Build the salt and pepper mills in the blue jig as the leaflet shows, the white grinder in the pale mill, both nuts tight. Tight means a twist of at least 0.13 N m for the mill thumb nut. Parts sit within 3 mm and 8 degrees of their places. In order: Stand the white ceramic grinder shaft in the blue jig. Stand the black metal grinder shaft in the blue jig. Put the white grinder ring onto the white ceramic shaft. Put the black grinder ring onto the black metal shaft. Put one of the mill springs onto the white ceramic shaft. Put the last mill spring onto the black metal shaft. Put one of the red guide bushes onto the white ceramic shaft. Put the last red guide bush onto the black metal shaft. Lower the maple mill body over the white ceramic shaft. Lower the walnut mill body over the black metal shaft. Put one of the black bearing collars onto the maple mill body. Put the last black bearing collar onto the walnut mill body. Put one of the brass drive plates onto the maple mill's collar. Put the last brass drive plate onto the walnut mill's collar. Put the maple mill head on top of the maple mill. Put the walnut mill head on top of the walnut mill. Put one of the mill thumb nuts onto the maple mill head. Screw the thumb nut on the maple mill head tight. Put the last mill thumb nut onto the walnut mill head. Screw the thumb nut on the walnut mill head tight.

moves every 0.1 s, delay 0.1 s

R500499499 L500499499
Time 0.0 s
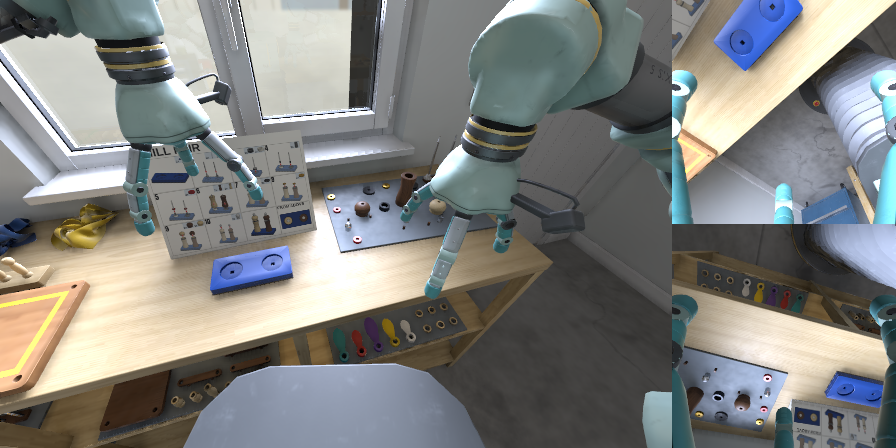C543 R543568310500600500400500498142t500418647i571541647m429541647e608533306 L452554324500600500600500502142t500582647i571459647m429459647e393517292 E499542

R500496499 L500496499
R500490499e500492500 L500490499e501492501
R500484498e500485500 L500483498e501485501
R500482498e500483501 L500481498e501482502
R500487498 L500487498
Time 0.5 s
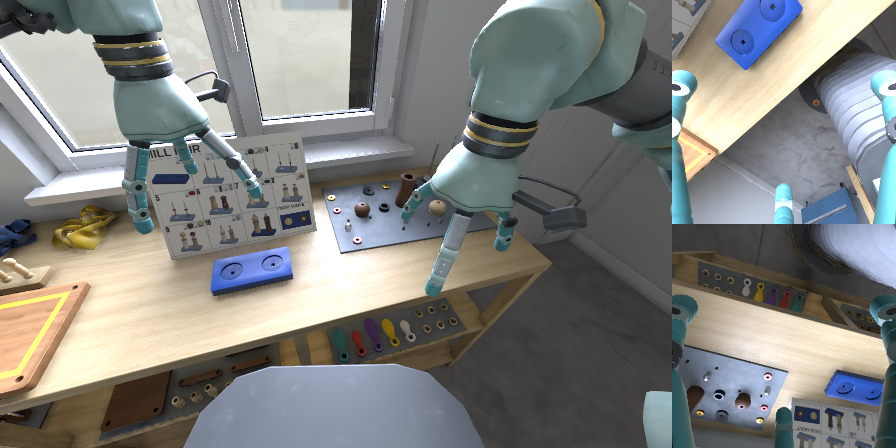C543 R543567310500600500400500498142t500418647i571541647m429541647e608532306 L452554324500600500600500502142t500582647i571459647m429459647e393516292 E499542

hold
hold
hold
hold
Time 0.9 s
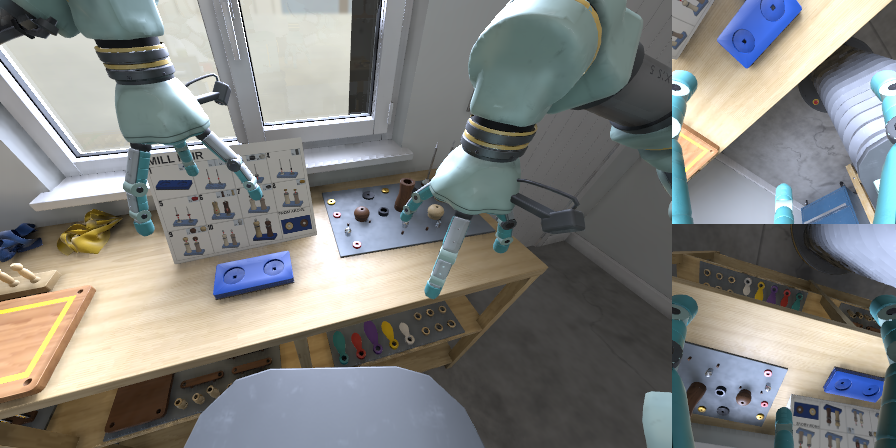C543 R543568310500600500400500498142t500418647i571541647m429541647e608533306 L452554324500600500600500502142t500582647i571459647m429459647e393517292 E499542

L501498498
hold
B500499502
B500496508
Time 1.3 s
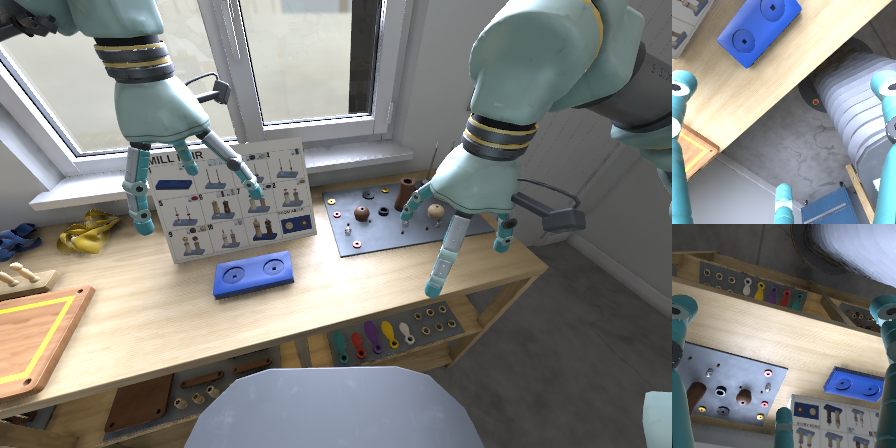C543 R543568310500600500400500498142t500418647i571541647m429541647e608533306 L452554324500600500600500502142t500582647i571459647m429459647e393517292 E499542

B501491518
B501486529
B502481540
B502476550
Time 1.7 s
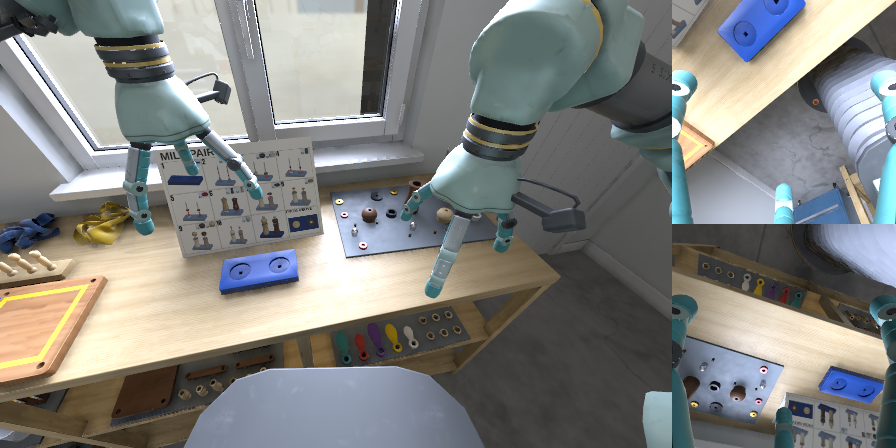C543 R543568310500600500400500498142t500418647i571541647m429541647e609532304 L452554324500600500600500502142t500582647i571459647m429459647e393516294 E499542

B503472559
B504468566
B504465571
B504463576
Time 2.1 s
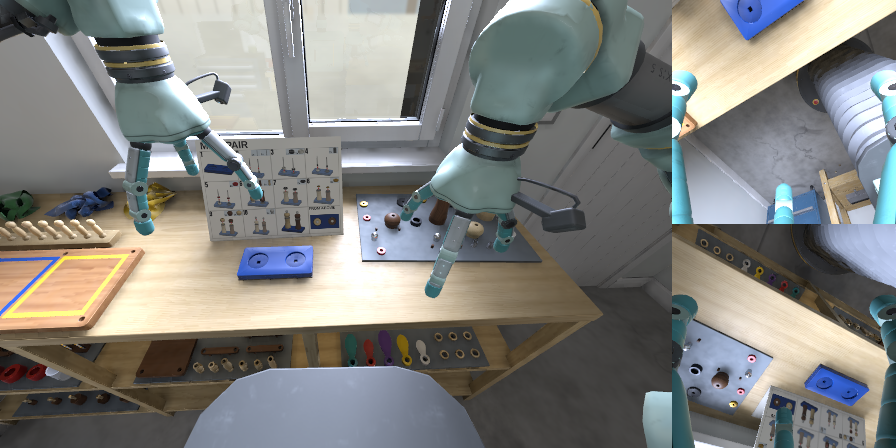C543 R543567310500600500400500498142t500418647i571541647m429541647e609533303 L452554324500600500600500502142t500582647i571459647m429459647e393517296 E499542

B505462579
B505462581
B505462581
B505462579
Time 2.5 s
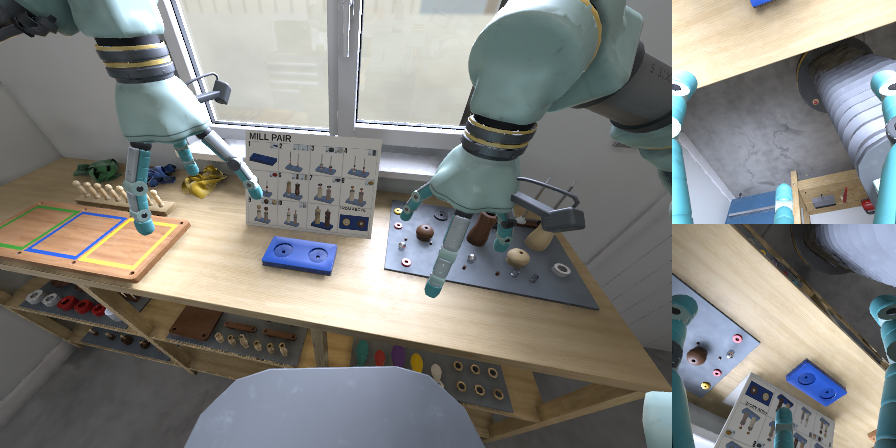C543 R543568310500600500400500498142t500418647i571541647m429541647e608533303 L452554324500600500600500502142t500582647i571459647m429459647e393517296 E499542

B505464575
B504466570
B503469564
B503473557
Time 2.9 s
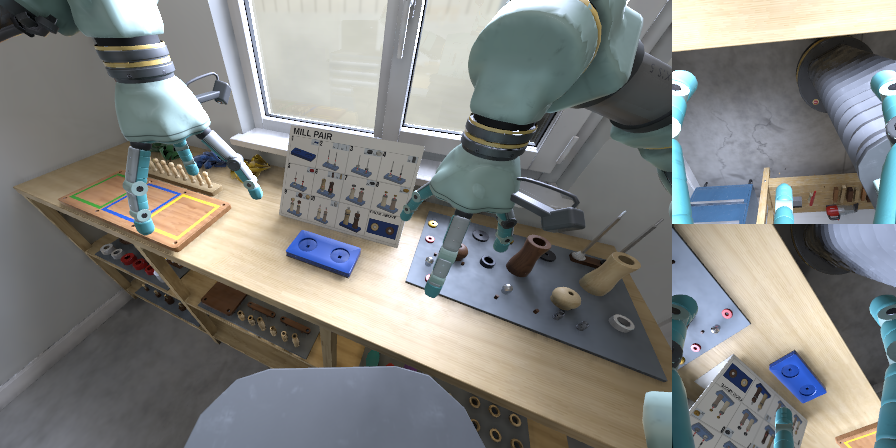C543 R543568310500600500400500498142t500418647i571541647m429541647e608533303 L452554324500600500600500502142t500582647i571459647m429459647e392517295 E499542

B502477548
B502482538
B501487527
B501492516
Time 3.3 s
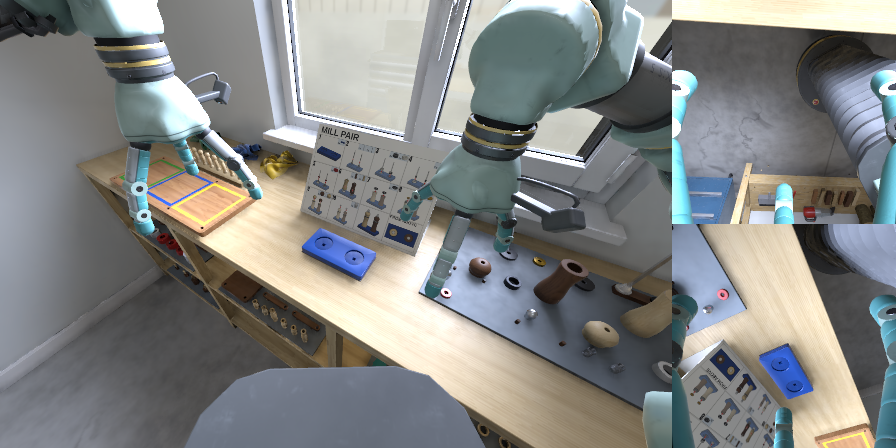C543 R542568310500600500400500498142t500418647i571541647m429541647e608533305 L452554324500600500600500502142t500582647i571459647m429459647e392517293 E499542

hold
hold
hold
hold
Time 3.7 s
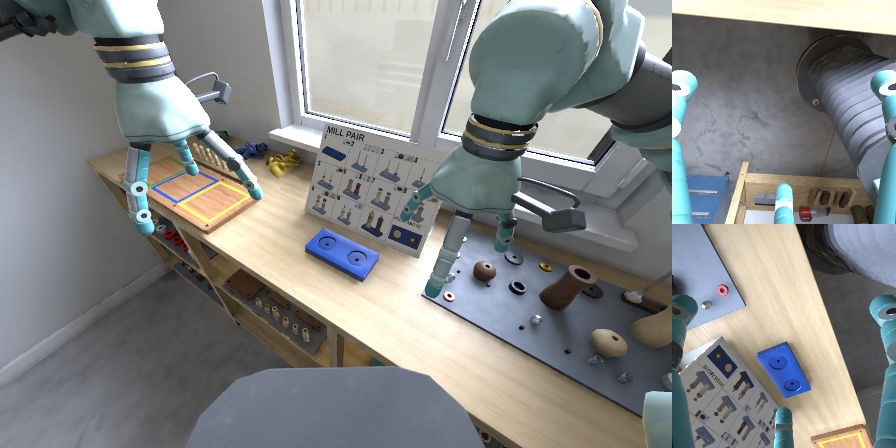C543 R543568310500600500400500498142t500418647i571541647m429541647e608532306 L452554324500600500600500502142t500582647i571459647m429459647e393517292 E499542

hold
hold
E496500
E477500
E446500
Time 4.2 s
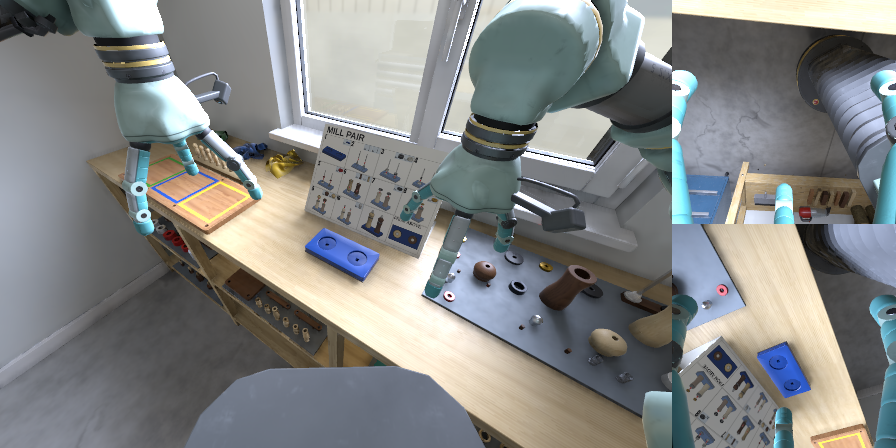C543 R542568310500600500400500498142t500418647i571541647m429541647e608532306 L452554324500600500600500503142t500582647i571459647m429459647e392516292 E499542

E412500
E387500
E378500
E387500
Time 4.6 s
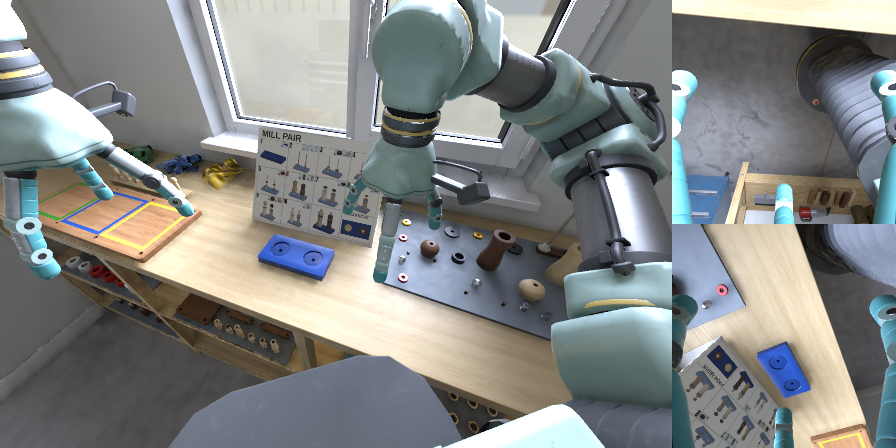C543 R517568318500600500405500468142t500418647i571541647m429541647e580533334 L426554304500600500595500532142t500582647i571459647m429459647e379517256 E481542

E413500
E448500
hold
hold
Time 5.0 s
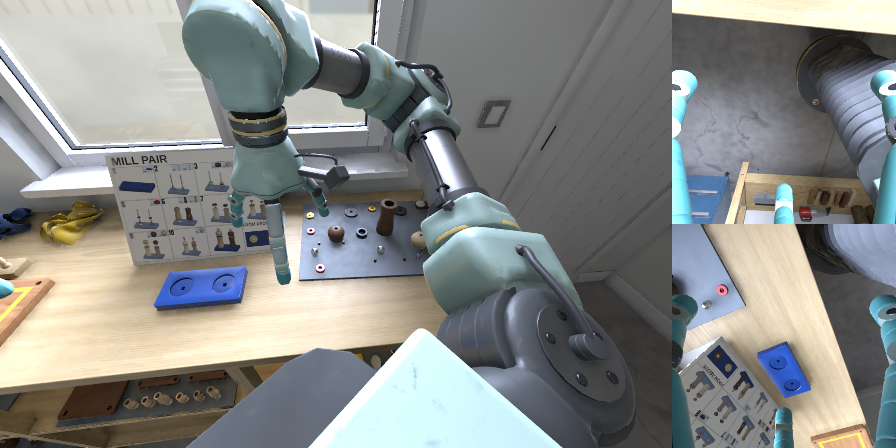C543 R480568316500600500426500433142t500418647i571541647m429541647e532533356 L402554267500600500574500567142t500582647i571459647m429459647e378517205 E458542

hold
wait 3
R501498499 L501498499
R501493499e500495500 L501493499e500495502
R501485499e500486500 L501485499e500486502
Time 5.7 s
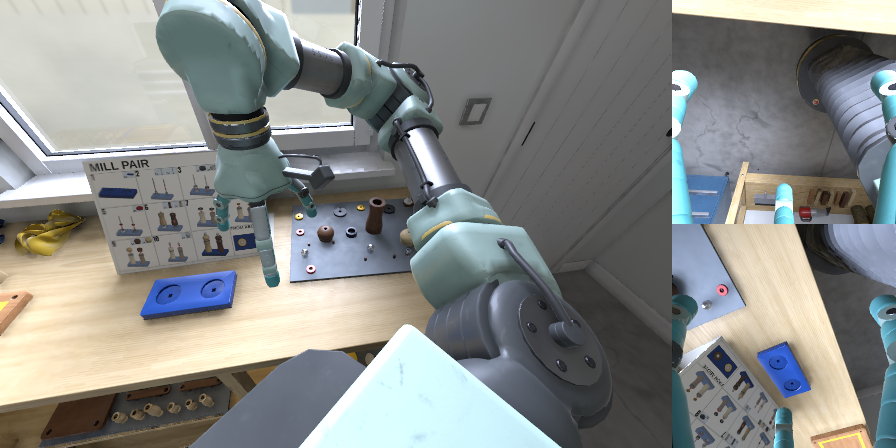C543 R477568315500600500428500431142t500418647i571541647m429541647e528533357 L401554264500600500572500570142t500582647i571459647m429459647e379517201 E456542

R501475499e500477500 L501475499e500477502
R501468499e500470499 L501468499e501471502
R501467499e500470499 L501467499e501470502
R501469499e499472500 L501469499e501472502
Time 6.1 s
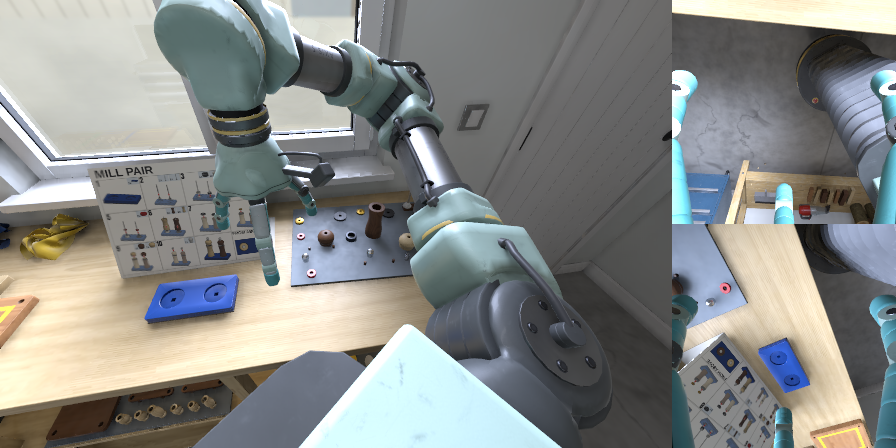C543 R477567315500600500428500431142t500418647i571541647m429541647e528532357 L401553264500600500572500570142t500582647i571459647m429459647e379516201 E456542

R501472499e499474500 L501472499e500473502
R501473499e499475500 L501473499e499474502
R501478499e499477501 L501477499e498477502
R501485499e499484501 L501485499e498484502
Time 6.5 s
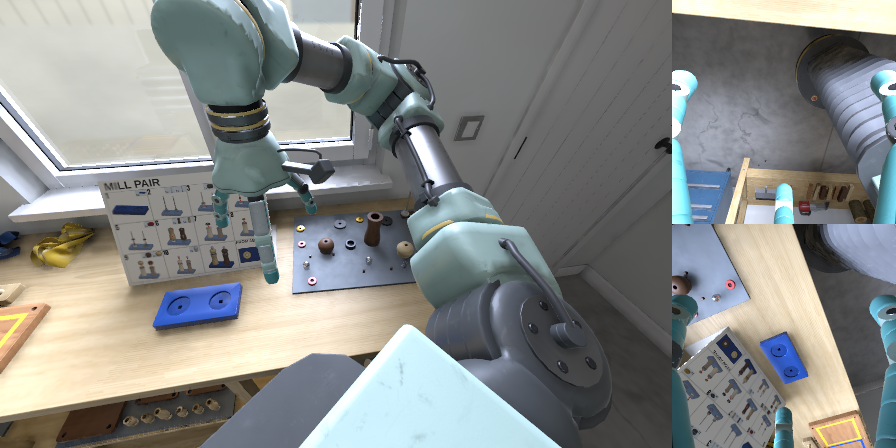C543 R477566315500600500428500431142t500418647i571541647m429541647e528531357 L401552264500600500572500570142t500582647i571459647m429459647e380515201 E456542

hold
hold
hold
hold
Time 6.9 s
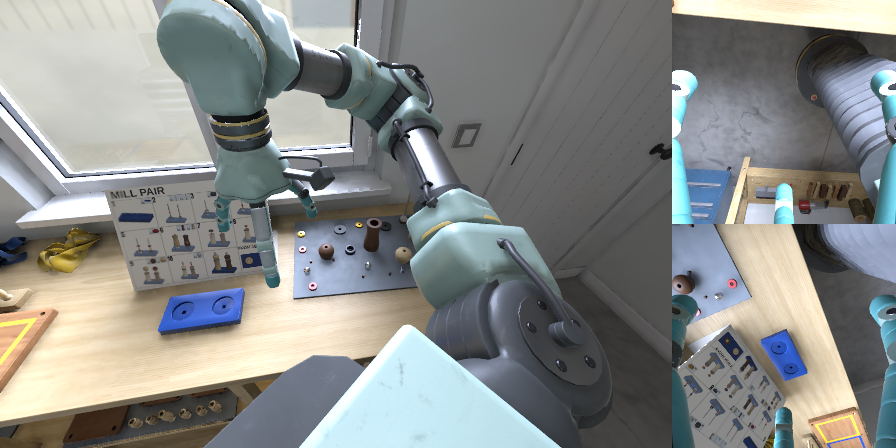C543 R477568315500600500428500431142t500418647i571541647m429541647e528533357 L401555264500600500572500570142t500582647i571459647m429459647e379517201 E456542

hold
hold
B498497507
B493490523
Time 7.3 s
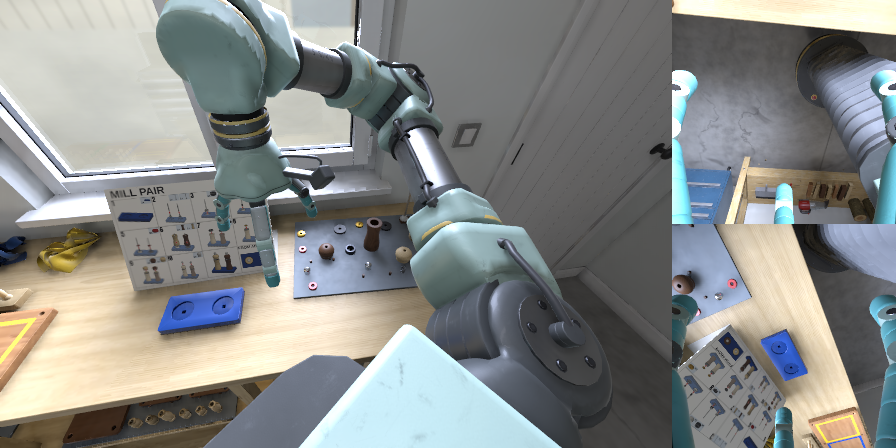C543 R477568315500600500428500431142t500418647i571541647m429541647e528533357 L401554264500600500572500570142t500582647i571459647m429459647e379516201 E456542

B487481541
B484476551
B485477549
B488482538
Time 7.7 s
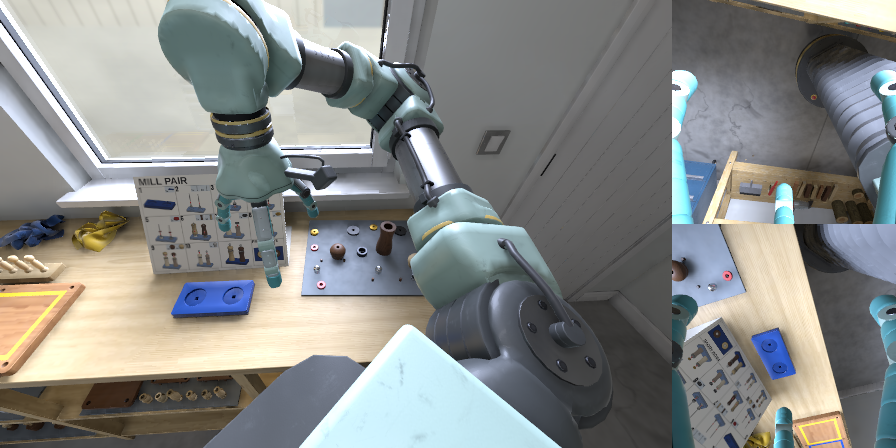C543 R478567315500600500428500431142t500418647i571541647m429541647e530532357 L402554264500600500572500570142t500582647i571459647m429459647e378516203 E456542

B493491520
hold
hold
hold
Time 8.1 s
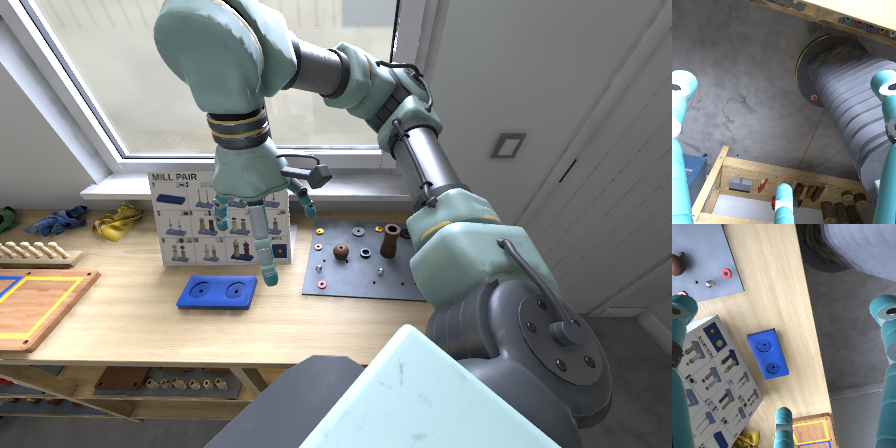C543 R476568316500600500428500431142t500418647i571541647m429541647e526533357 L400554264500600500572500570142t500582647i571459647m429459647e378517201 E456542

hold
hold
hold
hold
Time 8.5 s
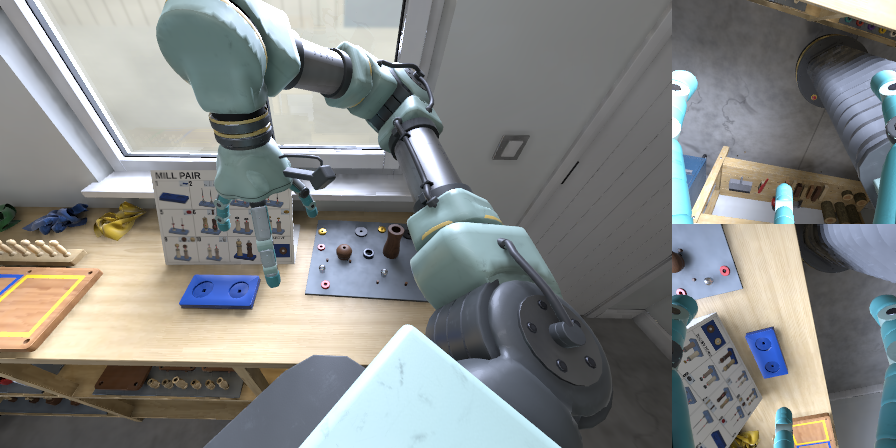C543 R478567315500600500428500431142t500418647i571541647m429541647e529532357 L401554264500600500572500570142t500582647i571459647m429459647e380516201 E456542

hold
hold
hold
hold
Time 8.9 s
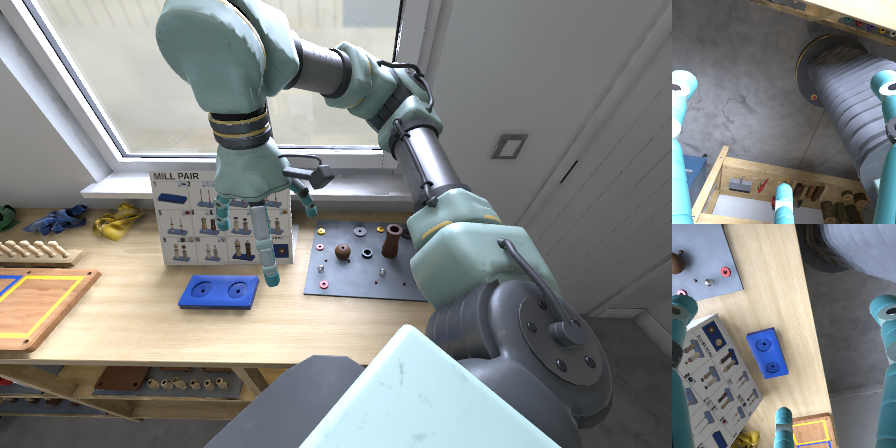C543 R477568316500600500428500431142t500418647i571541647m429541647e528532357 L401554264500600500572500570142t500582647i571459647m429459647e379516201 E456542

hold
R512502508500499500500 L498498485
R523506518t500504500i497498500m503498500 L492499471
R536510530500498500500t500512500i490494500m510494500 L485499454
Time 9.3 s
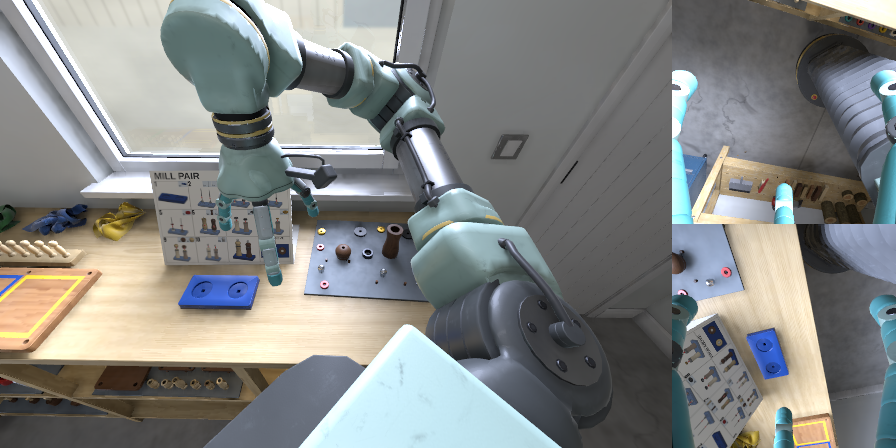C543 R479568317500600500428500430142t500418647i571541647m429541647e529533357 L400554262500600500572500570142t500582647i571459647m429459647e379516200 E456542

R544512536500497500500i490494500m510494500 L482499445
R548513540500496500500t500510499i491495499m509495499 L483499448
R550513541500496500500t500507499i491495499m509495499 L487499457
R550514542501496500500t500506500i490495500m510495500 L493499474
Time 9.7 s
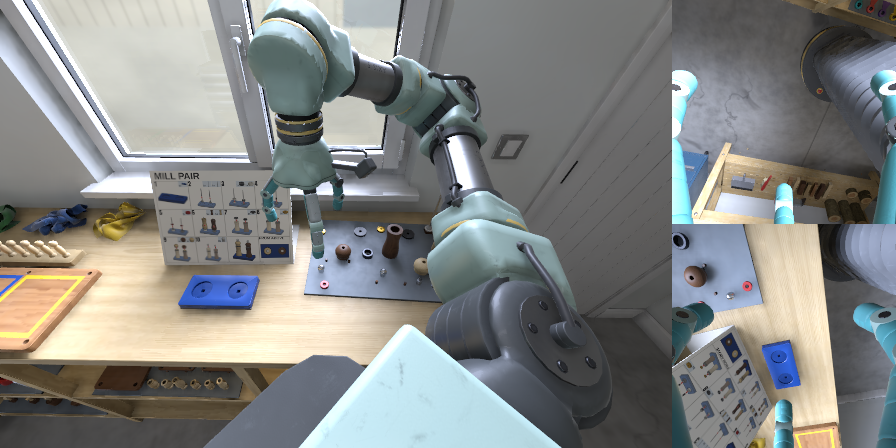C543 R493573330500600499431500428120t500432646i559534647m441534647e550537358 L394554245500600500572499570142t500582647i571459647m429459647e378519183 E456542

R550514543501497500500t500505500i489494500m511494500 L497499488
R549515544501497500500t500506500i489494500m511494500
R549515543500497500500t500507500i490494500m510494500
R549514542500496500500t500508500i490494500m510494500
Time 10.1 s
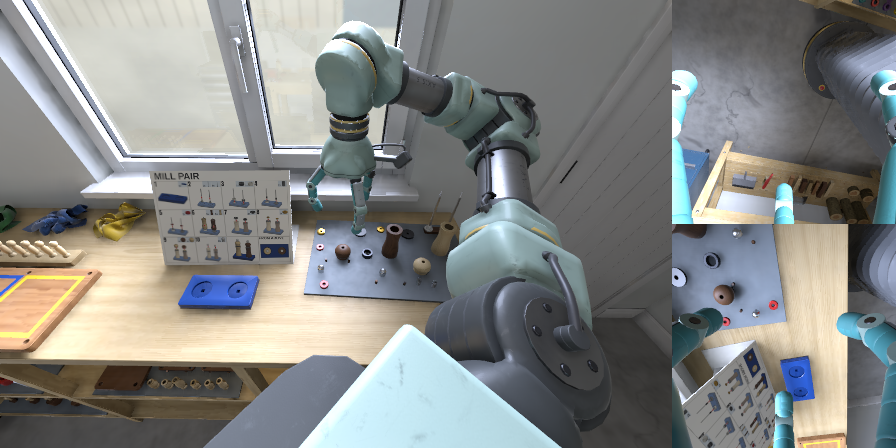C543 R509578345500600499434499425096t500439646i546527646m454527646e573542353 L393554241500600500572500570142t500582647i571459647m429459647e379520176 E456542

R550514541501496499500t500509500i490494500m510494500
R550513541501496499500t500509500i490494500m510494500
R549514541501496499500t500509500i490494500m510494500
R549514542501496500500t500511500i490494500m510494500
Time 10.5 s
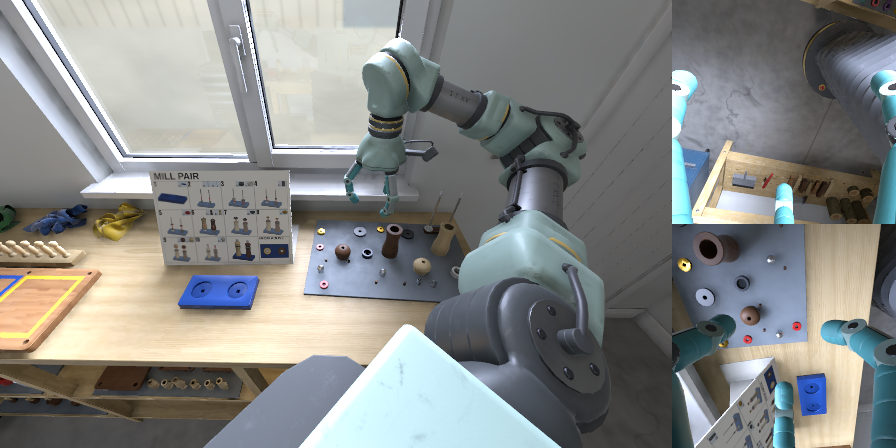C543 R526583360500600499437499422072t500450646i535520647m465520647e589548345 L393554241500600500572500570142t500582647i571459647m429459647e379520176 E456542

R549514542501496500500t500512500i490494500m510494500
R549514542501496500500t500512500i490494500m510494500
R549514542501497499500t500512500i490494500m510494500
R549514542501497499500t500512500i495497500m505497500
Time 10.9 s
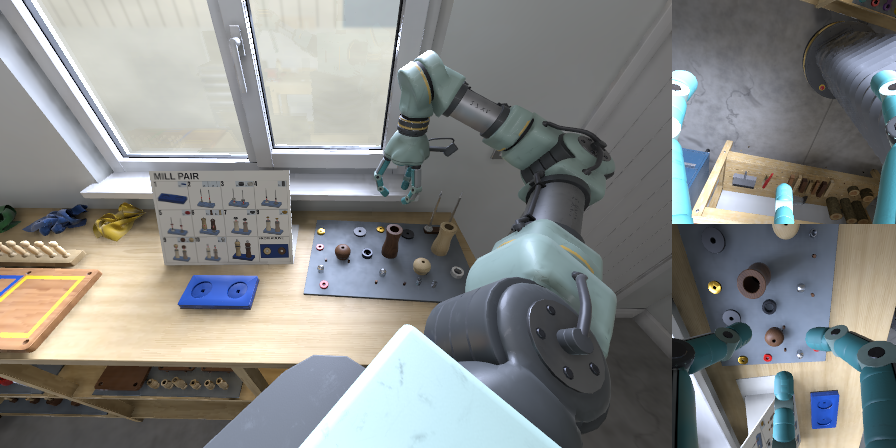C543 R543588374499600499441499419045t500464646i524514647m476514647e598553339 L393554241500600500572500570142t500582647i571459647m429459647e378520176 E456542

R549514542501496499500t500512500i496498500m504498500
R549513541501496500500t500502500i497498499m503498499
R548513541501496500500t500507497i487492494m513492494
R548513541501496500500t500503500i499499500m501499500
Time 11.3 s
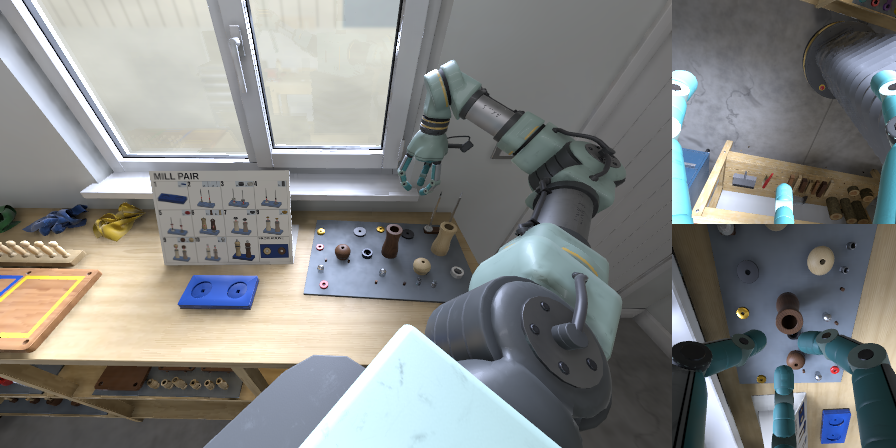C543 R560594389499600499444499417029t500474646i518510646m482511646e601555336 L393554241500600500572500570142t500582647i571459647m429459647e378520176 E456542

R548513542501496499500t500510497i491495496m509495496
R548513542501497499500t500499502i506504503m494504503
R546512540501497499500t500501500i499500500m501500500
R539510534501497499500t500498502i506504503m494504503
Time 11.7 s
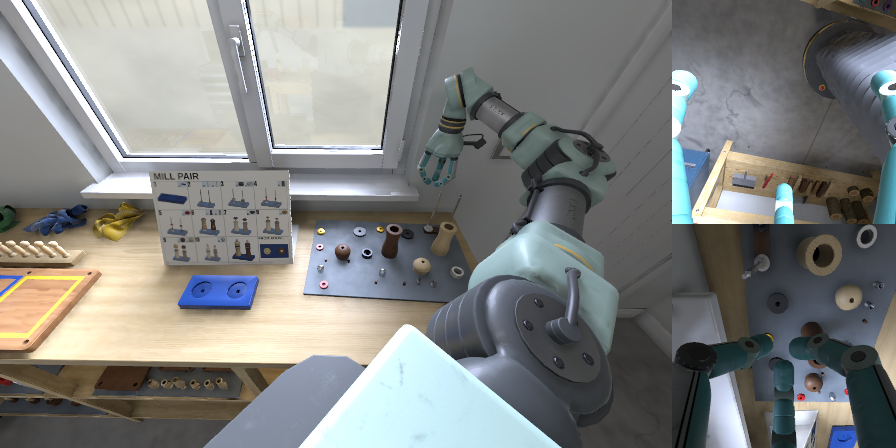C543 R576599404499600499448499415018t500480645i513508645m487508645e599554338 L392554241500600500572500570142t500582647i571459647m429459647e378520176 E456542

R530508526
R517504515
R507500506502499500500
hold
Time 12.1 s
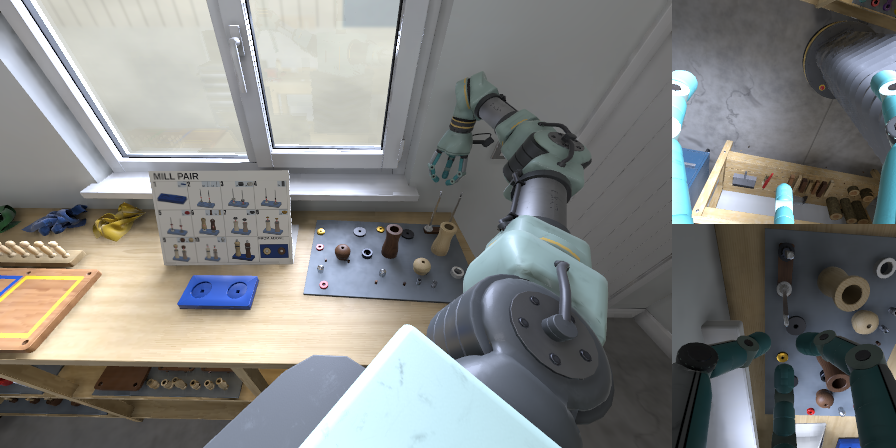C543 R586602413500600499450499414025t500479647i517510647m483510647e592553343 L392554241500600500572500570142t500582647i571459647m429459647e378520176 E456542

hold
R500498499
hold
hold
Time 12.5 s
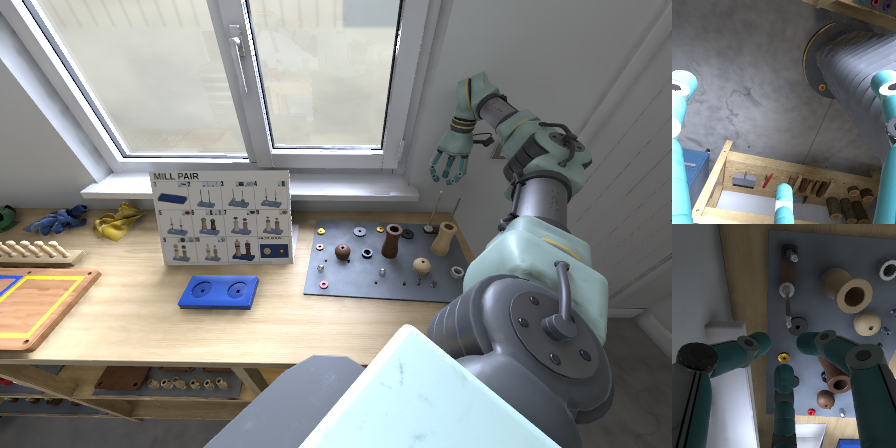C543 R586602413500600500450500413025t500479647i518510647m482510647e592553343 L393554241500600500572500570142t500582647i571459647m429459647e378520176 E456542

hold
hold
hold
R499496497 L500498496
hold
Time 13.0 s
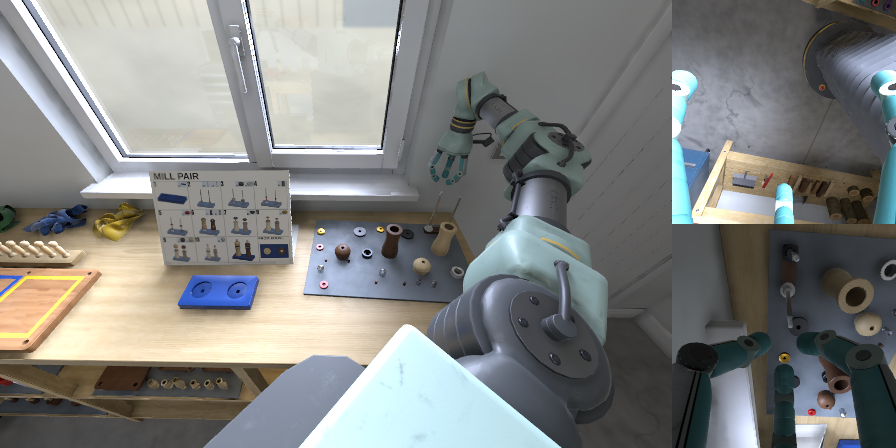C543 R586602413500600500450500413025t500479647i518510647m482510647e592553343 L393554241500600500572500570142t500582647i571459647m429459647e378520176 E456542

hold
hold
R500498498
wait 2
R503510495
R506522493
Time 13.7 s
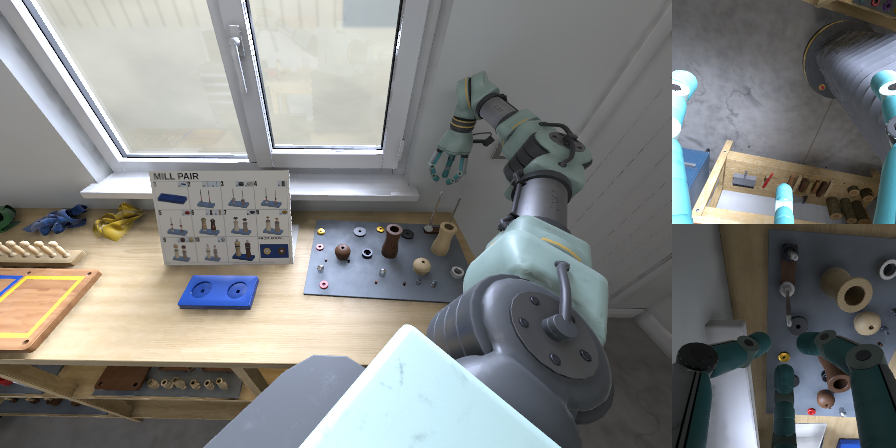C543 R586602413500600500450500413025t500479647i518510647m482510647e593553343 L392554240500600500572500570142t500582647i571459647m429459647e379520176 E456542

R506535493 L500499498
R504540495
R501542497500500500500
R500540498
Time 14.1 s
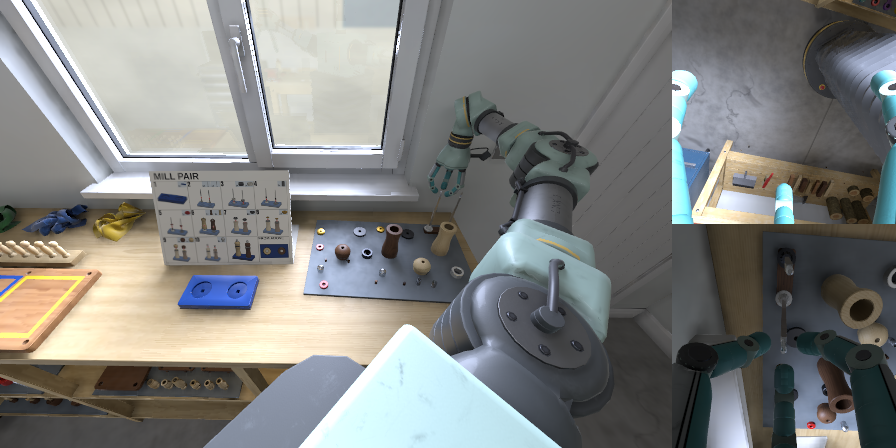C543 R588614412500600500450500413025t500479647i518510647m482511647e595556341 L392554240500600500572500570142t500582647i571459647m429459647e378520176 E456542

R500533498
R500524498
R500513498
hold
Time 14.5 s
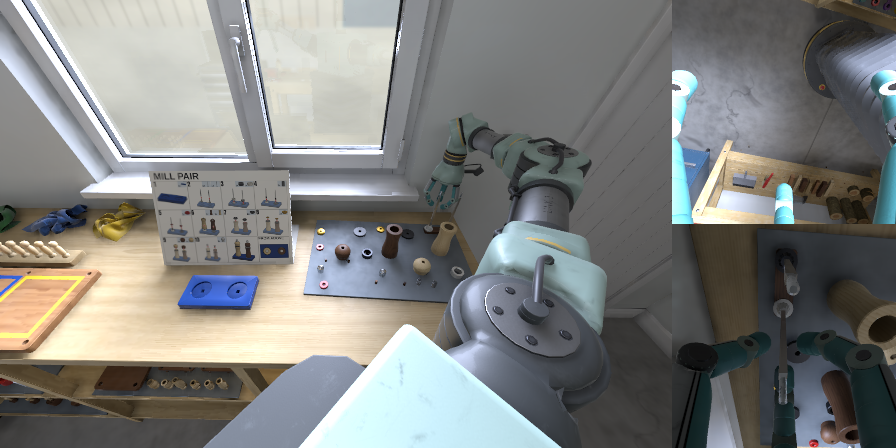C543 R588626411500600500450500413025t500479647i518510647m482511647e595558341 L392554240500600500572500570142t500582647i571459647m429459647e379520176 E456542

hold
Rt500504500i496498500m504497500
Rt500505500i495497500
Rt500505500m505497500
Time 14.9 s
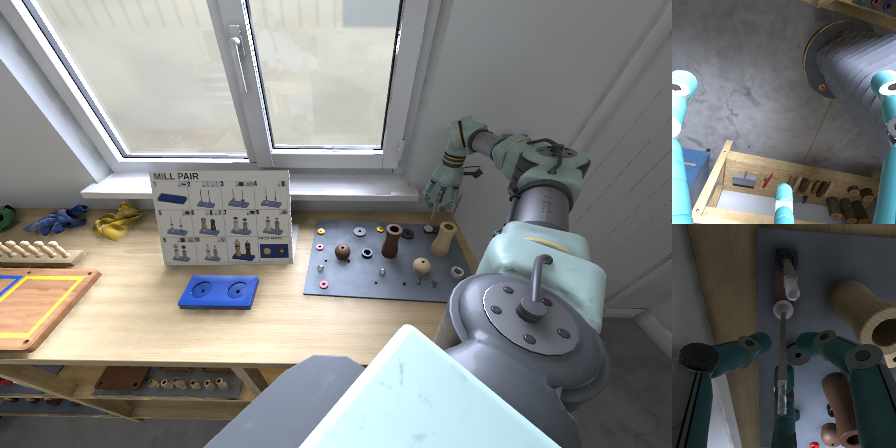C543 R588626411500600500450500413022t500481647i516510647m484510647e595558341 L392554240500600500572500570142t500582647i571459647m429459647e378520176 E456542

Rt500505500i495497500m505497500
Rt500505500i495497500m505497500
Rt500505500i495497500m505497500
Rt500505500i495497500m505497500
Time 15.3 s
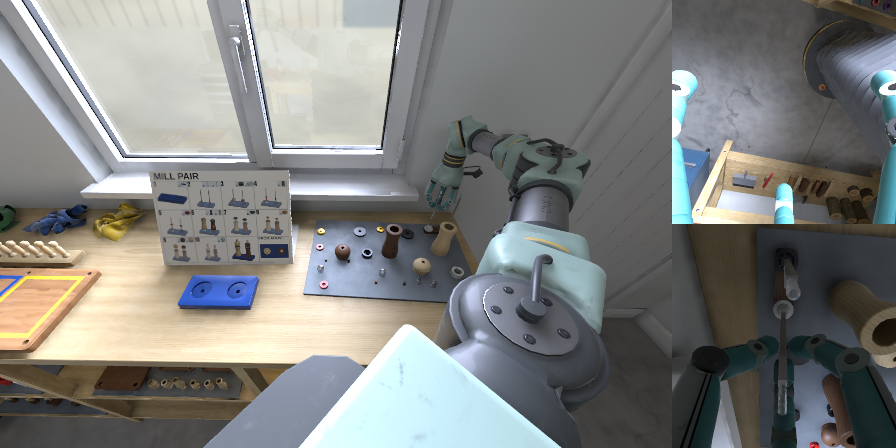C543 R588626411500600500450500413009t500487647i511506647m489506647e595558341 L392554240500600500572500570142t500582647i571459647m429459647e379520176 E456542

Rt500505500i495497500m505497500
Rt500501499i498498498m503499498
Rt500505497i493496495m507496495
Rt500508495i489493492m511494492
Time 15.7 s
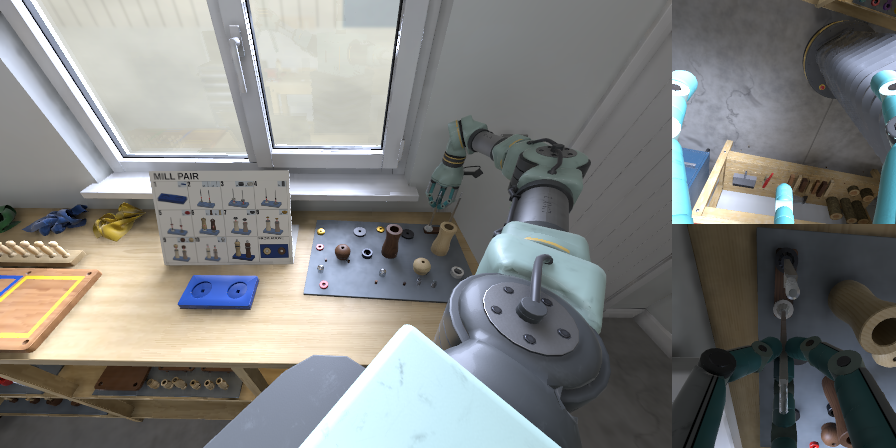C543 R588626411500600500450500413004t500489647i509505648m492505648e595558342 L392554240500600500572500570142t500582647i571459647m429459647e379520176 E456542

Rt500510495i487493492m513493492 L500499498
Rt500510495m512493493
Rm511493493
hold
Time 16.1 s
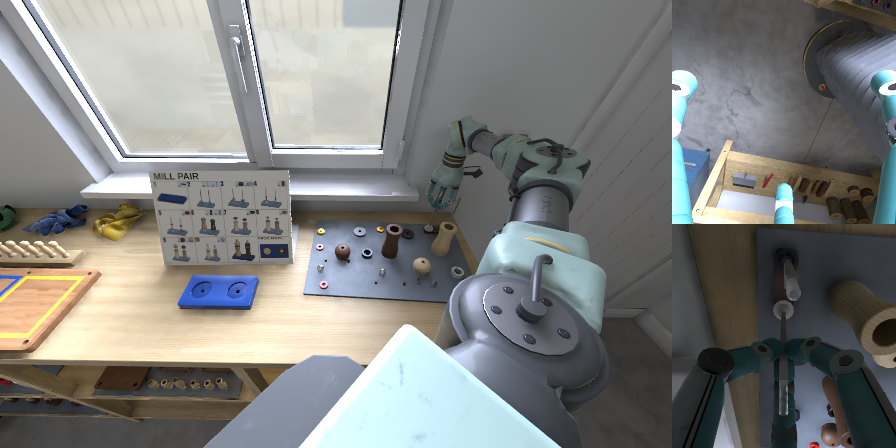C543 R588627411500600500450500413002t500490646i508505646m493504646e595558341 L392554240500600500572500570142t500582647i571459647m429459647e378520176 E456542

Ri488492492
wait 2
R500483499
R500466498
R499447498
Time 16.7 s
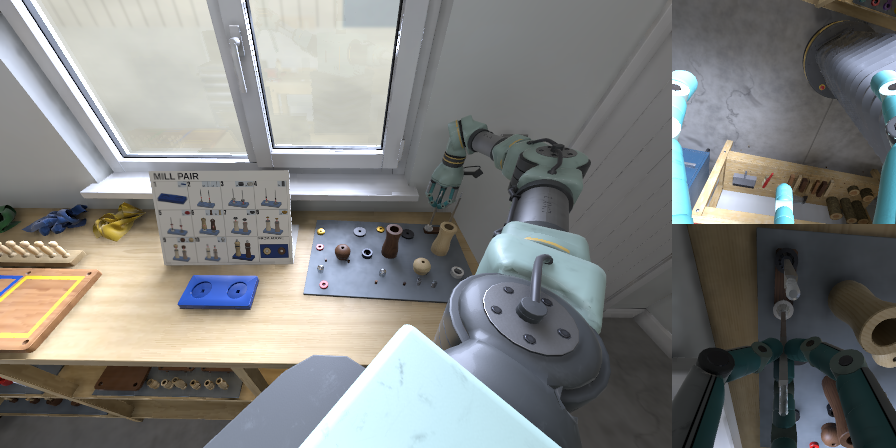C543 R588626411500600500450500413002t500490646i508505646m493504646e595558341 L392554240500600500572500570142t500582647i571459647m429459647e379520176 E456542

R496437496
R483437492
R468445487
R452463482
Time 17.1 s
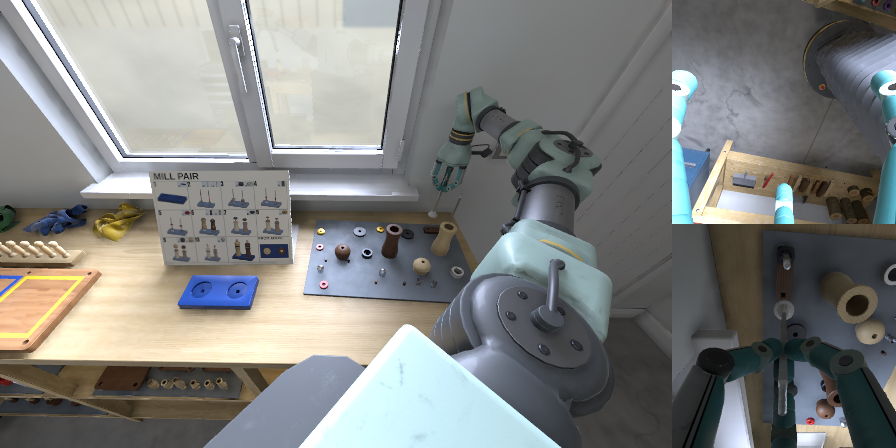C543 R586607411500600500450500413002t500490646i508505646m493504646e596555341 L392554240500600500572500570142t500582647i571459647m429459647e378520176 E456542

R441480479499499500500
R435492476
R433497475
R433498474500499500500
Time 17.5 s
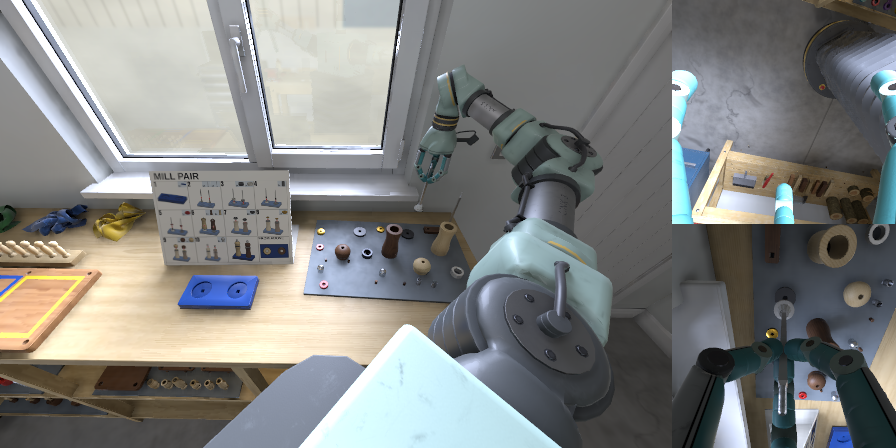C543 R568598405500600500451500413002t500490646i508505646m493504646e595554341 L392554240500600500572500570142t500582647i571459647m429459647e379520176 E456542

R433499474
R433499474e479496514
R433499474t500510495i489491493m510493494e475496516
R433500474e471496518
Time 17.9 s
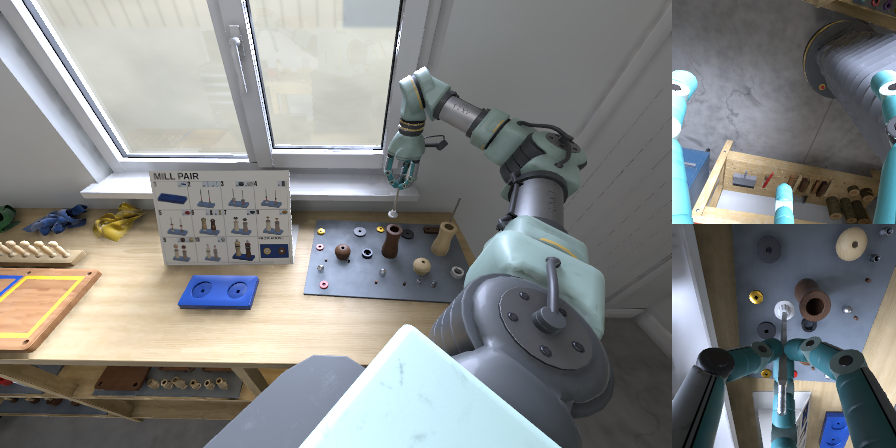C543 R545598396501600500452501412002t500490646i508505646m493504646e591554345 L392554240500600500572500570142t500582647i571459647m429459647e379520176 E456542

R433502475500499501500e467498519
R433504475
R433505475
R434507474499499500500
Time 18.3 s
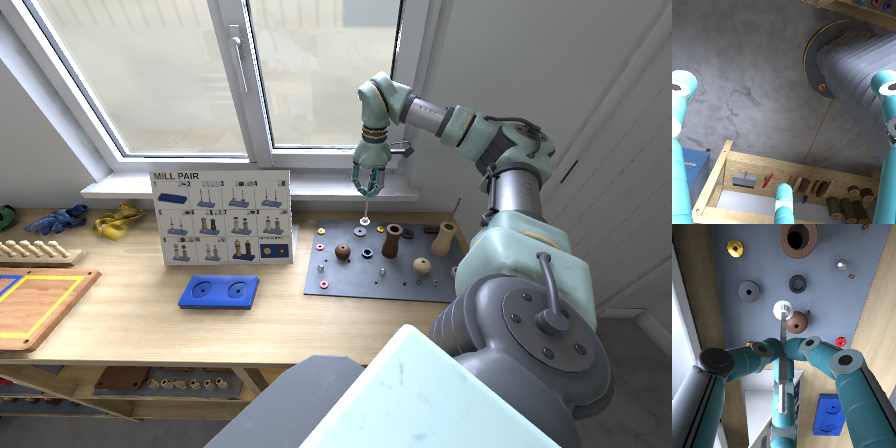C543 R522599388500600500452501412002t500490646i508504646m493504646e581552351 L393554240500600500572500570142t500582647i571459647m429459647e379520176 E456542

R434508474
R434508475
R434509475500499501500
R434509475
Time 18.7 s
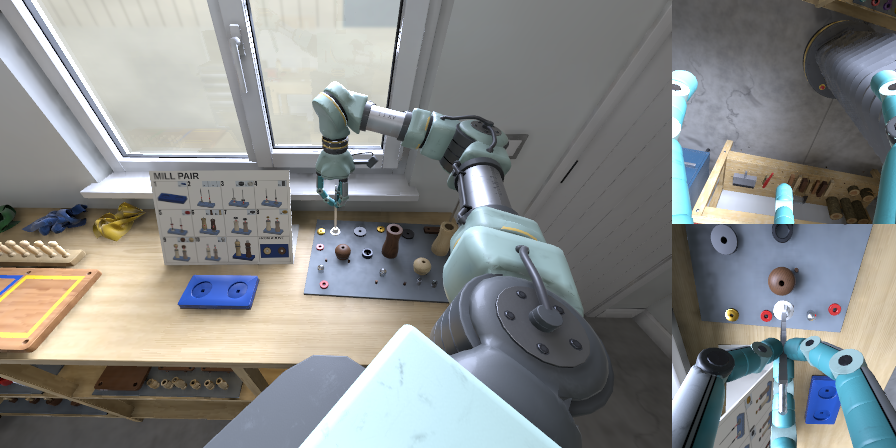C543 R499602380501600500453500412002t500490646i508504646m493504646e565554357 L393554240500600500572500570142t500582647i571459647m429459647e379520176 E456542

R434509475
R434508475500499501500
R434508475
R434508475500499500500
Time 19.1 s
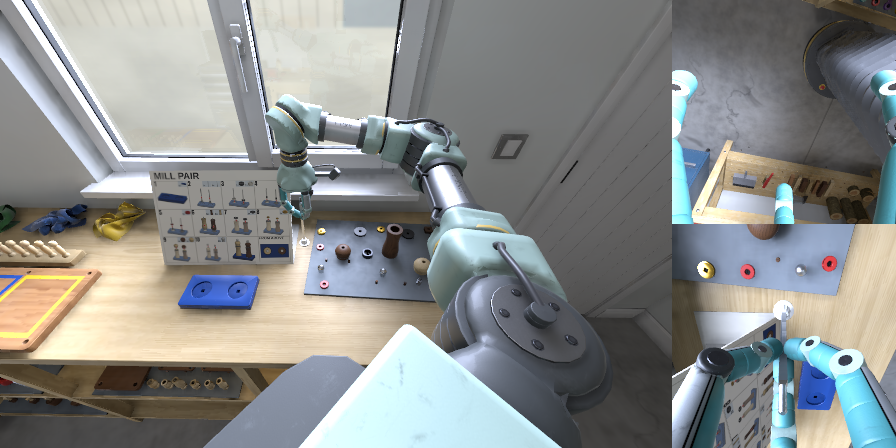C543 R477605372500600500454500411002t500490646i508504646m493504646e546556361 L393554240500600500572500570142t500582647i571459647m429459647e379520176 E456542

R434509475
R435509475501499500500
R435509475
R435508475
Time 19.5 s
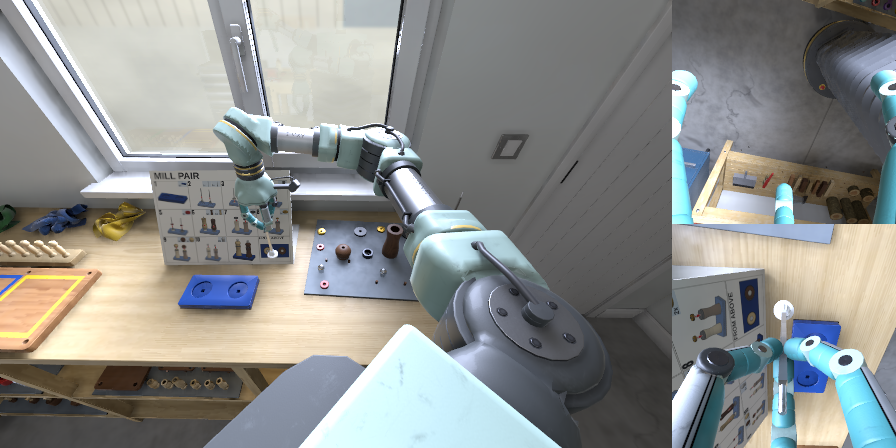C543 R454609364501600500455500411002t500490646i508504646m493504646e524558359 L393554240500600500572500570142t500582647i571459647m429459647e379520175 E456542

R435508476500499501500
R435508476
R435509476
R437509476
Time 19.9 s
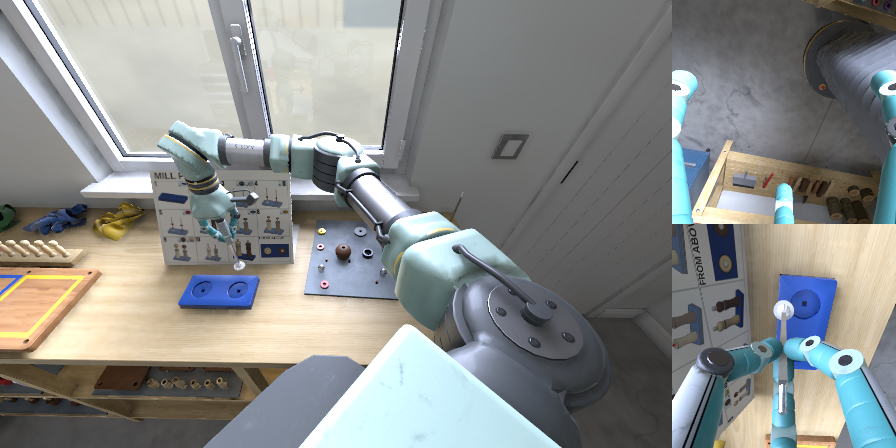C543 R431612356501600499456500410002t500490646i508504646m493504646e501559353 L393554240500600500572500570142t500582647i571459647m429459647e380520176 E456542

R441509477501499501500
R453509482
R467510487
R483508493
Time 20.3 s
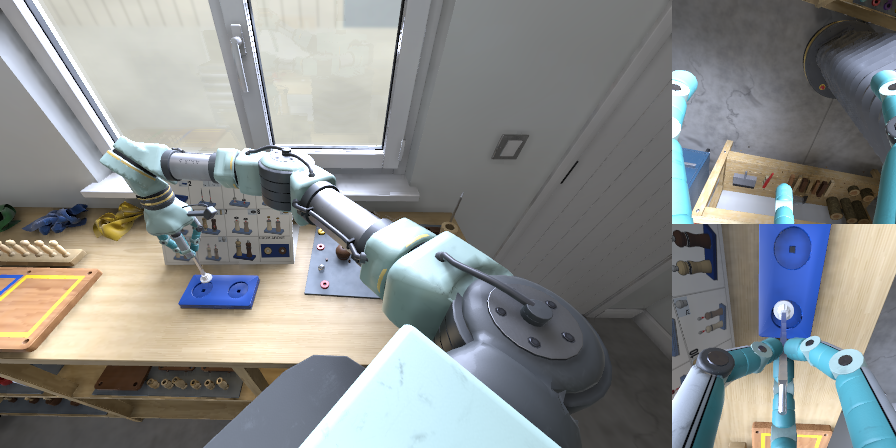C543 R410616348501600500456500410002t500490646i508504646m493504646e481560339 L393554240500600500572500570142t500582647i571459647m429459647e380520176 E456542

hold
hold
hold
hold
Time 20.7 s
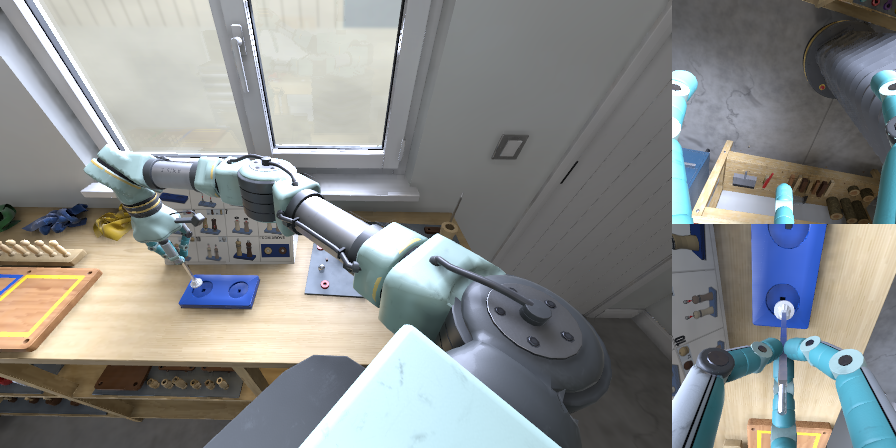C543 R405618346500600500457500410002t500490646i508504646m493504646e476561335 L393554240500600500572500570142t500582647i571459647m429459647e380520176 E456542

hold
hold
hold
R504499500
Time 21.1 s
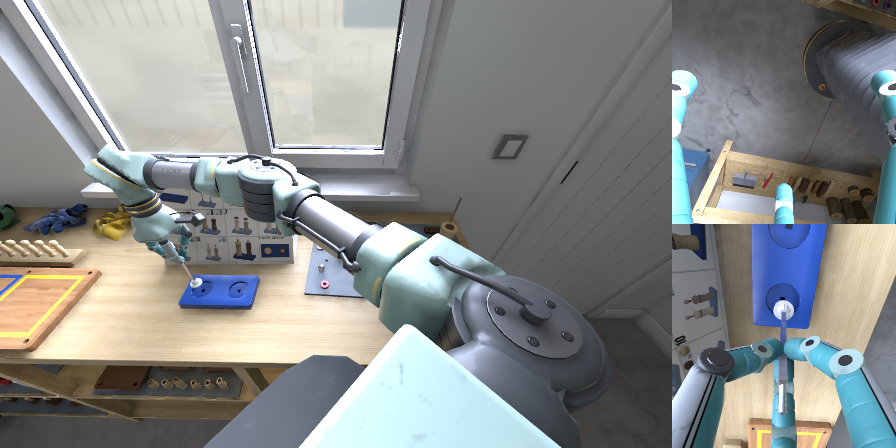C543 R405618346500600500456500410002t500490646i508504646m493504646e476561335 L393554240500600500572500570142t500582647i571459647m429459647e380520176 E456542

hold
hold
R503498500
Rt501511494m509494494
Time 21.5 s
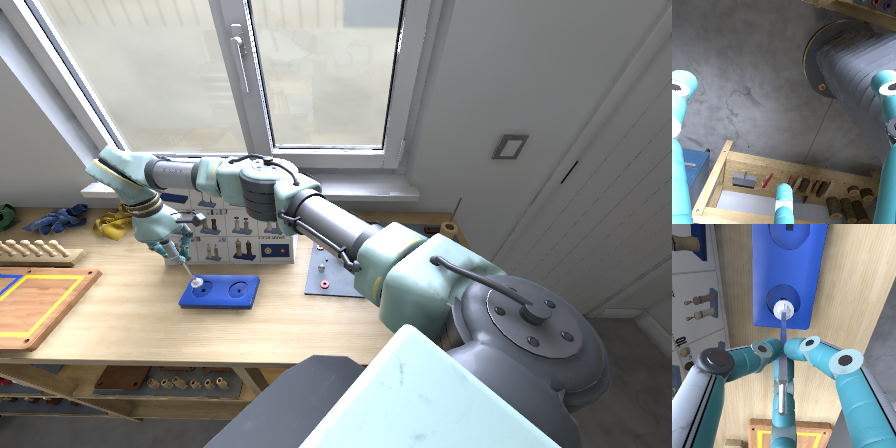C543 R406618347500600500456500410002t500490646i508504646m493504646e476561335 L393554240500600500572500570142t500582647i571459647m429459647e380520176 E456542

hold
hold
R503501499500503500500
R504504500500506500500
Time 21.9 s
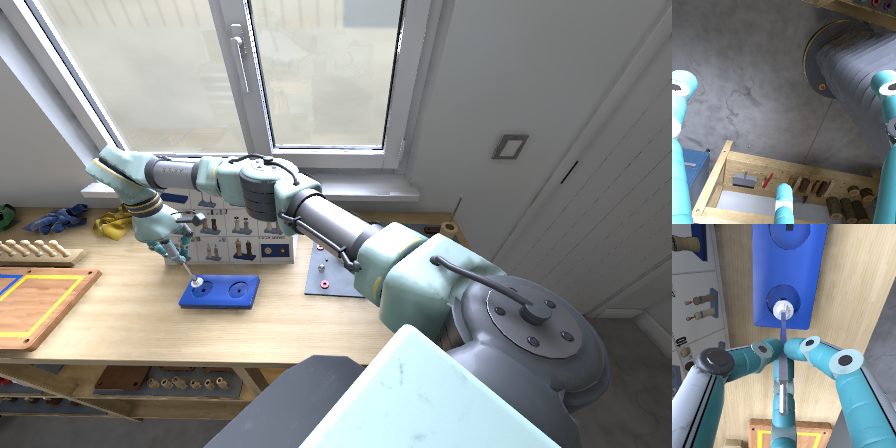C543 R406618347500600500456500410002t500490646i508504646m493504646e476561336 L393554240500600500572500570142t500582647i571459647m429459647e380520176 E456542

R504507499500507500500
R503509500500506500500
R502511499
R502512499
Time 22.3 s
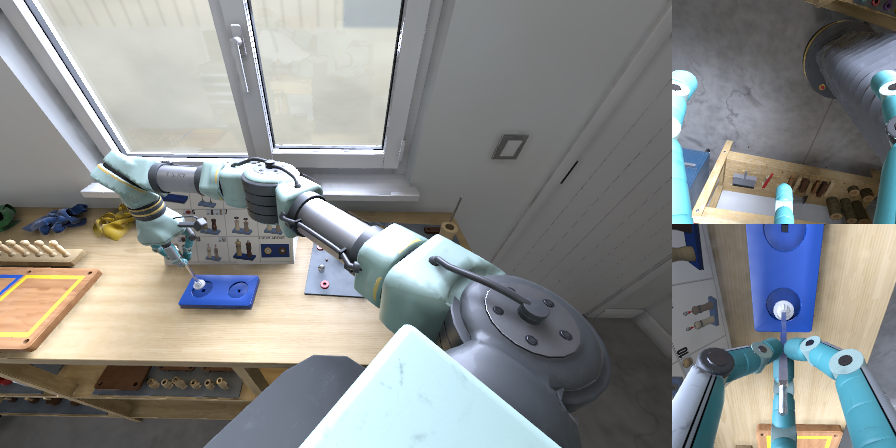C543 R406621347500600500450500413002t500490646i508504646m493504646e477563336 L393554240500600500572500570142t500582647i571459647m429459647e380520176 E456542

R502509499
hold
hold
hold
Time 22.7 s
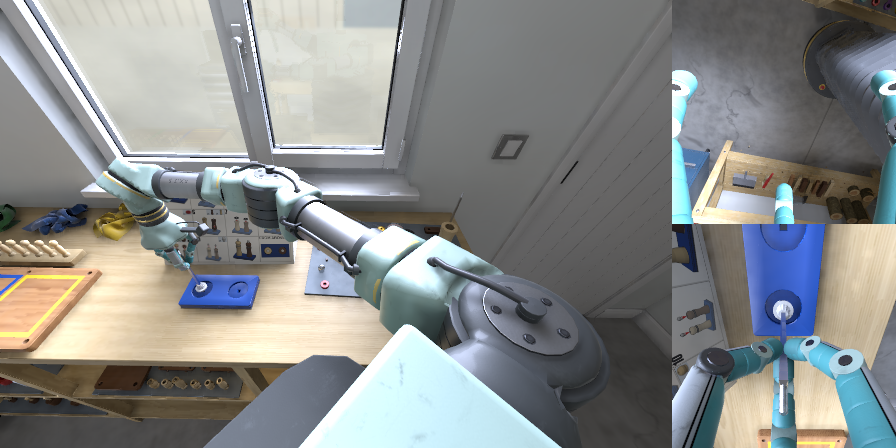C543 R406624347500600500449500414002t500490646i508504646m493504646e477565335 L393554240500600500572500570142t500582647i571459647m429459647e380520176 E456542

hold
R503500499
R503503499
R503505499
R502505499
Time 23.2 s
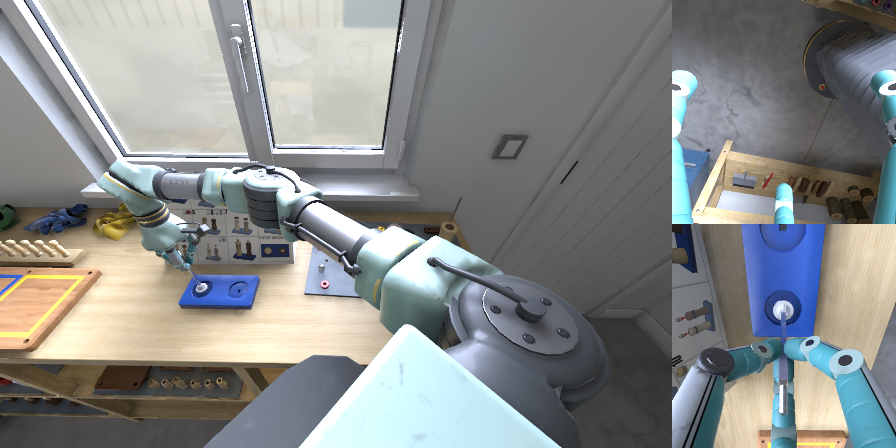C543 R406625347500600500449500414002t500490646i508504646m493504646e477565335 L393554240500600500572500570142t500582647i571459647m429459647e380520176 E456542

R502505499
R502505499
R502506500
R502505500
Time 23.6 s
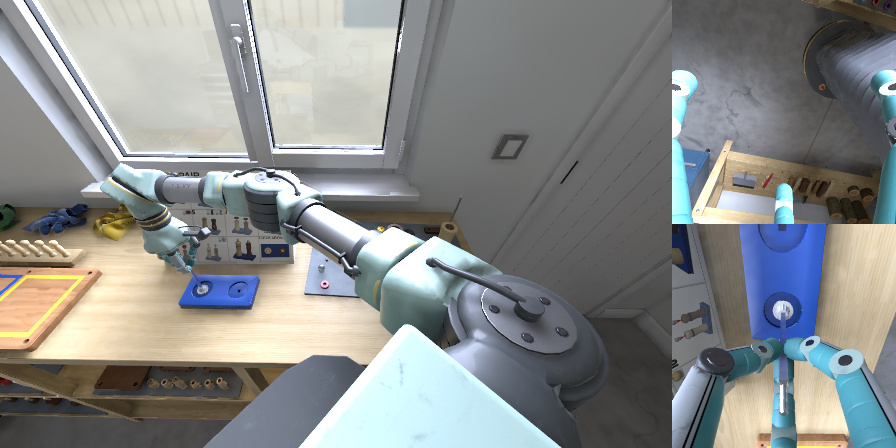C543 R406627346500600500449500414002t500490646i508504646m493504646e477567335 L393554240500600500572500570142t500582647i571459647m429459647e380520176 E456542

hold
R503498499
hold
Rt501511494i488492492m508494495
hold
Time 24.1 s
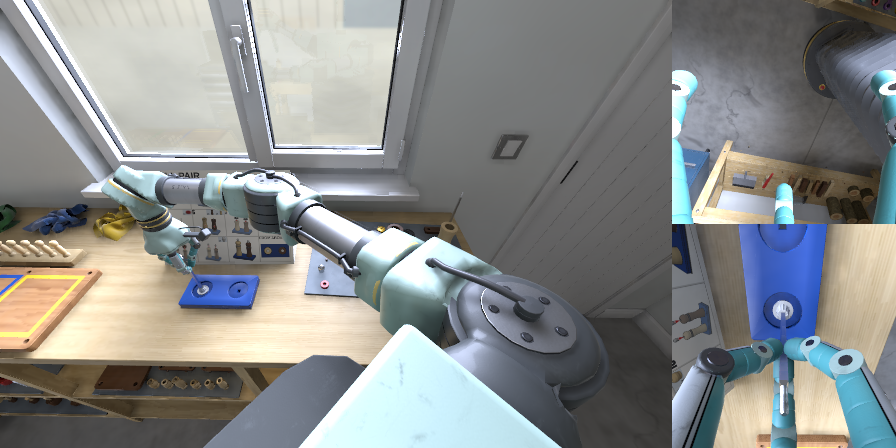C543 R406628347500600500449500414002t500490646i508504646m493504646e476567335 L393554240500600500572500570142t500582647i571459647m429459647e380520176 E456542

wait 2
Rt501507496i492494495m506495497
Rt500502499i498498499m502499499
Rt500499500i501500500m499500500
Rt500498500i502501500m498501500
Rt500497500i503502500m497502500
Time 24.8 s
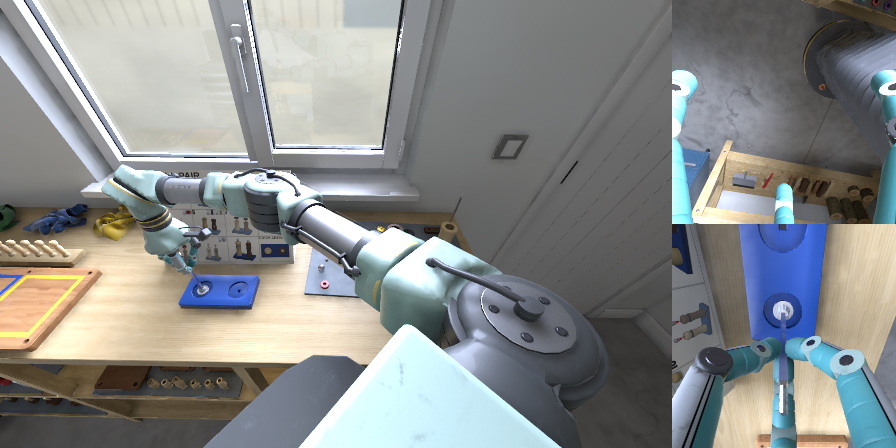C543 R406628347500600500449500414005t500489647i509505647m491505647e477567335 L393554240500600500572500570142t500582647i571459647m429459647e380520176 E456542

Rt500496500i504503500m495503500
Rt500489500i510506500m490506500
Rt500491500
hold
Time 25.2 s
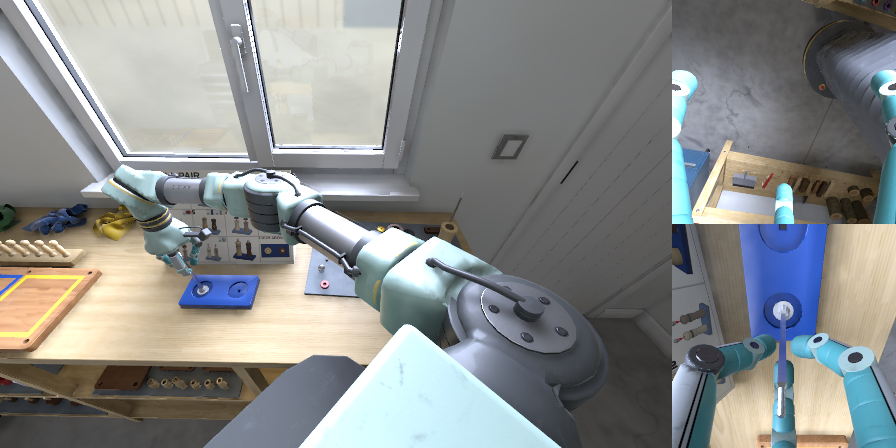C543 R406628347500600500449500414019t500481647i515509647m485508646e477567335 L393554240500600500572500570142t500582647i571459647m429459647e380520176 E456542

hold
hold
hold
R501490500
R501480501
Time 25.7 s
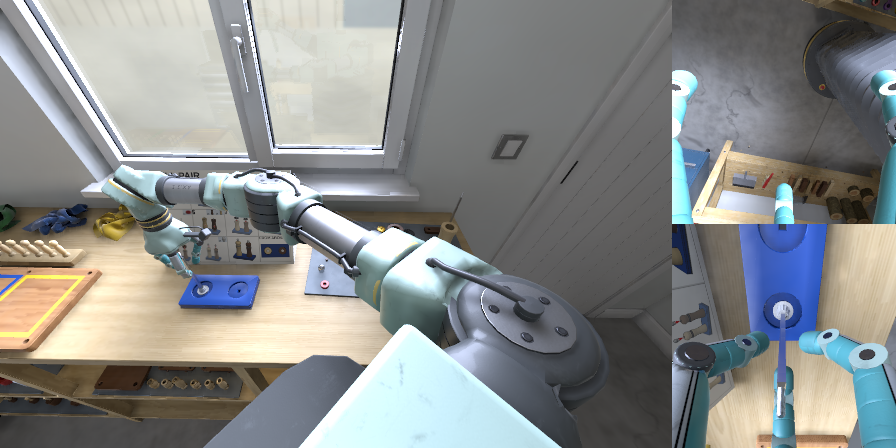C543 R406628347500600500449500414029t500477646i520512647m480511647e477567335 L393554240500600500572500570142t500582647i571459647m429459647e380520176 E456542

R501463501
R502451501
R507440501
R514438503
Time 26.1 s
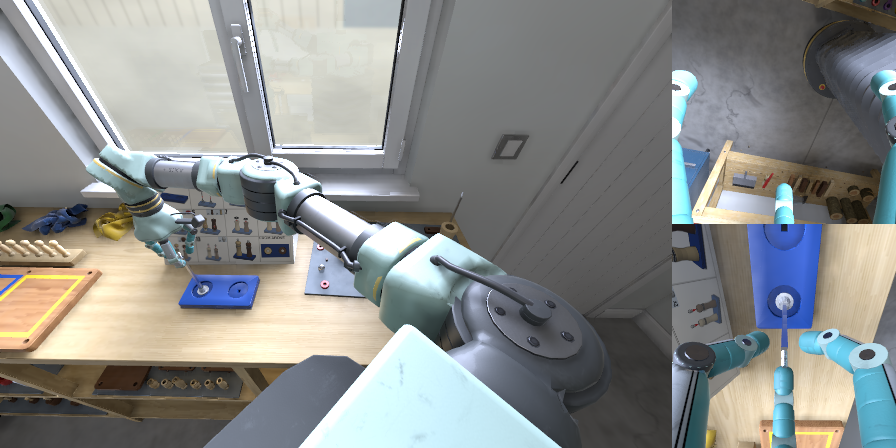C543 R406616347500600500449500414029t500477646i520512647m480511647e477561336 L393554240500600500572500570142t500582647i571459647m429459647e380520176 E456542

R531448508
R547463514i499499500m501500500
R560481518t500504499i495497498m505497498
R566492520t500501500i500499500m501500500
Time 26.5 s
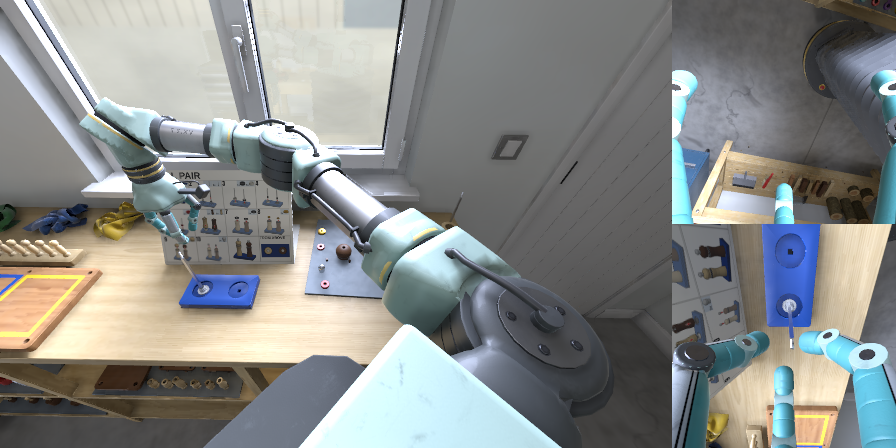C543 R417599351500600501449501414029t500477646i519511647m481511647e485550343 L393554240500600500572500570142t500582647i571459647m429459647e380520176 E456542

R568498520t500504499i496497498m505497498
R568500520t500499501i501500501m499501501
R567501520e561507522
R567501520i502501501e561507518
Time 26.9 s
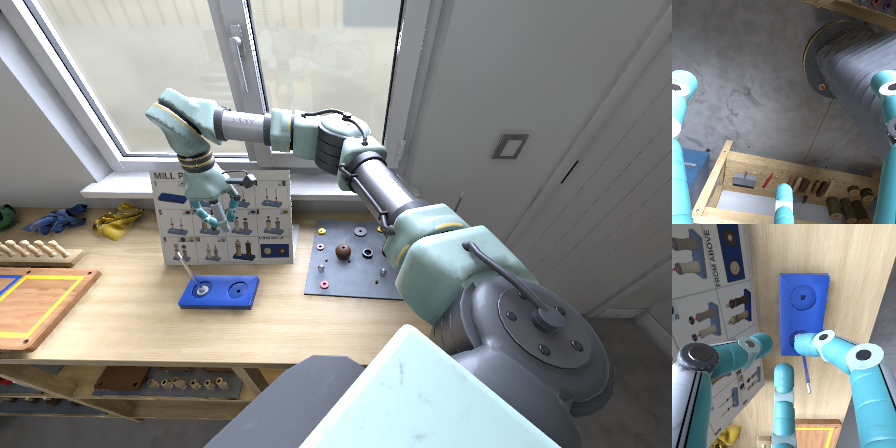C543 R439599357499600501449500414023t500480646i517509646m484510646e506550354 L393554240500600500572500570142t500582647i571459647m429459647e379520175 E456542

R567501520e561507514
R567499520
R567501520
R567502520
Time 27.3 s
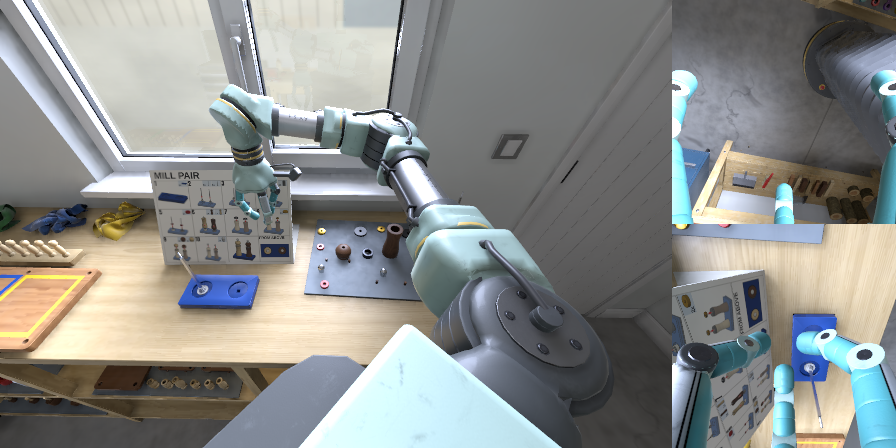C543 R461599365500600501449500414026t500479647i518510646m482511647e528552360 L393554240500600500572500570142t500582647i571459647m429459647e380520176 E456542

R567501520
R567500520
R566500520
R566500520
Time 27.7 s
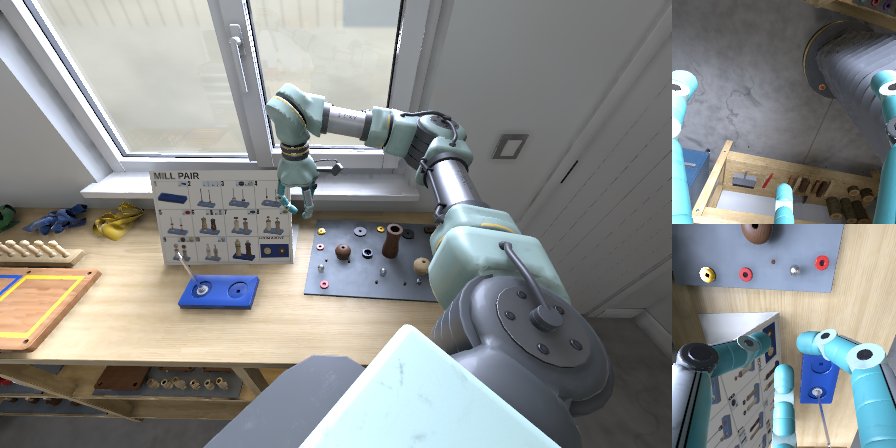C543 R484600372500600500449500414026t500479647i518510647m482511647e550552360 L393554240500600500572500570142t500582647i571459647m429459647e379520175 E456542

R566500520
R567500519
R566501519
R566500519
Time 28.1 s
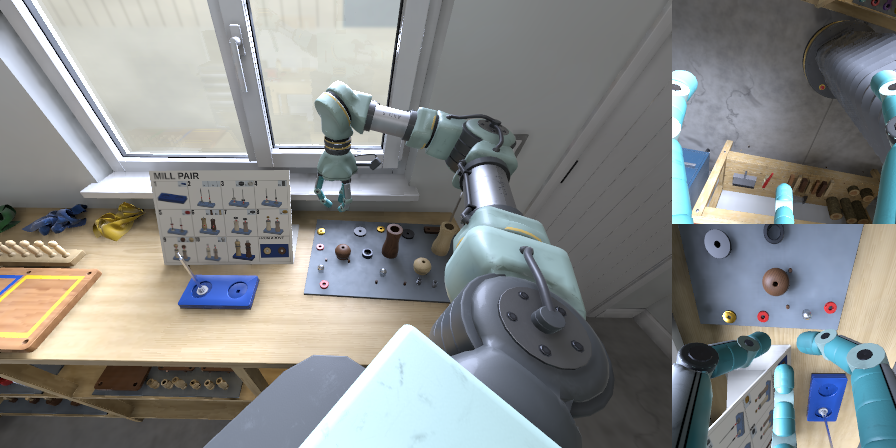C543 R506600379500600500449500414026t500479647i518510647m482511647e570552355 L393554240500600500572500570142t500582647i571459647m429459647e379520176 E456542

R566500520500499500500
R566500520
R566501520
R566501519
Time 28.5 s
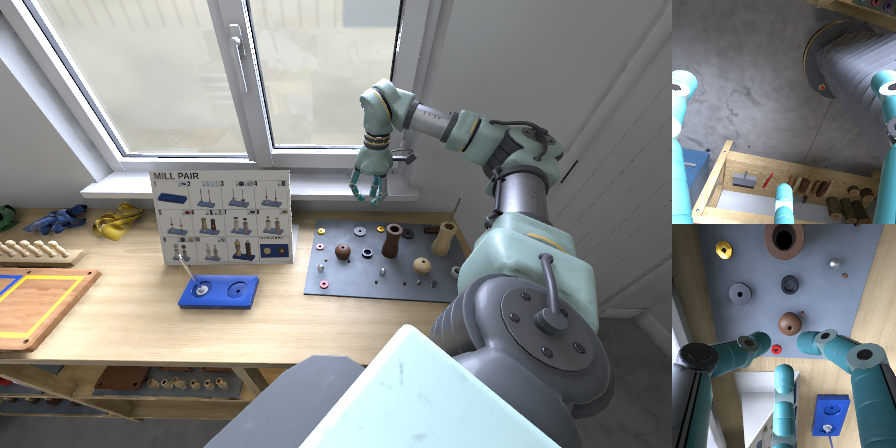C543 R528601386499600500450499413026t500479647i518510647m482511647e585553348 L393554240500600500572500570142t500582647i571459647m429459647e379520176 E456542

R566500519
R566500519
R566500519
R566500519
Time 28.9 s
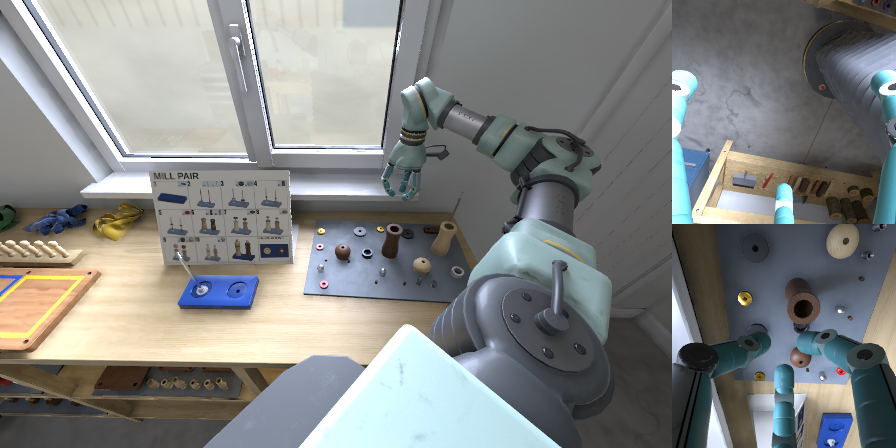C543 R551602394499600500450499413026t500479647i518510647m482511647e595555341 L392554240500600500572500570142t500582647i571459647m429459647e379520176 E456542

R565500519
R566500519
R565500519
R566500519
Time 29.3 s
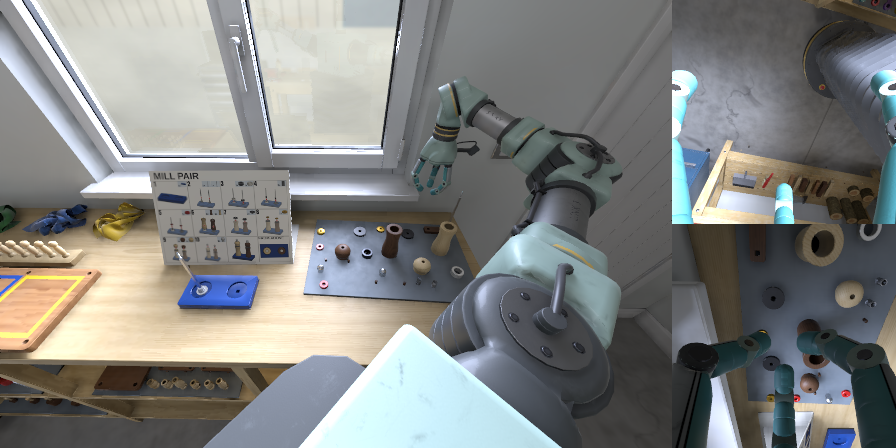C543 R573602401499600499450499413026t500479647i518510647m482511647e600555337 L392554240500600500572500570142t500582647i571459647m429459647e379520176 E456542

R565500519
R563500519
R554499516
R542499512
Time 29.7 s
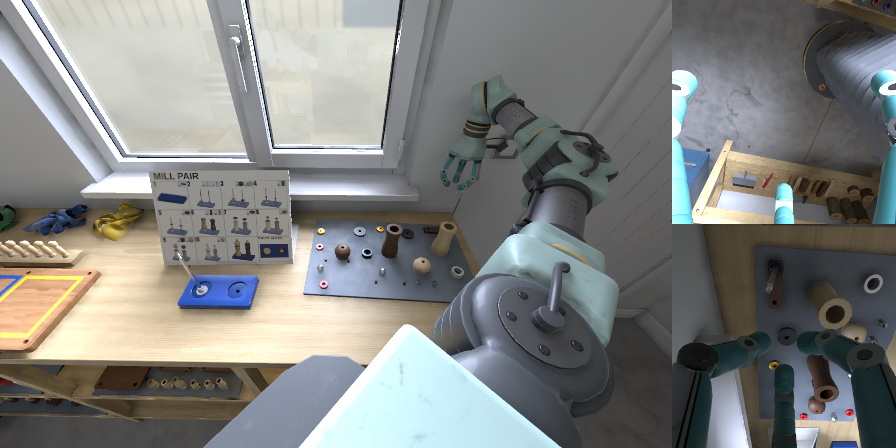C543 R596603408499600499450499413026t500479647i518510647m482511647e599555338 L392554240500600500572500570142t500582647i571459647m429459647e378520176 E456542

R525499506
R511498502
hold
hold
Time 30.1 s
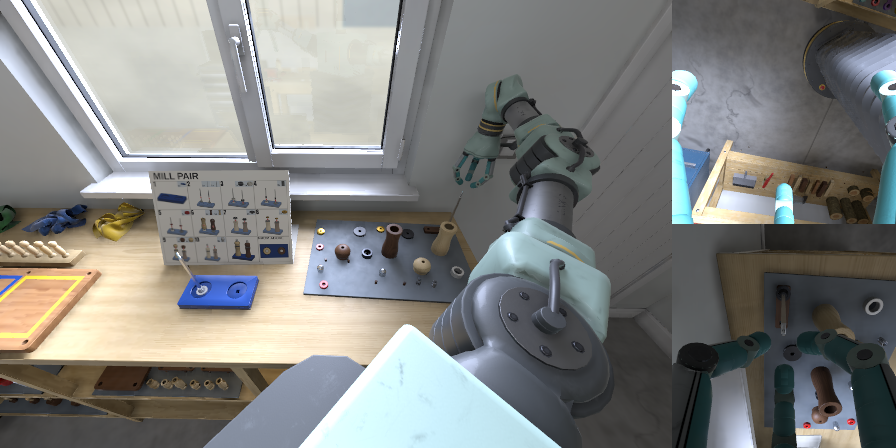C543 R604603411499600500450499413026t500479647i518510647m482511647e595554341 L392554240500600500572500570142t500582647i571459647m429459647e379520175 E456542

hold
hold
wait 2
R498498498
R497498497
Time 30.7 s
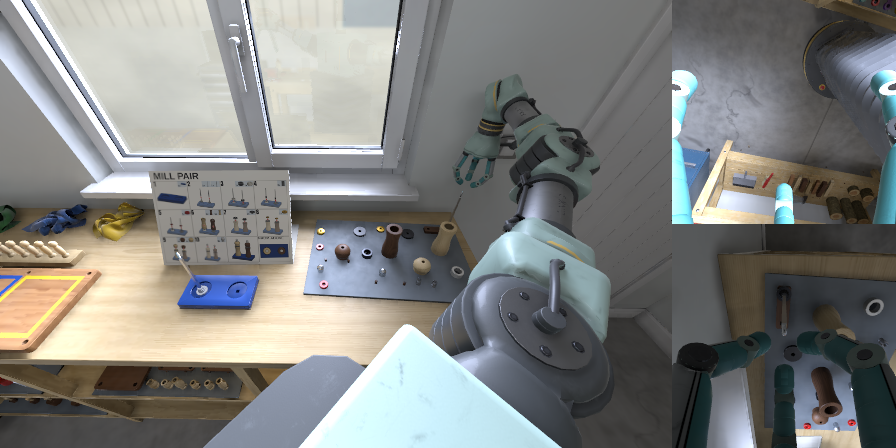C543 R604603411500600500450500413026t500479647i518510647m482511647e595554341 L392554240500600500572500570142t500582647i571459647m429459647e379520176 E456542

hold
hold
R500498498
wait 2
R500510499
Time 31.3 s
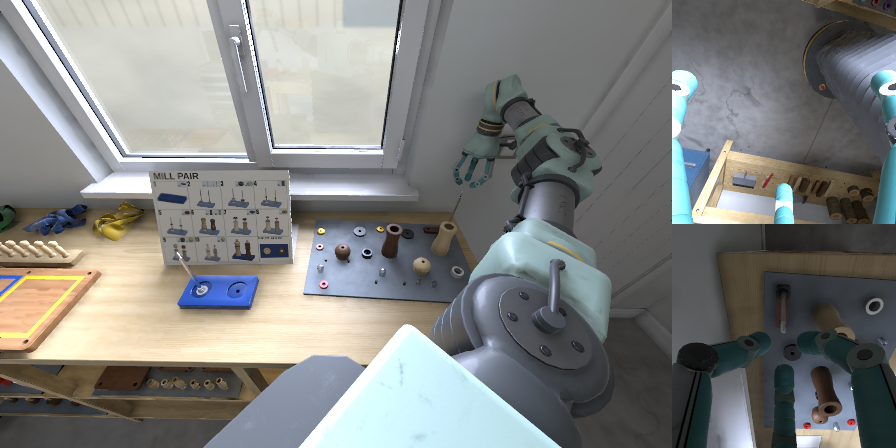C543 R604603410500600500450500413026t500479647i518510647m482511647e595554341 L392554240500600500572500570142t500582647i571459647m429459647e379520176 E456542

R501522499
R502534499
R501538499
R501539498
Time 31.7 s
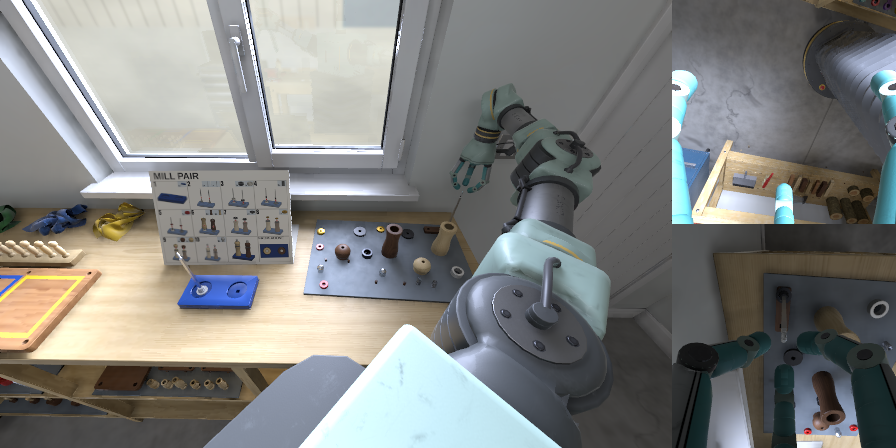C543 R604609411500600500450500413026t500479647i518510647m482511647e596555341 L392554240500600500572500570142t500582647i571459647m429459647e379520176 E456542

R500537498
R500530498
R500522498
R500512498
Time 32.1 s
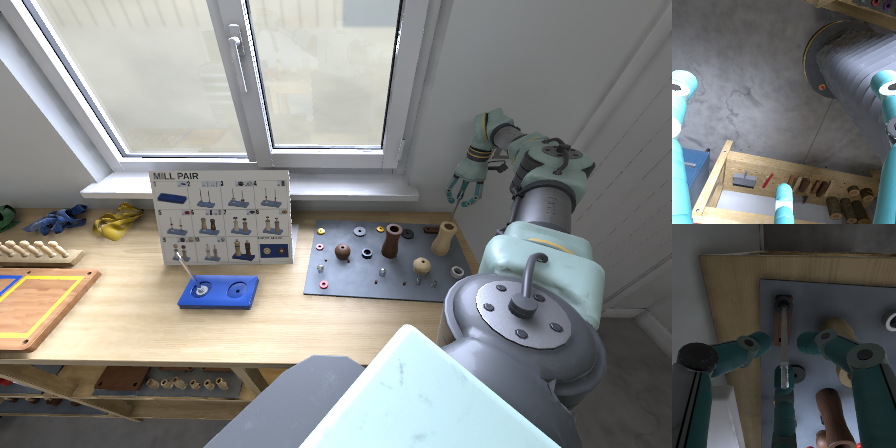C543 R604623411500600500450500413026t500479647i518510647m482511647e595558341 L392554240500600500572500570142t500582647i571459647m429459647e378520176 E456542

hold
hold
Rt500505500i496498500m504498500
Rt500506500m504497500
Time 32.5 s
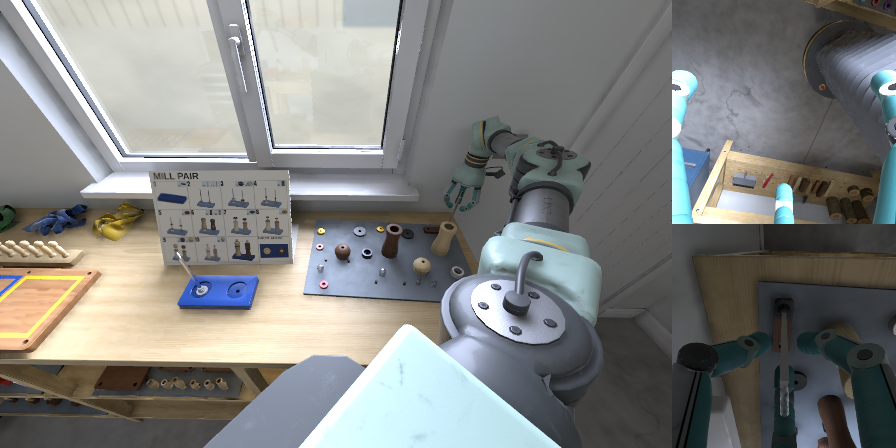C543 R604626411500600500450500413026t500479647i518510647m482511647e595559341 L392554240500600500572500570142t500582647i571459647m429459647e379520176 E456542

Rt500506500i496498500m504497500
Rt500506500i496498500m505497500
Rt500506500i496498500m505497500
Rt500506500i496498500m505497500
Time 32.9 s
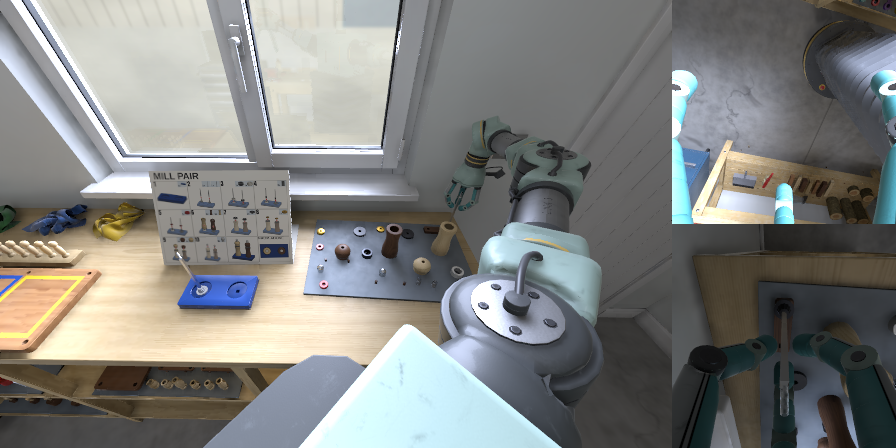C543 R604626411500600500450500413015t500486647i514508647m486508647e595559341 L392554240500600500572500570142t500582647i571459647m429459647e379520176 E456542

Rt500506500i495497500m505497500
Rt500506500i495497500m505497500
Rt500502500i497499500m503498500
Rt500504497i495497496m506497496
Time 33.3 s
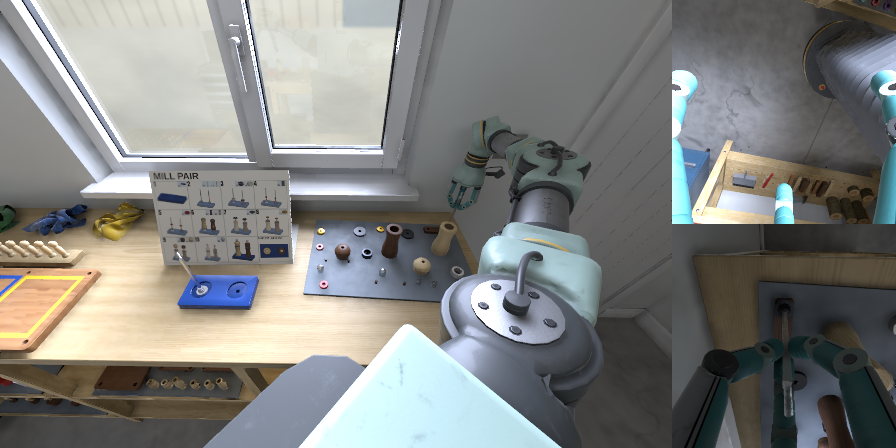C543 R604626411500600500450500413004t500492648i511506647m491505648e595559341 L392554240500600500572500570142t500582647i571459647m429459647e379520176 E456542

Rt500508495i490494494m510494493
Rt500511493i487492491m513492490
Ri487493492m512493492
hold
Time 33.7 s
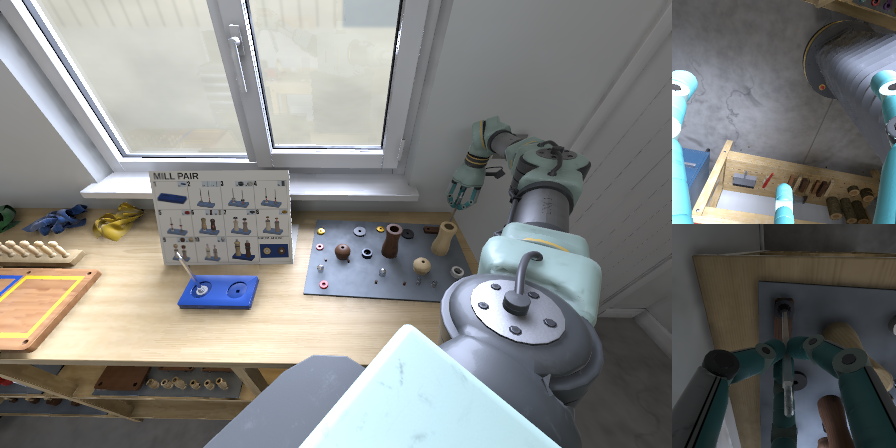C543 R604627411500600500450500413002t500493646i510505647m493504646e595559341 L392554240500600500572500570142t500582647i571459647m429459647e378520176 E456542

Rt500509495
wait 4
R500497498
hold
hold
R500482498
R500465498
R500446498
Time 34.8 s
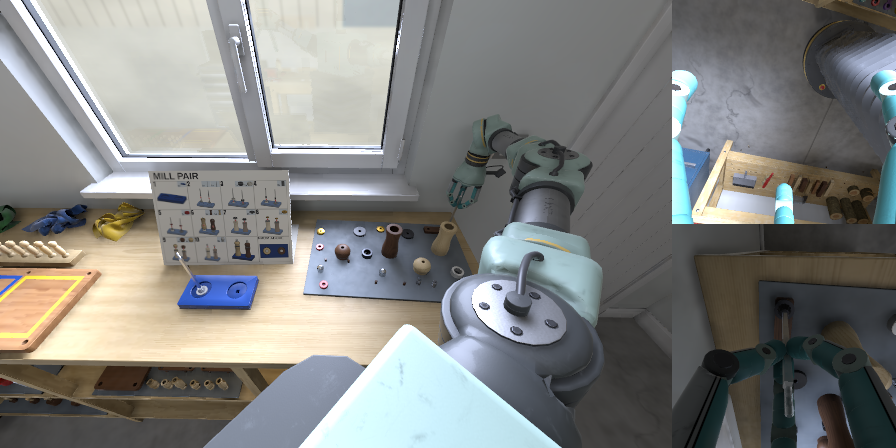C543 R604624411500600500450500413001t500493646i510505646m492504646e595559341 L392554240500600500572500570142t500582647i571459647m429459647e378520175 E456542

R498436497m513496493
R492432495
R484435493
R468447487
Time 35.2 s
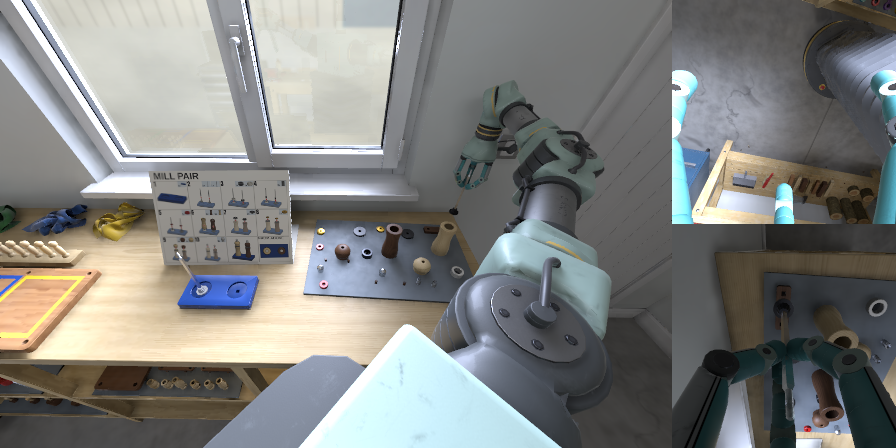C543 R603603410499600500450500413001t500494646i509506646m492503646e596555340 L392554240500600500572500570142t500582647i571459647m429459647e378520176 E456542

R453462482500499500500
R441478477
R436490474499498500500t500506497m513496493
R434497473
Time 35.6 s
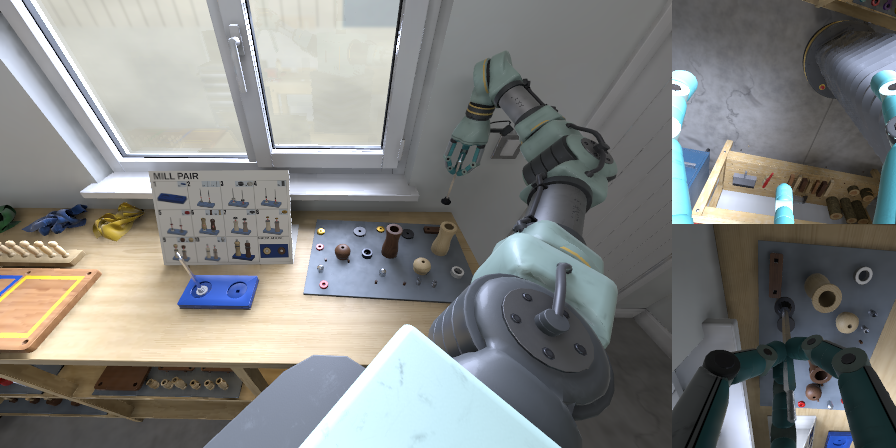C543 R587591405500600501451501413000t500495645i509504646m492504646e599553338 L392554240500600500572500570142t500582647i571459647m429459647e379520176 E456542

R433499473
R433500473
R432500473i487496493m514496492
R433502473499499500500
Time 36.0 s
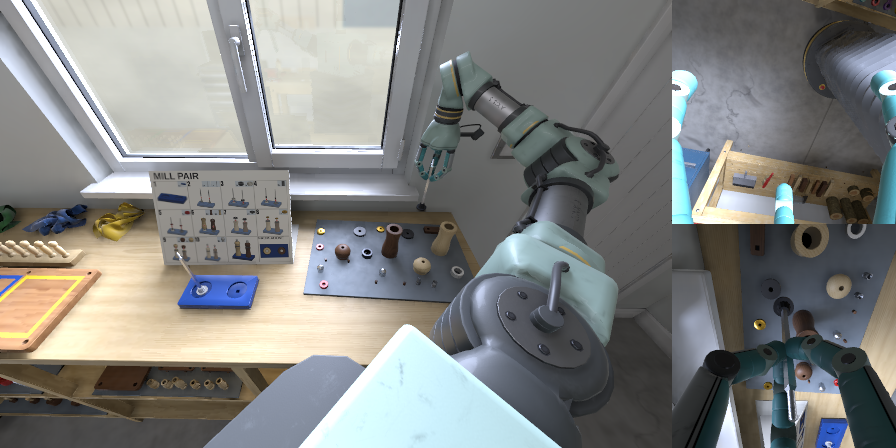C543 R565591396500600500452501412000t500494646i509504646m492504646e599554338 L392554240500600500572500570142t500582647i571459647m429459647e379520176 E456542

R433503473
R434505474500499501500
R434507474500499501500e474499518
R435509474e471500519
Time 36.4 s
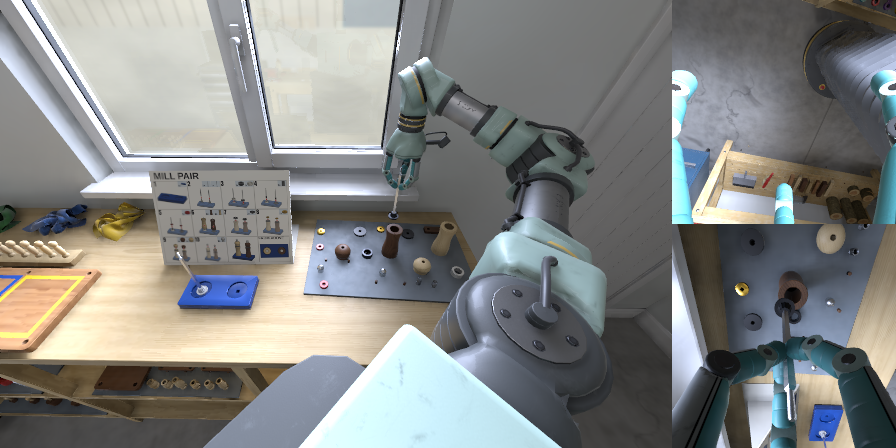C543 R542593388500600500452501412000t500495646i509504646m492504646e594554342 L392554240500600500572500570142t500582647i571459647m429459647e379520176 E456542

R435511474e467500521
R435512474500499501500
R435512474
R435512474500498501500i486496492m514496492
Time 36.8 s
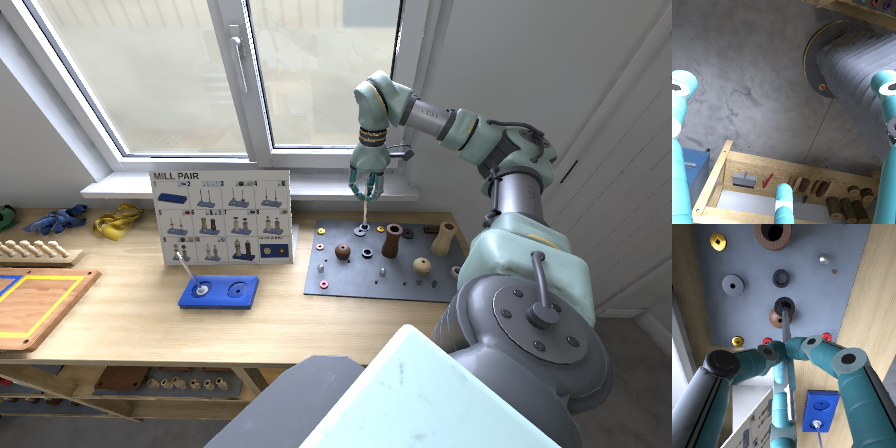C543 R520597380500600500453500412000t500495646i509504646m492504646e584554349 L393554240500600500572500570142t500582647i571459647m429459647e379520176 E456542

R436512474
R436512474
R436512474500499500500
R436512475
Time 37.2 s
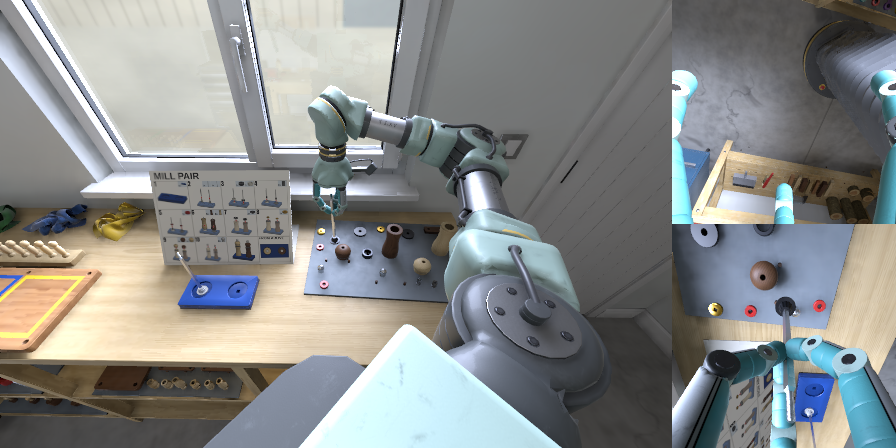C543 R498602371500600500455500411000t500495645i509505646m492504646e568557356 L393554240500600500572500570142t500582647i571459647m429459647e379520176 E456542

R436512475
R436512475500499501500
R436513474t500505498
R436512474500499501500
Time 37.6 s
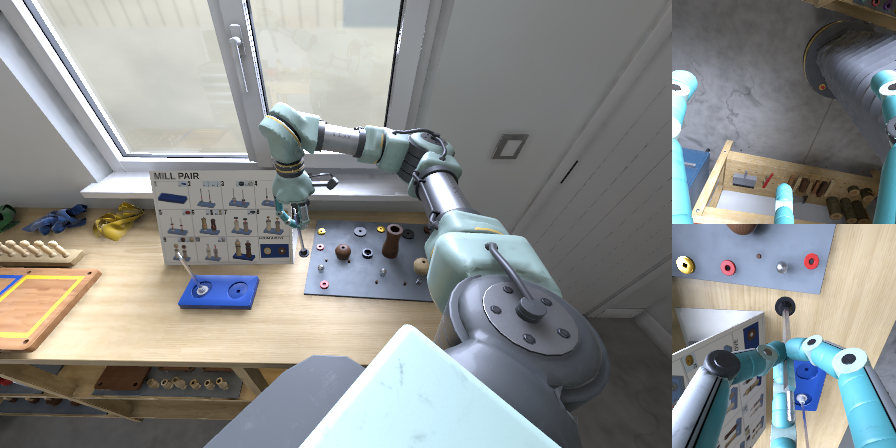C543 R476607363500600500456500410000t500495645i509505646m492504646e548560360 L393554240500600500572500570142t500582647i571459647m429459647e379520176 E456542

R436512474
R436512475500499500500
R437513475
R438512476
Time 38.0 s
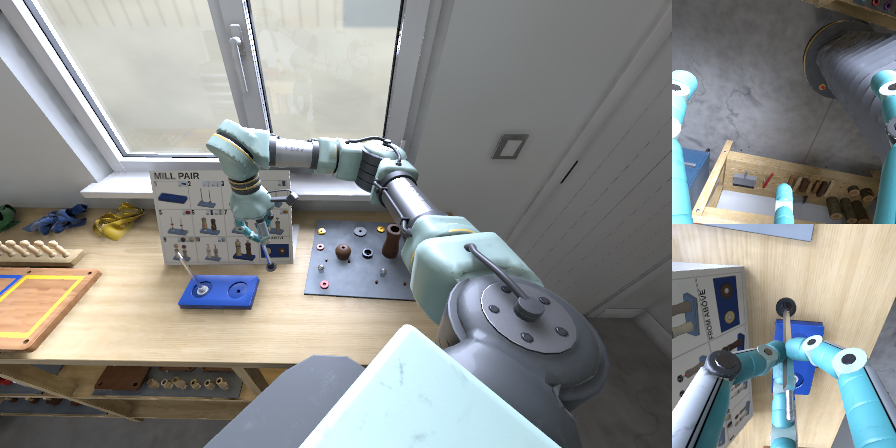C543 R454611354500600500457500410000t500495646i509505646m492504646e526564360 L393554240500600500572500570142t500582647i571459647m429459647e379520176 E456542

R442512477500499501500
R454512482t500504497i486497492m515497491
R468513487
R483509493
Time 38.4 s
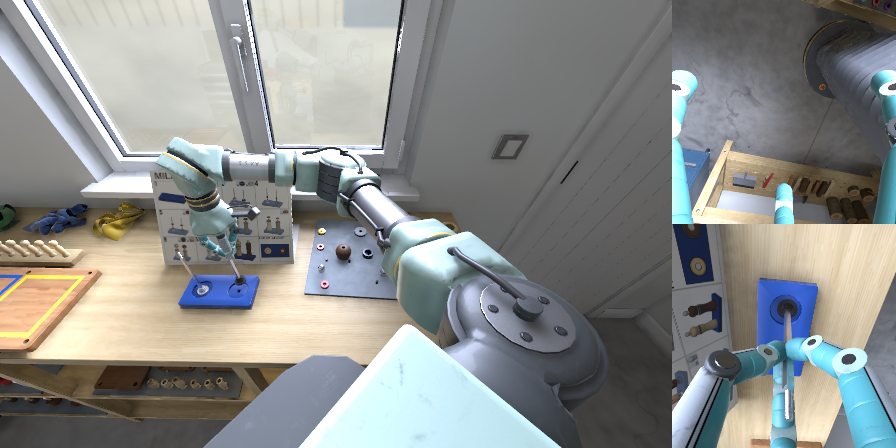C543 R435616347501600499458500409000t500495646i509505645m492504646e506566354 L393554240500600500572500570142t500582647i571459647m429459647e380520176 E456542

Rt500504498i487497493
hold
hold
hold
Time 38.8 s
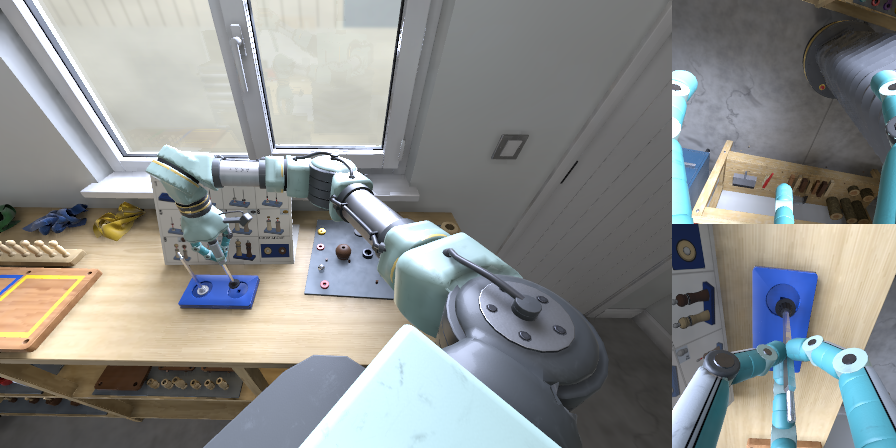C543 R431618346500600500458500409000t500495645i509505645m492504646e501568352 L393554240500600500572500570142t500582647i571459647m429459647e380520176 E456542

hold
hold
Ri486497493
R503499500m516497492
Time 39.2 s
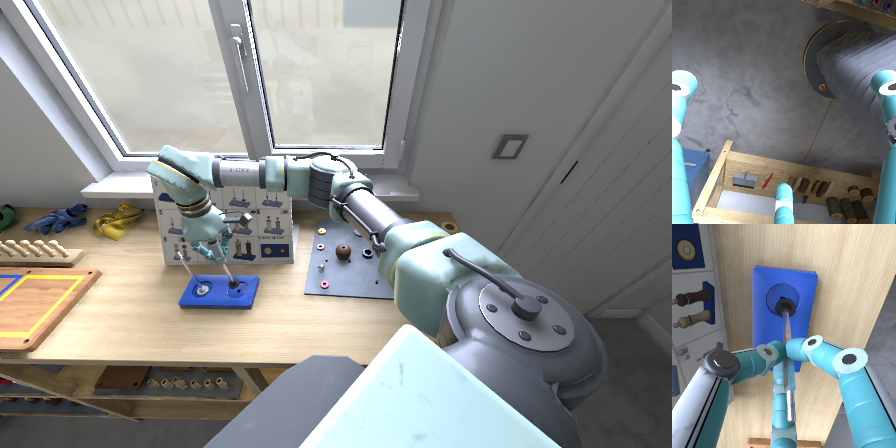C543 R431618346500600500458500409000t500495645i509505645m492504646e502568352 L393554240500600500572500570142t500582647i571459647m429459647e380520176 E456542

R504499501
Rt500503498
hold
hold
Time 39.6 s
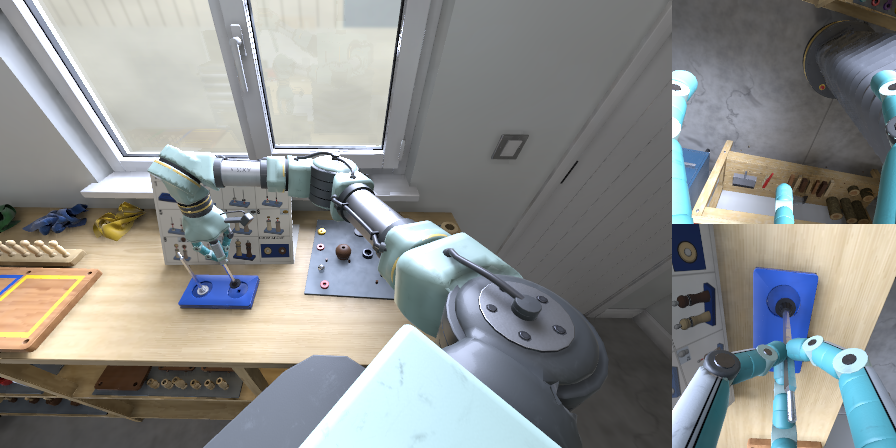C543 R432618347500600500458500409000t500495645i509505646m492505646e502568352 L393554240500600500572500570142t500582647i571459647m429459647e380520176 E456542

R501500500500495500500t500503499i486497493
R501500500500490501500
R502501501499485501500
R502501502499482502500
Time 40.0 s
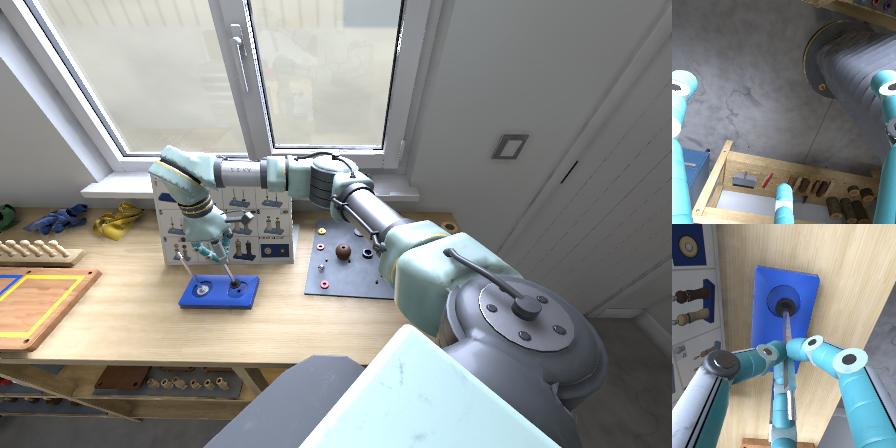C543 R432619347500600500464499407001t500495646i509505646m492505646e502568352 L393554240500600500572500570142t500582647i571459647m429459647e380520176 E456542

R502502502499479502500
R502503502499479502500
R502503501498481501500
R501504501499485501500
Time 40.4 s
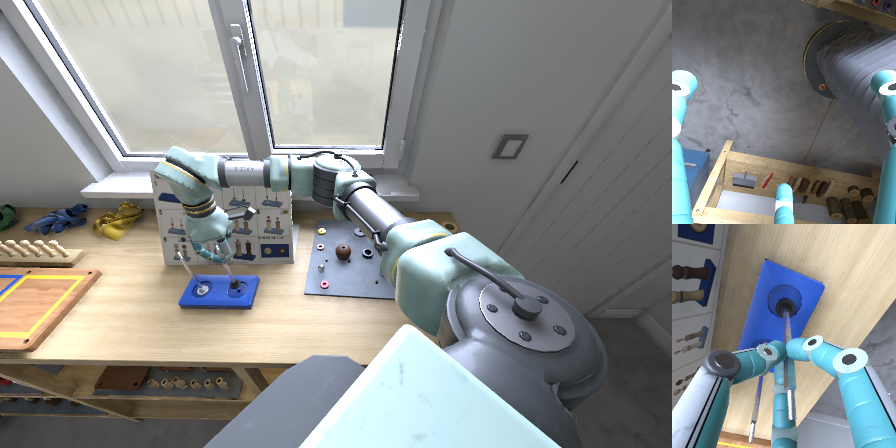C543 R432620347498600498487498401001t500495646i509505646m492505646e503567353 L393554240500600500572500570142t500582647i571459647m429459647e380520176 E456542

R501508500499491501500
R501512500
R502511500
hold
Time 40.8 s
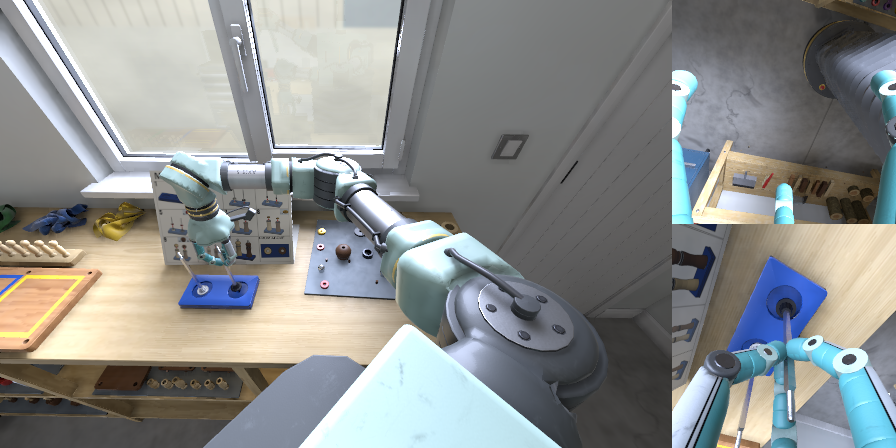C543 R432623348498600496498496400001t500495646i509505646m492505646e504569353 L393554240500600500572500570142t500582647i571459647m429459647e380520176 E456542

hold
Rm516496491
hold
hold
R501500499
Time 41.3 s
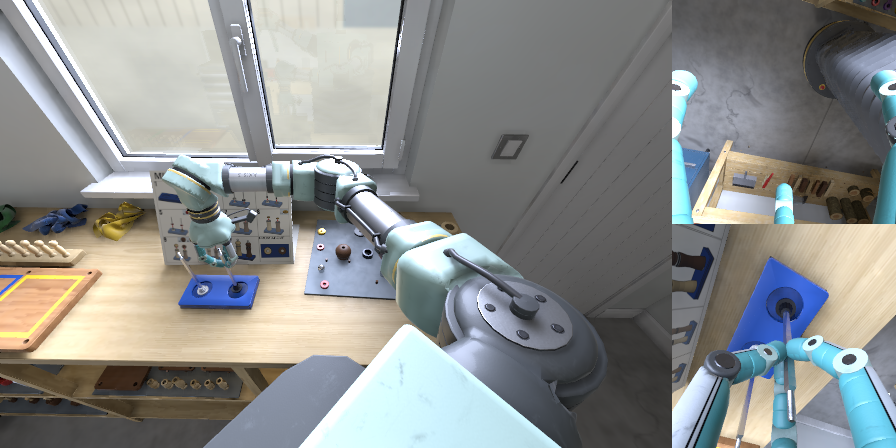C543 R432624348497600496497496400000t500495646i509505646m492505646e504570353 L393554240500600500572500570142t500582647i571459647m429459647e380520176 E456542

R501502500
R501504500
R501505500e496509497
R501505499e496509497
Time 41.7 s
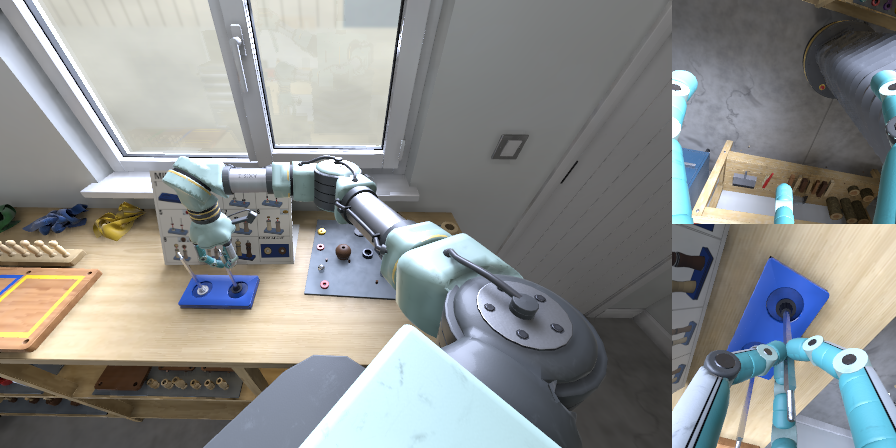C543 R432625348497600496497496400000t500495646i509505646m492505646e504570353 L393554240500600500572500570142t500582647i571459647m429459647e380520176 E456542

R501506499e496508497
R502505500
R502506500
hold
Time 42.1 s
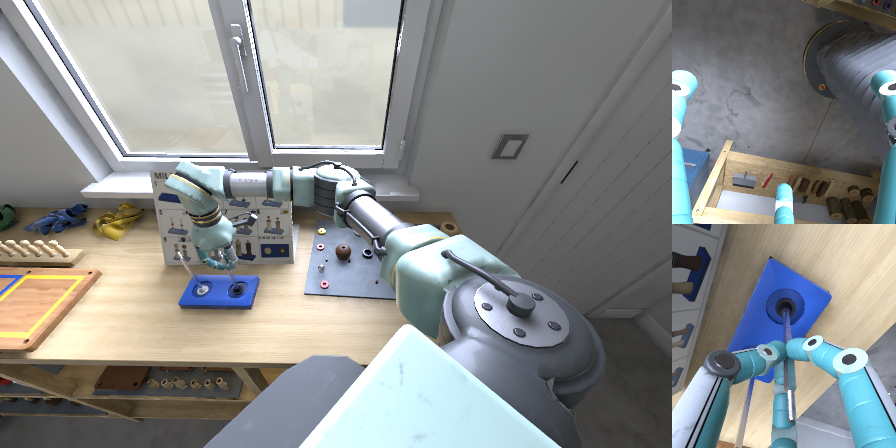C543 R432628348498600496497496400000t500495646i509505646m492505646e504573352 L393554240500600500572500570142t500582647i571459647m429459647e380520176 E456542

R502502499
R502499500t500502499
hold
R501499500
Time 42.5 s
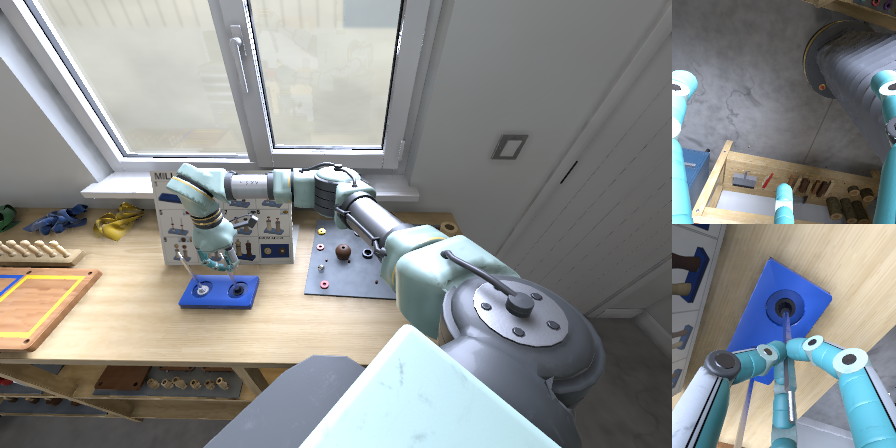C543 R432628348497600496497496400000t500495646i509505646m492505646e504574352 L393554240500600500572500570142t500582647i571459647m429459647e379520176 E456542

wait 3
Ri490498495m511497494
Rt500501500i497499499m503499499
Rt500499500i501500500m499500500
Rt500497500i502501500m498501500
Rt500496500i503502500m497502500
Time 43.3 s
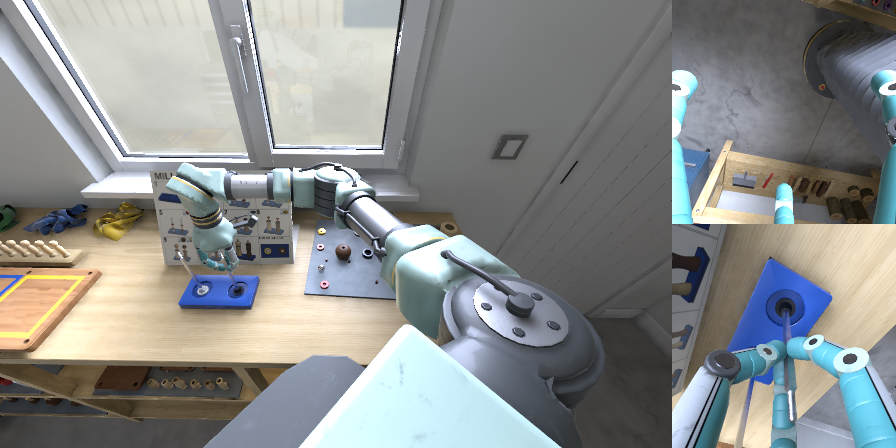C543 R432628348497600496497496400003t500494646i510506646m491505646e504573352 L393554240500600500572500570142t500582647i571459647m429459647e379520176 E456542

Rt500494500i504503500m497503500
Rt500486500i511507500m489507500
Rt500487500i509505500m491505500
Ri505503500
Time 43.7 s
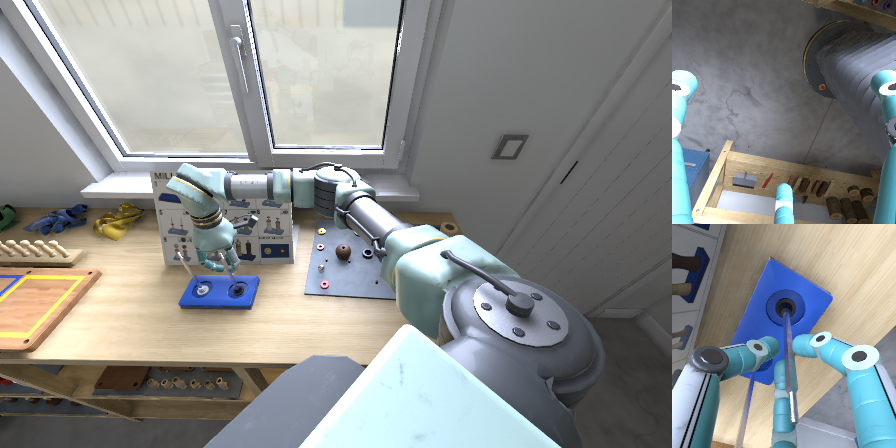C543 R432629348498600496497496400019t500484646i517510646m485509646e504574352 L393554240500600500572500570142t500582647i571459647m429459647e380520176 E456542

Rt500496501i501501501
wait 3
R502497499
R502491497
R502482495
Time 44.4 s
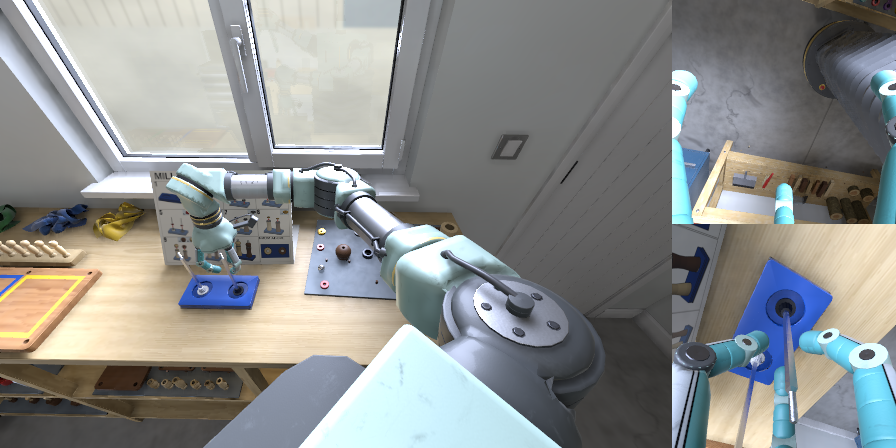C543 R432628348497600496497496400030t500477647i520512647m480511646e504573352 L393554240500600500572500570142t500582647i571459647m429459647e380520176 E456542

R502467496
R504454497
R511446495
R522447490500501500500
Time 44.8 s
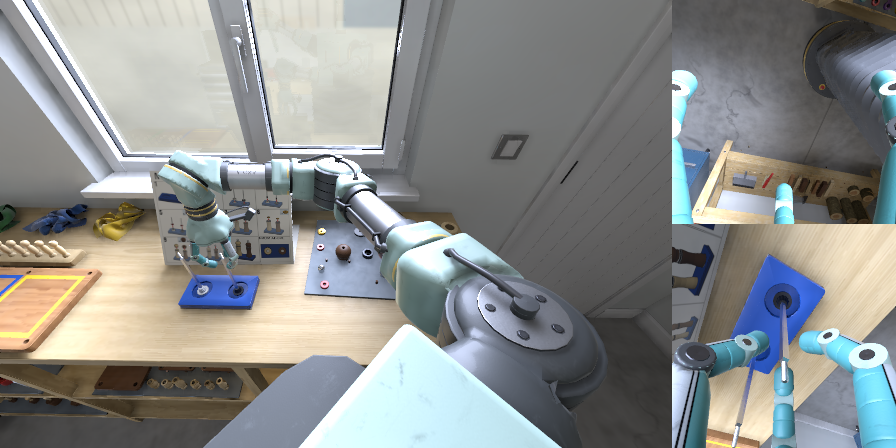C543 R432619347497600497497496400030t500477647i520512647m480511646e504568353 L393554240500600500572500570142t500582647i571459647m429459647e380520175 E456542

R539461484500503499500
R553478480500504499500t500496500i503502500m497502501
R563494482500504499500t500490500i509505500m491505501
R567504487500504500500m492505500
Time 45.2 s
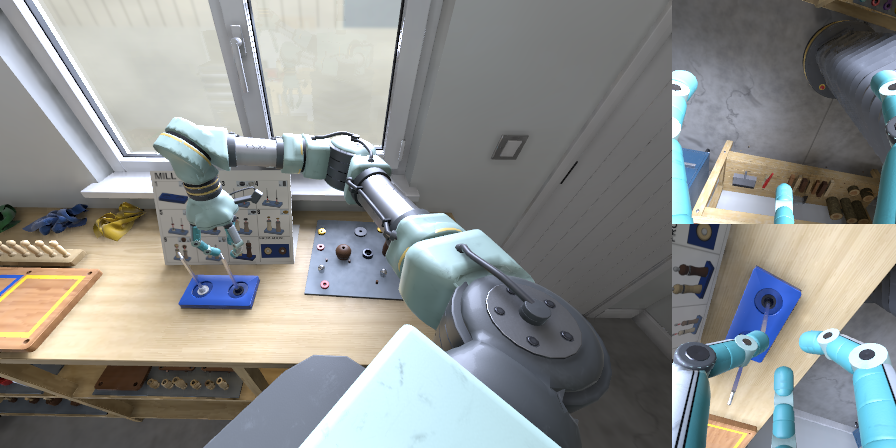C543 R443605342498600497495497400031t500477647i520512647m480512646e512560357 L393554240500600500572500570142t500582647i571459647m429459647e380520176 E456542

R568510496500506500500
R568514503500507499500
R567516508500507499500
R566517510500506499500
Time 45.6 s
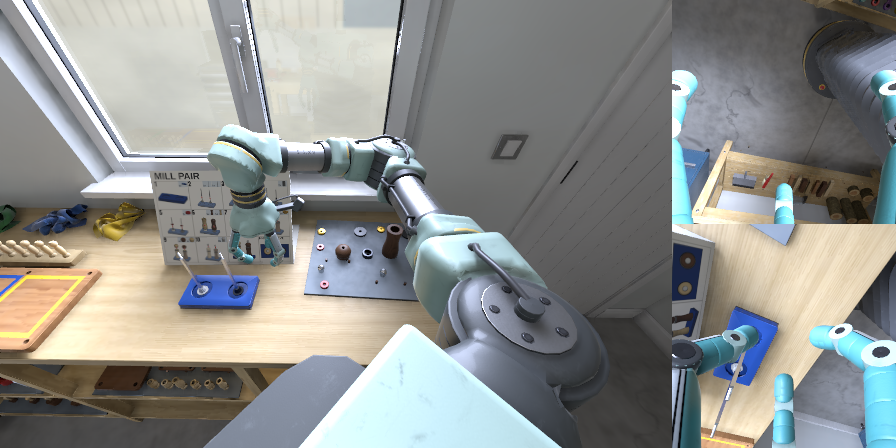C543 R465608340497600498488498401049t500467647i528517647m472516647e532563360 L393554240500600500572500570142t500582647i571459647m429459647e379520176 E456542

R566517511500506499500
R566517511500506499500
R566516511500506499500
R565516510500505499500
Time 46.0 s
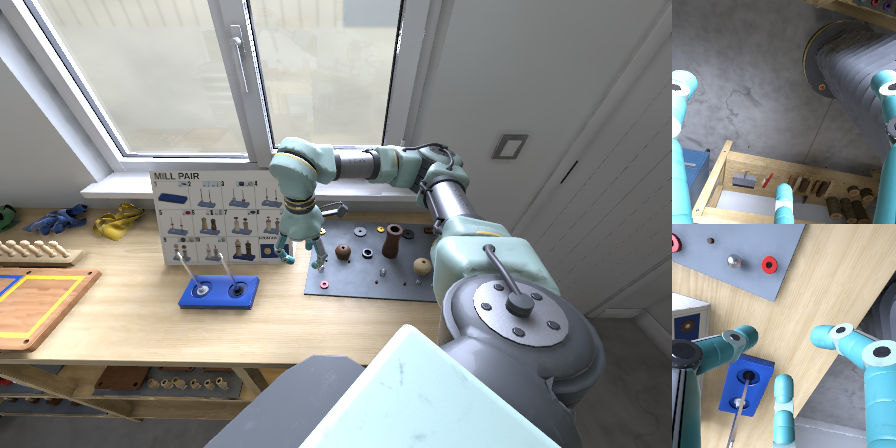C543 R487614344498600498481498402049t500467647i529517647m472516646e556566359 L393554240500600500572500570142t500582647i571459647m429459647e379520176 E456542

R565517510500505499500
R565517510500505499500
R566516511500506500500
R565516511501506500500
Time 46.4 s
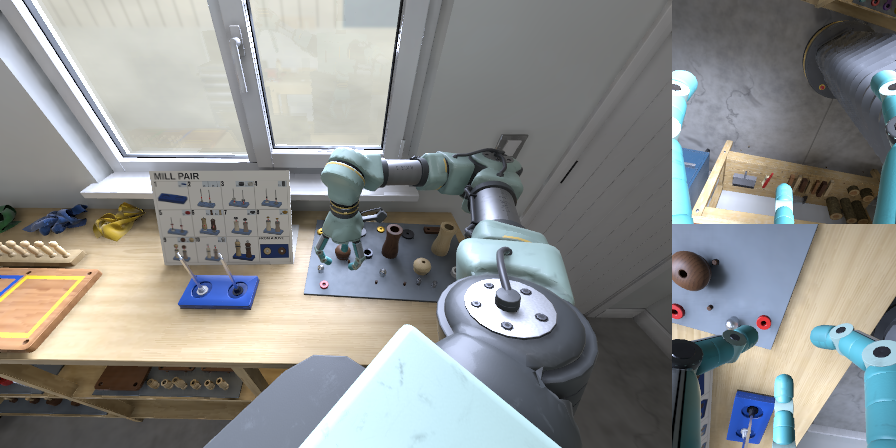C543 R509620348498600498475498403050t500467647i529517647m472516646e580565351 L393554240500600500572500570142t500582647i571459647m429459647e379520176 E456542

R565516511501506500500
R565516510500505499500
R565516511500505499500
R565516511500506499500
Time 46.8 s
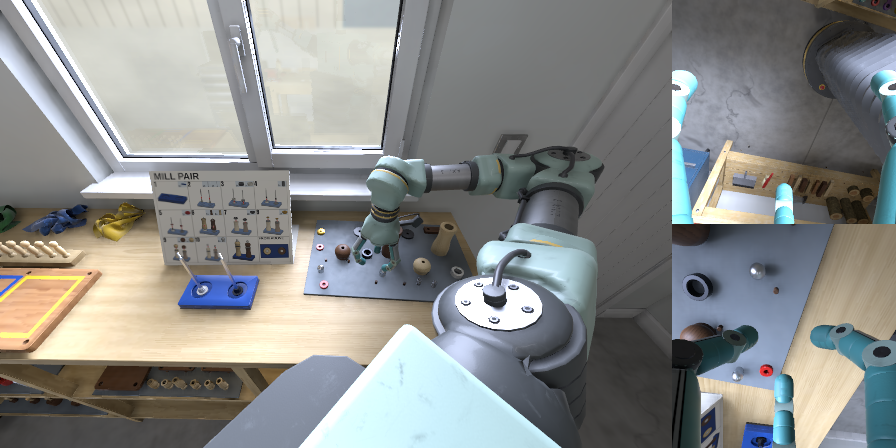C543 R531626352498600499468498405050t500467647i529517647m472516646e600557337 L392554240500600500572500570142t500582647i571459647m429459647e379520176 E456542

R565516510501506499500
R566516510501506499500
R566516510501505500500
R565516511501505500500
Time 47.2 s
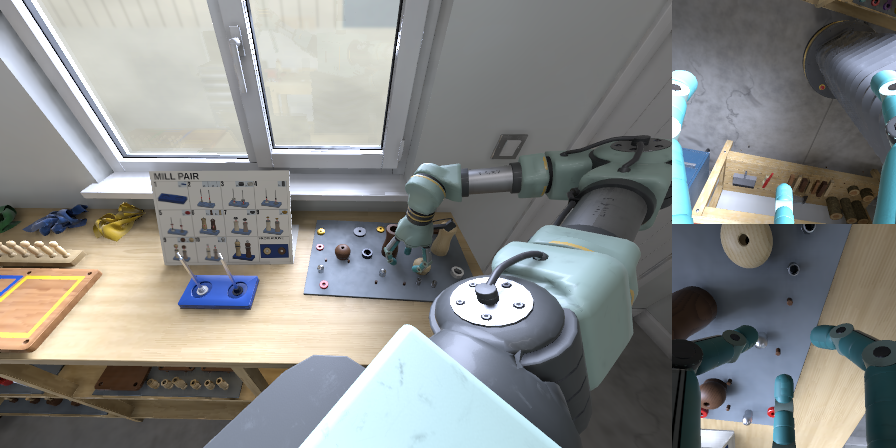C543 R553632356499600499462499407050t500467647i529517647m472516646e611547325 L392554240500600500572500570142t500582647i571459647m429459647e379520176 E456542

R565516511501505500500
R565516511501506499500e510494482
R565516510500506499500
R562515510500506499500
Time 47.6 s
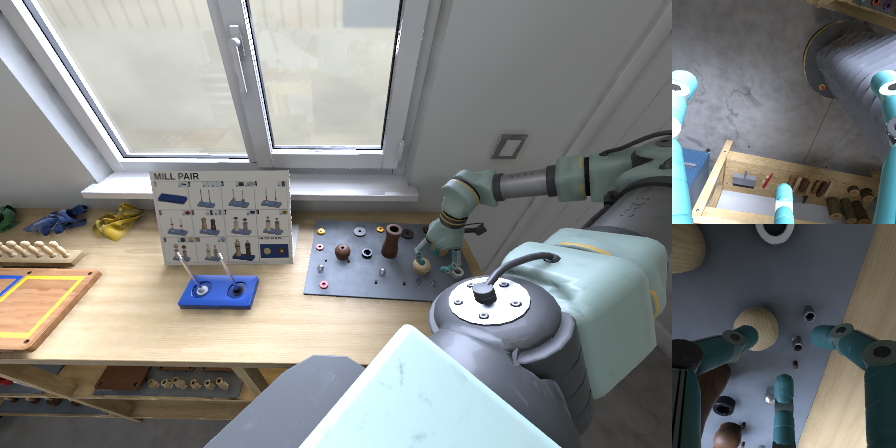C543 R575639360499600499456499410050t500467647i529517647m472516646e616542316 L392554240500600500572500570142t500582647i571459647m429459647e378520176 E456542

R554513508
R542510506501503499500
R526505503
hold
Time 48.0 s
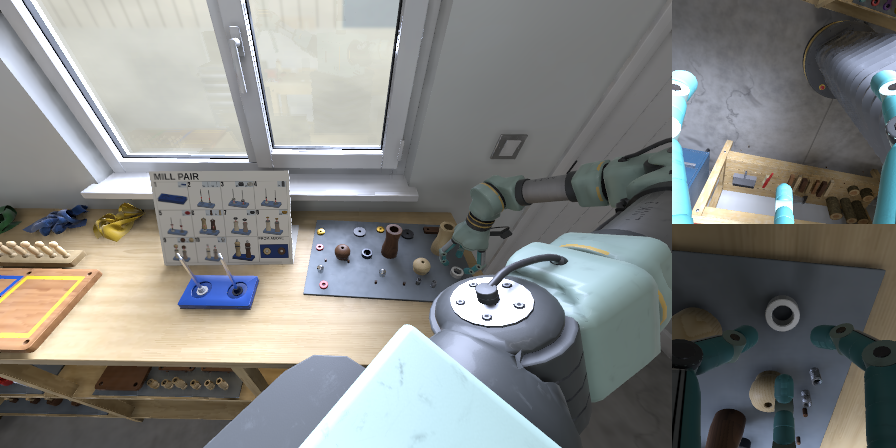C543 R594644364500600499451499413050t500467647i529517647m472516646e617542313 L392554240500600500572500570142t500582647i571459647m429459647e378520176 E456542

hold
hold
hold
hold
hold
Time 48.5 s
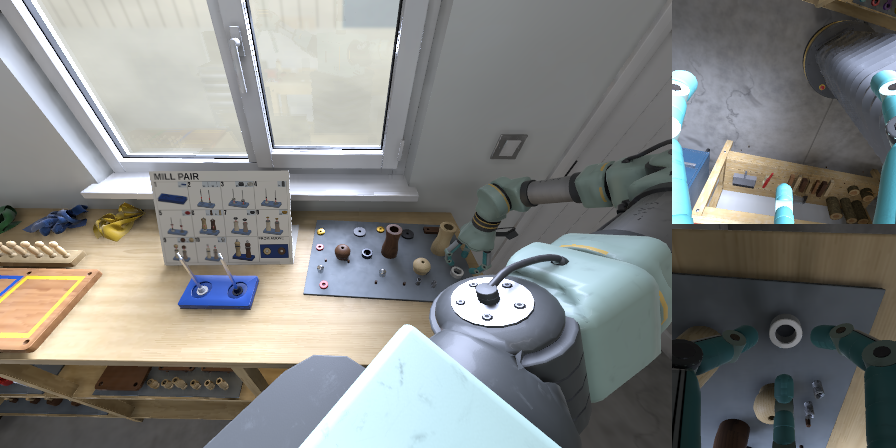C543 R597645364500600500451500413050t500467647i529517647m472516646e618542313 L392554240500600500572500570142t500582647i571459647m429459647e378520176 E456542

hold
R498499498
hold
hold
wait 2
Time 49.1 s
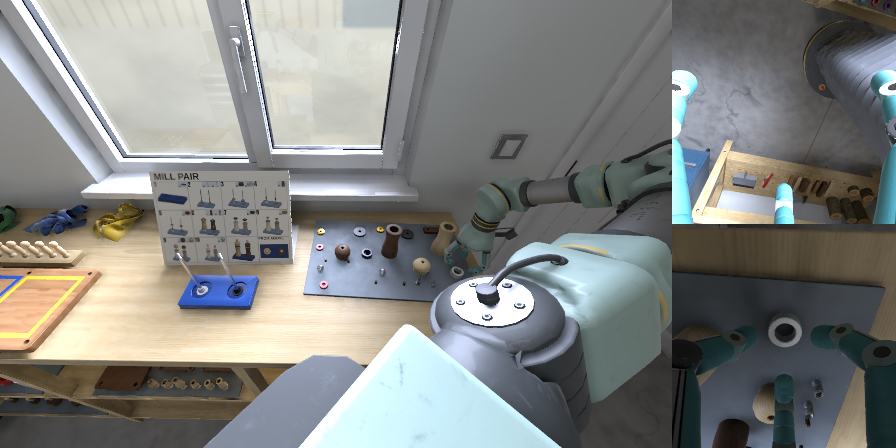C543 R597645364500600500451500413050t500467647i529517647m472516646e618542313 L392554240500600500572500570142t500582647i571459647m429459647e378520176 E456542

R500507498
R500516497
R500523497
R499523498
R500520499
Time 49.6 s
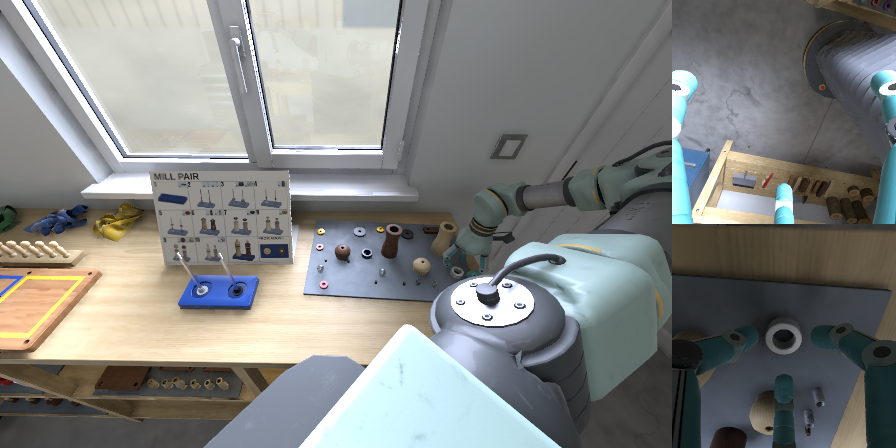C543 R597649364500600500451500413050t500467647i529517647m472516646e617544315 L392554240500600500572500570142t500582647i571459647m429459647e378520176 E456542

R500515499
hold
hold
R500499499
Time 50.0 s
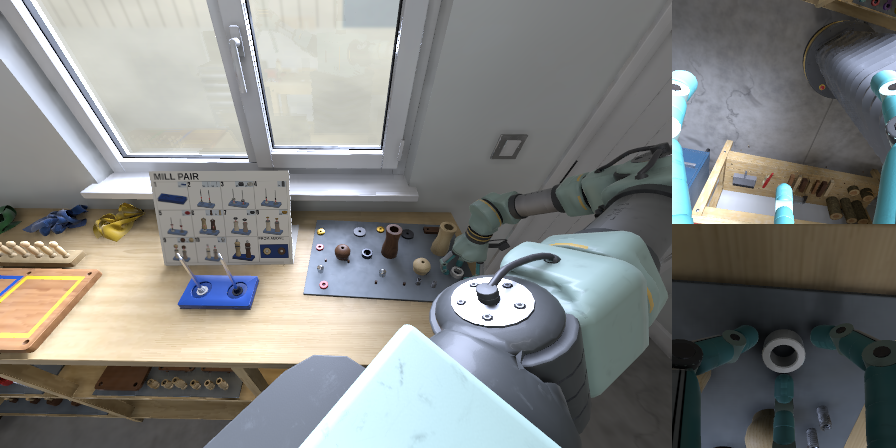C543 R597656364500600500451500413050t500467647i529517647m472516646e615546318 L392554240500600500572500570142t500582647i571459647m429459647e378520176 E456542

Rt500505500i496497500m503498500
Rt500506500i495497500m504498500
Rt500506500m504498500
Rt500506500i495497500m504498500
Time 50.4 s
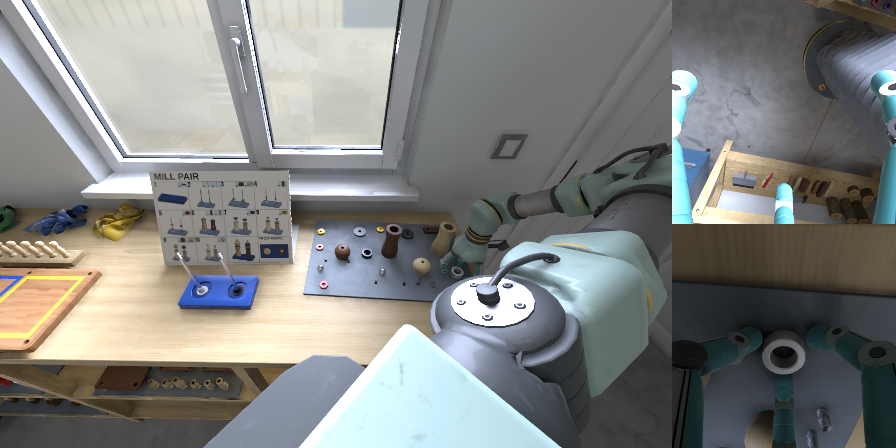C543 R597656364500600500451500413042t500472647i525515647m474515646e615546318 L392554240500600500572500570142t500582647i571459647m429459647e378520176 E456542

Rt500506500i495497500m504498500
Rt500506500i495497500m504497500
Rt500506499i495497499m504497500
Rt500502499i497498499m501499500
Rt500505498i493496497m505497498
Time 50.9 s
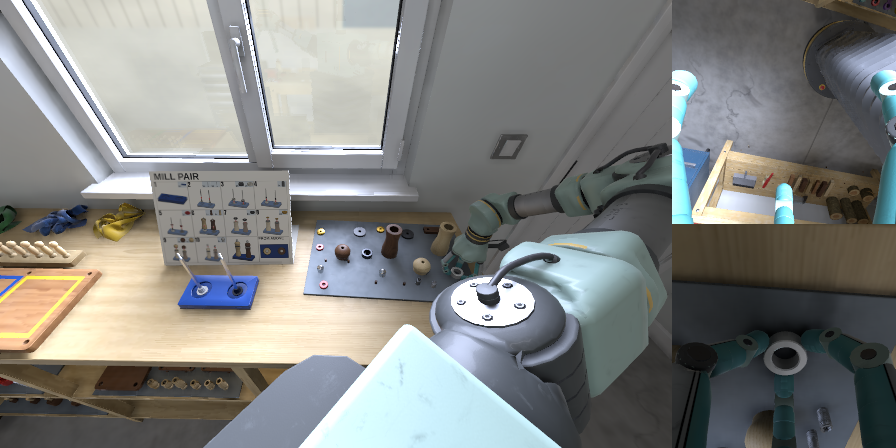C543 R597656364500600500451500413032t500478647i521513647m478513647e615546318 L392554240500600500572500570142t500582647i571459647m429459647e378520176 E456542

Rt500508496i489493495m510494495
Rt500510496i488492494m512493495
Rm511494495
hold
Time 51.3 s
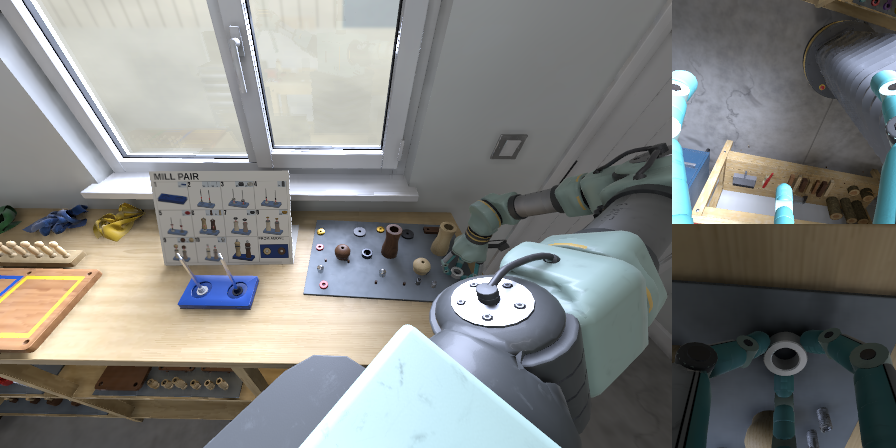C543 R597656364500600500451500413031t500478647i520512647m479512646e615546318 L392554240500600500572500570142t500582647i571459647m429459647e378520176 E456542

hold
R499484498e504498493
R495471498
R480464497502502501500
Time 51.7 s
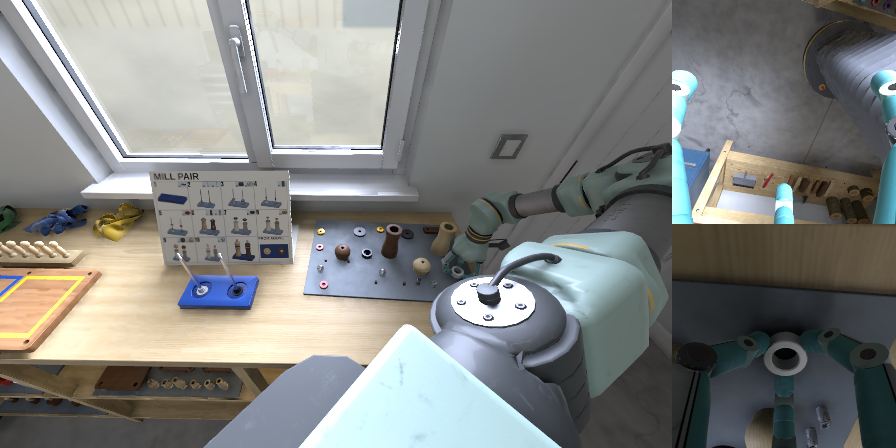C543 R597654364500600500451500413030t500478647i521512647m479512646e616546317 L392554240500600500572500570142t500582647i571459647m429459647e378520176 E456542

R463466494503504502500
R448471493504505502500
R440475493504505502500
R437477493504505502500
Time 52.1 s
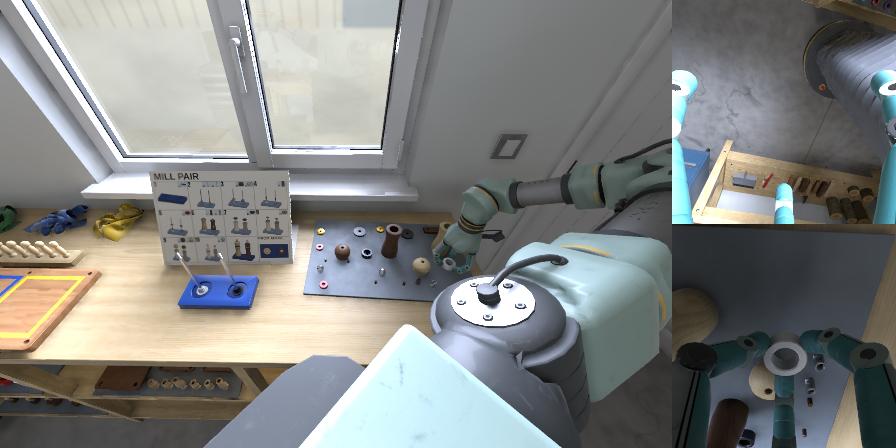C543 R584643363499600503447502415030t500478647i521512647m479512646e617542314 L392554240500600500572500570142t500582647i571459647m429459647e378520176 E456542

R436477493504505503500
R436477493504505503500
R437477492505506503500
R436477492505506503500
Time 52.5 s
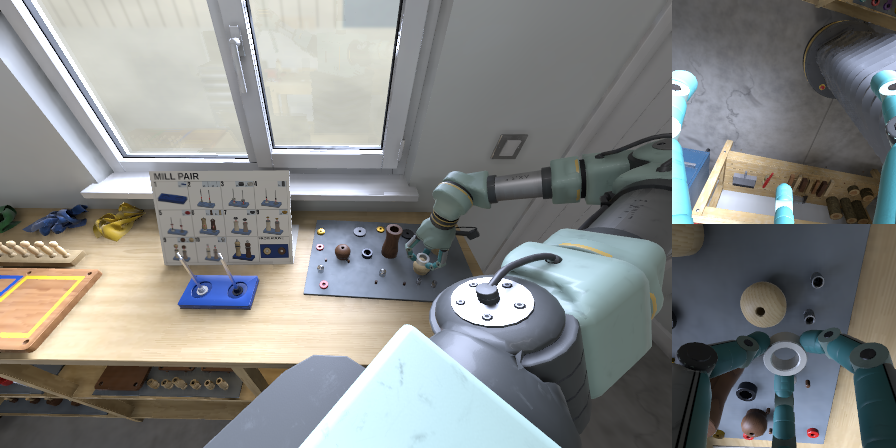C543 R562635361496600508442505419030t500478647i521512647m479512646e615543318 L392554240500600500572500570142t500582647i571459647m429459647e378520176 E456542

R436477492505505502500
R436477493505505502500
R436478493505505502500
R437478493505506502500
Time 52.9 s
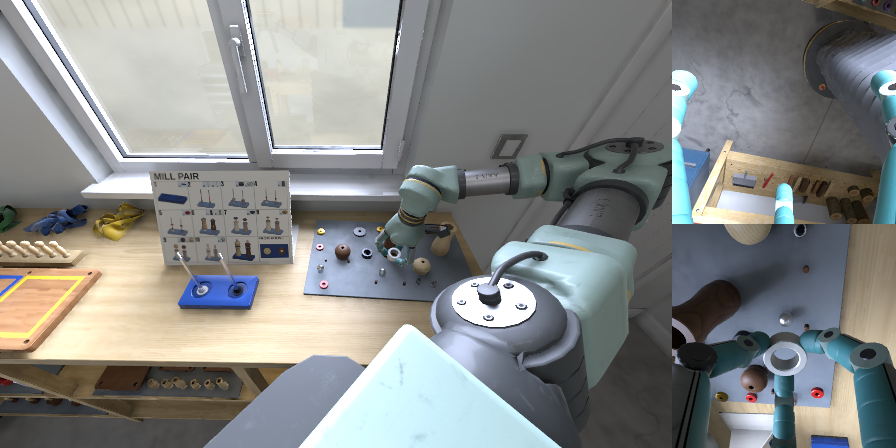C543 R540628359495599515437508423030t500478647i521512647m479512646e609549328 L392554240500600500572500570142t500582647i571459647m429459647e379520176 E456542

R436477492505505502500
R436477492505505502500
R436477492505505502500e439526543
R436477493505506502500e432519541
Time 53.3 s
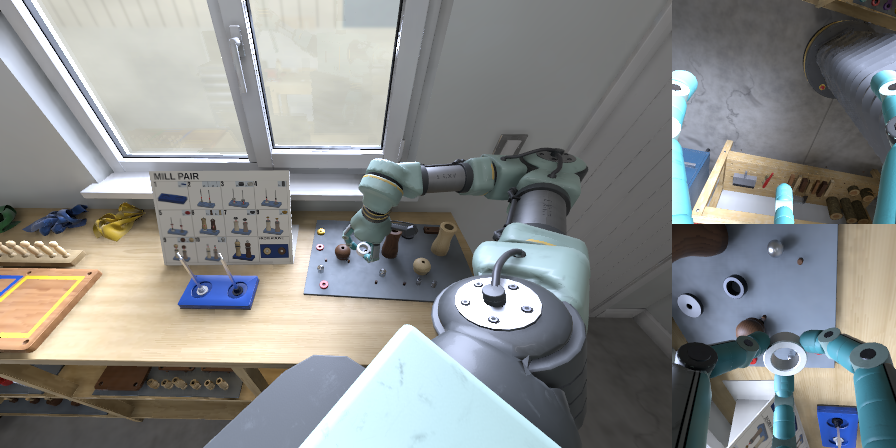C543 R518621357494598521432511428030t500478647i521512647m479512646e595560342 L392554240500600500572500570142t500582647i571459647m429459647e379520176 E456542

R436477493505505501500e426510538
R437478492505505501500e424505533
R437477492505505501500
R436478491506506502500e420489521
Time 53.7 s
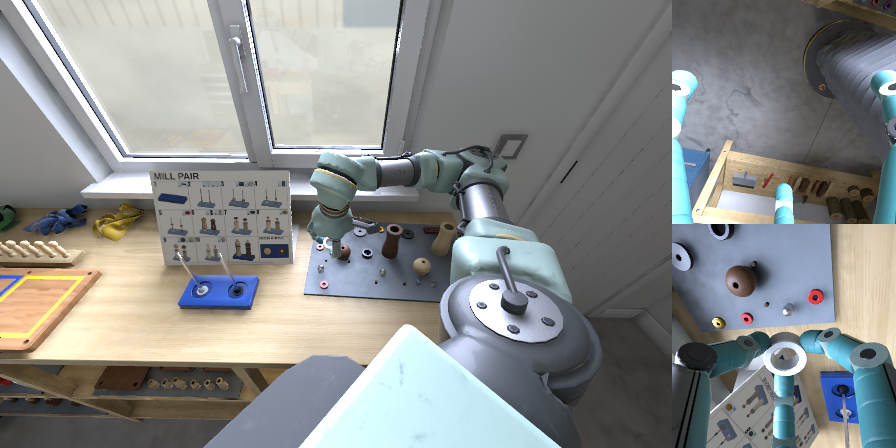C543 R497613355494596527427514433030t500478647i521512647m479512646e571565355 L393554240500600500572500570142t500582647i571459647m429459647e379520176 E456542

R436479492506507502500e420477515
R435481492506507501500i488494494e422468510
R435484492506506501500e425466503
R434487492505504501500e427470497
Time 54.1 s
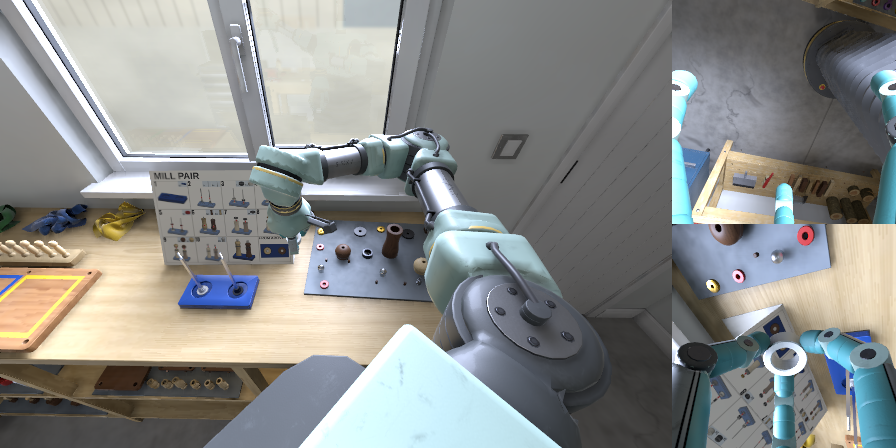C543 R474607352495594533422517440030t500478647i520512647m479512646e545559361 L393554240500600500572500570142t500582647i571459647m429459647e379520176 E456542

R435492492505504501500e428475491
R434495492504504501500e431482487
R434496493505504501500e432482482
R434498493505505501500e431490477
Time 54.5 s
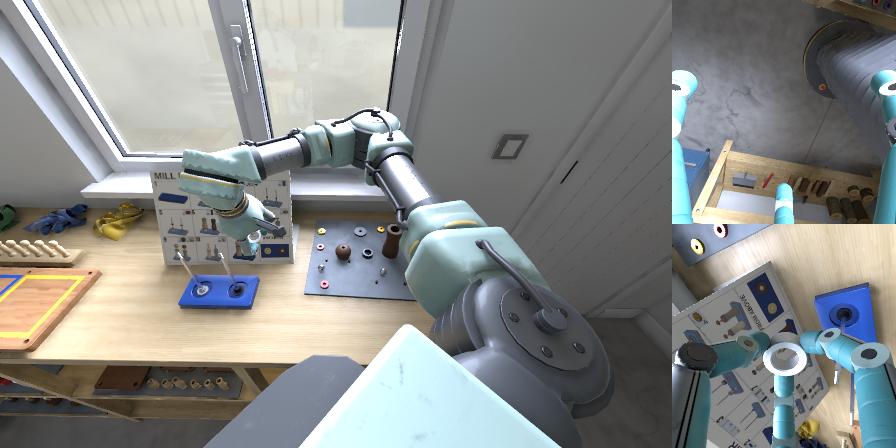C543 R452604350496592539419520445030t500478647i520512646m479512646e520549359 L393554240500600500572500570142t500582647i571459647m429459647e379520176 E456542

R434498492505505501500e433494473
R434499492505505501500e435492468
R434499492505505501500e437492463
R436498493506505501500e439497459
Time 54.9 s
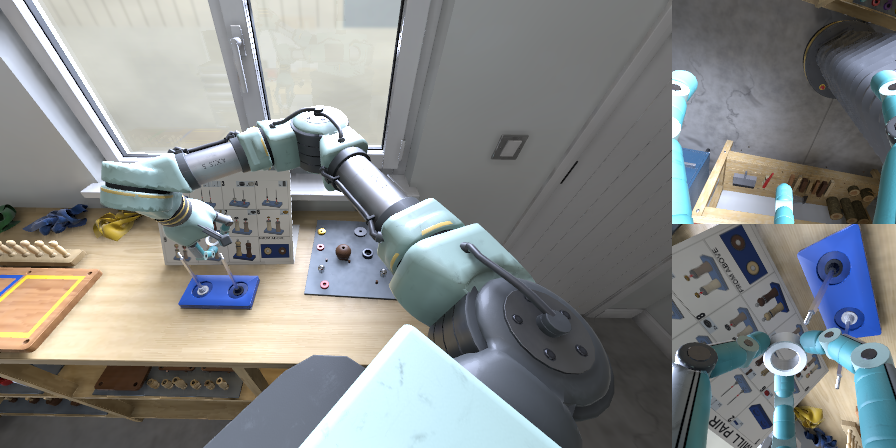C543 R429604348499590544416523451030t500478647i520512646m479512646e497545350 L393554240500600500572500570142t500582647i571459647m429459647e380520176 E456542

R440499493505505501500e442501456
R453502494504503501500e454504462
R467505496503502501500e469505471
R484505498
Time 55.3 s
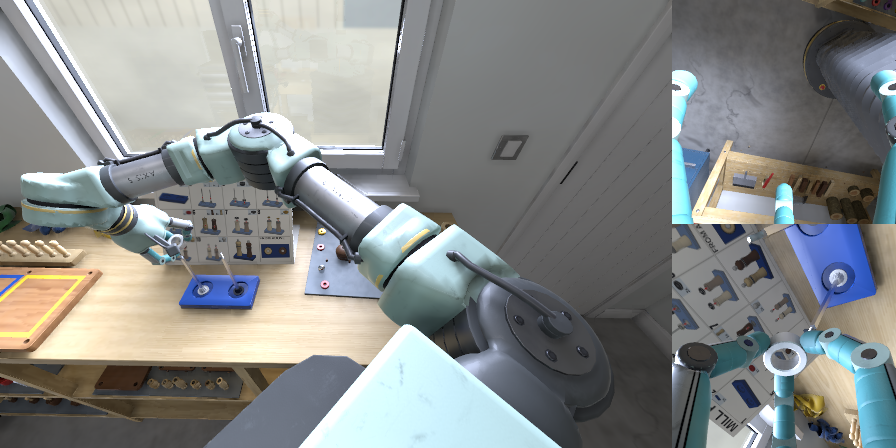C543 R409605346501587549413525458030t500478647i520512646m479512646e478544336 L393554240500600500572500570142t500582647i571459647m429459647e380520176 E456542

hold
hold
hold
Ri489494495
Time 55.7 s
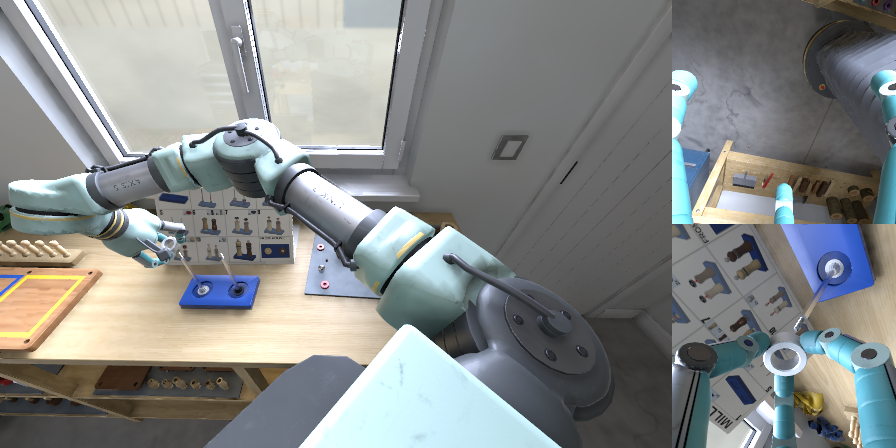C543 R406606346501587550413525458030t500478647i520512646m479512646e474545332 L393554240500600500572500570142t500582647i571459647m429459647e380520176 E456542

hold
hold
hold
R503499501
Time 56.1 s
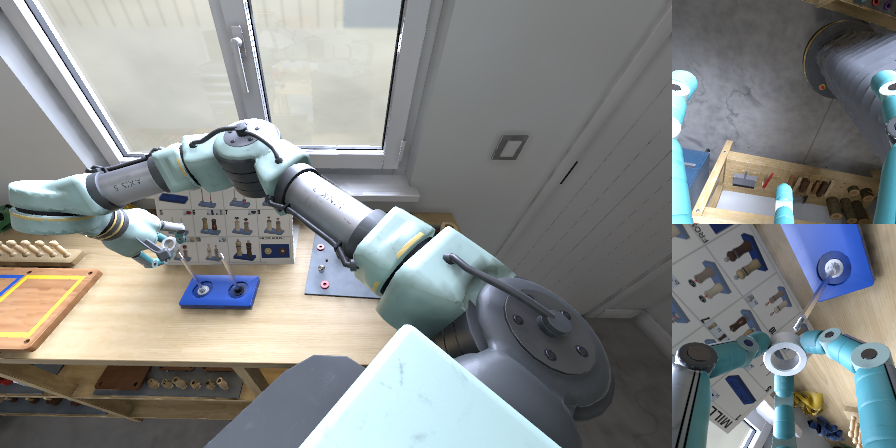C543 R406606346501587550413525458030t500478647i520512646m479512646e474545332 L393554240500600500572500570142t500582647i571459647m429459647e380520176 E456542

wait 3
R502498500
hold
hold
R504504500
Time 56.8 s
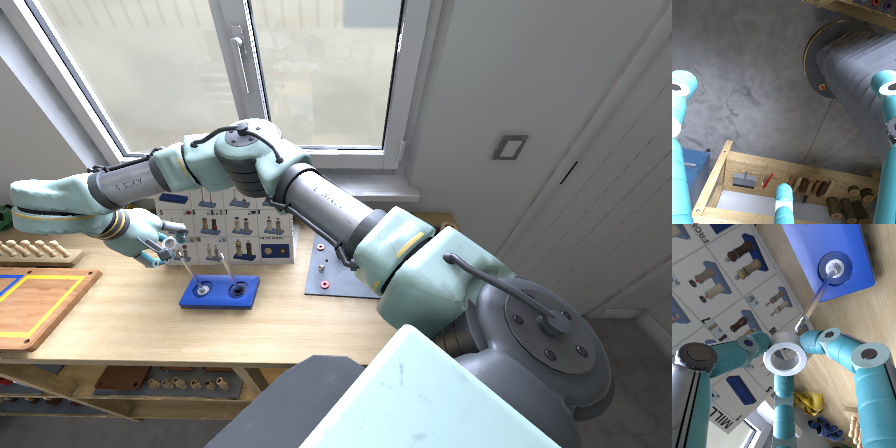C543 R406606346501587550413525458030t500478647i520512646m479512646e474545332 L393554240500600500572500570142t500582647i571459647m429459647e380520176 E456542

R505511500
R505521500
R503528500
R502532500
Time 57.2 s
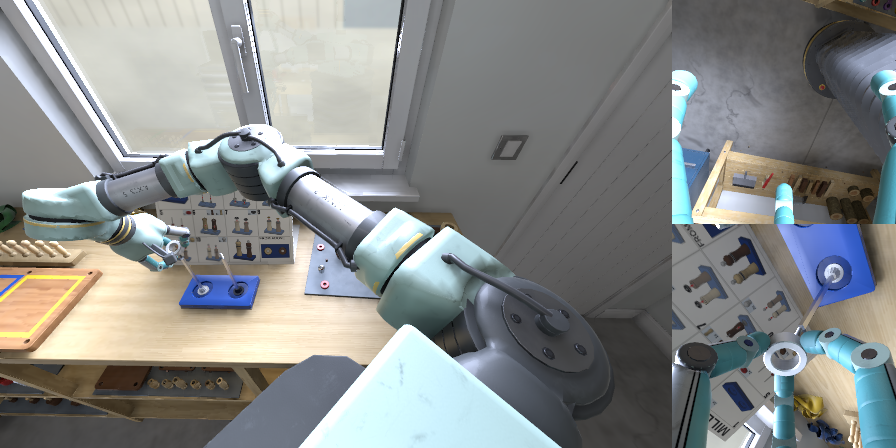C543 R407611346501587550413525458030t500478647i520512646m479512646e474547333 L393554240500600500572500570142t500582647i571459647m429459647e380520176 E456542

R502534500
R501540500
R502547499
R502553499
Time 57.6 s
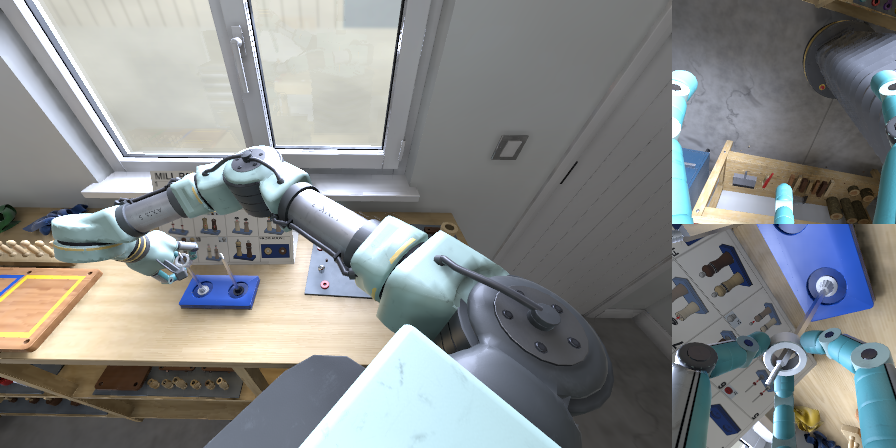C543 R407624346501587550413525458030t500478647i520512646m479512646e474556333 L393554240500600500572500570142t500582647i571459647m429459647e380520176 E456542

R502553500
R502548500
R502540500e496525490
R502529499e496516491
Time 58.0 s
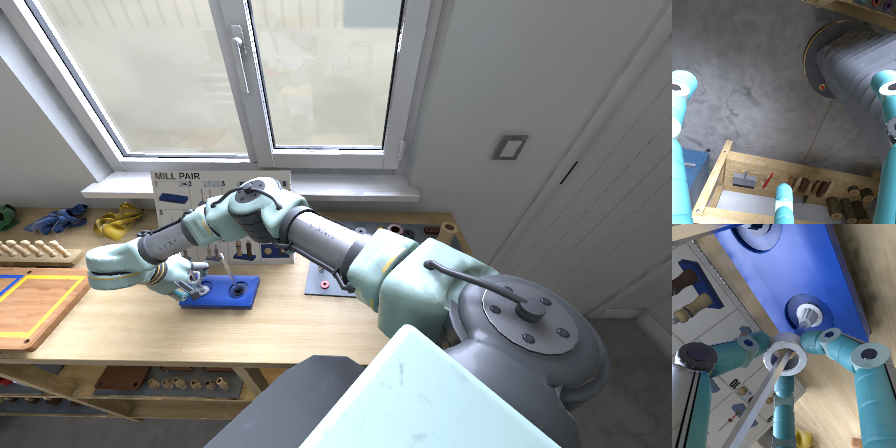C543 R407642346501587550413525458030t500478647i520512646m479512646e473568331 L393554240500600500572500570142t500582647i571459647m429459647e380520176 E456542

R502519499
R502509499
Rt500507497i492495497m509495496
R502500500t500502499i497498499m503498499
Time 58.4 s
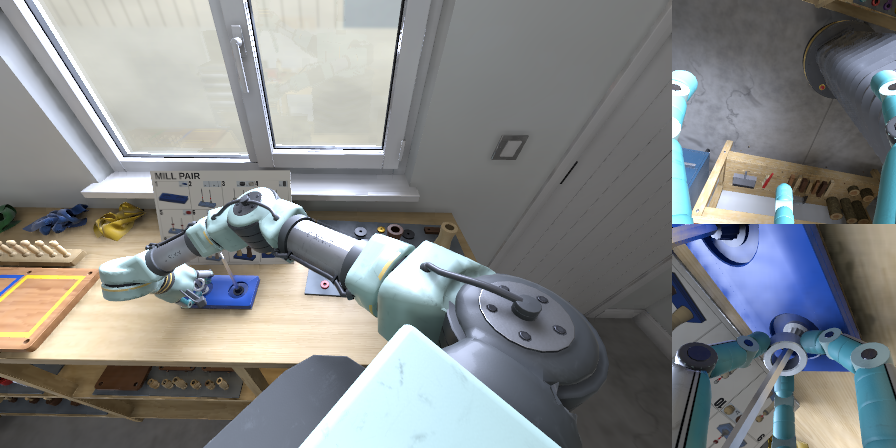C543 R407649346501587550413525458030t500478647i520512646m479512646e472572329 L393554240500600500572500570142t500582647i571459647m429459647e380520176 E456542

Rt500499500i501500500m499500500
Rt500498500i502501500m498501500
Rt500497500i502502500m497502500
Rt500496500i503502500m496502500
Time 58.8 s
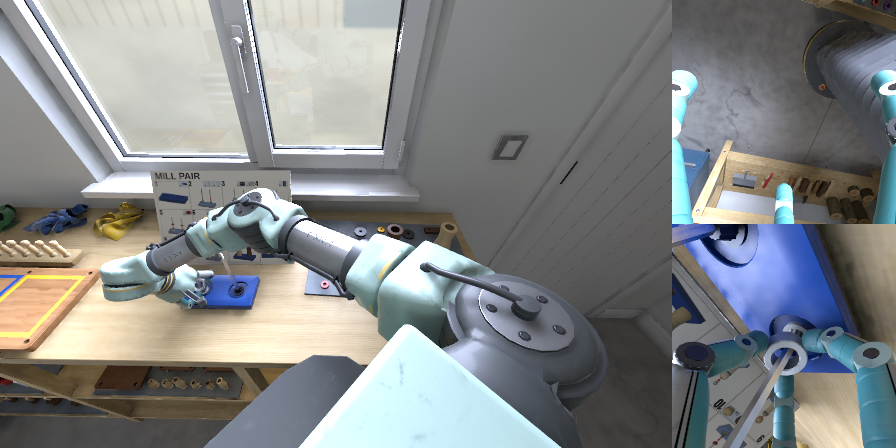C543 R407649346501587550413525458035t500476647i523513647m477513646e472573329 L393554240500600500572500570142t500582647i571459647m429459647e380520176 E456542

Rt500492500i505503500m495503500
Rt500494500i504502500m497501500
hold
hold
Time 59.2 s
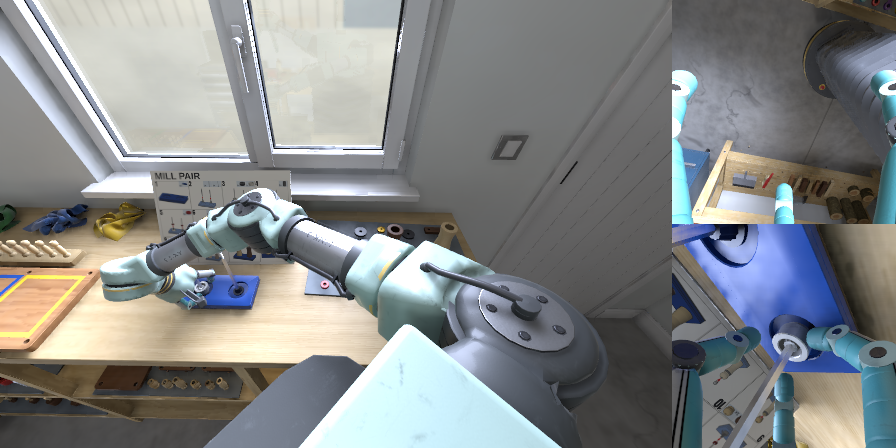C543 R407649346501587550413525458046t500469647i526515647m473516646e472573329 L393554240500600500572500570142t500582647i571459647m429459647e380520176 E456542

hold
Ri502501500
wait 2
R502484500
R502468500i502501501
R501449500i501500500
R502439500
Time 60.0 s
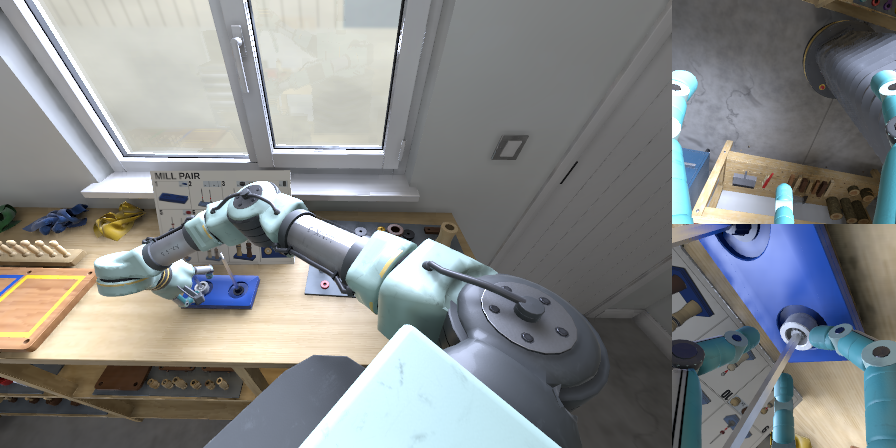C543 R407643346501587550413525458047t500469647i528516647m473515646e472570330 L393554240500600500572500570142t500582647i571459647m429459647e380520176 E456542

R502433500i499499500
R505431500i499500500
R514434500
R526441502499498500500
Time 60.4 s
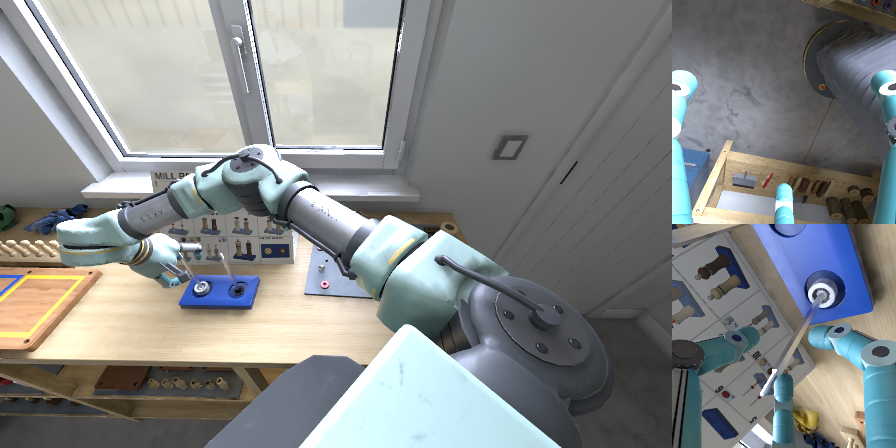C543 R407621346500587550413525458047t500469647i527516647m473515646e474555333 L393554240500600500572500570142t500582647i571459647m429459647e380520176 E456542

R541457505496492500500
R553472507494486499500t500498500i501500500m499501500
R562486507492483499500
R567494507492483498500
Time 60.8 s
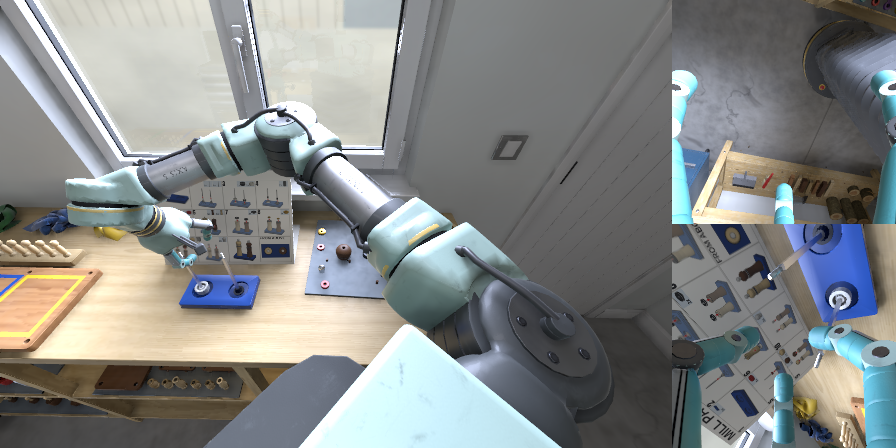C543 R421607348496589546418523448048t500468647i528516647m472516646e486542343 L393554240500600500572500570142t500582647i571459647m429459647e380520176 E456542

R569498507492484498500
R570498507493484498500
R570499507493484498500
R570500508493484497500
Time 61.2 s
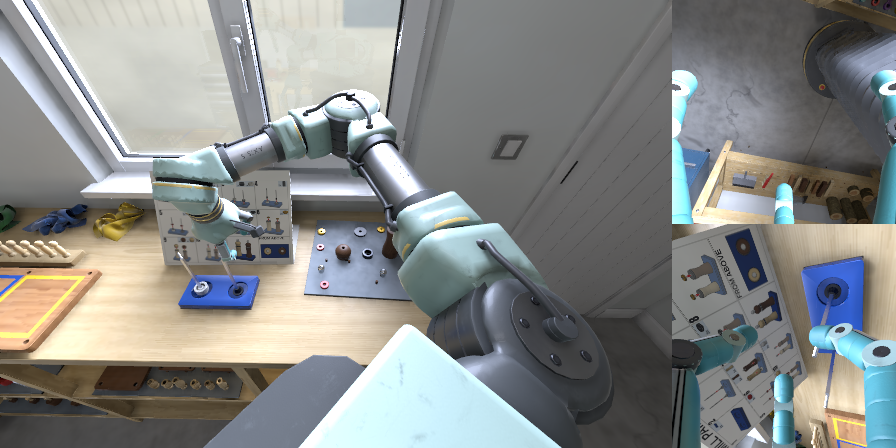C543 R443606350489592537430519431049t500467647i528516647m472516647e510541355 L393554240500600500572500570142t500582647i571459647m429459647e379520175 E456542

R569503509493484496500
R568507512493484496500
R566514515493484496500
R563519519493483496500e572513496
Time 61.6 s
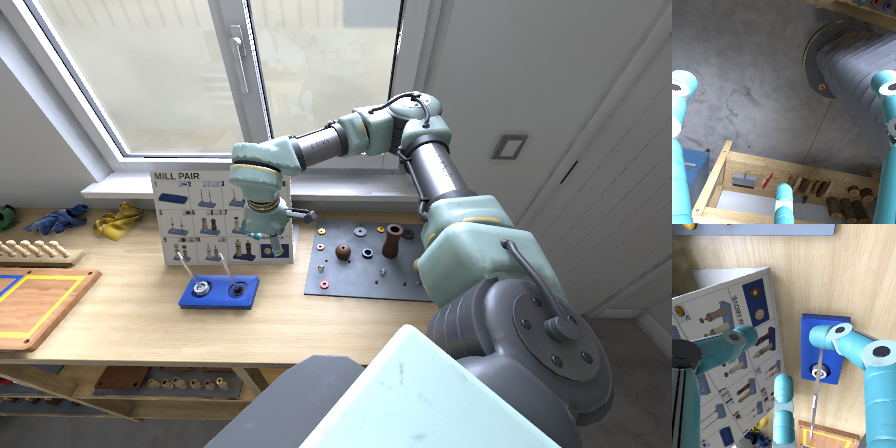C543 R466608353486595527446515418049t500467647i528516647m472516647e537543360 L393554240500600500572500570142t500582647i571459647m429459647e379520176 E456542

R560525522493483496500
R556528525493483495500
R554531526494483495500
R553532527495483495500
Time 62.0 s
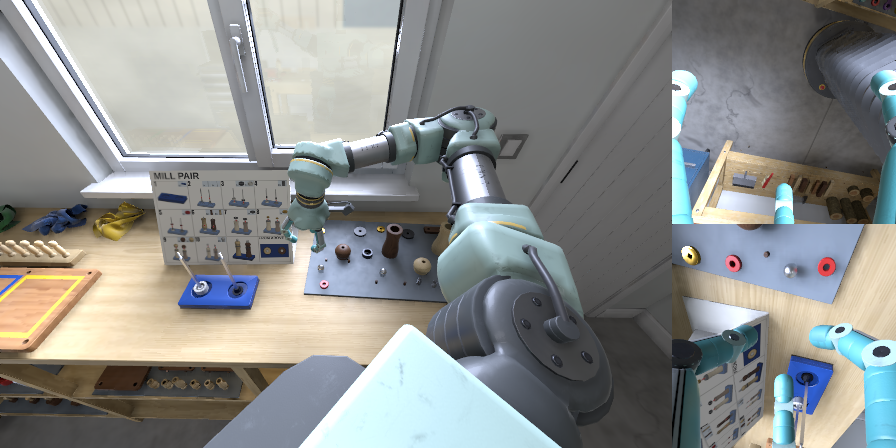C543 R486617361487598516464510407049t500467647i528516647m472516647e561548358 L393554240500600500572500570142t500582647i571459647m429459647e379520176 E456542

R553533527495483495500
R553533527495483494500
R553533526496483494500
R553532526496484494500
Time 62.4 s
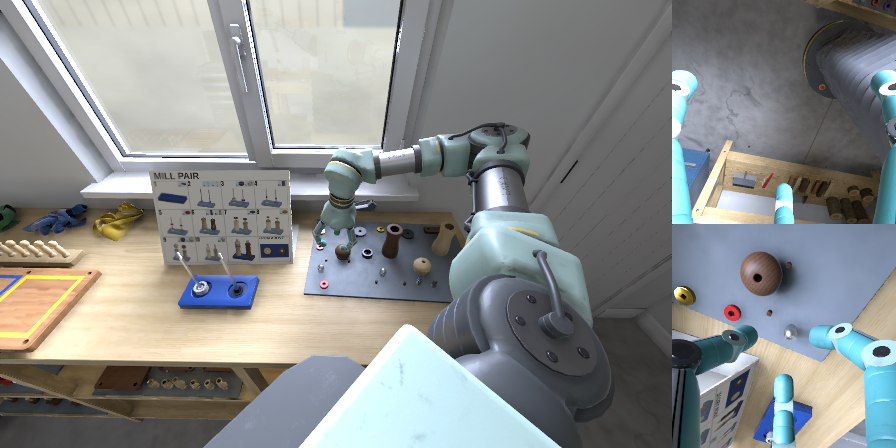C543 R504629370491599507484506401049t500467647i528516647m472516647e576553353 L393554240500600500572500570142t500582647i571459647m429459647e379520176 E456542

R552532526497484494500e516507493
R551531525497484494500e512505495
R544526522497486495500
R534521517498489496500
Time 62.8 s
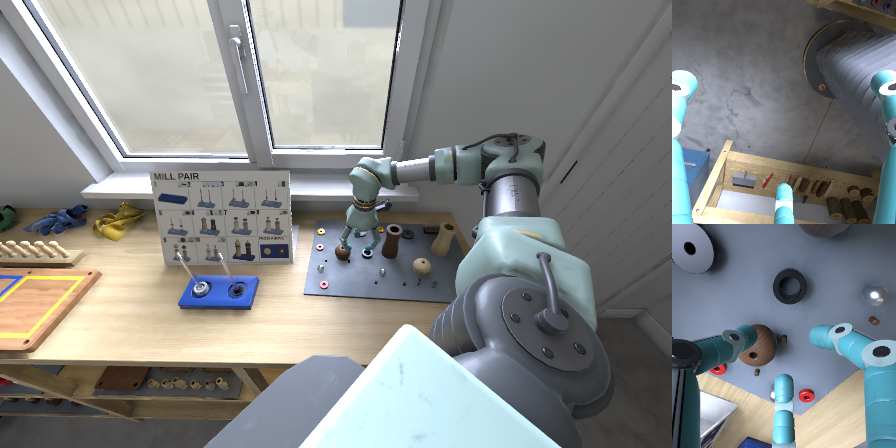C543 R522640379497600502503502400049t500467647i528516647m472516647e583557350 L393554240500600500572500570142t500582647i571459647m429459647e379520176 E456542

R520512510
R510505503500497498500
hold
hold
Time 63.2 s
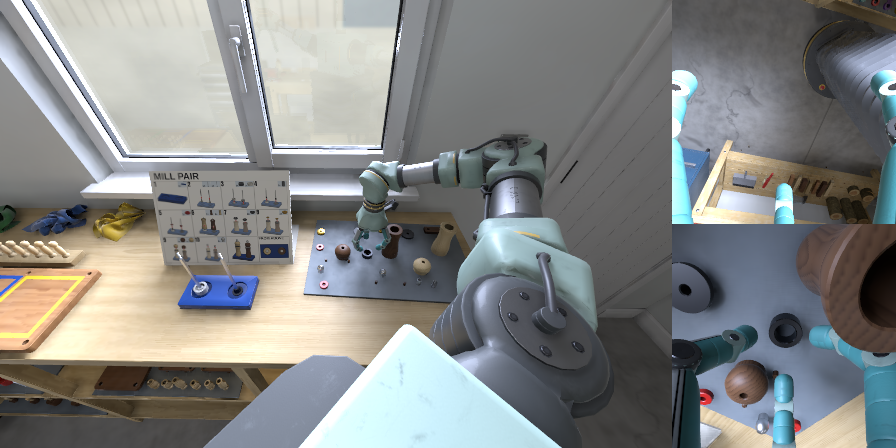C543 R529645383500600500511500401049t500467647i528516647m472516647e584558349 L393554240500600500572500570142t500582647i571459647m429459647e379520176 E456542

hold
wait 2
R499498499
R498498498
hold
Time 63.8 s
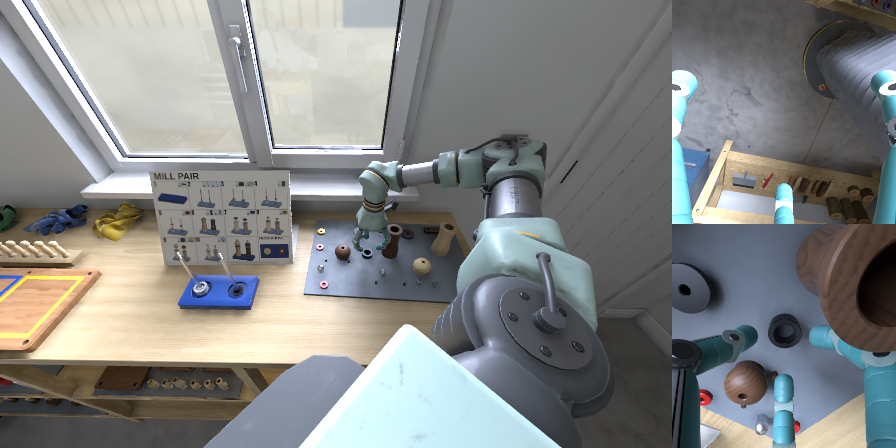C543 R529645383500600500511500401049t500467647i528516647m472516647e584558349 L393554240500600500572500570142t500582647i571459647m429459647e379520176 E456542

R499498498
hold
hold
R501507499
R501516498
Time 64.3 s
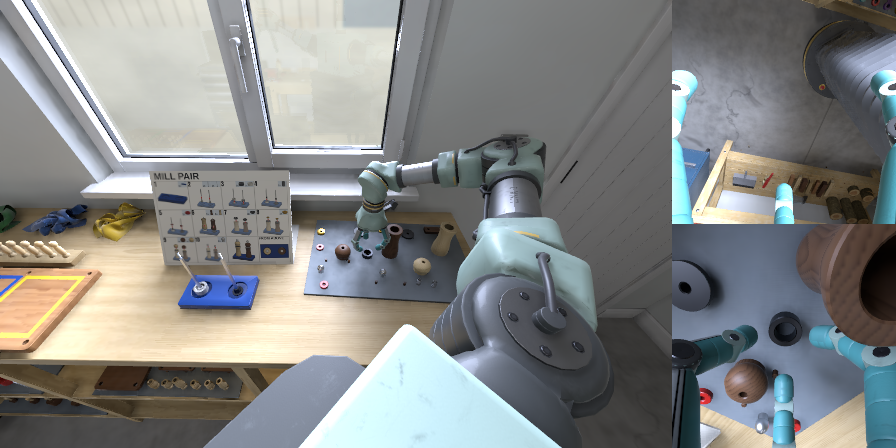C543 R528645383500600500511500401049t500467647i528516647m472516647e584558349 L393554240500600500572500570142t500582647i571459647m429459647e379520176 E456542

R501523498
R501524498
R500520499
R500514499
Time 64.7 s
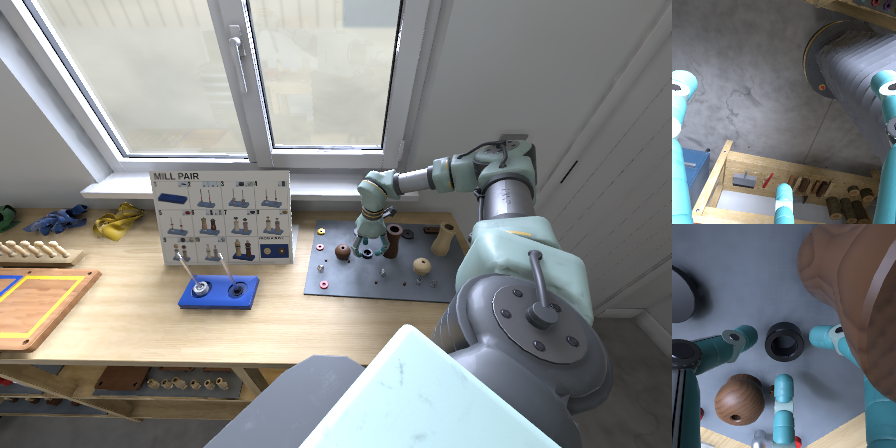C543 R529653382500600500511500401049t500467647i528516647m472516647e582560350 L393554240500600500572500570142t500582647i571459647m429459647e379520176 E456542

R500507499
hold
hold
Rt500505500i496498500m503498500
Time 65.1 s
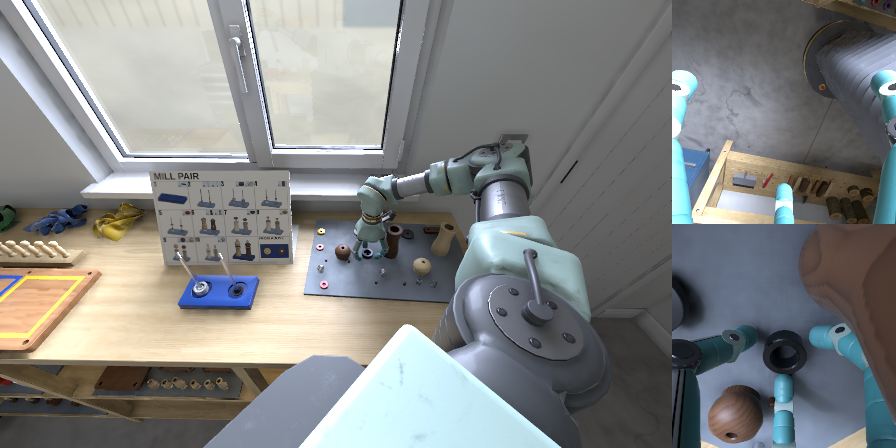C543 R529656382500600500511500401049t500467647i528516647m472516647e581561351 L393554240500600500572500570142t500582647i571459647m429459647e379520176 E456542

Rt500506500m504498500
R500499499t500506500i496498500m504498500
Rt500506500i496498500m504498500
Rt500506500i496498500m504498500
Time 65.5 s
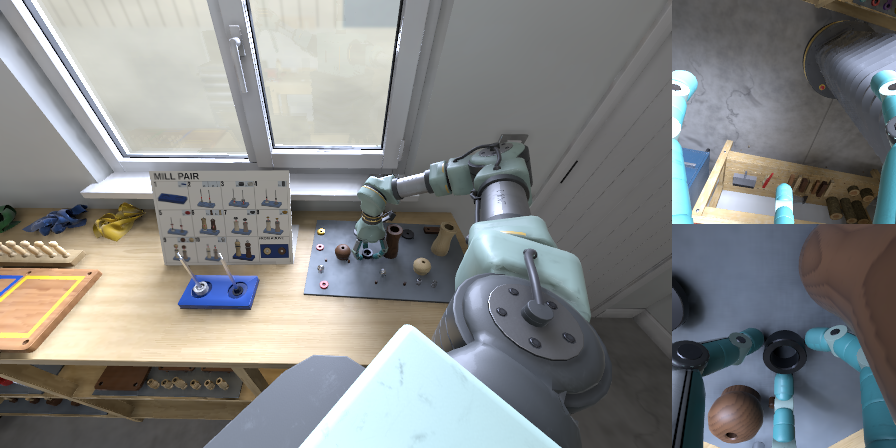C543 R529656383500600500511500401040t500473647i524514647m475514647e581561351 L393554240500600500572500570142t500582647i571459647m429459647e379520176 E456542

Rt500506500i496497500m504497500
Rt500506500i495497500m504497500
Rt500500499i500500499m504497500
Rt500504498i496498498m503498499
Rt500507497i492495496m507496497
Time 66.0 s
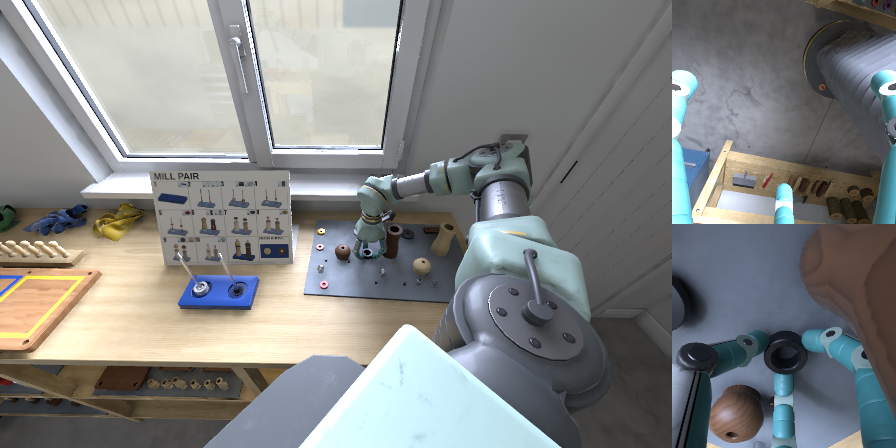C543 R529656383500600500511500401033t500477648i522513647m479512647e581561351 L393554240500600500572500570142t500582647i571459647m429459647e379520176 E456542

Rt500510497i489493496m509495496
Rt500508498i491494497m507496497
hold
Rt500507497
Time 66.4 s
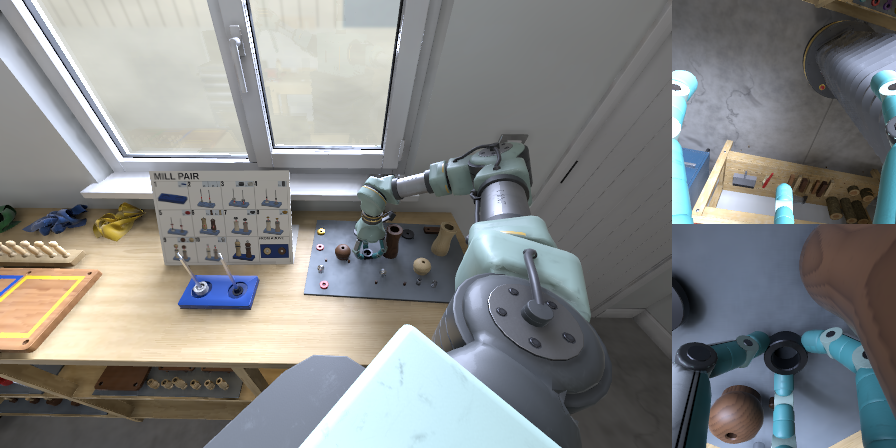C543 R529656383500600500511500401031t500478647i521513647m480512647e581561351 L393554240500600500572500570142t500582647i571459647m429459647e379520176 E456542

hold
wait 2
R500485498
R497472497
R487464494501504502500
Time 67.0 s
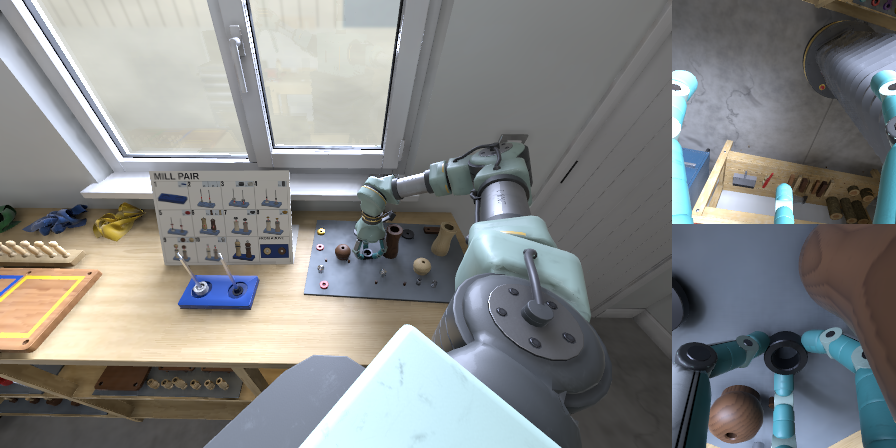C543 R529655382500600500511500401031t500478647i521513647m480512647e581561350 L393554240500600500572500570142t500582647i571459647m429459647e379520176 E456542

R475466489502509504500
R461470483503515506500t500508497i491493496m509496496
R451472479504518507500i490493495m510495495e485492510
R445473477505519507500t500509497i488492495m511494495
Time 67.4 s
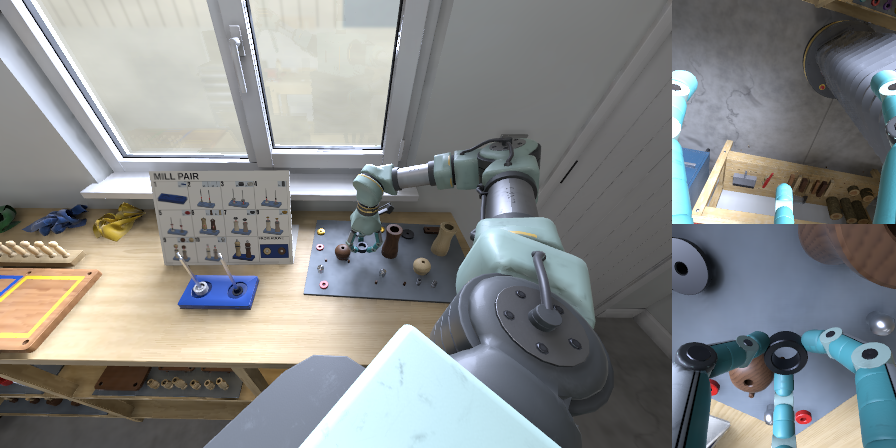C543 R521644380496600502502502400031t500478647i521513647m480512647e582558350 L393554240500600500572500570142t500582647i571459647m429459647e379520176 E456542

R443473477505520507500t500509496
R443473476506520507500
R443473476506520507500
R443473475506520506500
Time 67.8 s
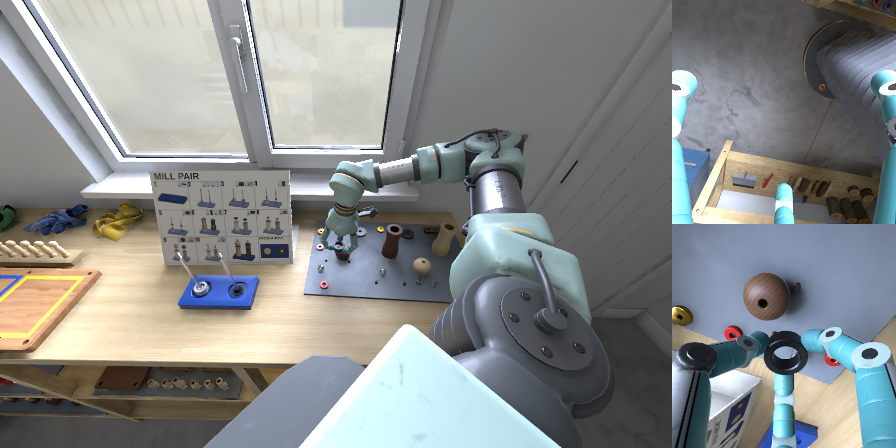C543 R502635373490599510479507403030t500478647i522512647m480512646e575556354 L393554240500600500572500570142t500582647i571459647m429459647e379520176 E456542

R443473476506520506500
R443474476507520506500e444489514
R443474476507520506500e438487511
R442473476508520505500
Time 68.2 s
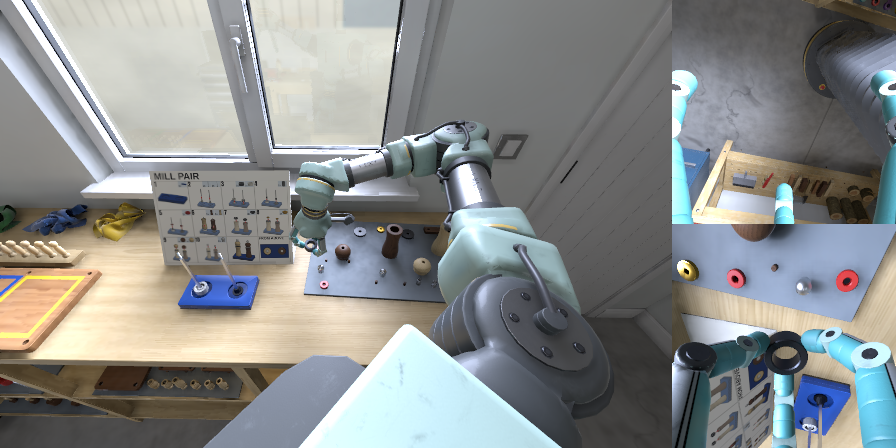C543 R483627365486597520456512411030t500478647i522512647m480512646e559554359 L393554240500600500572500570142t500582647i571459647m429459647e379520176 E456542

R443474476508520504500
R443473476509520504500
R443473476509520503500
R443474475509520503500
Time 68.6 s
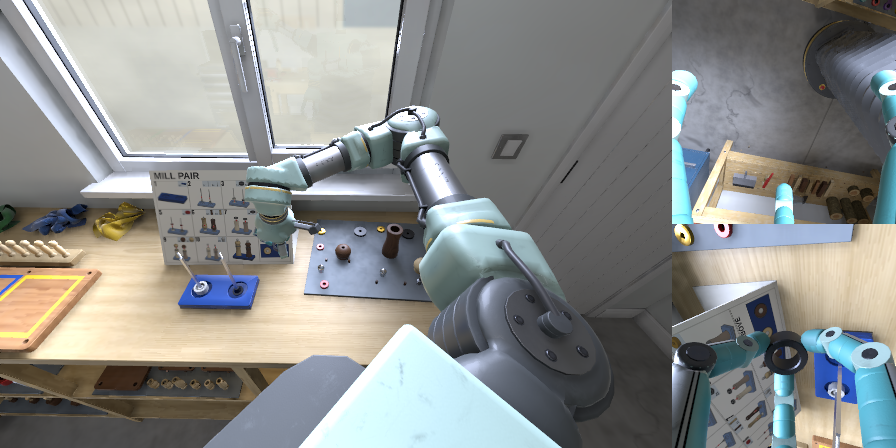C543 R463618358488594532436517425030t500478646i522512647m480512646e536548360 L393554240500600500572500570142t500582647i571459647m429459647e379520176 E456542

R443473476508520502500
R443473477509520502500
R447476478508518501500
R460485482507514501500
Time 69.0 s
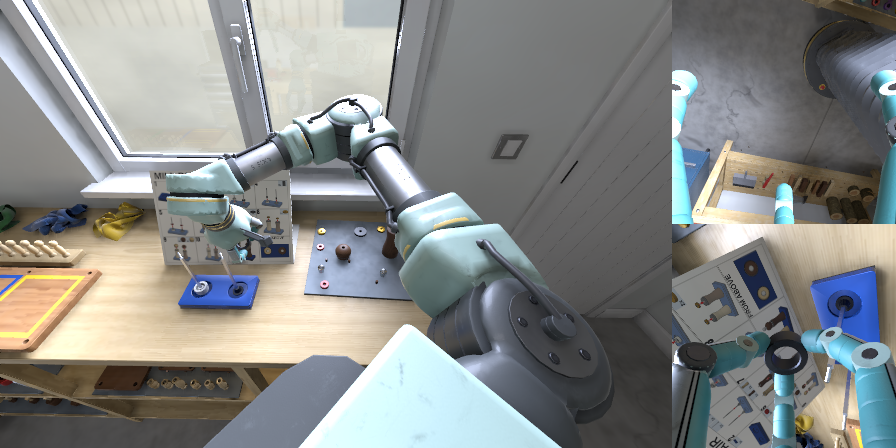C543 R443609350495590544420522445030t500478646i522512647m480512646e509542354 L393554240500600500572500570142t500582647i571459647m429459647e380520176 E456542

R474494488505509501500
R489499494
R497500498
hold
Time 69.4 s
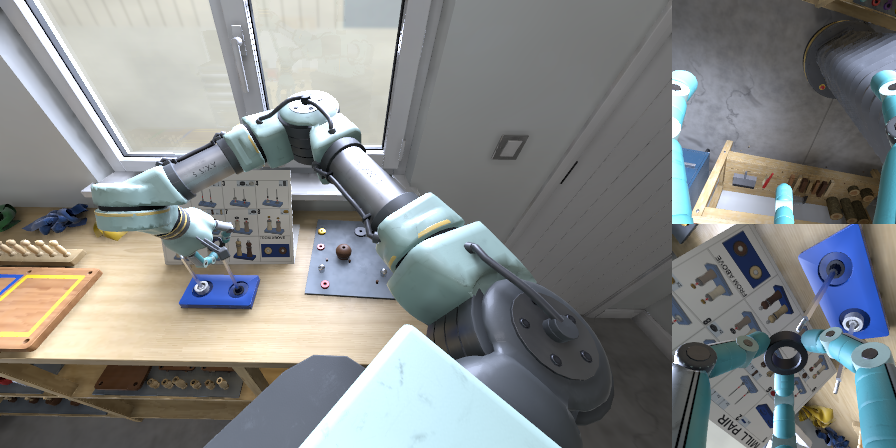C543 R432606346501587550413525458030t500478646i522512647m480512646e494539347 L393554240500600500572500570142t500582647i571459647m429459647e380520176 E456542

hold
R501499500500500500500
hold
hold
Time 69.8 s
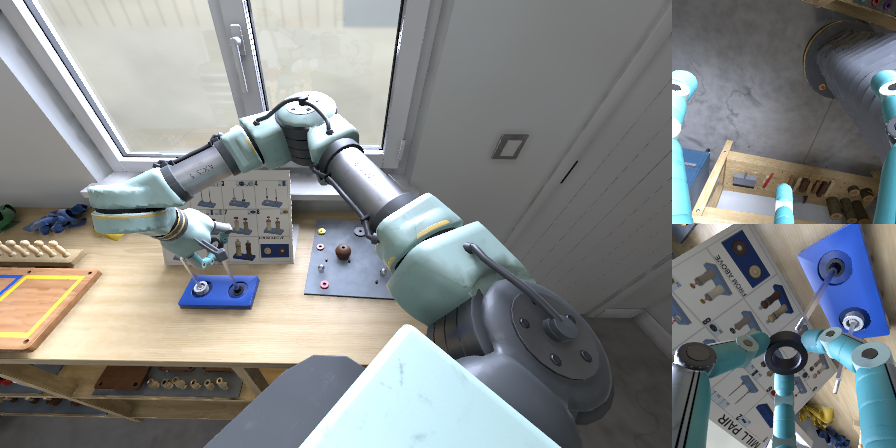C543 R432606345500586550413525458030t500478646i522512647m480512646e493540347 L393554240500600500572500570142t500582647i571459647m429459647e379520176 E456542

R503505501
R504512501
R504521501
R503527501
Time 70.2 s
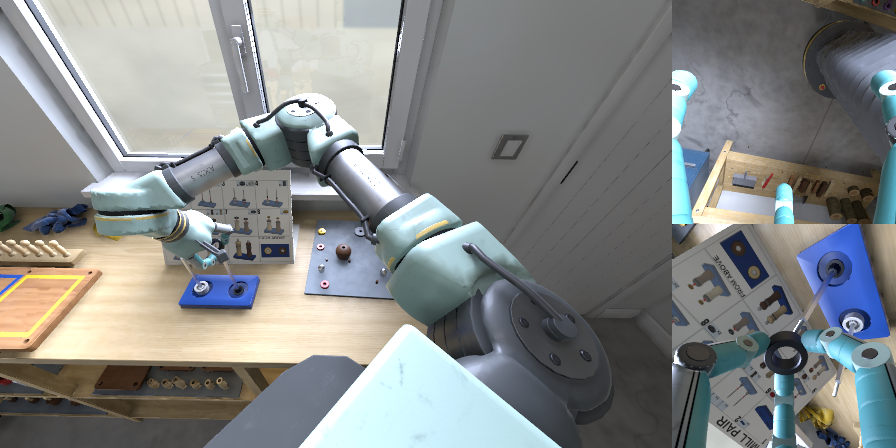C543 R432608346501586550413525458030t500478646i522512647m480512646e493541347 L393554240500600500572500570142t500582647i571459647m429459647e380520176 E456542

R502532500e495520500
R501535500e495524500
R501540499e494528499
R502547500
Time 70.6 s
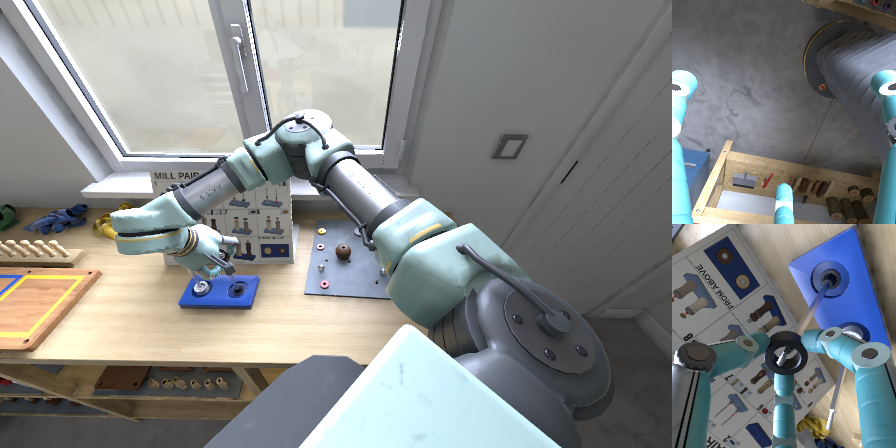C543 R432618346501586550413525458030t500478646i522512647m480512646e492547347 L393554240500600500572500570142t500582647i571459647m429459647e380520176 E456542

R502552500
R502553500
R502547499
R502540499
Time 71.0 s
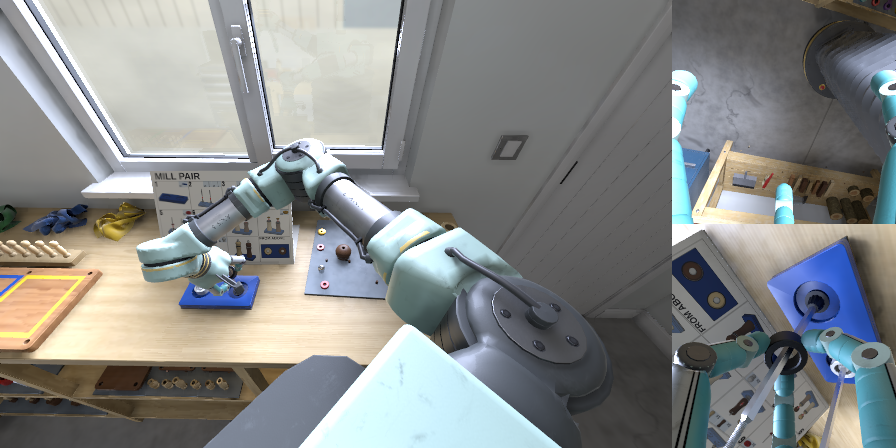C543 R432636346501586550413525458030t500478646i522512647m480512646e490560347 L393554240500600500572500570142t500582647i571459647m429459647e380520176 E456542

R502529499
R502519500
R502510500
Rt500506498i491494496m507495497
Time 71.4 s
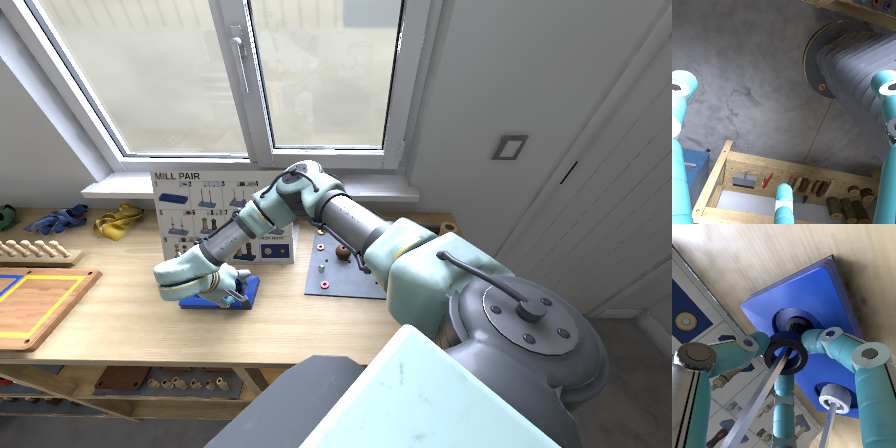C543 R432648346501586550413525458030t500478646i522512647m480512646e490569345 L393554240500600500572500570142t500582647i571459647m429459647e380520176 E456542

Rt500502499i497498499m503498499
Rt500499500i501500500m499500500
Rt500498500i502501500m498501500
Rt500497500i503502500m497502500
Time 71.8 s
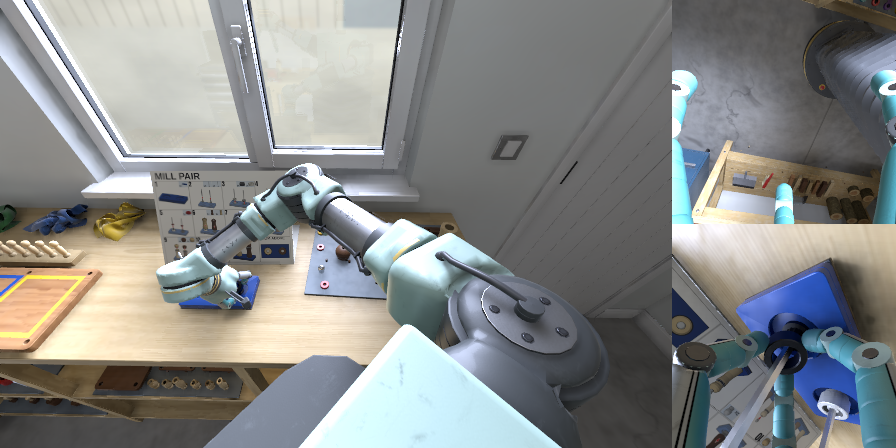C543 R432649346501586550413525458032t500477647i522513647m479512646e490570345 L393554240500600500572500570142t500582647i571459647m429459647e380520176 E456542

Rt500496500i503502500m496502500
Rt500493500i504503500m495503500
Ri503502500
hold
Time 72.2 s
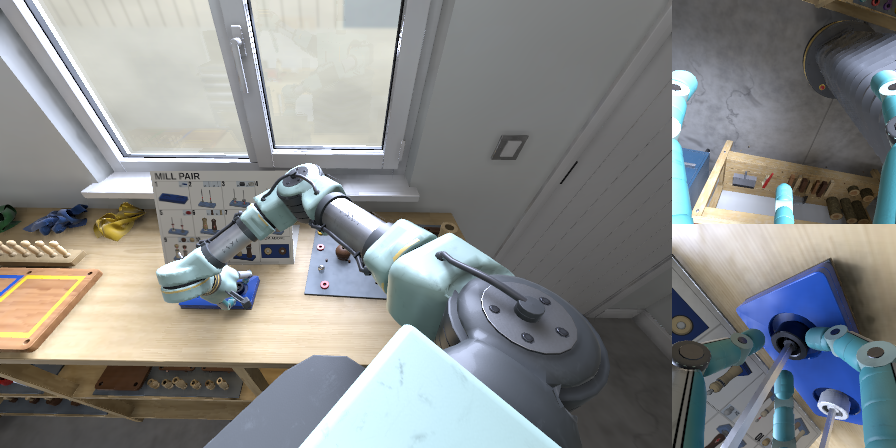C543 R432649346501586550413525458041t500472647i525515647m476514646e490570345 L393554240500600500572500570142t500582647i571459647m429459647e380520176 E456542

Ri502501500
hold
Ri502501500
hold
Ri502501500
Ri503501500
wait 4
R503499500i503502501
hold
hold
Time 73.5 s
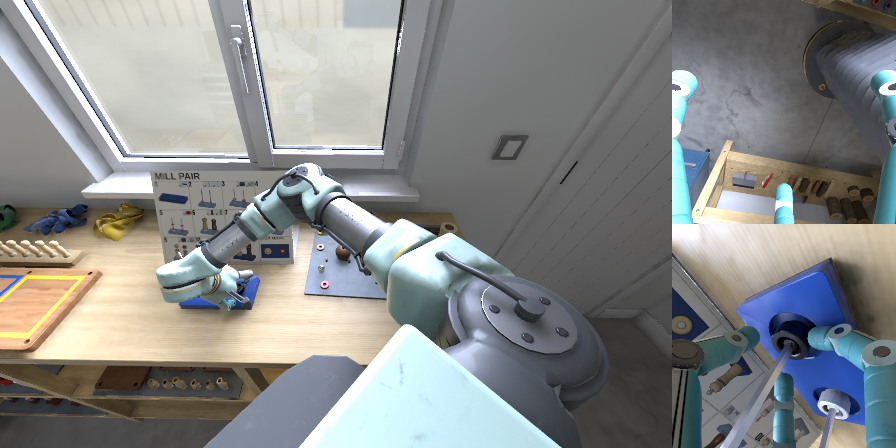C543 R432649346501586550413525458046t500469647i527516646m473516646e490570345 L393554240500600500572500570142t500582647i571459647m429459647e380520176 E456542

hold
R502485500i503501502
R502469500
R501450501i501500501
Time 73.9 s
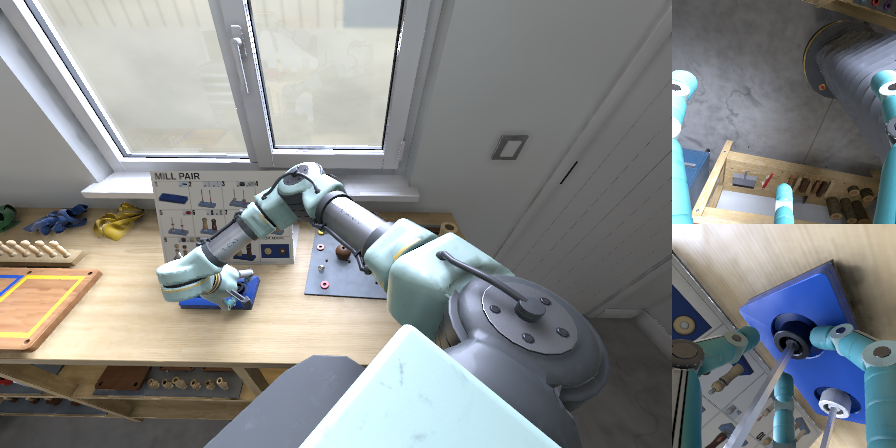C543 R433647346501586550413525458048t500469647i529517647m473516646e490569346 L393554240500600500572500570142t500582647i571459647m429459647e380520176 E456542

R504440502i498499499
R514438507499501500500
R528445513498501500500i498499499
R543461522495502500500
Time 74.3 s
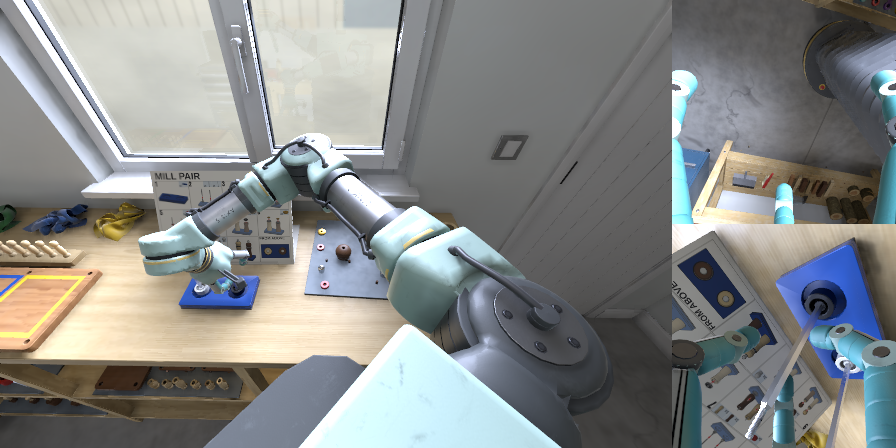C543 R435628347501587550413525458047t500469647i528517647m473516646e493557348 L393554240500600500572500570142t500582647i571459647m429459647e380520176 E456542

R554478528493503500500t500505500i496497500m503498500
R560491532492503500500i494496500m504498500e565494523
R562497533492503500500t500506500i496497500m504498500
R562498533493503500500t500506500i495497500m504498500
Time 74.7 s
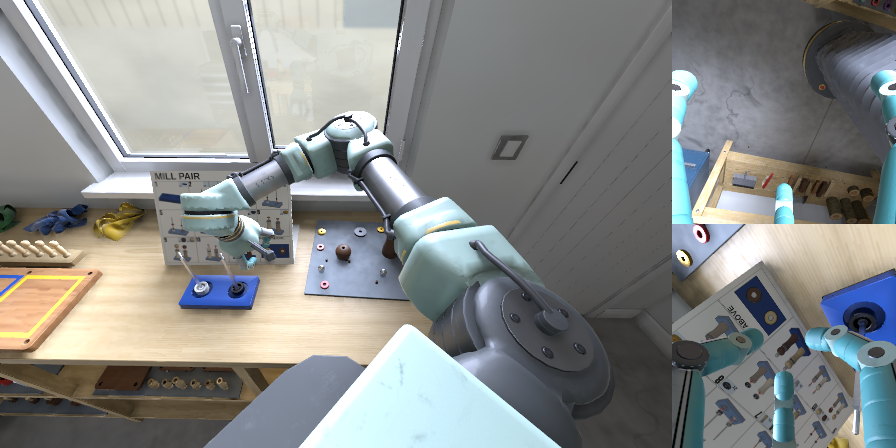C543 R452621357502590543411521459039t500473647i524514647m476514646e511549356 L393554240500600500572500570142t500582647i571459647m429459647e379520176 E456542

R562499531493503500500i496498500m504498500
R563500527493502500500t500501500i499499500m502499500
R565503523493502500500t500504498i495497498m505497498
R567506516493502500500t500501500i499499500m502499500
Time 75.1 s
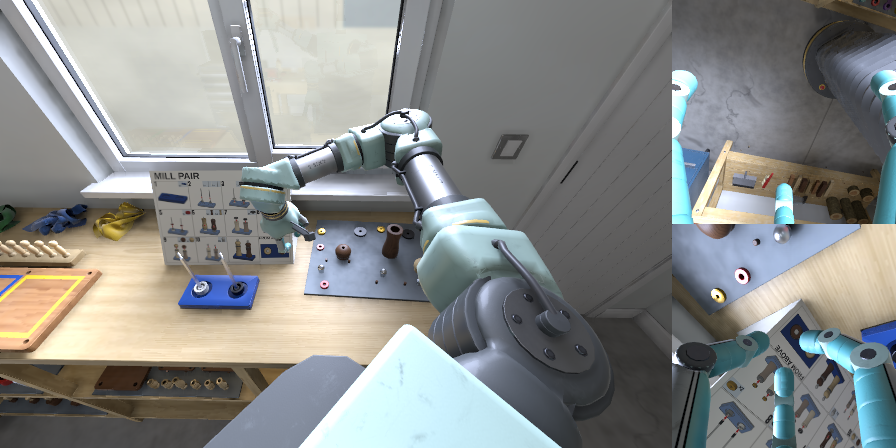C543 R473621367502594535410517460031t500477647i521512647m479512646e536550361 L393554240500600500572500570142t500582647i571459647m429459647e379520176 E456542

R568509509493503500500
R568511500492503500500t500499501e567507487
R567513493492503501500e564508483
R566515489492503501500
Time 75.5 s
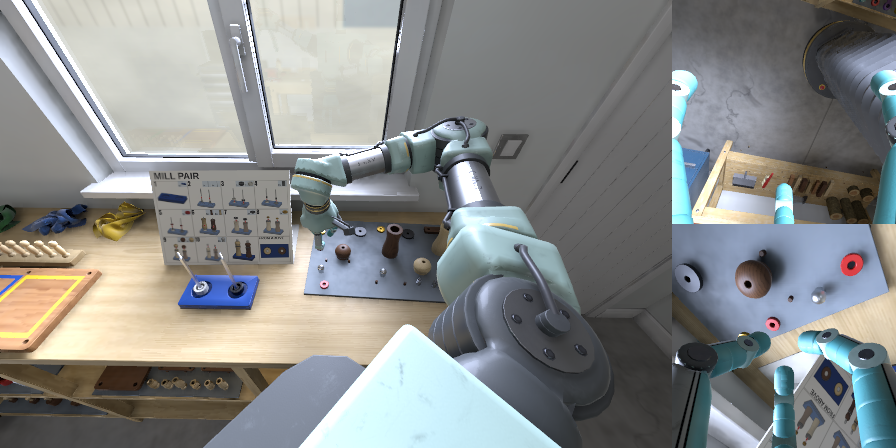C543 R496624370503596527409514461028t500478647i519511647m481511646e560552358 L393554240500600500572500570142t500582647i571459647m429459647e379520175 E456542

R565516487493503501500
R566517486493503500500
R565516486493503501500
R566516486493503501500
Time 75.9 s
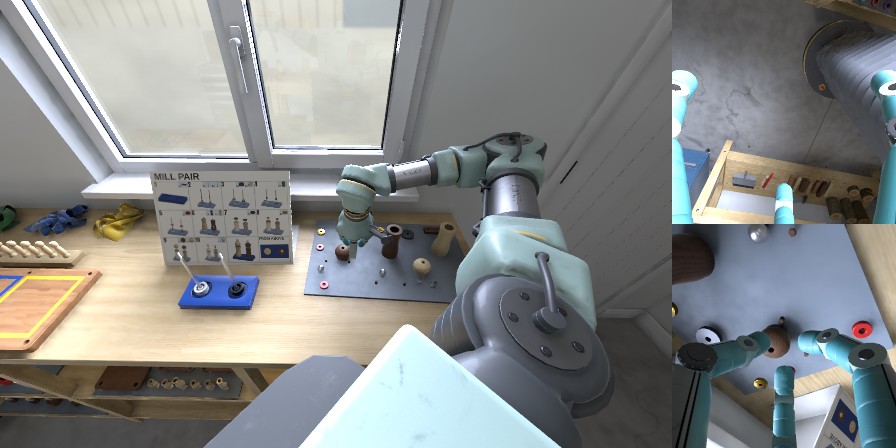C543 R518631365503598518407509463028t500478647i520511647m481511646e583556350 L393554240500600500572500570142t500582647i571459647m429459647e379520176 E456542

R565516485493503501500
R566516485493502501500
R565516485493502501500e545506453
R565516486493503501500e541506453
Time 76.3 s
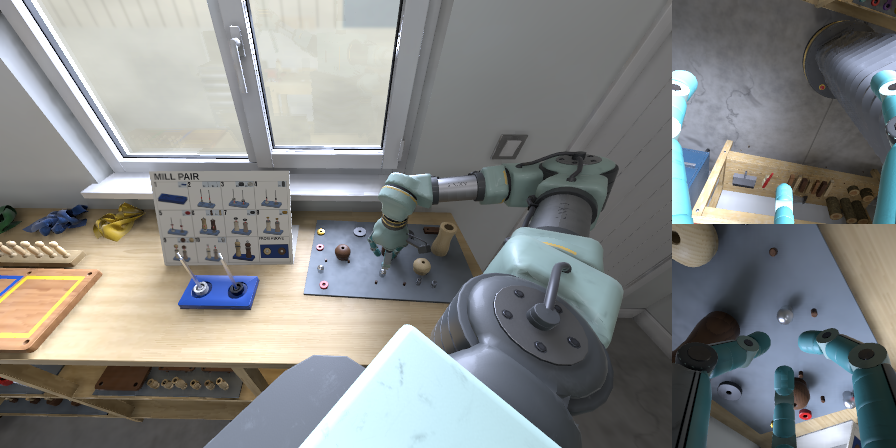C543 R540636361501600509406505465028t500478647i520511647m481511646e602559335 L392554240500600500572500570142t500582647i571459647m429459647e379520176 E456542

R562515486493503501500
R554513488494502501500
R543510490496502501500
R526506494
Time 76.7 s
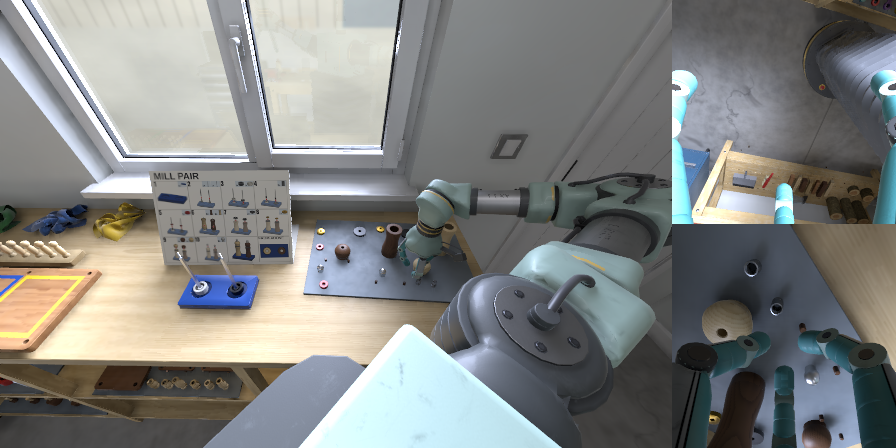C543 R561642357500600502405500468028t500478647i520511647m481511646e615560320 L392554240500600500572500570142t500582647i571459647m429459647e378520176 E456542

R512502497499501500500
hold
hold
hold
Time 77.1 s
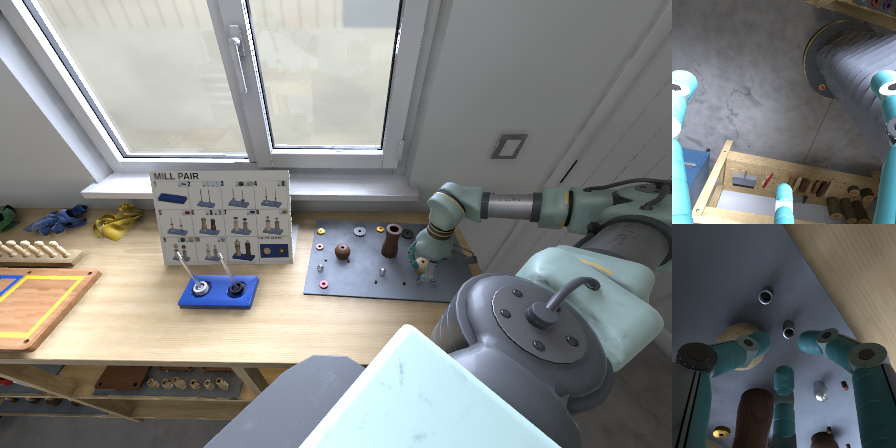C543 R565643356500600500405500469028t500478647i520511647m481511646e618560315 L392554240500600500572500570142t500582647i571459647m429459647e378520176 E456542

R500498498
R499503497
R497512495
R496521495
R497525496
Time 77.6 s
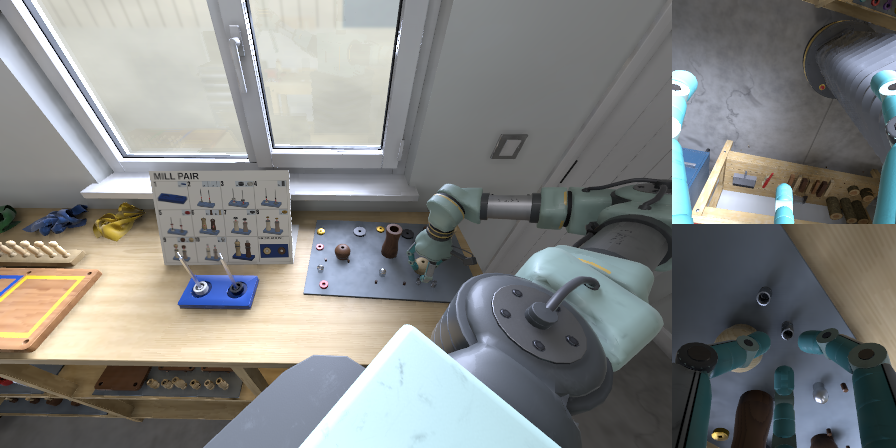C543 R565644355500600500405500469028t500478647i520511647m481511646e618560316 L392554240500600500572500570142t500582647i571459647m429459647e378520176 E456542

R499524498
R500519498e494505508
R501513499
hold
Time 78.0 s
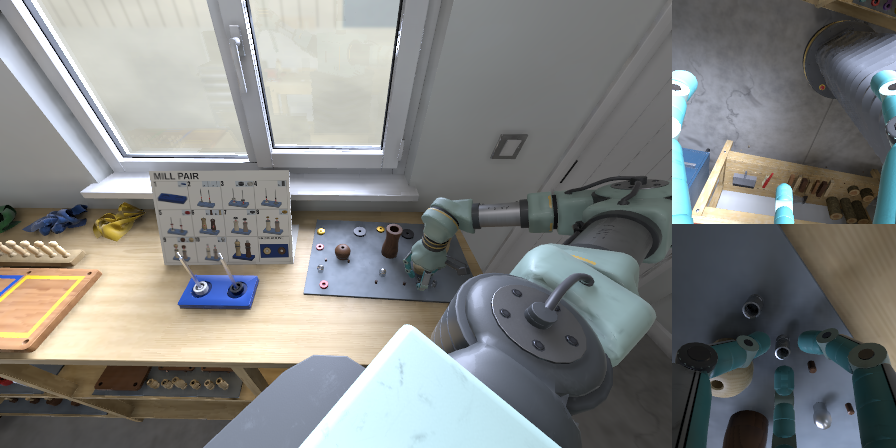C543 R564653354500600500405500469028t500478647i520511647m481511646e615561319 L392554240500600500572500570142t500582647i571459647m429459647e379520176 E456542

hold
R500499498
Rt500505500i495498500m504497500
hold
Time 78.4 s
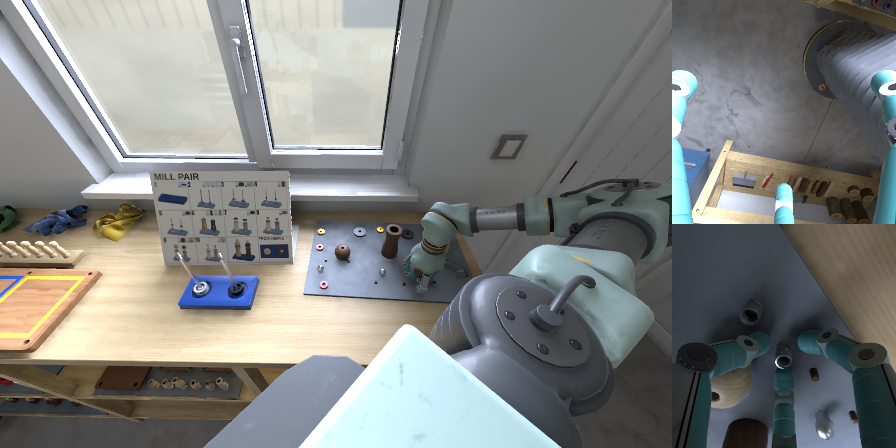C543 R564655354500600500405500469028t500478647i519511647m481511646e615562320 L392554240500600500572500570142t500582647i571459647m429459647e378520176 E456542

Rt500505500i495498500
Rt500505500i495497500m504498500
Rt500505500i495497500m504498500
Rt500505500i495497500m504498500
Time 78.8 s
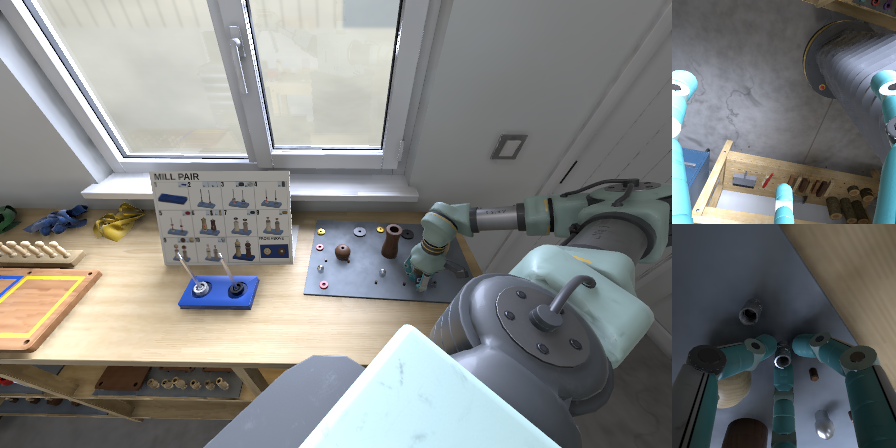C543 R564655354500600500405500469015t500485647i514508647m486508647e615562319 L392554240500600500572500570142t500582647i571459647m429459647e378520176 E456542

Rt500505500i495497500m504497500
Rt500502499i498499499m502499499
Rt500504497i494496496m506497497
Rt500508495i490494493m510495494
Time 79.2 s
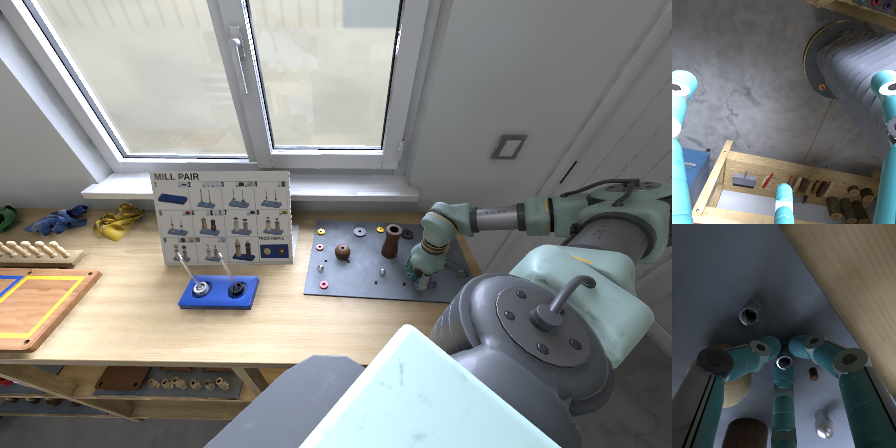C543 R564655354500600500405500469011t500488647i511507648m487507647e615562319 L392554240500600500572500570142t500582647i571459647m429459647e378520176 E456542

Rt500509495i488493492m511494493
Ri489494494
hold
hold
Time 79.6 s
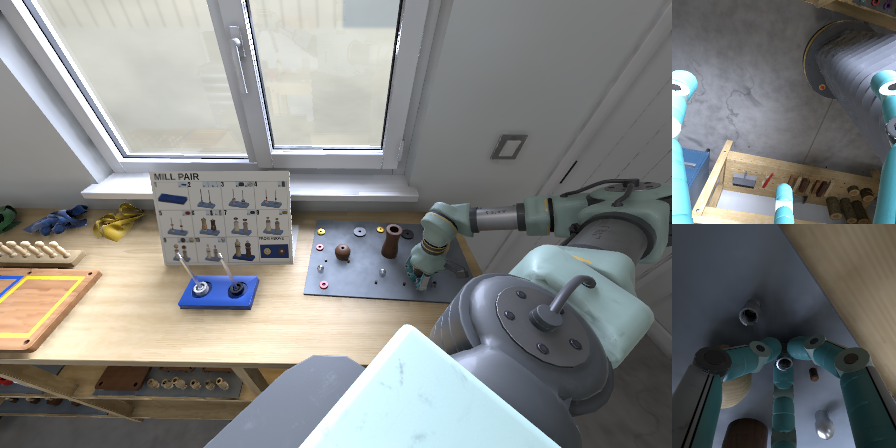C543 R564655354500600500405500469008t500489646i510506646m488506646e615562319 L392554240500600500572500570142t500582647i571459647m429459647e378520176 E456542

hold
hold
R499498499
R498498498
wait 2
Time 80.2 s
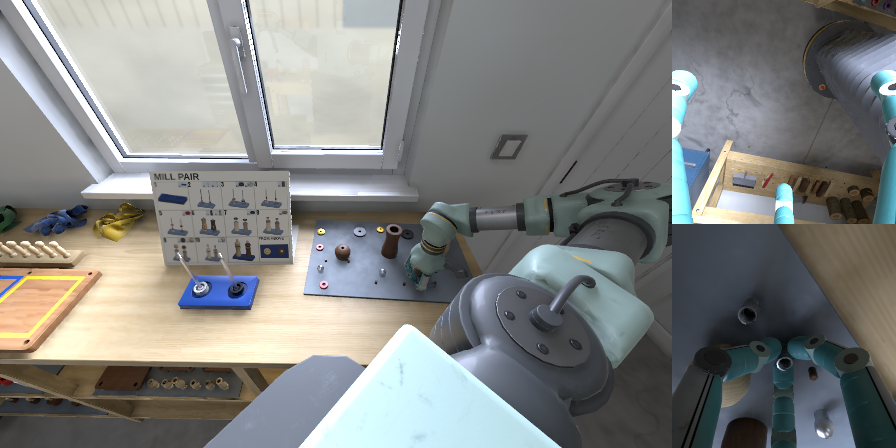C543 R564655354500600500405500469008t500489646i511506646m488506646e615562320 L392554240500600500572500570142t500582647i571459647m429459647e378520176 E456542

hold
R495487499
R488475499500499500500
R472469498500496500500
R457470496500493500500
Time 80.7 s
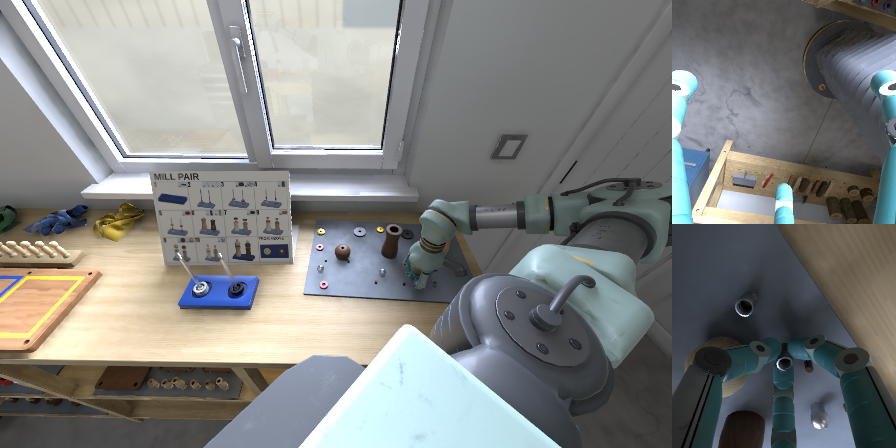C543 R562652354500600500405500469008t500489646i511506646m488506646e615561319 L392554240500600500572500570142t500582647i571459647m429459647e378520176 E456542

R444472496500491500500
R439473496500491500500
R437473496500491500500
R438473495500492500500
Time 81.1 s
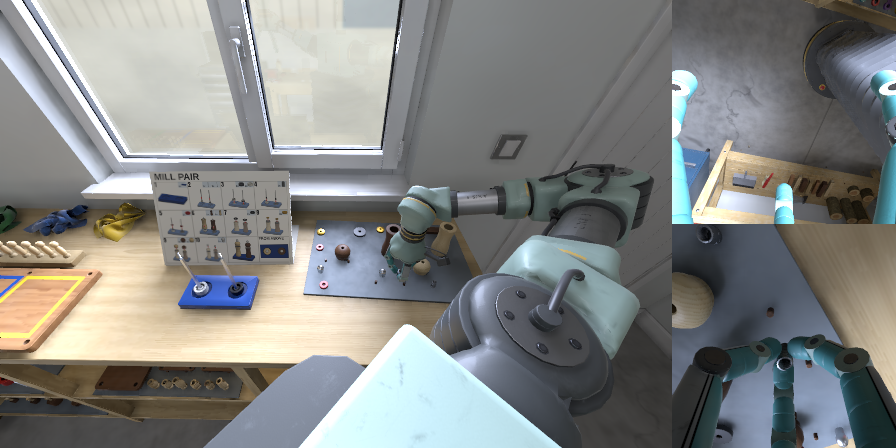C543 R546642354500600500408500461008t500489646i510506646m488506646e608560329 L392554240500600500572500570142t500582647i571459647m429459647e378520176 E456542

R438472495500492500500
R438472495500492500500
R438472496500491500500
R438472496500491501500e441485535 Le500501501
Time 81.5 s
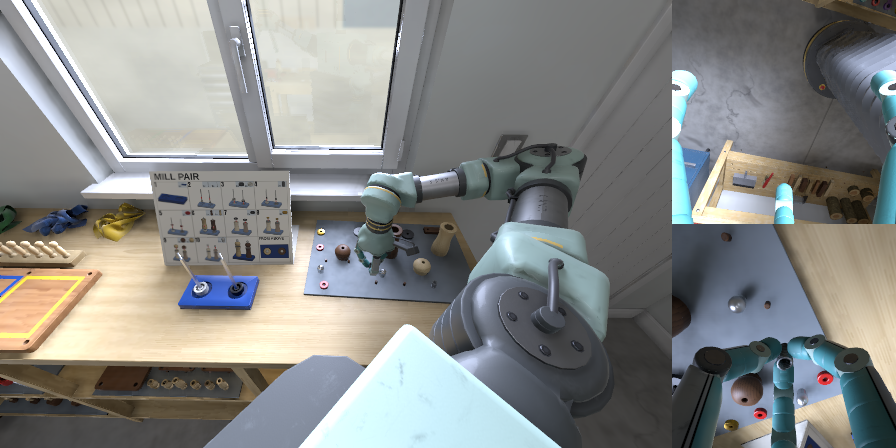C543 R525633352500600500412500452008t500489646i510506646m488506646e592558344 L392554240500600500572500570142t500582647i571459647m429459647e379520176 E456542

R438473496500491501500e440482530
R438473496500492500500
R438472496500492500500
R438471495500492500500
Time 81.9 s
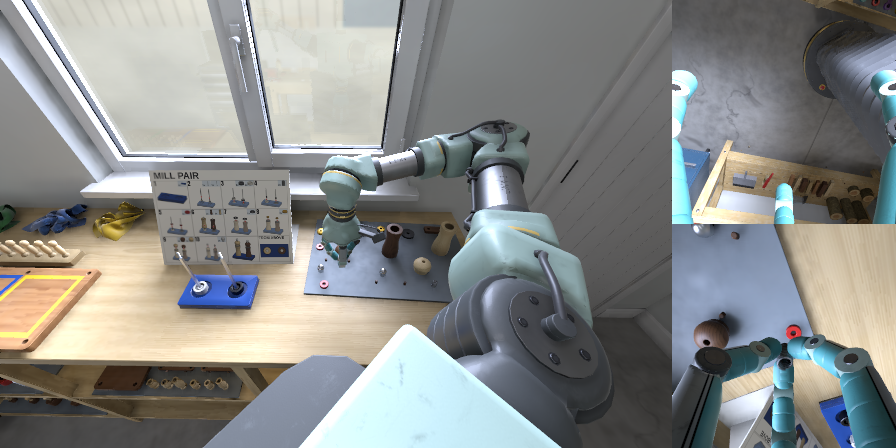C543 R503624351500600500418500443008t500489646i510506646m488506646e572551354 L393553240500600500572500570142t500582647i571459647m429459647e379520176 E456542

R438472495500491501500
R439473495500491501500m511496495
R438474496500490501500
R437475496500489501500
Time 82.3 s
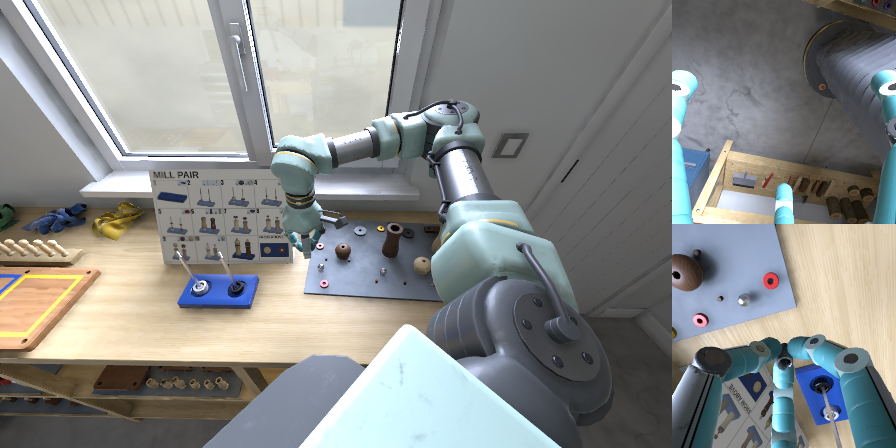C543 R482614350500600500424500435008t500489646i511506646m488507646e551545359 L393553240500600500572500570142t500582647i571459647m429459647e379519176 E456542

R436478496500490500500
R436482496500491500500
R435487496500493500500
R435491495500493501500
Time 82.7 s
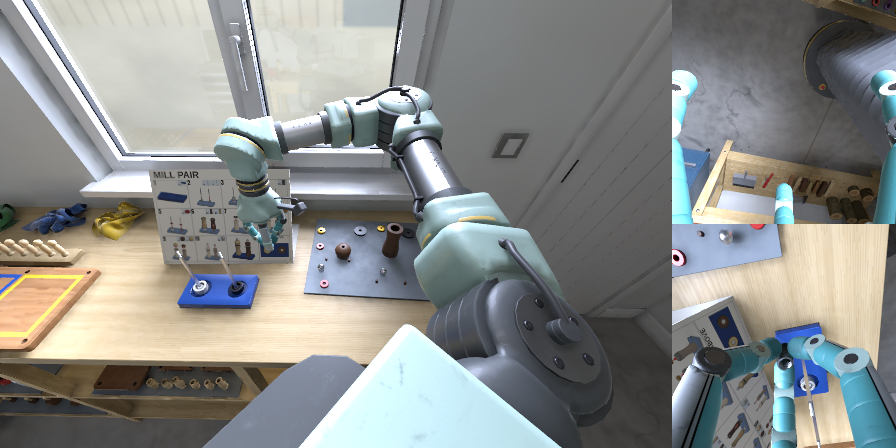C543 R460607349500600500432500426009t500489646i511506646m488507646e529540359 L393553240500600500572500570142t500582647i571459647m429459647e380519176 E456542

R434495495500493501500
R434497496500492501500
R434498496501492501500
R434498496501492501500
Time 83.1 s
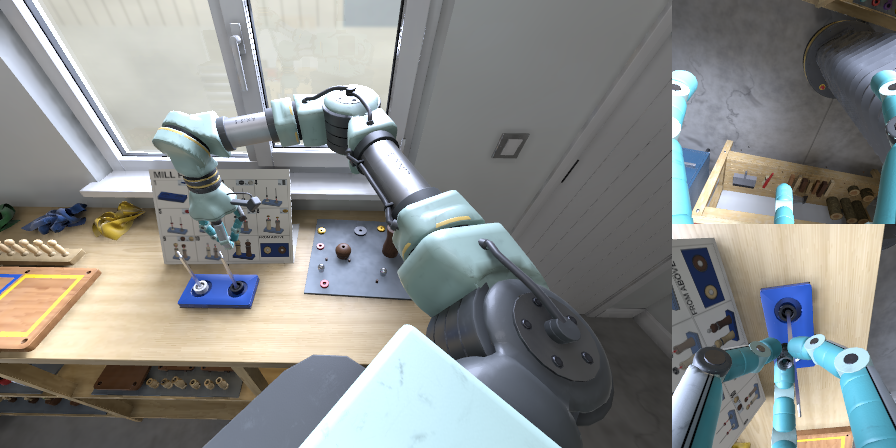C543 R437605348500600499439500421009t500489646i511506646m488507646e507539353 L393553240500600500572500570142t500582647i571459647m429459647e380519176 E456542

R436499496501492501500
R440499496501492501500
R453503497501494501500
R468506498500496501500
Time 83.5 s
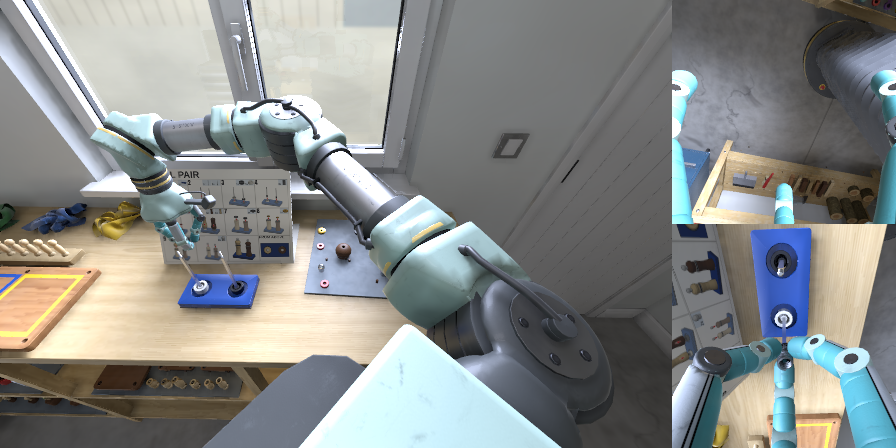C543 R414605347501600499447500415009t500489646i511506646m488507646e485540341 L393553240500600500572500570142t500582647i571459647m429459647e380519176 E456542

R485506500
R495502501501499501500
hold
Rt500507497i488494493m511494494
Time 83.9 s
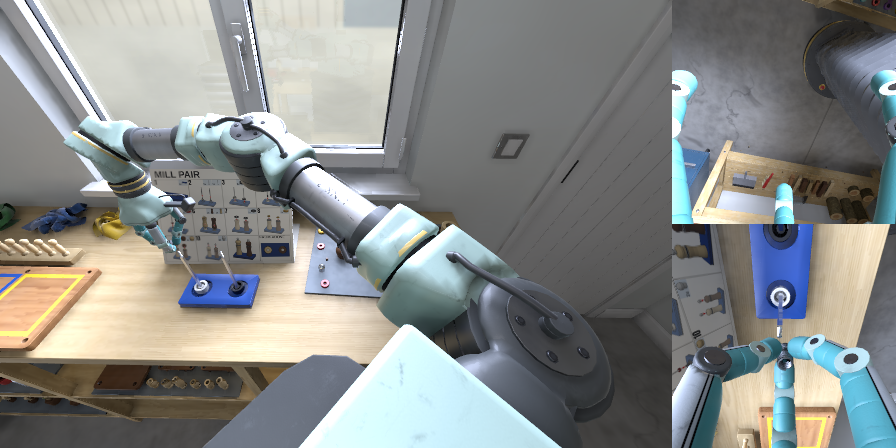C543 R406606346500600499450500413009t500489646i511506646m488507646e476543334 L393553240500600500572500570142t500582647i571459647m429459647e380519176 E456542

hold
hold
hold
R503499499
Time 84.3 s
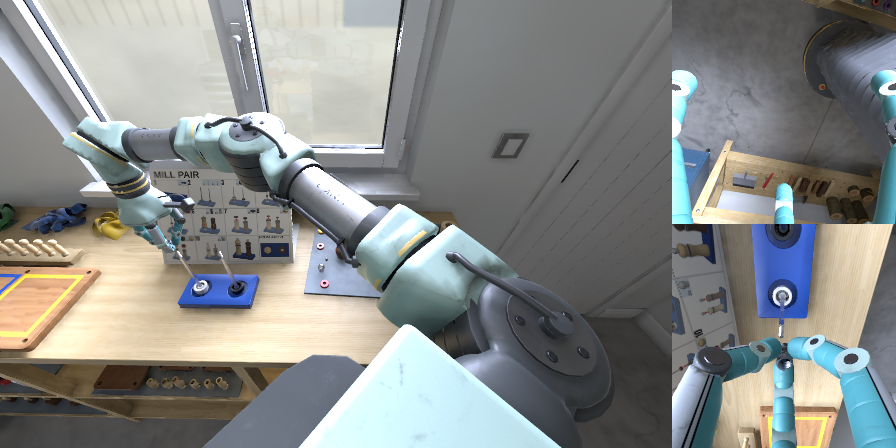C543 R405606346500600500450500413009t500489646i510506646m488507646e476543334 L393553240500600500572500570142t500582647i571459647m429459647e380519176 E456542

R504499500
R505499500
hold
hold
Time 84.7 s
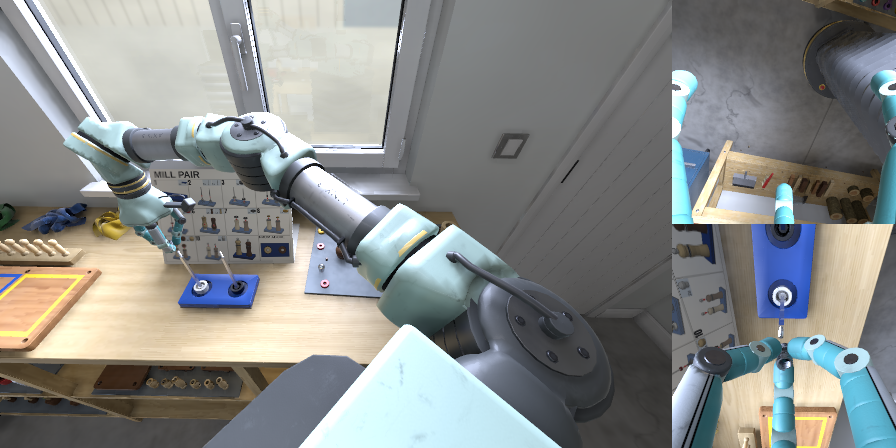C543 R406607346500600500450500413009t500489646i510506646m488507646e476543334 L393553240500600500572500570142t500582647i571459647m429459647e380519176 E456542

hold
R503503501
R504507502
R504512502
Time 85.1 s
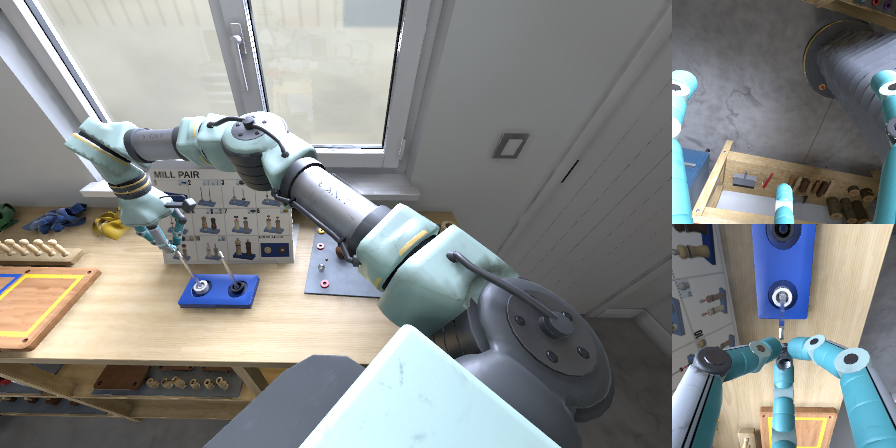C543 R406607347500600500450500413009t500489646i510506646m488507646e476543334 L393553240500600500572500570142t500582647i571459647m429459647e380519176 E456542

R503515501
R503516500
R502517500
R502522499
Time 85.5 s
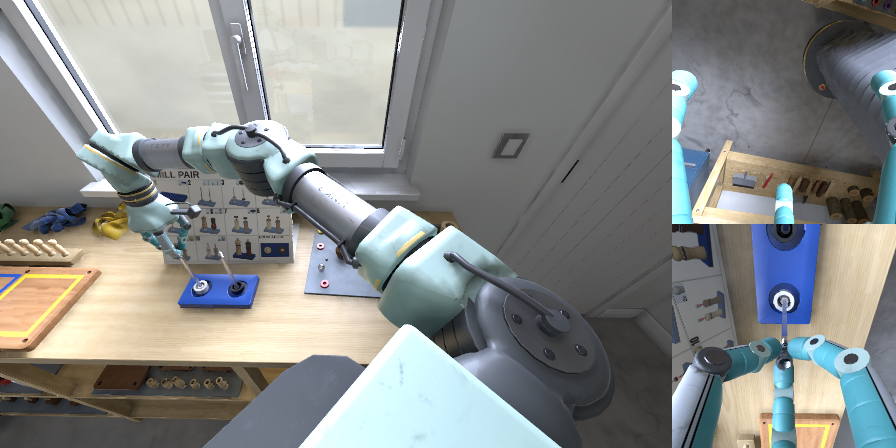C543 R406613347500600500450500413008t500489646i510506646m488507646e476546335 L393553240500600500572500570142t500582647i571459647m429459647e380519176 E456542

R502529499
R502537499
R503542500
R503538500
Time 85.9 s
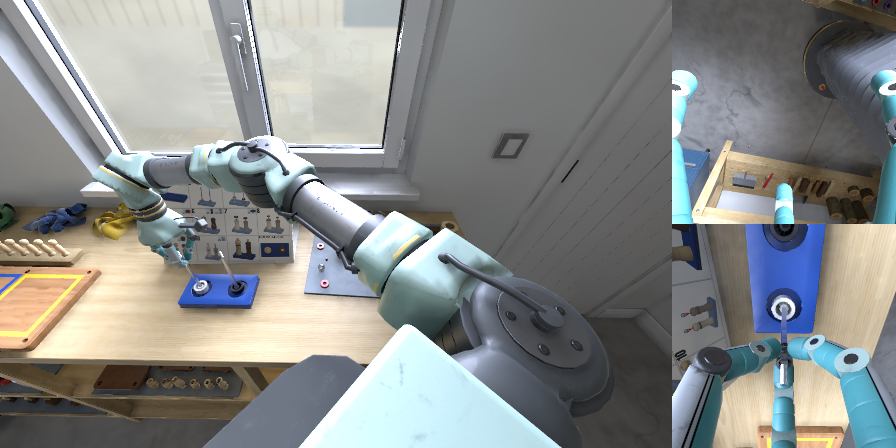C543 R406623347500600500450500413008t500489646i510506646m488507646e476552335 L393553240500600500572500570142t500582647i571459647m429459647e380519176 E456542

R502531500
R502522499
R502516499t500506498i492495496m509496496
Rt500502499i497498499m503499499
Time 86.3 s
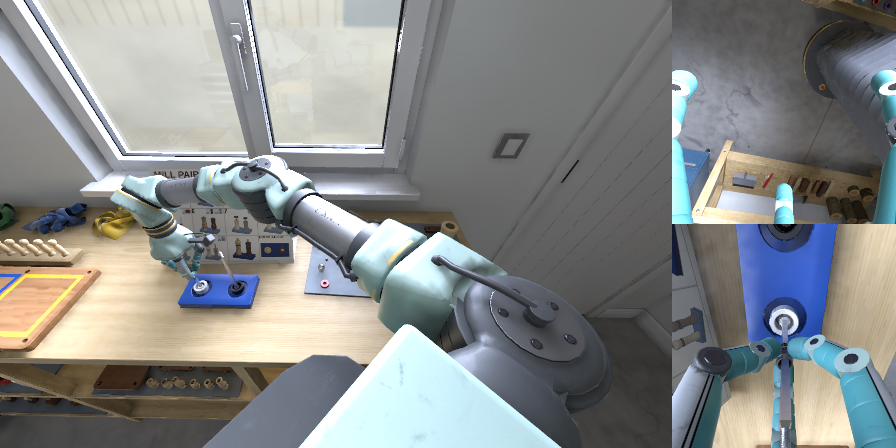C543 R406634347500600500450500413009t500489646i510506646m488507646e475560334 L393553240500600500572500570142t500582647i571459647m429459647e380519176 E456542

R502503499t500499500i501500500m499500500
Rt500498500i502501500m498501500
Rt500497499i503502499m497502499
Rt500496500i503502500m497502500
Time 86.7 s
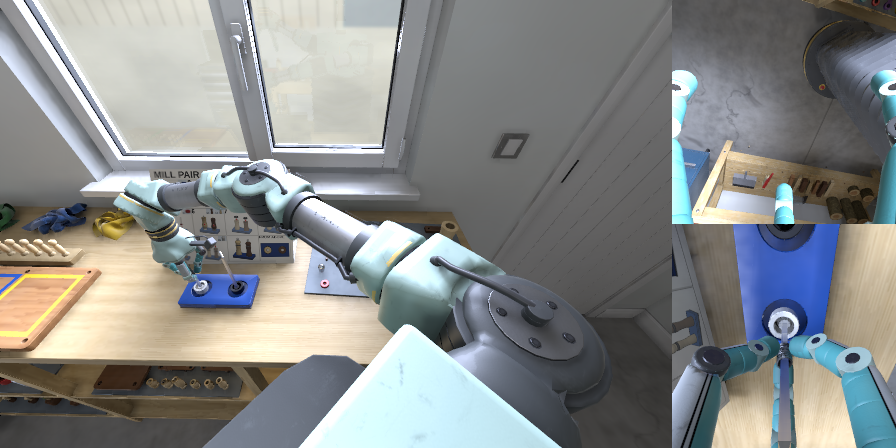C543 R406636347500600500450500413013t500487647i512507647m486507646e475562334 L393553240500600500572500570142t500582647i571459647m429459647e380519176 E456542

Rt500494500i505503500m495503500
Rt500495500m497502500
Rt500496500m498501500
hold
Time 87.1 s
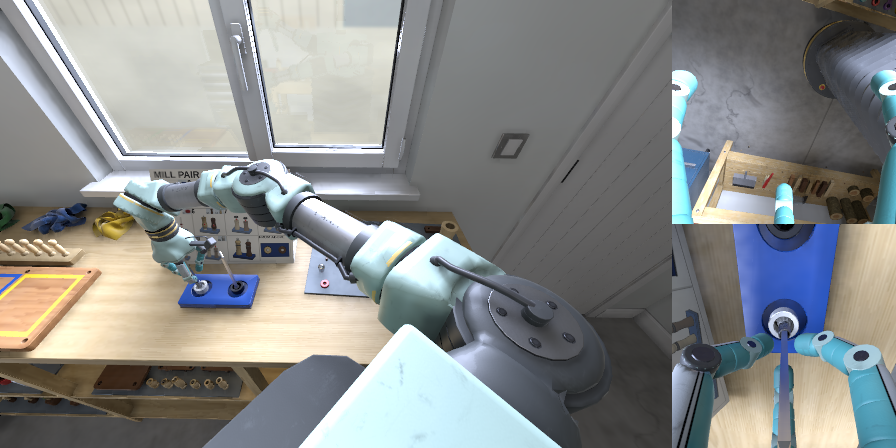C543 R406636347500600500450500413023t500481646i517510647m482510646e475562334 L393553240500600500572500570142t500582647i571459647m429459647e380519176 E456542

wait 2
R503484500
R503468500
R503449500
R503439499
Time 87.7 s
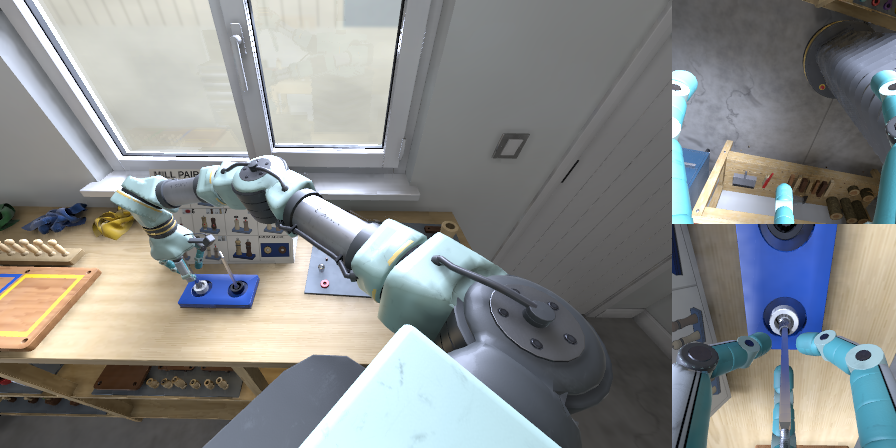C543 R406632347500600500450500413025t500479646i517510647m482510646e476559335 L393553240500600500572500570142t500582647i571459647m429459647e380519176 E456542

R503433499
R505432499
R516437499
R531447500
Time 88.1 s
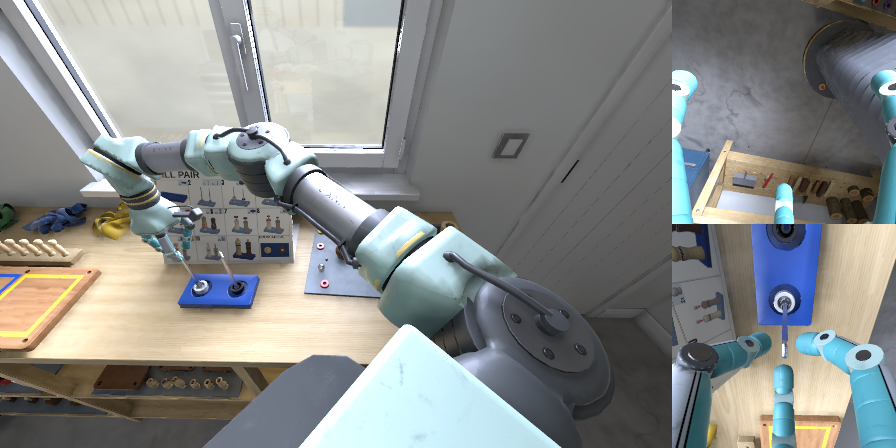C543 R407611347500600501450500413025t500479646i517510647m482510646e477546335 L393553240500600500572500570142t500582647i571459647m429459647e380519176 E456542

R548468501
R560490502t500499500i502501500m499501500
R567507502
R568515502
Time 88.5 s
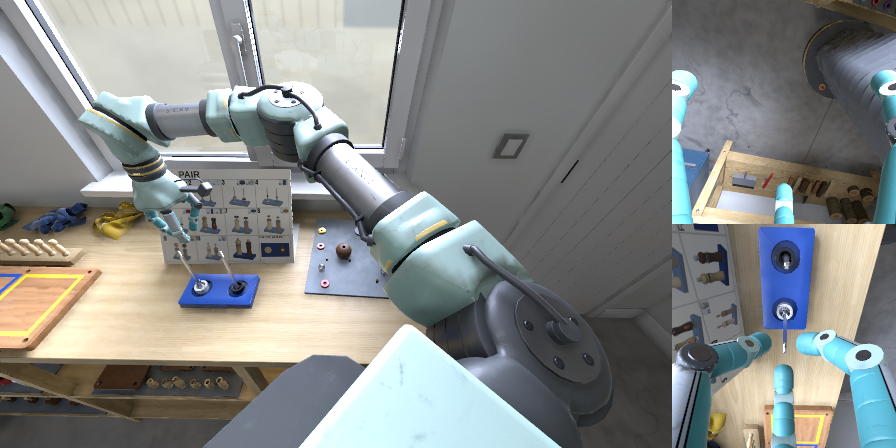C543 R420598348499600501450500413025t500479646i518510647m482510646e491535344 L393553240500600500572500570142t500582647i571459647m429459647e380519176 E456542

R567517501t500499500
R567517501
R567517500
R567517501
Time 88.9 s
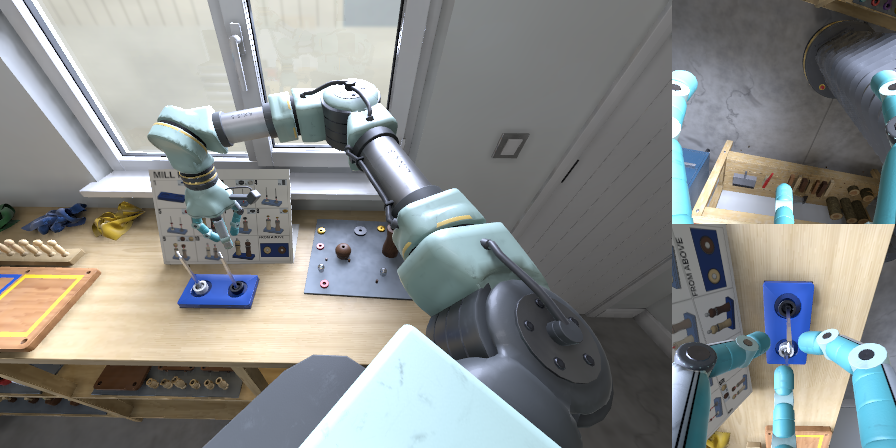C543 R442603348499600501450500413028t500478646i519511647m481511646e512537355 L393553240500600500572500570142t500582647i571459647m429459647e380519175 E456542

R567518501
R567518501
R567518501
R567517501
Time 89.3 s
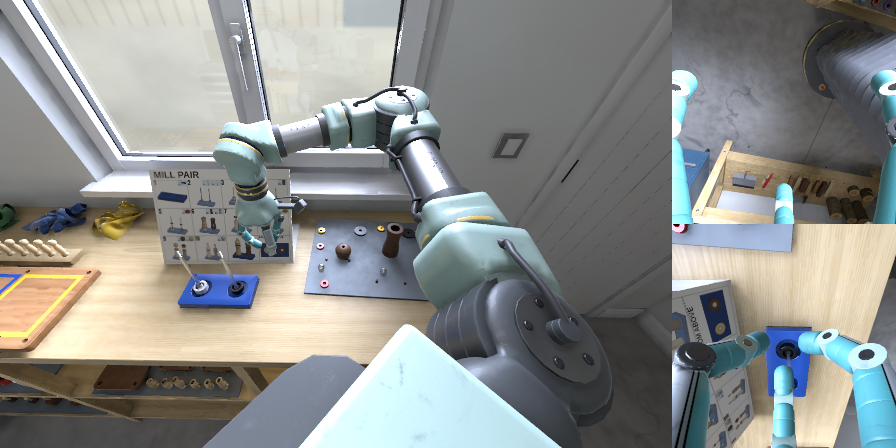C543 R464610349499600501450500413028t500478646i519511647m481511646e534541359 L393553240500600500572500570142t500582647i571459647m429459647e380519176 E456542

R567518501
R566518501
R566517501
R566517501
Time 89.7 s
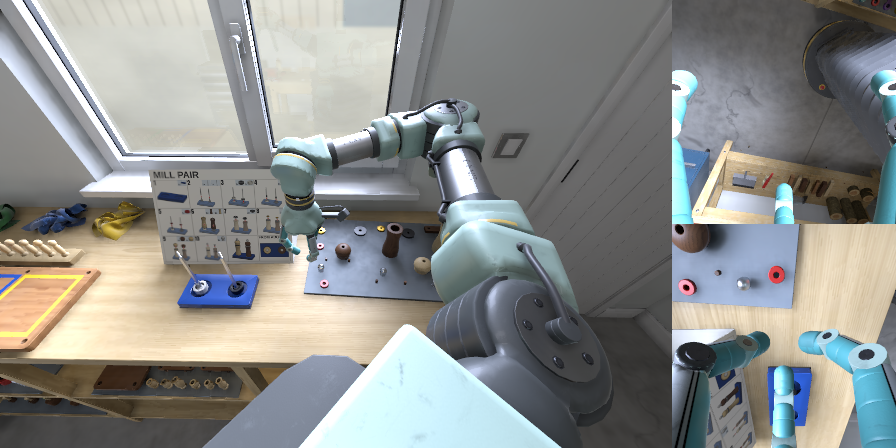C543 R487616350499600500450500413028t500478646i519511647m481511646e556546359 L393553240500600500572500570142t500582647i571459647m429459647e379519176 E456542

R566517501
R566517500
R566517500
R566517500
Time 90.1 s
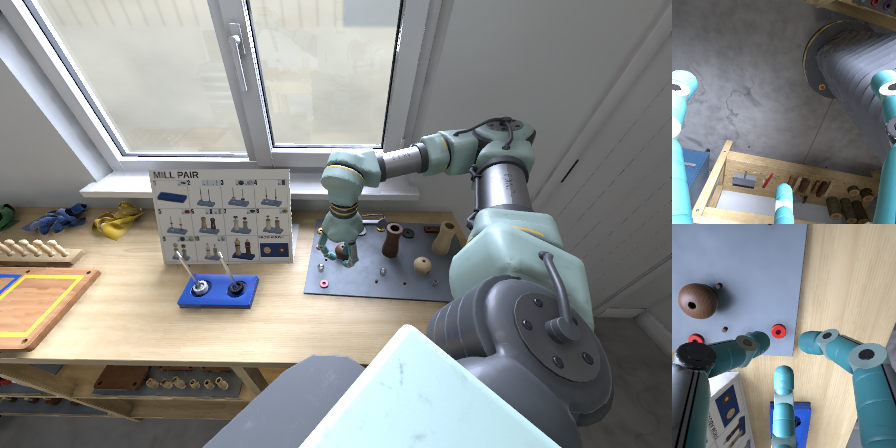C543 R509622350499600500450500413028t500478646i519511647m481511646e579552351 L393553240500600500572500570142t500582647i571459647m429459647e379520176 E456542

R566518500
R566518501
R566518500
R565517501e545518449
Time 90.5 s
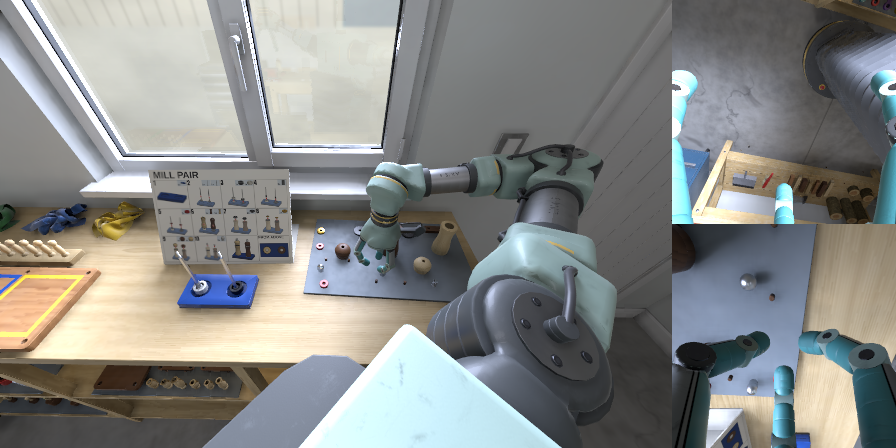C543 R531629351499600500450500413028t500478646i519511647m481511646e600558337 L392553240500600500572500570142t500582647i571459647m429459647e379520176 E456542

R565517500
R565517500
R565517500
R563516501
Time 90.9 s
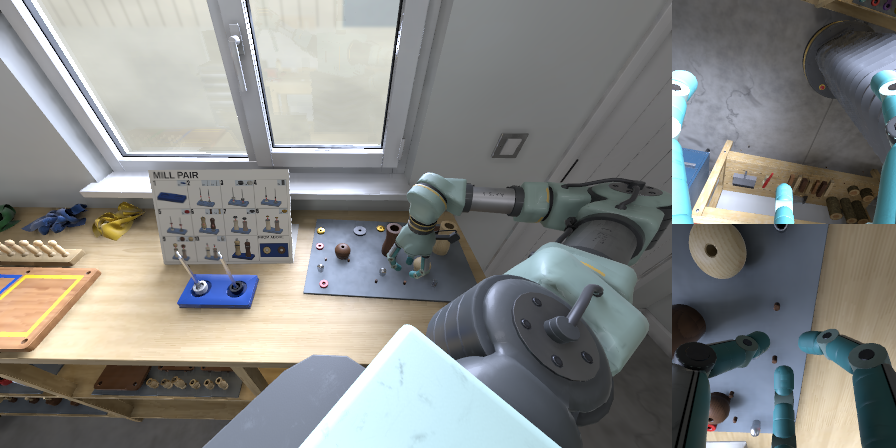C543 R554635352499600500450499413028t500478646i519511647m481511646e615564319 L392553240500600500572500570142t500582647i571459647m429459647e379520176 E456542

R554514500
R543510500e511502474
R526506499e506501485
R512502499e502502494
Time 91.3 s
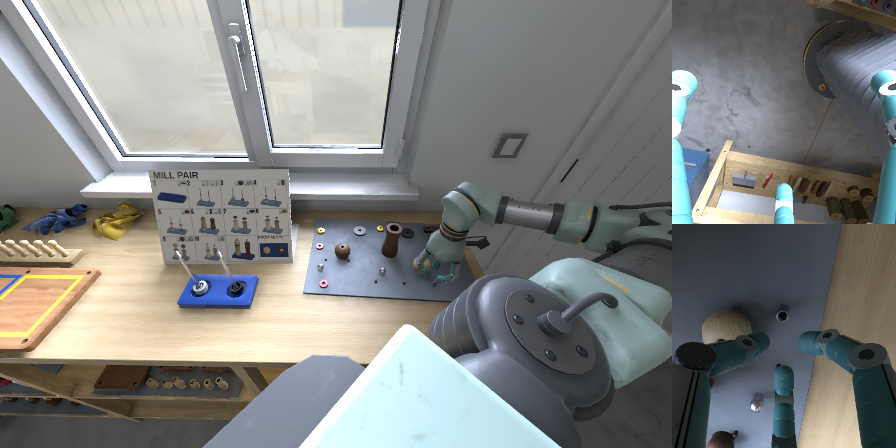C543 R573641352499600500450500413028t500478646i519511647m481511646e622564305 L392553240500600500572500570142t500582647i571459647m429459647e379520176 E456542

Re500502499
hold
R500498499
hold
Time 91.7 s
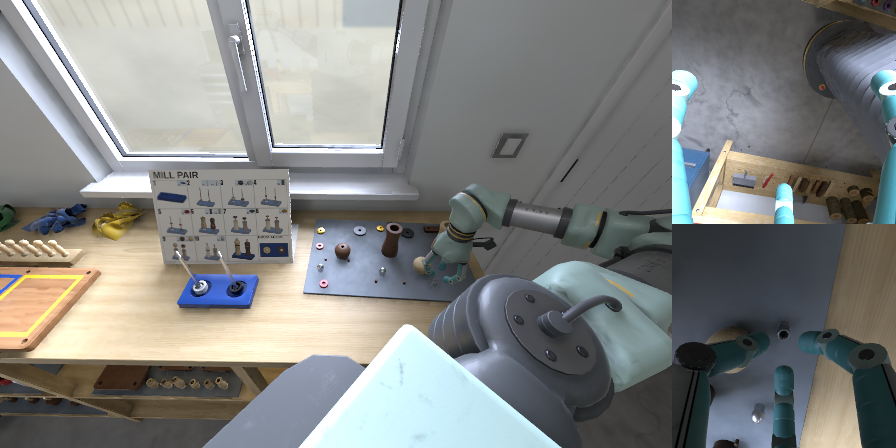C543 R576642352500600500450500413028t500478646i519511647m481511646e623565303 L392553240500600500572500570142t500582647i571459647m429459647e379519176 E456542

R500503499
R499513499
R498521499
R498526499
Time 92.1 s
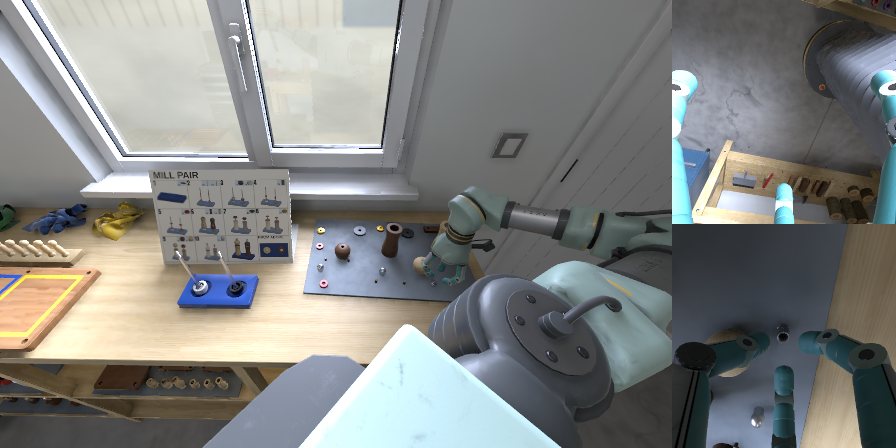C543 R576644353500600500450500413028t500478646i519511647m481511646e623566303 L392553240500600500572500570142t500582647i571459647m429459647e379520176 E456542

R499524499
R500520499500500500500
R500512499
R500506499
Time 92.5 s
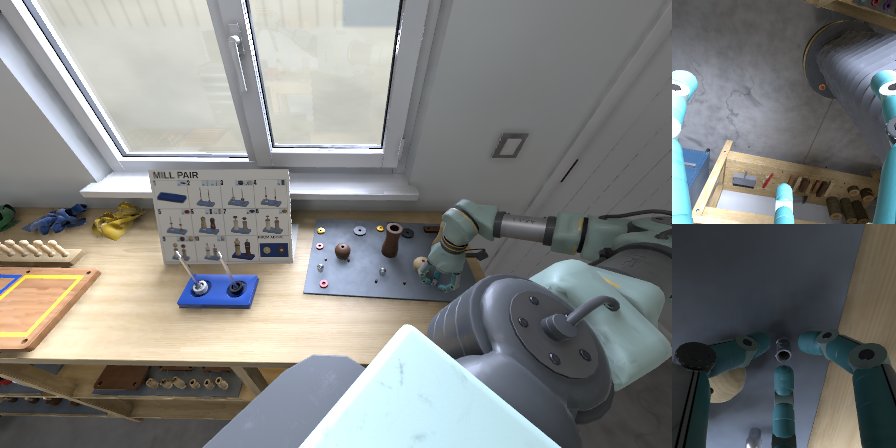C543 R575653352500600500450500413028t500478646i519511647m481511646e622567306 L392553240500600500572500570142t500582647i571459647m429459647e379519176 E456542

hold
hold
Rt500505500i496497500m503498500
hold
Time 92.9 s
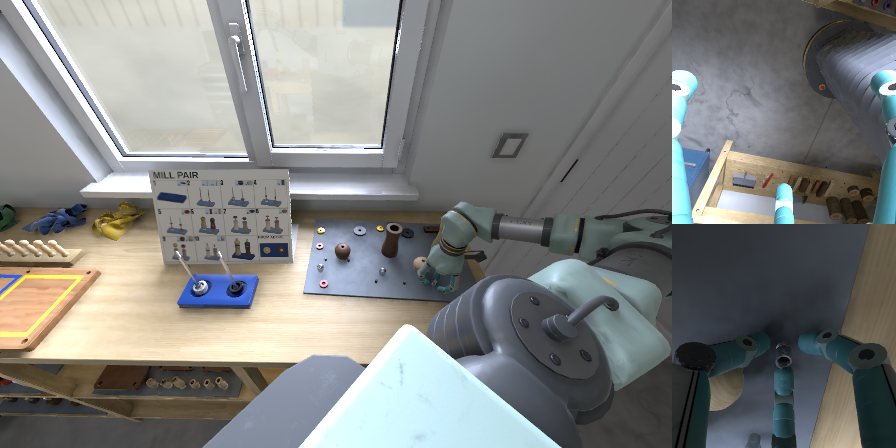C543 R575654352500600500450500413028t500478646i519511647m481511646e621568307 L392553240500600500572500570142t500582647i571459647m429459647e379520176 E456542

Rt500505500i496497500
Rt500505500i495497500m503498500
Rt500505500i495498500m503498500
Rt500505500i495498500m503498500
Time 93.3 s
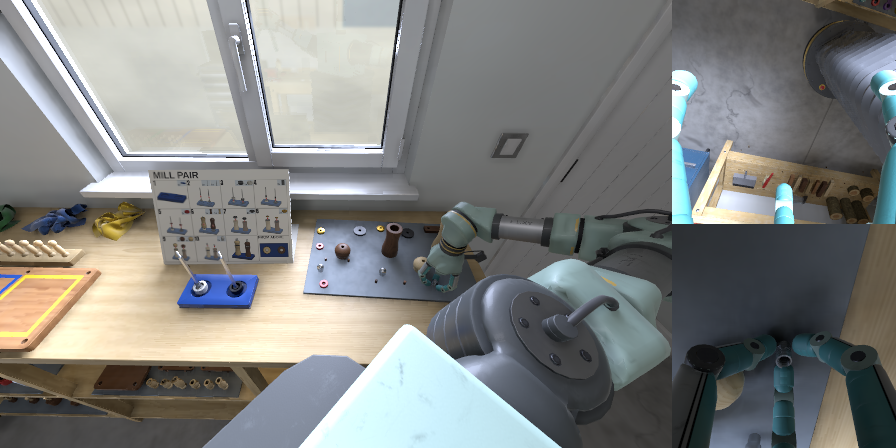C543 R575654352500600500450500413017t500485647i514508647m485509646e621568307 L392553240500600500572500570142t500582647i571459647m429459647e379520176 E456542

Rt500505500i495497500m504498500
Rt500505500i495497500
Rt500502499i497498498m502499499
Rt500504497i493496495m506497496
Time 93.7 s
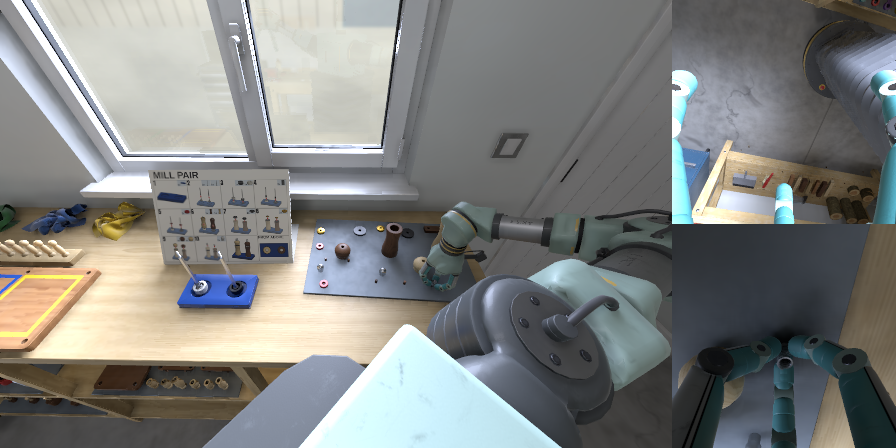C543 R575654353500600500450500413010t500489647i511507648m487508647e621568307 L392553240500600500572500570142t500582647i571459647m429459647e379520176 E456542

Rt500507495i489494492m510494494
Rt500508495m511494494
hold
hold
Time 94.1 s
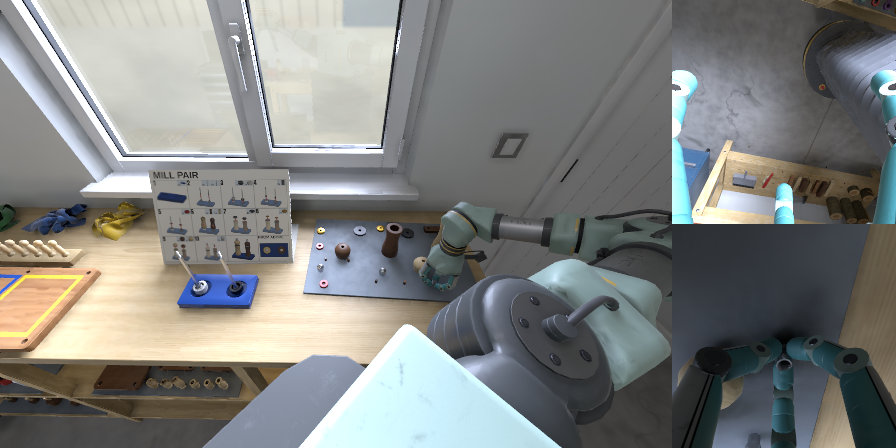C543 R575654352500600500450500413008t500489646i510506646m487507646e621568307 L392553240500600500572500570142t500582647i571459647m429459647e379520176 E456542

Rt500507497
hold
R499498499
hold
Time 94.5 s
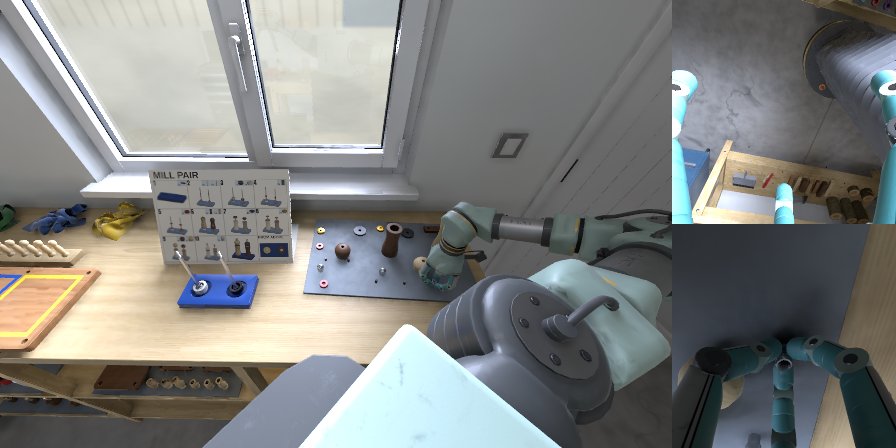C543 R575654352500600500450500413009t500489646i510506646m487507646e621568307 L392553240500600500572500570142t500582647i571459647m429459647e379520176 E456542

hold
hold
R493487498e500499501
R484476498e498498505
R466471497e492496518
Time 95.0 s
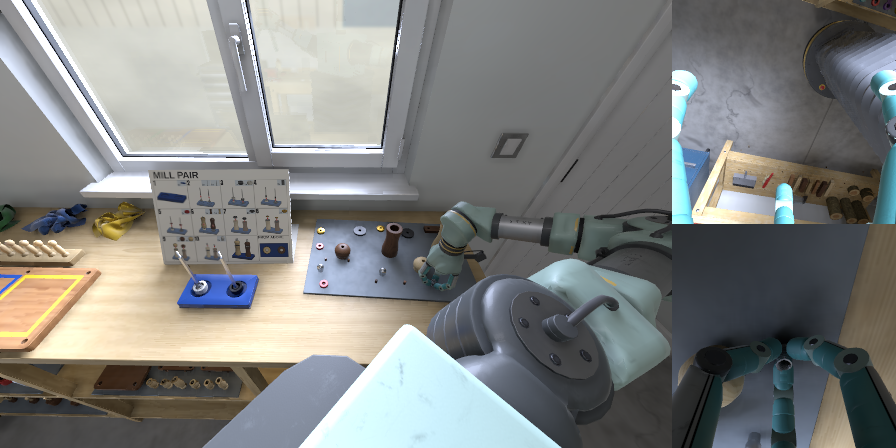C543 R575653352500600500450500413009t500489646i510506646m487507646e621567307 L392553240500600500572500570142t500582647i571459647m429459647e379520176 E456542

R450473497e484494533
R438477496e475493546
R434478497e467488554
R433478496e462484556
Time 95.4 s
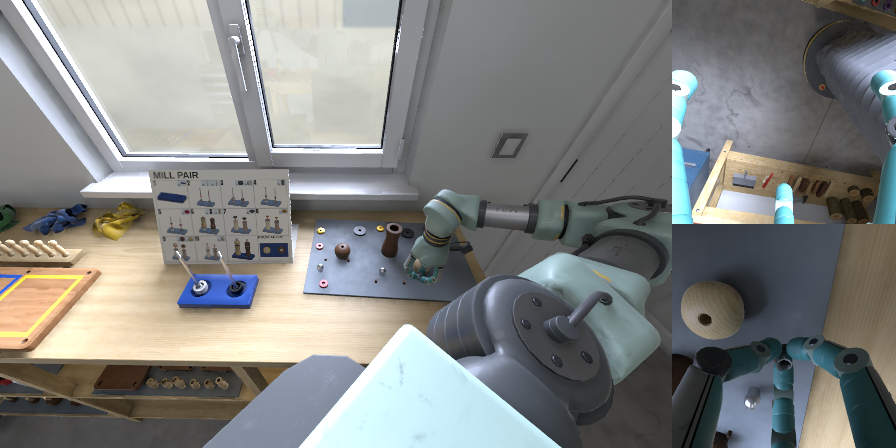C543 R560644352500600500450500413008t500489646i510506646m487507646e617566316 L392553241500600500572500570142t500582647i571459647m429459647e379520177 E456542

R434478496
R434478495
R434478495
R433478495i490495495
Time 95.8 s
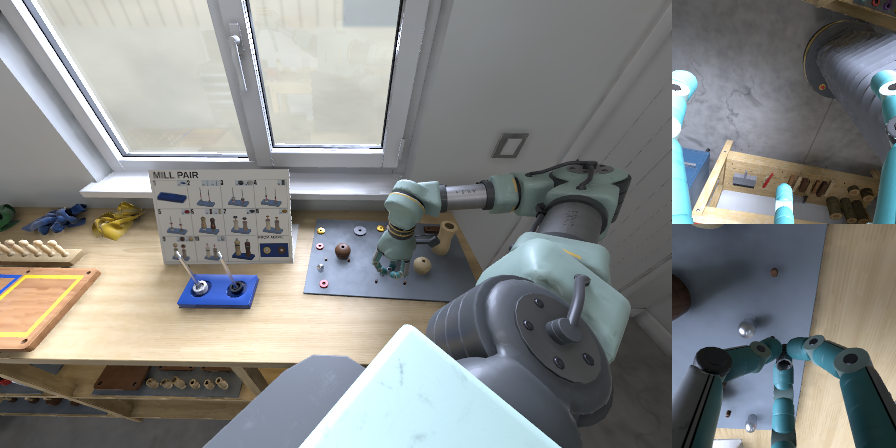C543 R537637351500600500450500413008t500489646i510506646m487507646e603560334 L392553240500600500572500570142t500582647i571459647m429459647e379519176 E456542

R433478495
R433478496
R434479496
R434479496
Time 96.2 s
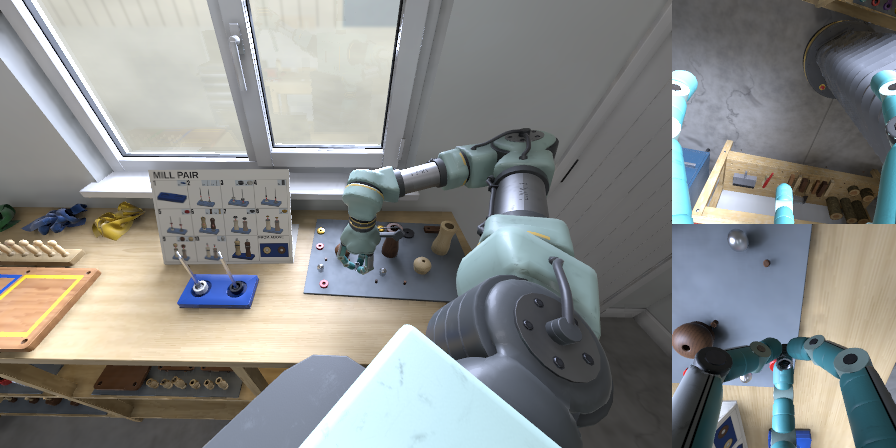C543 R514630350500600500450500413009t500489646i510506646m487507646e582553350 L392553240500600500572500570142t500582647i571459647m429459647e379519176 E456542

R434478496
R434478496e431483517
R434478495e430483512
R434478496
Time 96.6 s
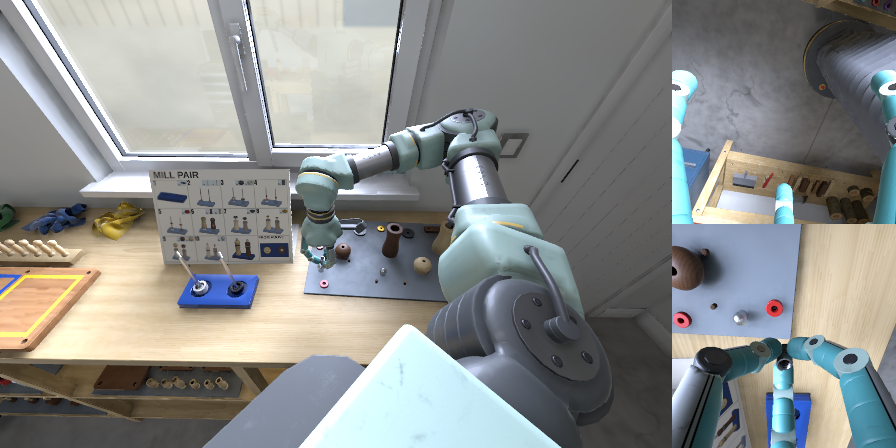C543 R492623349500600500450500413009t500489646i510506646m487507646e560548358 L393553240500600500572500570142t500582647i571459647m429459647e379519176 E456542

R434478496
R434478496
R434478496
R434478496
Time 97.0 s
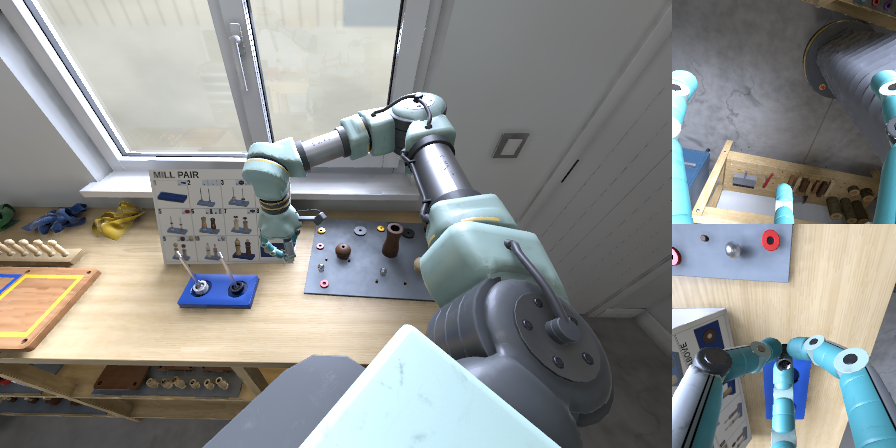C543 R469616348500600500450500413009t500489646i510506646m487507646e537543360 L393553240500600500572500570142t500582647i571459647m429459647e380519176 E456542

R435478496
R436479496
R439480496
R450487497
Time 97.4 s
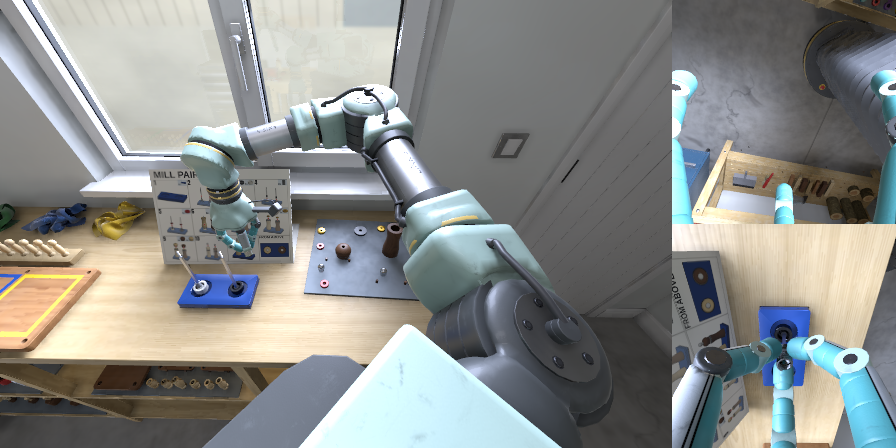C543 R446609347500600500450500413009t500489646i510506646m487507646e515539356 L393553240500600500572500570142t500582647i571459647m429459647e380519176 E456542

R465494498
R481499499
hold
hold
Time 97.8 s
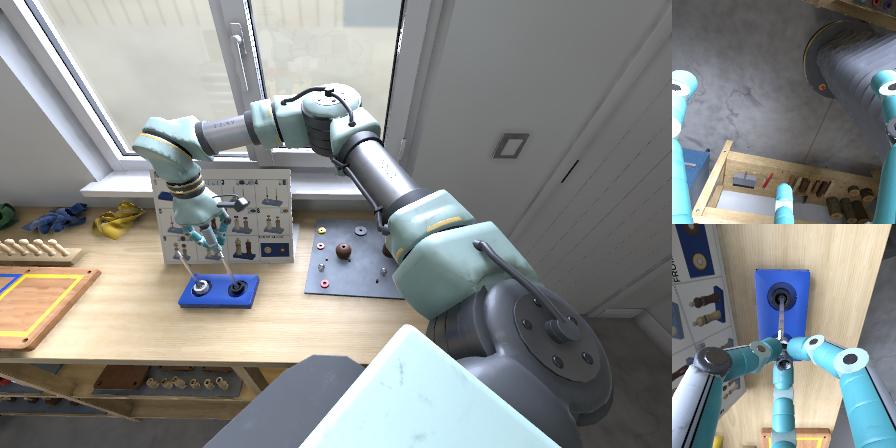C543 R432606346501600500450500413009t500489646i510506646m487507646e502538351 L393553240500600500572500570142t500582647i571459647m429459647e380519176 E456542

hold
hold
hold
hold
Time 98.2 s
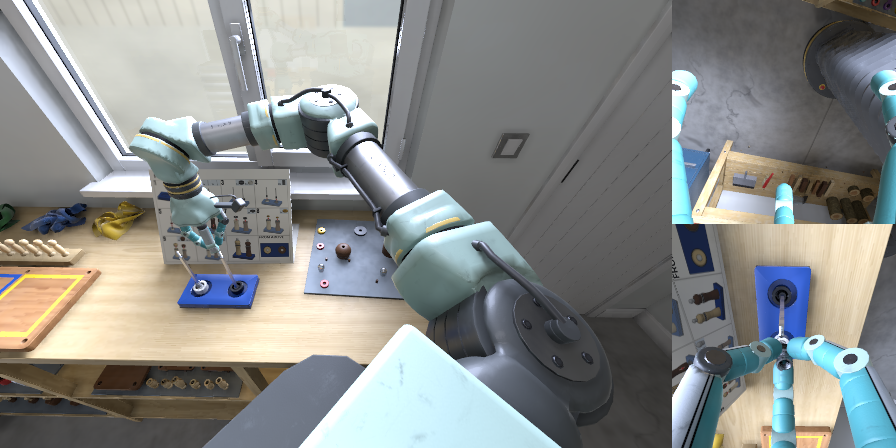C543 R431606346500600500450500413009t500489646i510506646m487507646e501538351 L393553240500600500572500570142t500582647i571459647m429459647e380519176 E456542

hold
R503500500
hold
hold
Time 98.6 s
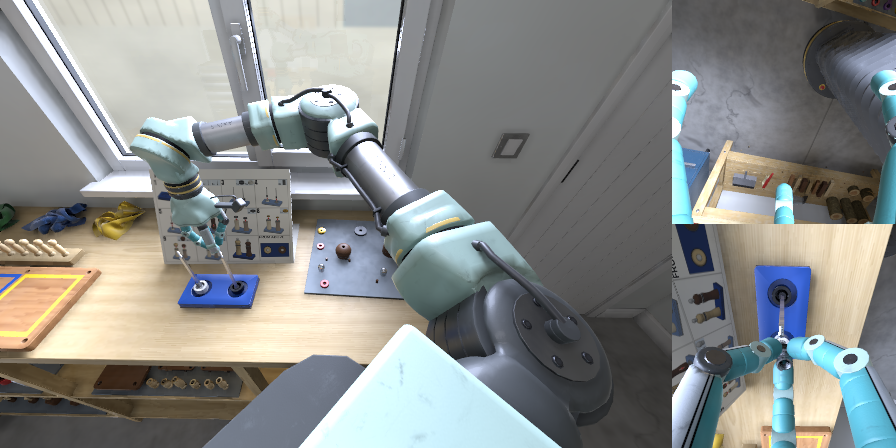C543 R431607346500600500450500413009t500489646i510506646m487507646e502538351 L393553240500600500572500570142t500582647i571459647m429459647e380519176 E456542

hold
hold
R504501501
R506505502
R506510502
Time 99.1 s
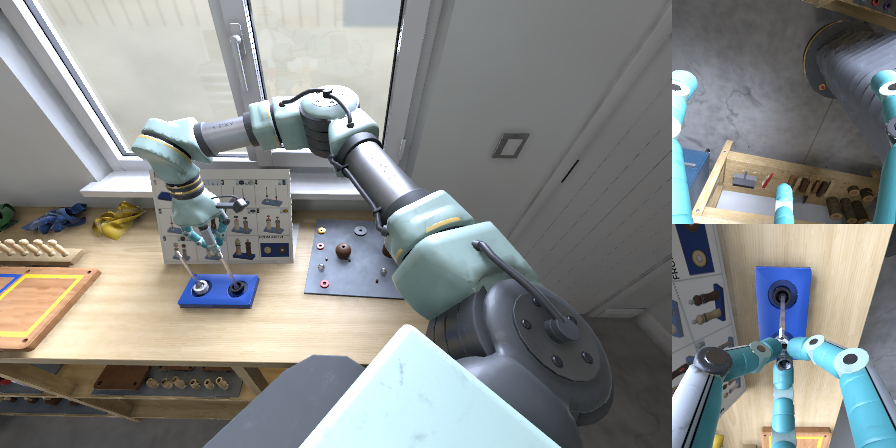C543 R432607346500600500450500413009t500489646i510506646m487507646e502538351 L393553240500600500572500570142t500582647i571459647m429459647e380519176 E456542

R504514501
R503516501
R502518500
R501522500
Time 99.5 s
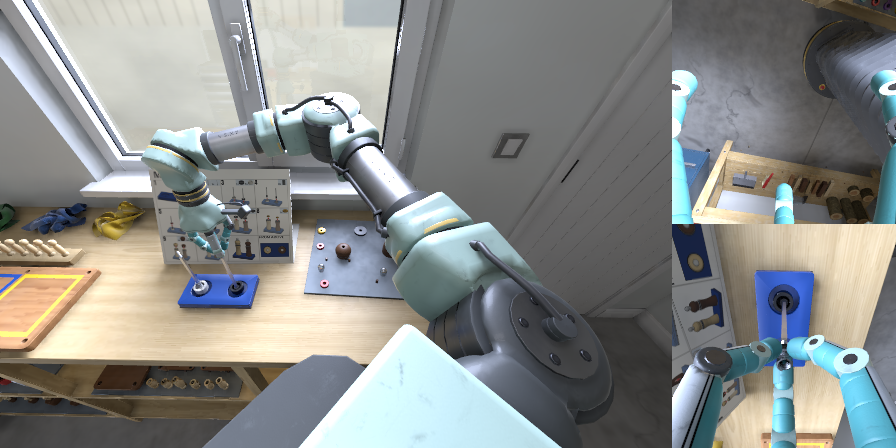C543 R433612347500600500450500413009t500489646i510506646m487507646e503541352 L393553240500600500572500570142t500582647i571459647m429459647e380519176 E456542

R501528500
R501536500
R502542500
R502540499
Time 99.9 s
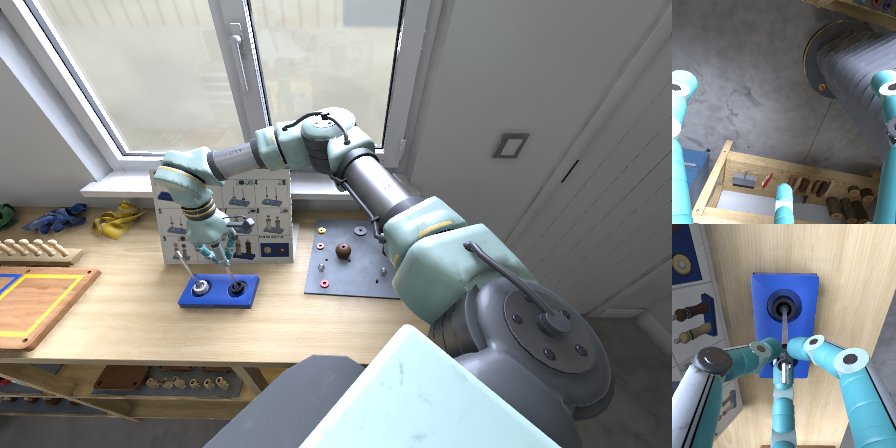C543 R432623347500600500450500413009t500489646i510506646m487507646e502547352 L393553240500600500572500570142t500582647i571459647m429459647e380519176 E456542

R502533499i490496495m512494494
R502523499
R502516500t499505497i493497496m509496495
R501508500t500502499i497499499m503499499
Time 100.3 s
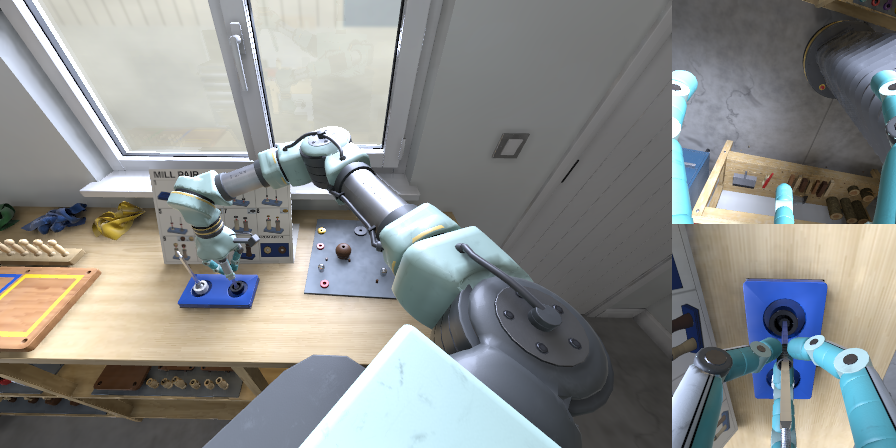C543 R433634347500600500450500413008t500489646i510507646m487507646e501555352 L393553240500600500572500570142t500582647i571459647m429459647e380519176 E456542

Rt500499500i501500500m499500500
Rt500498500i502501500m498501500
Rt500496500i503501500m497501500
R502499499t500496500i503502500m496502500
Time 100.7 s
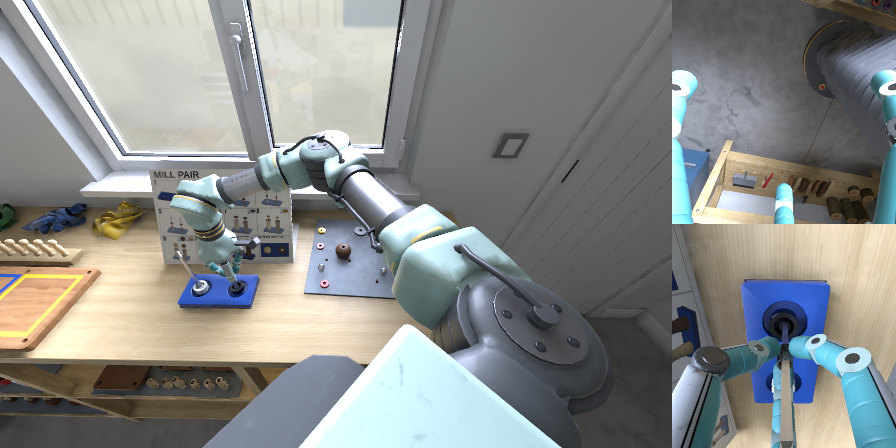C543 R433636347500600500450500413013t500487646i512507647m486508646e501557352 L393553240500600500572500570142t500582647i571459647m429459647e380519176 E456542

Rt500493500i505503500m495503500
Rm498502500
hold
Ri502501500
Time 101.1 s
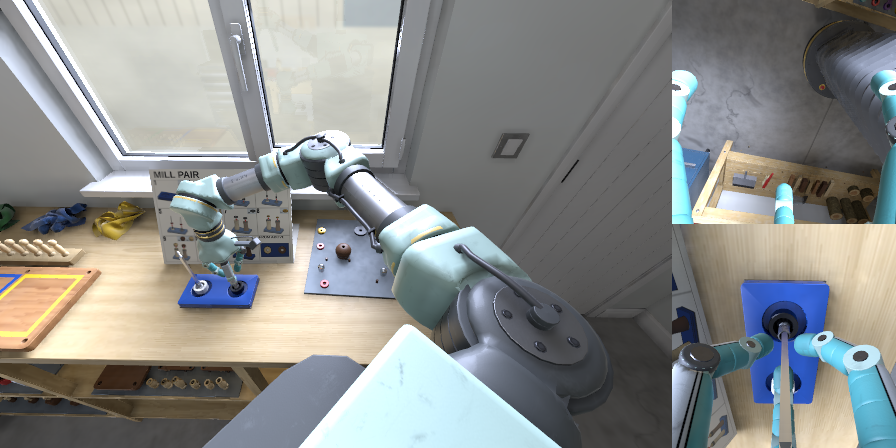C543 R433636347500600500450500413023t500481646i516510647m482510646e501557352 L393553240500600500572500570142t500582647i571459647m429459647e380519176 E456542

Rt500499501i501500500
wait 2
R500491500
R499482499
R499468499
R501457499
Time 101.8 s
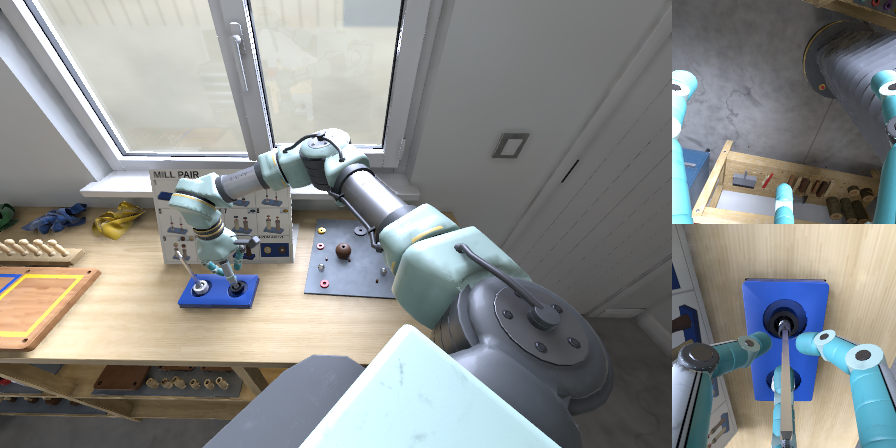C543 R432634347500600500450500413025t500479647i517510647m482510646e501555352 L393553240500600500572500570142t500582647i571459647m429459647e380519176 E456542

R502446500
R504442500
R504448500
R503459500
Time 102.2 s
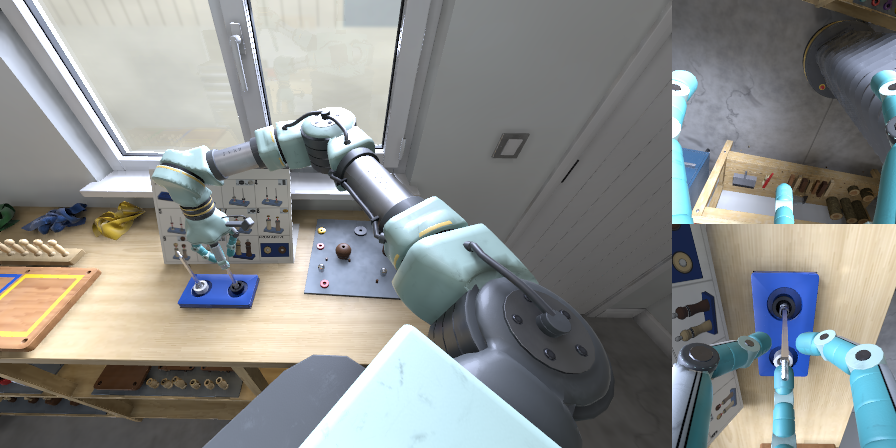C543 R432618347500600500450500413025t500479647i517510647m482510646e502545352 L393553240500600500572500570142t500582647i571459647m429459647e380519176 E456542

R502475500
R502487500
hold
hold
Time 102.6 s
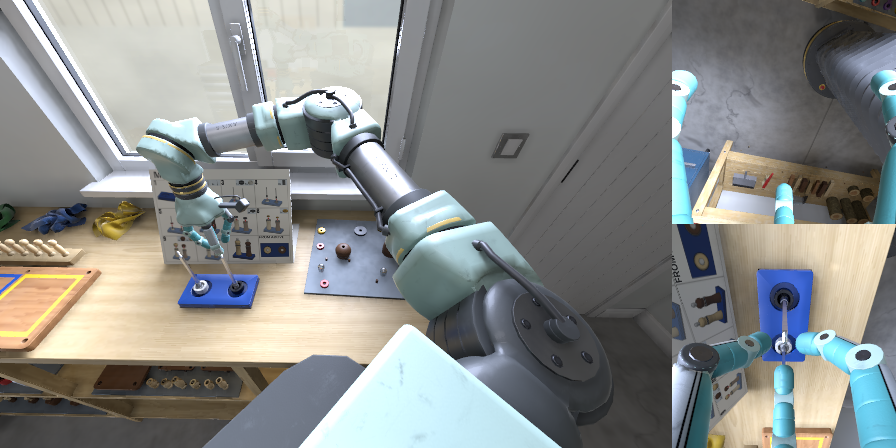C543 R433607347500600500450500413025t500479647i517510647m482510646e503539352 L393553240500600500572500570142t500582647i571459647m429459647e380519176 E456542

hold
Rt500497501i503502501m498501502
R501499499t500483505i516509505m485509506
Rt500465505i535520505m466519505
Rt500448500i546526500m455526500
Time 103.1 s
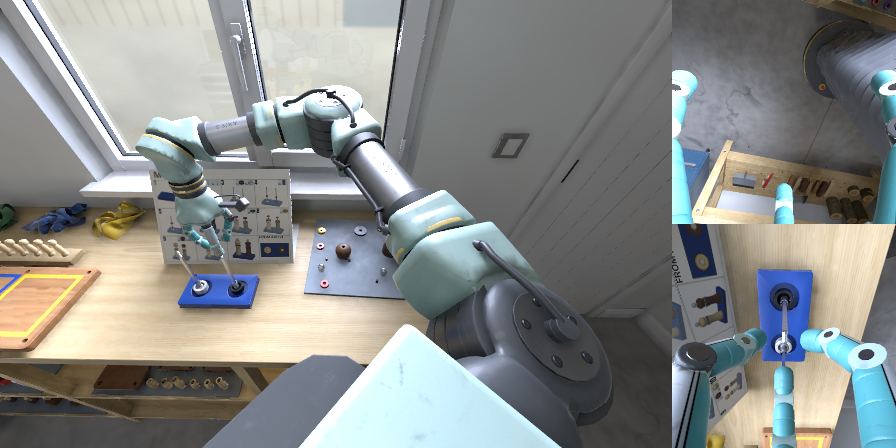C543 R433607347500600500450500413043t500470650i525515650m475515650e503539352 L393553240500600500572500570142t500582647i571459647m429459647e380519176 E456542

Rt500457496i540523495m460523495
hold
Rt500487496
hold
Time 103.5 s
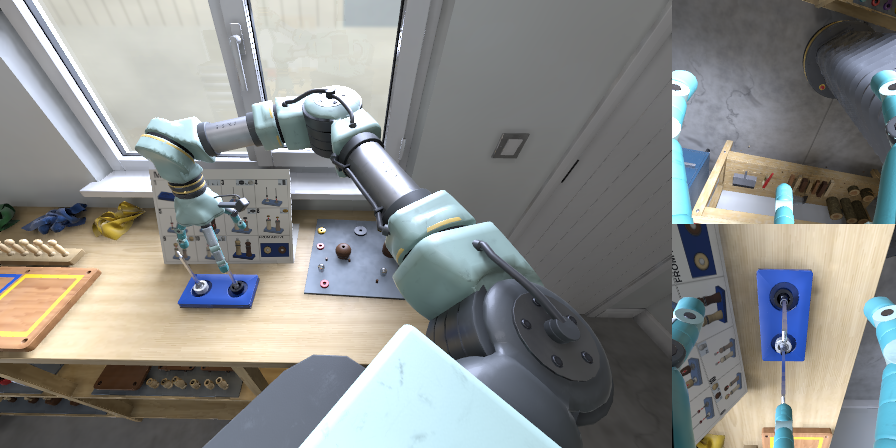C543 R433607347500600500450500413142t500422648i569540647m431540648e503539352 L393553240500600500572500570142t500582647i571459647m429459647e380519176 E456542

hold
R512505504
R524512509t500506500i496498500m503498500
R538521515t500514500i489494500m510494500e531511514
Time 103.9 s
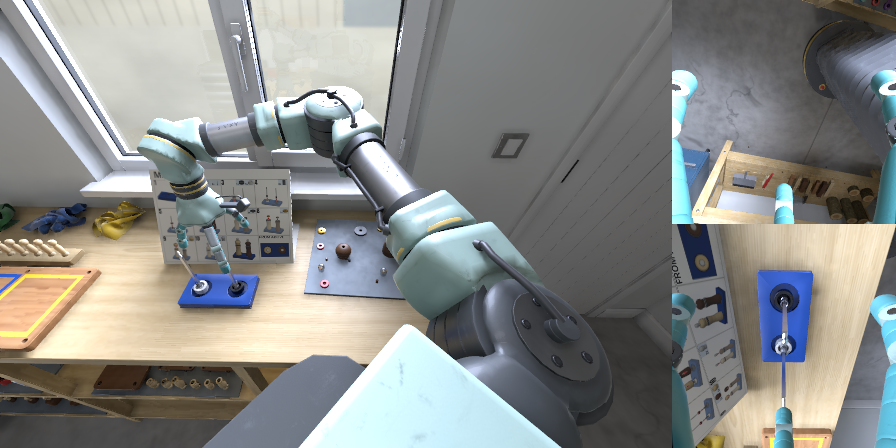C543 R434608347500600500450500413142t500417646i571541647m429541647e504539352 L393553240500600500572500570142t500582647i571459647m429459647e380519176 E456542

R547526517m510494500e538511515
R552530519t500510500i490494500m509495500e543515515
R553530519t500506500i490494500m509495500
R553531520t500505500i490494500m509495500
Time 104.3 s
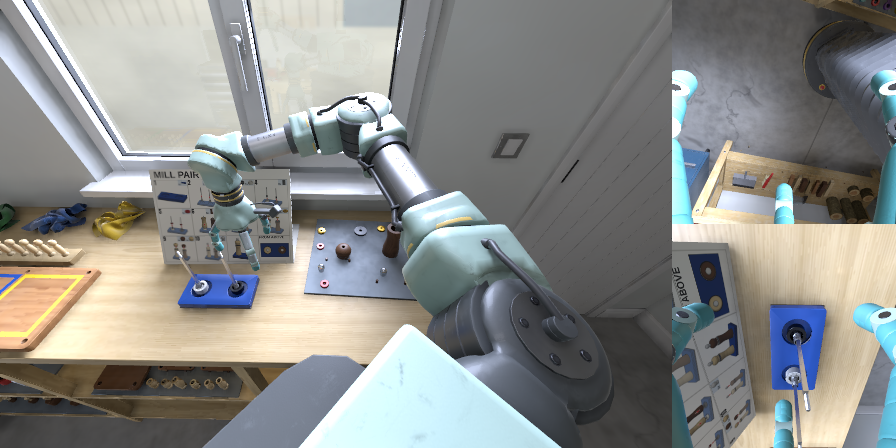C543 R449617353500600500450500413120t500432647i559534647m441534647e516542357 L393553240500600500572500570142t500582647i571459647m429459647e380519176 E456542

R552531519t500505500i490494500m509495500
R552531517t500506500i490494500m509495500
R553532512t500507500i490494500m510495500
R554532505t500508500i490494500m510495500
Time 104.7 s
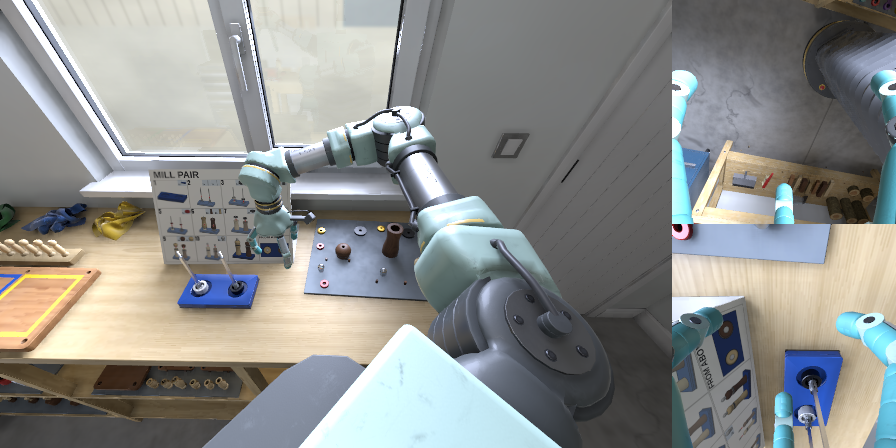C543 R467628360500600500450500413098t500439647i546527647m451528647e533549360 L393553240500600500572500570142t500582647i571459647m429459647e380519176 E456542

R554533498t500509499i490494495m510494498
R552532489t500509500i490494491m510494494
R548530482t500509500i489494487m510494490
R539525480t500509499i490494490m511493488
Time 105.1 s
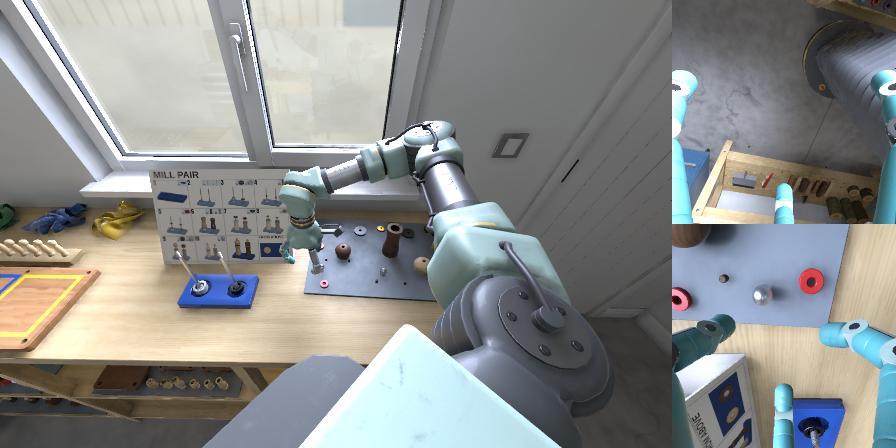C543 R484640359500600500450500413071t500449647i533519641m464521643e549555360 L393553240500600500572500570142t500582647i571459647m429459647e379519176 E456542

R530519482t500512493i496498494m510494491
R517511488t500512490i497498498m504498495
Rt500512488i498499499m503499498
Rt500510493i499499499m502499499
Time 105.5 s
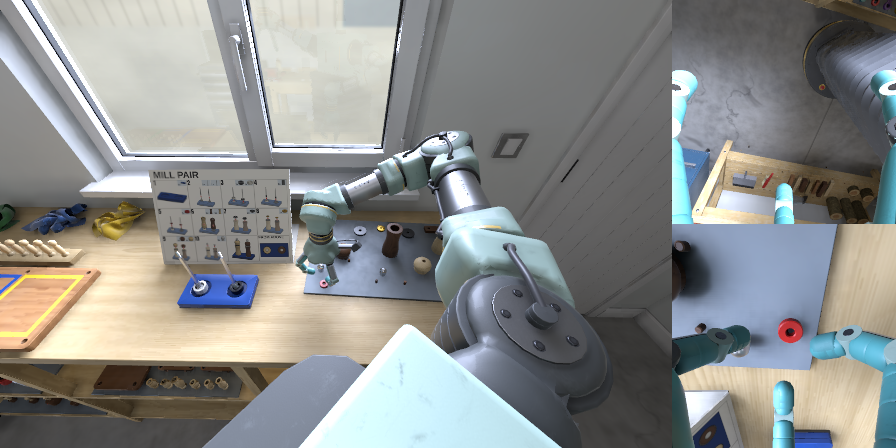C543 R494646354500600500450500413048t500464639i526515633m474515633e558559359 L393553240500600500572500570142t500582647i571459647m429459647e379519176 E456542

R501499499t500503501i496498498m505497498
Rt500495504i499499500m501499500
Rt500498499
Rt500503495
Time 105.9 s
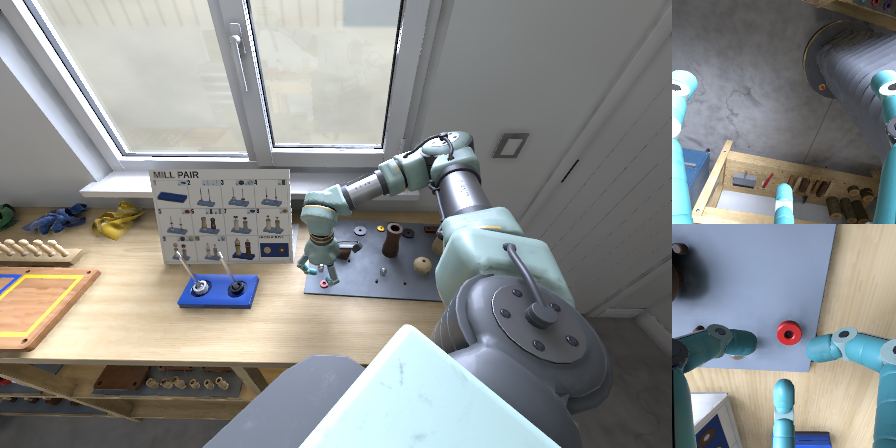C543 R494646354500600500450500413042t500466638i524514632m477513632e559559359 L393553240500600500572500570142t500582647i571459647m429459647e379519176 E456542

R501500498t500506495
R501508496t500501498i498499499m502499499e494503501
R501518494t500503498i495498498m505497498e493508501
R501525495t500501500i500501500m499500500e490512501
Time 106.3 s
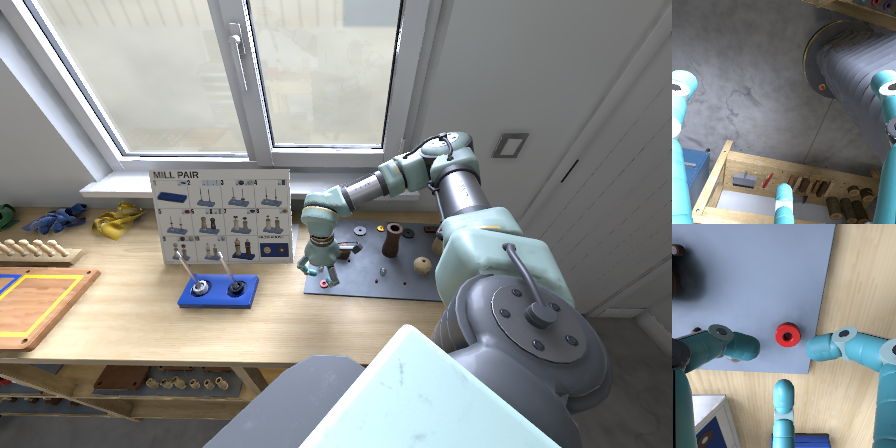C543 R494648353500600500450500413040t500470633i524513632m477513632e559560359 L393553240500600500572500570142t500582647i571459647m429459647e379519176 E456542

R501526497m498501501e489514501
R501523498
R501517499
R500509499
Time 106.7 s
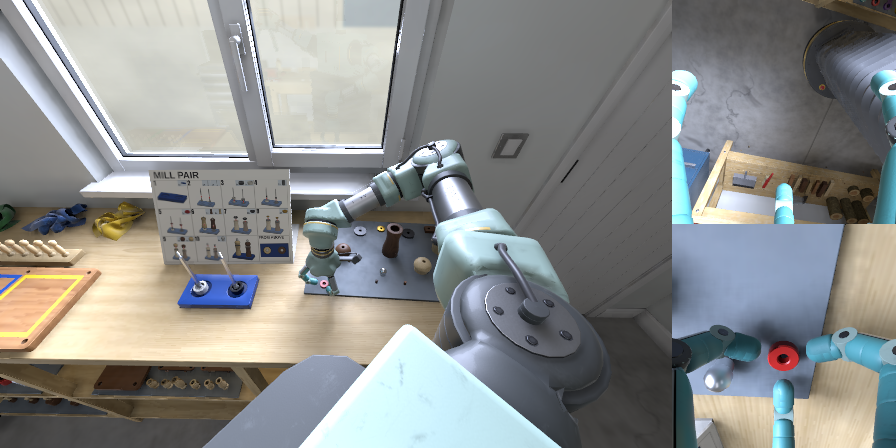C543 R494657352500600500450500413039t500472632i524514632m476514633e556564359 L393553240500600500572500570142t500582647i571459647m429459647e379519176 E456542

hold
hold
Rt500505500i497498500m504498500
Ri496497500
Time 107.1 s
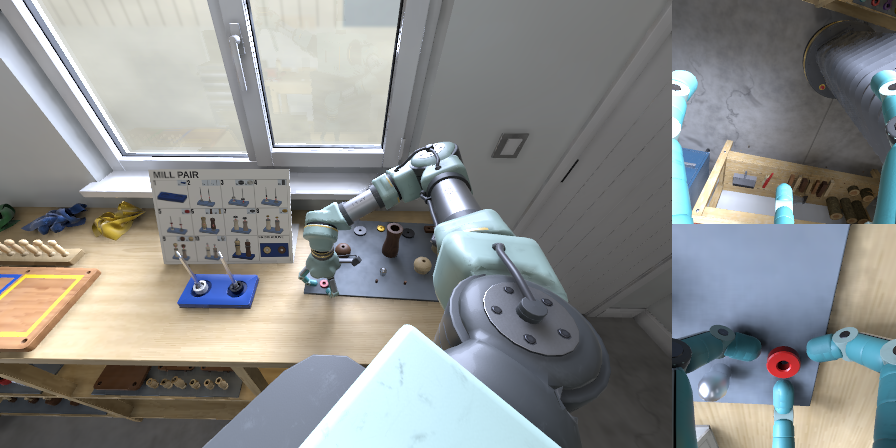C543 R494658353500600500450500413040t500472632i524514632m476513632e555565359 L393553240500600500572500570142t500582647i571459647m429459647e379519176 E456542

Rt500505500m504498500
Rt500503500i496498500m504498500
Rt500502500i496498500m504498500
R501499499t500502500
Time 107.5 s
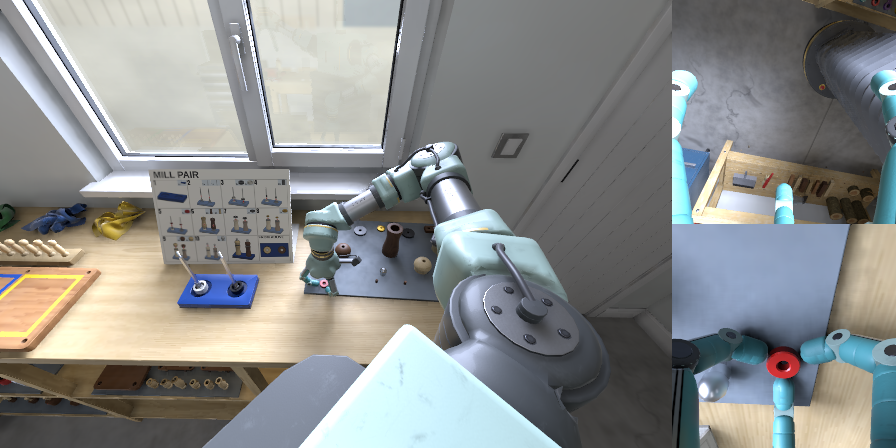C543 R494659353500600500450500413029t500478632i520511632m481511632e555565359 L393553240500600500572500570142t500582647i571459647m429459647e379519176 E456542

Rt500503500i496498500m504498500
Rt500503500i496498500m504498500
Rt500499500i500500501m500500501
Rt500500499i498498498m502499498
Rt500503498i495497497m505497497
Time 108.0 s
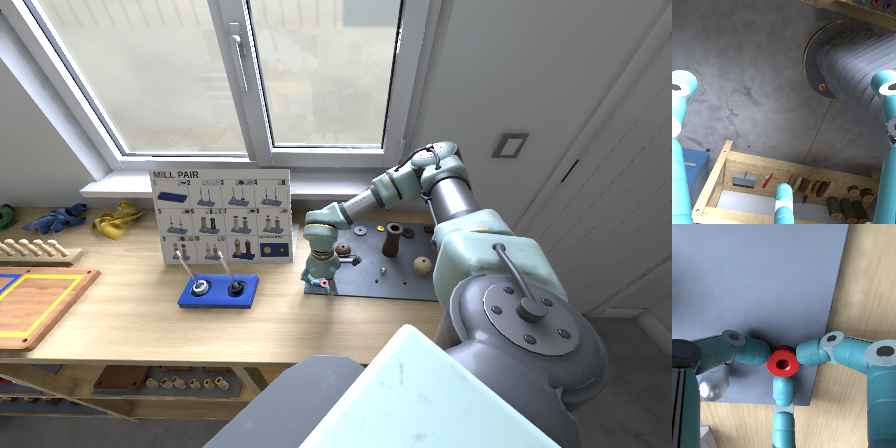C543 R494658352500600500450500413024t500479633i517510633m484509633e555565359 L393553240500600500572500570142t500582647i571459647m429459647e379519176 E456542

Rt500505497i493496495m507496495
Ri494497496m506497496
Rt500505498i493496497m506497497
hold
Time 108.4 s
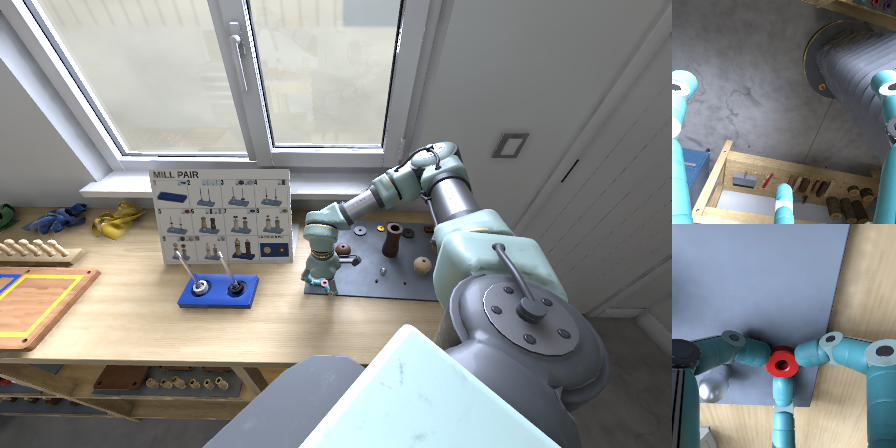C543 R494659352500600500450500413021t500480631i516509631m485509631e555565359 L393553240500600500572500570142t500582647i571459647m429459647e379519176 E456542

hold
Rm506496497
hold
R500499499
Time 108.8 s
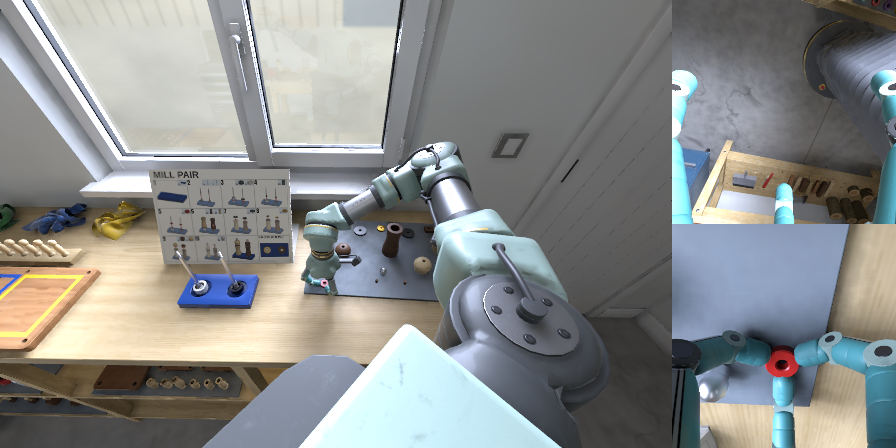C543 R494659352500600500450500413021t500480632i516509632m484508632e555565359 L393553240500600500572500570142t500582647i571459647m429459647e379519176 E456542

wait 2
R495485499
R489472498
R474460498
R461456496
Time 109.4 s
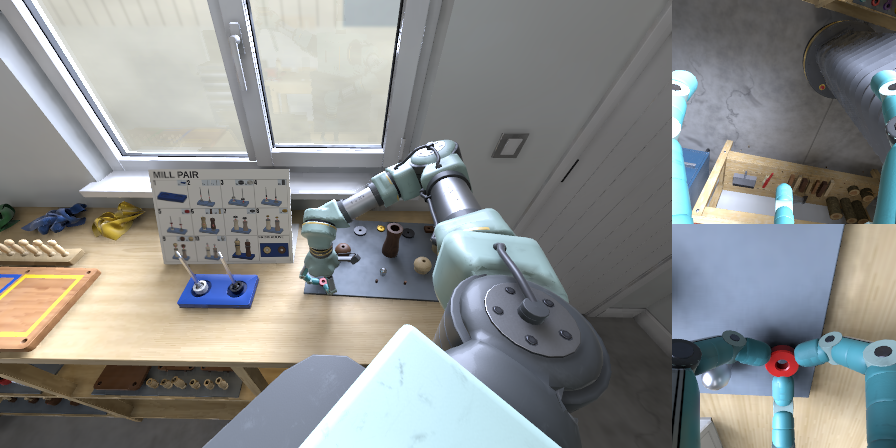C543 R492655352500600500450500413021t500480632i516509632m484508632e555563359 L393553240500600500572500570142t500582647i571459647m429459647e379519176 E456542

R451455496
R448455495e452476503
R448455495
R448454495
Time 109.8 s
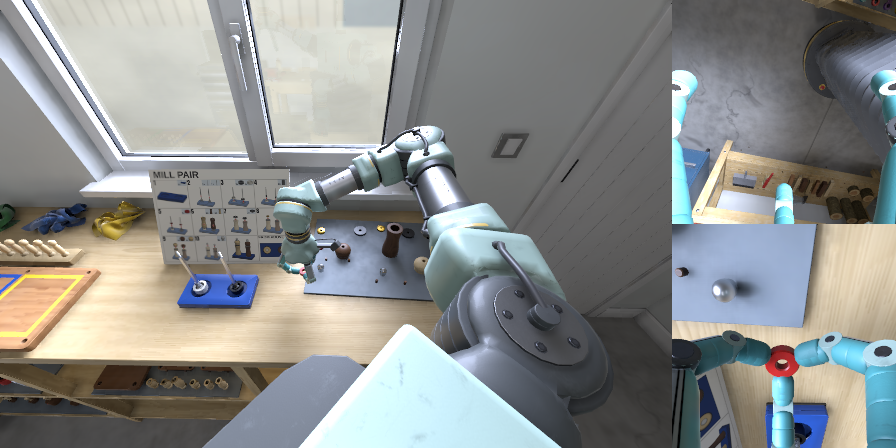C543 R478640352500600500450500413021t500480632i516509632m484508632e543556361 L393553240500600500572500570142t500582647i571459647m429459647e379519176 E456542

R448454496
R448454496
R448455496
R447455495
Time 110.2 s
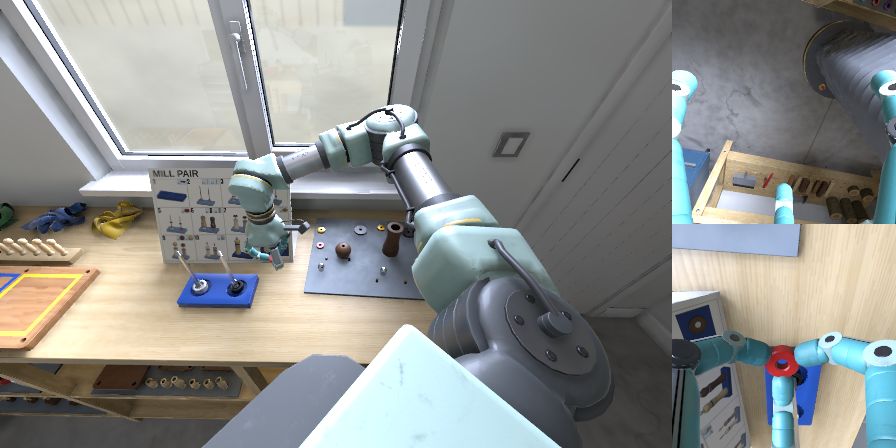C543 R460624350500600500450500413021t500480632i516509632m484508632e528547360 L393552240500600500572500570142t500582647i571459647m429459647e380519176 E456542

R445458495
R443462495
R440470495
R438477495
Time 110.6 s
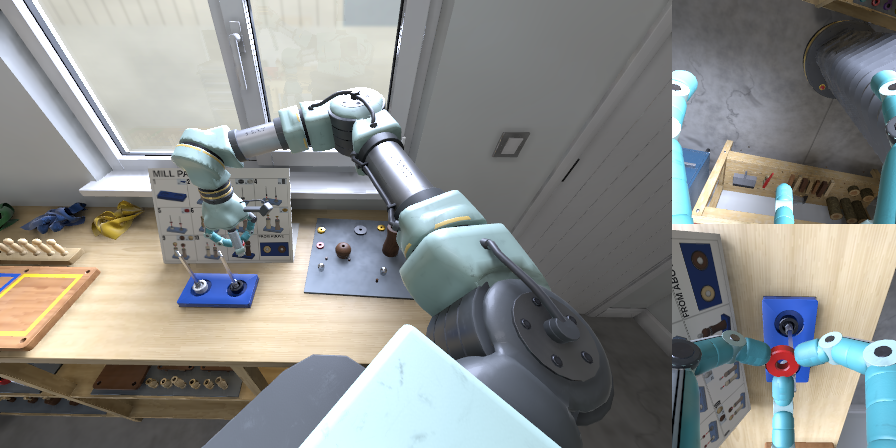C543 R441610349500600500450500413021t500480632i516509632m484508632e511539355 L393552240500600500572500570142t500582647i571459647m429459647e380519176 E456542

R436486495
R437493496i494496495
R445500496
R456505497
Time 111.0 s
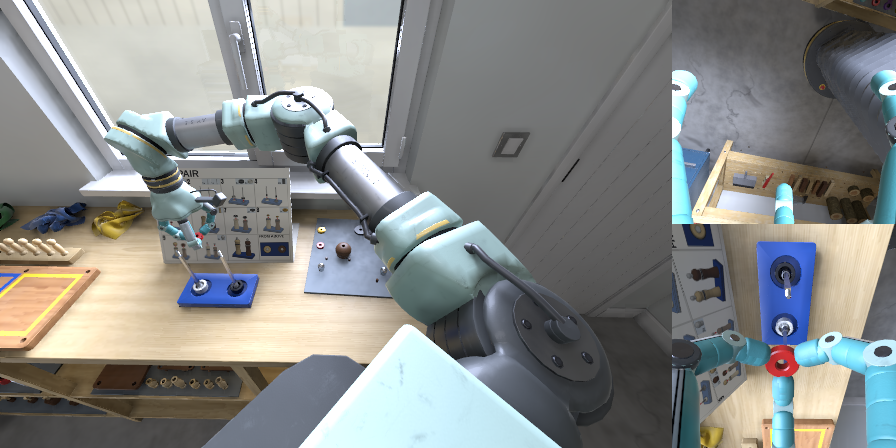C543 R419604348501600499450500413021t500480632i516509632m484508632e489538344 L393552240500600500572500570142t500582647i571459647m429459647e380519176 E456542

R472513497
R485518499
R496516500
hold
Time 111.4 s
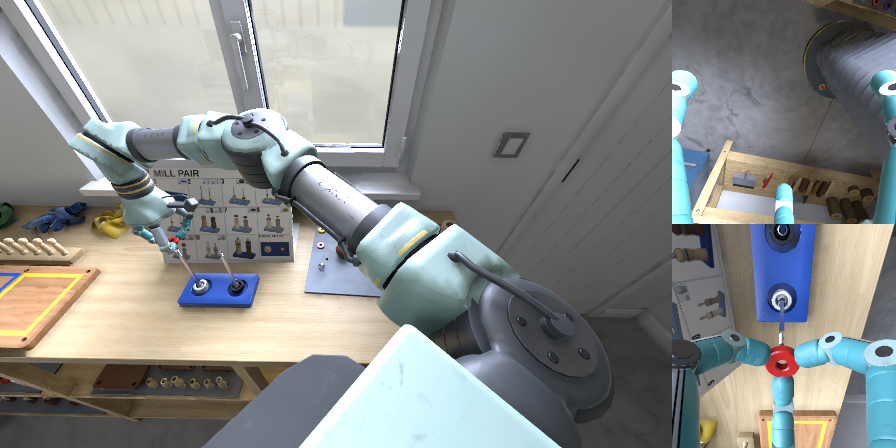C543 R406608347501600499450500413021t500480632i516509631m484508632e476543334 L393552240500600500572500570142t500582647i571459647m429459647e381519176 E456542

hold
R502499499
hold
hold
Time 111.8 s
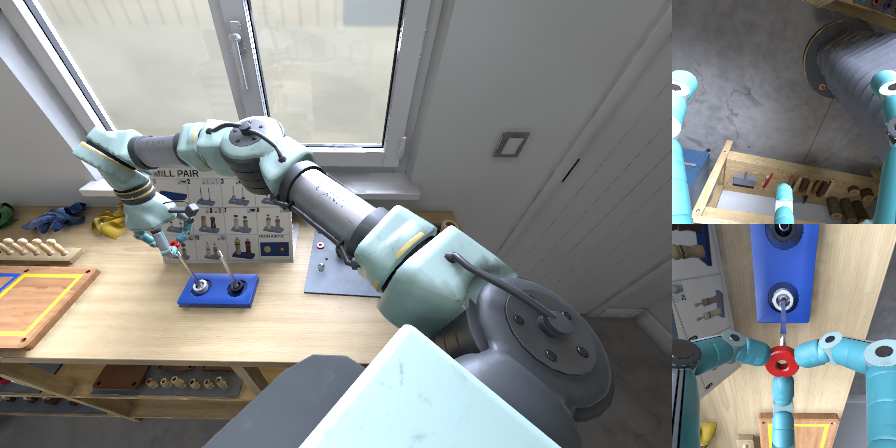C543 R406611347500600500450500413021t500480632i516509631m484508632e475545334 L393552240500600500572500570142t500582647i571459647m429459647e380519176 E456542

hold
hold
R504499500
hold
hold
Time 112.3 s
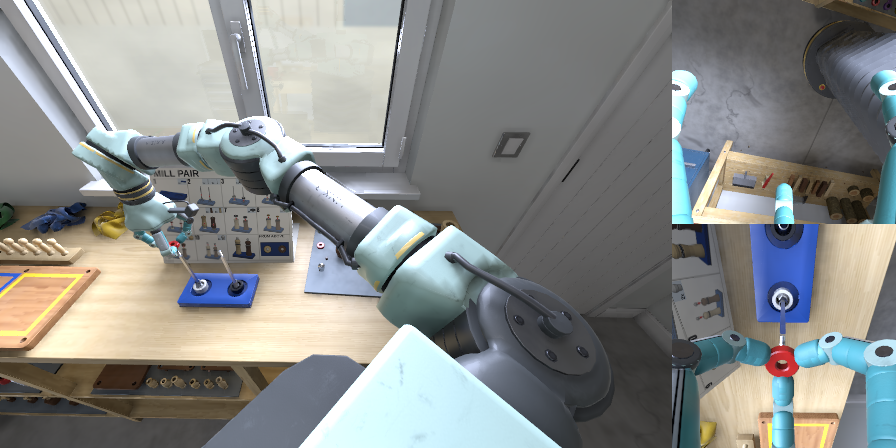C543 R406611347500600500450500413021t500480632i516509631m484508632e476545334 L393552240500600500572500570142t500582647i571459647m429459647e380519176 E456542

Ri495495497m507497496
hold
hold
R503504499
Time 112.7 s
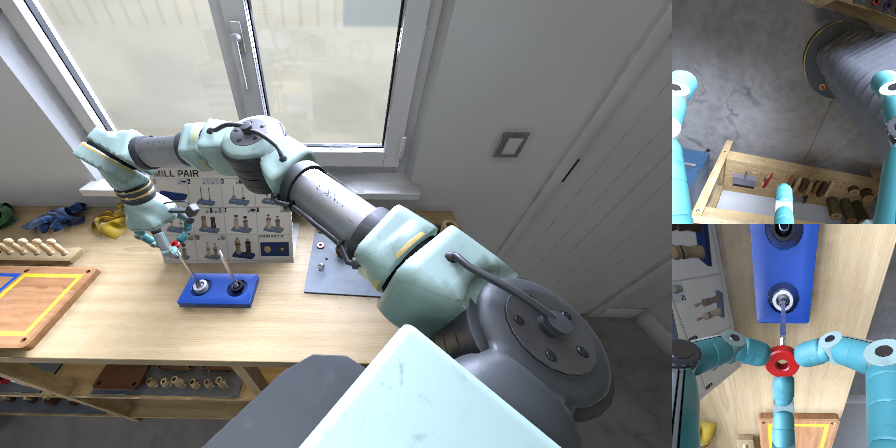C543 R406611347500600500450500413021t500480632i516508632m485508632e476545334 L393552240500600500572500570142t500582647i571459647m429459647e380519176 E456542

R502509499
R502514499
R502516500
R502517500
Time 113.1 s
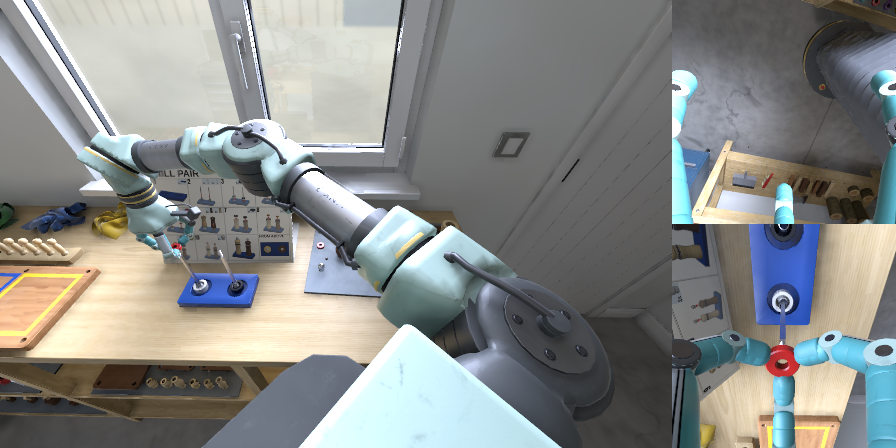C543 R406613347500600500450500413021t500480632i516508632m485509632e476546334 L393552240500600500572500570142t500582647i571459647m429459647e380519176 E456542

R503520500
R502526499
R503534499
R502536499i493497496m505496496
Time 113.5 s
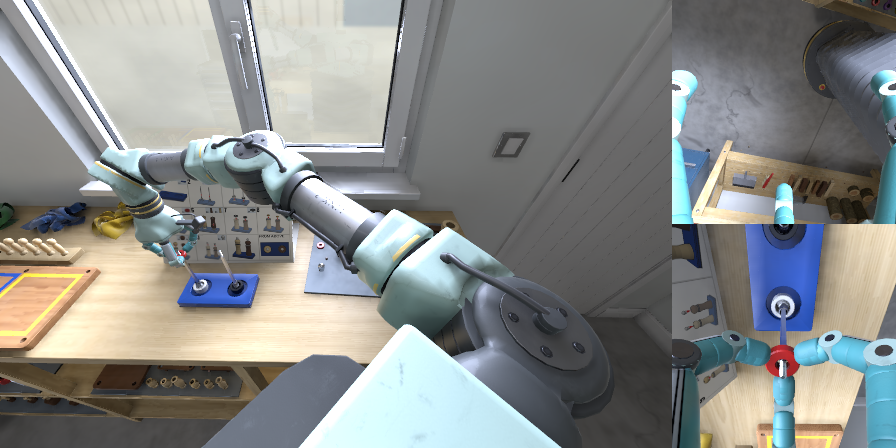C543 R406621347500600500450500413021t500480632i516508632m485509632e475551335 L393552240500600500572500570142t500582647i571459647m429459647e380519176 E456542

R502532499
R502524499
R503516499t500504498i495497497m504498498
R503509500t500501499i498499499m502499499
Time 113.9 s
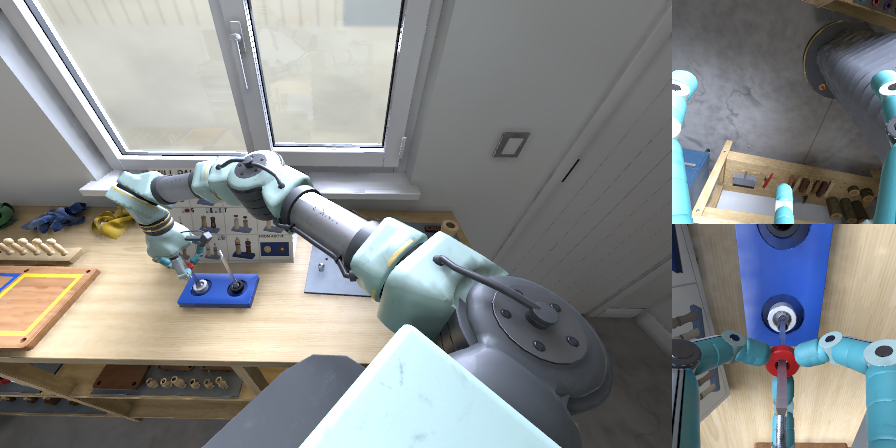C543 R406632347500600500450500413021t500480632i516509632m485508632e474558334 L393552240500600500572500570142t500582647i571459647m429459647e380519176 E456542

Rt500499500i501500500m500501500
Rt500498500i502501500m499501500
Rt500497500i503501500m497502500
Rt500496500i504502500m496502500
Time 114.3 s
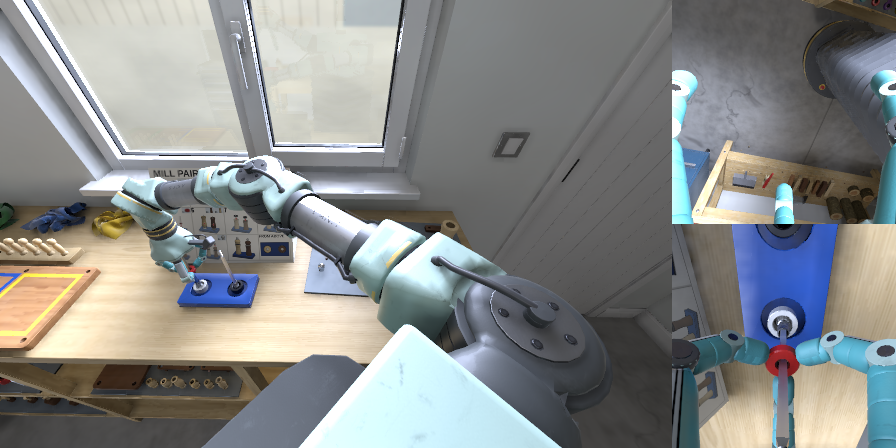C543 R406635347500600500450500413024t500478632i517510632m484509632e474560334 L393552240500600500572500570142t500582647i571459647m429459647e380519176 E456542

Rt500496500i505503500m495503500
Rt500498500
Ri502502500
hold
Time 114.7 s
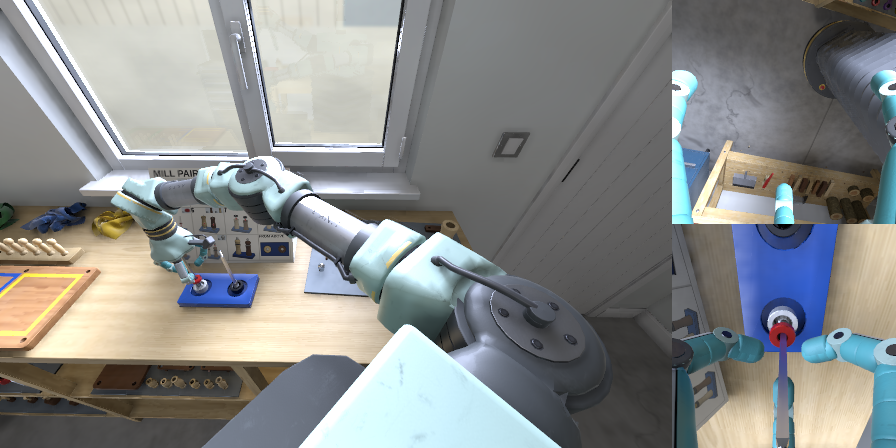C543 R406635347500600500450500413034t500474632i522512632m479512632e474560334 L393552240500600500572500570142t500582647i571459647m429459647e380519176 E456542

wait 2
R502484499
R502469499
R502451499
R504441499
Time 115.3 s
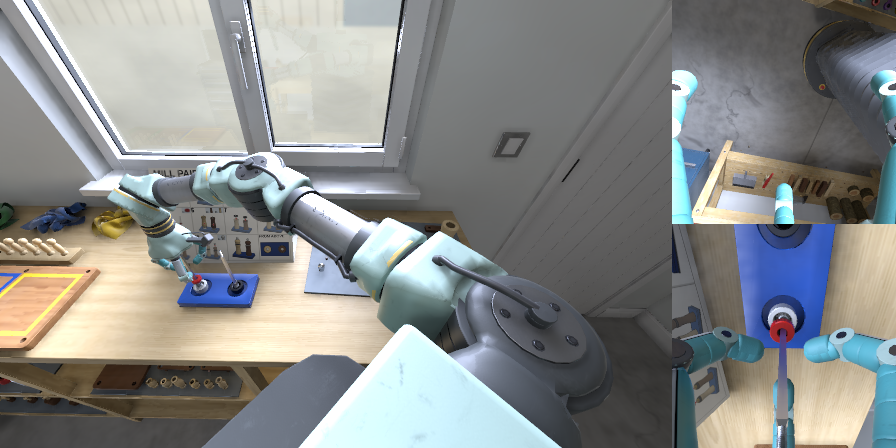C543 R406631347500600500450500413035t500474632i522513632m478512632e475557334 L393552240500600500572500570142t500582647i571459647m429459647e380519176 E456542

R508435500
R515436501
R530446504500502500500
R545458506500505500500t500498500i502501500m498502500
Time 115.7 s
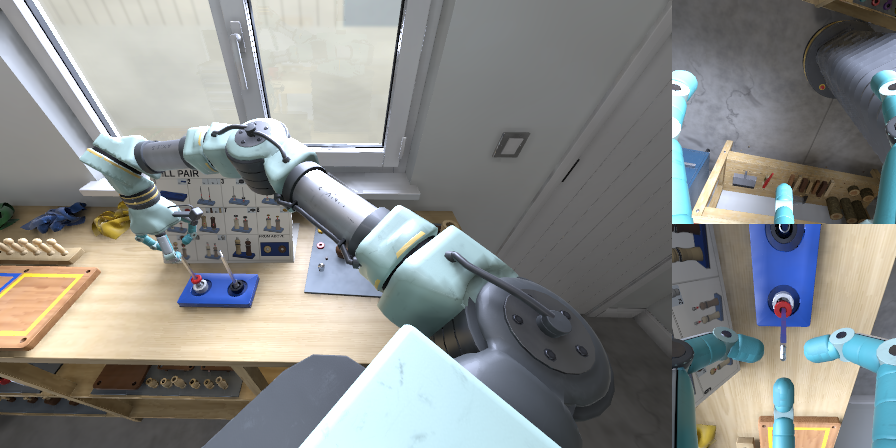C543 R407611347500600500450500413035t500474632i522513632m478512632e478544336 L393552240500600500572500570142t500582647i571459647m429459647e380519176 E456542

R558475509500507500500
R565487510499509500500
R567496510499509499500
R568498510499509499500
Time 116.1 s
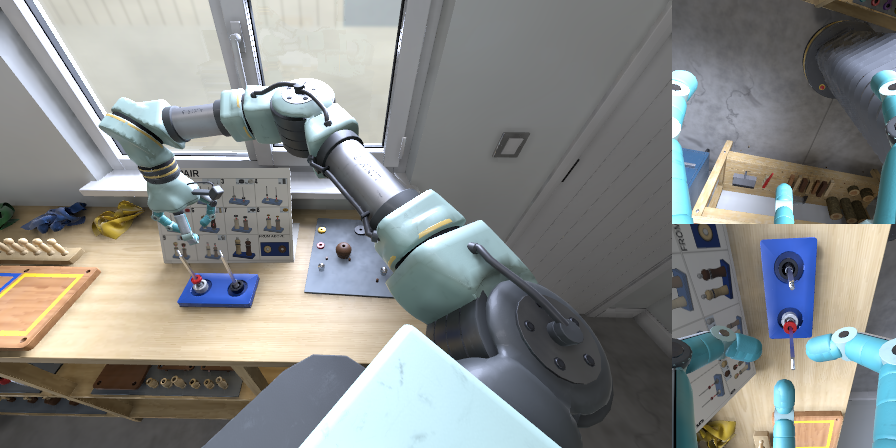C543 R424600350499600501444500417039t500472632i524514632m476514632e495535347 L393552240500600500572500570142t500582647i571459647m429459647e380519176 E456542

R567499509499508499500
R567499510500508500500
R567499510500508500500
R568500510500508500500
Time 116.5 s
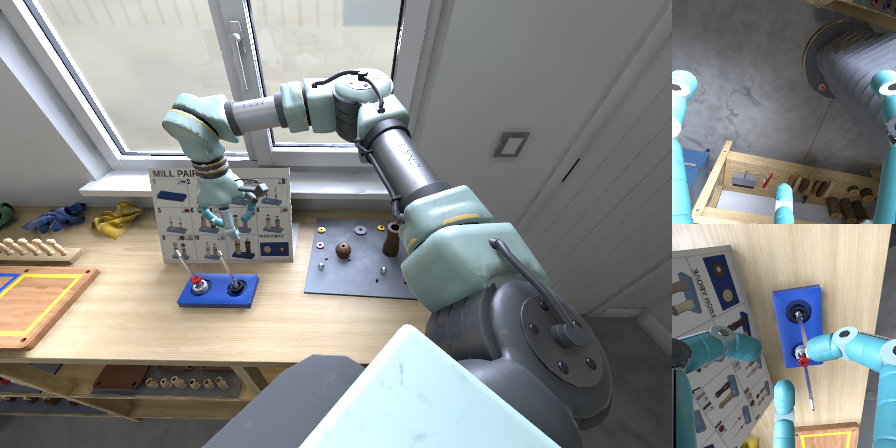C543 R446600353500600500436500423040t500472632i524514632m476514632e517533355 L393552240500600500572500570142t500582647i571459647m429459647e380519176 E456542

R568500510499508499500e562500508
R567501511499508499500
R564507514500509499500
R559516519500510499500
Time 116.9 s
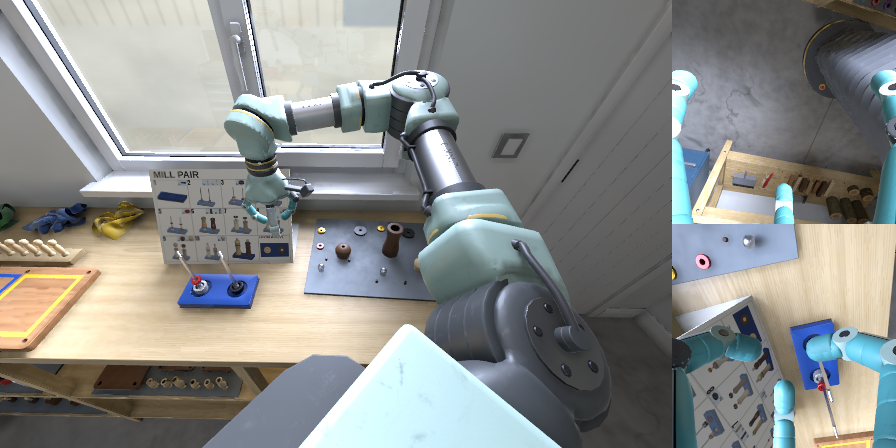C543 R469601357499600500429500429040t500472632i524514632m476514632e540535358 L393553240500600500572500570142t500582647i571459647m429459647e379520176 E456542

R548528525500510500500
R535539531500510500500
R521548534500509500500
R511552536500508499500
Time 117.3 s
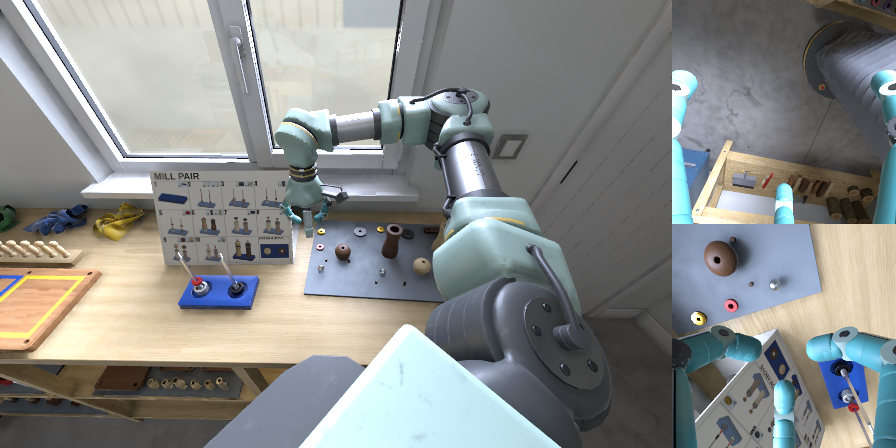C543 R486610365499600500421499438040t500472632i524514632m476514632e556542358 L393554240500600500572500570142t500582647i571459647m429459647e379520176 E456542

R505553536500508499500
R503554536500508500500
R503553535501508500500e482526504
R503552534501507500500e479525503
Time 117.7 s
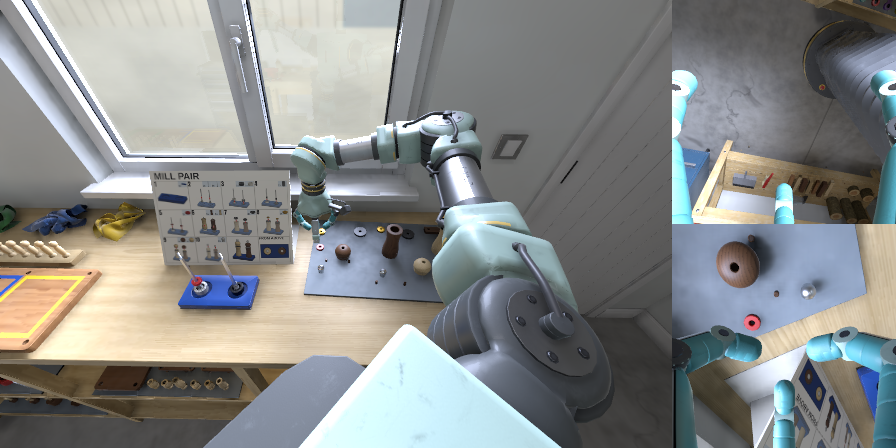C543 R489629378500600499416500446040t500472632i524514632m476514632e555551359 L393554240500600500572500570142t500582647i571459647m429459647e379520176 E456542

R502544529501506500500
R502534522501505501500
R501519513
R501508506
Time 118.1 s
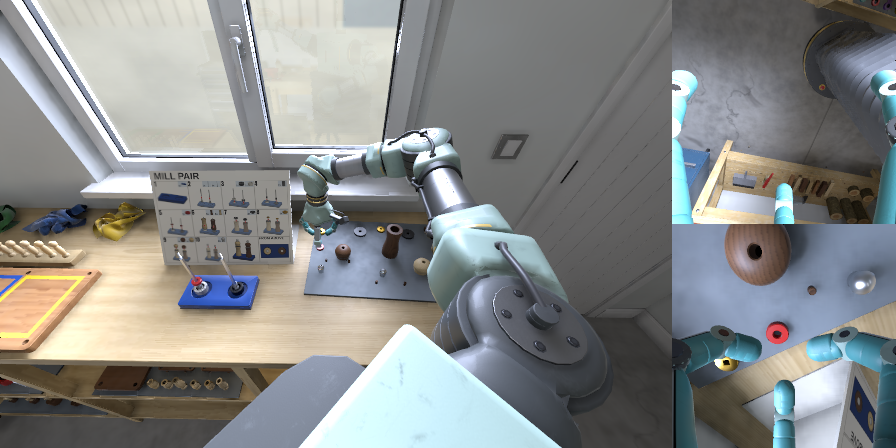C543 R490645388500600499412500453040t500472632i524514632m476514632e549559360 L393554240500600500572500570142t500582647i571459647m429459647e379520175 E456542

hold
hold
hold
hold
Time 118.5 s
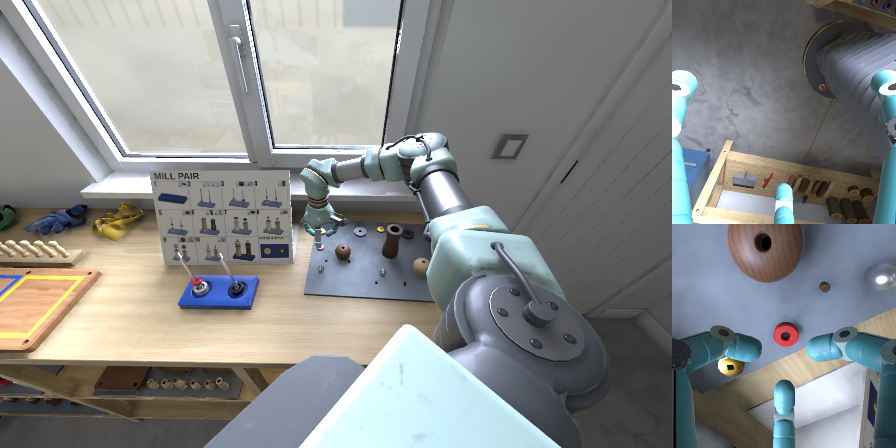C543 R490647390500600500411500454040t500472632i524514632m476514632e548561360 L393554240500600500572500570142t500582647i571459647m429459647e379520175 E456542

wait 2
R499498498
hold
R499498498
hold
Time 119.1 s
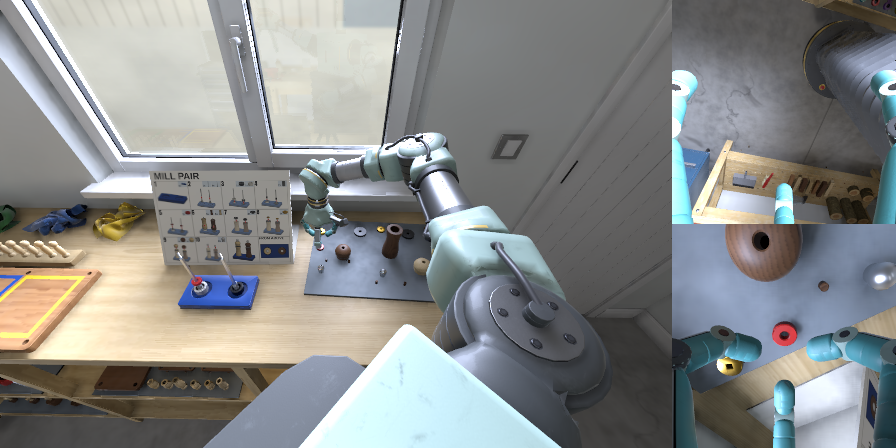C543 R489647390500600500411500454040t500472632i524514632m476514632e548561360 L393554240500600500572500570142t500582647i571459647m429459647e379520175 E456542

hold
R500508499
R499518499
R499526498
R500527499
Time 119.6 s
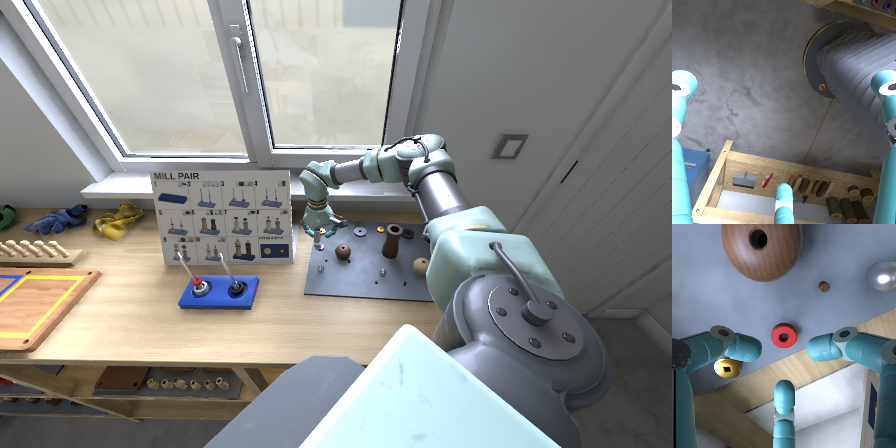C543 R489650390500600500411500454040t500472632i524514632m476514632e547562360 L393554240500600500572500570142t500582647i571459647m429459647e379520176 E456542

R501523499
R501517498
R500509499
hold
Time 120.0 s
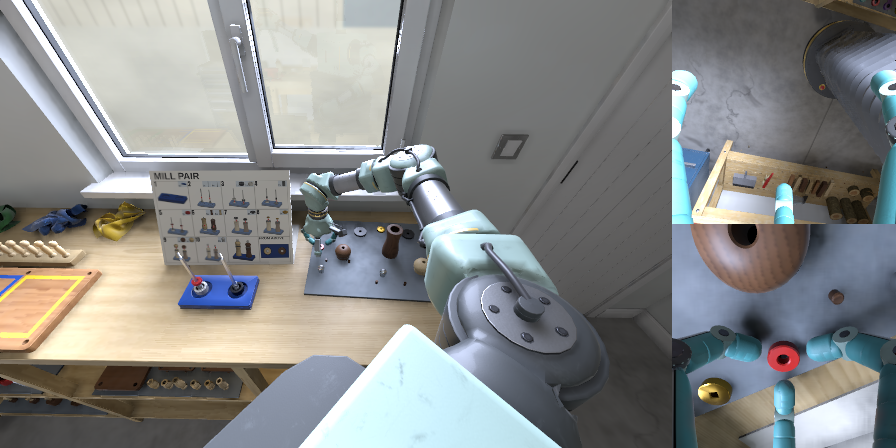C543 R489659390500600500411500454040t500472632i524514632m476514632e545567360 L393554240500600500572500570142t500582647i571459647m429459647e379520175 E456542

hold
Rt500505501i497498501m503498501
Rt500506501i496498501
Rm504497500
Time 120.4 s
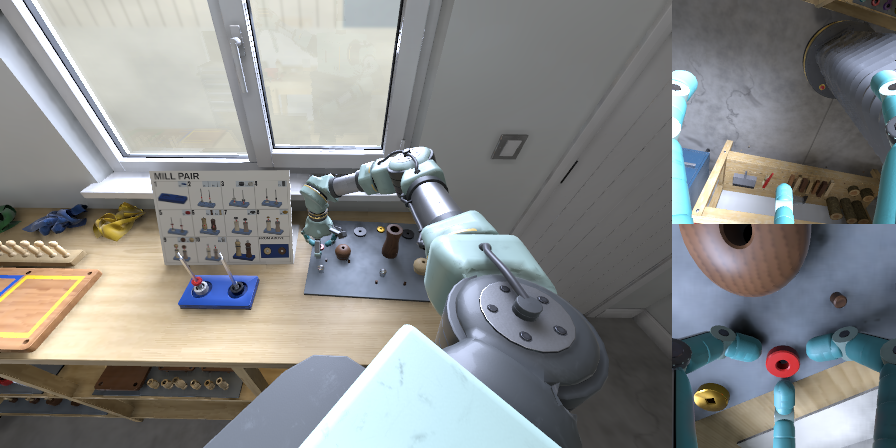C543 R489660390500600500411500454038t500473632i524514632m477514632e544568360 L393554240500600500572500570142t500582647i571459647m429459647e379520176 E456542

Rt500503500i496498500m504497500
Rt500502500i495498500m504497500
Rt500502500i496498500m504498500
Rt500503500i496498500m504498500
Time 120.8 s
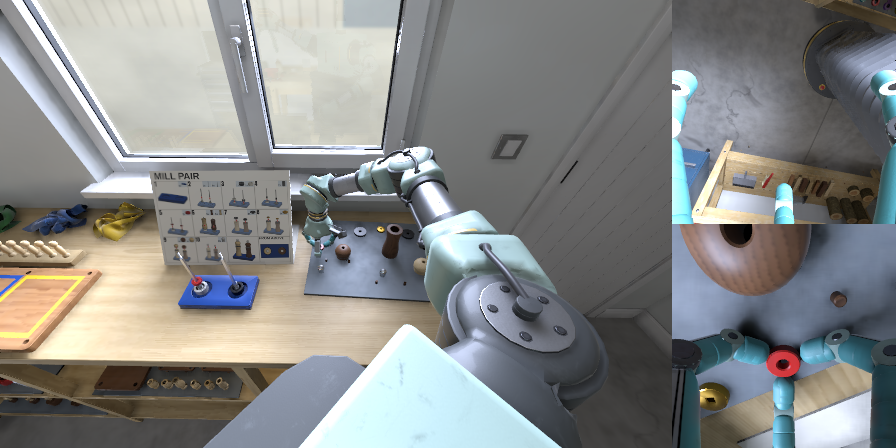C543 R489660390500600500411500454027t500479633i519511632m481511632e544568360 L393554240500600500572500570142t500582647i571459647m429459647e379520176 E456542

Rt500503500i496497500m504498500
Rt500500499i499499499m501499499
Rt500501498i496498497m504498497
Rt500503497i493496495m507496495
Rt500504498
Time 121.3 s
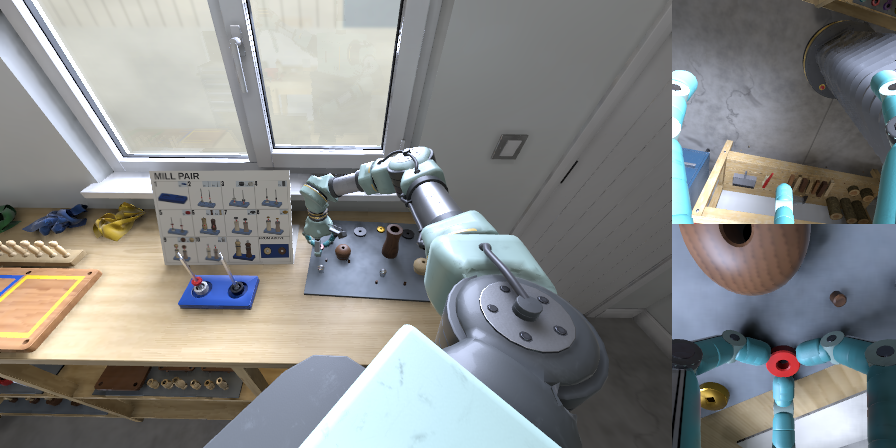C543 R489660390500600500411500454023t500479632i517510632m483509632e544568360 L393554240500600500572500570142t500582647i571459647m429459647e379520176 E456542

Rt500504498m506497497
Ri494497497
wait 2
R501485499
R501470498
R500452497
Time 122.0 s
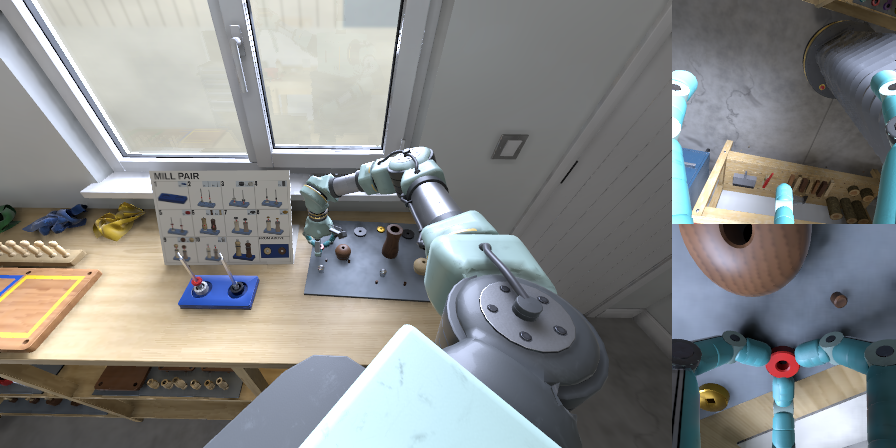C543 R489659390500600500411500454021t500480632i516509632m484509632e545568360 L393554240500600500572500570142t500582647i571459647m429459647e379520175 E456542

R500443492
R500443480500497500500
R499450465500494500500
R498462451500491499500
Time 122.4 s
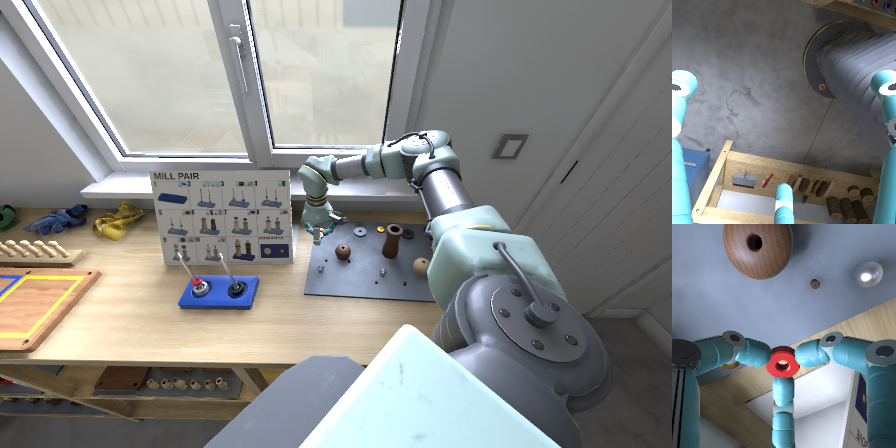C543 R489642388499600500412499453021t500480632i516509632m484509632e550558360 L393554240500600500572500570142t500582647i571459647m429459647e379520175 E456542

R495471443500490499500
R488476441499489499500e496485500
R479476444499489500500e485484501
R466476453499487500500e468485503
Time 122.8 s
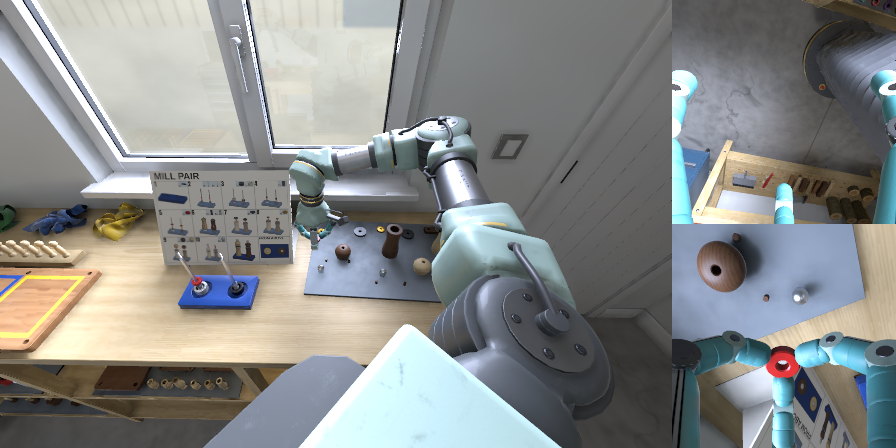C543 R487631371500600501417500444021t500480632i516509632m484509632e554552360 L393554240500600500572500570142t500582647i571459647m429459647e379520176 E456542

R455477463500485500500
R446477473500485500500
R442479479500486500500
R441479483499488500500
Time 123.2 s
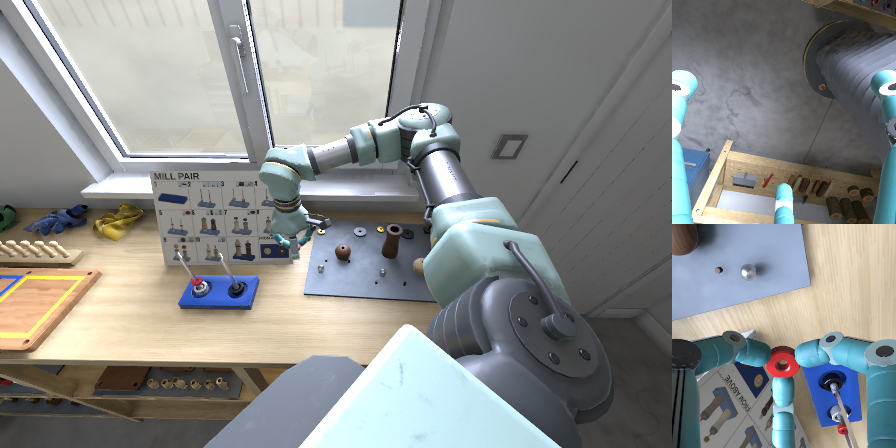C543 R473623357500600501428500431021t500480632i516509632m484509632e541547360 L393554240500600500572500570142t500582647i571459647m429459647e379520176 E456542

R440479484499488500500
R440479484500488501500
R441479484500488501500
R445480485500489501500
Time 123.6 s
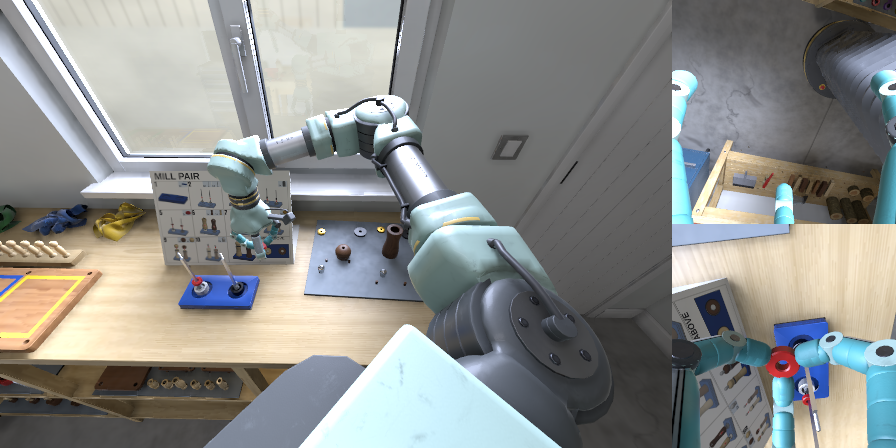C543 R453617351500600500439500421021t500480632i516509632m484509632e521543358 L393554240500600500572500570142t500582647i571459647m429459647e379520176 E456542

R450483487500490500500
R463492490500492501500
R476501494
R489505497500498501500
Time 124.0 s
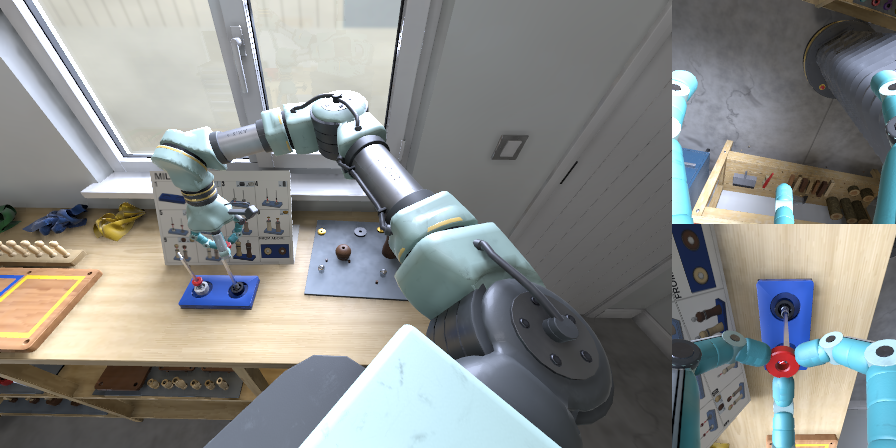C543 R435611347500600500449500414021t500480632i516509632m484509632e505541353 L393554240500600500572500570142t500582647i571459647m429459647e380520176 E456542

hold
hold
hold
hold
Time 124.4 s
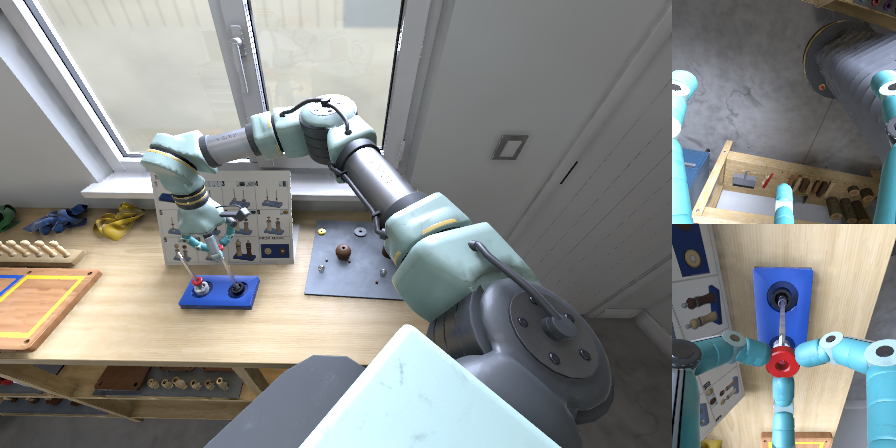C543 R431613346500600500450499413021t500480632i516509632m484509632e502542351 L393554240500600500572500570142t500582647i571459647m429459647e380520176 E456542

Ri495496497m505496497
hold
R502499500
R503499501
hold
R503499500
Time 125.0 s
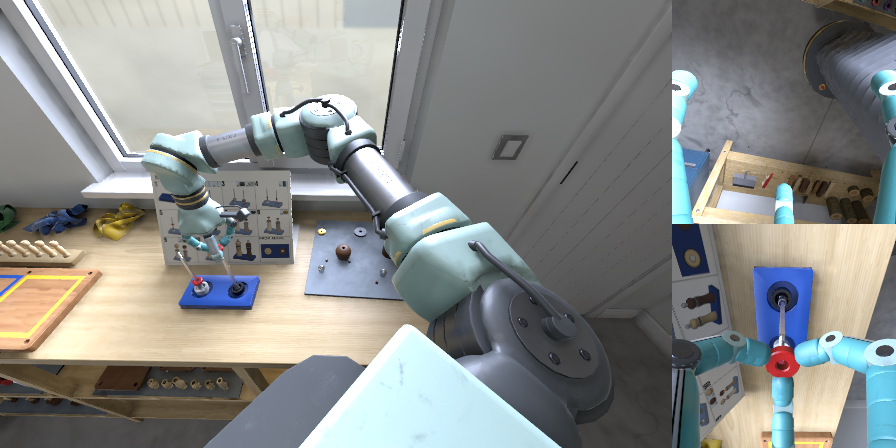C543 R432613346500600500450499413021t500480632i516509632m484508632e502542352 L393554240500600500572500570142t500582647i571459647m429459647e380520176 E456542

hold
hold
hold
R501504500
R501509500
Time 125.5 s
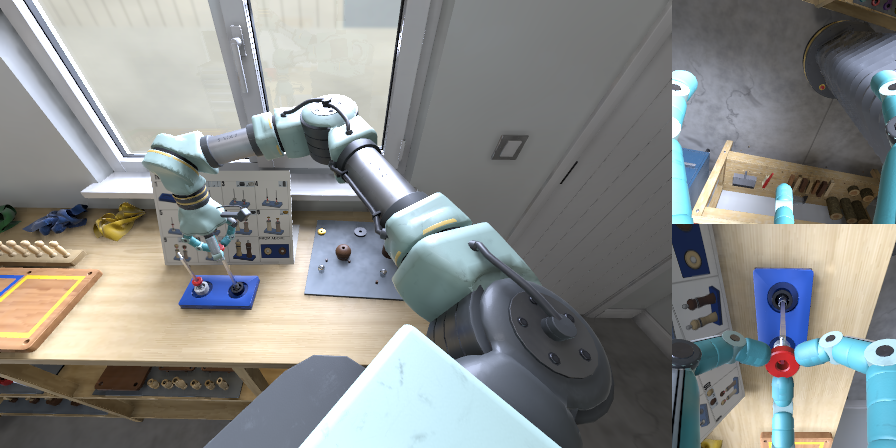C543 R432613346500600500450499413021t500480632i516509632m484508632e502542352 L393554240500600500572500570142t500582647i571459647m429459647e379520176 E456542

R501514500
R501516500
R502517500
R502520499
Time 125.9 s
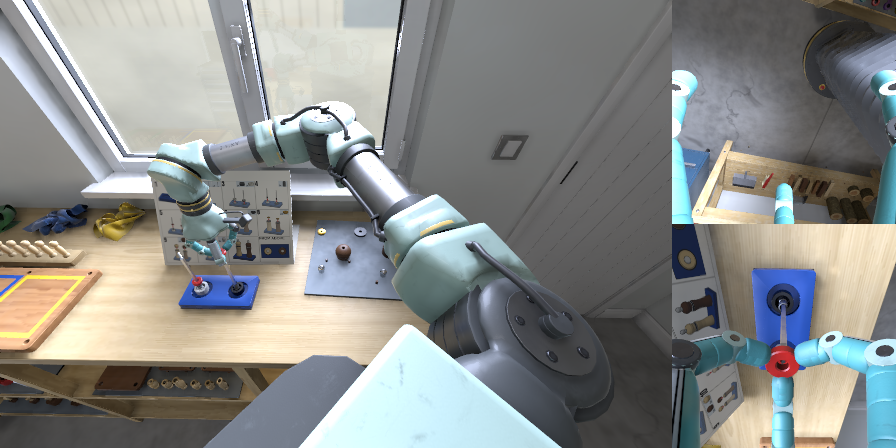C543 R432618347500600500450499413021t500480632i516509632m484508632e501545352 L393554240500600500572500570142t500582647i571459647m429459647e379520176 E456542

R502527499
R501533499
R501535499
R501531500
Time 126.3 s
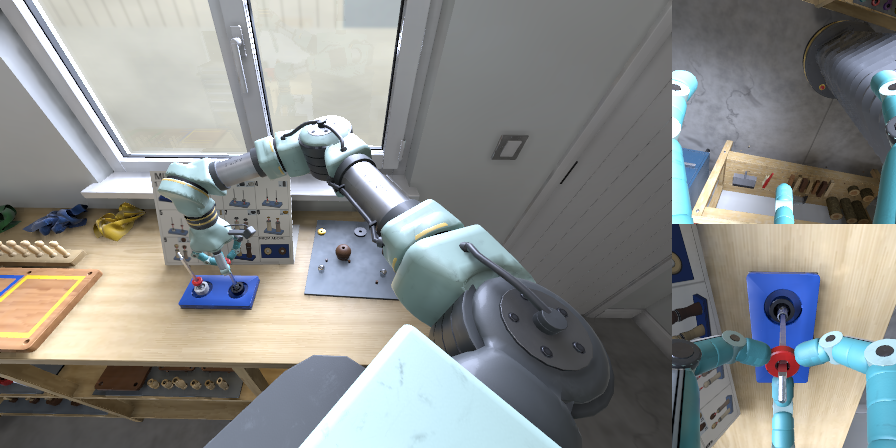C543 R432628346500600500450499413021t500480632i516509632m484508632e501550352 L393554240500600500572500570142t500582647i571459647m429459647e379520176 E456542

R502524500501500500500
R502517500t500503499i496497498m504498498
R502509499t500501499i498499499m501499499
Rt500499500i501500500m499500500
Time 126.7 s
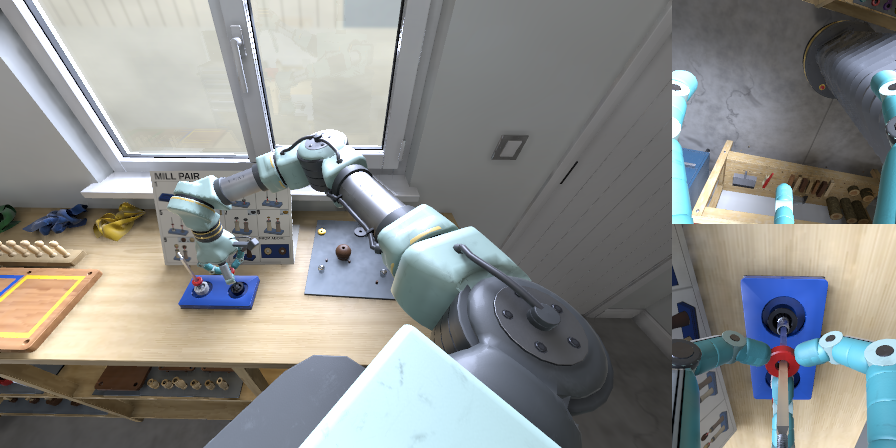C543 R432636346500600500450500413022t500480632i516509632m484508632e500556352 L393554240500600500572500570142t500582647i571459647m429459647e380520176 E456542

Rt500498500i502501500m498501500
Rt500497500i503502500m497502500
Rt500496500i504502500m496502500
Ri504503500m496503500
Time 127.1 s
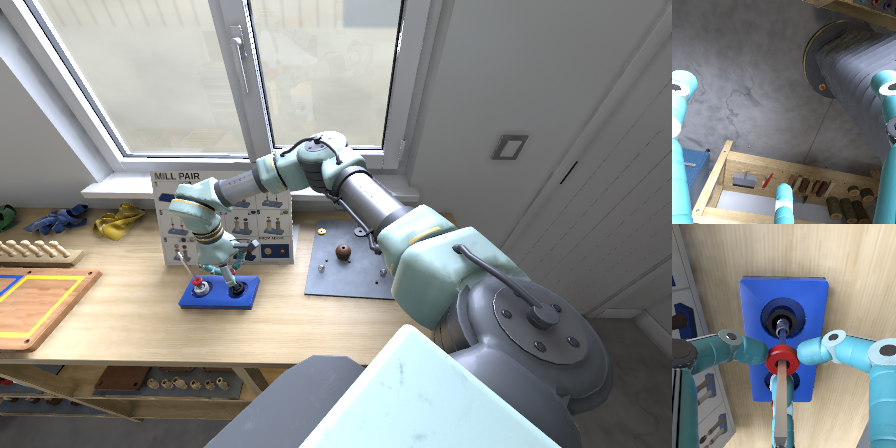C543 R432637346500600500450500413027t500477632i519510632m482509632e499557352 L393554240500600500572500570142t500582647i571459647m429459647e379520176 E456542

hold
hold
Rm499501501
Rm499501501
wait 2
R501484500
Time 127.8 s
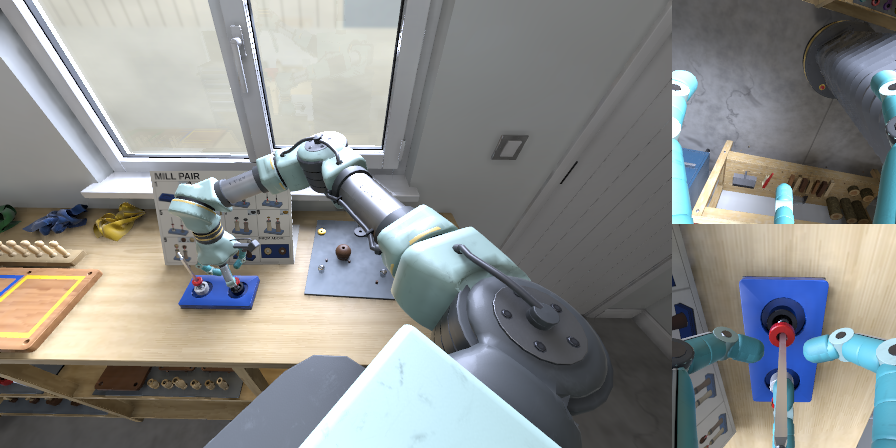C543 R432637346500600500450500413035t500474632i522513632m478512633e500557352 L393554240500600500572500570142t500582647i571459647m429459647e380520176 E456542

R501467500
R501448500
R503438500
R509433501t500500501e510457499
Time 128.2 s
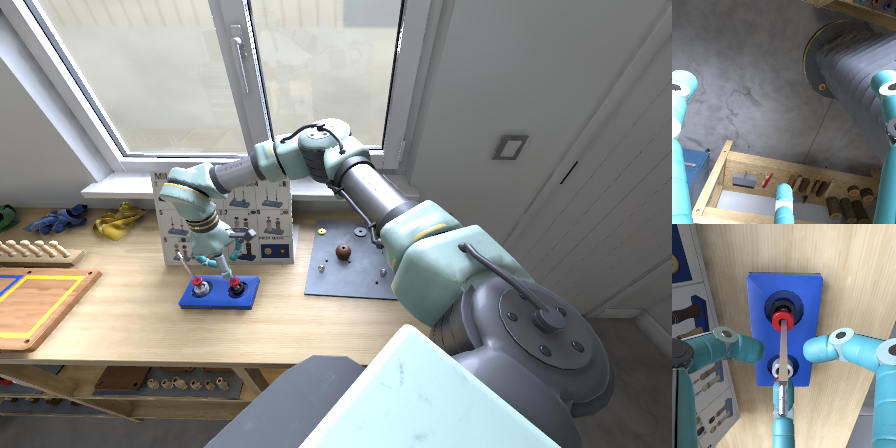C543 R432626346500600500450500413035t500474632i522513632m478513633e500552352 L393554240500600500572500570142t500582647i571459647m429459647e380520175 E456542

R519435503e519458501
R536451508e534468507
R552470513t500496500i504502501m496502500e548480512
R564489516t500491504i511506508m490506507
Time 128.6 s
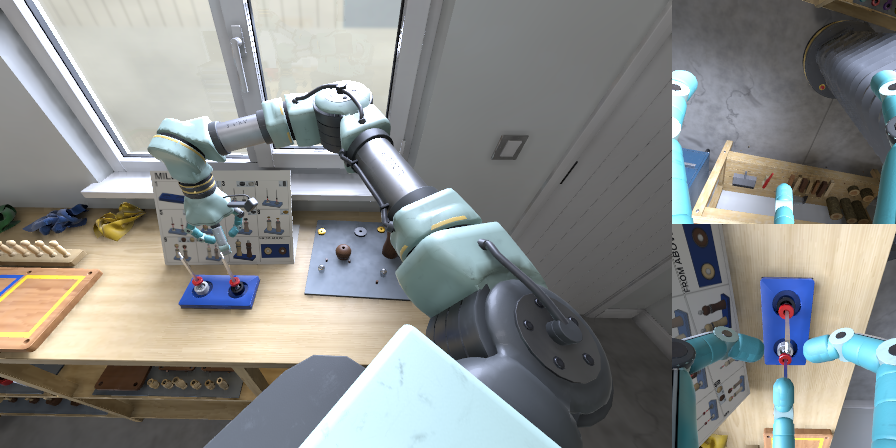C543 R439606348500600501450500413035t500474633i522513632m478513633e507537353 L393554240500600500572500570142t500582647i571459647m429459647e380520176 E456542

R568500518t500489507m490506507
R569506518t500492506
R569508517t500494504
R569508516t500496502i501501500
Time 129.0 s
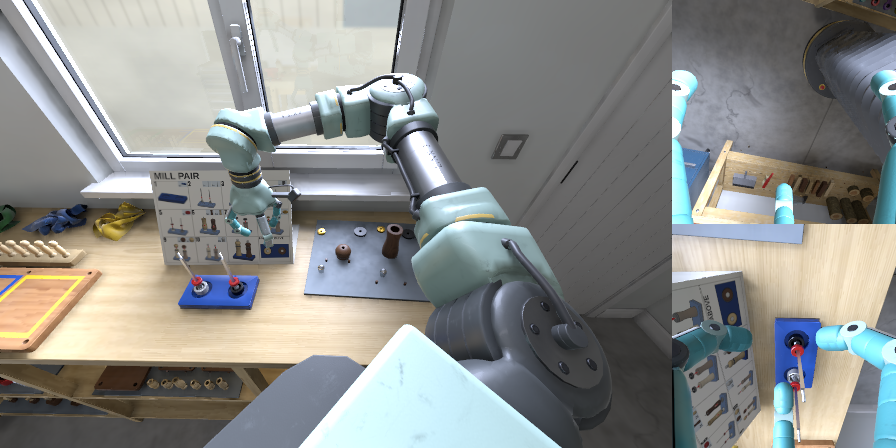C543 R461606354499600500450500413058t500463639i532518640m468518640e528535358 L393554240500600500572500570142t500582647i571459647m429459647e379520175 E456542

R569508516t500498501
R568507516t500501499
R568508517t500503498
R568508517t500501499
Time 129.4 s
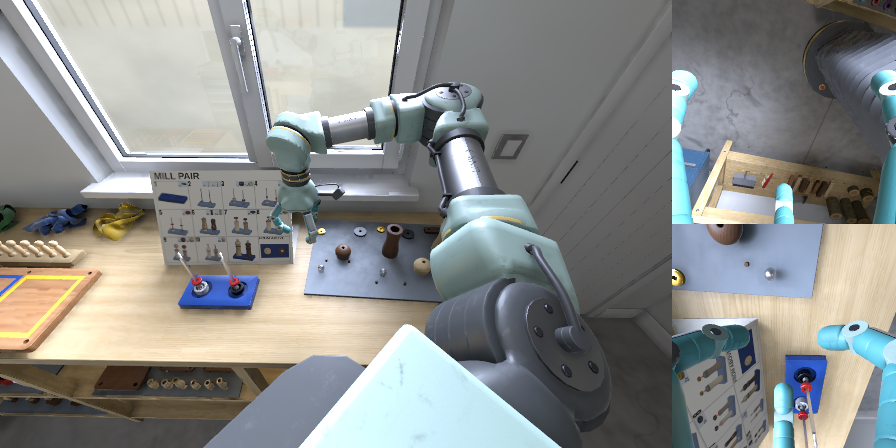C543 R484609360499600500450500413060t500462640i533519640m467519640e552539358 L393554240500600500572500570142t500582647i571459647m429459647e379520176 E456542

R569508516
R569508516
R568508516
R568508516
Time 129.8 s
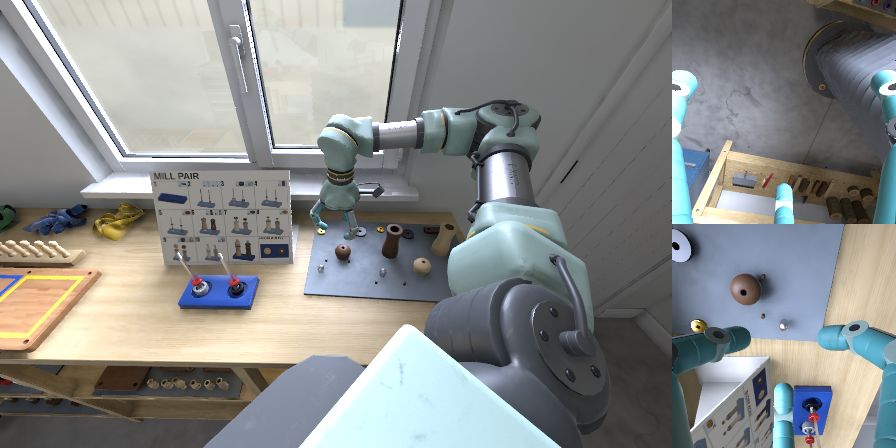C543 R508612366499600500450500413060t500462640i533519640m467519640e574544353 L393554240500600500572500570142t500582647i571459647m429459647e379520176 E456542

R568508516
R568508516
R568508516
R568508516
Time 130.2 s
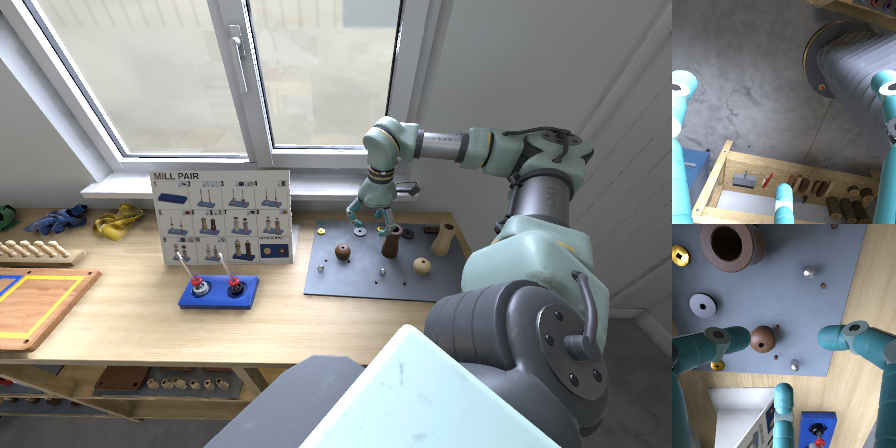C543 R531615373499600500450500413060t500462640i533519640m467519640e593552343 L392554240500600500572500570142t500582647i571459647m429459647e379520176 E456542

R567507516
R567507516500500499500e526523472
R568507516e522522474
R567508516
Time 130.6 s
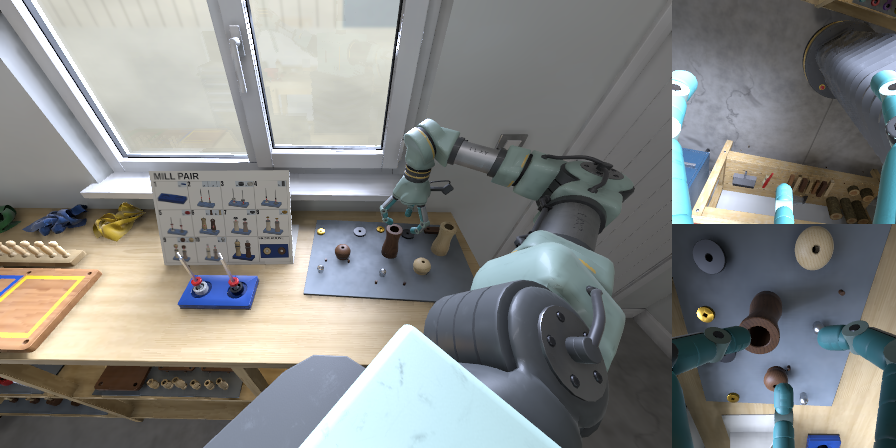C543 R554618379499600500450500413060t500462640i533519640m467519640e605561332 L392554240500600500572500570142t500582647i571459647m429459647e379520176 E456542

R567508516
R567508516
R566507515
R557505513e506504491
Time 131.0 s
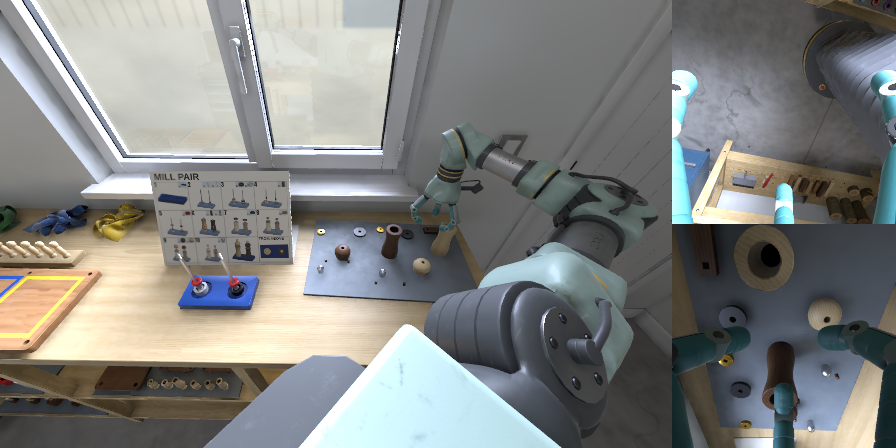C543 R577622385499600499450499413060t500462640i533519640m467519640e611567324 L392554240500600500572500570142t500582647i571459647m429459647e378520176 E456542

R545504510
R527502505
hold
hold
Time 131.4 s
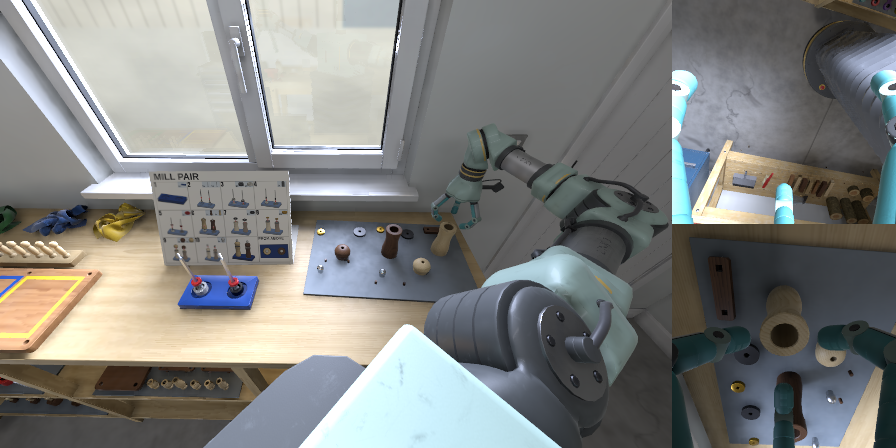C543 R591624388499600500450499413060t500462640i533519640m467519640e613568322 L392554240500600500572500570142t500582647i571459647m429459647e378520176 E456542

hold
hold
R500498499
R499504499
R498515498
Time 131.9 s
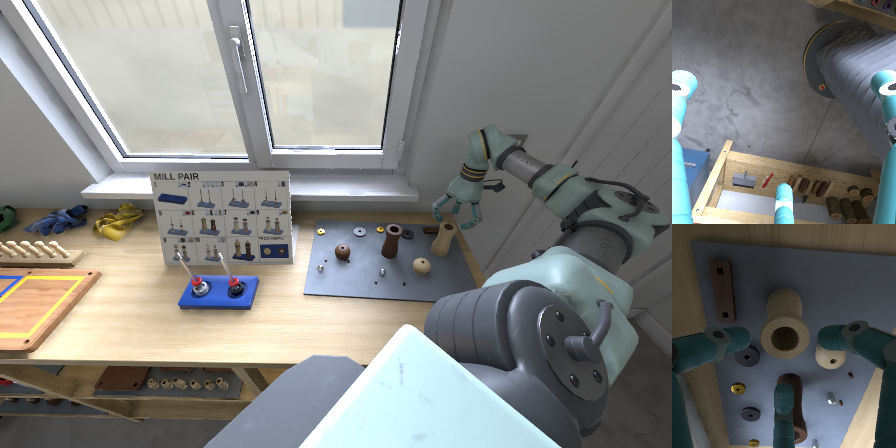C543 R591624388500600500450500413060t500462640i533519640m467519640e613568321 L392554240500600500572500570142t500582647i571459647m429459647e378520176 E456542

R498526498
R499532498
R500531498
R500525498e498508501
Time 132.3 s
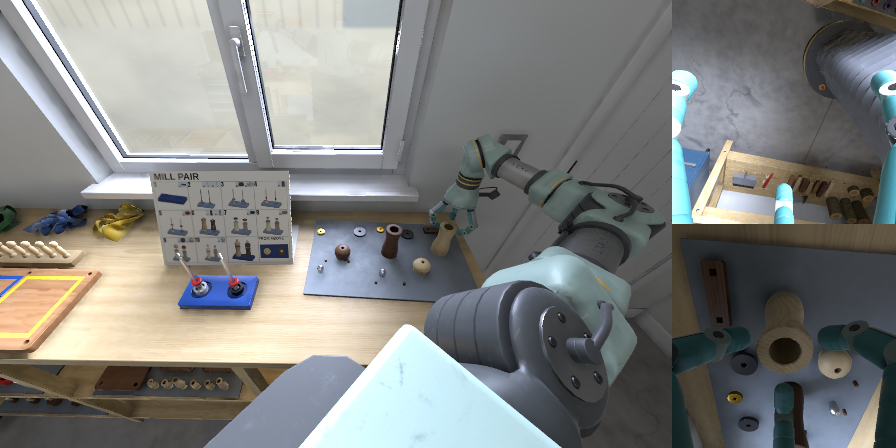C543 R591631388500600500450500413060t500462640i533519640m467519640e613569322 L392554240500600500572500570142t500582647i571459647m429459647e378520176 E456542

R499516498
hold
hold
hold
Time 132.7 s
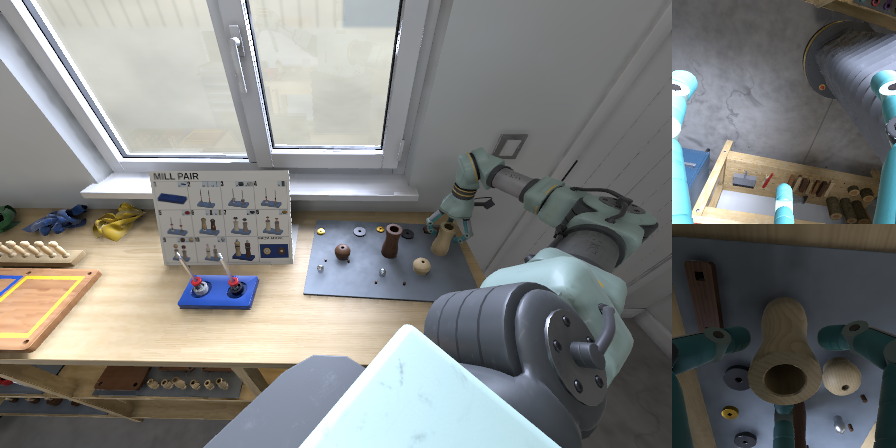C543 R591638388500600500450500413060t500462640i533519640m467519640e612571322 L392554240500600500572500570142t500582647i571459647m429459647e378520176 E456542

Rt500504496i496497494m504498494
Rt500505494
Rt500504495i496498494m504498494
Ri496498497m504498497
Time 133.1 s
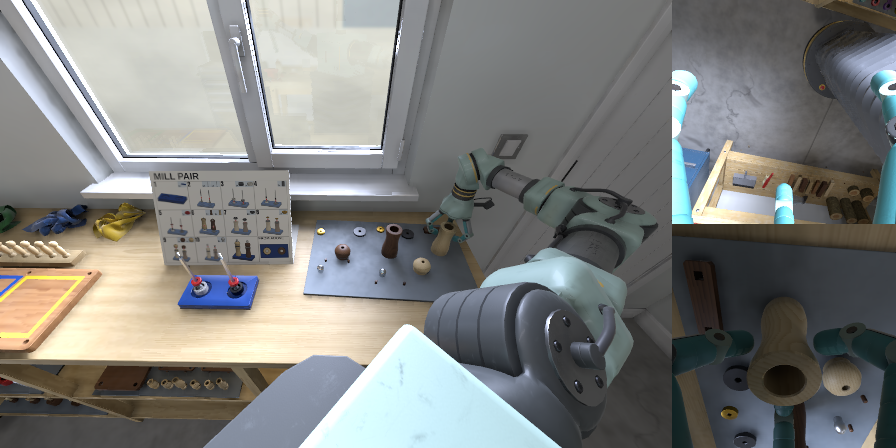C543 R591638388500600500450500413051t500466635i529516635m471517635e612571322 L392554240500600500572500570142t500582647i571459647m429459647e378520176 E456542

Rt500501499i495498499m504498499
Rt500501499m504498500
Rt500502499i495497500m505497500
Rt500503499i495497500m505497500
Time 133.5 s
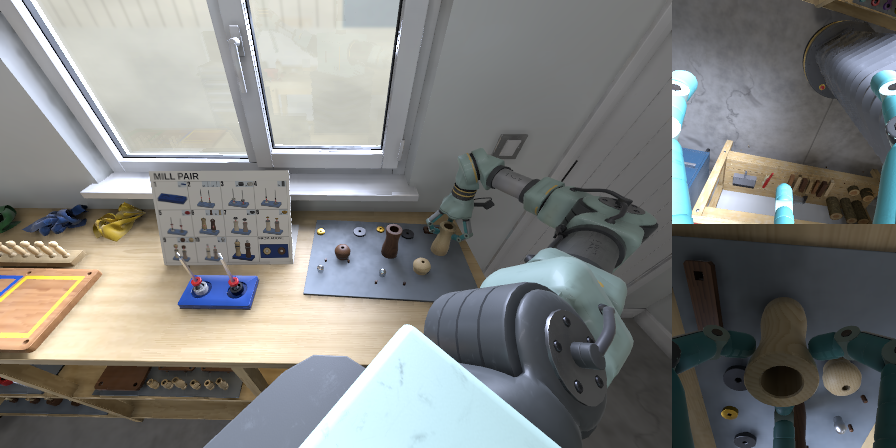C543 R591638388500600500450500413044t500468633i525515633m475515633e612571322 L392554240500600500572500570142t500582647i571459647m429459647e378520176 E456542

Rt500501500i500500499m500500499
Rt500502500i495498497m505498497
Rt500506498i491495494m509495494
Rt500509497i488493493m512493493
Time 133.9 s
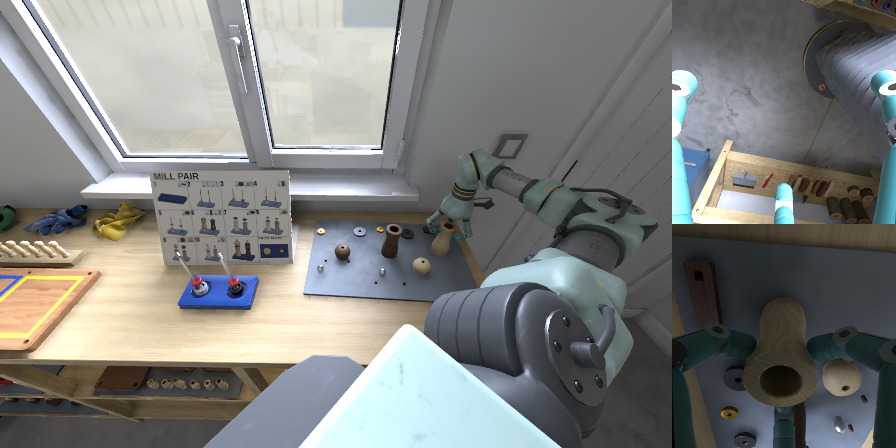C543 R591638388500600500450500413042t500468634i524514633m476514633e612571322 L392554240500600500572500570142t500582647i571459647m429459647e378520176 E456542

Ri489494494
Rm511494495
Ri490495495
hold
hold
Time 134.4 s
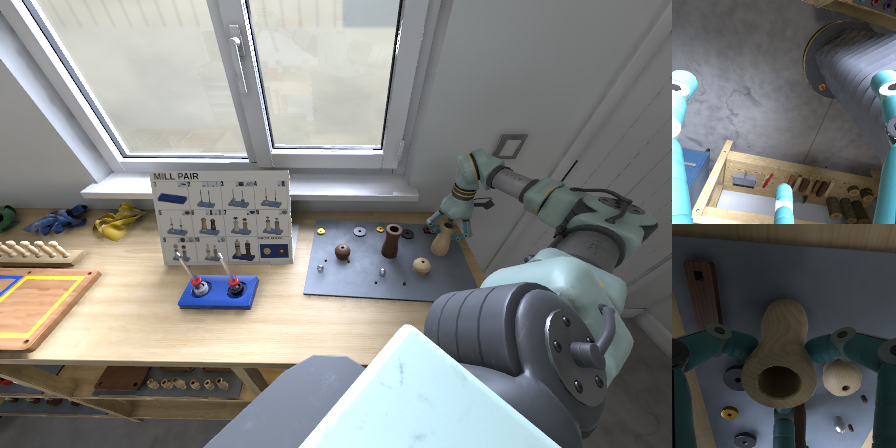C543 R591638388500600500450500413040t500469633i523513632m477513632e612571322 L392554240500600500572500570142t500582647i571459647m429459647e378520176 E456542

hold
hold
R499497498
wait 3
R500483498
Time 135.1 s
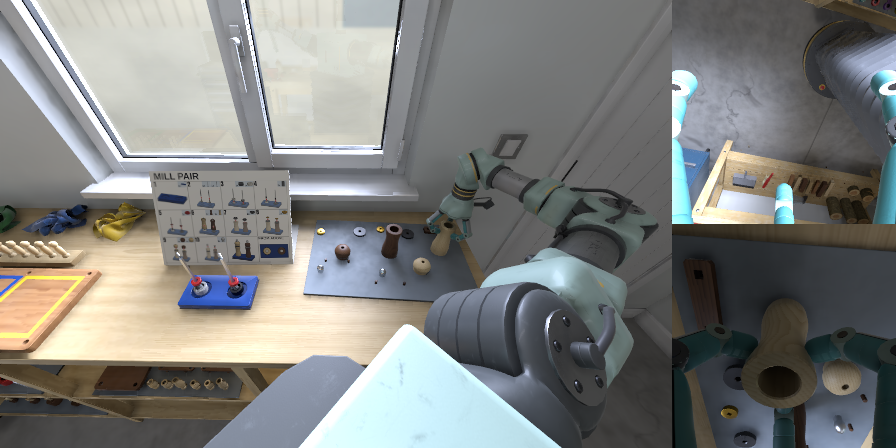C543 R590638388500600500450500413040t500469633i523513632m477513632e612571322 L392554240500600500572500570142t500582647i571459647m429459647e378520176 E456542

R498468497
R487455495
R474450492e498490505
R458452490
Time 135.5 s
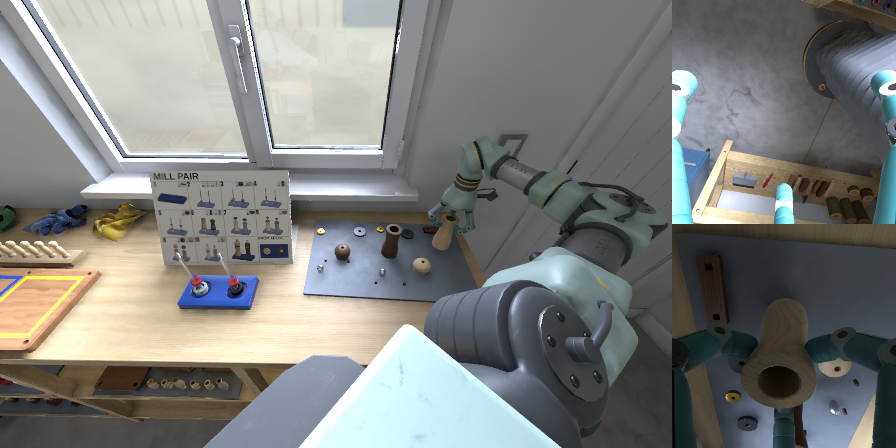C543 R588628387500600500450500413040t500469633i523513632m477513632e613569321 L392554240500600500572500570142t500582647i571459647m429459647e378520176 E456542

R449457488
R444462486
R442464486t500508496i490495496m510494495
R442464485
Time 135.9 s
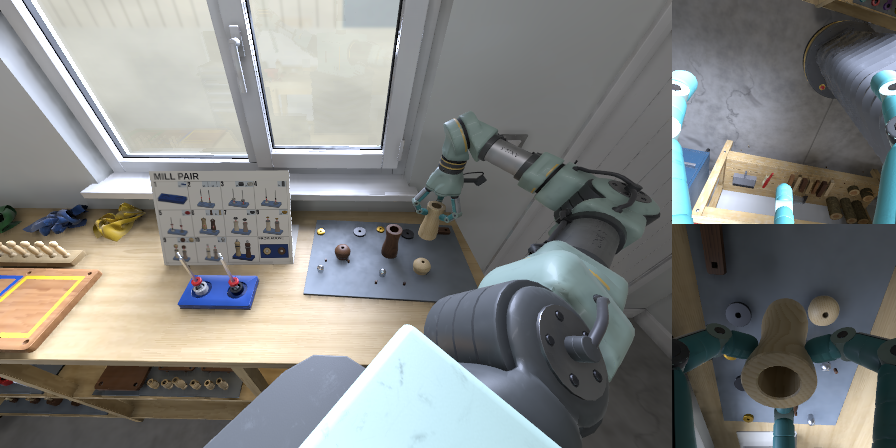C543 R571614384500600500450500413040t500469633i523513632m477513632e611565325 L392554240500600500572500570142t500582647i571459647m429459647e378520176 E456542

R442464485
R442464485
R442464485
R441465485
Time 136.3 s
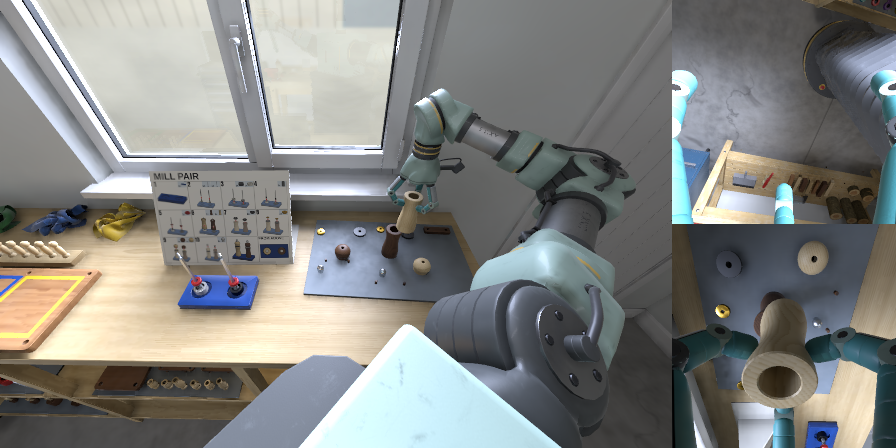C543 R551602379500600500450500413040t500470633i523513632m477513632e604559333 L392554240500600500572500570142t500582647i571459647m429459647e378520176 E456542

R440467485
R439472485e461471528
R437477485
R436483484
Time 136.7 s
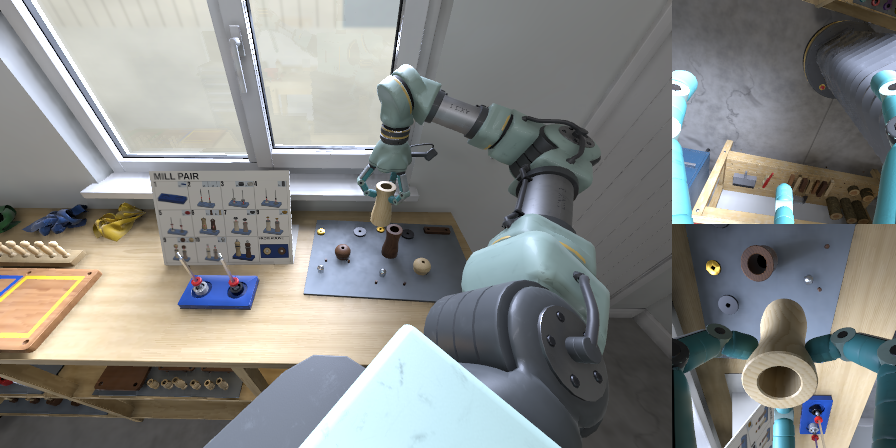C543 R531592375500600500450500413040t500470633i523513632m477513632e593550342 L392554240500600500572500570142t500582647i571459647m429459647e379520176 E456542

R434489483
R434494483
R433497484
R433498484
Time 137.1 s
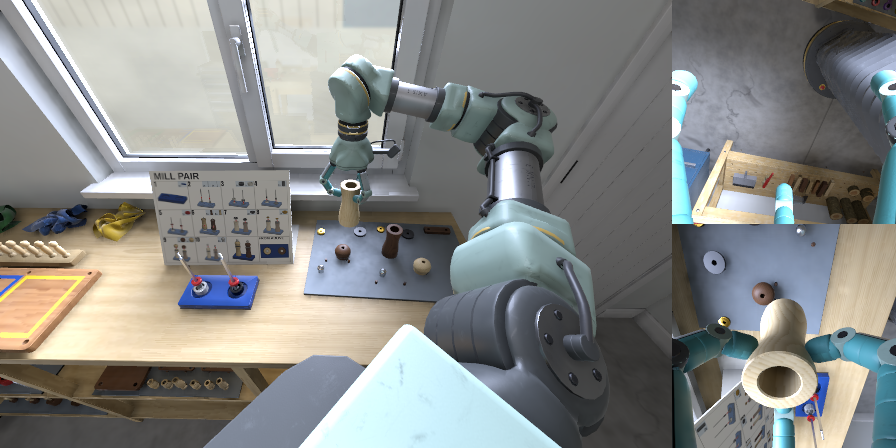C543 R508589370501600500450500413040t500470633i523513632m477513632e578542351 L393554240500600500572500570142t500582647i571459647m429459647e379520176 E456542

R433498484
R434498483
R434498483e436492510
R434498484e435492506
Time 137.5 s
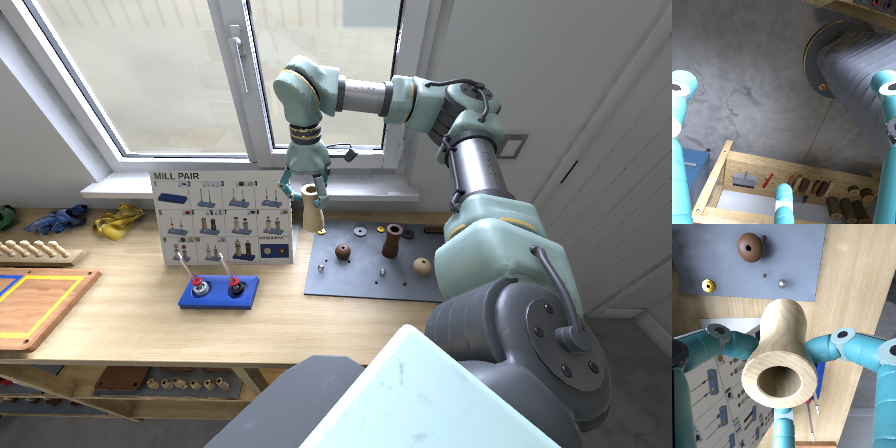C543 R485589364501600500450500413040t500470633i523513632m477513632e557538357 L393554240500600500572500570142t500582647i571459647m429459647e379520176 E456542

R434498484
R434498484
R434499484
R434499484
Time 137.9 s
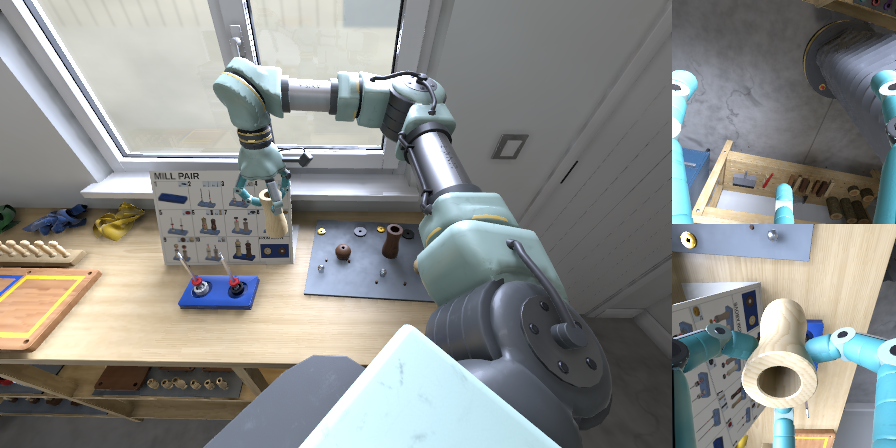C543 R462589359501600500450500413040t500470633i523513632m477513632e535536358 L393554240500600500572500570142t500582647i571459647m429459647e379520176 E456542

R434498484
R434498484
R435498484
R435498484
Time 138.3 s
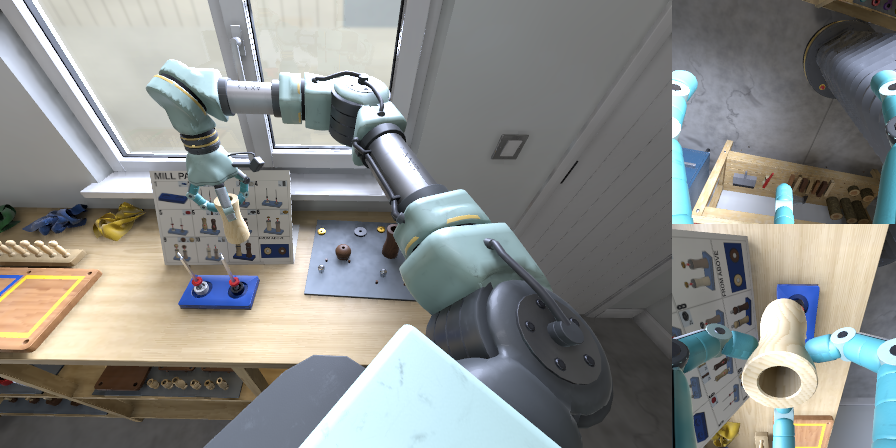C543 R439589354501600500450500413040t500470633i523513632m477513632e513535354 L393554240500600500572500570142t500582647i571459647m429459647e379520176 E456542

R435499484t500508495i491494496m510494496
R436499484
R440499485
R453502488
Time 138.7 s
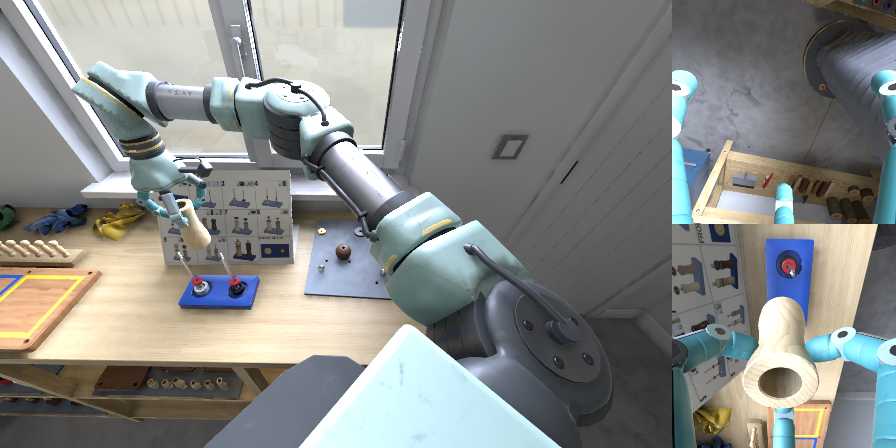C543 R417589349501600499450500413040t500470632i523513632m477514633e490535343 L393554240500600500572500570142t500582647i571459647m429459647e380520176 E456542

R468505492
R484505496
hold
hold
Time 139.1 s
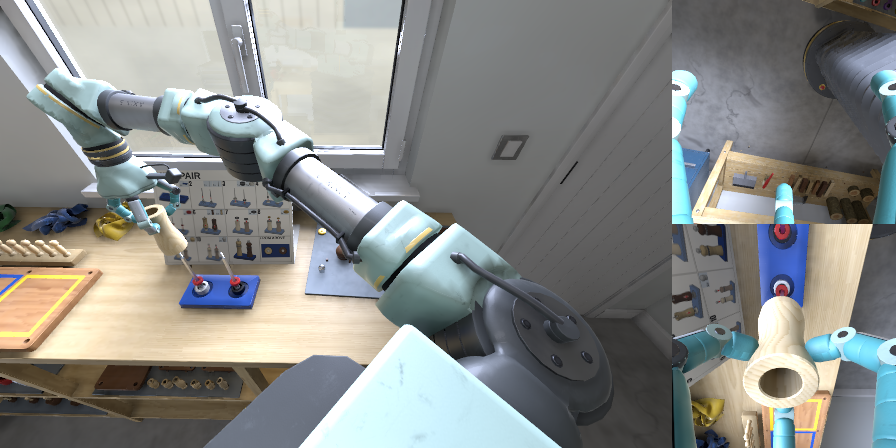C543 R405590347501600500450500413040t500470632i523513632m477514633e475537331 L393554240500600500572500570142t500582647i571459647m429459647e380520176 E456542

hold
hold
hold
hold
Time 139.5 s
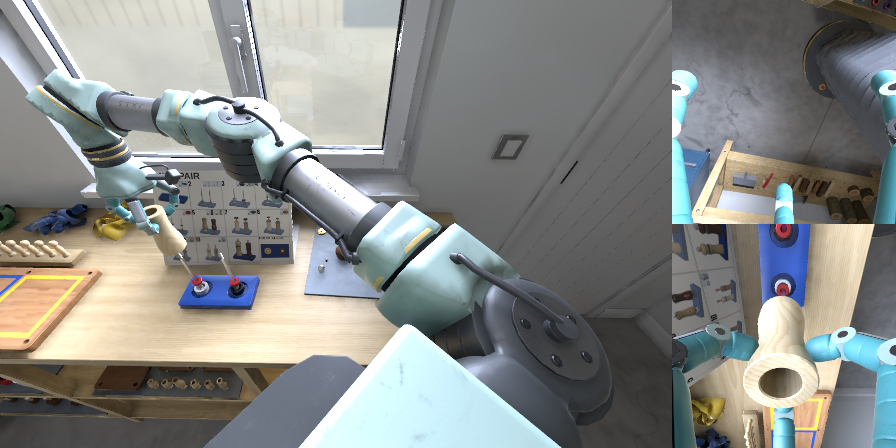C543 R405591347500600500450500413040t500470632i523513632m477514633e474537330 L393554240500600500572500570142t500582647i571459647m429459647e380520176 E456542

hold
R504499500
R505500500
hold
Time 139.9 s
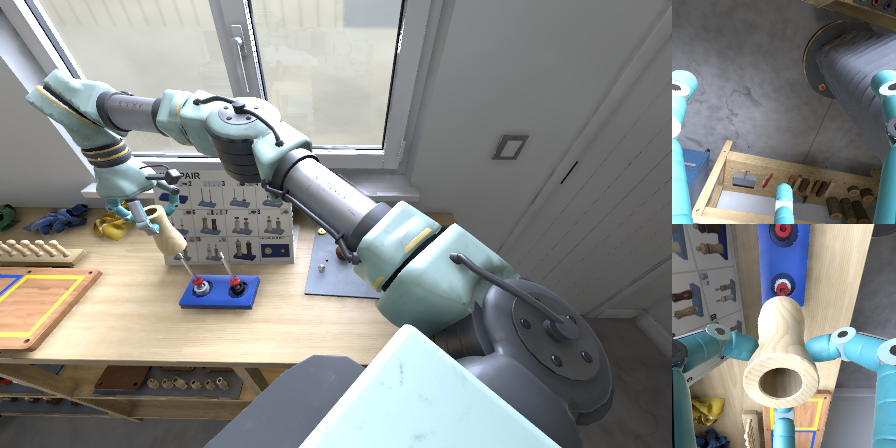C543 R405591347500600500450500413040t500470632i523513632m477514633e474537331 L393554240500600500572500570142t500582647i571459647m429459647e380520176 E456542

hold
hold
R505504500499500502500
R506510499499500503500
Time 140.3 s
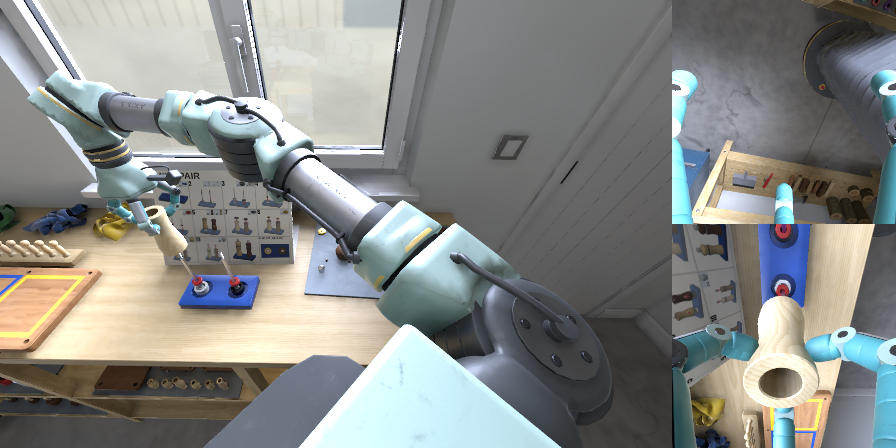C543 R405591347500600500450500413040t500470632i523513632m477514633e475538331 L393554240500600500572500570142t500582647i571459647m429459647e380520176 E456542

R506520500499500503500
R505527499
R503537500
R502544499t500507497i490494495m510493494
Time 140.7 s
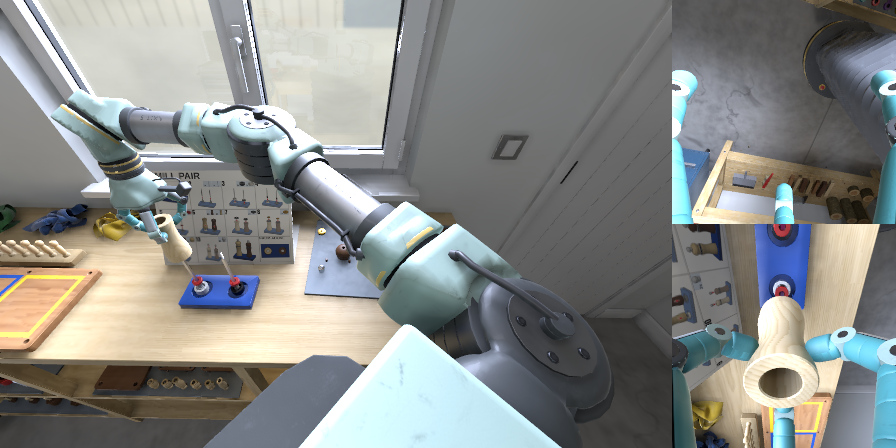C543 R406598347497600499450498413040t500470632i523513632m477514633e478541335 L393554240500600500572500570142t500582647i571459647m429459647e380520176 E456542

R502550499
R502553499
R503554499
R503553500
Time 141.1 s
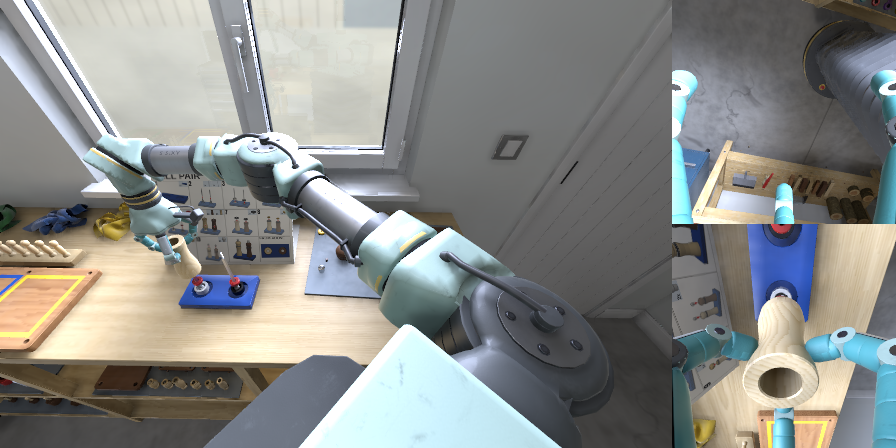C543 R406616346498600499450498413040t500470632i523513632m477513633e478552337 L393554240500600500572500570142t500582647i571459647m429459647e380520176 E456542

R503547500
R502539499
R502528499
R502519499
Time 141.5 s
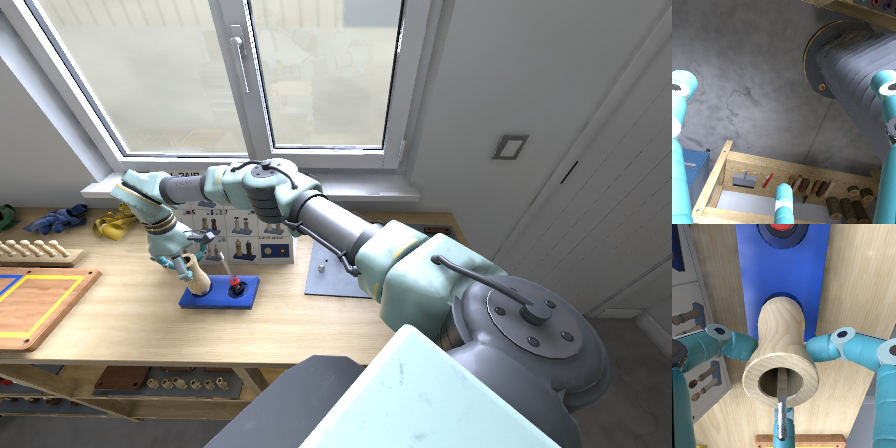C543 R406632346497600499450498413040t500470632i523513632m477513633e478562336 L393554240500600500572500570142t500582647i571459647m429459647e380520176 E456542

R502510499
Rt500506498i492496496m508495496
Rt500502499i497498499m503498499
Rt500499501i501500500m499500500
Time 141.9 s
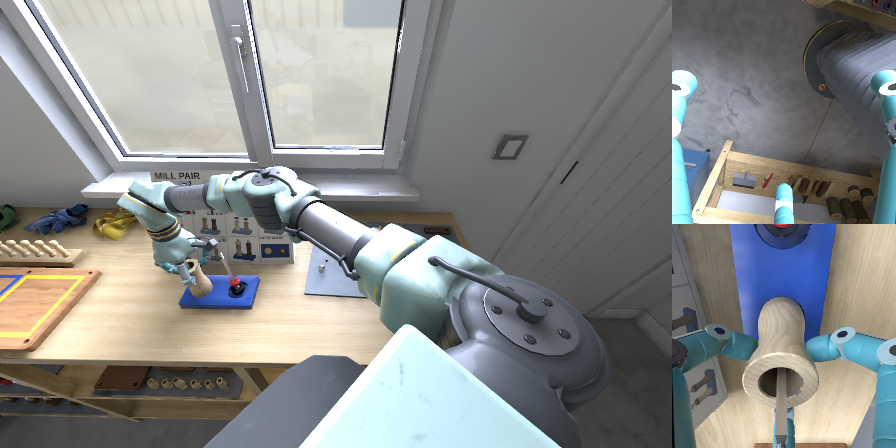C543 R406636347497600499450498413040t500469632i523513632m477513633e477566336 L393554240500600500572500570142t500582647i571459647m429459647e380520176 E456542

Rt500499502i502501500m498501500
Rt500497505i503502500m498502500
Rt500494508i503502500m497502500
Rt500493508i508505507m492505507
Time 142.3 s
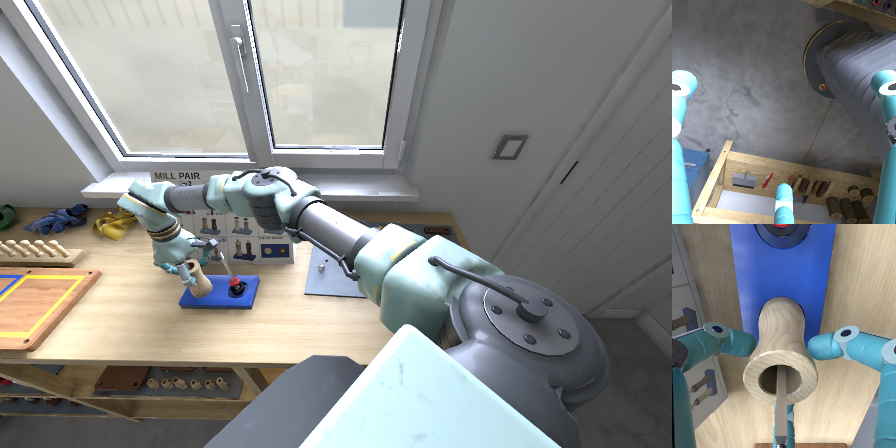C543 R406636346497600499450498413046t500467636i526515633m474515633e477566336 L393554240500600500572500570142t500582647i571459647m429459647e380520176 E456542

Rt500497503i506504506m493504506
Rt500500499m495502505
Rm499500501
hold
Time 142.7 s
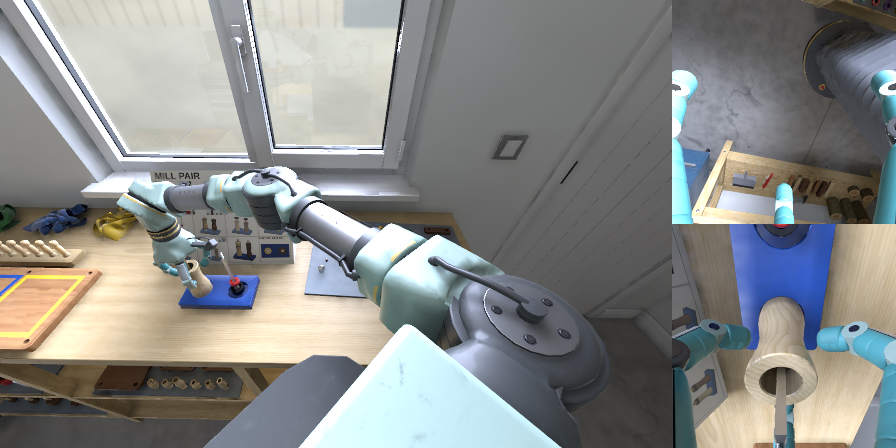C543 R406636346497600499450498413059t500463640i532519639m467519639e477566336 L393554240500600500572500570142t500582647i571459647m429459647e380520176 E456542

Rt500500499
Rt500501499
Rt500500499
hold
Rt500499500
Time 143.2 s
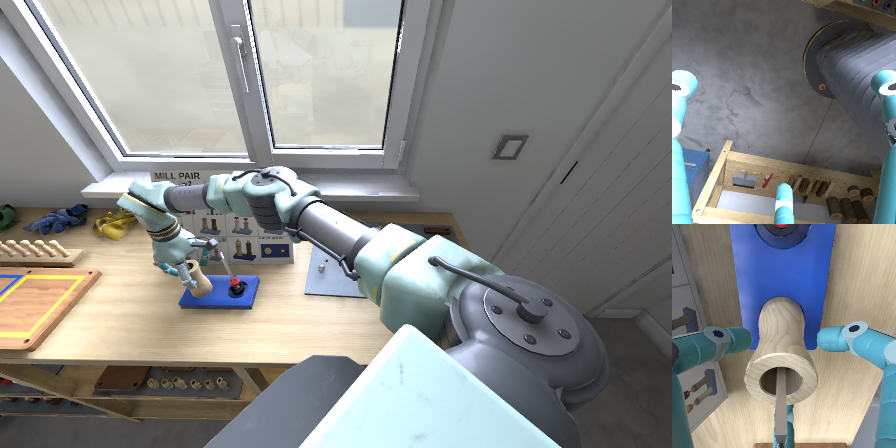C543 R406636346497600499450498413059t500463639i532519639m467519639e477566336 L393554240500600500572500570142t500582647i571459647m429459647e380520176 E456542

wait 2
R502490501
R502480502
R502463502
R503451501
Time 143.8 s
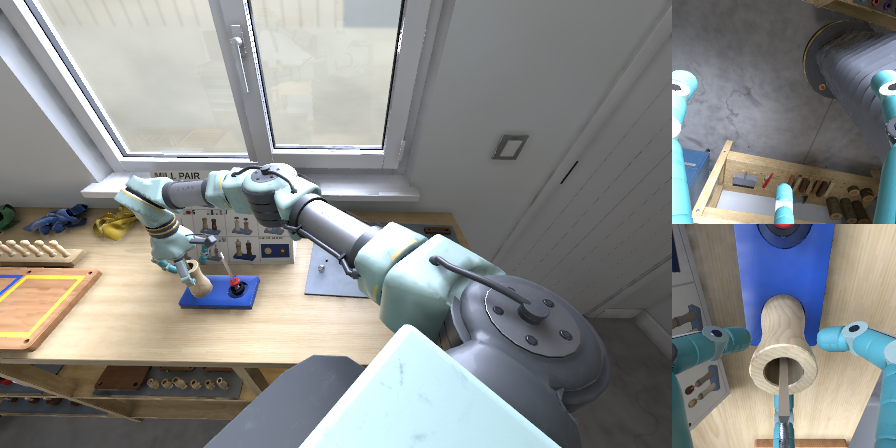C543 R406633347497600499450498413059t500463639i532519639m467519639e477564336 L393554240500600500572500570142t500582647i571459647m429459647e380520176 E456542

R507440501
R515438502
R531450507
R548467511t500499501i501500501
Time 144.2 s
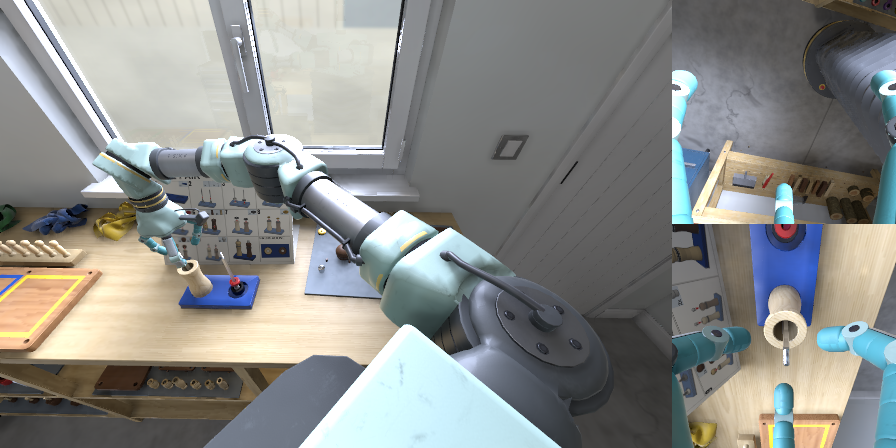C543 R408613348497600499450498413059t500463639i532519639m467519639e480553339 L393554240500600500572500570142t500582647i571459647m429459647e380520176 E456542

R561486516
R566498517t500500501
R568505517
R567507517
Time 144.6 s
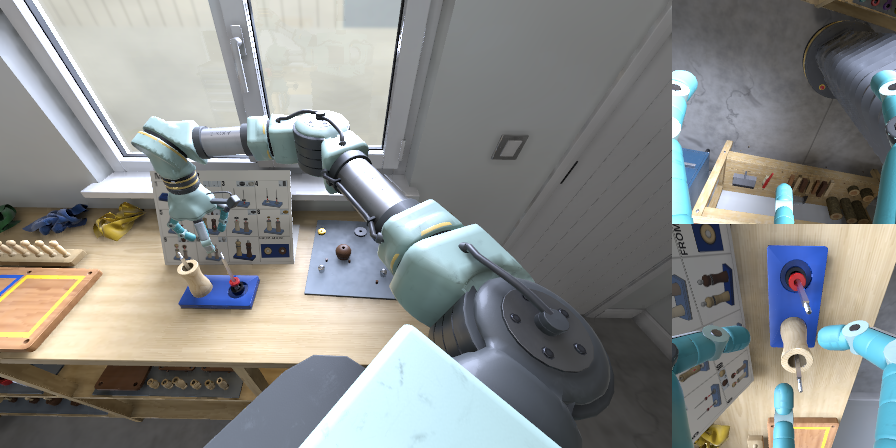C543 R428609353497600499450498413060t500462640i533519640m467519639e498547350 L393554240500600500572500570142t500582647i571459647m429459647e380520176 E456542

R567507516500500499500
R567507516
R567506516
R567506517
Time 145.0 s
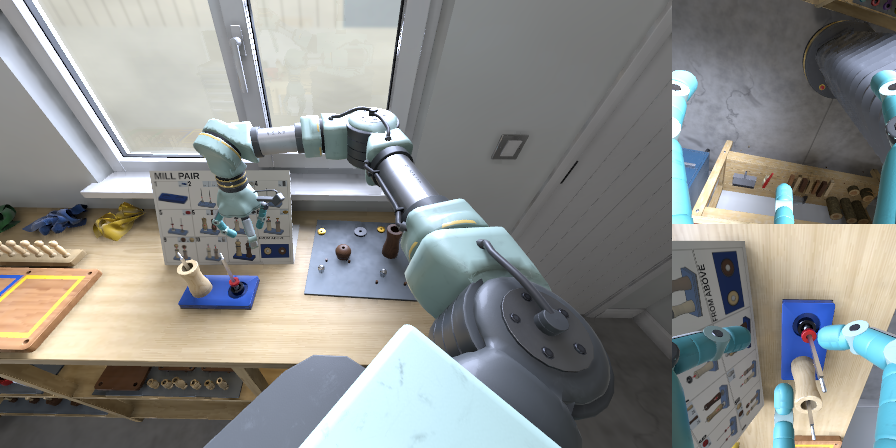C543 R450611359497600500450498413060t500462640i533519640m467519639e520549359 L393554240500600500572500570142t500582647i571459647m429459647e379520175 E456542

R567507517500500499500
R567507517
R567507517
R566506516500500499500
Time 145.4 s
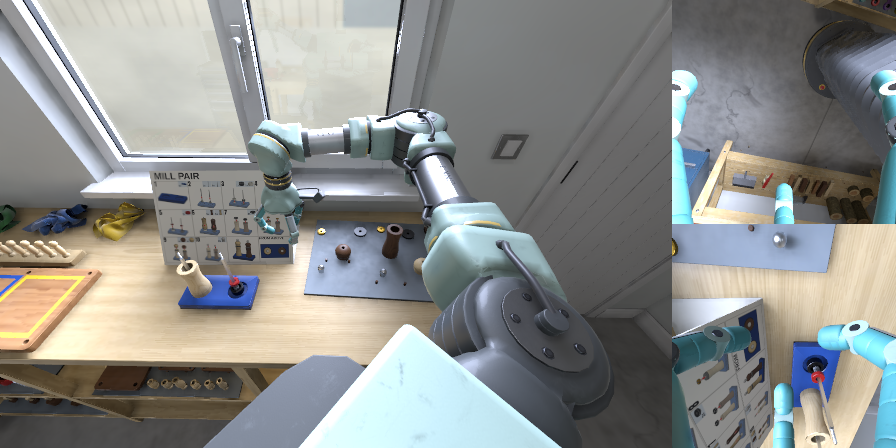C543 R473614365498600500450499413060t500462640i533519640m467519639e542550361 L393554240500600500572500570142t500582647i571459647m429459647e379520175 E456542

R566506516
R566507516
R566507516500500499500
R566507516
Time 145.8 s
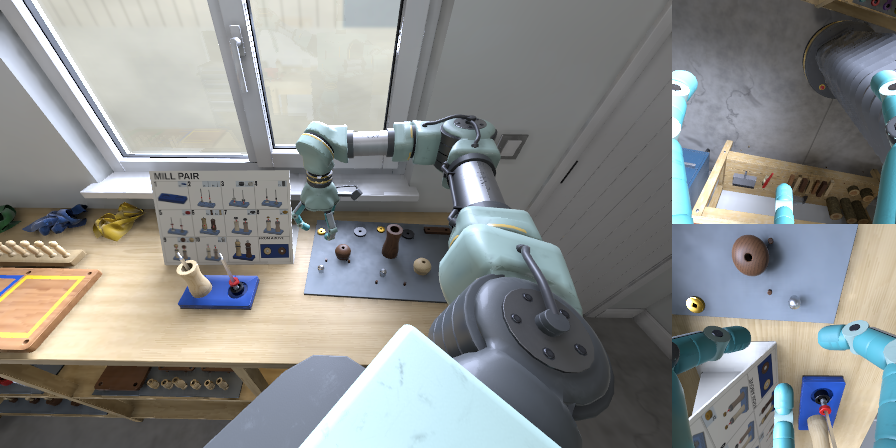C543 R495617371498600500450499413060t500462640i533519640m467519639e563552358 L393554240500600500572500570142t500582647i571459647m429459647e379520176 E456542

R566506516500500499500
R566507516
R566507516500500499500
R566507516
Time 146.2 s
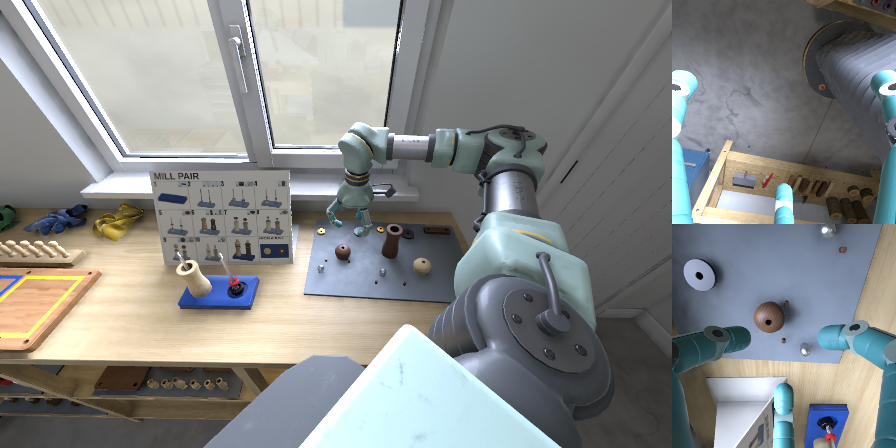C543 R517619377498600500450499413060t500462640i533519640m467519639e581554351 L393554240500600500572500570142t500582647i571459647m429459647e379520176 E456542

R566506516
R563506516
R554505513501500499500
R543503510
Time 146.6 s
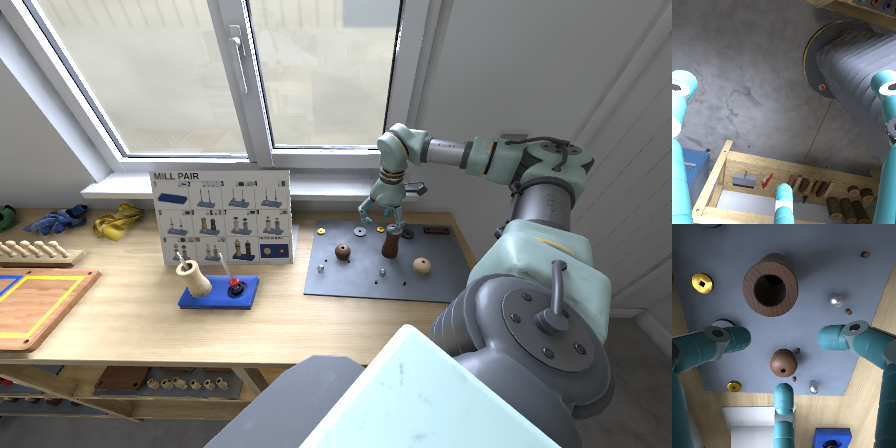C543 R539622383499600499450499413060t500462640i533519640m467519639e595556342 L392554240500600500572500570142t500582647i571459647m429459647e379520176 E456542

R526501505
R512500502500500499500
hold
hold
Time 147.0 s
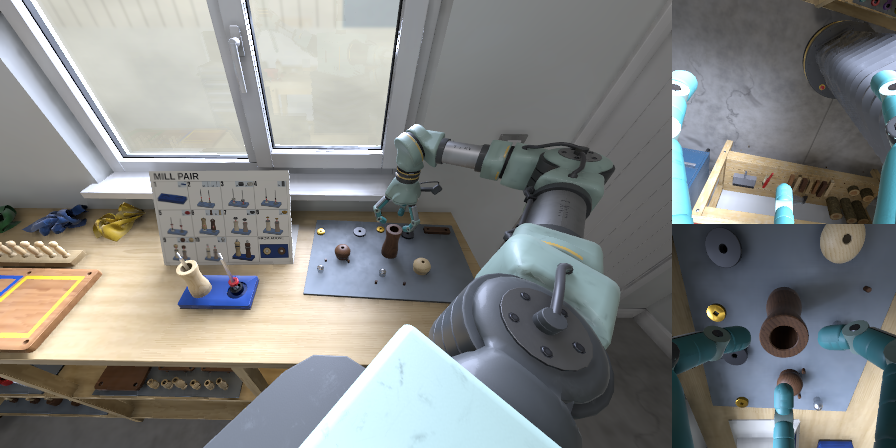C543 R548623385500600500451500413060t500462640i533519640m467519639e600557337 L392554240500600500572500570142t500582647i571459647m429459647e378520176 E456542

R500498498
hold
R500504498
R499515498
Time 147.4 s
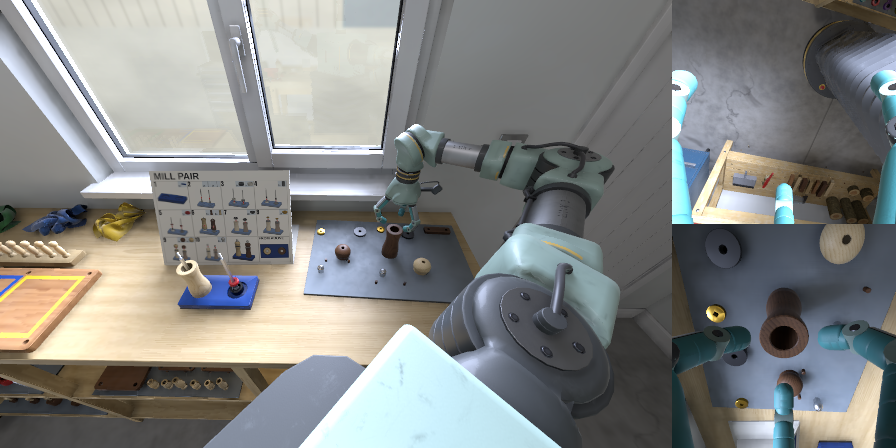C543 R548623385500600500451500413060t500462640i533519640m467519639e600557338 L392554240500600500572500570142t500582647i571459647m429459647e379520176 E456542

R499526498
R499533498
R499531499
R500525498
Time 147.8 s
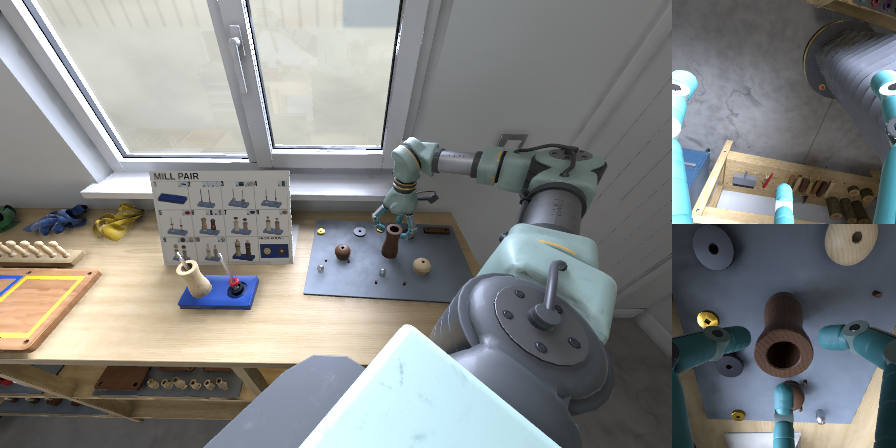C543 R548632385500600499451500413060t500462640i533519640m467519639e599558338 L392554240500600500572500570142t500582647i571459647m429459647e379520176 E456542

R500515499
R501507498
hold
hold
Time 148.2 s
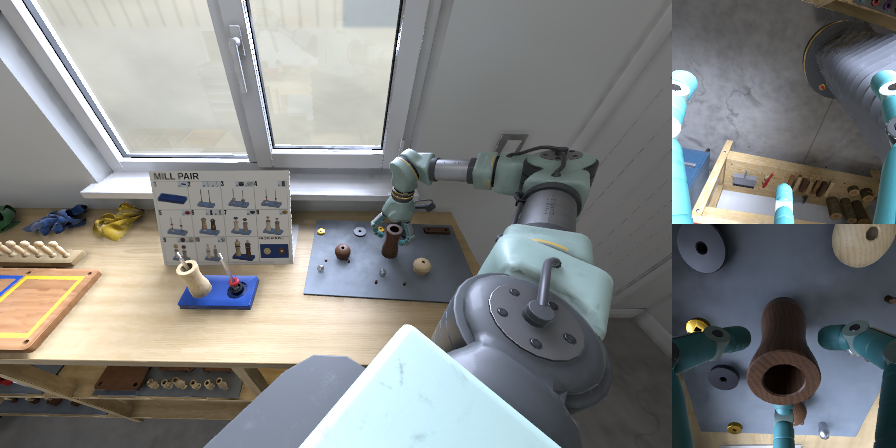C543 R548638385500600500450500413060t500462640i533519640m467519639e598559339 L392554240500600500572500570142t500582647i571459647m429459647e379520176 E456542

Rt500504496i495497494m504498494
Rt500505493
Rt500504494i496498494m504498494
Ri496498497m504498498
Ri496498498m504497499
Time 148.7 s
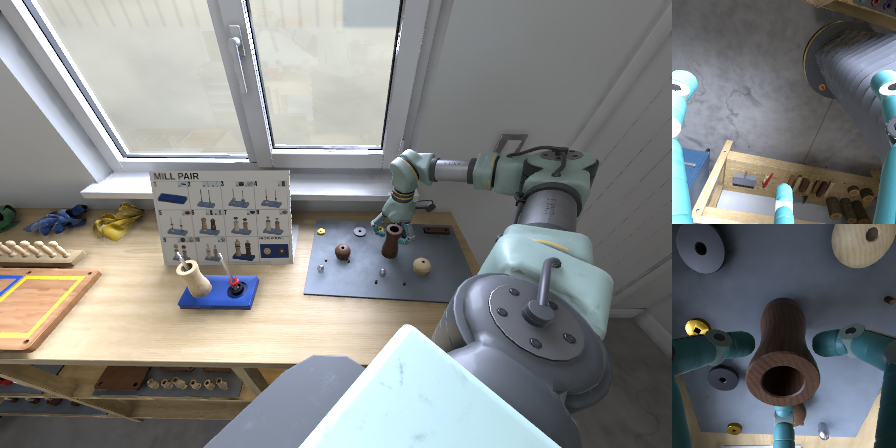C543 R548638385500600500450500413050t500467634i528516634m471517634e598559339 L392554240500600500572500570142t500582647i571459647m429459647e379520176 E456542

Rt500501499i496498499m504497499
Rt500502500i496497500m505497500
Rt500503500i496498500m501500500
Rt500500501i499500499
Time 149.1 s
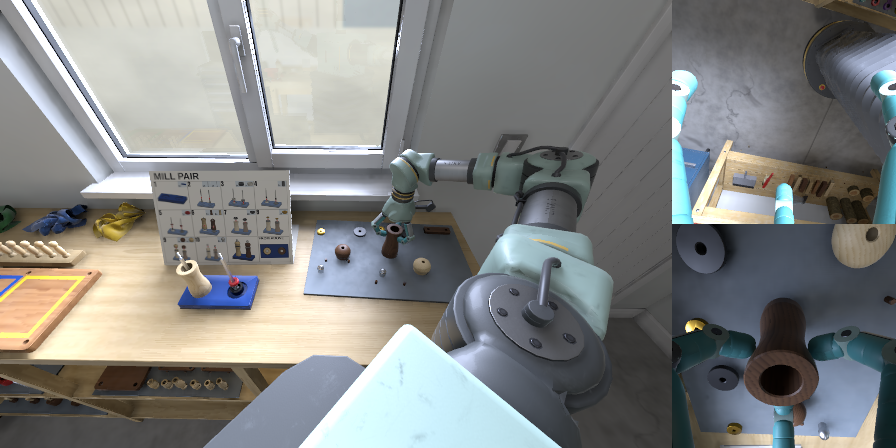C543 R548638385500600500451500413044t500468633i525514633m475514633e598559339 L392554240500600500572500570142t500582647i571459647m429459647e379520176 E456542

Rt500503499i495498497m505497497
Rt500506498i492495495m510494494
Rt500509497i489494494m512493493
Rt500508497i490494495m511494494
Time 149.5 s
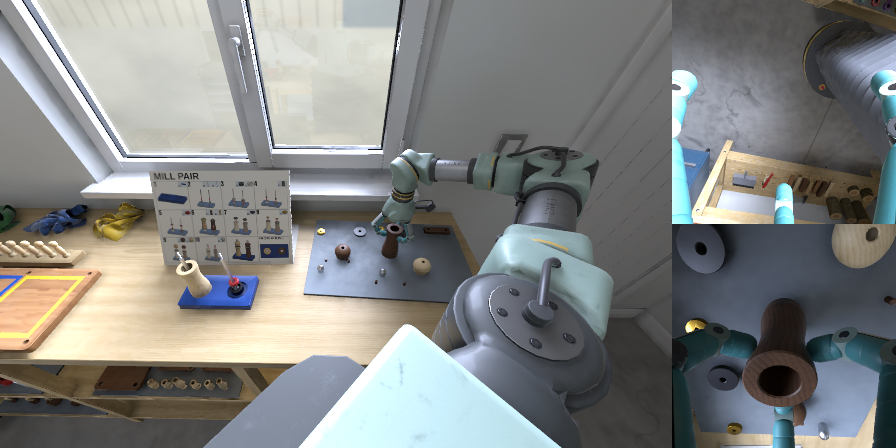C543 R548638385500600500450500413041t500469633i523514632m476513632e598559339 L392554240500600500572500570142t500582647i571459647m429459647e379520176 E456542

Rm510494495
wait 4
R498498499
R497497499
hold
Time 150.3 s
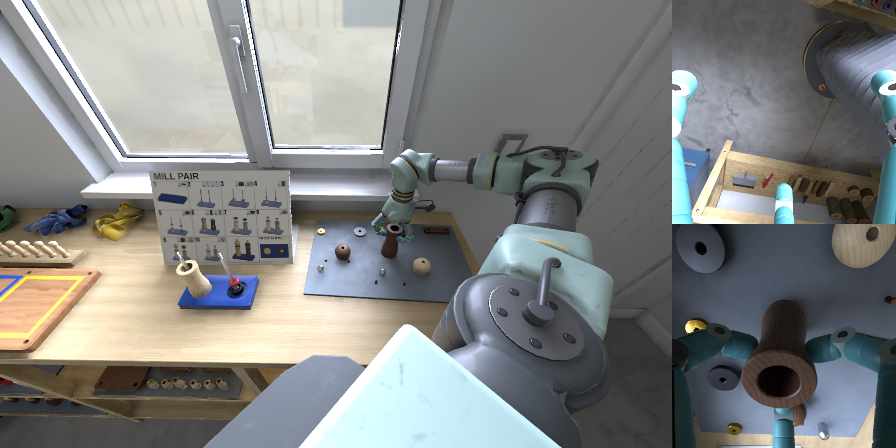C543 R548638385500600500451500413040t500469633i523513631m477513632e598559339 L392554240500600500572500570142t500582647i571459647m429459647e379520176 E456542

hold
R500498498
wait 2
R495487497
R487476494
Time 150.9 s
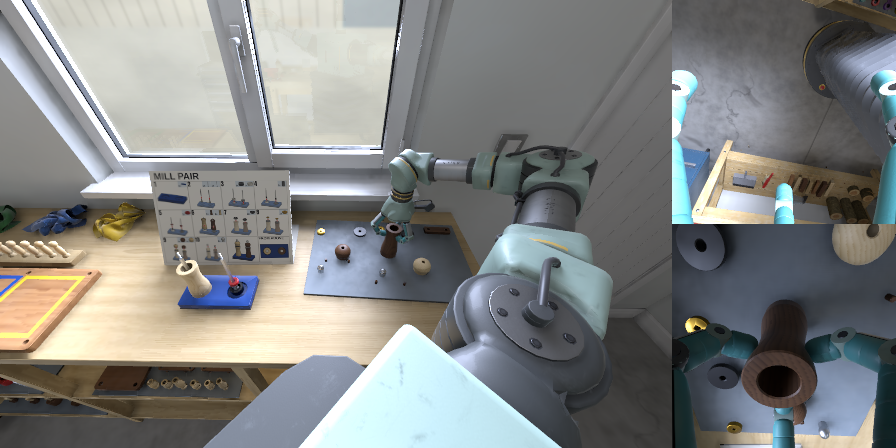C543 R547638385500600500451500413040t500469633i523513631m477513632e597559340 L392554240500600500572500570142t500582647i571459647m429459647e379520176 E456542

R471469489
R455470484t500508496i491495496m509494496
R444473480e472493521
R441475479e467491523 Le500499501
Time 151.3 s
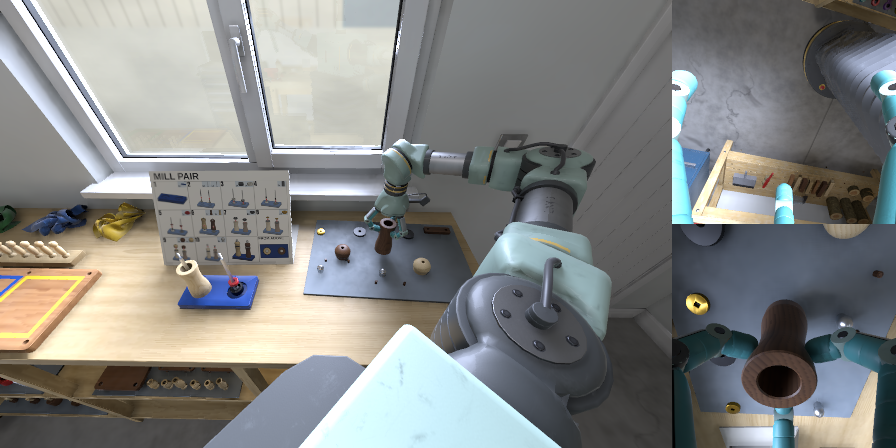C543 R539630382500600500451500413040t500469633i523513631m476513632e595558341 L392554240500600500572500570142t500582647i571459647m429459647e378520176 E456542

R440475479
R441476479
R441475478
R441474478
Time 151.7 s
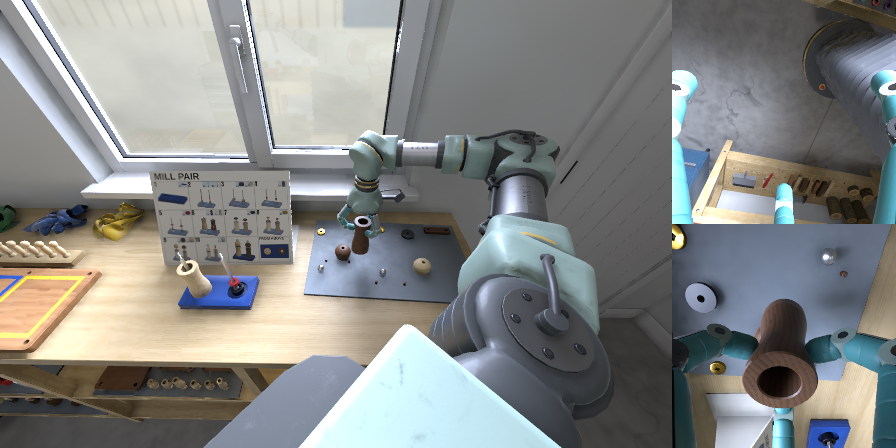C543 R519622376500600500450500413040t500470633i523514632m476513632e584555349 L393554240500600500572500570142t500582647i571459647m429459647e379520176 E456542

R441475479
R440475479e448485518
R440475479
R440475479
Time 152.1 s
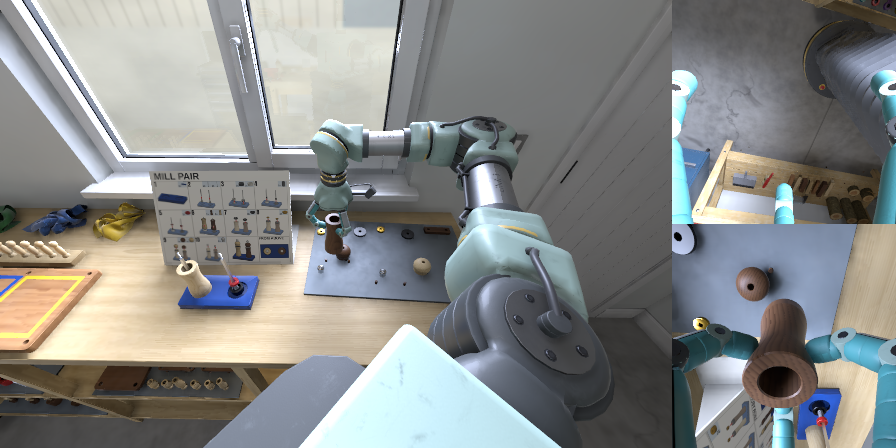C543 R499614369500600500450500413040t500470633i523514632m476513632e568551356 L393554240500600500572500570142t500582647i571459647m429459647e379520176 E456542

R441475479
R441475478
R441475479500500501500
R441475479
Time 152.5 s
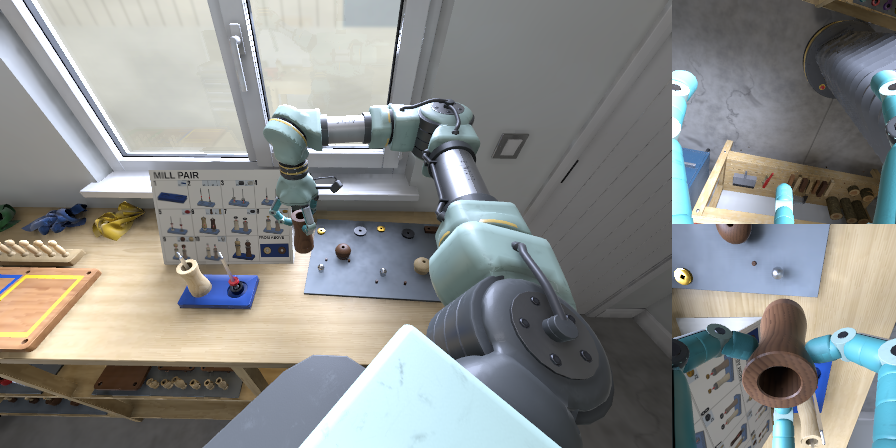C543 R478605362500600500450500413040t500470633i523514632m476513632e549545360 L393553240500600500572500570142t500582647i571459647m429459647e379519176 E456542

R441475479
R442476479
R442476479
R442476479
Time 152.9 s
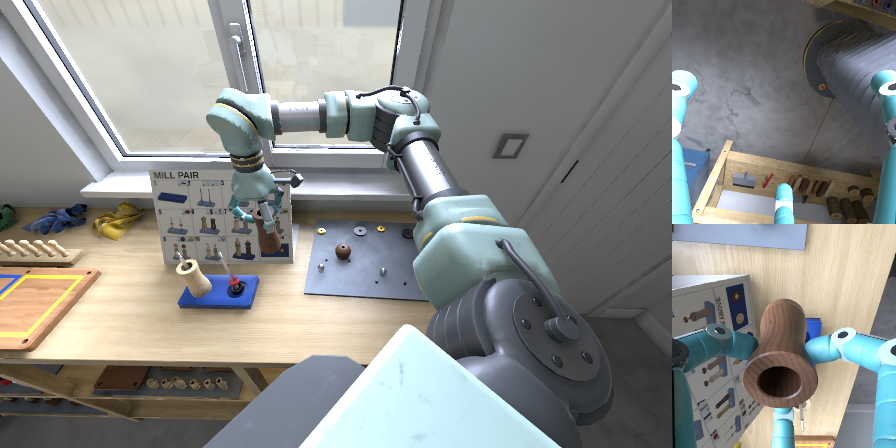C543 R458598355500600500450500413040t500470633i523514632m476513632e528540359 L393553240500600500572500570142t500582647i571459647m429459647e380519175 E456542

R445476480
R450479482
R461489486
R474498490
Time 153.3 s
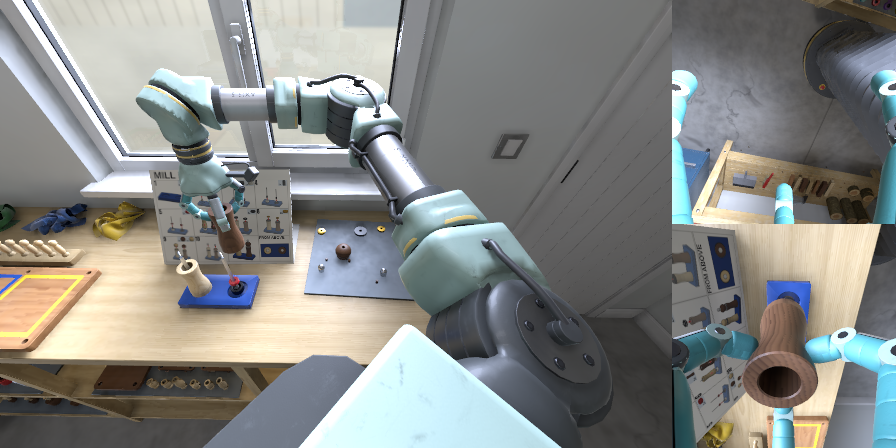C543 R438590349500600500450500413040t500470633i523514632m476513632e509535353 L393553240500600500572500570142t500582647i571459647m429459647e380519176 E456542

R487503494
R496502498
Rt500508496i492495497
hold
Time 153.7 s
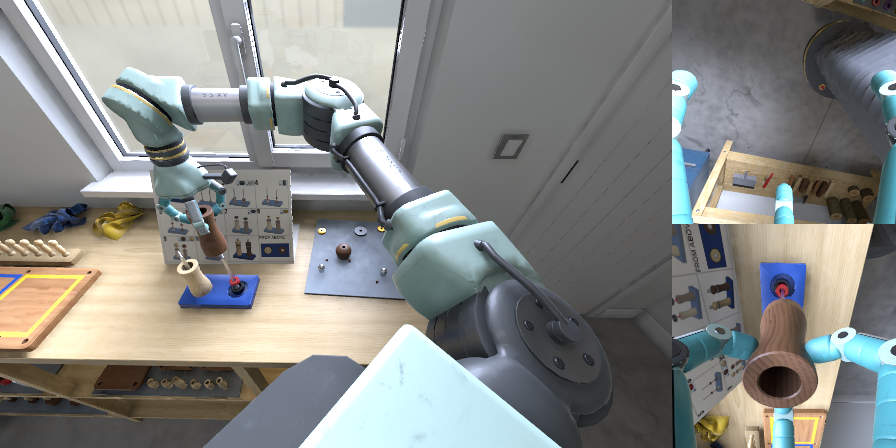C543 R431590346500600500450500413040t500470633i523514632m476513632e502535350 L393553240500600500572500570142t500582647i571459647m429459647e380519176 E456542

hold
hold
hold
hold
R503499500
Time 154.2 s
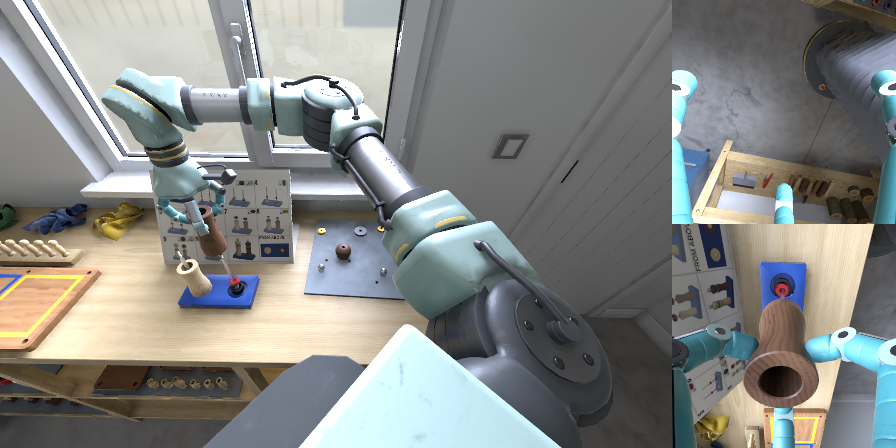C543 R431590346500600500450500413040t500470633i523514632m476513632e502535350 L393553240500600500572500570142t500582647i571459647m429459647e380520176 E456542

R504500500
hold
R503499500
hold
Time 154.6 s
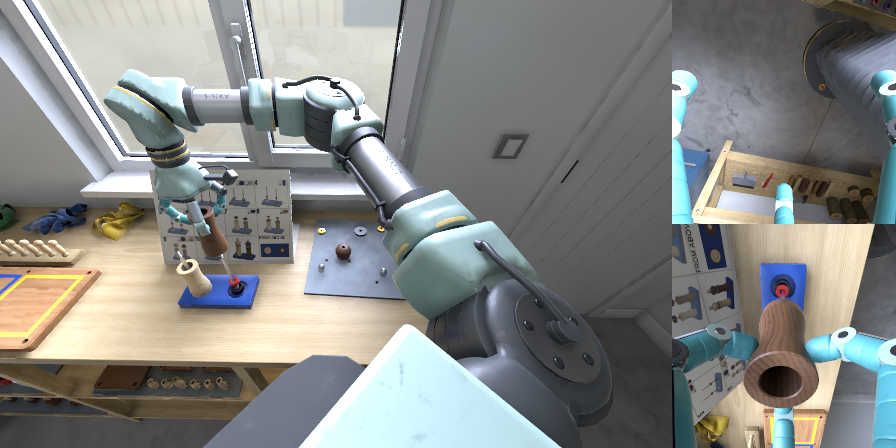C543 R431590346500600500450500413040t500470633i523514632m476513632e502535350 L393553240500600500572500570142t500582647i571459647m429459647e380520175 E456542

hold
R503503500
R505510500
R505519499
R504527500
R502537500
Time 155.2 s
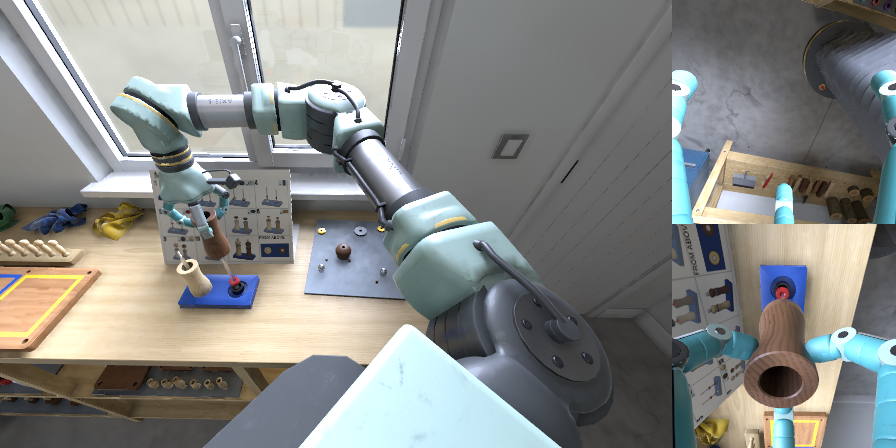C543 R432594346500600500450500413040t500470633i523514632m476513632e503537351 L393553240500600500572500570142t500582647i571459647m429459647e380520176 E456542

R502545500
R501550499
R501553499
R502554499
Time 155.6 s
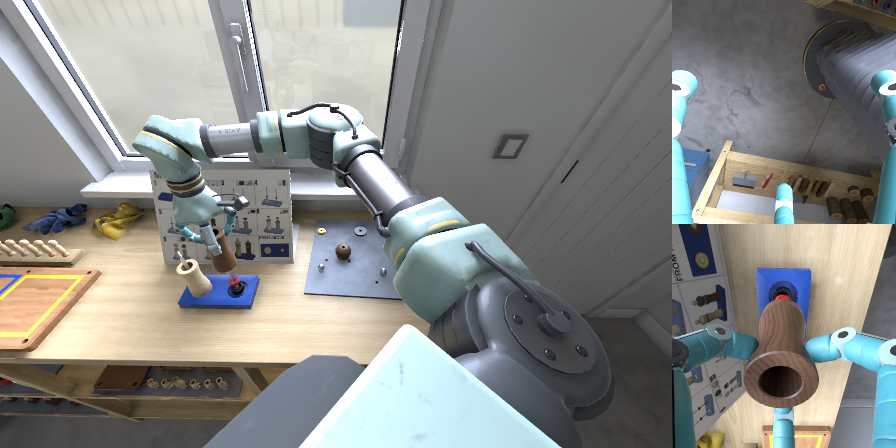C543 R432608346500600500450500413040t500470633i523514632m476513632e503547353 L393553240500600500572500570142t500582647i571459647m429459647e380520176 E456542

R502553499
R502547499
R501539499
R501528499
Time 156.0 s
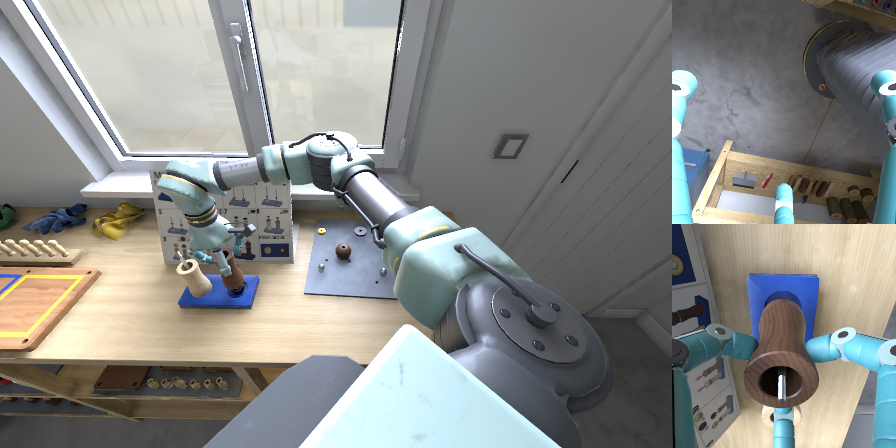C543 R432627346500600500450500413040t500470633i523514632m476513632e503558353 L393553240500600500572500570142t500582647i571459647m429459647e380519175 E456542

R502519499
R502510500
Rt500506497i493496497m507495497
Rt500502499i498499499m502498499
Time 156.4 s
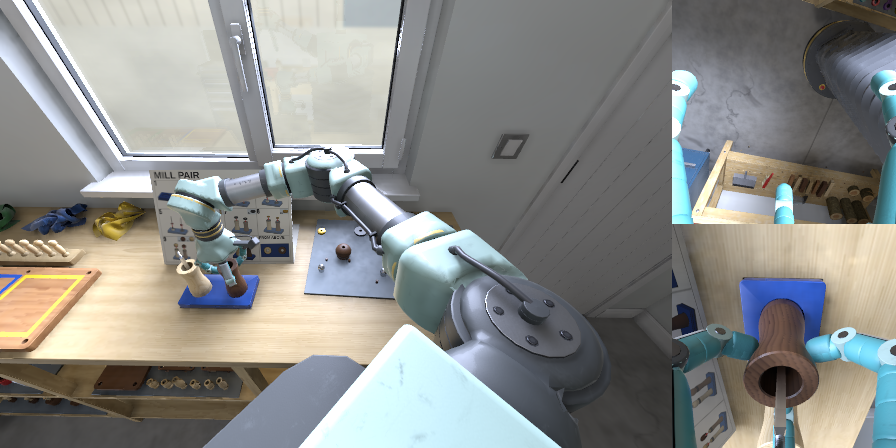C543 R432635346500600500451500413040t500470633i523514632m476514632e502564353 L393553240500600500572500570142t500582647i571459647m429459647e380520175 E456542

Rt500499500i501500500m499500500
Rt500498500i502501500m498501500
Rt500497501i503501500m498502500
Rt500496503i504502501m497502502
Rt500493507i508504507m493504508
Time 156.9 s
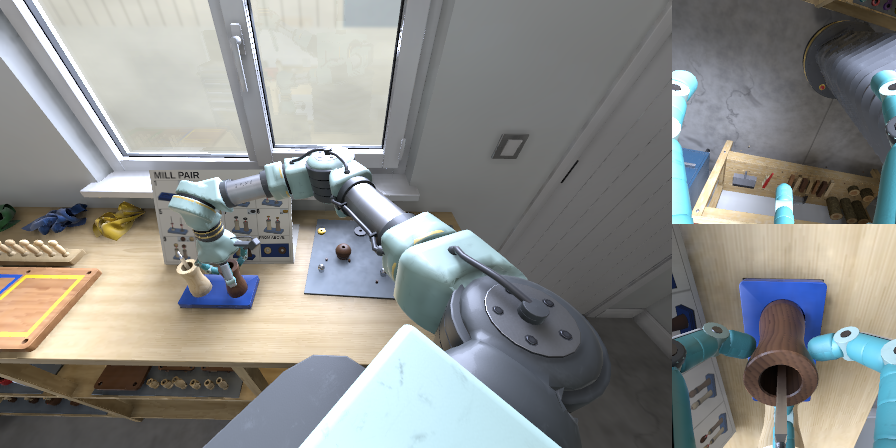C543 R432635346500600500450500413045t500467633i525515633m474515633e502564353 L393553240500600500572500570142t500582647i571459647m429459647e380520175 E456542

Rt500496505m494503506
Rt500497504i504502505
Rt500500501
Rt500498501
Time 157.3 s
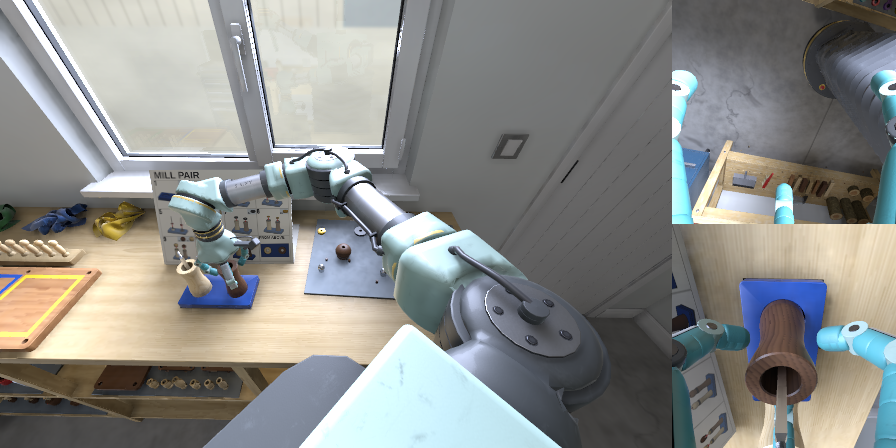C543 R432635346500600500450500413059t500462639i533519639m468518639e502564353 L393553240500600500572500570142t500582647i571459647m429459647e380520176 E456542

Rt500501499
hold
hold
hold
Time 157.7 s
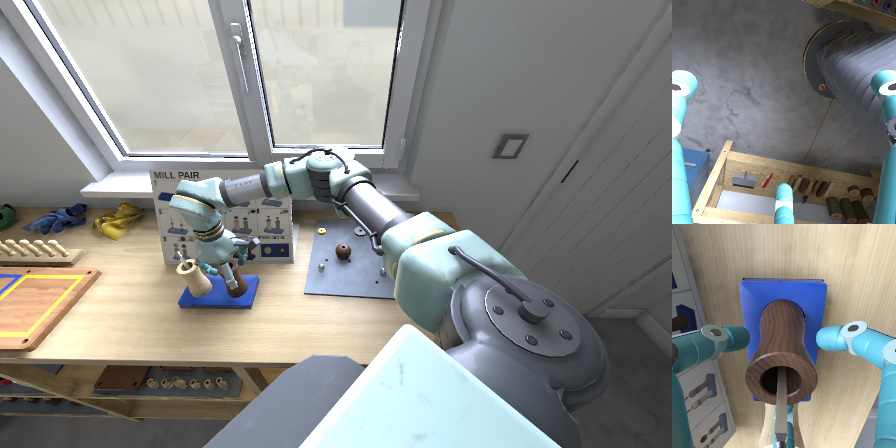C543 R432635346500600500450500413059t500462639i532519639m468519639e502564353 L393553240500600500572500570142t500582647i571459647m429459647e380520176 E456542

R500491500
R499481501
R499465501
R501452501
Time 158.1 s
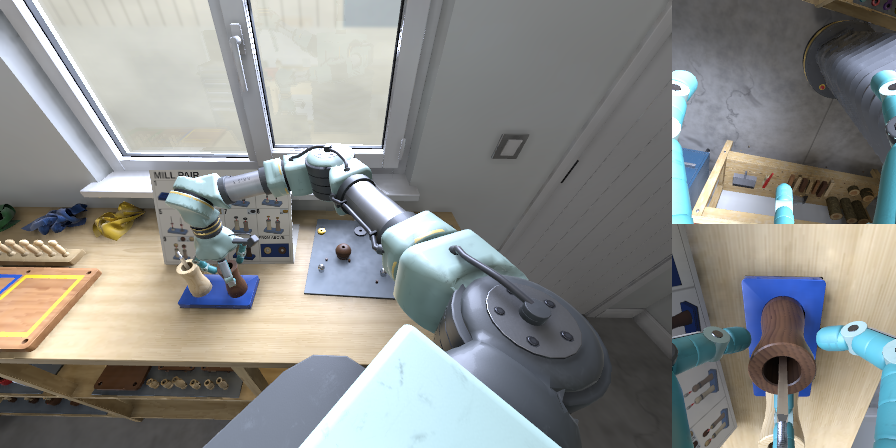C543 R432632346500600500450500413059t500463639i532519639m468519639e502563353 L393553240500600500572500570142t500582647i571459647m429459647e380520175 E456542

R504442502
R510439505
R523447513
R537460522t500502498i498499496m502499497
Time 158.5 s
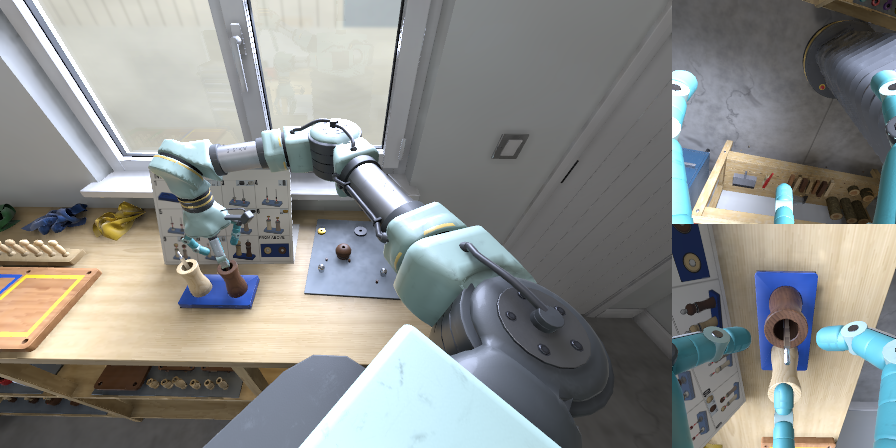C543 R433613348499600500450500413059t500463639i532519639m467519639e504552354 L393553240500600500572500570142t500582647i571459647m429459647e380520176 E456542

R549477531t500502499i498499499m503499499
R555489535t500505499i494496498m507496498
R557499536t500501499i499500500m501500500
R557505536t500503500i495497498m504497498
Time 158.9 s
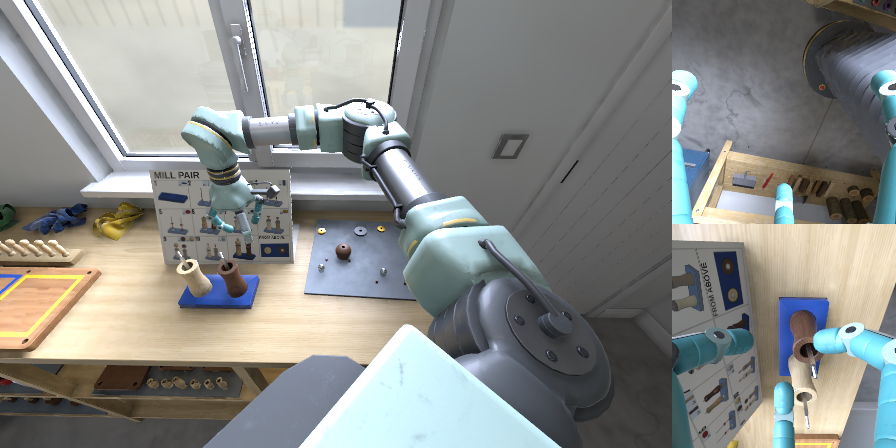C543 R449605358499600500450500413050t500466638i529516638m472516637e518545358 L393553240500600500572500570142t500582647i571459647m429459647e380520176 E456542

R556512535t500498500i502501499m498501499
R555516534t500500499i500500499m500500499
R554522533t500499499i503502500m497502500
R553525533
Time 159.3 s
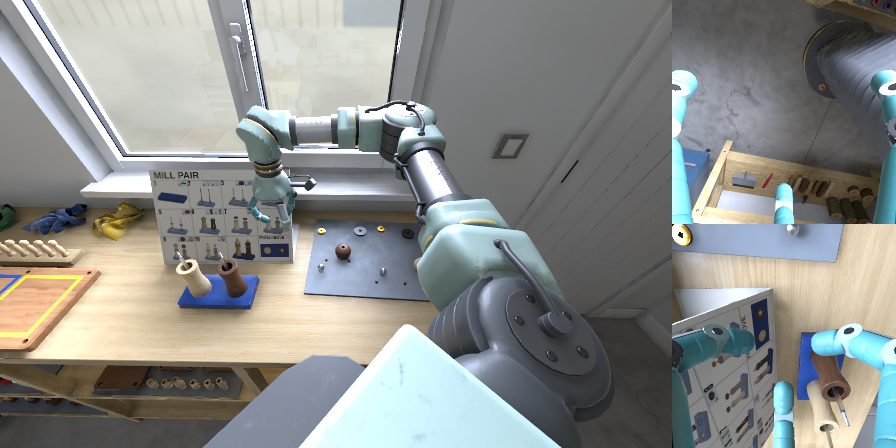C543 R467610370499600500450499413050t500466637i528516636m472516636e536547360 L393553240500600500572500570142t500582647i571459647m429459647e380520175 E456542

R552528532t500499500
R551530532
R550531531
R550531531
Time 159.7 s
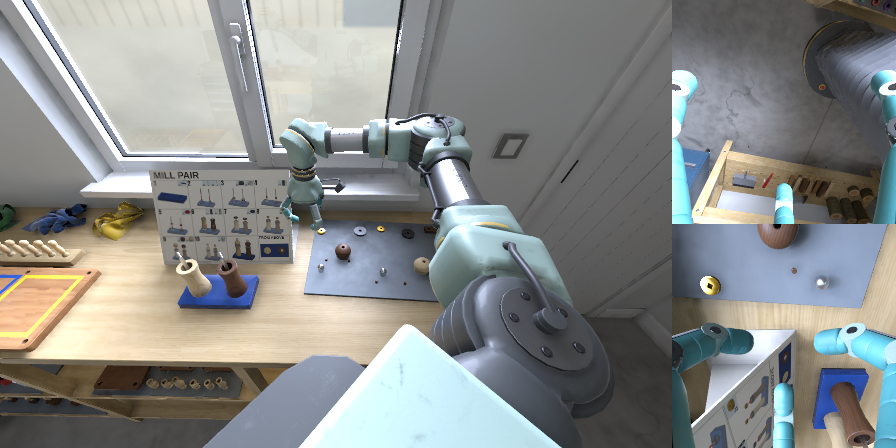C543 R485620382499600499450499413053t500465636i530517636m470517636e550552360 L393553240500600500572500570142t500582647i571459647m429459647e379520175 E456542

R550530531
R550530531
R550530531
R550530531
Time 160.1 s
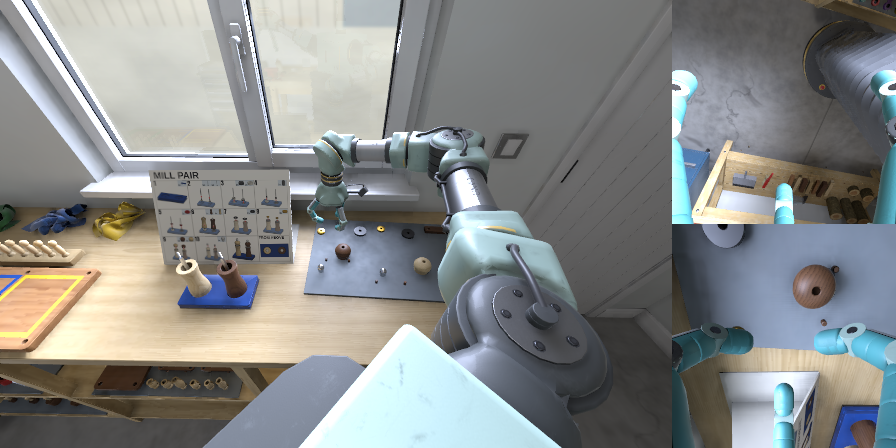C543 R502631393500600499450499413054t500465636i530517636m470517636e561557358 L393553240500600500572500570142t500582647i571459647m429459647e379520175 E456542

R549530531e511509496
R548529530e507510497
R541524525
R533519519
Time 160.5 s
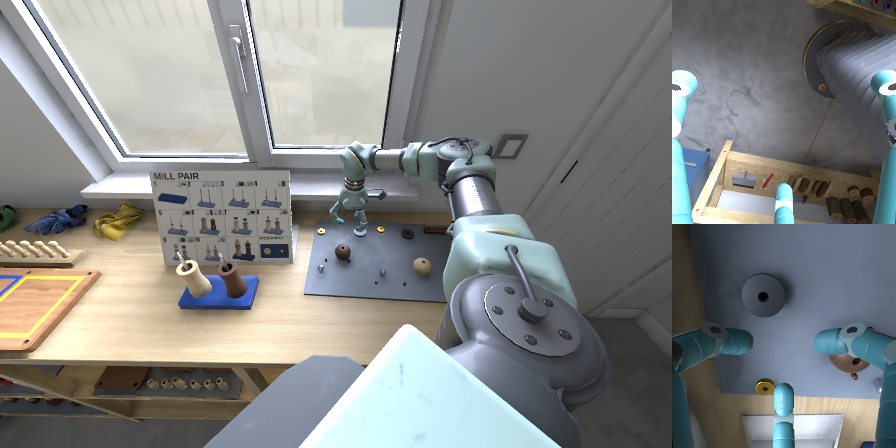C543 R518642404500600499450499413054t500465636i530517636m470517636e566562356 L393554240500600500572500570142t500582647i571459647m429459647e379520175 E456542

R519510511
hold
R502499500
hold
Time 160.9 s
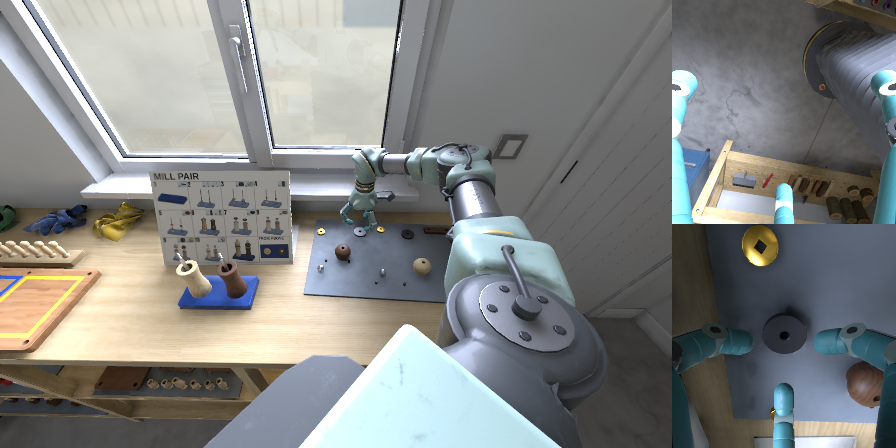C543 R525647408499600500450499413054t500465636i530517636m470517636e567564356 L393554240500600500572500570142t500582647i571459647m429459647e379520175 E456542

hold
hold
hold
R498498498
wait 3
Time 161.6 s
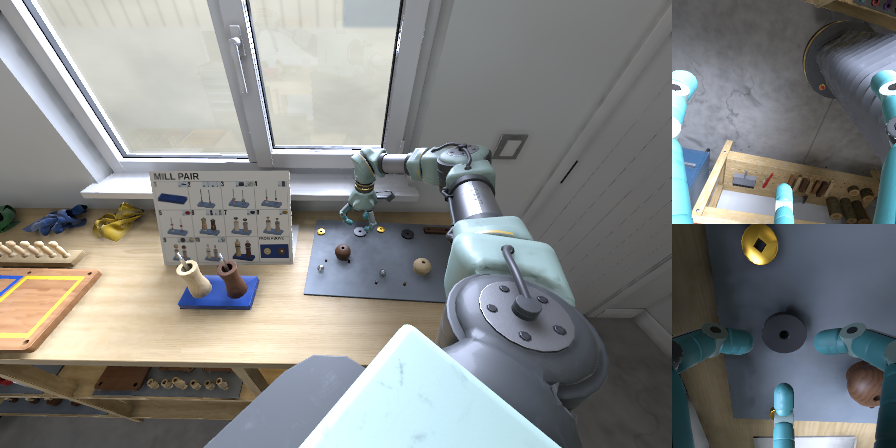C543 R524647408500600500450500413054t500465636i530517636m470517636e567564356 L393554240500600500572500570142t500582647i571459647m429459647e379520175 E456542

hold
R500508498
R501518498
R501526498
R501527498
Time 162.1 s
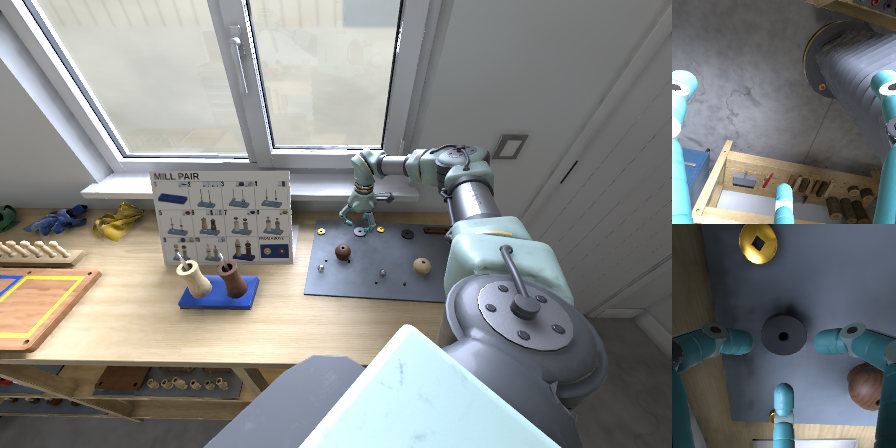C543 R524649408500600500451499413054t500465636i530517636m470517636e566566356 L393554240500600500572500570142t500582647i571459647m429459647e379520175 E456542

R500523498
R500517498t500503497i497498496m504498496
R500509499t500512496i490494496m510494496
R501504499m510494497
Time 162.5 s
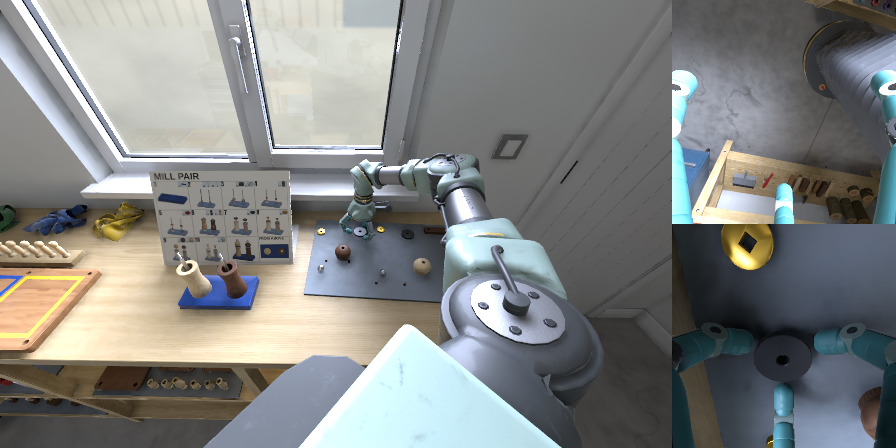C543 R524658407500600499450499413052t500466636i529517636m470517635e564570356 L393554240500600500572500570142t500582647i571459647m429459647e379520175 E456542

R500502499t500500499i499499499m501499499
Rt500500498i497498498m502499498
R500502498t500502497i495497497m505497497
hold
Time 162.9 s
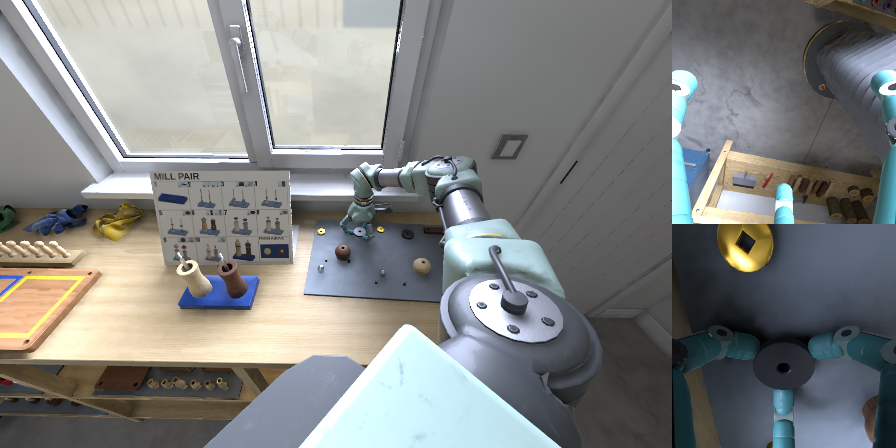C543 R524659408500600500450499413043t500470633i525515633m475514633e563571356 L393554240500600500572500570142t500582647i571459647m429459647e379520176 E456542

Rt500505498i494497497m506497497
hold
R501499499
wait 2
R497486496
R492472491
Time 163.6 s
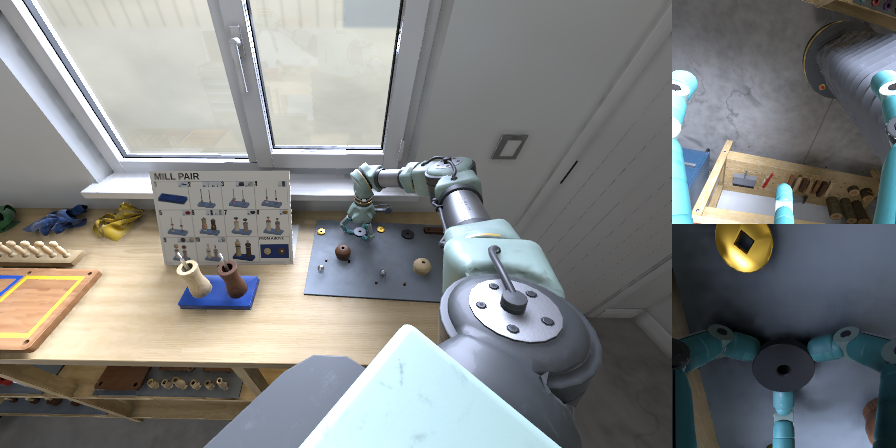C543 R524660408500600500450499413041t500471632i525514632m476514631e563571356 L393554240500600500572500570142t500582647i571459647m429459647e379520176 E456542

R480459482
R470455473
R461454466
R459454464
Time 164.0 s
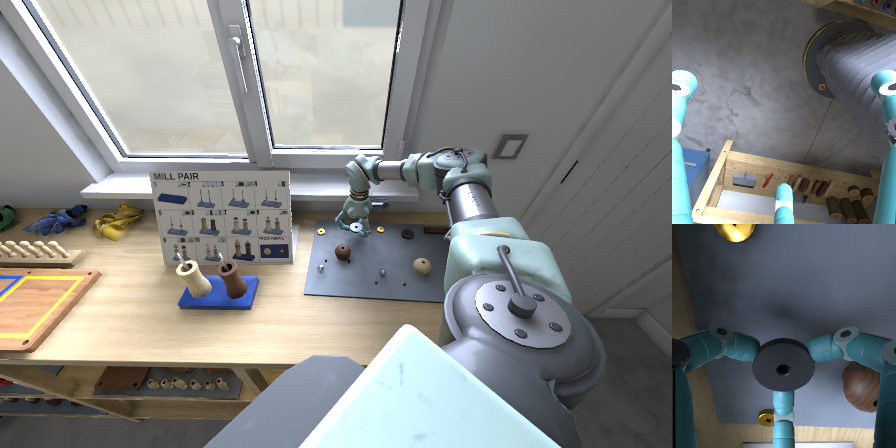C543 R519649403499600500450500413041t500471632i525514632m476514632e566565356 L393554240500600500572500570142t500582647i571459647m429459647e379520175 E456542

R458455463
R458455464
R459455464
R459455464i495496497e477479506 Le500500501
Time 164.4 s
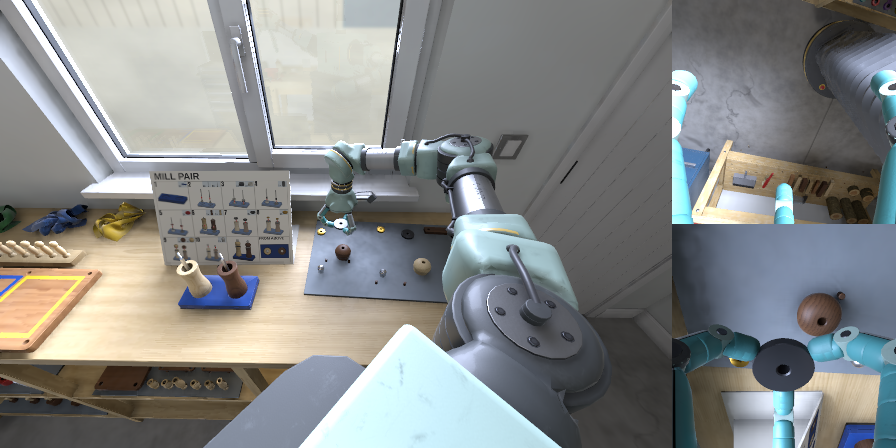C543 R505634391500600500450500413041t500471632i525514632m476514632e565560357 L393554240500600500572500570142t500582647i571459647m429459647e379520176 E456542

R457456463
R456458464
R451464465
R447470467
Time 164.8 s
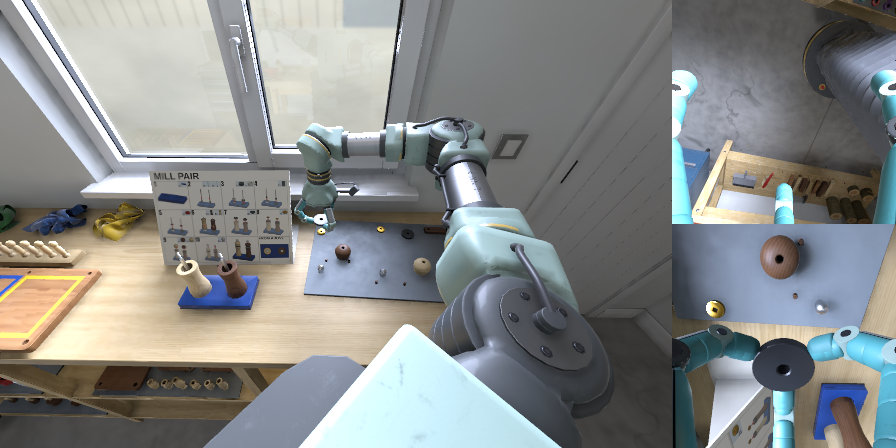C543 R490619379500600500450500413041t500471632i525514632m476514631e558552359 L393554240500600500572500570142t500582647i571459647m429459647e379520175 E456542

R442479470
R438485472
R436492474
R435496476
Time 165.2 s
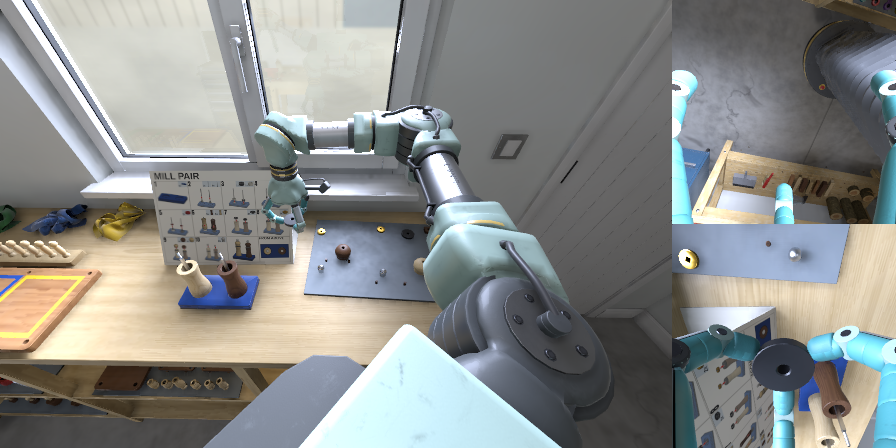C543 R471611369500600500450500413041t500471632i525514632m476514631e541548361 L393554240500600500572500570142t500582647i571459647m429459647e379520175 E456542

R435498477
R435499477
R435498477
R435498477
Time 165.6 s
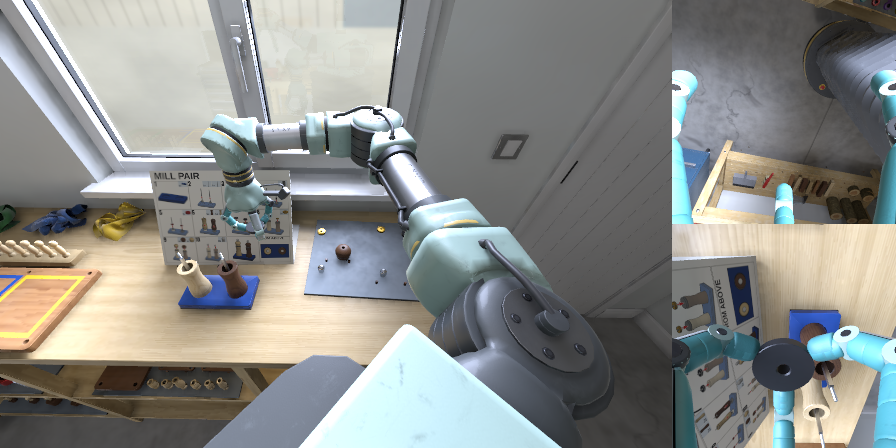C543 R448610361500600499450500413041t500471632i525514632m476514631e519548358 L393554240500600500572500570142t500582647i571459647m429459647e380520175 E456542

R435498477
R436499477
R437499477
R441499479
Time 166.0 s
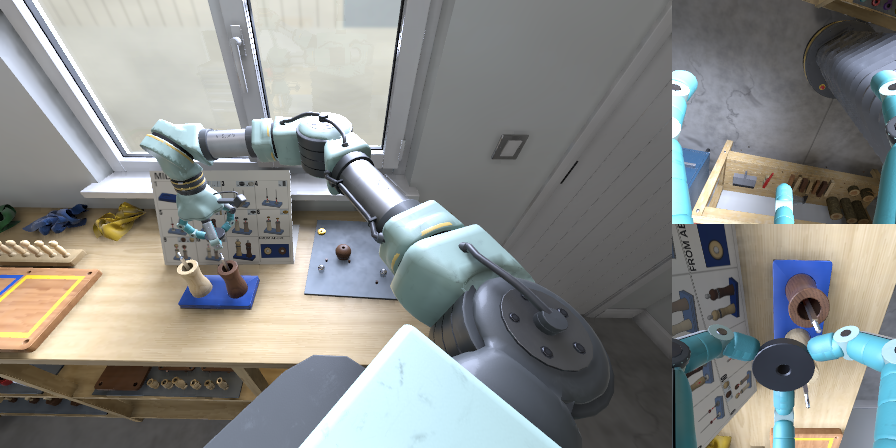C543 R426610353500600499450500413041t500471632i525514632m476514631e496548350 L393554240500600500572500570142t500582647i571459647m429459647e380520175 E456542

R453502483
R468505488
R484505493
hold
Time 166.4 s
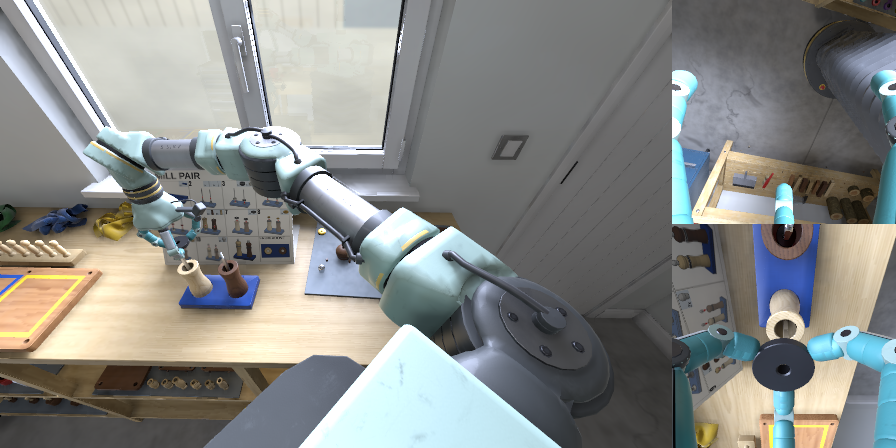C543 R408611347501600499450500413041t500471632i525514632m476514631e478550337 L393554240500600500572500570142t500582647i571459647m429459647e380520176 E456542

R500500500
R502499500
hold
hold
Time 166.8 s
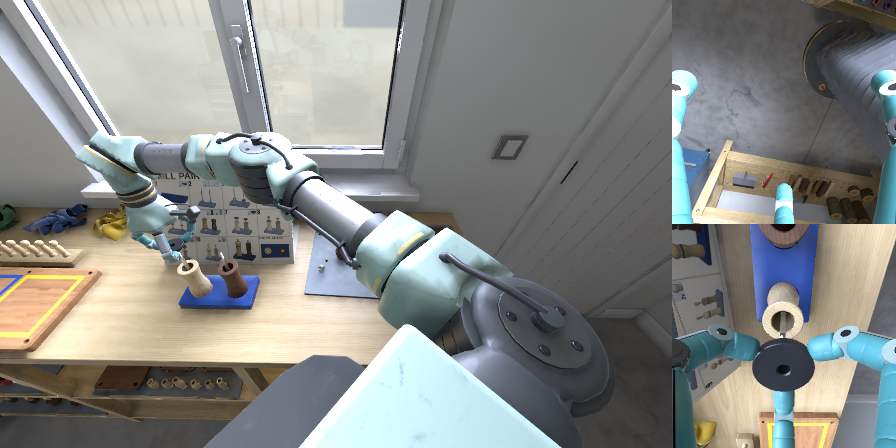C543 R406612347500600500450500413041t500471632i525514632m476514631e476551335 L393554240500600500572500570142t500582647i571459647m429459647e380520176 E456542

hold
hold
R504499501
R505499501
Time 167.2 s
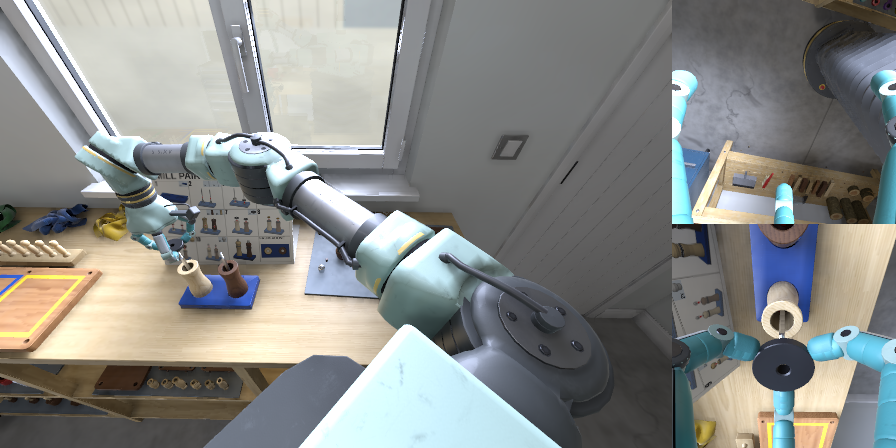C543 R406612347500600500450500413041t500471632i525514632m476514631e476551335 L393554240500600500572500570142t500582647i571459647m429459647e380520176 E456542

hold
hold
hold
R502504499
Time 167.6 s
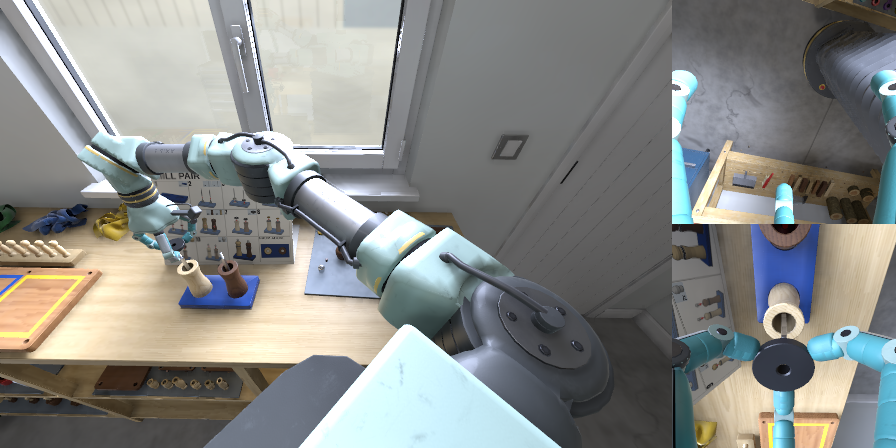C543 R406612347500600500450500413041t500471632i525514632m476514631e477551336 L393554240500600500572500570142t500582647i571459647m429459647e380520175 E456542

R501509499
R501515499
R502517499
R502518500
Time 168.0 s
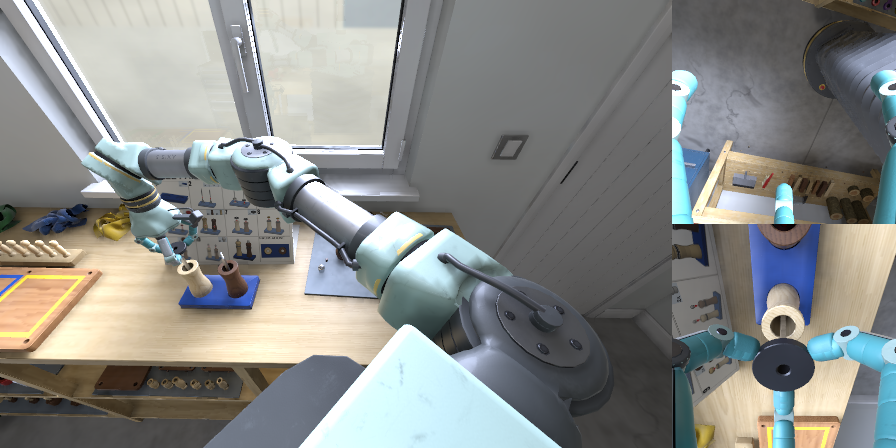C543 R406616347500600500450500413041t500471632i525514632m476514631e476552336 L393554240500600500572500570142t500582647i571459647m429459647e380520176 E456542

R503519500
R502521500
R502523499
R502520499
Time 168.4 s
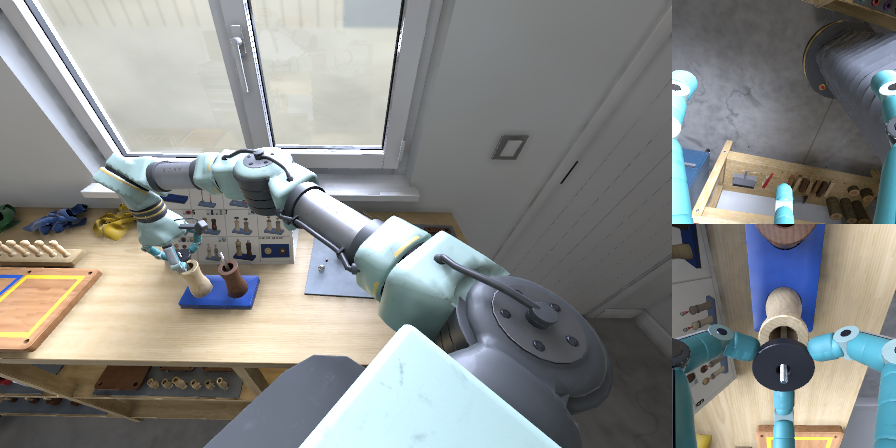C543 R406623347500600500450500413041t500471632i525514632m476514631e476557335 L393554240500600500572500570142t500582647i571459647m429459647e380520175 E456542

R503516499t500503499i496497498m504497498
R503509499t500501500i498499500m501499500
Rt500499500i501500500m499500500
Rt500498500i502501500m498501500
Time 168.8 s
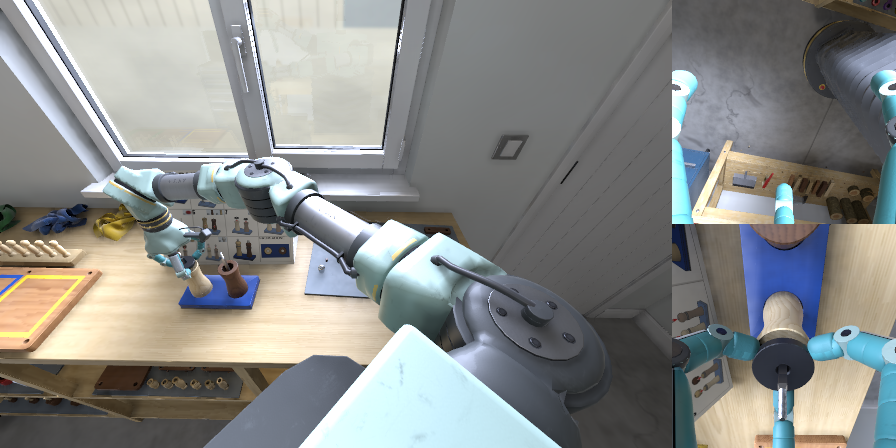C543 R406629347500600500450500413042t500470633i525514632m475514632e476561335 L393554240500600500572500570142t500582647i571459647m429459647e380520176 E456542

Rt500497500i503502501m497502501
Rt500497501i503502503m497502503
Rt500497503
Rt500498502m498501502
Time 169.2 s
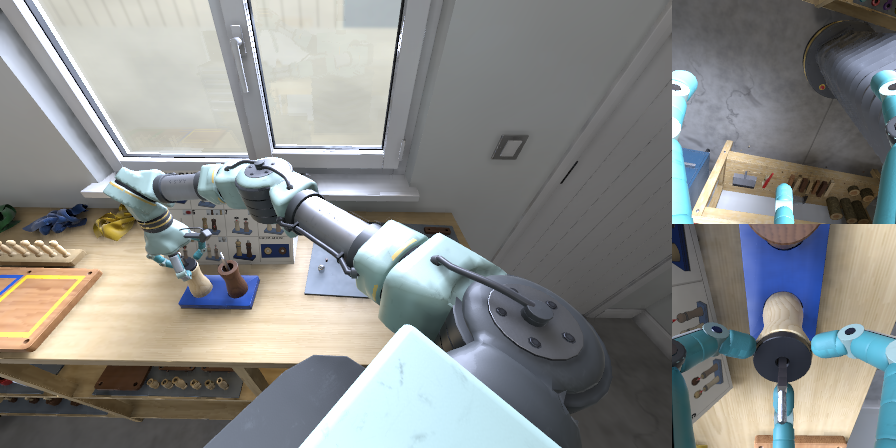C543 R406629347500600500450500413049t500467633i529516634m472516634e476561335 L393554240500600500572500570142t500582647i571459647m429459647e380520176 E456542

Rm499501501
hold
Ri500501500
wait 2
R502483500m499500500
R503466500
R506447501
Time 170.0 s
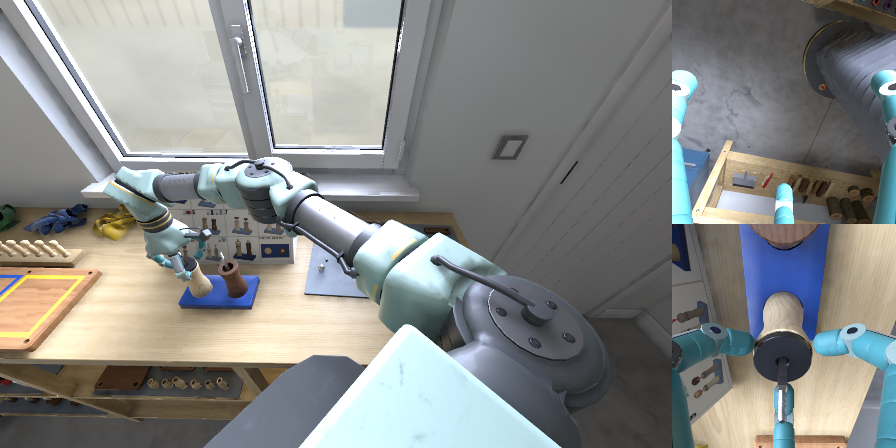C543 R406628347500600500450500413052t500466635i529517635m471517635e476561335 L393554240500600500572500570142t500582647i571459647m429459647e380520176 E456542

R514441503
R531450509
R548466516t500499501i501500501m500501501
R562483521
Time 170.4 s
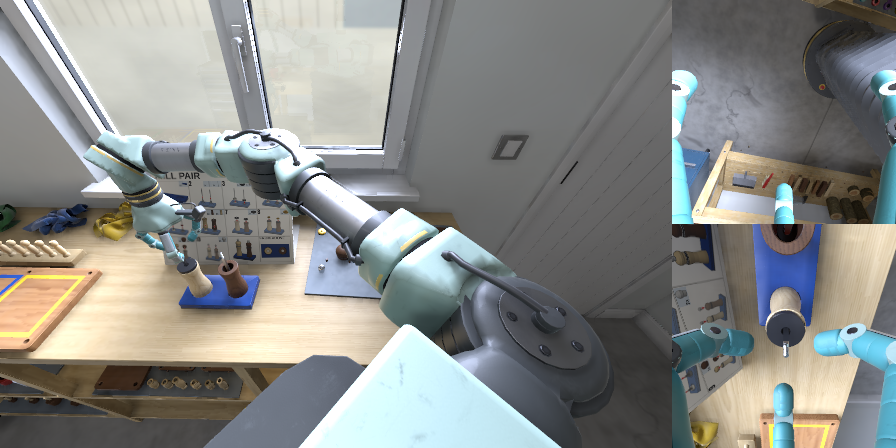C543 R410610348499600500450500413052t500466635i529517635m470517635e481549339 L393554240500600500572500570142t500582647i571459647m429459647e380520176 E456542

R567493523
R569497524
R569499523
R568500523
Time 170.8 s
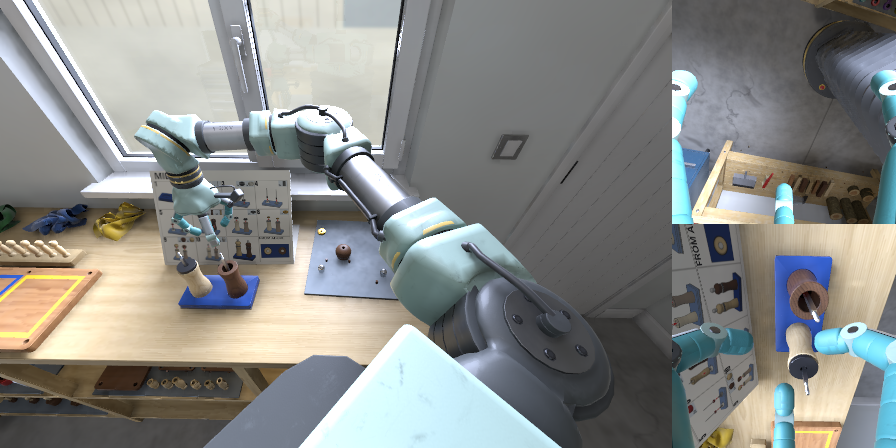C543 R430607356499600500450500413054t500465636i530518636m470518636e502545352 L393554240500600500572500570142t500582647i571459647m429459647e380520175 E456542

R568502523
R568505523
R568508523
R567512523
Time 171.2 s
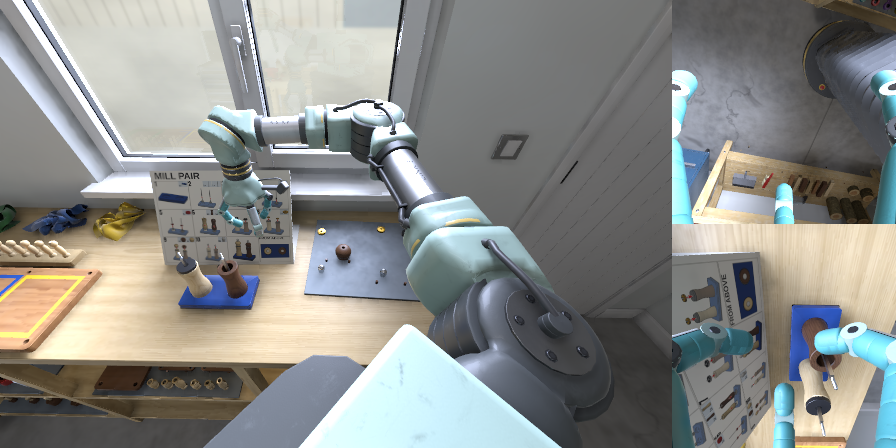C543 R453607364499600500450500413054t500465636i530518636m470518636e525546359 L393554240500600500572500570142t500582647i571459647m429459647e380520175 E456542

R566516522
R565519522
R565521522
R564521522
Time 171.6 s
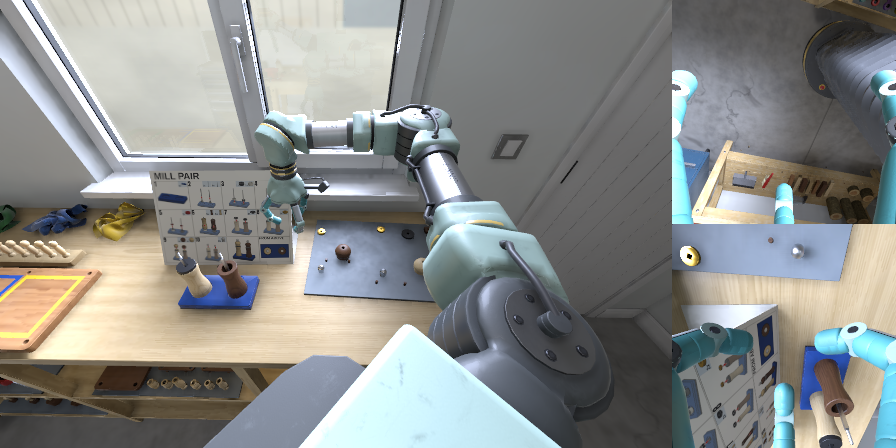C543 R475613372499600500450499413054t500465636i530518636m470518636e546549360 L393554240500600500572500570142t500582647i571459647m429459647e379520175 E456542

R564522521
R564522521
R564522521
R564522522
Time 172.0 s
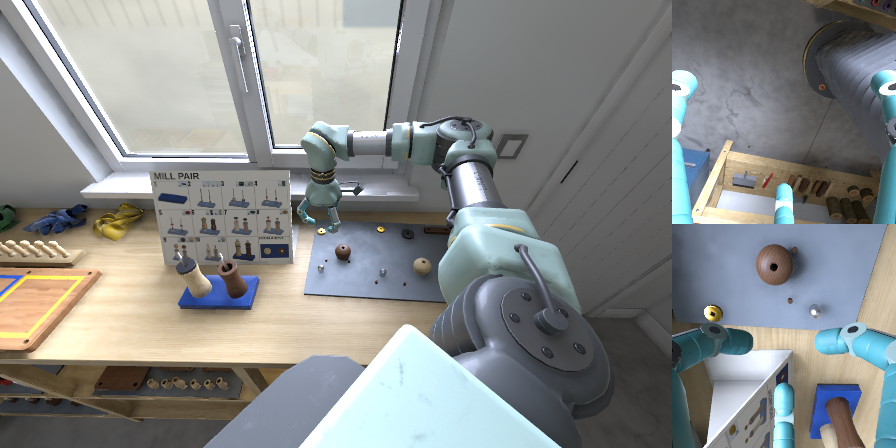C543 R497621380499600500451499413054t500465636i530518636m470518636e564553357 L393554240500600500572500570142t500582647i571459647m429459647e379520175 E456542

R564521522
R564521522
R564521521
R563522521
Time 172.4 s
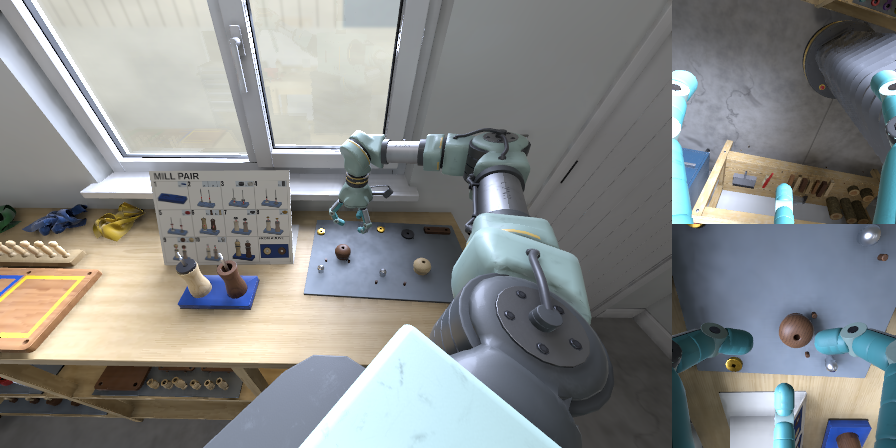C543 R519628388499600499450499413054t500465636i530518636m470518636e579557352 L393554240500600500572500570142t500582647i571459647m429459647e379520175 E456542

R564522521
R564521521
R564521521
R563521521
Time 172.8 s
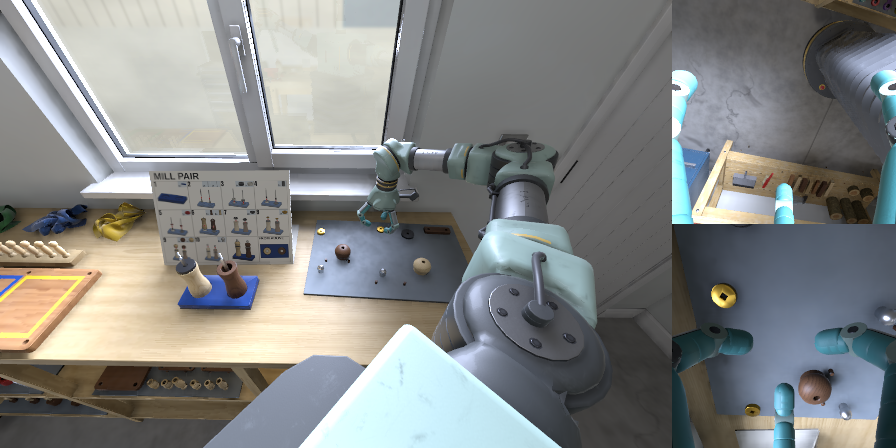C543 R540637396499600499450499413054t500465636i530518636m470518636e588559346 L393554240500600500572500570142t500582647i571459647m429459647e379520175 E456542

R561520520
R553517517
R542513513
R526507508
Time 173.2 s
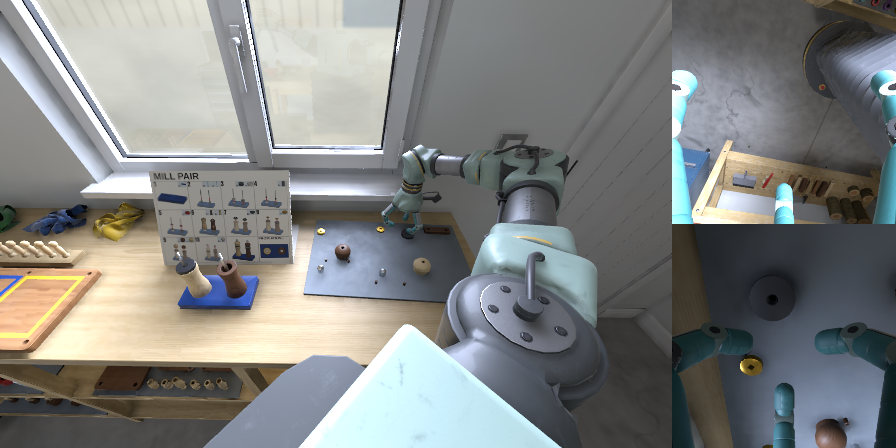C543 R561644403499600499450499413054t500465636i530518636m470518636e591561344 L392554240500600500572500570142t500582647i571459647m429459647e379520175 E456542

hold
hold
hold
hold
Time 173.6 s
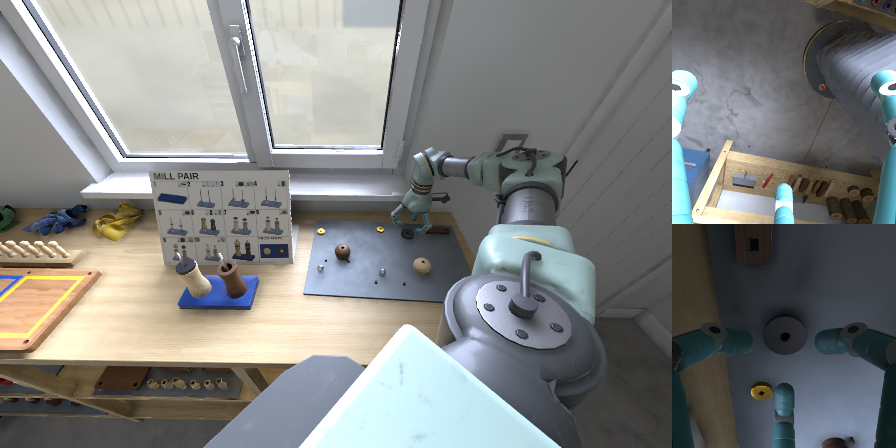C543 R568646405500600500450499413054t500465636i530518636m470518636e591561344 L392554240500600500572500570142t500582647i571459647m429459647e379520175 E456542

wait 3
R498498498
hold
hold
R499498498
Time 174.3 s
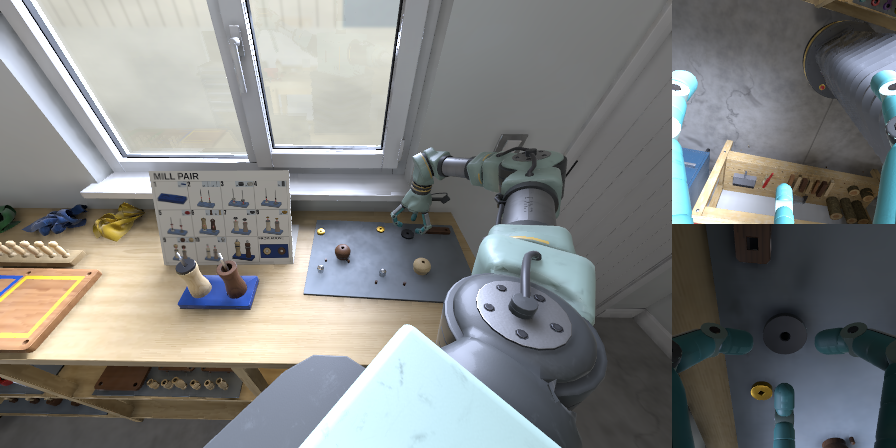C543 R567646405500600500450499413054t500465636i530518636m470518636e591561344 L392554240500600500572500570142t500582647i571459647m429459647e379520175 E456542

hold
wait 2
R500508498
R500518497
R500526497
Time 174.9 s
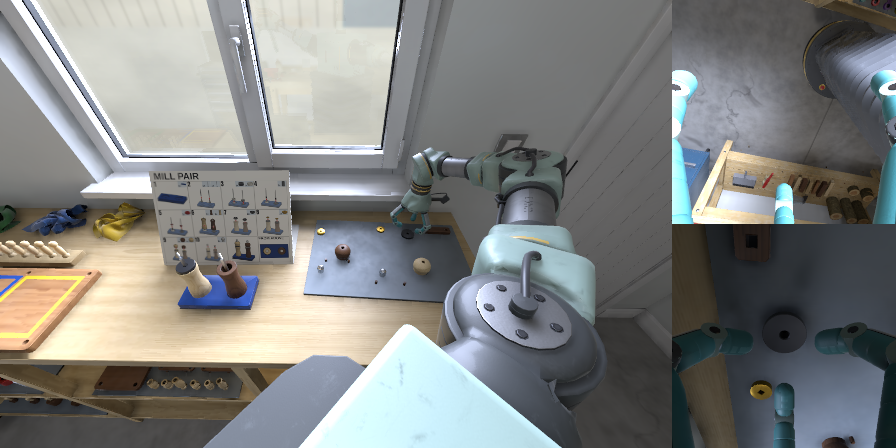C543 R567647405500600500450500413054t500465636i530518636m470518636e591561344 L392554240500600500572500570142t500582647i571459647m429459647e379520175 E456542

R500527498e488507507
R500522499
R500516499t500503498i496498496m503498496
R500510499t500512497i489494497m510494497
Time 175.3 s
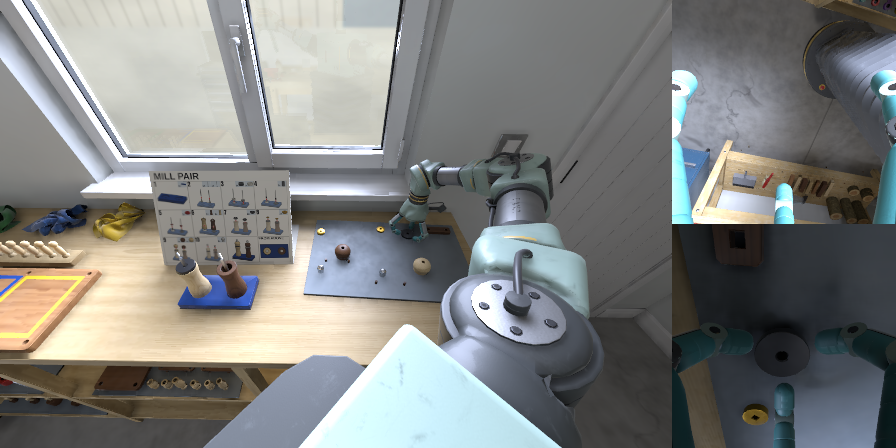C543 R567656405500600499450499413054t500465636i530518636m470518636e588564346 L392554240500600500572500570142t500582647i571459647m429459647e379520175 E456542

R501505498t500504499i499500500m500499500
R500502499t500501499i499499500m501499500
R500501498t500502496i496497496m505497496
Rt500504496i494496495m507496495
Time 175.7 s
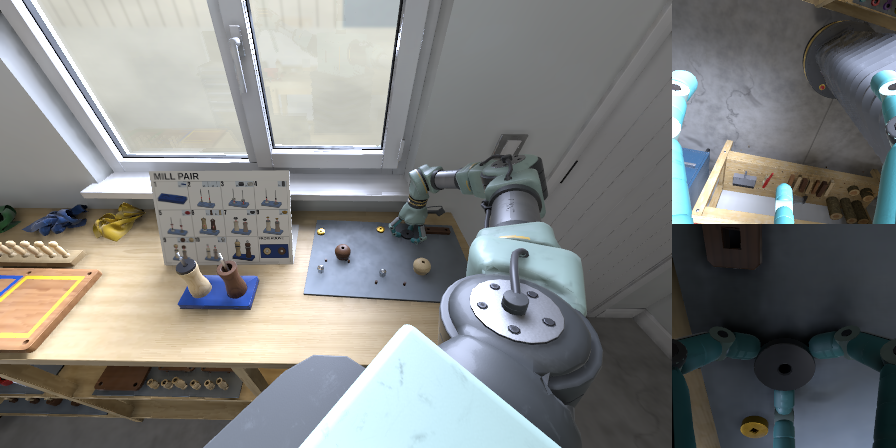C543 R567659405500600500450499413044t500470634i526515634m473515634e587565347 L392554240500600500572500570142t500582647i571459647m429459647e379520175 E456542

hold
R500499499t500505499i494497497
hold
hold
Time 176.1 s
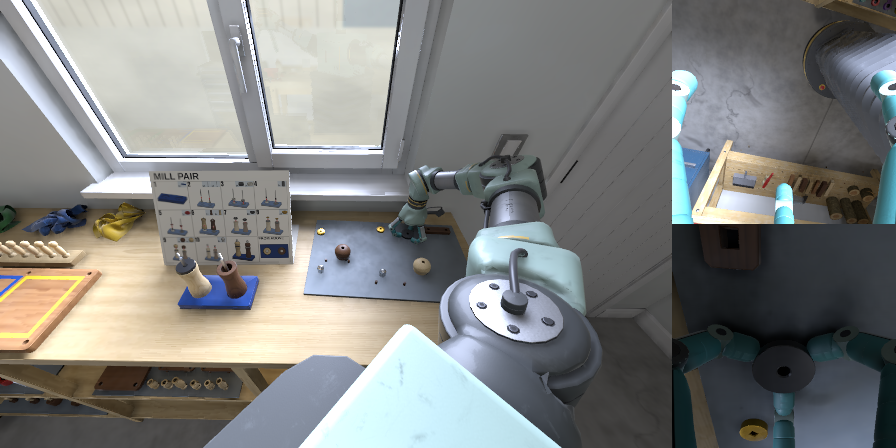C543 R567660405500600500450499413041t500471632i525514632m476514632e587565347 L392554240500600500572500570142t500582647i571459647m429459647e379520175 E456542

hold
hold
R494487496
R487476493
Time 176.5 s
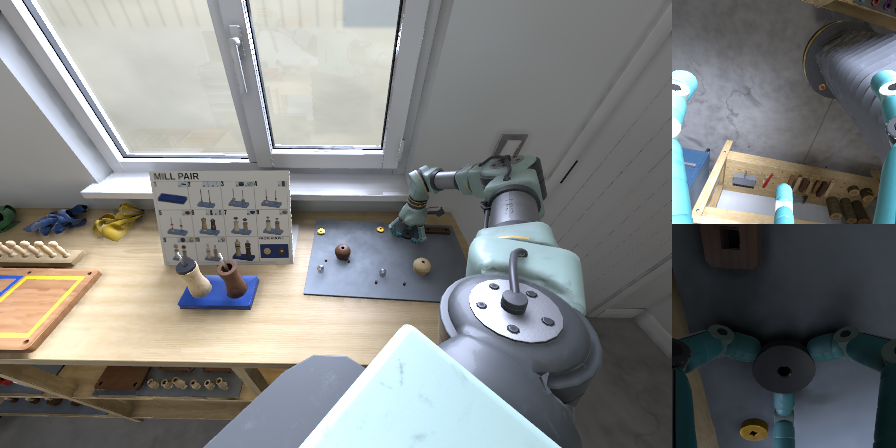C543 R567660405500600500450500413041t500471632i525514632m475514632e587565347 L392554240500600500572500570142t500582647i571459647m429459647e379520175 E456542

R471471486
R456473480
R445476475
R441478474
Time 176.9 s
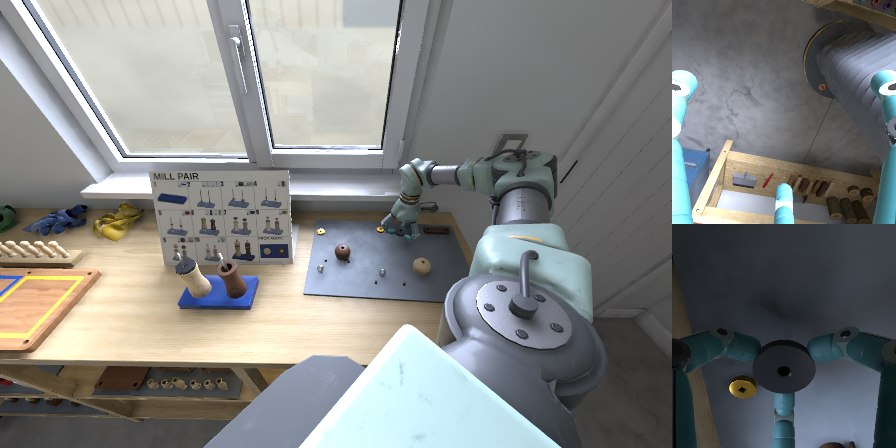C543 R556652400500600500450500413041t500471632i524514632m475514632e589562345 L392554240500600500572500570142t500582647i571459647m429459647e379520175 E456542

R441479473
R441479473
R441478473e480493513
R441478473
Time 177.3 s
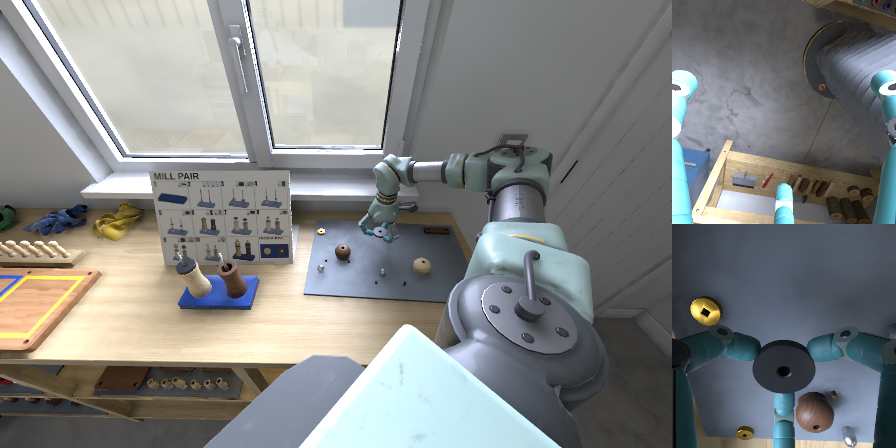C543 R537645392500600500450500413041t500471632i524514632m475514632e587561347 L392554240500600500572500570142t500582647i571459647m429459647e379520175 E456542

R441478473
R441479473
R440479473
R440479474
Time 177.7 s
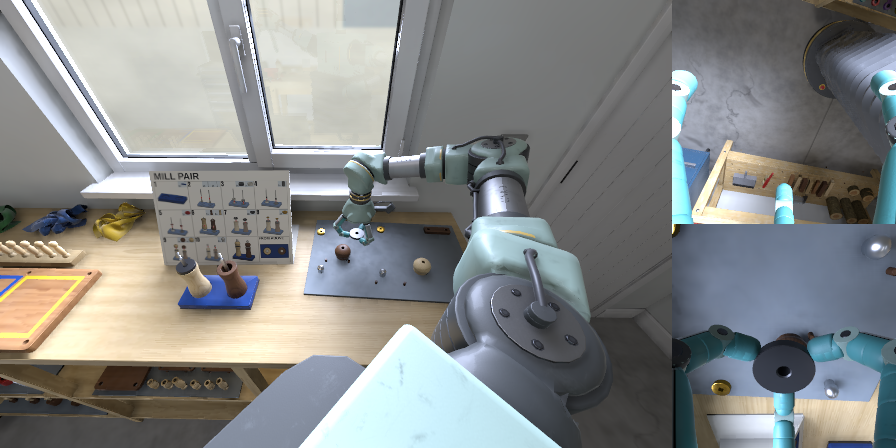C543 R516638383500600500450500413041t500471632i524514632m475514632e579559352 L393554240500600500572500570142t500582647i571459647m429459647e379520176 E456542

R441479473
R441479473
R441479473
R441478473
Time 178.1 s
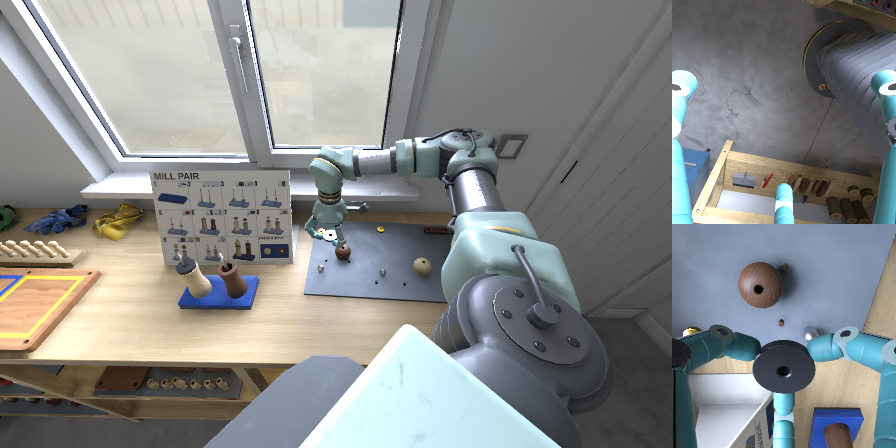C543 R496631374500600500450500413041t500471632i524514632m475514632e565557357 L393554240500600500572500570142t500582647i571459647m429459647e379520175 E456542

R442479473e446489509
R442479473e442490507
R441479474e441490504
R441479473e441492501
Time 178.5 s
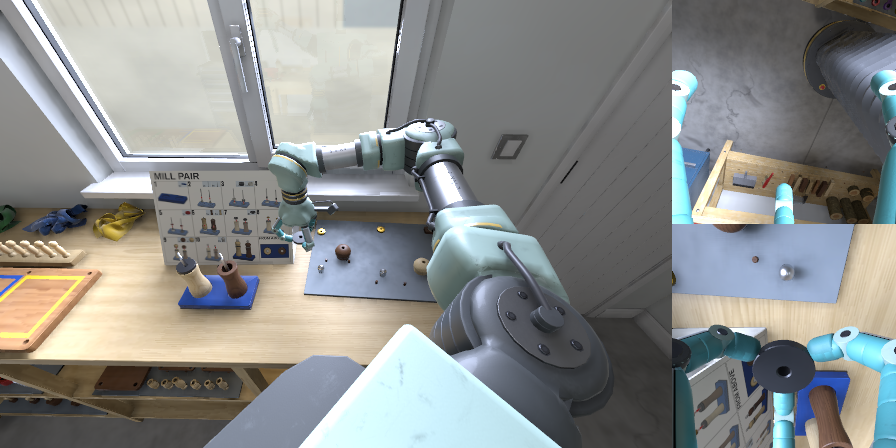C543 R476625365500600500450500413041t500471632i524514632m475514632e548554360 L393554240500600500572500570142t500582647i571459647m429459647e379520175 E456542

R442479473e439490497
R442479473e440491494
R442479474
R442478474
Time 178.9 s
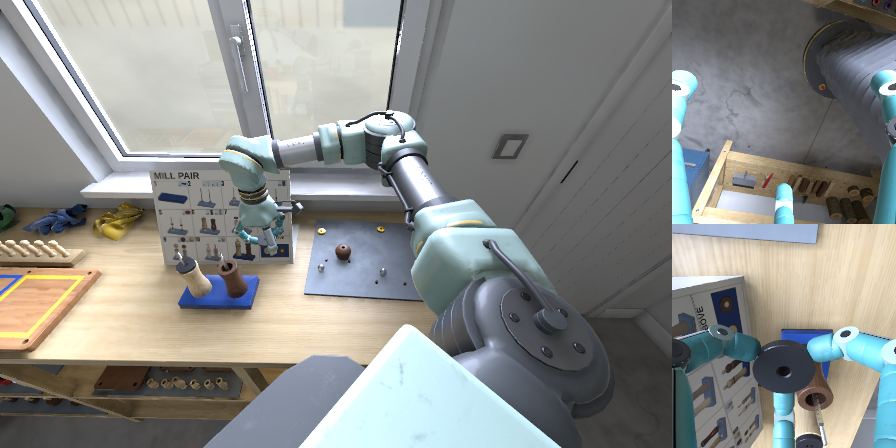C543 R456617357500600500450500413041t500471632i524514632m475514632e528550360 L393554240500600500572500570142t500582647i571459647m429459647e380520175 E456542

R445480475t500505497i495497498m505496498
R450483477
R462491482
R474500487
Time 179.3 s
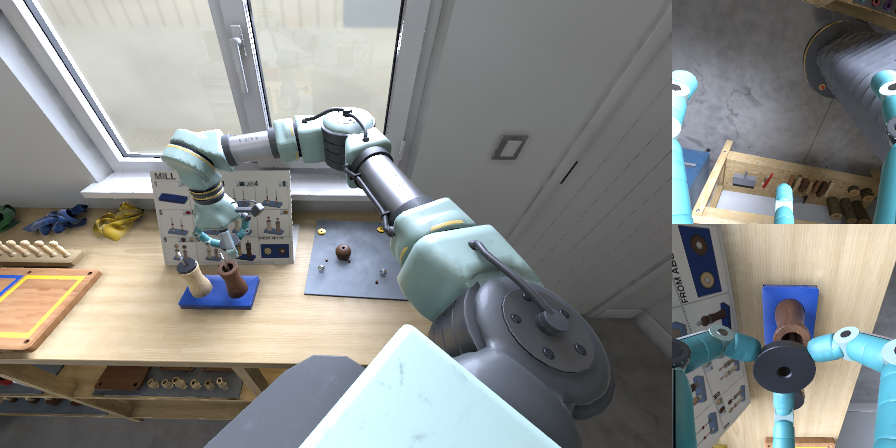C543 R437612349500600500450500413041t500472632i524514632m475514632e509548355 L393554240500600500572500570142t500582647i571459647m429459647e380520175 E456542

R487504493
hold
hold
hold
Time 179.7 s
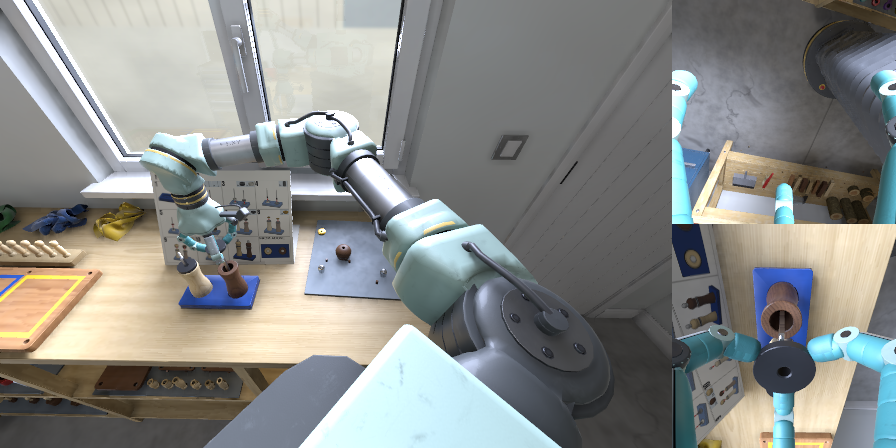C543 R432613346500600500450500413041t500472631i524514632m475514632e502548353 L393554240500600500572500570142t500582647i571459647m429459647e380520175 E456542

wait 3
R502499500
R503499501
R504499501
hold
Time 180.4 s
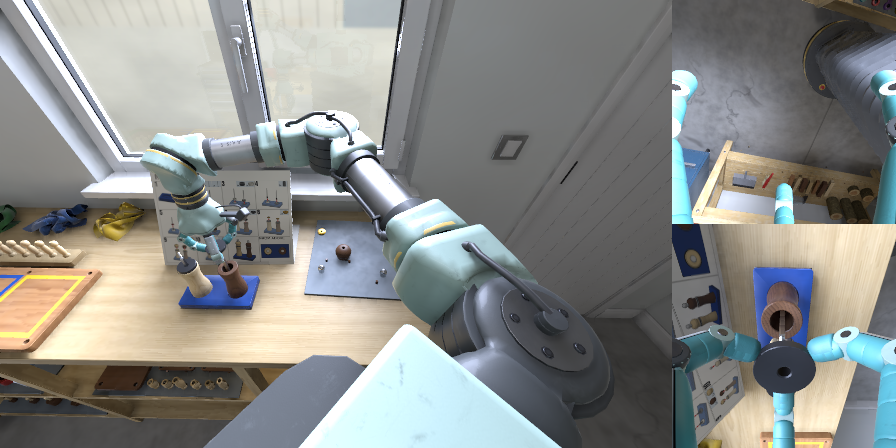C543 R432613346500600500450500413041t500472631i524514632m475514632e502548353 L393554240500600500572500570142t500582647i571459647m429459647e380520175 E456542

hold
hold
R501504500
R501510500
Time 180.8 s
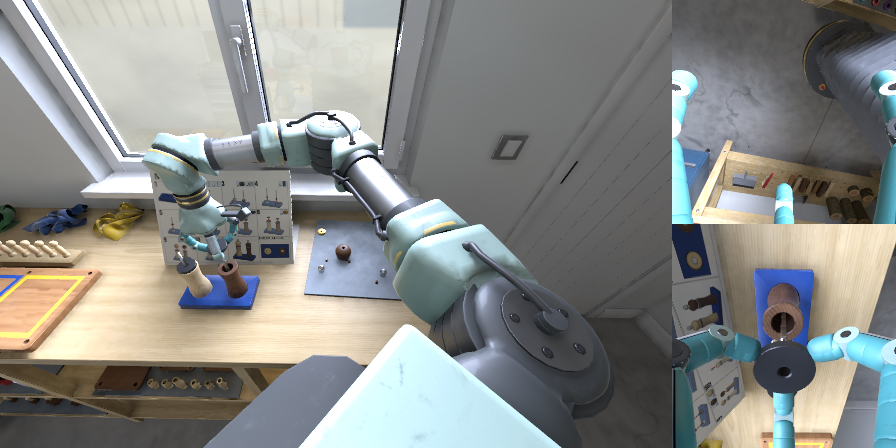C543 R432613346500600500450500413041t500472631i524514632m475514632e503548353 L393554240500600500572500570142t500582647i571459647m429459647e380520175 E456542

R501515500
R501517500
R501518500
R502519500
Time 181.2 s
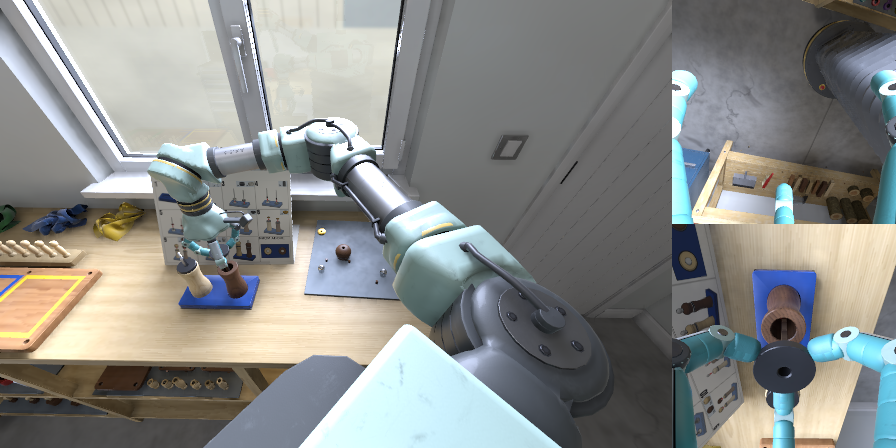C543 R432618347500600500450500413041t500472631i524514632m475514632e502551353 L393554240500600500572500570142t500582647i571459647m429459647e380520175 E456542

R502522499
R502523499
R502521499
R502516500t500503499i497497499m504497498
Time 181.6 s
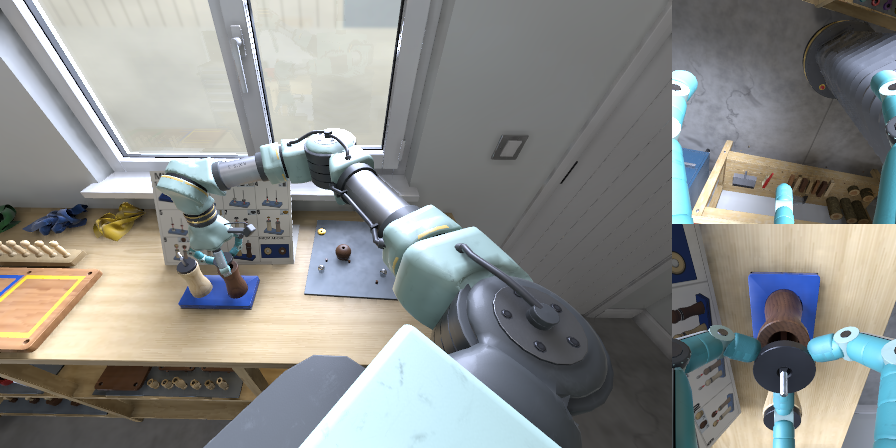C543 R432626347500600500450500413041t500472631i524514632m475514632e502556353 L393554240500600500572500570142t500582647i571459647m429459647e380520175 E456542

R501509500t500501500i499499500m502499500
Rt500499500i501500500m499500500
Rt500498500i502501500m498501500
Rt500497500i503502501m497502501
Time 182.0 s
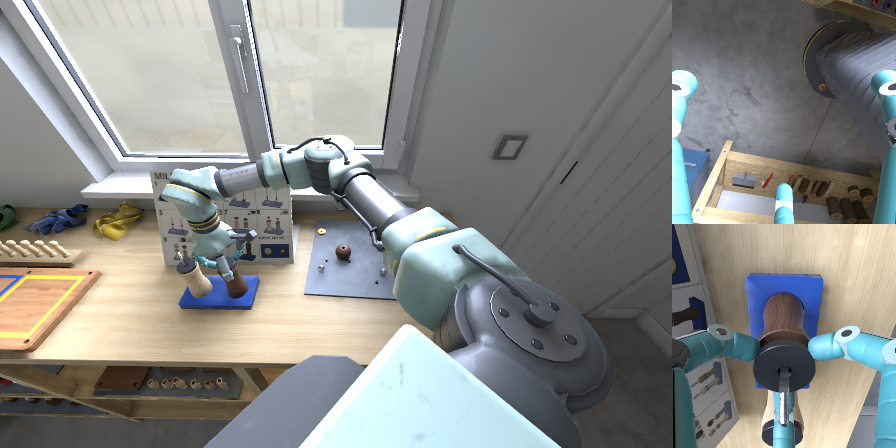C543 R432630347500600500450500413043t500470632i526515632m474515633e502559353 L393554240500600500572500570142t500582647i571459647m429459647e380520175 E456542

Rt500497501i503502503m497502503
Rt500497503
Rm498501502
Ri501500501
Rt500499501
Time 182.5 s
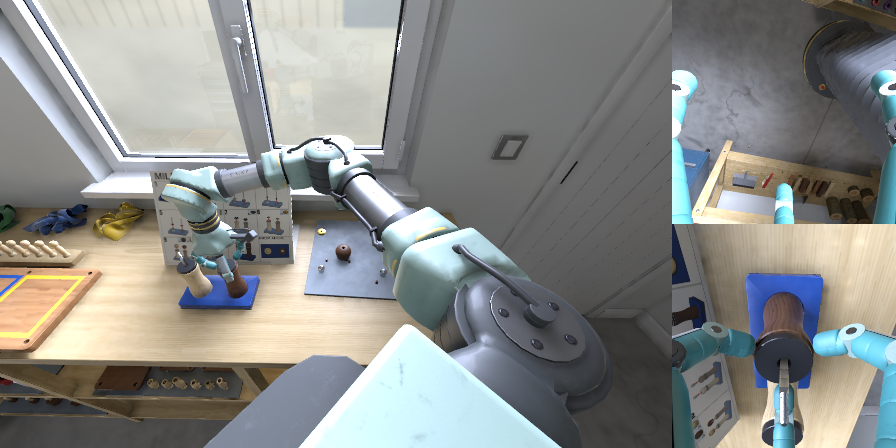C543 R432629347500600500450500413052t500466635i529517636m471517635e502559353 L393554240500600500572500570142t500582647i571459647m429459647e380520175 E456542

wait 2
R502483500
R503467500
R505449501
R512442501
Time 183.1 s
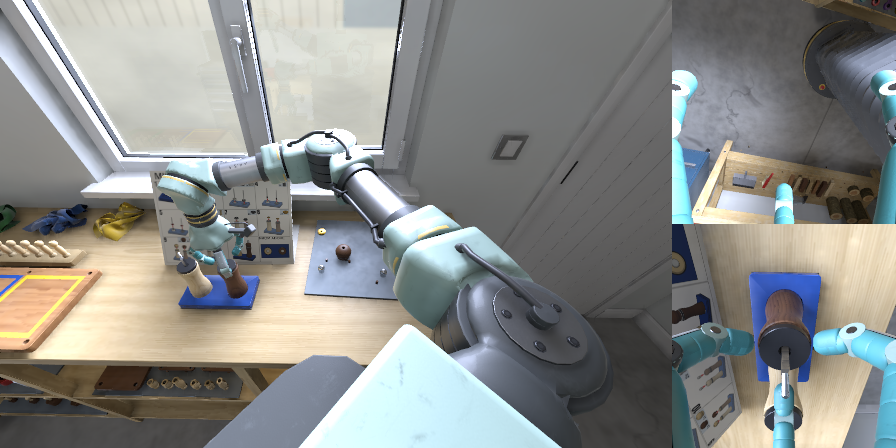C543 R432623347500600500450500413052t500466635i530517636m471517635e502556353 L393554240500600500572500570142t500582647i571459647m429459647e380520175 E456542

R528449505500502500500
R546464510500504500500t500504498i497498497m503498497
R561481514500506499500t500503498i498499499m502499499
R568491516500506499500t500505498i495497498m505497498
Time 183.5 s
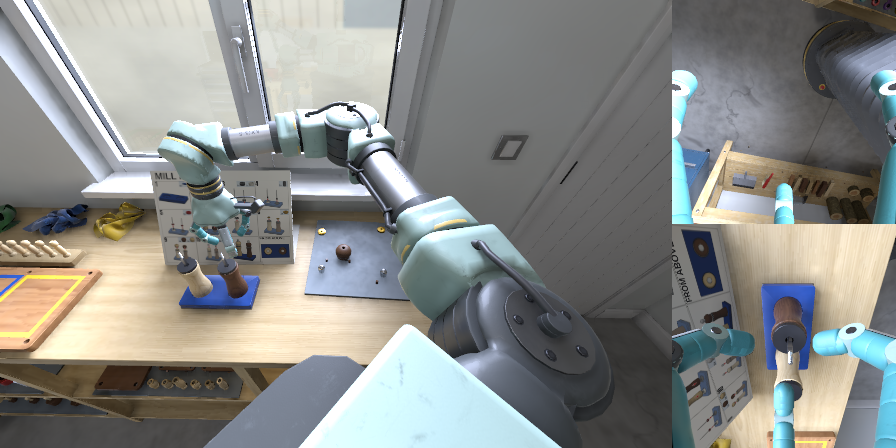C543 R442608349499600500448500415049t500467634i528516634m472516634e511545356 L393554240500600500572500570142t500582647i571459647m429459647e380520176 E456542

R570496516500506500500t500501500i500501500m499500500
R569497516499506500500i498499499m502499499
R568497517499506500500t500500499
R566497521499506499500t500499500i497498498m504498498
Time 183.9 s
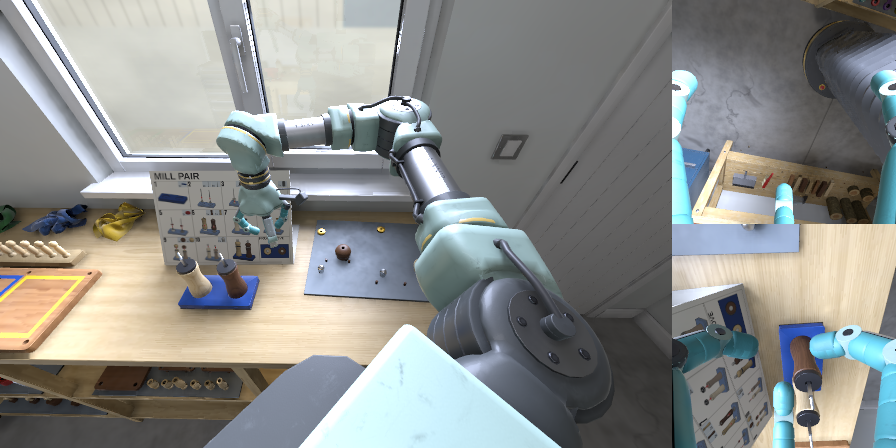C543 R465606355499600500442500419045t500469634i526515634m473515633e533545360 L393554240500600500572500570142t500582647i571459647m429459647e379520175 E456542

R560498531500507499500t500502499i494497497m506497497
R551498542500507499500t500504499i492495496m508495496
R536498554500507500500t500499499i501500500m499500500
R523499562500506500500t500499500i504502502m496502502
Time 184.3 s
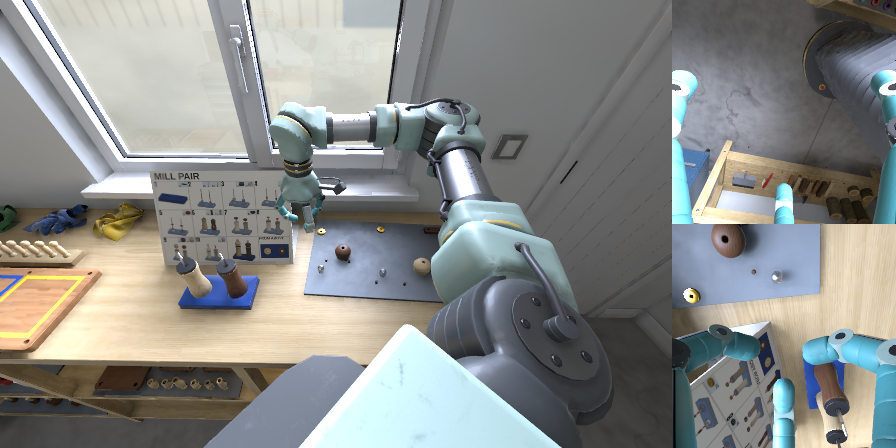C543 R484606366500600500436499424034t500472633i520512630m480512630e553546359 L393554240500600500572500570142t500582647i571459647m429459647e379520175 E456542

R512499566500506499500t500499500
R506500568501506499500i503502501
R503504567501506499500
R502511565501507500500m499501500
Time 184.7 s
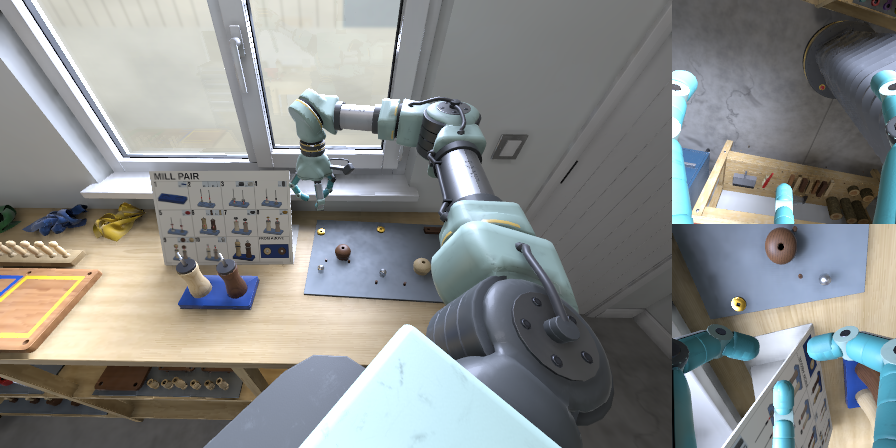C543 R489606389500600499430499428042t500470632i525514633m475514632e554546359 L393554240500600500572500570142t500582647i571459647m429459647e379520175 E456542

R502526555
R502541544
R501556527501502500500
R500564513502501500500
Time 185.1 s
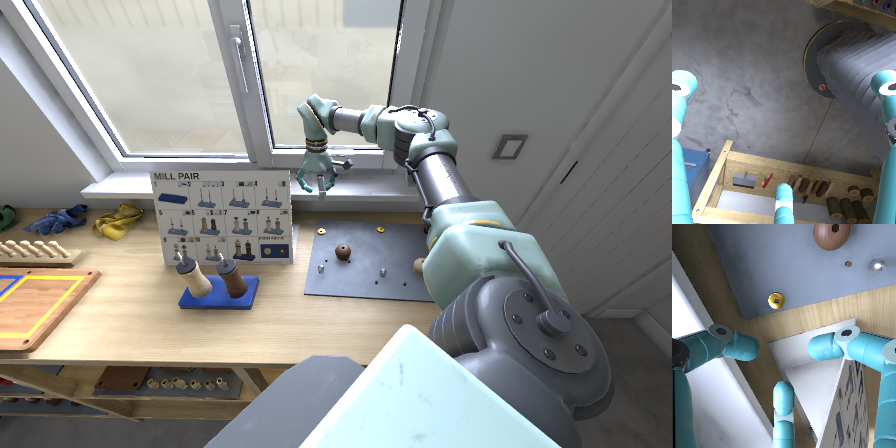C543 R489616408500600499426499432043t500471632i525515632m474515632e543550360 L393554240500600500572500570142t500582647i571459647m429459647e379520175 E456542

R499568503
R500566499
R500557498
R500545498
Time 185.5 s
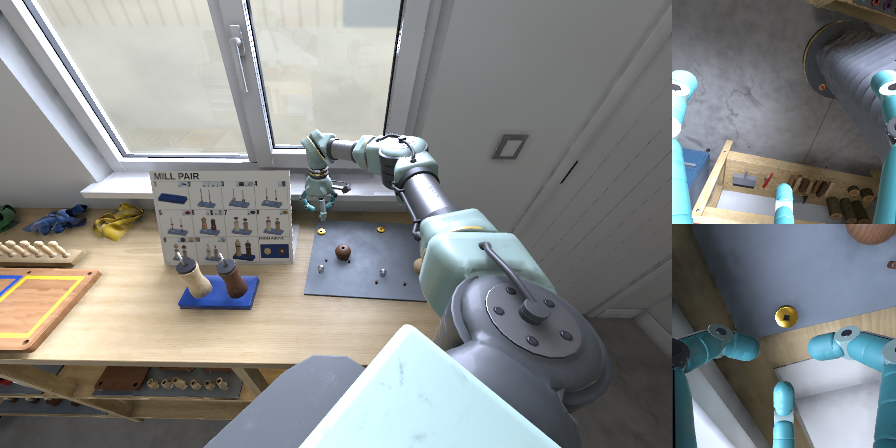C543 R489639410500600500426500433043t500471632i526515632m474515632e538562360 L393554240500600500572500570142t500582647i571459647m429459647e379520175 E456542

R500527498
R500512498
hold
hold
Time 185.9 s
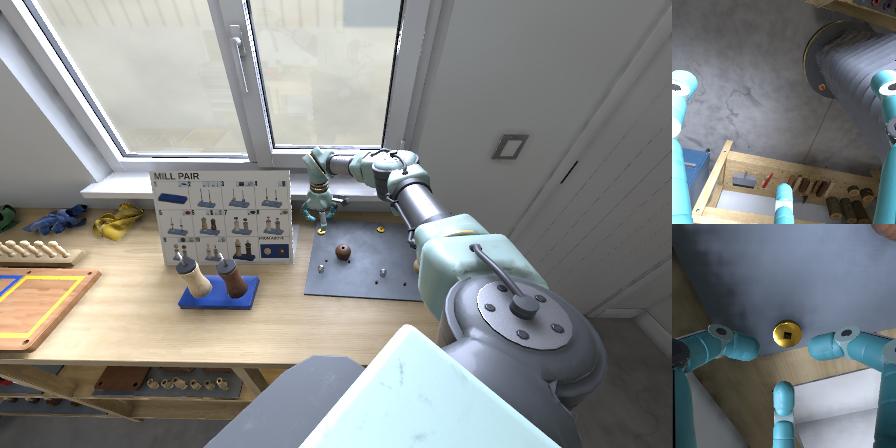C543 R489648410500600500426500433043t500471632i526515632m474515632e536569360 L393554240500600500572500570142t500582647i571459647m429459647e379520175 E456542

R501498498500500500500
hold
R500503498
R500512496
R500520495
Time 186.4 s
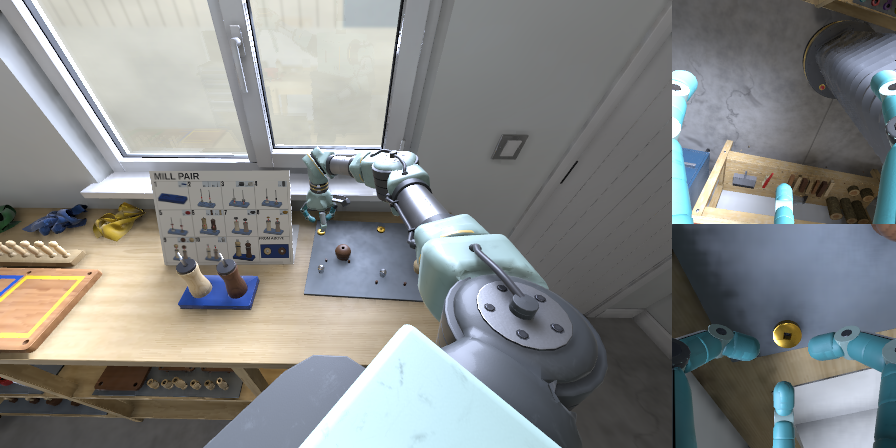C543 R489649410500600500426500433043t500471632i526515632m474515632e535570360 L393554240500600500572500570142t500582647i571459647m429459647e379520175 E456542

R500525496
R500523497
R500519498
R501511498
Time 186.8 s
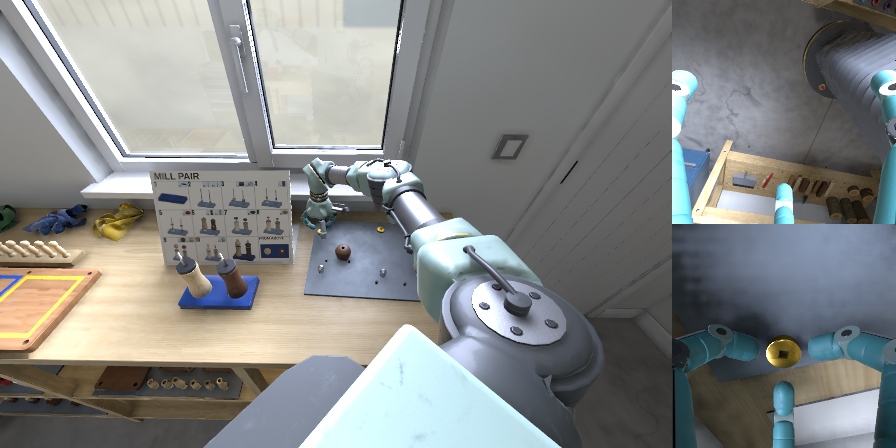C543 R489657409500600500426500433043t500471632i526515632m474515632e533574359 L393554240500600500572500570142t500582647i571459647m429459647e379520175 E456542

R501505498
hold
hold
Rt500506500i496498500m504498500
hold
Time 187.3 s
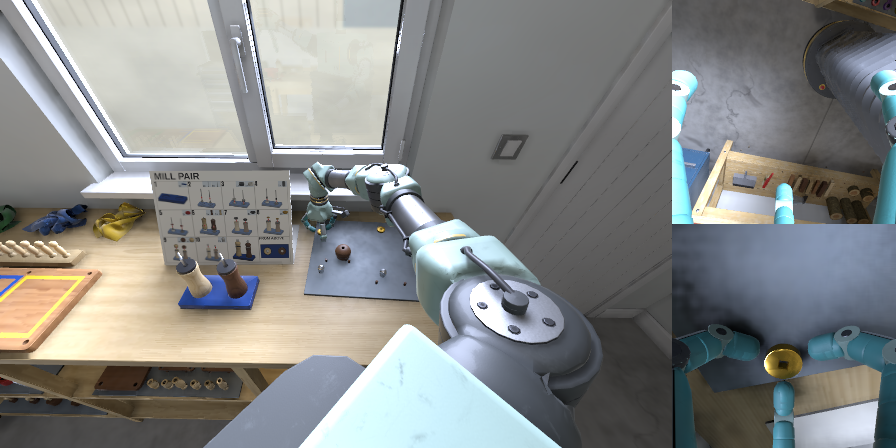C543 R489660409500600500426500433043t500471632i525514632m474515632e532576358 L393554240500600500572500570142t500582647i571459647m429459647e379520175 E456542

Ri496498500m504498500
Rt500503500i496498500m504498500
Rt500502500i496498500m504498500
Rt500502500i496498500m504498500
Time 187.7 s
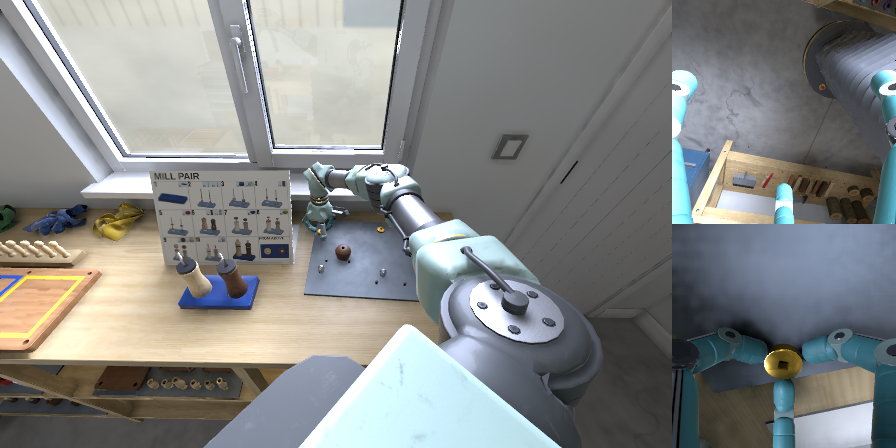C543 R489660409500600500426500433031t500477632i521512632m479512632e532576358 L393554240500600500572500570142t500582647i571459647m429459647e379520175 E456542

Rt500503500i496498500m504497500
Rt500503500i499499500m499500500
Rt500500499i498499499m502499499
Rt500502498i495497497m505497497
Rt500503497i493496495m508495495
Rm507496496
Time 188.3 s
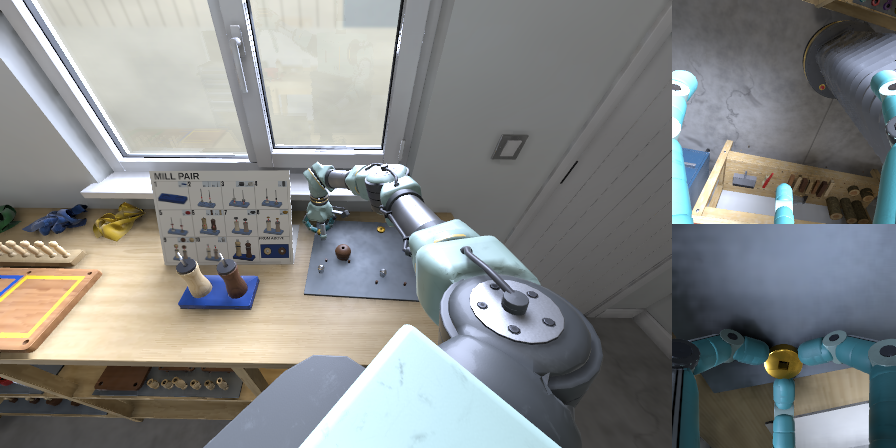C543 R489660409500600500426500433026t500478632i518510632m482511632e532576358 L393554240500600500572500570142t500582647i571459647m429459647e379520175 E456542

Ri494497497
hold
hold
hold
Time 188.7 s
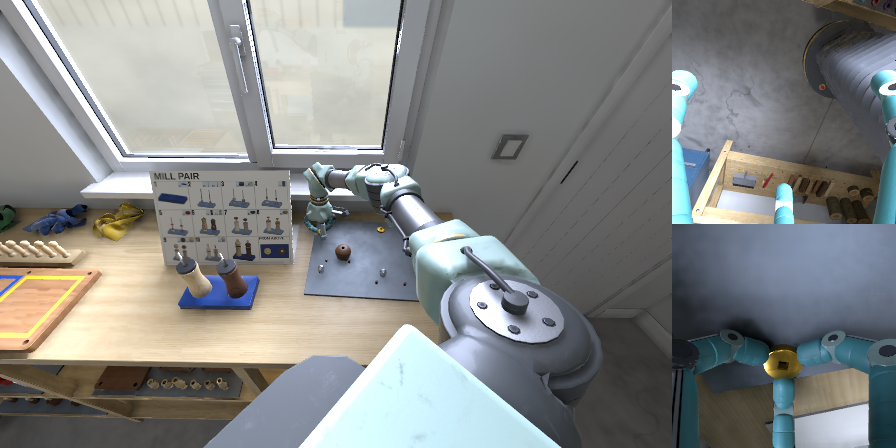C543 R489660409500600500426500433025t500479631i517510632m482510632e532576358 L393554240500600500572500570142t500582647i571459647m429459647e379520175 E456542

hold
R500497498
hold
hold
R500498498
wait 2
R501484498
R501468498
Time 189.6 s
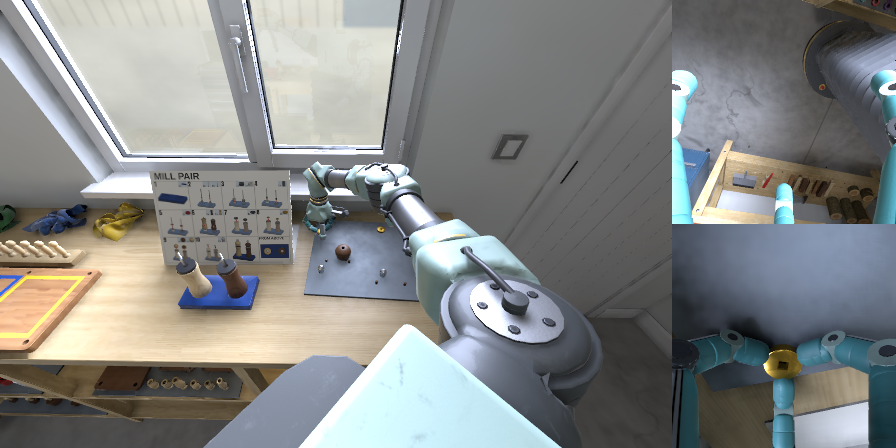C543 R489660409500600500426500433025t500479631i517510632m482510632e532576358 L393554240500600500572500570142t500582647i571459647m429459647e379520175 E456542

R501449499
R501439498
R501433498
R501431498
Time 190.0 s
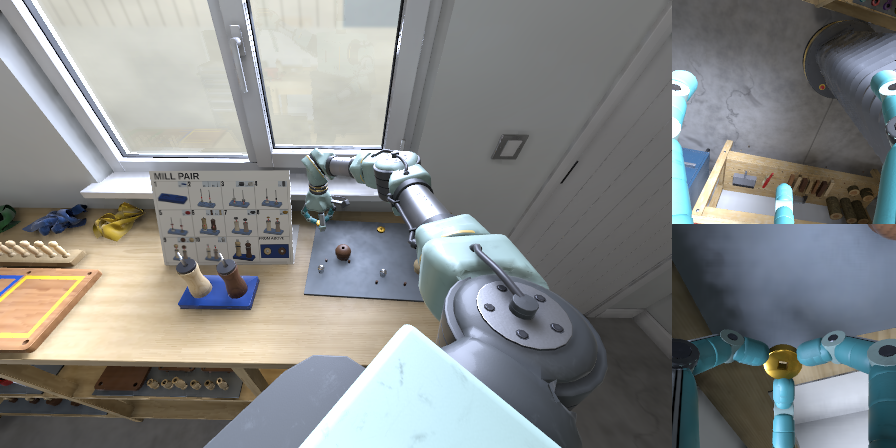C543 R489646409500600500426500433025t500479631i517510632m482510632e537568360 L393554240500600500572500570142t500582647i571459647m429459647e379520175 E456542

R501431499
R500431498
R501431495e500461499
R501433489
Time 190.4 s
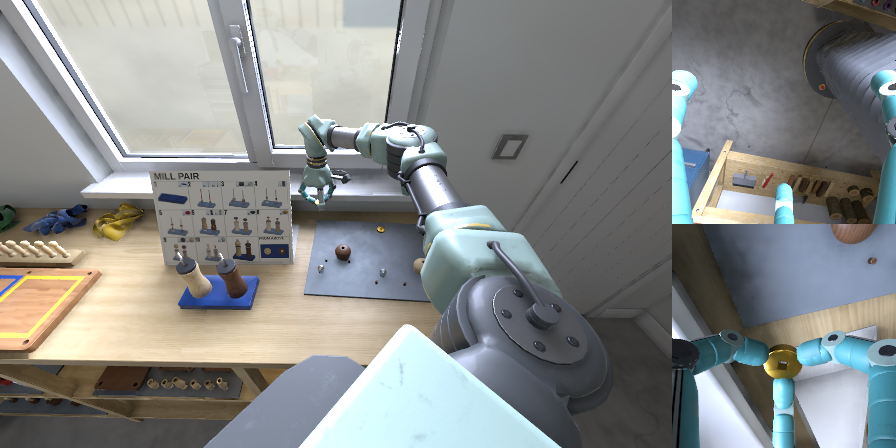C543 R489623409500600500426500433025t500479631i517510632m482510632e541555361 L393554240500600500572500570142t500582647i571459647m429459647e379520175 E456542

R500442474500497500500
R500454458500495500500
R500471444500493500500
R499485436499493500500
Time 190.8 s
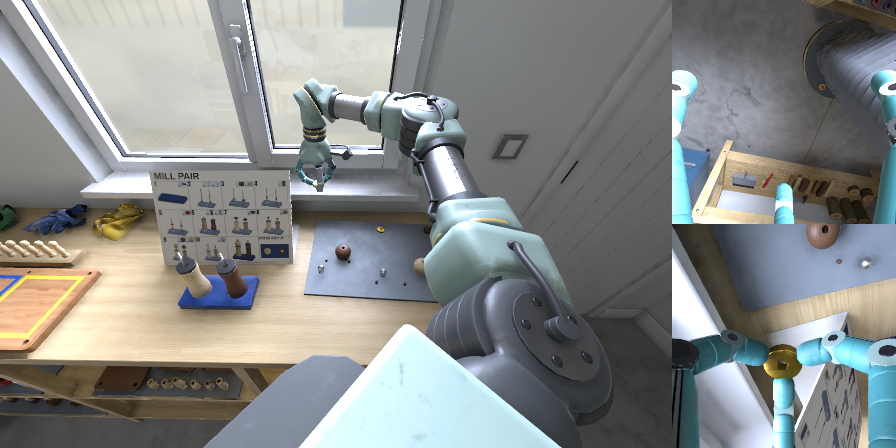C543 R489603402500600501428500431025t500478631i517510632m482510632e546543359 L393554240500600500572500570142t500582647i571459647m429459647e379520175 E456542

R499494432499492500500
R497499431499492499500
R491500432499493500500
R481501435499493500500
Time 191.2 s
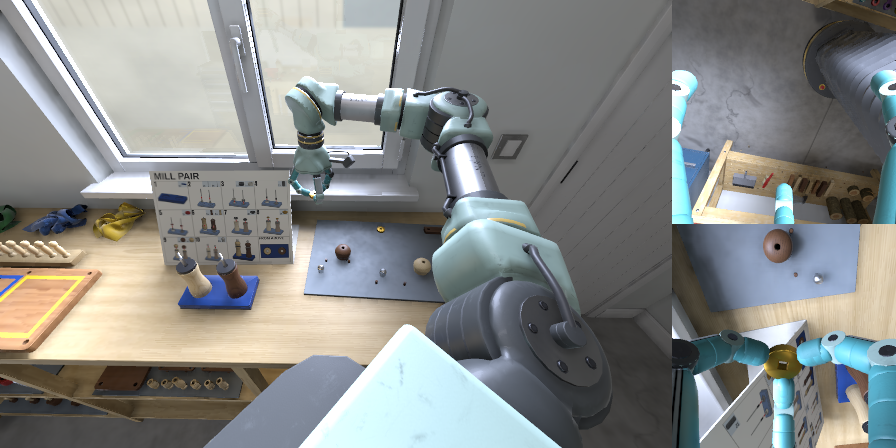C543 R488599380500600501434500425025t500478631i517510632m482510632e555542358 L393554240500600500572500570142t500582647i571459647m429459647e379520175 E456542

R468503444499492500500
R454504455499490500500i495496497
R443506468499490500500
R437507478499490500500e434497501
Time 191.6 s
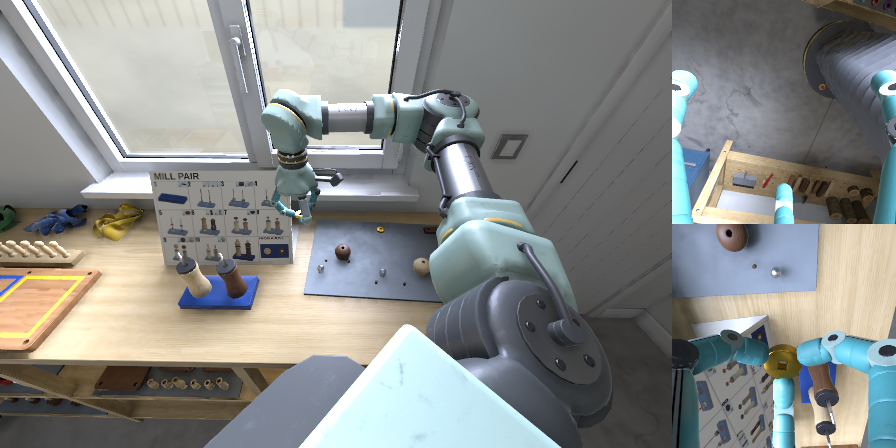C543 R479600361500600500441500419025t500478631i518510632m482510632e549542359 L393554240500600500572500570142t500582647i571459647m429459647e379520176 E456542

R435507484500491500500e432498497
R435507487500492501500
R435506488500492501500
R435506488500492501500
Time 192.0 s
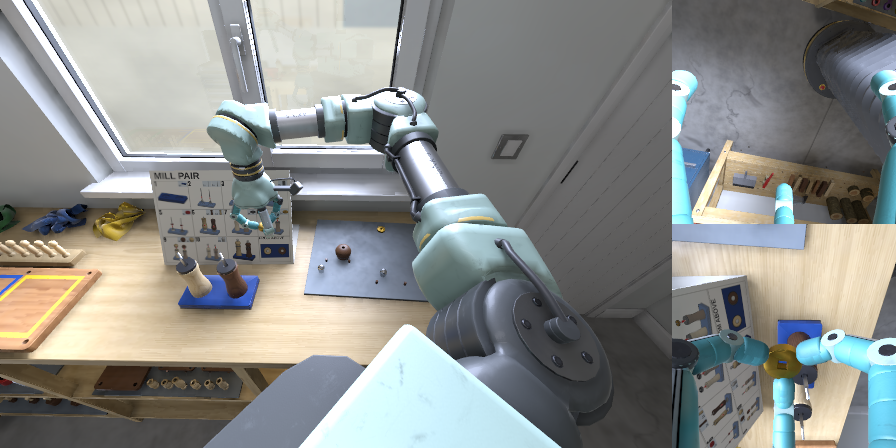C543 R457603355501600500451500413025t500478632i518509632m483510632e527541359 L393554240500600500572500570142t500582647i571459647m429459647e380520175 E456542

R435506488500492501500
R435507488500492501500
R435507488501492501500
R436507489501492501500
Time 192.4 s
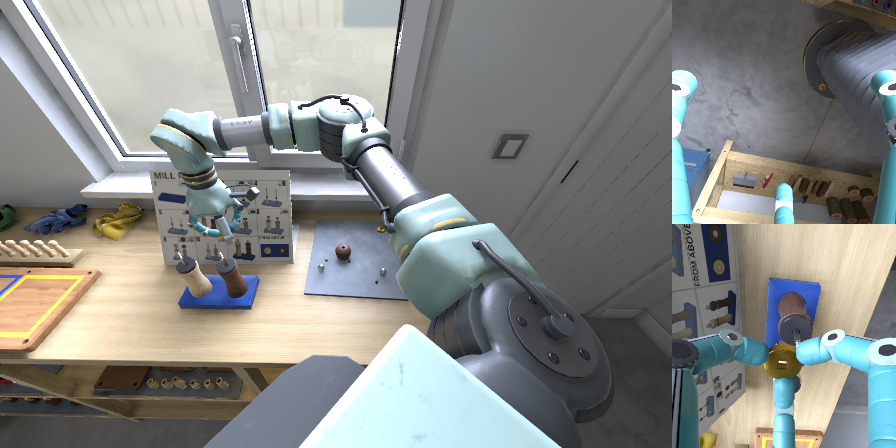C543 R434605351500600499459499409025t500478632i518509632m483510632e505543353 L393554240500600500572500570142t500582647i571459647m429459647e380520175 E456542

R440506489501493501500
R446507491500493501500i494497496m505496497
R460509493
R475512495501497501500
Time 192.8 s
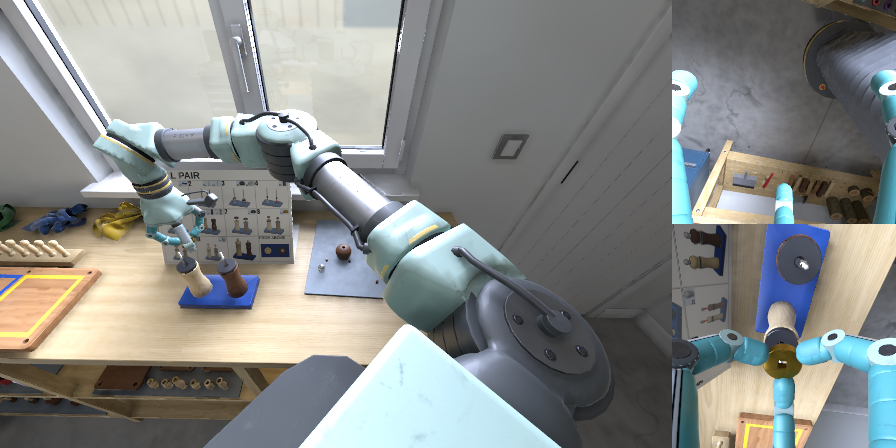C543 R413608347500600499468500405025t500478632i518509632m483510632e483545341 L393554240500600500572500570142t500582647i571459647m429459647e380520175 E456542

R490510498
hold
hold
hold
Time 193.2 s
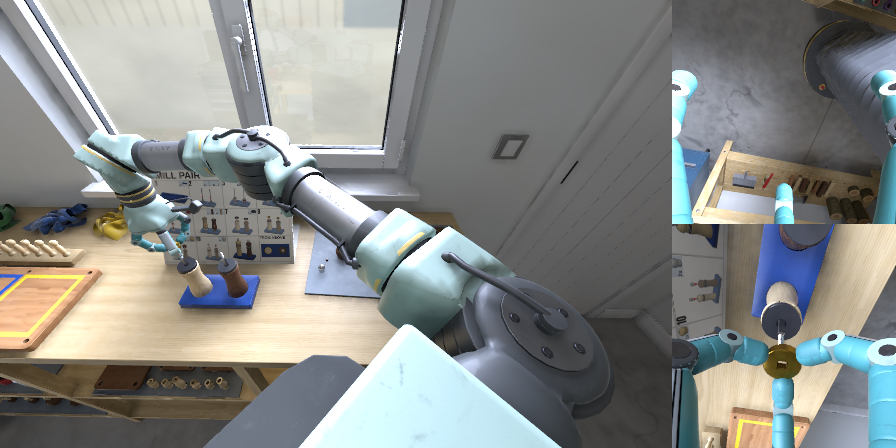C543 R406612346500600500470500405025t500478632i518509631m482509632e476548335 L393554240500600500572500570142t500582647i571459647m429459647e380519176 E456542

hold
hold
hold
hold
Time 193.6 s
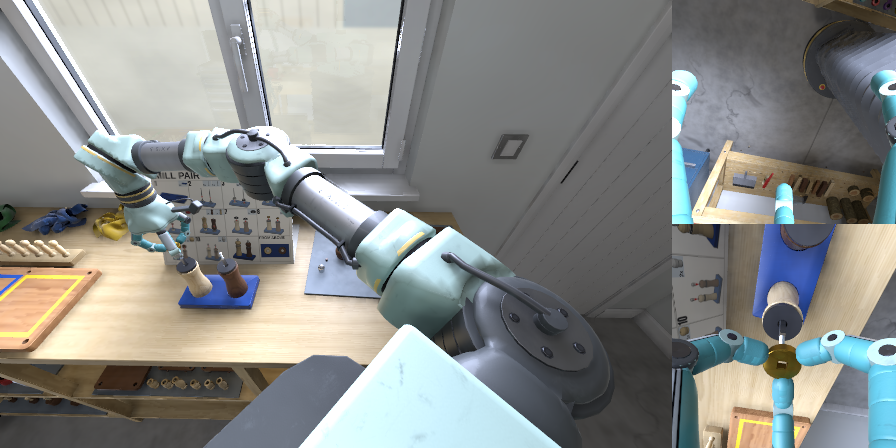C543 R406612346500600500470500405025t500478632i518509631m482509632e476548335 L393554240500600500572500570142t500582647i571459647m429459647e380520175 E456542

R504499500
hold
hold
R502499500
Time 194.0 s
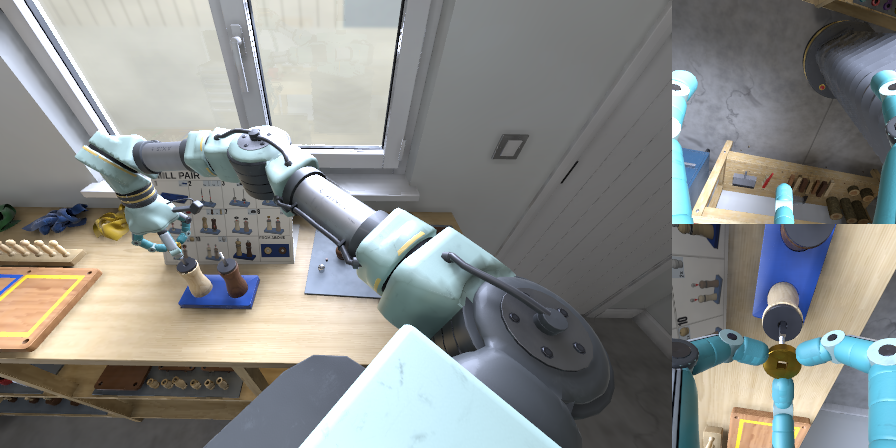C543 R406612347500600500470500405025t500478632i518509631m482509632e476548335 L393554240500600500572500570142t500582647i571459647m429459647e380520176 E456542

hold
hold
hold
R504504499
R504509499500501500500
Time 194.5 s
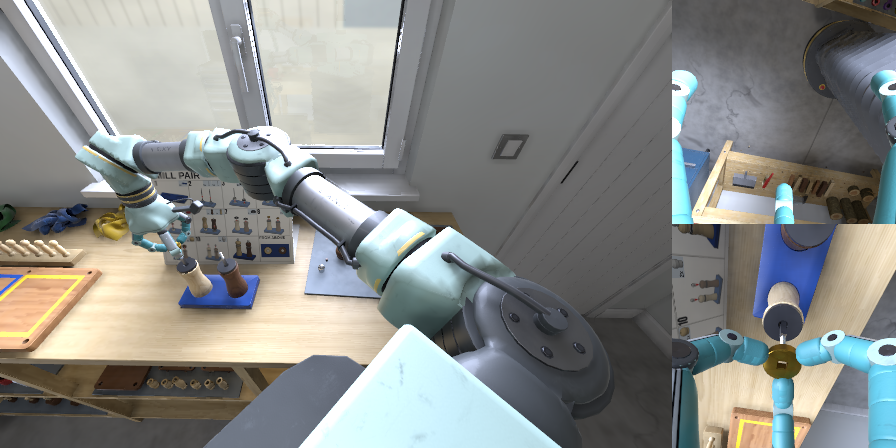C543 R406612347500600500470500405025t500478632i518509631m482509632e476549335 L393554240500600500572500570142t500582647i571459647m429459647e380520176 E456542

R504514500i495498498
R503516500
R503517500
R502518499
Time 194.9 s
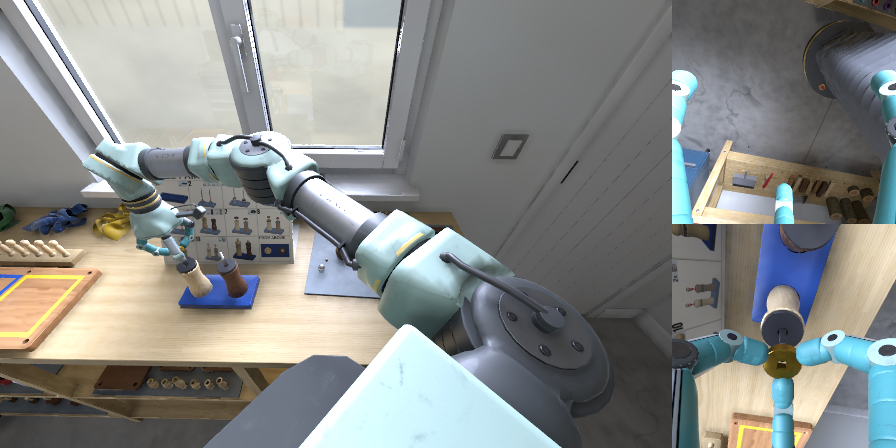C543 R406617347500600500469500405025t500478632i518509631m482509632e476551336 L393554240500600500572500570142t500582647i571459647m429459647e380520176 E456542

R502518499
R502518499
R502516499
R503514499t500503499i496498498m504498498
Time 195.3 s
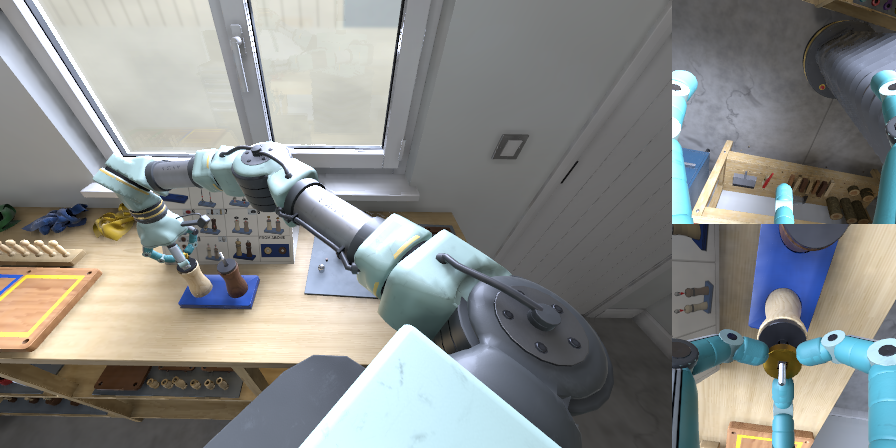C543 R406623347500600500469500405025t500478632i518509632m482509632e476555335 L393554240500600500572500570142t500582647i571459647m429459647e380520176 E456542

R503508500t500501499i498499499m501499499
Rt500499500i501500500m499500500
Rt500498500i502501500m498501500
Rt500497500i503502500m498502500
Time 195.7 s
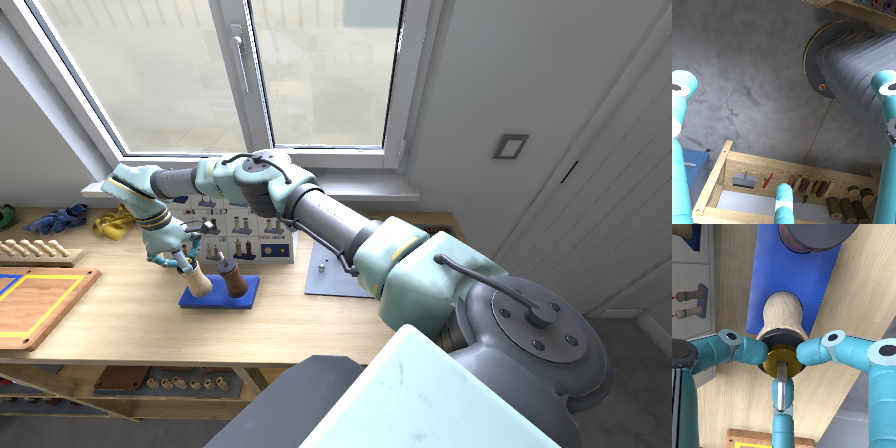C543 R406627347500600500469500405027t500477632i518510632m481510632e476558335 L393554240500600500572500570142t500582647i571459647m429459647e380520175 E456542

R502499499t500496500i504502500m497502500
Rt500496500i505503500m496503500
hold
Rt500498501i503502501
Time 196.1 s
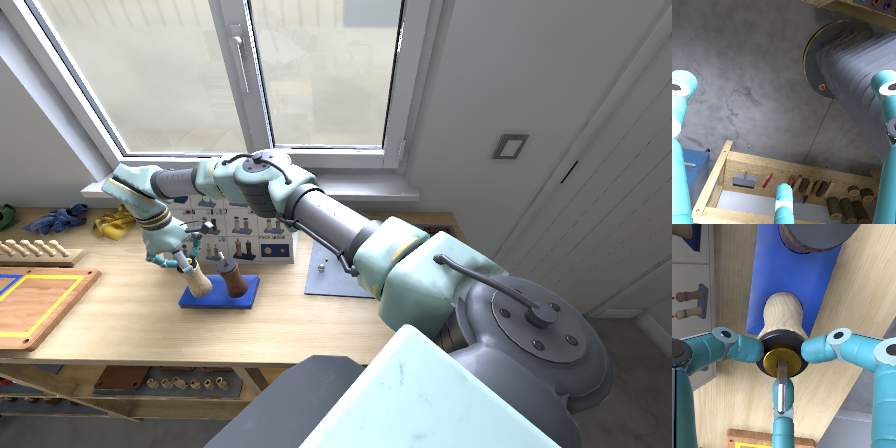C543 R406627347500600500469500405035t500473632i522512632m478512632e476558335 L393554240500600500572500570142t500582647i571459647m429459647e380520176 E456542

Rm498501501
hold
Ri500501500
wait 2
R502484500
R503468500
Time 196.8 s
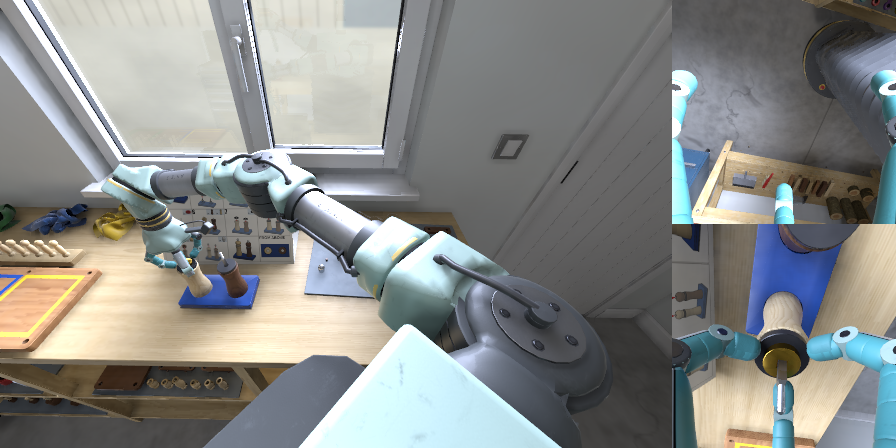C543 R406627347500600500469500405041t500471633i524514633m475514633e476558335 L393554240500600500572500570142t500582647i571459647m429459647e380520176 E456542

R506450501
R513444502
R529456508500502500500
R547477514499504500500t500499500i501501500m499501500
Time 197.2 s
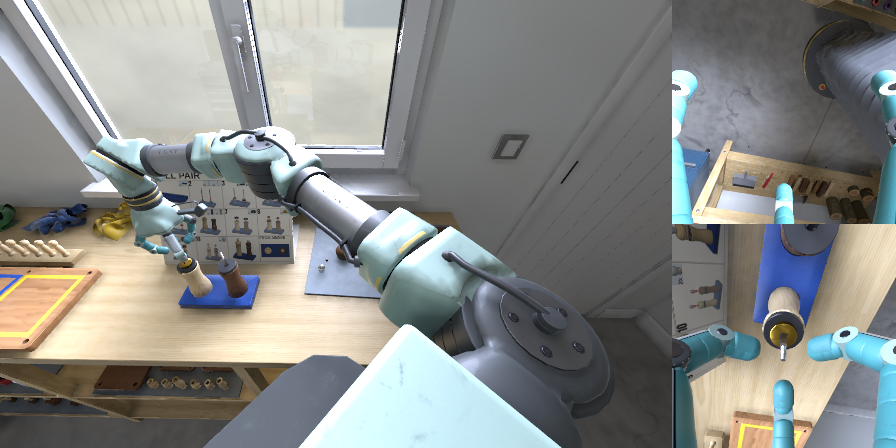C543 R408612347500600500469500405041t500471633i524514633m475514633e478549337 L393554240500600500572500570142t500582647i571459647m429459647e380520176 E456542

R560498519499506500500
R564510521499506500500
R565515521500506500500
R564517520500506500500
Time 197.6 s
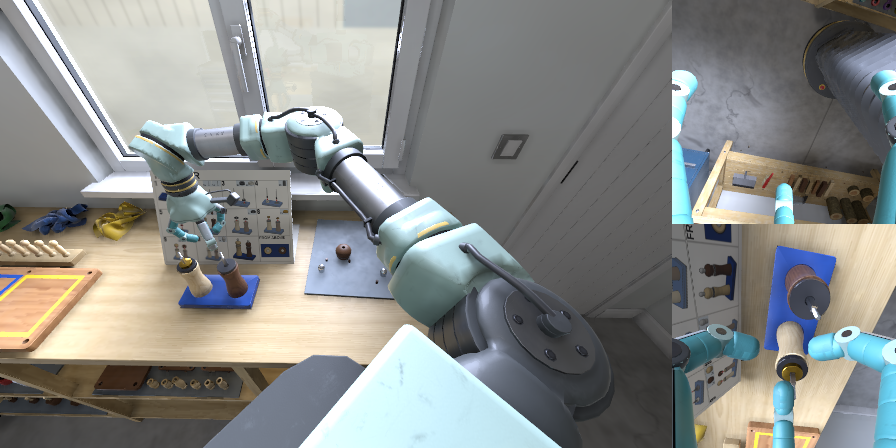C543 R427611354499600500463500407043t500470633i525515633m474515633e495545349 L393554240500600500572500570142t500582647i571459647m429459647e380519176 E456542

R564517519500506499500
R564517519499506499500
R564517520499506499500
R564517521500506500500
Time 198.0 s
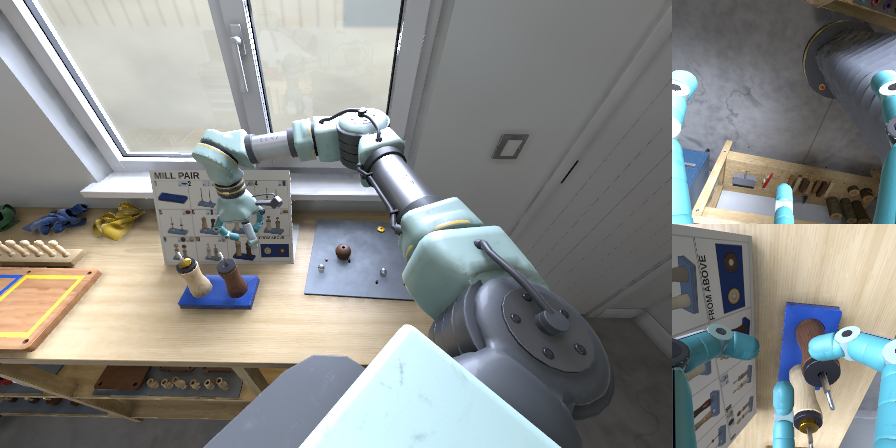C543 R448617361500600500457500410043t500470633i525515633m474515633e516548358 L393554240500600500572500570142t500582647i571459647m429459647e380520175 E456542

R564517521500506500500
R564518521500505500500
R563518522500505500500
R562517524500506500500
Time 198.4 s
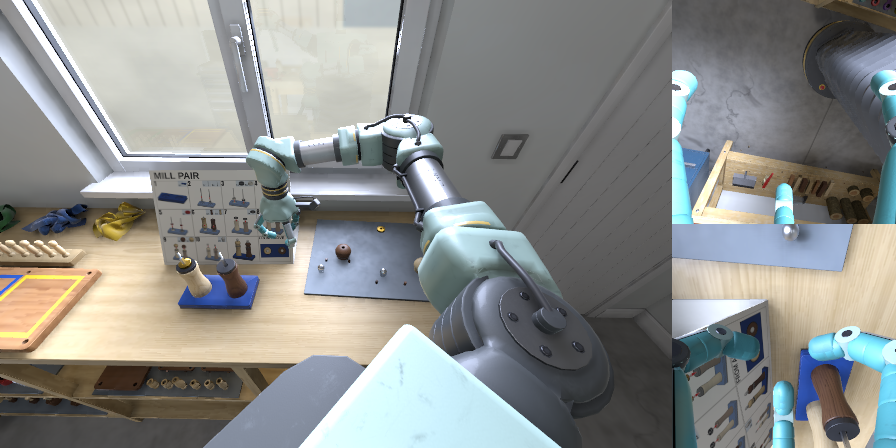C543 R470623368500600500451500413043t500470633i525515633m474515633e537552361 L393554240500600500572500570142t500582647i571459647m429459647e379520175 E456542

R561517526500506500500
R560517528500506499500
R559517531500506499500
R557517533500506500500
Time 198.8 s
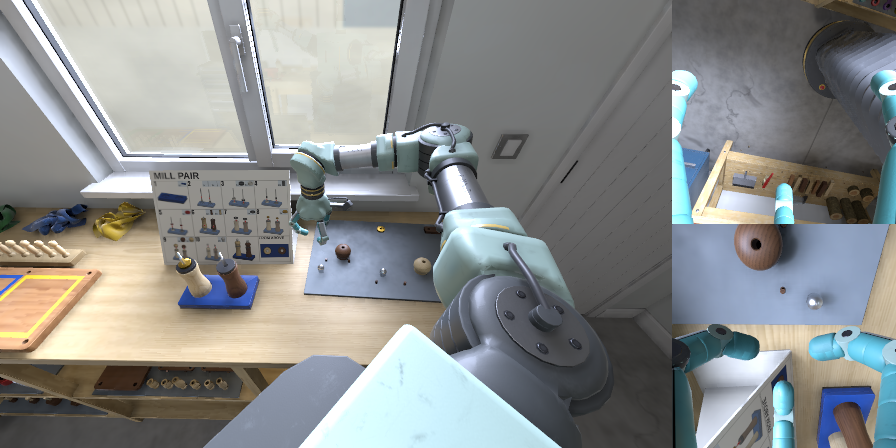C543 R490630378500600500445500417043t500470633i525515633m474515633e555556359 L393554240500600500572500570142t500582647i571459647m429459647e379520175 E456542

R557517534500506500500
R556517535500505500500
R556516535500505500500
R555517535501506500500
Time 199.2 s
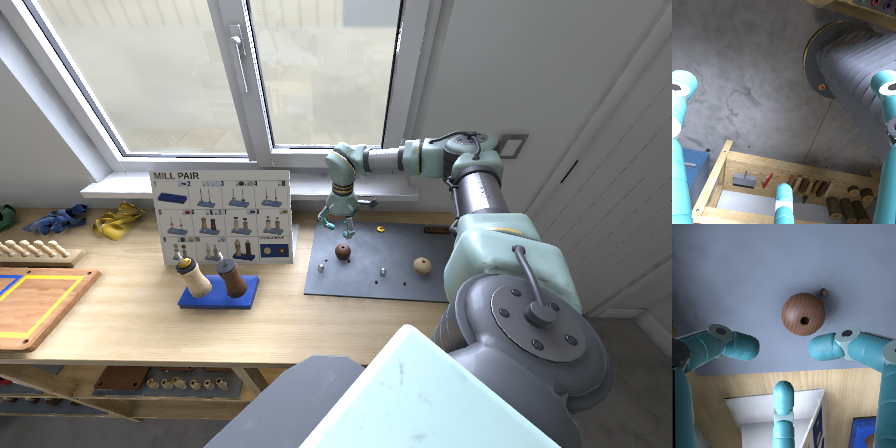C543 R509636390500600499439499421043t500470633i525515633m474515633e568559356 L393554240500600500572500570142t500582647i571459647m429459647e379520175 E456542

R556517535501506500500
R556517534501506499500
R556516534500506499500
R554515533500506500500
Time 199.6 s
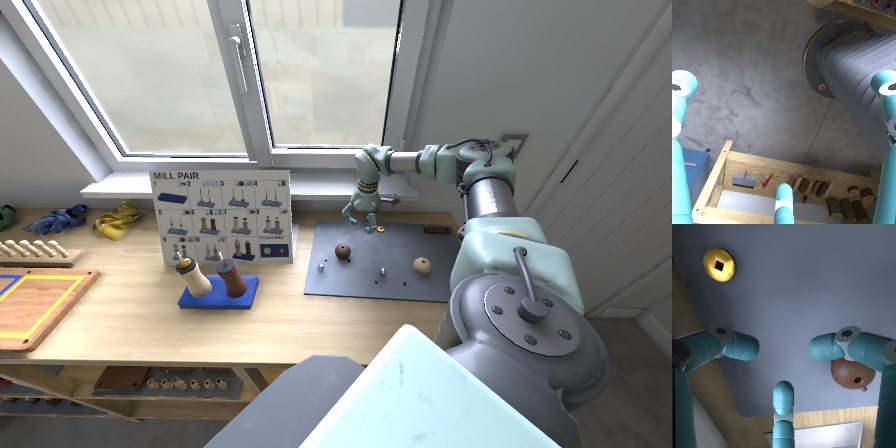C543 R528643402500600499434499425043t500470633i525515633m474515633e574561353 L393554240500600500572500570142t500582647i571459647m429459647e379520175 E456542

R546513528501505500500
R536510522
R521505513501502500500
hold
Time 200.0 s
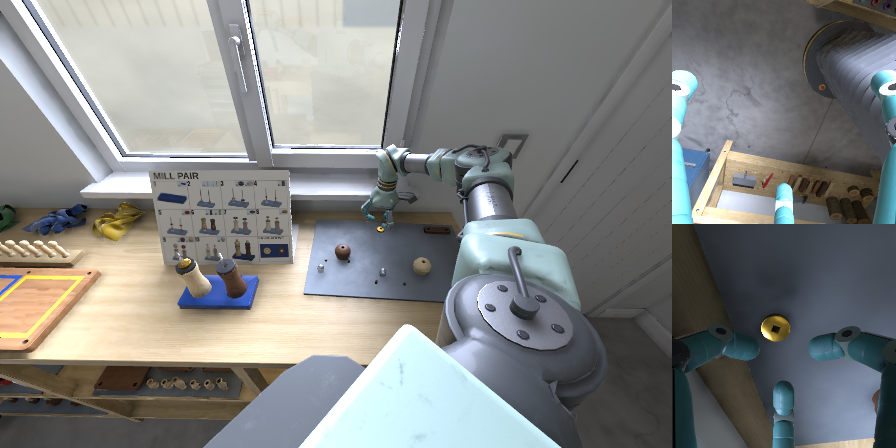C543 R543648412500600500430499429043t500470633i525515633m474515633e575564353 L393554240500600500572500570142t500582647i571459647m429459647e379520175 E456542

hold
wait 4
R500498498
R499498498
hold
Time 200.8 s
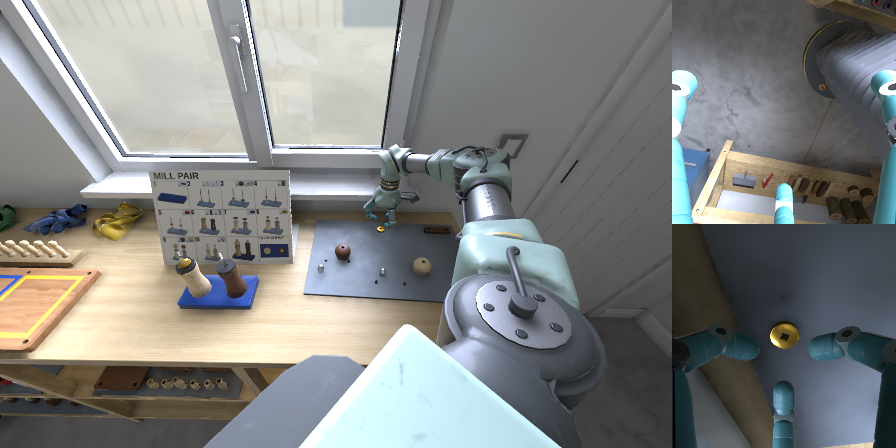C543 R545648413500600500429499429043t500470633i525515633m474515633e574565353 L393554240500600500572500570142t500582647i571459647m429459647e379520175 E456542

R499498498
R499498498
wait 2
R499507498e493501502
R499517498
R499524498
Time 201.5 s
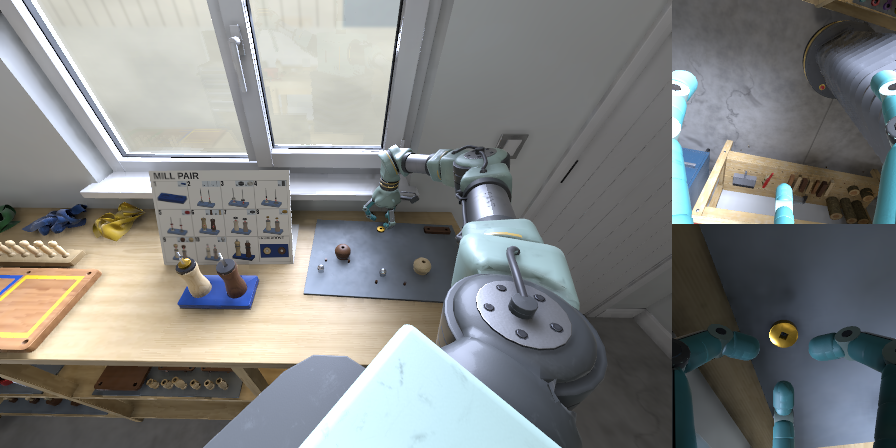C543 R544648413499600500429499429043t500470633i525515633m474515633e574565353 L393554240500600500572500570142t500582647i571459647m429459647e379520175 E456542

R500525499
R500521499
R500515498
R500508498
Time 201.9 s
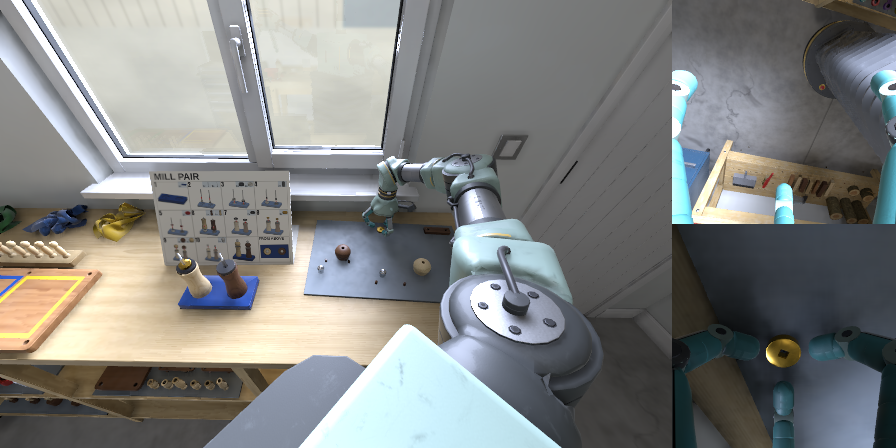C543 R544658413500600499429499429043t500470633i525515633m474515633e571569354 L393554240500600500572500570142t500582647i571459647m429459647e379520175 E456542

hold
hold
Rt500505500i497498500m504498500
Rt500506500i496497500
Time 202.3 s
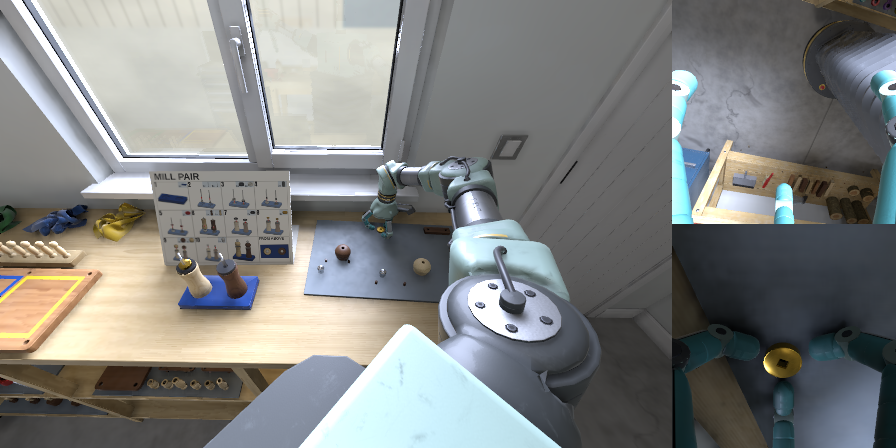C543 R544660413499600500429499429043t500470633i525515632m474515633e570570354 L393554240500600500572500570142t500582647i571459647m429459647e379520175 E456542

Rm504498500
Rt500504500i496497500m504498500
Ri496498500m504498500
Rt500502500i496498500m504498500
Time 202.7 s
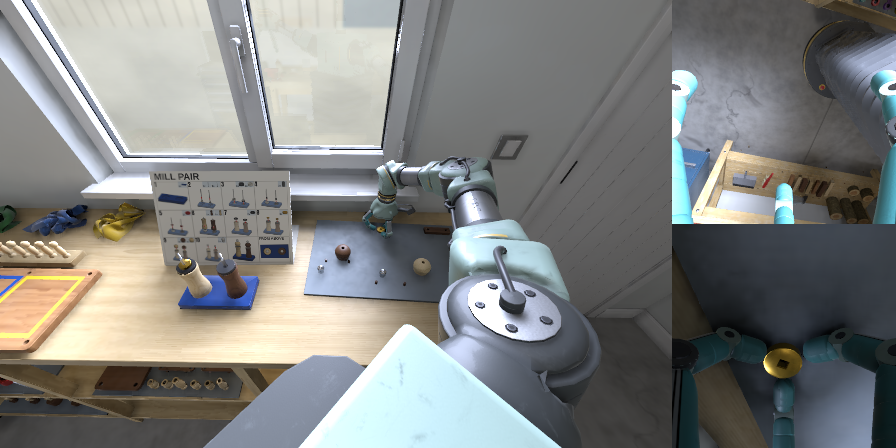C543 R544660413500600500429500429033t500476632i521512632m478512632e570570354 L393554240500600500572500570142t500582647i571459647m429459647e379520175 E456542

Rt500503500i496498500m504498500
Rt500503500i500500501m504498500
Rt500500499i498499499m502499499
Rt500501498i496497497m504498497
Rt500503497i492496495m507496495
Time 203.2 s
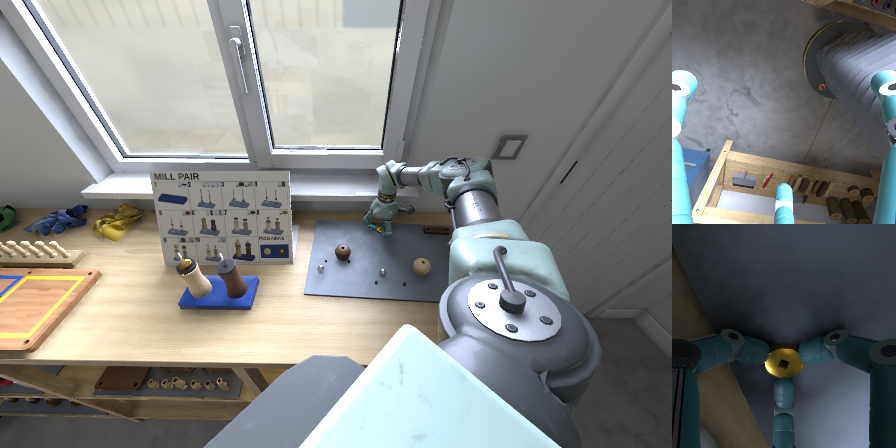C543 R544660413500600500429499429027t500478632i519511633m482511633e570570354 L393554240500600500572500570142t500582647i571459647m429459647e379520175 E456542

Ri493496496
Rm506497497
Ri494497497
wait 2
R495486496500499500500
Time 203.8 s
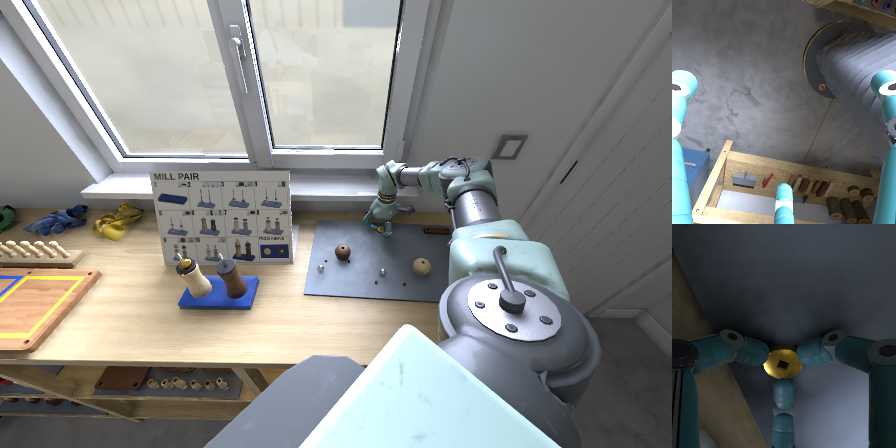C543 R544660413500600500429499429025t500478631i518510632m483510632e570570354 L393554240500600500572500570142t500582647i571459647m429459647e379520175 E456542

R488475492500498500500
R473469483500496500500
R458471473500493500500
R447474467500492500500
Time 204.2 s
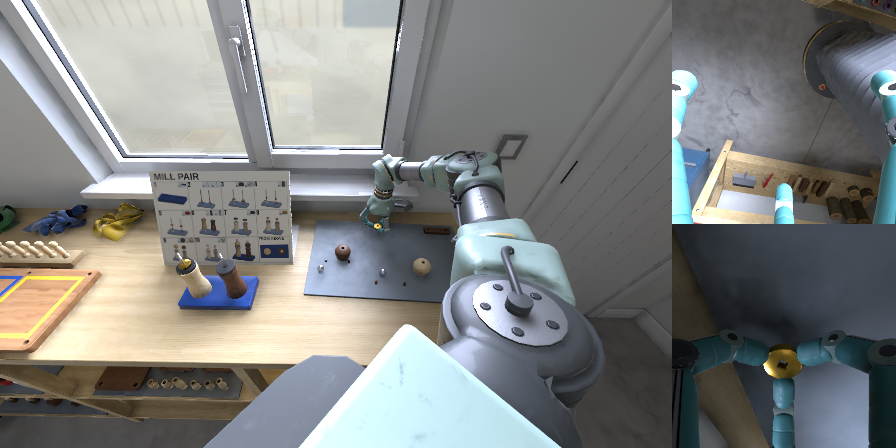C543 R539653409499600500432499427025t500478631i518510632m483510632e572567354 L393554240500600500572500570142t500582647i571459647m429459647e379520175 E456542

R443475465500491500500
R441475465500491500500
R442475464500490500500
R442475465500491500500
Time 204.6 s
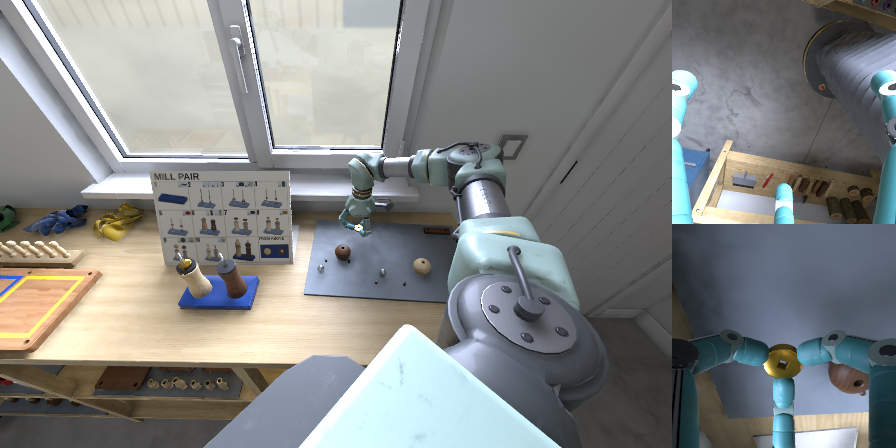C543 R519645398500600500440500420025t500478631i518510632m483510632e571563355 L393554240500600500572500570142t500582647i571459647m429459647e379520175 E456542

R443475464500491500500e469489511
R442475464500491500500
R442475465500490500500
R442475465499490500500
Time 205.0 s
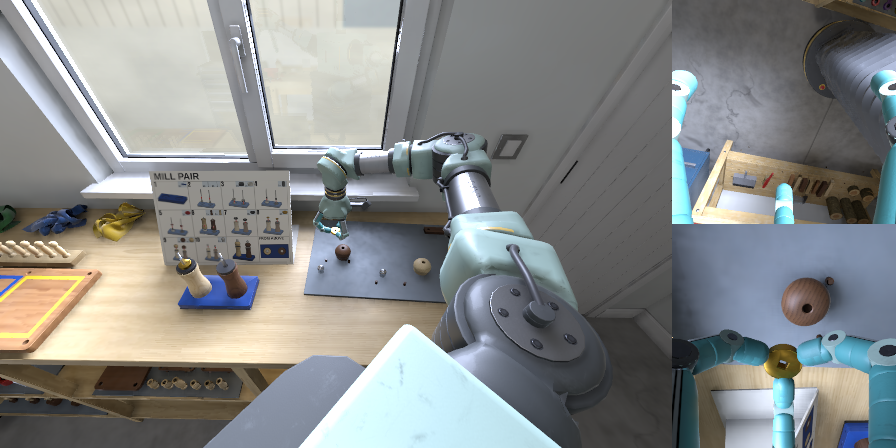C543 R499637386500600500449500414025t500478631i518510632m483510632e563559357 L393554240500600500572500570142t500582647i571459647m429459647e379520175 E456542

R442475465499491500500
R443475465500491500500
R443475464500491500500
R443475465500491500500
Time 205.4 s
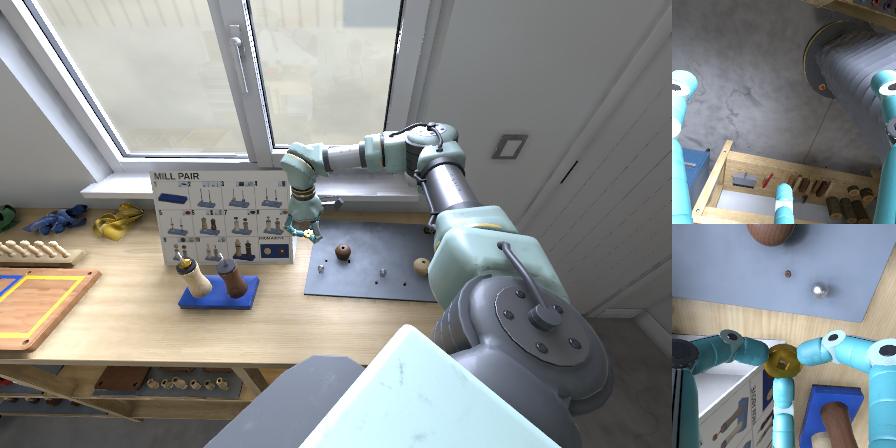C543 R480629375500600500459500409025t500478631i518510632m483510632e550556360 L393554240500600500572500570142t500582647i571459647m429459647e379520175 E456542

R443475465500490501500
R443475465500491501500
R443476465500491501500
R443475465500491500500
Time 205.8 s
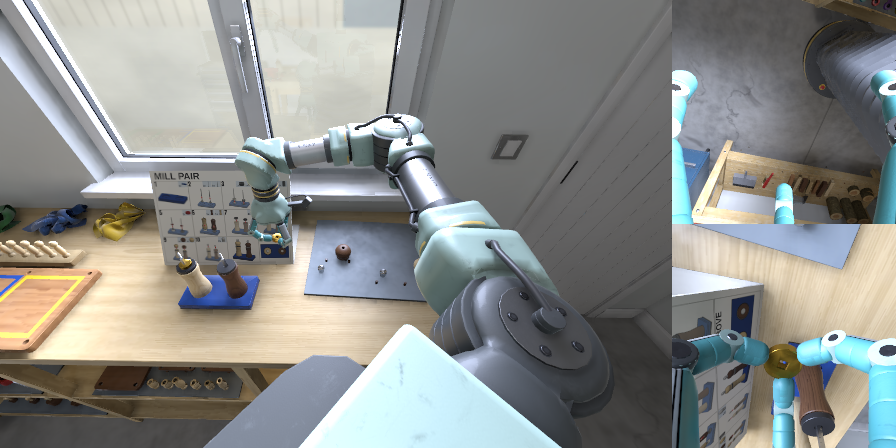C543 R460621363500600500469500405025t500478631i518510632m483510632e533552361 L393554240500600500572500570142t500582647i571459647m429459647e379520175 E456542

R443476465500490500500m505496497
R445476466500491500500
R449479469500492501500
R462488475500494501500
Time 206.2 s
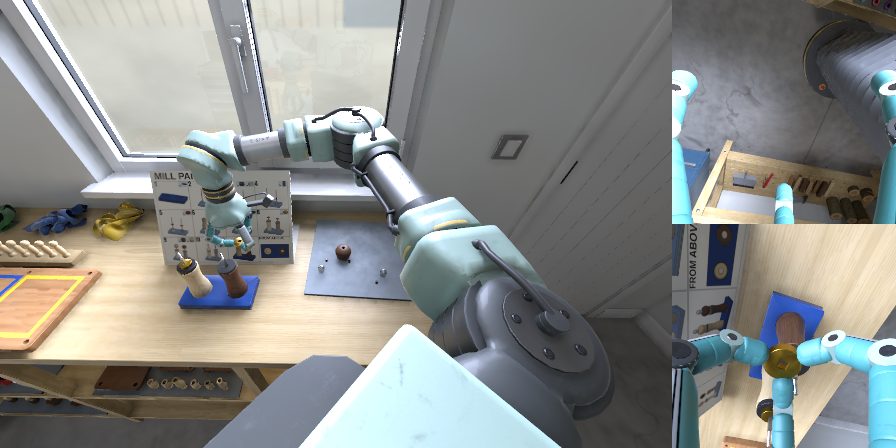C543 R441613352500600500480500402025t500478632i518510632m482509632e513548357 L393554240500600500572500570142t500582647i571459647m429459647e380520175 E456542

R475499484500496501500
R489503492
R497503497500499500500
hold
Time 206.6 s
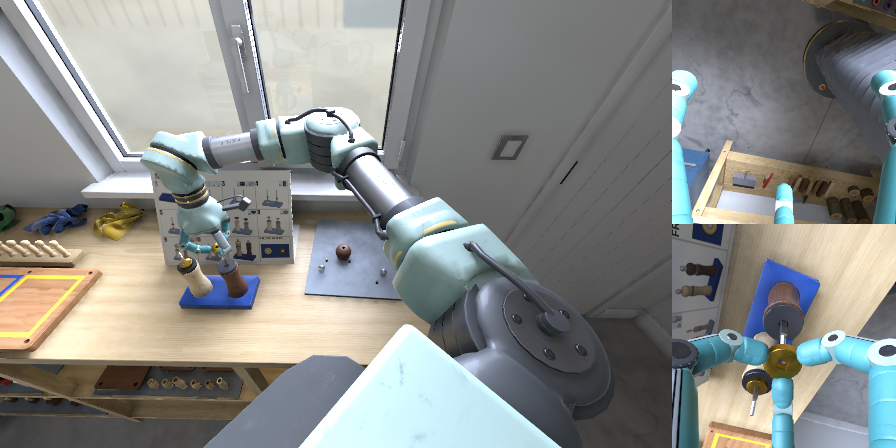C543 R432612346500600500484500401025t500478632i517510632m482509632e503547353 L393554240500600500572500570142t500582647i571459647m429459647e380520176 E456542

R502499500
hold
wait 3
R503499501
hold
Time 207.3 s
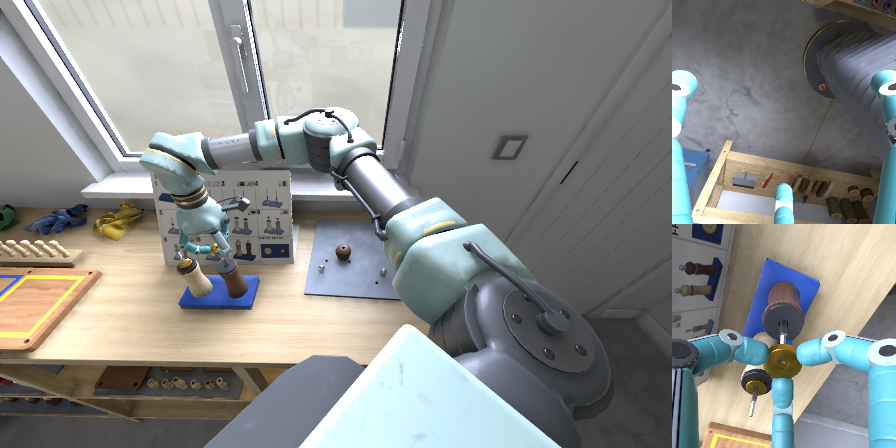C543 R432613346500600500485500401025t500478632i517510632m482509632e502547352 L393554240500600500572500570142t500582647i571459647m429459647e380520175 E456542

hold
hold
hold
R502504499500499500500
R502509499500498500500
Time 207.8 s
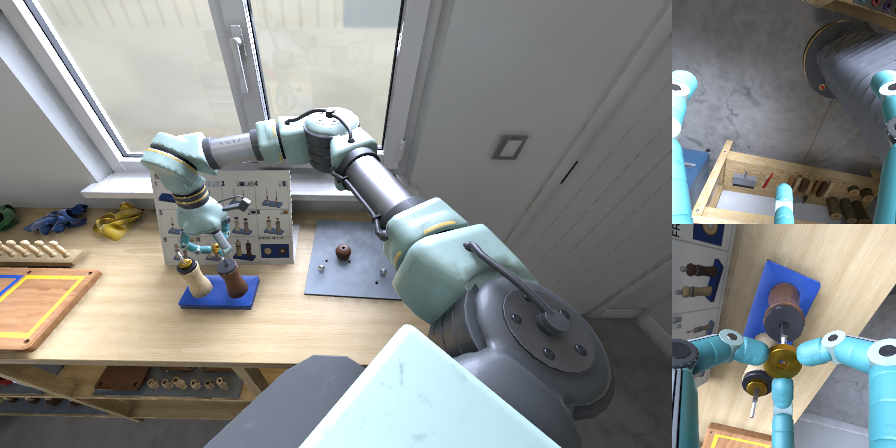C543 R432613347500600500485500401025t500478632i517510632m482509632e502547353 L393554240500600500572500570142t500582647i571459647m429459647e380520175 E456542

R503514499
R502516499
R502517499i495496497m506498497
R501518499
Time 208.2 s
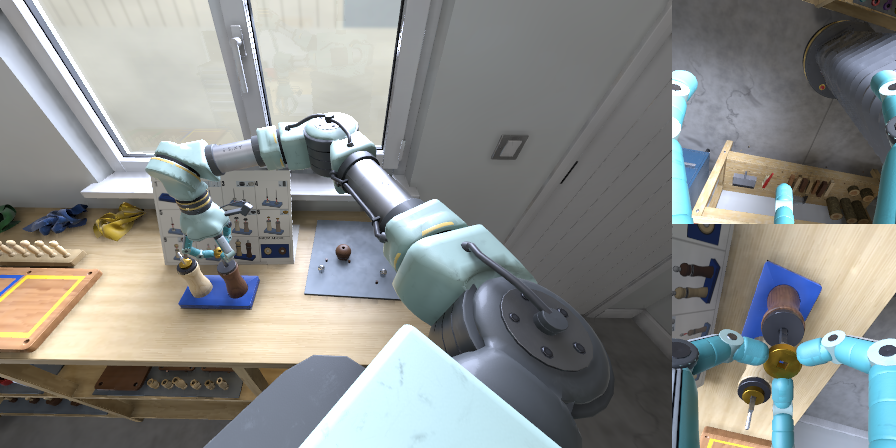C543 R432617346500600500486500401025t500478632i517510632m482509632e502549353 L393554240500600500572500570142t500582647i571459647m429459647e380520175 E456542

R501518500
R502518500
R502517500
R502514499t500503499i496497498m504498498
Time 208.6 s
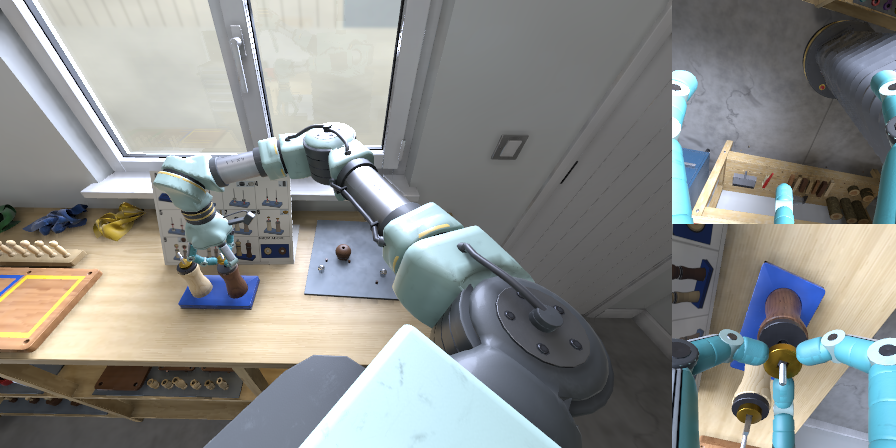C543 R432624346500600500486500401025t500478632i518509632m482510632e502554353 L393554240500600500572500570142t500582647i571459647m429459647e380520175 E456542

R502509499t500501499i499499499m502499499
Rt500499500i501500500m499500500
Rt500498500i502501500m498501500
Rt500497500i502502500m497502500
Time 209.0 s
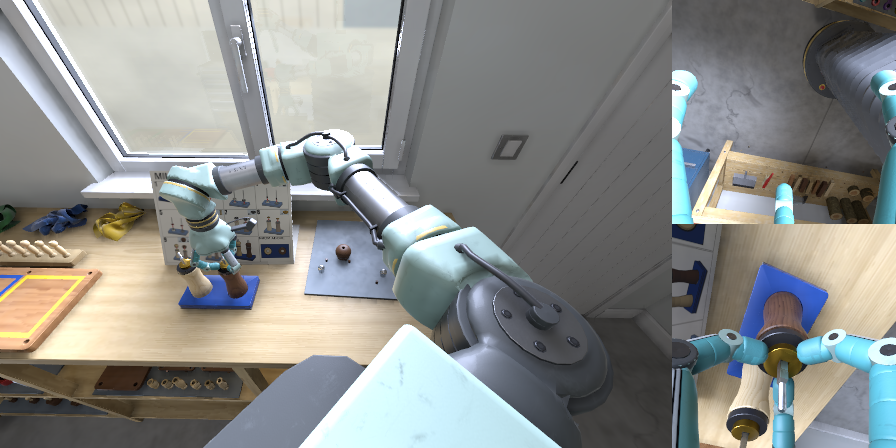C543 R432628346500600500486500401027t500477632i519509632m482510632e502556353 L393554240500600500572500570142t500582647i571459647m429459647e380520175 E456542

Rt500496500i503502500m496502500
Rt500496500i504503500m495503500
Ri504503500
Rt500498501
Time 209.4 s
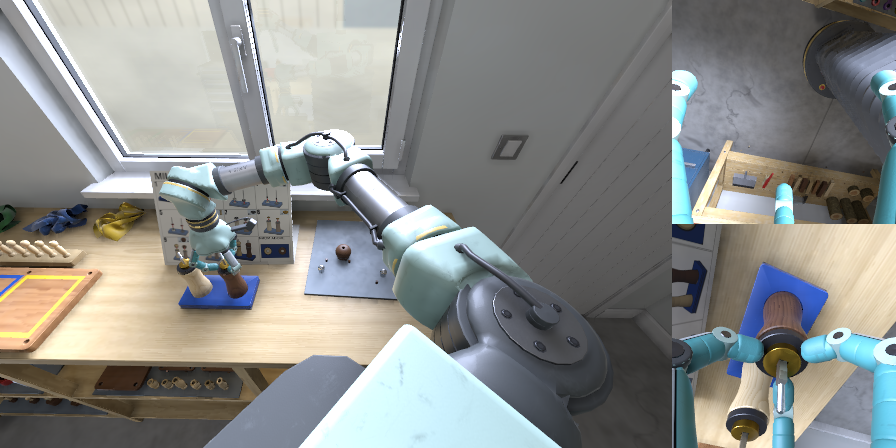C543 R432628346500600500486500401035t500473632i522512632m478512632e502556353 L393554240500600500572500570142t500582647i571459647m429459647e380520175 E456542

Rm499501501
hold
hold
R501483500
R503468499
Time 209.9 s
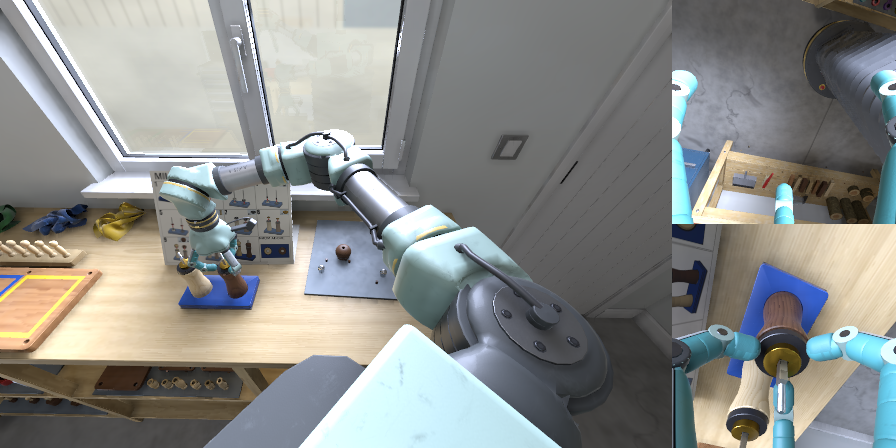C543 R432628346500600500486500401041t500471633i525514632m475514633e502556353 L393554240500600500572500570142t500582647i571459647m429459647e380520175 E456542

R512455495500501500500
R526456489500502500500
R542472483500503500500e534481511
R556492480500504500500t500497500i503502501m497502500e545493514
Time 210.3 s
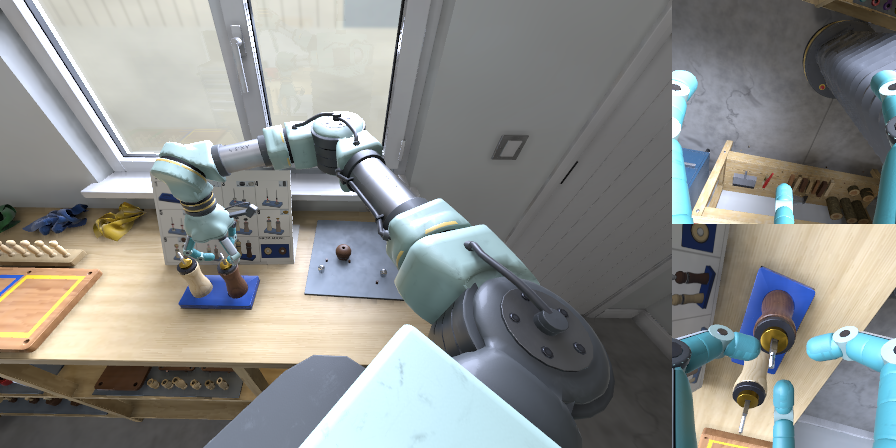C543 R437614344500600500485500401041t500471633i525514632m475514633e505549354 L393554240500600500572500570142t500582647i571459647m429459647e380520175 E456542

R566508484499504500500t500494505i510506510m490506509
R569514492499504500500t500490508i509506509
R570515502499505500500t500491508m493504507
R569515509499507499500
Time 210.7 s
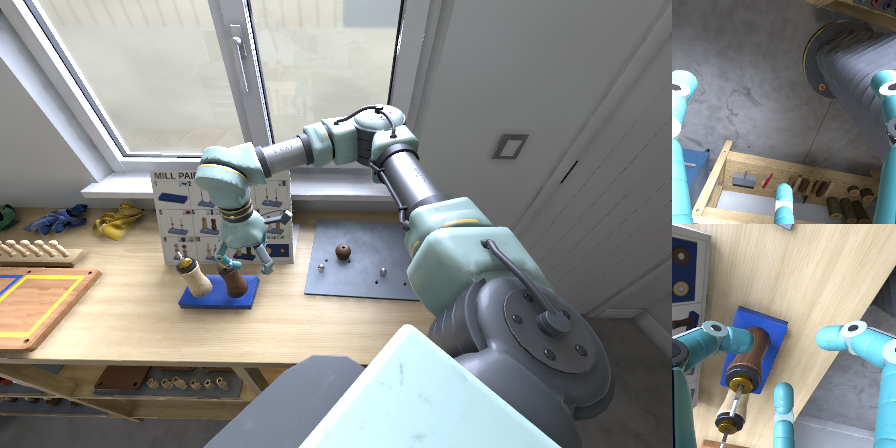C543 R458616340499600500480500402060t500463639i533519640m466519641e523548359 L393554240500600500572500570142t500582647i571459647m429459647e380520175 E456542

R569515514500507499500t500496502
R568515515500506499500t500500501
R568515516500505499500
R568514516500505500500t500501499
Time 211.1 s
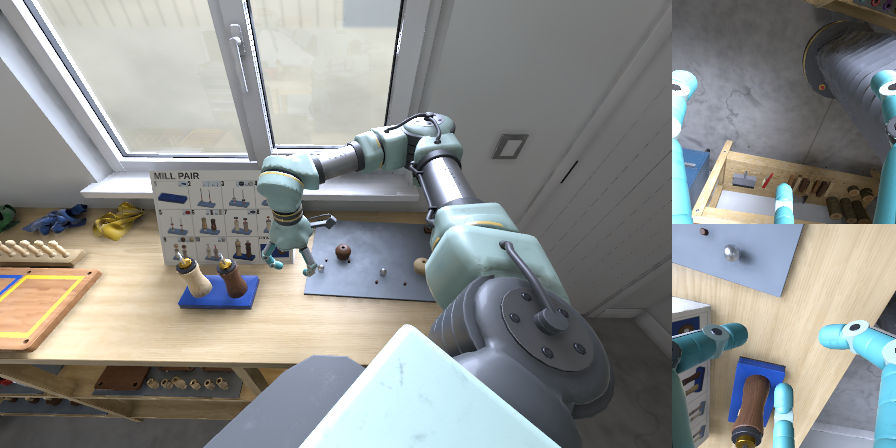C543 R481621345500600500473500404064t500460642i534520641m466520642e546551360 L393554240500600500572500570142t500582647i571459647m429459647e379520175 E456542

R568514517500505500500
R569514516500506500500
R568514516500506499500
R568514516500506499500
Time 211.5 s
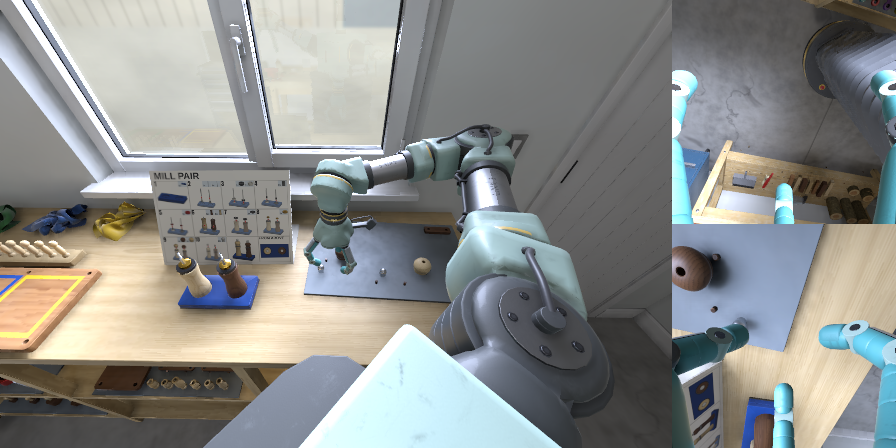C543 R504627351499600500467500406063t500460642i534520641m466520642e571555355 L393554240500600500572500570142t500582647i571459647m429459647e379520175 E456542

R567514516500505499500
R568514516500505500500
R568514516500505500500
R568514516500505500500
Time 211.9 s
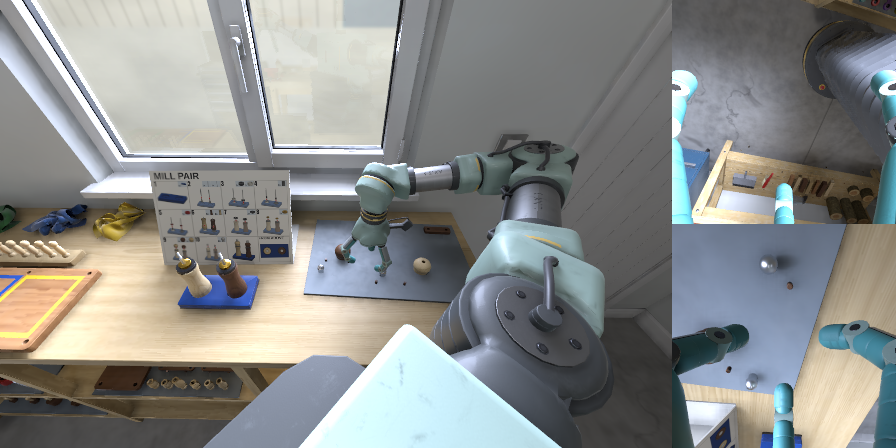C543 R527632357500600499461499408063t500460641i534520641m466520642e592558344 L393554240500600500572500570142t500582647i571459647m429459647e379520176 E456542

R568514516500505499500
R567514516501506499500e534504462
R567514516501506499500e530503465
R565514515501505500500e525503468
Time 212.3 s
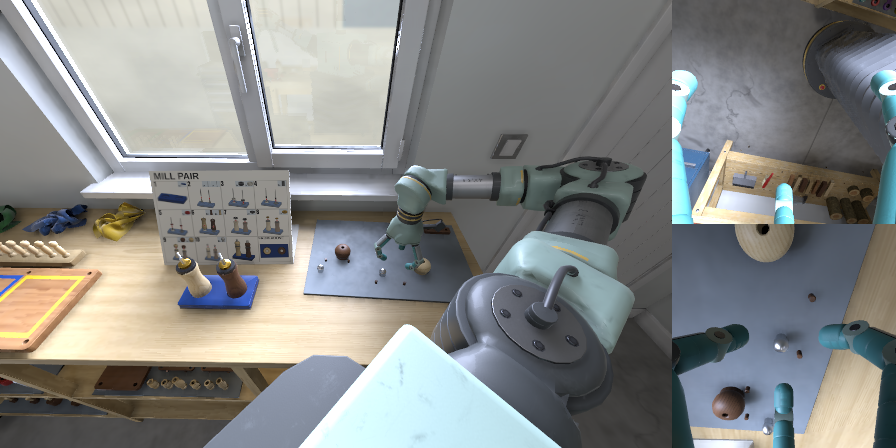C543 R550637363500600499455499411063t500460641i534520641m466520642e607559330 L392554240500600500572500570142t500582647i571459647m429459647e379520176 E456542

R556511513500504500500e518502475
R545509509500503500500e512503482
R527504506
hold
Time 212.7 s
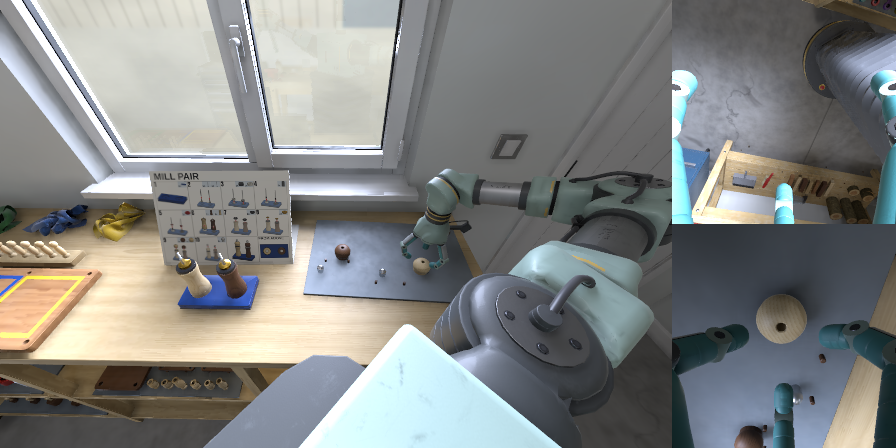C543 R568642367499600499451499413063t500460641i534520641m466520642e614560320 L392554240500600500572500570142t500582647i571459647m429459647e378520176 E456542

hold
hold
hold
hold
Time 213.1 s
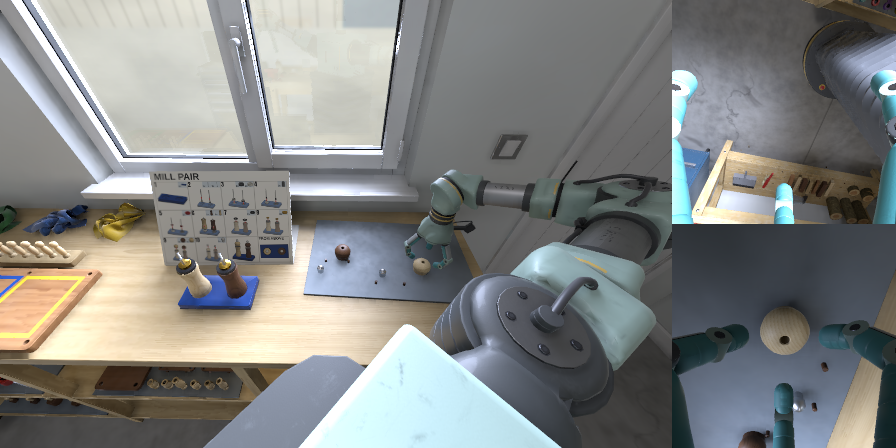C543 R570642368500600500451499413063t500460641i534520641m466520642e616561319 L392554240500600500572500570142t500582647i571459647m429459647e379520176 E456542

hold
R500499498
R499499497
hold
R499498498
hold
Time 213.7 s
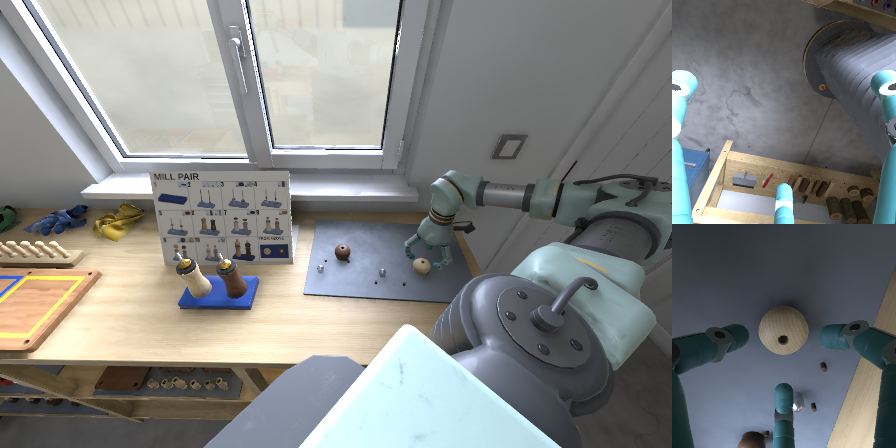C543 R570642368500600500451500413063t500460641i534520641m466520642e616561319 L392554240500600500572500570142t500582647i571459647m429459647e379520176 E456542

hold
R499510499
R499521499
R500531499
R501532499
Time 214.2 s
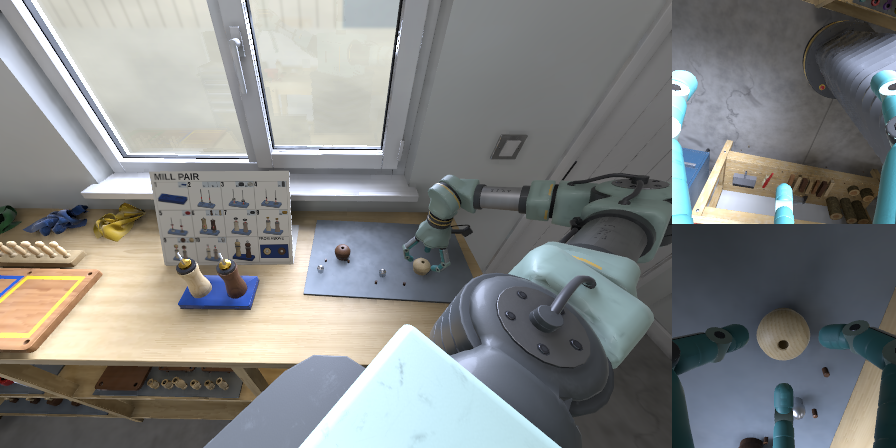C543 R569647368500600500451499413063t500460641i534520641m466520642e615561320 L392554240500600500572500570142t500582647i571459647m429459647e379520176 E456542

R500528499
R500521498t500502498i496498495m504498495
R500512498t500509494i490494492m511494491
R501507498t500512492i490494493
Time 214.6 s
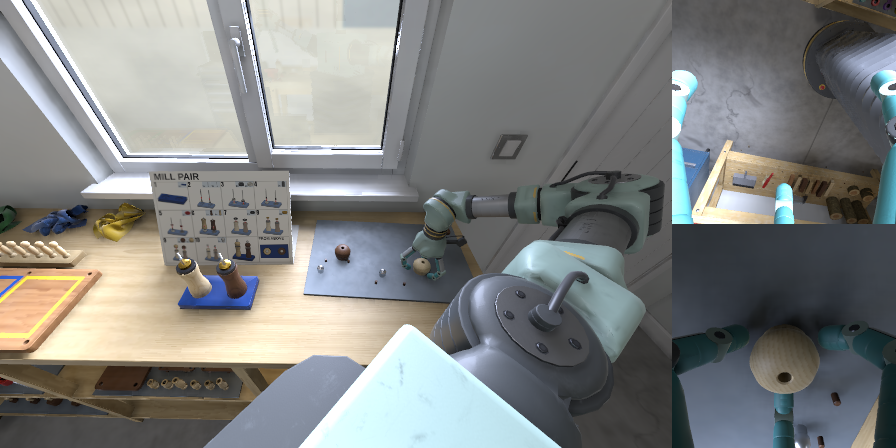C543 R569657368500600499451499413059t500462640i532519639m468518639e612561324 L392554240500600500572500570142t500582647i571459647m429459647e379520176 E456542

R500504499i491494495m509495495
R500503499t500504499i502501501m498501501
R500502499t500497505i499499500m500500501
R500502499i497498499m503498499
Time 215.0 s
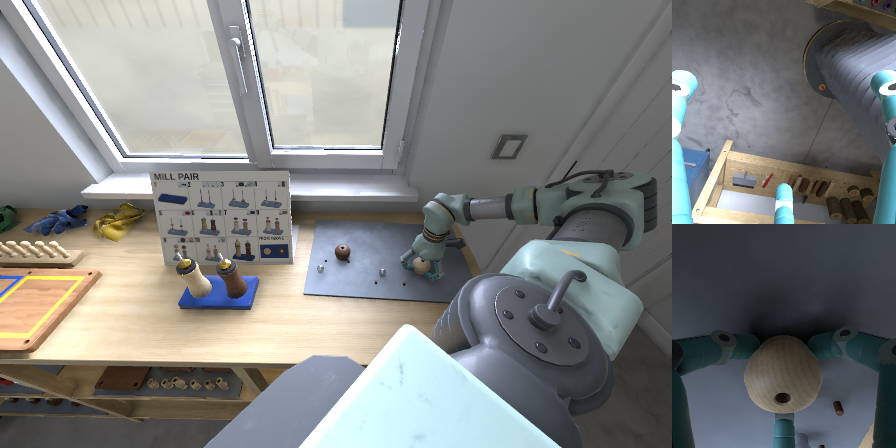C543 R570659368500600500451499413043t500471635i526515635m474515634e611561325 L392554240500600500572500570142t500582647i571459647m429459647e379520176 E456542

Rt500499502i495497497m506497497
Ri492495496m509495496
Rt500506496i488493494m512493494
Rt500509492i489494495m510494495
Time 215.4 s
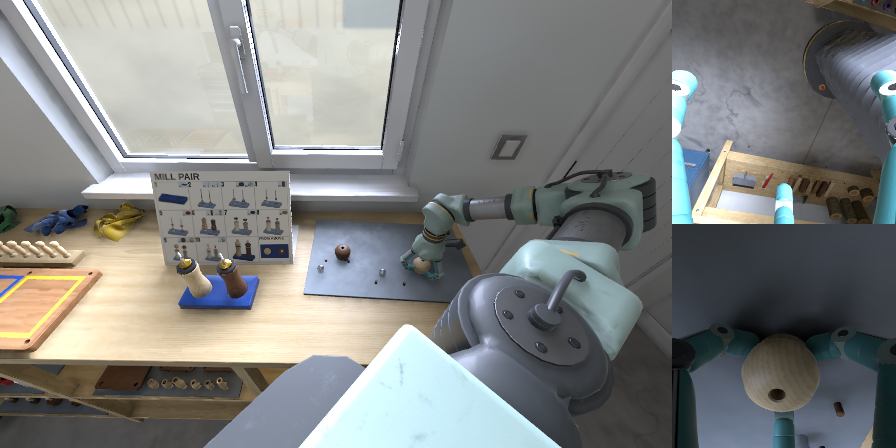C543 R570659368500600500451500413040t500470637i524513633m477513633e611561326 L392554240500600500572500570142t500582647i571459647m429459647e379520176 E456542

Rt500509493m509495496
hold
hold
hold
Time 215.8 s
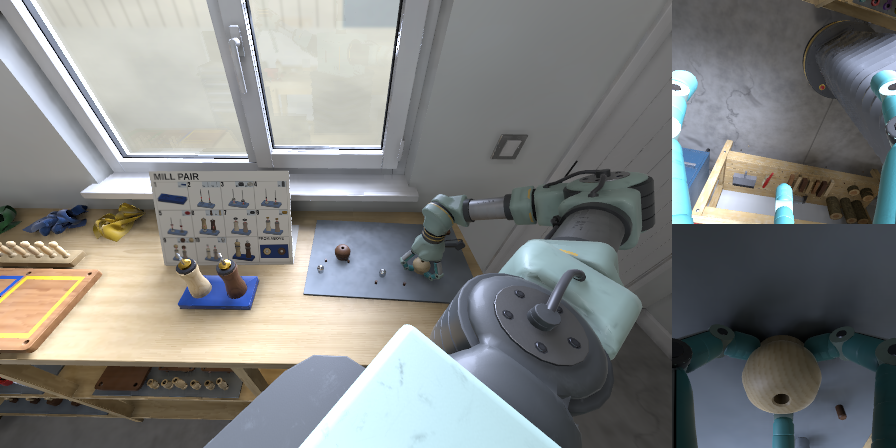C543 R569660368500600500451500413038t500471633i523513633m477513633e611561326 L392554240500600500572500570142t500582647i571459647m429459647e379520176 E456542

R500498498
R499496498t500507497m510494495
R494486498
R486475497
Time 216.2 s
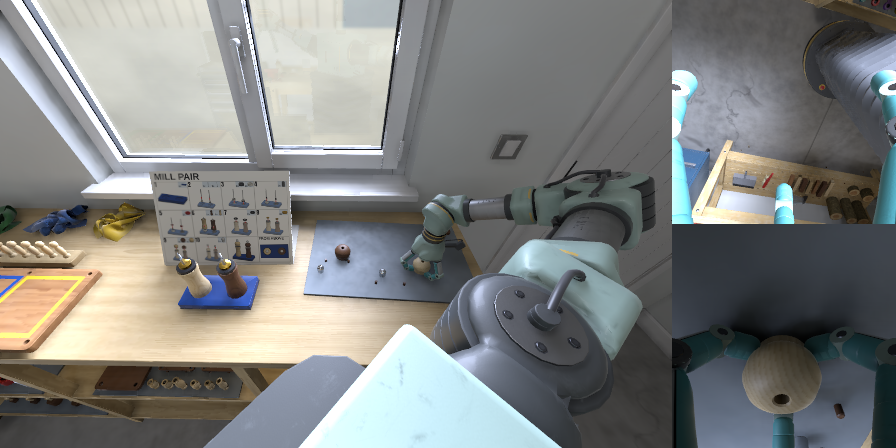C543 R569659368500600500451499413038t500471633i523513633m477513633e611561326 L392554240500600500572500570142t500582647i571459647m429459647e379520176 E456542

R468469495
R452470493
R440471492
R436472491
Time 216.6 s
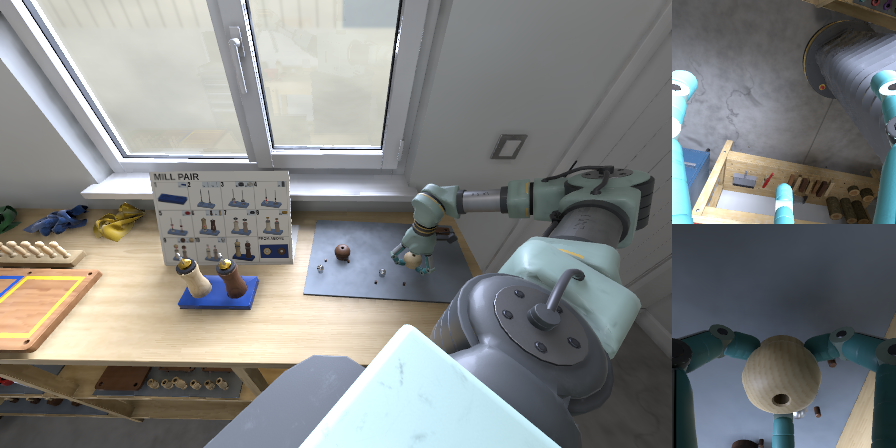C543 R558650366500600500451500413038t500471634i523513633m477513633e610560327 L392554240500600500572500570142t500582647i571459647m429459647e378520176 E456542

R435472491500501500500
R436473491
R436473491
R436473490t500506498i490494495
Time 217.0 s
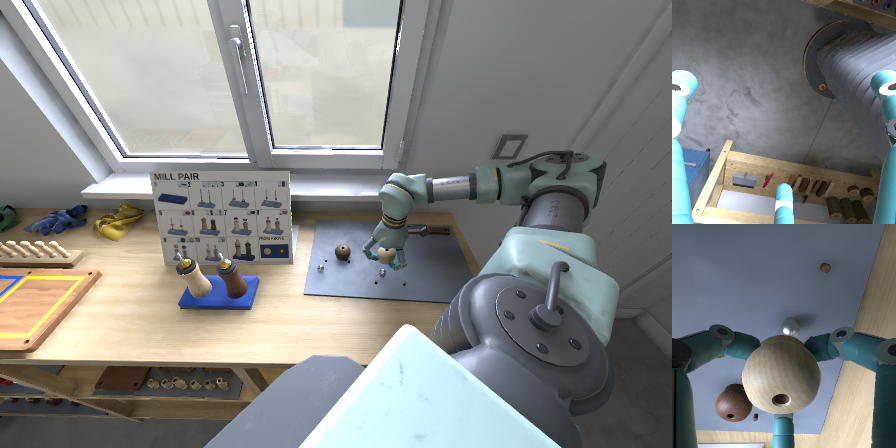C543 R536641363500600500450500413038t500471634i523513633m477513633e600559337 L392554240500600500572500570142t500582647i571459647m429459647e379520176 E456542

R436472490
R436472490e446488533 Le500501501
R436472491
R436472491
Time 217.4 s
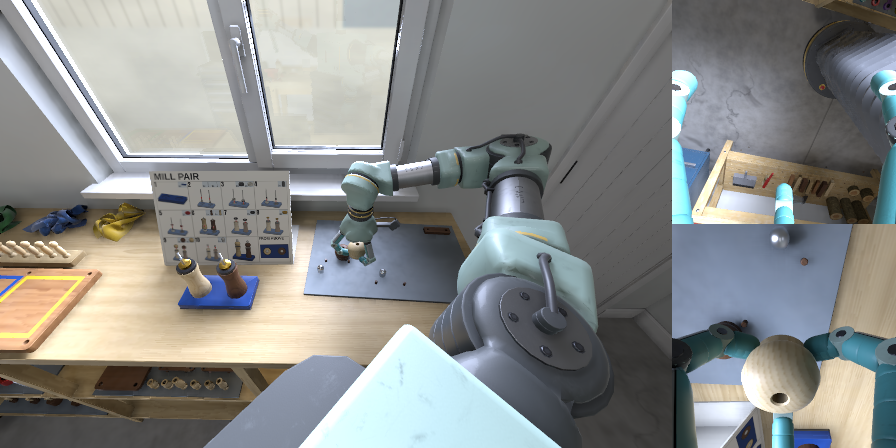C543 R514632361500600500450500413038t500471634i523512633m477512633e584557349 L392554240500600500572500570142t500582647i571459647m429459647e379520176 E456542

R437472491
R436473491
R436473490
R436473490
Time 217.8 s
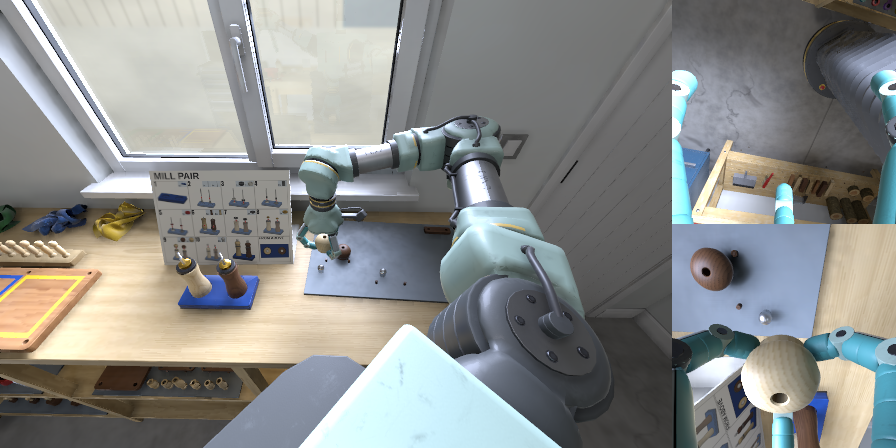C543 R492623358500600500450500413038t500471634i523512633m477512633e565551357 L393554240500600500572500570142t500582647i571459647m429459647e379520176 E456542

R436474490
R436475491
R435478491e432485499
R434482491i490493495m510494494
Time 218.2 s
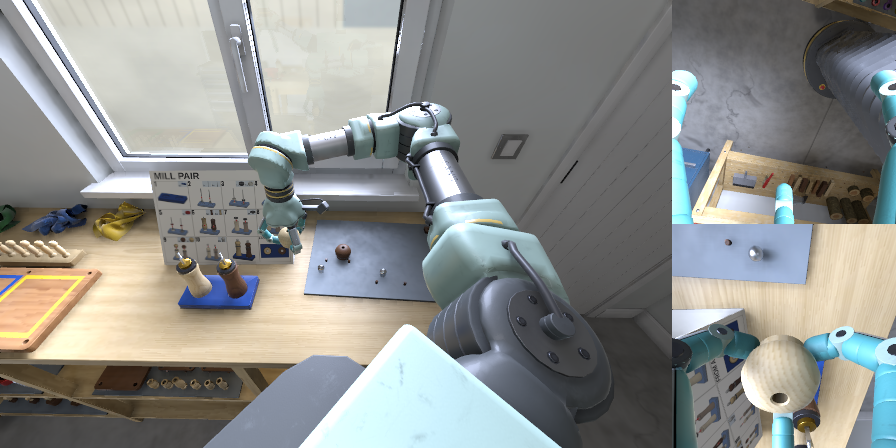C543 R470614355500600500450500413038t500471634i523512633m477512633e543547360 L393554240500600500572500570142t500582647i571459647m429459647e379520175 E456542

R433487490
R433491490
R433494490
R433497491
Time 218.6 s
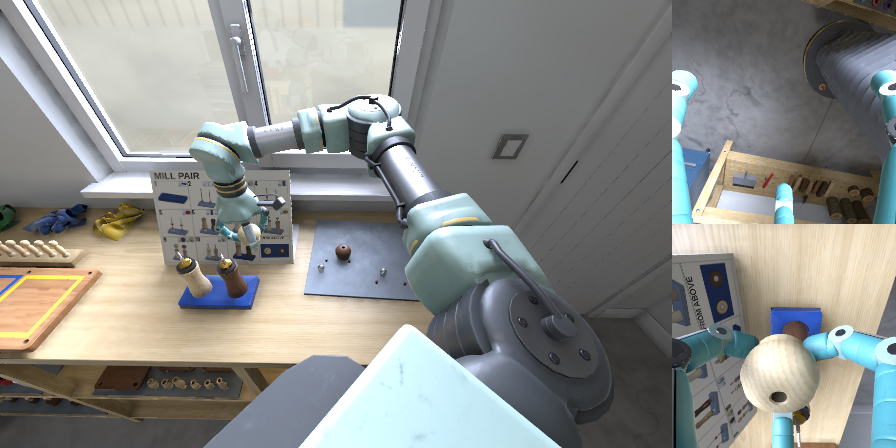C543 R447610352500600500450500413038t500470634i523511633m477512633e520543358 L393554240500600500572500570142t500582647i571459647m429459647e380520175 E456542

R432498491
R432498491
R434498491
R438500491
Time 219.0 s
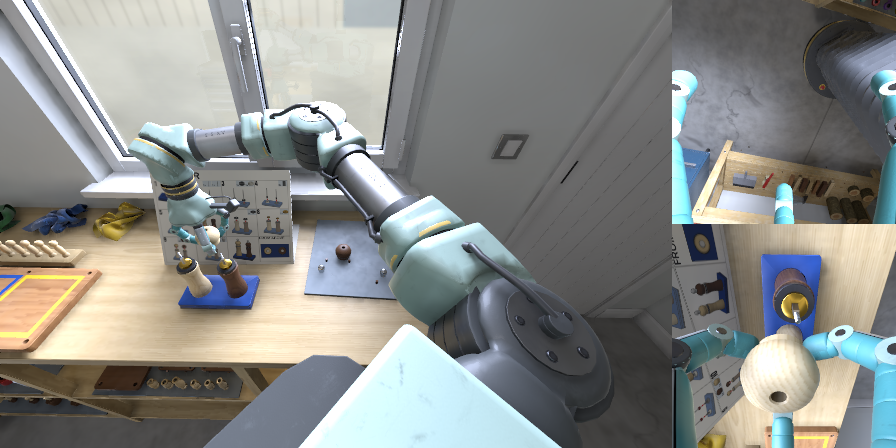C543 R423610349500600499450500413038t500470634i523511633m477512632e497544349 L393554240500600500572500570142t500582647i571459647m429459647e380520175 E456542

R451503493
R465506495
R483505498
R494502499
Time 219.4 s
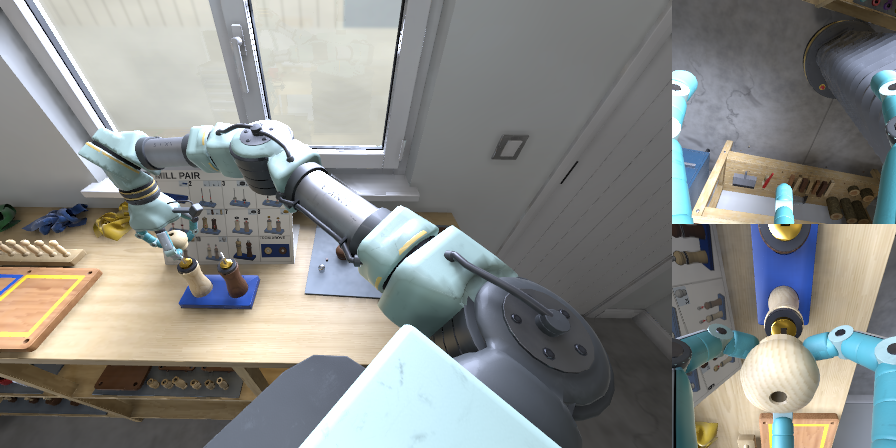C543 R407612347500600499450500413038t500470634i523511633m477512632e478547336 L393554240500600500572500570142t500582647i571459647m429459647e380520176 E456542

hold
hold
hold
hold
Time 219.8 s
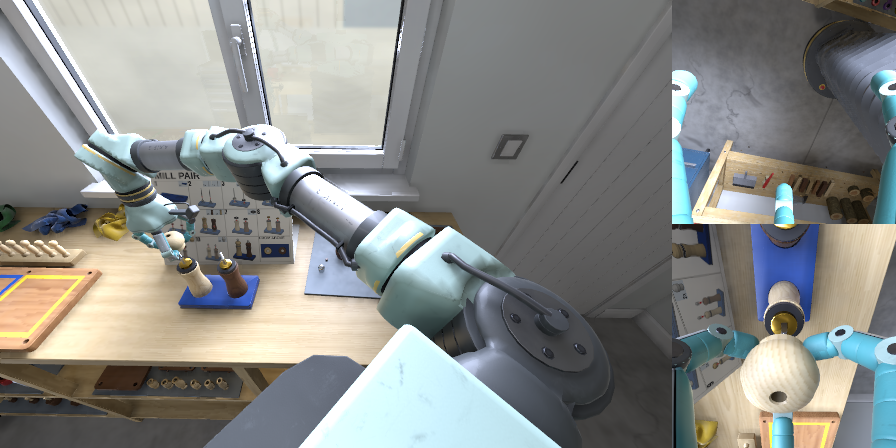C543 R405612347500600500450500413038t500470634i523511633m477512632e475548334 L393554240500600500572500570142t500582647i571459647m429459647e380520176 E456542

hold
hold
R504499500
hold
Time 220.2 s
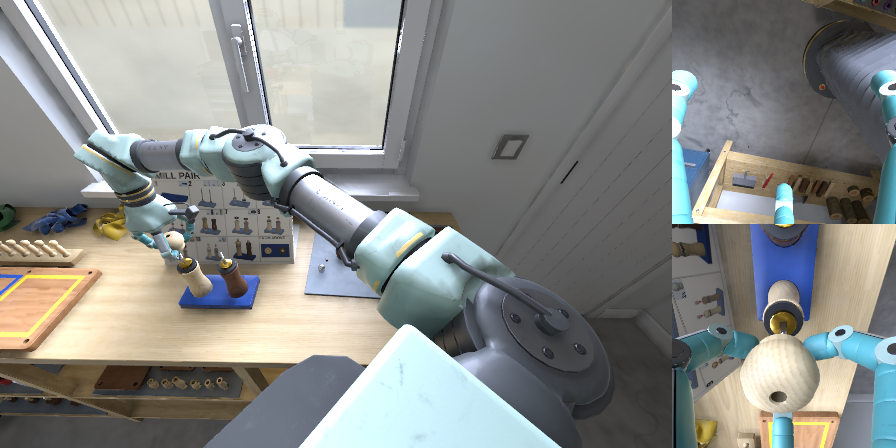C543 R405612347500600500450500413038t500470634i523511633m477512632e475548334 L393554240500600500572500570142t500582647i571459647m429459647e380520176 E456542

hold
R503499500
Ri490494494m509493495
hold
hold
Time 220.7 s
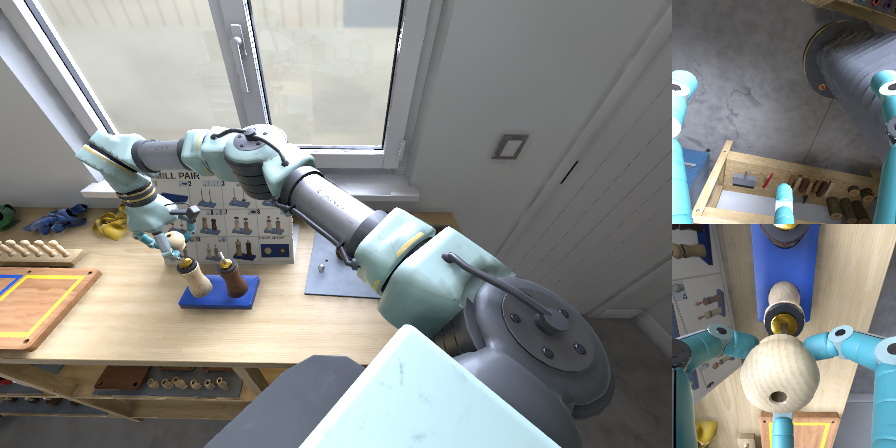C543 R406612347500600500450500413038t500470634i523511633m477512632e476548334 L393554240500600500572500570142t500582647i571459647m429459647e380520176 E456542

R503503498
R503508497
R503514497
R503516498
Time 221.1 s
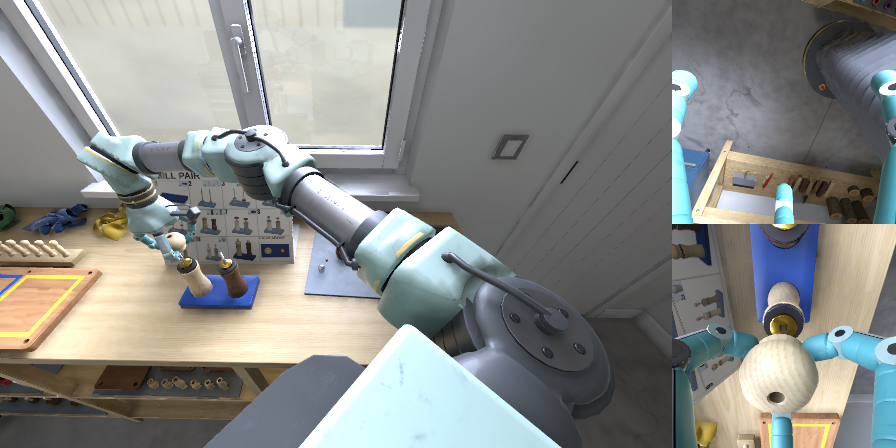C543 R406613347500600500450500413038t500470635i523511632m477511632e476548335 L393554240500600500572500570142t500582647i571459647m429459647e380520176 E456542

R503518499
R503518499
R502519499
R502519499
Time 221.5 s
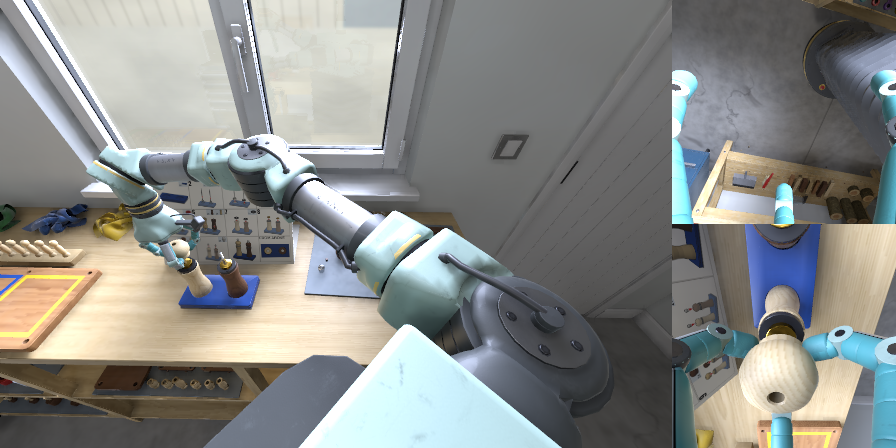C543 R406620346500600500450500413038t500470635i523511632m477511632e476552335 L393554240500600500572500570142t500582647i571459647m429459647e380520176 E456542

R502517499
R502514500t500506497i493495496m508496496
R503508500t500502499i497498499m503498499
R503503500t500499500i501500500m499500500
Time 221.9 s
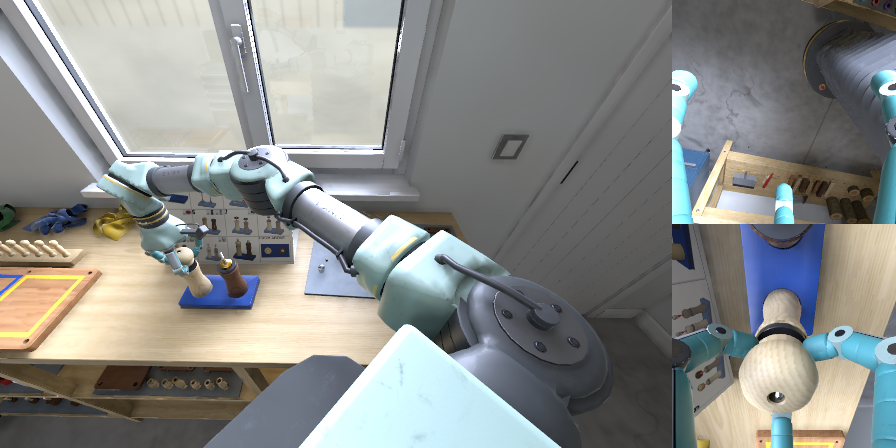C543 R406626346500600500450500413038t500470635i523511632m477511632e475556335 L393554240500600500572500570142t500582647i571459647m429459647e380520176 E456542

Rt500498500i502501500m498501500
Rt500497500i502502500m497502500
Rt500496501i503502500m497502500
Rt500494506i510507509m490507509
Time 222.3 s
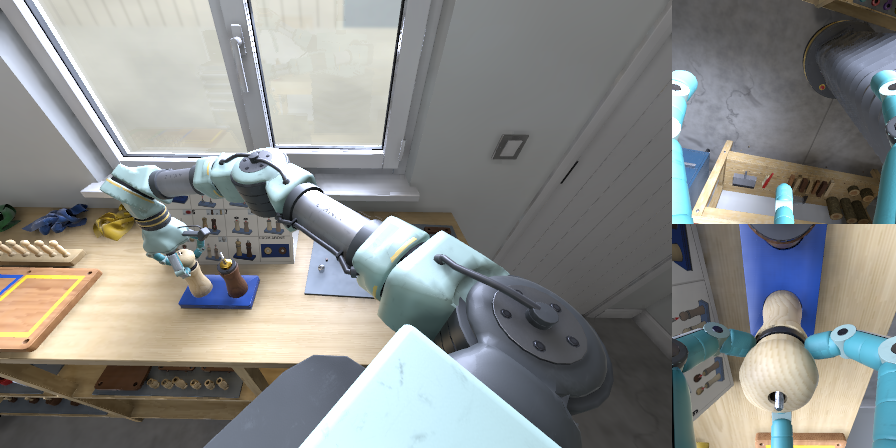C543 R406627346500600500450500413043t500467635i525512633m475512633e476557335 L393554240500600500572500570142t500582647i571459647m429459647e380520176 E456542

Rt500493507
Rt500495506i506505507m494505507
Rt500499502m499502502
Rt500499501i500501500
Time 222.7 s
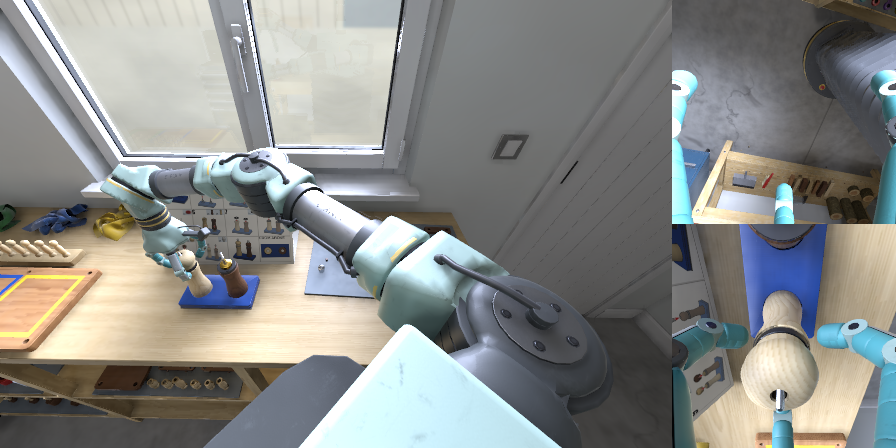C543 R406627347500600500450500413063t500459641i535519641m465519641e476557335 L393554240500600500572500570142t500582647i571459647m429459647e380520176 E456542

hold
Rt500501499
hold
Rt500501499
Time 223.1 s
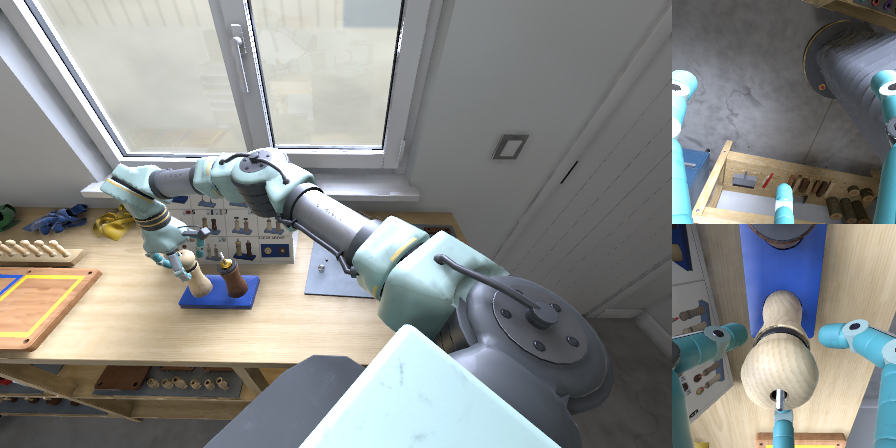C543 R406627347500600500450500413063t500460642i534519641m466519642e476557335 L393554240500600500572500570142t500582647i571459647m429459647e380520176 E456542

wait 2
R502490500
R502479501
R502463501
R505452501
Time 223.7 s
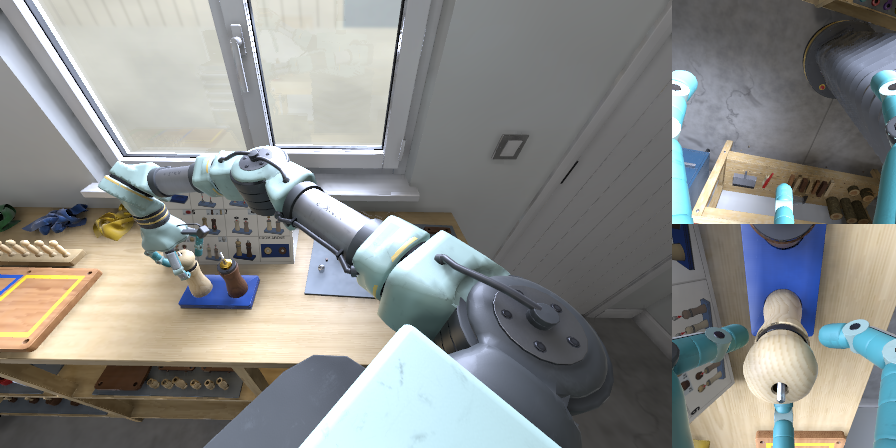C543 R406625347500600500450500413063t500460641i534520641m466519642e476556335 L393554240500600500572500570142t500582647i571459647m429459647e380520175 E456542

R517450502500501500500
R531457504500503500500
R546478506500507500500
R556498508500511500500
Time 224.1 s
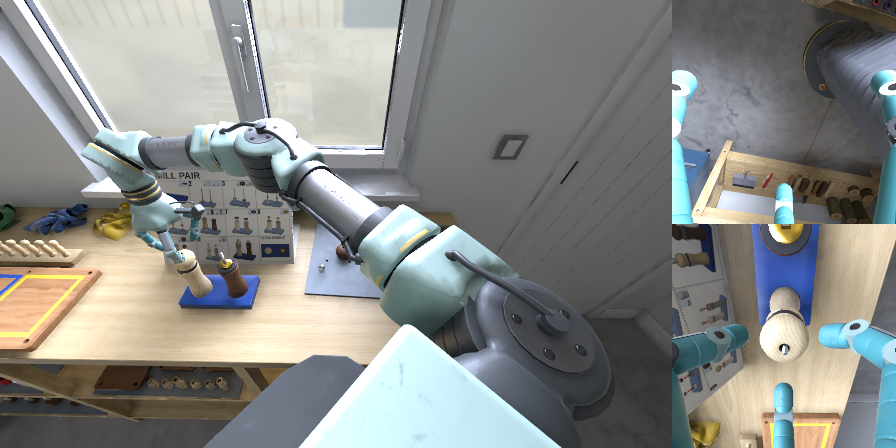C543 R410609348500600500449500414063t500460641i534520641m466519642e481545339 L393554240500600500572500570142t500582647i571459647m429459647e380520176 E456542

R562513509499513500500
R565519509499513500500
R566521509499512499500
R566521509500512499500
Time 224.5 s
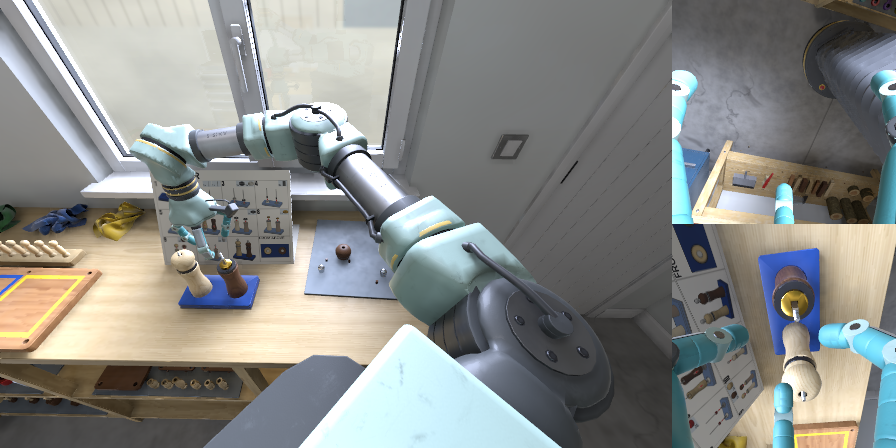C543 R429611351499600500438500422063t500460641i534520641m466519642e500545351 L393554240500600500572500570142t500582647i571459647m429459647e380520175 E456542

R566521509500512499500
R566521509500512500500
R566521509499512500500
R565521509499512500500
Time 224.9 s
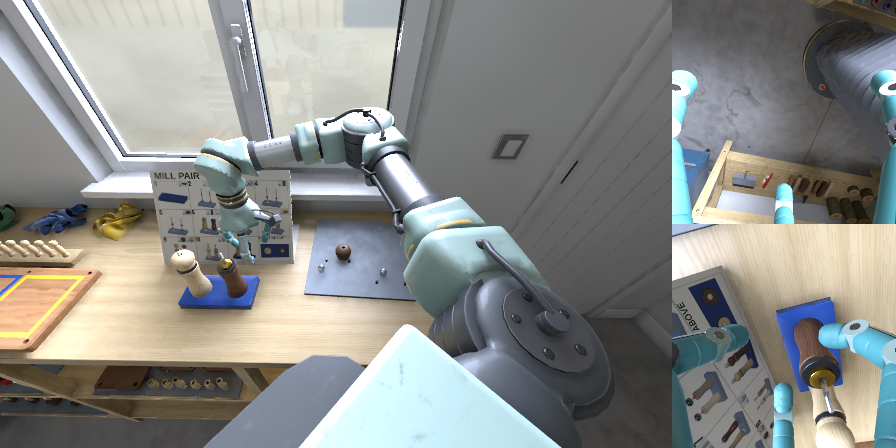C543 R451619354500600501427500431063t500460641i534520641m466519642e521549359 L393554240500600500572500570142t500582647i571459647m429459647e380520175 E456542

R565521510499514500500
R565521512500516499500
R564521516500516499500
R561522520500514499500
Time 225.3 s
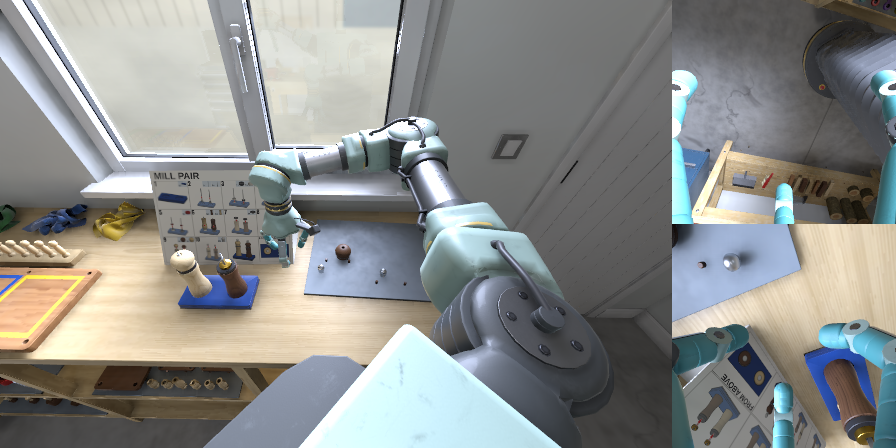C543 R473626358499600500417499444063t500460641i534520641m466519642e543554361 L393554240500600500572500570142t500582647i571459647m429459647e379520175 E456542

R558522527500511500500
R555522533500509500500
R551521540500509500500
R547520541500510500500
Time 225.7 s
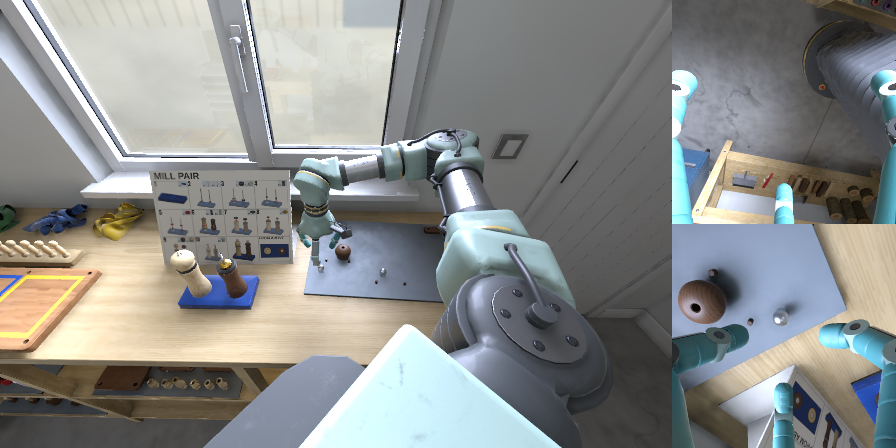C543 R493634367500600500410500457063t500460641i534520641m466519642e561558358 L393554240500600500572500570142t500582647i571459647m429459647e379520175 E456542

R538516537500509500500
R530513529501508500500
R518507518
hold
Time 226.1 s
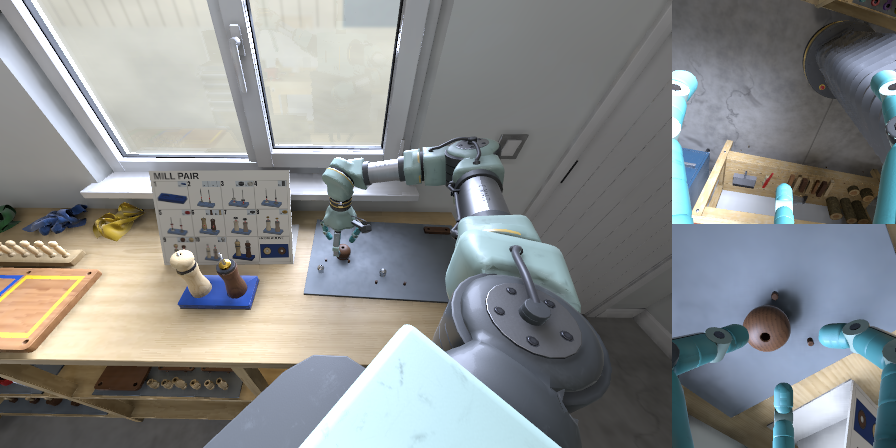C543 R506641380500600499406499467063t500460641i534520641m466519642e570561355 L393554240500600500572500570142t500582647i571459647m429459647e379520175 E456542

hold
hold
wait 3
R499498498
hold
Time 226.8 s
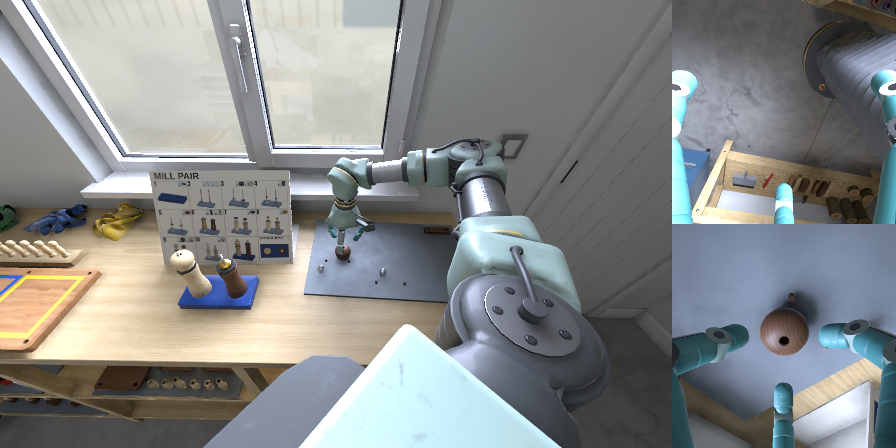C543 R509642382500600500405500469063t500460641i534520641m466519642e571561355 L393554240500600500572500570142t500582647i571459647m429459647e379520175 E456542

hold
hold
hold
R500510499e494502502
R500522500e490507503
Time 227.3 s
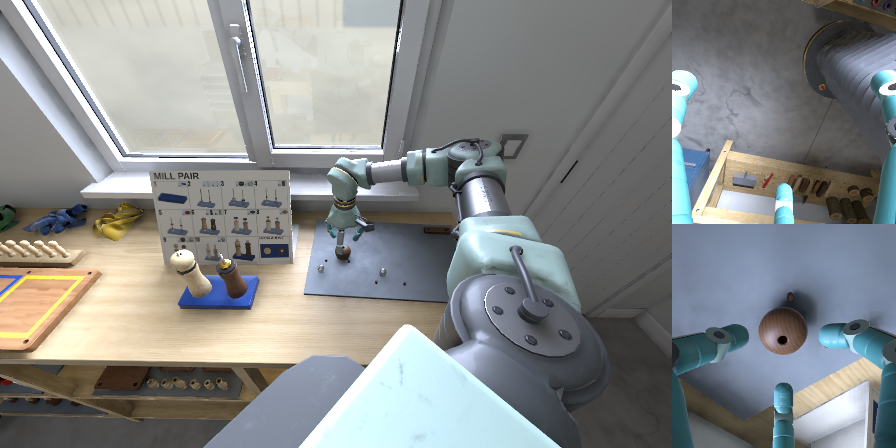C543 R508642382500600500405500469063t500460641i534520641m466519642e571561355 L393554240500600500572500570142t500582647i571459647m429459647e379520175 E456542

R500532500e489510503
R500534499e488514503
R500529499
R500521499500500500500t500502498i496498495m503498495
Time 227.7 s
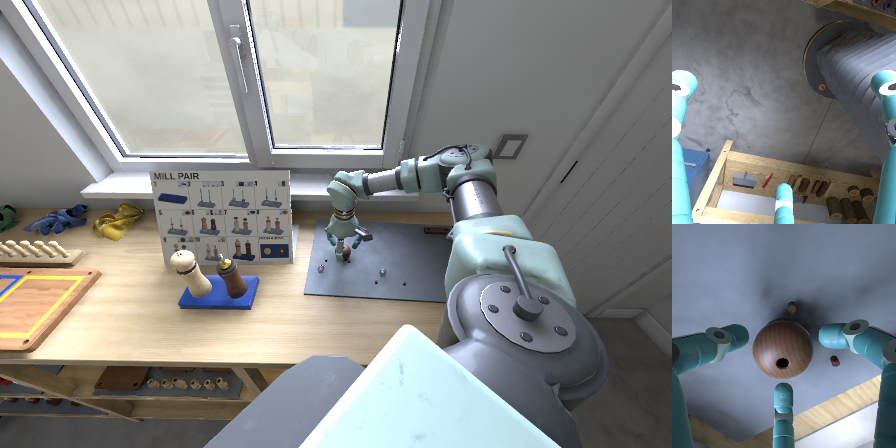C543 R508653382500600500405500469063t500460641i534520641m466519642e568564356 L393554240500600500572500570142t500582647i571459647m429459647e379520175 E456542

R500512499t500509494i489494491m510495491
R501507499t500512492m510495492
R501504499i491495495m509495495
R500503499t500504499i501501500m499501500
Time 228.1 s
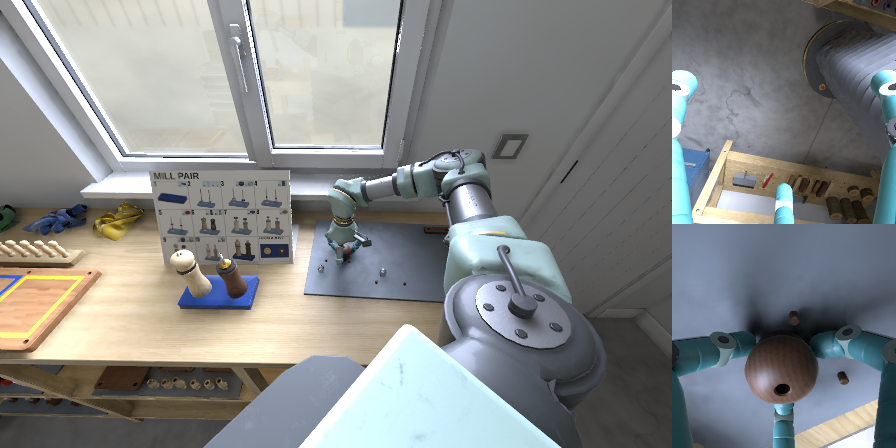C543 R508658382500600500405500469045t500469635i526515634m474515634e566567356 L393554240500600500572500570142t500582647i571459647m429459647e379520175 E456542

R500502499t500497505i499500500m501500500
R500502499i497498499m503498499
Rt500499503i495497498m505497498
Rt500500502i492495497m508495497
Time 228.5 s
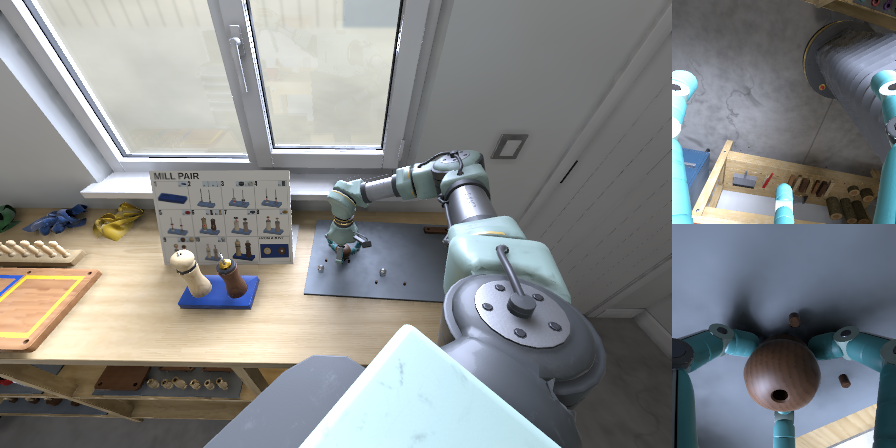C543 R508658382500600500405500469042t500469637i525514633m475515634e566568356 L393554240500600500572500570142t500582647i571459647m429459647e379520176 E456542

Rt500507496i489494495m511493494
Rt500509492m511494495
hold
Rm510495496
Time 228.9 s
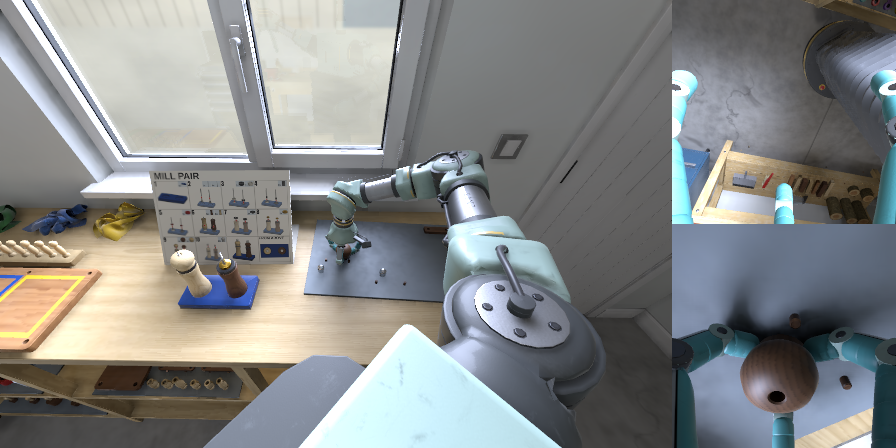C543 R508659382500600500405500469038t500470634i522513633m477513633e566568356 L392554240500600500572500570142t500582647i571459647m429459647e379520176 E456542

Rt500507497i491495496
hold
hold
hold
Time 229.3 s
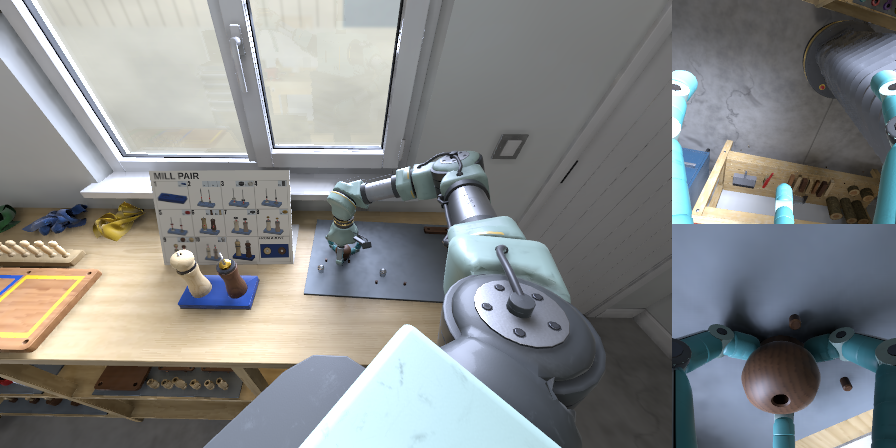C543 R508659382500600500405500469038t500471634i522513633m477513633e566568356 L393554240500600500572500570142t500582647i571459647m429459647e379520175 E456542

hold
R497486497
R491473494500499500500
R478462489500494500500
R466459483500489500500t500506497m510494494
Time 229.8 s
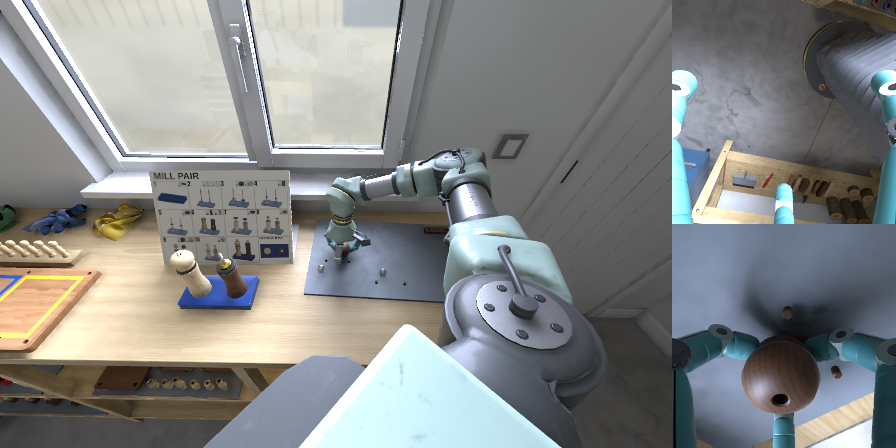C543 R506654381500600500405500468038t500471634i523513633m477513633e566566356 L393554240500600500572500570142t500582647i571459647m429459647e379520175 E456542

R456458479500486500500
R452457477500485500500
R451456476500485500500
R451455476500485500500t500506498i490495495m509494495
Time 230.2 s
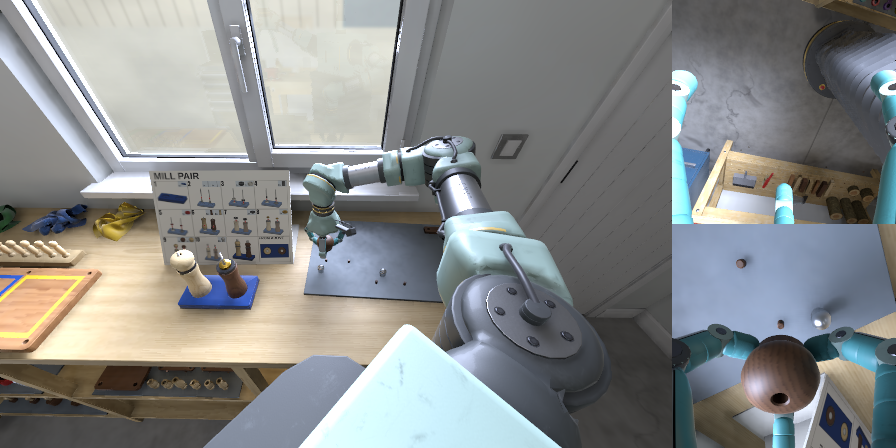C543 R492640375500600500411500454038t500470634i523512633m477513633e559561358 L393554240500600500572500570142t500582647i571459647m429459647e379520175 E456542

R451455476500486500500
R451455476500486500500e455475504
R452456476500484500500
R452458476500483500500
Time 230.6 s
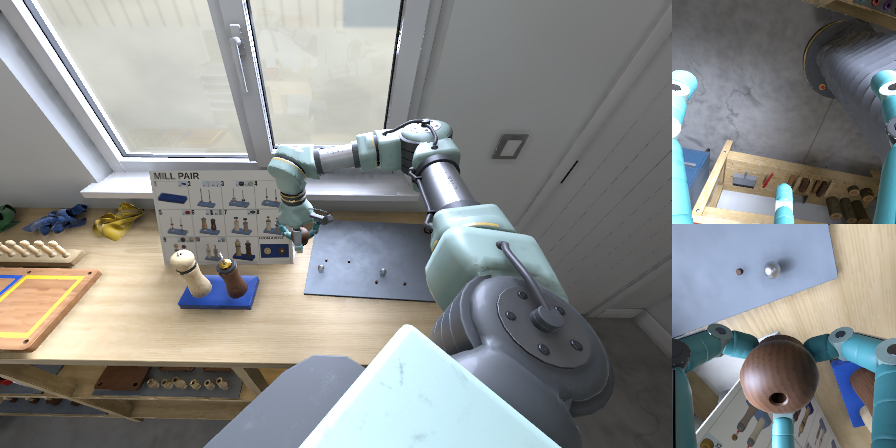C543 R475626367500600500421500439038t500470634i522512633m477512633e546554360 L393554240500600500572500570142t500582647i571459647m429459647e379520175 E456542

R450463475500483500500
R447468474500484500500
R444475473500486500500
R442483472500488500500
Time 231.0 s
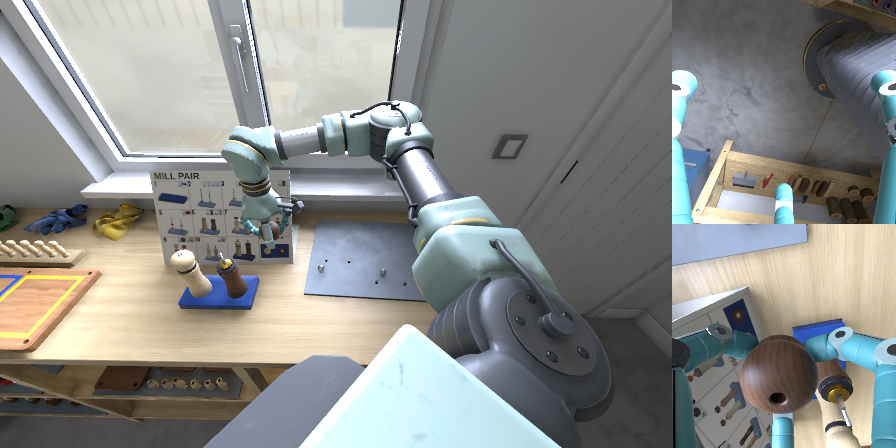C543 R457614358500600500434500425038t500470634i522512633m477512633e530546360 L393554240500600500572500570142t500582647i571459647m429459647e379520175 E456542

R441490471500488500500
R443495472500488501500
R455501478500490501500
R470506485500493501500
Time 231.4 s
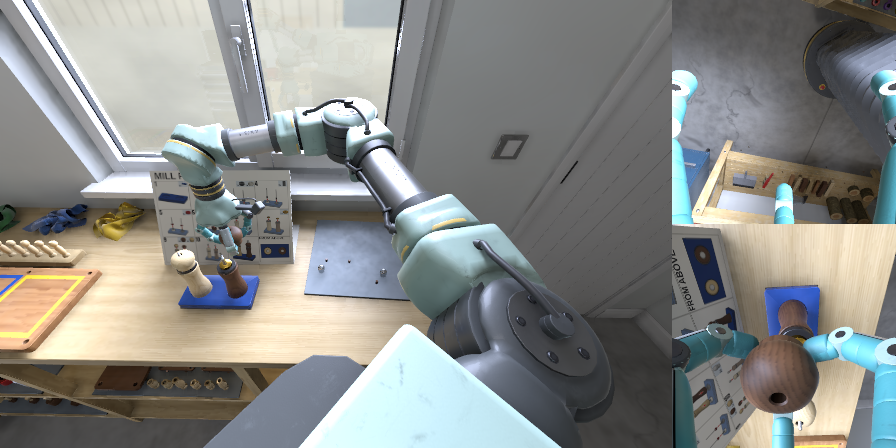C543 R437610349500600500446500416038t500470634i522512633m477512633e510544355 L393554240500600500572500570142t500582647i571459647m429459647e380520175 E456542

R486506492i490494495m510494495
R495503497500498501500
hold
hold
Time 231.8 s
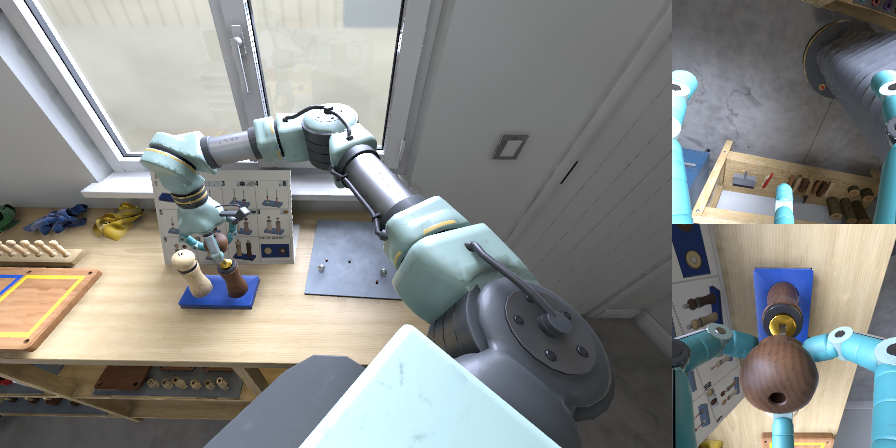C543 R432612346500600500450500413038t500470634i522512632m477512633e502545352 L393554240500600500572500570142t500582647i571459647m429459647e380520175 E456542

hold
hold
hold
hold
R504499500
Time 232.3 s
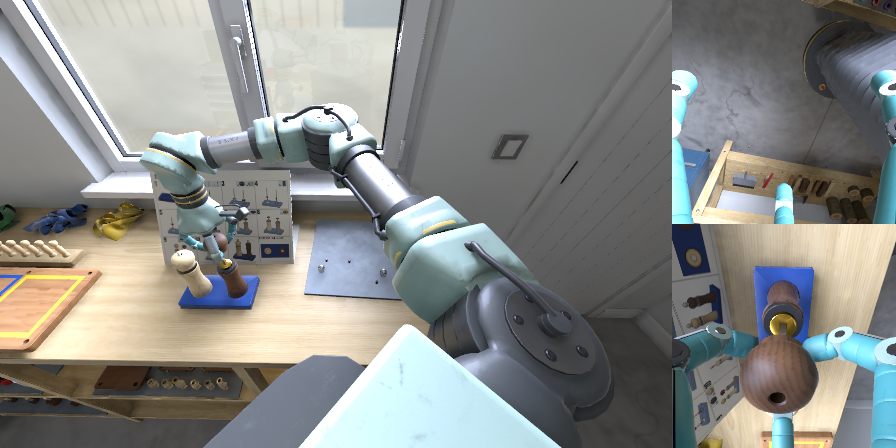C543 R431612346500600500450500413038t500470634i522512632m477512633e502545352 L393554240500600500572500570142t500582647i571459647m429459647e380520175 E456542

hold
hold
hold
hold
R501503499
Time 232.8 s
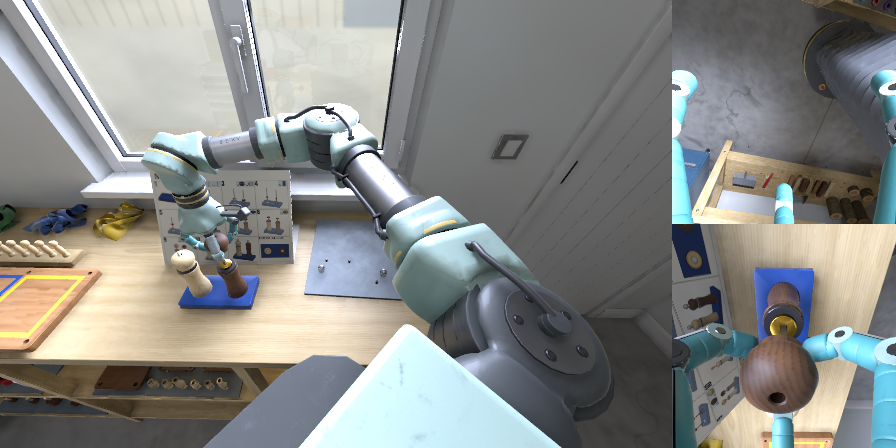C543 R432613346500600500450500413038t500470634i522512632m477512633e502545352 L393554240500600500572500570142t500582647i571459647m429459647e380520175 E456542

R501508498
R501513497
R501516498i490494494m510493494
R501517499
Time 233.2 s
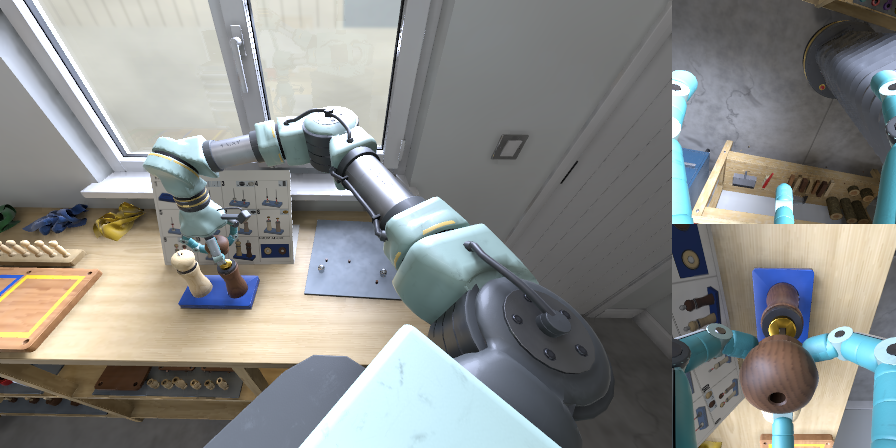C543 R432615346500600500450500413038t500470634i522512632m477512633e502547352 L393554240500600500572500570142t500582647i571459647m429459647e380520175 E456542

R502518500
R502518500
R502518499
R501516500
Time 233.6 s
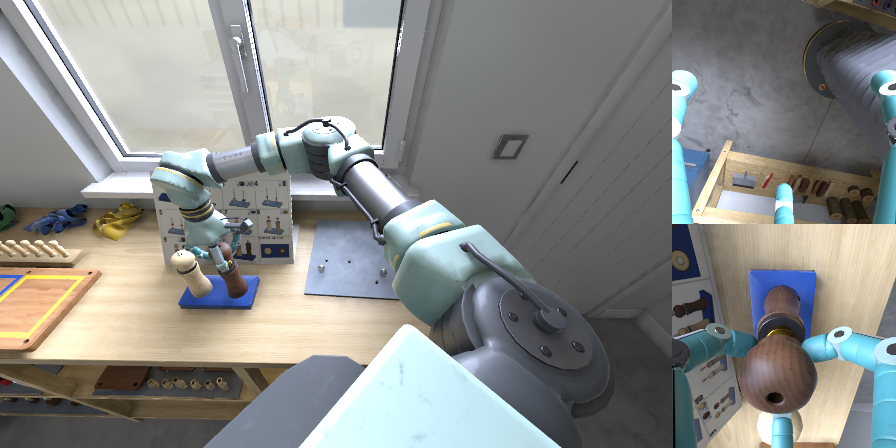C543 R432622346500600500450500413038t500469634i522511632m477511632e502551353 L393554240500600500572500570142t500582647i571459647m429459647e380520175 E456542

R501514499t500506498i493496496m508496496
Rt500502499i497499499m503498499
R502503500t500499501i501500500m499500500
R502500500t500498503i502501500m498501500
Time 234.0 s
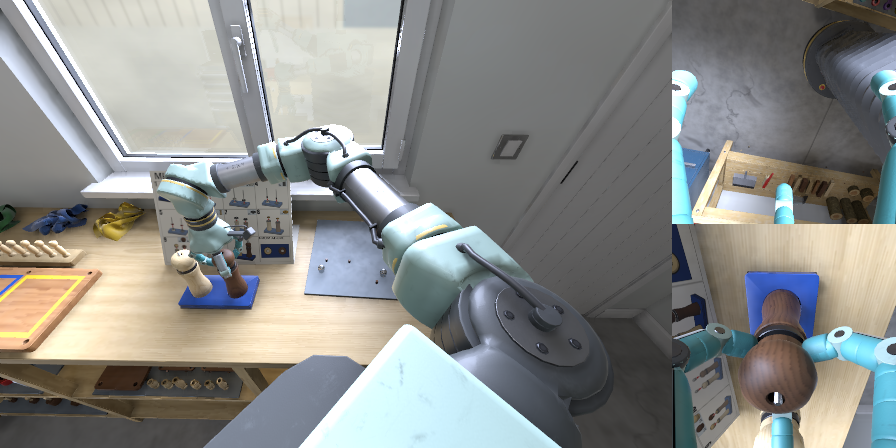C543 R432627346500600500450500413039t500469635i522511632m477512633e501554353 L393554240500600500572500570142t500582647i571459647m429459647e380520175 E456542

Rt500497504i502501500m497502500
Rt500495506i503502500m497502500
Rt500492508i511507509m490507509
Rt500493505i509507509m492506508
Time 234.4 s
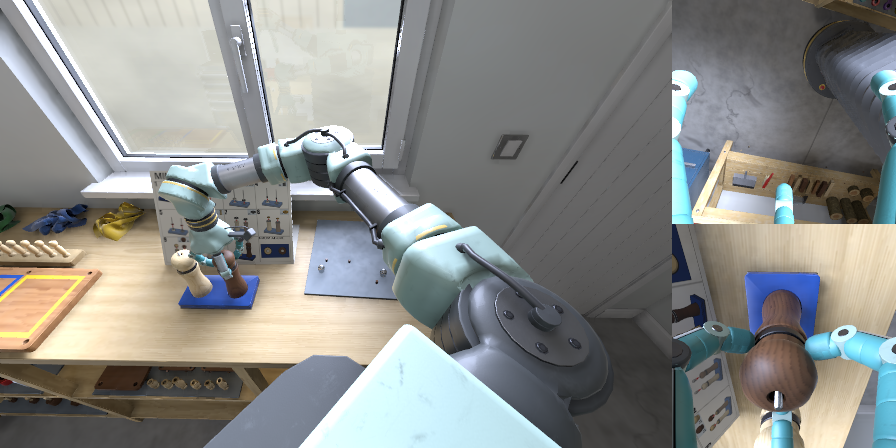C543 R432627346500600500450500413046t500465639i525513632m474513633e501555353 L393554240500600500572500570142t500582647i571459647m429459647e380520175 E456542

Rt500498500
hold
Rm500501501
Rt500501498
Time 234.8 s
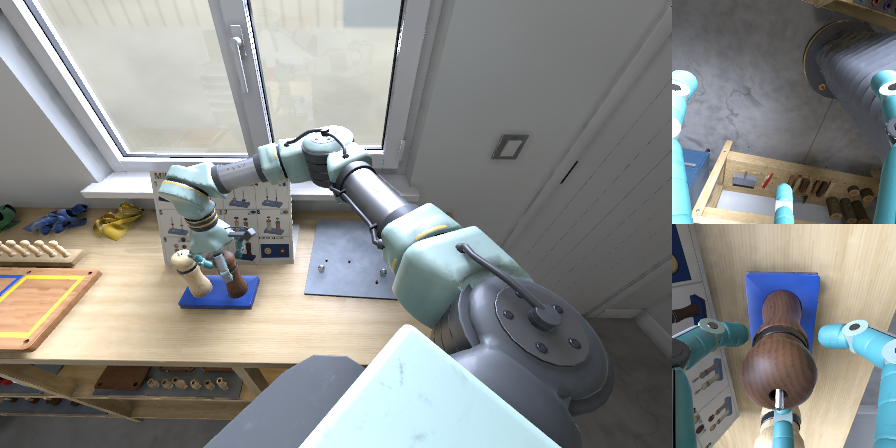C543 R432627346500600500450500413063t500460643i534520641m466519641e501555353 L393554240500600500572500570142t500582647i571459647m429459647e380520175 E456542

Rt500500499
hold
hold
R502491501
R502481502
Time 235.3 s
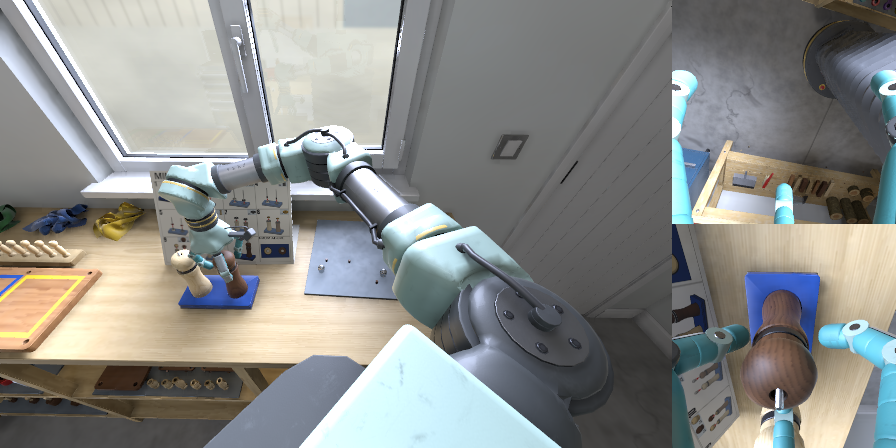C543 R432627346500600500450500413063t500461641i534520641m466520642e501555353 L393554240500600500572500570142t500582647i571459647m429459647e380520175 E456542

R502465502
R503455501
R513453503500501500500
R525460506500503499500
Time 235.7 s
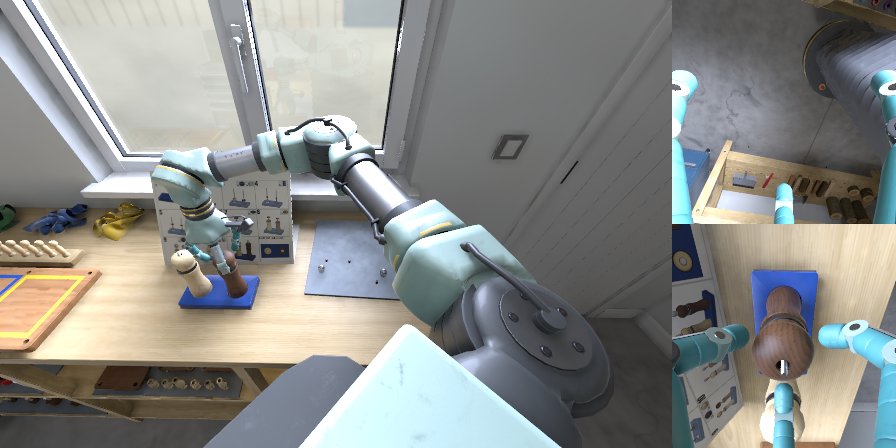C543 R432618347499600500450500413063t500461641i534520641m466520642e502549353 L393554240500600500572500570142t500582647i571459647m429459647e380520175 E456542

R538483512500507499500
R547507515500510500500t500502498i496498495m504498495
R553525517500512500500t500509494i490494491m510494491
R555531517500511500500t500512492i490494492m510494492
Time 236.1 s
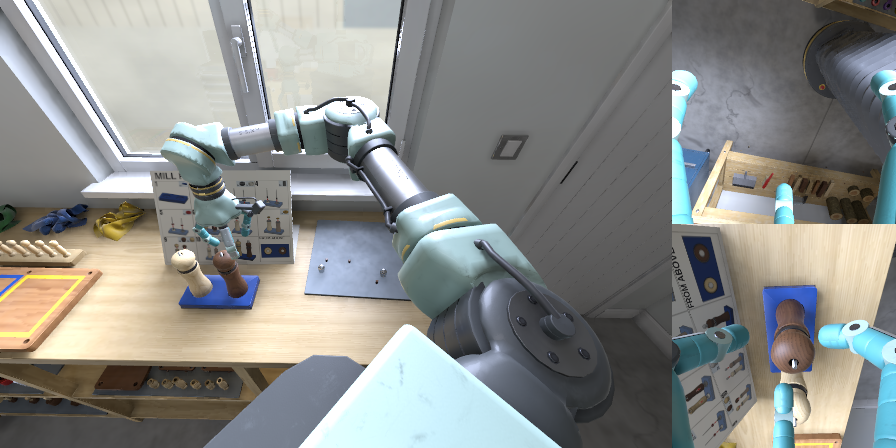C543 R442610350500600500445500417061t500461641i533519641m466519641e513544356 L393554240500600500572500570142t500582647i571459647m429459647e380520176 E456542

R556533516500511500500i491495495m509495495
R555533516500511500500i498499498m501499498
R555533516500511500500i497498500m503498500
R555533516499511500500t500502499m502499500e548518502
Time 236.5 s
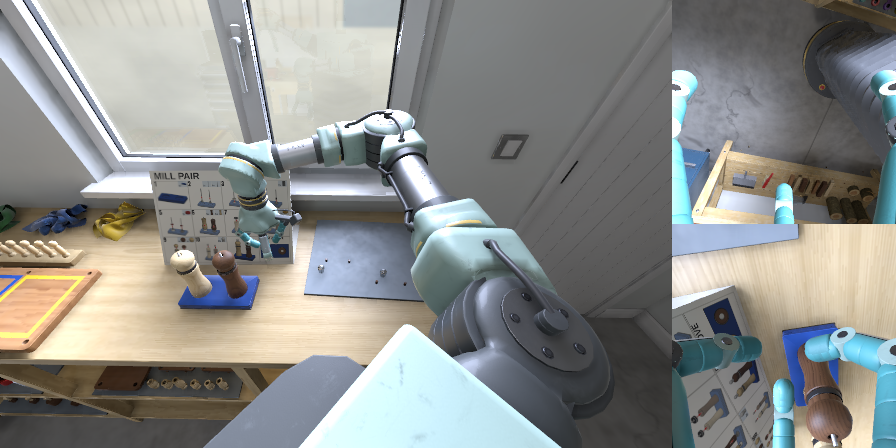C543 R460622356500600500434500425037t500473633i523513633m477513633e530551360 L393554240500600500572500570142t500582647i571459647m429459647e379520175 E456542

R555533517500511500500t500494503i497498499m504498499e547516499
R554533516500511500500t500502500i499500500m501500500
R549529514500510500500
R543526512500509500500
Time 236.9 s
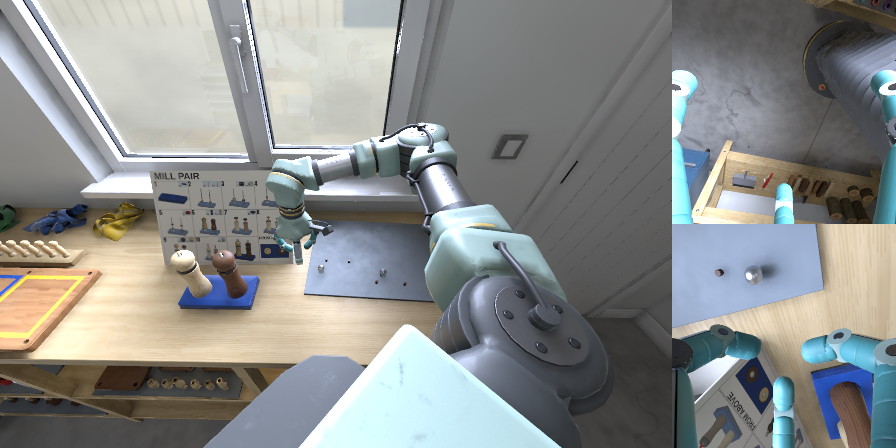C543 R479633362499600500425500434035t500471635i521512632m479512632e548557361 L393554240500600500572500570142t500582647i571459647m429459647e379520175 E456542

R531523508500506500500t500502499
R520521505
R510515502
hold
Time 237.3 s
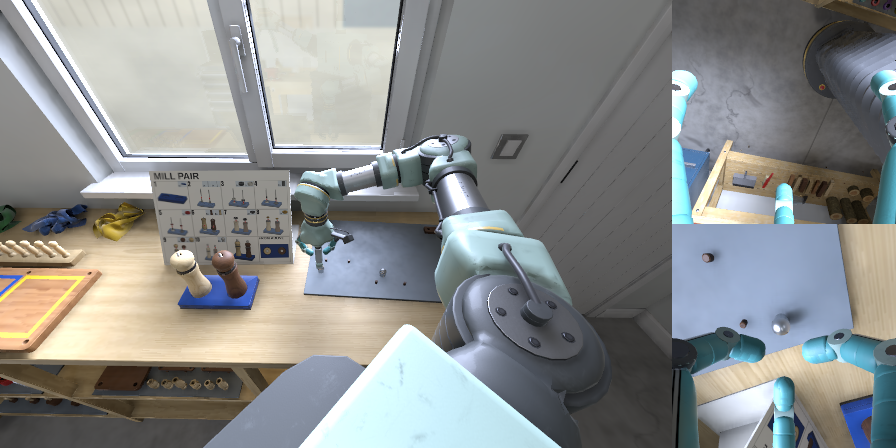C543 R490642365499600500420499441033t500475633i521512633m479512633e557561359 L393554240500600500572500570142t500582647i571459647m429459647e379520175 E456542

hold
hold
hold
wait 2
R499498499
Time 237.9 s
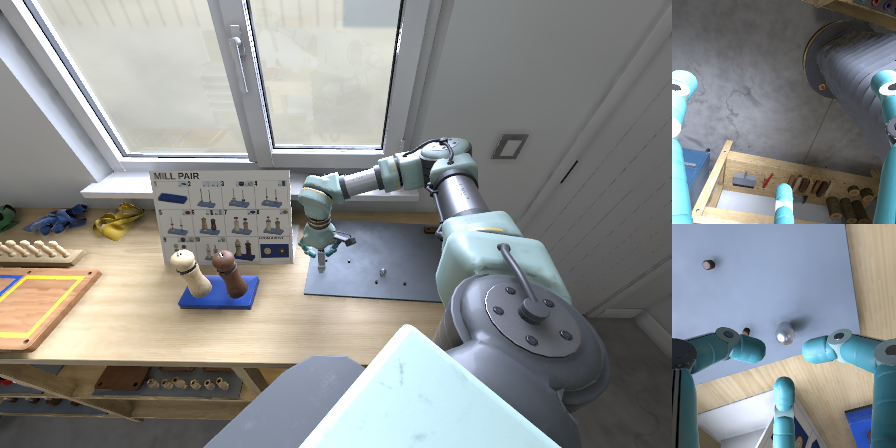C543 R492644366500600500419500441033t500475633i521512633m479513633e558562359 L393554240500600500572500570142t500582647i571459647m429459647e379520175 E456542

hold
hold
hold
hold
R500510499
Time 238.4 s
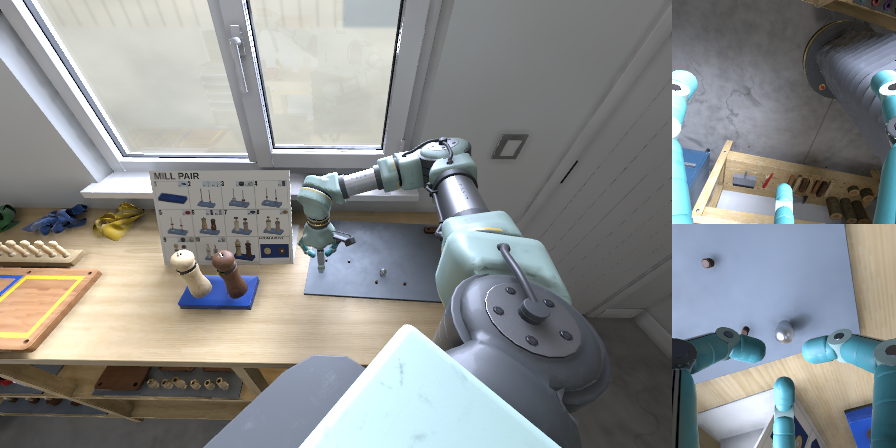C543 R491644366500600500419500441033t500475633i521512633m479513633e558562359 L393554240500600500572500570142t500582647i571459647m429459647e379520175 E456542

R499522498
R499533498
R500535499
R501529499
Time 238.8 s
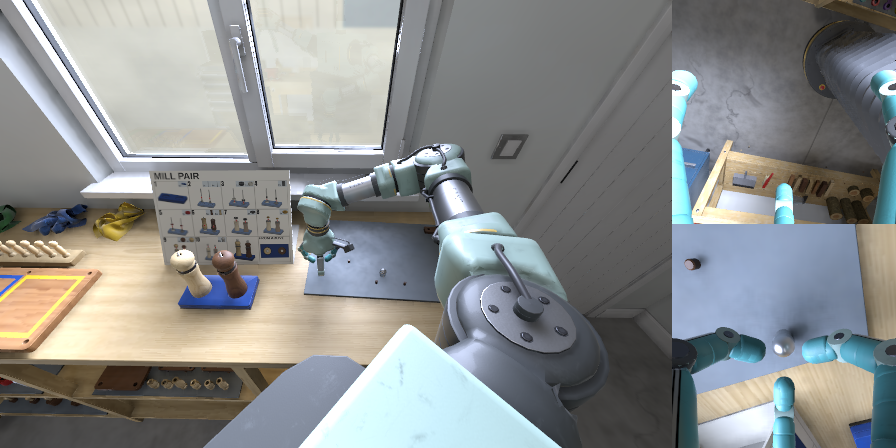C543 R491652366500600500419500441033t500475633i521512633m479513633e556565359 L393554240500600500572500570142t500582647i571459647m429459647e379520176 E456542

R501521499
R501512499
hold
hold
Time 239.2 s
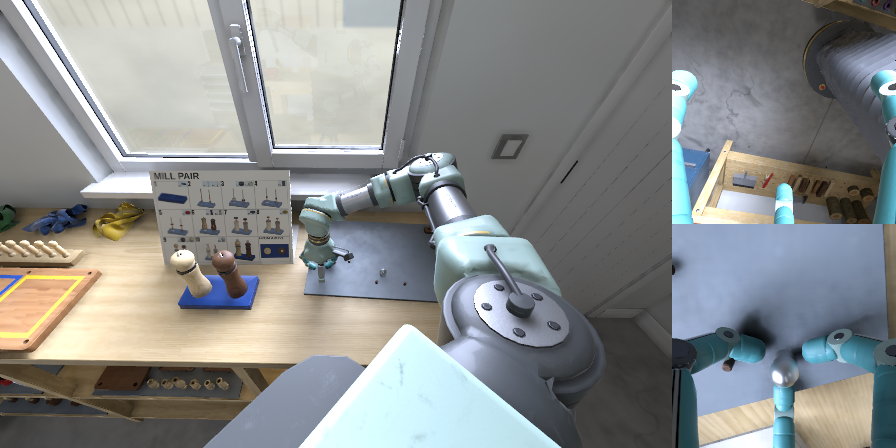C543 R491659366500600500419500441033t500475633i521512633m479513633e555570358 L393554240500600500572500570142t500582647i571459647m429459647e379520175 E456542

Rt500504500i496498500m504498500
Rt500505500i496497500m504497500
Ri496497500m504497500
Rt500504500i496497500m504497500
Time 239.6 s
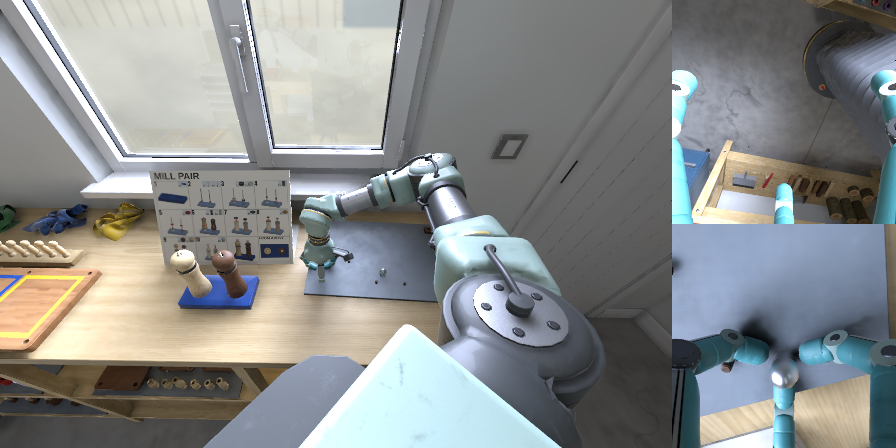C543 R491660366499600500419500441026t500479633i518511633m482511633e555570359 L393554240500600500572500570142t500582647i571459647m429459647e379520176 E456542

Ri496498500m504498500
Rt500503500i496498500m504498500
Rt500503500i496498500m504498500
Rt500504500i496498500m504498500
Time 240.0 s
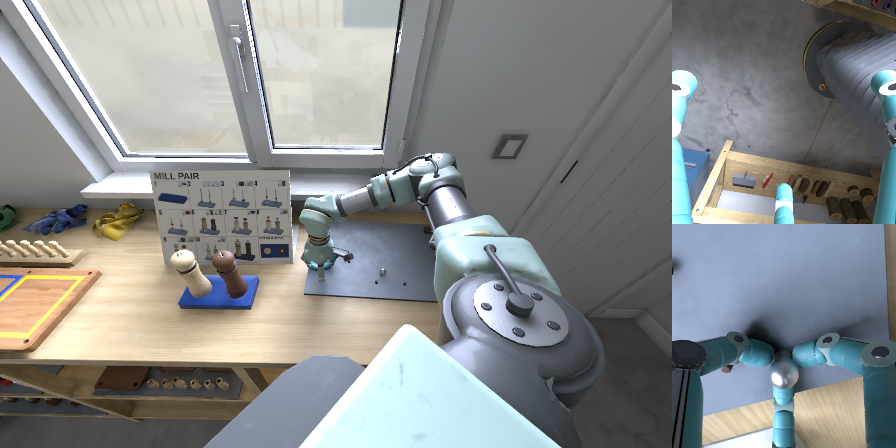C543 R491660366500600500419500441017t500483632i514508632m486508632e555570359 L393554240500600500572500570142t500582647i571459647m429459647e379520176 E456542

Rt500504500i496498500m504498500
Rt500500499i498499498m502499498
Rt500502497i496497496m504497496
Rt500504496i493496494m507496494
hold
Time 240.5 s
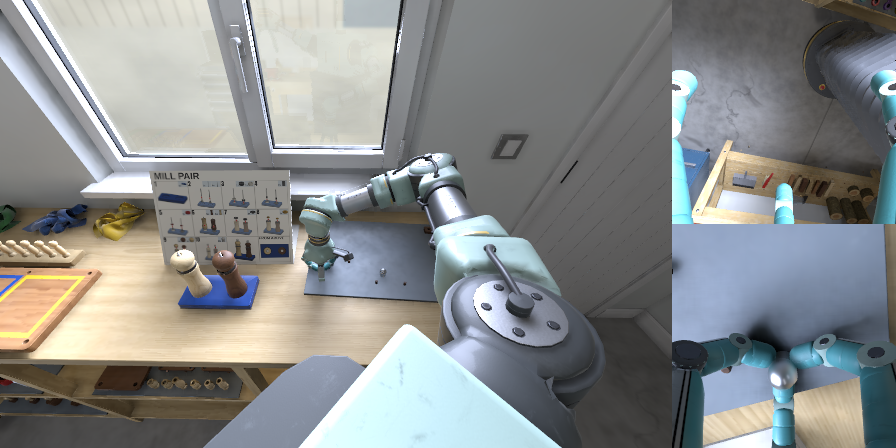C543 R491660366500600500419500441013t500484632i512507632m488507632e555570359 L393554240500600500572500570142t500582647i571459647m429459647e379520176 E456542

Rt500504498i494497497m506497497
hold
hold
R496485498
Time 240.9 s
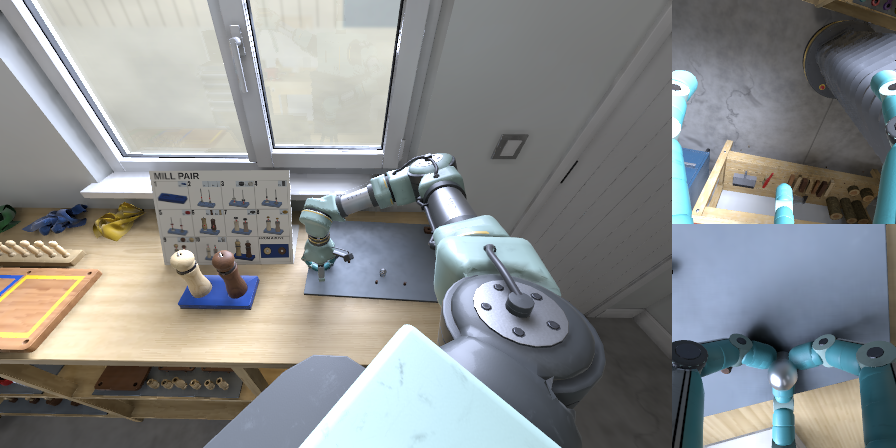C543 R491660366500600500419500441012t500485631i512506632m488506632e555570358 L393554240500600500572500570142t500582647i571459647m429459647e379520175 E456542

R492473497500497500500e494485503
R484468496500479500500e485479505
R479470494500458500500
R471472493500443500500
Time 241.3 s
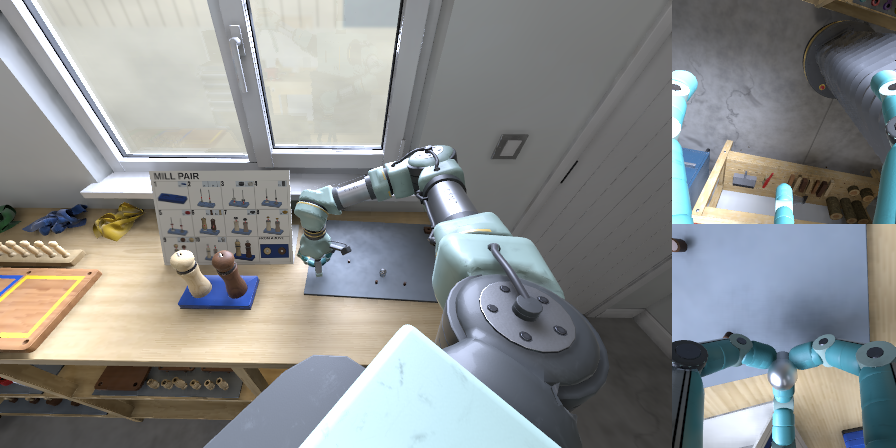C543 R487652365499600500428499431012t500485631i512507632m488506632e553566359 L393554240500600500572500570142t500582647i571459647m429459647e379520175 E456542

R467469492500437500500
R463467491500435500500
R463467491501435500500
R463467491501435500500
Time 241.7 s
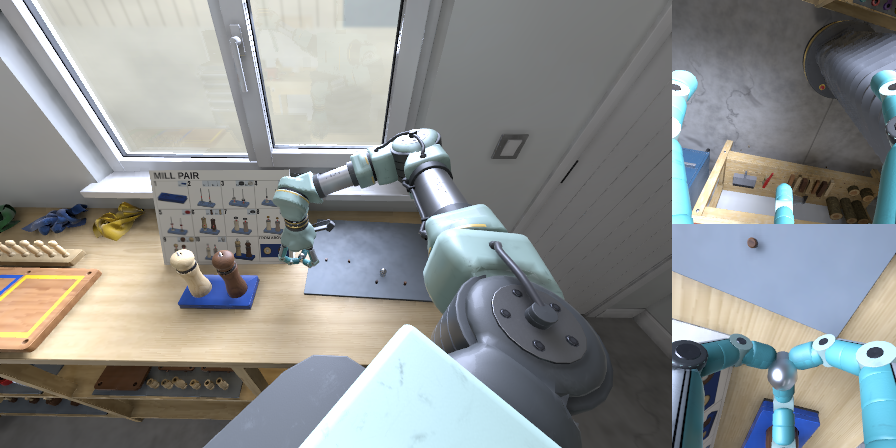C543 R476642362500600499493499400012t500485631i512507632m488507632e544559361 L393554240500600500572500570142t500582647i571459647m429459647e379520175 E456542

R464467491501435500500
R463466491500435500500
R463466491500435500500
R463467491500435500500e460472492
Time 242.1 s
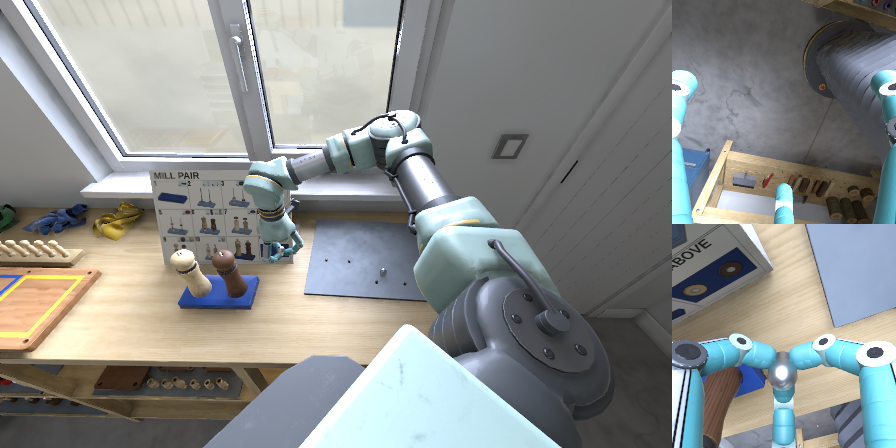C543 R463631360500600500564500423012t500485631i512507632m488507632e532551360 L393554240500600500572500570142t500582647i571459647m429459647e380520175 E456542

R464467491500435500500e462475491
R463467491500435501500e462476489
R464468491500435500500
R469472492500435501500
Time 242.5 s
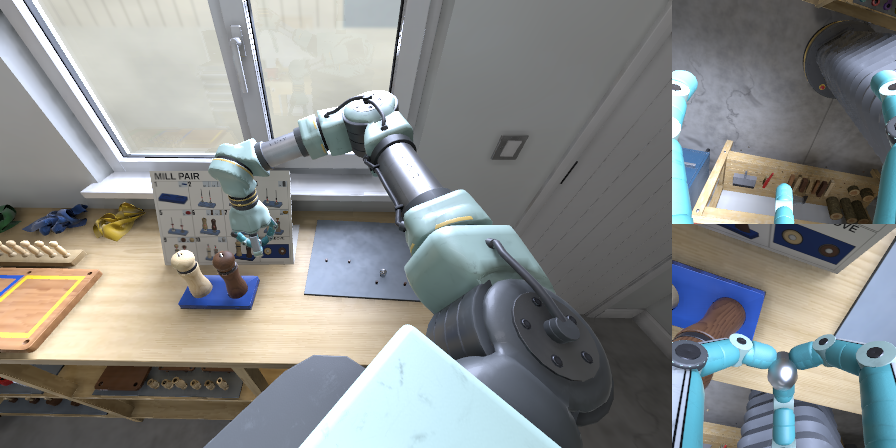C543 R450621357500600500599500489012t500485631i512507632m488507632e520542358 L393554240500600500572500570142t500582647i571459647m429459647e380520175 E456542

R473476493500435501500
R474480493500435501500
R470481493500435500500
R460481491500435500500
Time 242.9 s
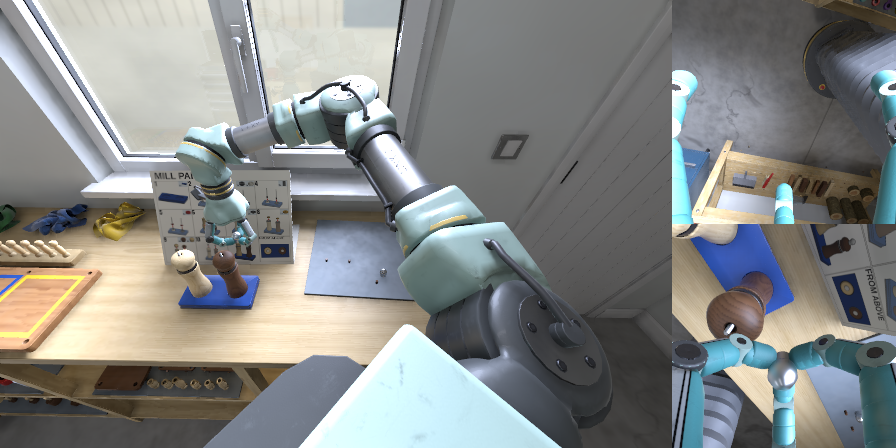C543 R440613354500600500579500561012t500485631i512507632m488507632e510536354 L393554240500600500572500570142t500582647i571459647m429459647e380520175 E456542

R450481489501436500500
R444486486500436501500
R444491486500436501500
R451496488500437501500
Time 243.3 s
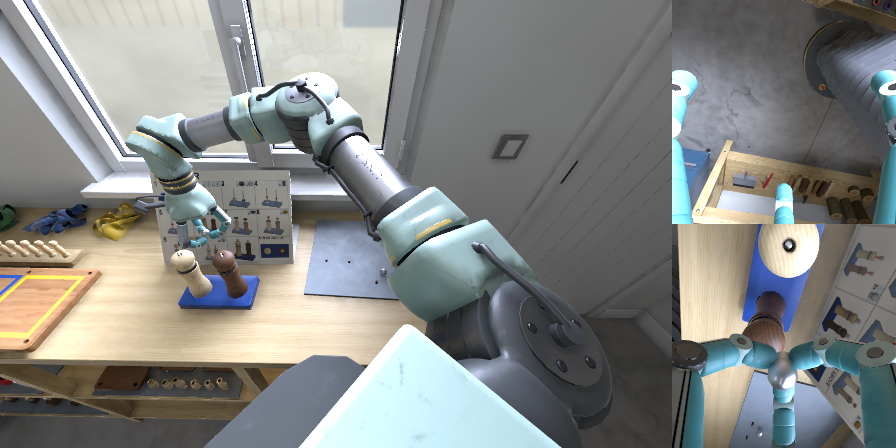C543 R423607351500600500516500599012t500485631i512507632m488507632e495534346 L393554240500600500572500570142t500582647i571459647m429459647e380520175 E456542

R460499490500440501500
R471502493501452501500
R479506494501466501500
R486513496501482501500
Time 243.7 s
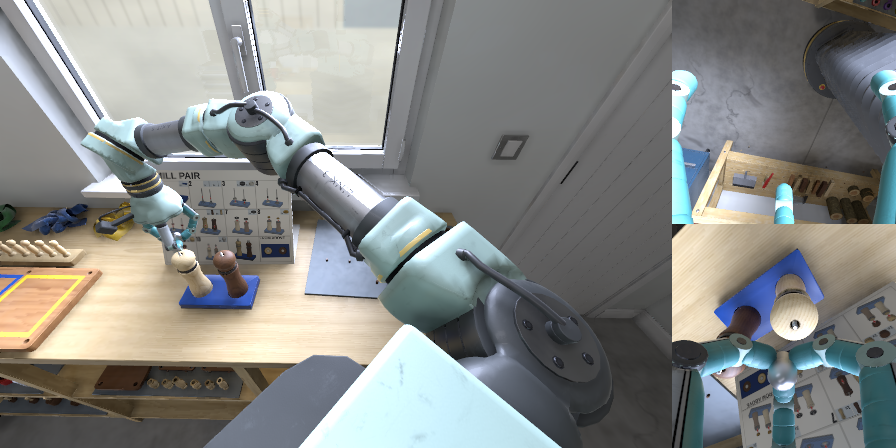C543 R409608348500600500452500588012t500485631i512507632m488507632e480537336 L393554240500600500572500570142t500582647i571459647m429459647e380520176 E456542

R491518497500492500500
R497515498
hold
hold
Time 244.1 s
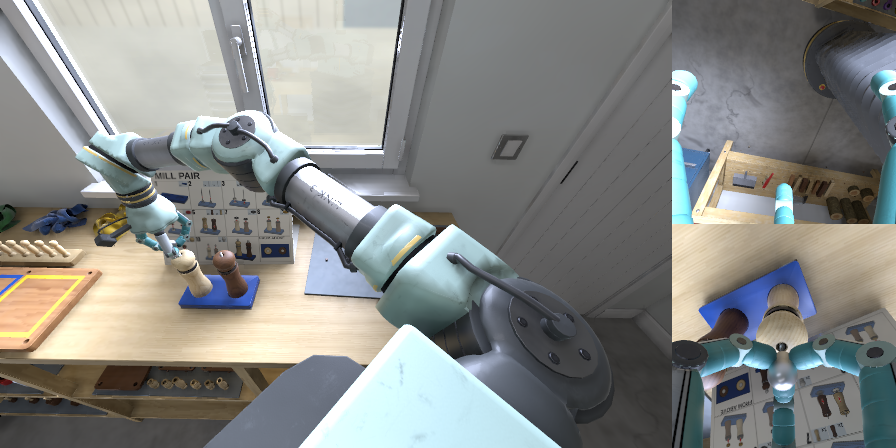C543 R405613347500600500443501582012t500485631i512507632m488507632e474543332 L393554240500600500572500570142t500582647i571459647m429459647e380520176 E456542

hold
hold
hold
Ri494496496
R503499500
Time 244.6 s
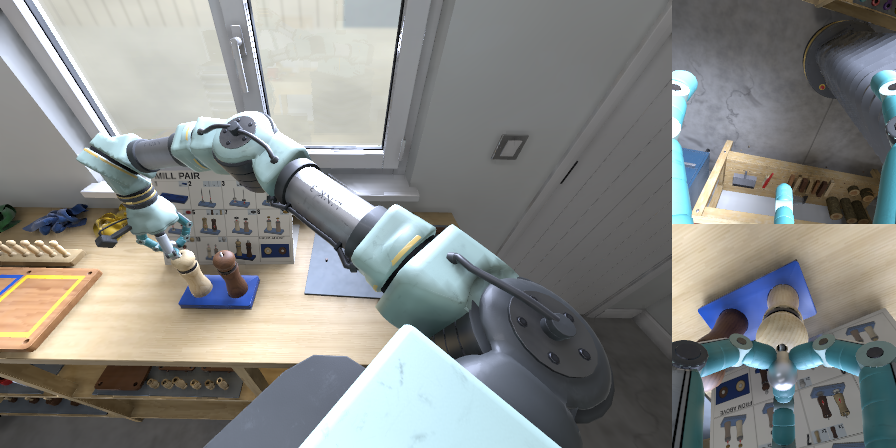C543 R405613347500600500443500582012t500485631i512507632m488507632e474543332 L393554240500600500572500570142t500582647i571459647m429459647e380520176 E456542

R504499500
hold
hold
hold
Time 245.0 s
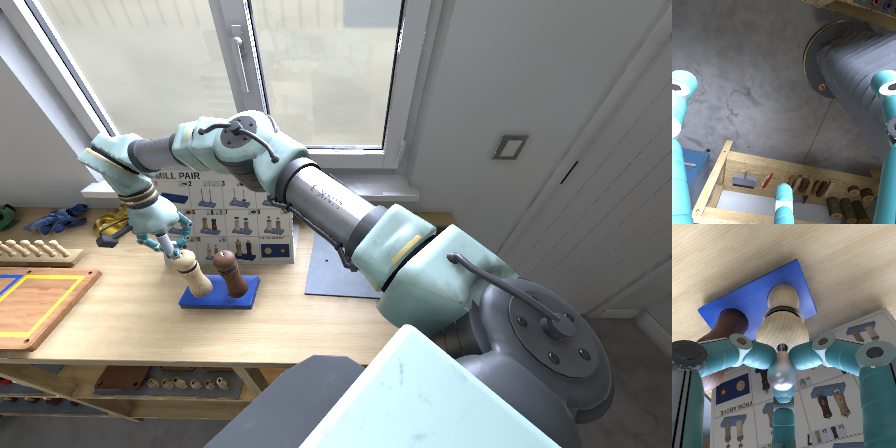C543 R406613347500600500443500582012t500485631i512506632m488507632e475543333 L393554240500600500572500570142t500582647i571459647m429459647e380520176 E456542

hold
R503501500500498500500
R503503500500497500500
R503505501500497500500
R503505501
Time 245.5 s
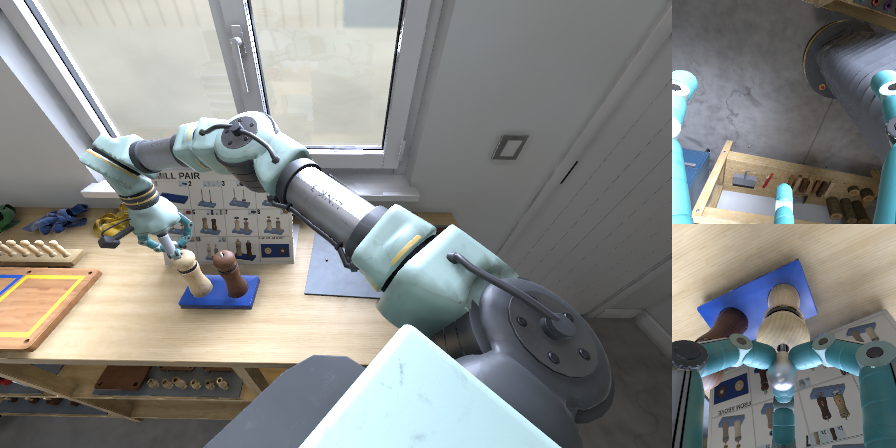C543 R406614347500600500441500581012t500485631i512506632m488507632e475543333 L393554240500600500572500570142t500582647i571459647m429459647e380520176 E456542

R503505500500498500500
R503505499
R502505499
R502505499
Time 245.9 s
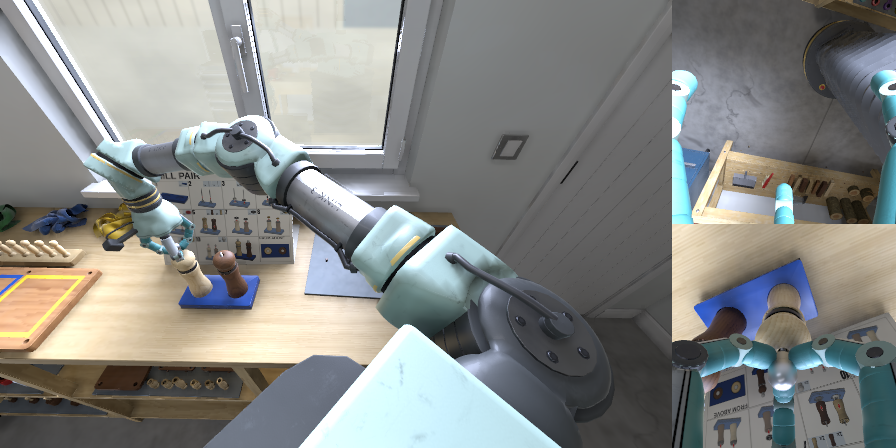C543 R406616347500600500440501580012t500485631i512506632m488507632e475544333 L393554240500600500572500570142t500582647i571459647m429459647e380520176 E456542

R502506499
R503505499
R503498499
R503498500
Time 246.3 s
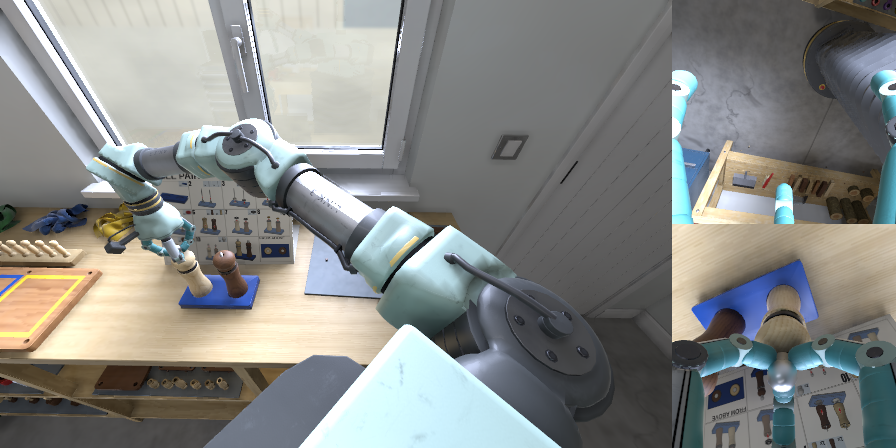C543 R406618347500600500440500580012t500485631i512506631m488506631e474546333 L393554240500600500572500570142t500582647i571459647m429459647e380520176 E456542

hold
hold
hold
hold
R503499499500508501500
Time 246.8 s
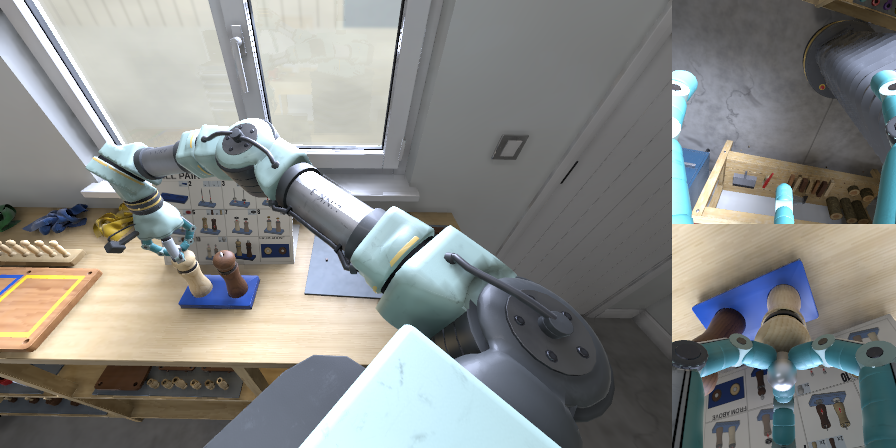C543 R406617347500600500439501580012t500485631i512506631m488506632e474545333 L393554240500600500572500570142t500582647i571459647m429459647e380520176 E456542

R503499498500519501500
R503499498500537500500m505496496
R503499499500553500500
R503499499500565500500
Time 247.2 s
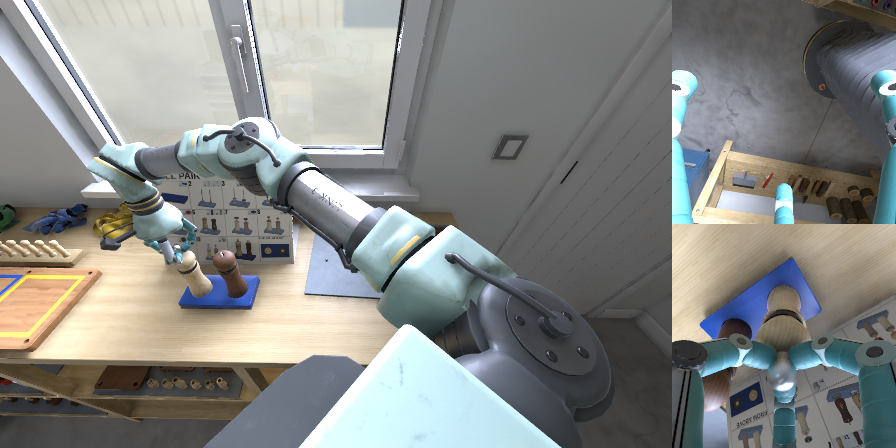C543 R406617347500600500463500593012t500485631i512505631m489507631e475545333 L393554240500600500572500570142t500582647i571459647m429459647e380520176 E456542

R503499499500570500500
R502499499500571500500
R502499499500571500500
R502499499500571500500
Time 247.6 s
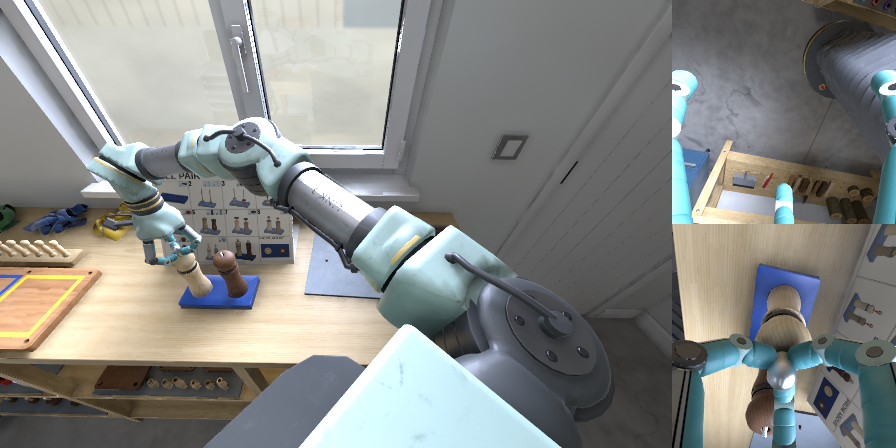C543 R406618347500600500542500591012t500485631i512505631m489507631e475545334 L393554240500600500572500570142t500582647i571459647m429459647e380520176 E456542

R502499499500571500500
R503499499500571500500
R503499500500571500500
R503499500500571500500i493498496m504495497
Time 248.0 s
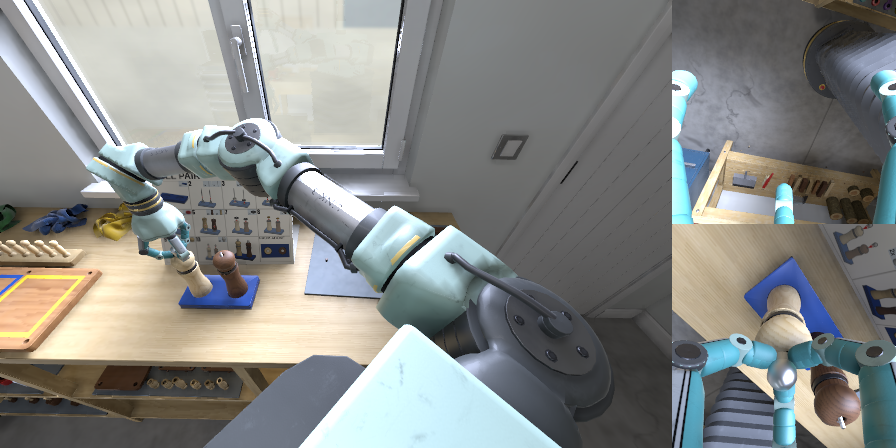C543 R406618347500600500595500530012t500485631i512505631m489507631e475546333 L393554240500600500572500570142t500582647i571459647m429459647e380520176 E456542

R502499500500571500500
R502499499500571500500
R502499499500571500500
R502499499500571500500
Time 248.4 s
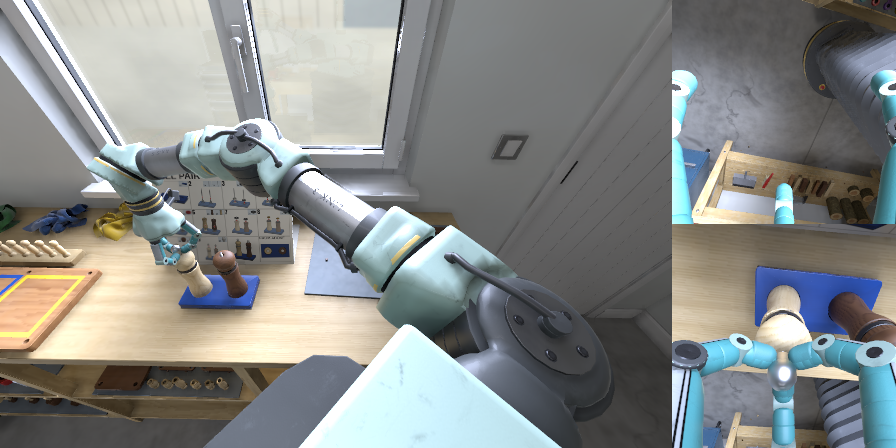C543 R406618347500600500586500449012t500485631i511506631m488506632e475546334 L393554240500600500572500570142t500582647i571459647m429459647e380520176 E456542

R502499500500571500500
R503499500500571500500
R503499500500571500500
R503499499500571500500
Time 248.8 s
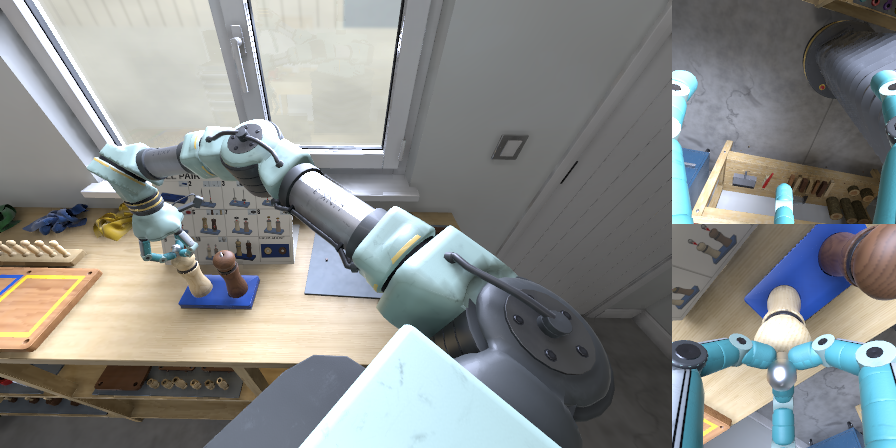C543 R406618347500600500520500402012t500485631i511506631m488506632e475546334 L393554240500600500572500570142t500582647i571459647m429459647e380520176 E456542

R502499499500571500500
R502499499500571500500
R502499499500571500500
R503499499500571500500
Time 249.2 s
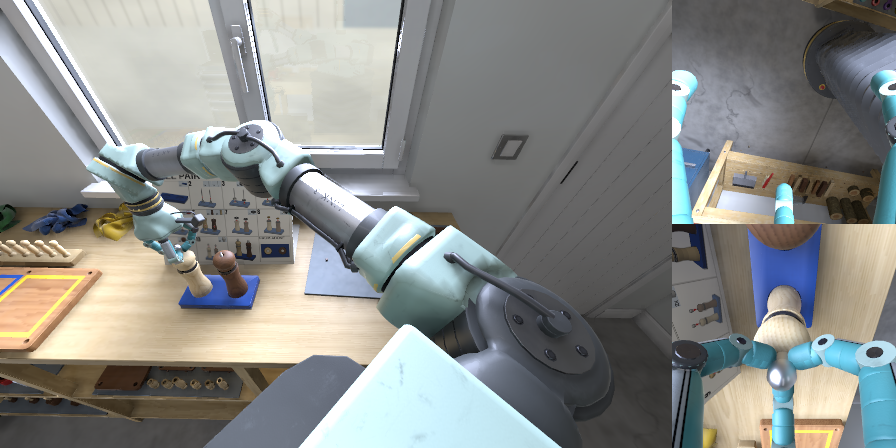C543 R406618347500600500440500420012t500485631i511506631m488506632e476546334 L393554240500600500572500570142t500582647i571459647m429459647e380520176 E456542

R503499499499571500500
R503499500499571500500
R502499500500567500500t500503499i496498498m503497498
R502499500500548500500t500501499i498499499m501499499
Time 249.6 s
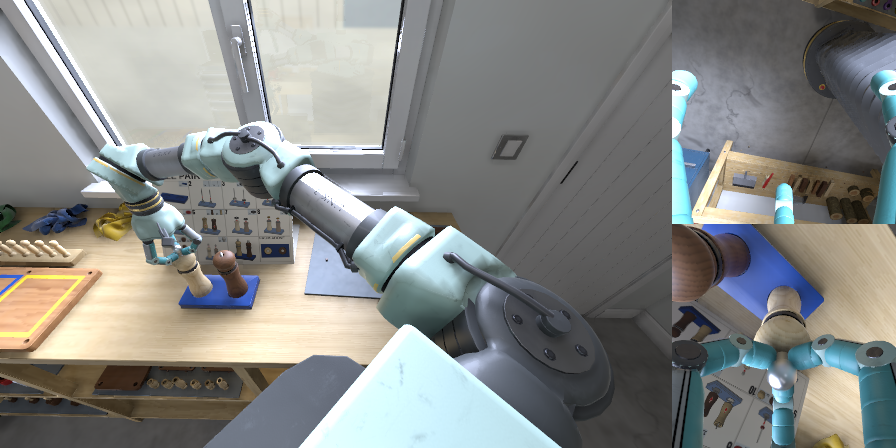C543 R406618347500600500400500490012t500484632i511506631m488506632e476547334 L393554240500600500572500570142t500582647i571459647m429459647e380520176 E456542

R502499499500523500500t500499500i501500500m499500500
R503499499500488500500t500498500i502501500m498501500
R503499499500460500500t500497500i503502500m497501500
R503499500500441501500t500497500
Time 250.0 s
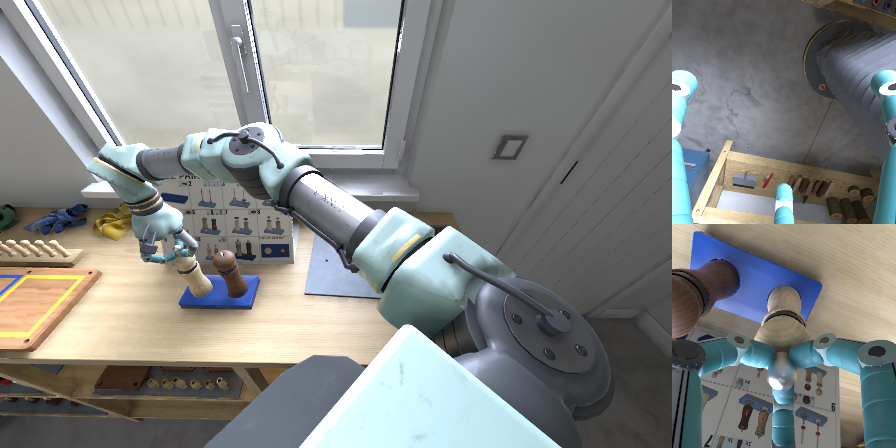C543 R406618347500600500401500510015t500483632i513507632m486507632e475547334 L393554240500600500572500570142t500582647i571459647m429459647e380520176 E456542

R502499500500434501500t500499500
R502498500500433501500i501501500m499501500
R502498499500433500500i501501500m499501500
R502498499500433500500i501501500
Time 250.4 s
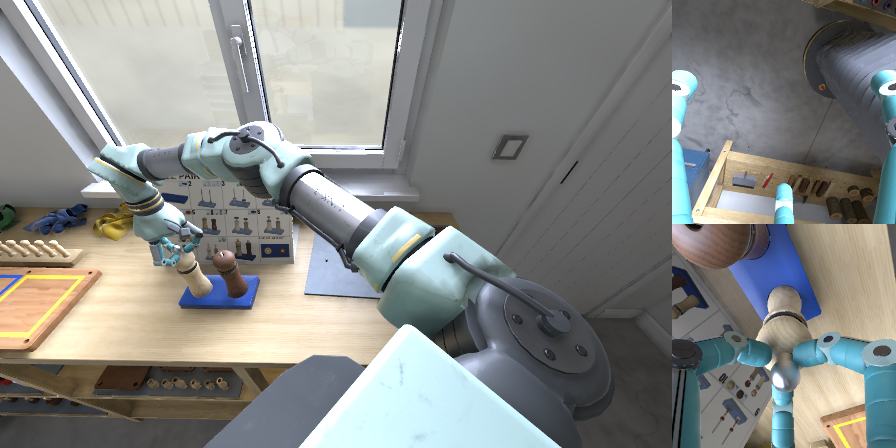C543 R406618347500600500421500439020t500481632i515508632m484508632e476547334 L393554240500600500572500570142t500582647i571459647m429459647e380520176 E456542

R502499499500433500500t500499500i501501500m499501500
R503499499501433500500i501501501
R503499500501432501500t500499501m499501501
R503498500500432500500
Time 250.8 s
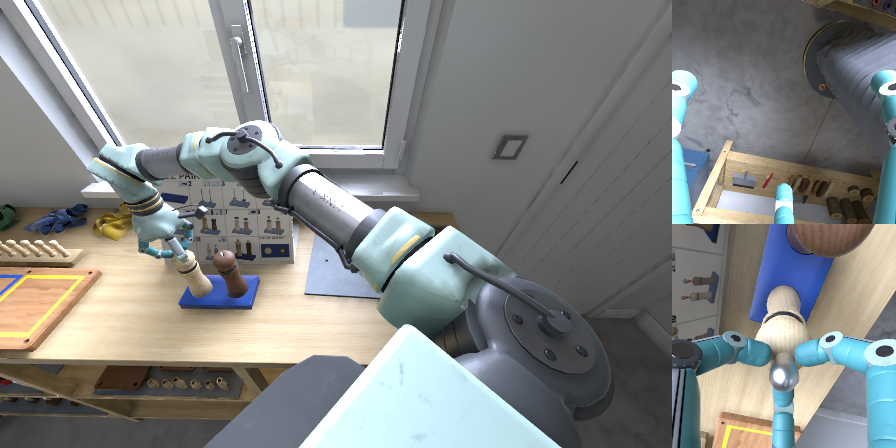C543 R406618347500600500488500401022t500480632i516509632m484509632e475547334 L393554240500600500572500570142t500582647i571459647m429459647e380520176 E456542

R503498500500433500500
R502498499500433500500
R502499499500433500500
R502499499500432500500
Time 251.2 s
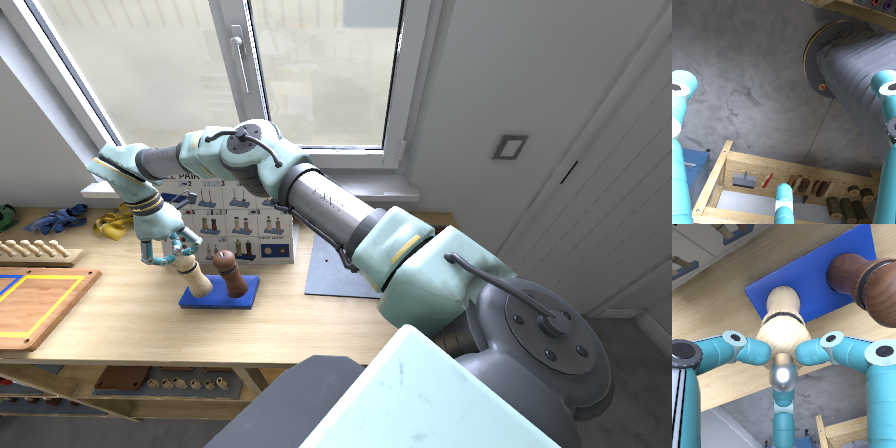C543 R406618347500600500562500422023t500480633i517509633m483509633e475546334 L393554240500600500572500570142t500582647i571459647m429459647e380520176 E456542

R502499499500433500500
R503498500500433501500
R503498500500433501500
R503498500500432500500
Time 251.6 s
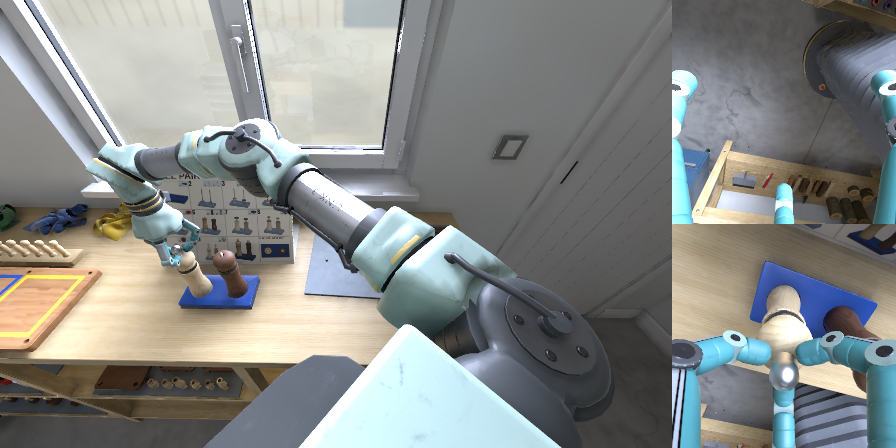C543 R406618347500600500599500490023t500480633i517509633m483509633e475546334 L393554240500600500572500570142t500582647i571459647m429459647e380520176 E456542

R502499499500432500500
R502499499500433500500
R502499499500433500500
R502499499500433500500
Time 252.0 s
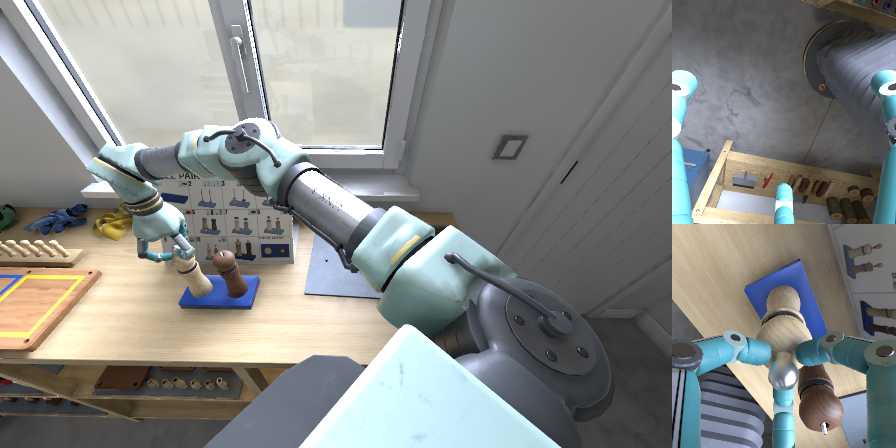C543 R406618347500600500577500564023t500480633i517509633m483509633e475546333 L393554240500600500572500570142t500582647i571459647m429459647e380520176 E456542

R502499499500432500500
R503499500500433500500
R503498500500433500500
R503498500500433500500
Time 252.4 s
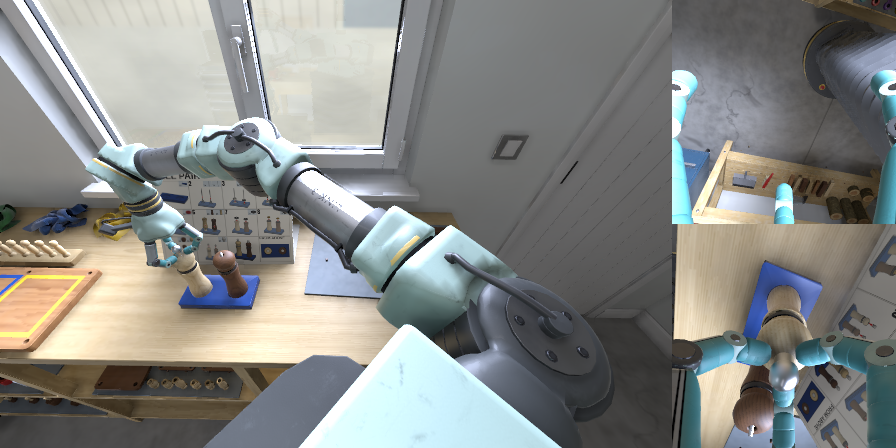C543 R406618347500600500508500600023t500480633i517509633m483509633e475545333 L393554240500600500572500570142t500582647i571459647m429459647e380520176 E456542

R503499499500435500500t500505500i496498500m504498500
R502499499500447500500m505498500
R502499499500462500500t500505500i495497500m505498500
R502499500500479500500t500505500i495497500m505497500
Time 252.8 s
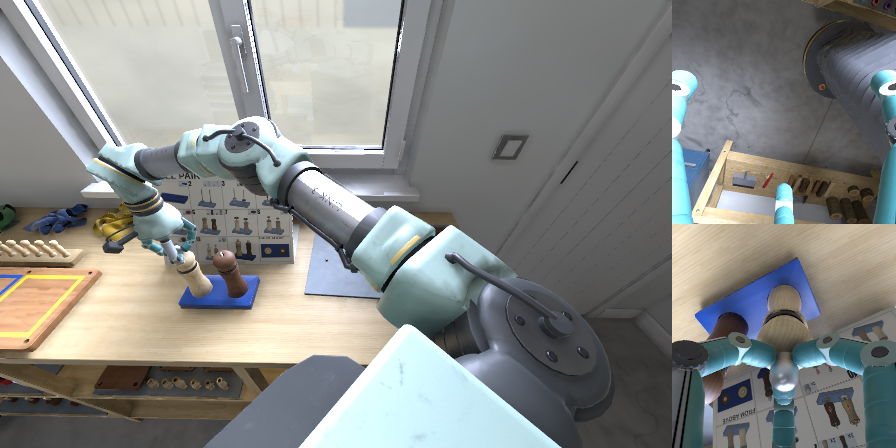C543 R406618347500600500441500581016t500484633i514508633m486508633e475545333 L393554240500600500572500570142t500582647i571459647m429459647e380520176 E456542

Rt500500499i499499499m501499499
R503499499500497500500t500501498i497498497m503498497
R503500499t500503497i495496495m506497495
Rt500505497i493495495m508497495
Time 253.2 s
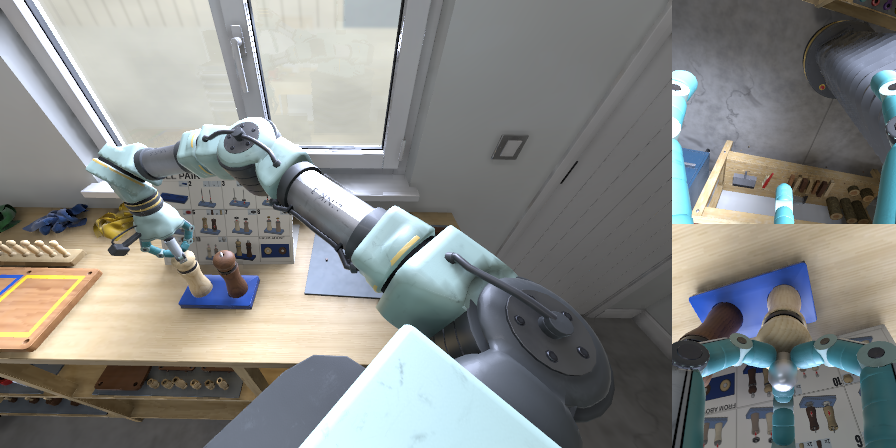C543 R406618347500600500431500572013t500484632i512507633m487507633e475545333 L393554240500600500572500570142t500582647i571459647m429459647e380520176 E456542

Rt500505497
R503498499500513500500i494496496
R503498499500535500500m506497496
R502498500500555501500
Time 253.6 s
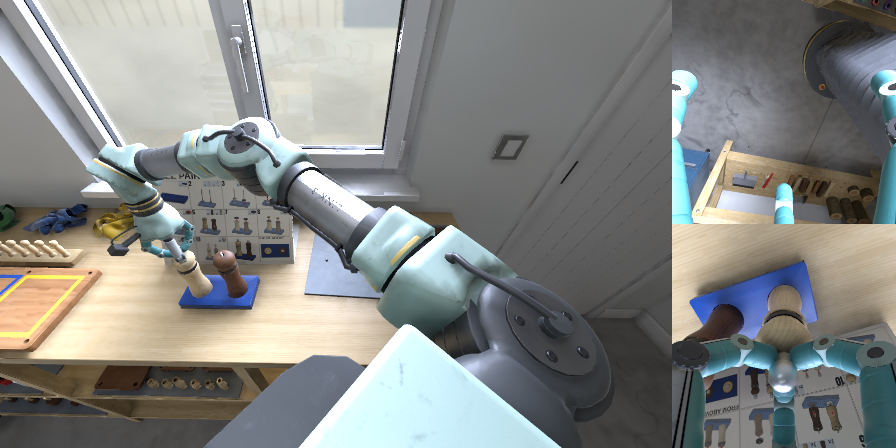C543 R406618347500600500437500577012t500485632i512507632m489507632e475545333 L393554240500600500572500570142t500582647i571459647m429459647e380520176 E456542

R502498500500566501500
R502498500500569501500
R503498499500570500500
R503498499500571500500
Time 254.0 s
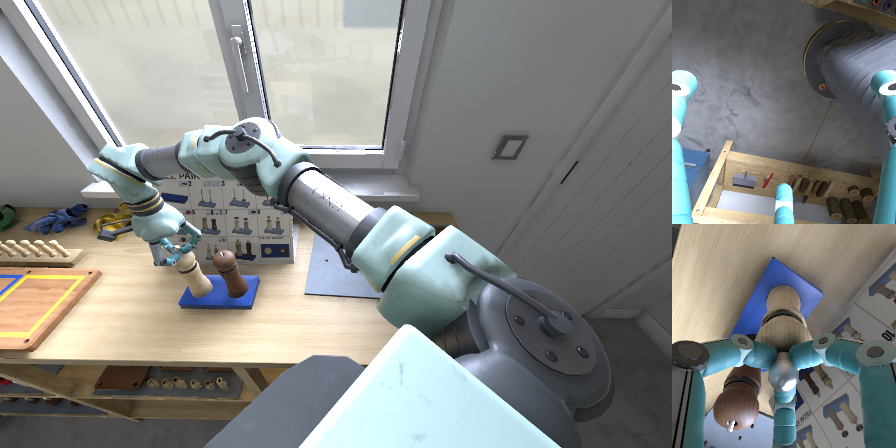C543 R406618347500600500507500600012t500485632i512506632m489507632e475545334 L393554240500600500572500570142t500582647i571459647m429459647e380520176 E456542

R502498499500571500500
R502498499500571501500
R502498499500571501500
R503498499500571500500
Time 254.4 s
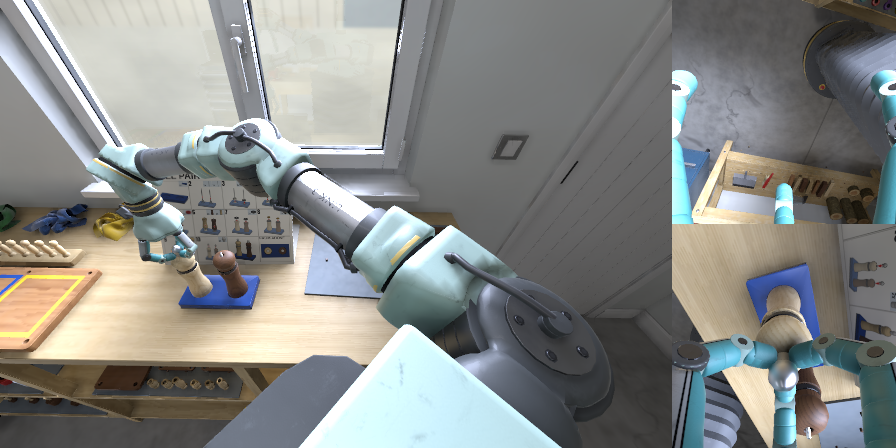C543 R406618347500600500579500562012t500485632i512506632m489507632e475546333 L393554240500600500572500570142t500582647i571459647m429459647e380520176 E456542

R503498500500571500500i493498496m505495496
R502498500500570500500
R502498499500570500500
R502498499500571500500
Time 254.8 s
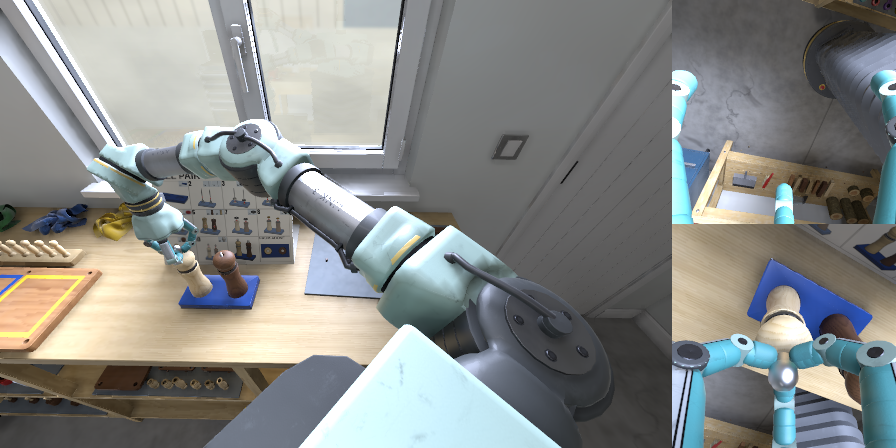C543 R406618347500600500599500484012t500485632i512507632m488507632e475546334 L393554240500600500572500570142t500582647i571459647m429459647e380520175 E456542

R503498499500571500500
R503498499500571500500
R503498499500571500500
R502498499500571500500
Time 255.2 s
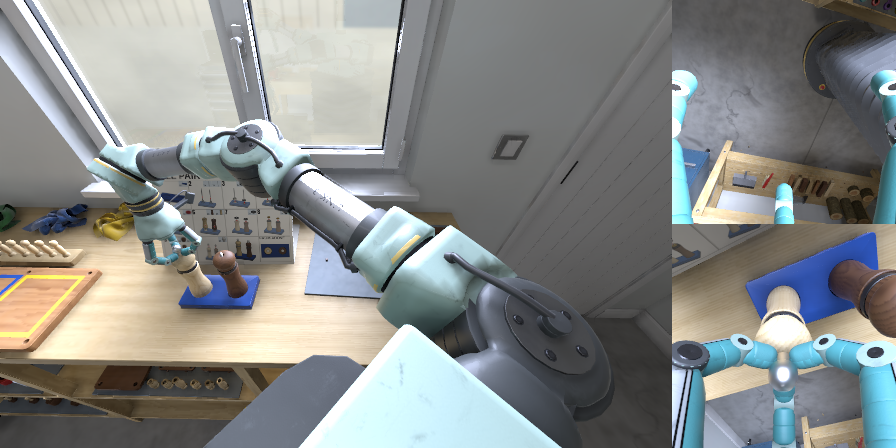C543 R406618347500600500554500416012t500485632i512507632m488507632e475546334 L393554240500600500572500570142t500582647i571459647m429459647e380520175 E456542

R502498499500571500500
R502498500500571500500
R503498500500571500500
R503498500500571500500
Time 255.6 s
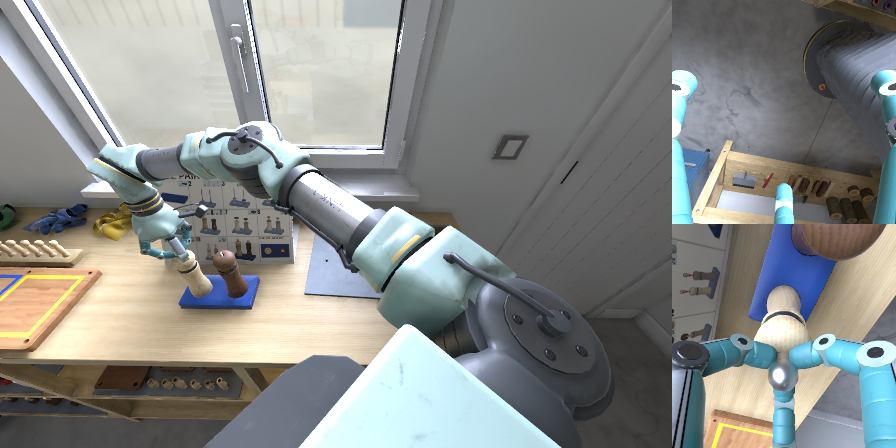C543 R406618347500600500474500404012t500485632i512507632m488507632e475547334 L393554240500600500572500570142t500582647i571459647m429459647e380520175 E456542

R503498499500570500500
R503498499500570500500
R503498499500571500500
R503498499500571500500
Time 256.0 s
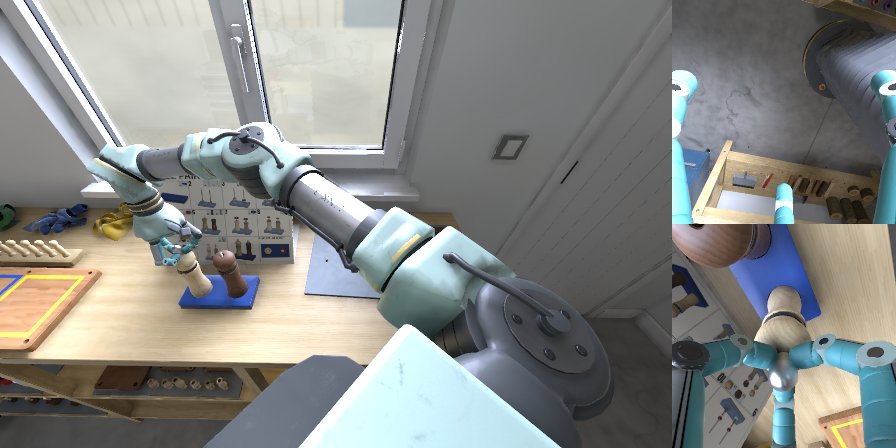C543 R406618347500600500411500454012t500485632i512507632m488507632e476547334 L393554240500600500572500570142t500582647i571459647m429459647e380520175 E456542

R502498499500571500500
R502498499500558500500t500502498i497498498m502497498
R502498499500537500500t500501500i499500500m501500500
R503498499500505500500t500498500i501501500m499501500
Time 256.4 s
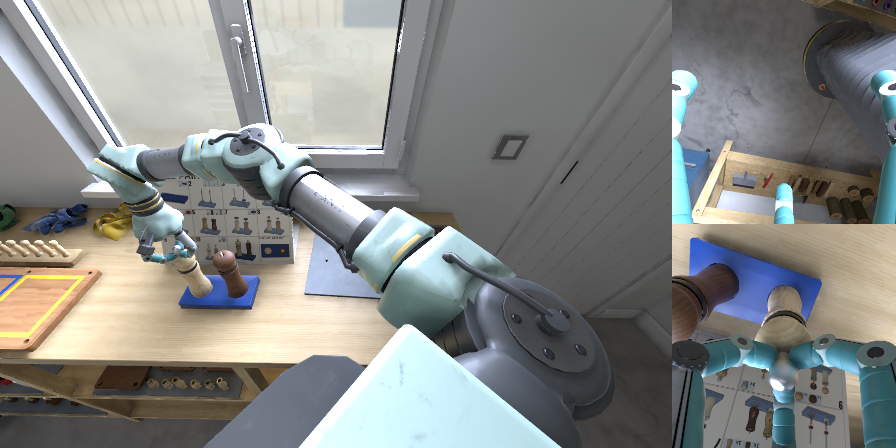C543 R406618347500600500404500529012t500485632i512506632m488507632e476548334 L393554240500600500572500570142t500582647i571459647m429459647e380520175 E456542

R503498499500472501500t500497500i502502500m498501500
R503498500500447501500t500496500i503502500m496501500
R503499500500435500500t500497500
R502499500500431500500t500499500m498501500
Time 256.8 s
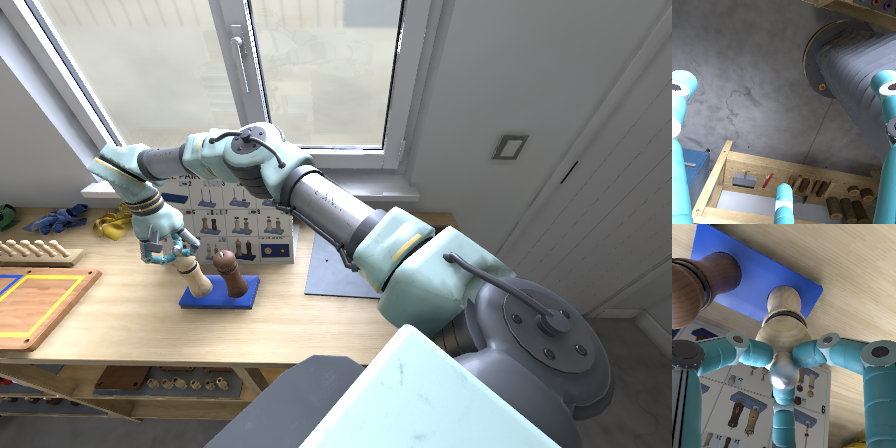C543 R406618347500600500400500497019t500481632i515508633m485508632e476547335 L393554240500600500572500570142t500582647i571459647m429459647e380520176 E456542

R502499499500431500500i502501500m498501500
R502499499500430500500m499501500
R502499499500430500500
R502499499500430501500t500499500
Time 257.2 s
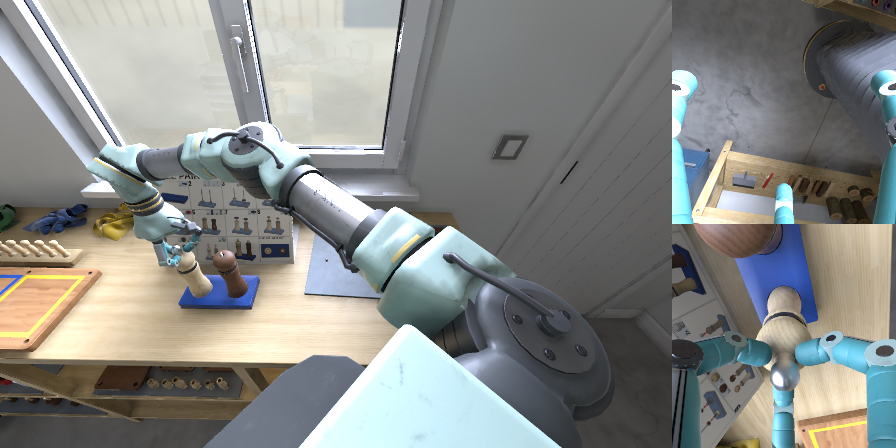C543 R406618347500600500434500425022t500481632i517509633m483509633e475547334 L393554240500600500572500570142t500582647i571459647m429459647e380520176 E456542

R503498500500431501500
R503498500500431501500
R503498500501431500500
R502499499501431500500
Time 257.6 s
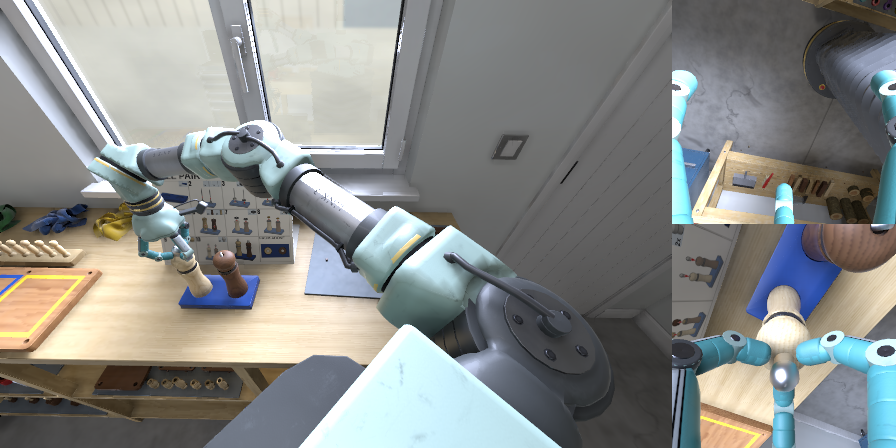C543 R406618347500600499510500400023t500480632i517510633m483509633e476547334 L393554240500600500572500570142t500582647i571459647m429459647e380520176 E456542

R502499499500430500500
R502499499500430500500
R503498499500430500500
R503498499500431501500
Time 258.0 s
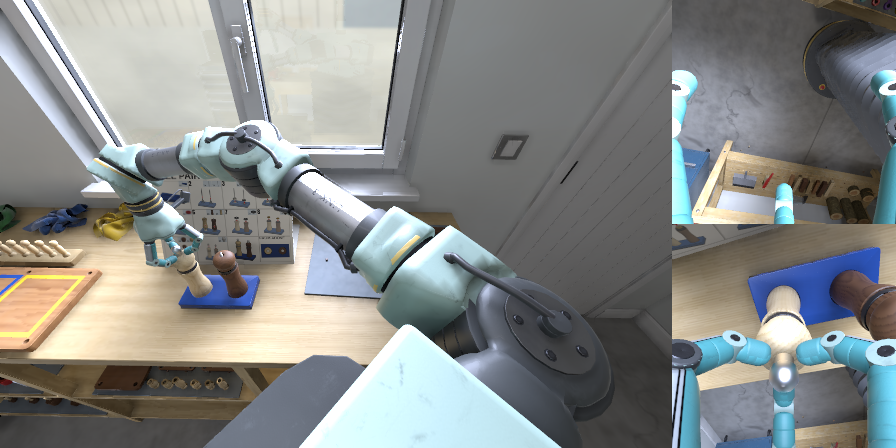C543 R406618347500600500580500439023t500480632i517510633m483509633e475546334 L393554240500600500572500570142t500582647i571459647m429459647e380520176 E456542

R503498500500431500500
R502499500500431500500
R502499500500430500500
R502499499500430500500
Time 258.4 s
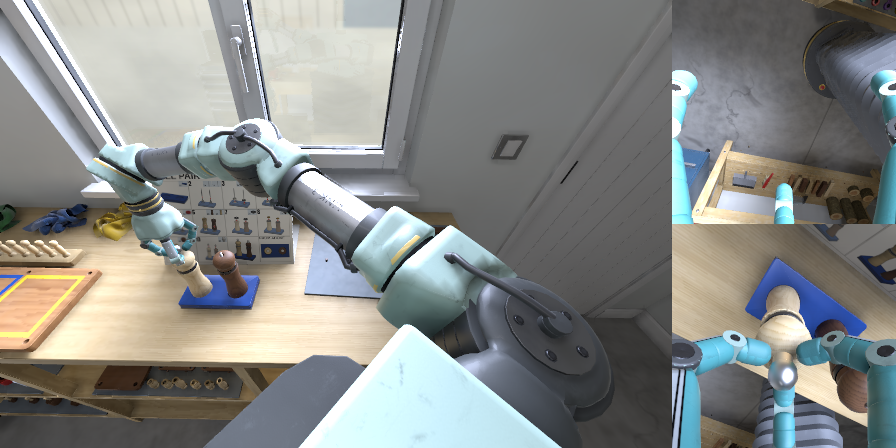C543 R406618347500600500599500516023t500480632i517510633m483509633e475546334 L393554240500600500572500570142t500582647i571459647m429459647e380520176 E456542

R503499499500431501500
R503498499500431501500
R503498500500431500500
R502499500500430500500
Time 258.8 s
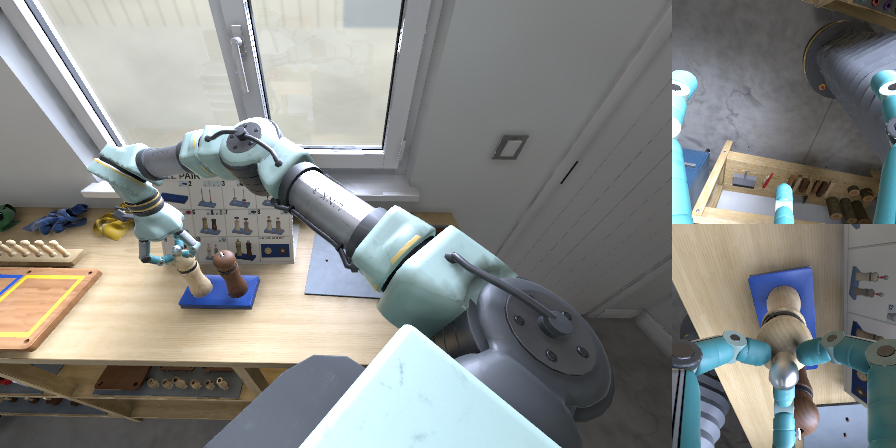C543 R406618347500600500555500583023t500480632i517510633m483509633e475546334 L393554240500600500572500570142t500582647i571459647m429459647e380520176 E456542

R502499499500430500500
R502499499500431500500
R502499499500431500500
R503499500500439500500t500505500i496498500m504498500
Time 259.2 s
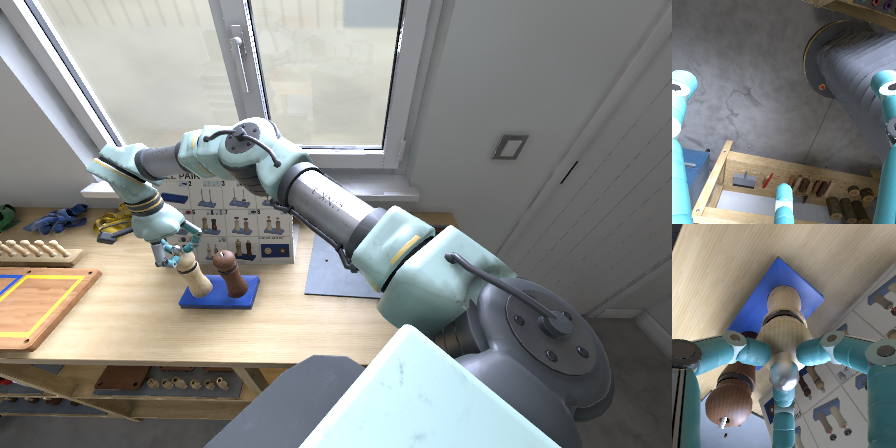C543 R406618347500600500477500597023t500480632i517510633m483509633e475545334 L393554240500600500572500570142t500582647i571459647m429459647e380520176 E456542

R503499500500453500500
R503499500500470500500t500505500i496498500m504498500
R502499500500485500500t500504500i500500499m500500499
Rt500499500i499499500m501499500
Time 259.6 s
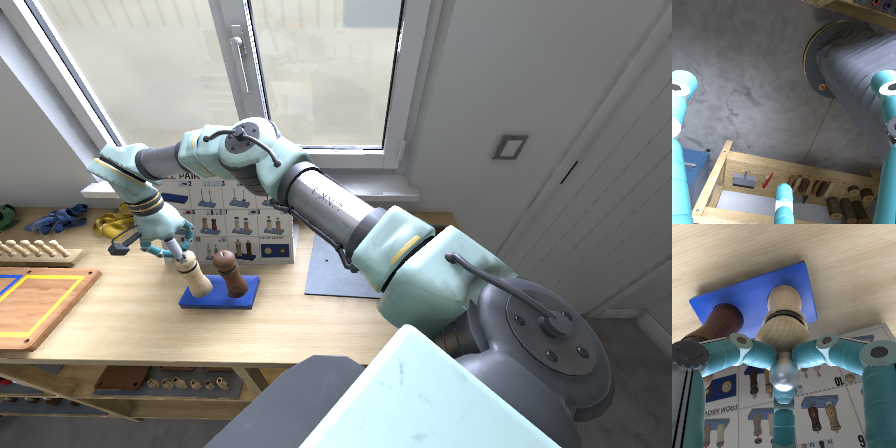C543 R406618347500600500431500572015t500485633i514508633m487508633e475545333 L393554240500600500572500570142t500582647i571459647m429459647e380520176 E456542

Rt500501499i496498498m504498498
Rt500502497i493496496m507496496
Rt500504497i493496495m507496495
R503499500500504500500i494497496
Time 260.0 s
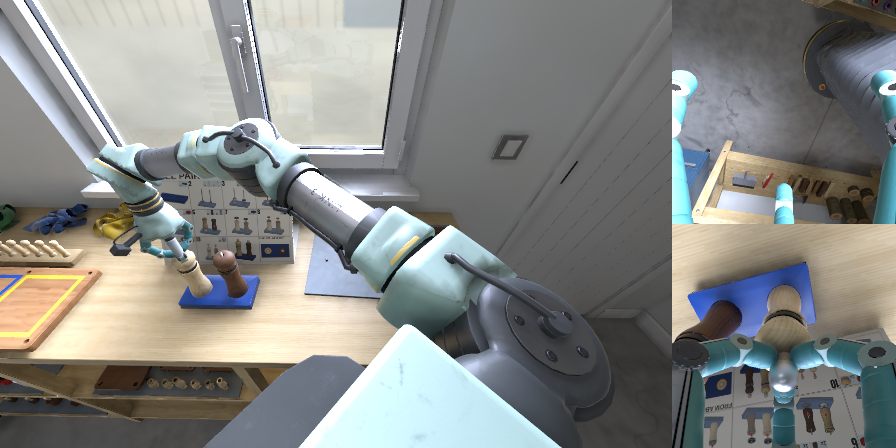C543 R406618347500600500429500570013t500485632i512507632m488507632e475546333 L393554240500600500572500570142t500582647i571459647m429459647e380520176 E456542

R503498499500523500500m506497496
R503498499500546500500
R503498499500562501500
R502498500500569501500
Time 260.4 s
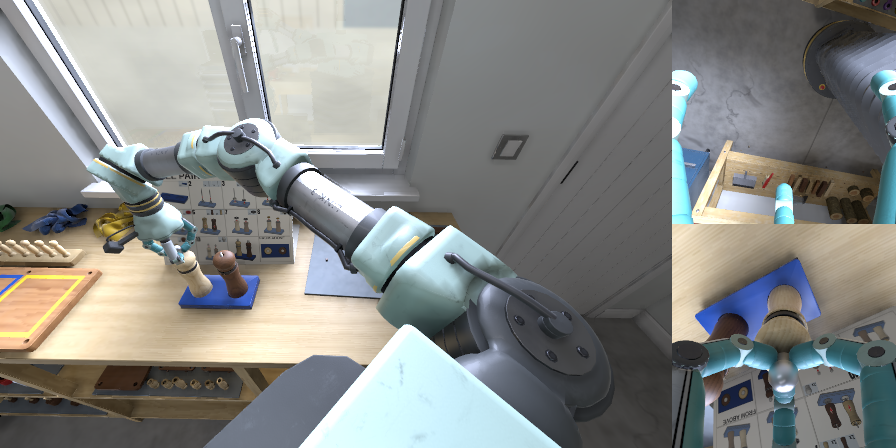C543 R406618347500600500455500589012t500485631i512506631m488507632e475546333 L393554240500600500572500570142t500582647i571459647m429459647e380520176 E456542

R502498500500570500500
R502498499500571500500
R503498499500571500500
R503498499500571500500
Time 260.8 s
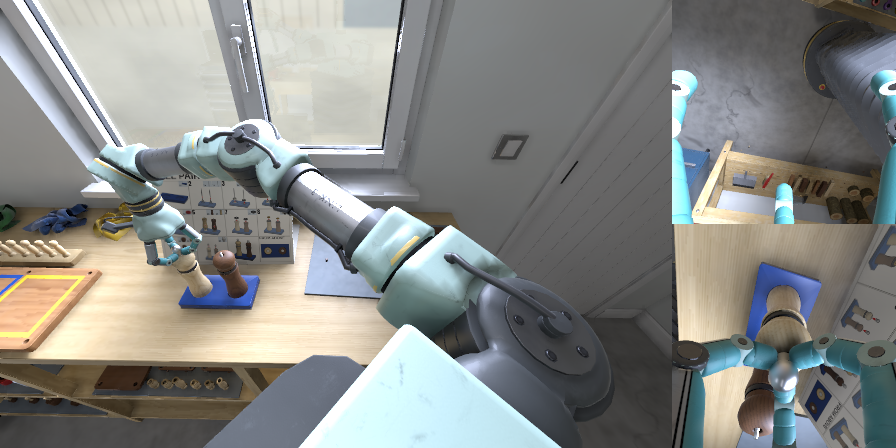C543 R406618347500600500535500594012t500485631i513506632m488507632e475546333 L393554240500600500572500570142t500582647i571459647m429459647e380520175 E456542

R503498500500571500500
R502498499500571500500
R502498499500571500500m505496497
R502498499500571500500
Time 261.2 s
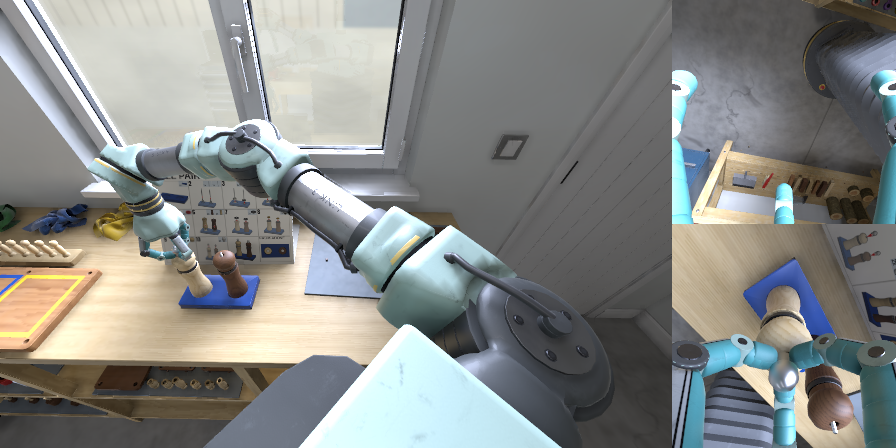C543 R406618347500600500593500537012t500485631i513506632m488507632e475546333 L393554240500600500572500570142t500582647i571459647m429459647e380520175 E456542

R503498499500571500500
R503498500501571500500
R503498500501571500500
R502498499500571500500
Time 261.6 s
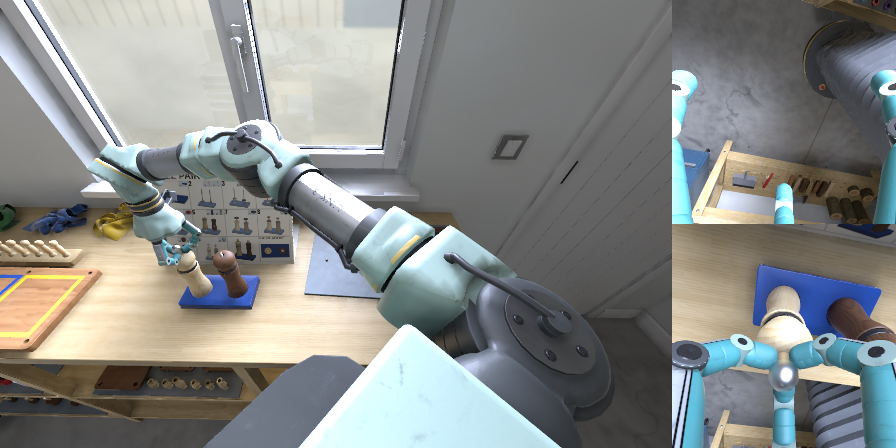C543 R406618347500600500590500456012t500485631i513506632m488507632e475546334 L393554240500600500572500570142t500582647i571459647m429459647e380520176 E456542

R502498499500571500500
R502498499500571500500
R503498499500571500500
R503498499500571500500
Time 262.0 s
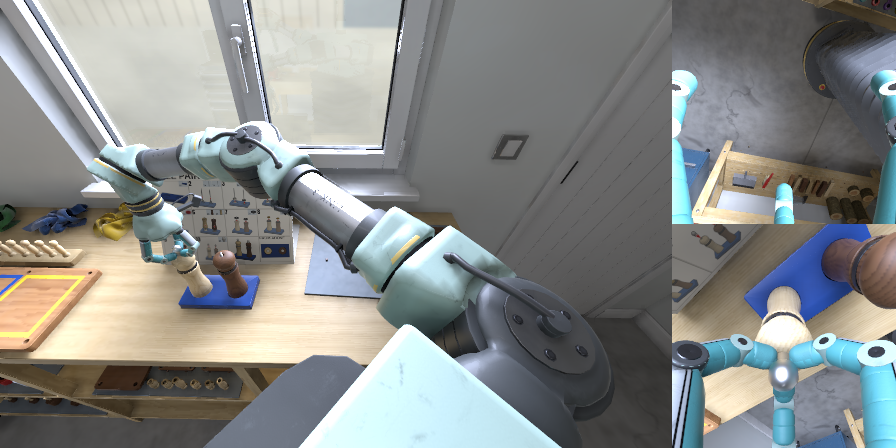C543 R406618347500600500527500404012t500485631i513506632m488507632e475547334 L393554240500600500572500570142t500582647i571459647m429459647e380520175 E456542

R503498500500571500500
R503498499500571500500
R503498499500571500500m505495496
R503498499500571500500
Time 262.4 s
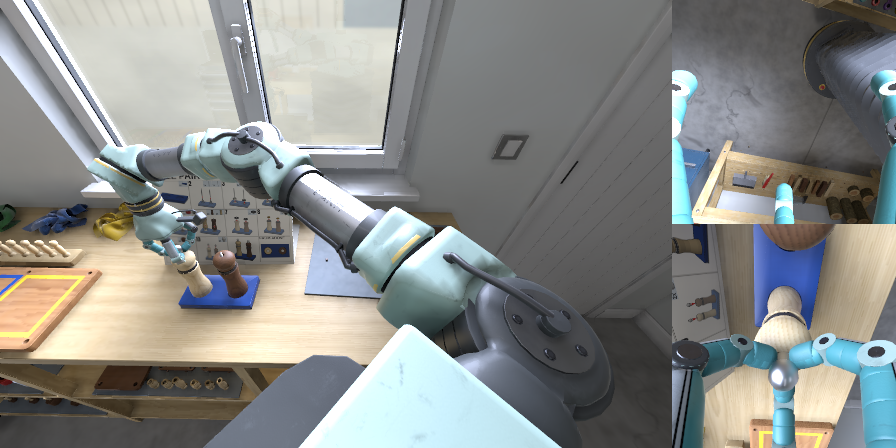C543 R406618347500600500447500415012t500485632i513506632m488507632e475547334 L393554240500600500572500570142t500582647i571459647m429459647e380520175 E456542

R502498499500571500500
R502498499500571500500
R502498499500571500500
R503498499500568500500t500503498i495499497m504497497
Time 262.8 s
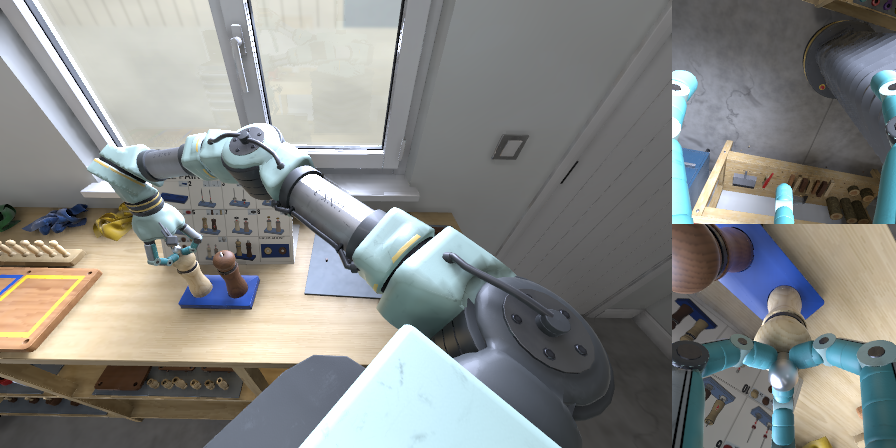C543 R406618347500600500401500483012t500485632i513506632m488506632e475548334 L393554240500600500572500570142t500582647i571459647m429459647e380520175 E456542

R503498500500549500500t500501499i498500499m501499499
R503498500500523500500t500499500i501500500m499500500
R503498500500487500500t500498500i502501500m498501500
R502498499500458501500t500497500i503502500m497501500
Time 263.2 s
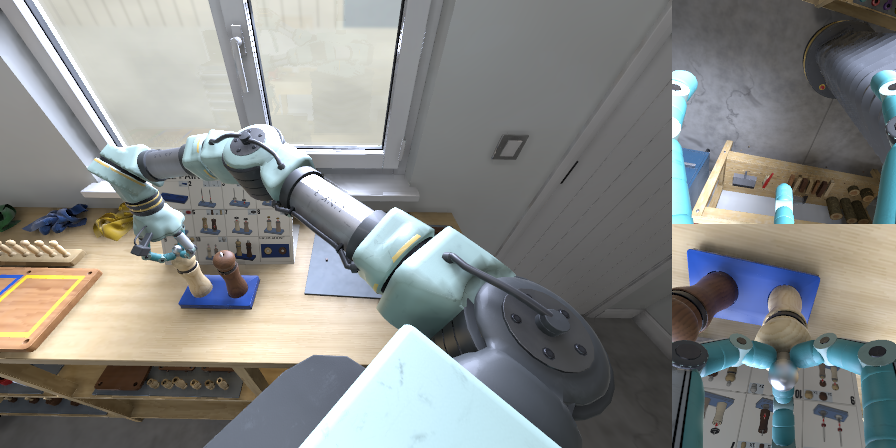C543 R406618347500600500406500533014t500484632i514507632m487507632e476548334 L393554240500600500572500570142t500582647i571459647m429459647e380520175 E456542

R502499499500440501500t500497500
R503499499500433500500t500498500m498501500
R503499499500431500500i501501500m498501500
R502499499500430500500m498502500
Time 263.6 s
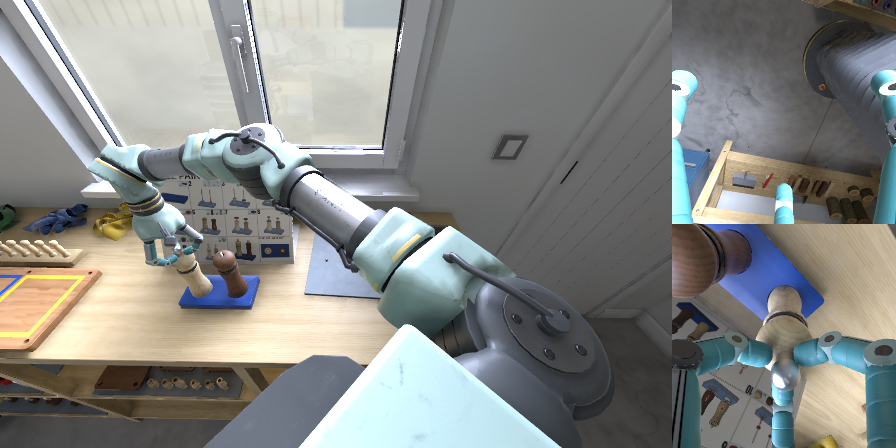C543 R406618347500600500406500467020t500481632i516508632m484508632e476548334 L393554240500600500572500570142t500582647i571459647m429459647e380520176 E456542

R502499500500431500500t500499501
R502499500500431500500i501501501
R502498499500431501500
R503498499500431501500
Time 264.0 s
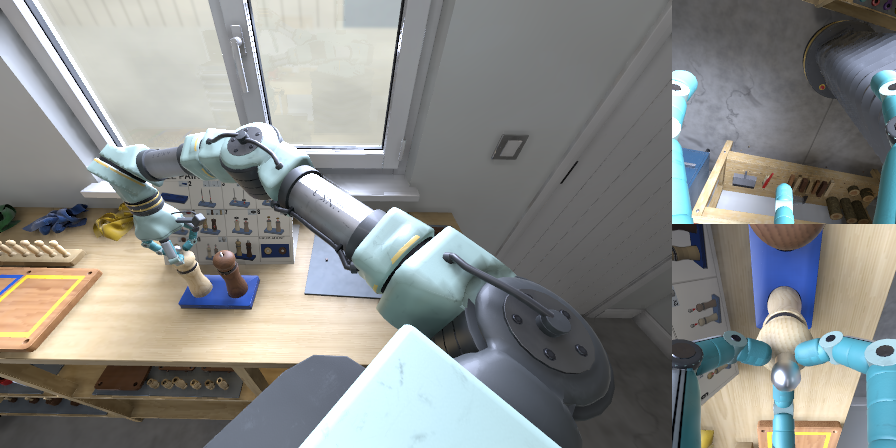C543 R406618347500600500460500408023t500480633i517509632m483510632e475547334 L393554240500600500572500570142t500582647i571459647m429459647e380520176 E456542

R503499500500431501500
R503499500501431500500
R502499499501430500500
R502498499500430500500
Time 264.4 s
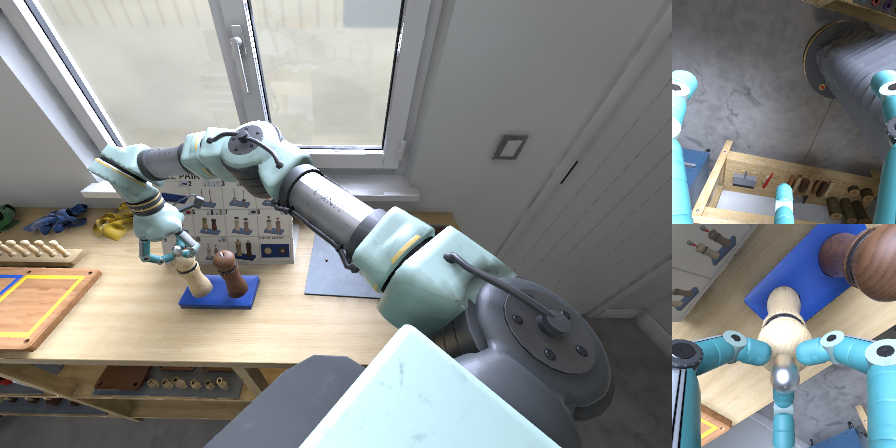C543 R406618347500600500539500408023t500480633i517509633m483510632e475547334 L393554240500600500572500570142t500582647i571459647m429459647e380520176 E456542

R502498499500431500500
R503498499500431500500
R503499499500431501500
R503499500500431500500
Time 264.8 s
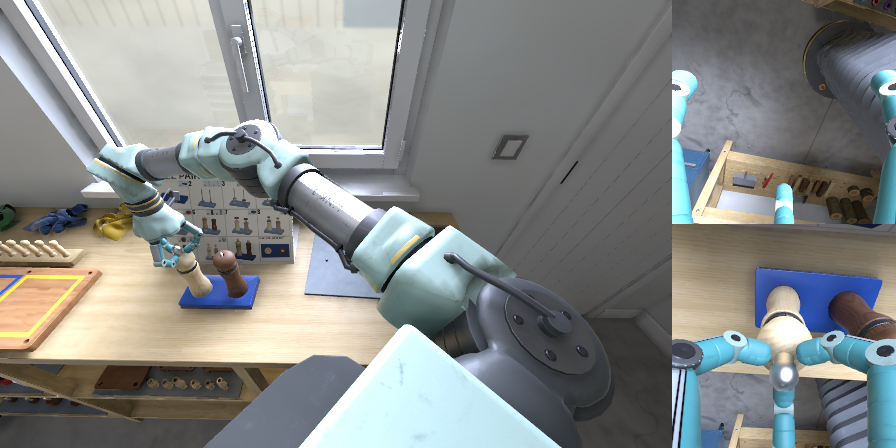C543 R406618347500600500594500466023t500480633i517509633m483510632e475546334 L393554240500600500572500570142t500582647i571459647m429459647e380520176 E456542

R502499500500431500500
R502498500500431500500
R502498499500431500500
R503498500500431501500
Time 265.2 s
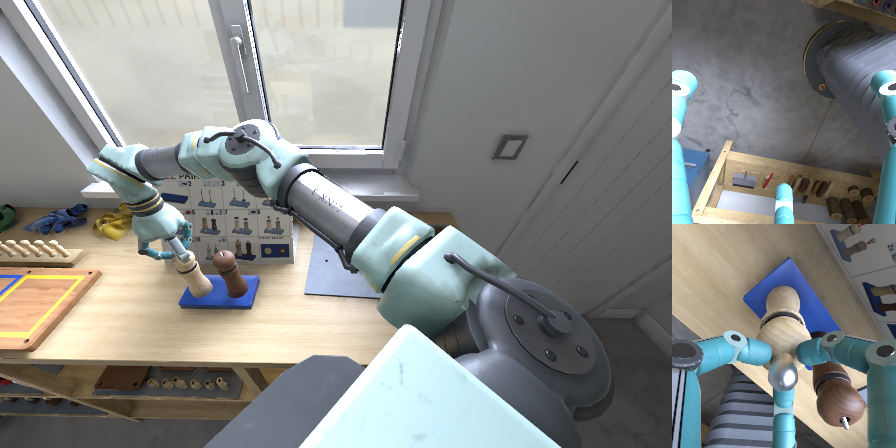C543 R406618347500600500589500545023t500480633i517509633m483510632e475546333 L393554240500600500572500570142t500582647i571459647m429459647e380520176 E456542

R503499499500430501500
R503499500500430500500
R502499499500431500500
R502499499500431500500
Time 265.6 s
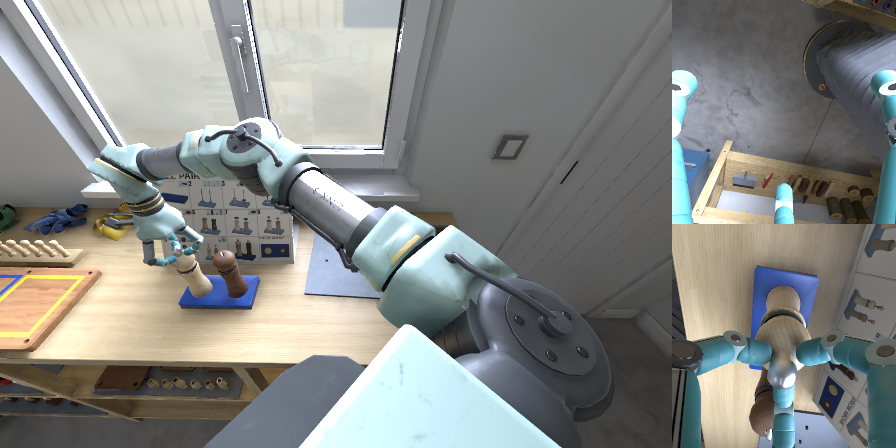C543 R406618347500600500528500596023t500480633i517509633m483510632e475546334 L393554240500600500572500570142t500582647i571459647m429459647e380520176 E456542

R502499499500431500500
R503499499500433500500t500505500i496498500m503499501
R503499499500446500500i495498500m504498501
R503499499500461500500t500505500i495498500
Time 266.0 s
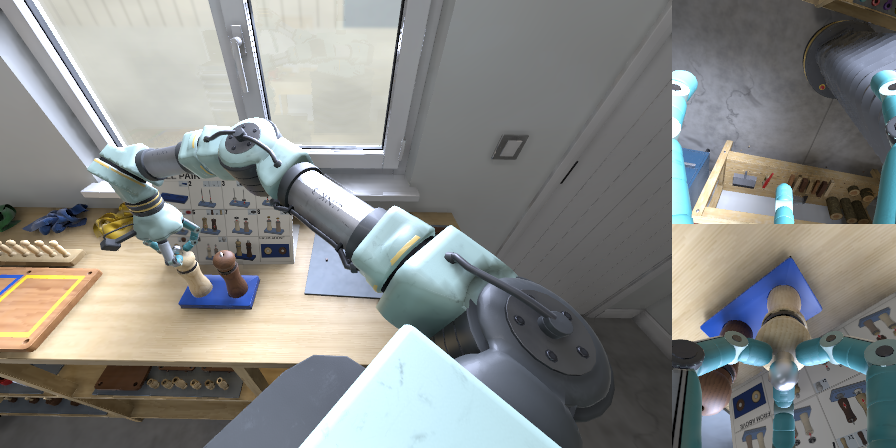C543 R406618347500600500451500587020t500482633i516509633m484509633e475546334 L393554240500600500572500570142t500582647i571459647m429459647e380520176 E456542

R503500500500479500500t500500499i499499499m501499499
R503500500500490500500t500501498i497498497m503499497
Rt500502498i497497497m504498497
Rt500504498i495497497m505497497
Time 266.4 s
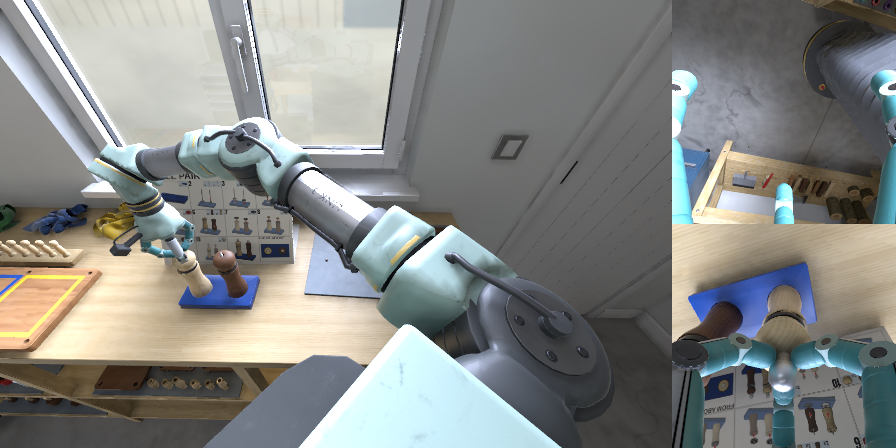C543 R406618347500600500430500571015t500484632i513508632m486508632e475545334 L393554240500600500572500570142t500582647i571459647m429459647e380520176 E456542

Rt500504498m505497497
Rt500504498i495497497m505497497
R502499499500509500500t500505498i494496497m506497497
R502499499500530500500i494496496m507496496
R502499499500552500500t500506497i493495495m507496495
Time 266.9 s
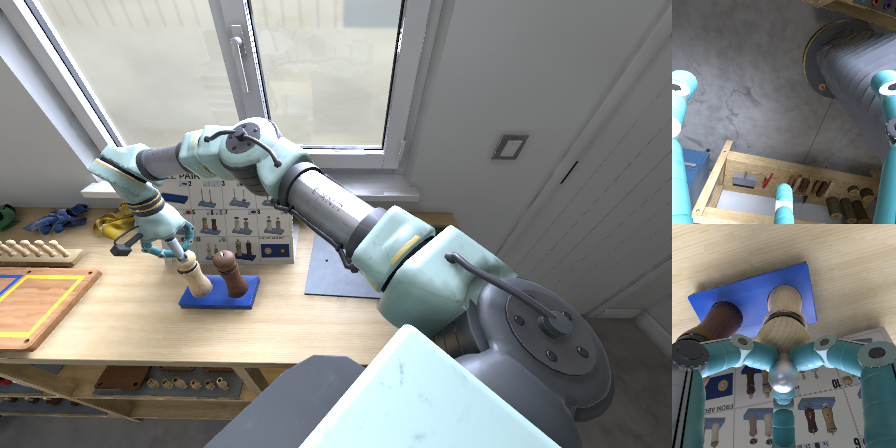C543 R406618347500600500431500572012t500486631i512507631m488507631e475545334 L393554240500600500572500570142t500582647i571459647m429459647e380520176 E456542

R503499499500565500500i492495495m507495495
R503499500500570500500t500506496i491495494m507494494
R503498500500571500500
R502498500500571500500t500507496i490495493m508493493
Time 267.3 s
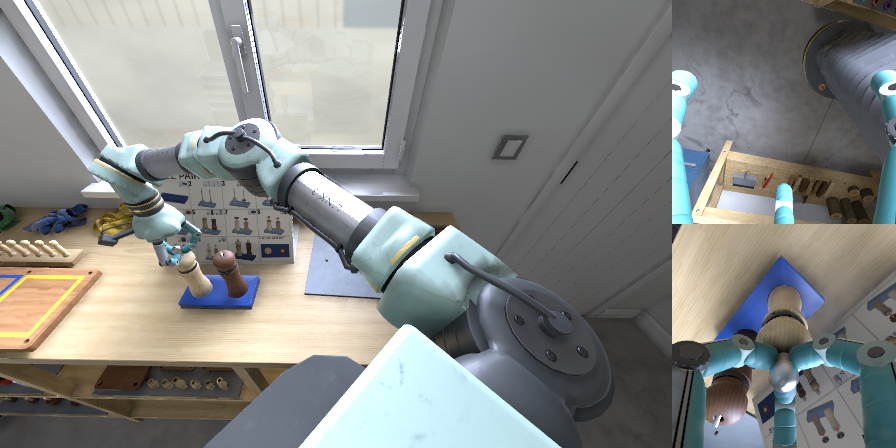C543 R406618347500600500491500600011t500486631i512506631m489508631e475546334 L393554240500600500572500570142t500582647i571459647m429459647e380520176 E456542

R502498499500571500500
R502498499500571500500
R503498499500571500500
R503498500501571500500
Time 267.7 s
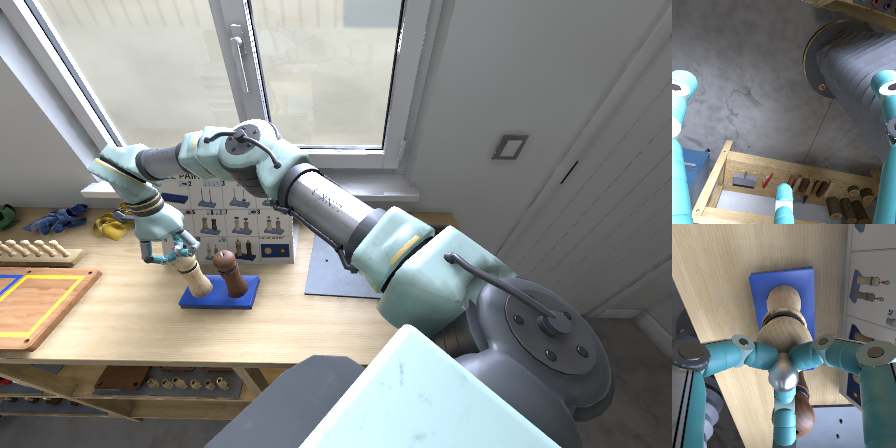C543 R406618347500600499568500574011t500486631i512506631m488507631e475546333 L393554240500600500572500570142t500582647i571459647m429459647e380520176 E456542

R503498500501571500500
R502498499501571500500
R502498499500571500500i490496494m508492493
R502498499500571500500
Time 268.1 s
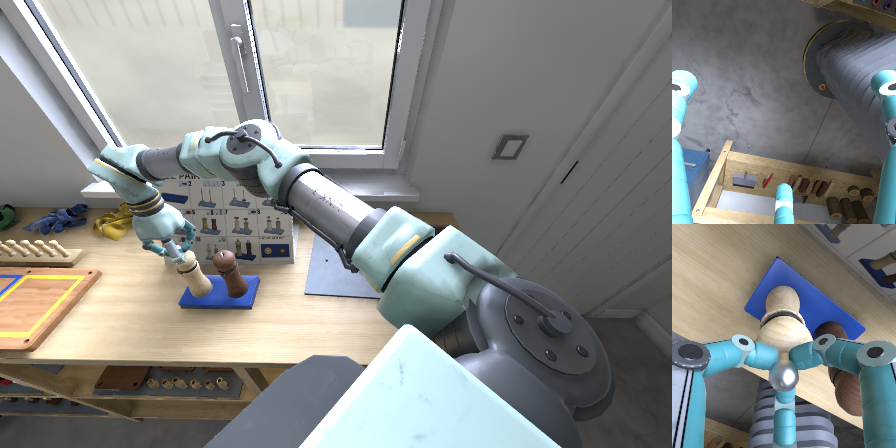C543 R406618347500600500600500499011t500486631i512506631m488507631e475546334 L393554240500600500572500570142t500582647i571459647m429459647e380520175 E456542

R503498499500571500500
R503498499500571500500
R503498499500571500500
R502498499500571500500
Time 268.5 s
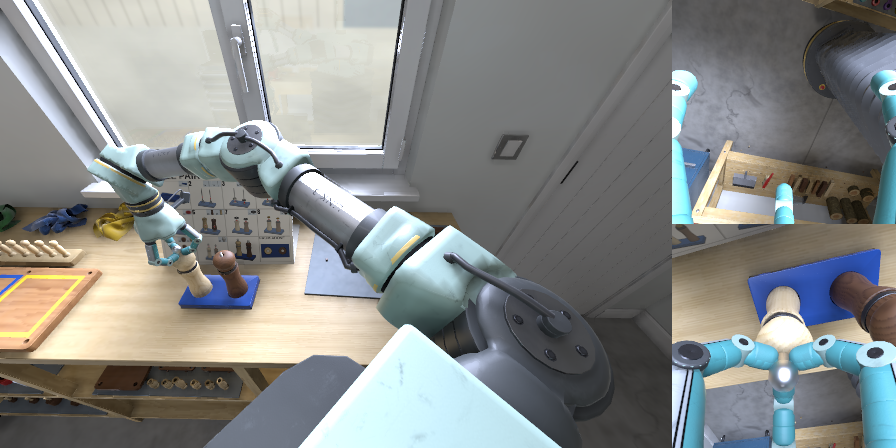C543 R406618347500600500566500425011t500486631i511507631m488507631e475546334 L393554240500600500572500570142t500582647i571459647m429459647e380520175 E456542

R502498499500571500500
R503498499500571500500
R503498500500571500500
R503498500500571500500
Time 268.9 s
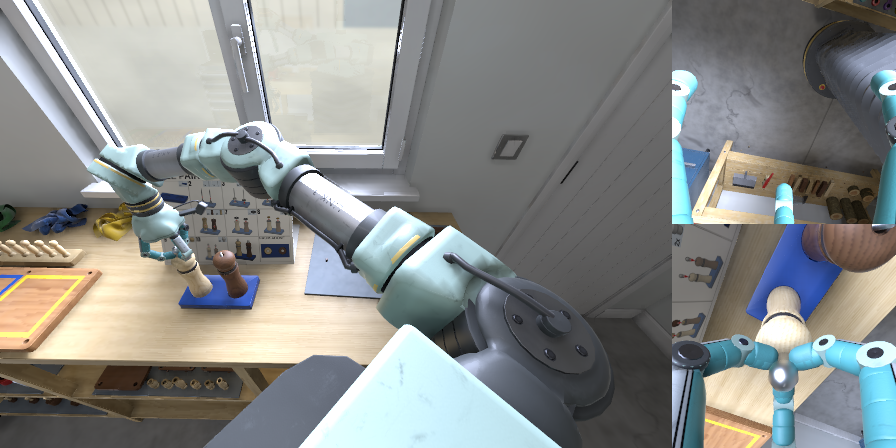C543 R406618347500600500489500401011t500486631i511507631m488507631e475547334 L393554240500600500572500570142t500582647i571459647m429459647e380520175 E456542

R502498499500571500500
R502498499500571500500
R502498499500571500500
R503498499500571500500m509492492
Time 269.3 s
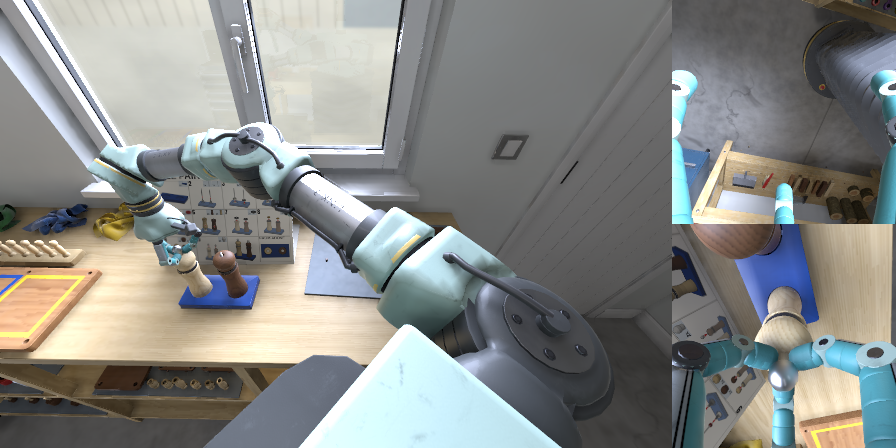C543 R406618347500600500419500442011t500486631i511507631m488507631e475547334 L393554240500600500572500570142t500582647i571459647m429459647e380520175 E456542

R503498499500571500500
R503498500500563500500t500504497i494497496m506495495
R503498500500542501500t500501499i499499499m501499499
R502498500500513501500t500499500i501500500m499501500
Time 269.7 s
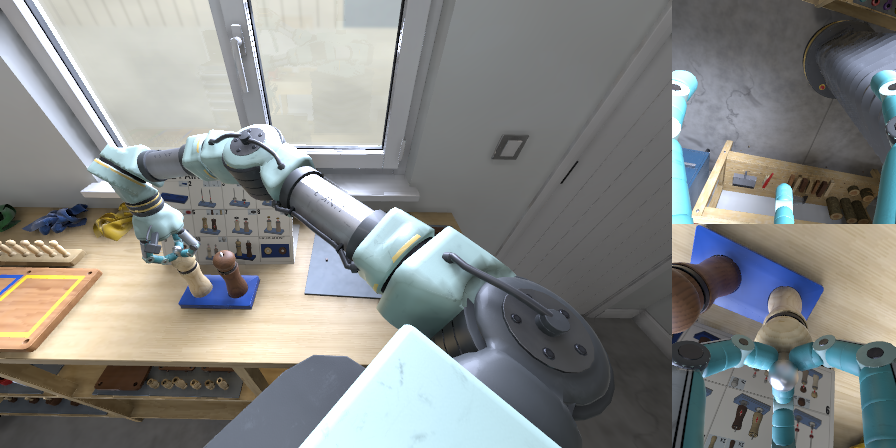C543 R406618347500600500402501519011t500486631i511507631m488506631e476548334 L393554240500600500572500570142t500582647i571459647m429459647e380520175 E456542

R502499499500478501500t500498500i502501500m498501500
R502499499501451500500t500496500i503502500m497501500
R503499499501436500500t500497500
R503499499500432500500
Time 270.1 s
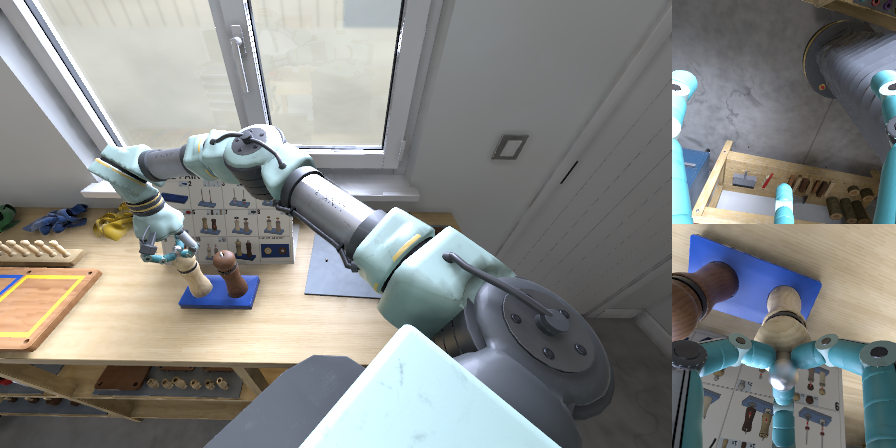C543 R406618347500600500401500511016t500483632i514508632m486508631e476548335 L393554240500600500572500570142t500582647i571459647m429459647e380520176 E456542

R503499500500431500500
R502499500500431500500
R502499500500430500500
R502499499500430500500
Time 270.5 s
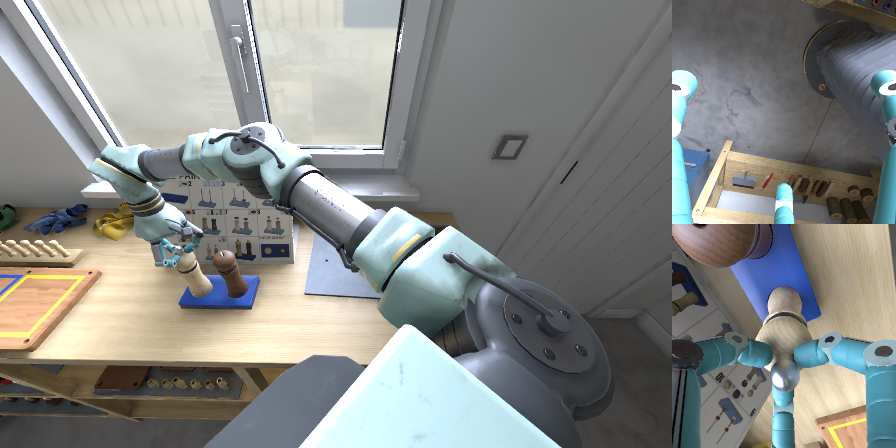C543 R406618347500600500424500436020t500482632i515509632m484508632e476547334 L393554240500600500572500570142t500582647i571459647m429459647e380520176 E456542

R502499499500431500500
R502498499500431501500
R503498500500431501500
R503498500500430500500
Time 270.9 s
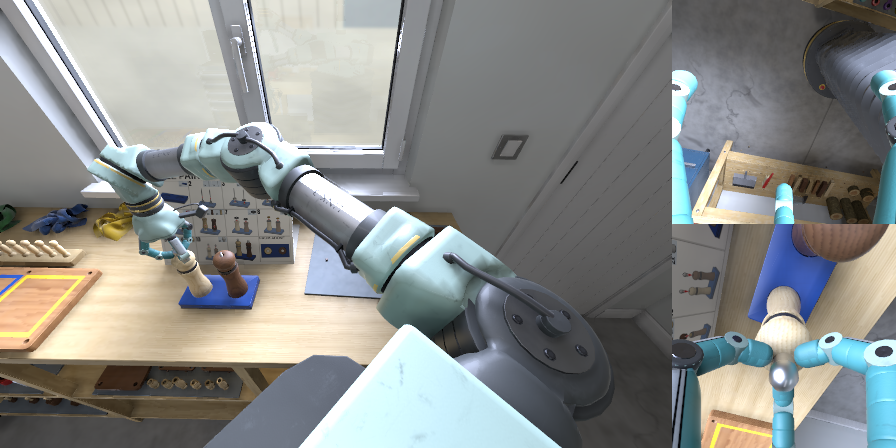C543 R406618347500600500495500400020t500481632i515509632m484508632e475547334 L393554240500600500572500570142t500582647i571459647m429459647e380520176 E456542

R503499500501430500500i501501500m499501500
R502499499500430500500
R502499499500431500500t500499501i501501501m499501501
R502498499500431500500
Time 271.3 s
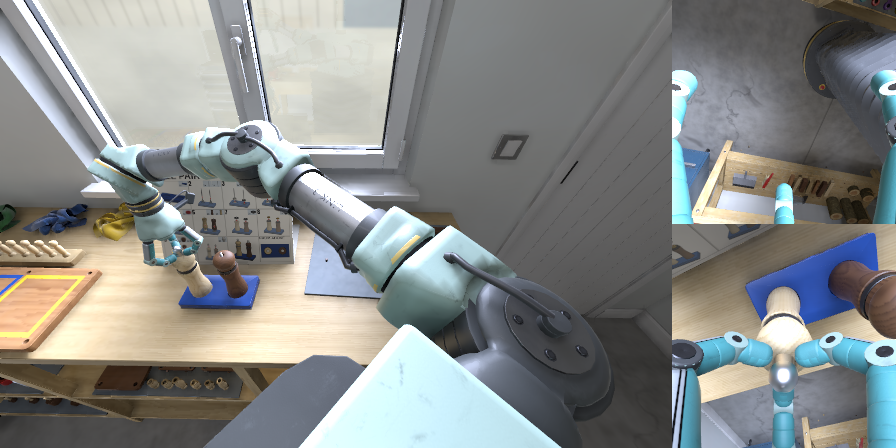C543 R406618347500600500570500429021t500481632i516509632m484509632e475546334 L393554240500600500572500570142t500582647i571459647m429459647e380520176 E456542

R503498499500431501500
R503498500500431501500
R503499500500431501500
R502499500500430500500
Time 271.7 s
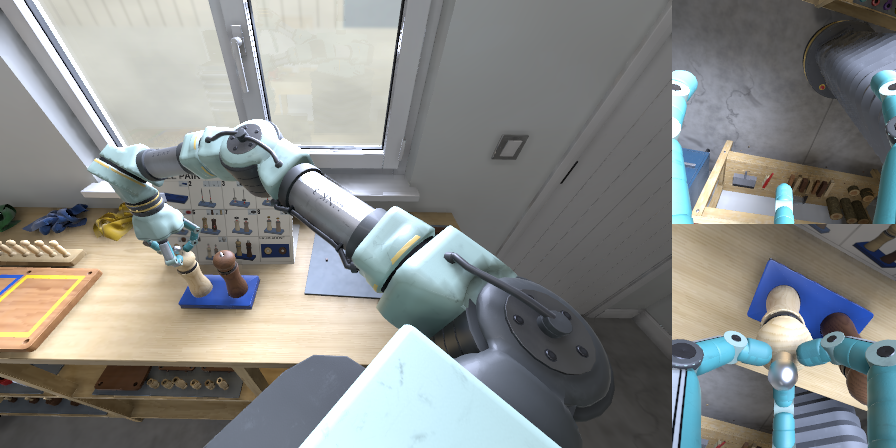C543 R406618347500600500600500502023t500481633i517510633m483509632e476546334 L393554240500600500572500570142t500582647i571459647m429459647e380520176 E456542

R502499499500430500500i501500500
R502499499500430500500
R502499499500431500500
R503498499500431500500
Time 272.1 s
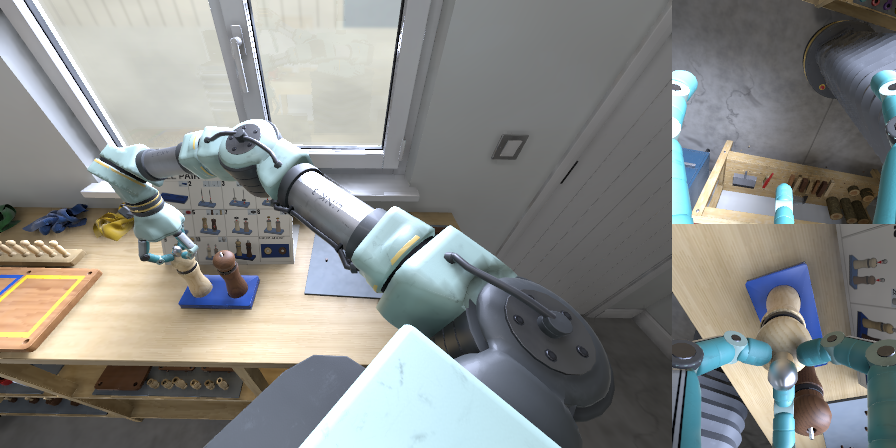C543 R406618347500600500567500575023t500480633i517510633m483509632e475546334 L393554240500600500572500570142t500582647i571459647m429459647e380520176 E456542

R503498499500431500500
R503498500500430501500
R502499500500430501500
R502499500500436500500t500505500i496497500m504498500
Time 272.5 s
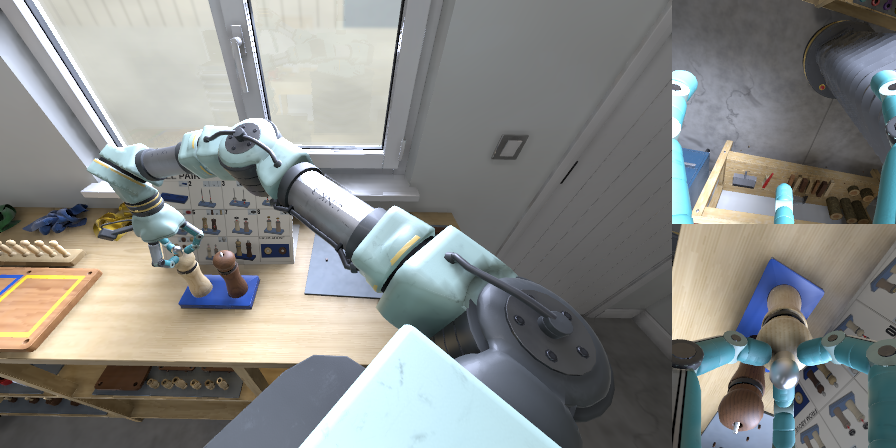C543 R406618347500600500491500600023t500480633i517510633m483509632e475546334 L393554240500600500572500570142t500582647i571459647m429459647e380520176 E456542

R502499499500450500500
R502499499500467500500t500500499i496498500m504498500
R502500499500483500500t500500499i498499499m502499499
Rt500503498i496498497m504498497
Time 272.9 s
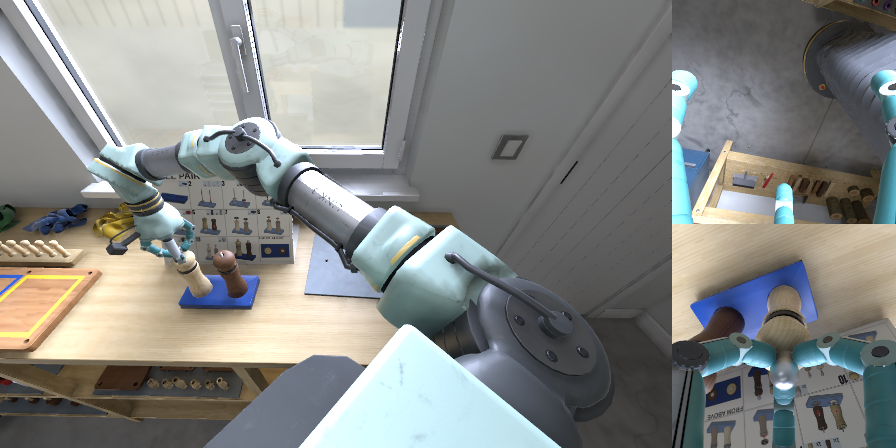C543 R406618347500600500434500575016t500484633i514508633m486508633e475545334 L393554240500600500572500570142t500582647i571459647m429459647e380520176 E456542

hold
hold
Rt500503499i496498498m504497498
R503498499500501500500i495497497m505497497
R503498499500518500500t500504498i494497497m506496497
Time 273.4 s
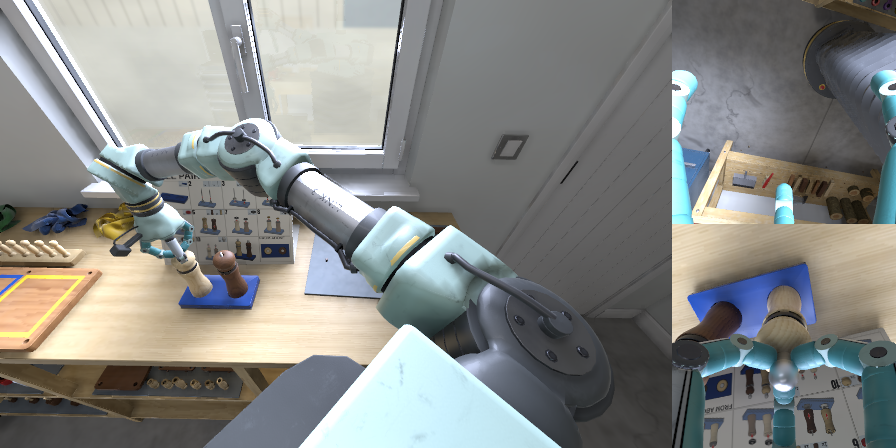C543 R406618347500600500429500571013t500485631i513507631m488507631e475546333 L393554240500600500572500570142t500582647i571459647m429459647e380520176 E456542

R502499500500540500500i494496496m506496496
R502499500500558500500t500505497i493496496m507496496
R502499500500566500500m507495495
R503498499500568500500t500506497i492496495m508495495
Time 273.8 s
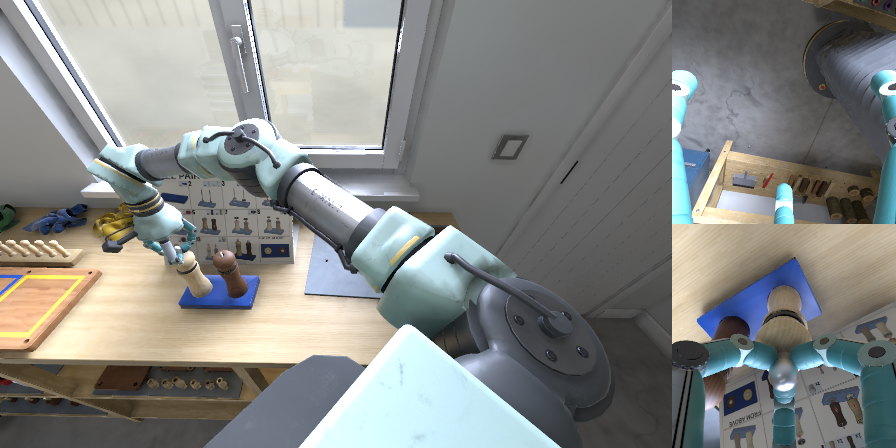C543 R406618347500600500459500591012t500485631i512506631m489507631e475546333 L393554240500600500572500570142t500582647i571459647m429459647e380520176 E456542

R503498499500568500500t500506496i491496494m508494494
R503498499500568500500t500507496i490496494
R502498500500569500500i489496493m509493493
R502498500501569500500
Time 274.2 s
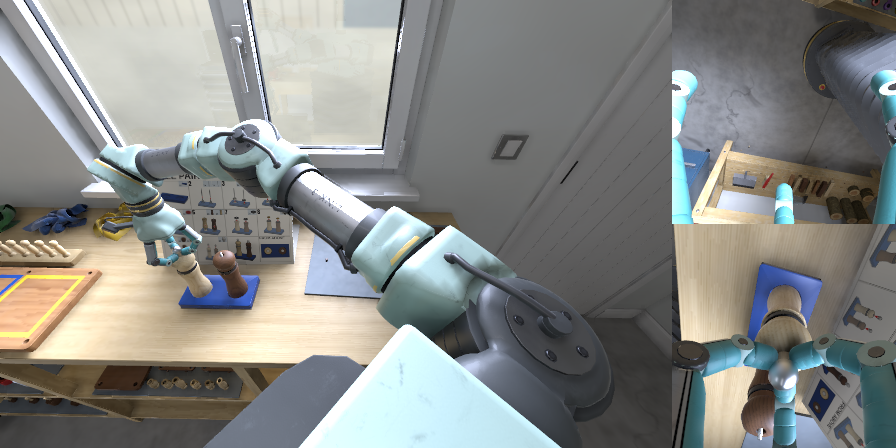C543 R406618347500600499537500593011t500486631i512506631m489507631e475546333 L393554240500600500572500570142t500582647i571459647m429459647e380520176 E456542

R502498499501569500500t500508495i489495492m510493492
R502498499501568500500t500509494i488494491m511492491
R503498499500568501500
R503498500500569501500t500510494i487494490m512491490
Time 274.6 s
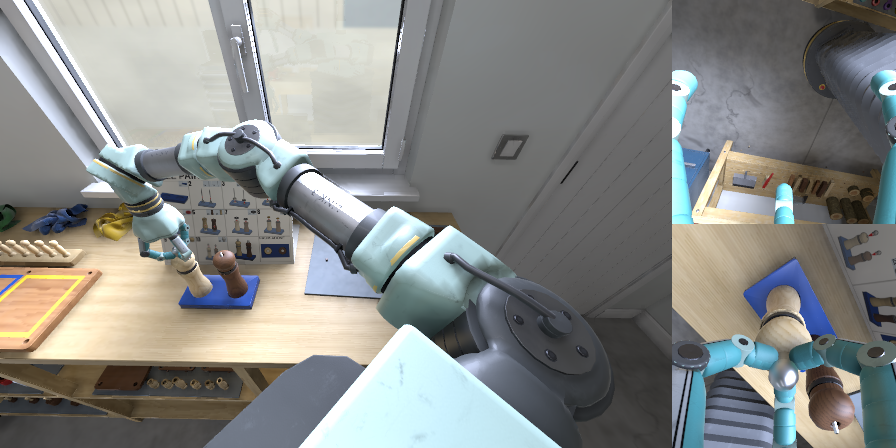C543 R406618347501600500593500537011t500486631i512507631m489507631e475546333 L393554240500600500572500570142t500582647i571459647m429459647e380520176 E456542

R503498500500569500500
R502498499500569500500t500510493i485493489m513491489
R502498499500569500500t500511493m514490489
R502498499500569500500i484492488m514490488
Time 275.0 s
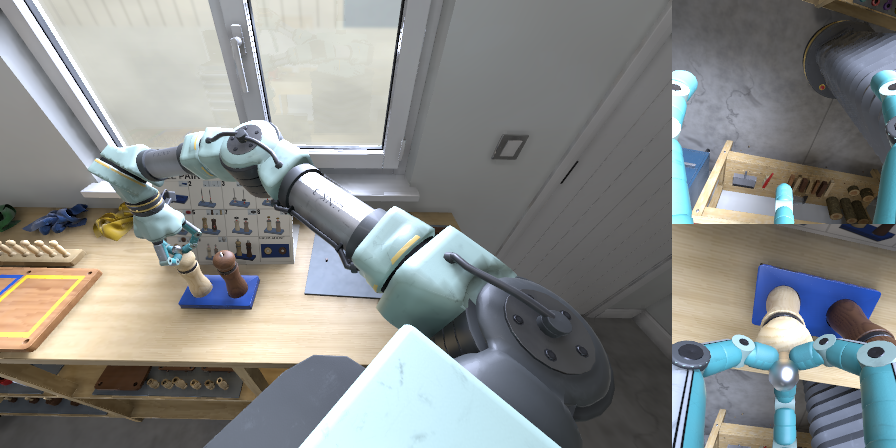C543 R406618347500600500591500459011t500486631i512507631m489507631e475546334 L393554240500600500572500570142t500582647i571459647m429459647e380520175 E456542

R503498499500569500500t500512492i483492487m515489487
R503498499500568500500
R503498499500568500500
R502498500500569500500
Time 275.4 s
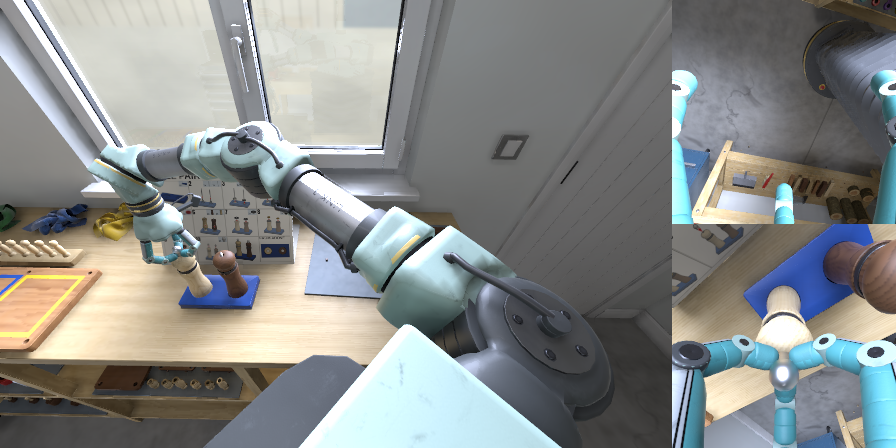C543 R406618347500600500533500406011t500487631i512506631m489508631e475547334 L393554240500600500572500570142t500582647i571459647m429459647e380520175 E456542

R502498500500569500500
R502498499500569500500
R503498499500569500500
R503498499500569500500t500512491i481495486m513487486
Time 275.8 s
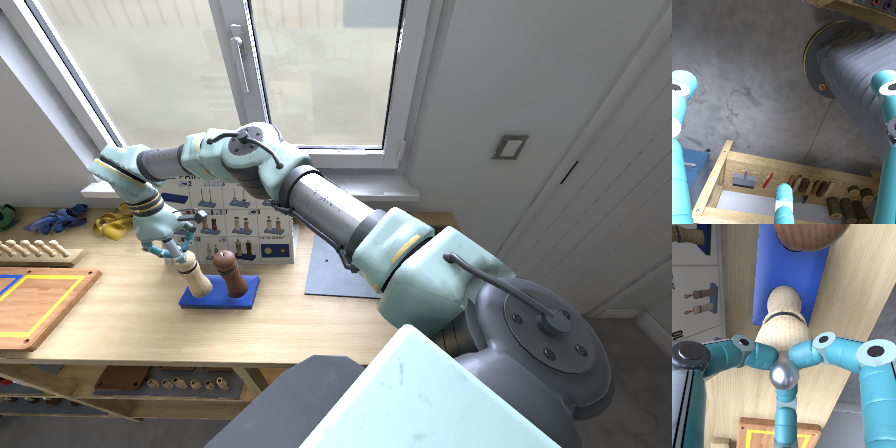C543 R406618347500600500455500411011t500486631i513505631m490508631e475547334 L393554240500600500572500570142t500582647i571459647m429459647e380520175 E456542

R503498500500569500500
R503498499500569500500
R503498499500568500500i480498486m512484486
R503498499500555500500
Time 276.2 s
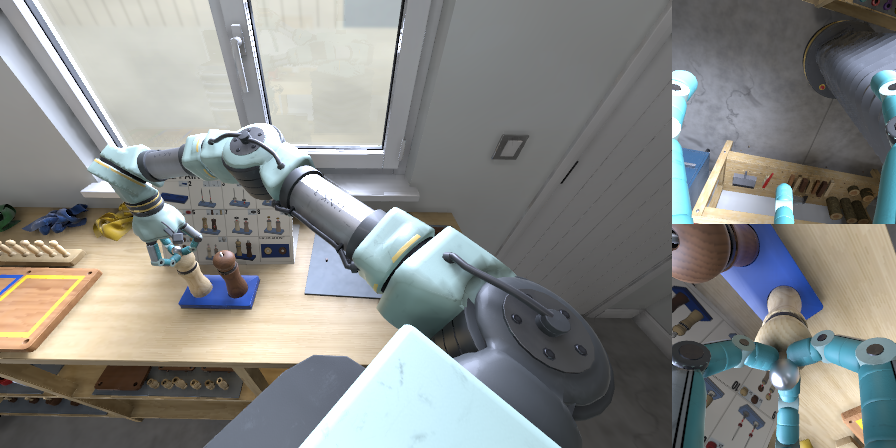C543 R406618347500600500404500471011t500487631i514504631m491510631e476548334 L393554240500600500572500570142t500582647i571459647m429459647e380520175 E456542

R502498499500538500500
R502498499500524500500i479499486m511483486
R502498499500517500500
R503498499500515500500
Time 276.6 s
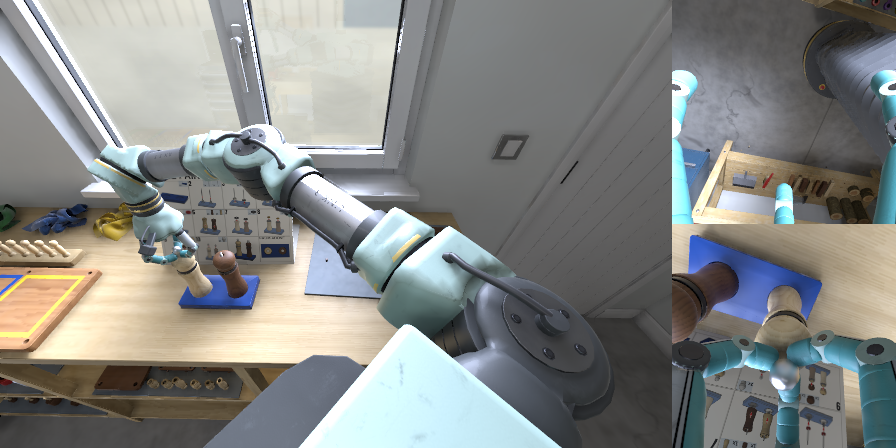C543 R406618347500600500403500523011t500487631i514504631m491510631e476548334 L393554240500600500572500570142t500582647i571459647m429459647e380520175 E456542

R503498499500515500500
R502499498500514500500i478500486m510482486e498509498
R502498498500515500500e498525501
R502498498500515500500i478502486m510480486e499539501 Le499501503
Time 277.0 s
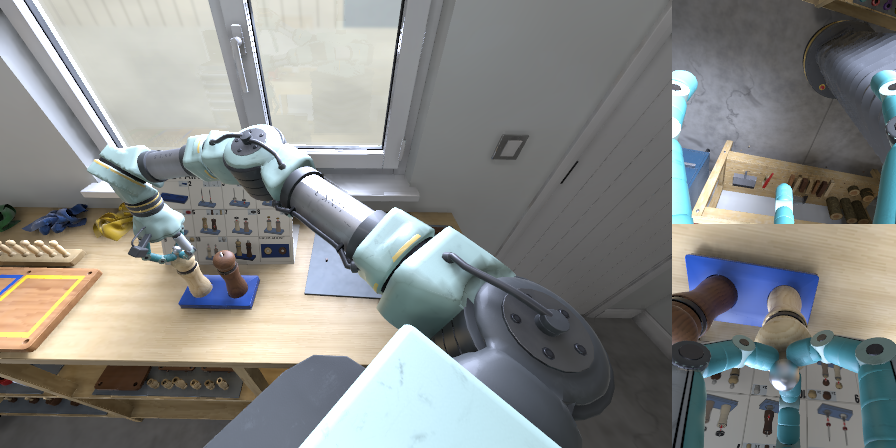C543 R406618347500600500408500539011t500487631i514503631m491511631e476548334 L393554240500600500572500570142t500582647i571459647m429459647e380520175 E456542

R503498501500514500500e500539499
R504499501
Ri480501486m510479485
hold
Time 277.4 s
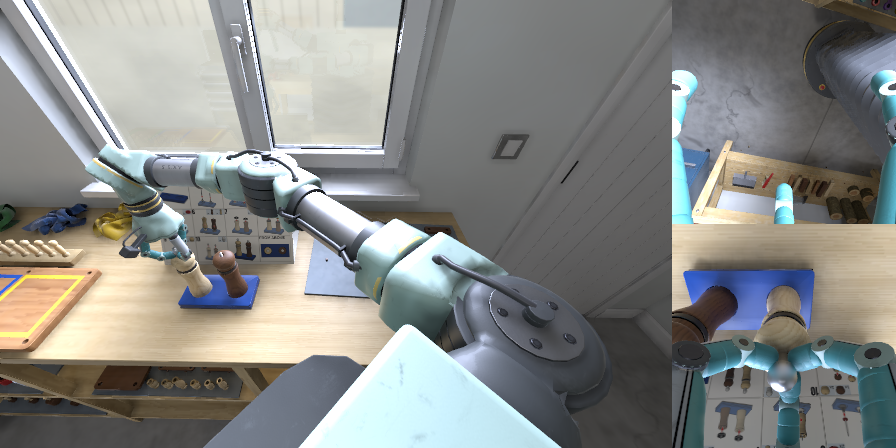C543 R406618347500600500415500552011t500486631i510507631m491511632e477559336 L393554240500600500572500570142t500582647i571459647m429459647e380520175 E456542

hold
Ri482499487m510478485
Rt500510493i488496491m510483488
Rt500503498i495500497m504495497
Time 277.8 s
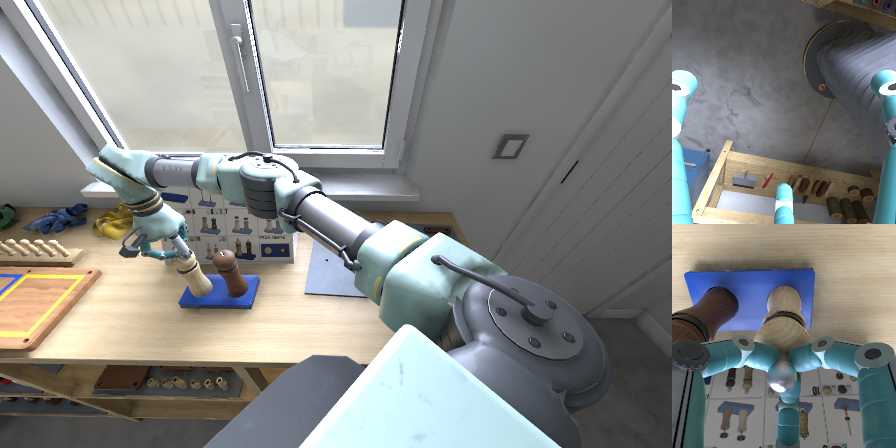C543 R406618347500600500415500553011t500486631i510507631m491511632e477560336 L393554240500600500572500570142t500582647i571459647m429459647e380520176 E456542

Rt500499500i501500500m499500500
Rt500498500i502501500m498501500
Rt500497500i502502500m496501500
R502499500t500496500i503503500m495502500
Rt500492501i508505501m491501501
Ri509505501m491501501
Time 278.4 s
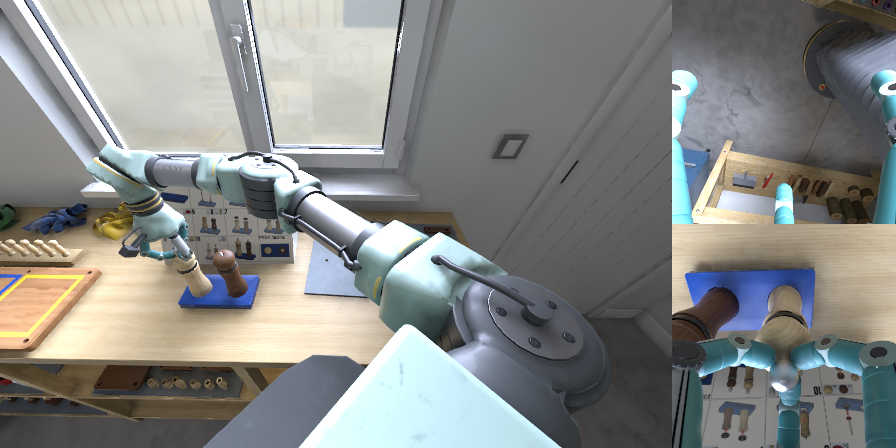C543 R406618347500600500415500553017t500483631i513508631m488513631e477560336 L393554240500600500572500570142t500582647i571459647m429459647e380520176 E456542

Rt500496501i509505501m493499501
Ri503502500m497499500
Ri500499500m500499500
Ri498498500
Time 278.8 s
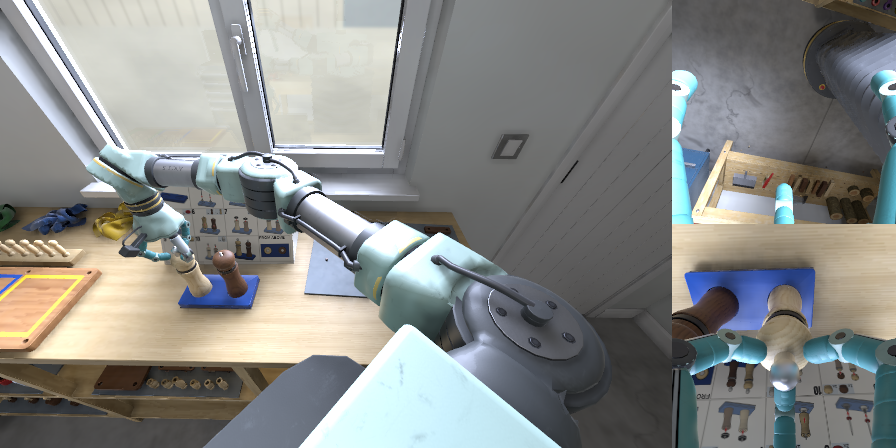C543 R406618347500600500415500553032t500477633i521512632m480512632e477560336 L393554240500600500572500570142t500582647i571459647m429459647e380520176 E456542

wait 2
R503483499
R505468500
R515461501500496500500
R530467502499491500500
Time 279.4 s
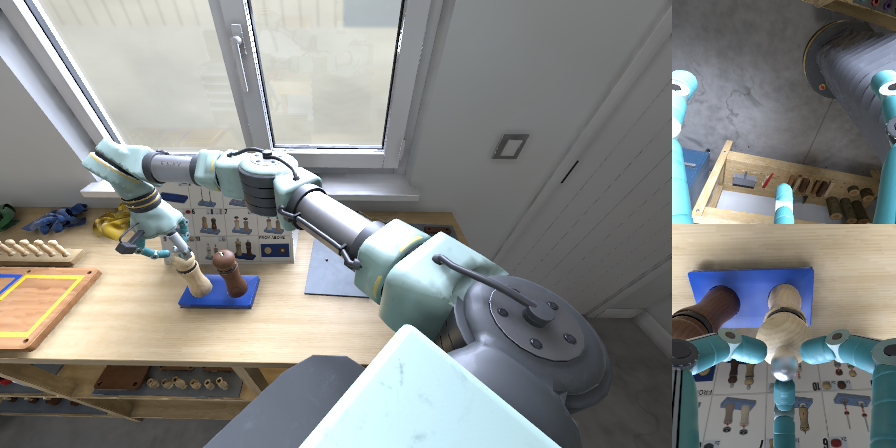C543 R406614347500600500415500553030t500477633i520511632m480512632e477557336 L393554240500600500572500570142t500582647i571459647m429459647e380520176 E456542

R548480505499485500500
R562490507500481500500t500499500i501501501m499500501
R571497507500479500500
R573499507499479500500i501501500m499500500
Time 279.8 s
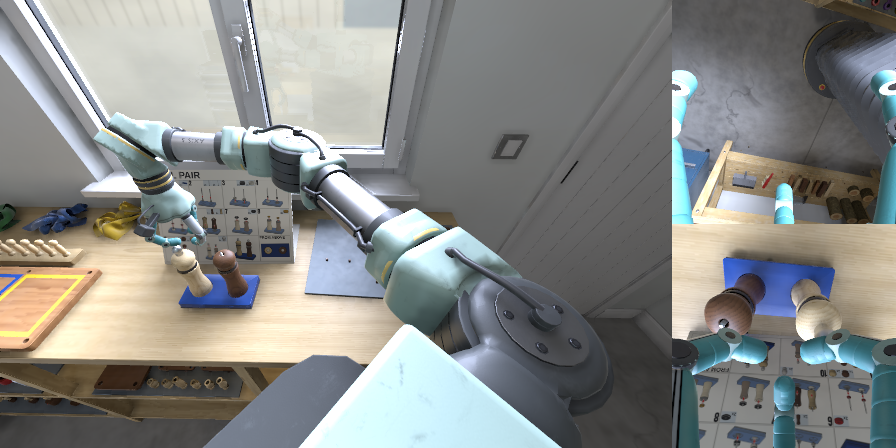C543 R419605349500600500409500540031t500477633i520511632m480512632e491552347 L393554240500600500572500570142t500582647i571459647m429459647e380520176 E456542

R573502507499480500500
R571505506499481499500
R568510506500481499500
R564513506500480499500
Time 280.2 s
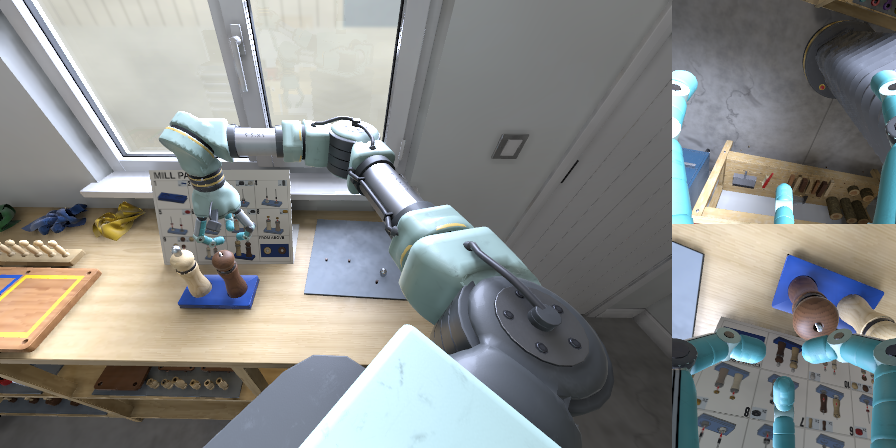C543 R443606351499600500402499517032t500476633i521512632m479512632e514553357 L393553240500600500572500570142t500582647i571459647m429459647e380520175 E456542

R557515505500479499500
R552516505499477499500
R553520505499477499500
R559523506499477500500
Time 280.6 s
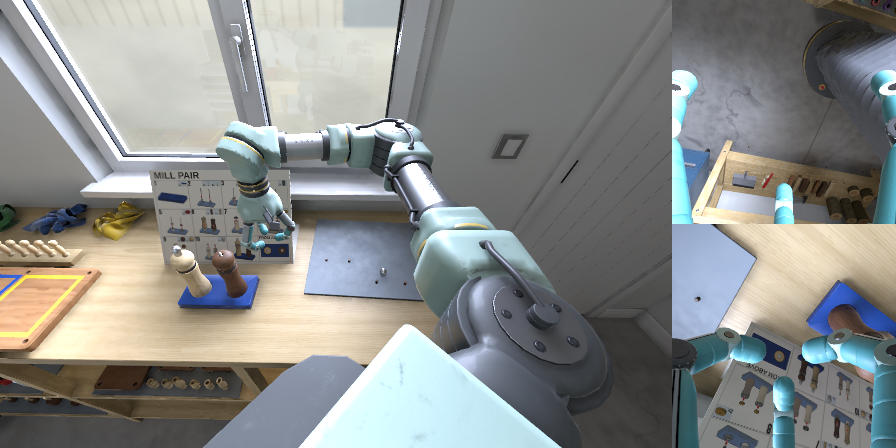C543 R463611353500600500400500493032t500476633i521512632m479512632e533555361 L393553240500600500572500570142t500582647i571459647m429459647e379520175 E456542

R564526506500477500500
R566527506500477500500
R566527506500477500500
R566527506500477500500
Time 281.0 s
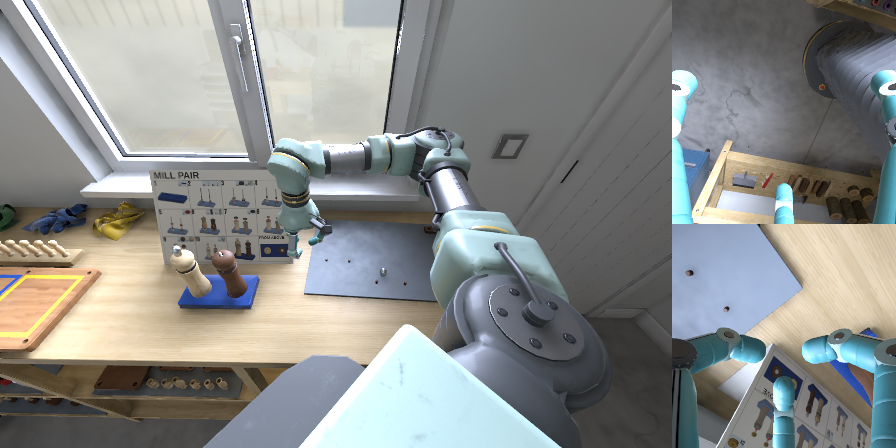C543 R484620356499600500406500466032t500476633i521512632m479512632e555558360 L393554240500600500572500570142t500582647i571459647m429459647e379520175 E456542

R566527506500477499500
R566527506500477499500
R565527505500476500500
R565526506500476500500
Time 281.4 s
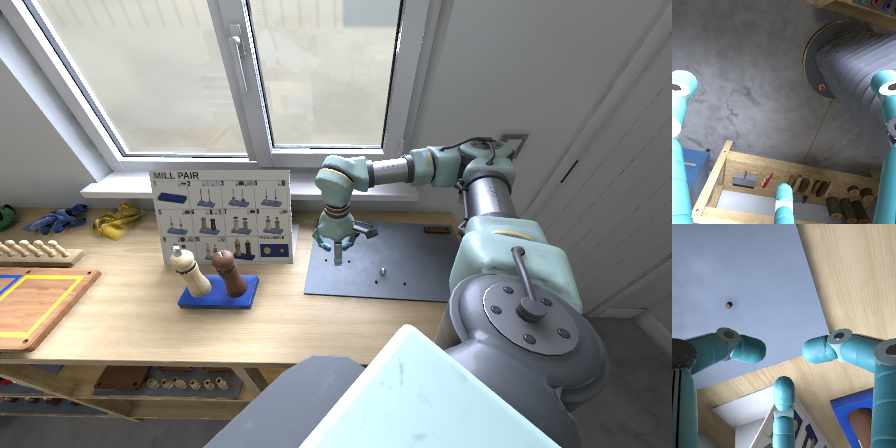C543 R506630358500600500419500441032t500476633i521512632m479512632e576561353 L393553240500600500572500570142t500582647i571459647m429459647e379520176 E456542

R565526505500477500500
R563525506501478500500
R555522505501481500500
R543517503501485500500
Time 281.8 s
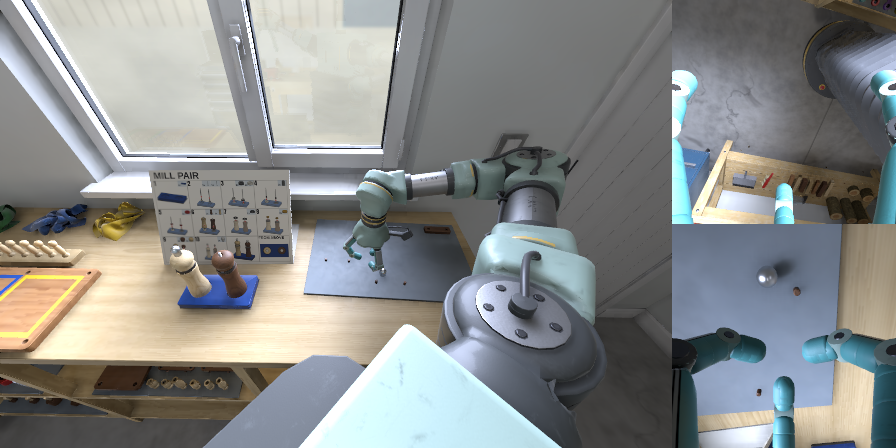C543 R528639361500600499438499421032t500476633i521512632m479512632e593560343 L393553240500600500572500570142t500582647i571459647m429459647e379520176 E456542

R526510501500490500500
R513504500
hold
hold
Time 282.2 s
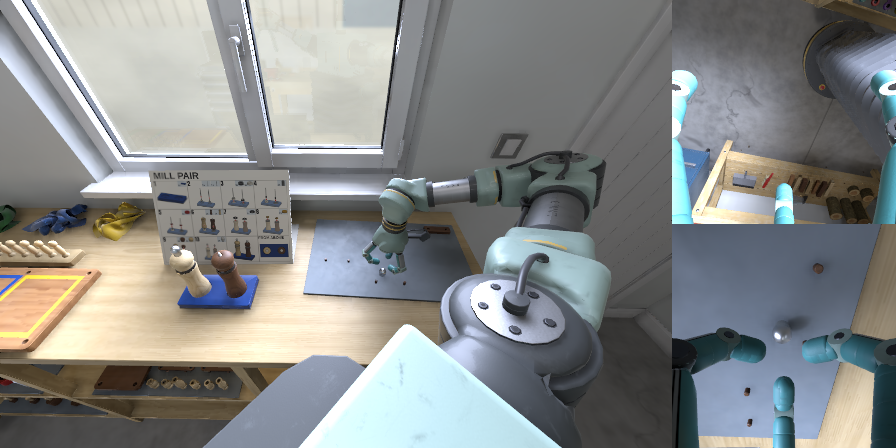C543 R539644362499600500450499413032t500476633i521512632m479512632e600559337 L392553240500600500572500570142t500582647i571459647m429459647e379520176 E456542

hold
hold
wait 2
R498498498
hold
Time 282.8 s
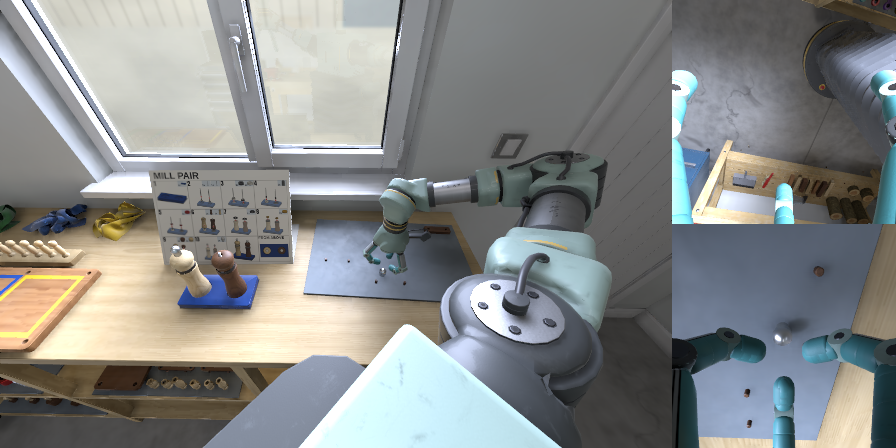C543 R539644362499600500450499413032t500476633i521512632m479512632e600559337 L392553240500600500572500570142t500582647i571459647m429459647e379520176 E456542

hold
R499499499
hold
hold
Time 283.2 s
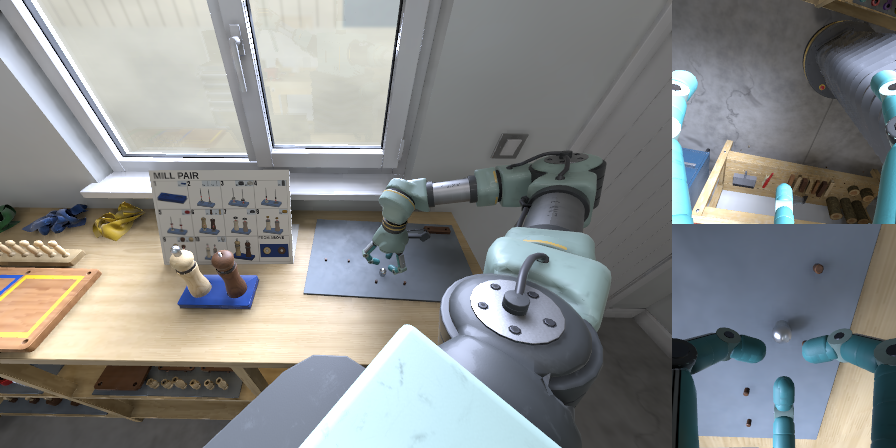C543 R539644362499600500450499413032t500476633i521512632m479512632e600559337 L392553240500600500572500570142t500582647i571459647m429459647e379520176 E456542

hold
R500510500
R500522500
R500532500
R500534500
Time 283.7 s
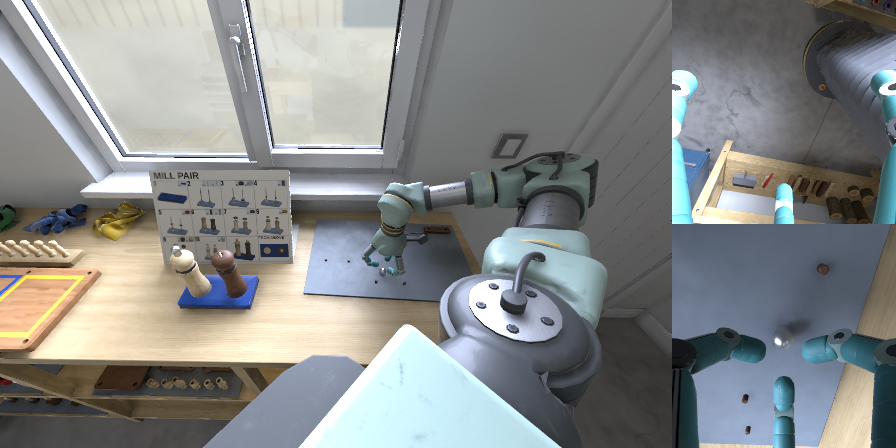C543 R538649362499600500450499413032t500476633i521512632m479512632e599560338 L392553240500600500572500570142t500582647i571459647m429459647e379520176 E456542

R500528499
R500521499
R501511498
hold
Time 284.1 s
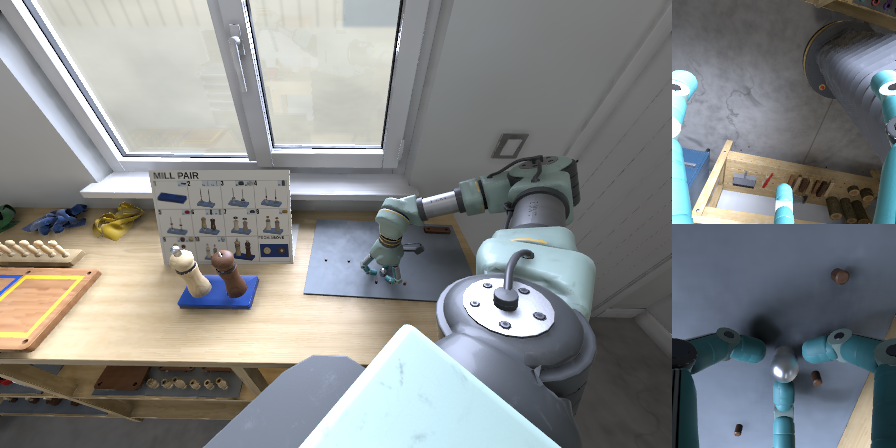C543 R538658362500600499450499413032t500476633i521512632m479512632e596563341 L392553240500600500572500570142t500582647i571459647m429459647e379520176 E456542

hold
Rt500504500i497498500m503498500
R500499499t500505500i496498500m504498500
Rt500505500i496498500m504498500
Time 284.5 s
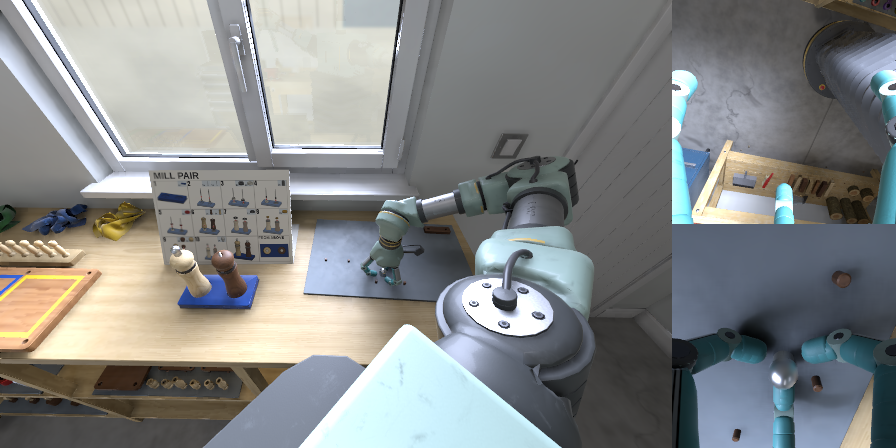C543 R539659362500600500450499413030t500478633i520512632m480511632e595563341 L392553240500600500572500570142t500582647i571459647m429459647e379520176 E456542

Rt500504500i496498500m504498500
Rt500503500i496498500m504498500
Rt500503500i496497500m504498500
Rt500503500i496497500m504497500
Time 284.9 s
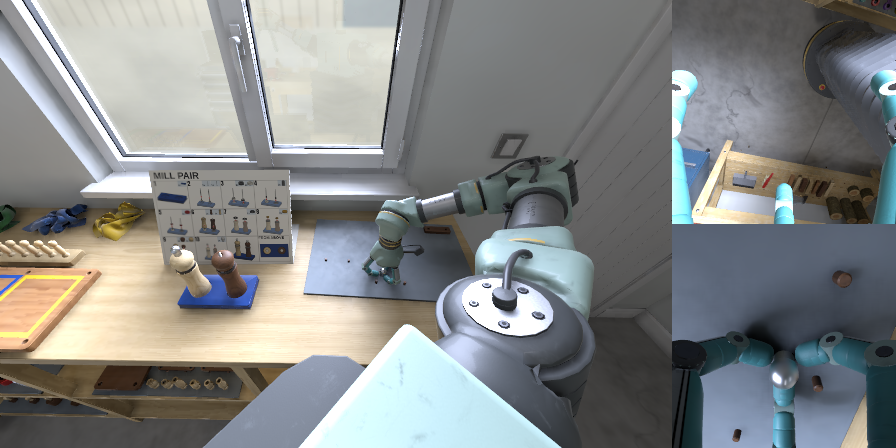C543 R539659362500600500450499413019t500483632i515509632m485509632e595563341 L392553240500600500572500570142t500582647i571459647m429459647e379520176 E456542

Rt500504500i496497500m504497500
Rt500504500i498499500m504497500
Rt500500499i498499498m502499498
Rt500502497i495497496m505498496
Rt500504496i493496494m507496494
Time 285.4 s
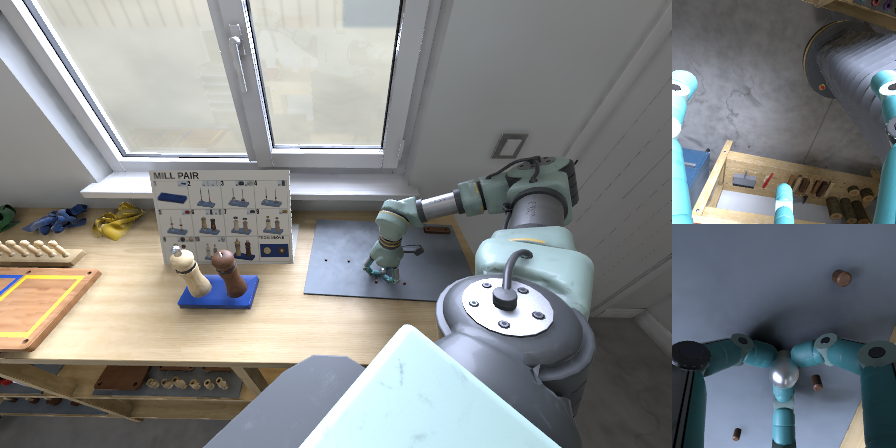C543 R538659362499600500450499413014t500485633i513508633m488507633e595563341 L392553240500600500572500570142t500582647i571459647m429459647e379520176 E456542

Ri493496496
Rm506497496
Ri495497497m505497497
hold
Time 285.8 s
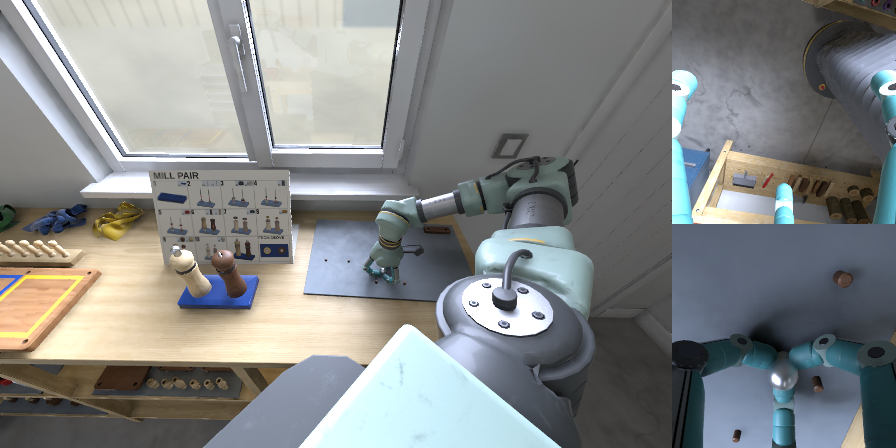C543 R539659362499600500450499413012t500485631i512507632m488507631e595563341 L392553240500600500572500570142t500582647i571459647m429459647e379520176 E456542

hold
R496486498
R490475498500497500500
R480469496500479500500
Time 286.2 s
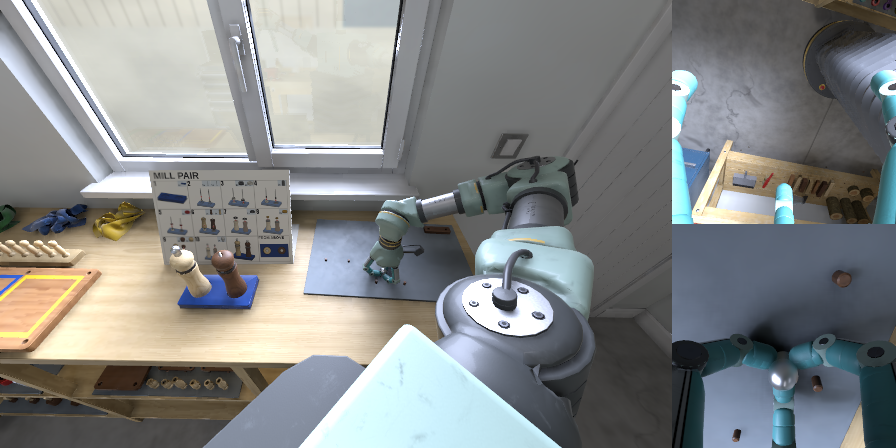C543 R538659362500600500450499413012t500485631i512506632m488507632e595563341 L392553240500600500572500570142t500582647i571459647m429459647e379520176 E456542

R470471494500459500500e485497512
R460471493501443500500
R454470493501437500500
R451469493500435500500
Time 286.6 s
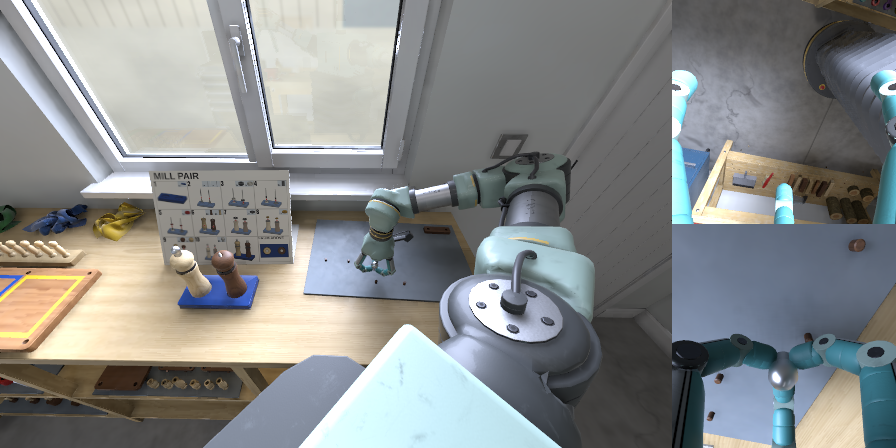C543 R529649361499600500486500401012t500485631i512506632m488507632e592562344 L392554240500600500572500570142t500582647i571459647m429459647e379520176 E456542

R450468492500435500500
R450468492500435500500e458493523
R450468491500436500500e455486523
R450468491500436500500e452484521
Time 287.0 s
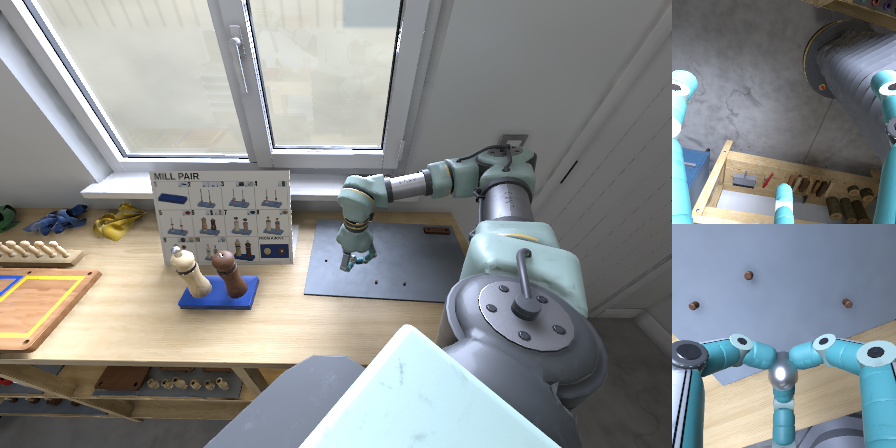C543 R512639359500600500558500419012t500485631i512506632m488507632e581562351 L392554240500600500572500570142t500582647i571459647m429459647e379520176 E456542

R450467492500436500500e451483519
R450467492500435500500e450481516 Le500499502
R450468492500435500500e448478513
R454471492500435500500
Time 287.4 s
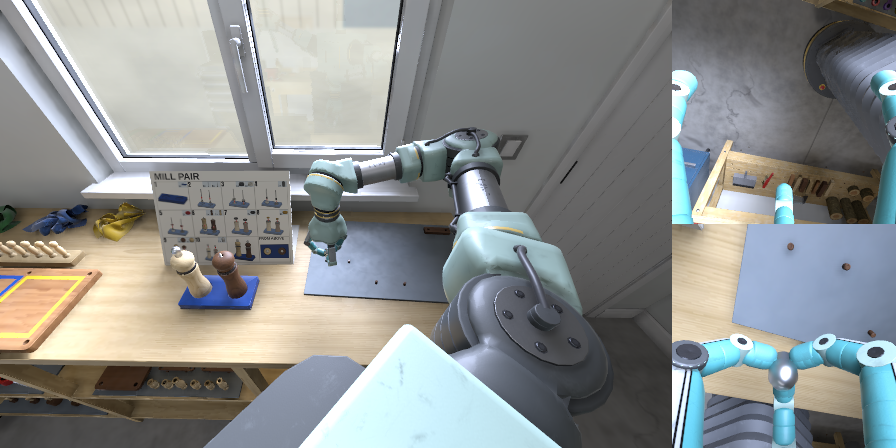C543 R495629356500600499598500482012t500485631i512506632m488507632e565556357 L393554240500600500572500570142t500582647i571459647m429459647e379520176 E456542

R457473493500436501500
R462475494500436501500
R464479494500436501500
R460481493500437501500
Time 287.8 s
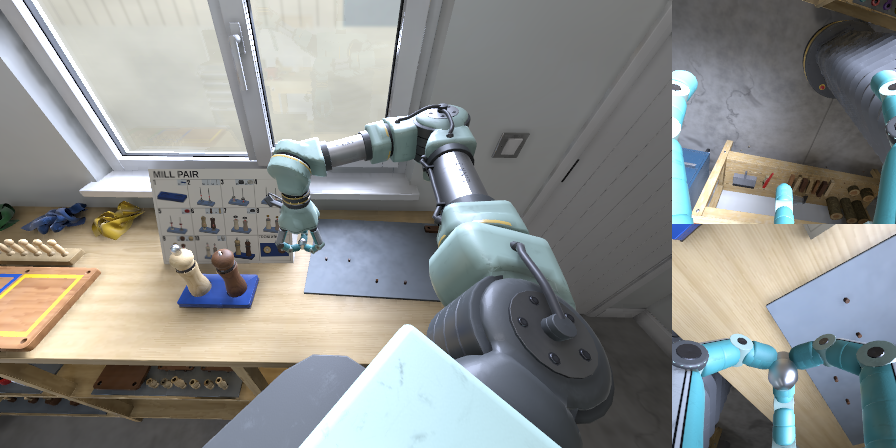C543 R480618354500600499584500555012t500485631i512506632m488507632e549547360 L393553240500600500572500570142t500582647i571459647m429459647e380519176 E456542

R451482492500440501500
R443484491501443501500
R438487490501445500500
R437491490501443500500
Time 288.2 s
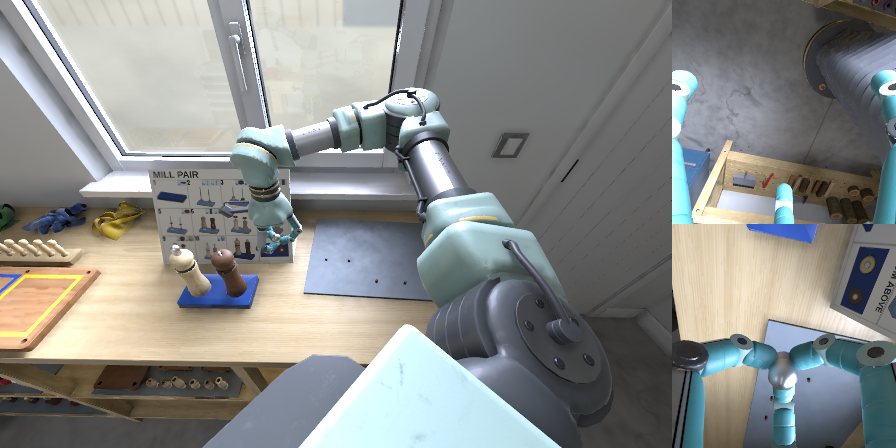C543 R464612352500600499527501596012t500485631i512506632m488507632e533540359 L393553240500600500572500570142t500582647i571459647m429459647e380519176 E456542

R439495490500441500500
R442497491500440501500
R447499491500442501500
R461502494500455501500
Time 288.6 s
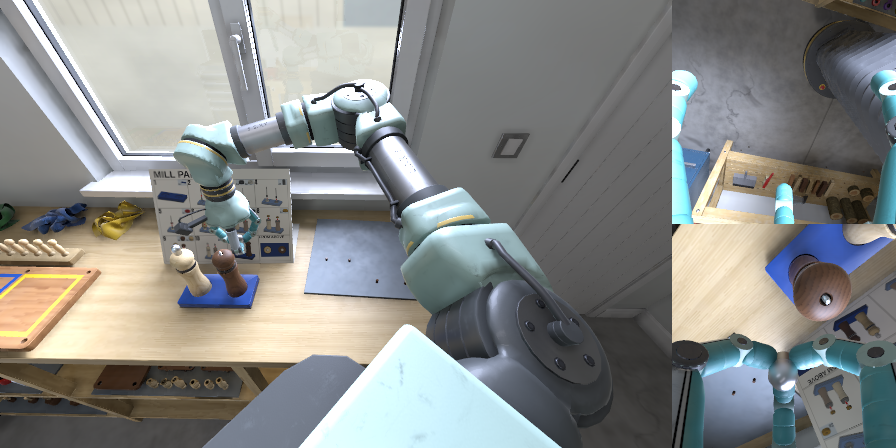C543 R443610349501600500460501592012t500485631i512506632m488507632e512537355 L393553240500600500572500570142t500582647i571459647m429459647e380519176 E456542

R476506496500471501500
R490506498500486501500
hold
hold
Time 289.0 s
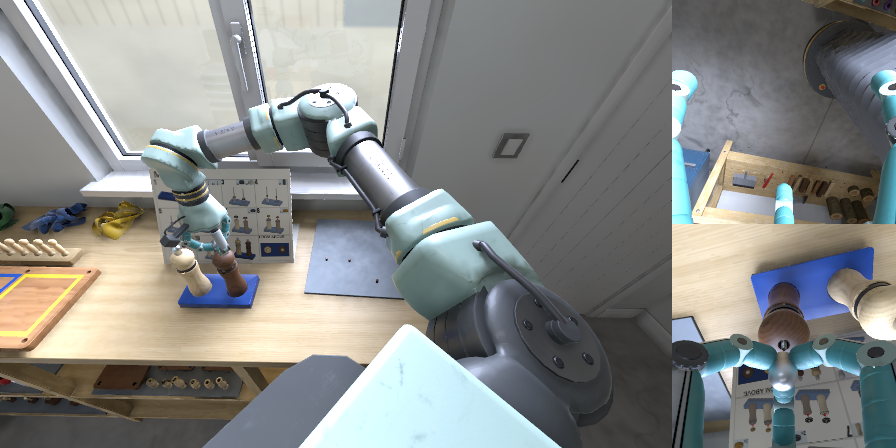C543 R432612347500600499426500567012t500485631i512506632m488507632e502538351 L393553240500600500572500570142t500582647i571459647m429459647e380519176 E456542

hold
hold
hold
hold
R501499500500499500500
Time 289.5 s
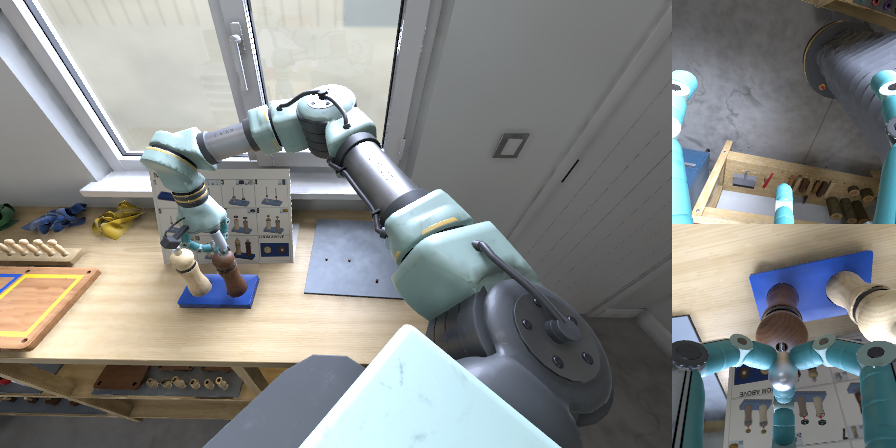C543 R431612347500600500425500566012t500485631i512506632m488507632e501538351 L393553240500600500572500570142t500582647i571459647m429459647e380519176 E456542

R503499501
hold
hold
hold
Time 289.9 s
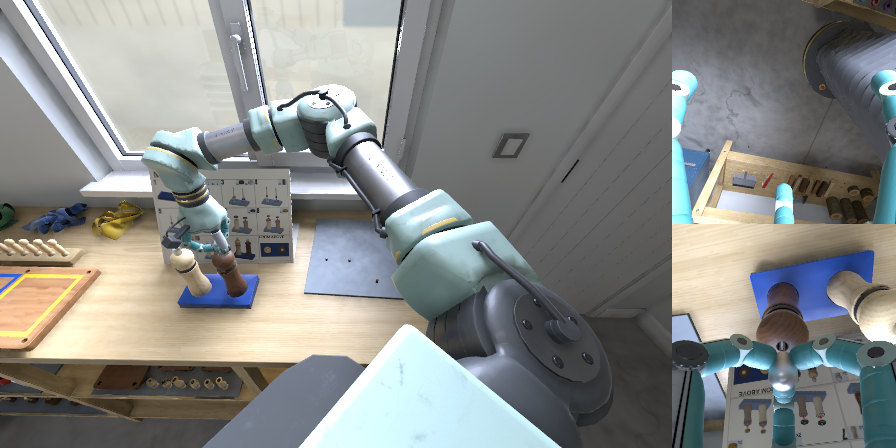C543 R432612347500600500425500566012t500485631i512506632m488507632e501538351 L393553240500600500572500570142t500582647i571459647m429459647e380519176 E456542

hold
R501499499500498500500
R501501498500495500500
R501502497500493500500
R502504498500493500500
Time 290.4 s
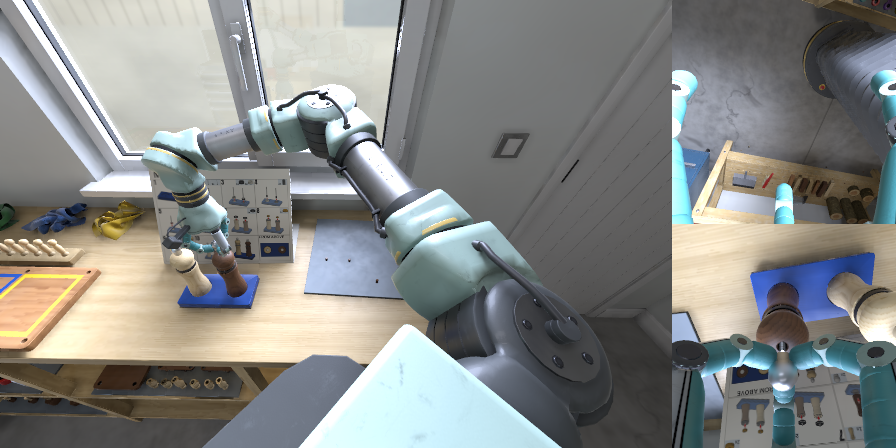C543 R432612347500600500422500563012t500485631i512506632m488507632e501538351 L393553240500600500572500570142t500582647i571459647m429459647e380519176 E456542

R502504499500495500500
R502505499
R502505499
R502506499
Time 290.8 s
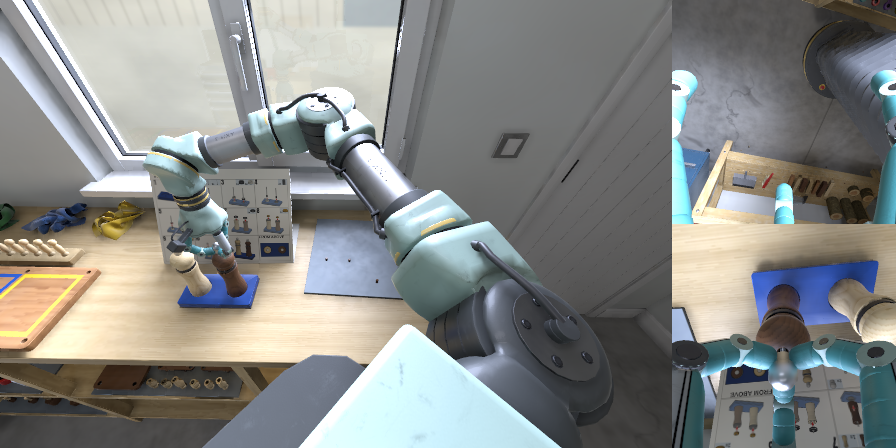C543 R432614347500600500419500559012t500485631i512506632m488507632e501539351 L393553240500600500572500570142t500582647i571459647m429459647e380519176 E456542

R502506500
R502506500t500503498m505496496
R501504500
R502499499
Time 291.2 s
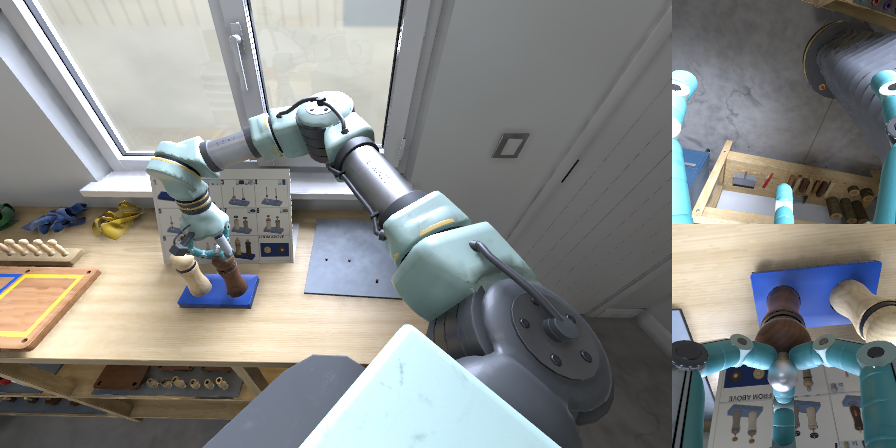C543 R432616347500600500419500559012t500485631i512506631m488506631e501541351 L393553240500600500572500570142t500582647i571459647m429459647e380519176 E456542

R502498499
hold
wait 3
R502499500500507500500
R502499500500518500500
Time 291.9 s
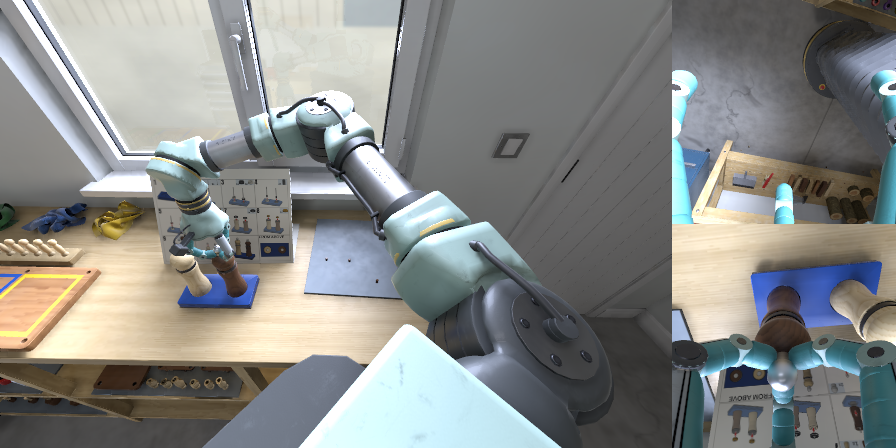C543 R432616346500600500419500559012t500485631i512506631m488506631e501541351 L393553240500600500572500570142t500582647i571459647m429459647e380519176 E456542

R502499500500537500500
R502499500500554500500
R502499500500565500500
R501499500501569500500
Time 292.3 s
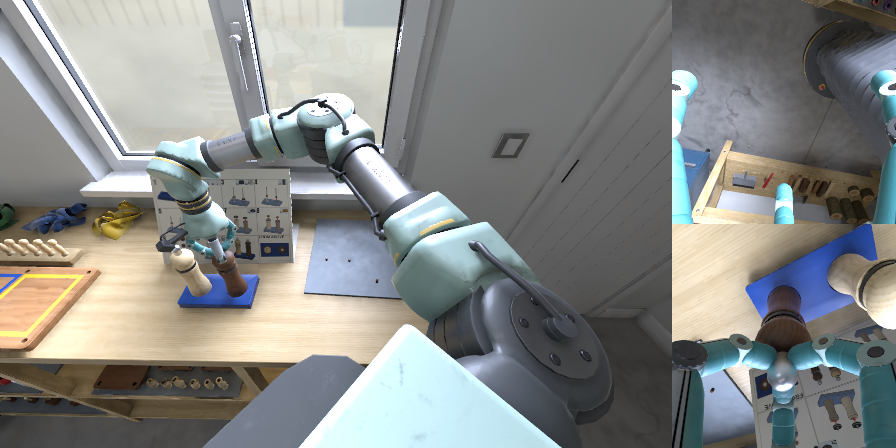C543 R432616347500600499453501588012t500485631i512506631m488506631e501541351 L393553240500600500572500570142t500582647i571459647m429459647e380519176 E456542

R501499499500570500500
R501499499500571500500
R502499499500571500500
R502499500500571500500
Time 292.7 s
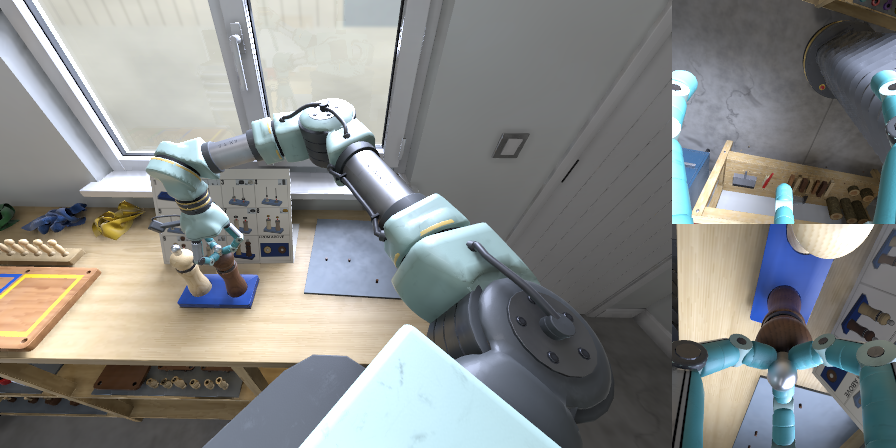C543 R432616347500600500533500594012t500485631i512506631m488506631e501543352 L393553240500600500572500570142t500582647i571459647m429459647e380519176 E456542

R502499500500571500500
R502499500500571500500
R502499499500571500500
R501499499500571500500e500513501
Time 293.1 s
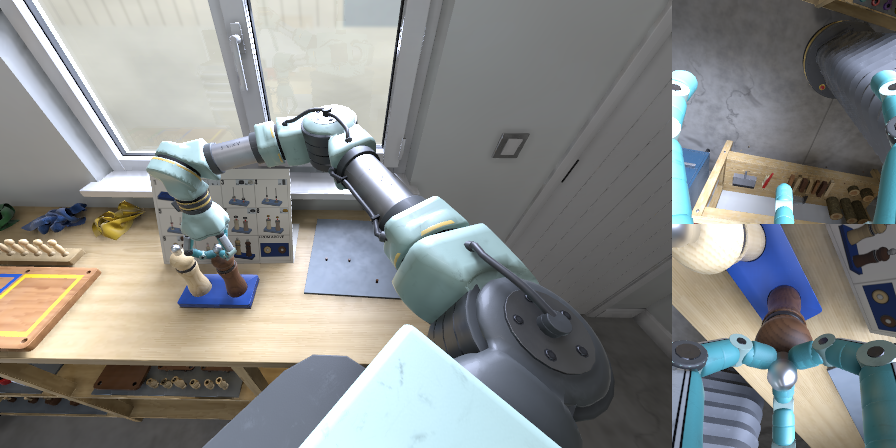C543 R432616347500600499592500538012t500485631i512506631m488506631e502546352 L393553240500600500572500570142t500582647i571459647m429459647e380519176 E456542

R501499499500571500500
R501499500500571500500
R502499500500571500500
R502499500500571500500m504496498
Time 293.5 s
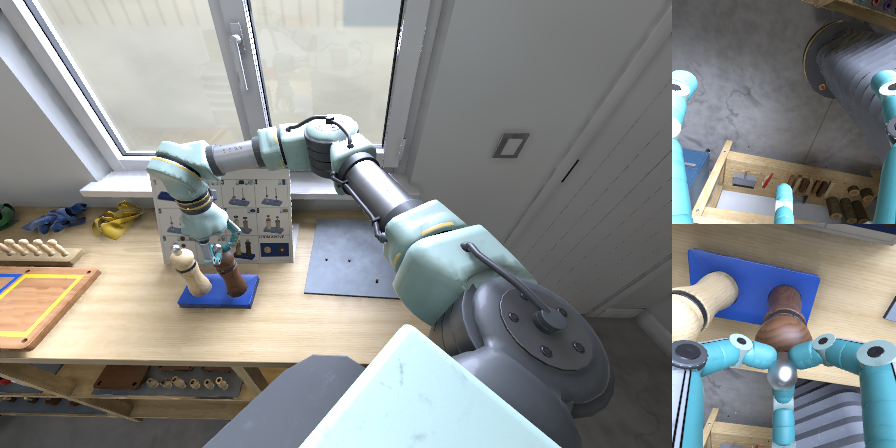C543 R432616347500600500590500457012t500485631i512506631m488506631e502550353 L393553240500600500572500570142t500582647i571459647m429459647e380519176 E456542

R502499500500571500500
R501499499500571499500
R501499499500571500500
R501499499500571500500
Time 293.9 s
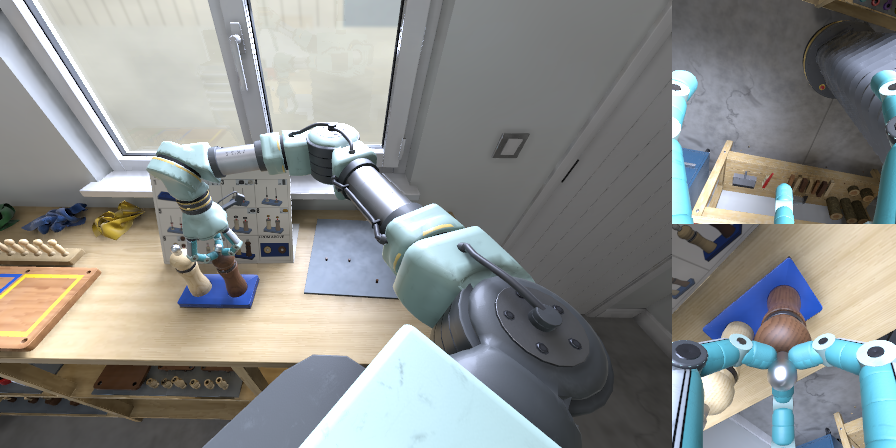C543 R432616347500600500528500404012t500485631i512506631m488506632e503553353 L393553240500600500572500570142t500582647i571459647m429459647e380519176 E456542

R502499500500571500500e498517499 Le499501503
R502499500500571500500
R502499500500571500500
R501499500500571500500
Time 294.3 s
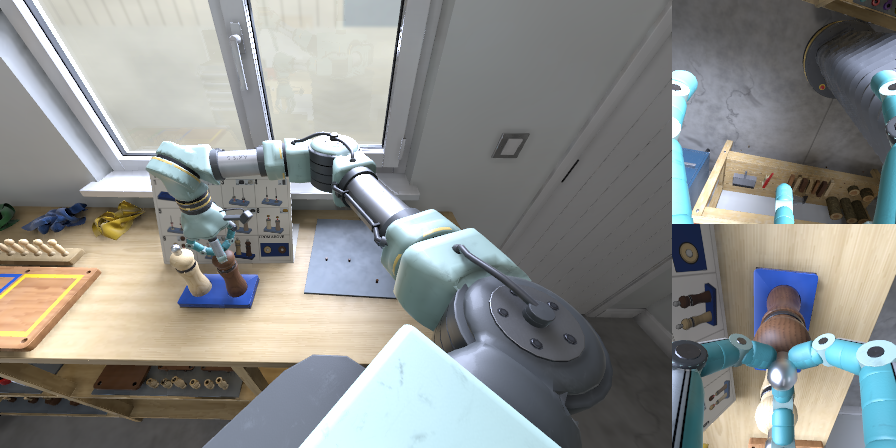C543 R432616347500600500448500415012t500485631i512506631m488506632e503558353 L393553240500600500572500570142t500582647i571459647m429459647e380519176 E456542

R501499499500570500500
R501499500500567500500t500503499i496498498m504497498
R502499500500548500500t500501499i499499499m501499499
R502499500500523500500t500499500i501500500m499500500
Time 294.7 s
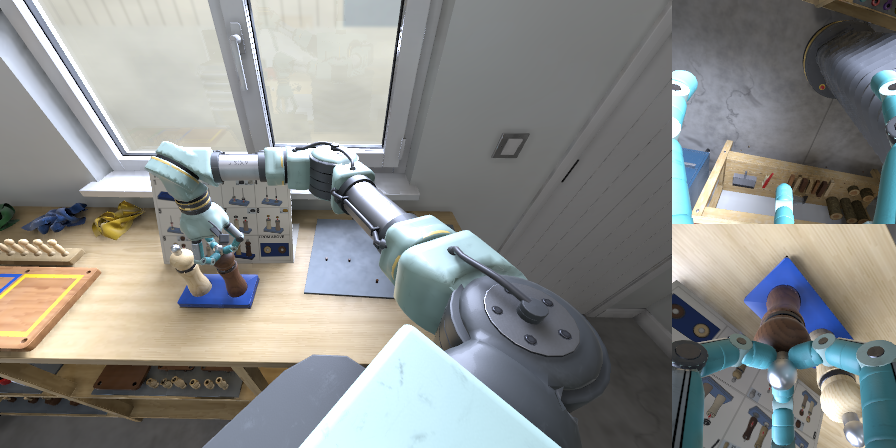C543 R432616347500600500402500479012t500484632i512506632m488506632e502563353 L393553240500600500572500570142t500582647i571459647m429459647e380519176 E456542

R502499499500488500500t500498500i502501500m498501500
R502499499500459500500t500497500i502502500m497502500
R502499500500441500500
R502499500500434500500
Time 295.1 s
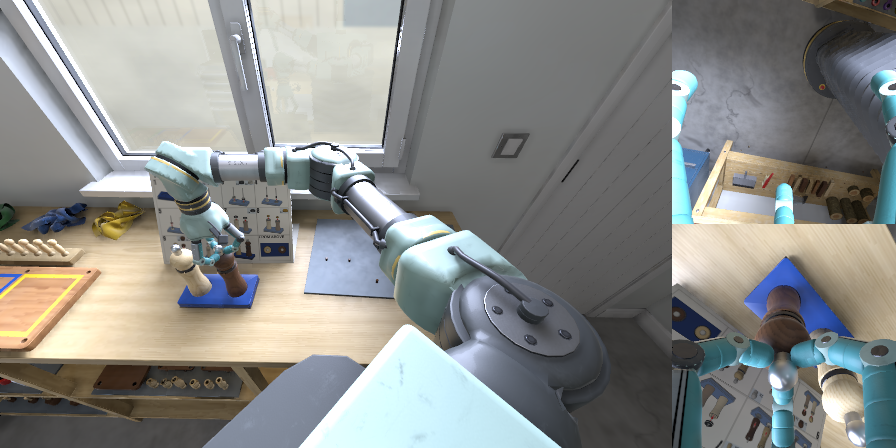C543 R432616346500600500407500464018t500482632i514507632m485507632e502563353 L393553240500600500572500570142t500582647i571459647m429459647e380519176 E456542

R501498500500433500500i502501500m498501500
R501498499500433500500i502502501
R501498500500433500500t500499501m499501501
R502499499500433500500m499501501
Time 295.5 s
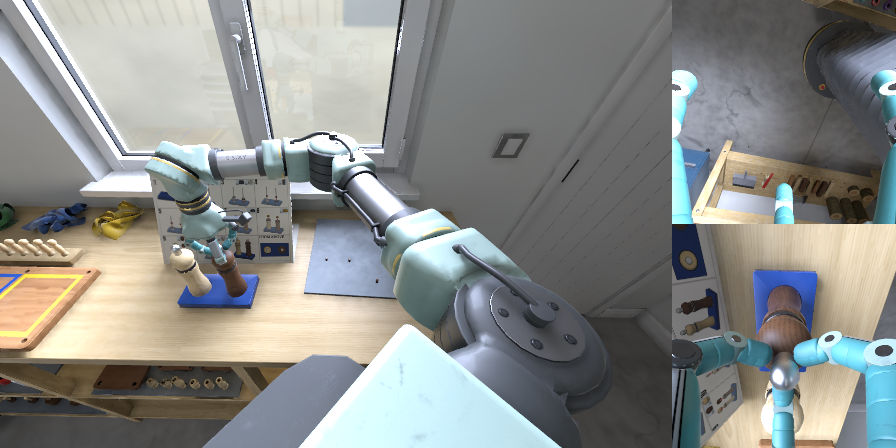C543 R432616347500600500460500408021t500481632i516509632m484509632e502558353 L393553240500600500572500570142t500582647i571459647m429459647e380519176 E456542

R502498500499433500500
R502499499499432500500
R501498500500432501500
R502499499500432501500
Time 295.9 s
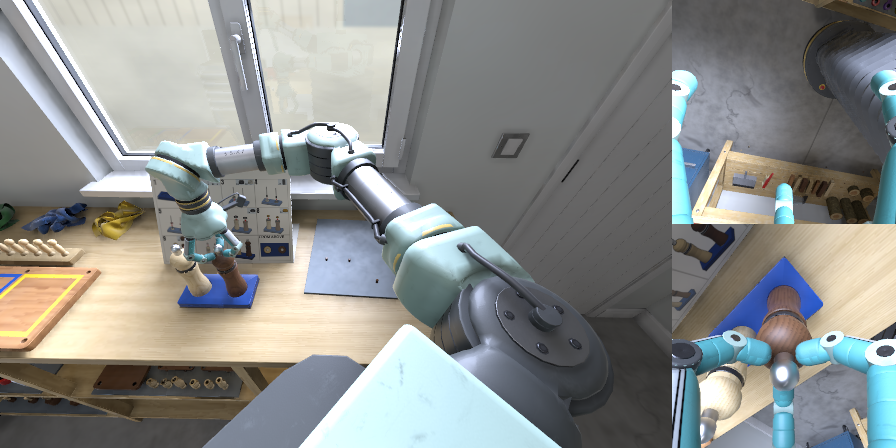C543 R432616347500600500538500407023t500480632i517509633m483509633e502553353 L393553240500600500572500570142t500582647i571459647m429459647e380519176 E456542

R502498500500433500500
R502499500500433500500e496494498
R501498500500433500500
R502499499500433500500
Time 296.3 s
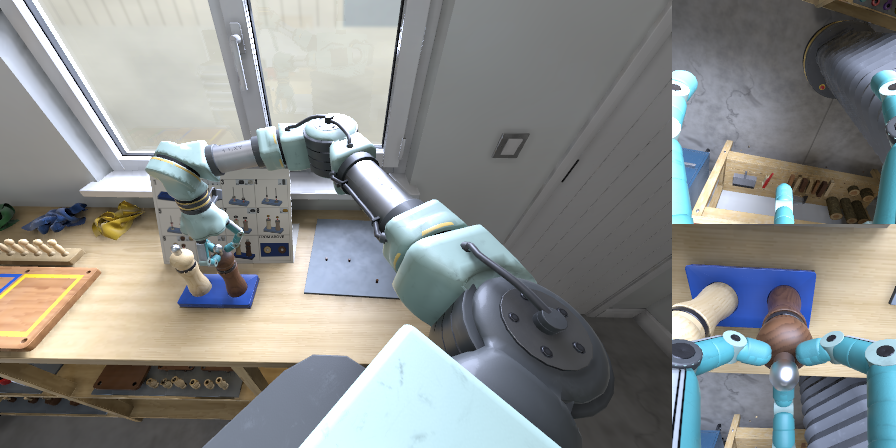C543 R432616347500600500593500462023t500480632i517509633m483509633e502549353 L393553240500600500572500570142t500582647i571459647m429459647e380519176 E456542

R502499500500432501500
R502499500500432501500
R501498500500432501500
R502499499500433500500
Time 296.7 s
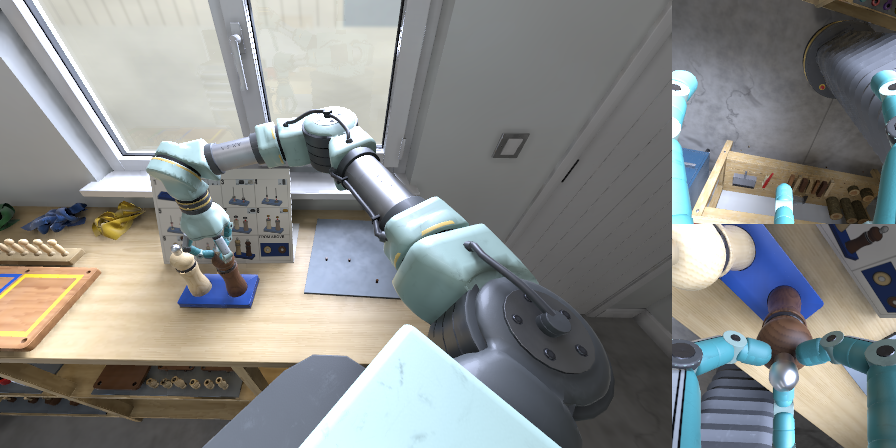C543 R432616347500600500592500540023t500480632i517509633m483509633e502547352 L393553240500600500572500570142t500582647i571459647m429459647e380519176 E456542

R501498499500433500500
R502499500500433500500
R501499500500432500500
R502499500500432500500
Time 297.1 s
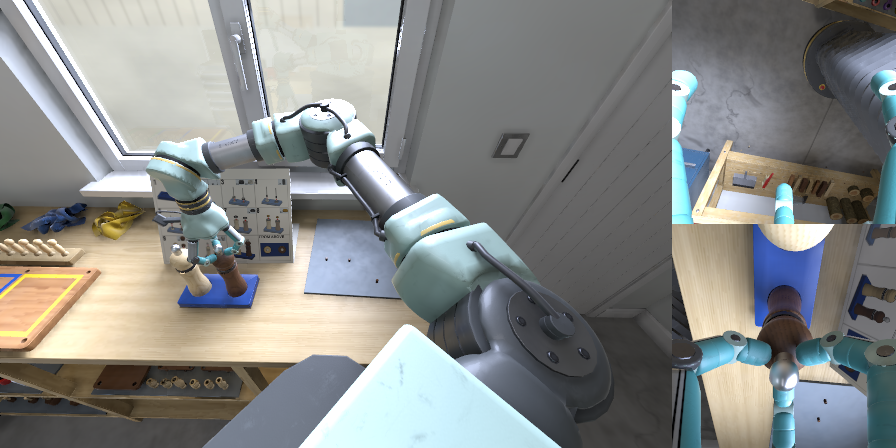C543 R432616347500600500536500593023t500480632i517509633m483509633e502544352 L393553240500600500572500570142t500582647i571459647m429459647e380519176 E456542

R501498499500432500500
R502499499500433500500
R501499499500433500500
R502499500500435501500t500505500i496498500m504498500
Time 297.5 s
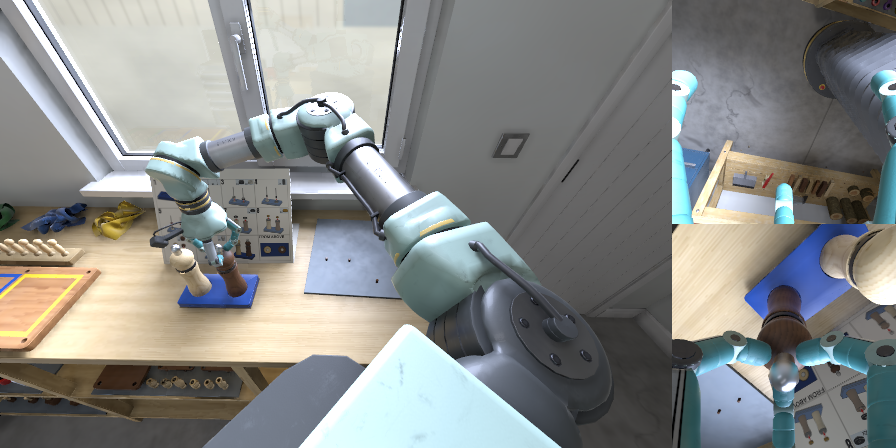C543 R432616346500600500458500591023t500480633i517509633m483509633e501541351 L393553240500600500572500570142t500582647i571459647m429459647e380519176 E456542

R501498500500447501500m505498500
R502499500500462500500t500505500i496498500m505498500
R502499500500479500500t500504500i496498500m505497500
Rt500499500i498499500m500500499
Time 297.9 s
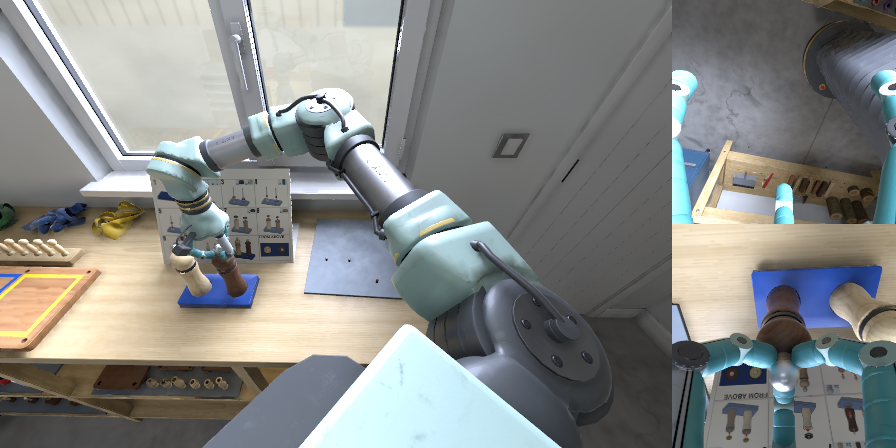C543 R432616347500600500414500552014t500485633i513508633m487508633e501540351 L393553240500600500572500570142t500582647i571459647m429459647e380519176 E456542

R502499500500497500500t500501499i497498498m503498498
Rt500503497i495497496m506497495
Rt500505496i493496494m508496494
Rt500503498i496497497m505498497
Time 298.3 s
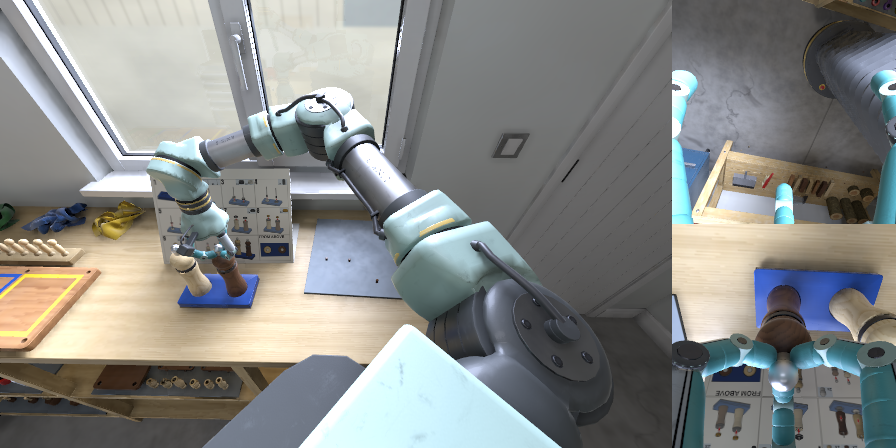C543 R432616347500600500412500547013t500485632i512507632m488507632e501539351 L393553240500600500572500570142t500582647i571459647m429459647e380519176 E456542

R501499499500513500500
R501498499500535500500
R501498499500555500500
R502498500500566500500
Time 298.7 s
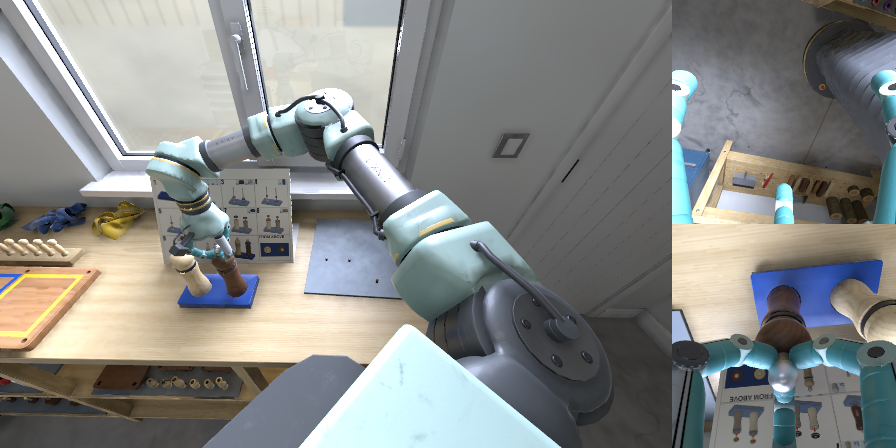C543 R432616346500600500425500566012t500485632i513506632m488507632e501540351 L393553240500600500572500570142t500582647i571459647m429459647e380519176 E456542

R502499500500570500500
R502499500500571500500t500504498i494498497m505496497e500511502
R502498500500571500500i494498496m505495496
R502499500500571500500t500504497i493498496
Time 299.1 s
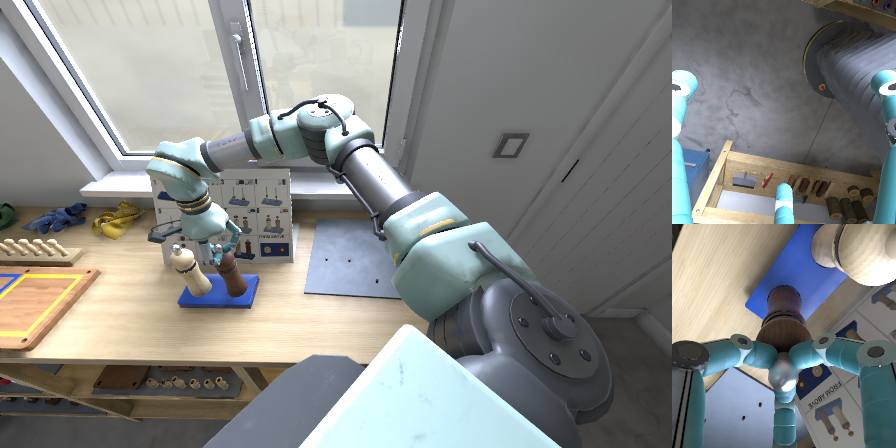C543 R432617347500600500496500600012t500485632i513506632m488507632e501542351 L393553240500600500572500570142t500582647i571459647m429459647e380519176 E456542

R501499499500571500500
R501498499501571500500
R501498499501571500500i494497496
R502498499500571500500
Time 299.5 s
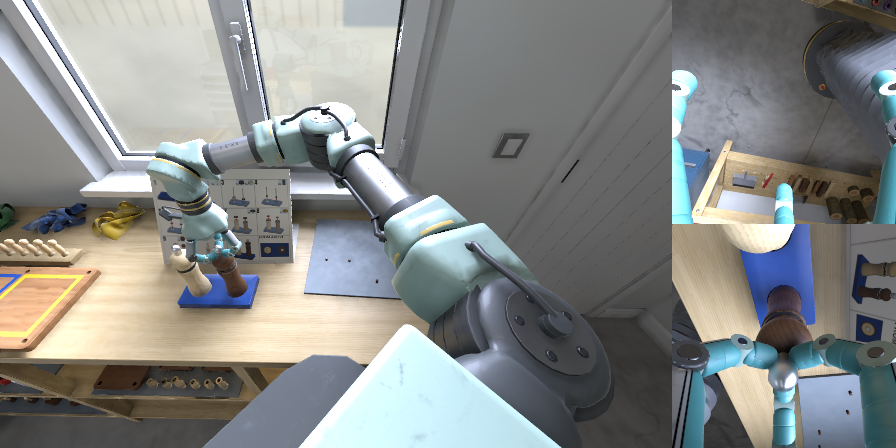C543 R432617347500600500572500569012t500485632i512506632m488507632e501545352 L393553240500600500572500570142t500582647i571459647m429459647e380519176 E456542

R502498499500571501500
R502498500500571500500
R502498500500571500500
R501498500500571500500
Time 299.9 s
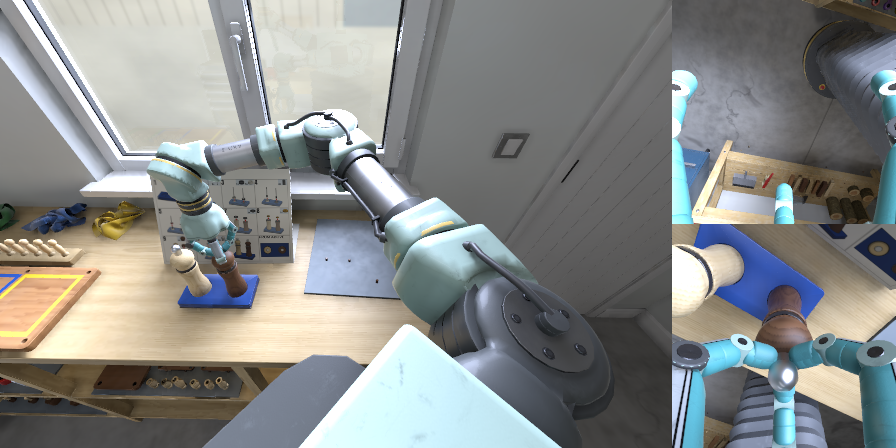C543 R432617346500600500600500493012t500485632i512506632m488507632e502548352 L393553240500600500572500570142t500582647i571459647m429459647e380519176 E456542

R501498500500571500500e498513500
R501498499500571500500
R502498499500571500500
R502498499500571500500
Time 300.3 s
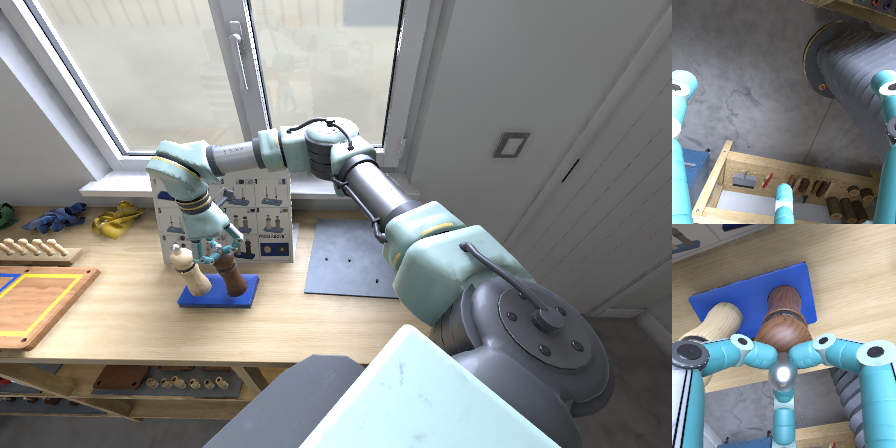C543 R432616347500600500562500421012t500485632i512506632m488507632e502551353 L393552240500600500572500570142t500582647i571459647m429459647e380519176 E456542

R502498500500571500500
R502498500500571500500
R502498499500571500500
R501498499500571500500e496517498
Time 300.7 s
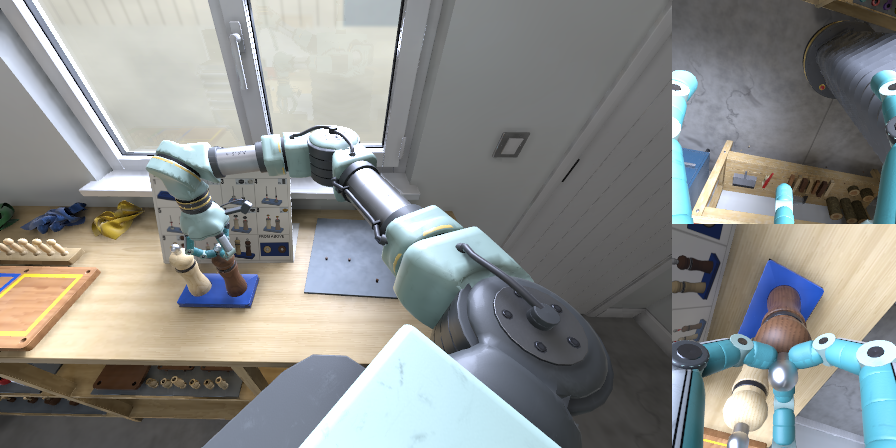C543 R432616347500600500483500402012t500485632i512506632m488507632e503555353 L393552240500600500572500570142t500582647i571459647m429459647e380519176 E456542

R501498499500571500500
R501498499500571500500
R502498500500571500500
R502498499500571500500
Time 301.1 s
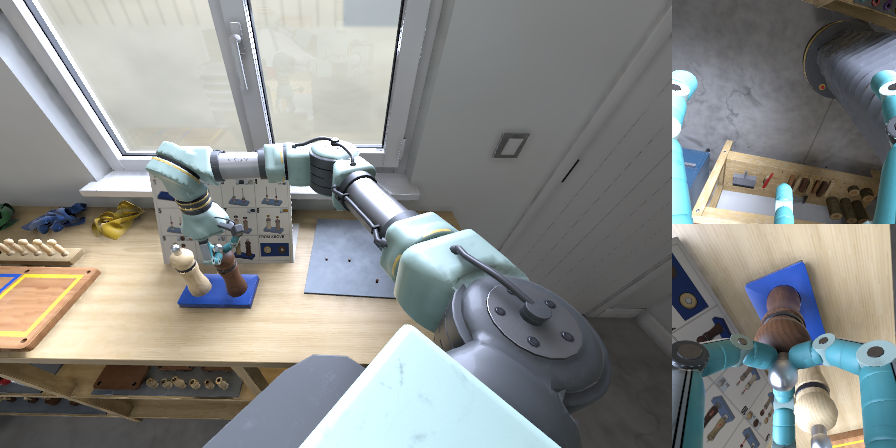C543 R432616347500600500415500447012t500485632i512506632m488507632e503560353 L393553240500600500572500570142t500582647i571459647m429459647e380519176 E456542

R502498499500559500500t500502499i497499498m503497498
R501498499500537500500t500499500i499500500m501500500
R501498500500504500500t500498500i501501500m499501500
R502498500500471500500t500497500i502501500m497501500
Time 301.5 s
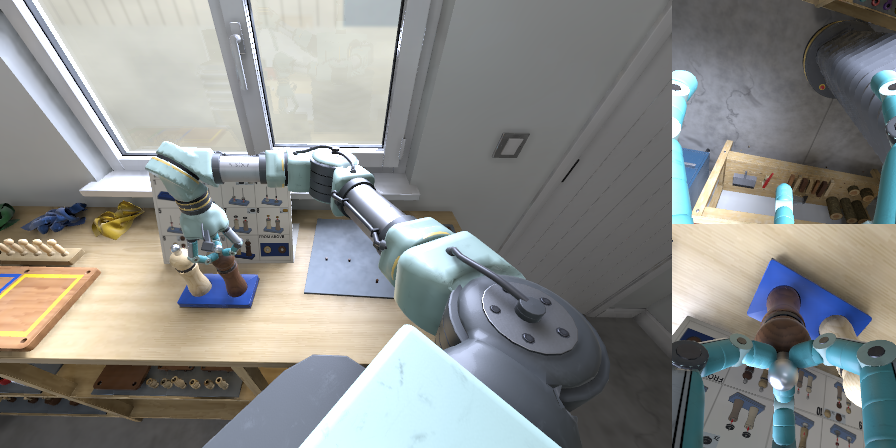C543 R432616346500600500400500506014t500484632i513506632m488507633e502565353 L393553240500600500572500570142t500582647i571459647m429459647e380519176 E456542

R502499500500447500500t500497499i503502499m497502499
R502499500500435500500
R502499500500432500500t500499500i502501500
R501498500500431500500i502501501m498501501
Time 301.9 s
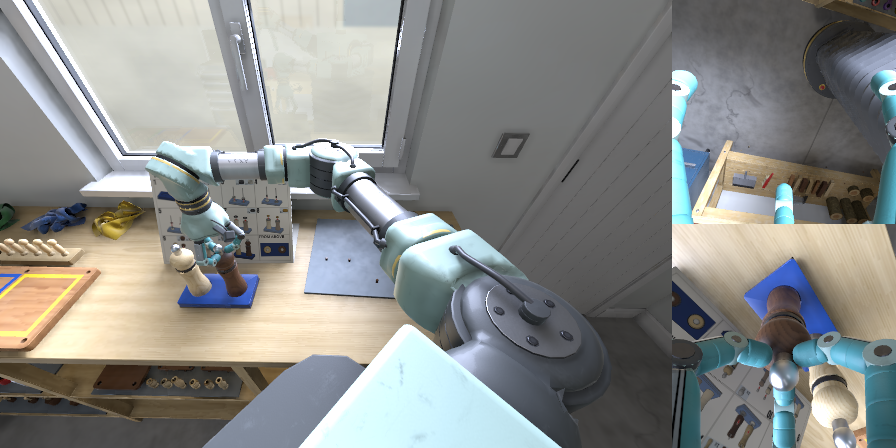C543 R432616347500600500414500450020t500481631i516508632m485509632e502561353 L393553240500600500572500570142t500582647i571459647m429459647e380519176 E456542

R502499499500431500500i501501501
R501499499500430500500t500500501i501501501
R502499499500431500500
R502498500500431500500i500501500
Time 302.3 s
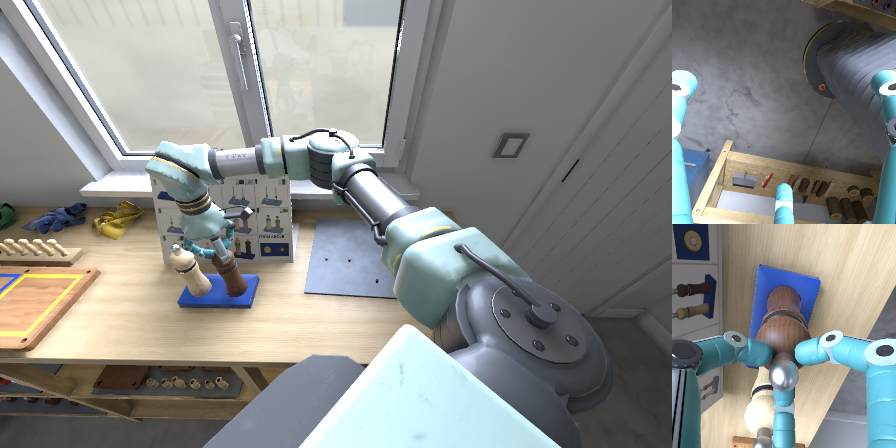C543 R432616347500600500478500402022t500481632i517509633m484510633e502556353 L393553240500600500572500570142t500582647i571459647m429459647e380519176 E456542

R502498500500431500500
R501499500500430500500
R501499499500430500500
R501499499500431500500
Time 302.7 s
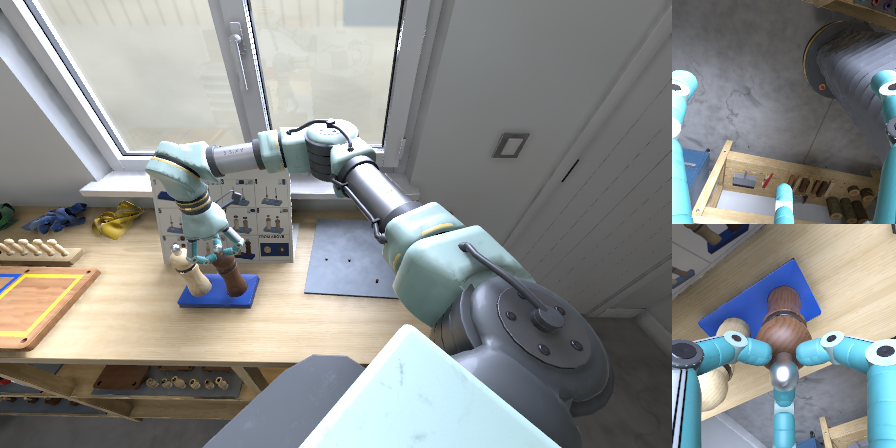C543 R432616347500600500556500417022t500481633i517510632m484510633e502552353 L393553240500600500572500570142t500582647i571459647m429459647e380519176 E456542

R502498500500431500500
R502498500499431500500
R502499500499431500500
R502499500500431500500
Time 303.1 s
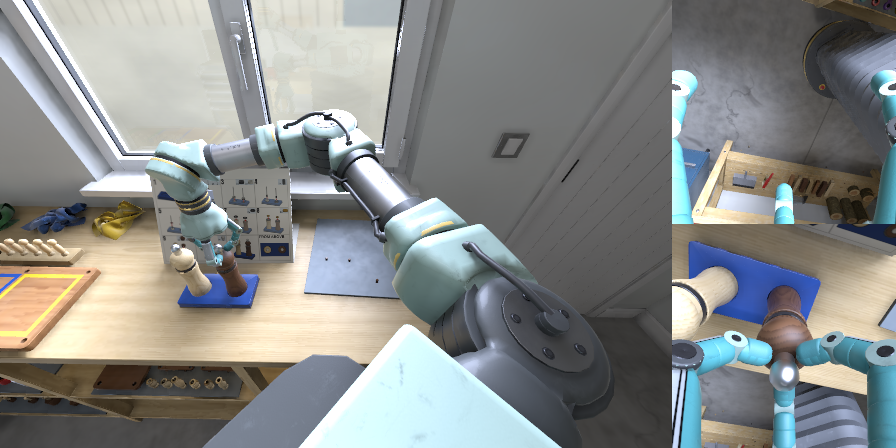C543 R432616347500600500599500484022t500481633i517510632m484510633e502548352 L393553240500600500572500570142t500582647i571459647m429459647e380519176 E456542

R501499500500431501500e498498499
R501498499500430501500
R502498499500430500500
R502499500500431500500
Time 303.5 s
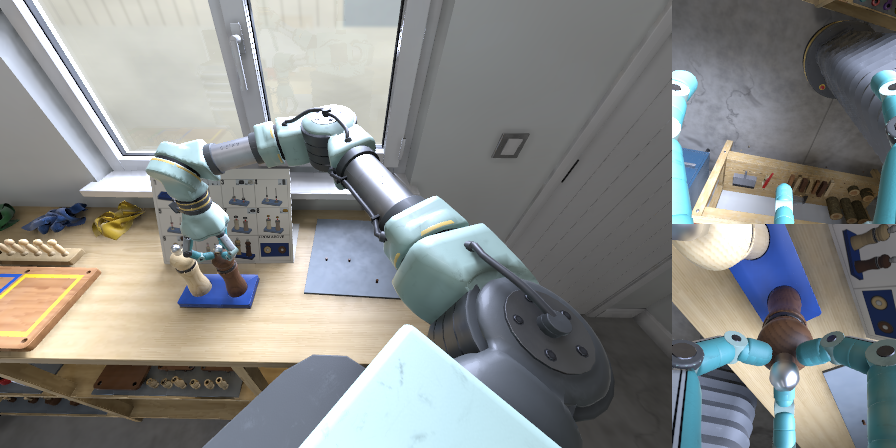C543 R432617347500600500579500562022t500481633i517510632m484510633e502546352 L393553240500600500572500570142t500582647i571459647m429459647e380519176 E456542

R502499500500431500500
R501499500500431500500
R502499499500431500500
R501498499500431500500
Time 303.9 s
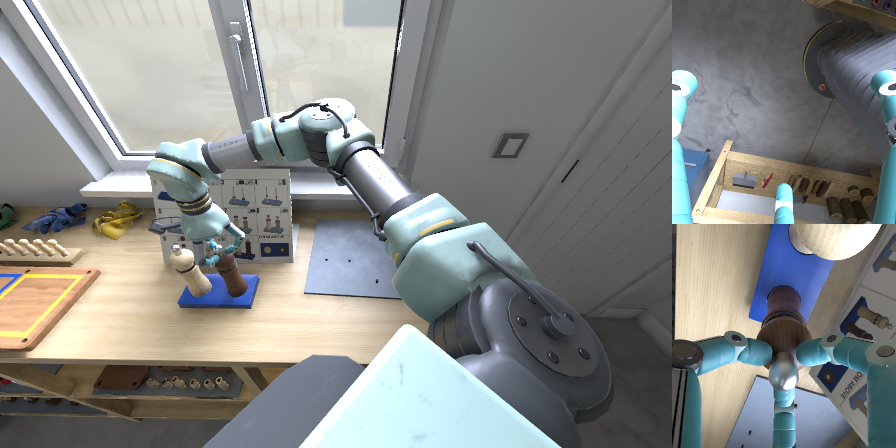C543 R432617347500600500509500600022t500481633i517510632m484510633e501543352 L393553240500600500572500570142t500582647i571459647m429459647e380519176 E456542

R502499499500430500500
R501498500500430500500
R502499500500439500500t500505500i496498500m504497500
R502499500500453500500
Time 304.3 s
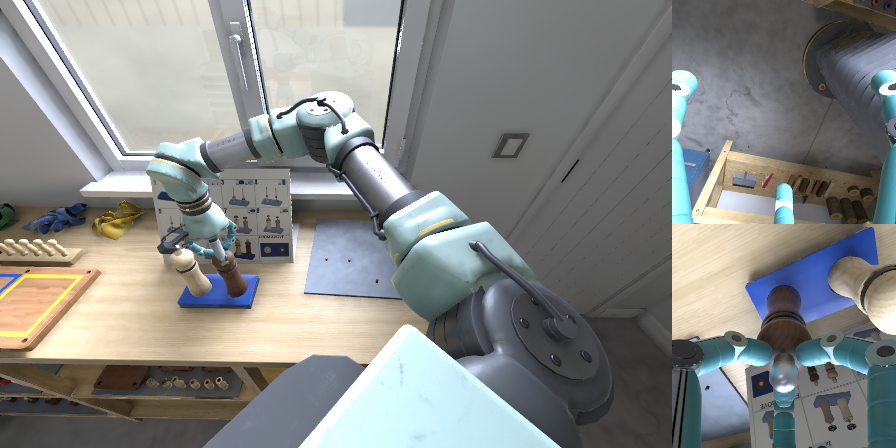C543 R432617347500600500433500575022t500481633i517510632m484510633e501541351 L393553240500600500572500570142t500582647i571459647m429459647e380519176 E456542

R502500500500470500500t500505500i496498500m504497500
Rt500504500i496497500m505497500
Rt500500499i499499499m501500499
Rt500501498i497498497m504499497
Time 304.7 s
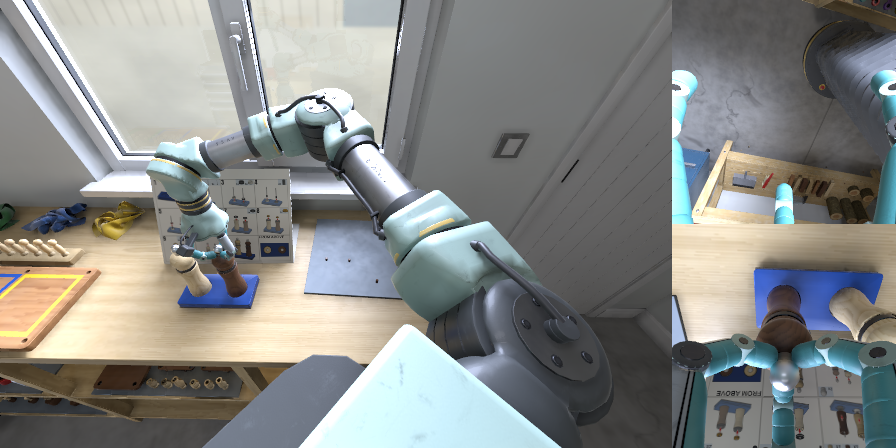C543 R432616347500600500412500548013t500486633i513508633m487507633e501540351 L393553240500600500572500570142t500582647i571459647m429459647e380519176 E456542

Rt500504496i494496495m506497495
Rt500505497i493496495m508497495
R502499500500504500500i494496496m507497496
R502499499500523500500
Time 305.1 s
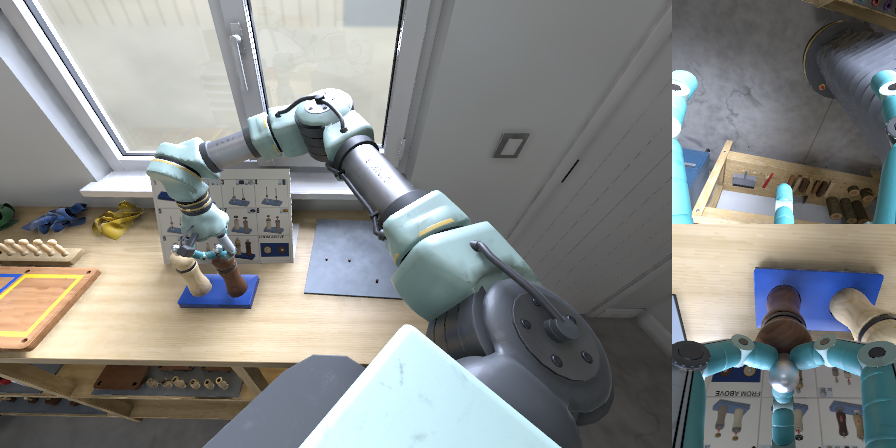C543 R432617347500600500412500548012t500486632i512507632m488506632e501540351 L393553240500600500572500570142t500582647i571459647m429459647e380519176 E456542

R502499499500545500500
R501498499500562500500
R501499500500569501500
R502499500500571501500
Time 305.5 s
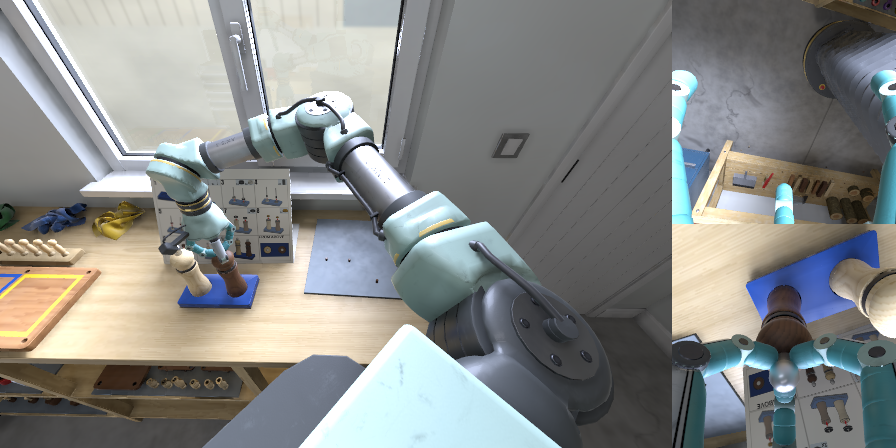C543 R432617347500600500447500585012t500486632i513507632m489507632e501541351 L393553240500600500572500570142t500582647i571459647m429459647e380519176 E456542

R502499500500571501500
R502499499500571500500
R501498499500571500500
R501498500500571500500m505495497
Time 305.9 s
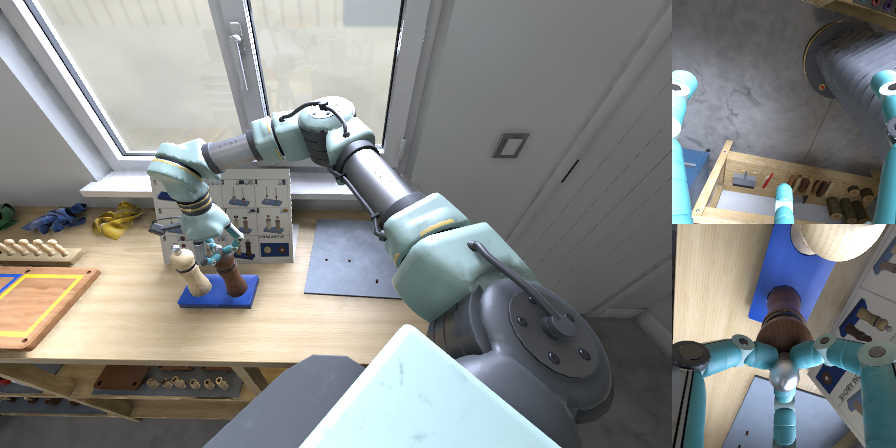C543 R432617347500600500527500596012t500486632i513507632m489507632e501543352 L393553240500600500572500570142t500582647i571459647m429459647e380519176 E456542

R501499500500571500500
R502499500500571500500e501514502
R502499499500571500500
R502499500500571500500
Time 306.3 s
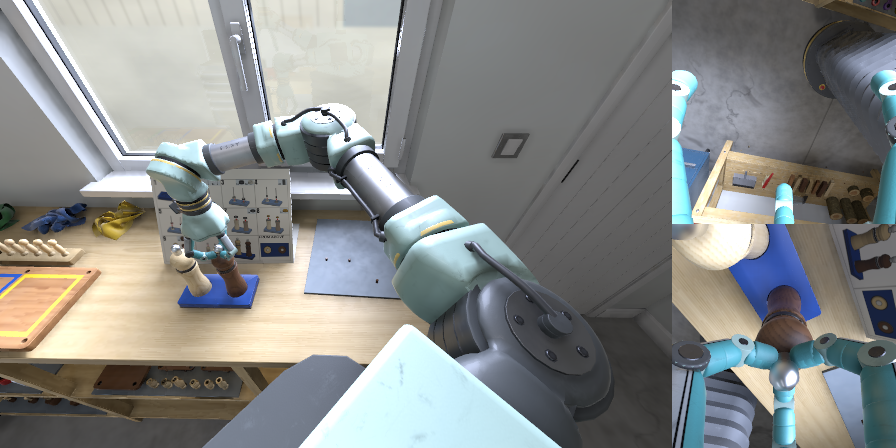C543 R432617347500600500590500544012t500486632i513507632m489507632e502545352 L393553240500600500572500570142t500582647i571459647m429459647e380519176 E456542

R501499500500571500500
R502499500500571500500
R502499500500571500500
R502499500500571500500
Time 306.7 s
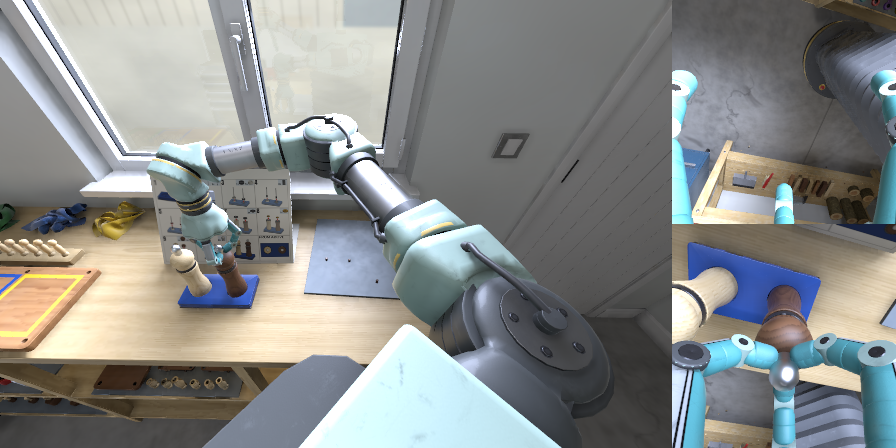C543 R432617347500600500593500463012t500486632i513507632m489507632e502549353 L393553240500600500572500570142t500582647i571459647m429459647e380519176 E456542

R502499500500571500500
R501499499500571500500i493498496
R501499499500571500500
R501499499500571500500
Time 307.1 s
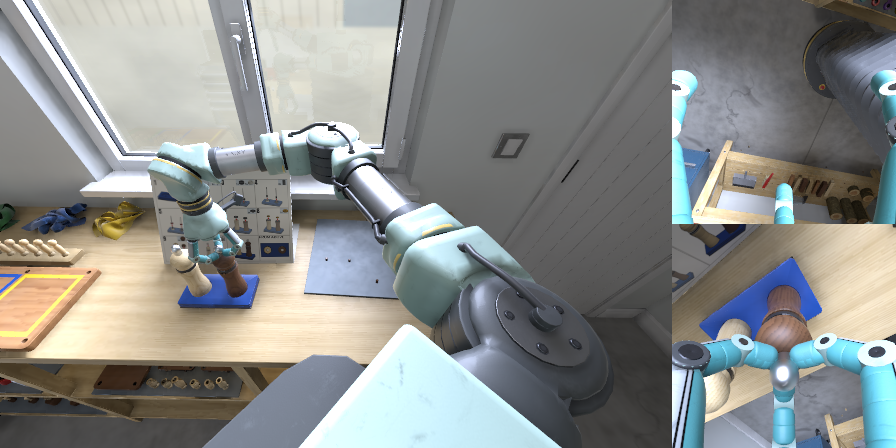C543 R432617347500600500534500406012t500486632i513507632m489507632e503553353 L393553240500600500572500570142t500582647i571459647m429459647e380519176 E456542

R502499500500571500500
R502499500500571500500
R502499500500571500500
R502499499500571500500
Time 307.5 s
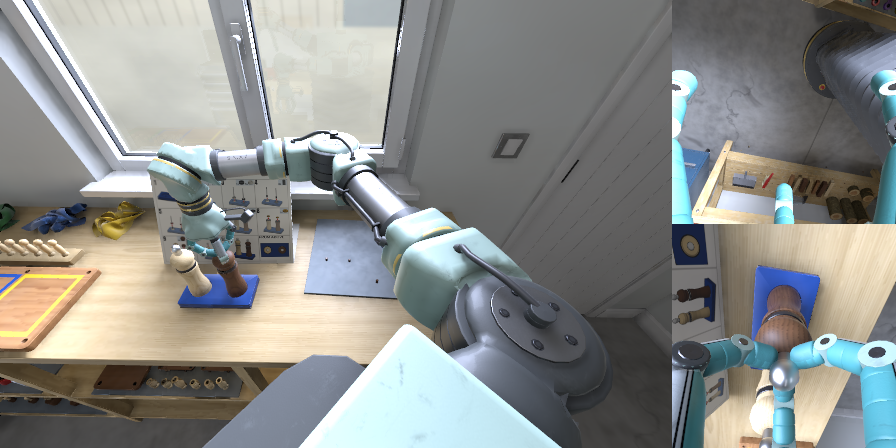C543 R432617347500600500453500412012t500486632i513507632m489507632e503557353 L393553240500600500572500570142t500582647i571459647m429459647e380519176 E456542

R502499499500571500500m504495496
R502499499500571500500
R501499500500567500500t500503498i495498497m503496497
R501499500499548500500t500501499i498499499m501499499
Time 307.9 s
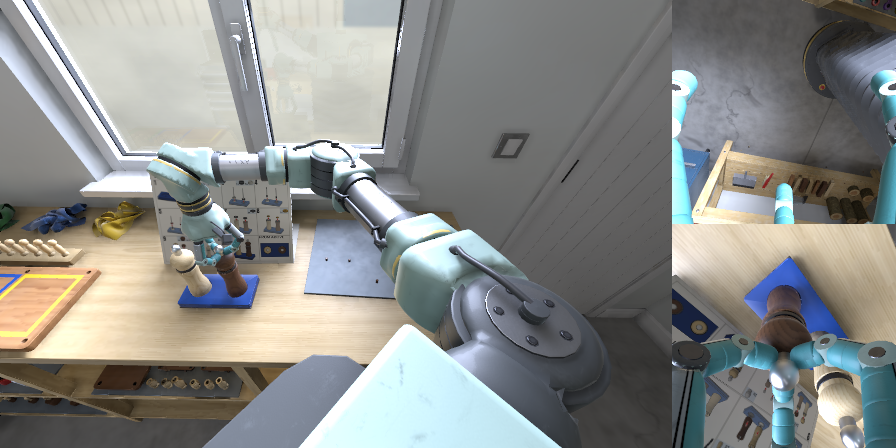C543 R432617347500600500403500475012t500486632i513507632m488506632e503562353 L393553240500600500572500570142t500582647i571459647m429459647e380519176 E456542

R501499500500523500500t500499500i501500500m500501500
R502499500500487500500t500498500i502501500m499501500
R502499499500458500500t500497500i503502500m497502500e499494500
R502499500500439500500t500496500i503502500m497502500
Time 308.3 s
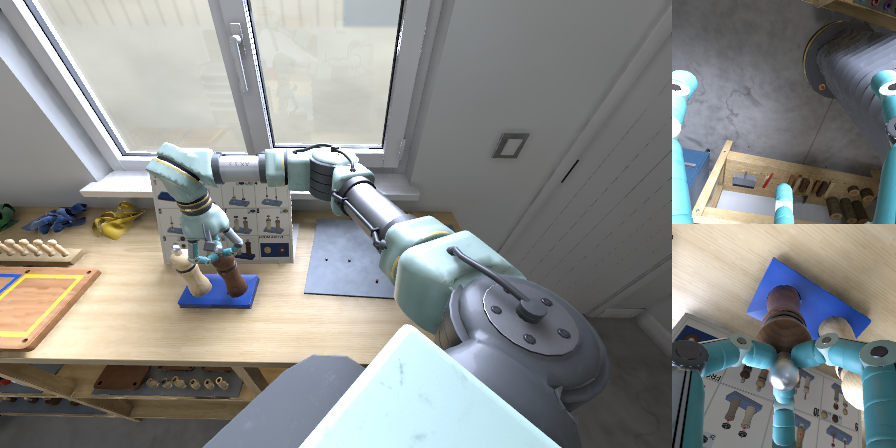C543 R432617347500600500400500495015t500484632i514508632m487507632e502564353 L393553240500600500572500570142t500582647i571459647m429459647e380519176 E456542

R502499499500433500500m497502500
R501498500500431500500
R501498499500431500500m498502501
R501498500500431500500m498501501
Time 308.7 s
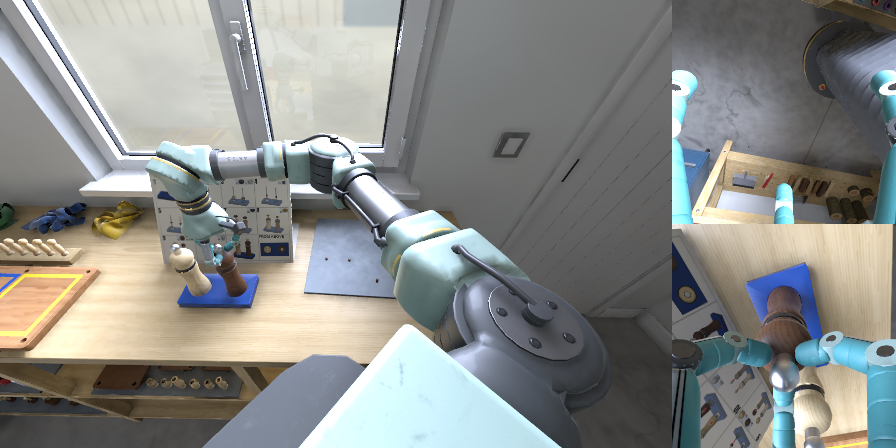C543 R432616347500600500433500426021t500481632i517509632m484509632e502559353 L393552240500600500572500570142t500582647i571459647m429459647e380519176 E456542

R502499499500431500500
R502499500500430500500
R502499499500430500500
R501498500500430500500
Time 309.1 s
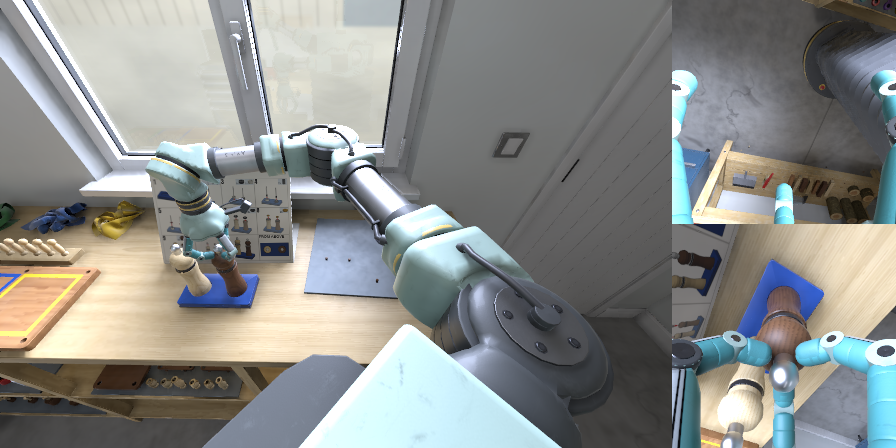C543 R432616347500600500509500400023t500481632i517509632m483510632e502554353 L393552240500600500572500570142t500582647i571459647m429459647e380519176 E456542

R501498499500431500500
R501498500500431500500
R502499500500431500500
R502499500500431501500
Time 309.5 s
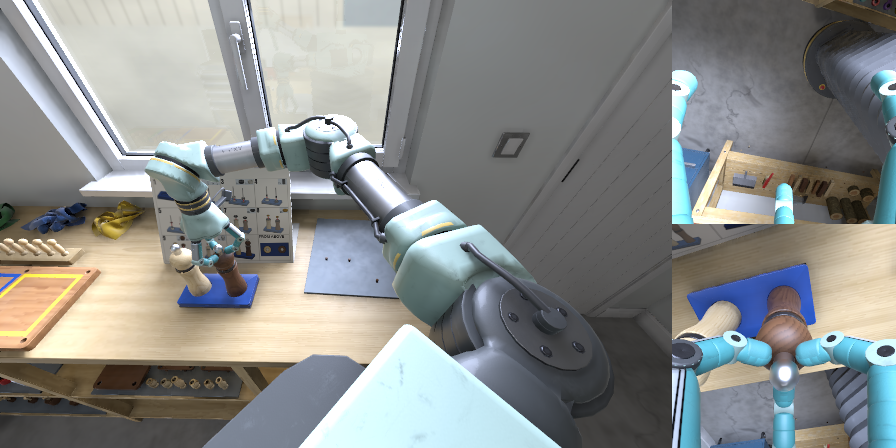C543 R432616347500600500579500438023t500481632i517509632m483510632e502550353 L393552240500600500572500570142t500582647i571459647m429459647e380519176 E456542

R502499500499431500500
R502499500500431500500
R501498500500430500500t500500501
R502499499500430500500
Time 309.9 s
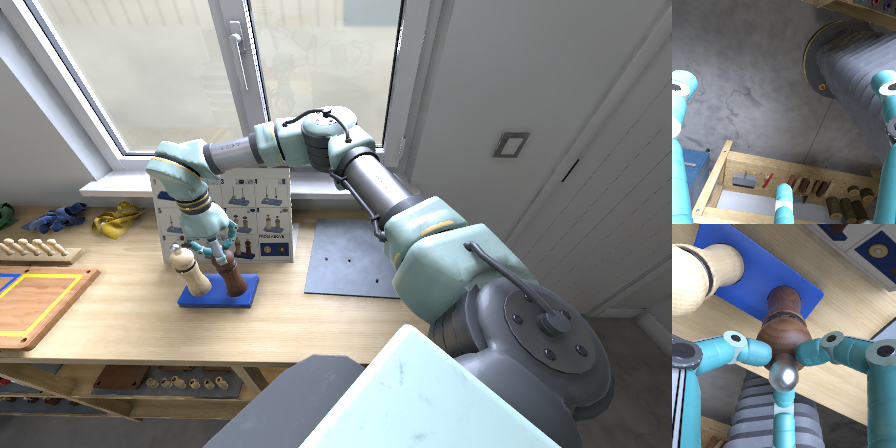C543 R432616347500600500599500515023t500480632i517509632m483510632e502546352 L393552240500600500572500570142t500582647i571459647m429459647e380519176 E456542

R502498499500431500500
R502499499500431500500
R501499500500431500500
R501498500500430500500
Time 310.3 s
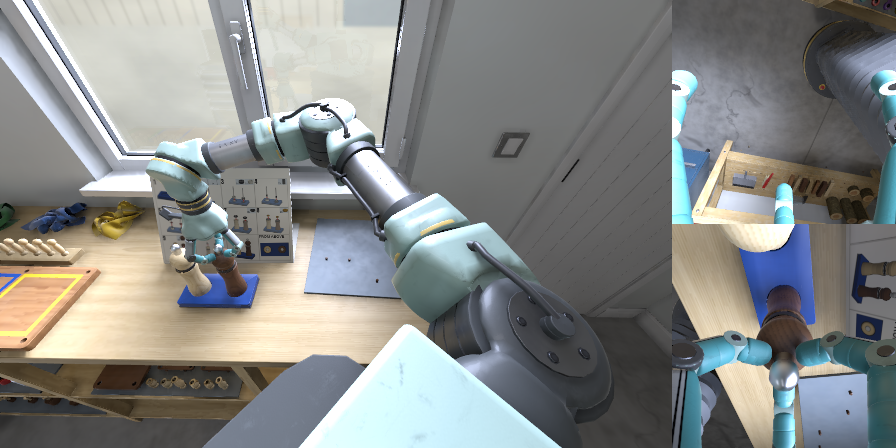C543 R432616347500600500556500583023t500480633i517509632m483510632e501543352 L393552240500600500572500570142t500582647i571459647m429459647e380519176 E456542

R501499500500430500500
R502499499500431500500
R502499499500431500500
R502498500500431500500
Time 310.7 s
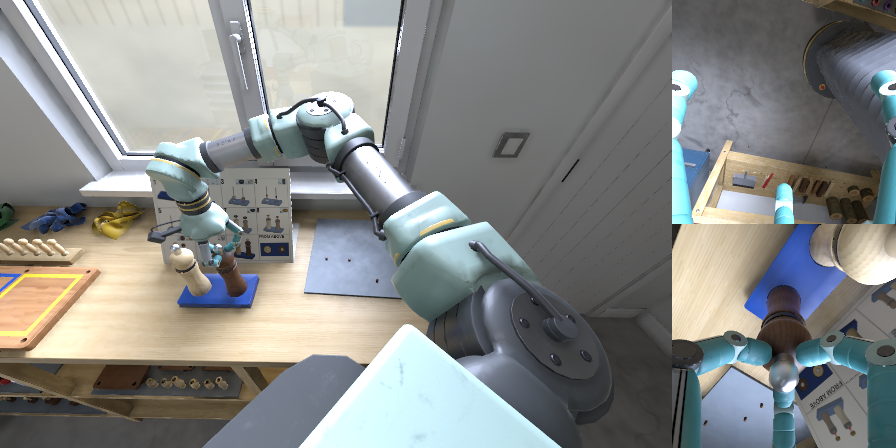C543 R432616347500600500478500598023t500480633i517509632m483510632e501541351 L393552240500600500572500570142t500582647i571459647m429459647e380519176 E456542

R502498500500433500500t500504500i497498501m504498500
R502499500499445500500t500505500i496498501
R501499500500461500500t500505500m504498500
R502500500500479500500t500500499i499499499m501500499
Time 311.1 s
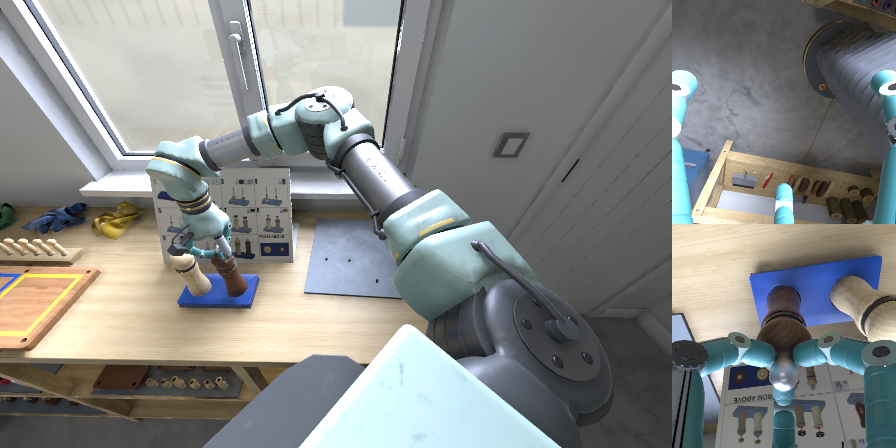C543 R432616347500600500418500558017t500484633i514508633m486508633e501539351 L393552240500600500572500570142t500582647i571459647m429459647e380519176 E456542

R502500500500491500500t500501498i497498497m503498497
R502500500
Rt500503498i496498497m504497497
Rt500503499i496498498m504498498
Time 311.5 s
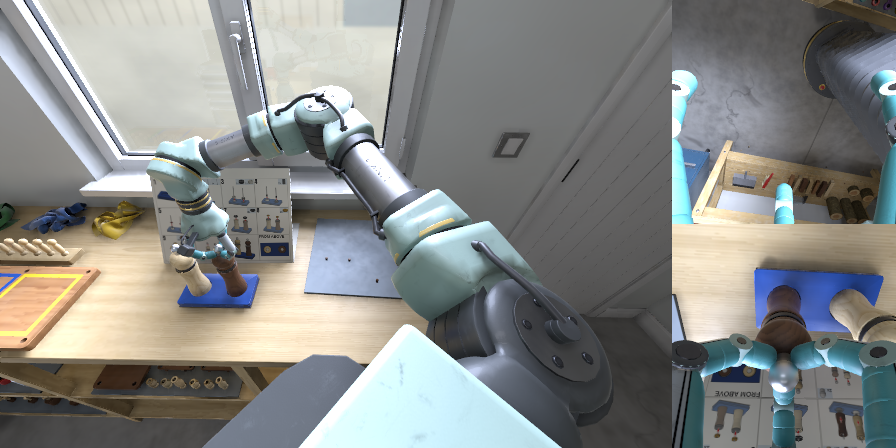C543 R432617347500600500412500547014t500485631i513507631m487507631e501539350 L393552240500600500572500570142t500582647i571459647m429459647e380519176 E456542

hold
R502498500500512500500t500504498i495497497m505497497
R501499500500534500500t500504498i494496497m506497497
R501499500500555500500t500505497i493496496m507496496e500510502
R502499500500567500500m507495496
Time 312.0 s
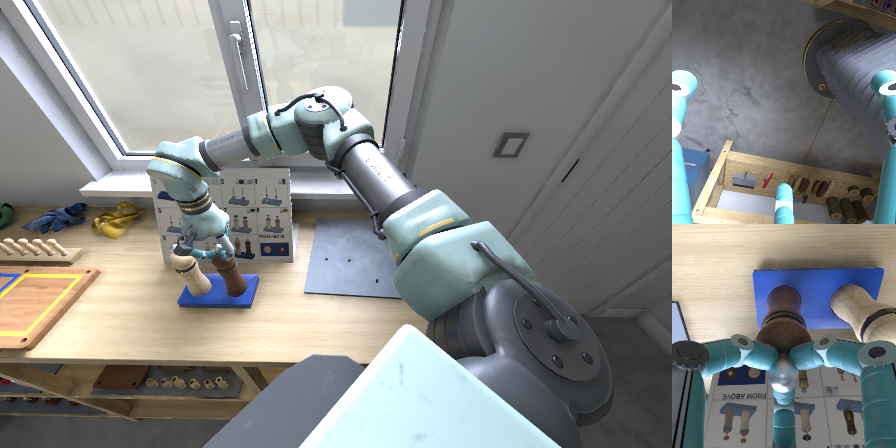C543 R432617347500600500419500558012t500486631i512506631m488508631e500539350 L393552240500600500572500570142t500582647i571459647m429459647e380519176 E456542

R502499500500570500500t500506497i492497495m507494495
R502499500500571500500i491496494m508494494
R502499499500571500500t500507496i490496494
R502499499500571500500i490496493m509493493
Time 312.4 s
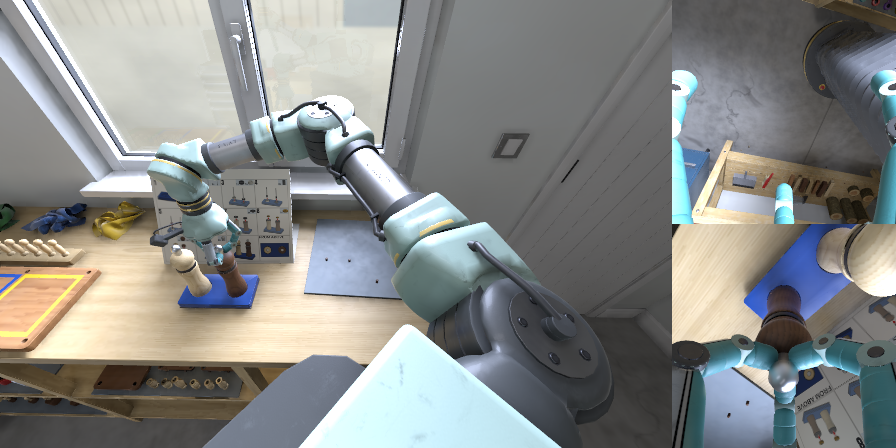C543 R432617347500600500485500599011t500486631i512506631m488507631e501543351 L393553240500600500572500570142t500582647i571459647m429459647e380519176 E456542

R502499499500571500500t500508495i489495493
R501498500500571500500
R501498500501571500500
R502498500501571500500
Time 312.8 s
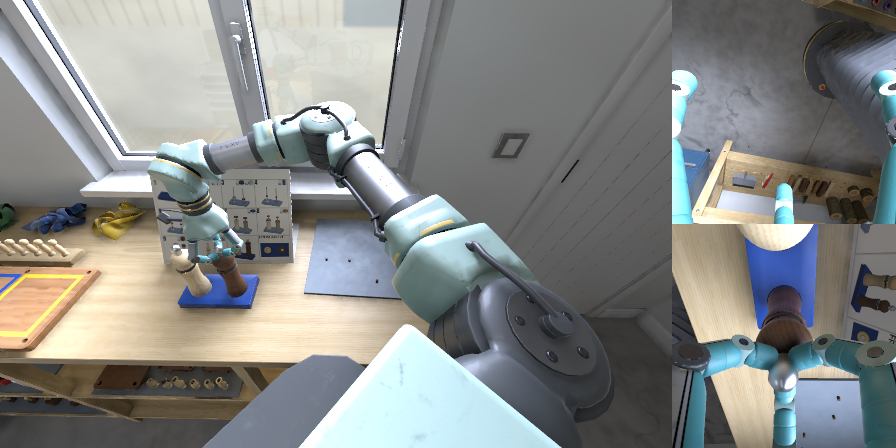C543 R432617347500600499564500577011t500486631i512506631m488507631e502545352 L393553240500600500572500570142t500582647i571459647m429459647e380519176 E456542

R502498499500571500500
R502498499500571500500
R501499499500571500500
R502499500500571500500
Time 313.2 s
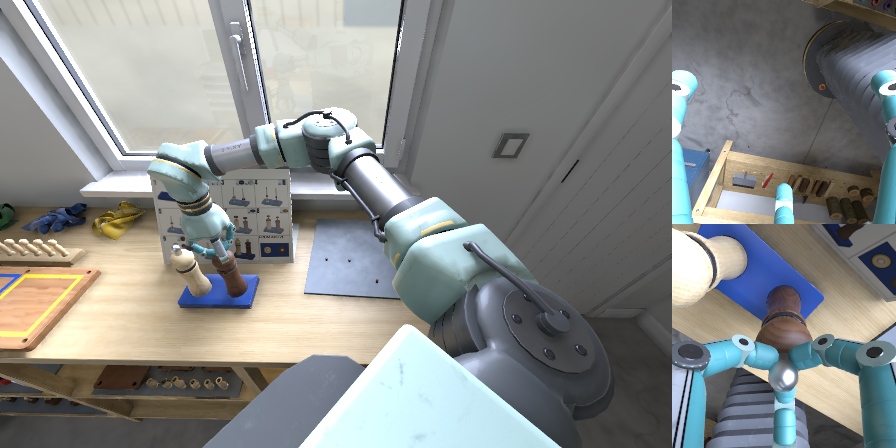C543 R432617347500600500600500504011t500486631i512506631m488507631e502547352 L393553240500600500572500570142t500582647i571459647m429459647e380519176 E456542

R501498500500571500500
R502498500500571500500
R501498499500571500500
R502498499500571500500
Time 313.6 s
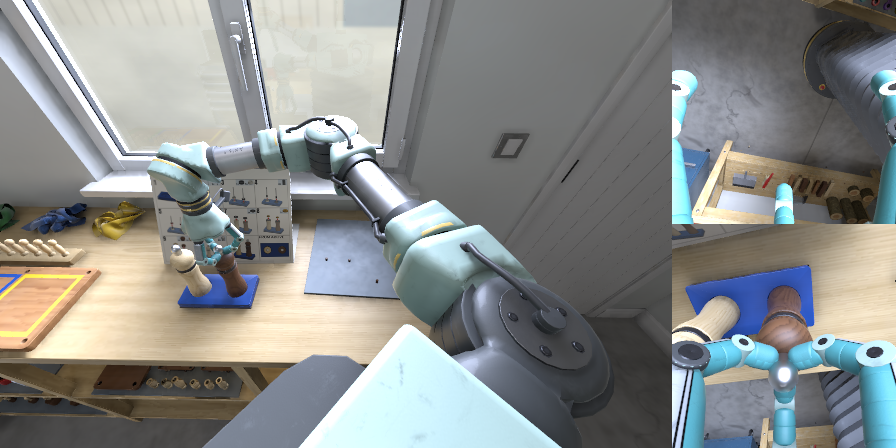C543 R432617347500600500570500429011t500486631i512506631m488507631e502551353 L393553240500600500572500570142t500582647i571459647m429459647e380519176 E456542

R502499499500571500500e498516500
R502499499500571500500
R501499499500571500500
R501498500500571500500i489496493m509492493
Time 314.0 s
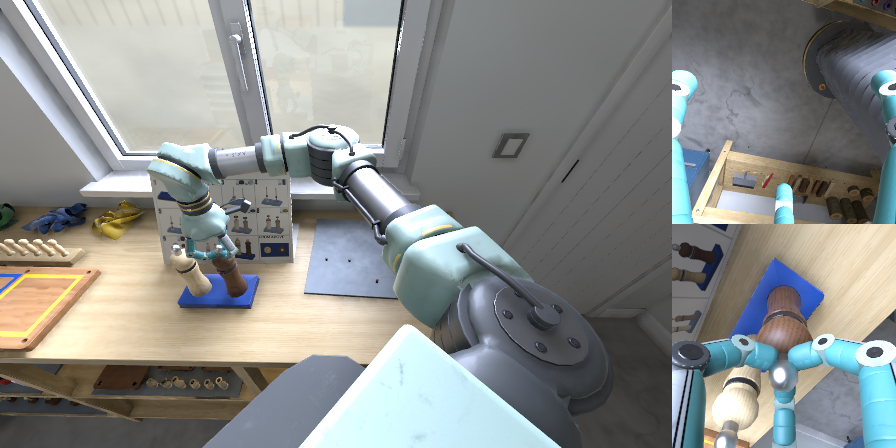C543 R432617347500600500494500400011t500486631i512506631m488507631e503555353 L393553240500600500572500570142t500582647i571459647m429459647e380519176 E456542

R501498500500571500500
R501498500500571500500
R501499499500571500500
R502499499500571500500
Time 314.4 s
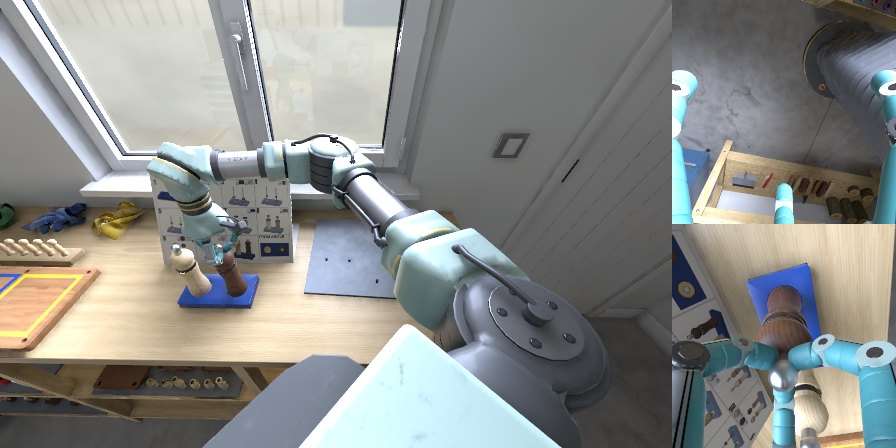C543 R432617347500600500422500438011t500486631i511506631m488507631e503559353 L393553240500600500572500570142t500582647i571459647m429459647e380519176 E456542

R502499499500559500500t500504498i494498497m505496497
R502498500500537500500t500500501i499500500m501500500
R502499500500505500500t500498500i501501500m499501500
R502499500500471500500t500497500i502501500m498501500
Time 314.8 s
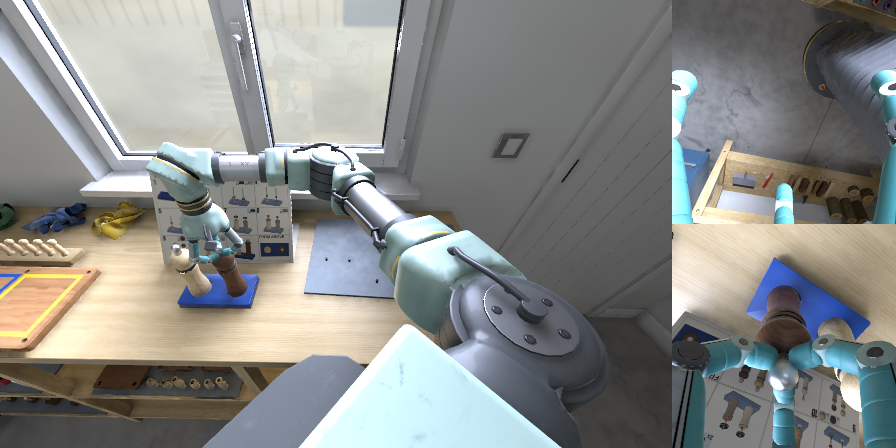C543 R432617347500600500400500503012t500486632i512507632m488508632e502563353 L393553240500600500572500570142t500582647i571459647m429459647e380519176 E456542

R502499500500447500500t500496499i503502499m497501499
R501499500500435500500
R501499500500432501500m498501500
R502499500500431501500i502501501
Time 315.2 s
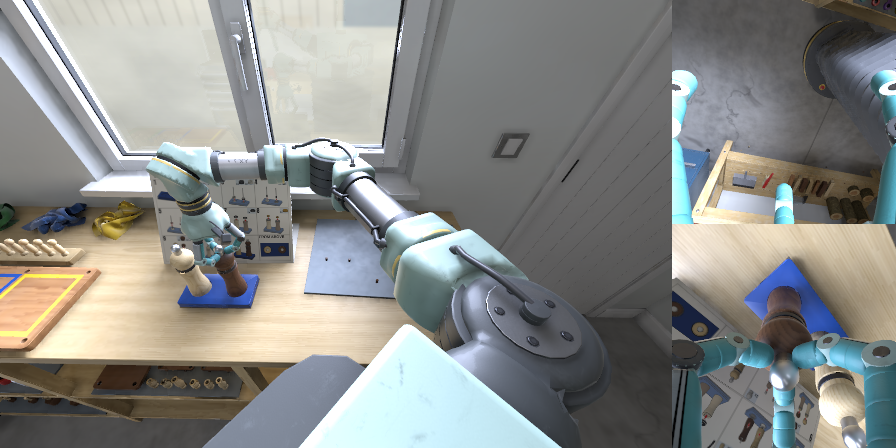C543 R432617347500600500409500458018t500482631i515508631m485509631e502560353 L393553240500600500572500570142t500582647i571459647m429459647e380519176 E456542

R502498500500431500500t500499501m499501501
R502498499500430500500m499501501
R501499499500431500500
R501499499500431500500
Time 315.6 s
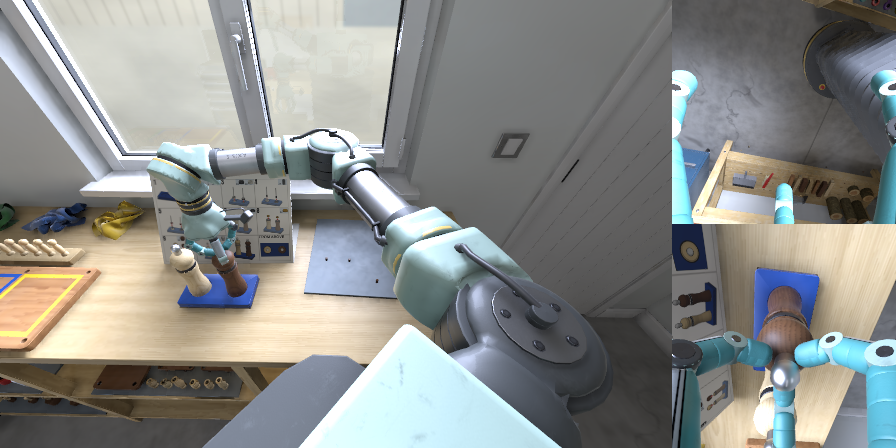C543 R432617347500600500469500405021t500481632i516509632m484510632e503555353 L393553240500600500572500570142t500582647i571459647m429459647e380519176 E456542

R501499500500431500500
R502499500500430500500m499500500
R502498500500430500500
R502499499500431500500
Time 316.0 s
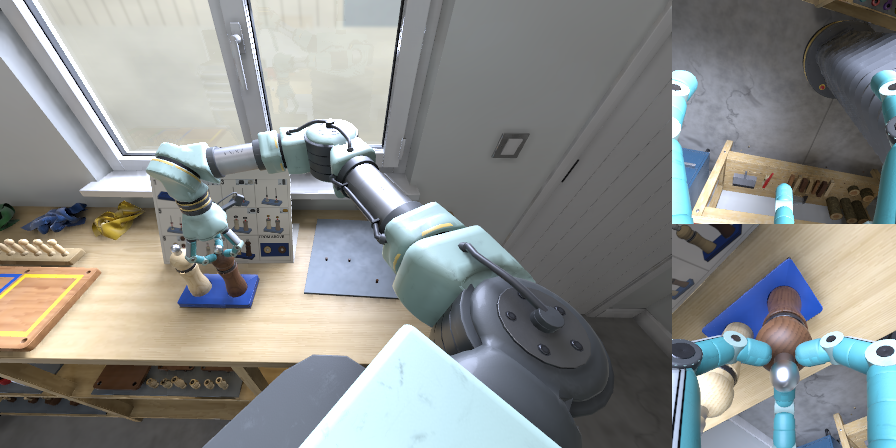C543 R432617347500600500548500412022t500480632i516509632m484510632e502551353 L393553240500600500572500570142t500582647i571459647m429459647e380519176 E456542

R501498499500431501500
R502499499500431501500
R502498500500431500500e499497499
R502499500500431500500
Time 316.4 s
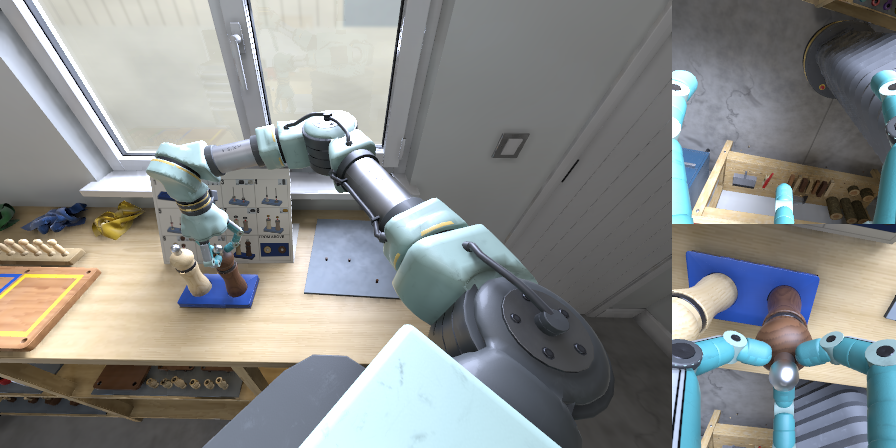C543 R432617346500600500597500475023t500480632i516509632m483510632e502547353 L393553240500600500572500570142t500582647i571459647m429459647e380519176 E456542

R502499500500431500500
R501499500500431500500
R501499500500430500500
R501499500500430500500
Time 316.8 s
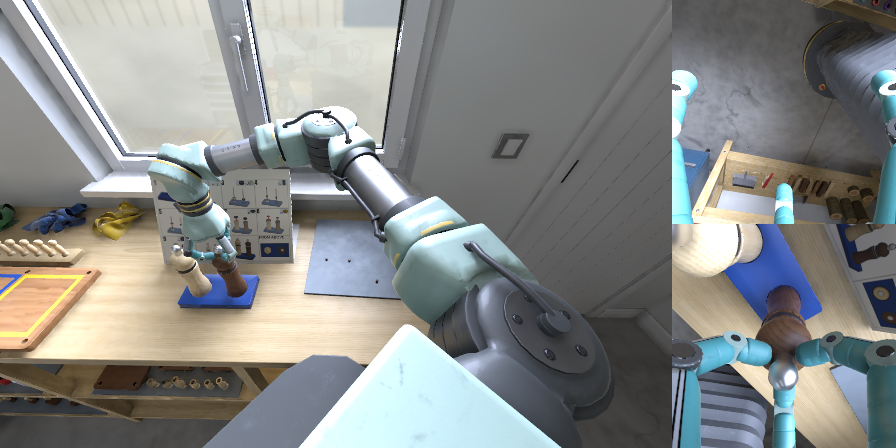C543 R432617347500600500584500553023t500480632i516509632m483510632e502546352 L393553240500600500572500570142t500582647i571459647m429459647e380519176 E456542

R502498500500431500500
R502498499500431500500
R502498499500431500500
R501499499500430500500
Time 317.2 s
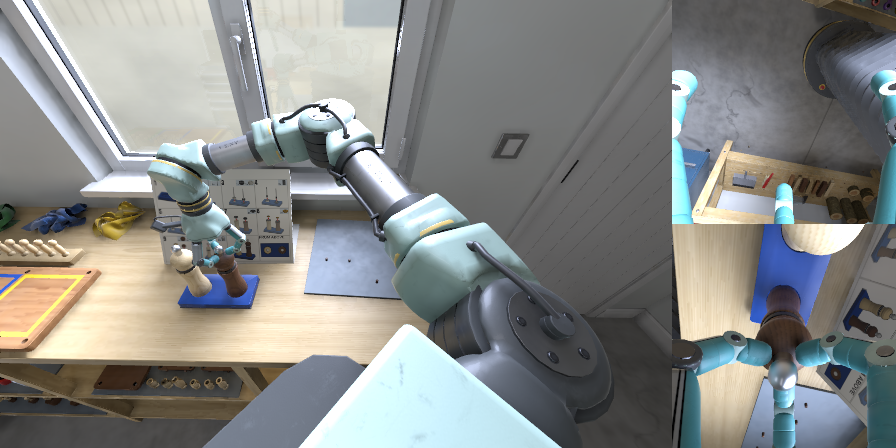C543 R432617347500600500519500598023t500480632i516509632m483510632e501543352 L393553240500600500572500570142t500582647i571459647m429459647e380519176 E456542

R501499500500431500500
R501499500500431500500
R502498500500439500500t500505500i496498500m504498500
R502499500500453500500
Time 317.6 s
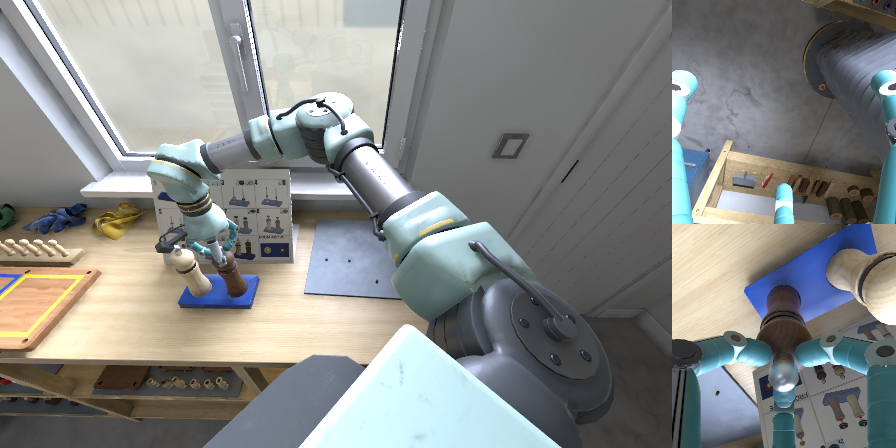C543 R432617347500600500441500581023t500480632i516509632m483510632e501541351 L393553240500600500572500570142t500582647i571459647m429459647e380519176 E456542

R502499499500470500500
Rt500500499i499499499m501499499
Rt500501498i497498497m503498497
Rt500502498i496497497m504498497
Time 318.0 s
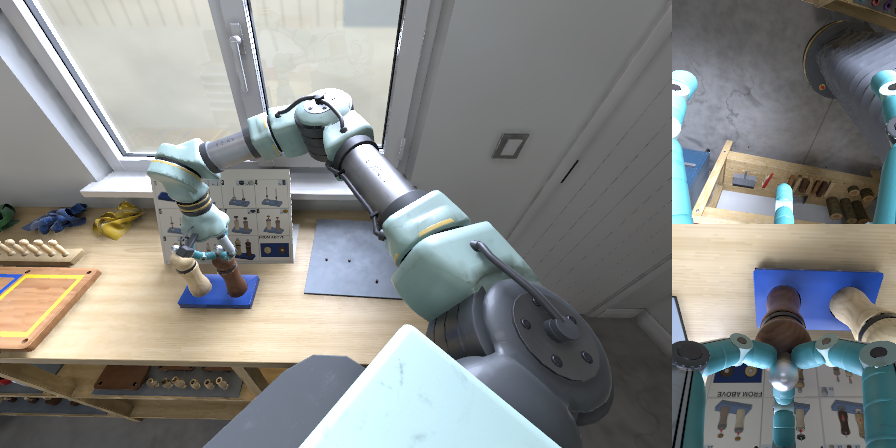C543 R432617347500600500412500548015t500485632i513508632m486508632e500540351 L393553240500600500572500570142t500582647i571459647m429459647e380519176 E456542

Rt500504498i495496497m506497497
Rt500504498i495497497
R502498500500503500500t500505498i494497497m506497497
R502498500500522500500i493496496m507497496
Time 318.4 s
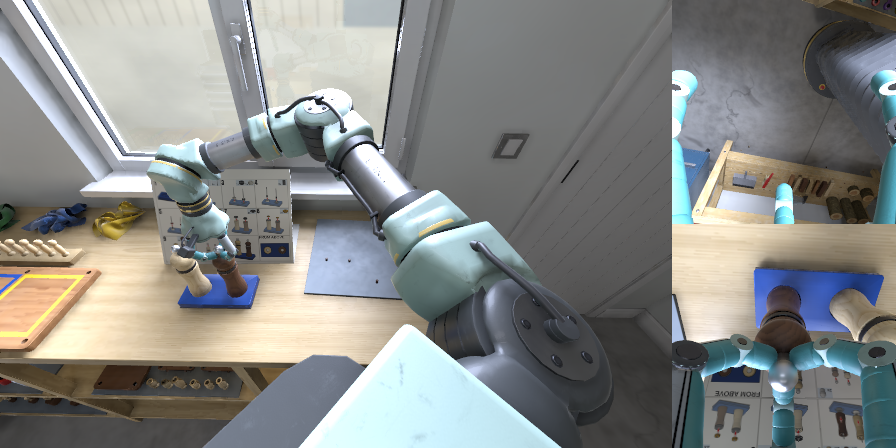C543 R432617347500600500412500547012t500485631i512507631m487507631e500540351 L393553240500600500572500570142t500582647i571459647m429459647e380519176 E456542

R502498500500544500500t500505498m507496496
R502498500500560501500t500505497i492495495m508496495
R502498500500566501500t500506497i491495494m508495495
R502499500500568501500t500506496i490495493m508494494
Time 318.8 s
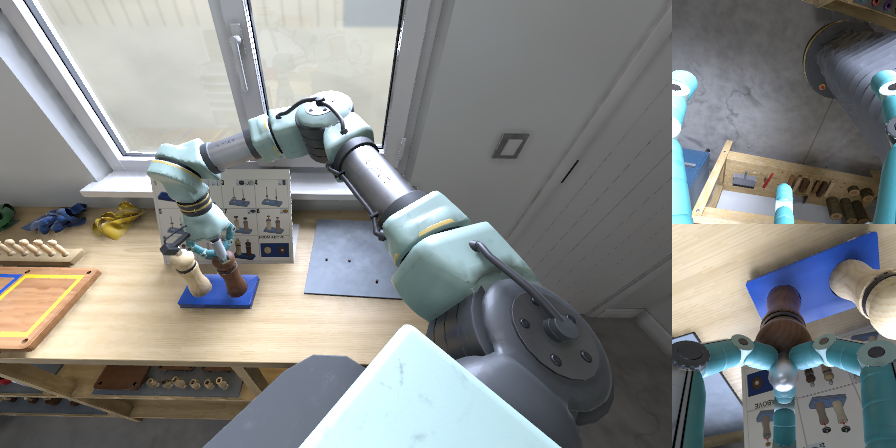C543 R432617347500600500445500583012t500486631i512506631m489507631e501541351 L393553240500600500572500570142t500582647i571459647m429459647e380519176 E456542

R501499499500569500500t500507496i489495493m508494494
R501498499500569500500t500507495i489495492m509494493
R501498499500568500500
R502498500500568500500t500508495i488494491m510493492
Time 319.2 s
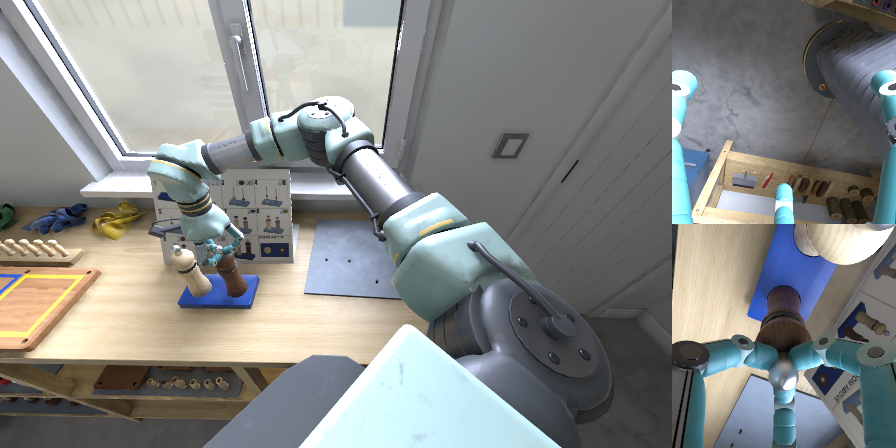C543 R432617347500600500522500597011t500486631i512506631m489507631e501543351 L393553240500600500572500570142t500582647i571459647m429459647e380519176 E456542

R502498500500568500500
R502498500500569501500t500509494i486493490m511492491
R501498499500569501500t500510494m512492491
R502498499500569500500i485492489m513491490e499513501
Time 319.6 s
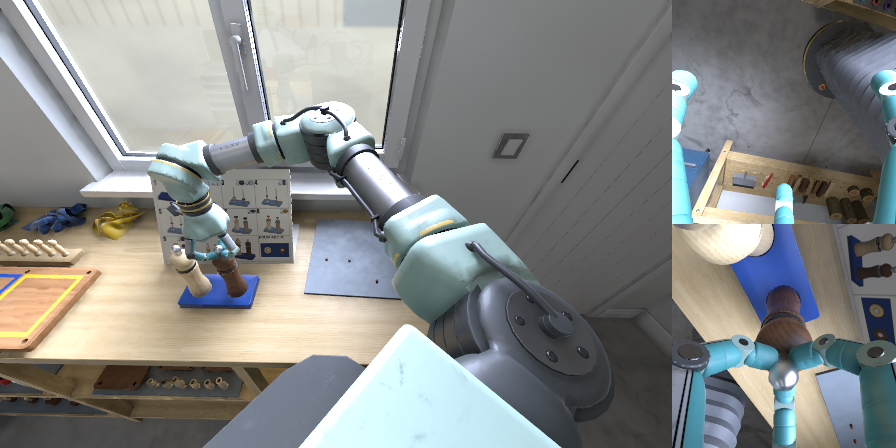C543 R432617347500600500586500551011t500486631i512506631m489507631e502545352 L393553240500600500572500570142t500582647i571459647m429459647e380519176 E456542

R502498499500568500500
R502498500500568500500t500511492i484492487m514491488
R502498500500568500500
R501498500500569500500t500512492i483492486m514490487
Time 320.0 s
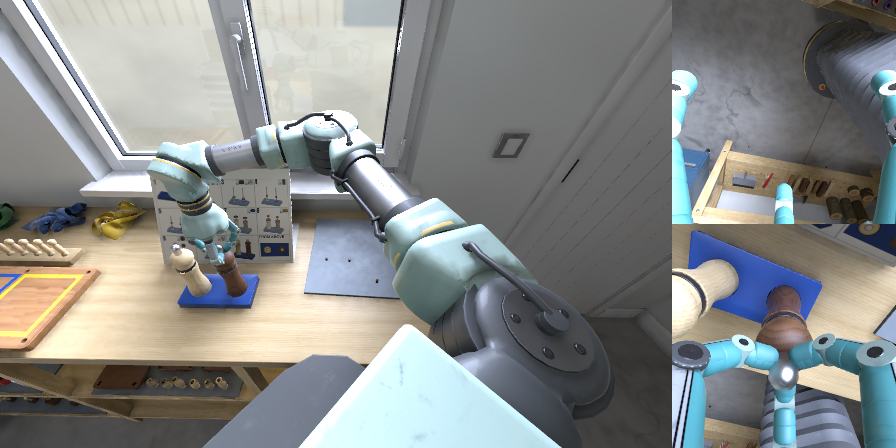C543 R432617347500600500597500474011t500486631i512506631m489507631e502548353 L393553240500600500572500570142t500582647i571459647m429459647e380519176 E456542

R501498499500569500500
R501498499500569500500
R502498499500568500500
R502498500500568500500
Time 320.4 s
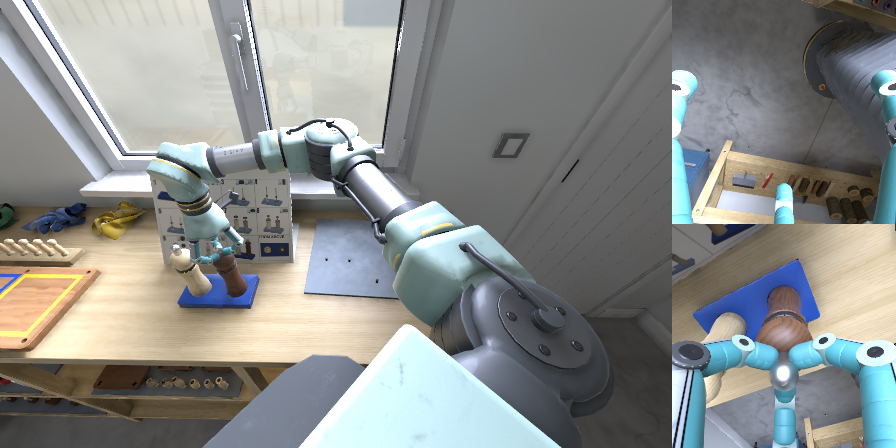C543 R432617347500600500548500412011t500486631i512506631m489507631e502551353 L393553240500600500572500570142t500582647i571459647m429459647e380519176 E456542

R502498500500569500500
R502498500500569500500
R501498499500569500500
R501498499500569500500i481495486m512486487
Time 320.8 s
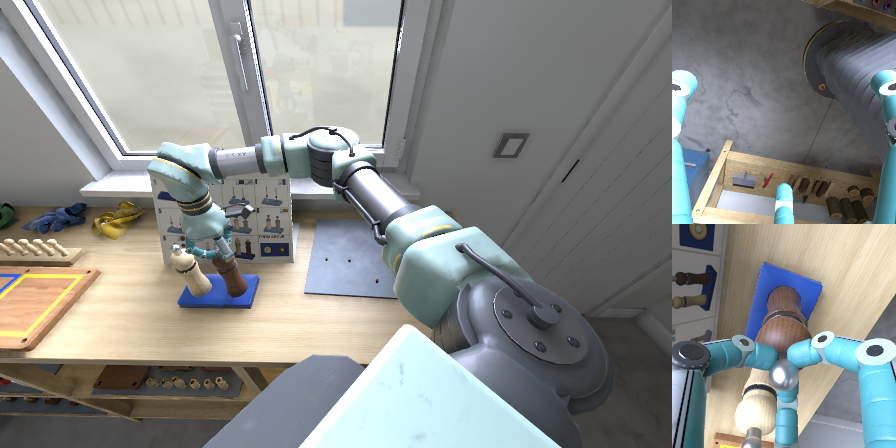C543 R432617347500600500469500405011t500487631i513504631m490509631e503555353 L393553240500600500572500570142t500582647i571459647m429459647e380519176 E456542

R501498499500569500500
R502498500500569500500
R502498500500568500500m512485487
R502498499500569500500i480496486e496519497
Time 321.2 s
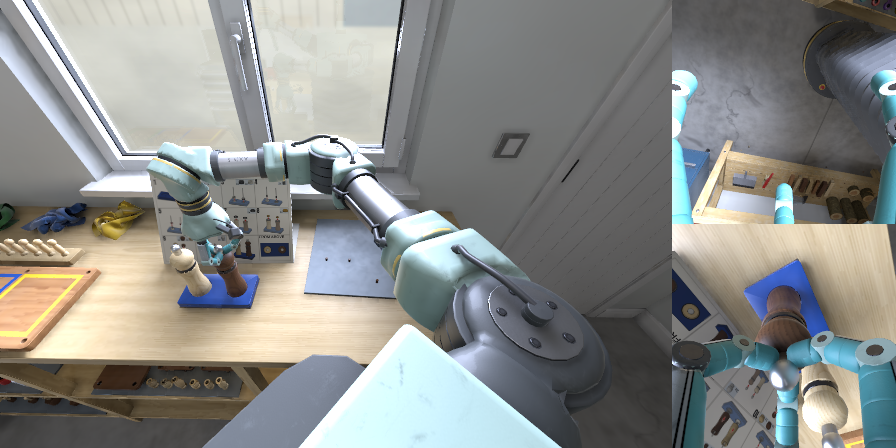C543 R432617347500600500410500456011t500487631i513504631m490510631e503559353 L393553240500600500572500570142t500582647i571459647m429459647e380519176 E456542

R502498499500565500500
R502498499500547500500i479500486m510481486
hold
R502498500500509500500i480503486m509478486
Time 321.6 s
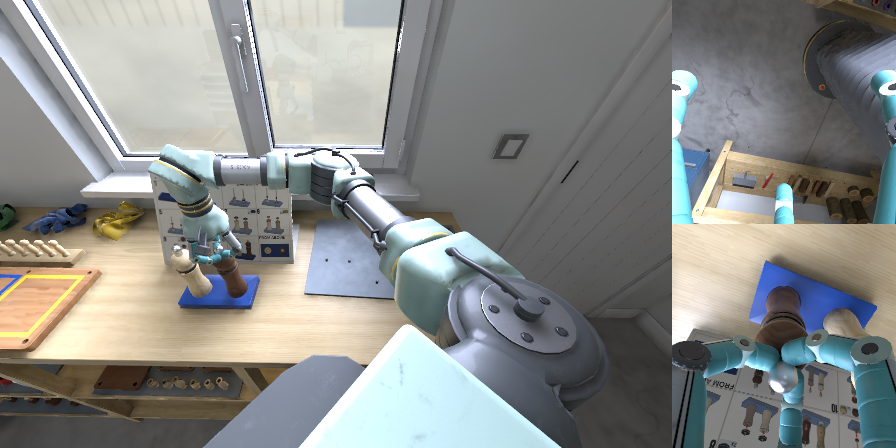C543 R432618346500600500402500522011t500487631i512500631m492513631e503566353 L393554240500600500572500570142t500582647i571459647m429459647e380520175 E456542

Ri480504486m508477485
hold
Ri480505487m508476485
Rt500506496i489502494m507489493
Rt500500501i501500500m501500500
Rt500498500i502501500m499501500
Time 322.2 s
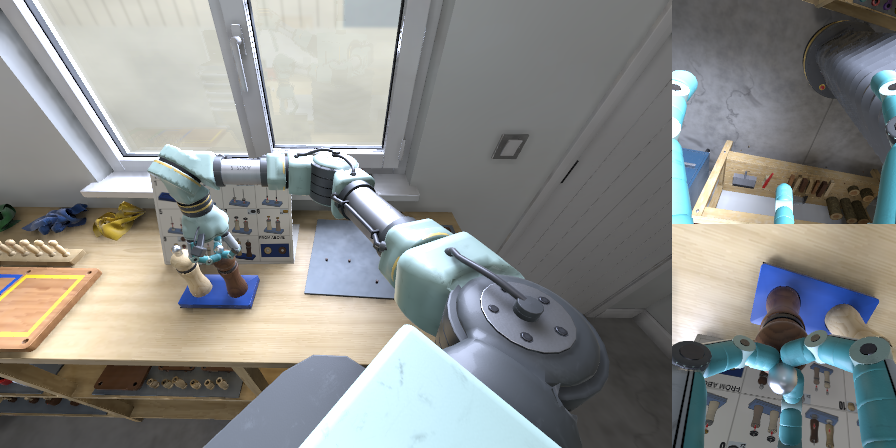C543 R432618346500600500403500525011t500487631i512499631m492513631e502566353 L393554240500600500572500570142t500582647i571459647m429459647e380520176 E456542

Rt500497500i503502500m497501500
Rt500496500i503502500m496502500
R501499500t500492501i508507501m491503501
Rt500490501i509509501m489502501
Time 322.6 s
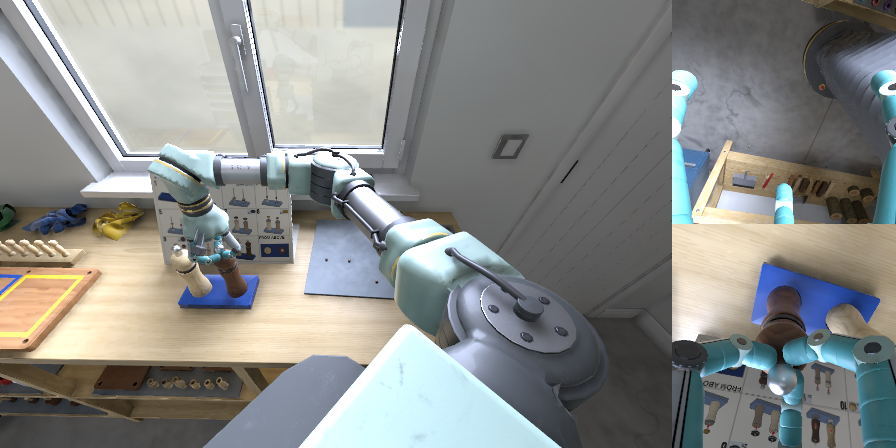C543 R432618347500600500403500526015t500484631i514501631m491514631e502566353 L393554240500600500572500570142t500582647i571459647m429459647e380520176 E456542

Ri506509501m487500501
Rt500498501i501506501m489501502
Rm489500503
Rm489499503
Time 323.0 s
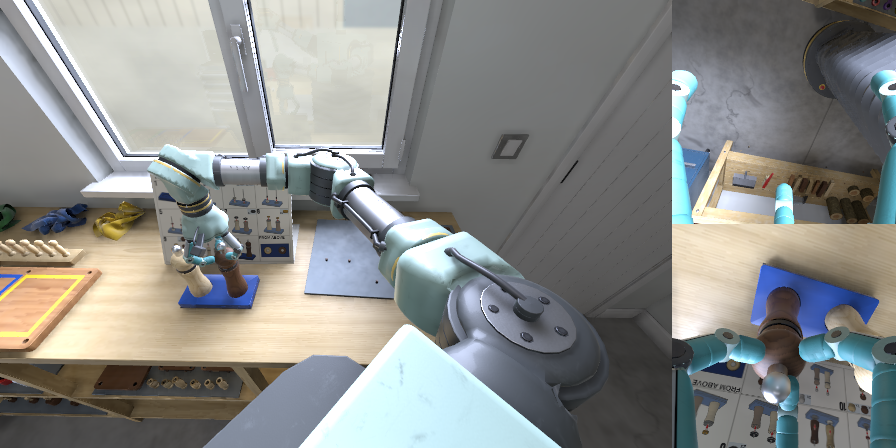C543 R432618346500600500403500526031t500475632i521510632m483514630e502566353 L393554240500600500572500570142t500582647i571459647m429459647e380520176 E456542

Rt500501500
Rm489499504
Rm490498504
Rm489498504
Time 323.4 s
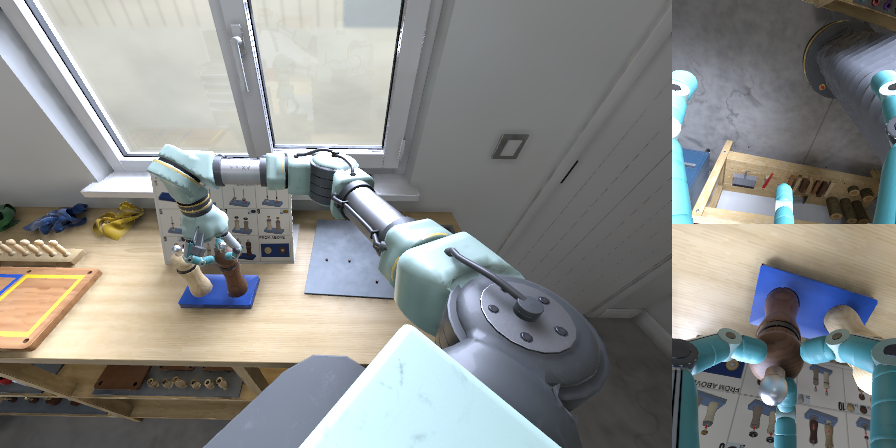C543 R432618346500600499403500525030t500477633i520511632m481513631e502566353 L393554240500600500572500570142t500582647i571459647m429459647e380520176 E456542

Rm490498504
Rm491498504
hold
R503499501t500496500i503502500m487500504
R503498501
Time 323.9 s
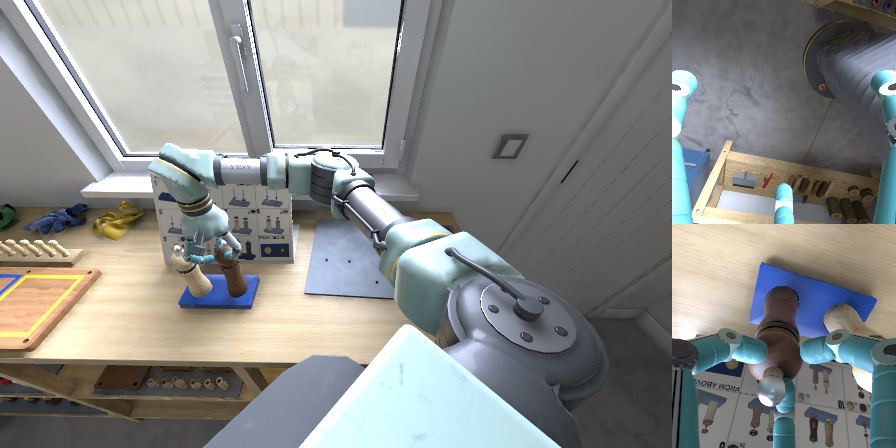C543 R432617347499600499403499526031t500477633i520511632m479513632e502566353 L393554240500600500572500570142t500582647i571459647m429459647e380520176 E456542

R504496502i503502500m487501504
R504495502m488500504
R504494502
Rm499500500
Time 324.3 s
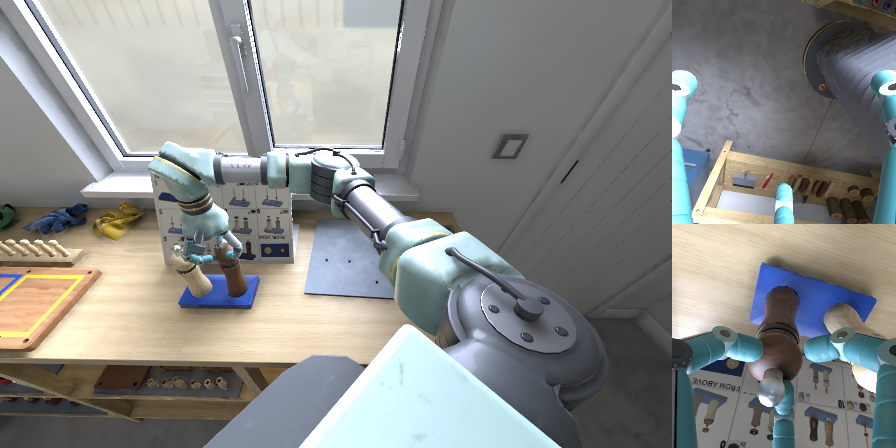C543 R432616347499600499403499526041t500473633i523513633m471514635e503566353 L393554240500600500572500570142t500582647i571459647m429459647e380520176 E456542

Rm508500498
R501498499m510500497
hold
hold
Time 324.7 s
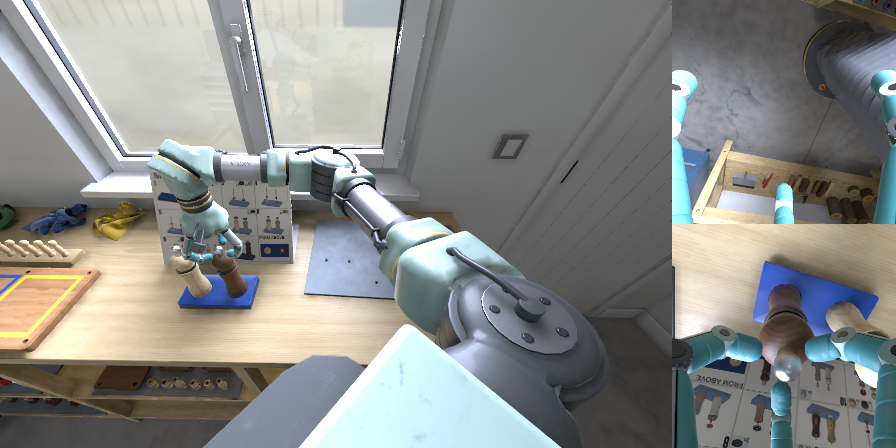C543 R432616347500600500403500526040t500473633i523513633m473514634e503565353 L393554240500600500572500570142t500582647i571459647m429459647e380520176 E456542

hold
hold
R502486500
R503472500
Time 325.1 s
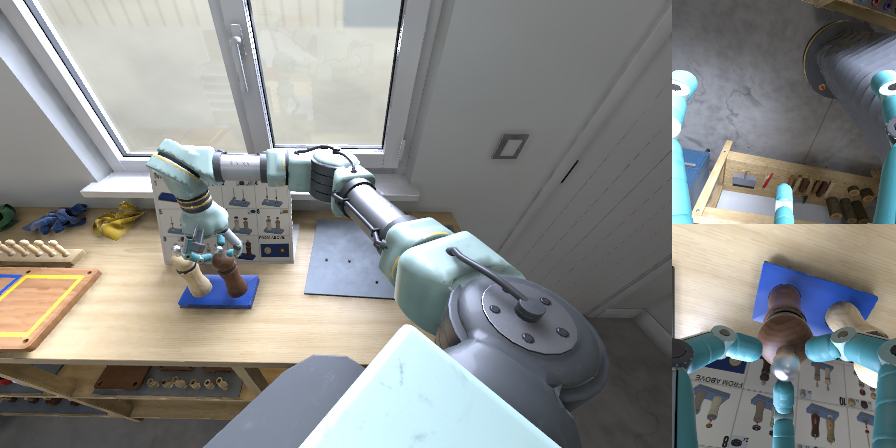C543 R432616347500600500403500526038t500473633i523513633m476514633e502565353 L393554240500600500572500570142t500582647i571459647m429459647e380520176 E456542

R509457498
R518452496t500496500i504502500m497502500
R534460492t500492505i510506507m491505507
R549472490t500491506
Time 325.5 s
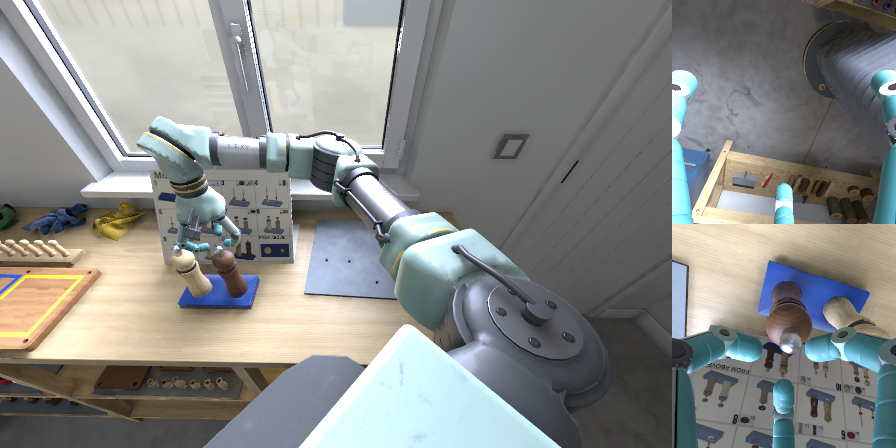C543 R434604347500600500403500526039t500472633i524514633m476514633e504557354 L393554240500600500572500570142t500582647i571459647m429459647e380520176 E456542

R559482488
R562486488i502501502
R562488487t500497502m499501500
R559489487t500499501
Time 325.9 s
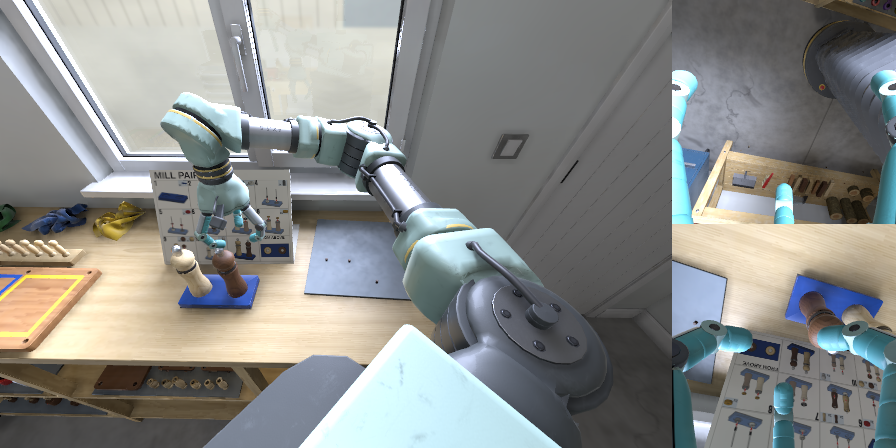C543 R452596343499600500403499526058t500464639i533519639m468518640e519554359 L393553240500600500572500570142t500582647i571459647m429459647e380520176 E456542

R551490488t500500499
R540492491
R524495494t500499500
R512497497t500499501
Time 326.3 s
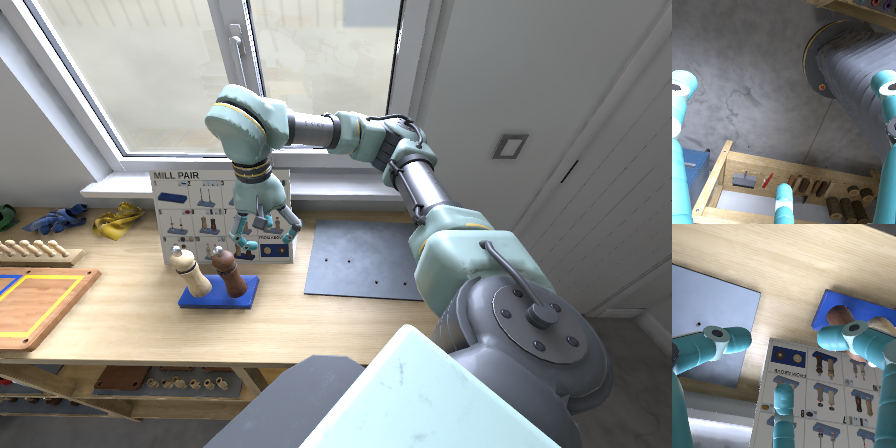C543 R469593339499600500403499526059t500463639i533519640m467519640e534553361 L393553240500600500572500570142t500582647i571459647m429459647e379520176 E456542

hold
hold
hold
hold
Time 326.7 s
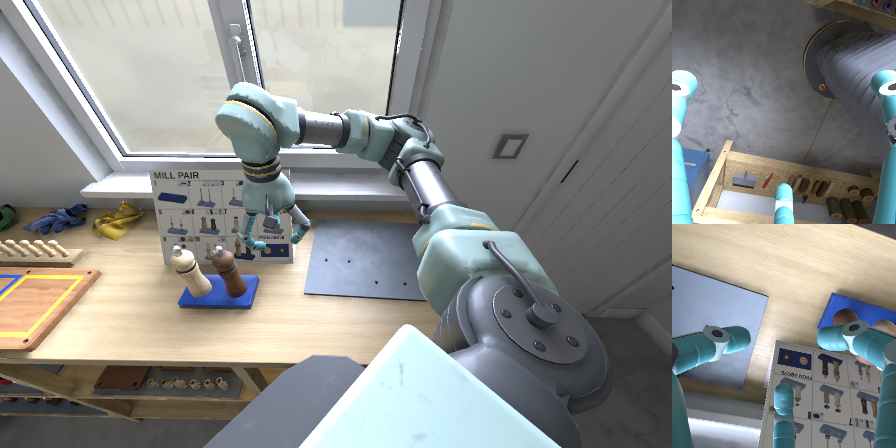C543 R472593339500600500403500526060t500462640i533519640m467519640e536553361 L393554240500600500572500570142t500582647i571459647m429459647e379520176 E456542

hold
R501499499
hold
hold
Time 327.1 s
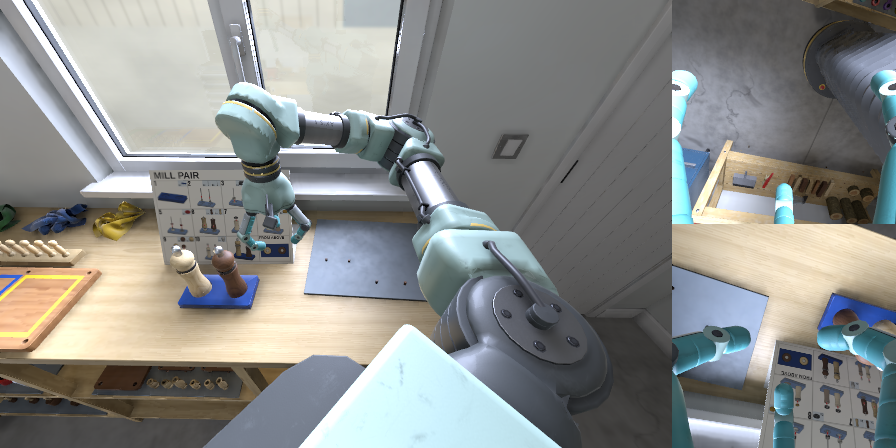C543 R472593339500600500403500526060t500462640i533519640m467519640e536553361 L393553240500600500572500570142t500582647i571459647m429459647e379520176 E456542

hold
hold
hold
hold
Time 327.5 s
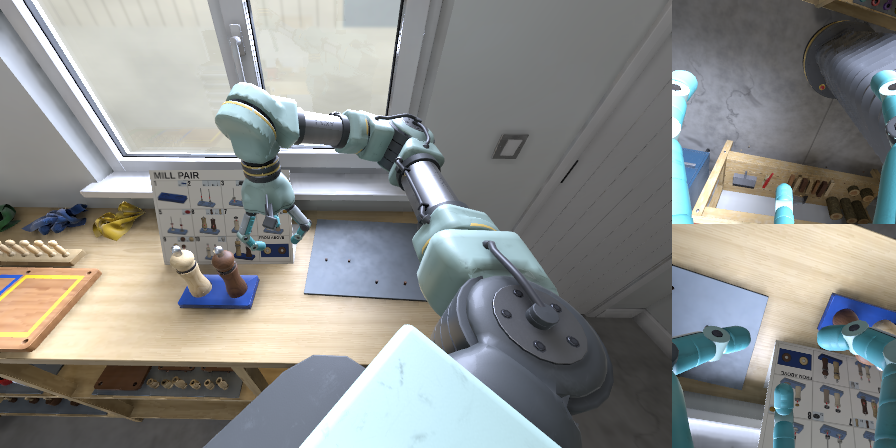C543 R472593339500600500403500526060t500462640i533519640m467519640e536553361 L393553240500600500572500570142t500582647i571459647m429459647e379520176 E456542

done
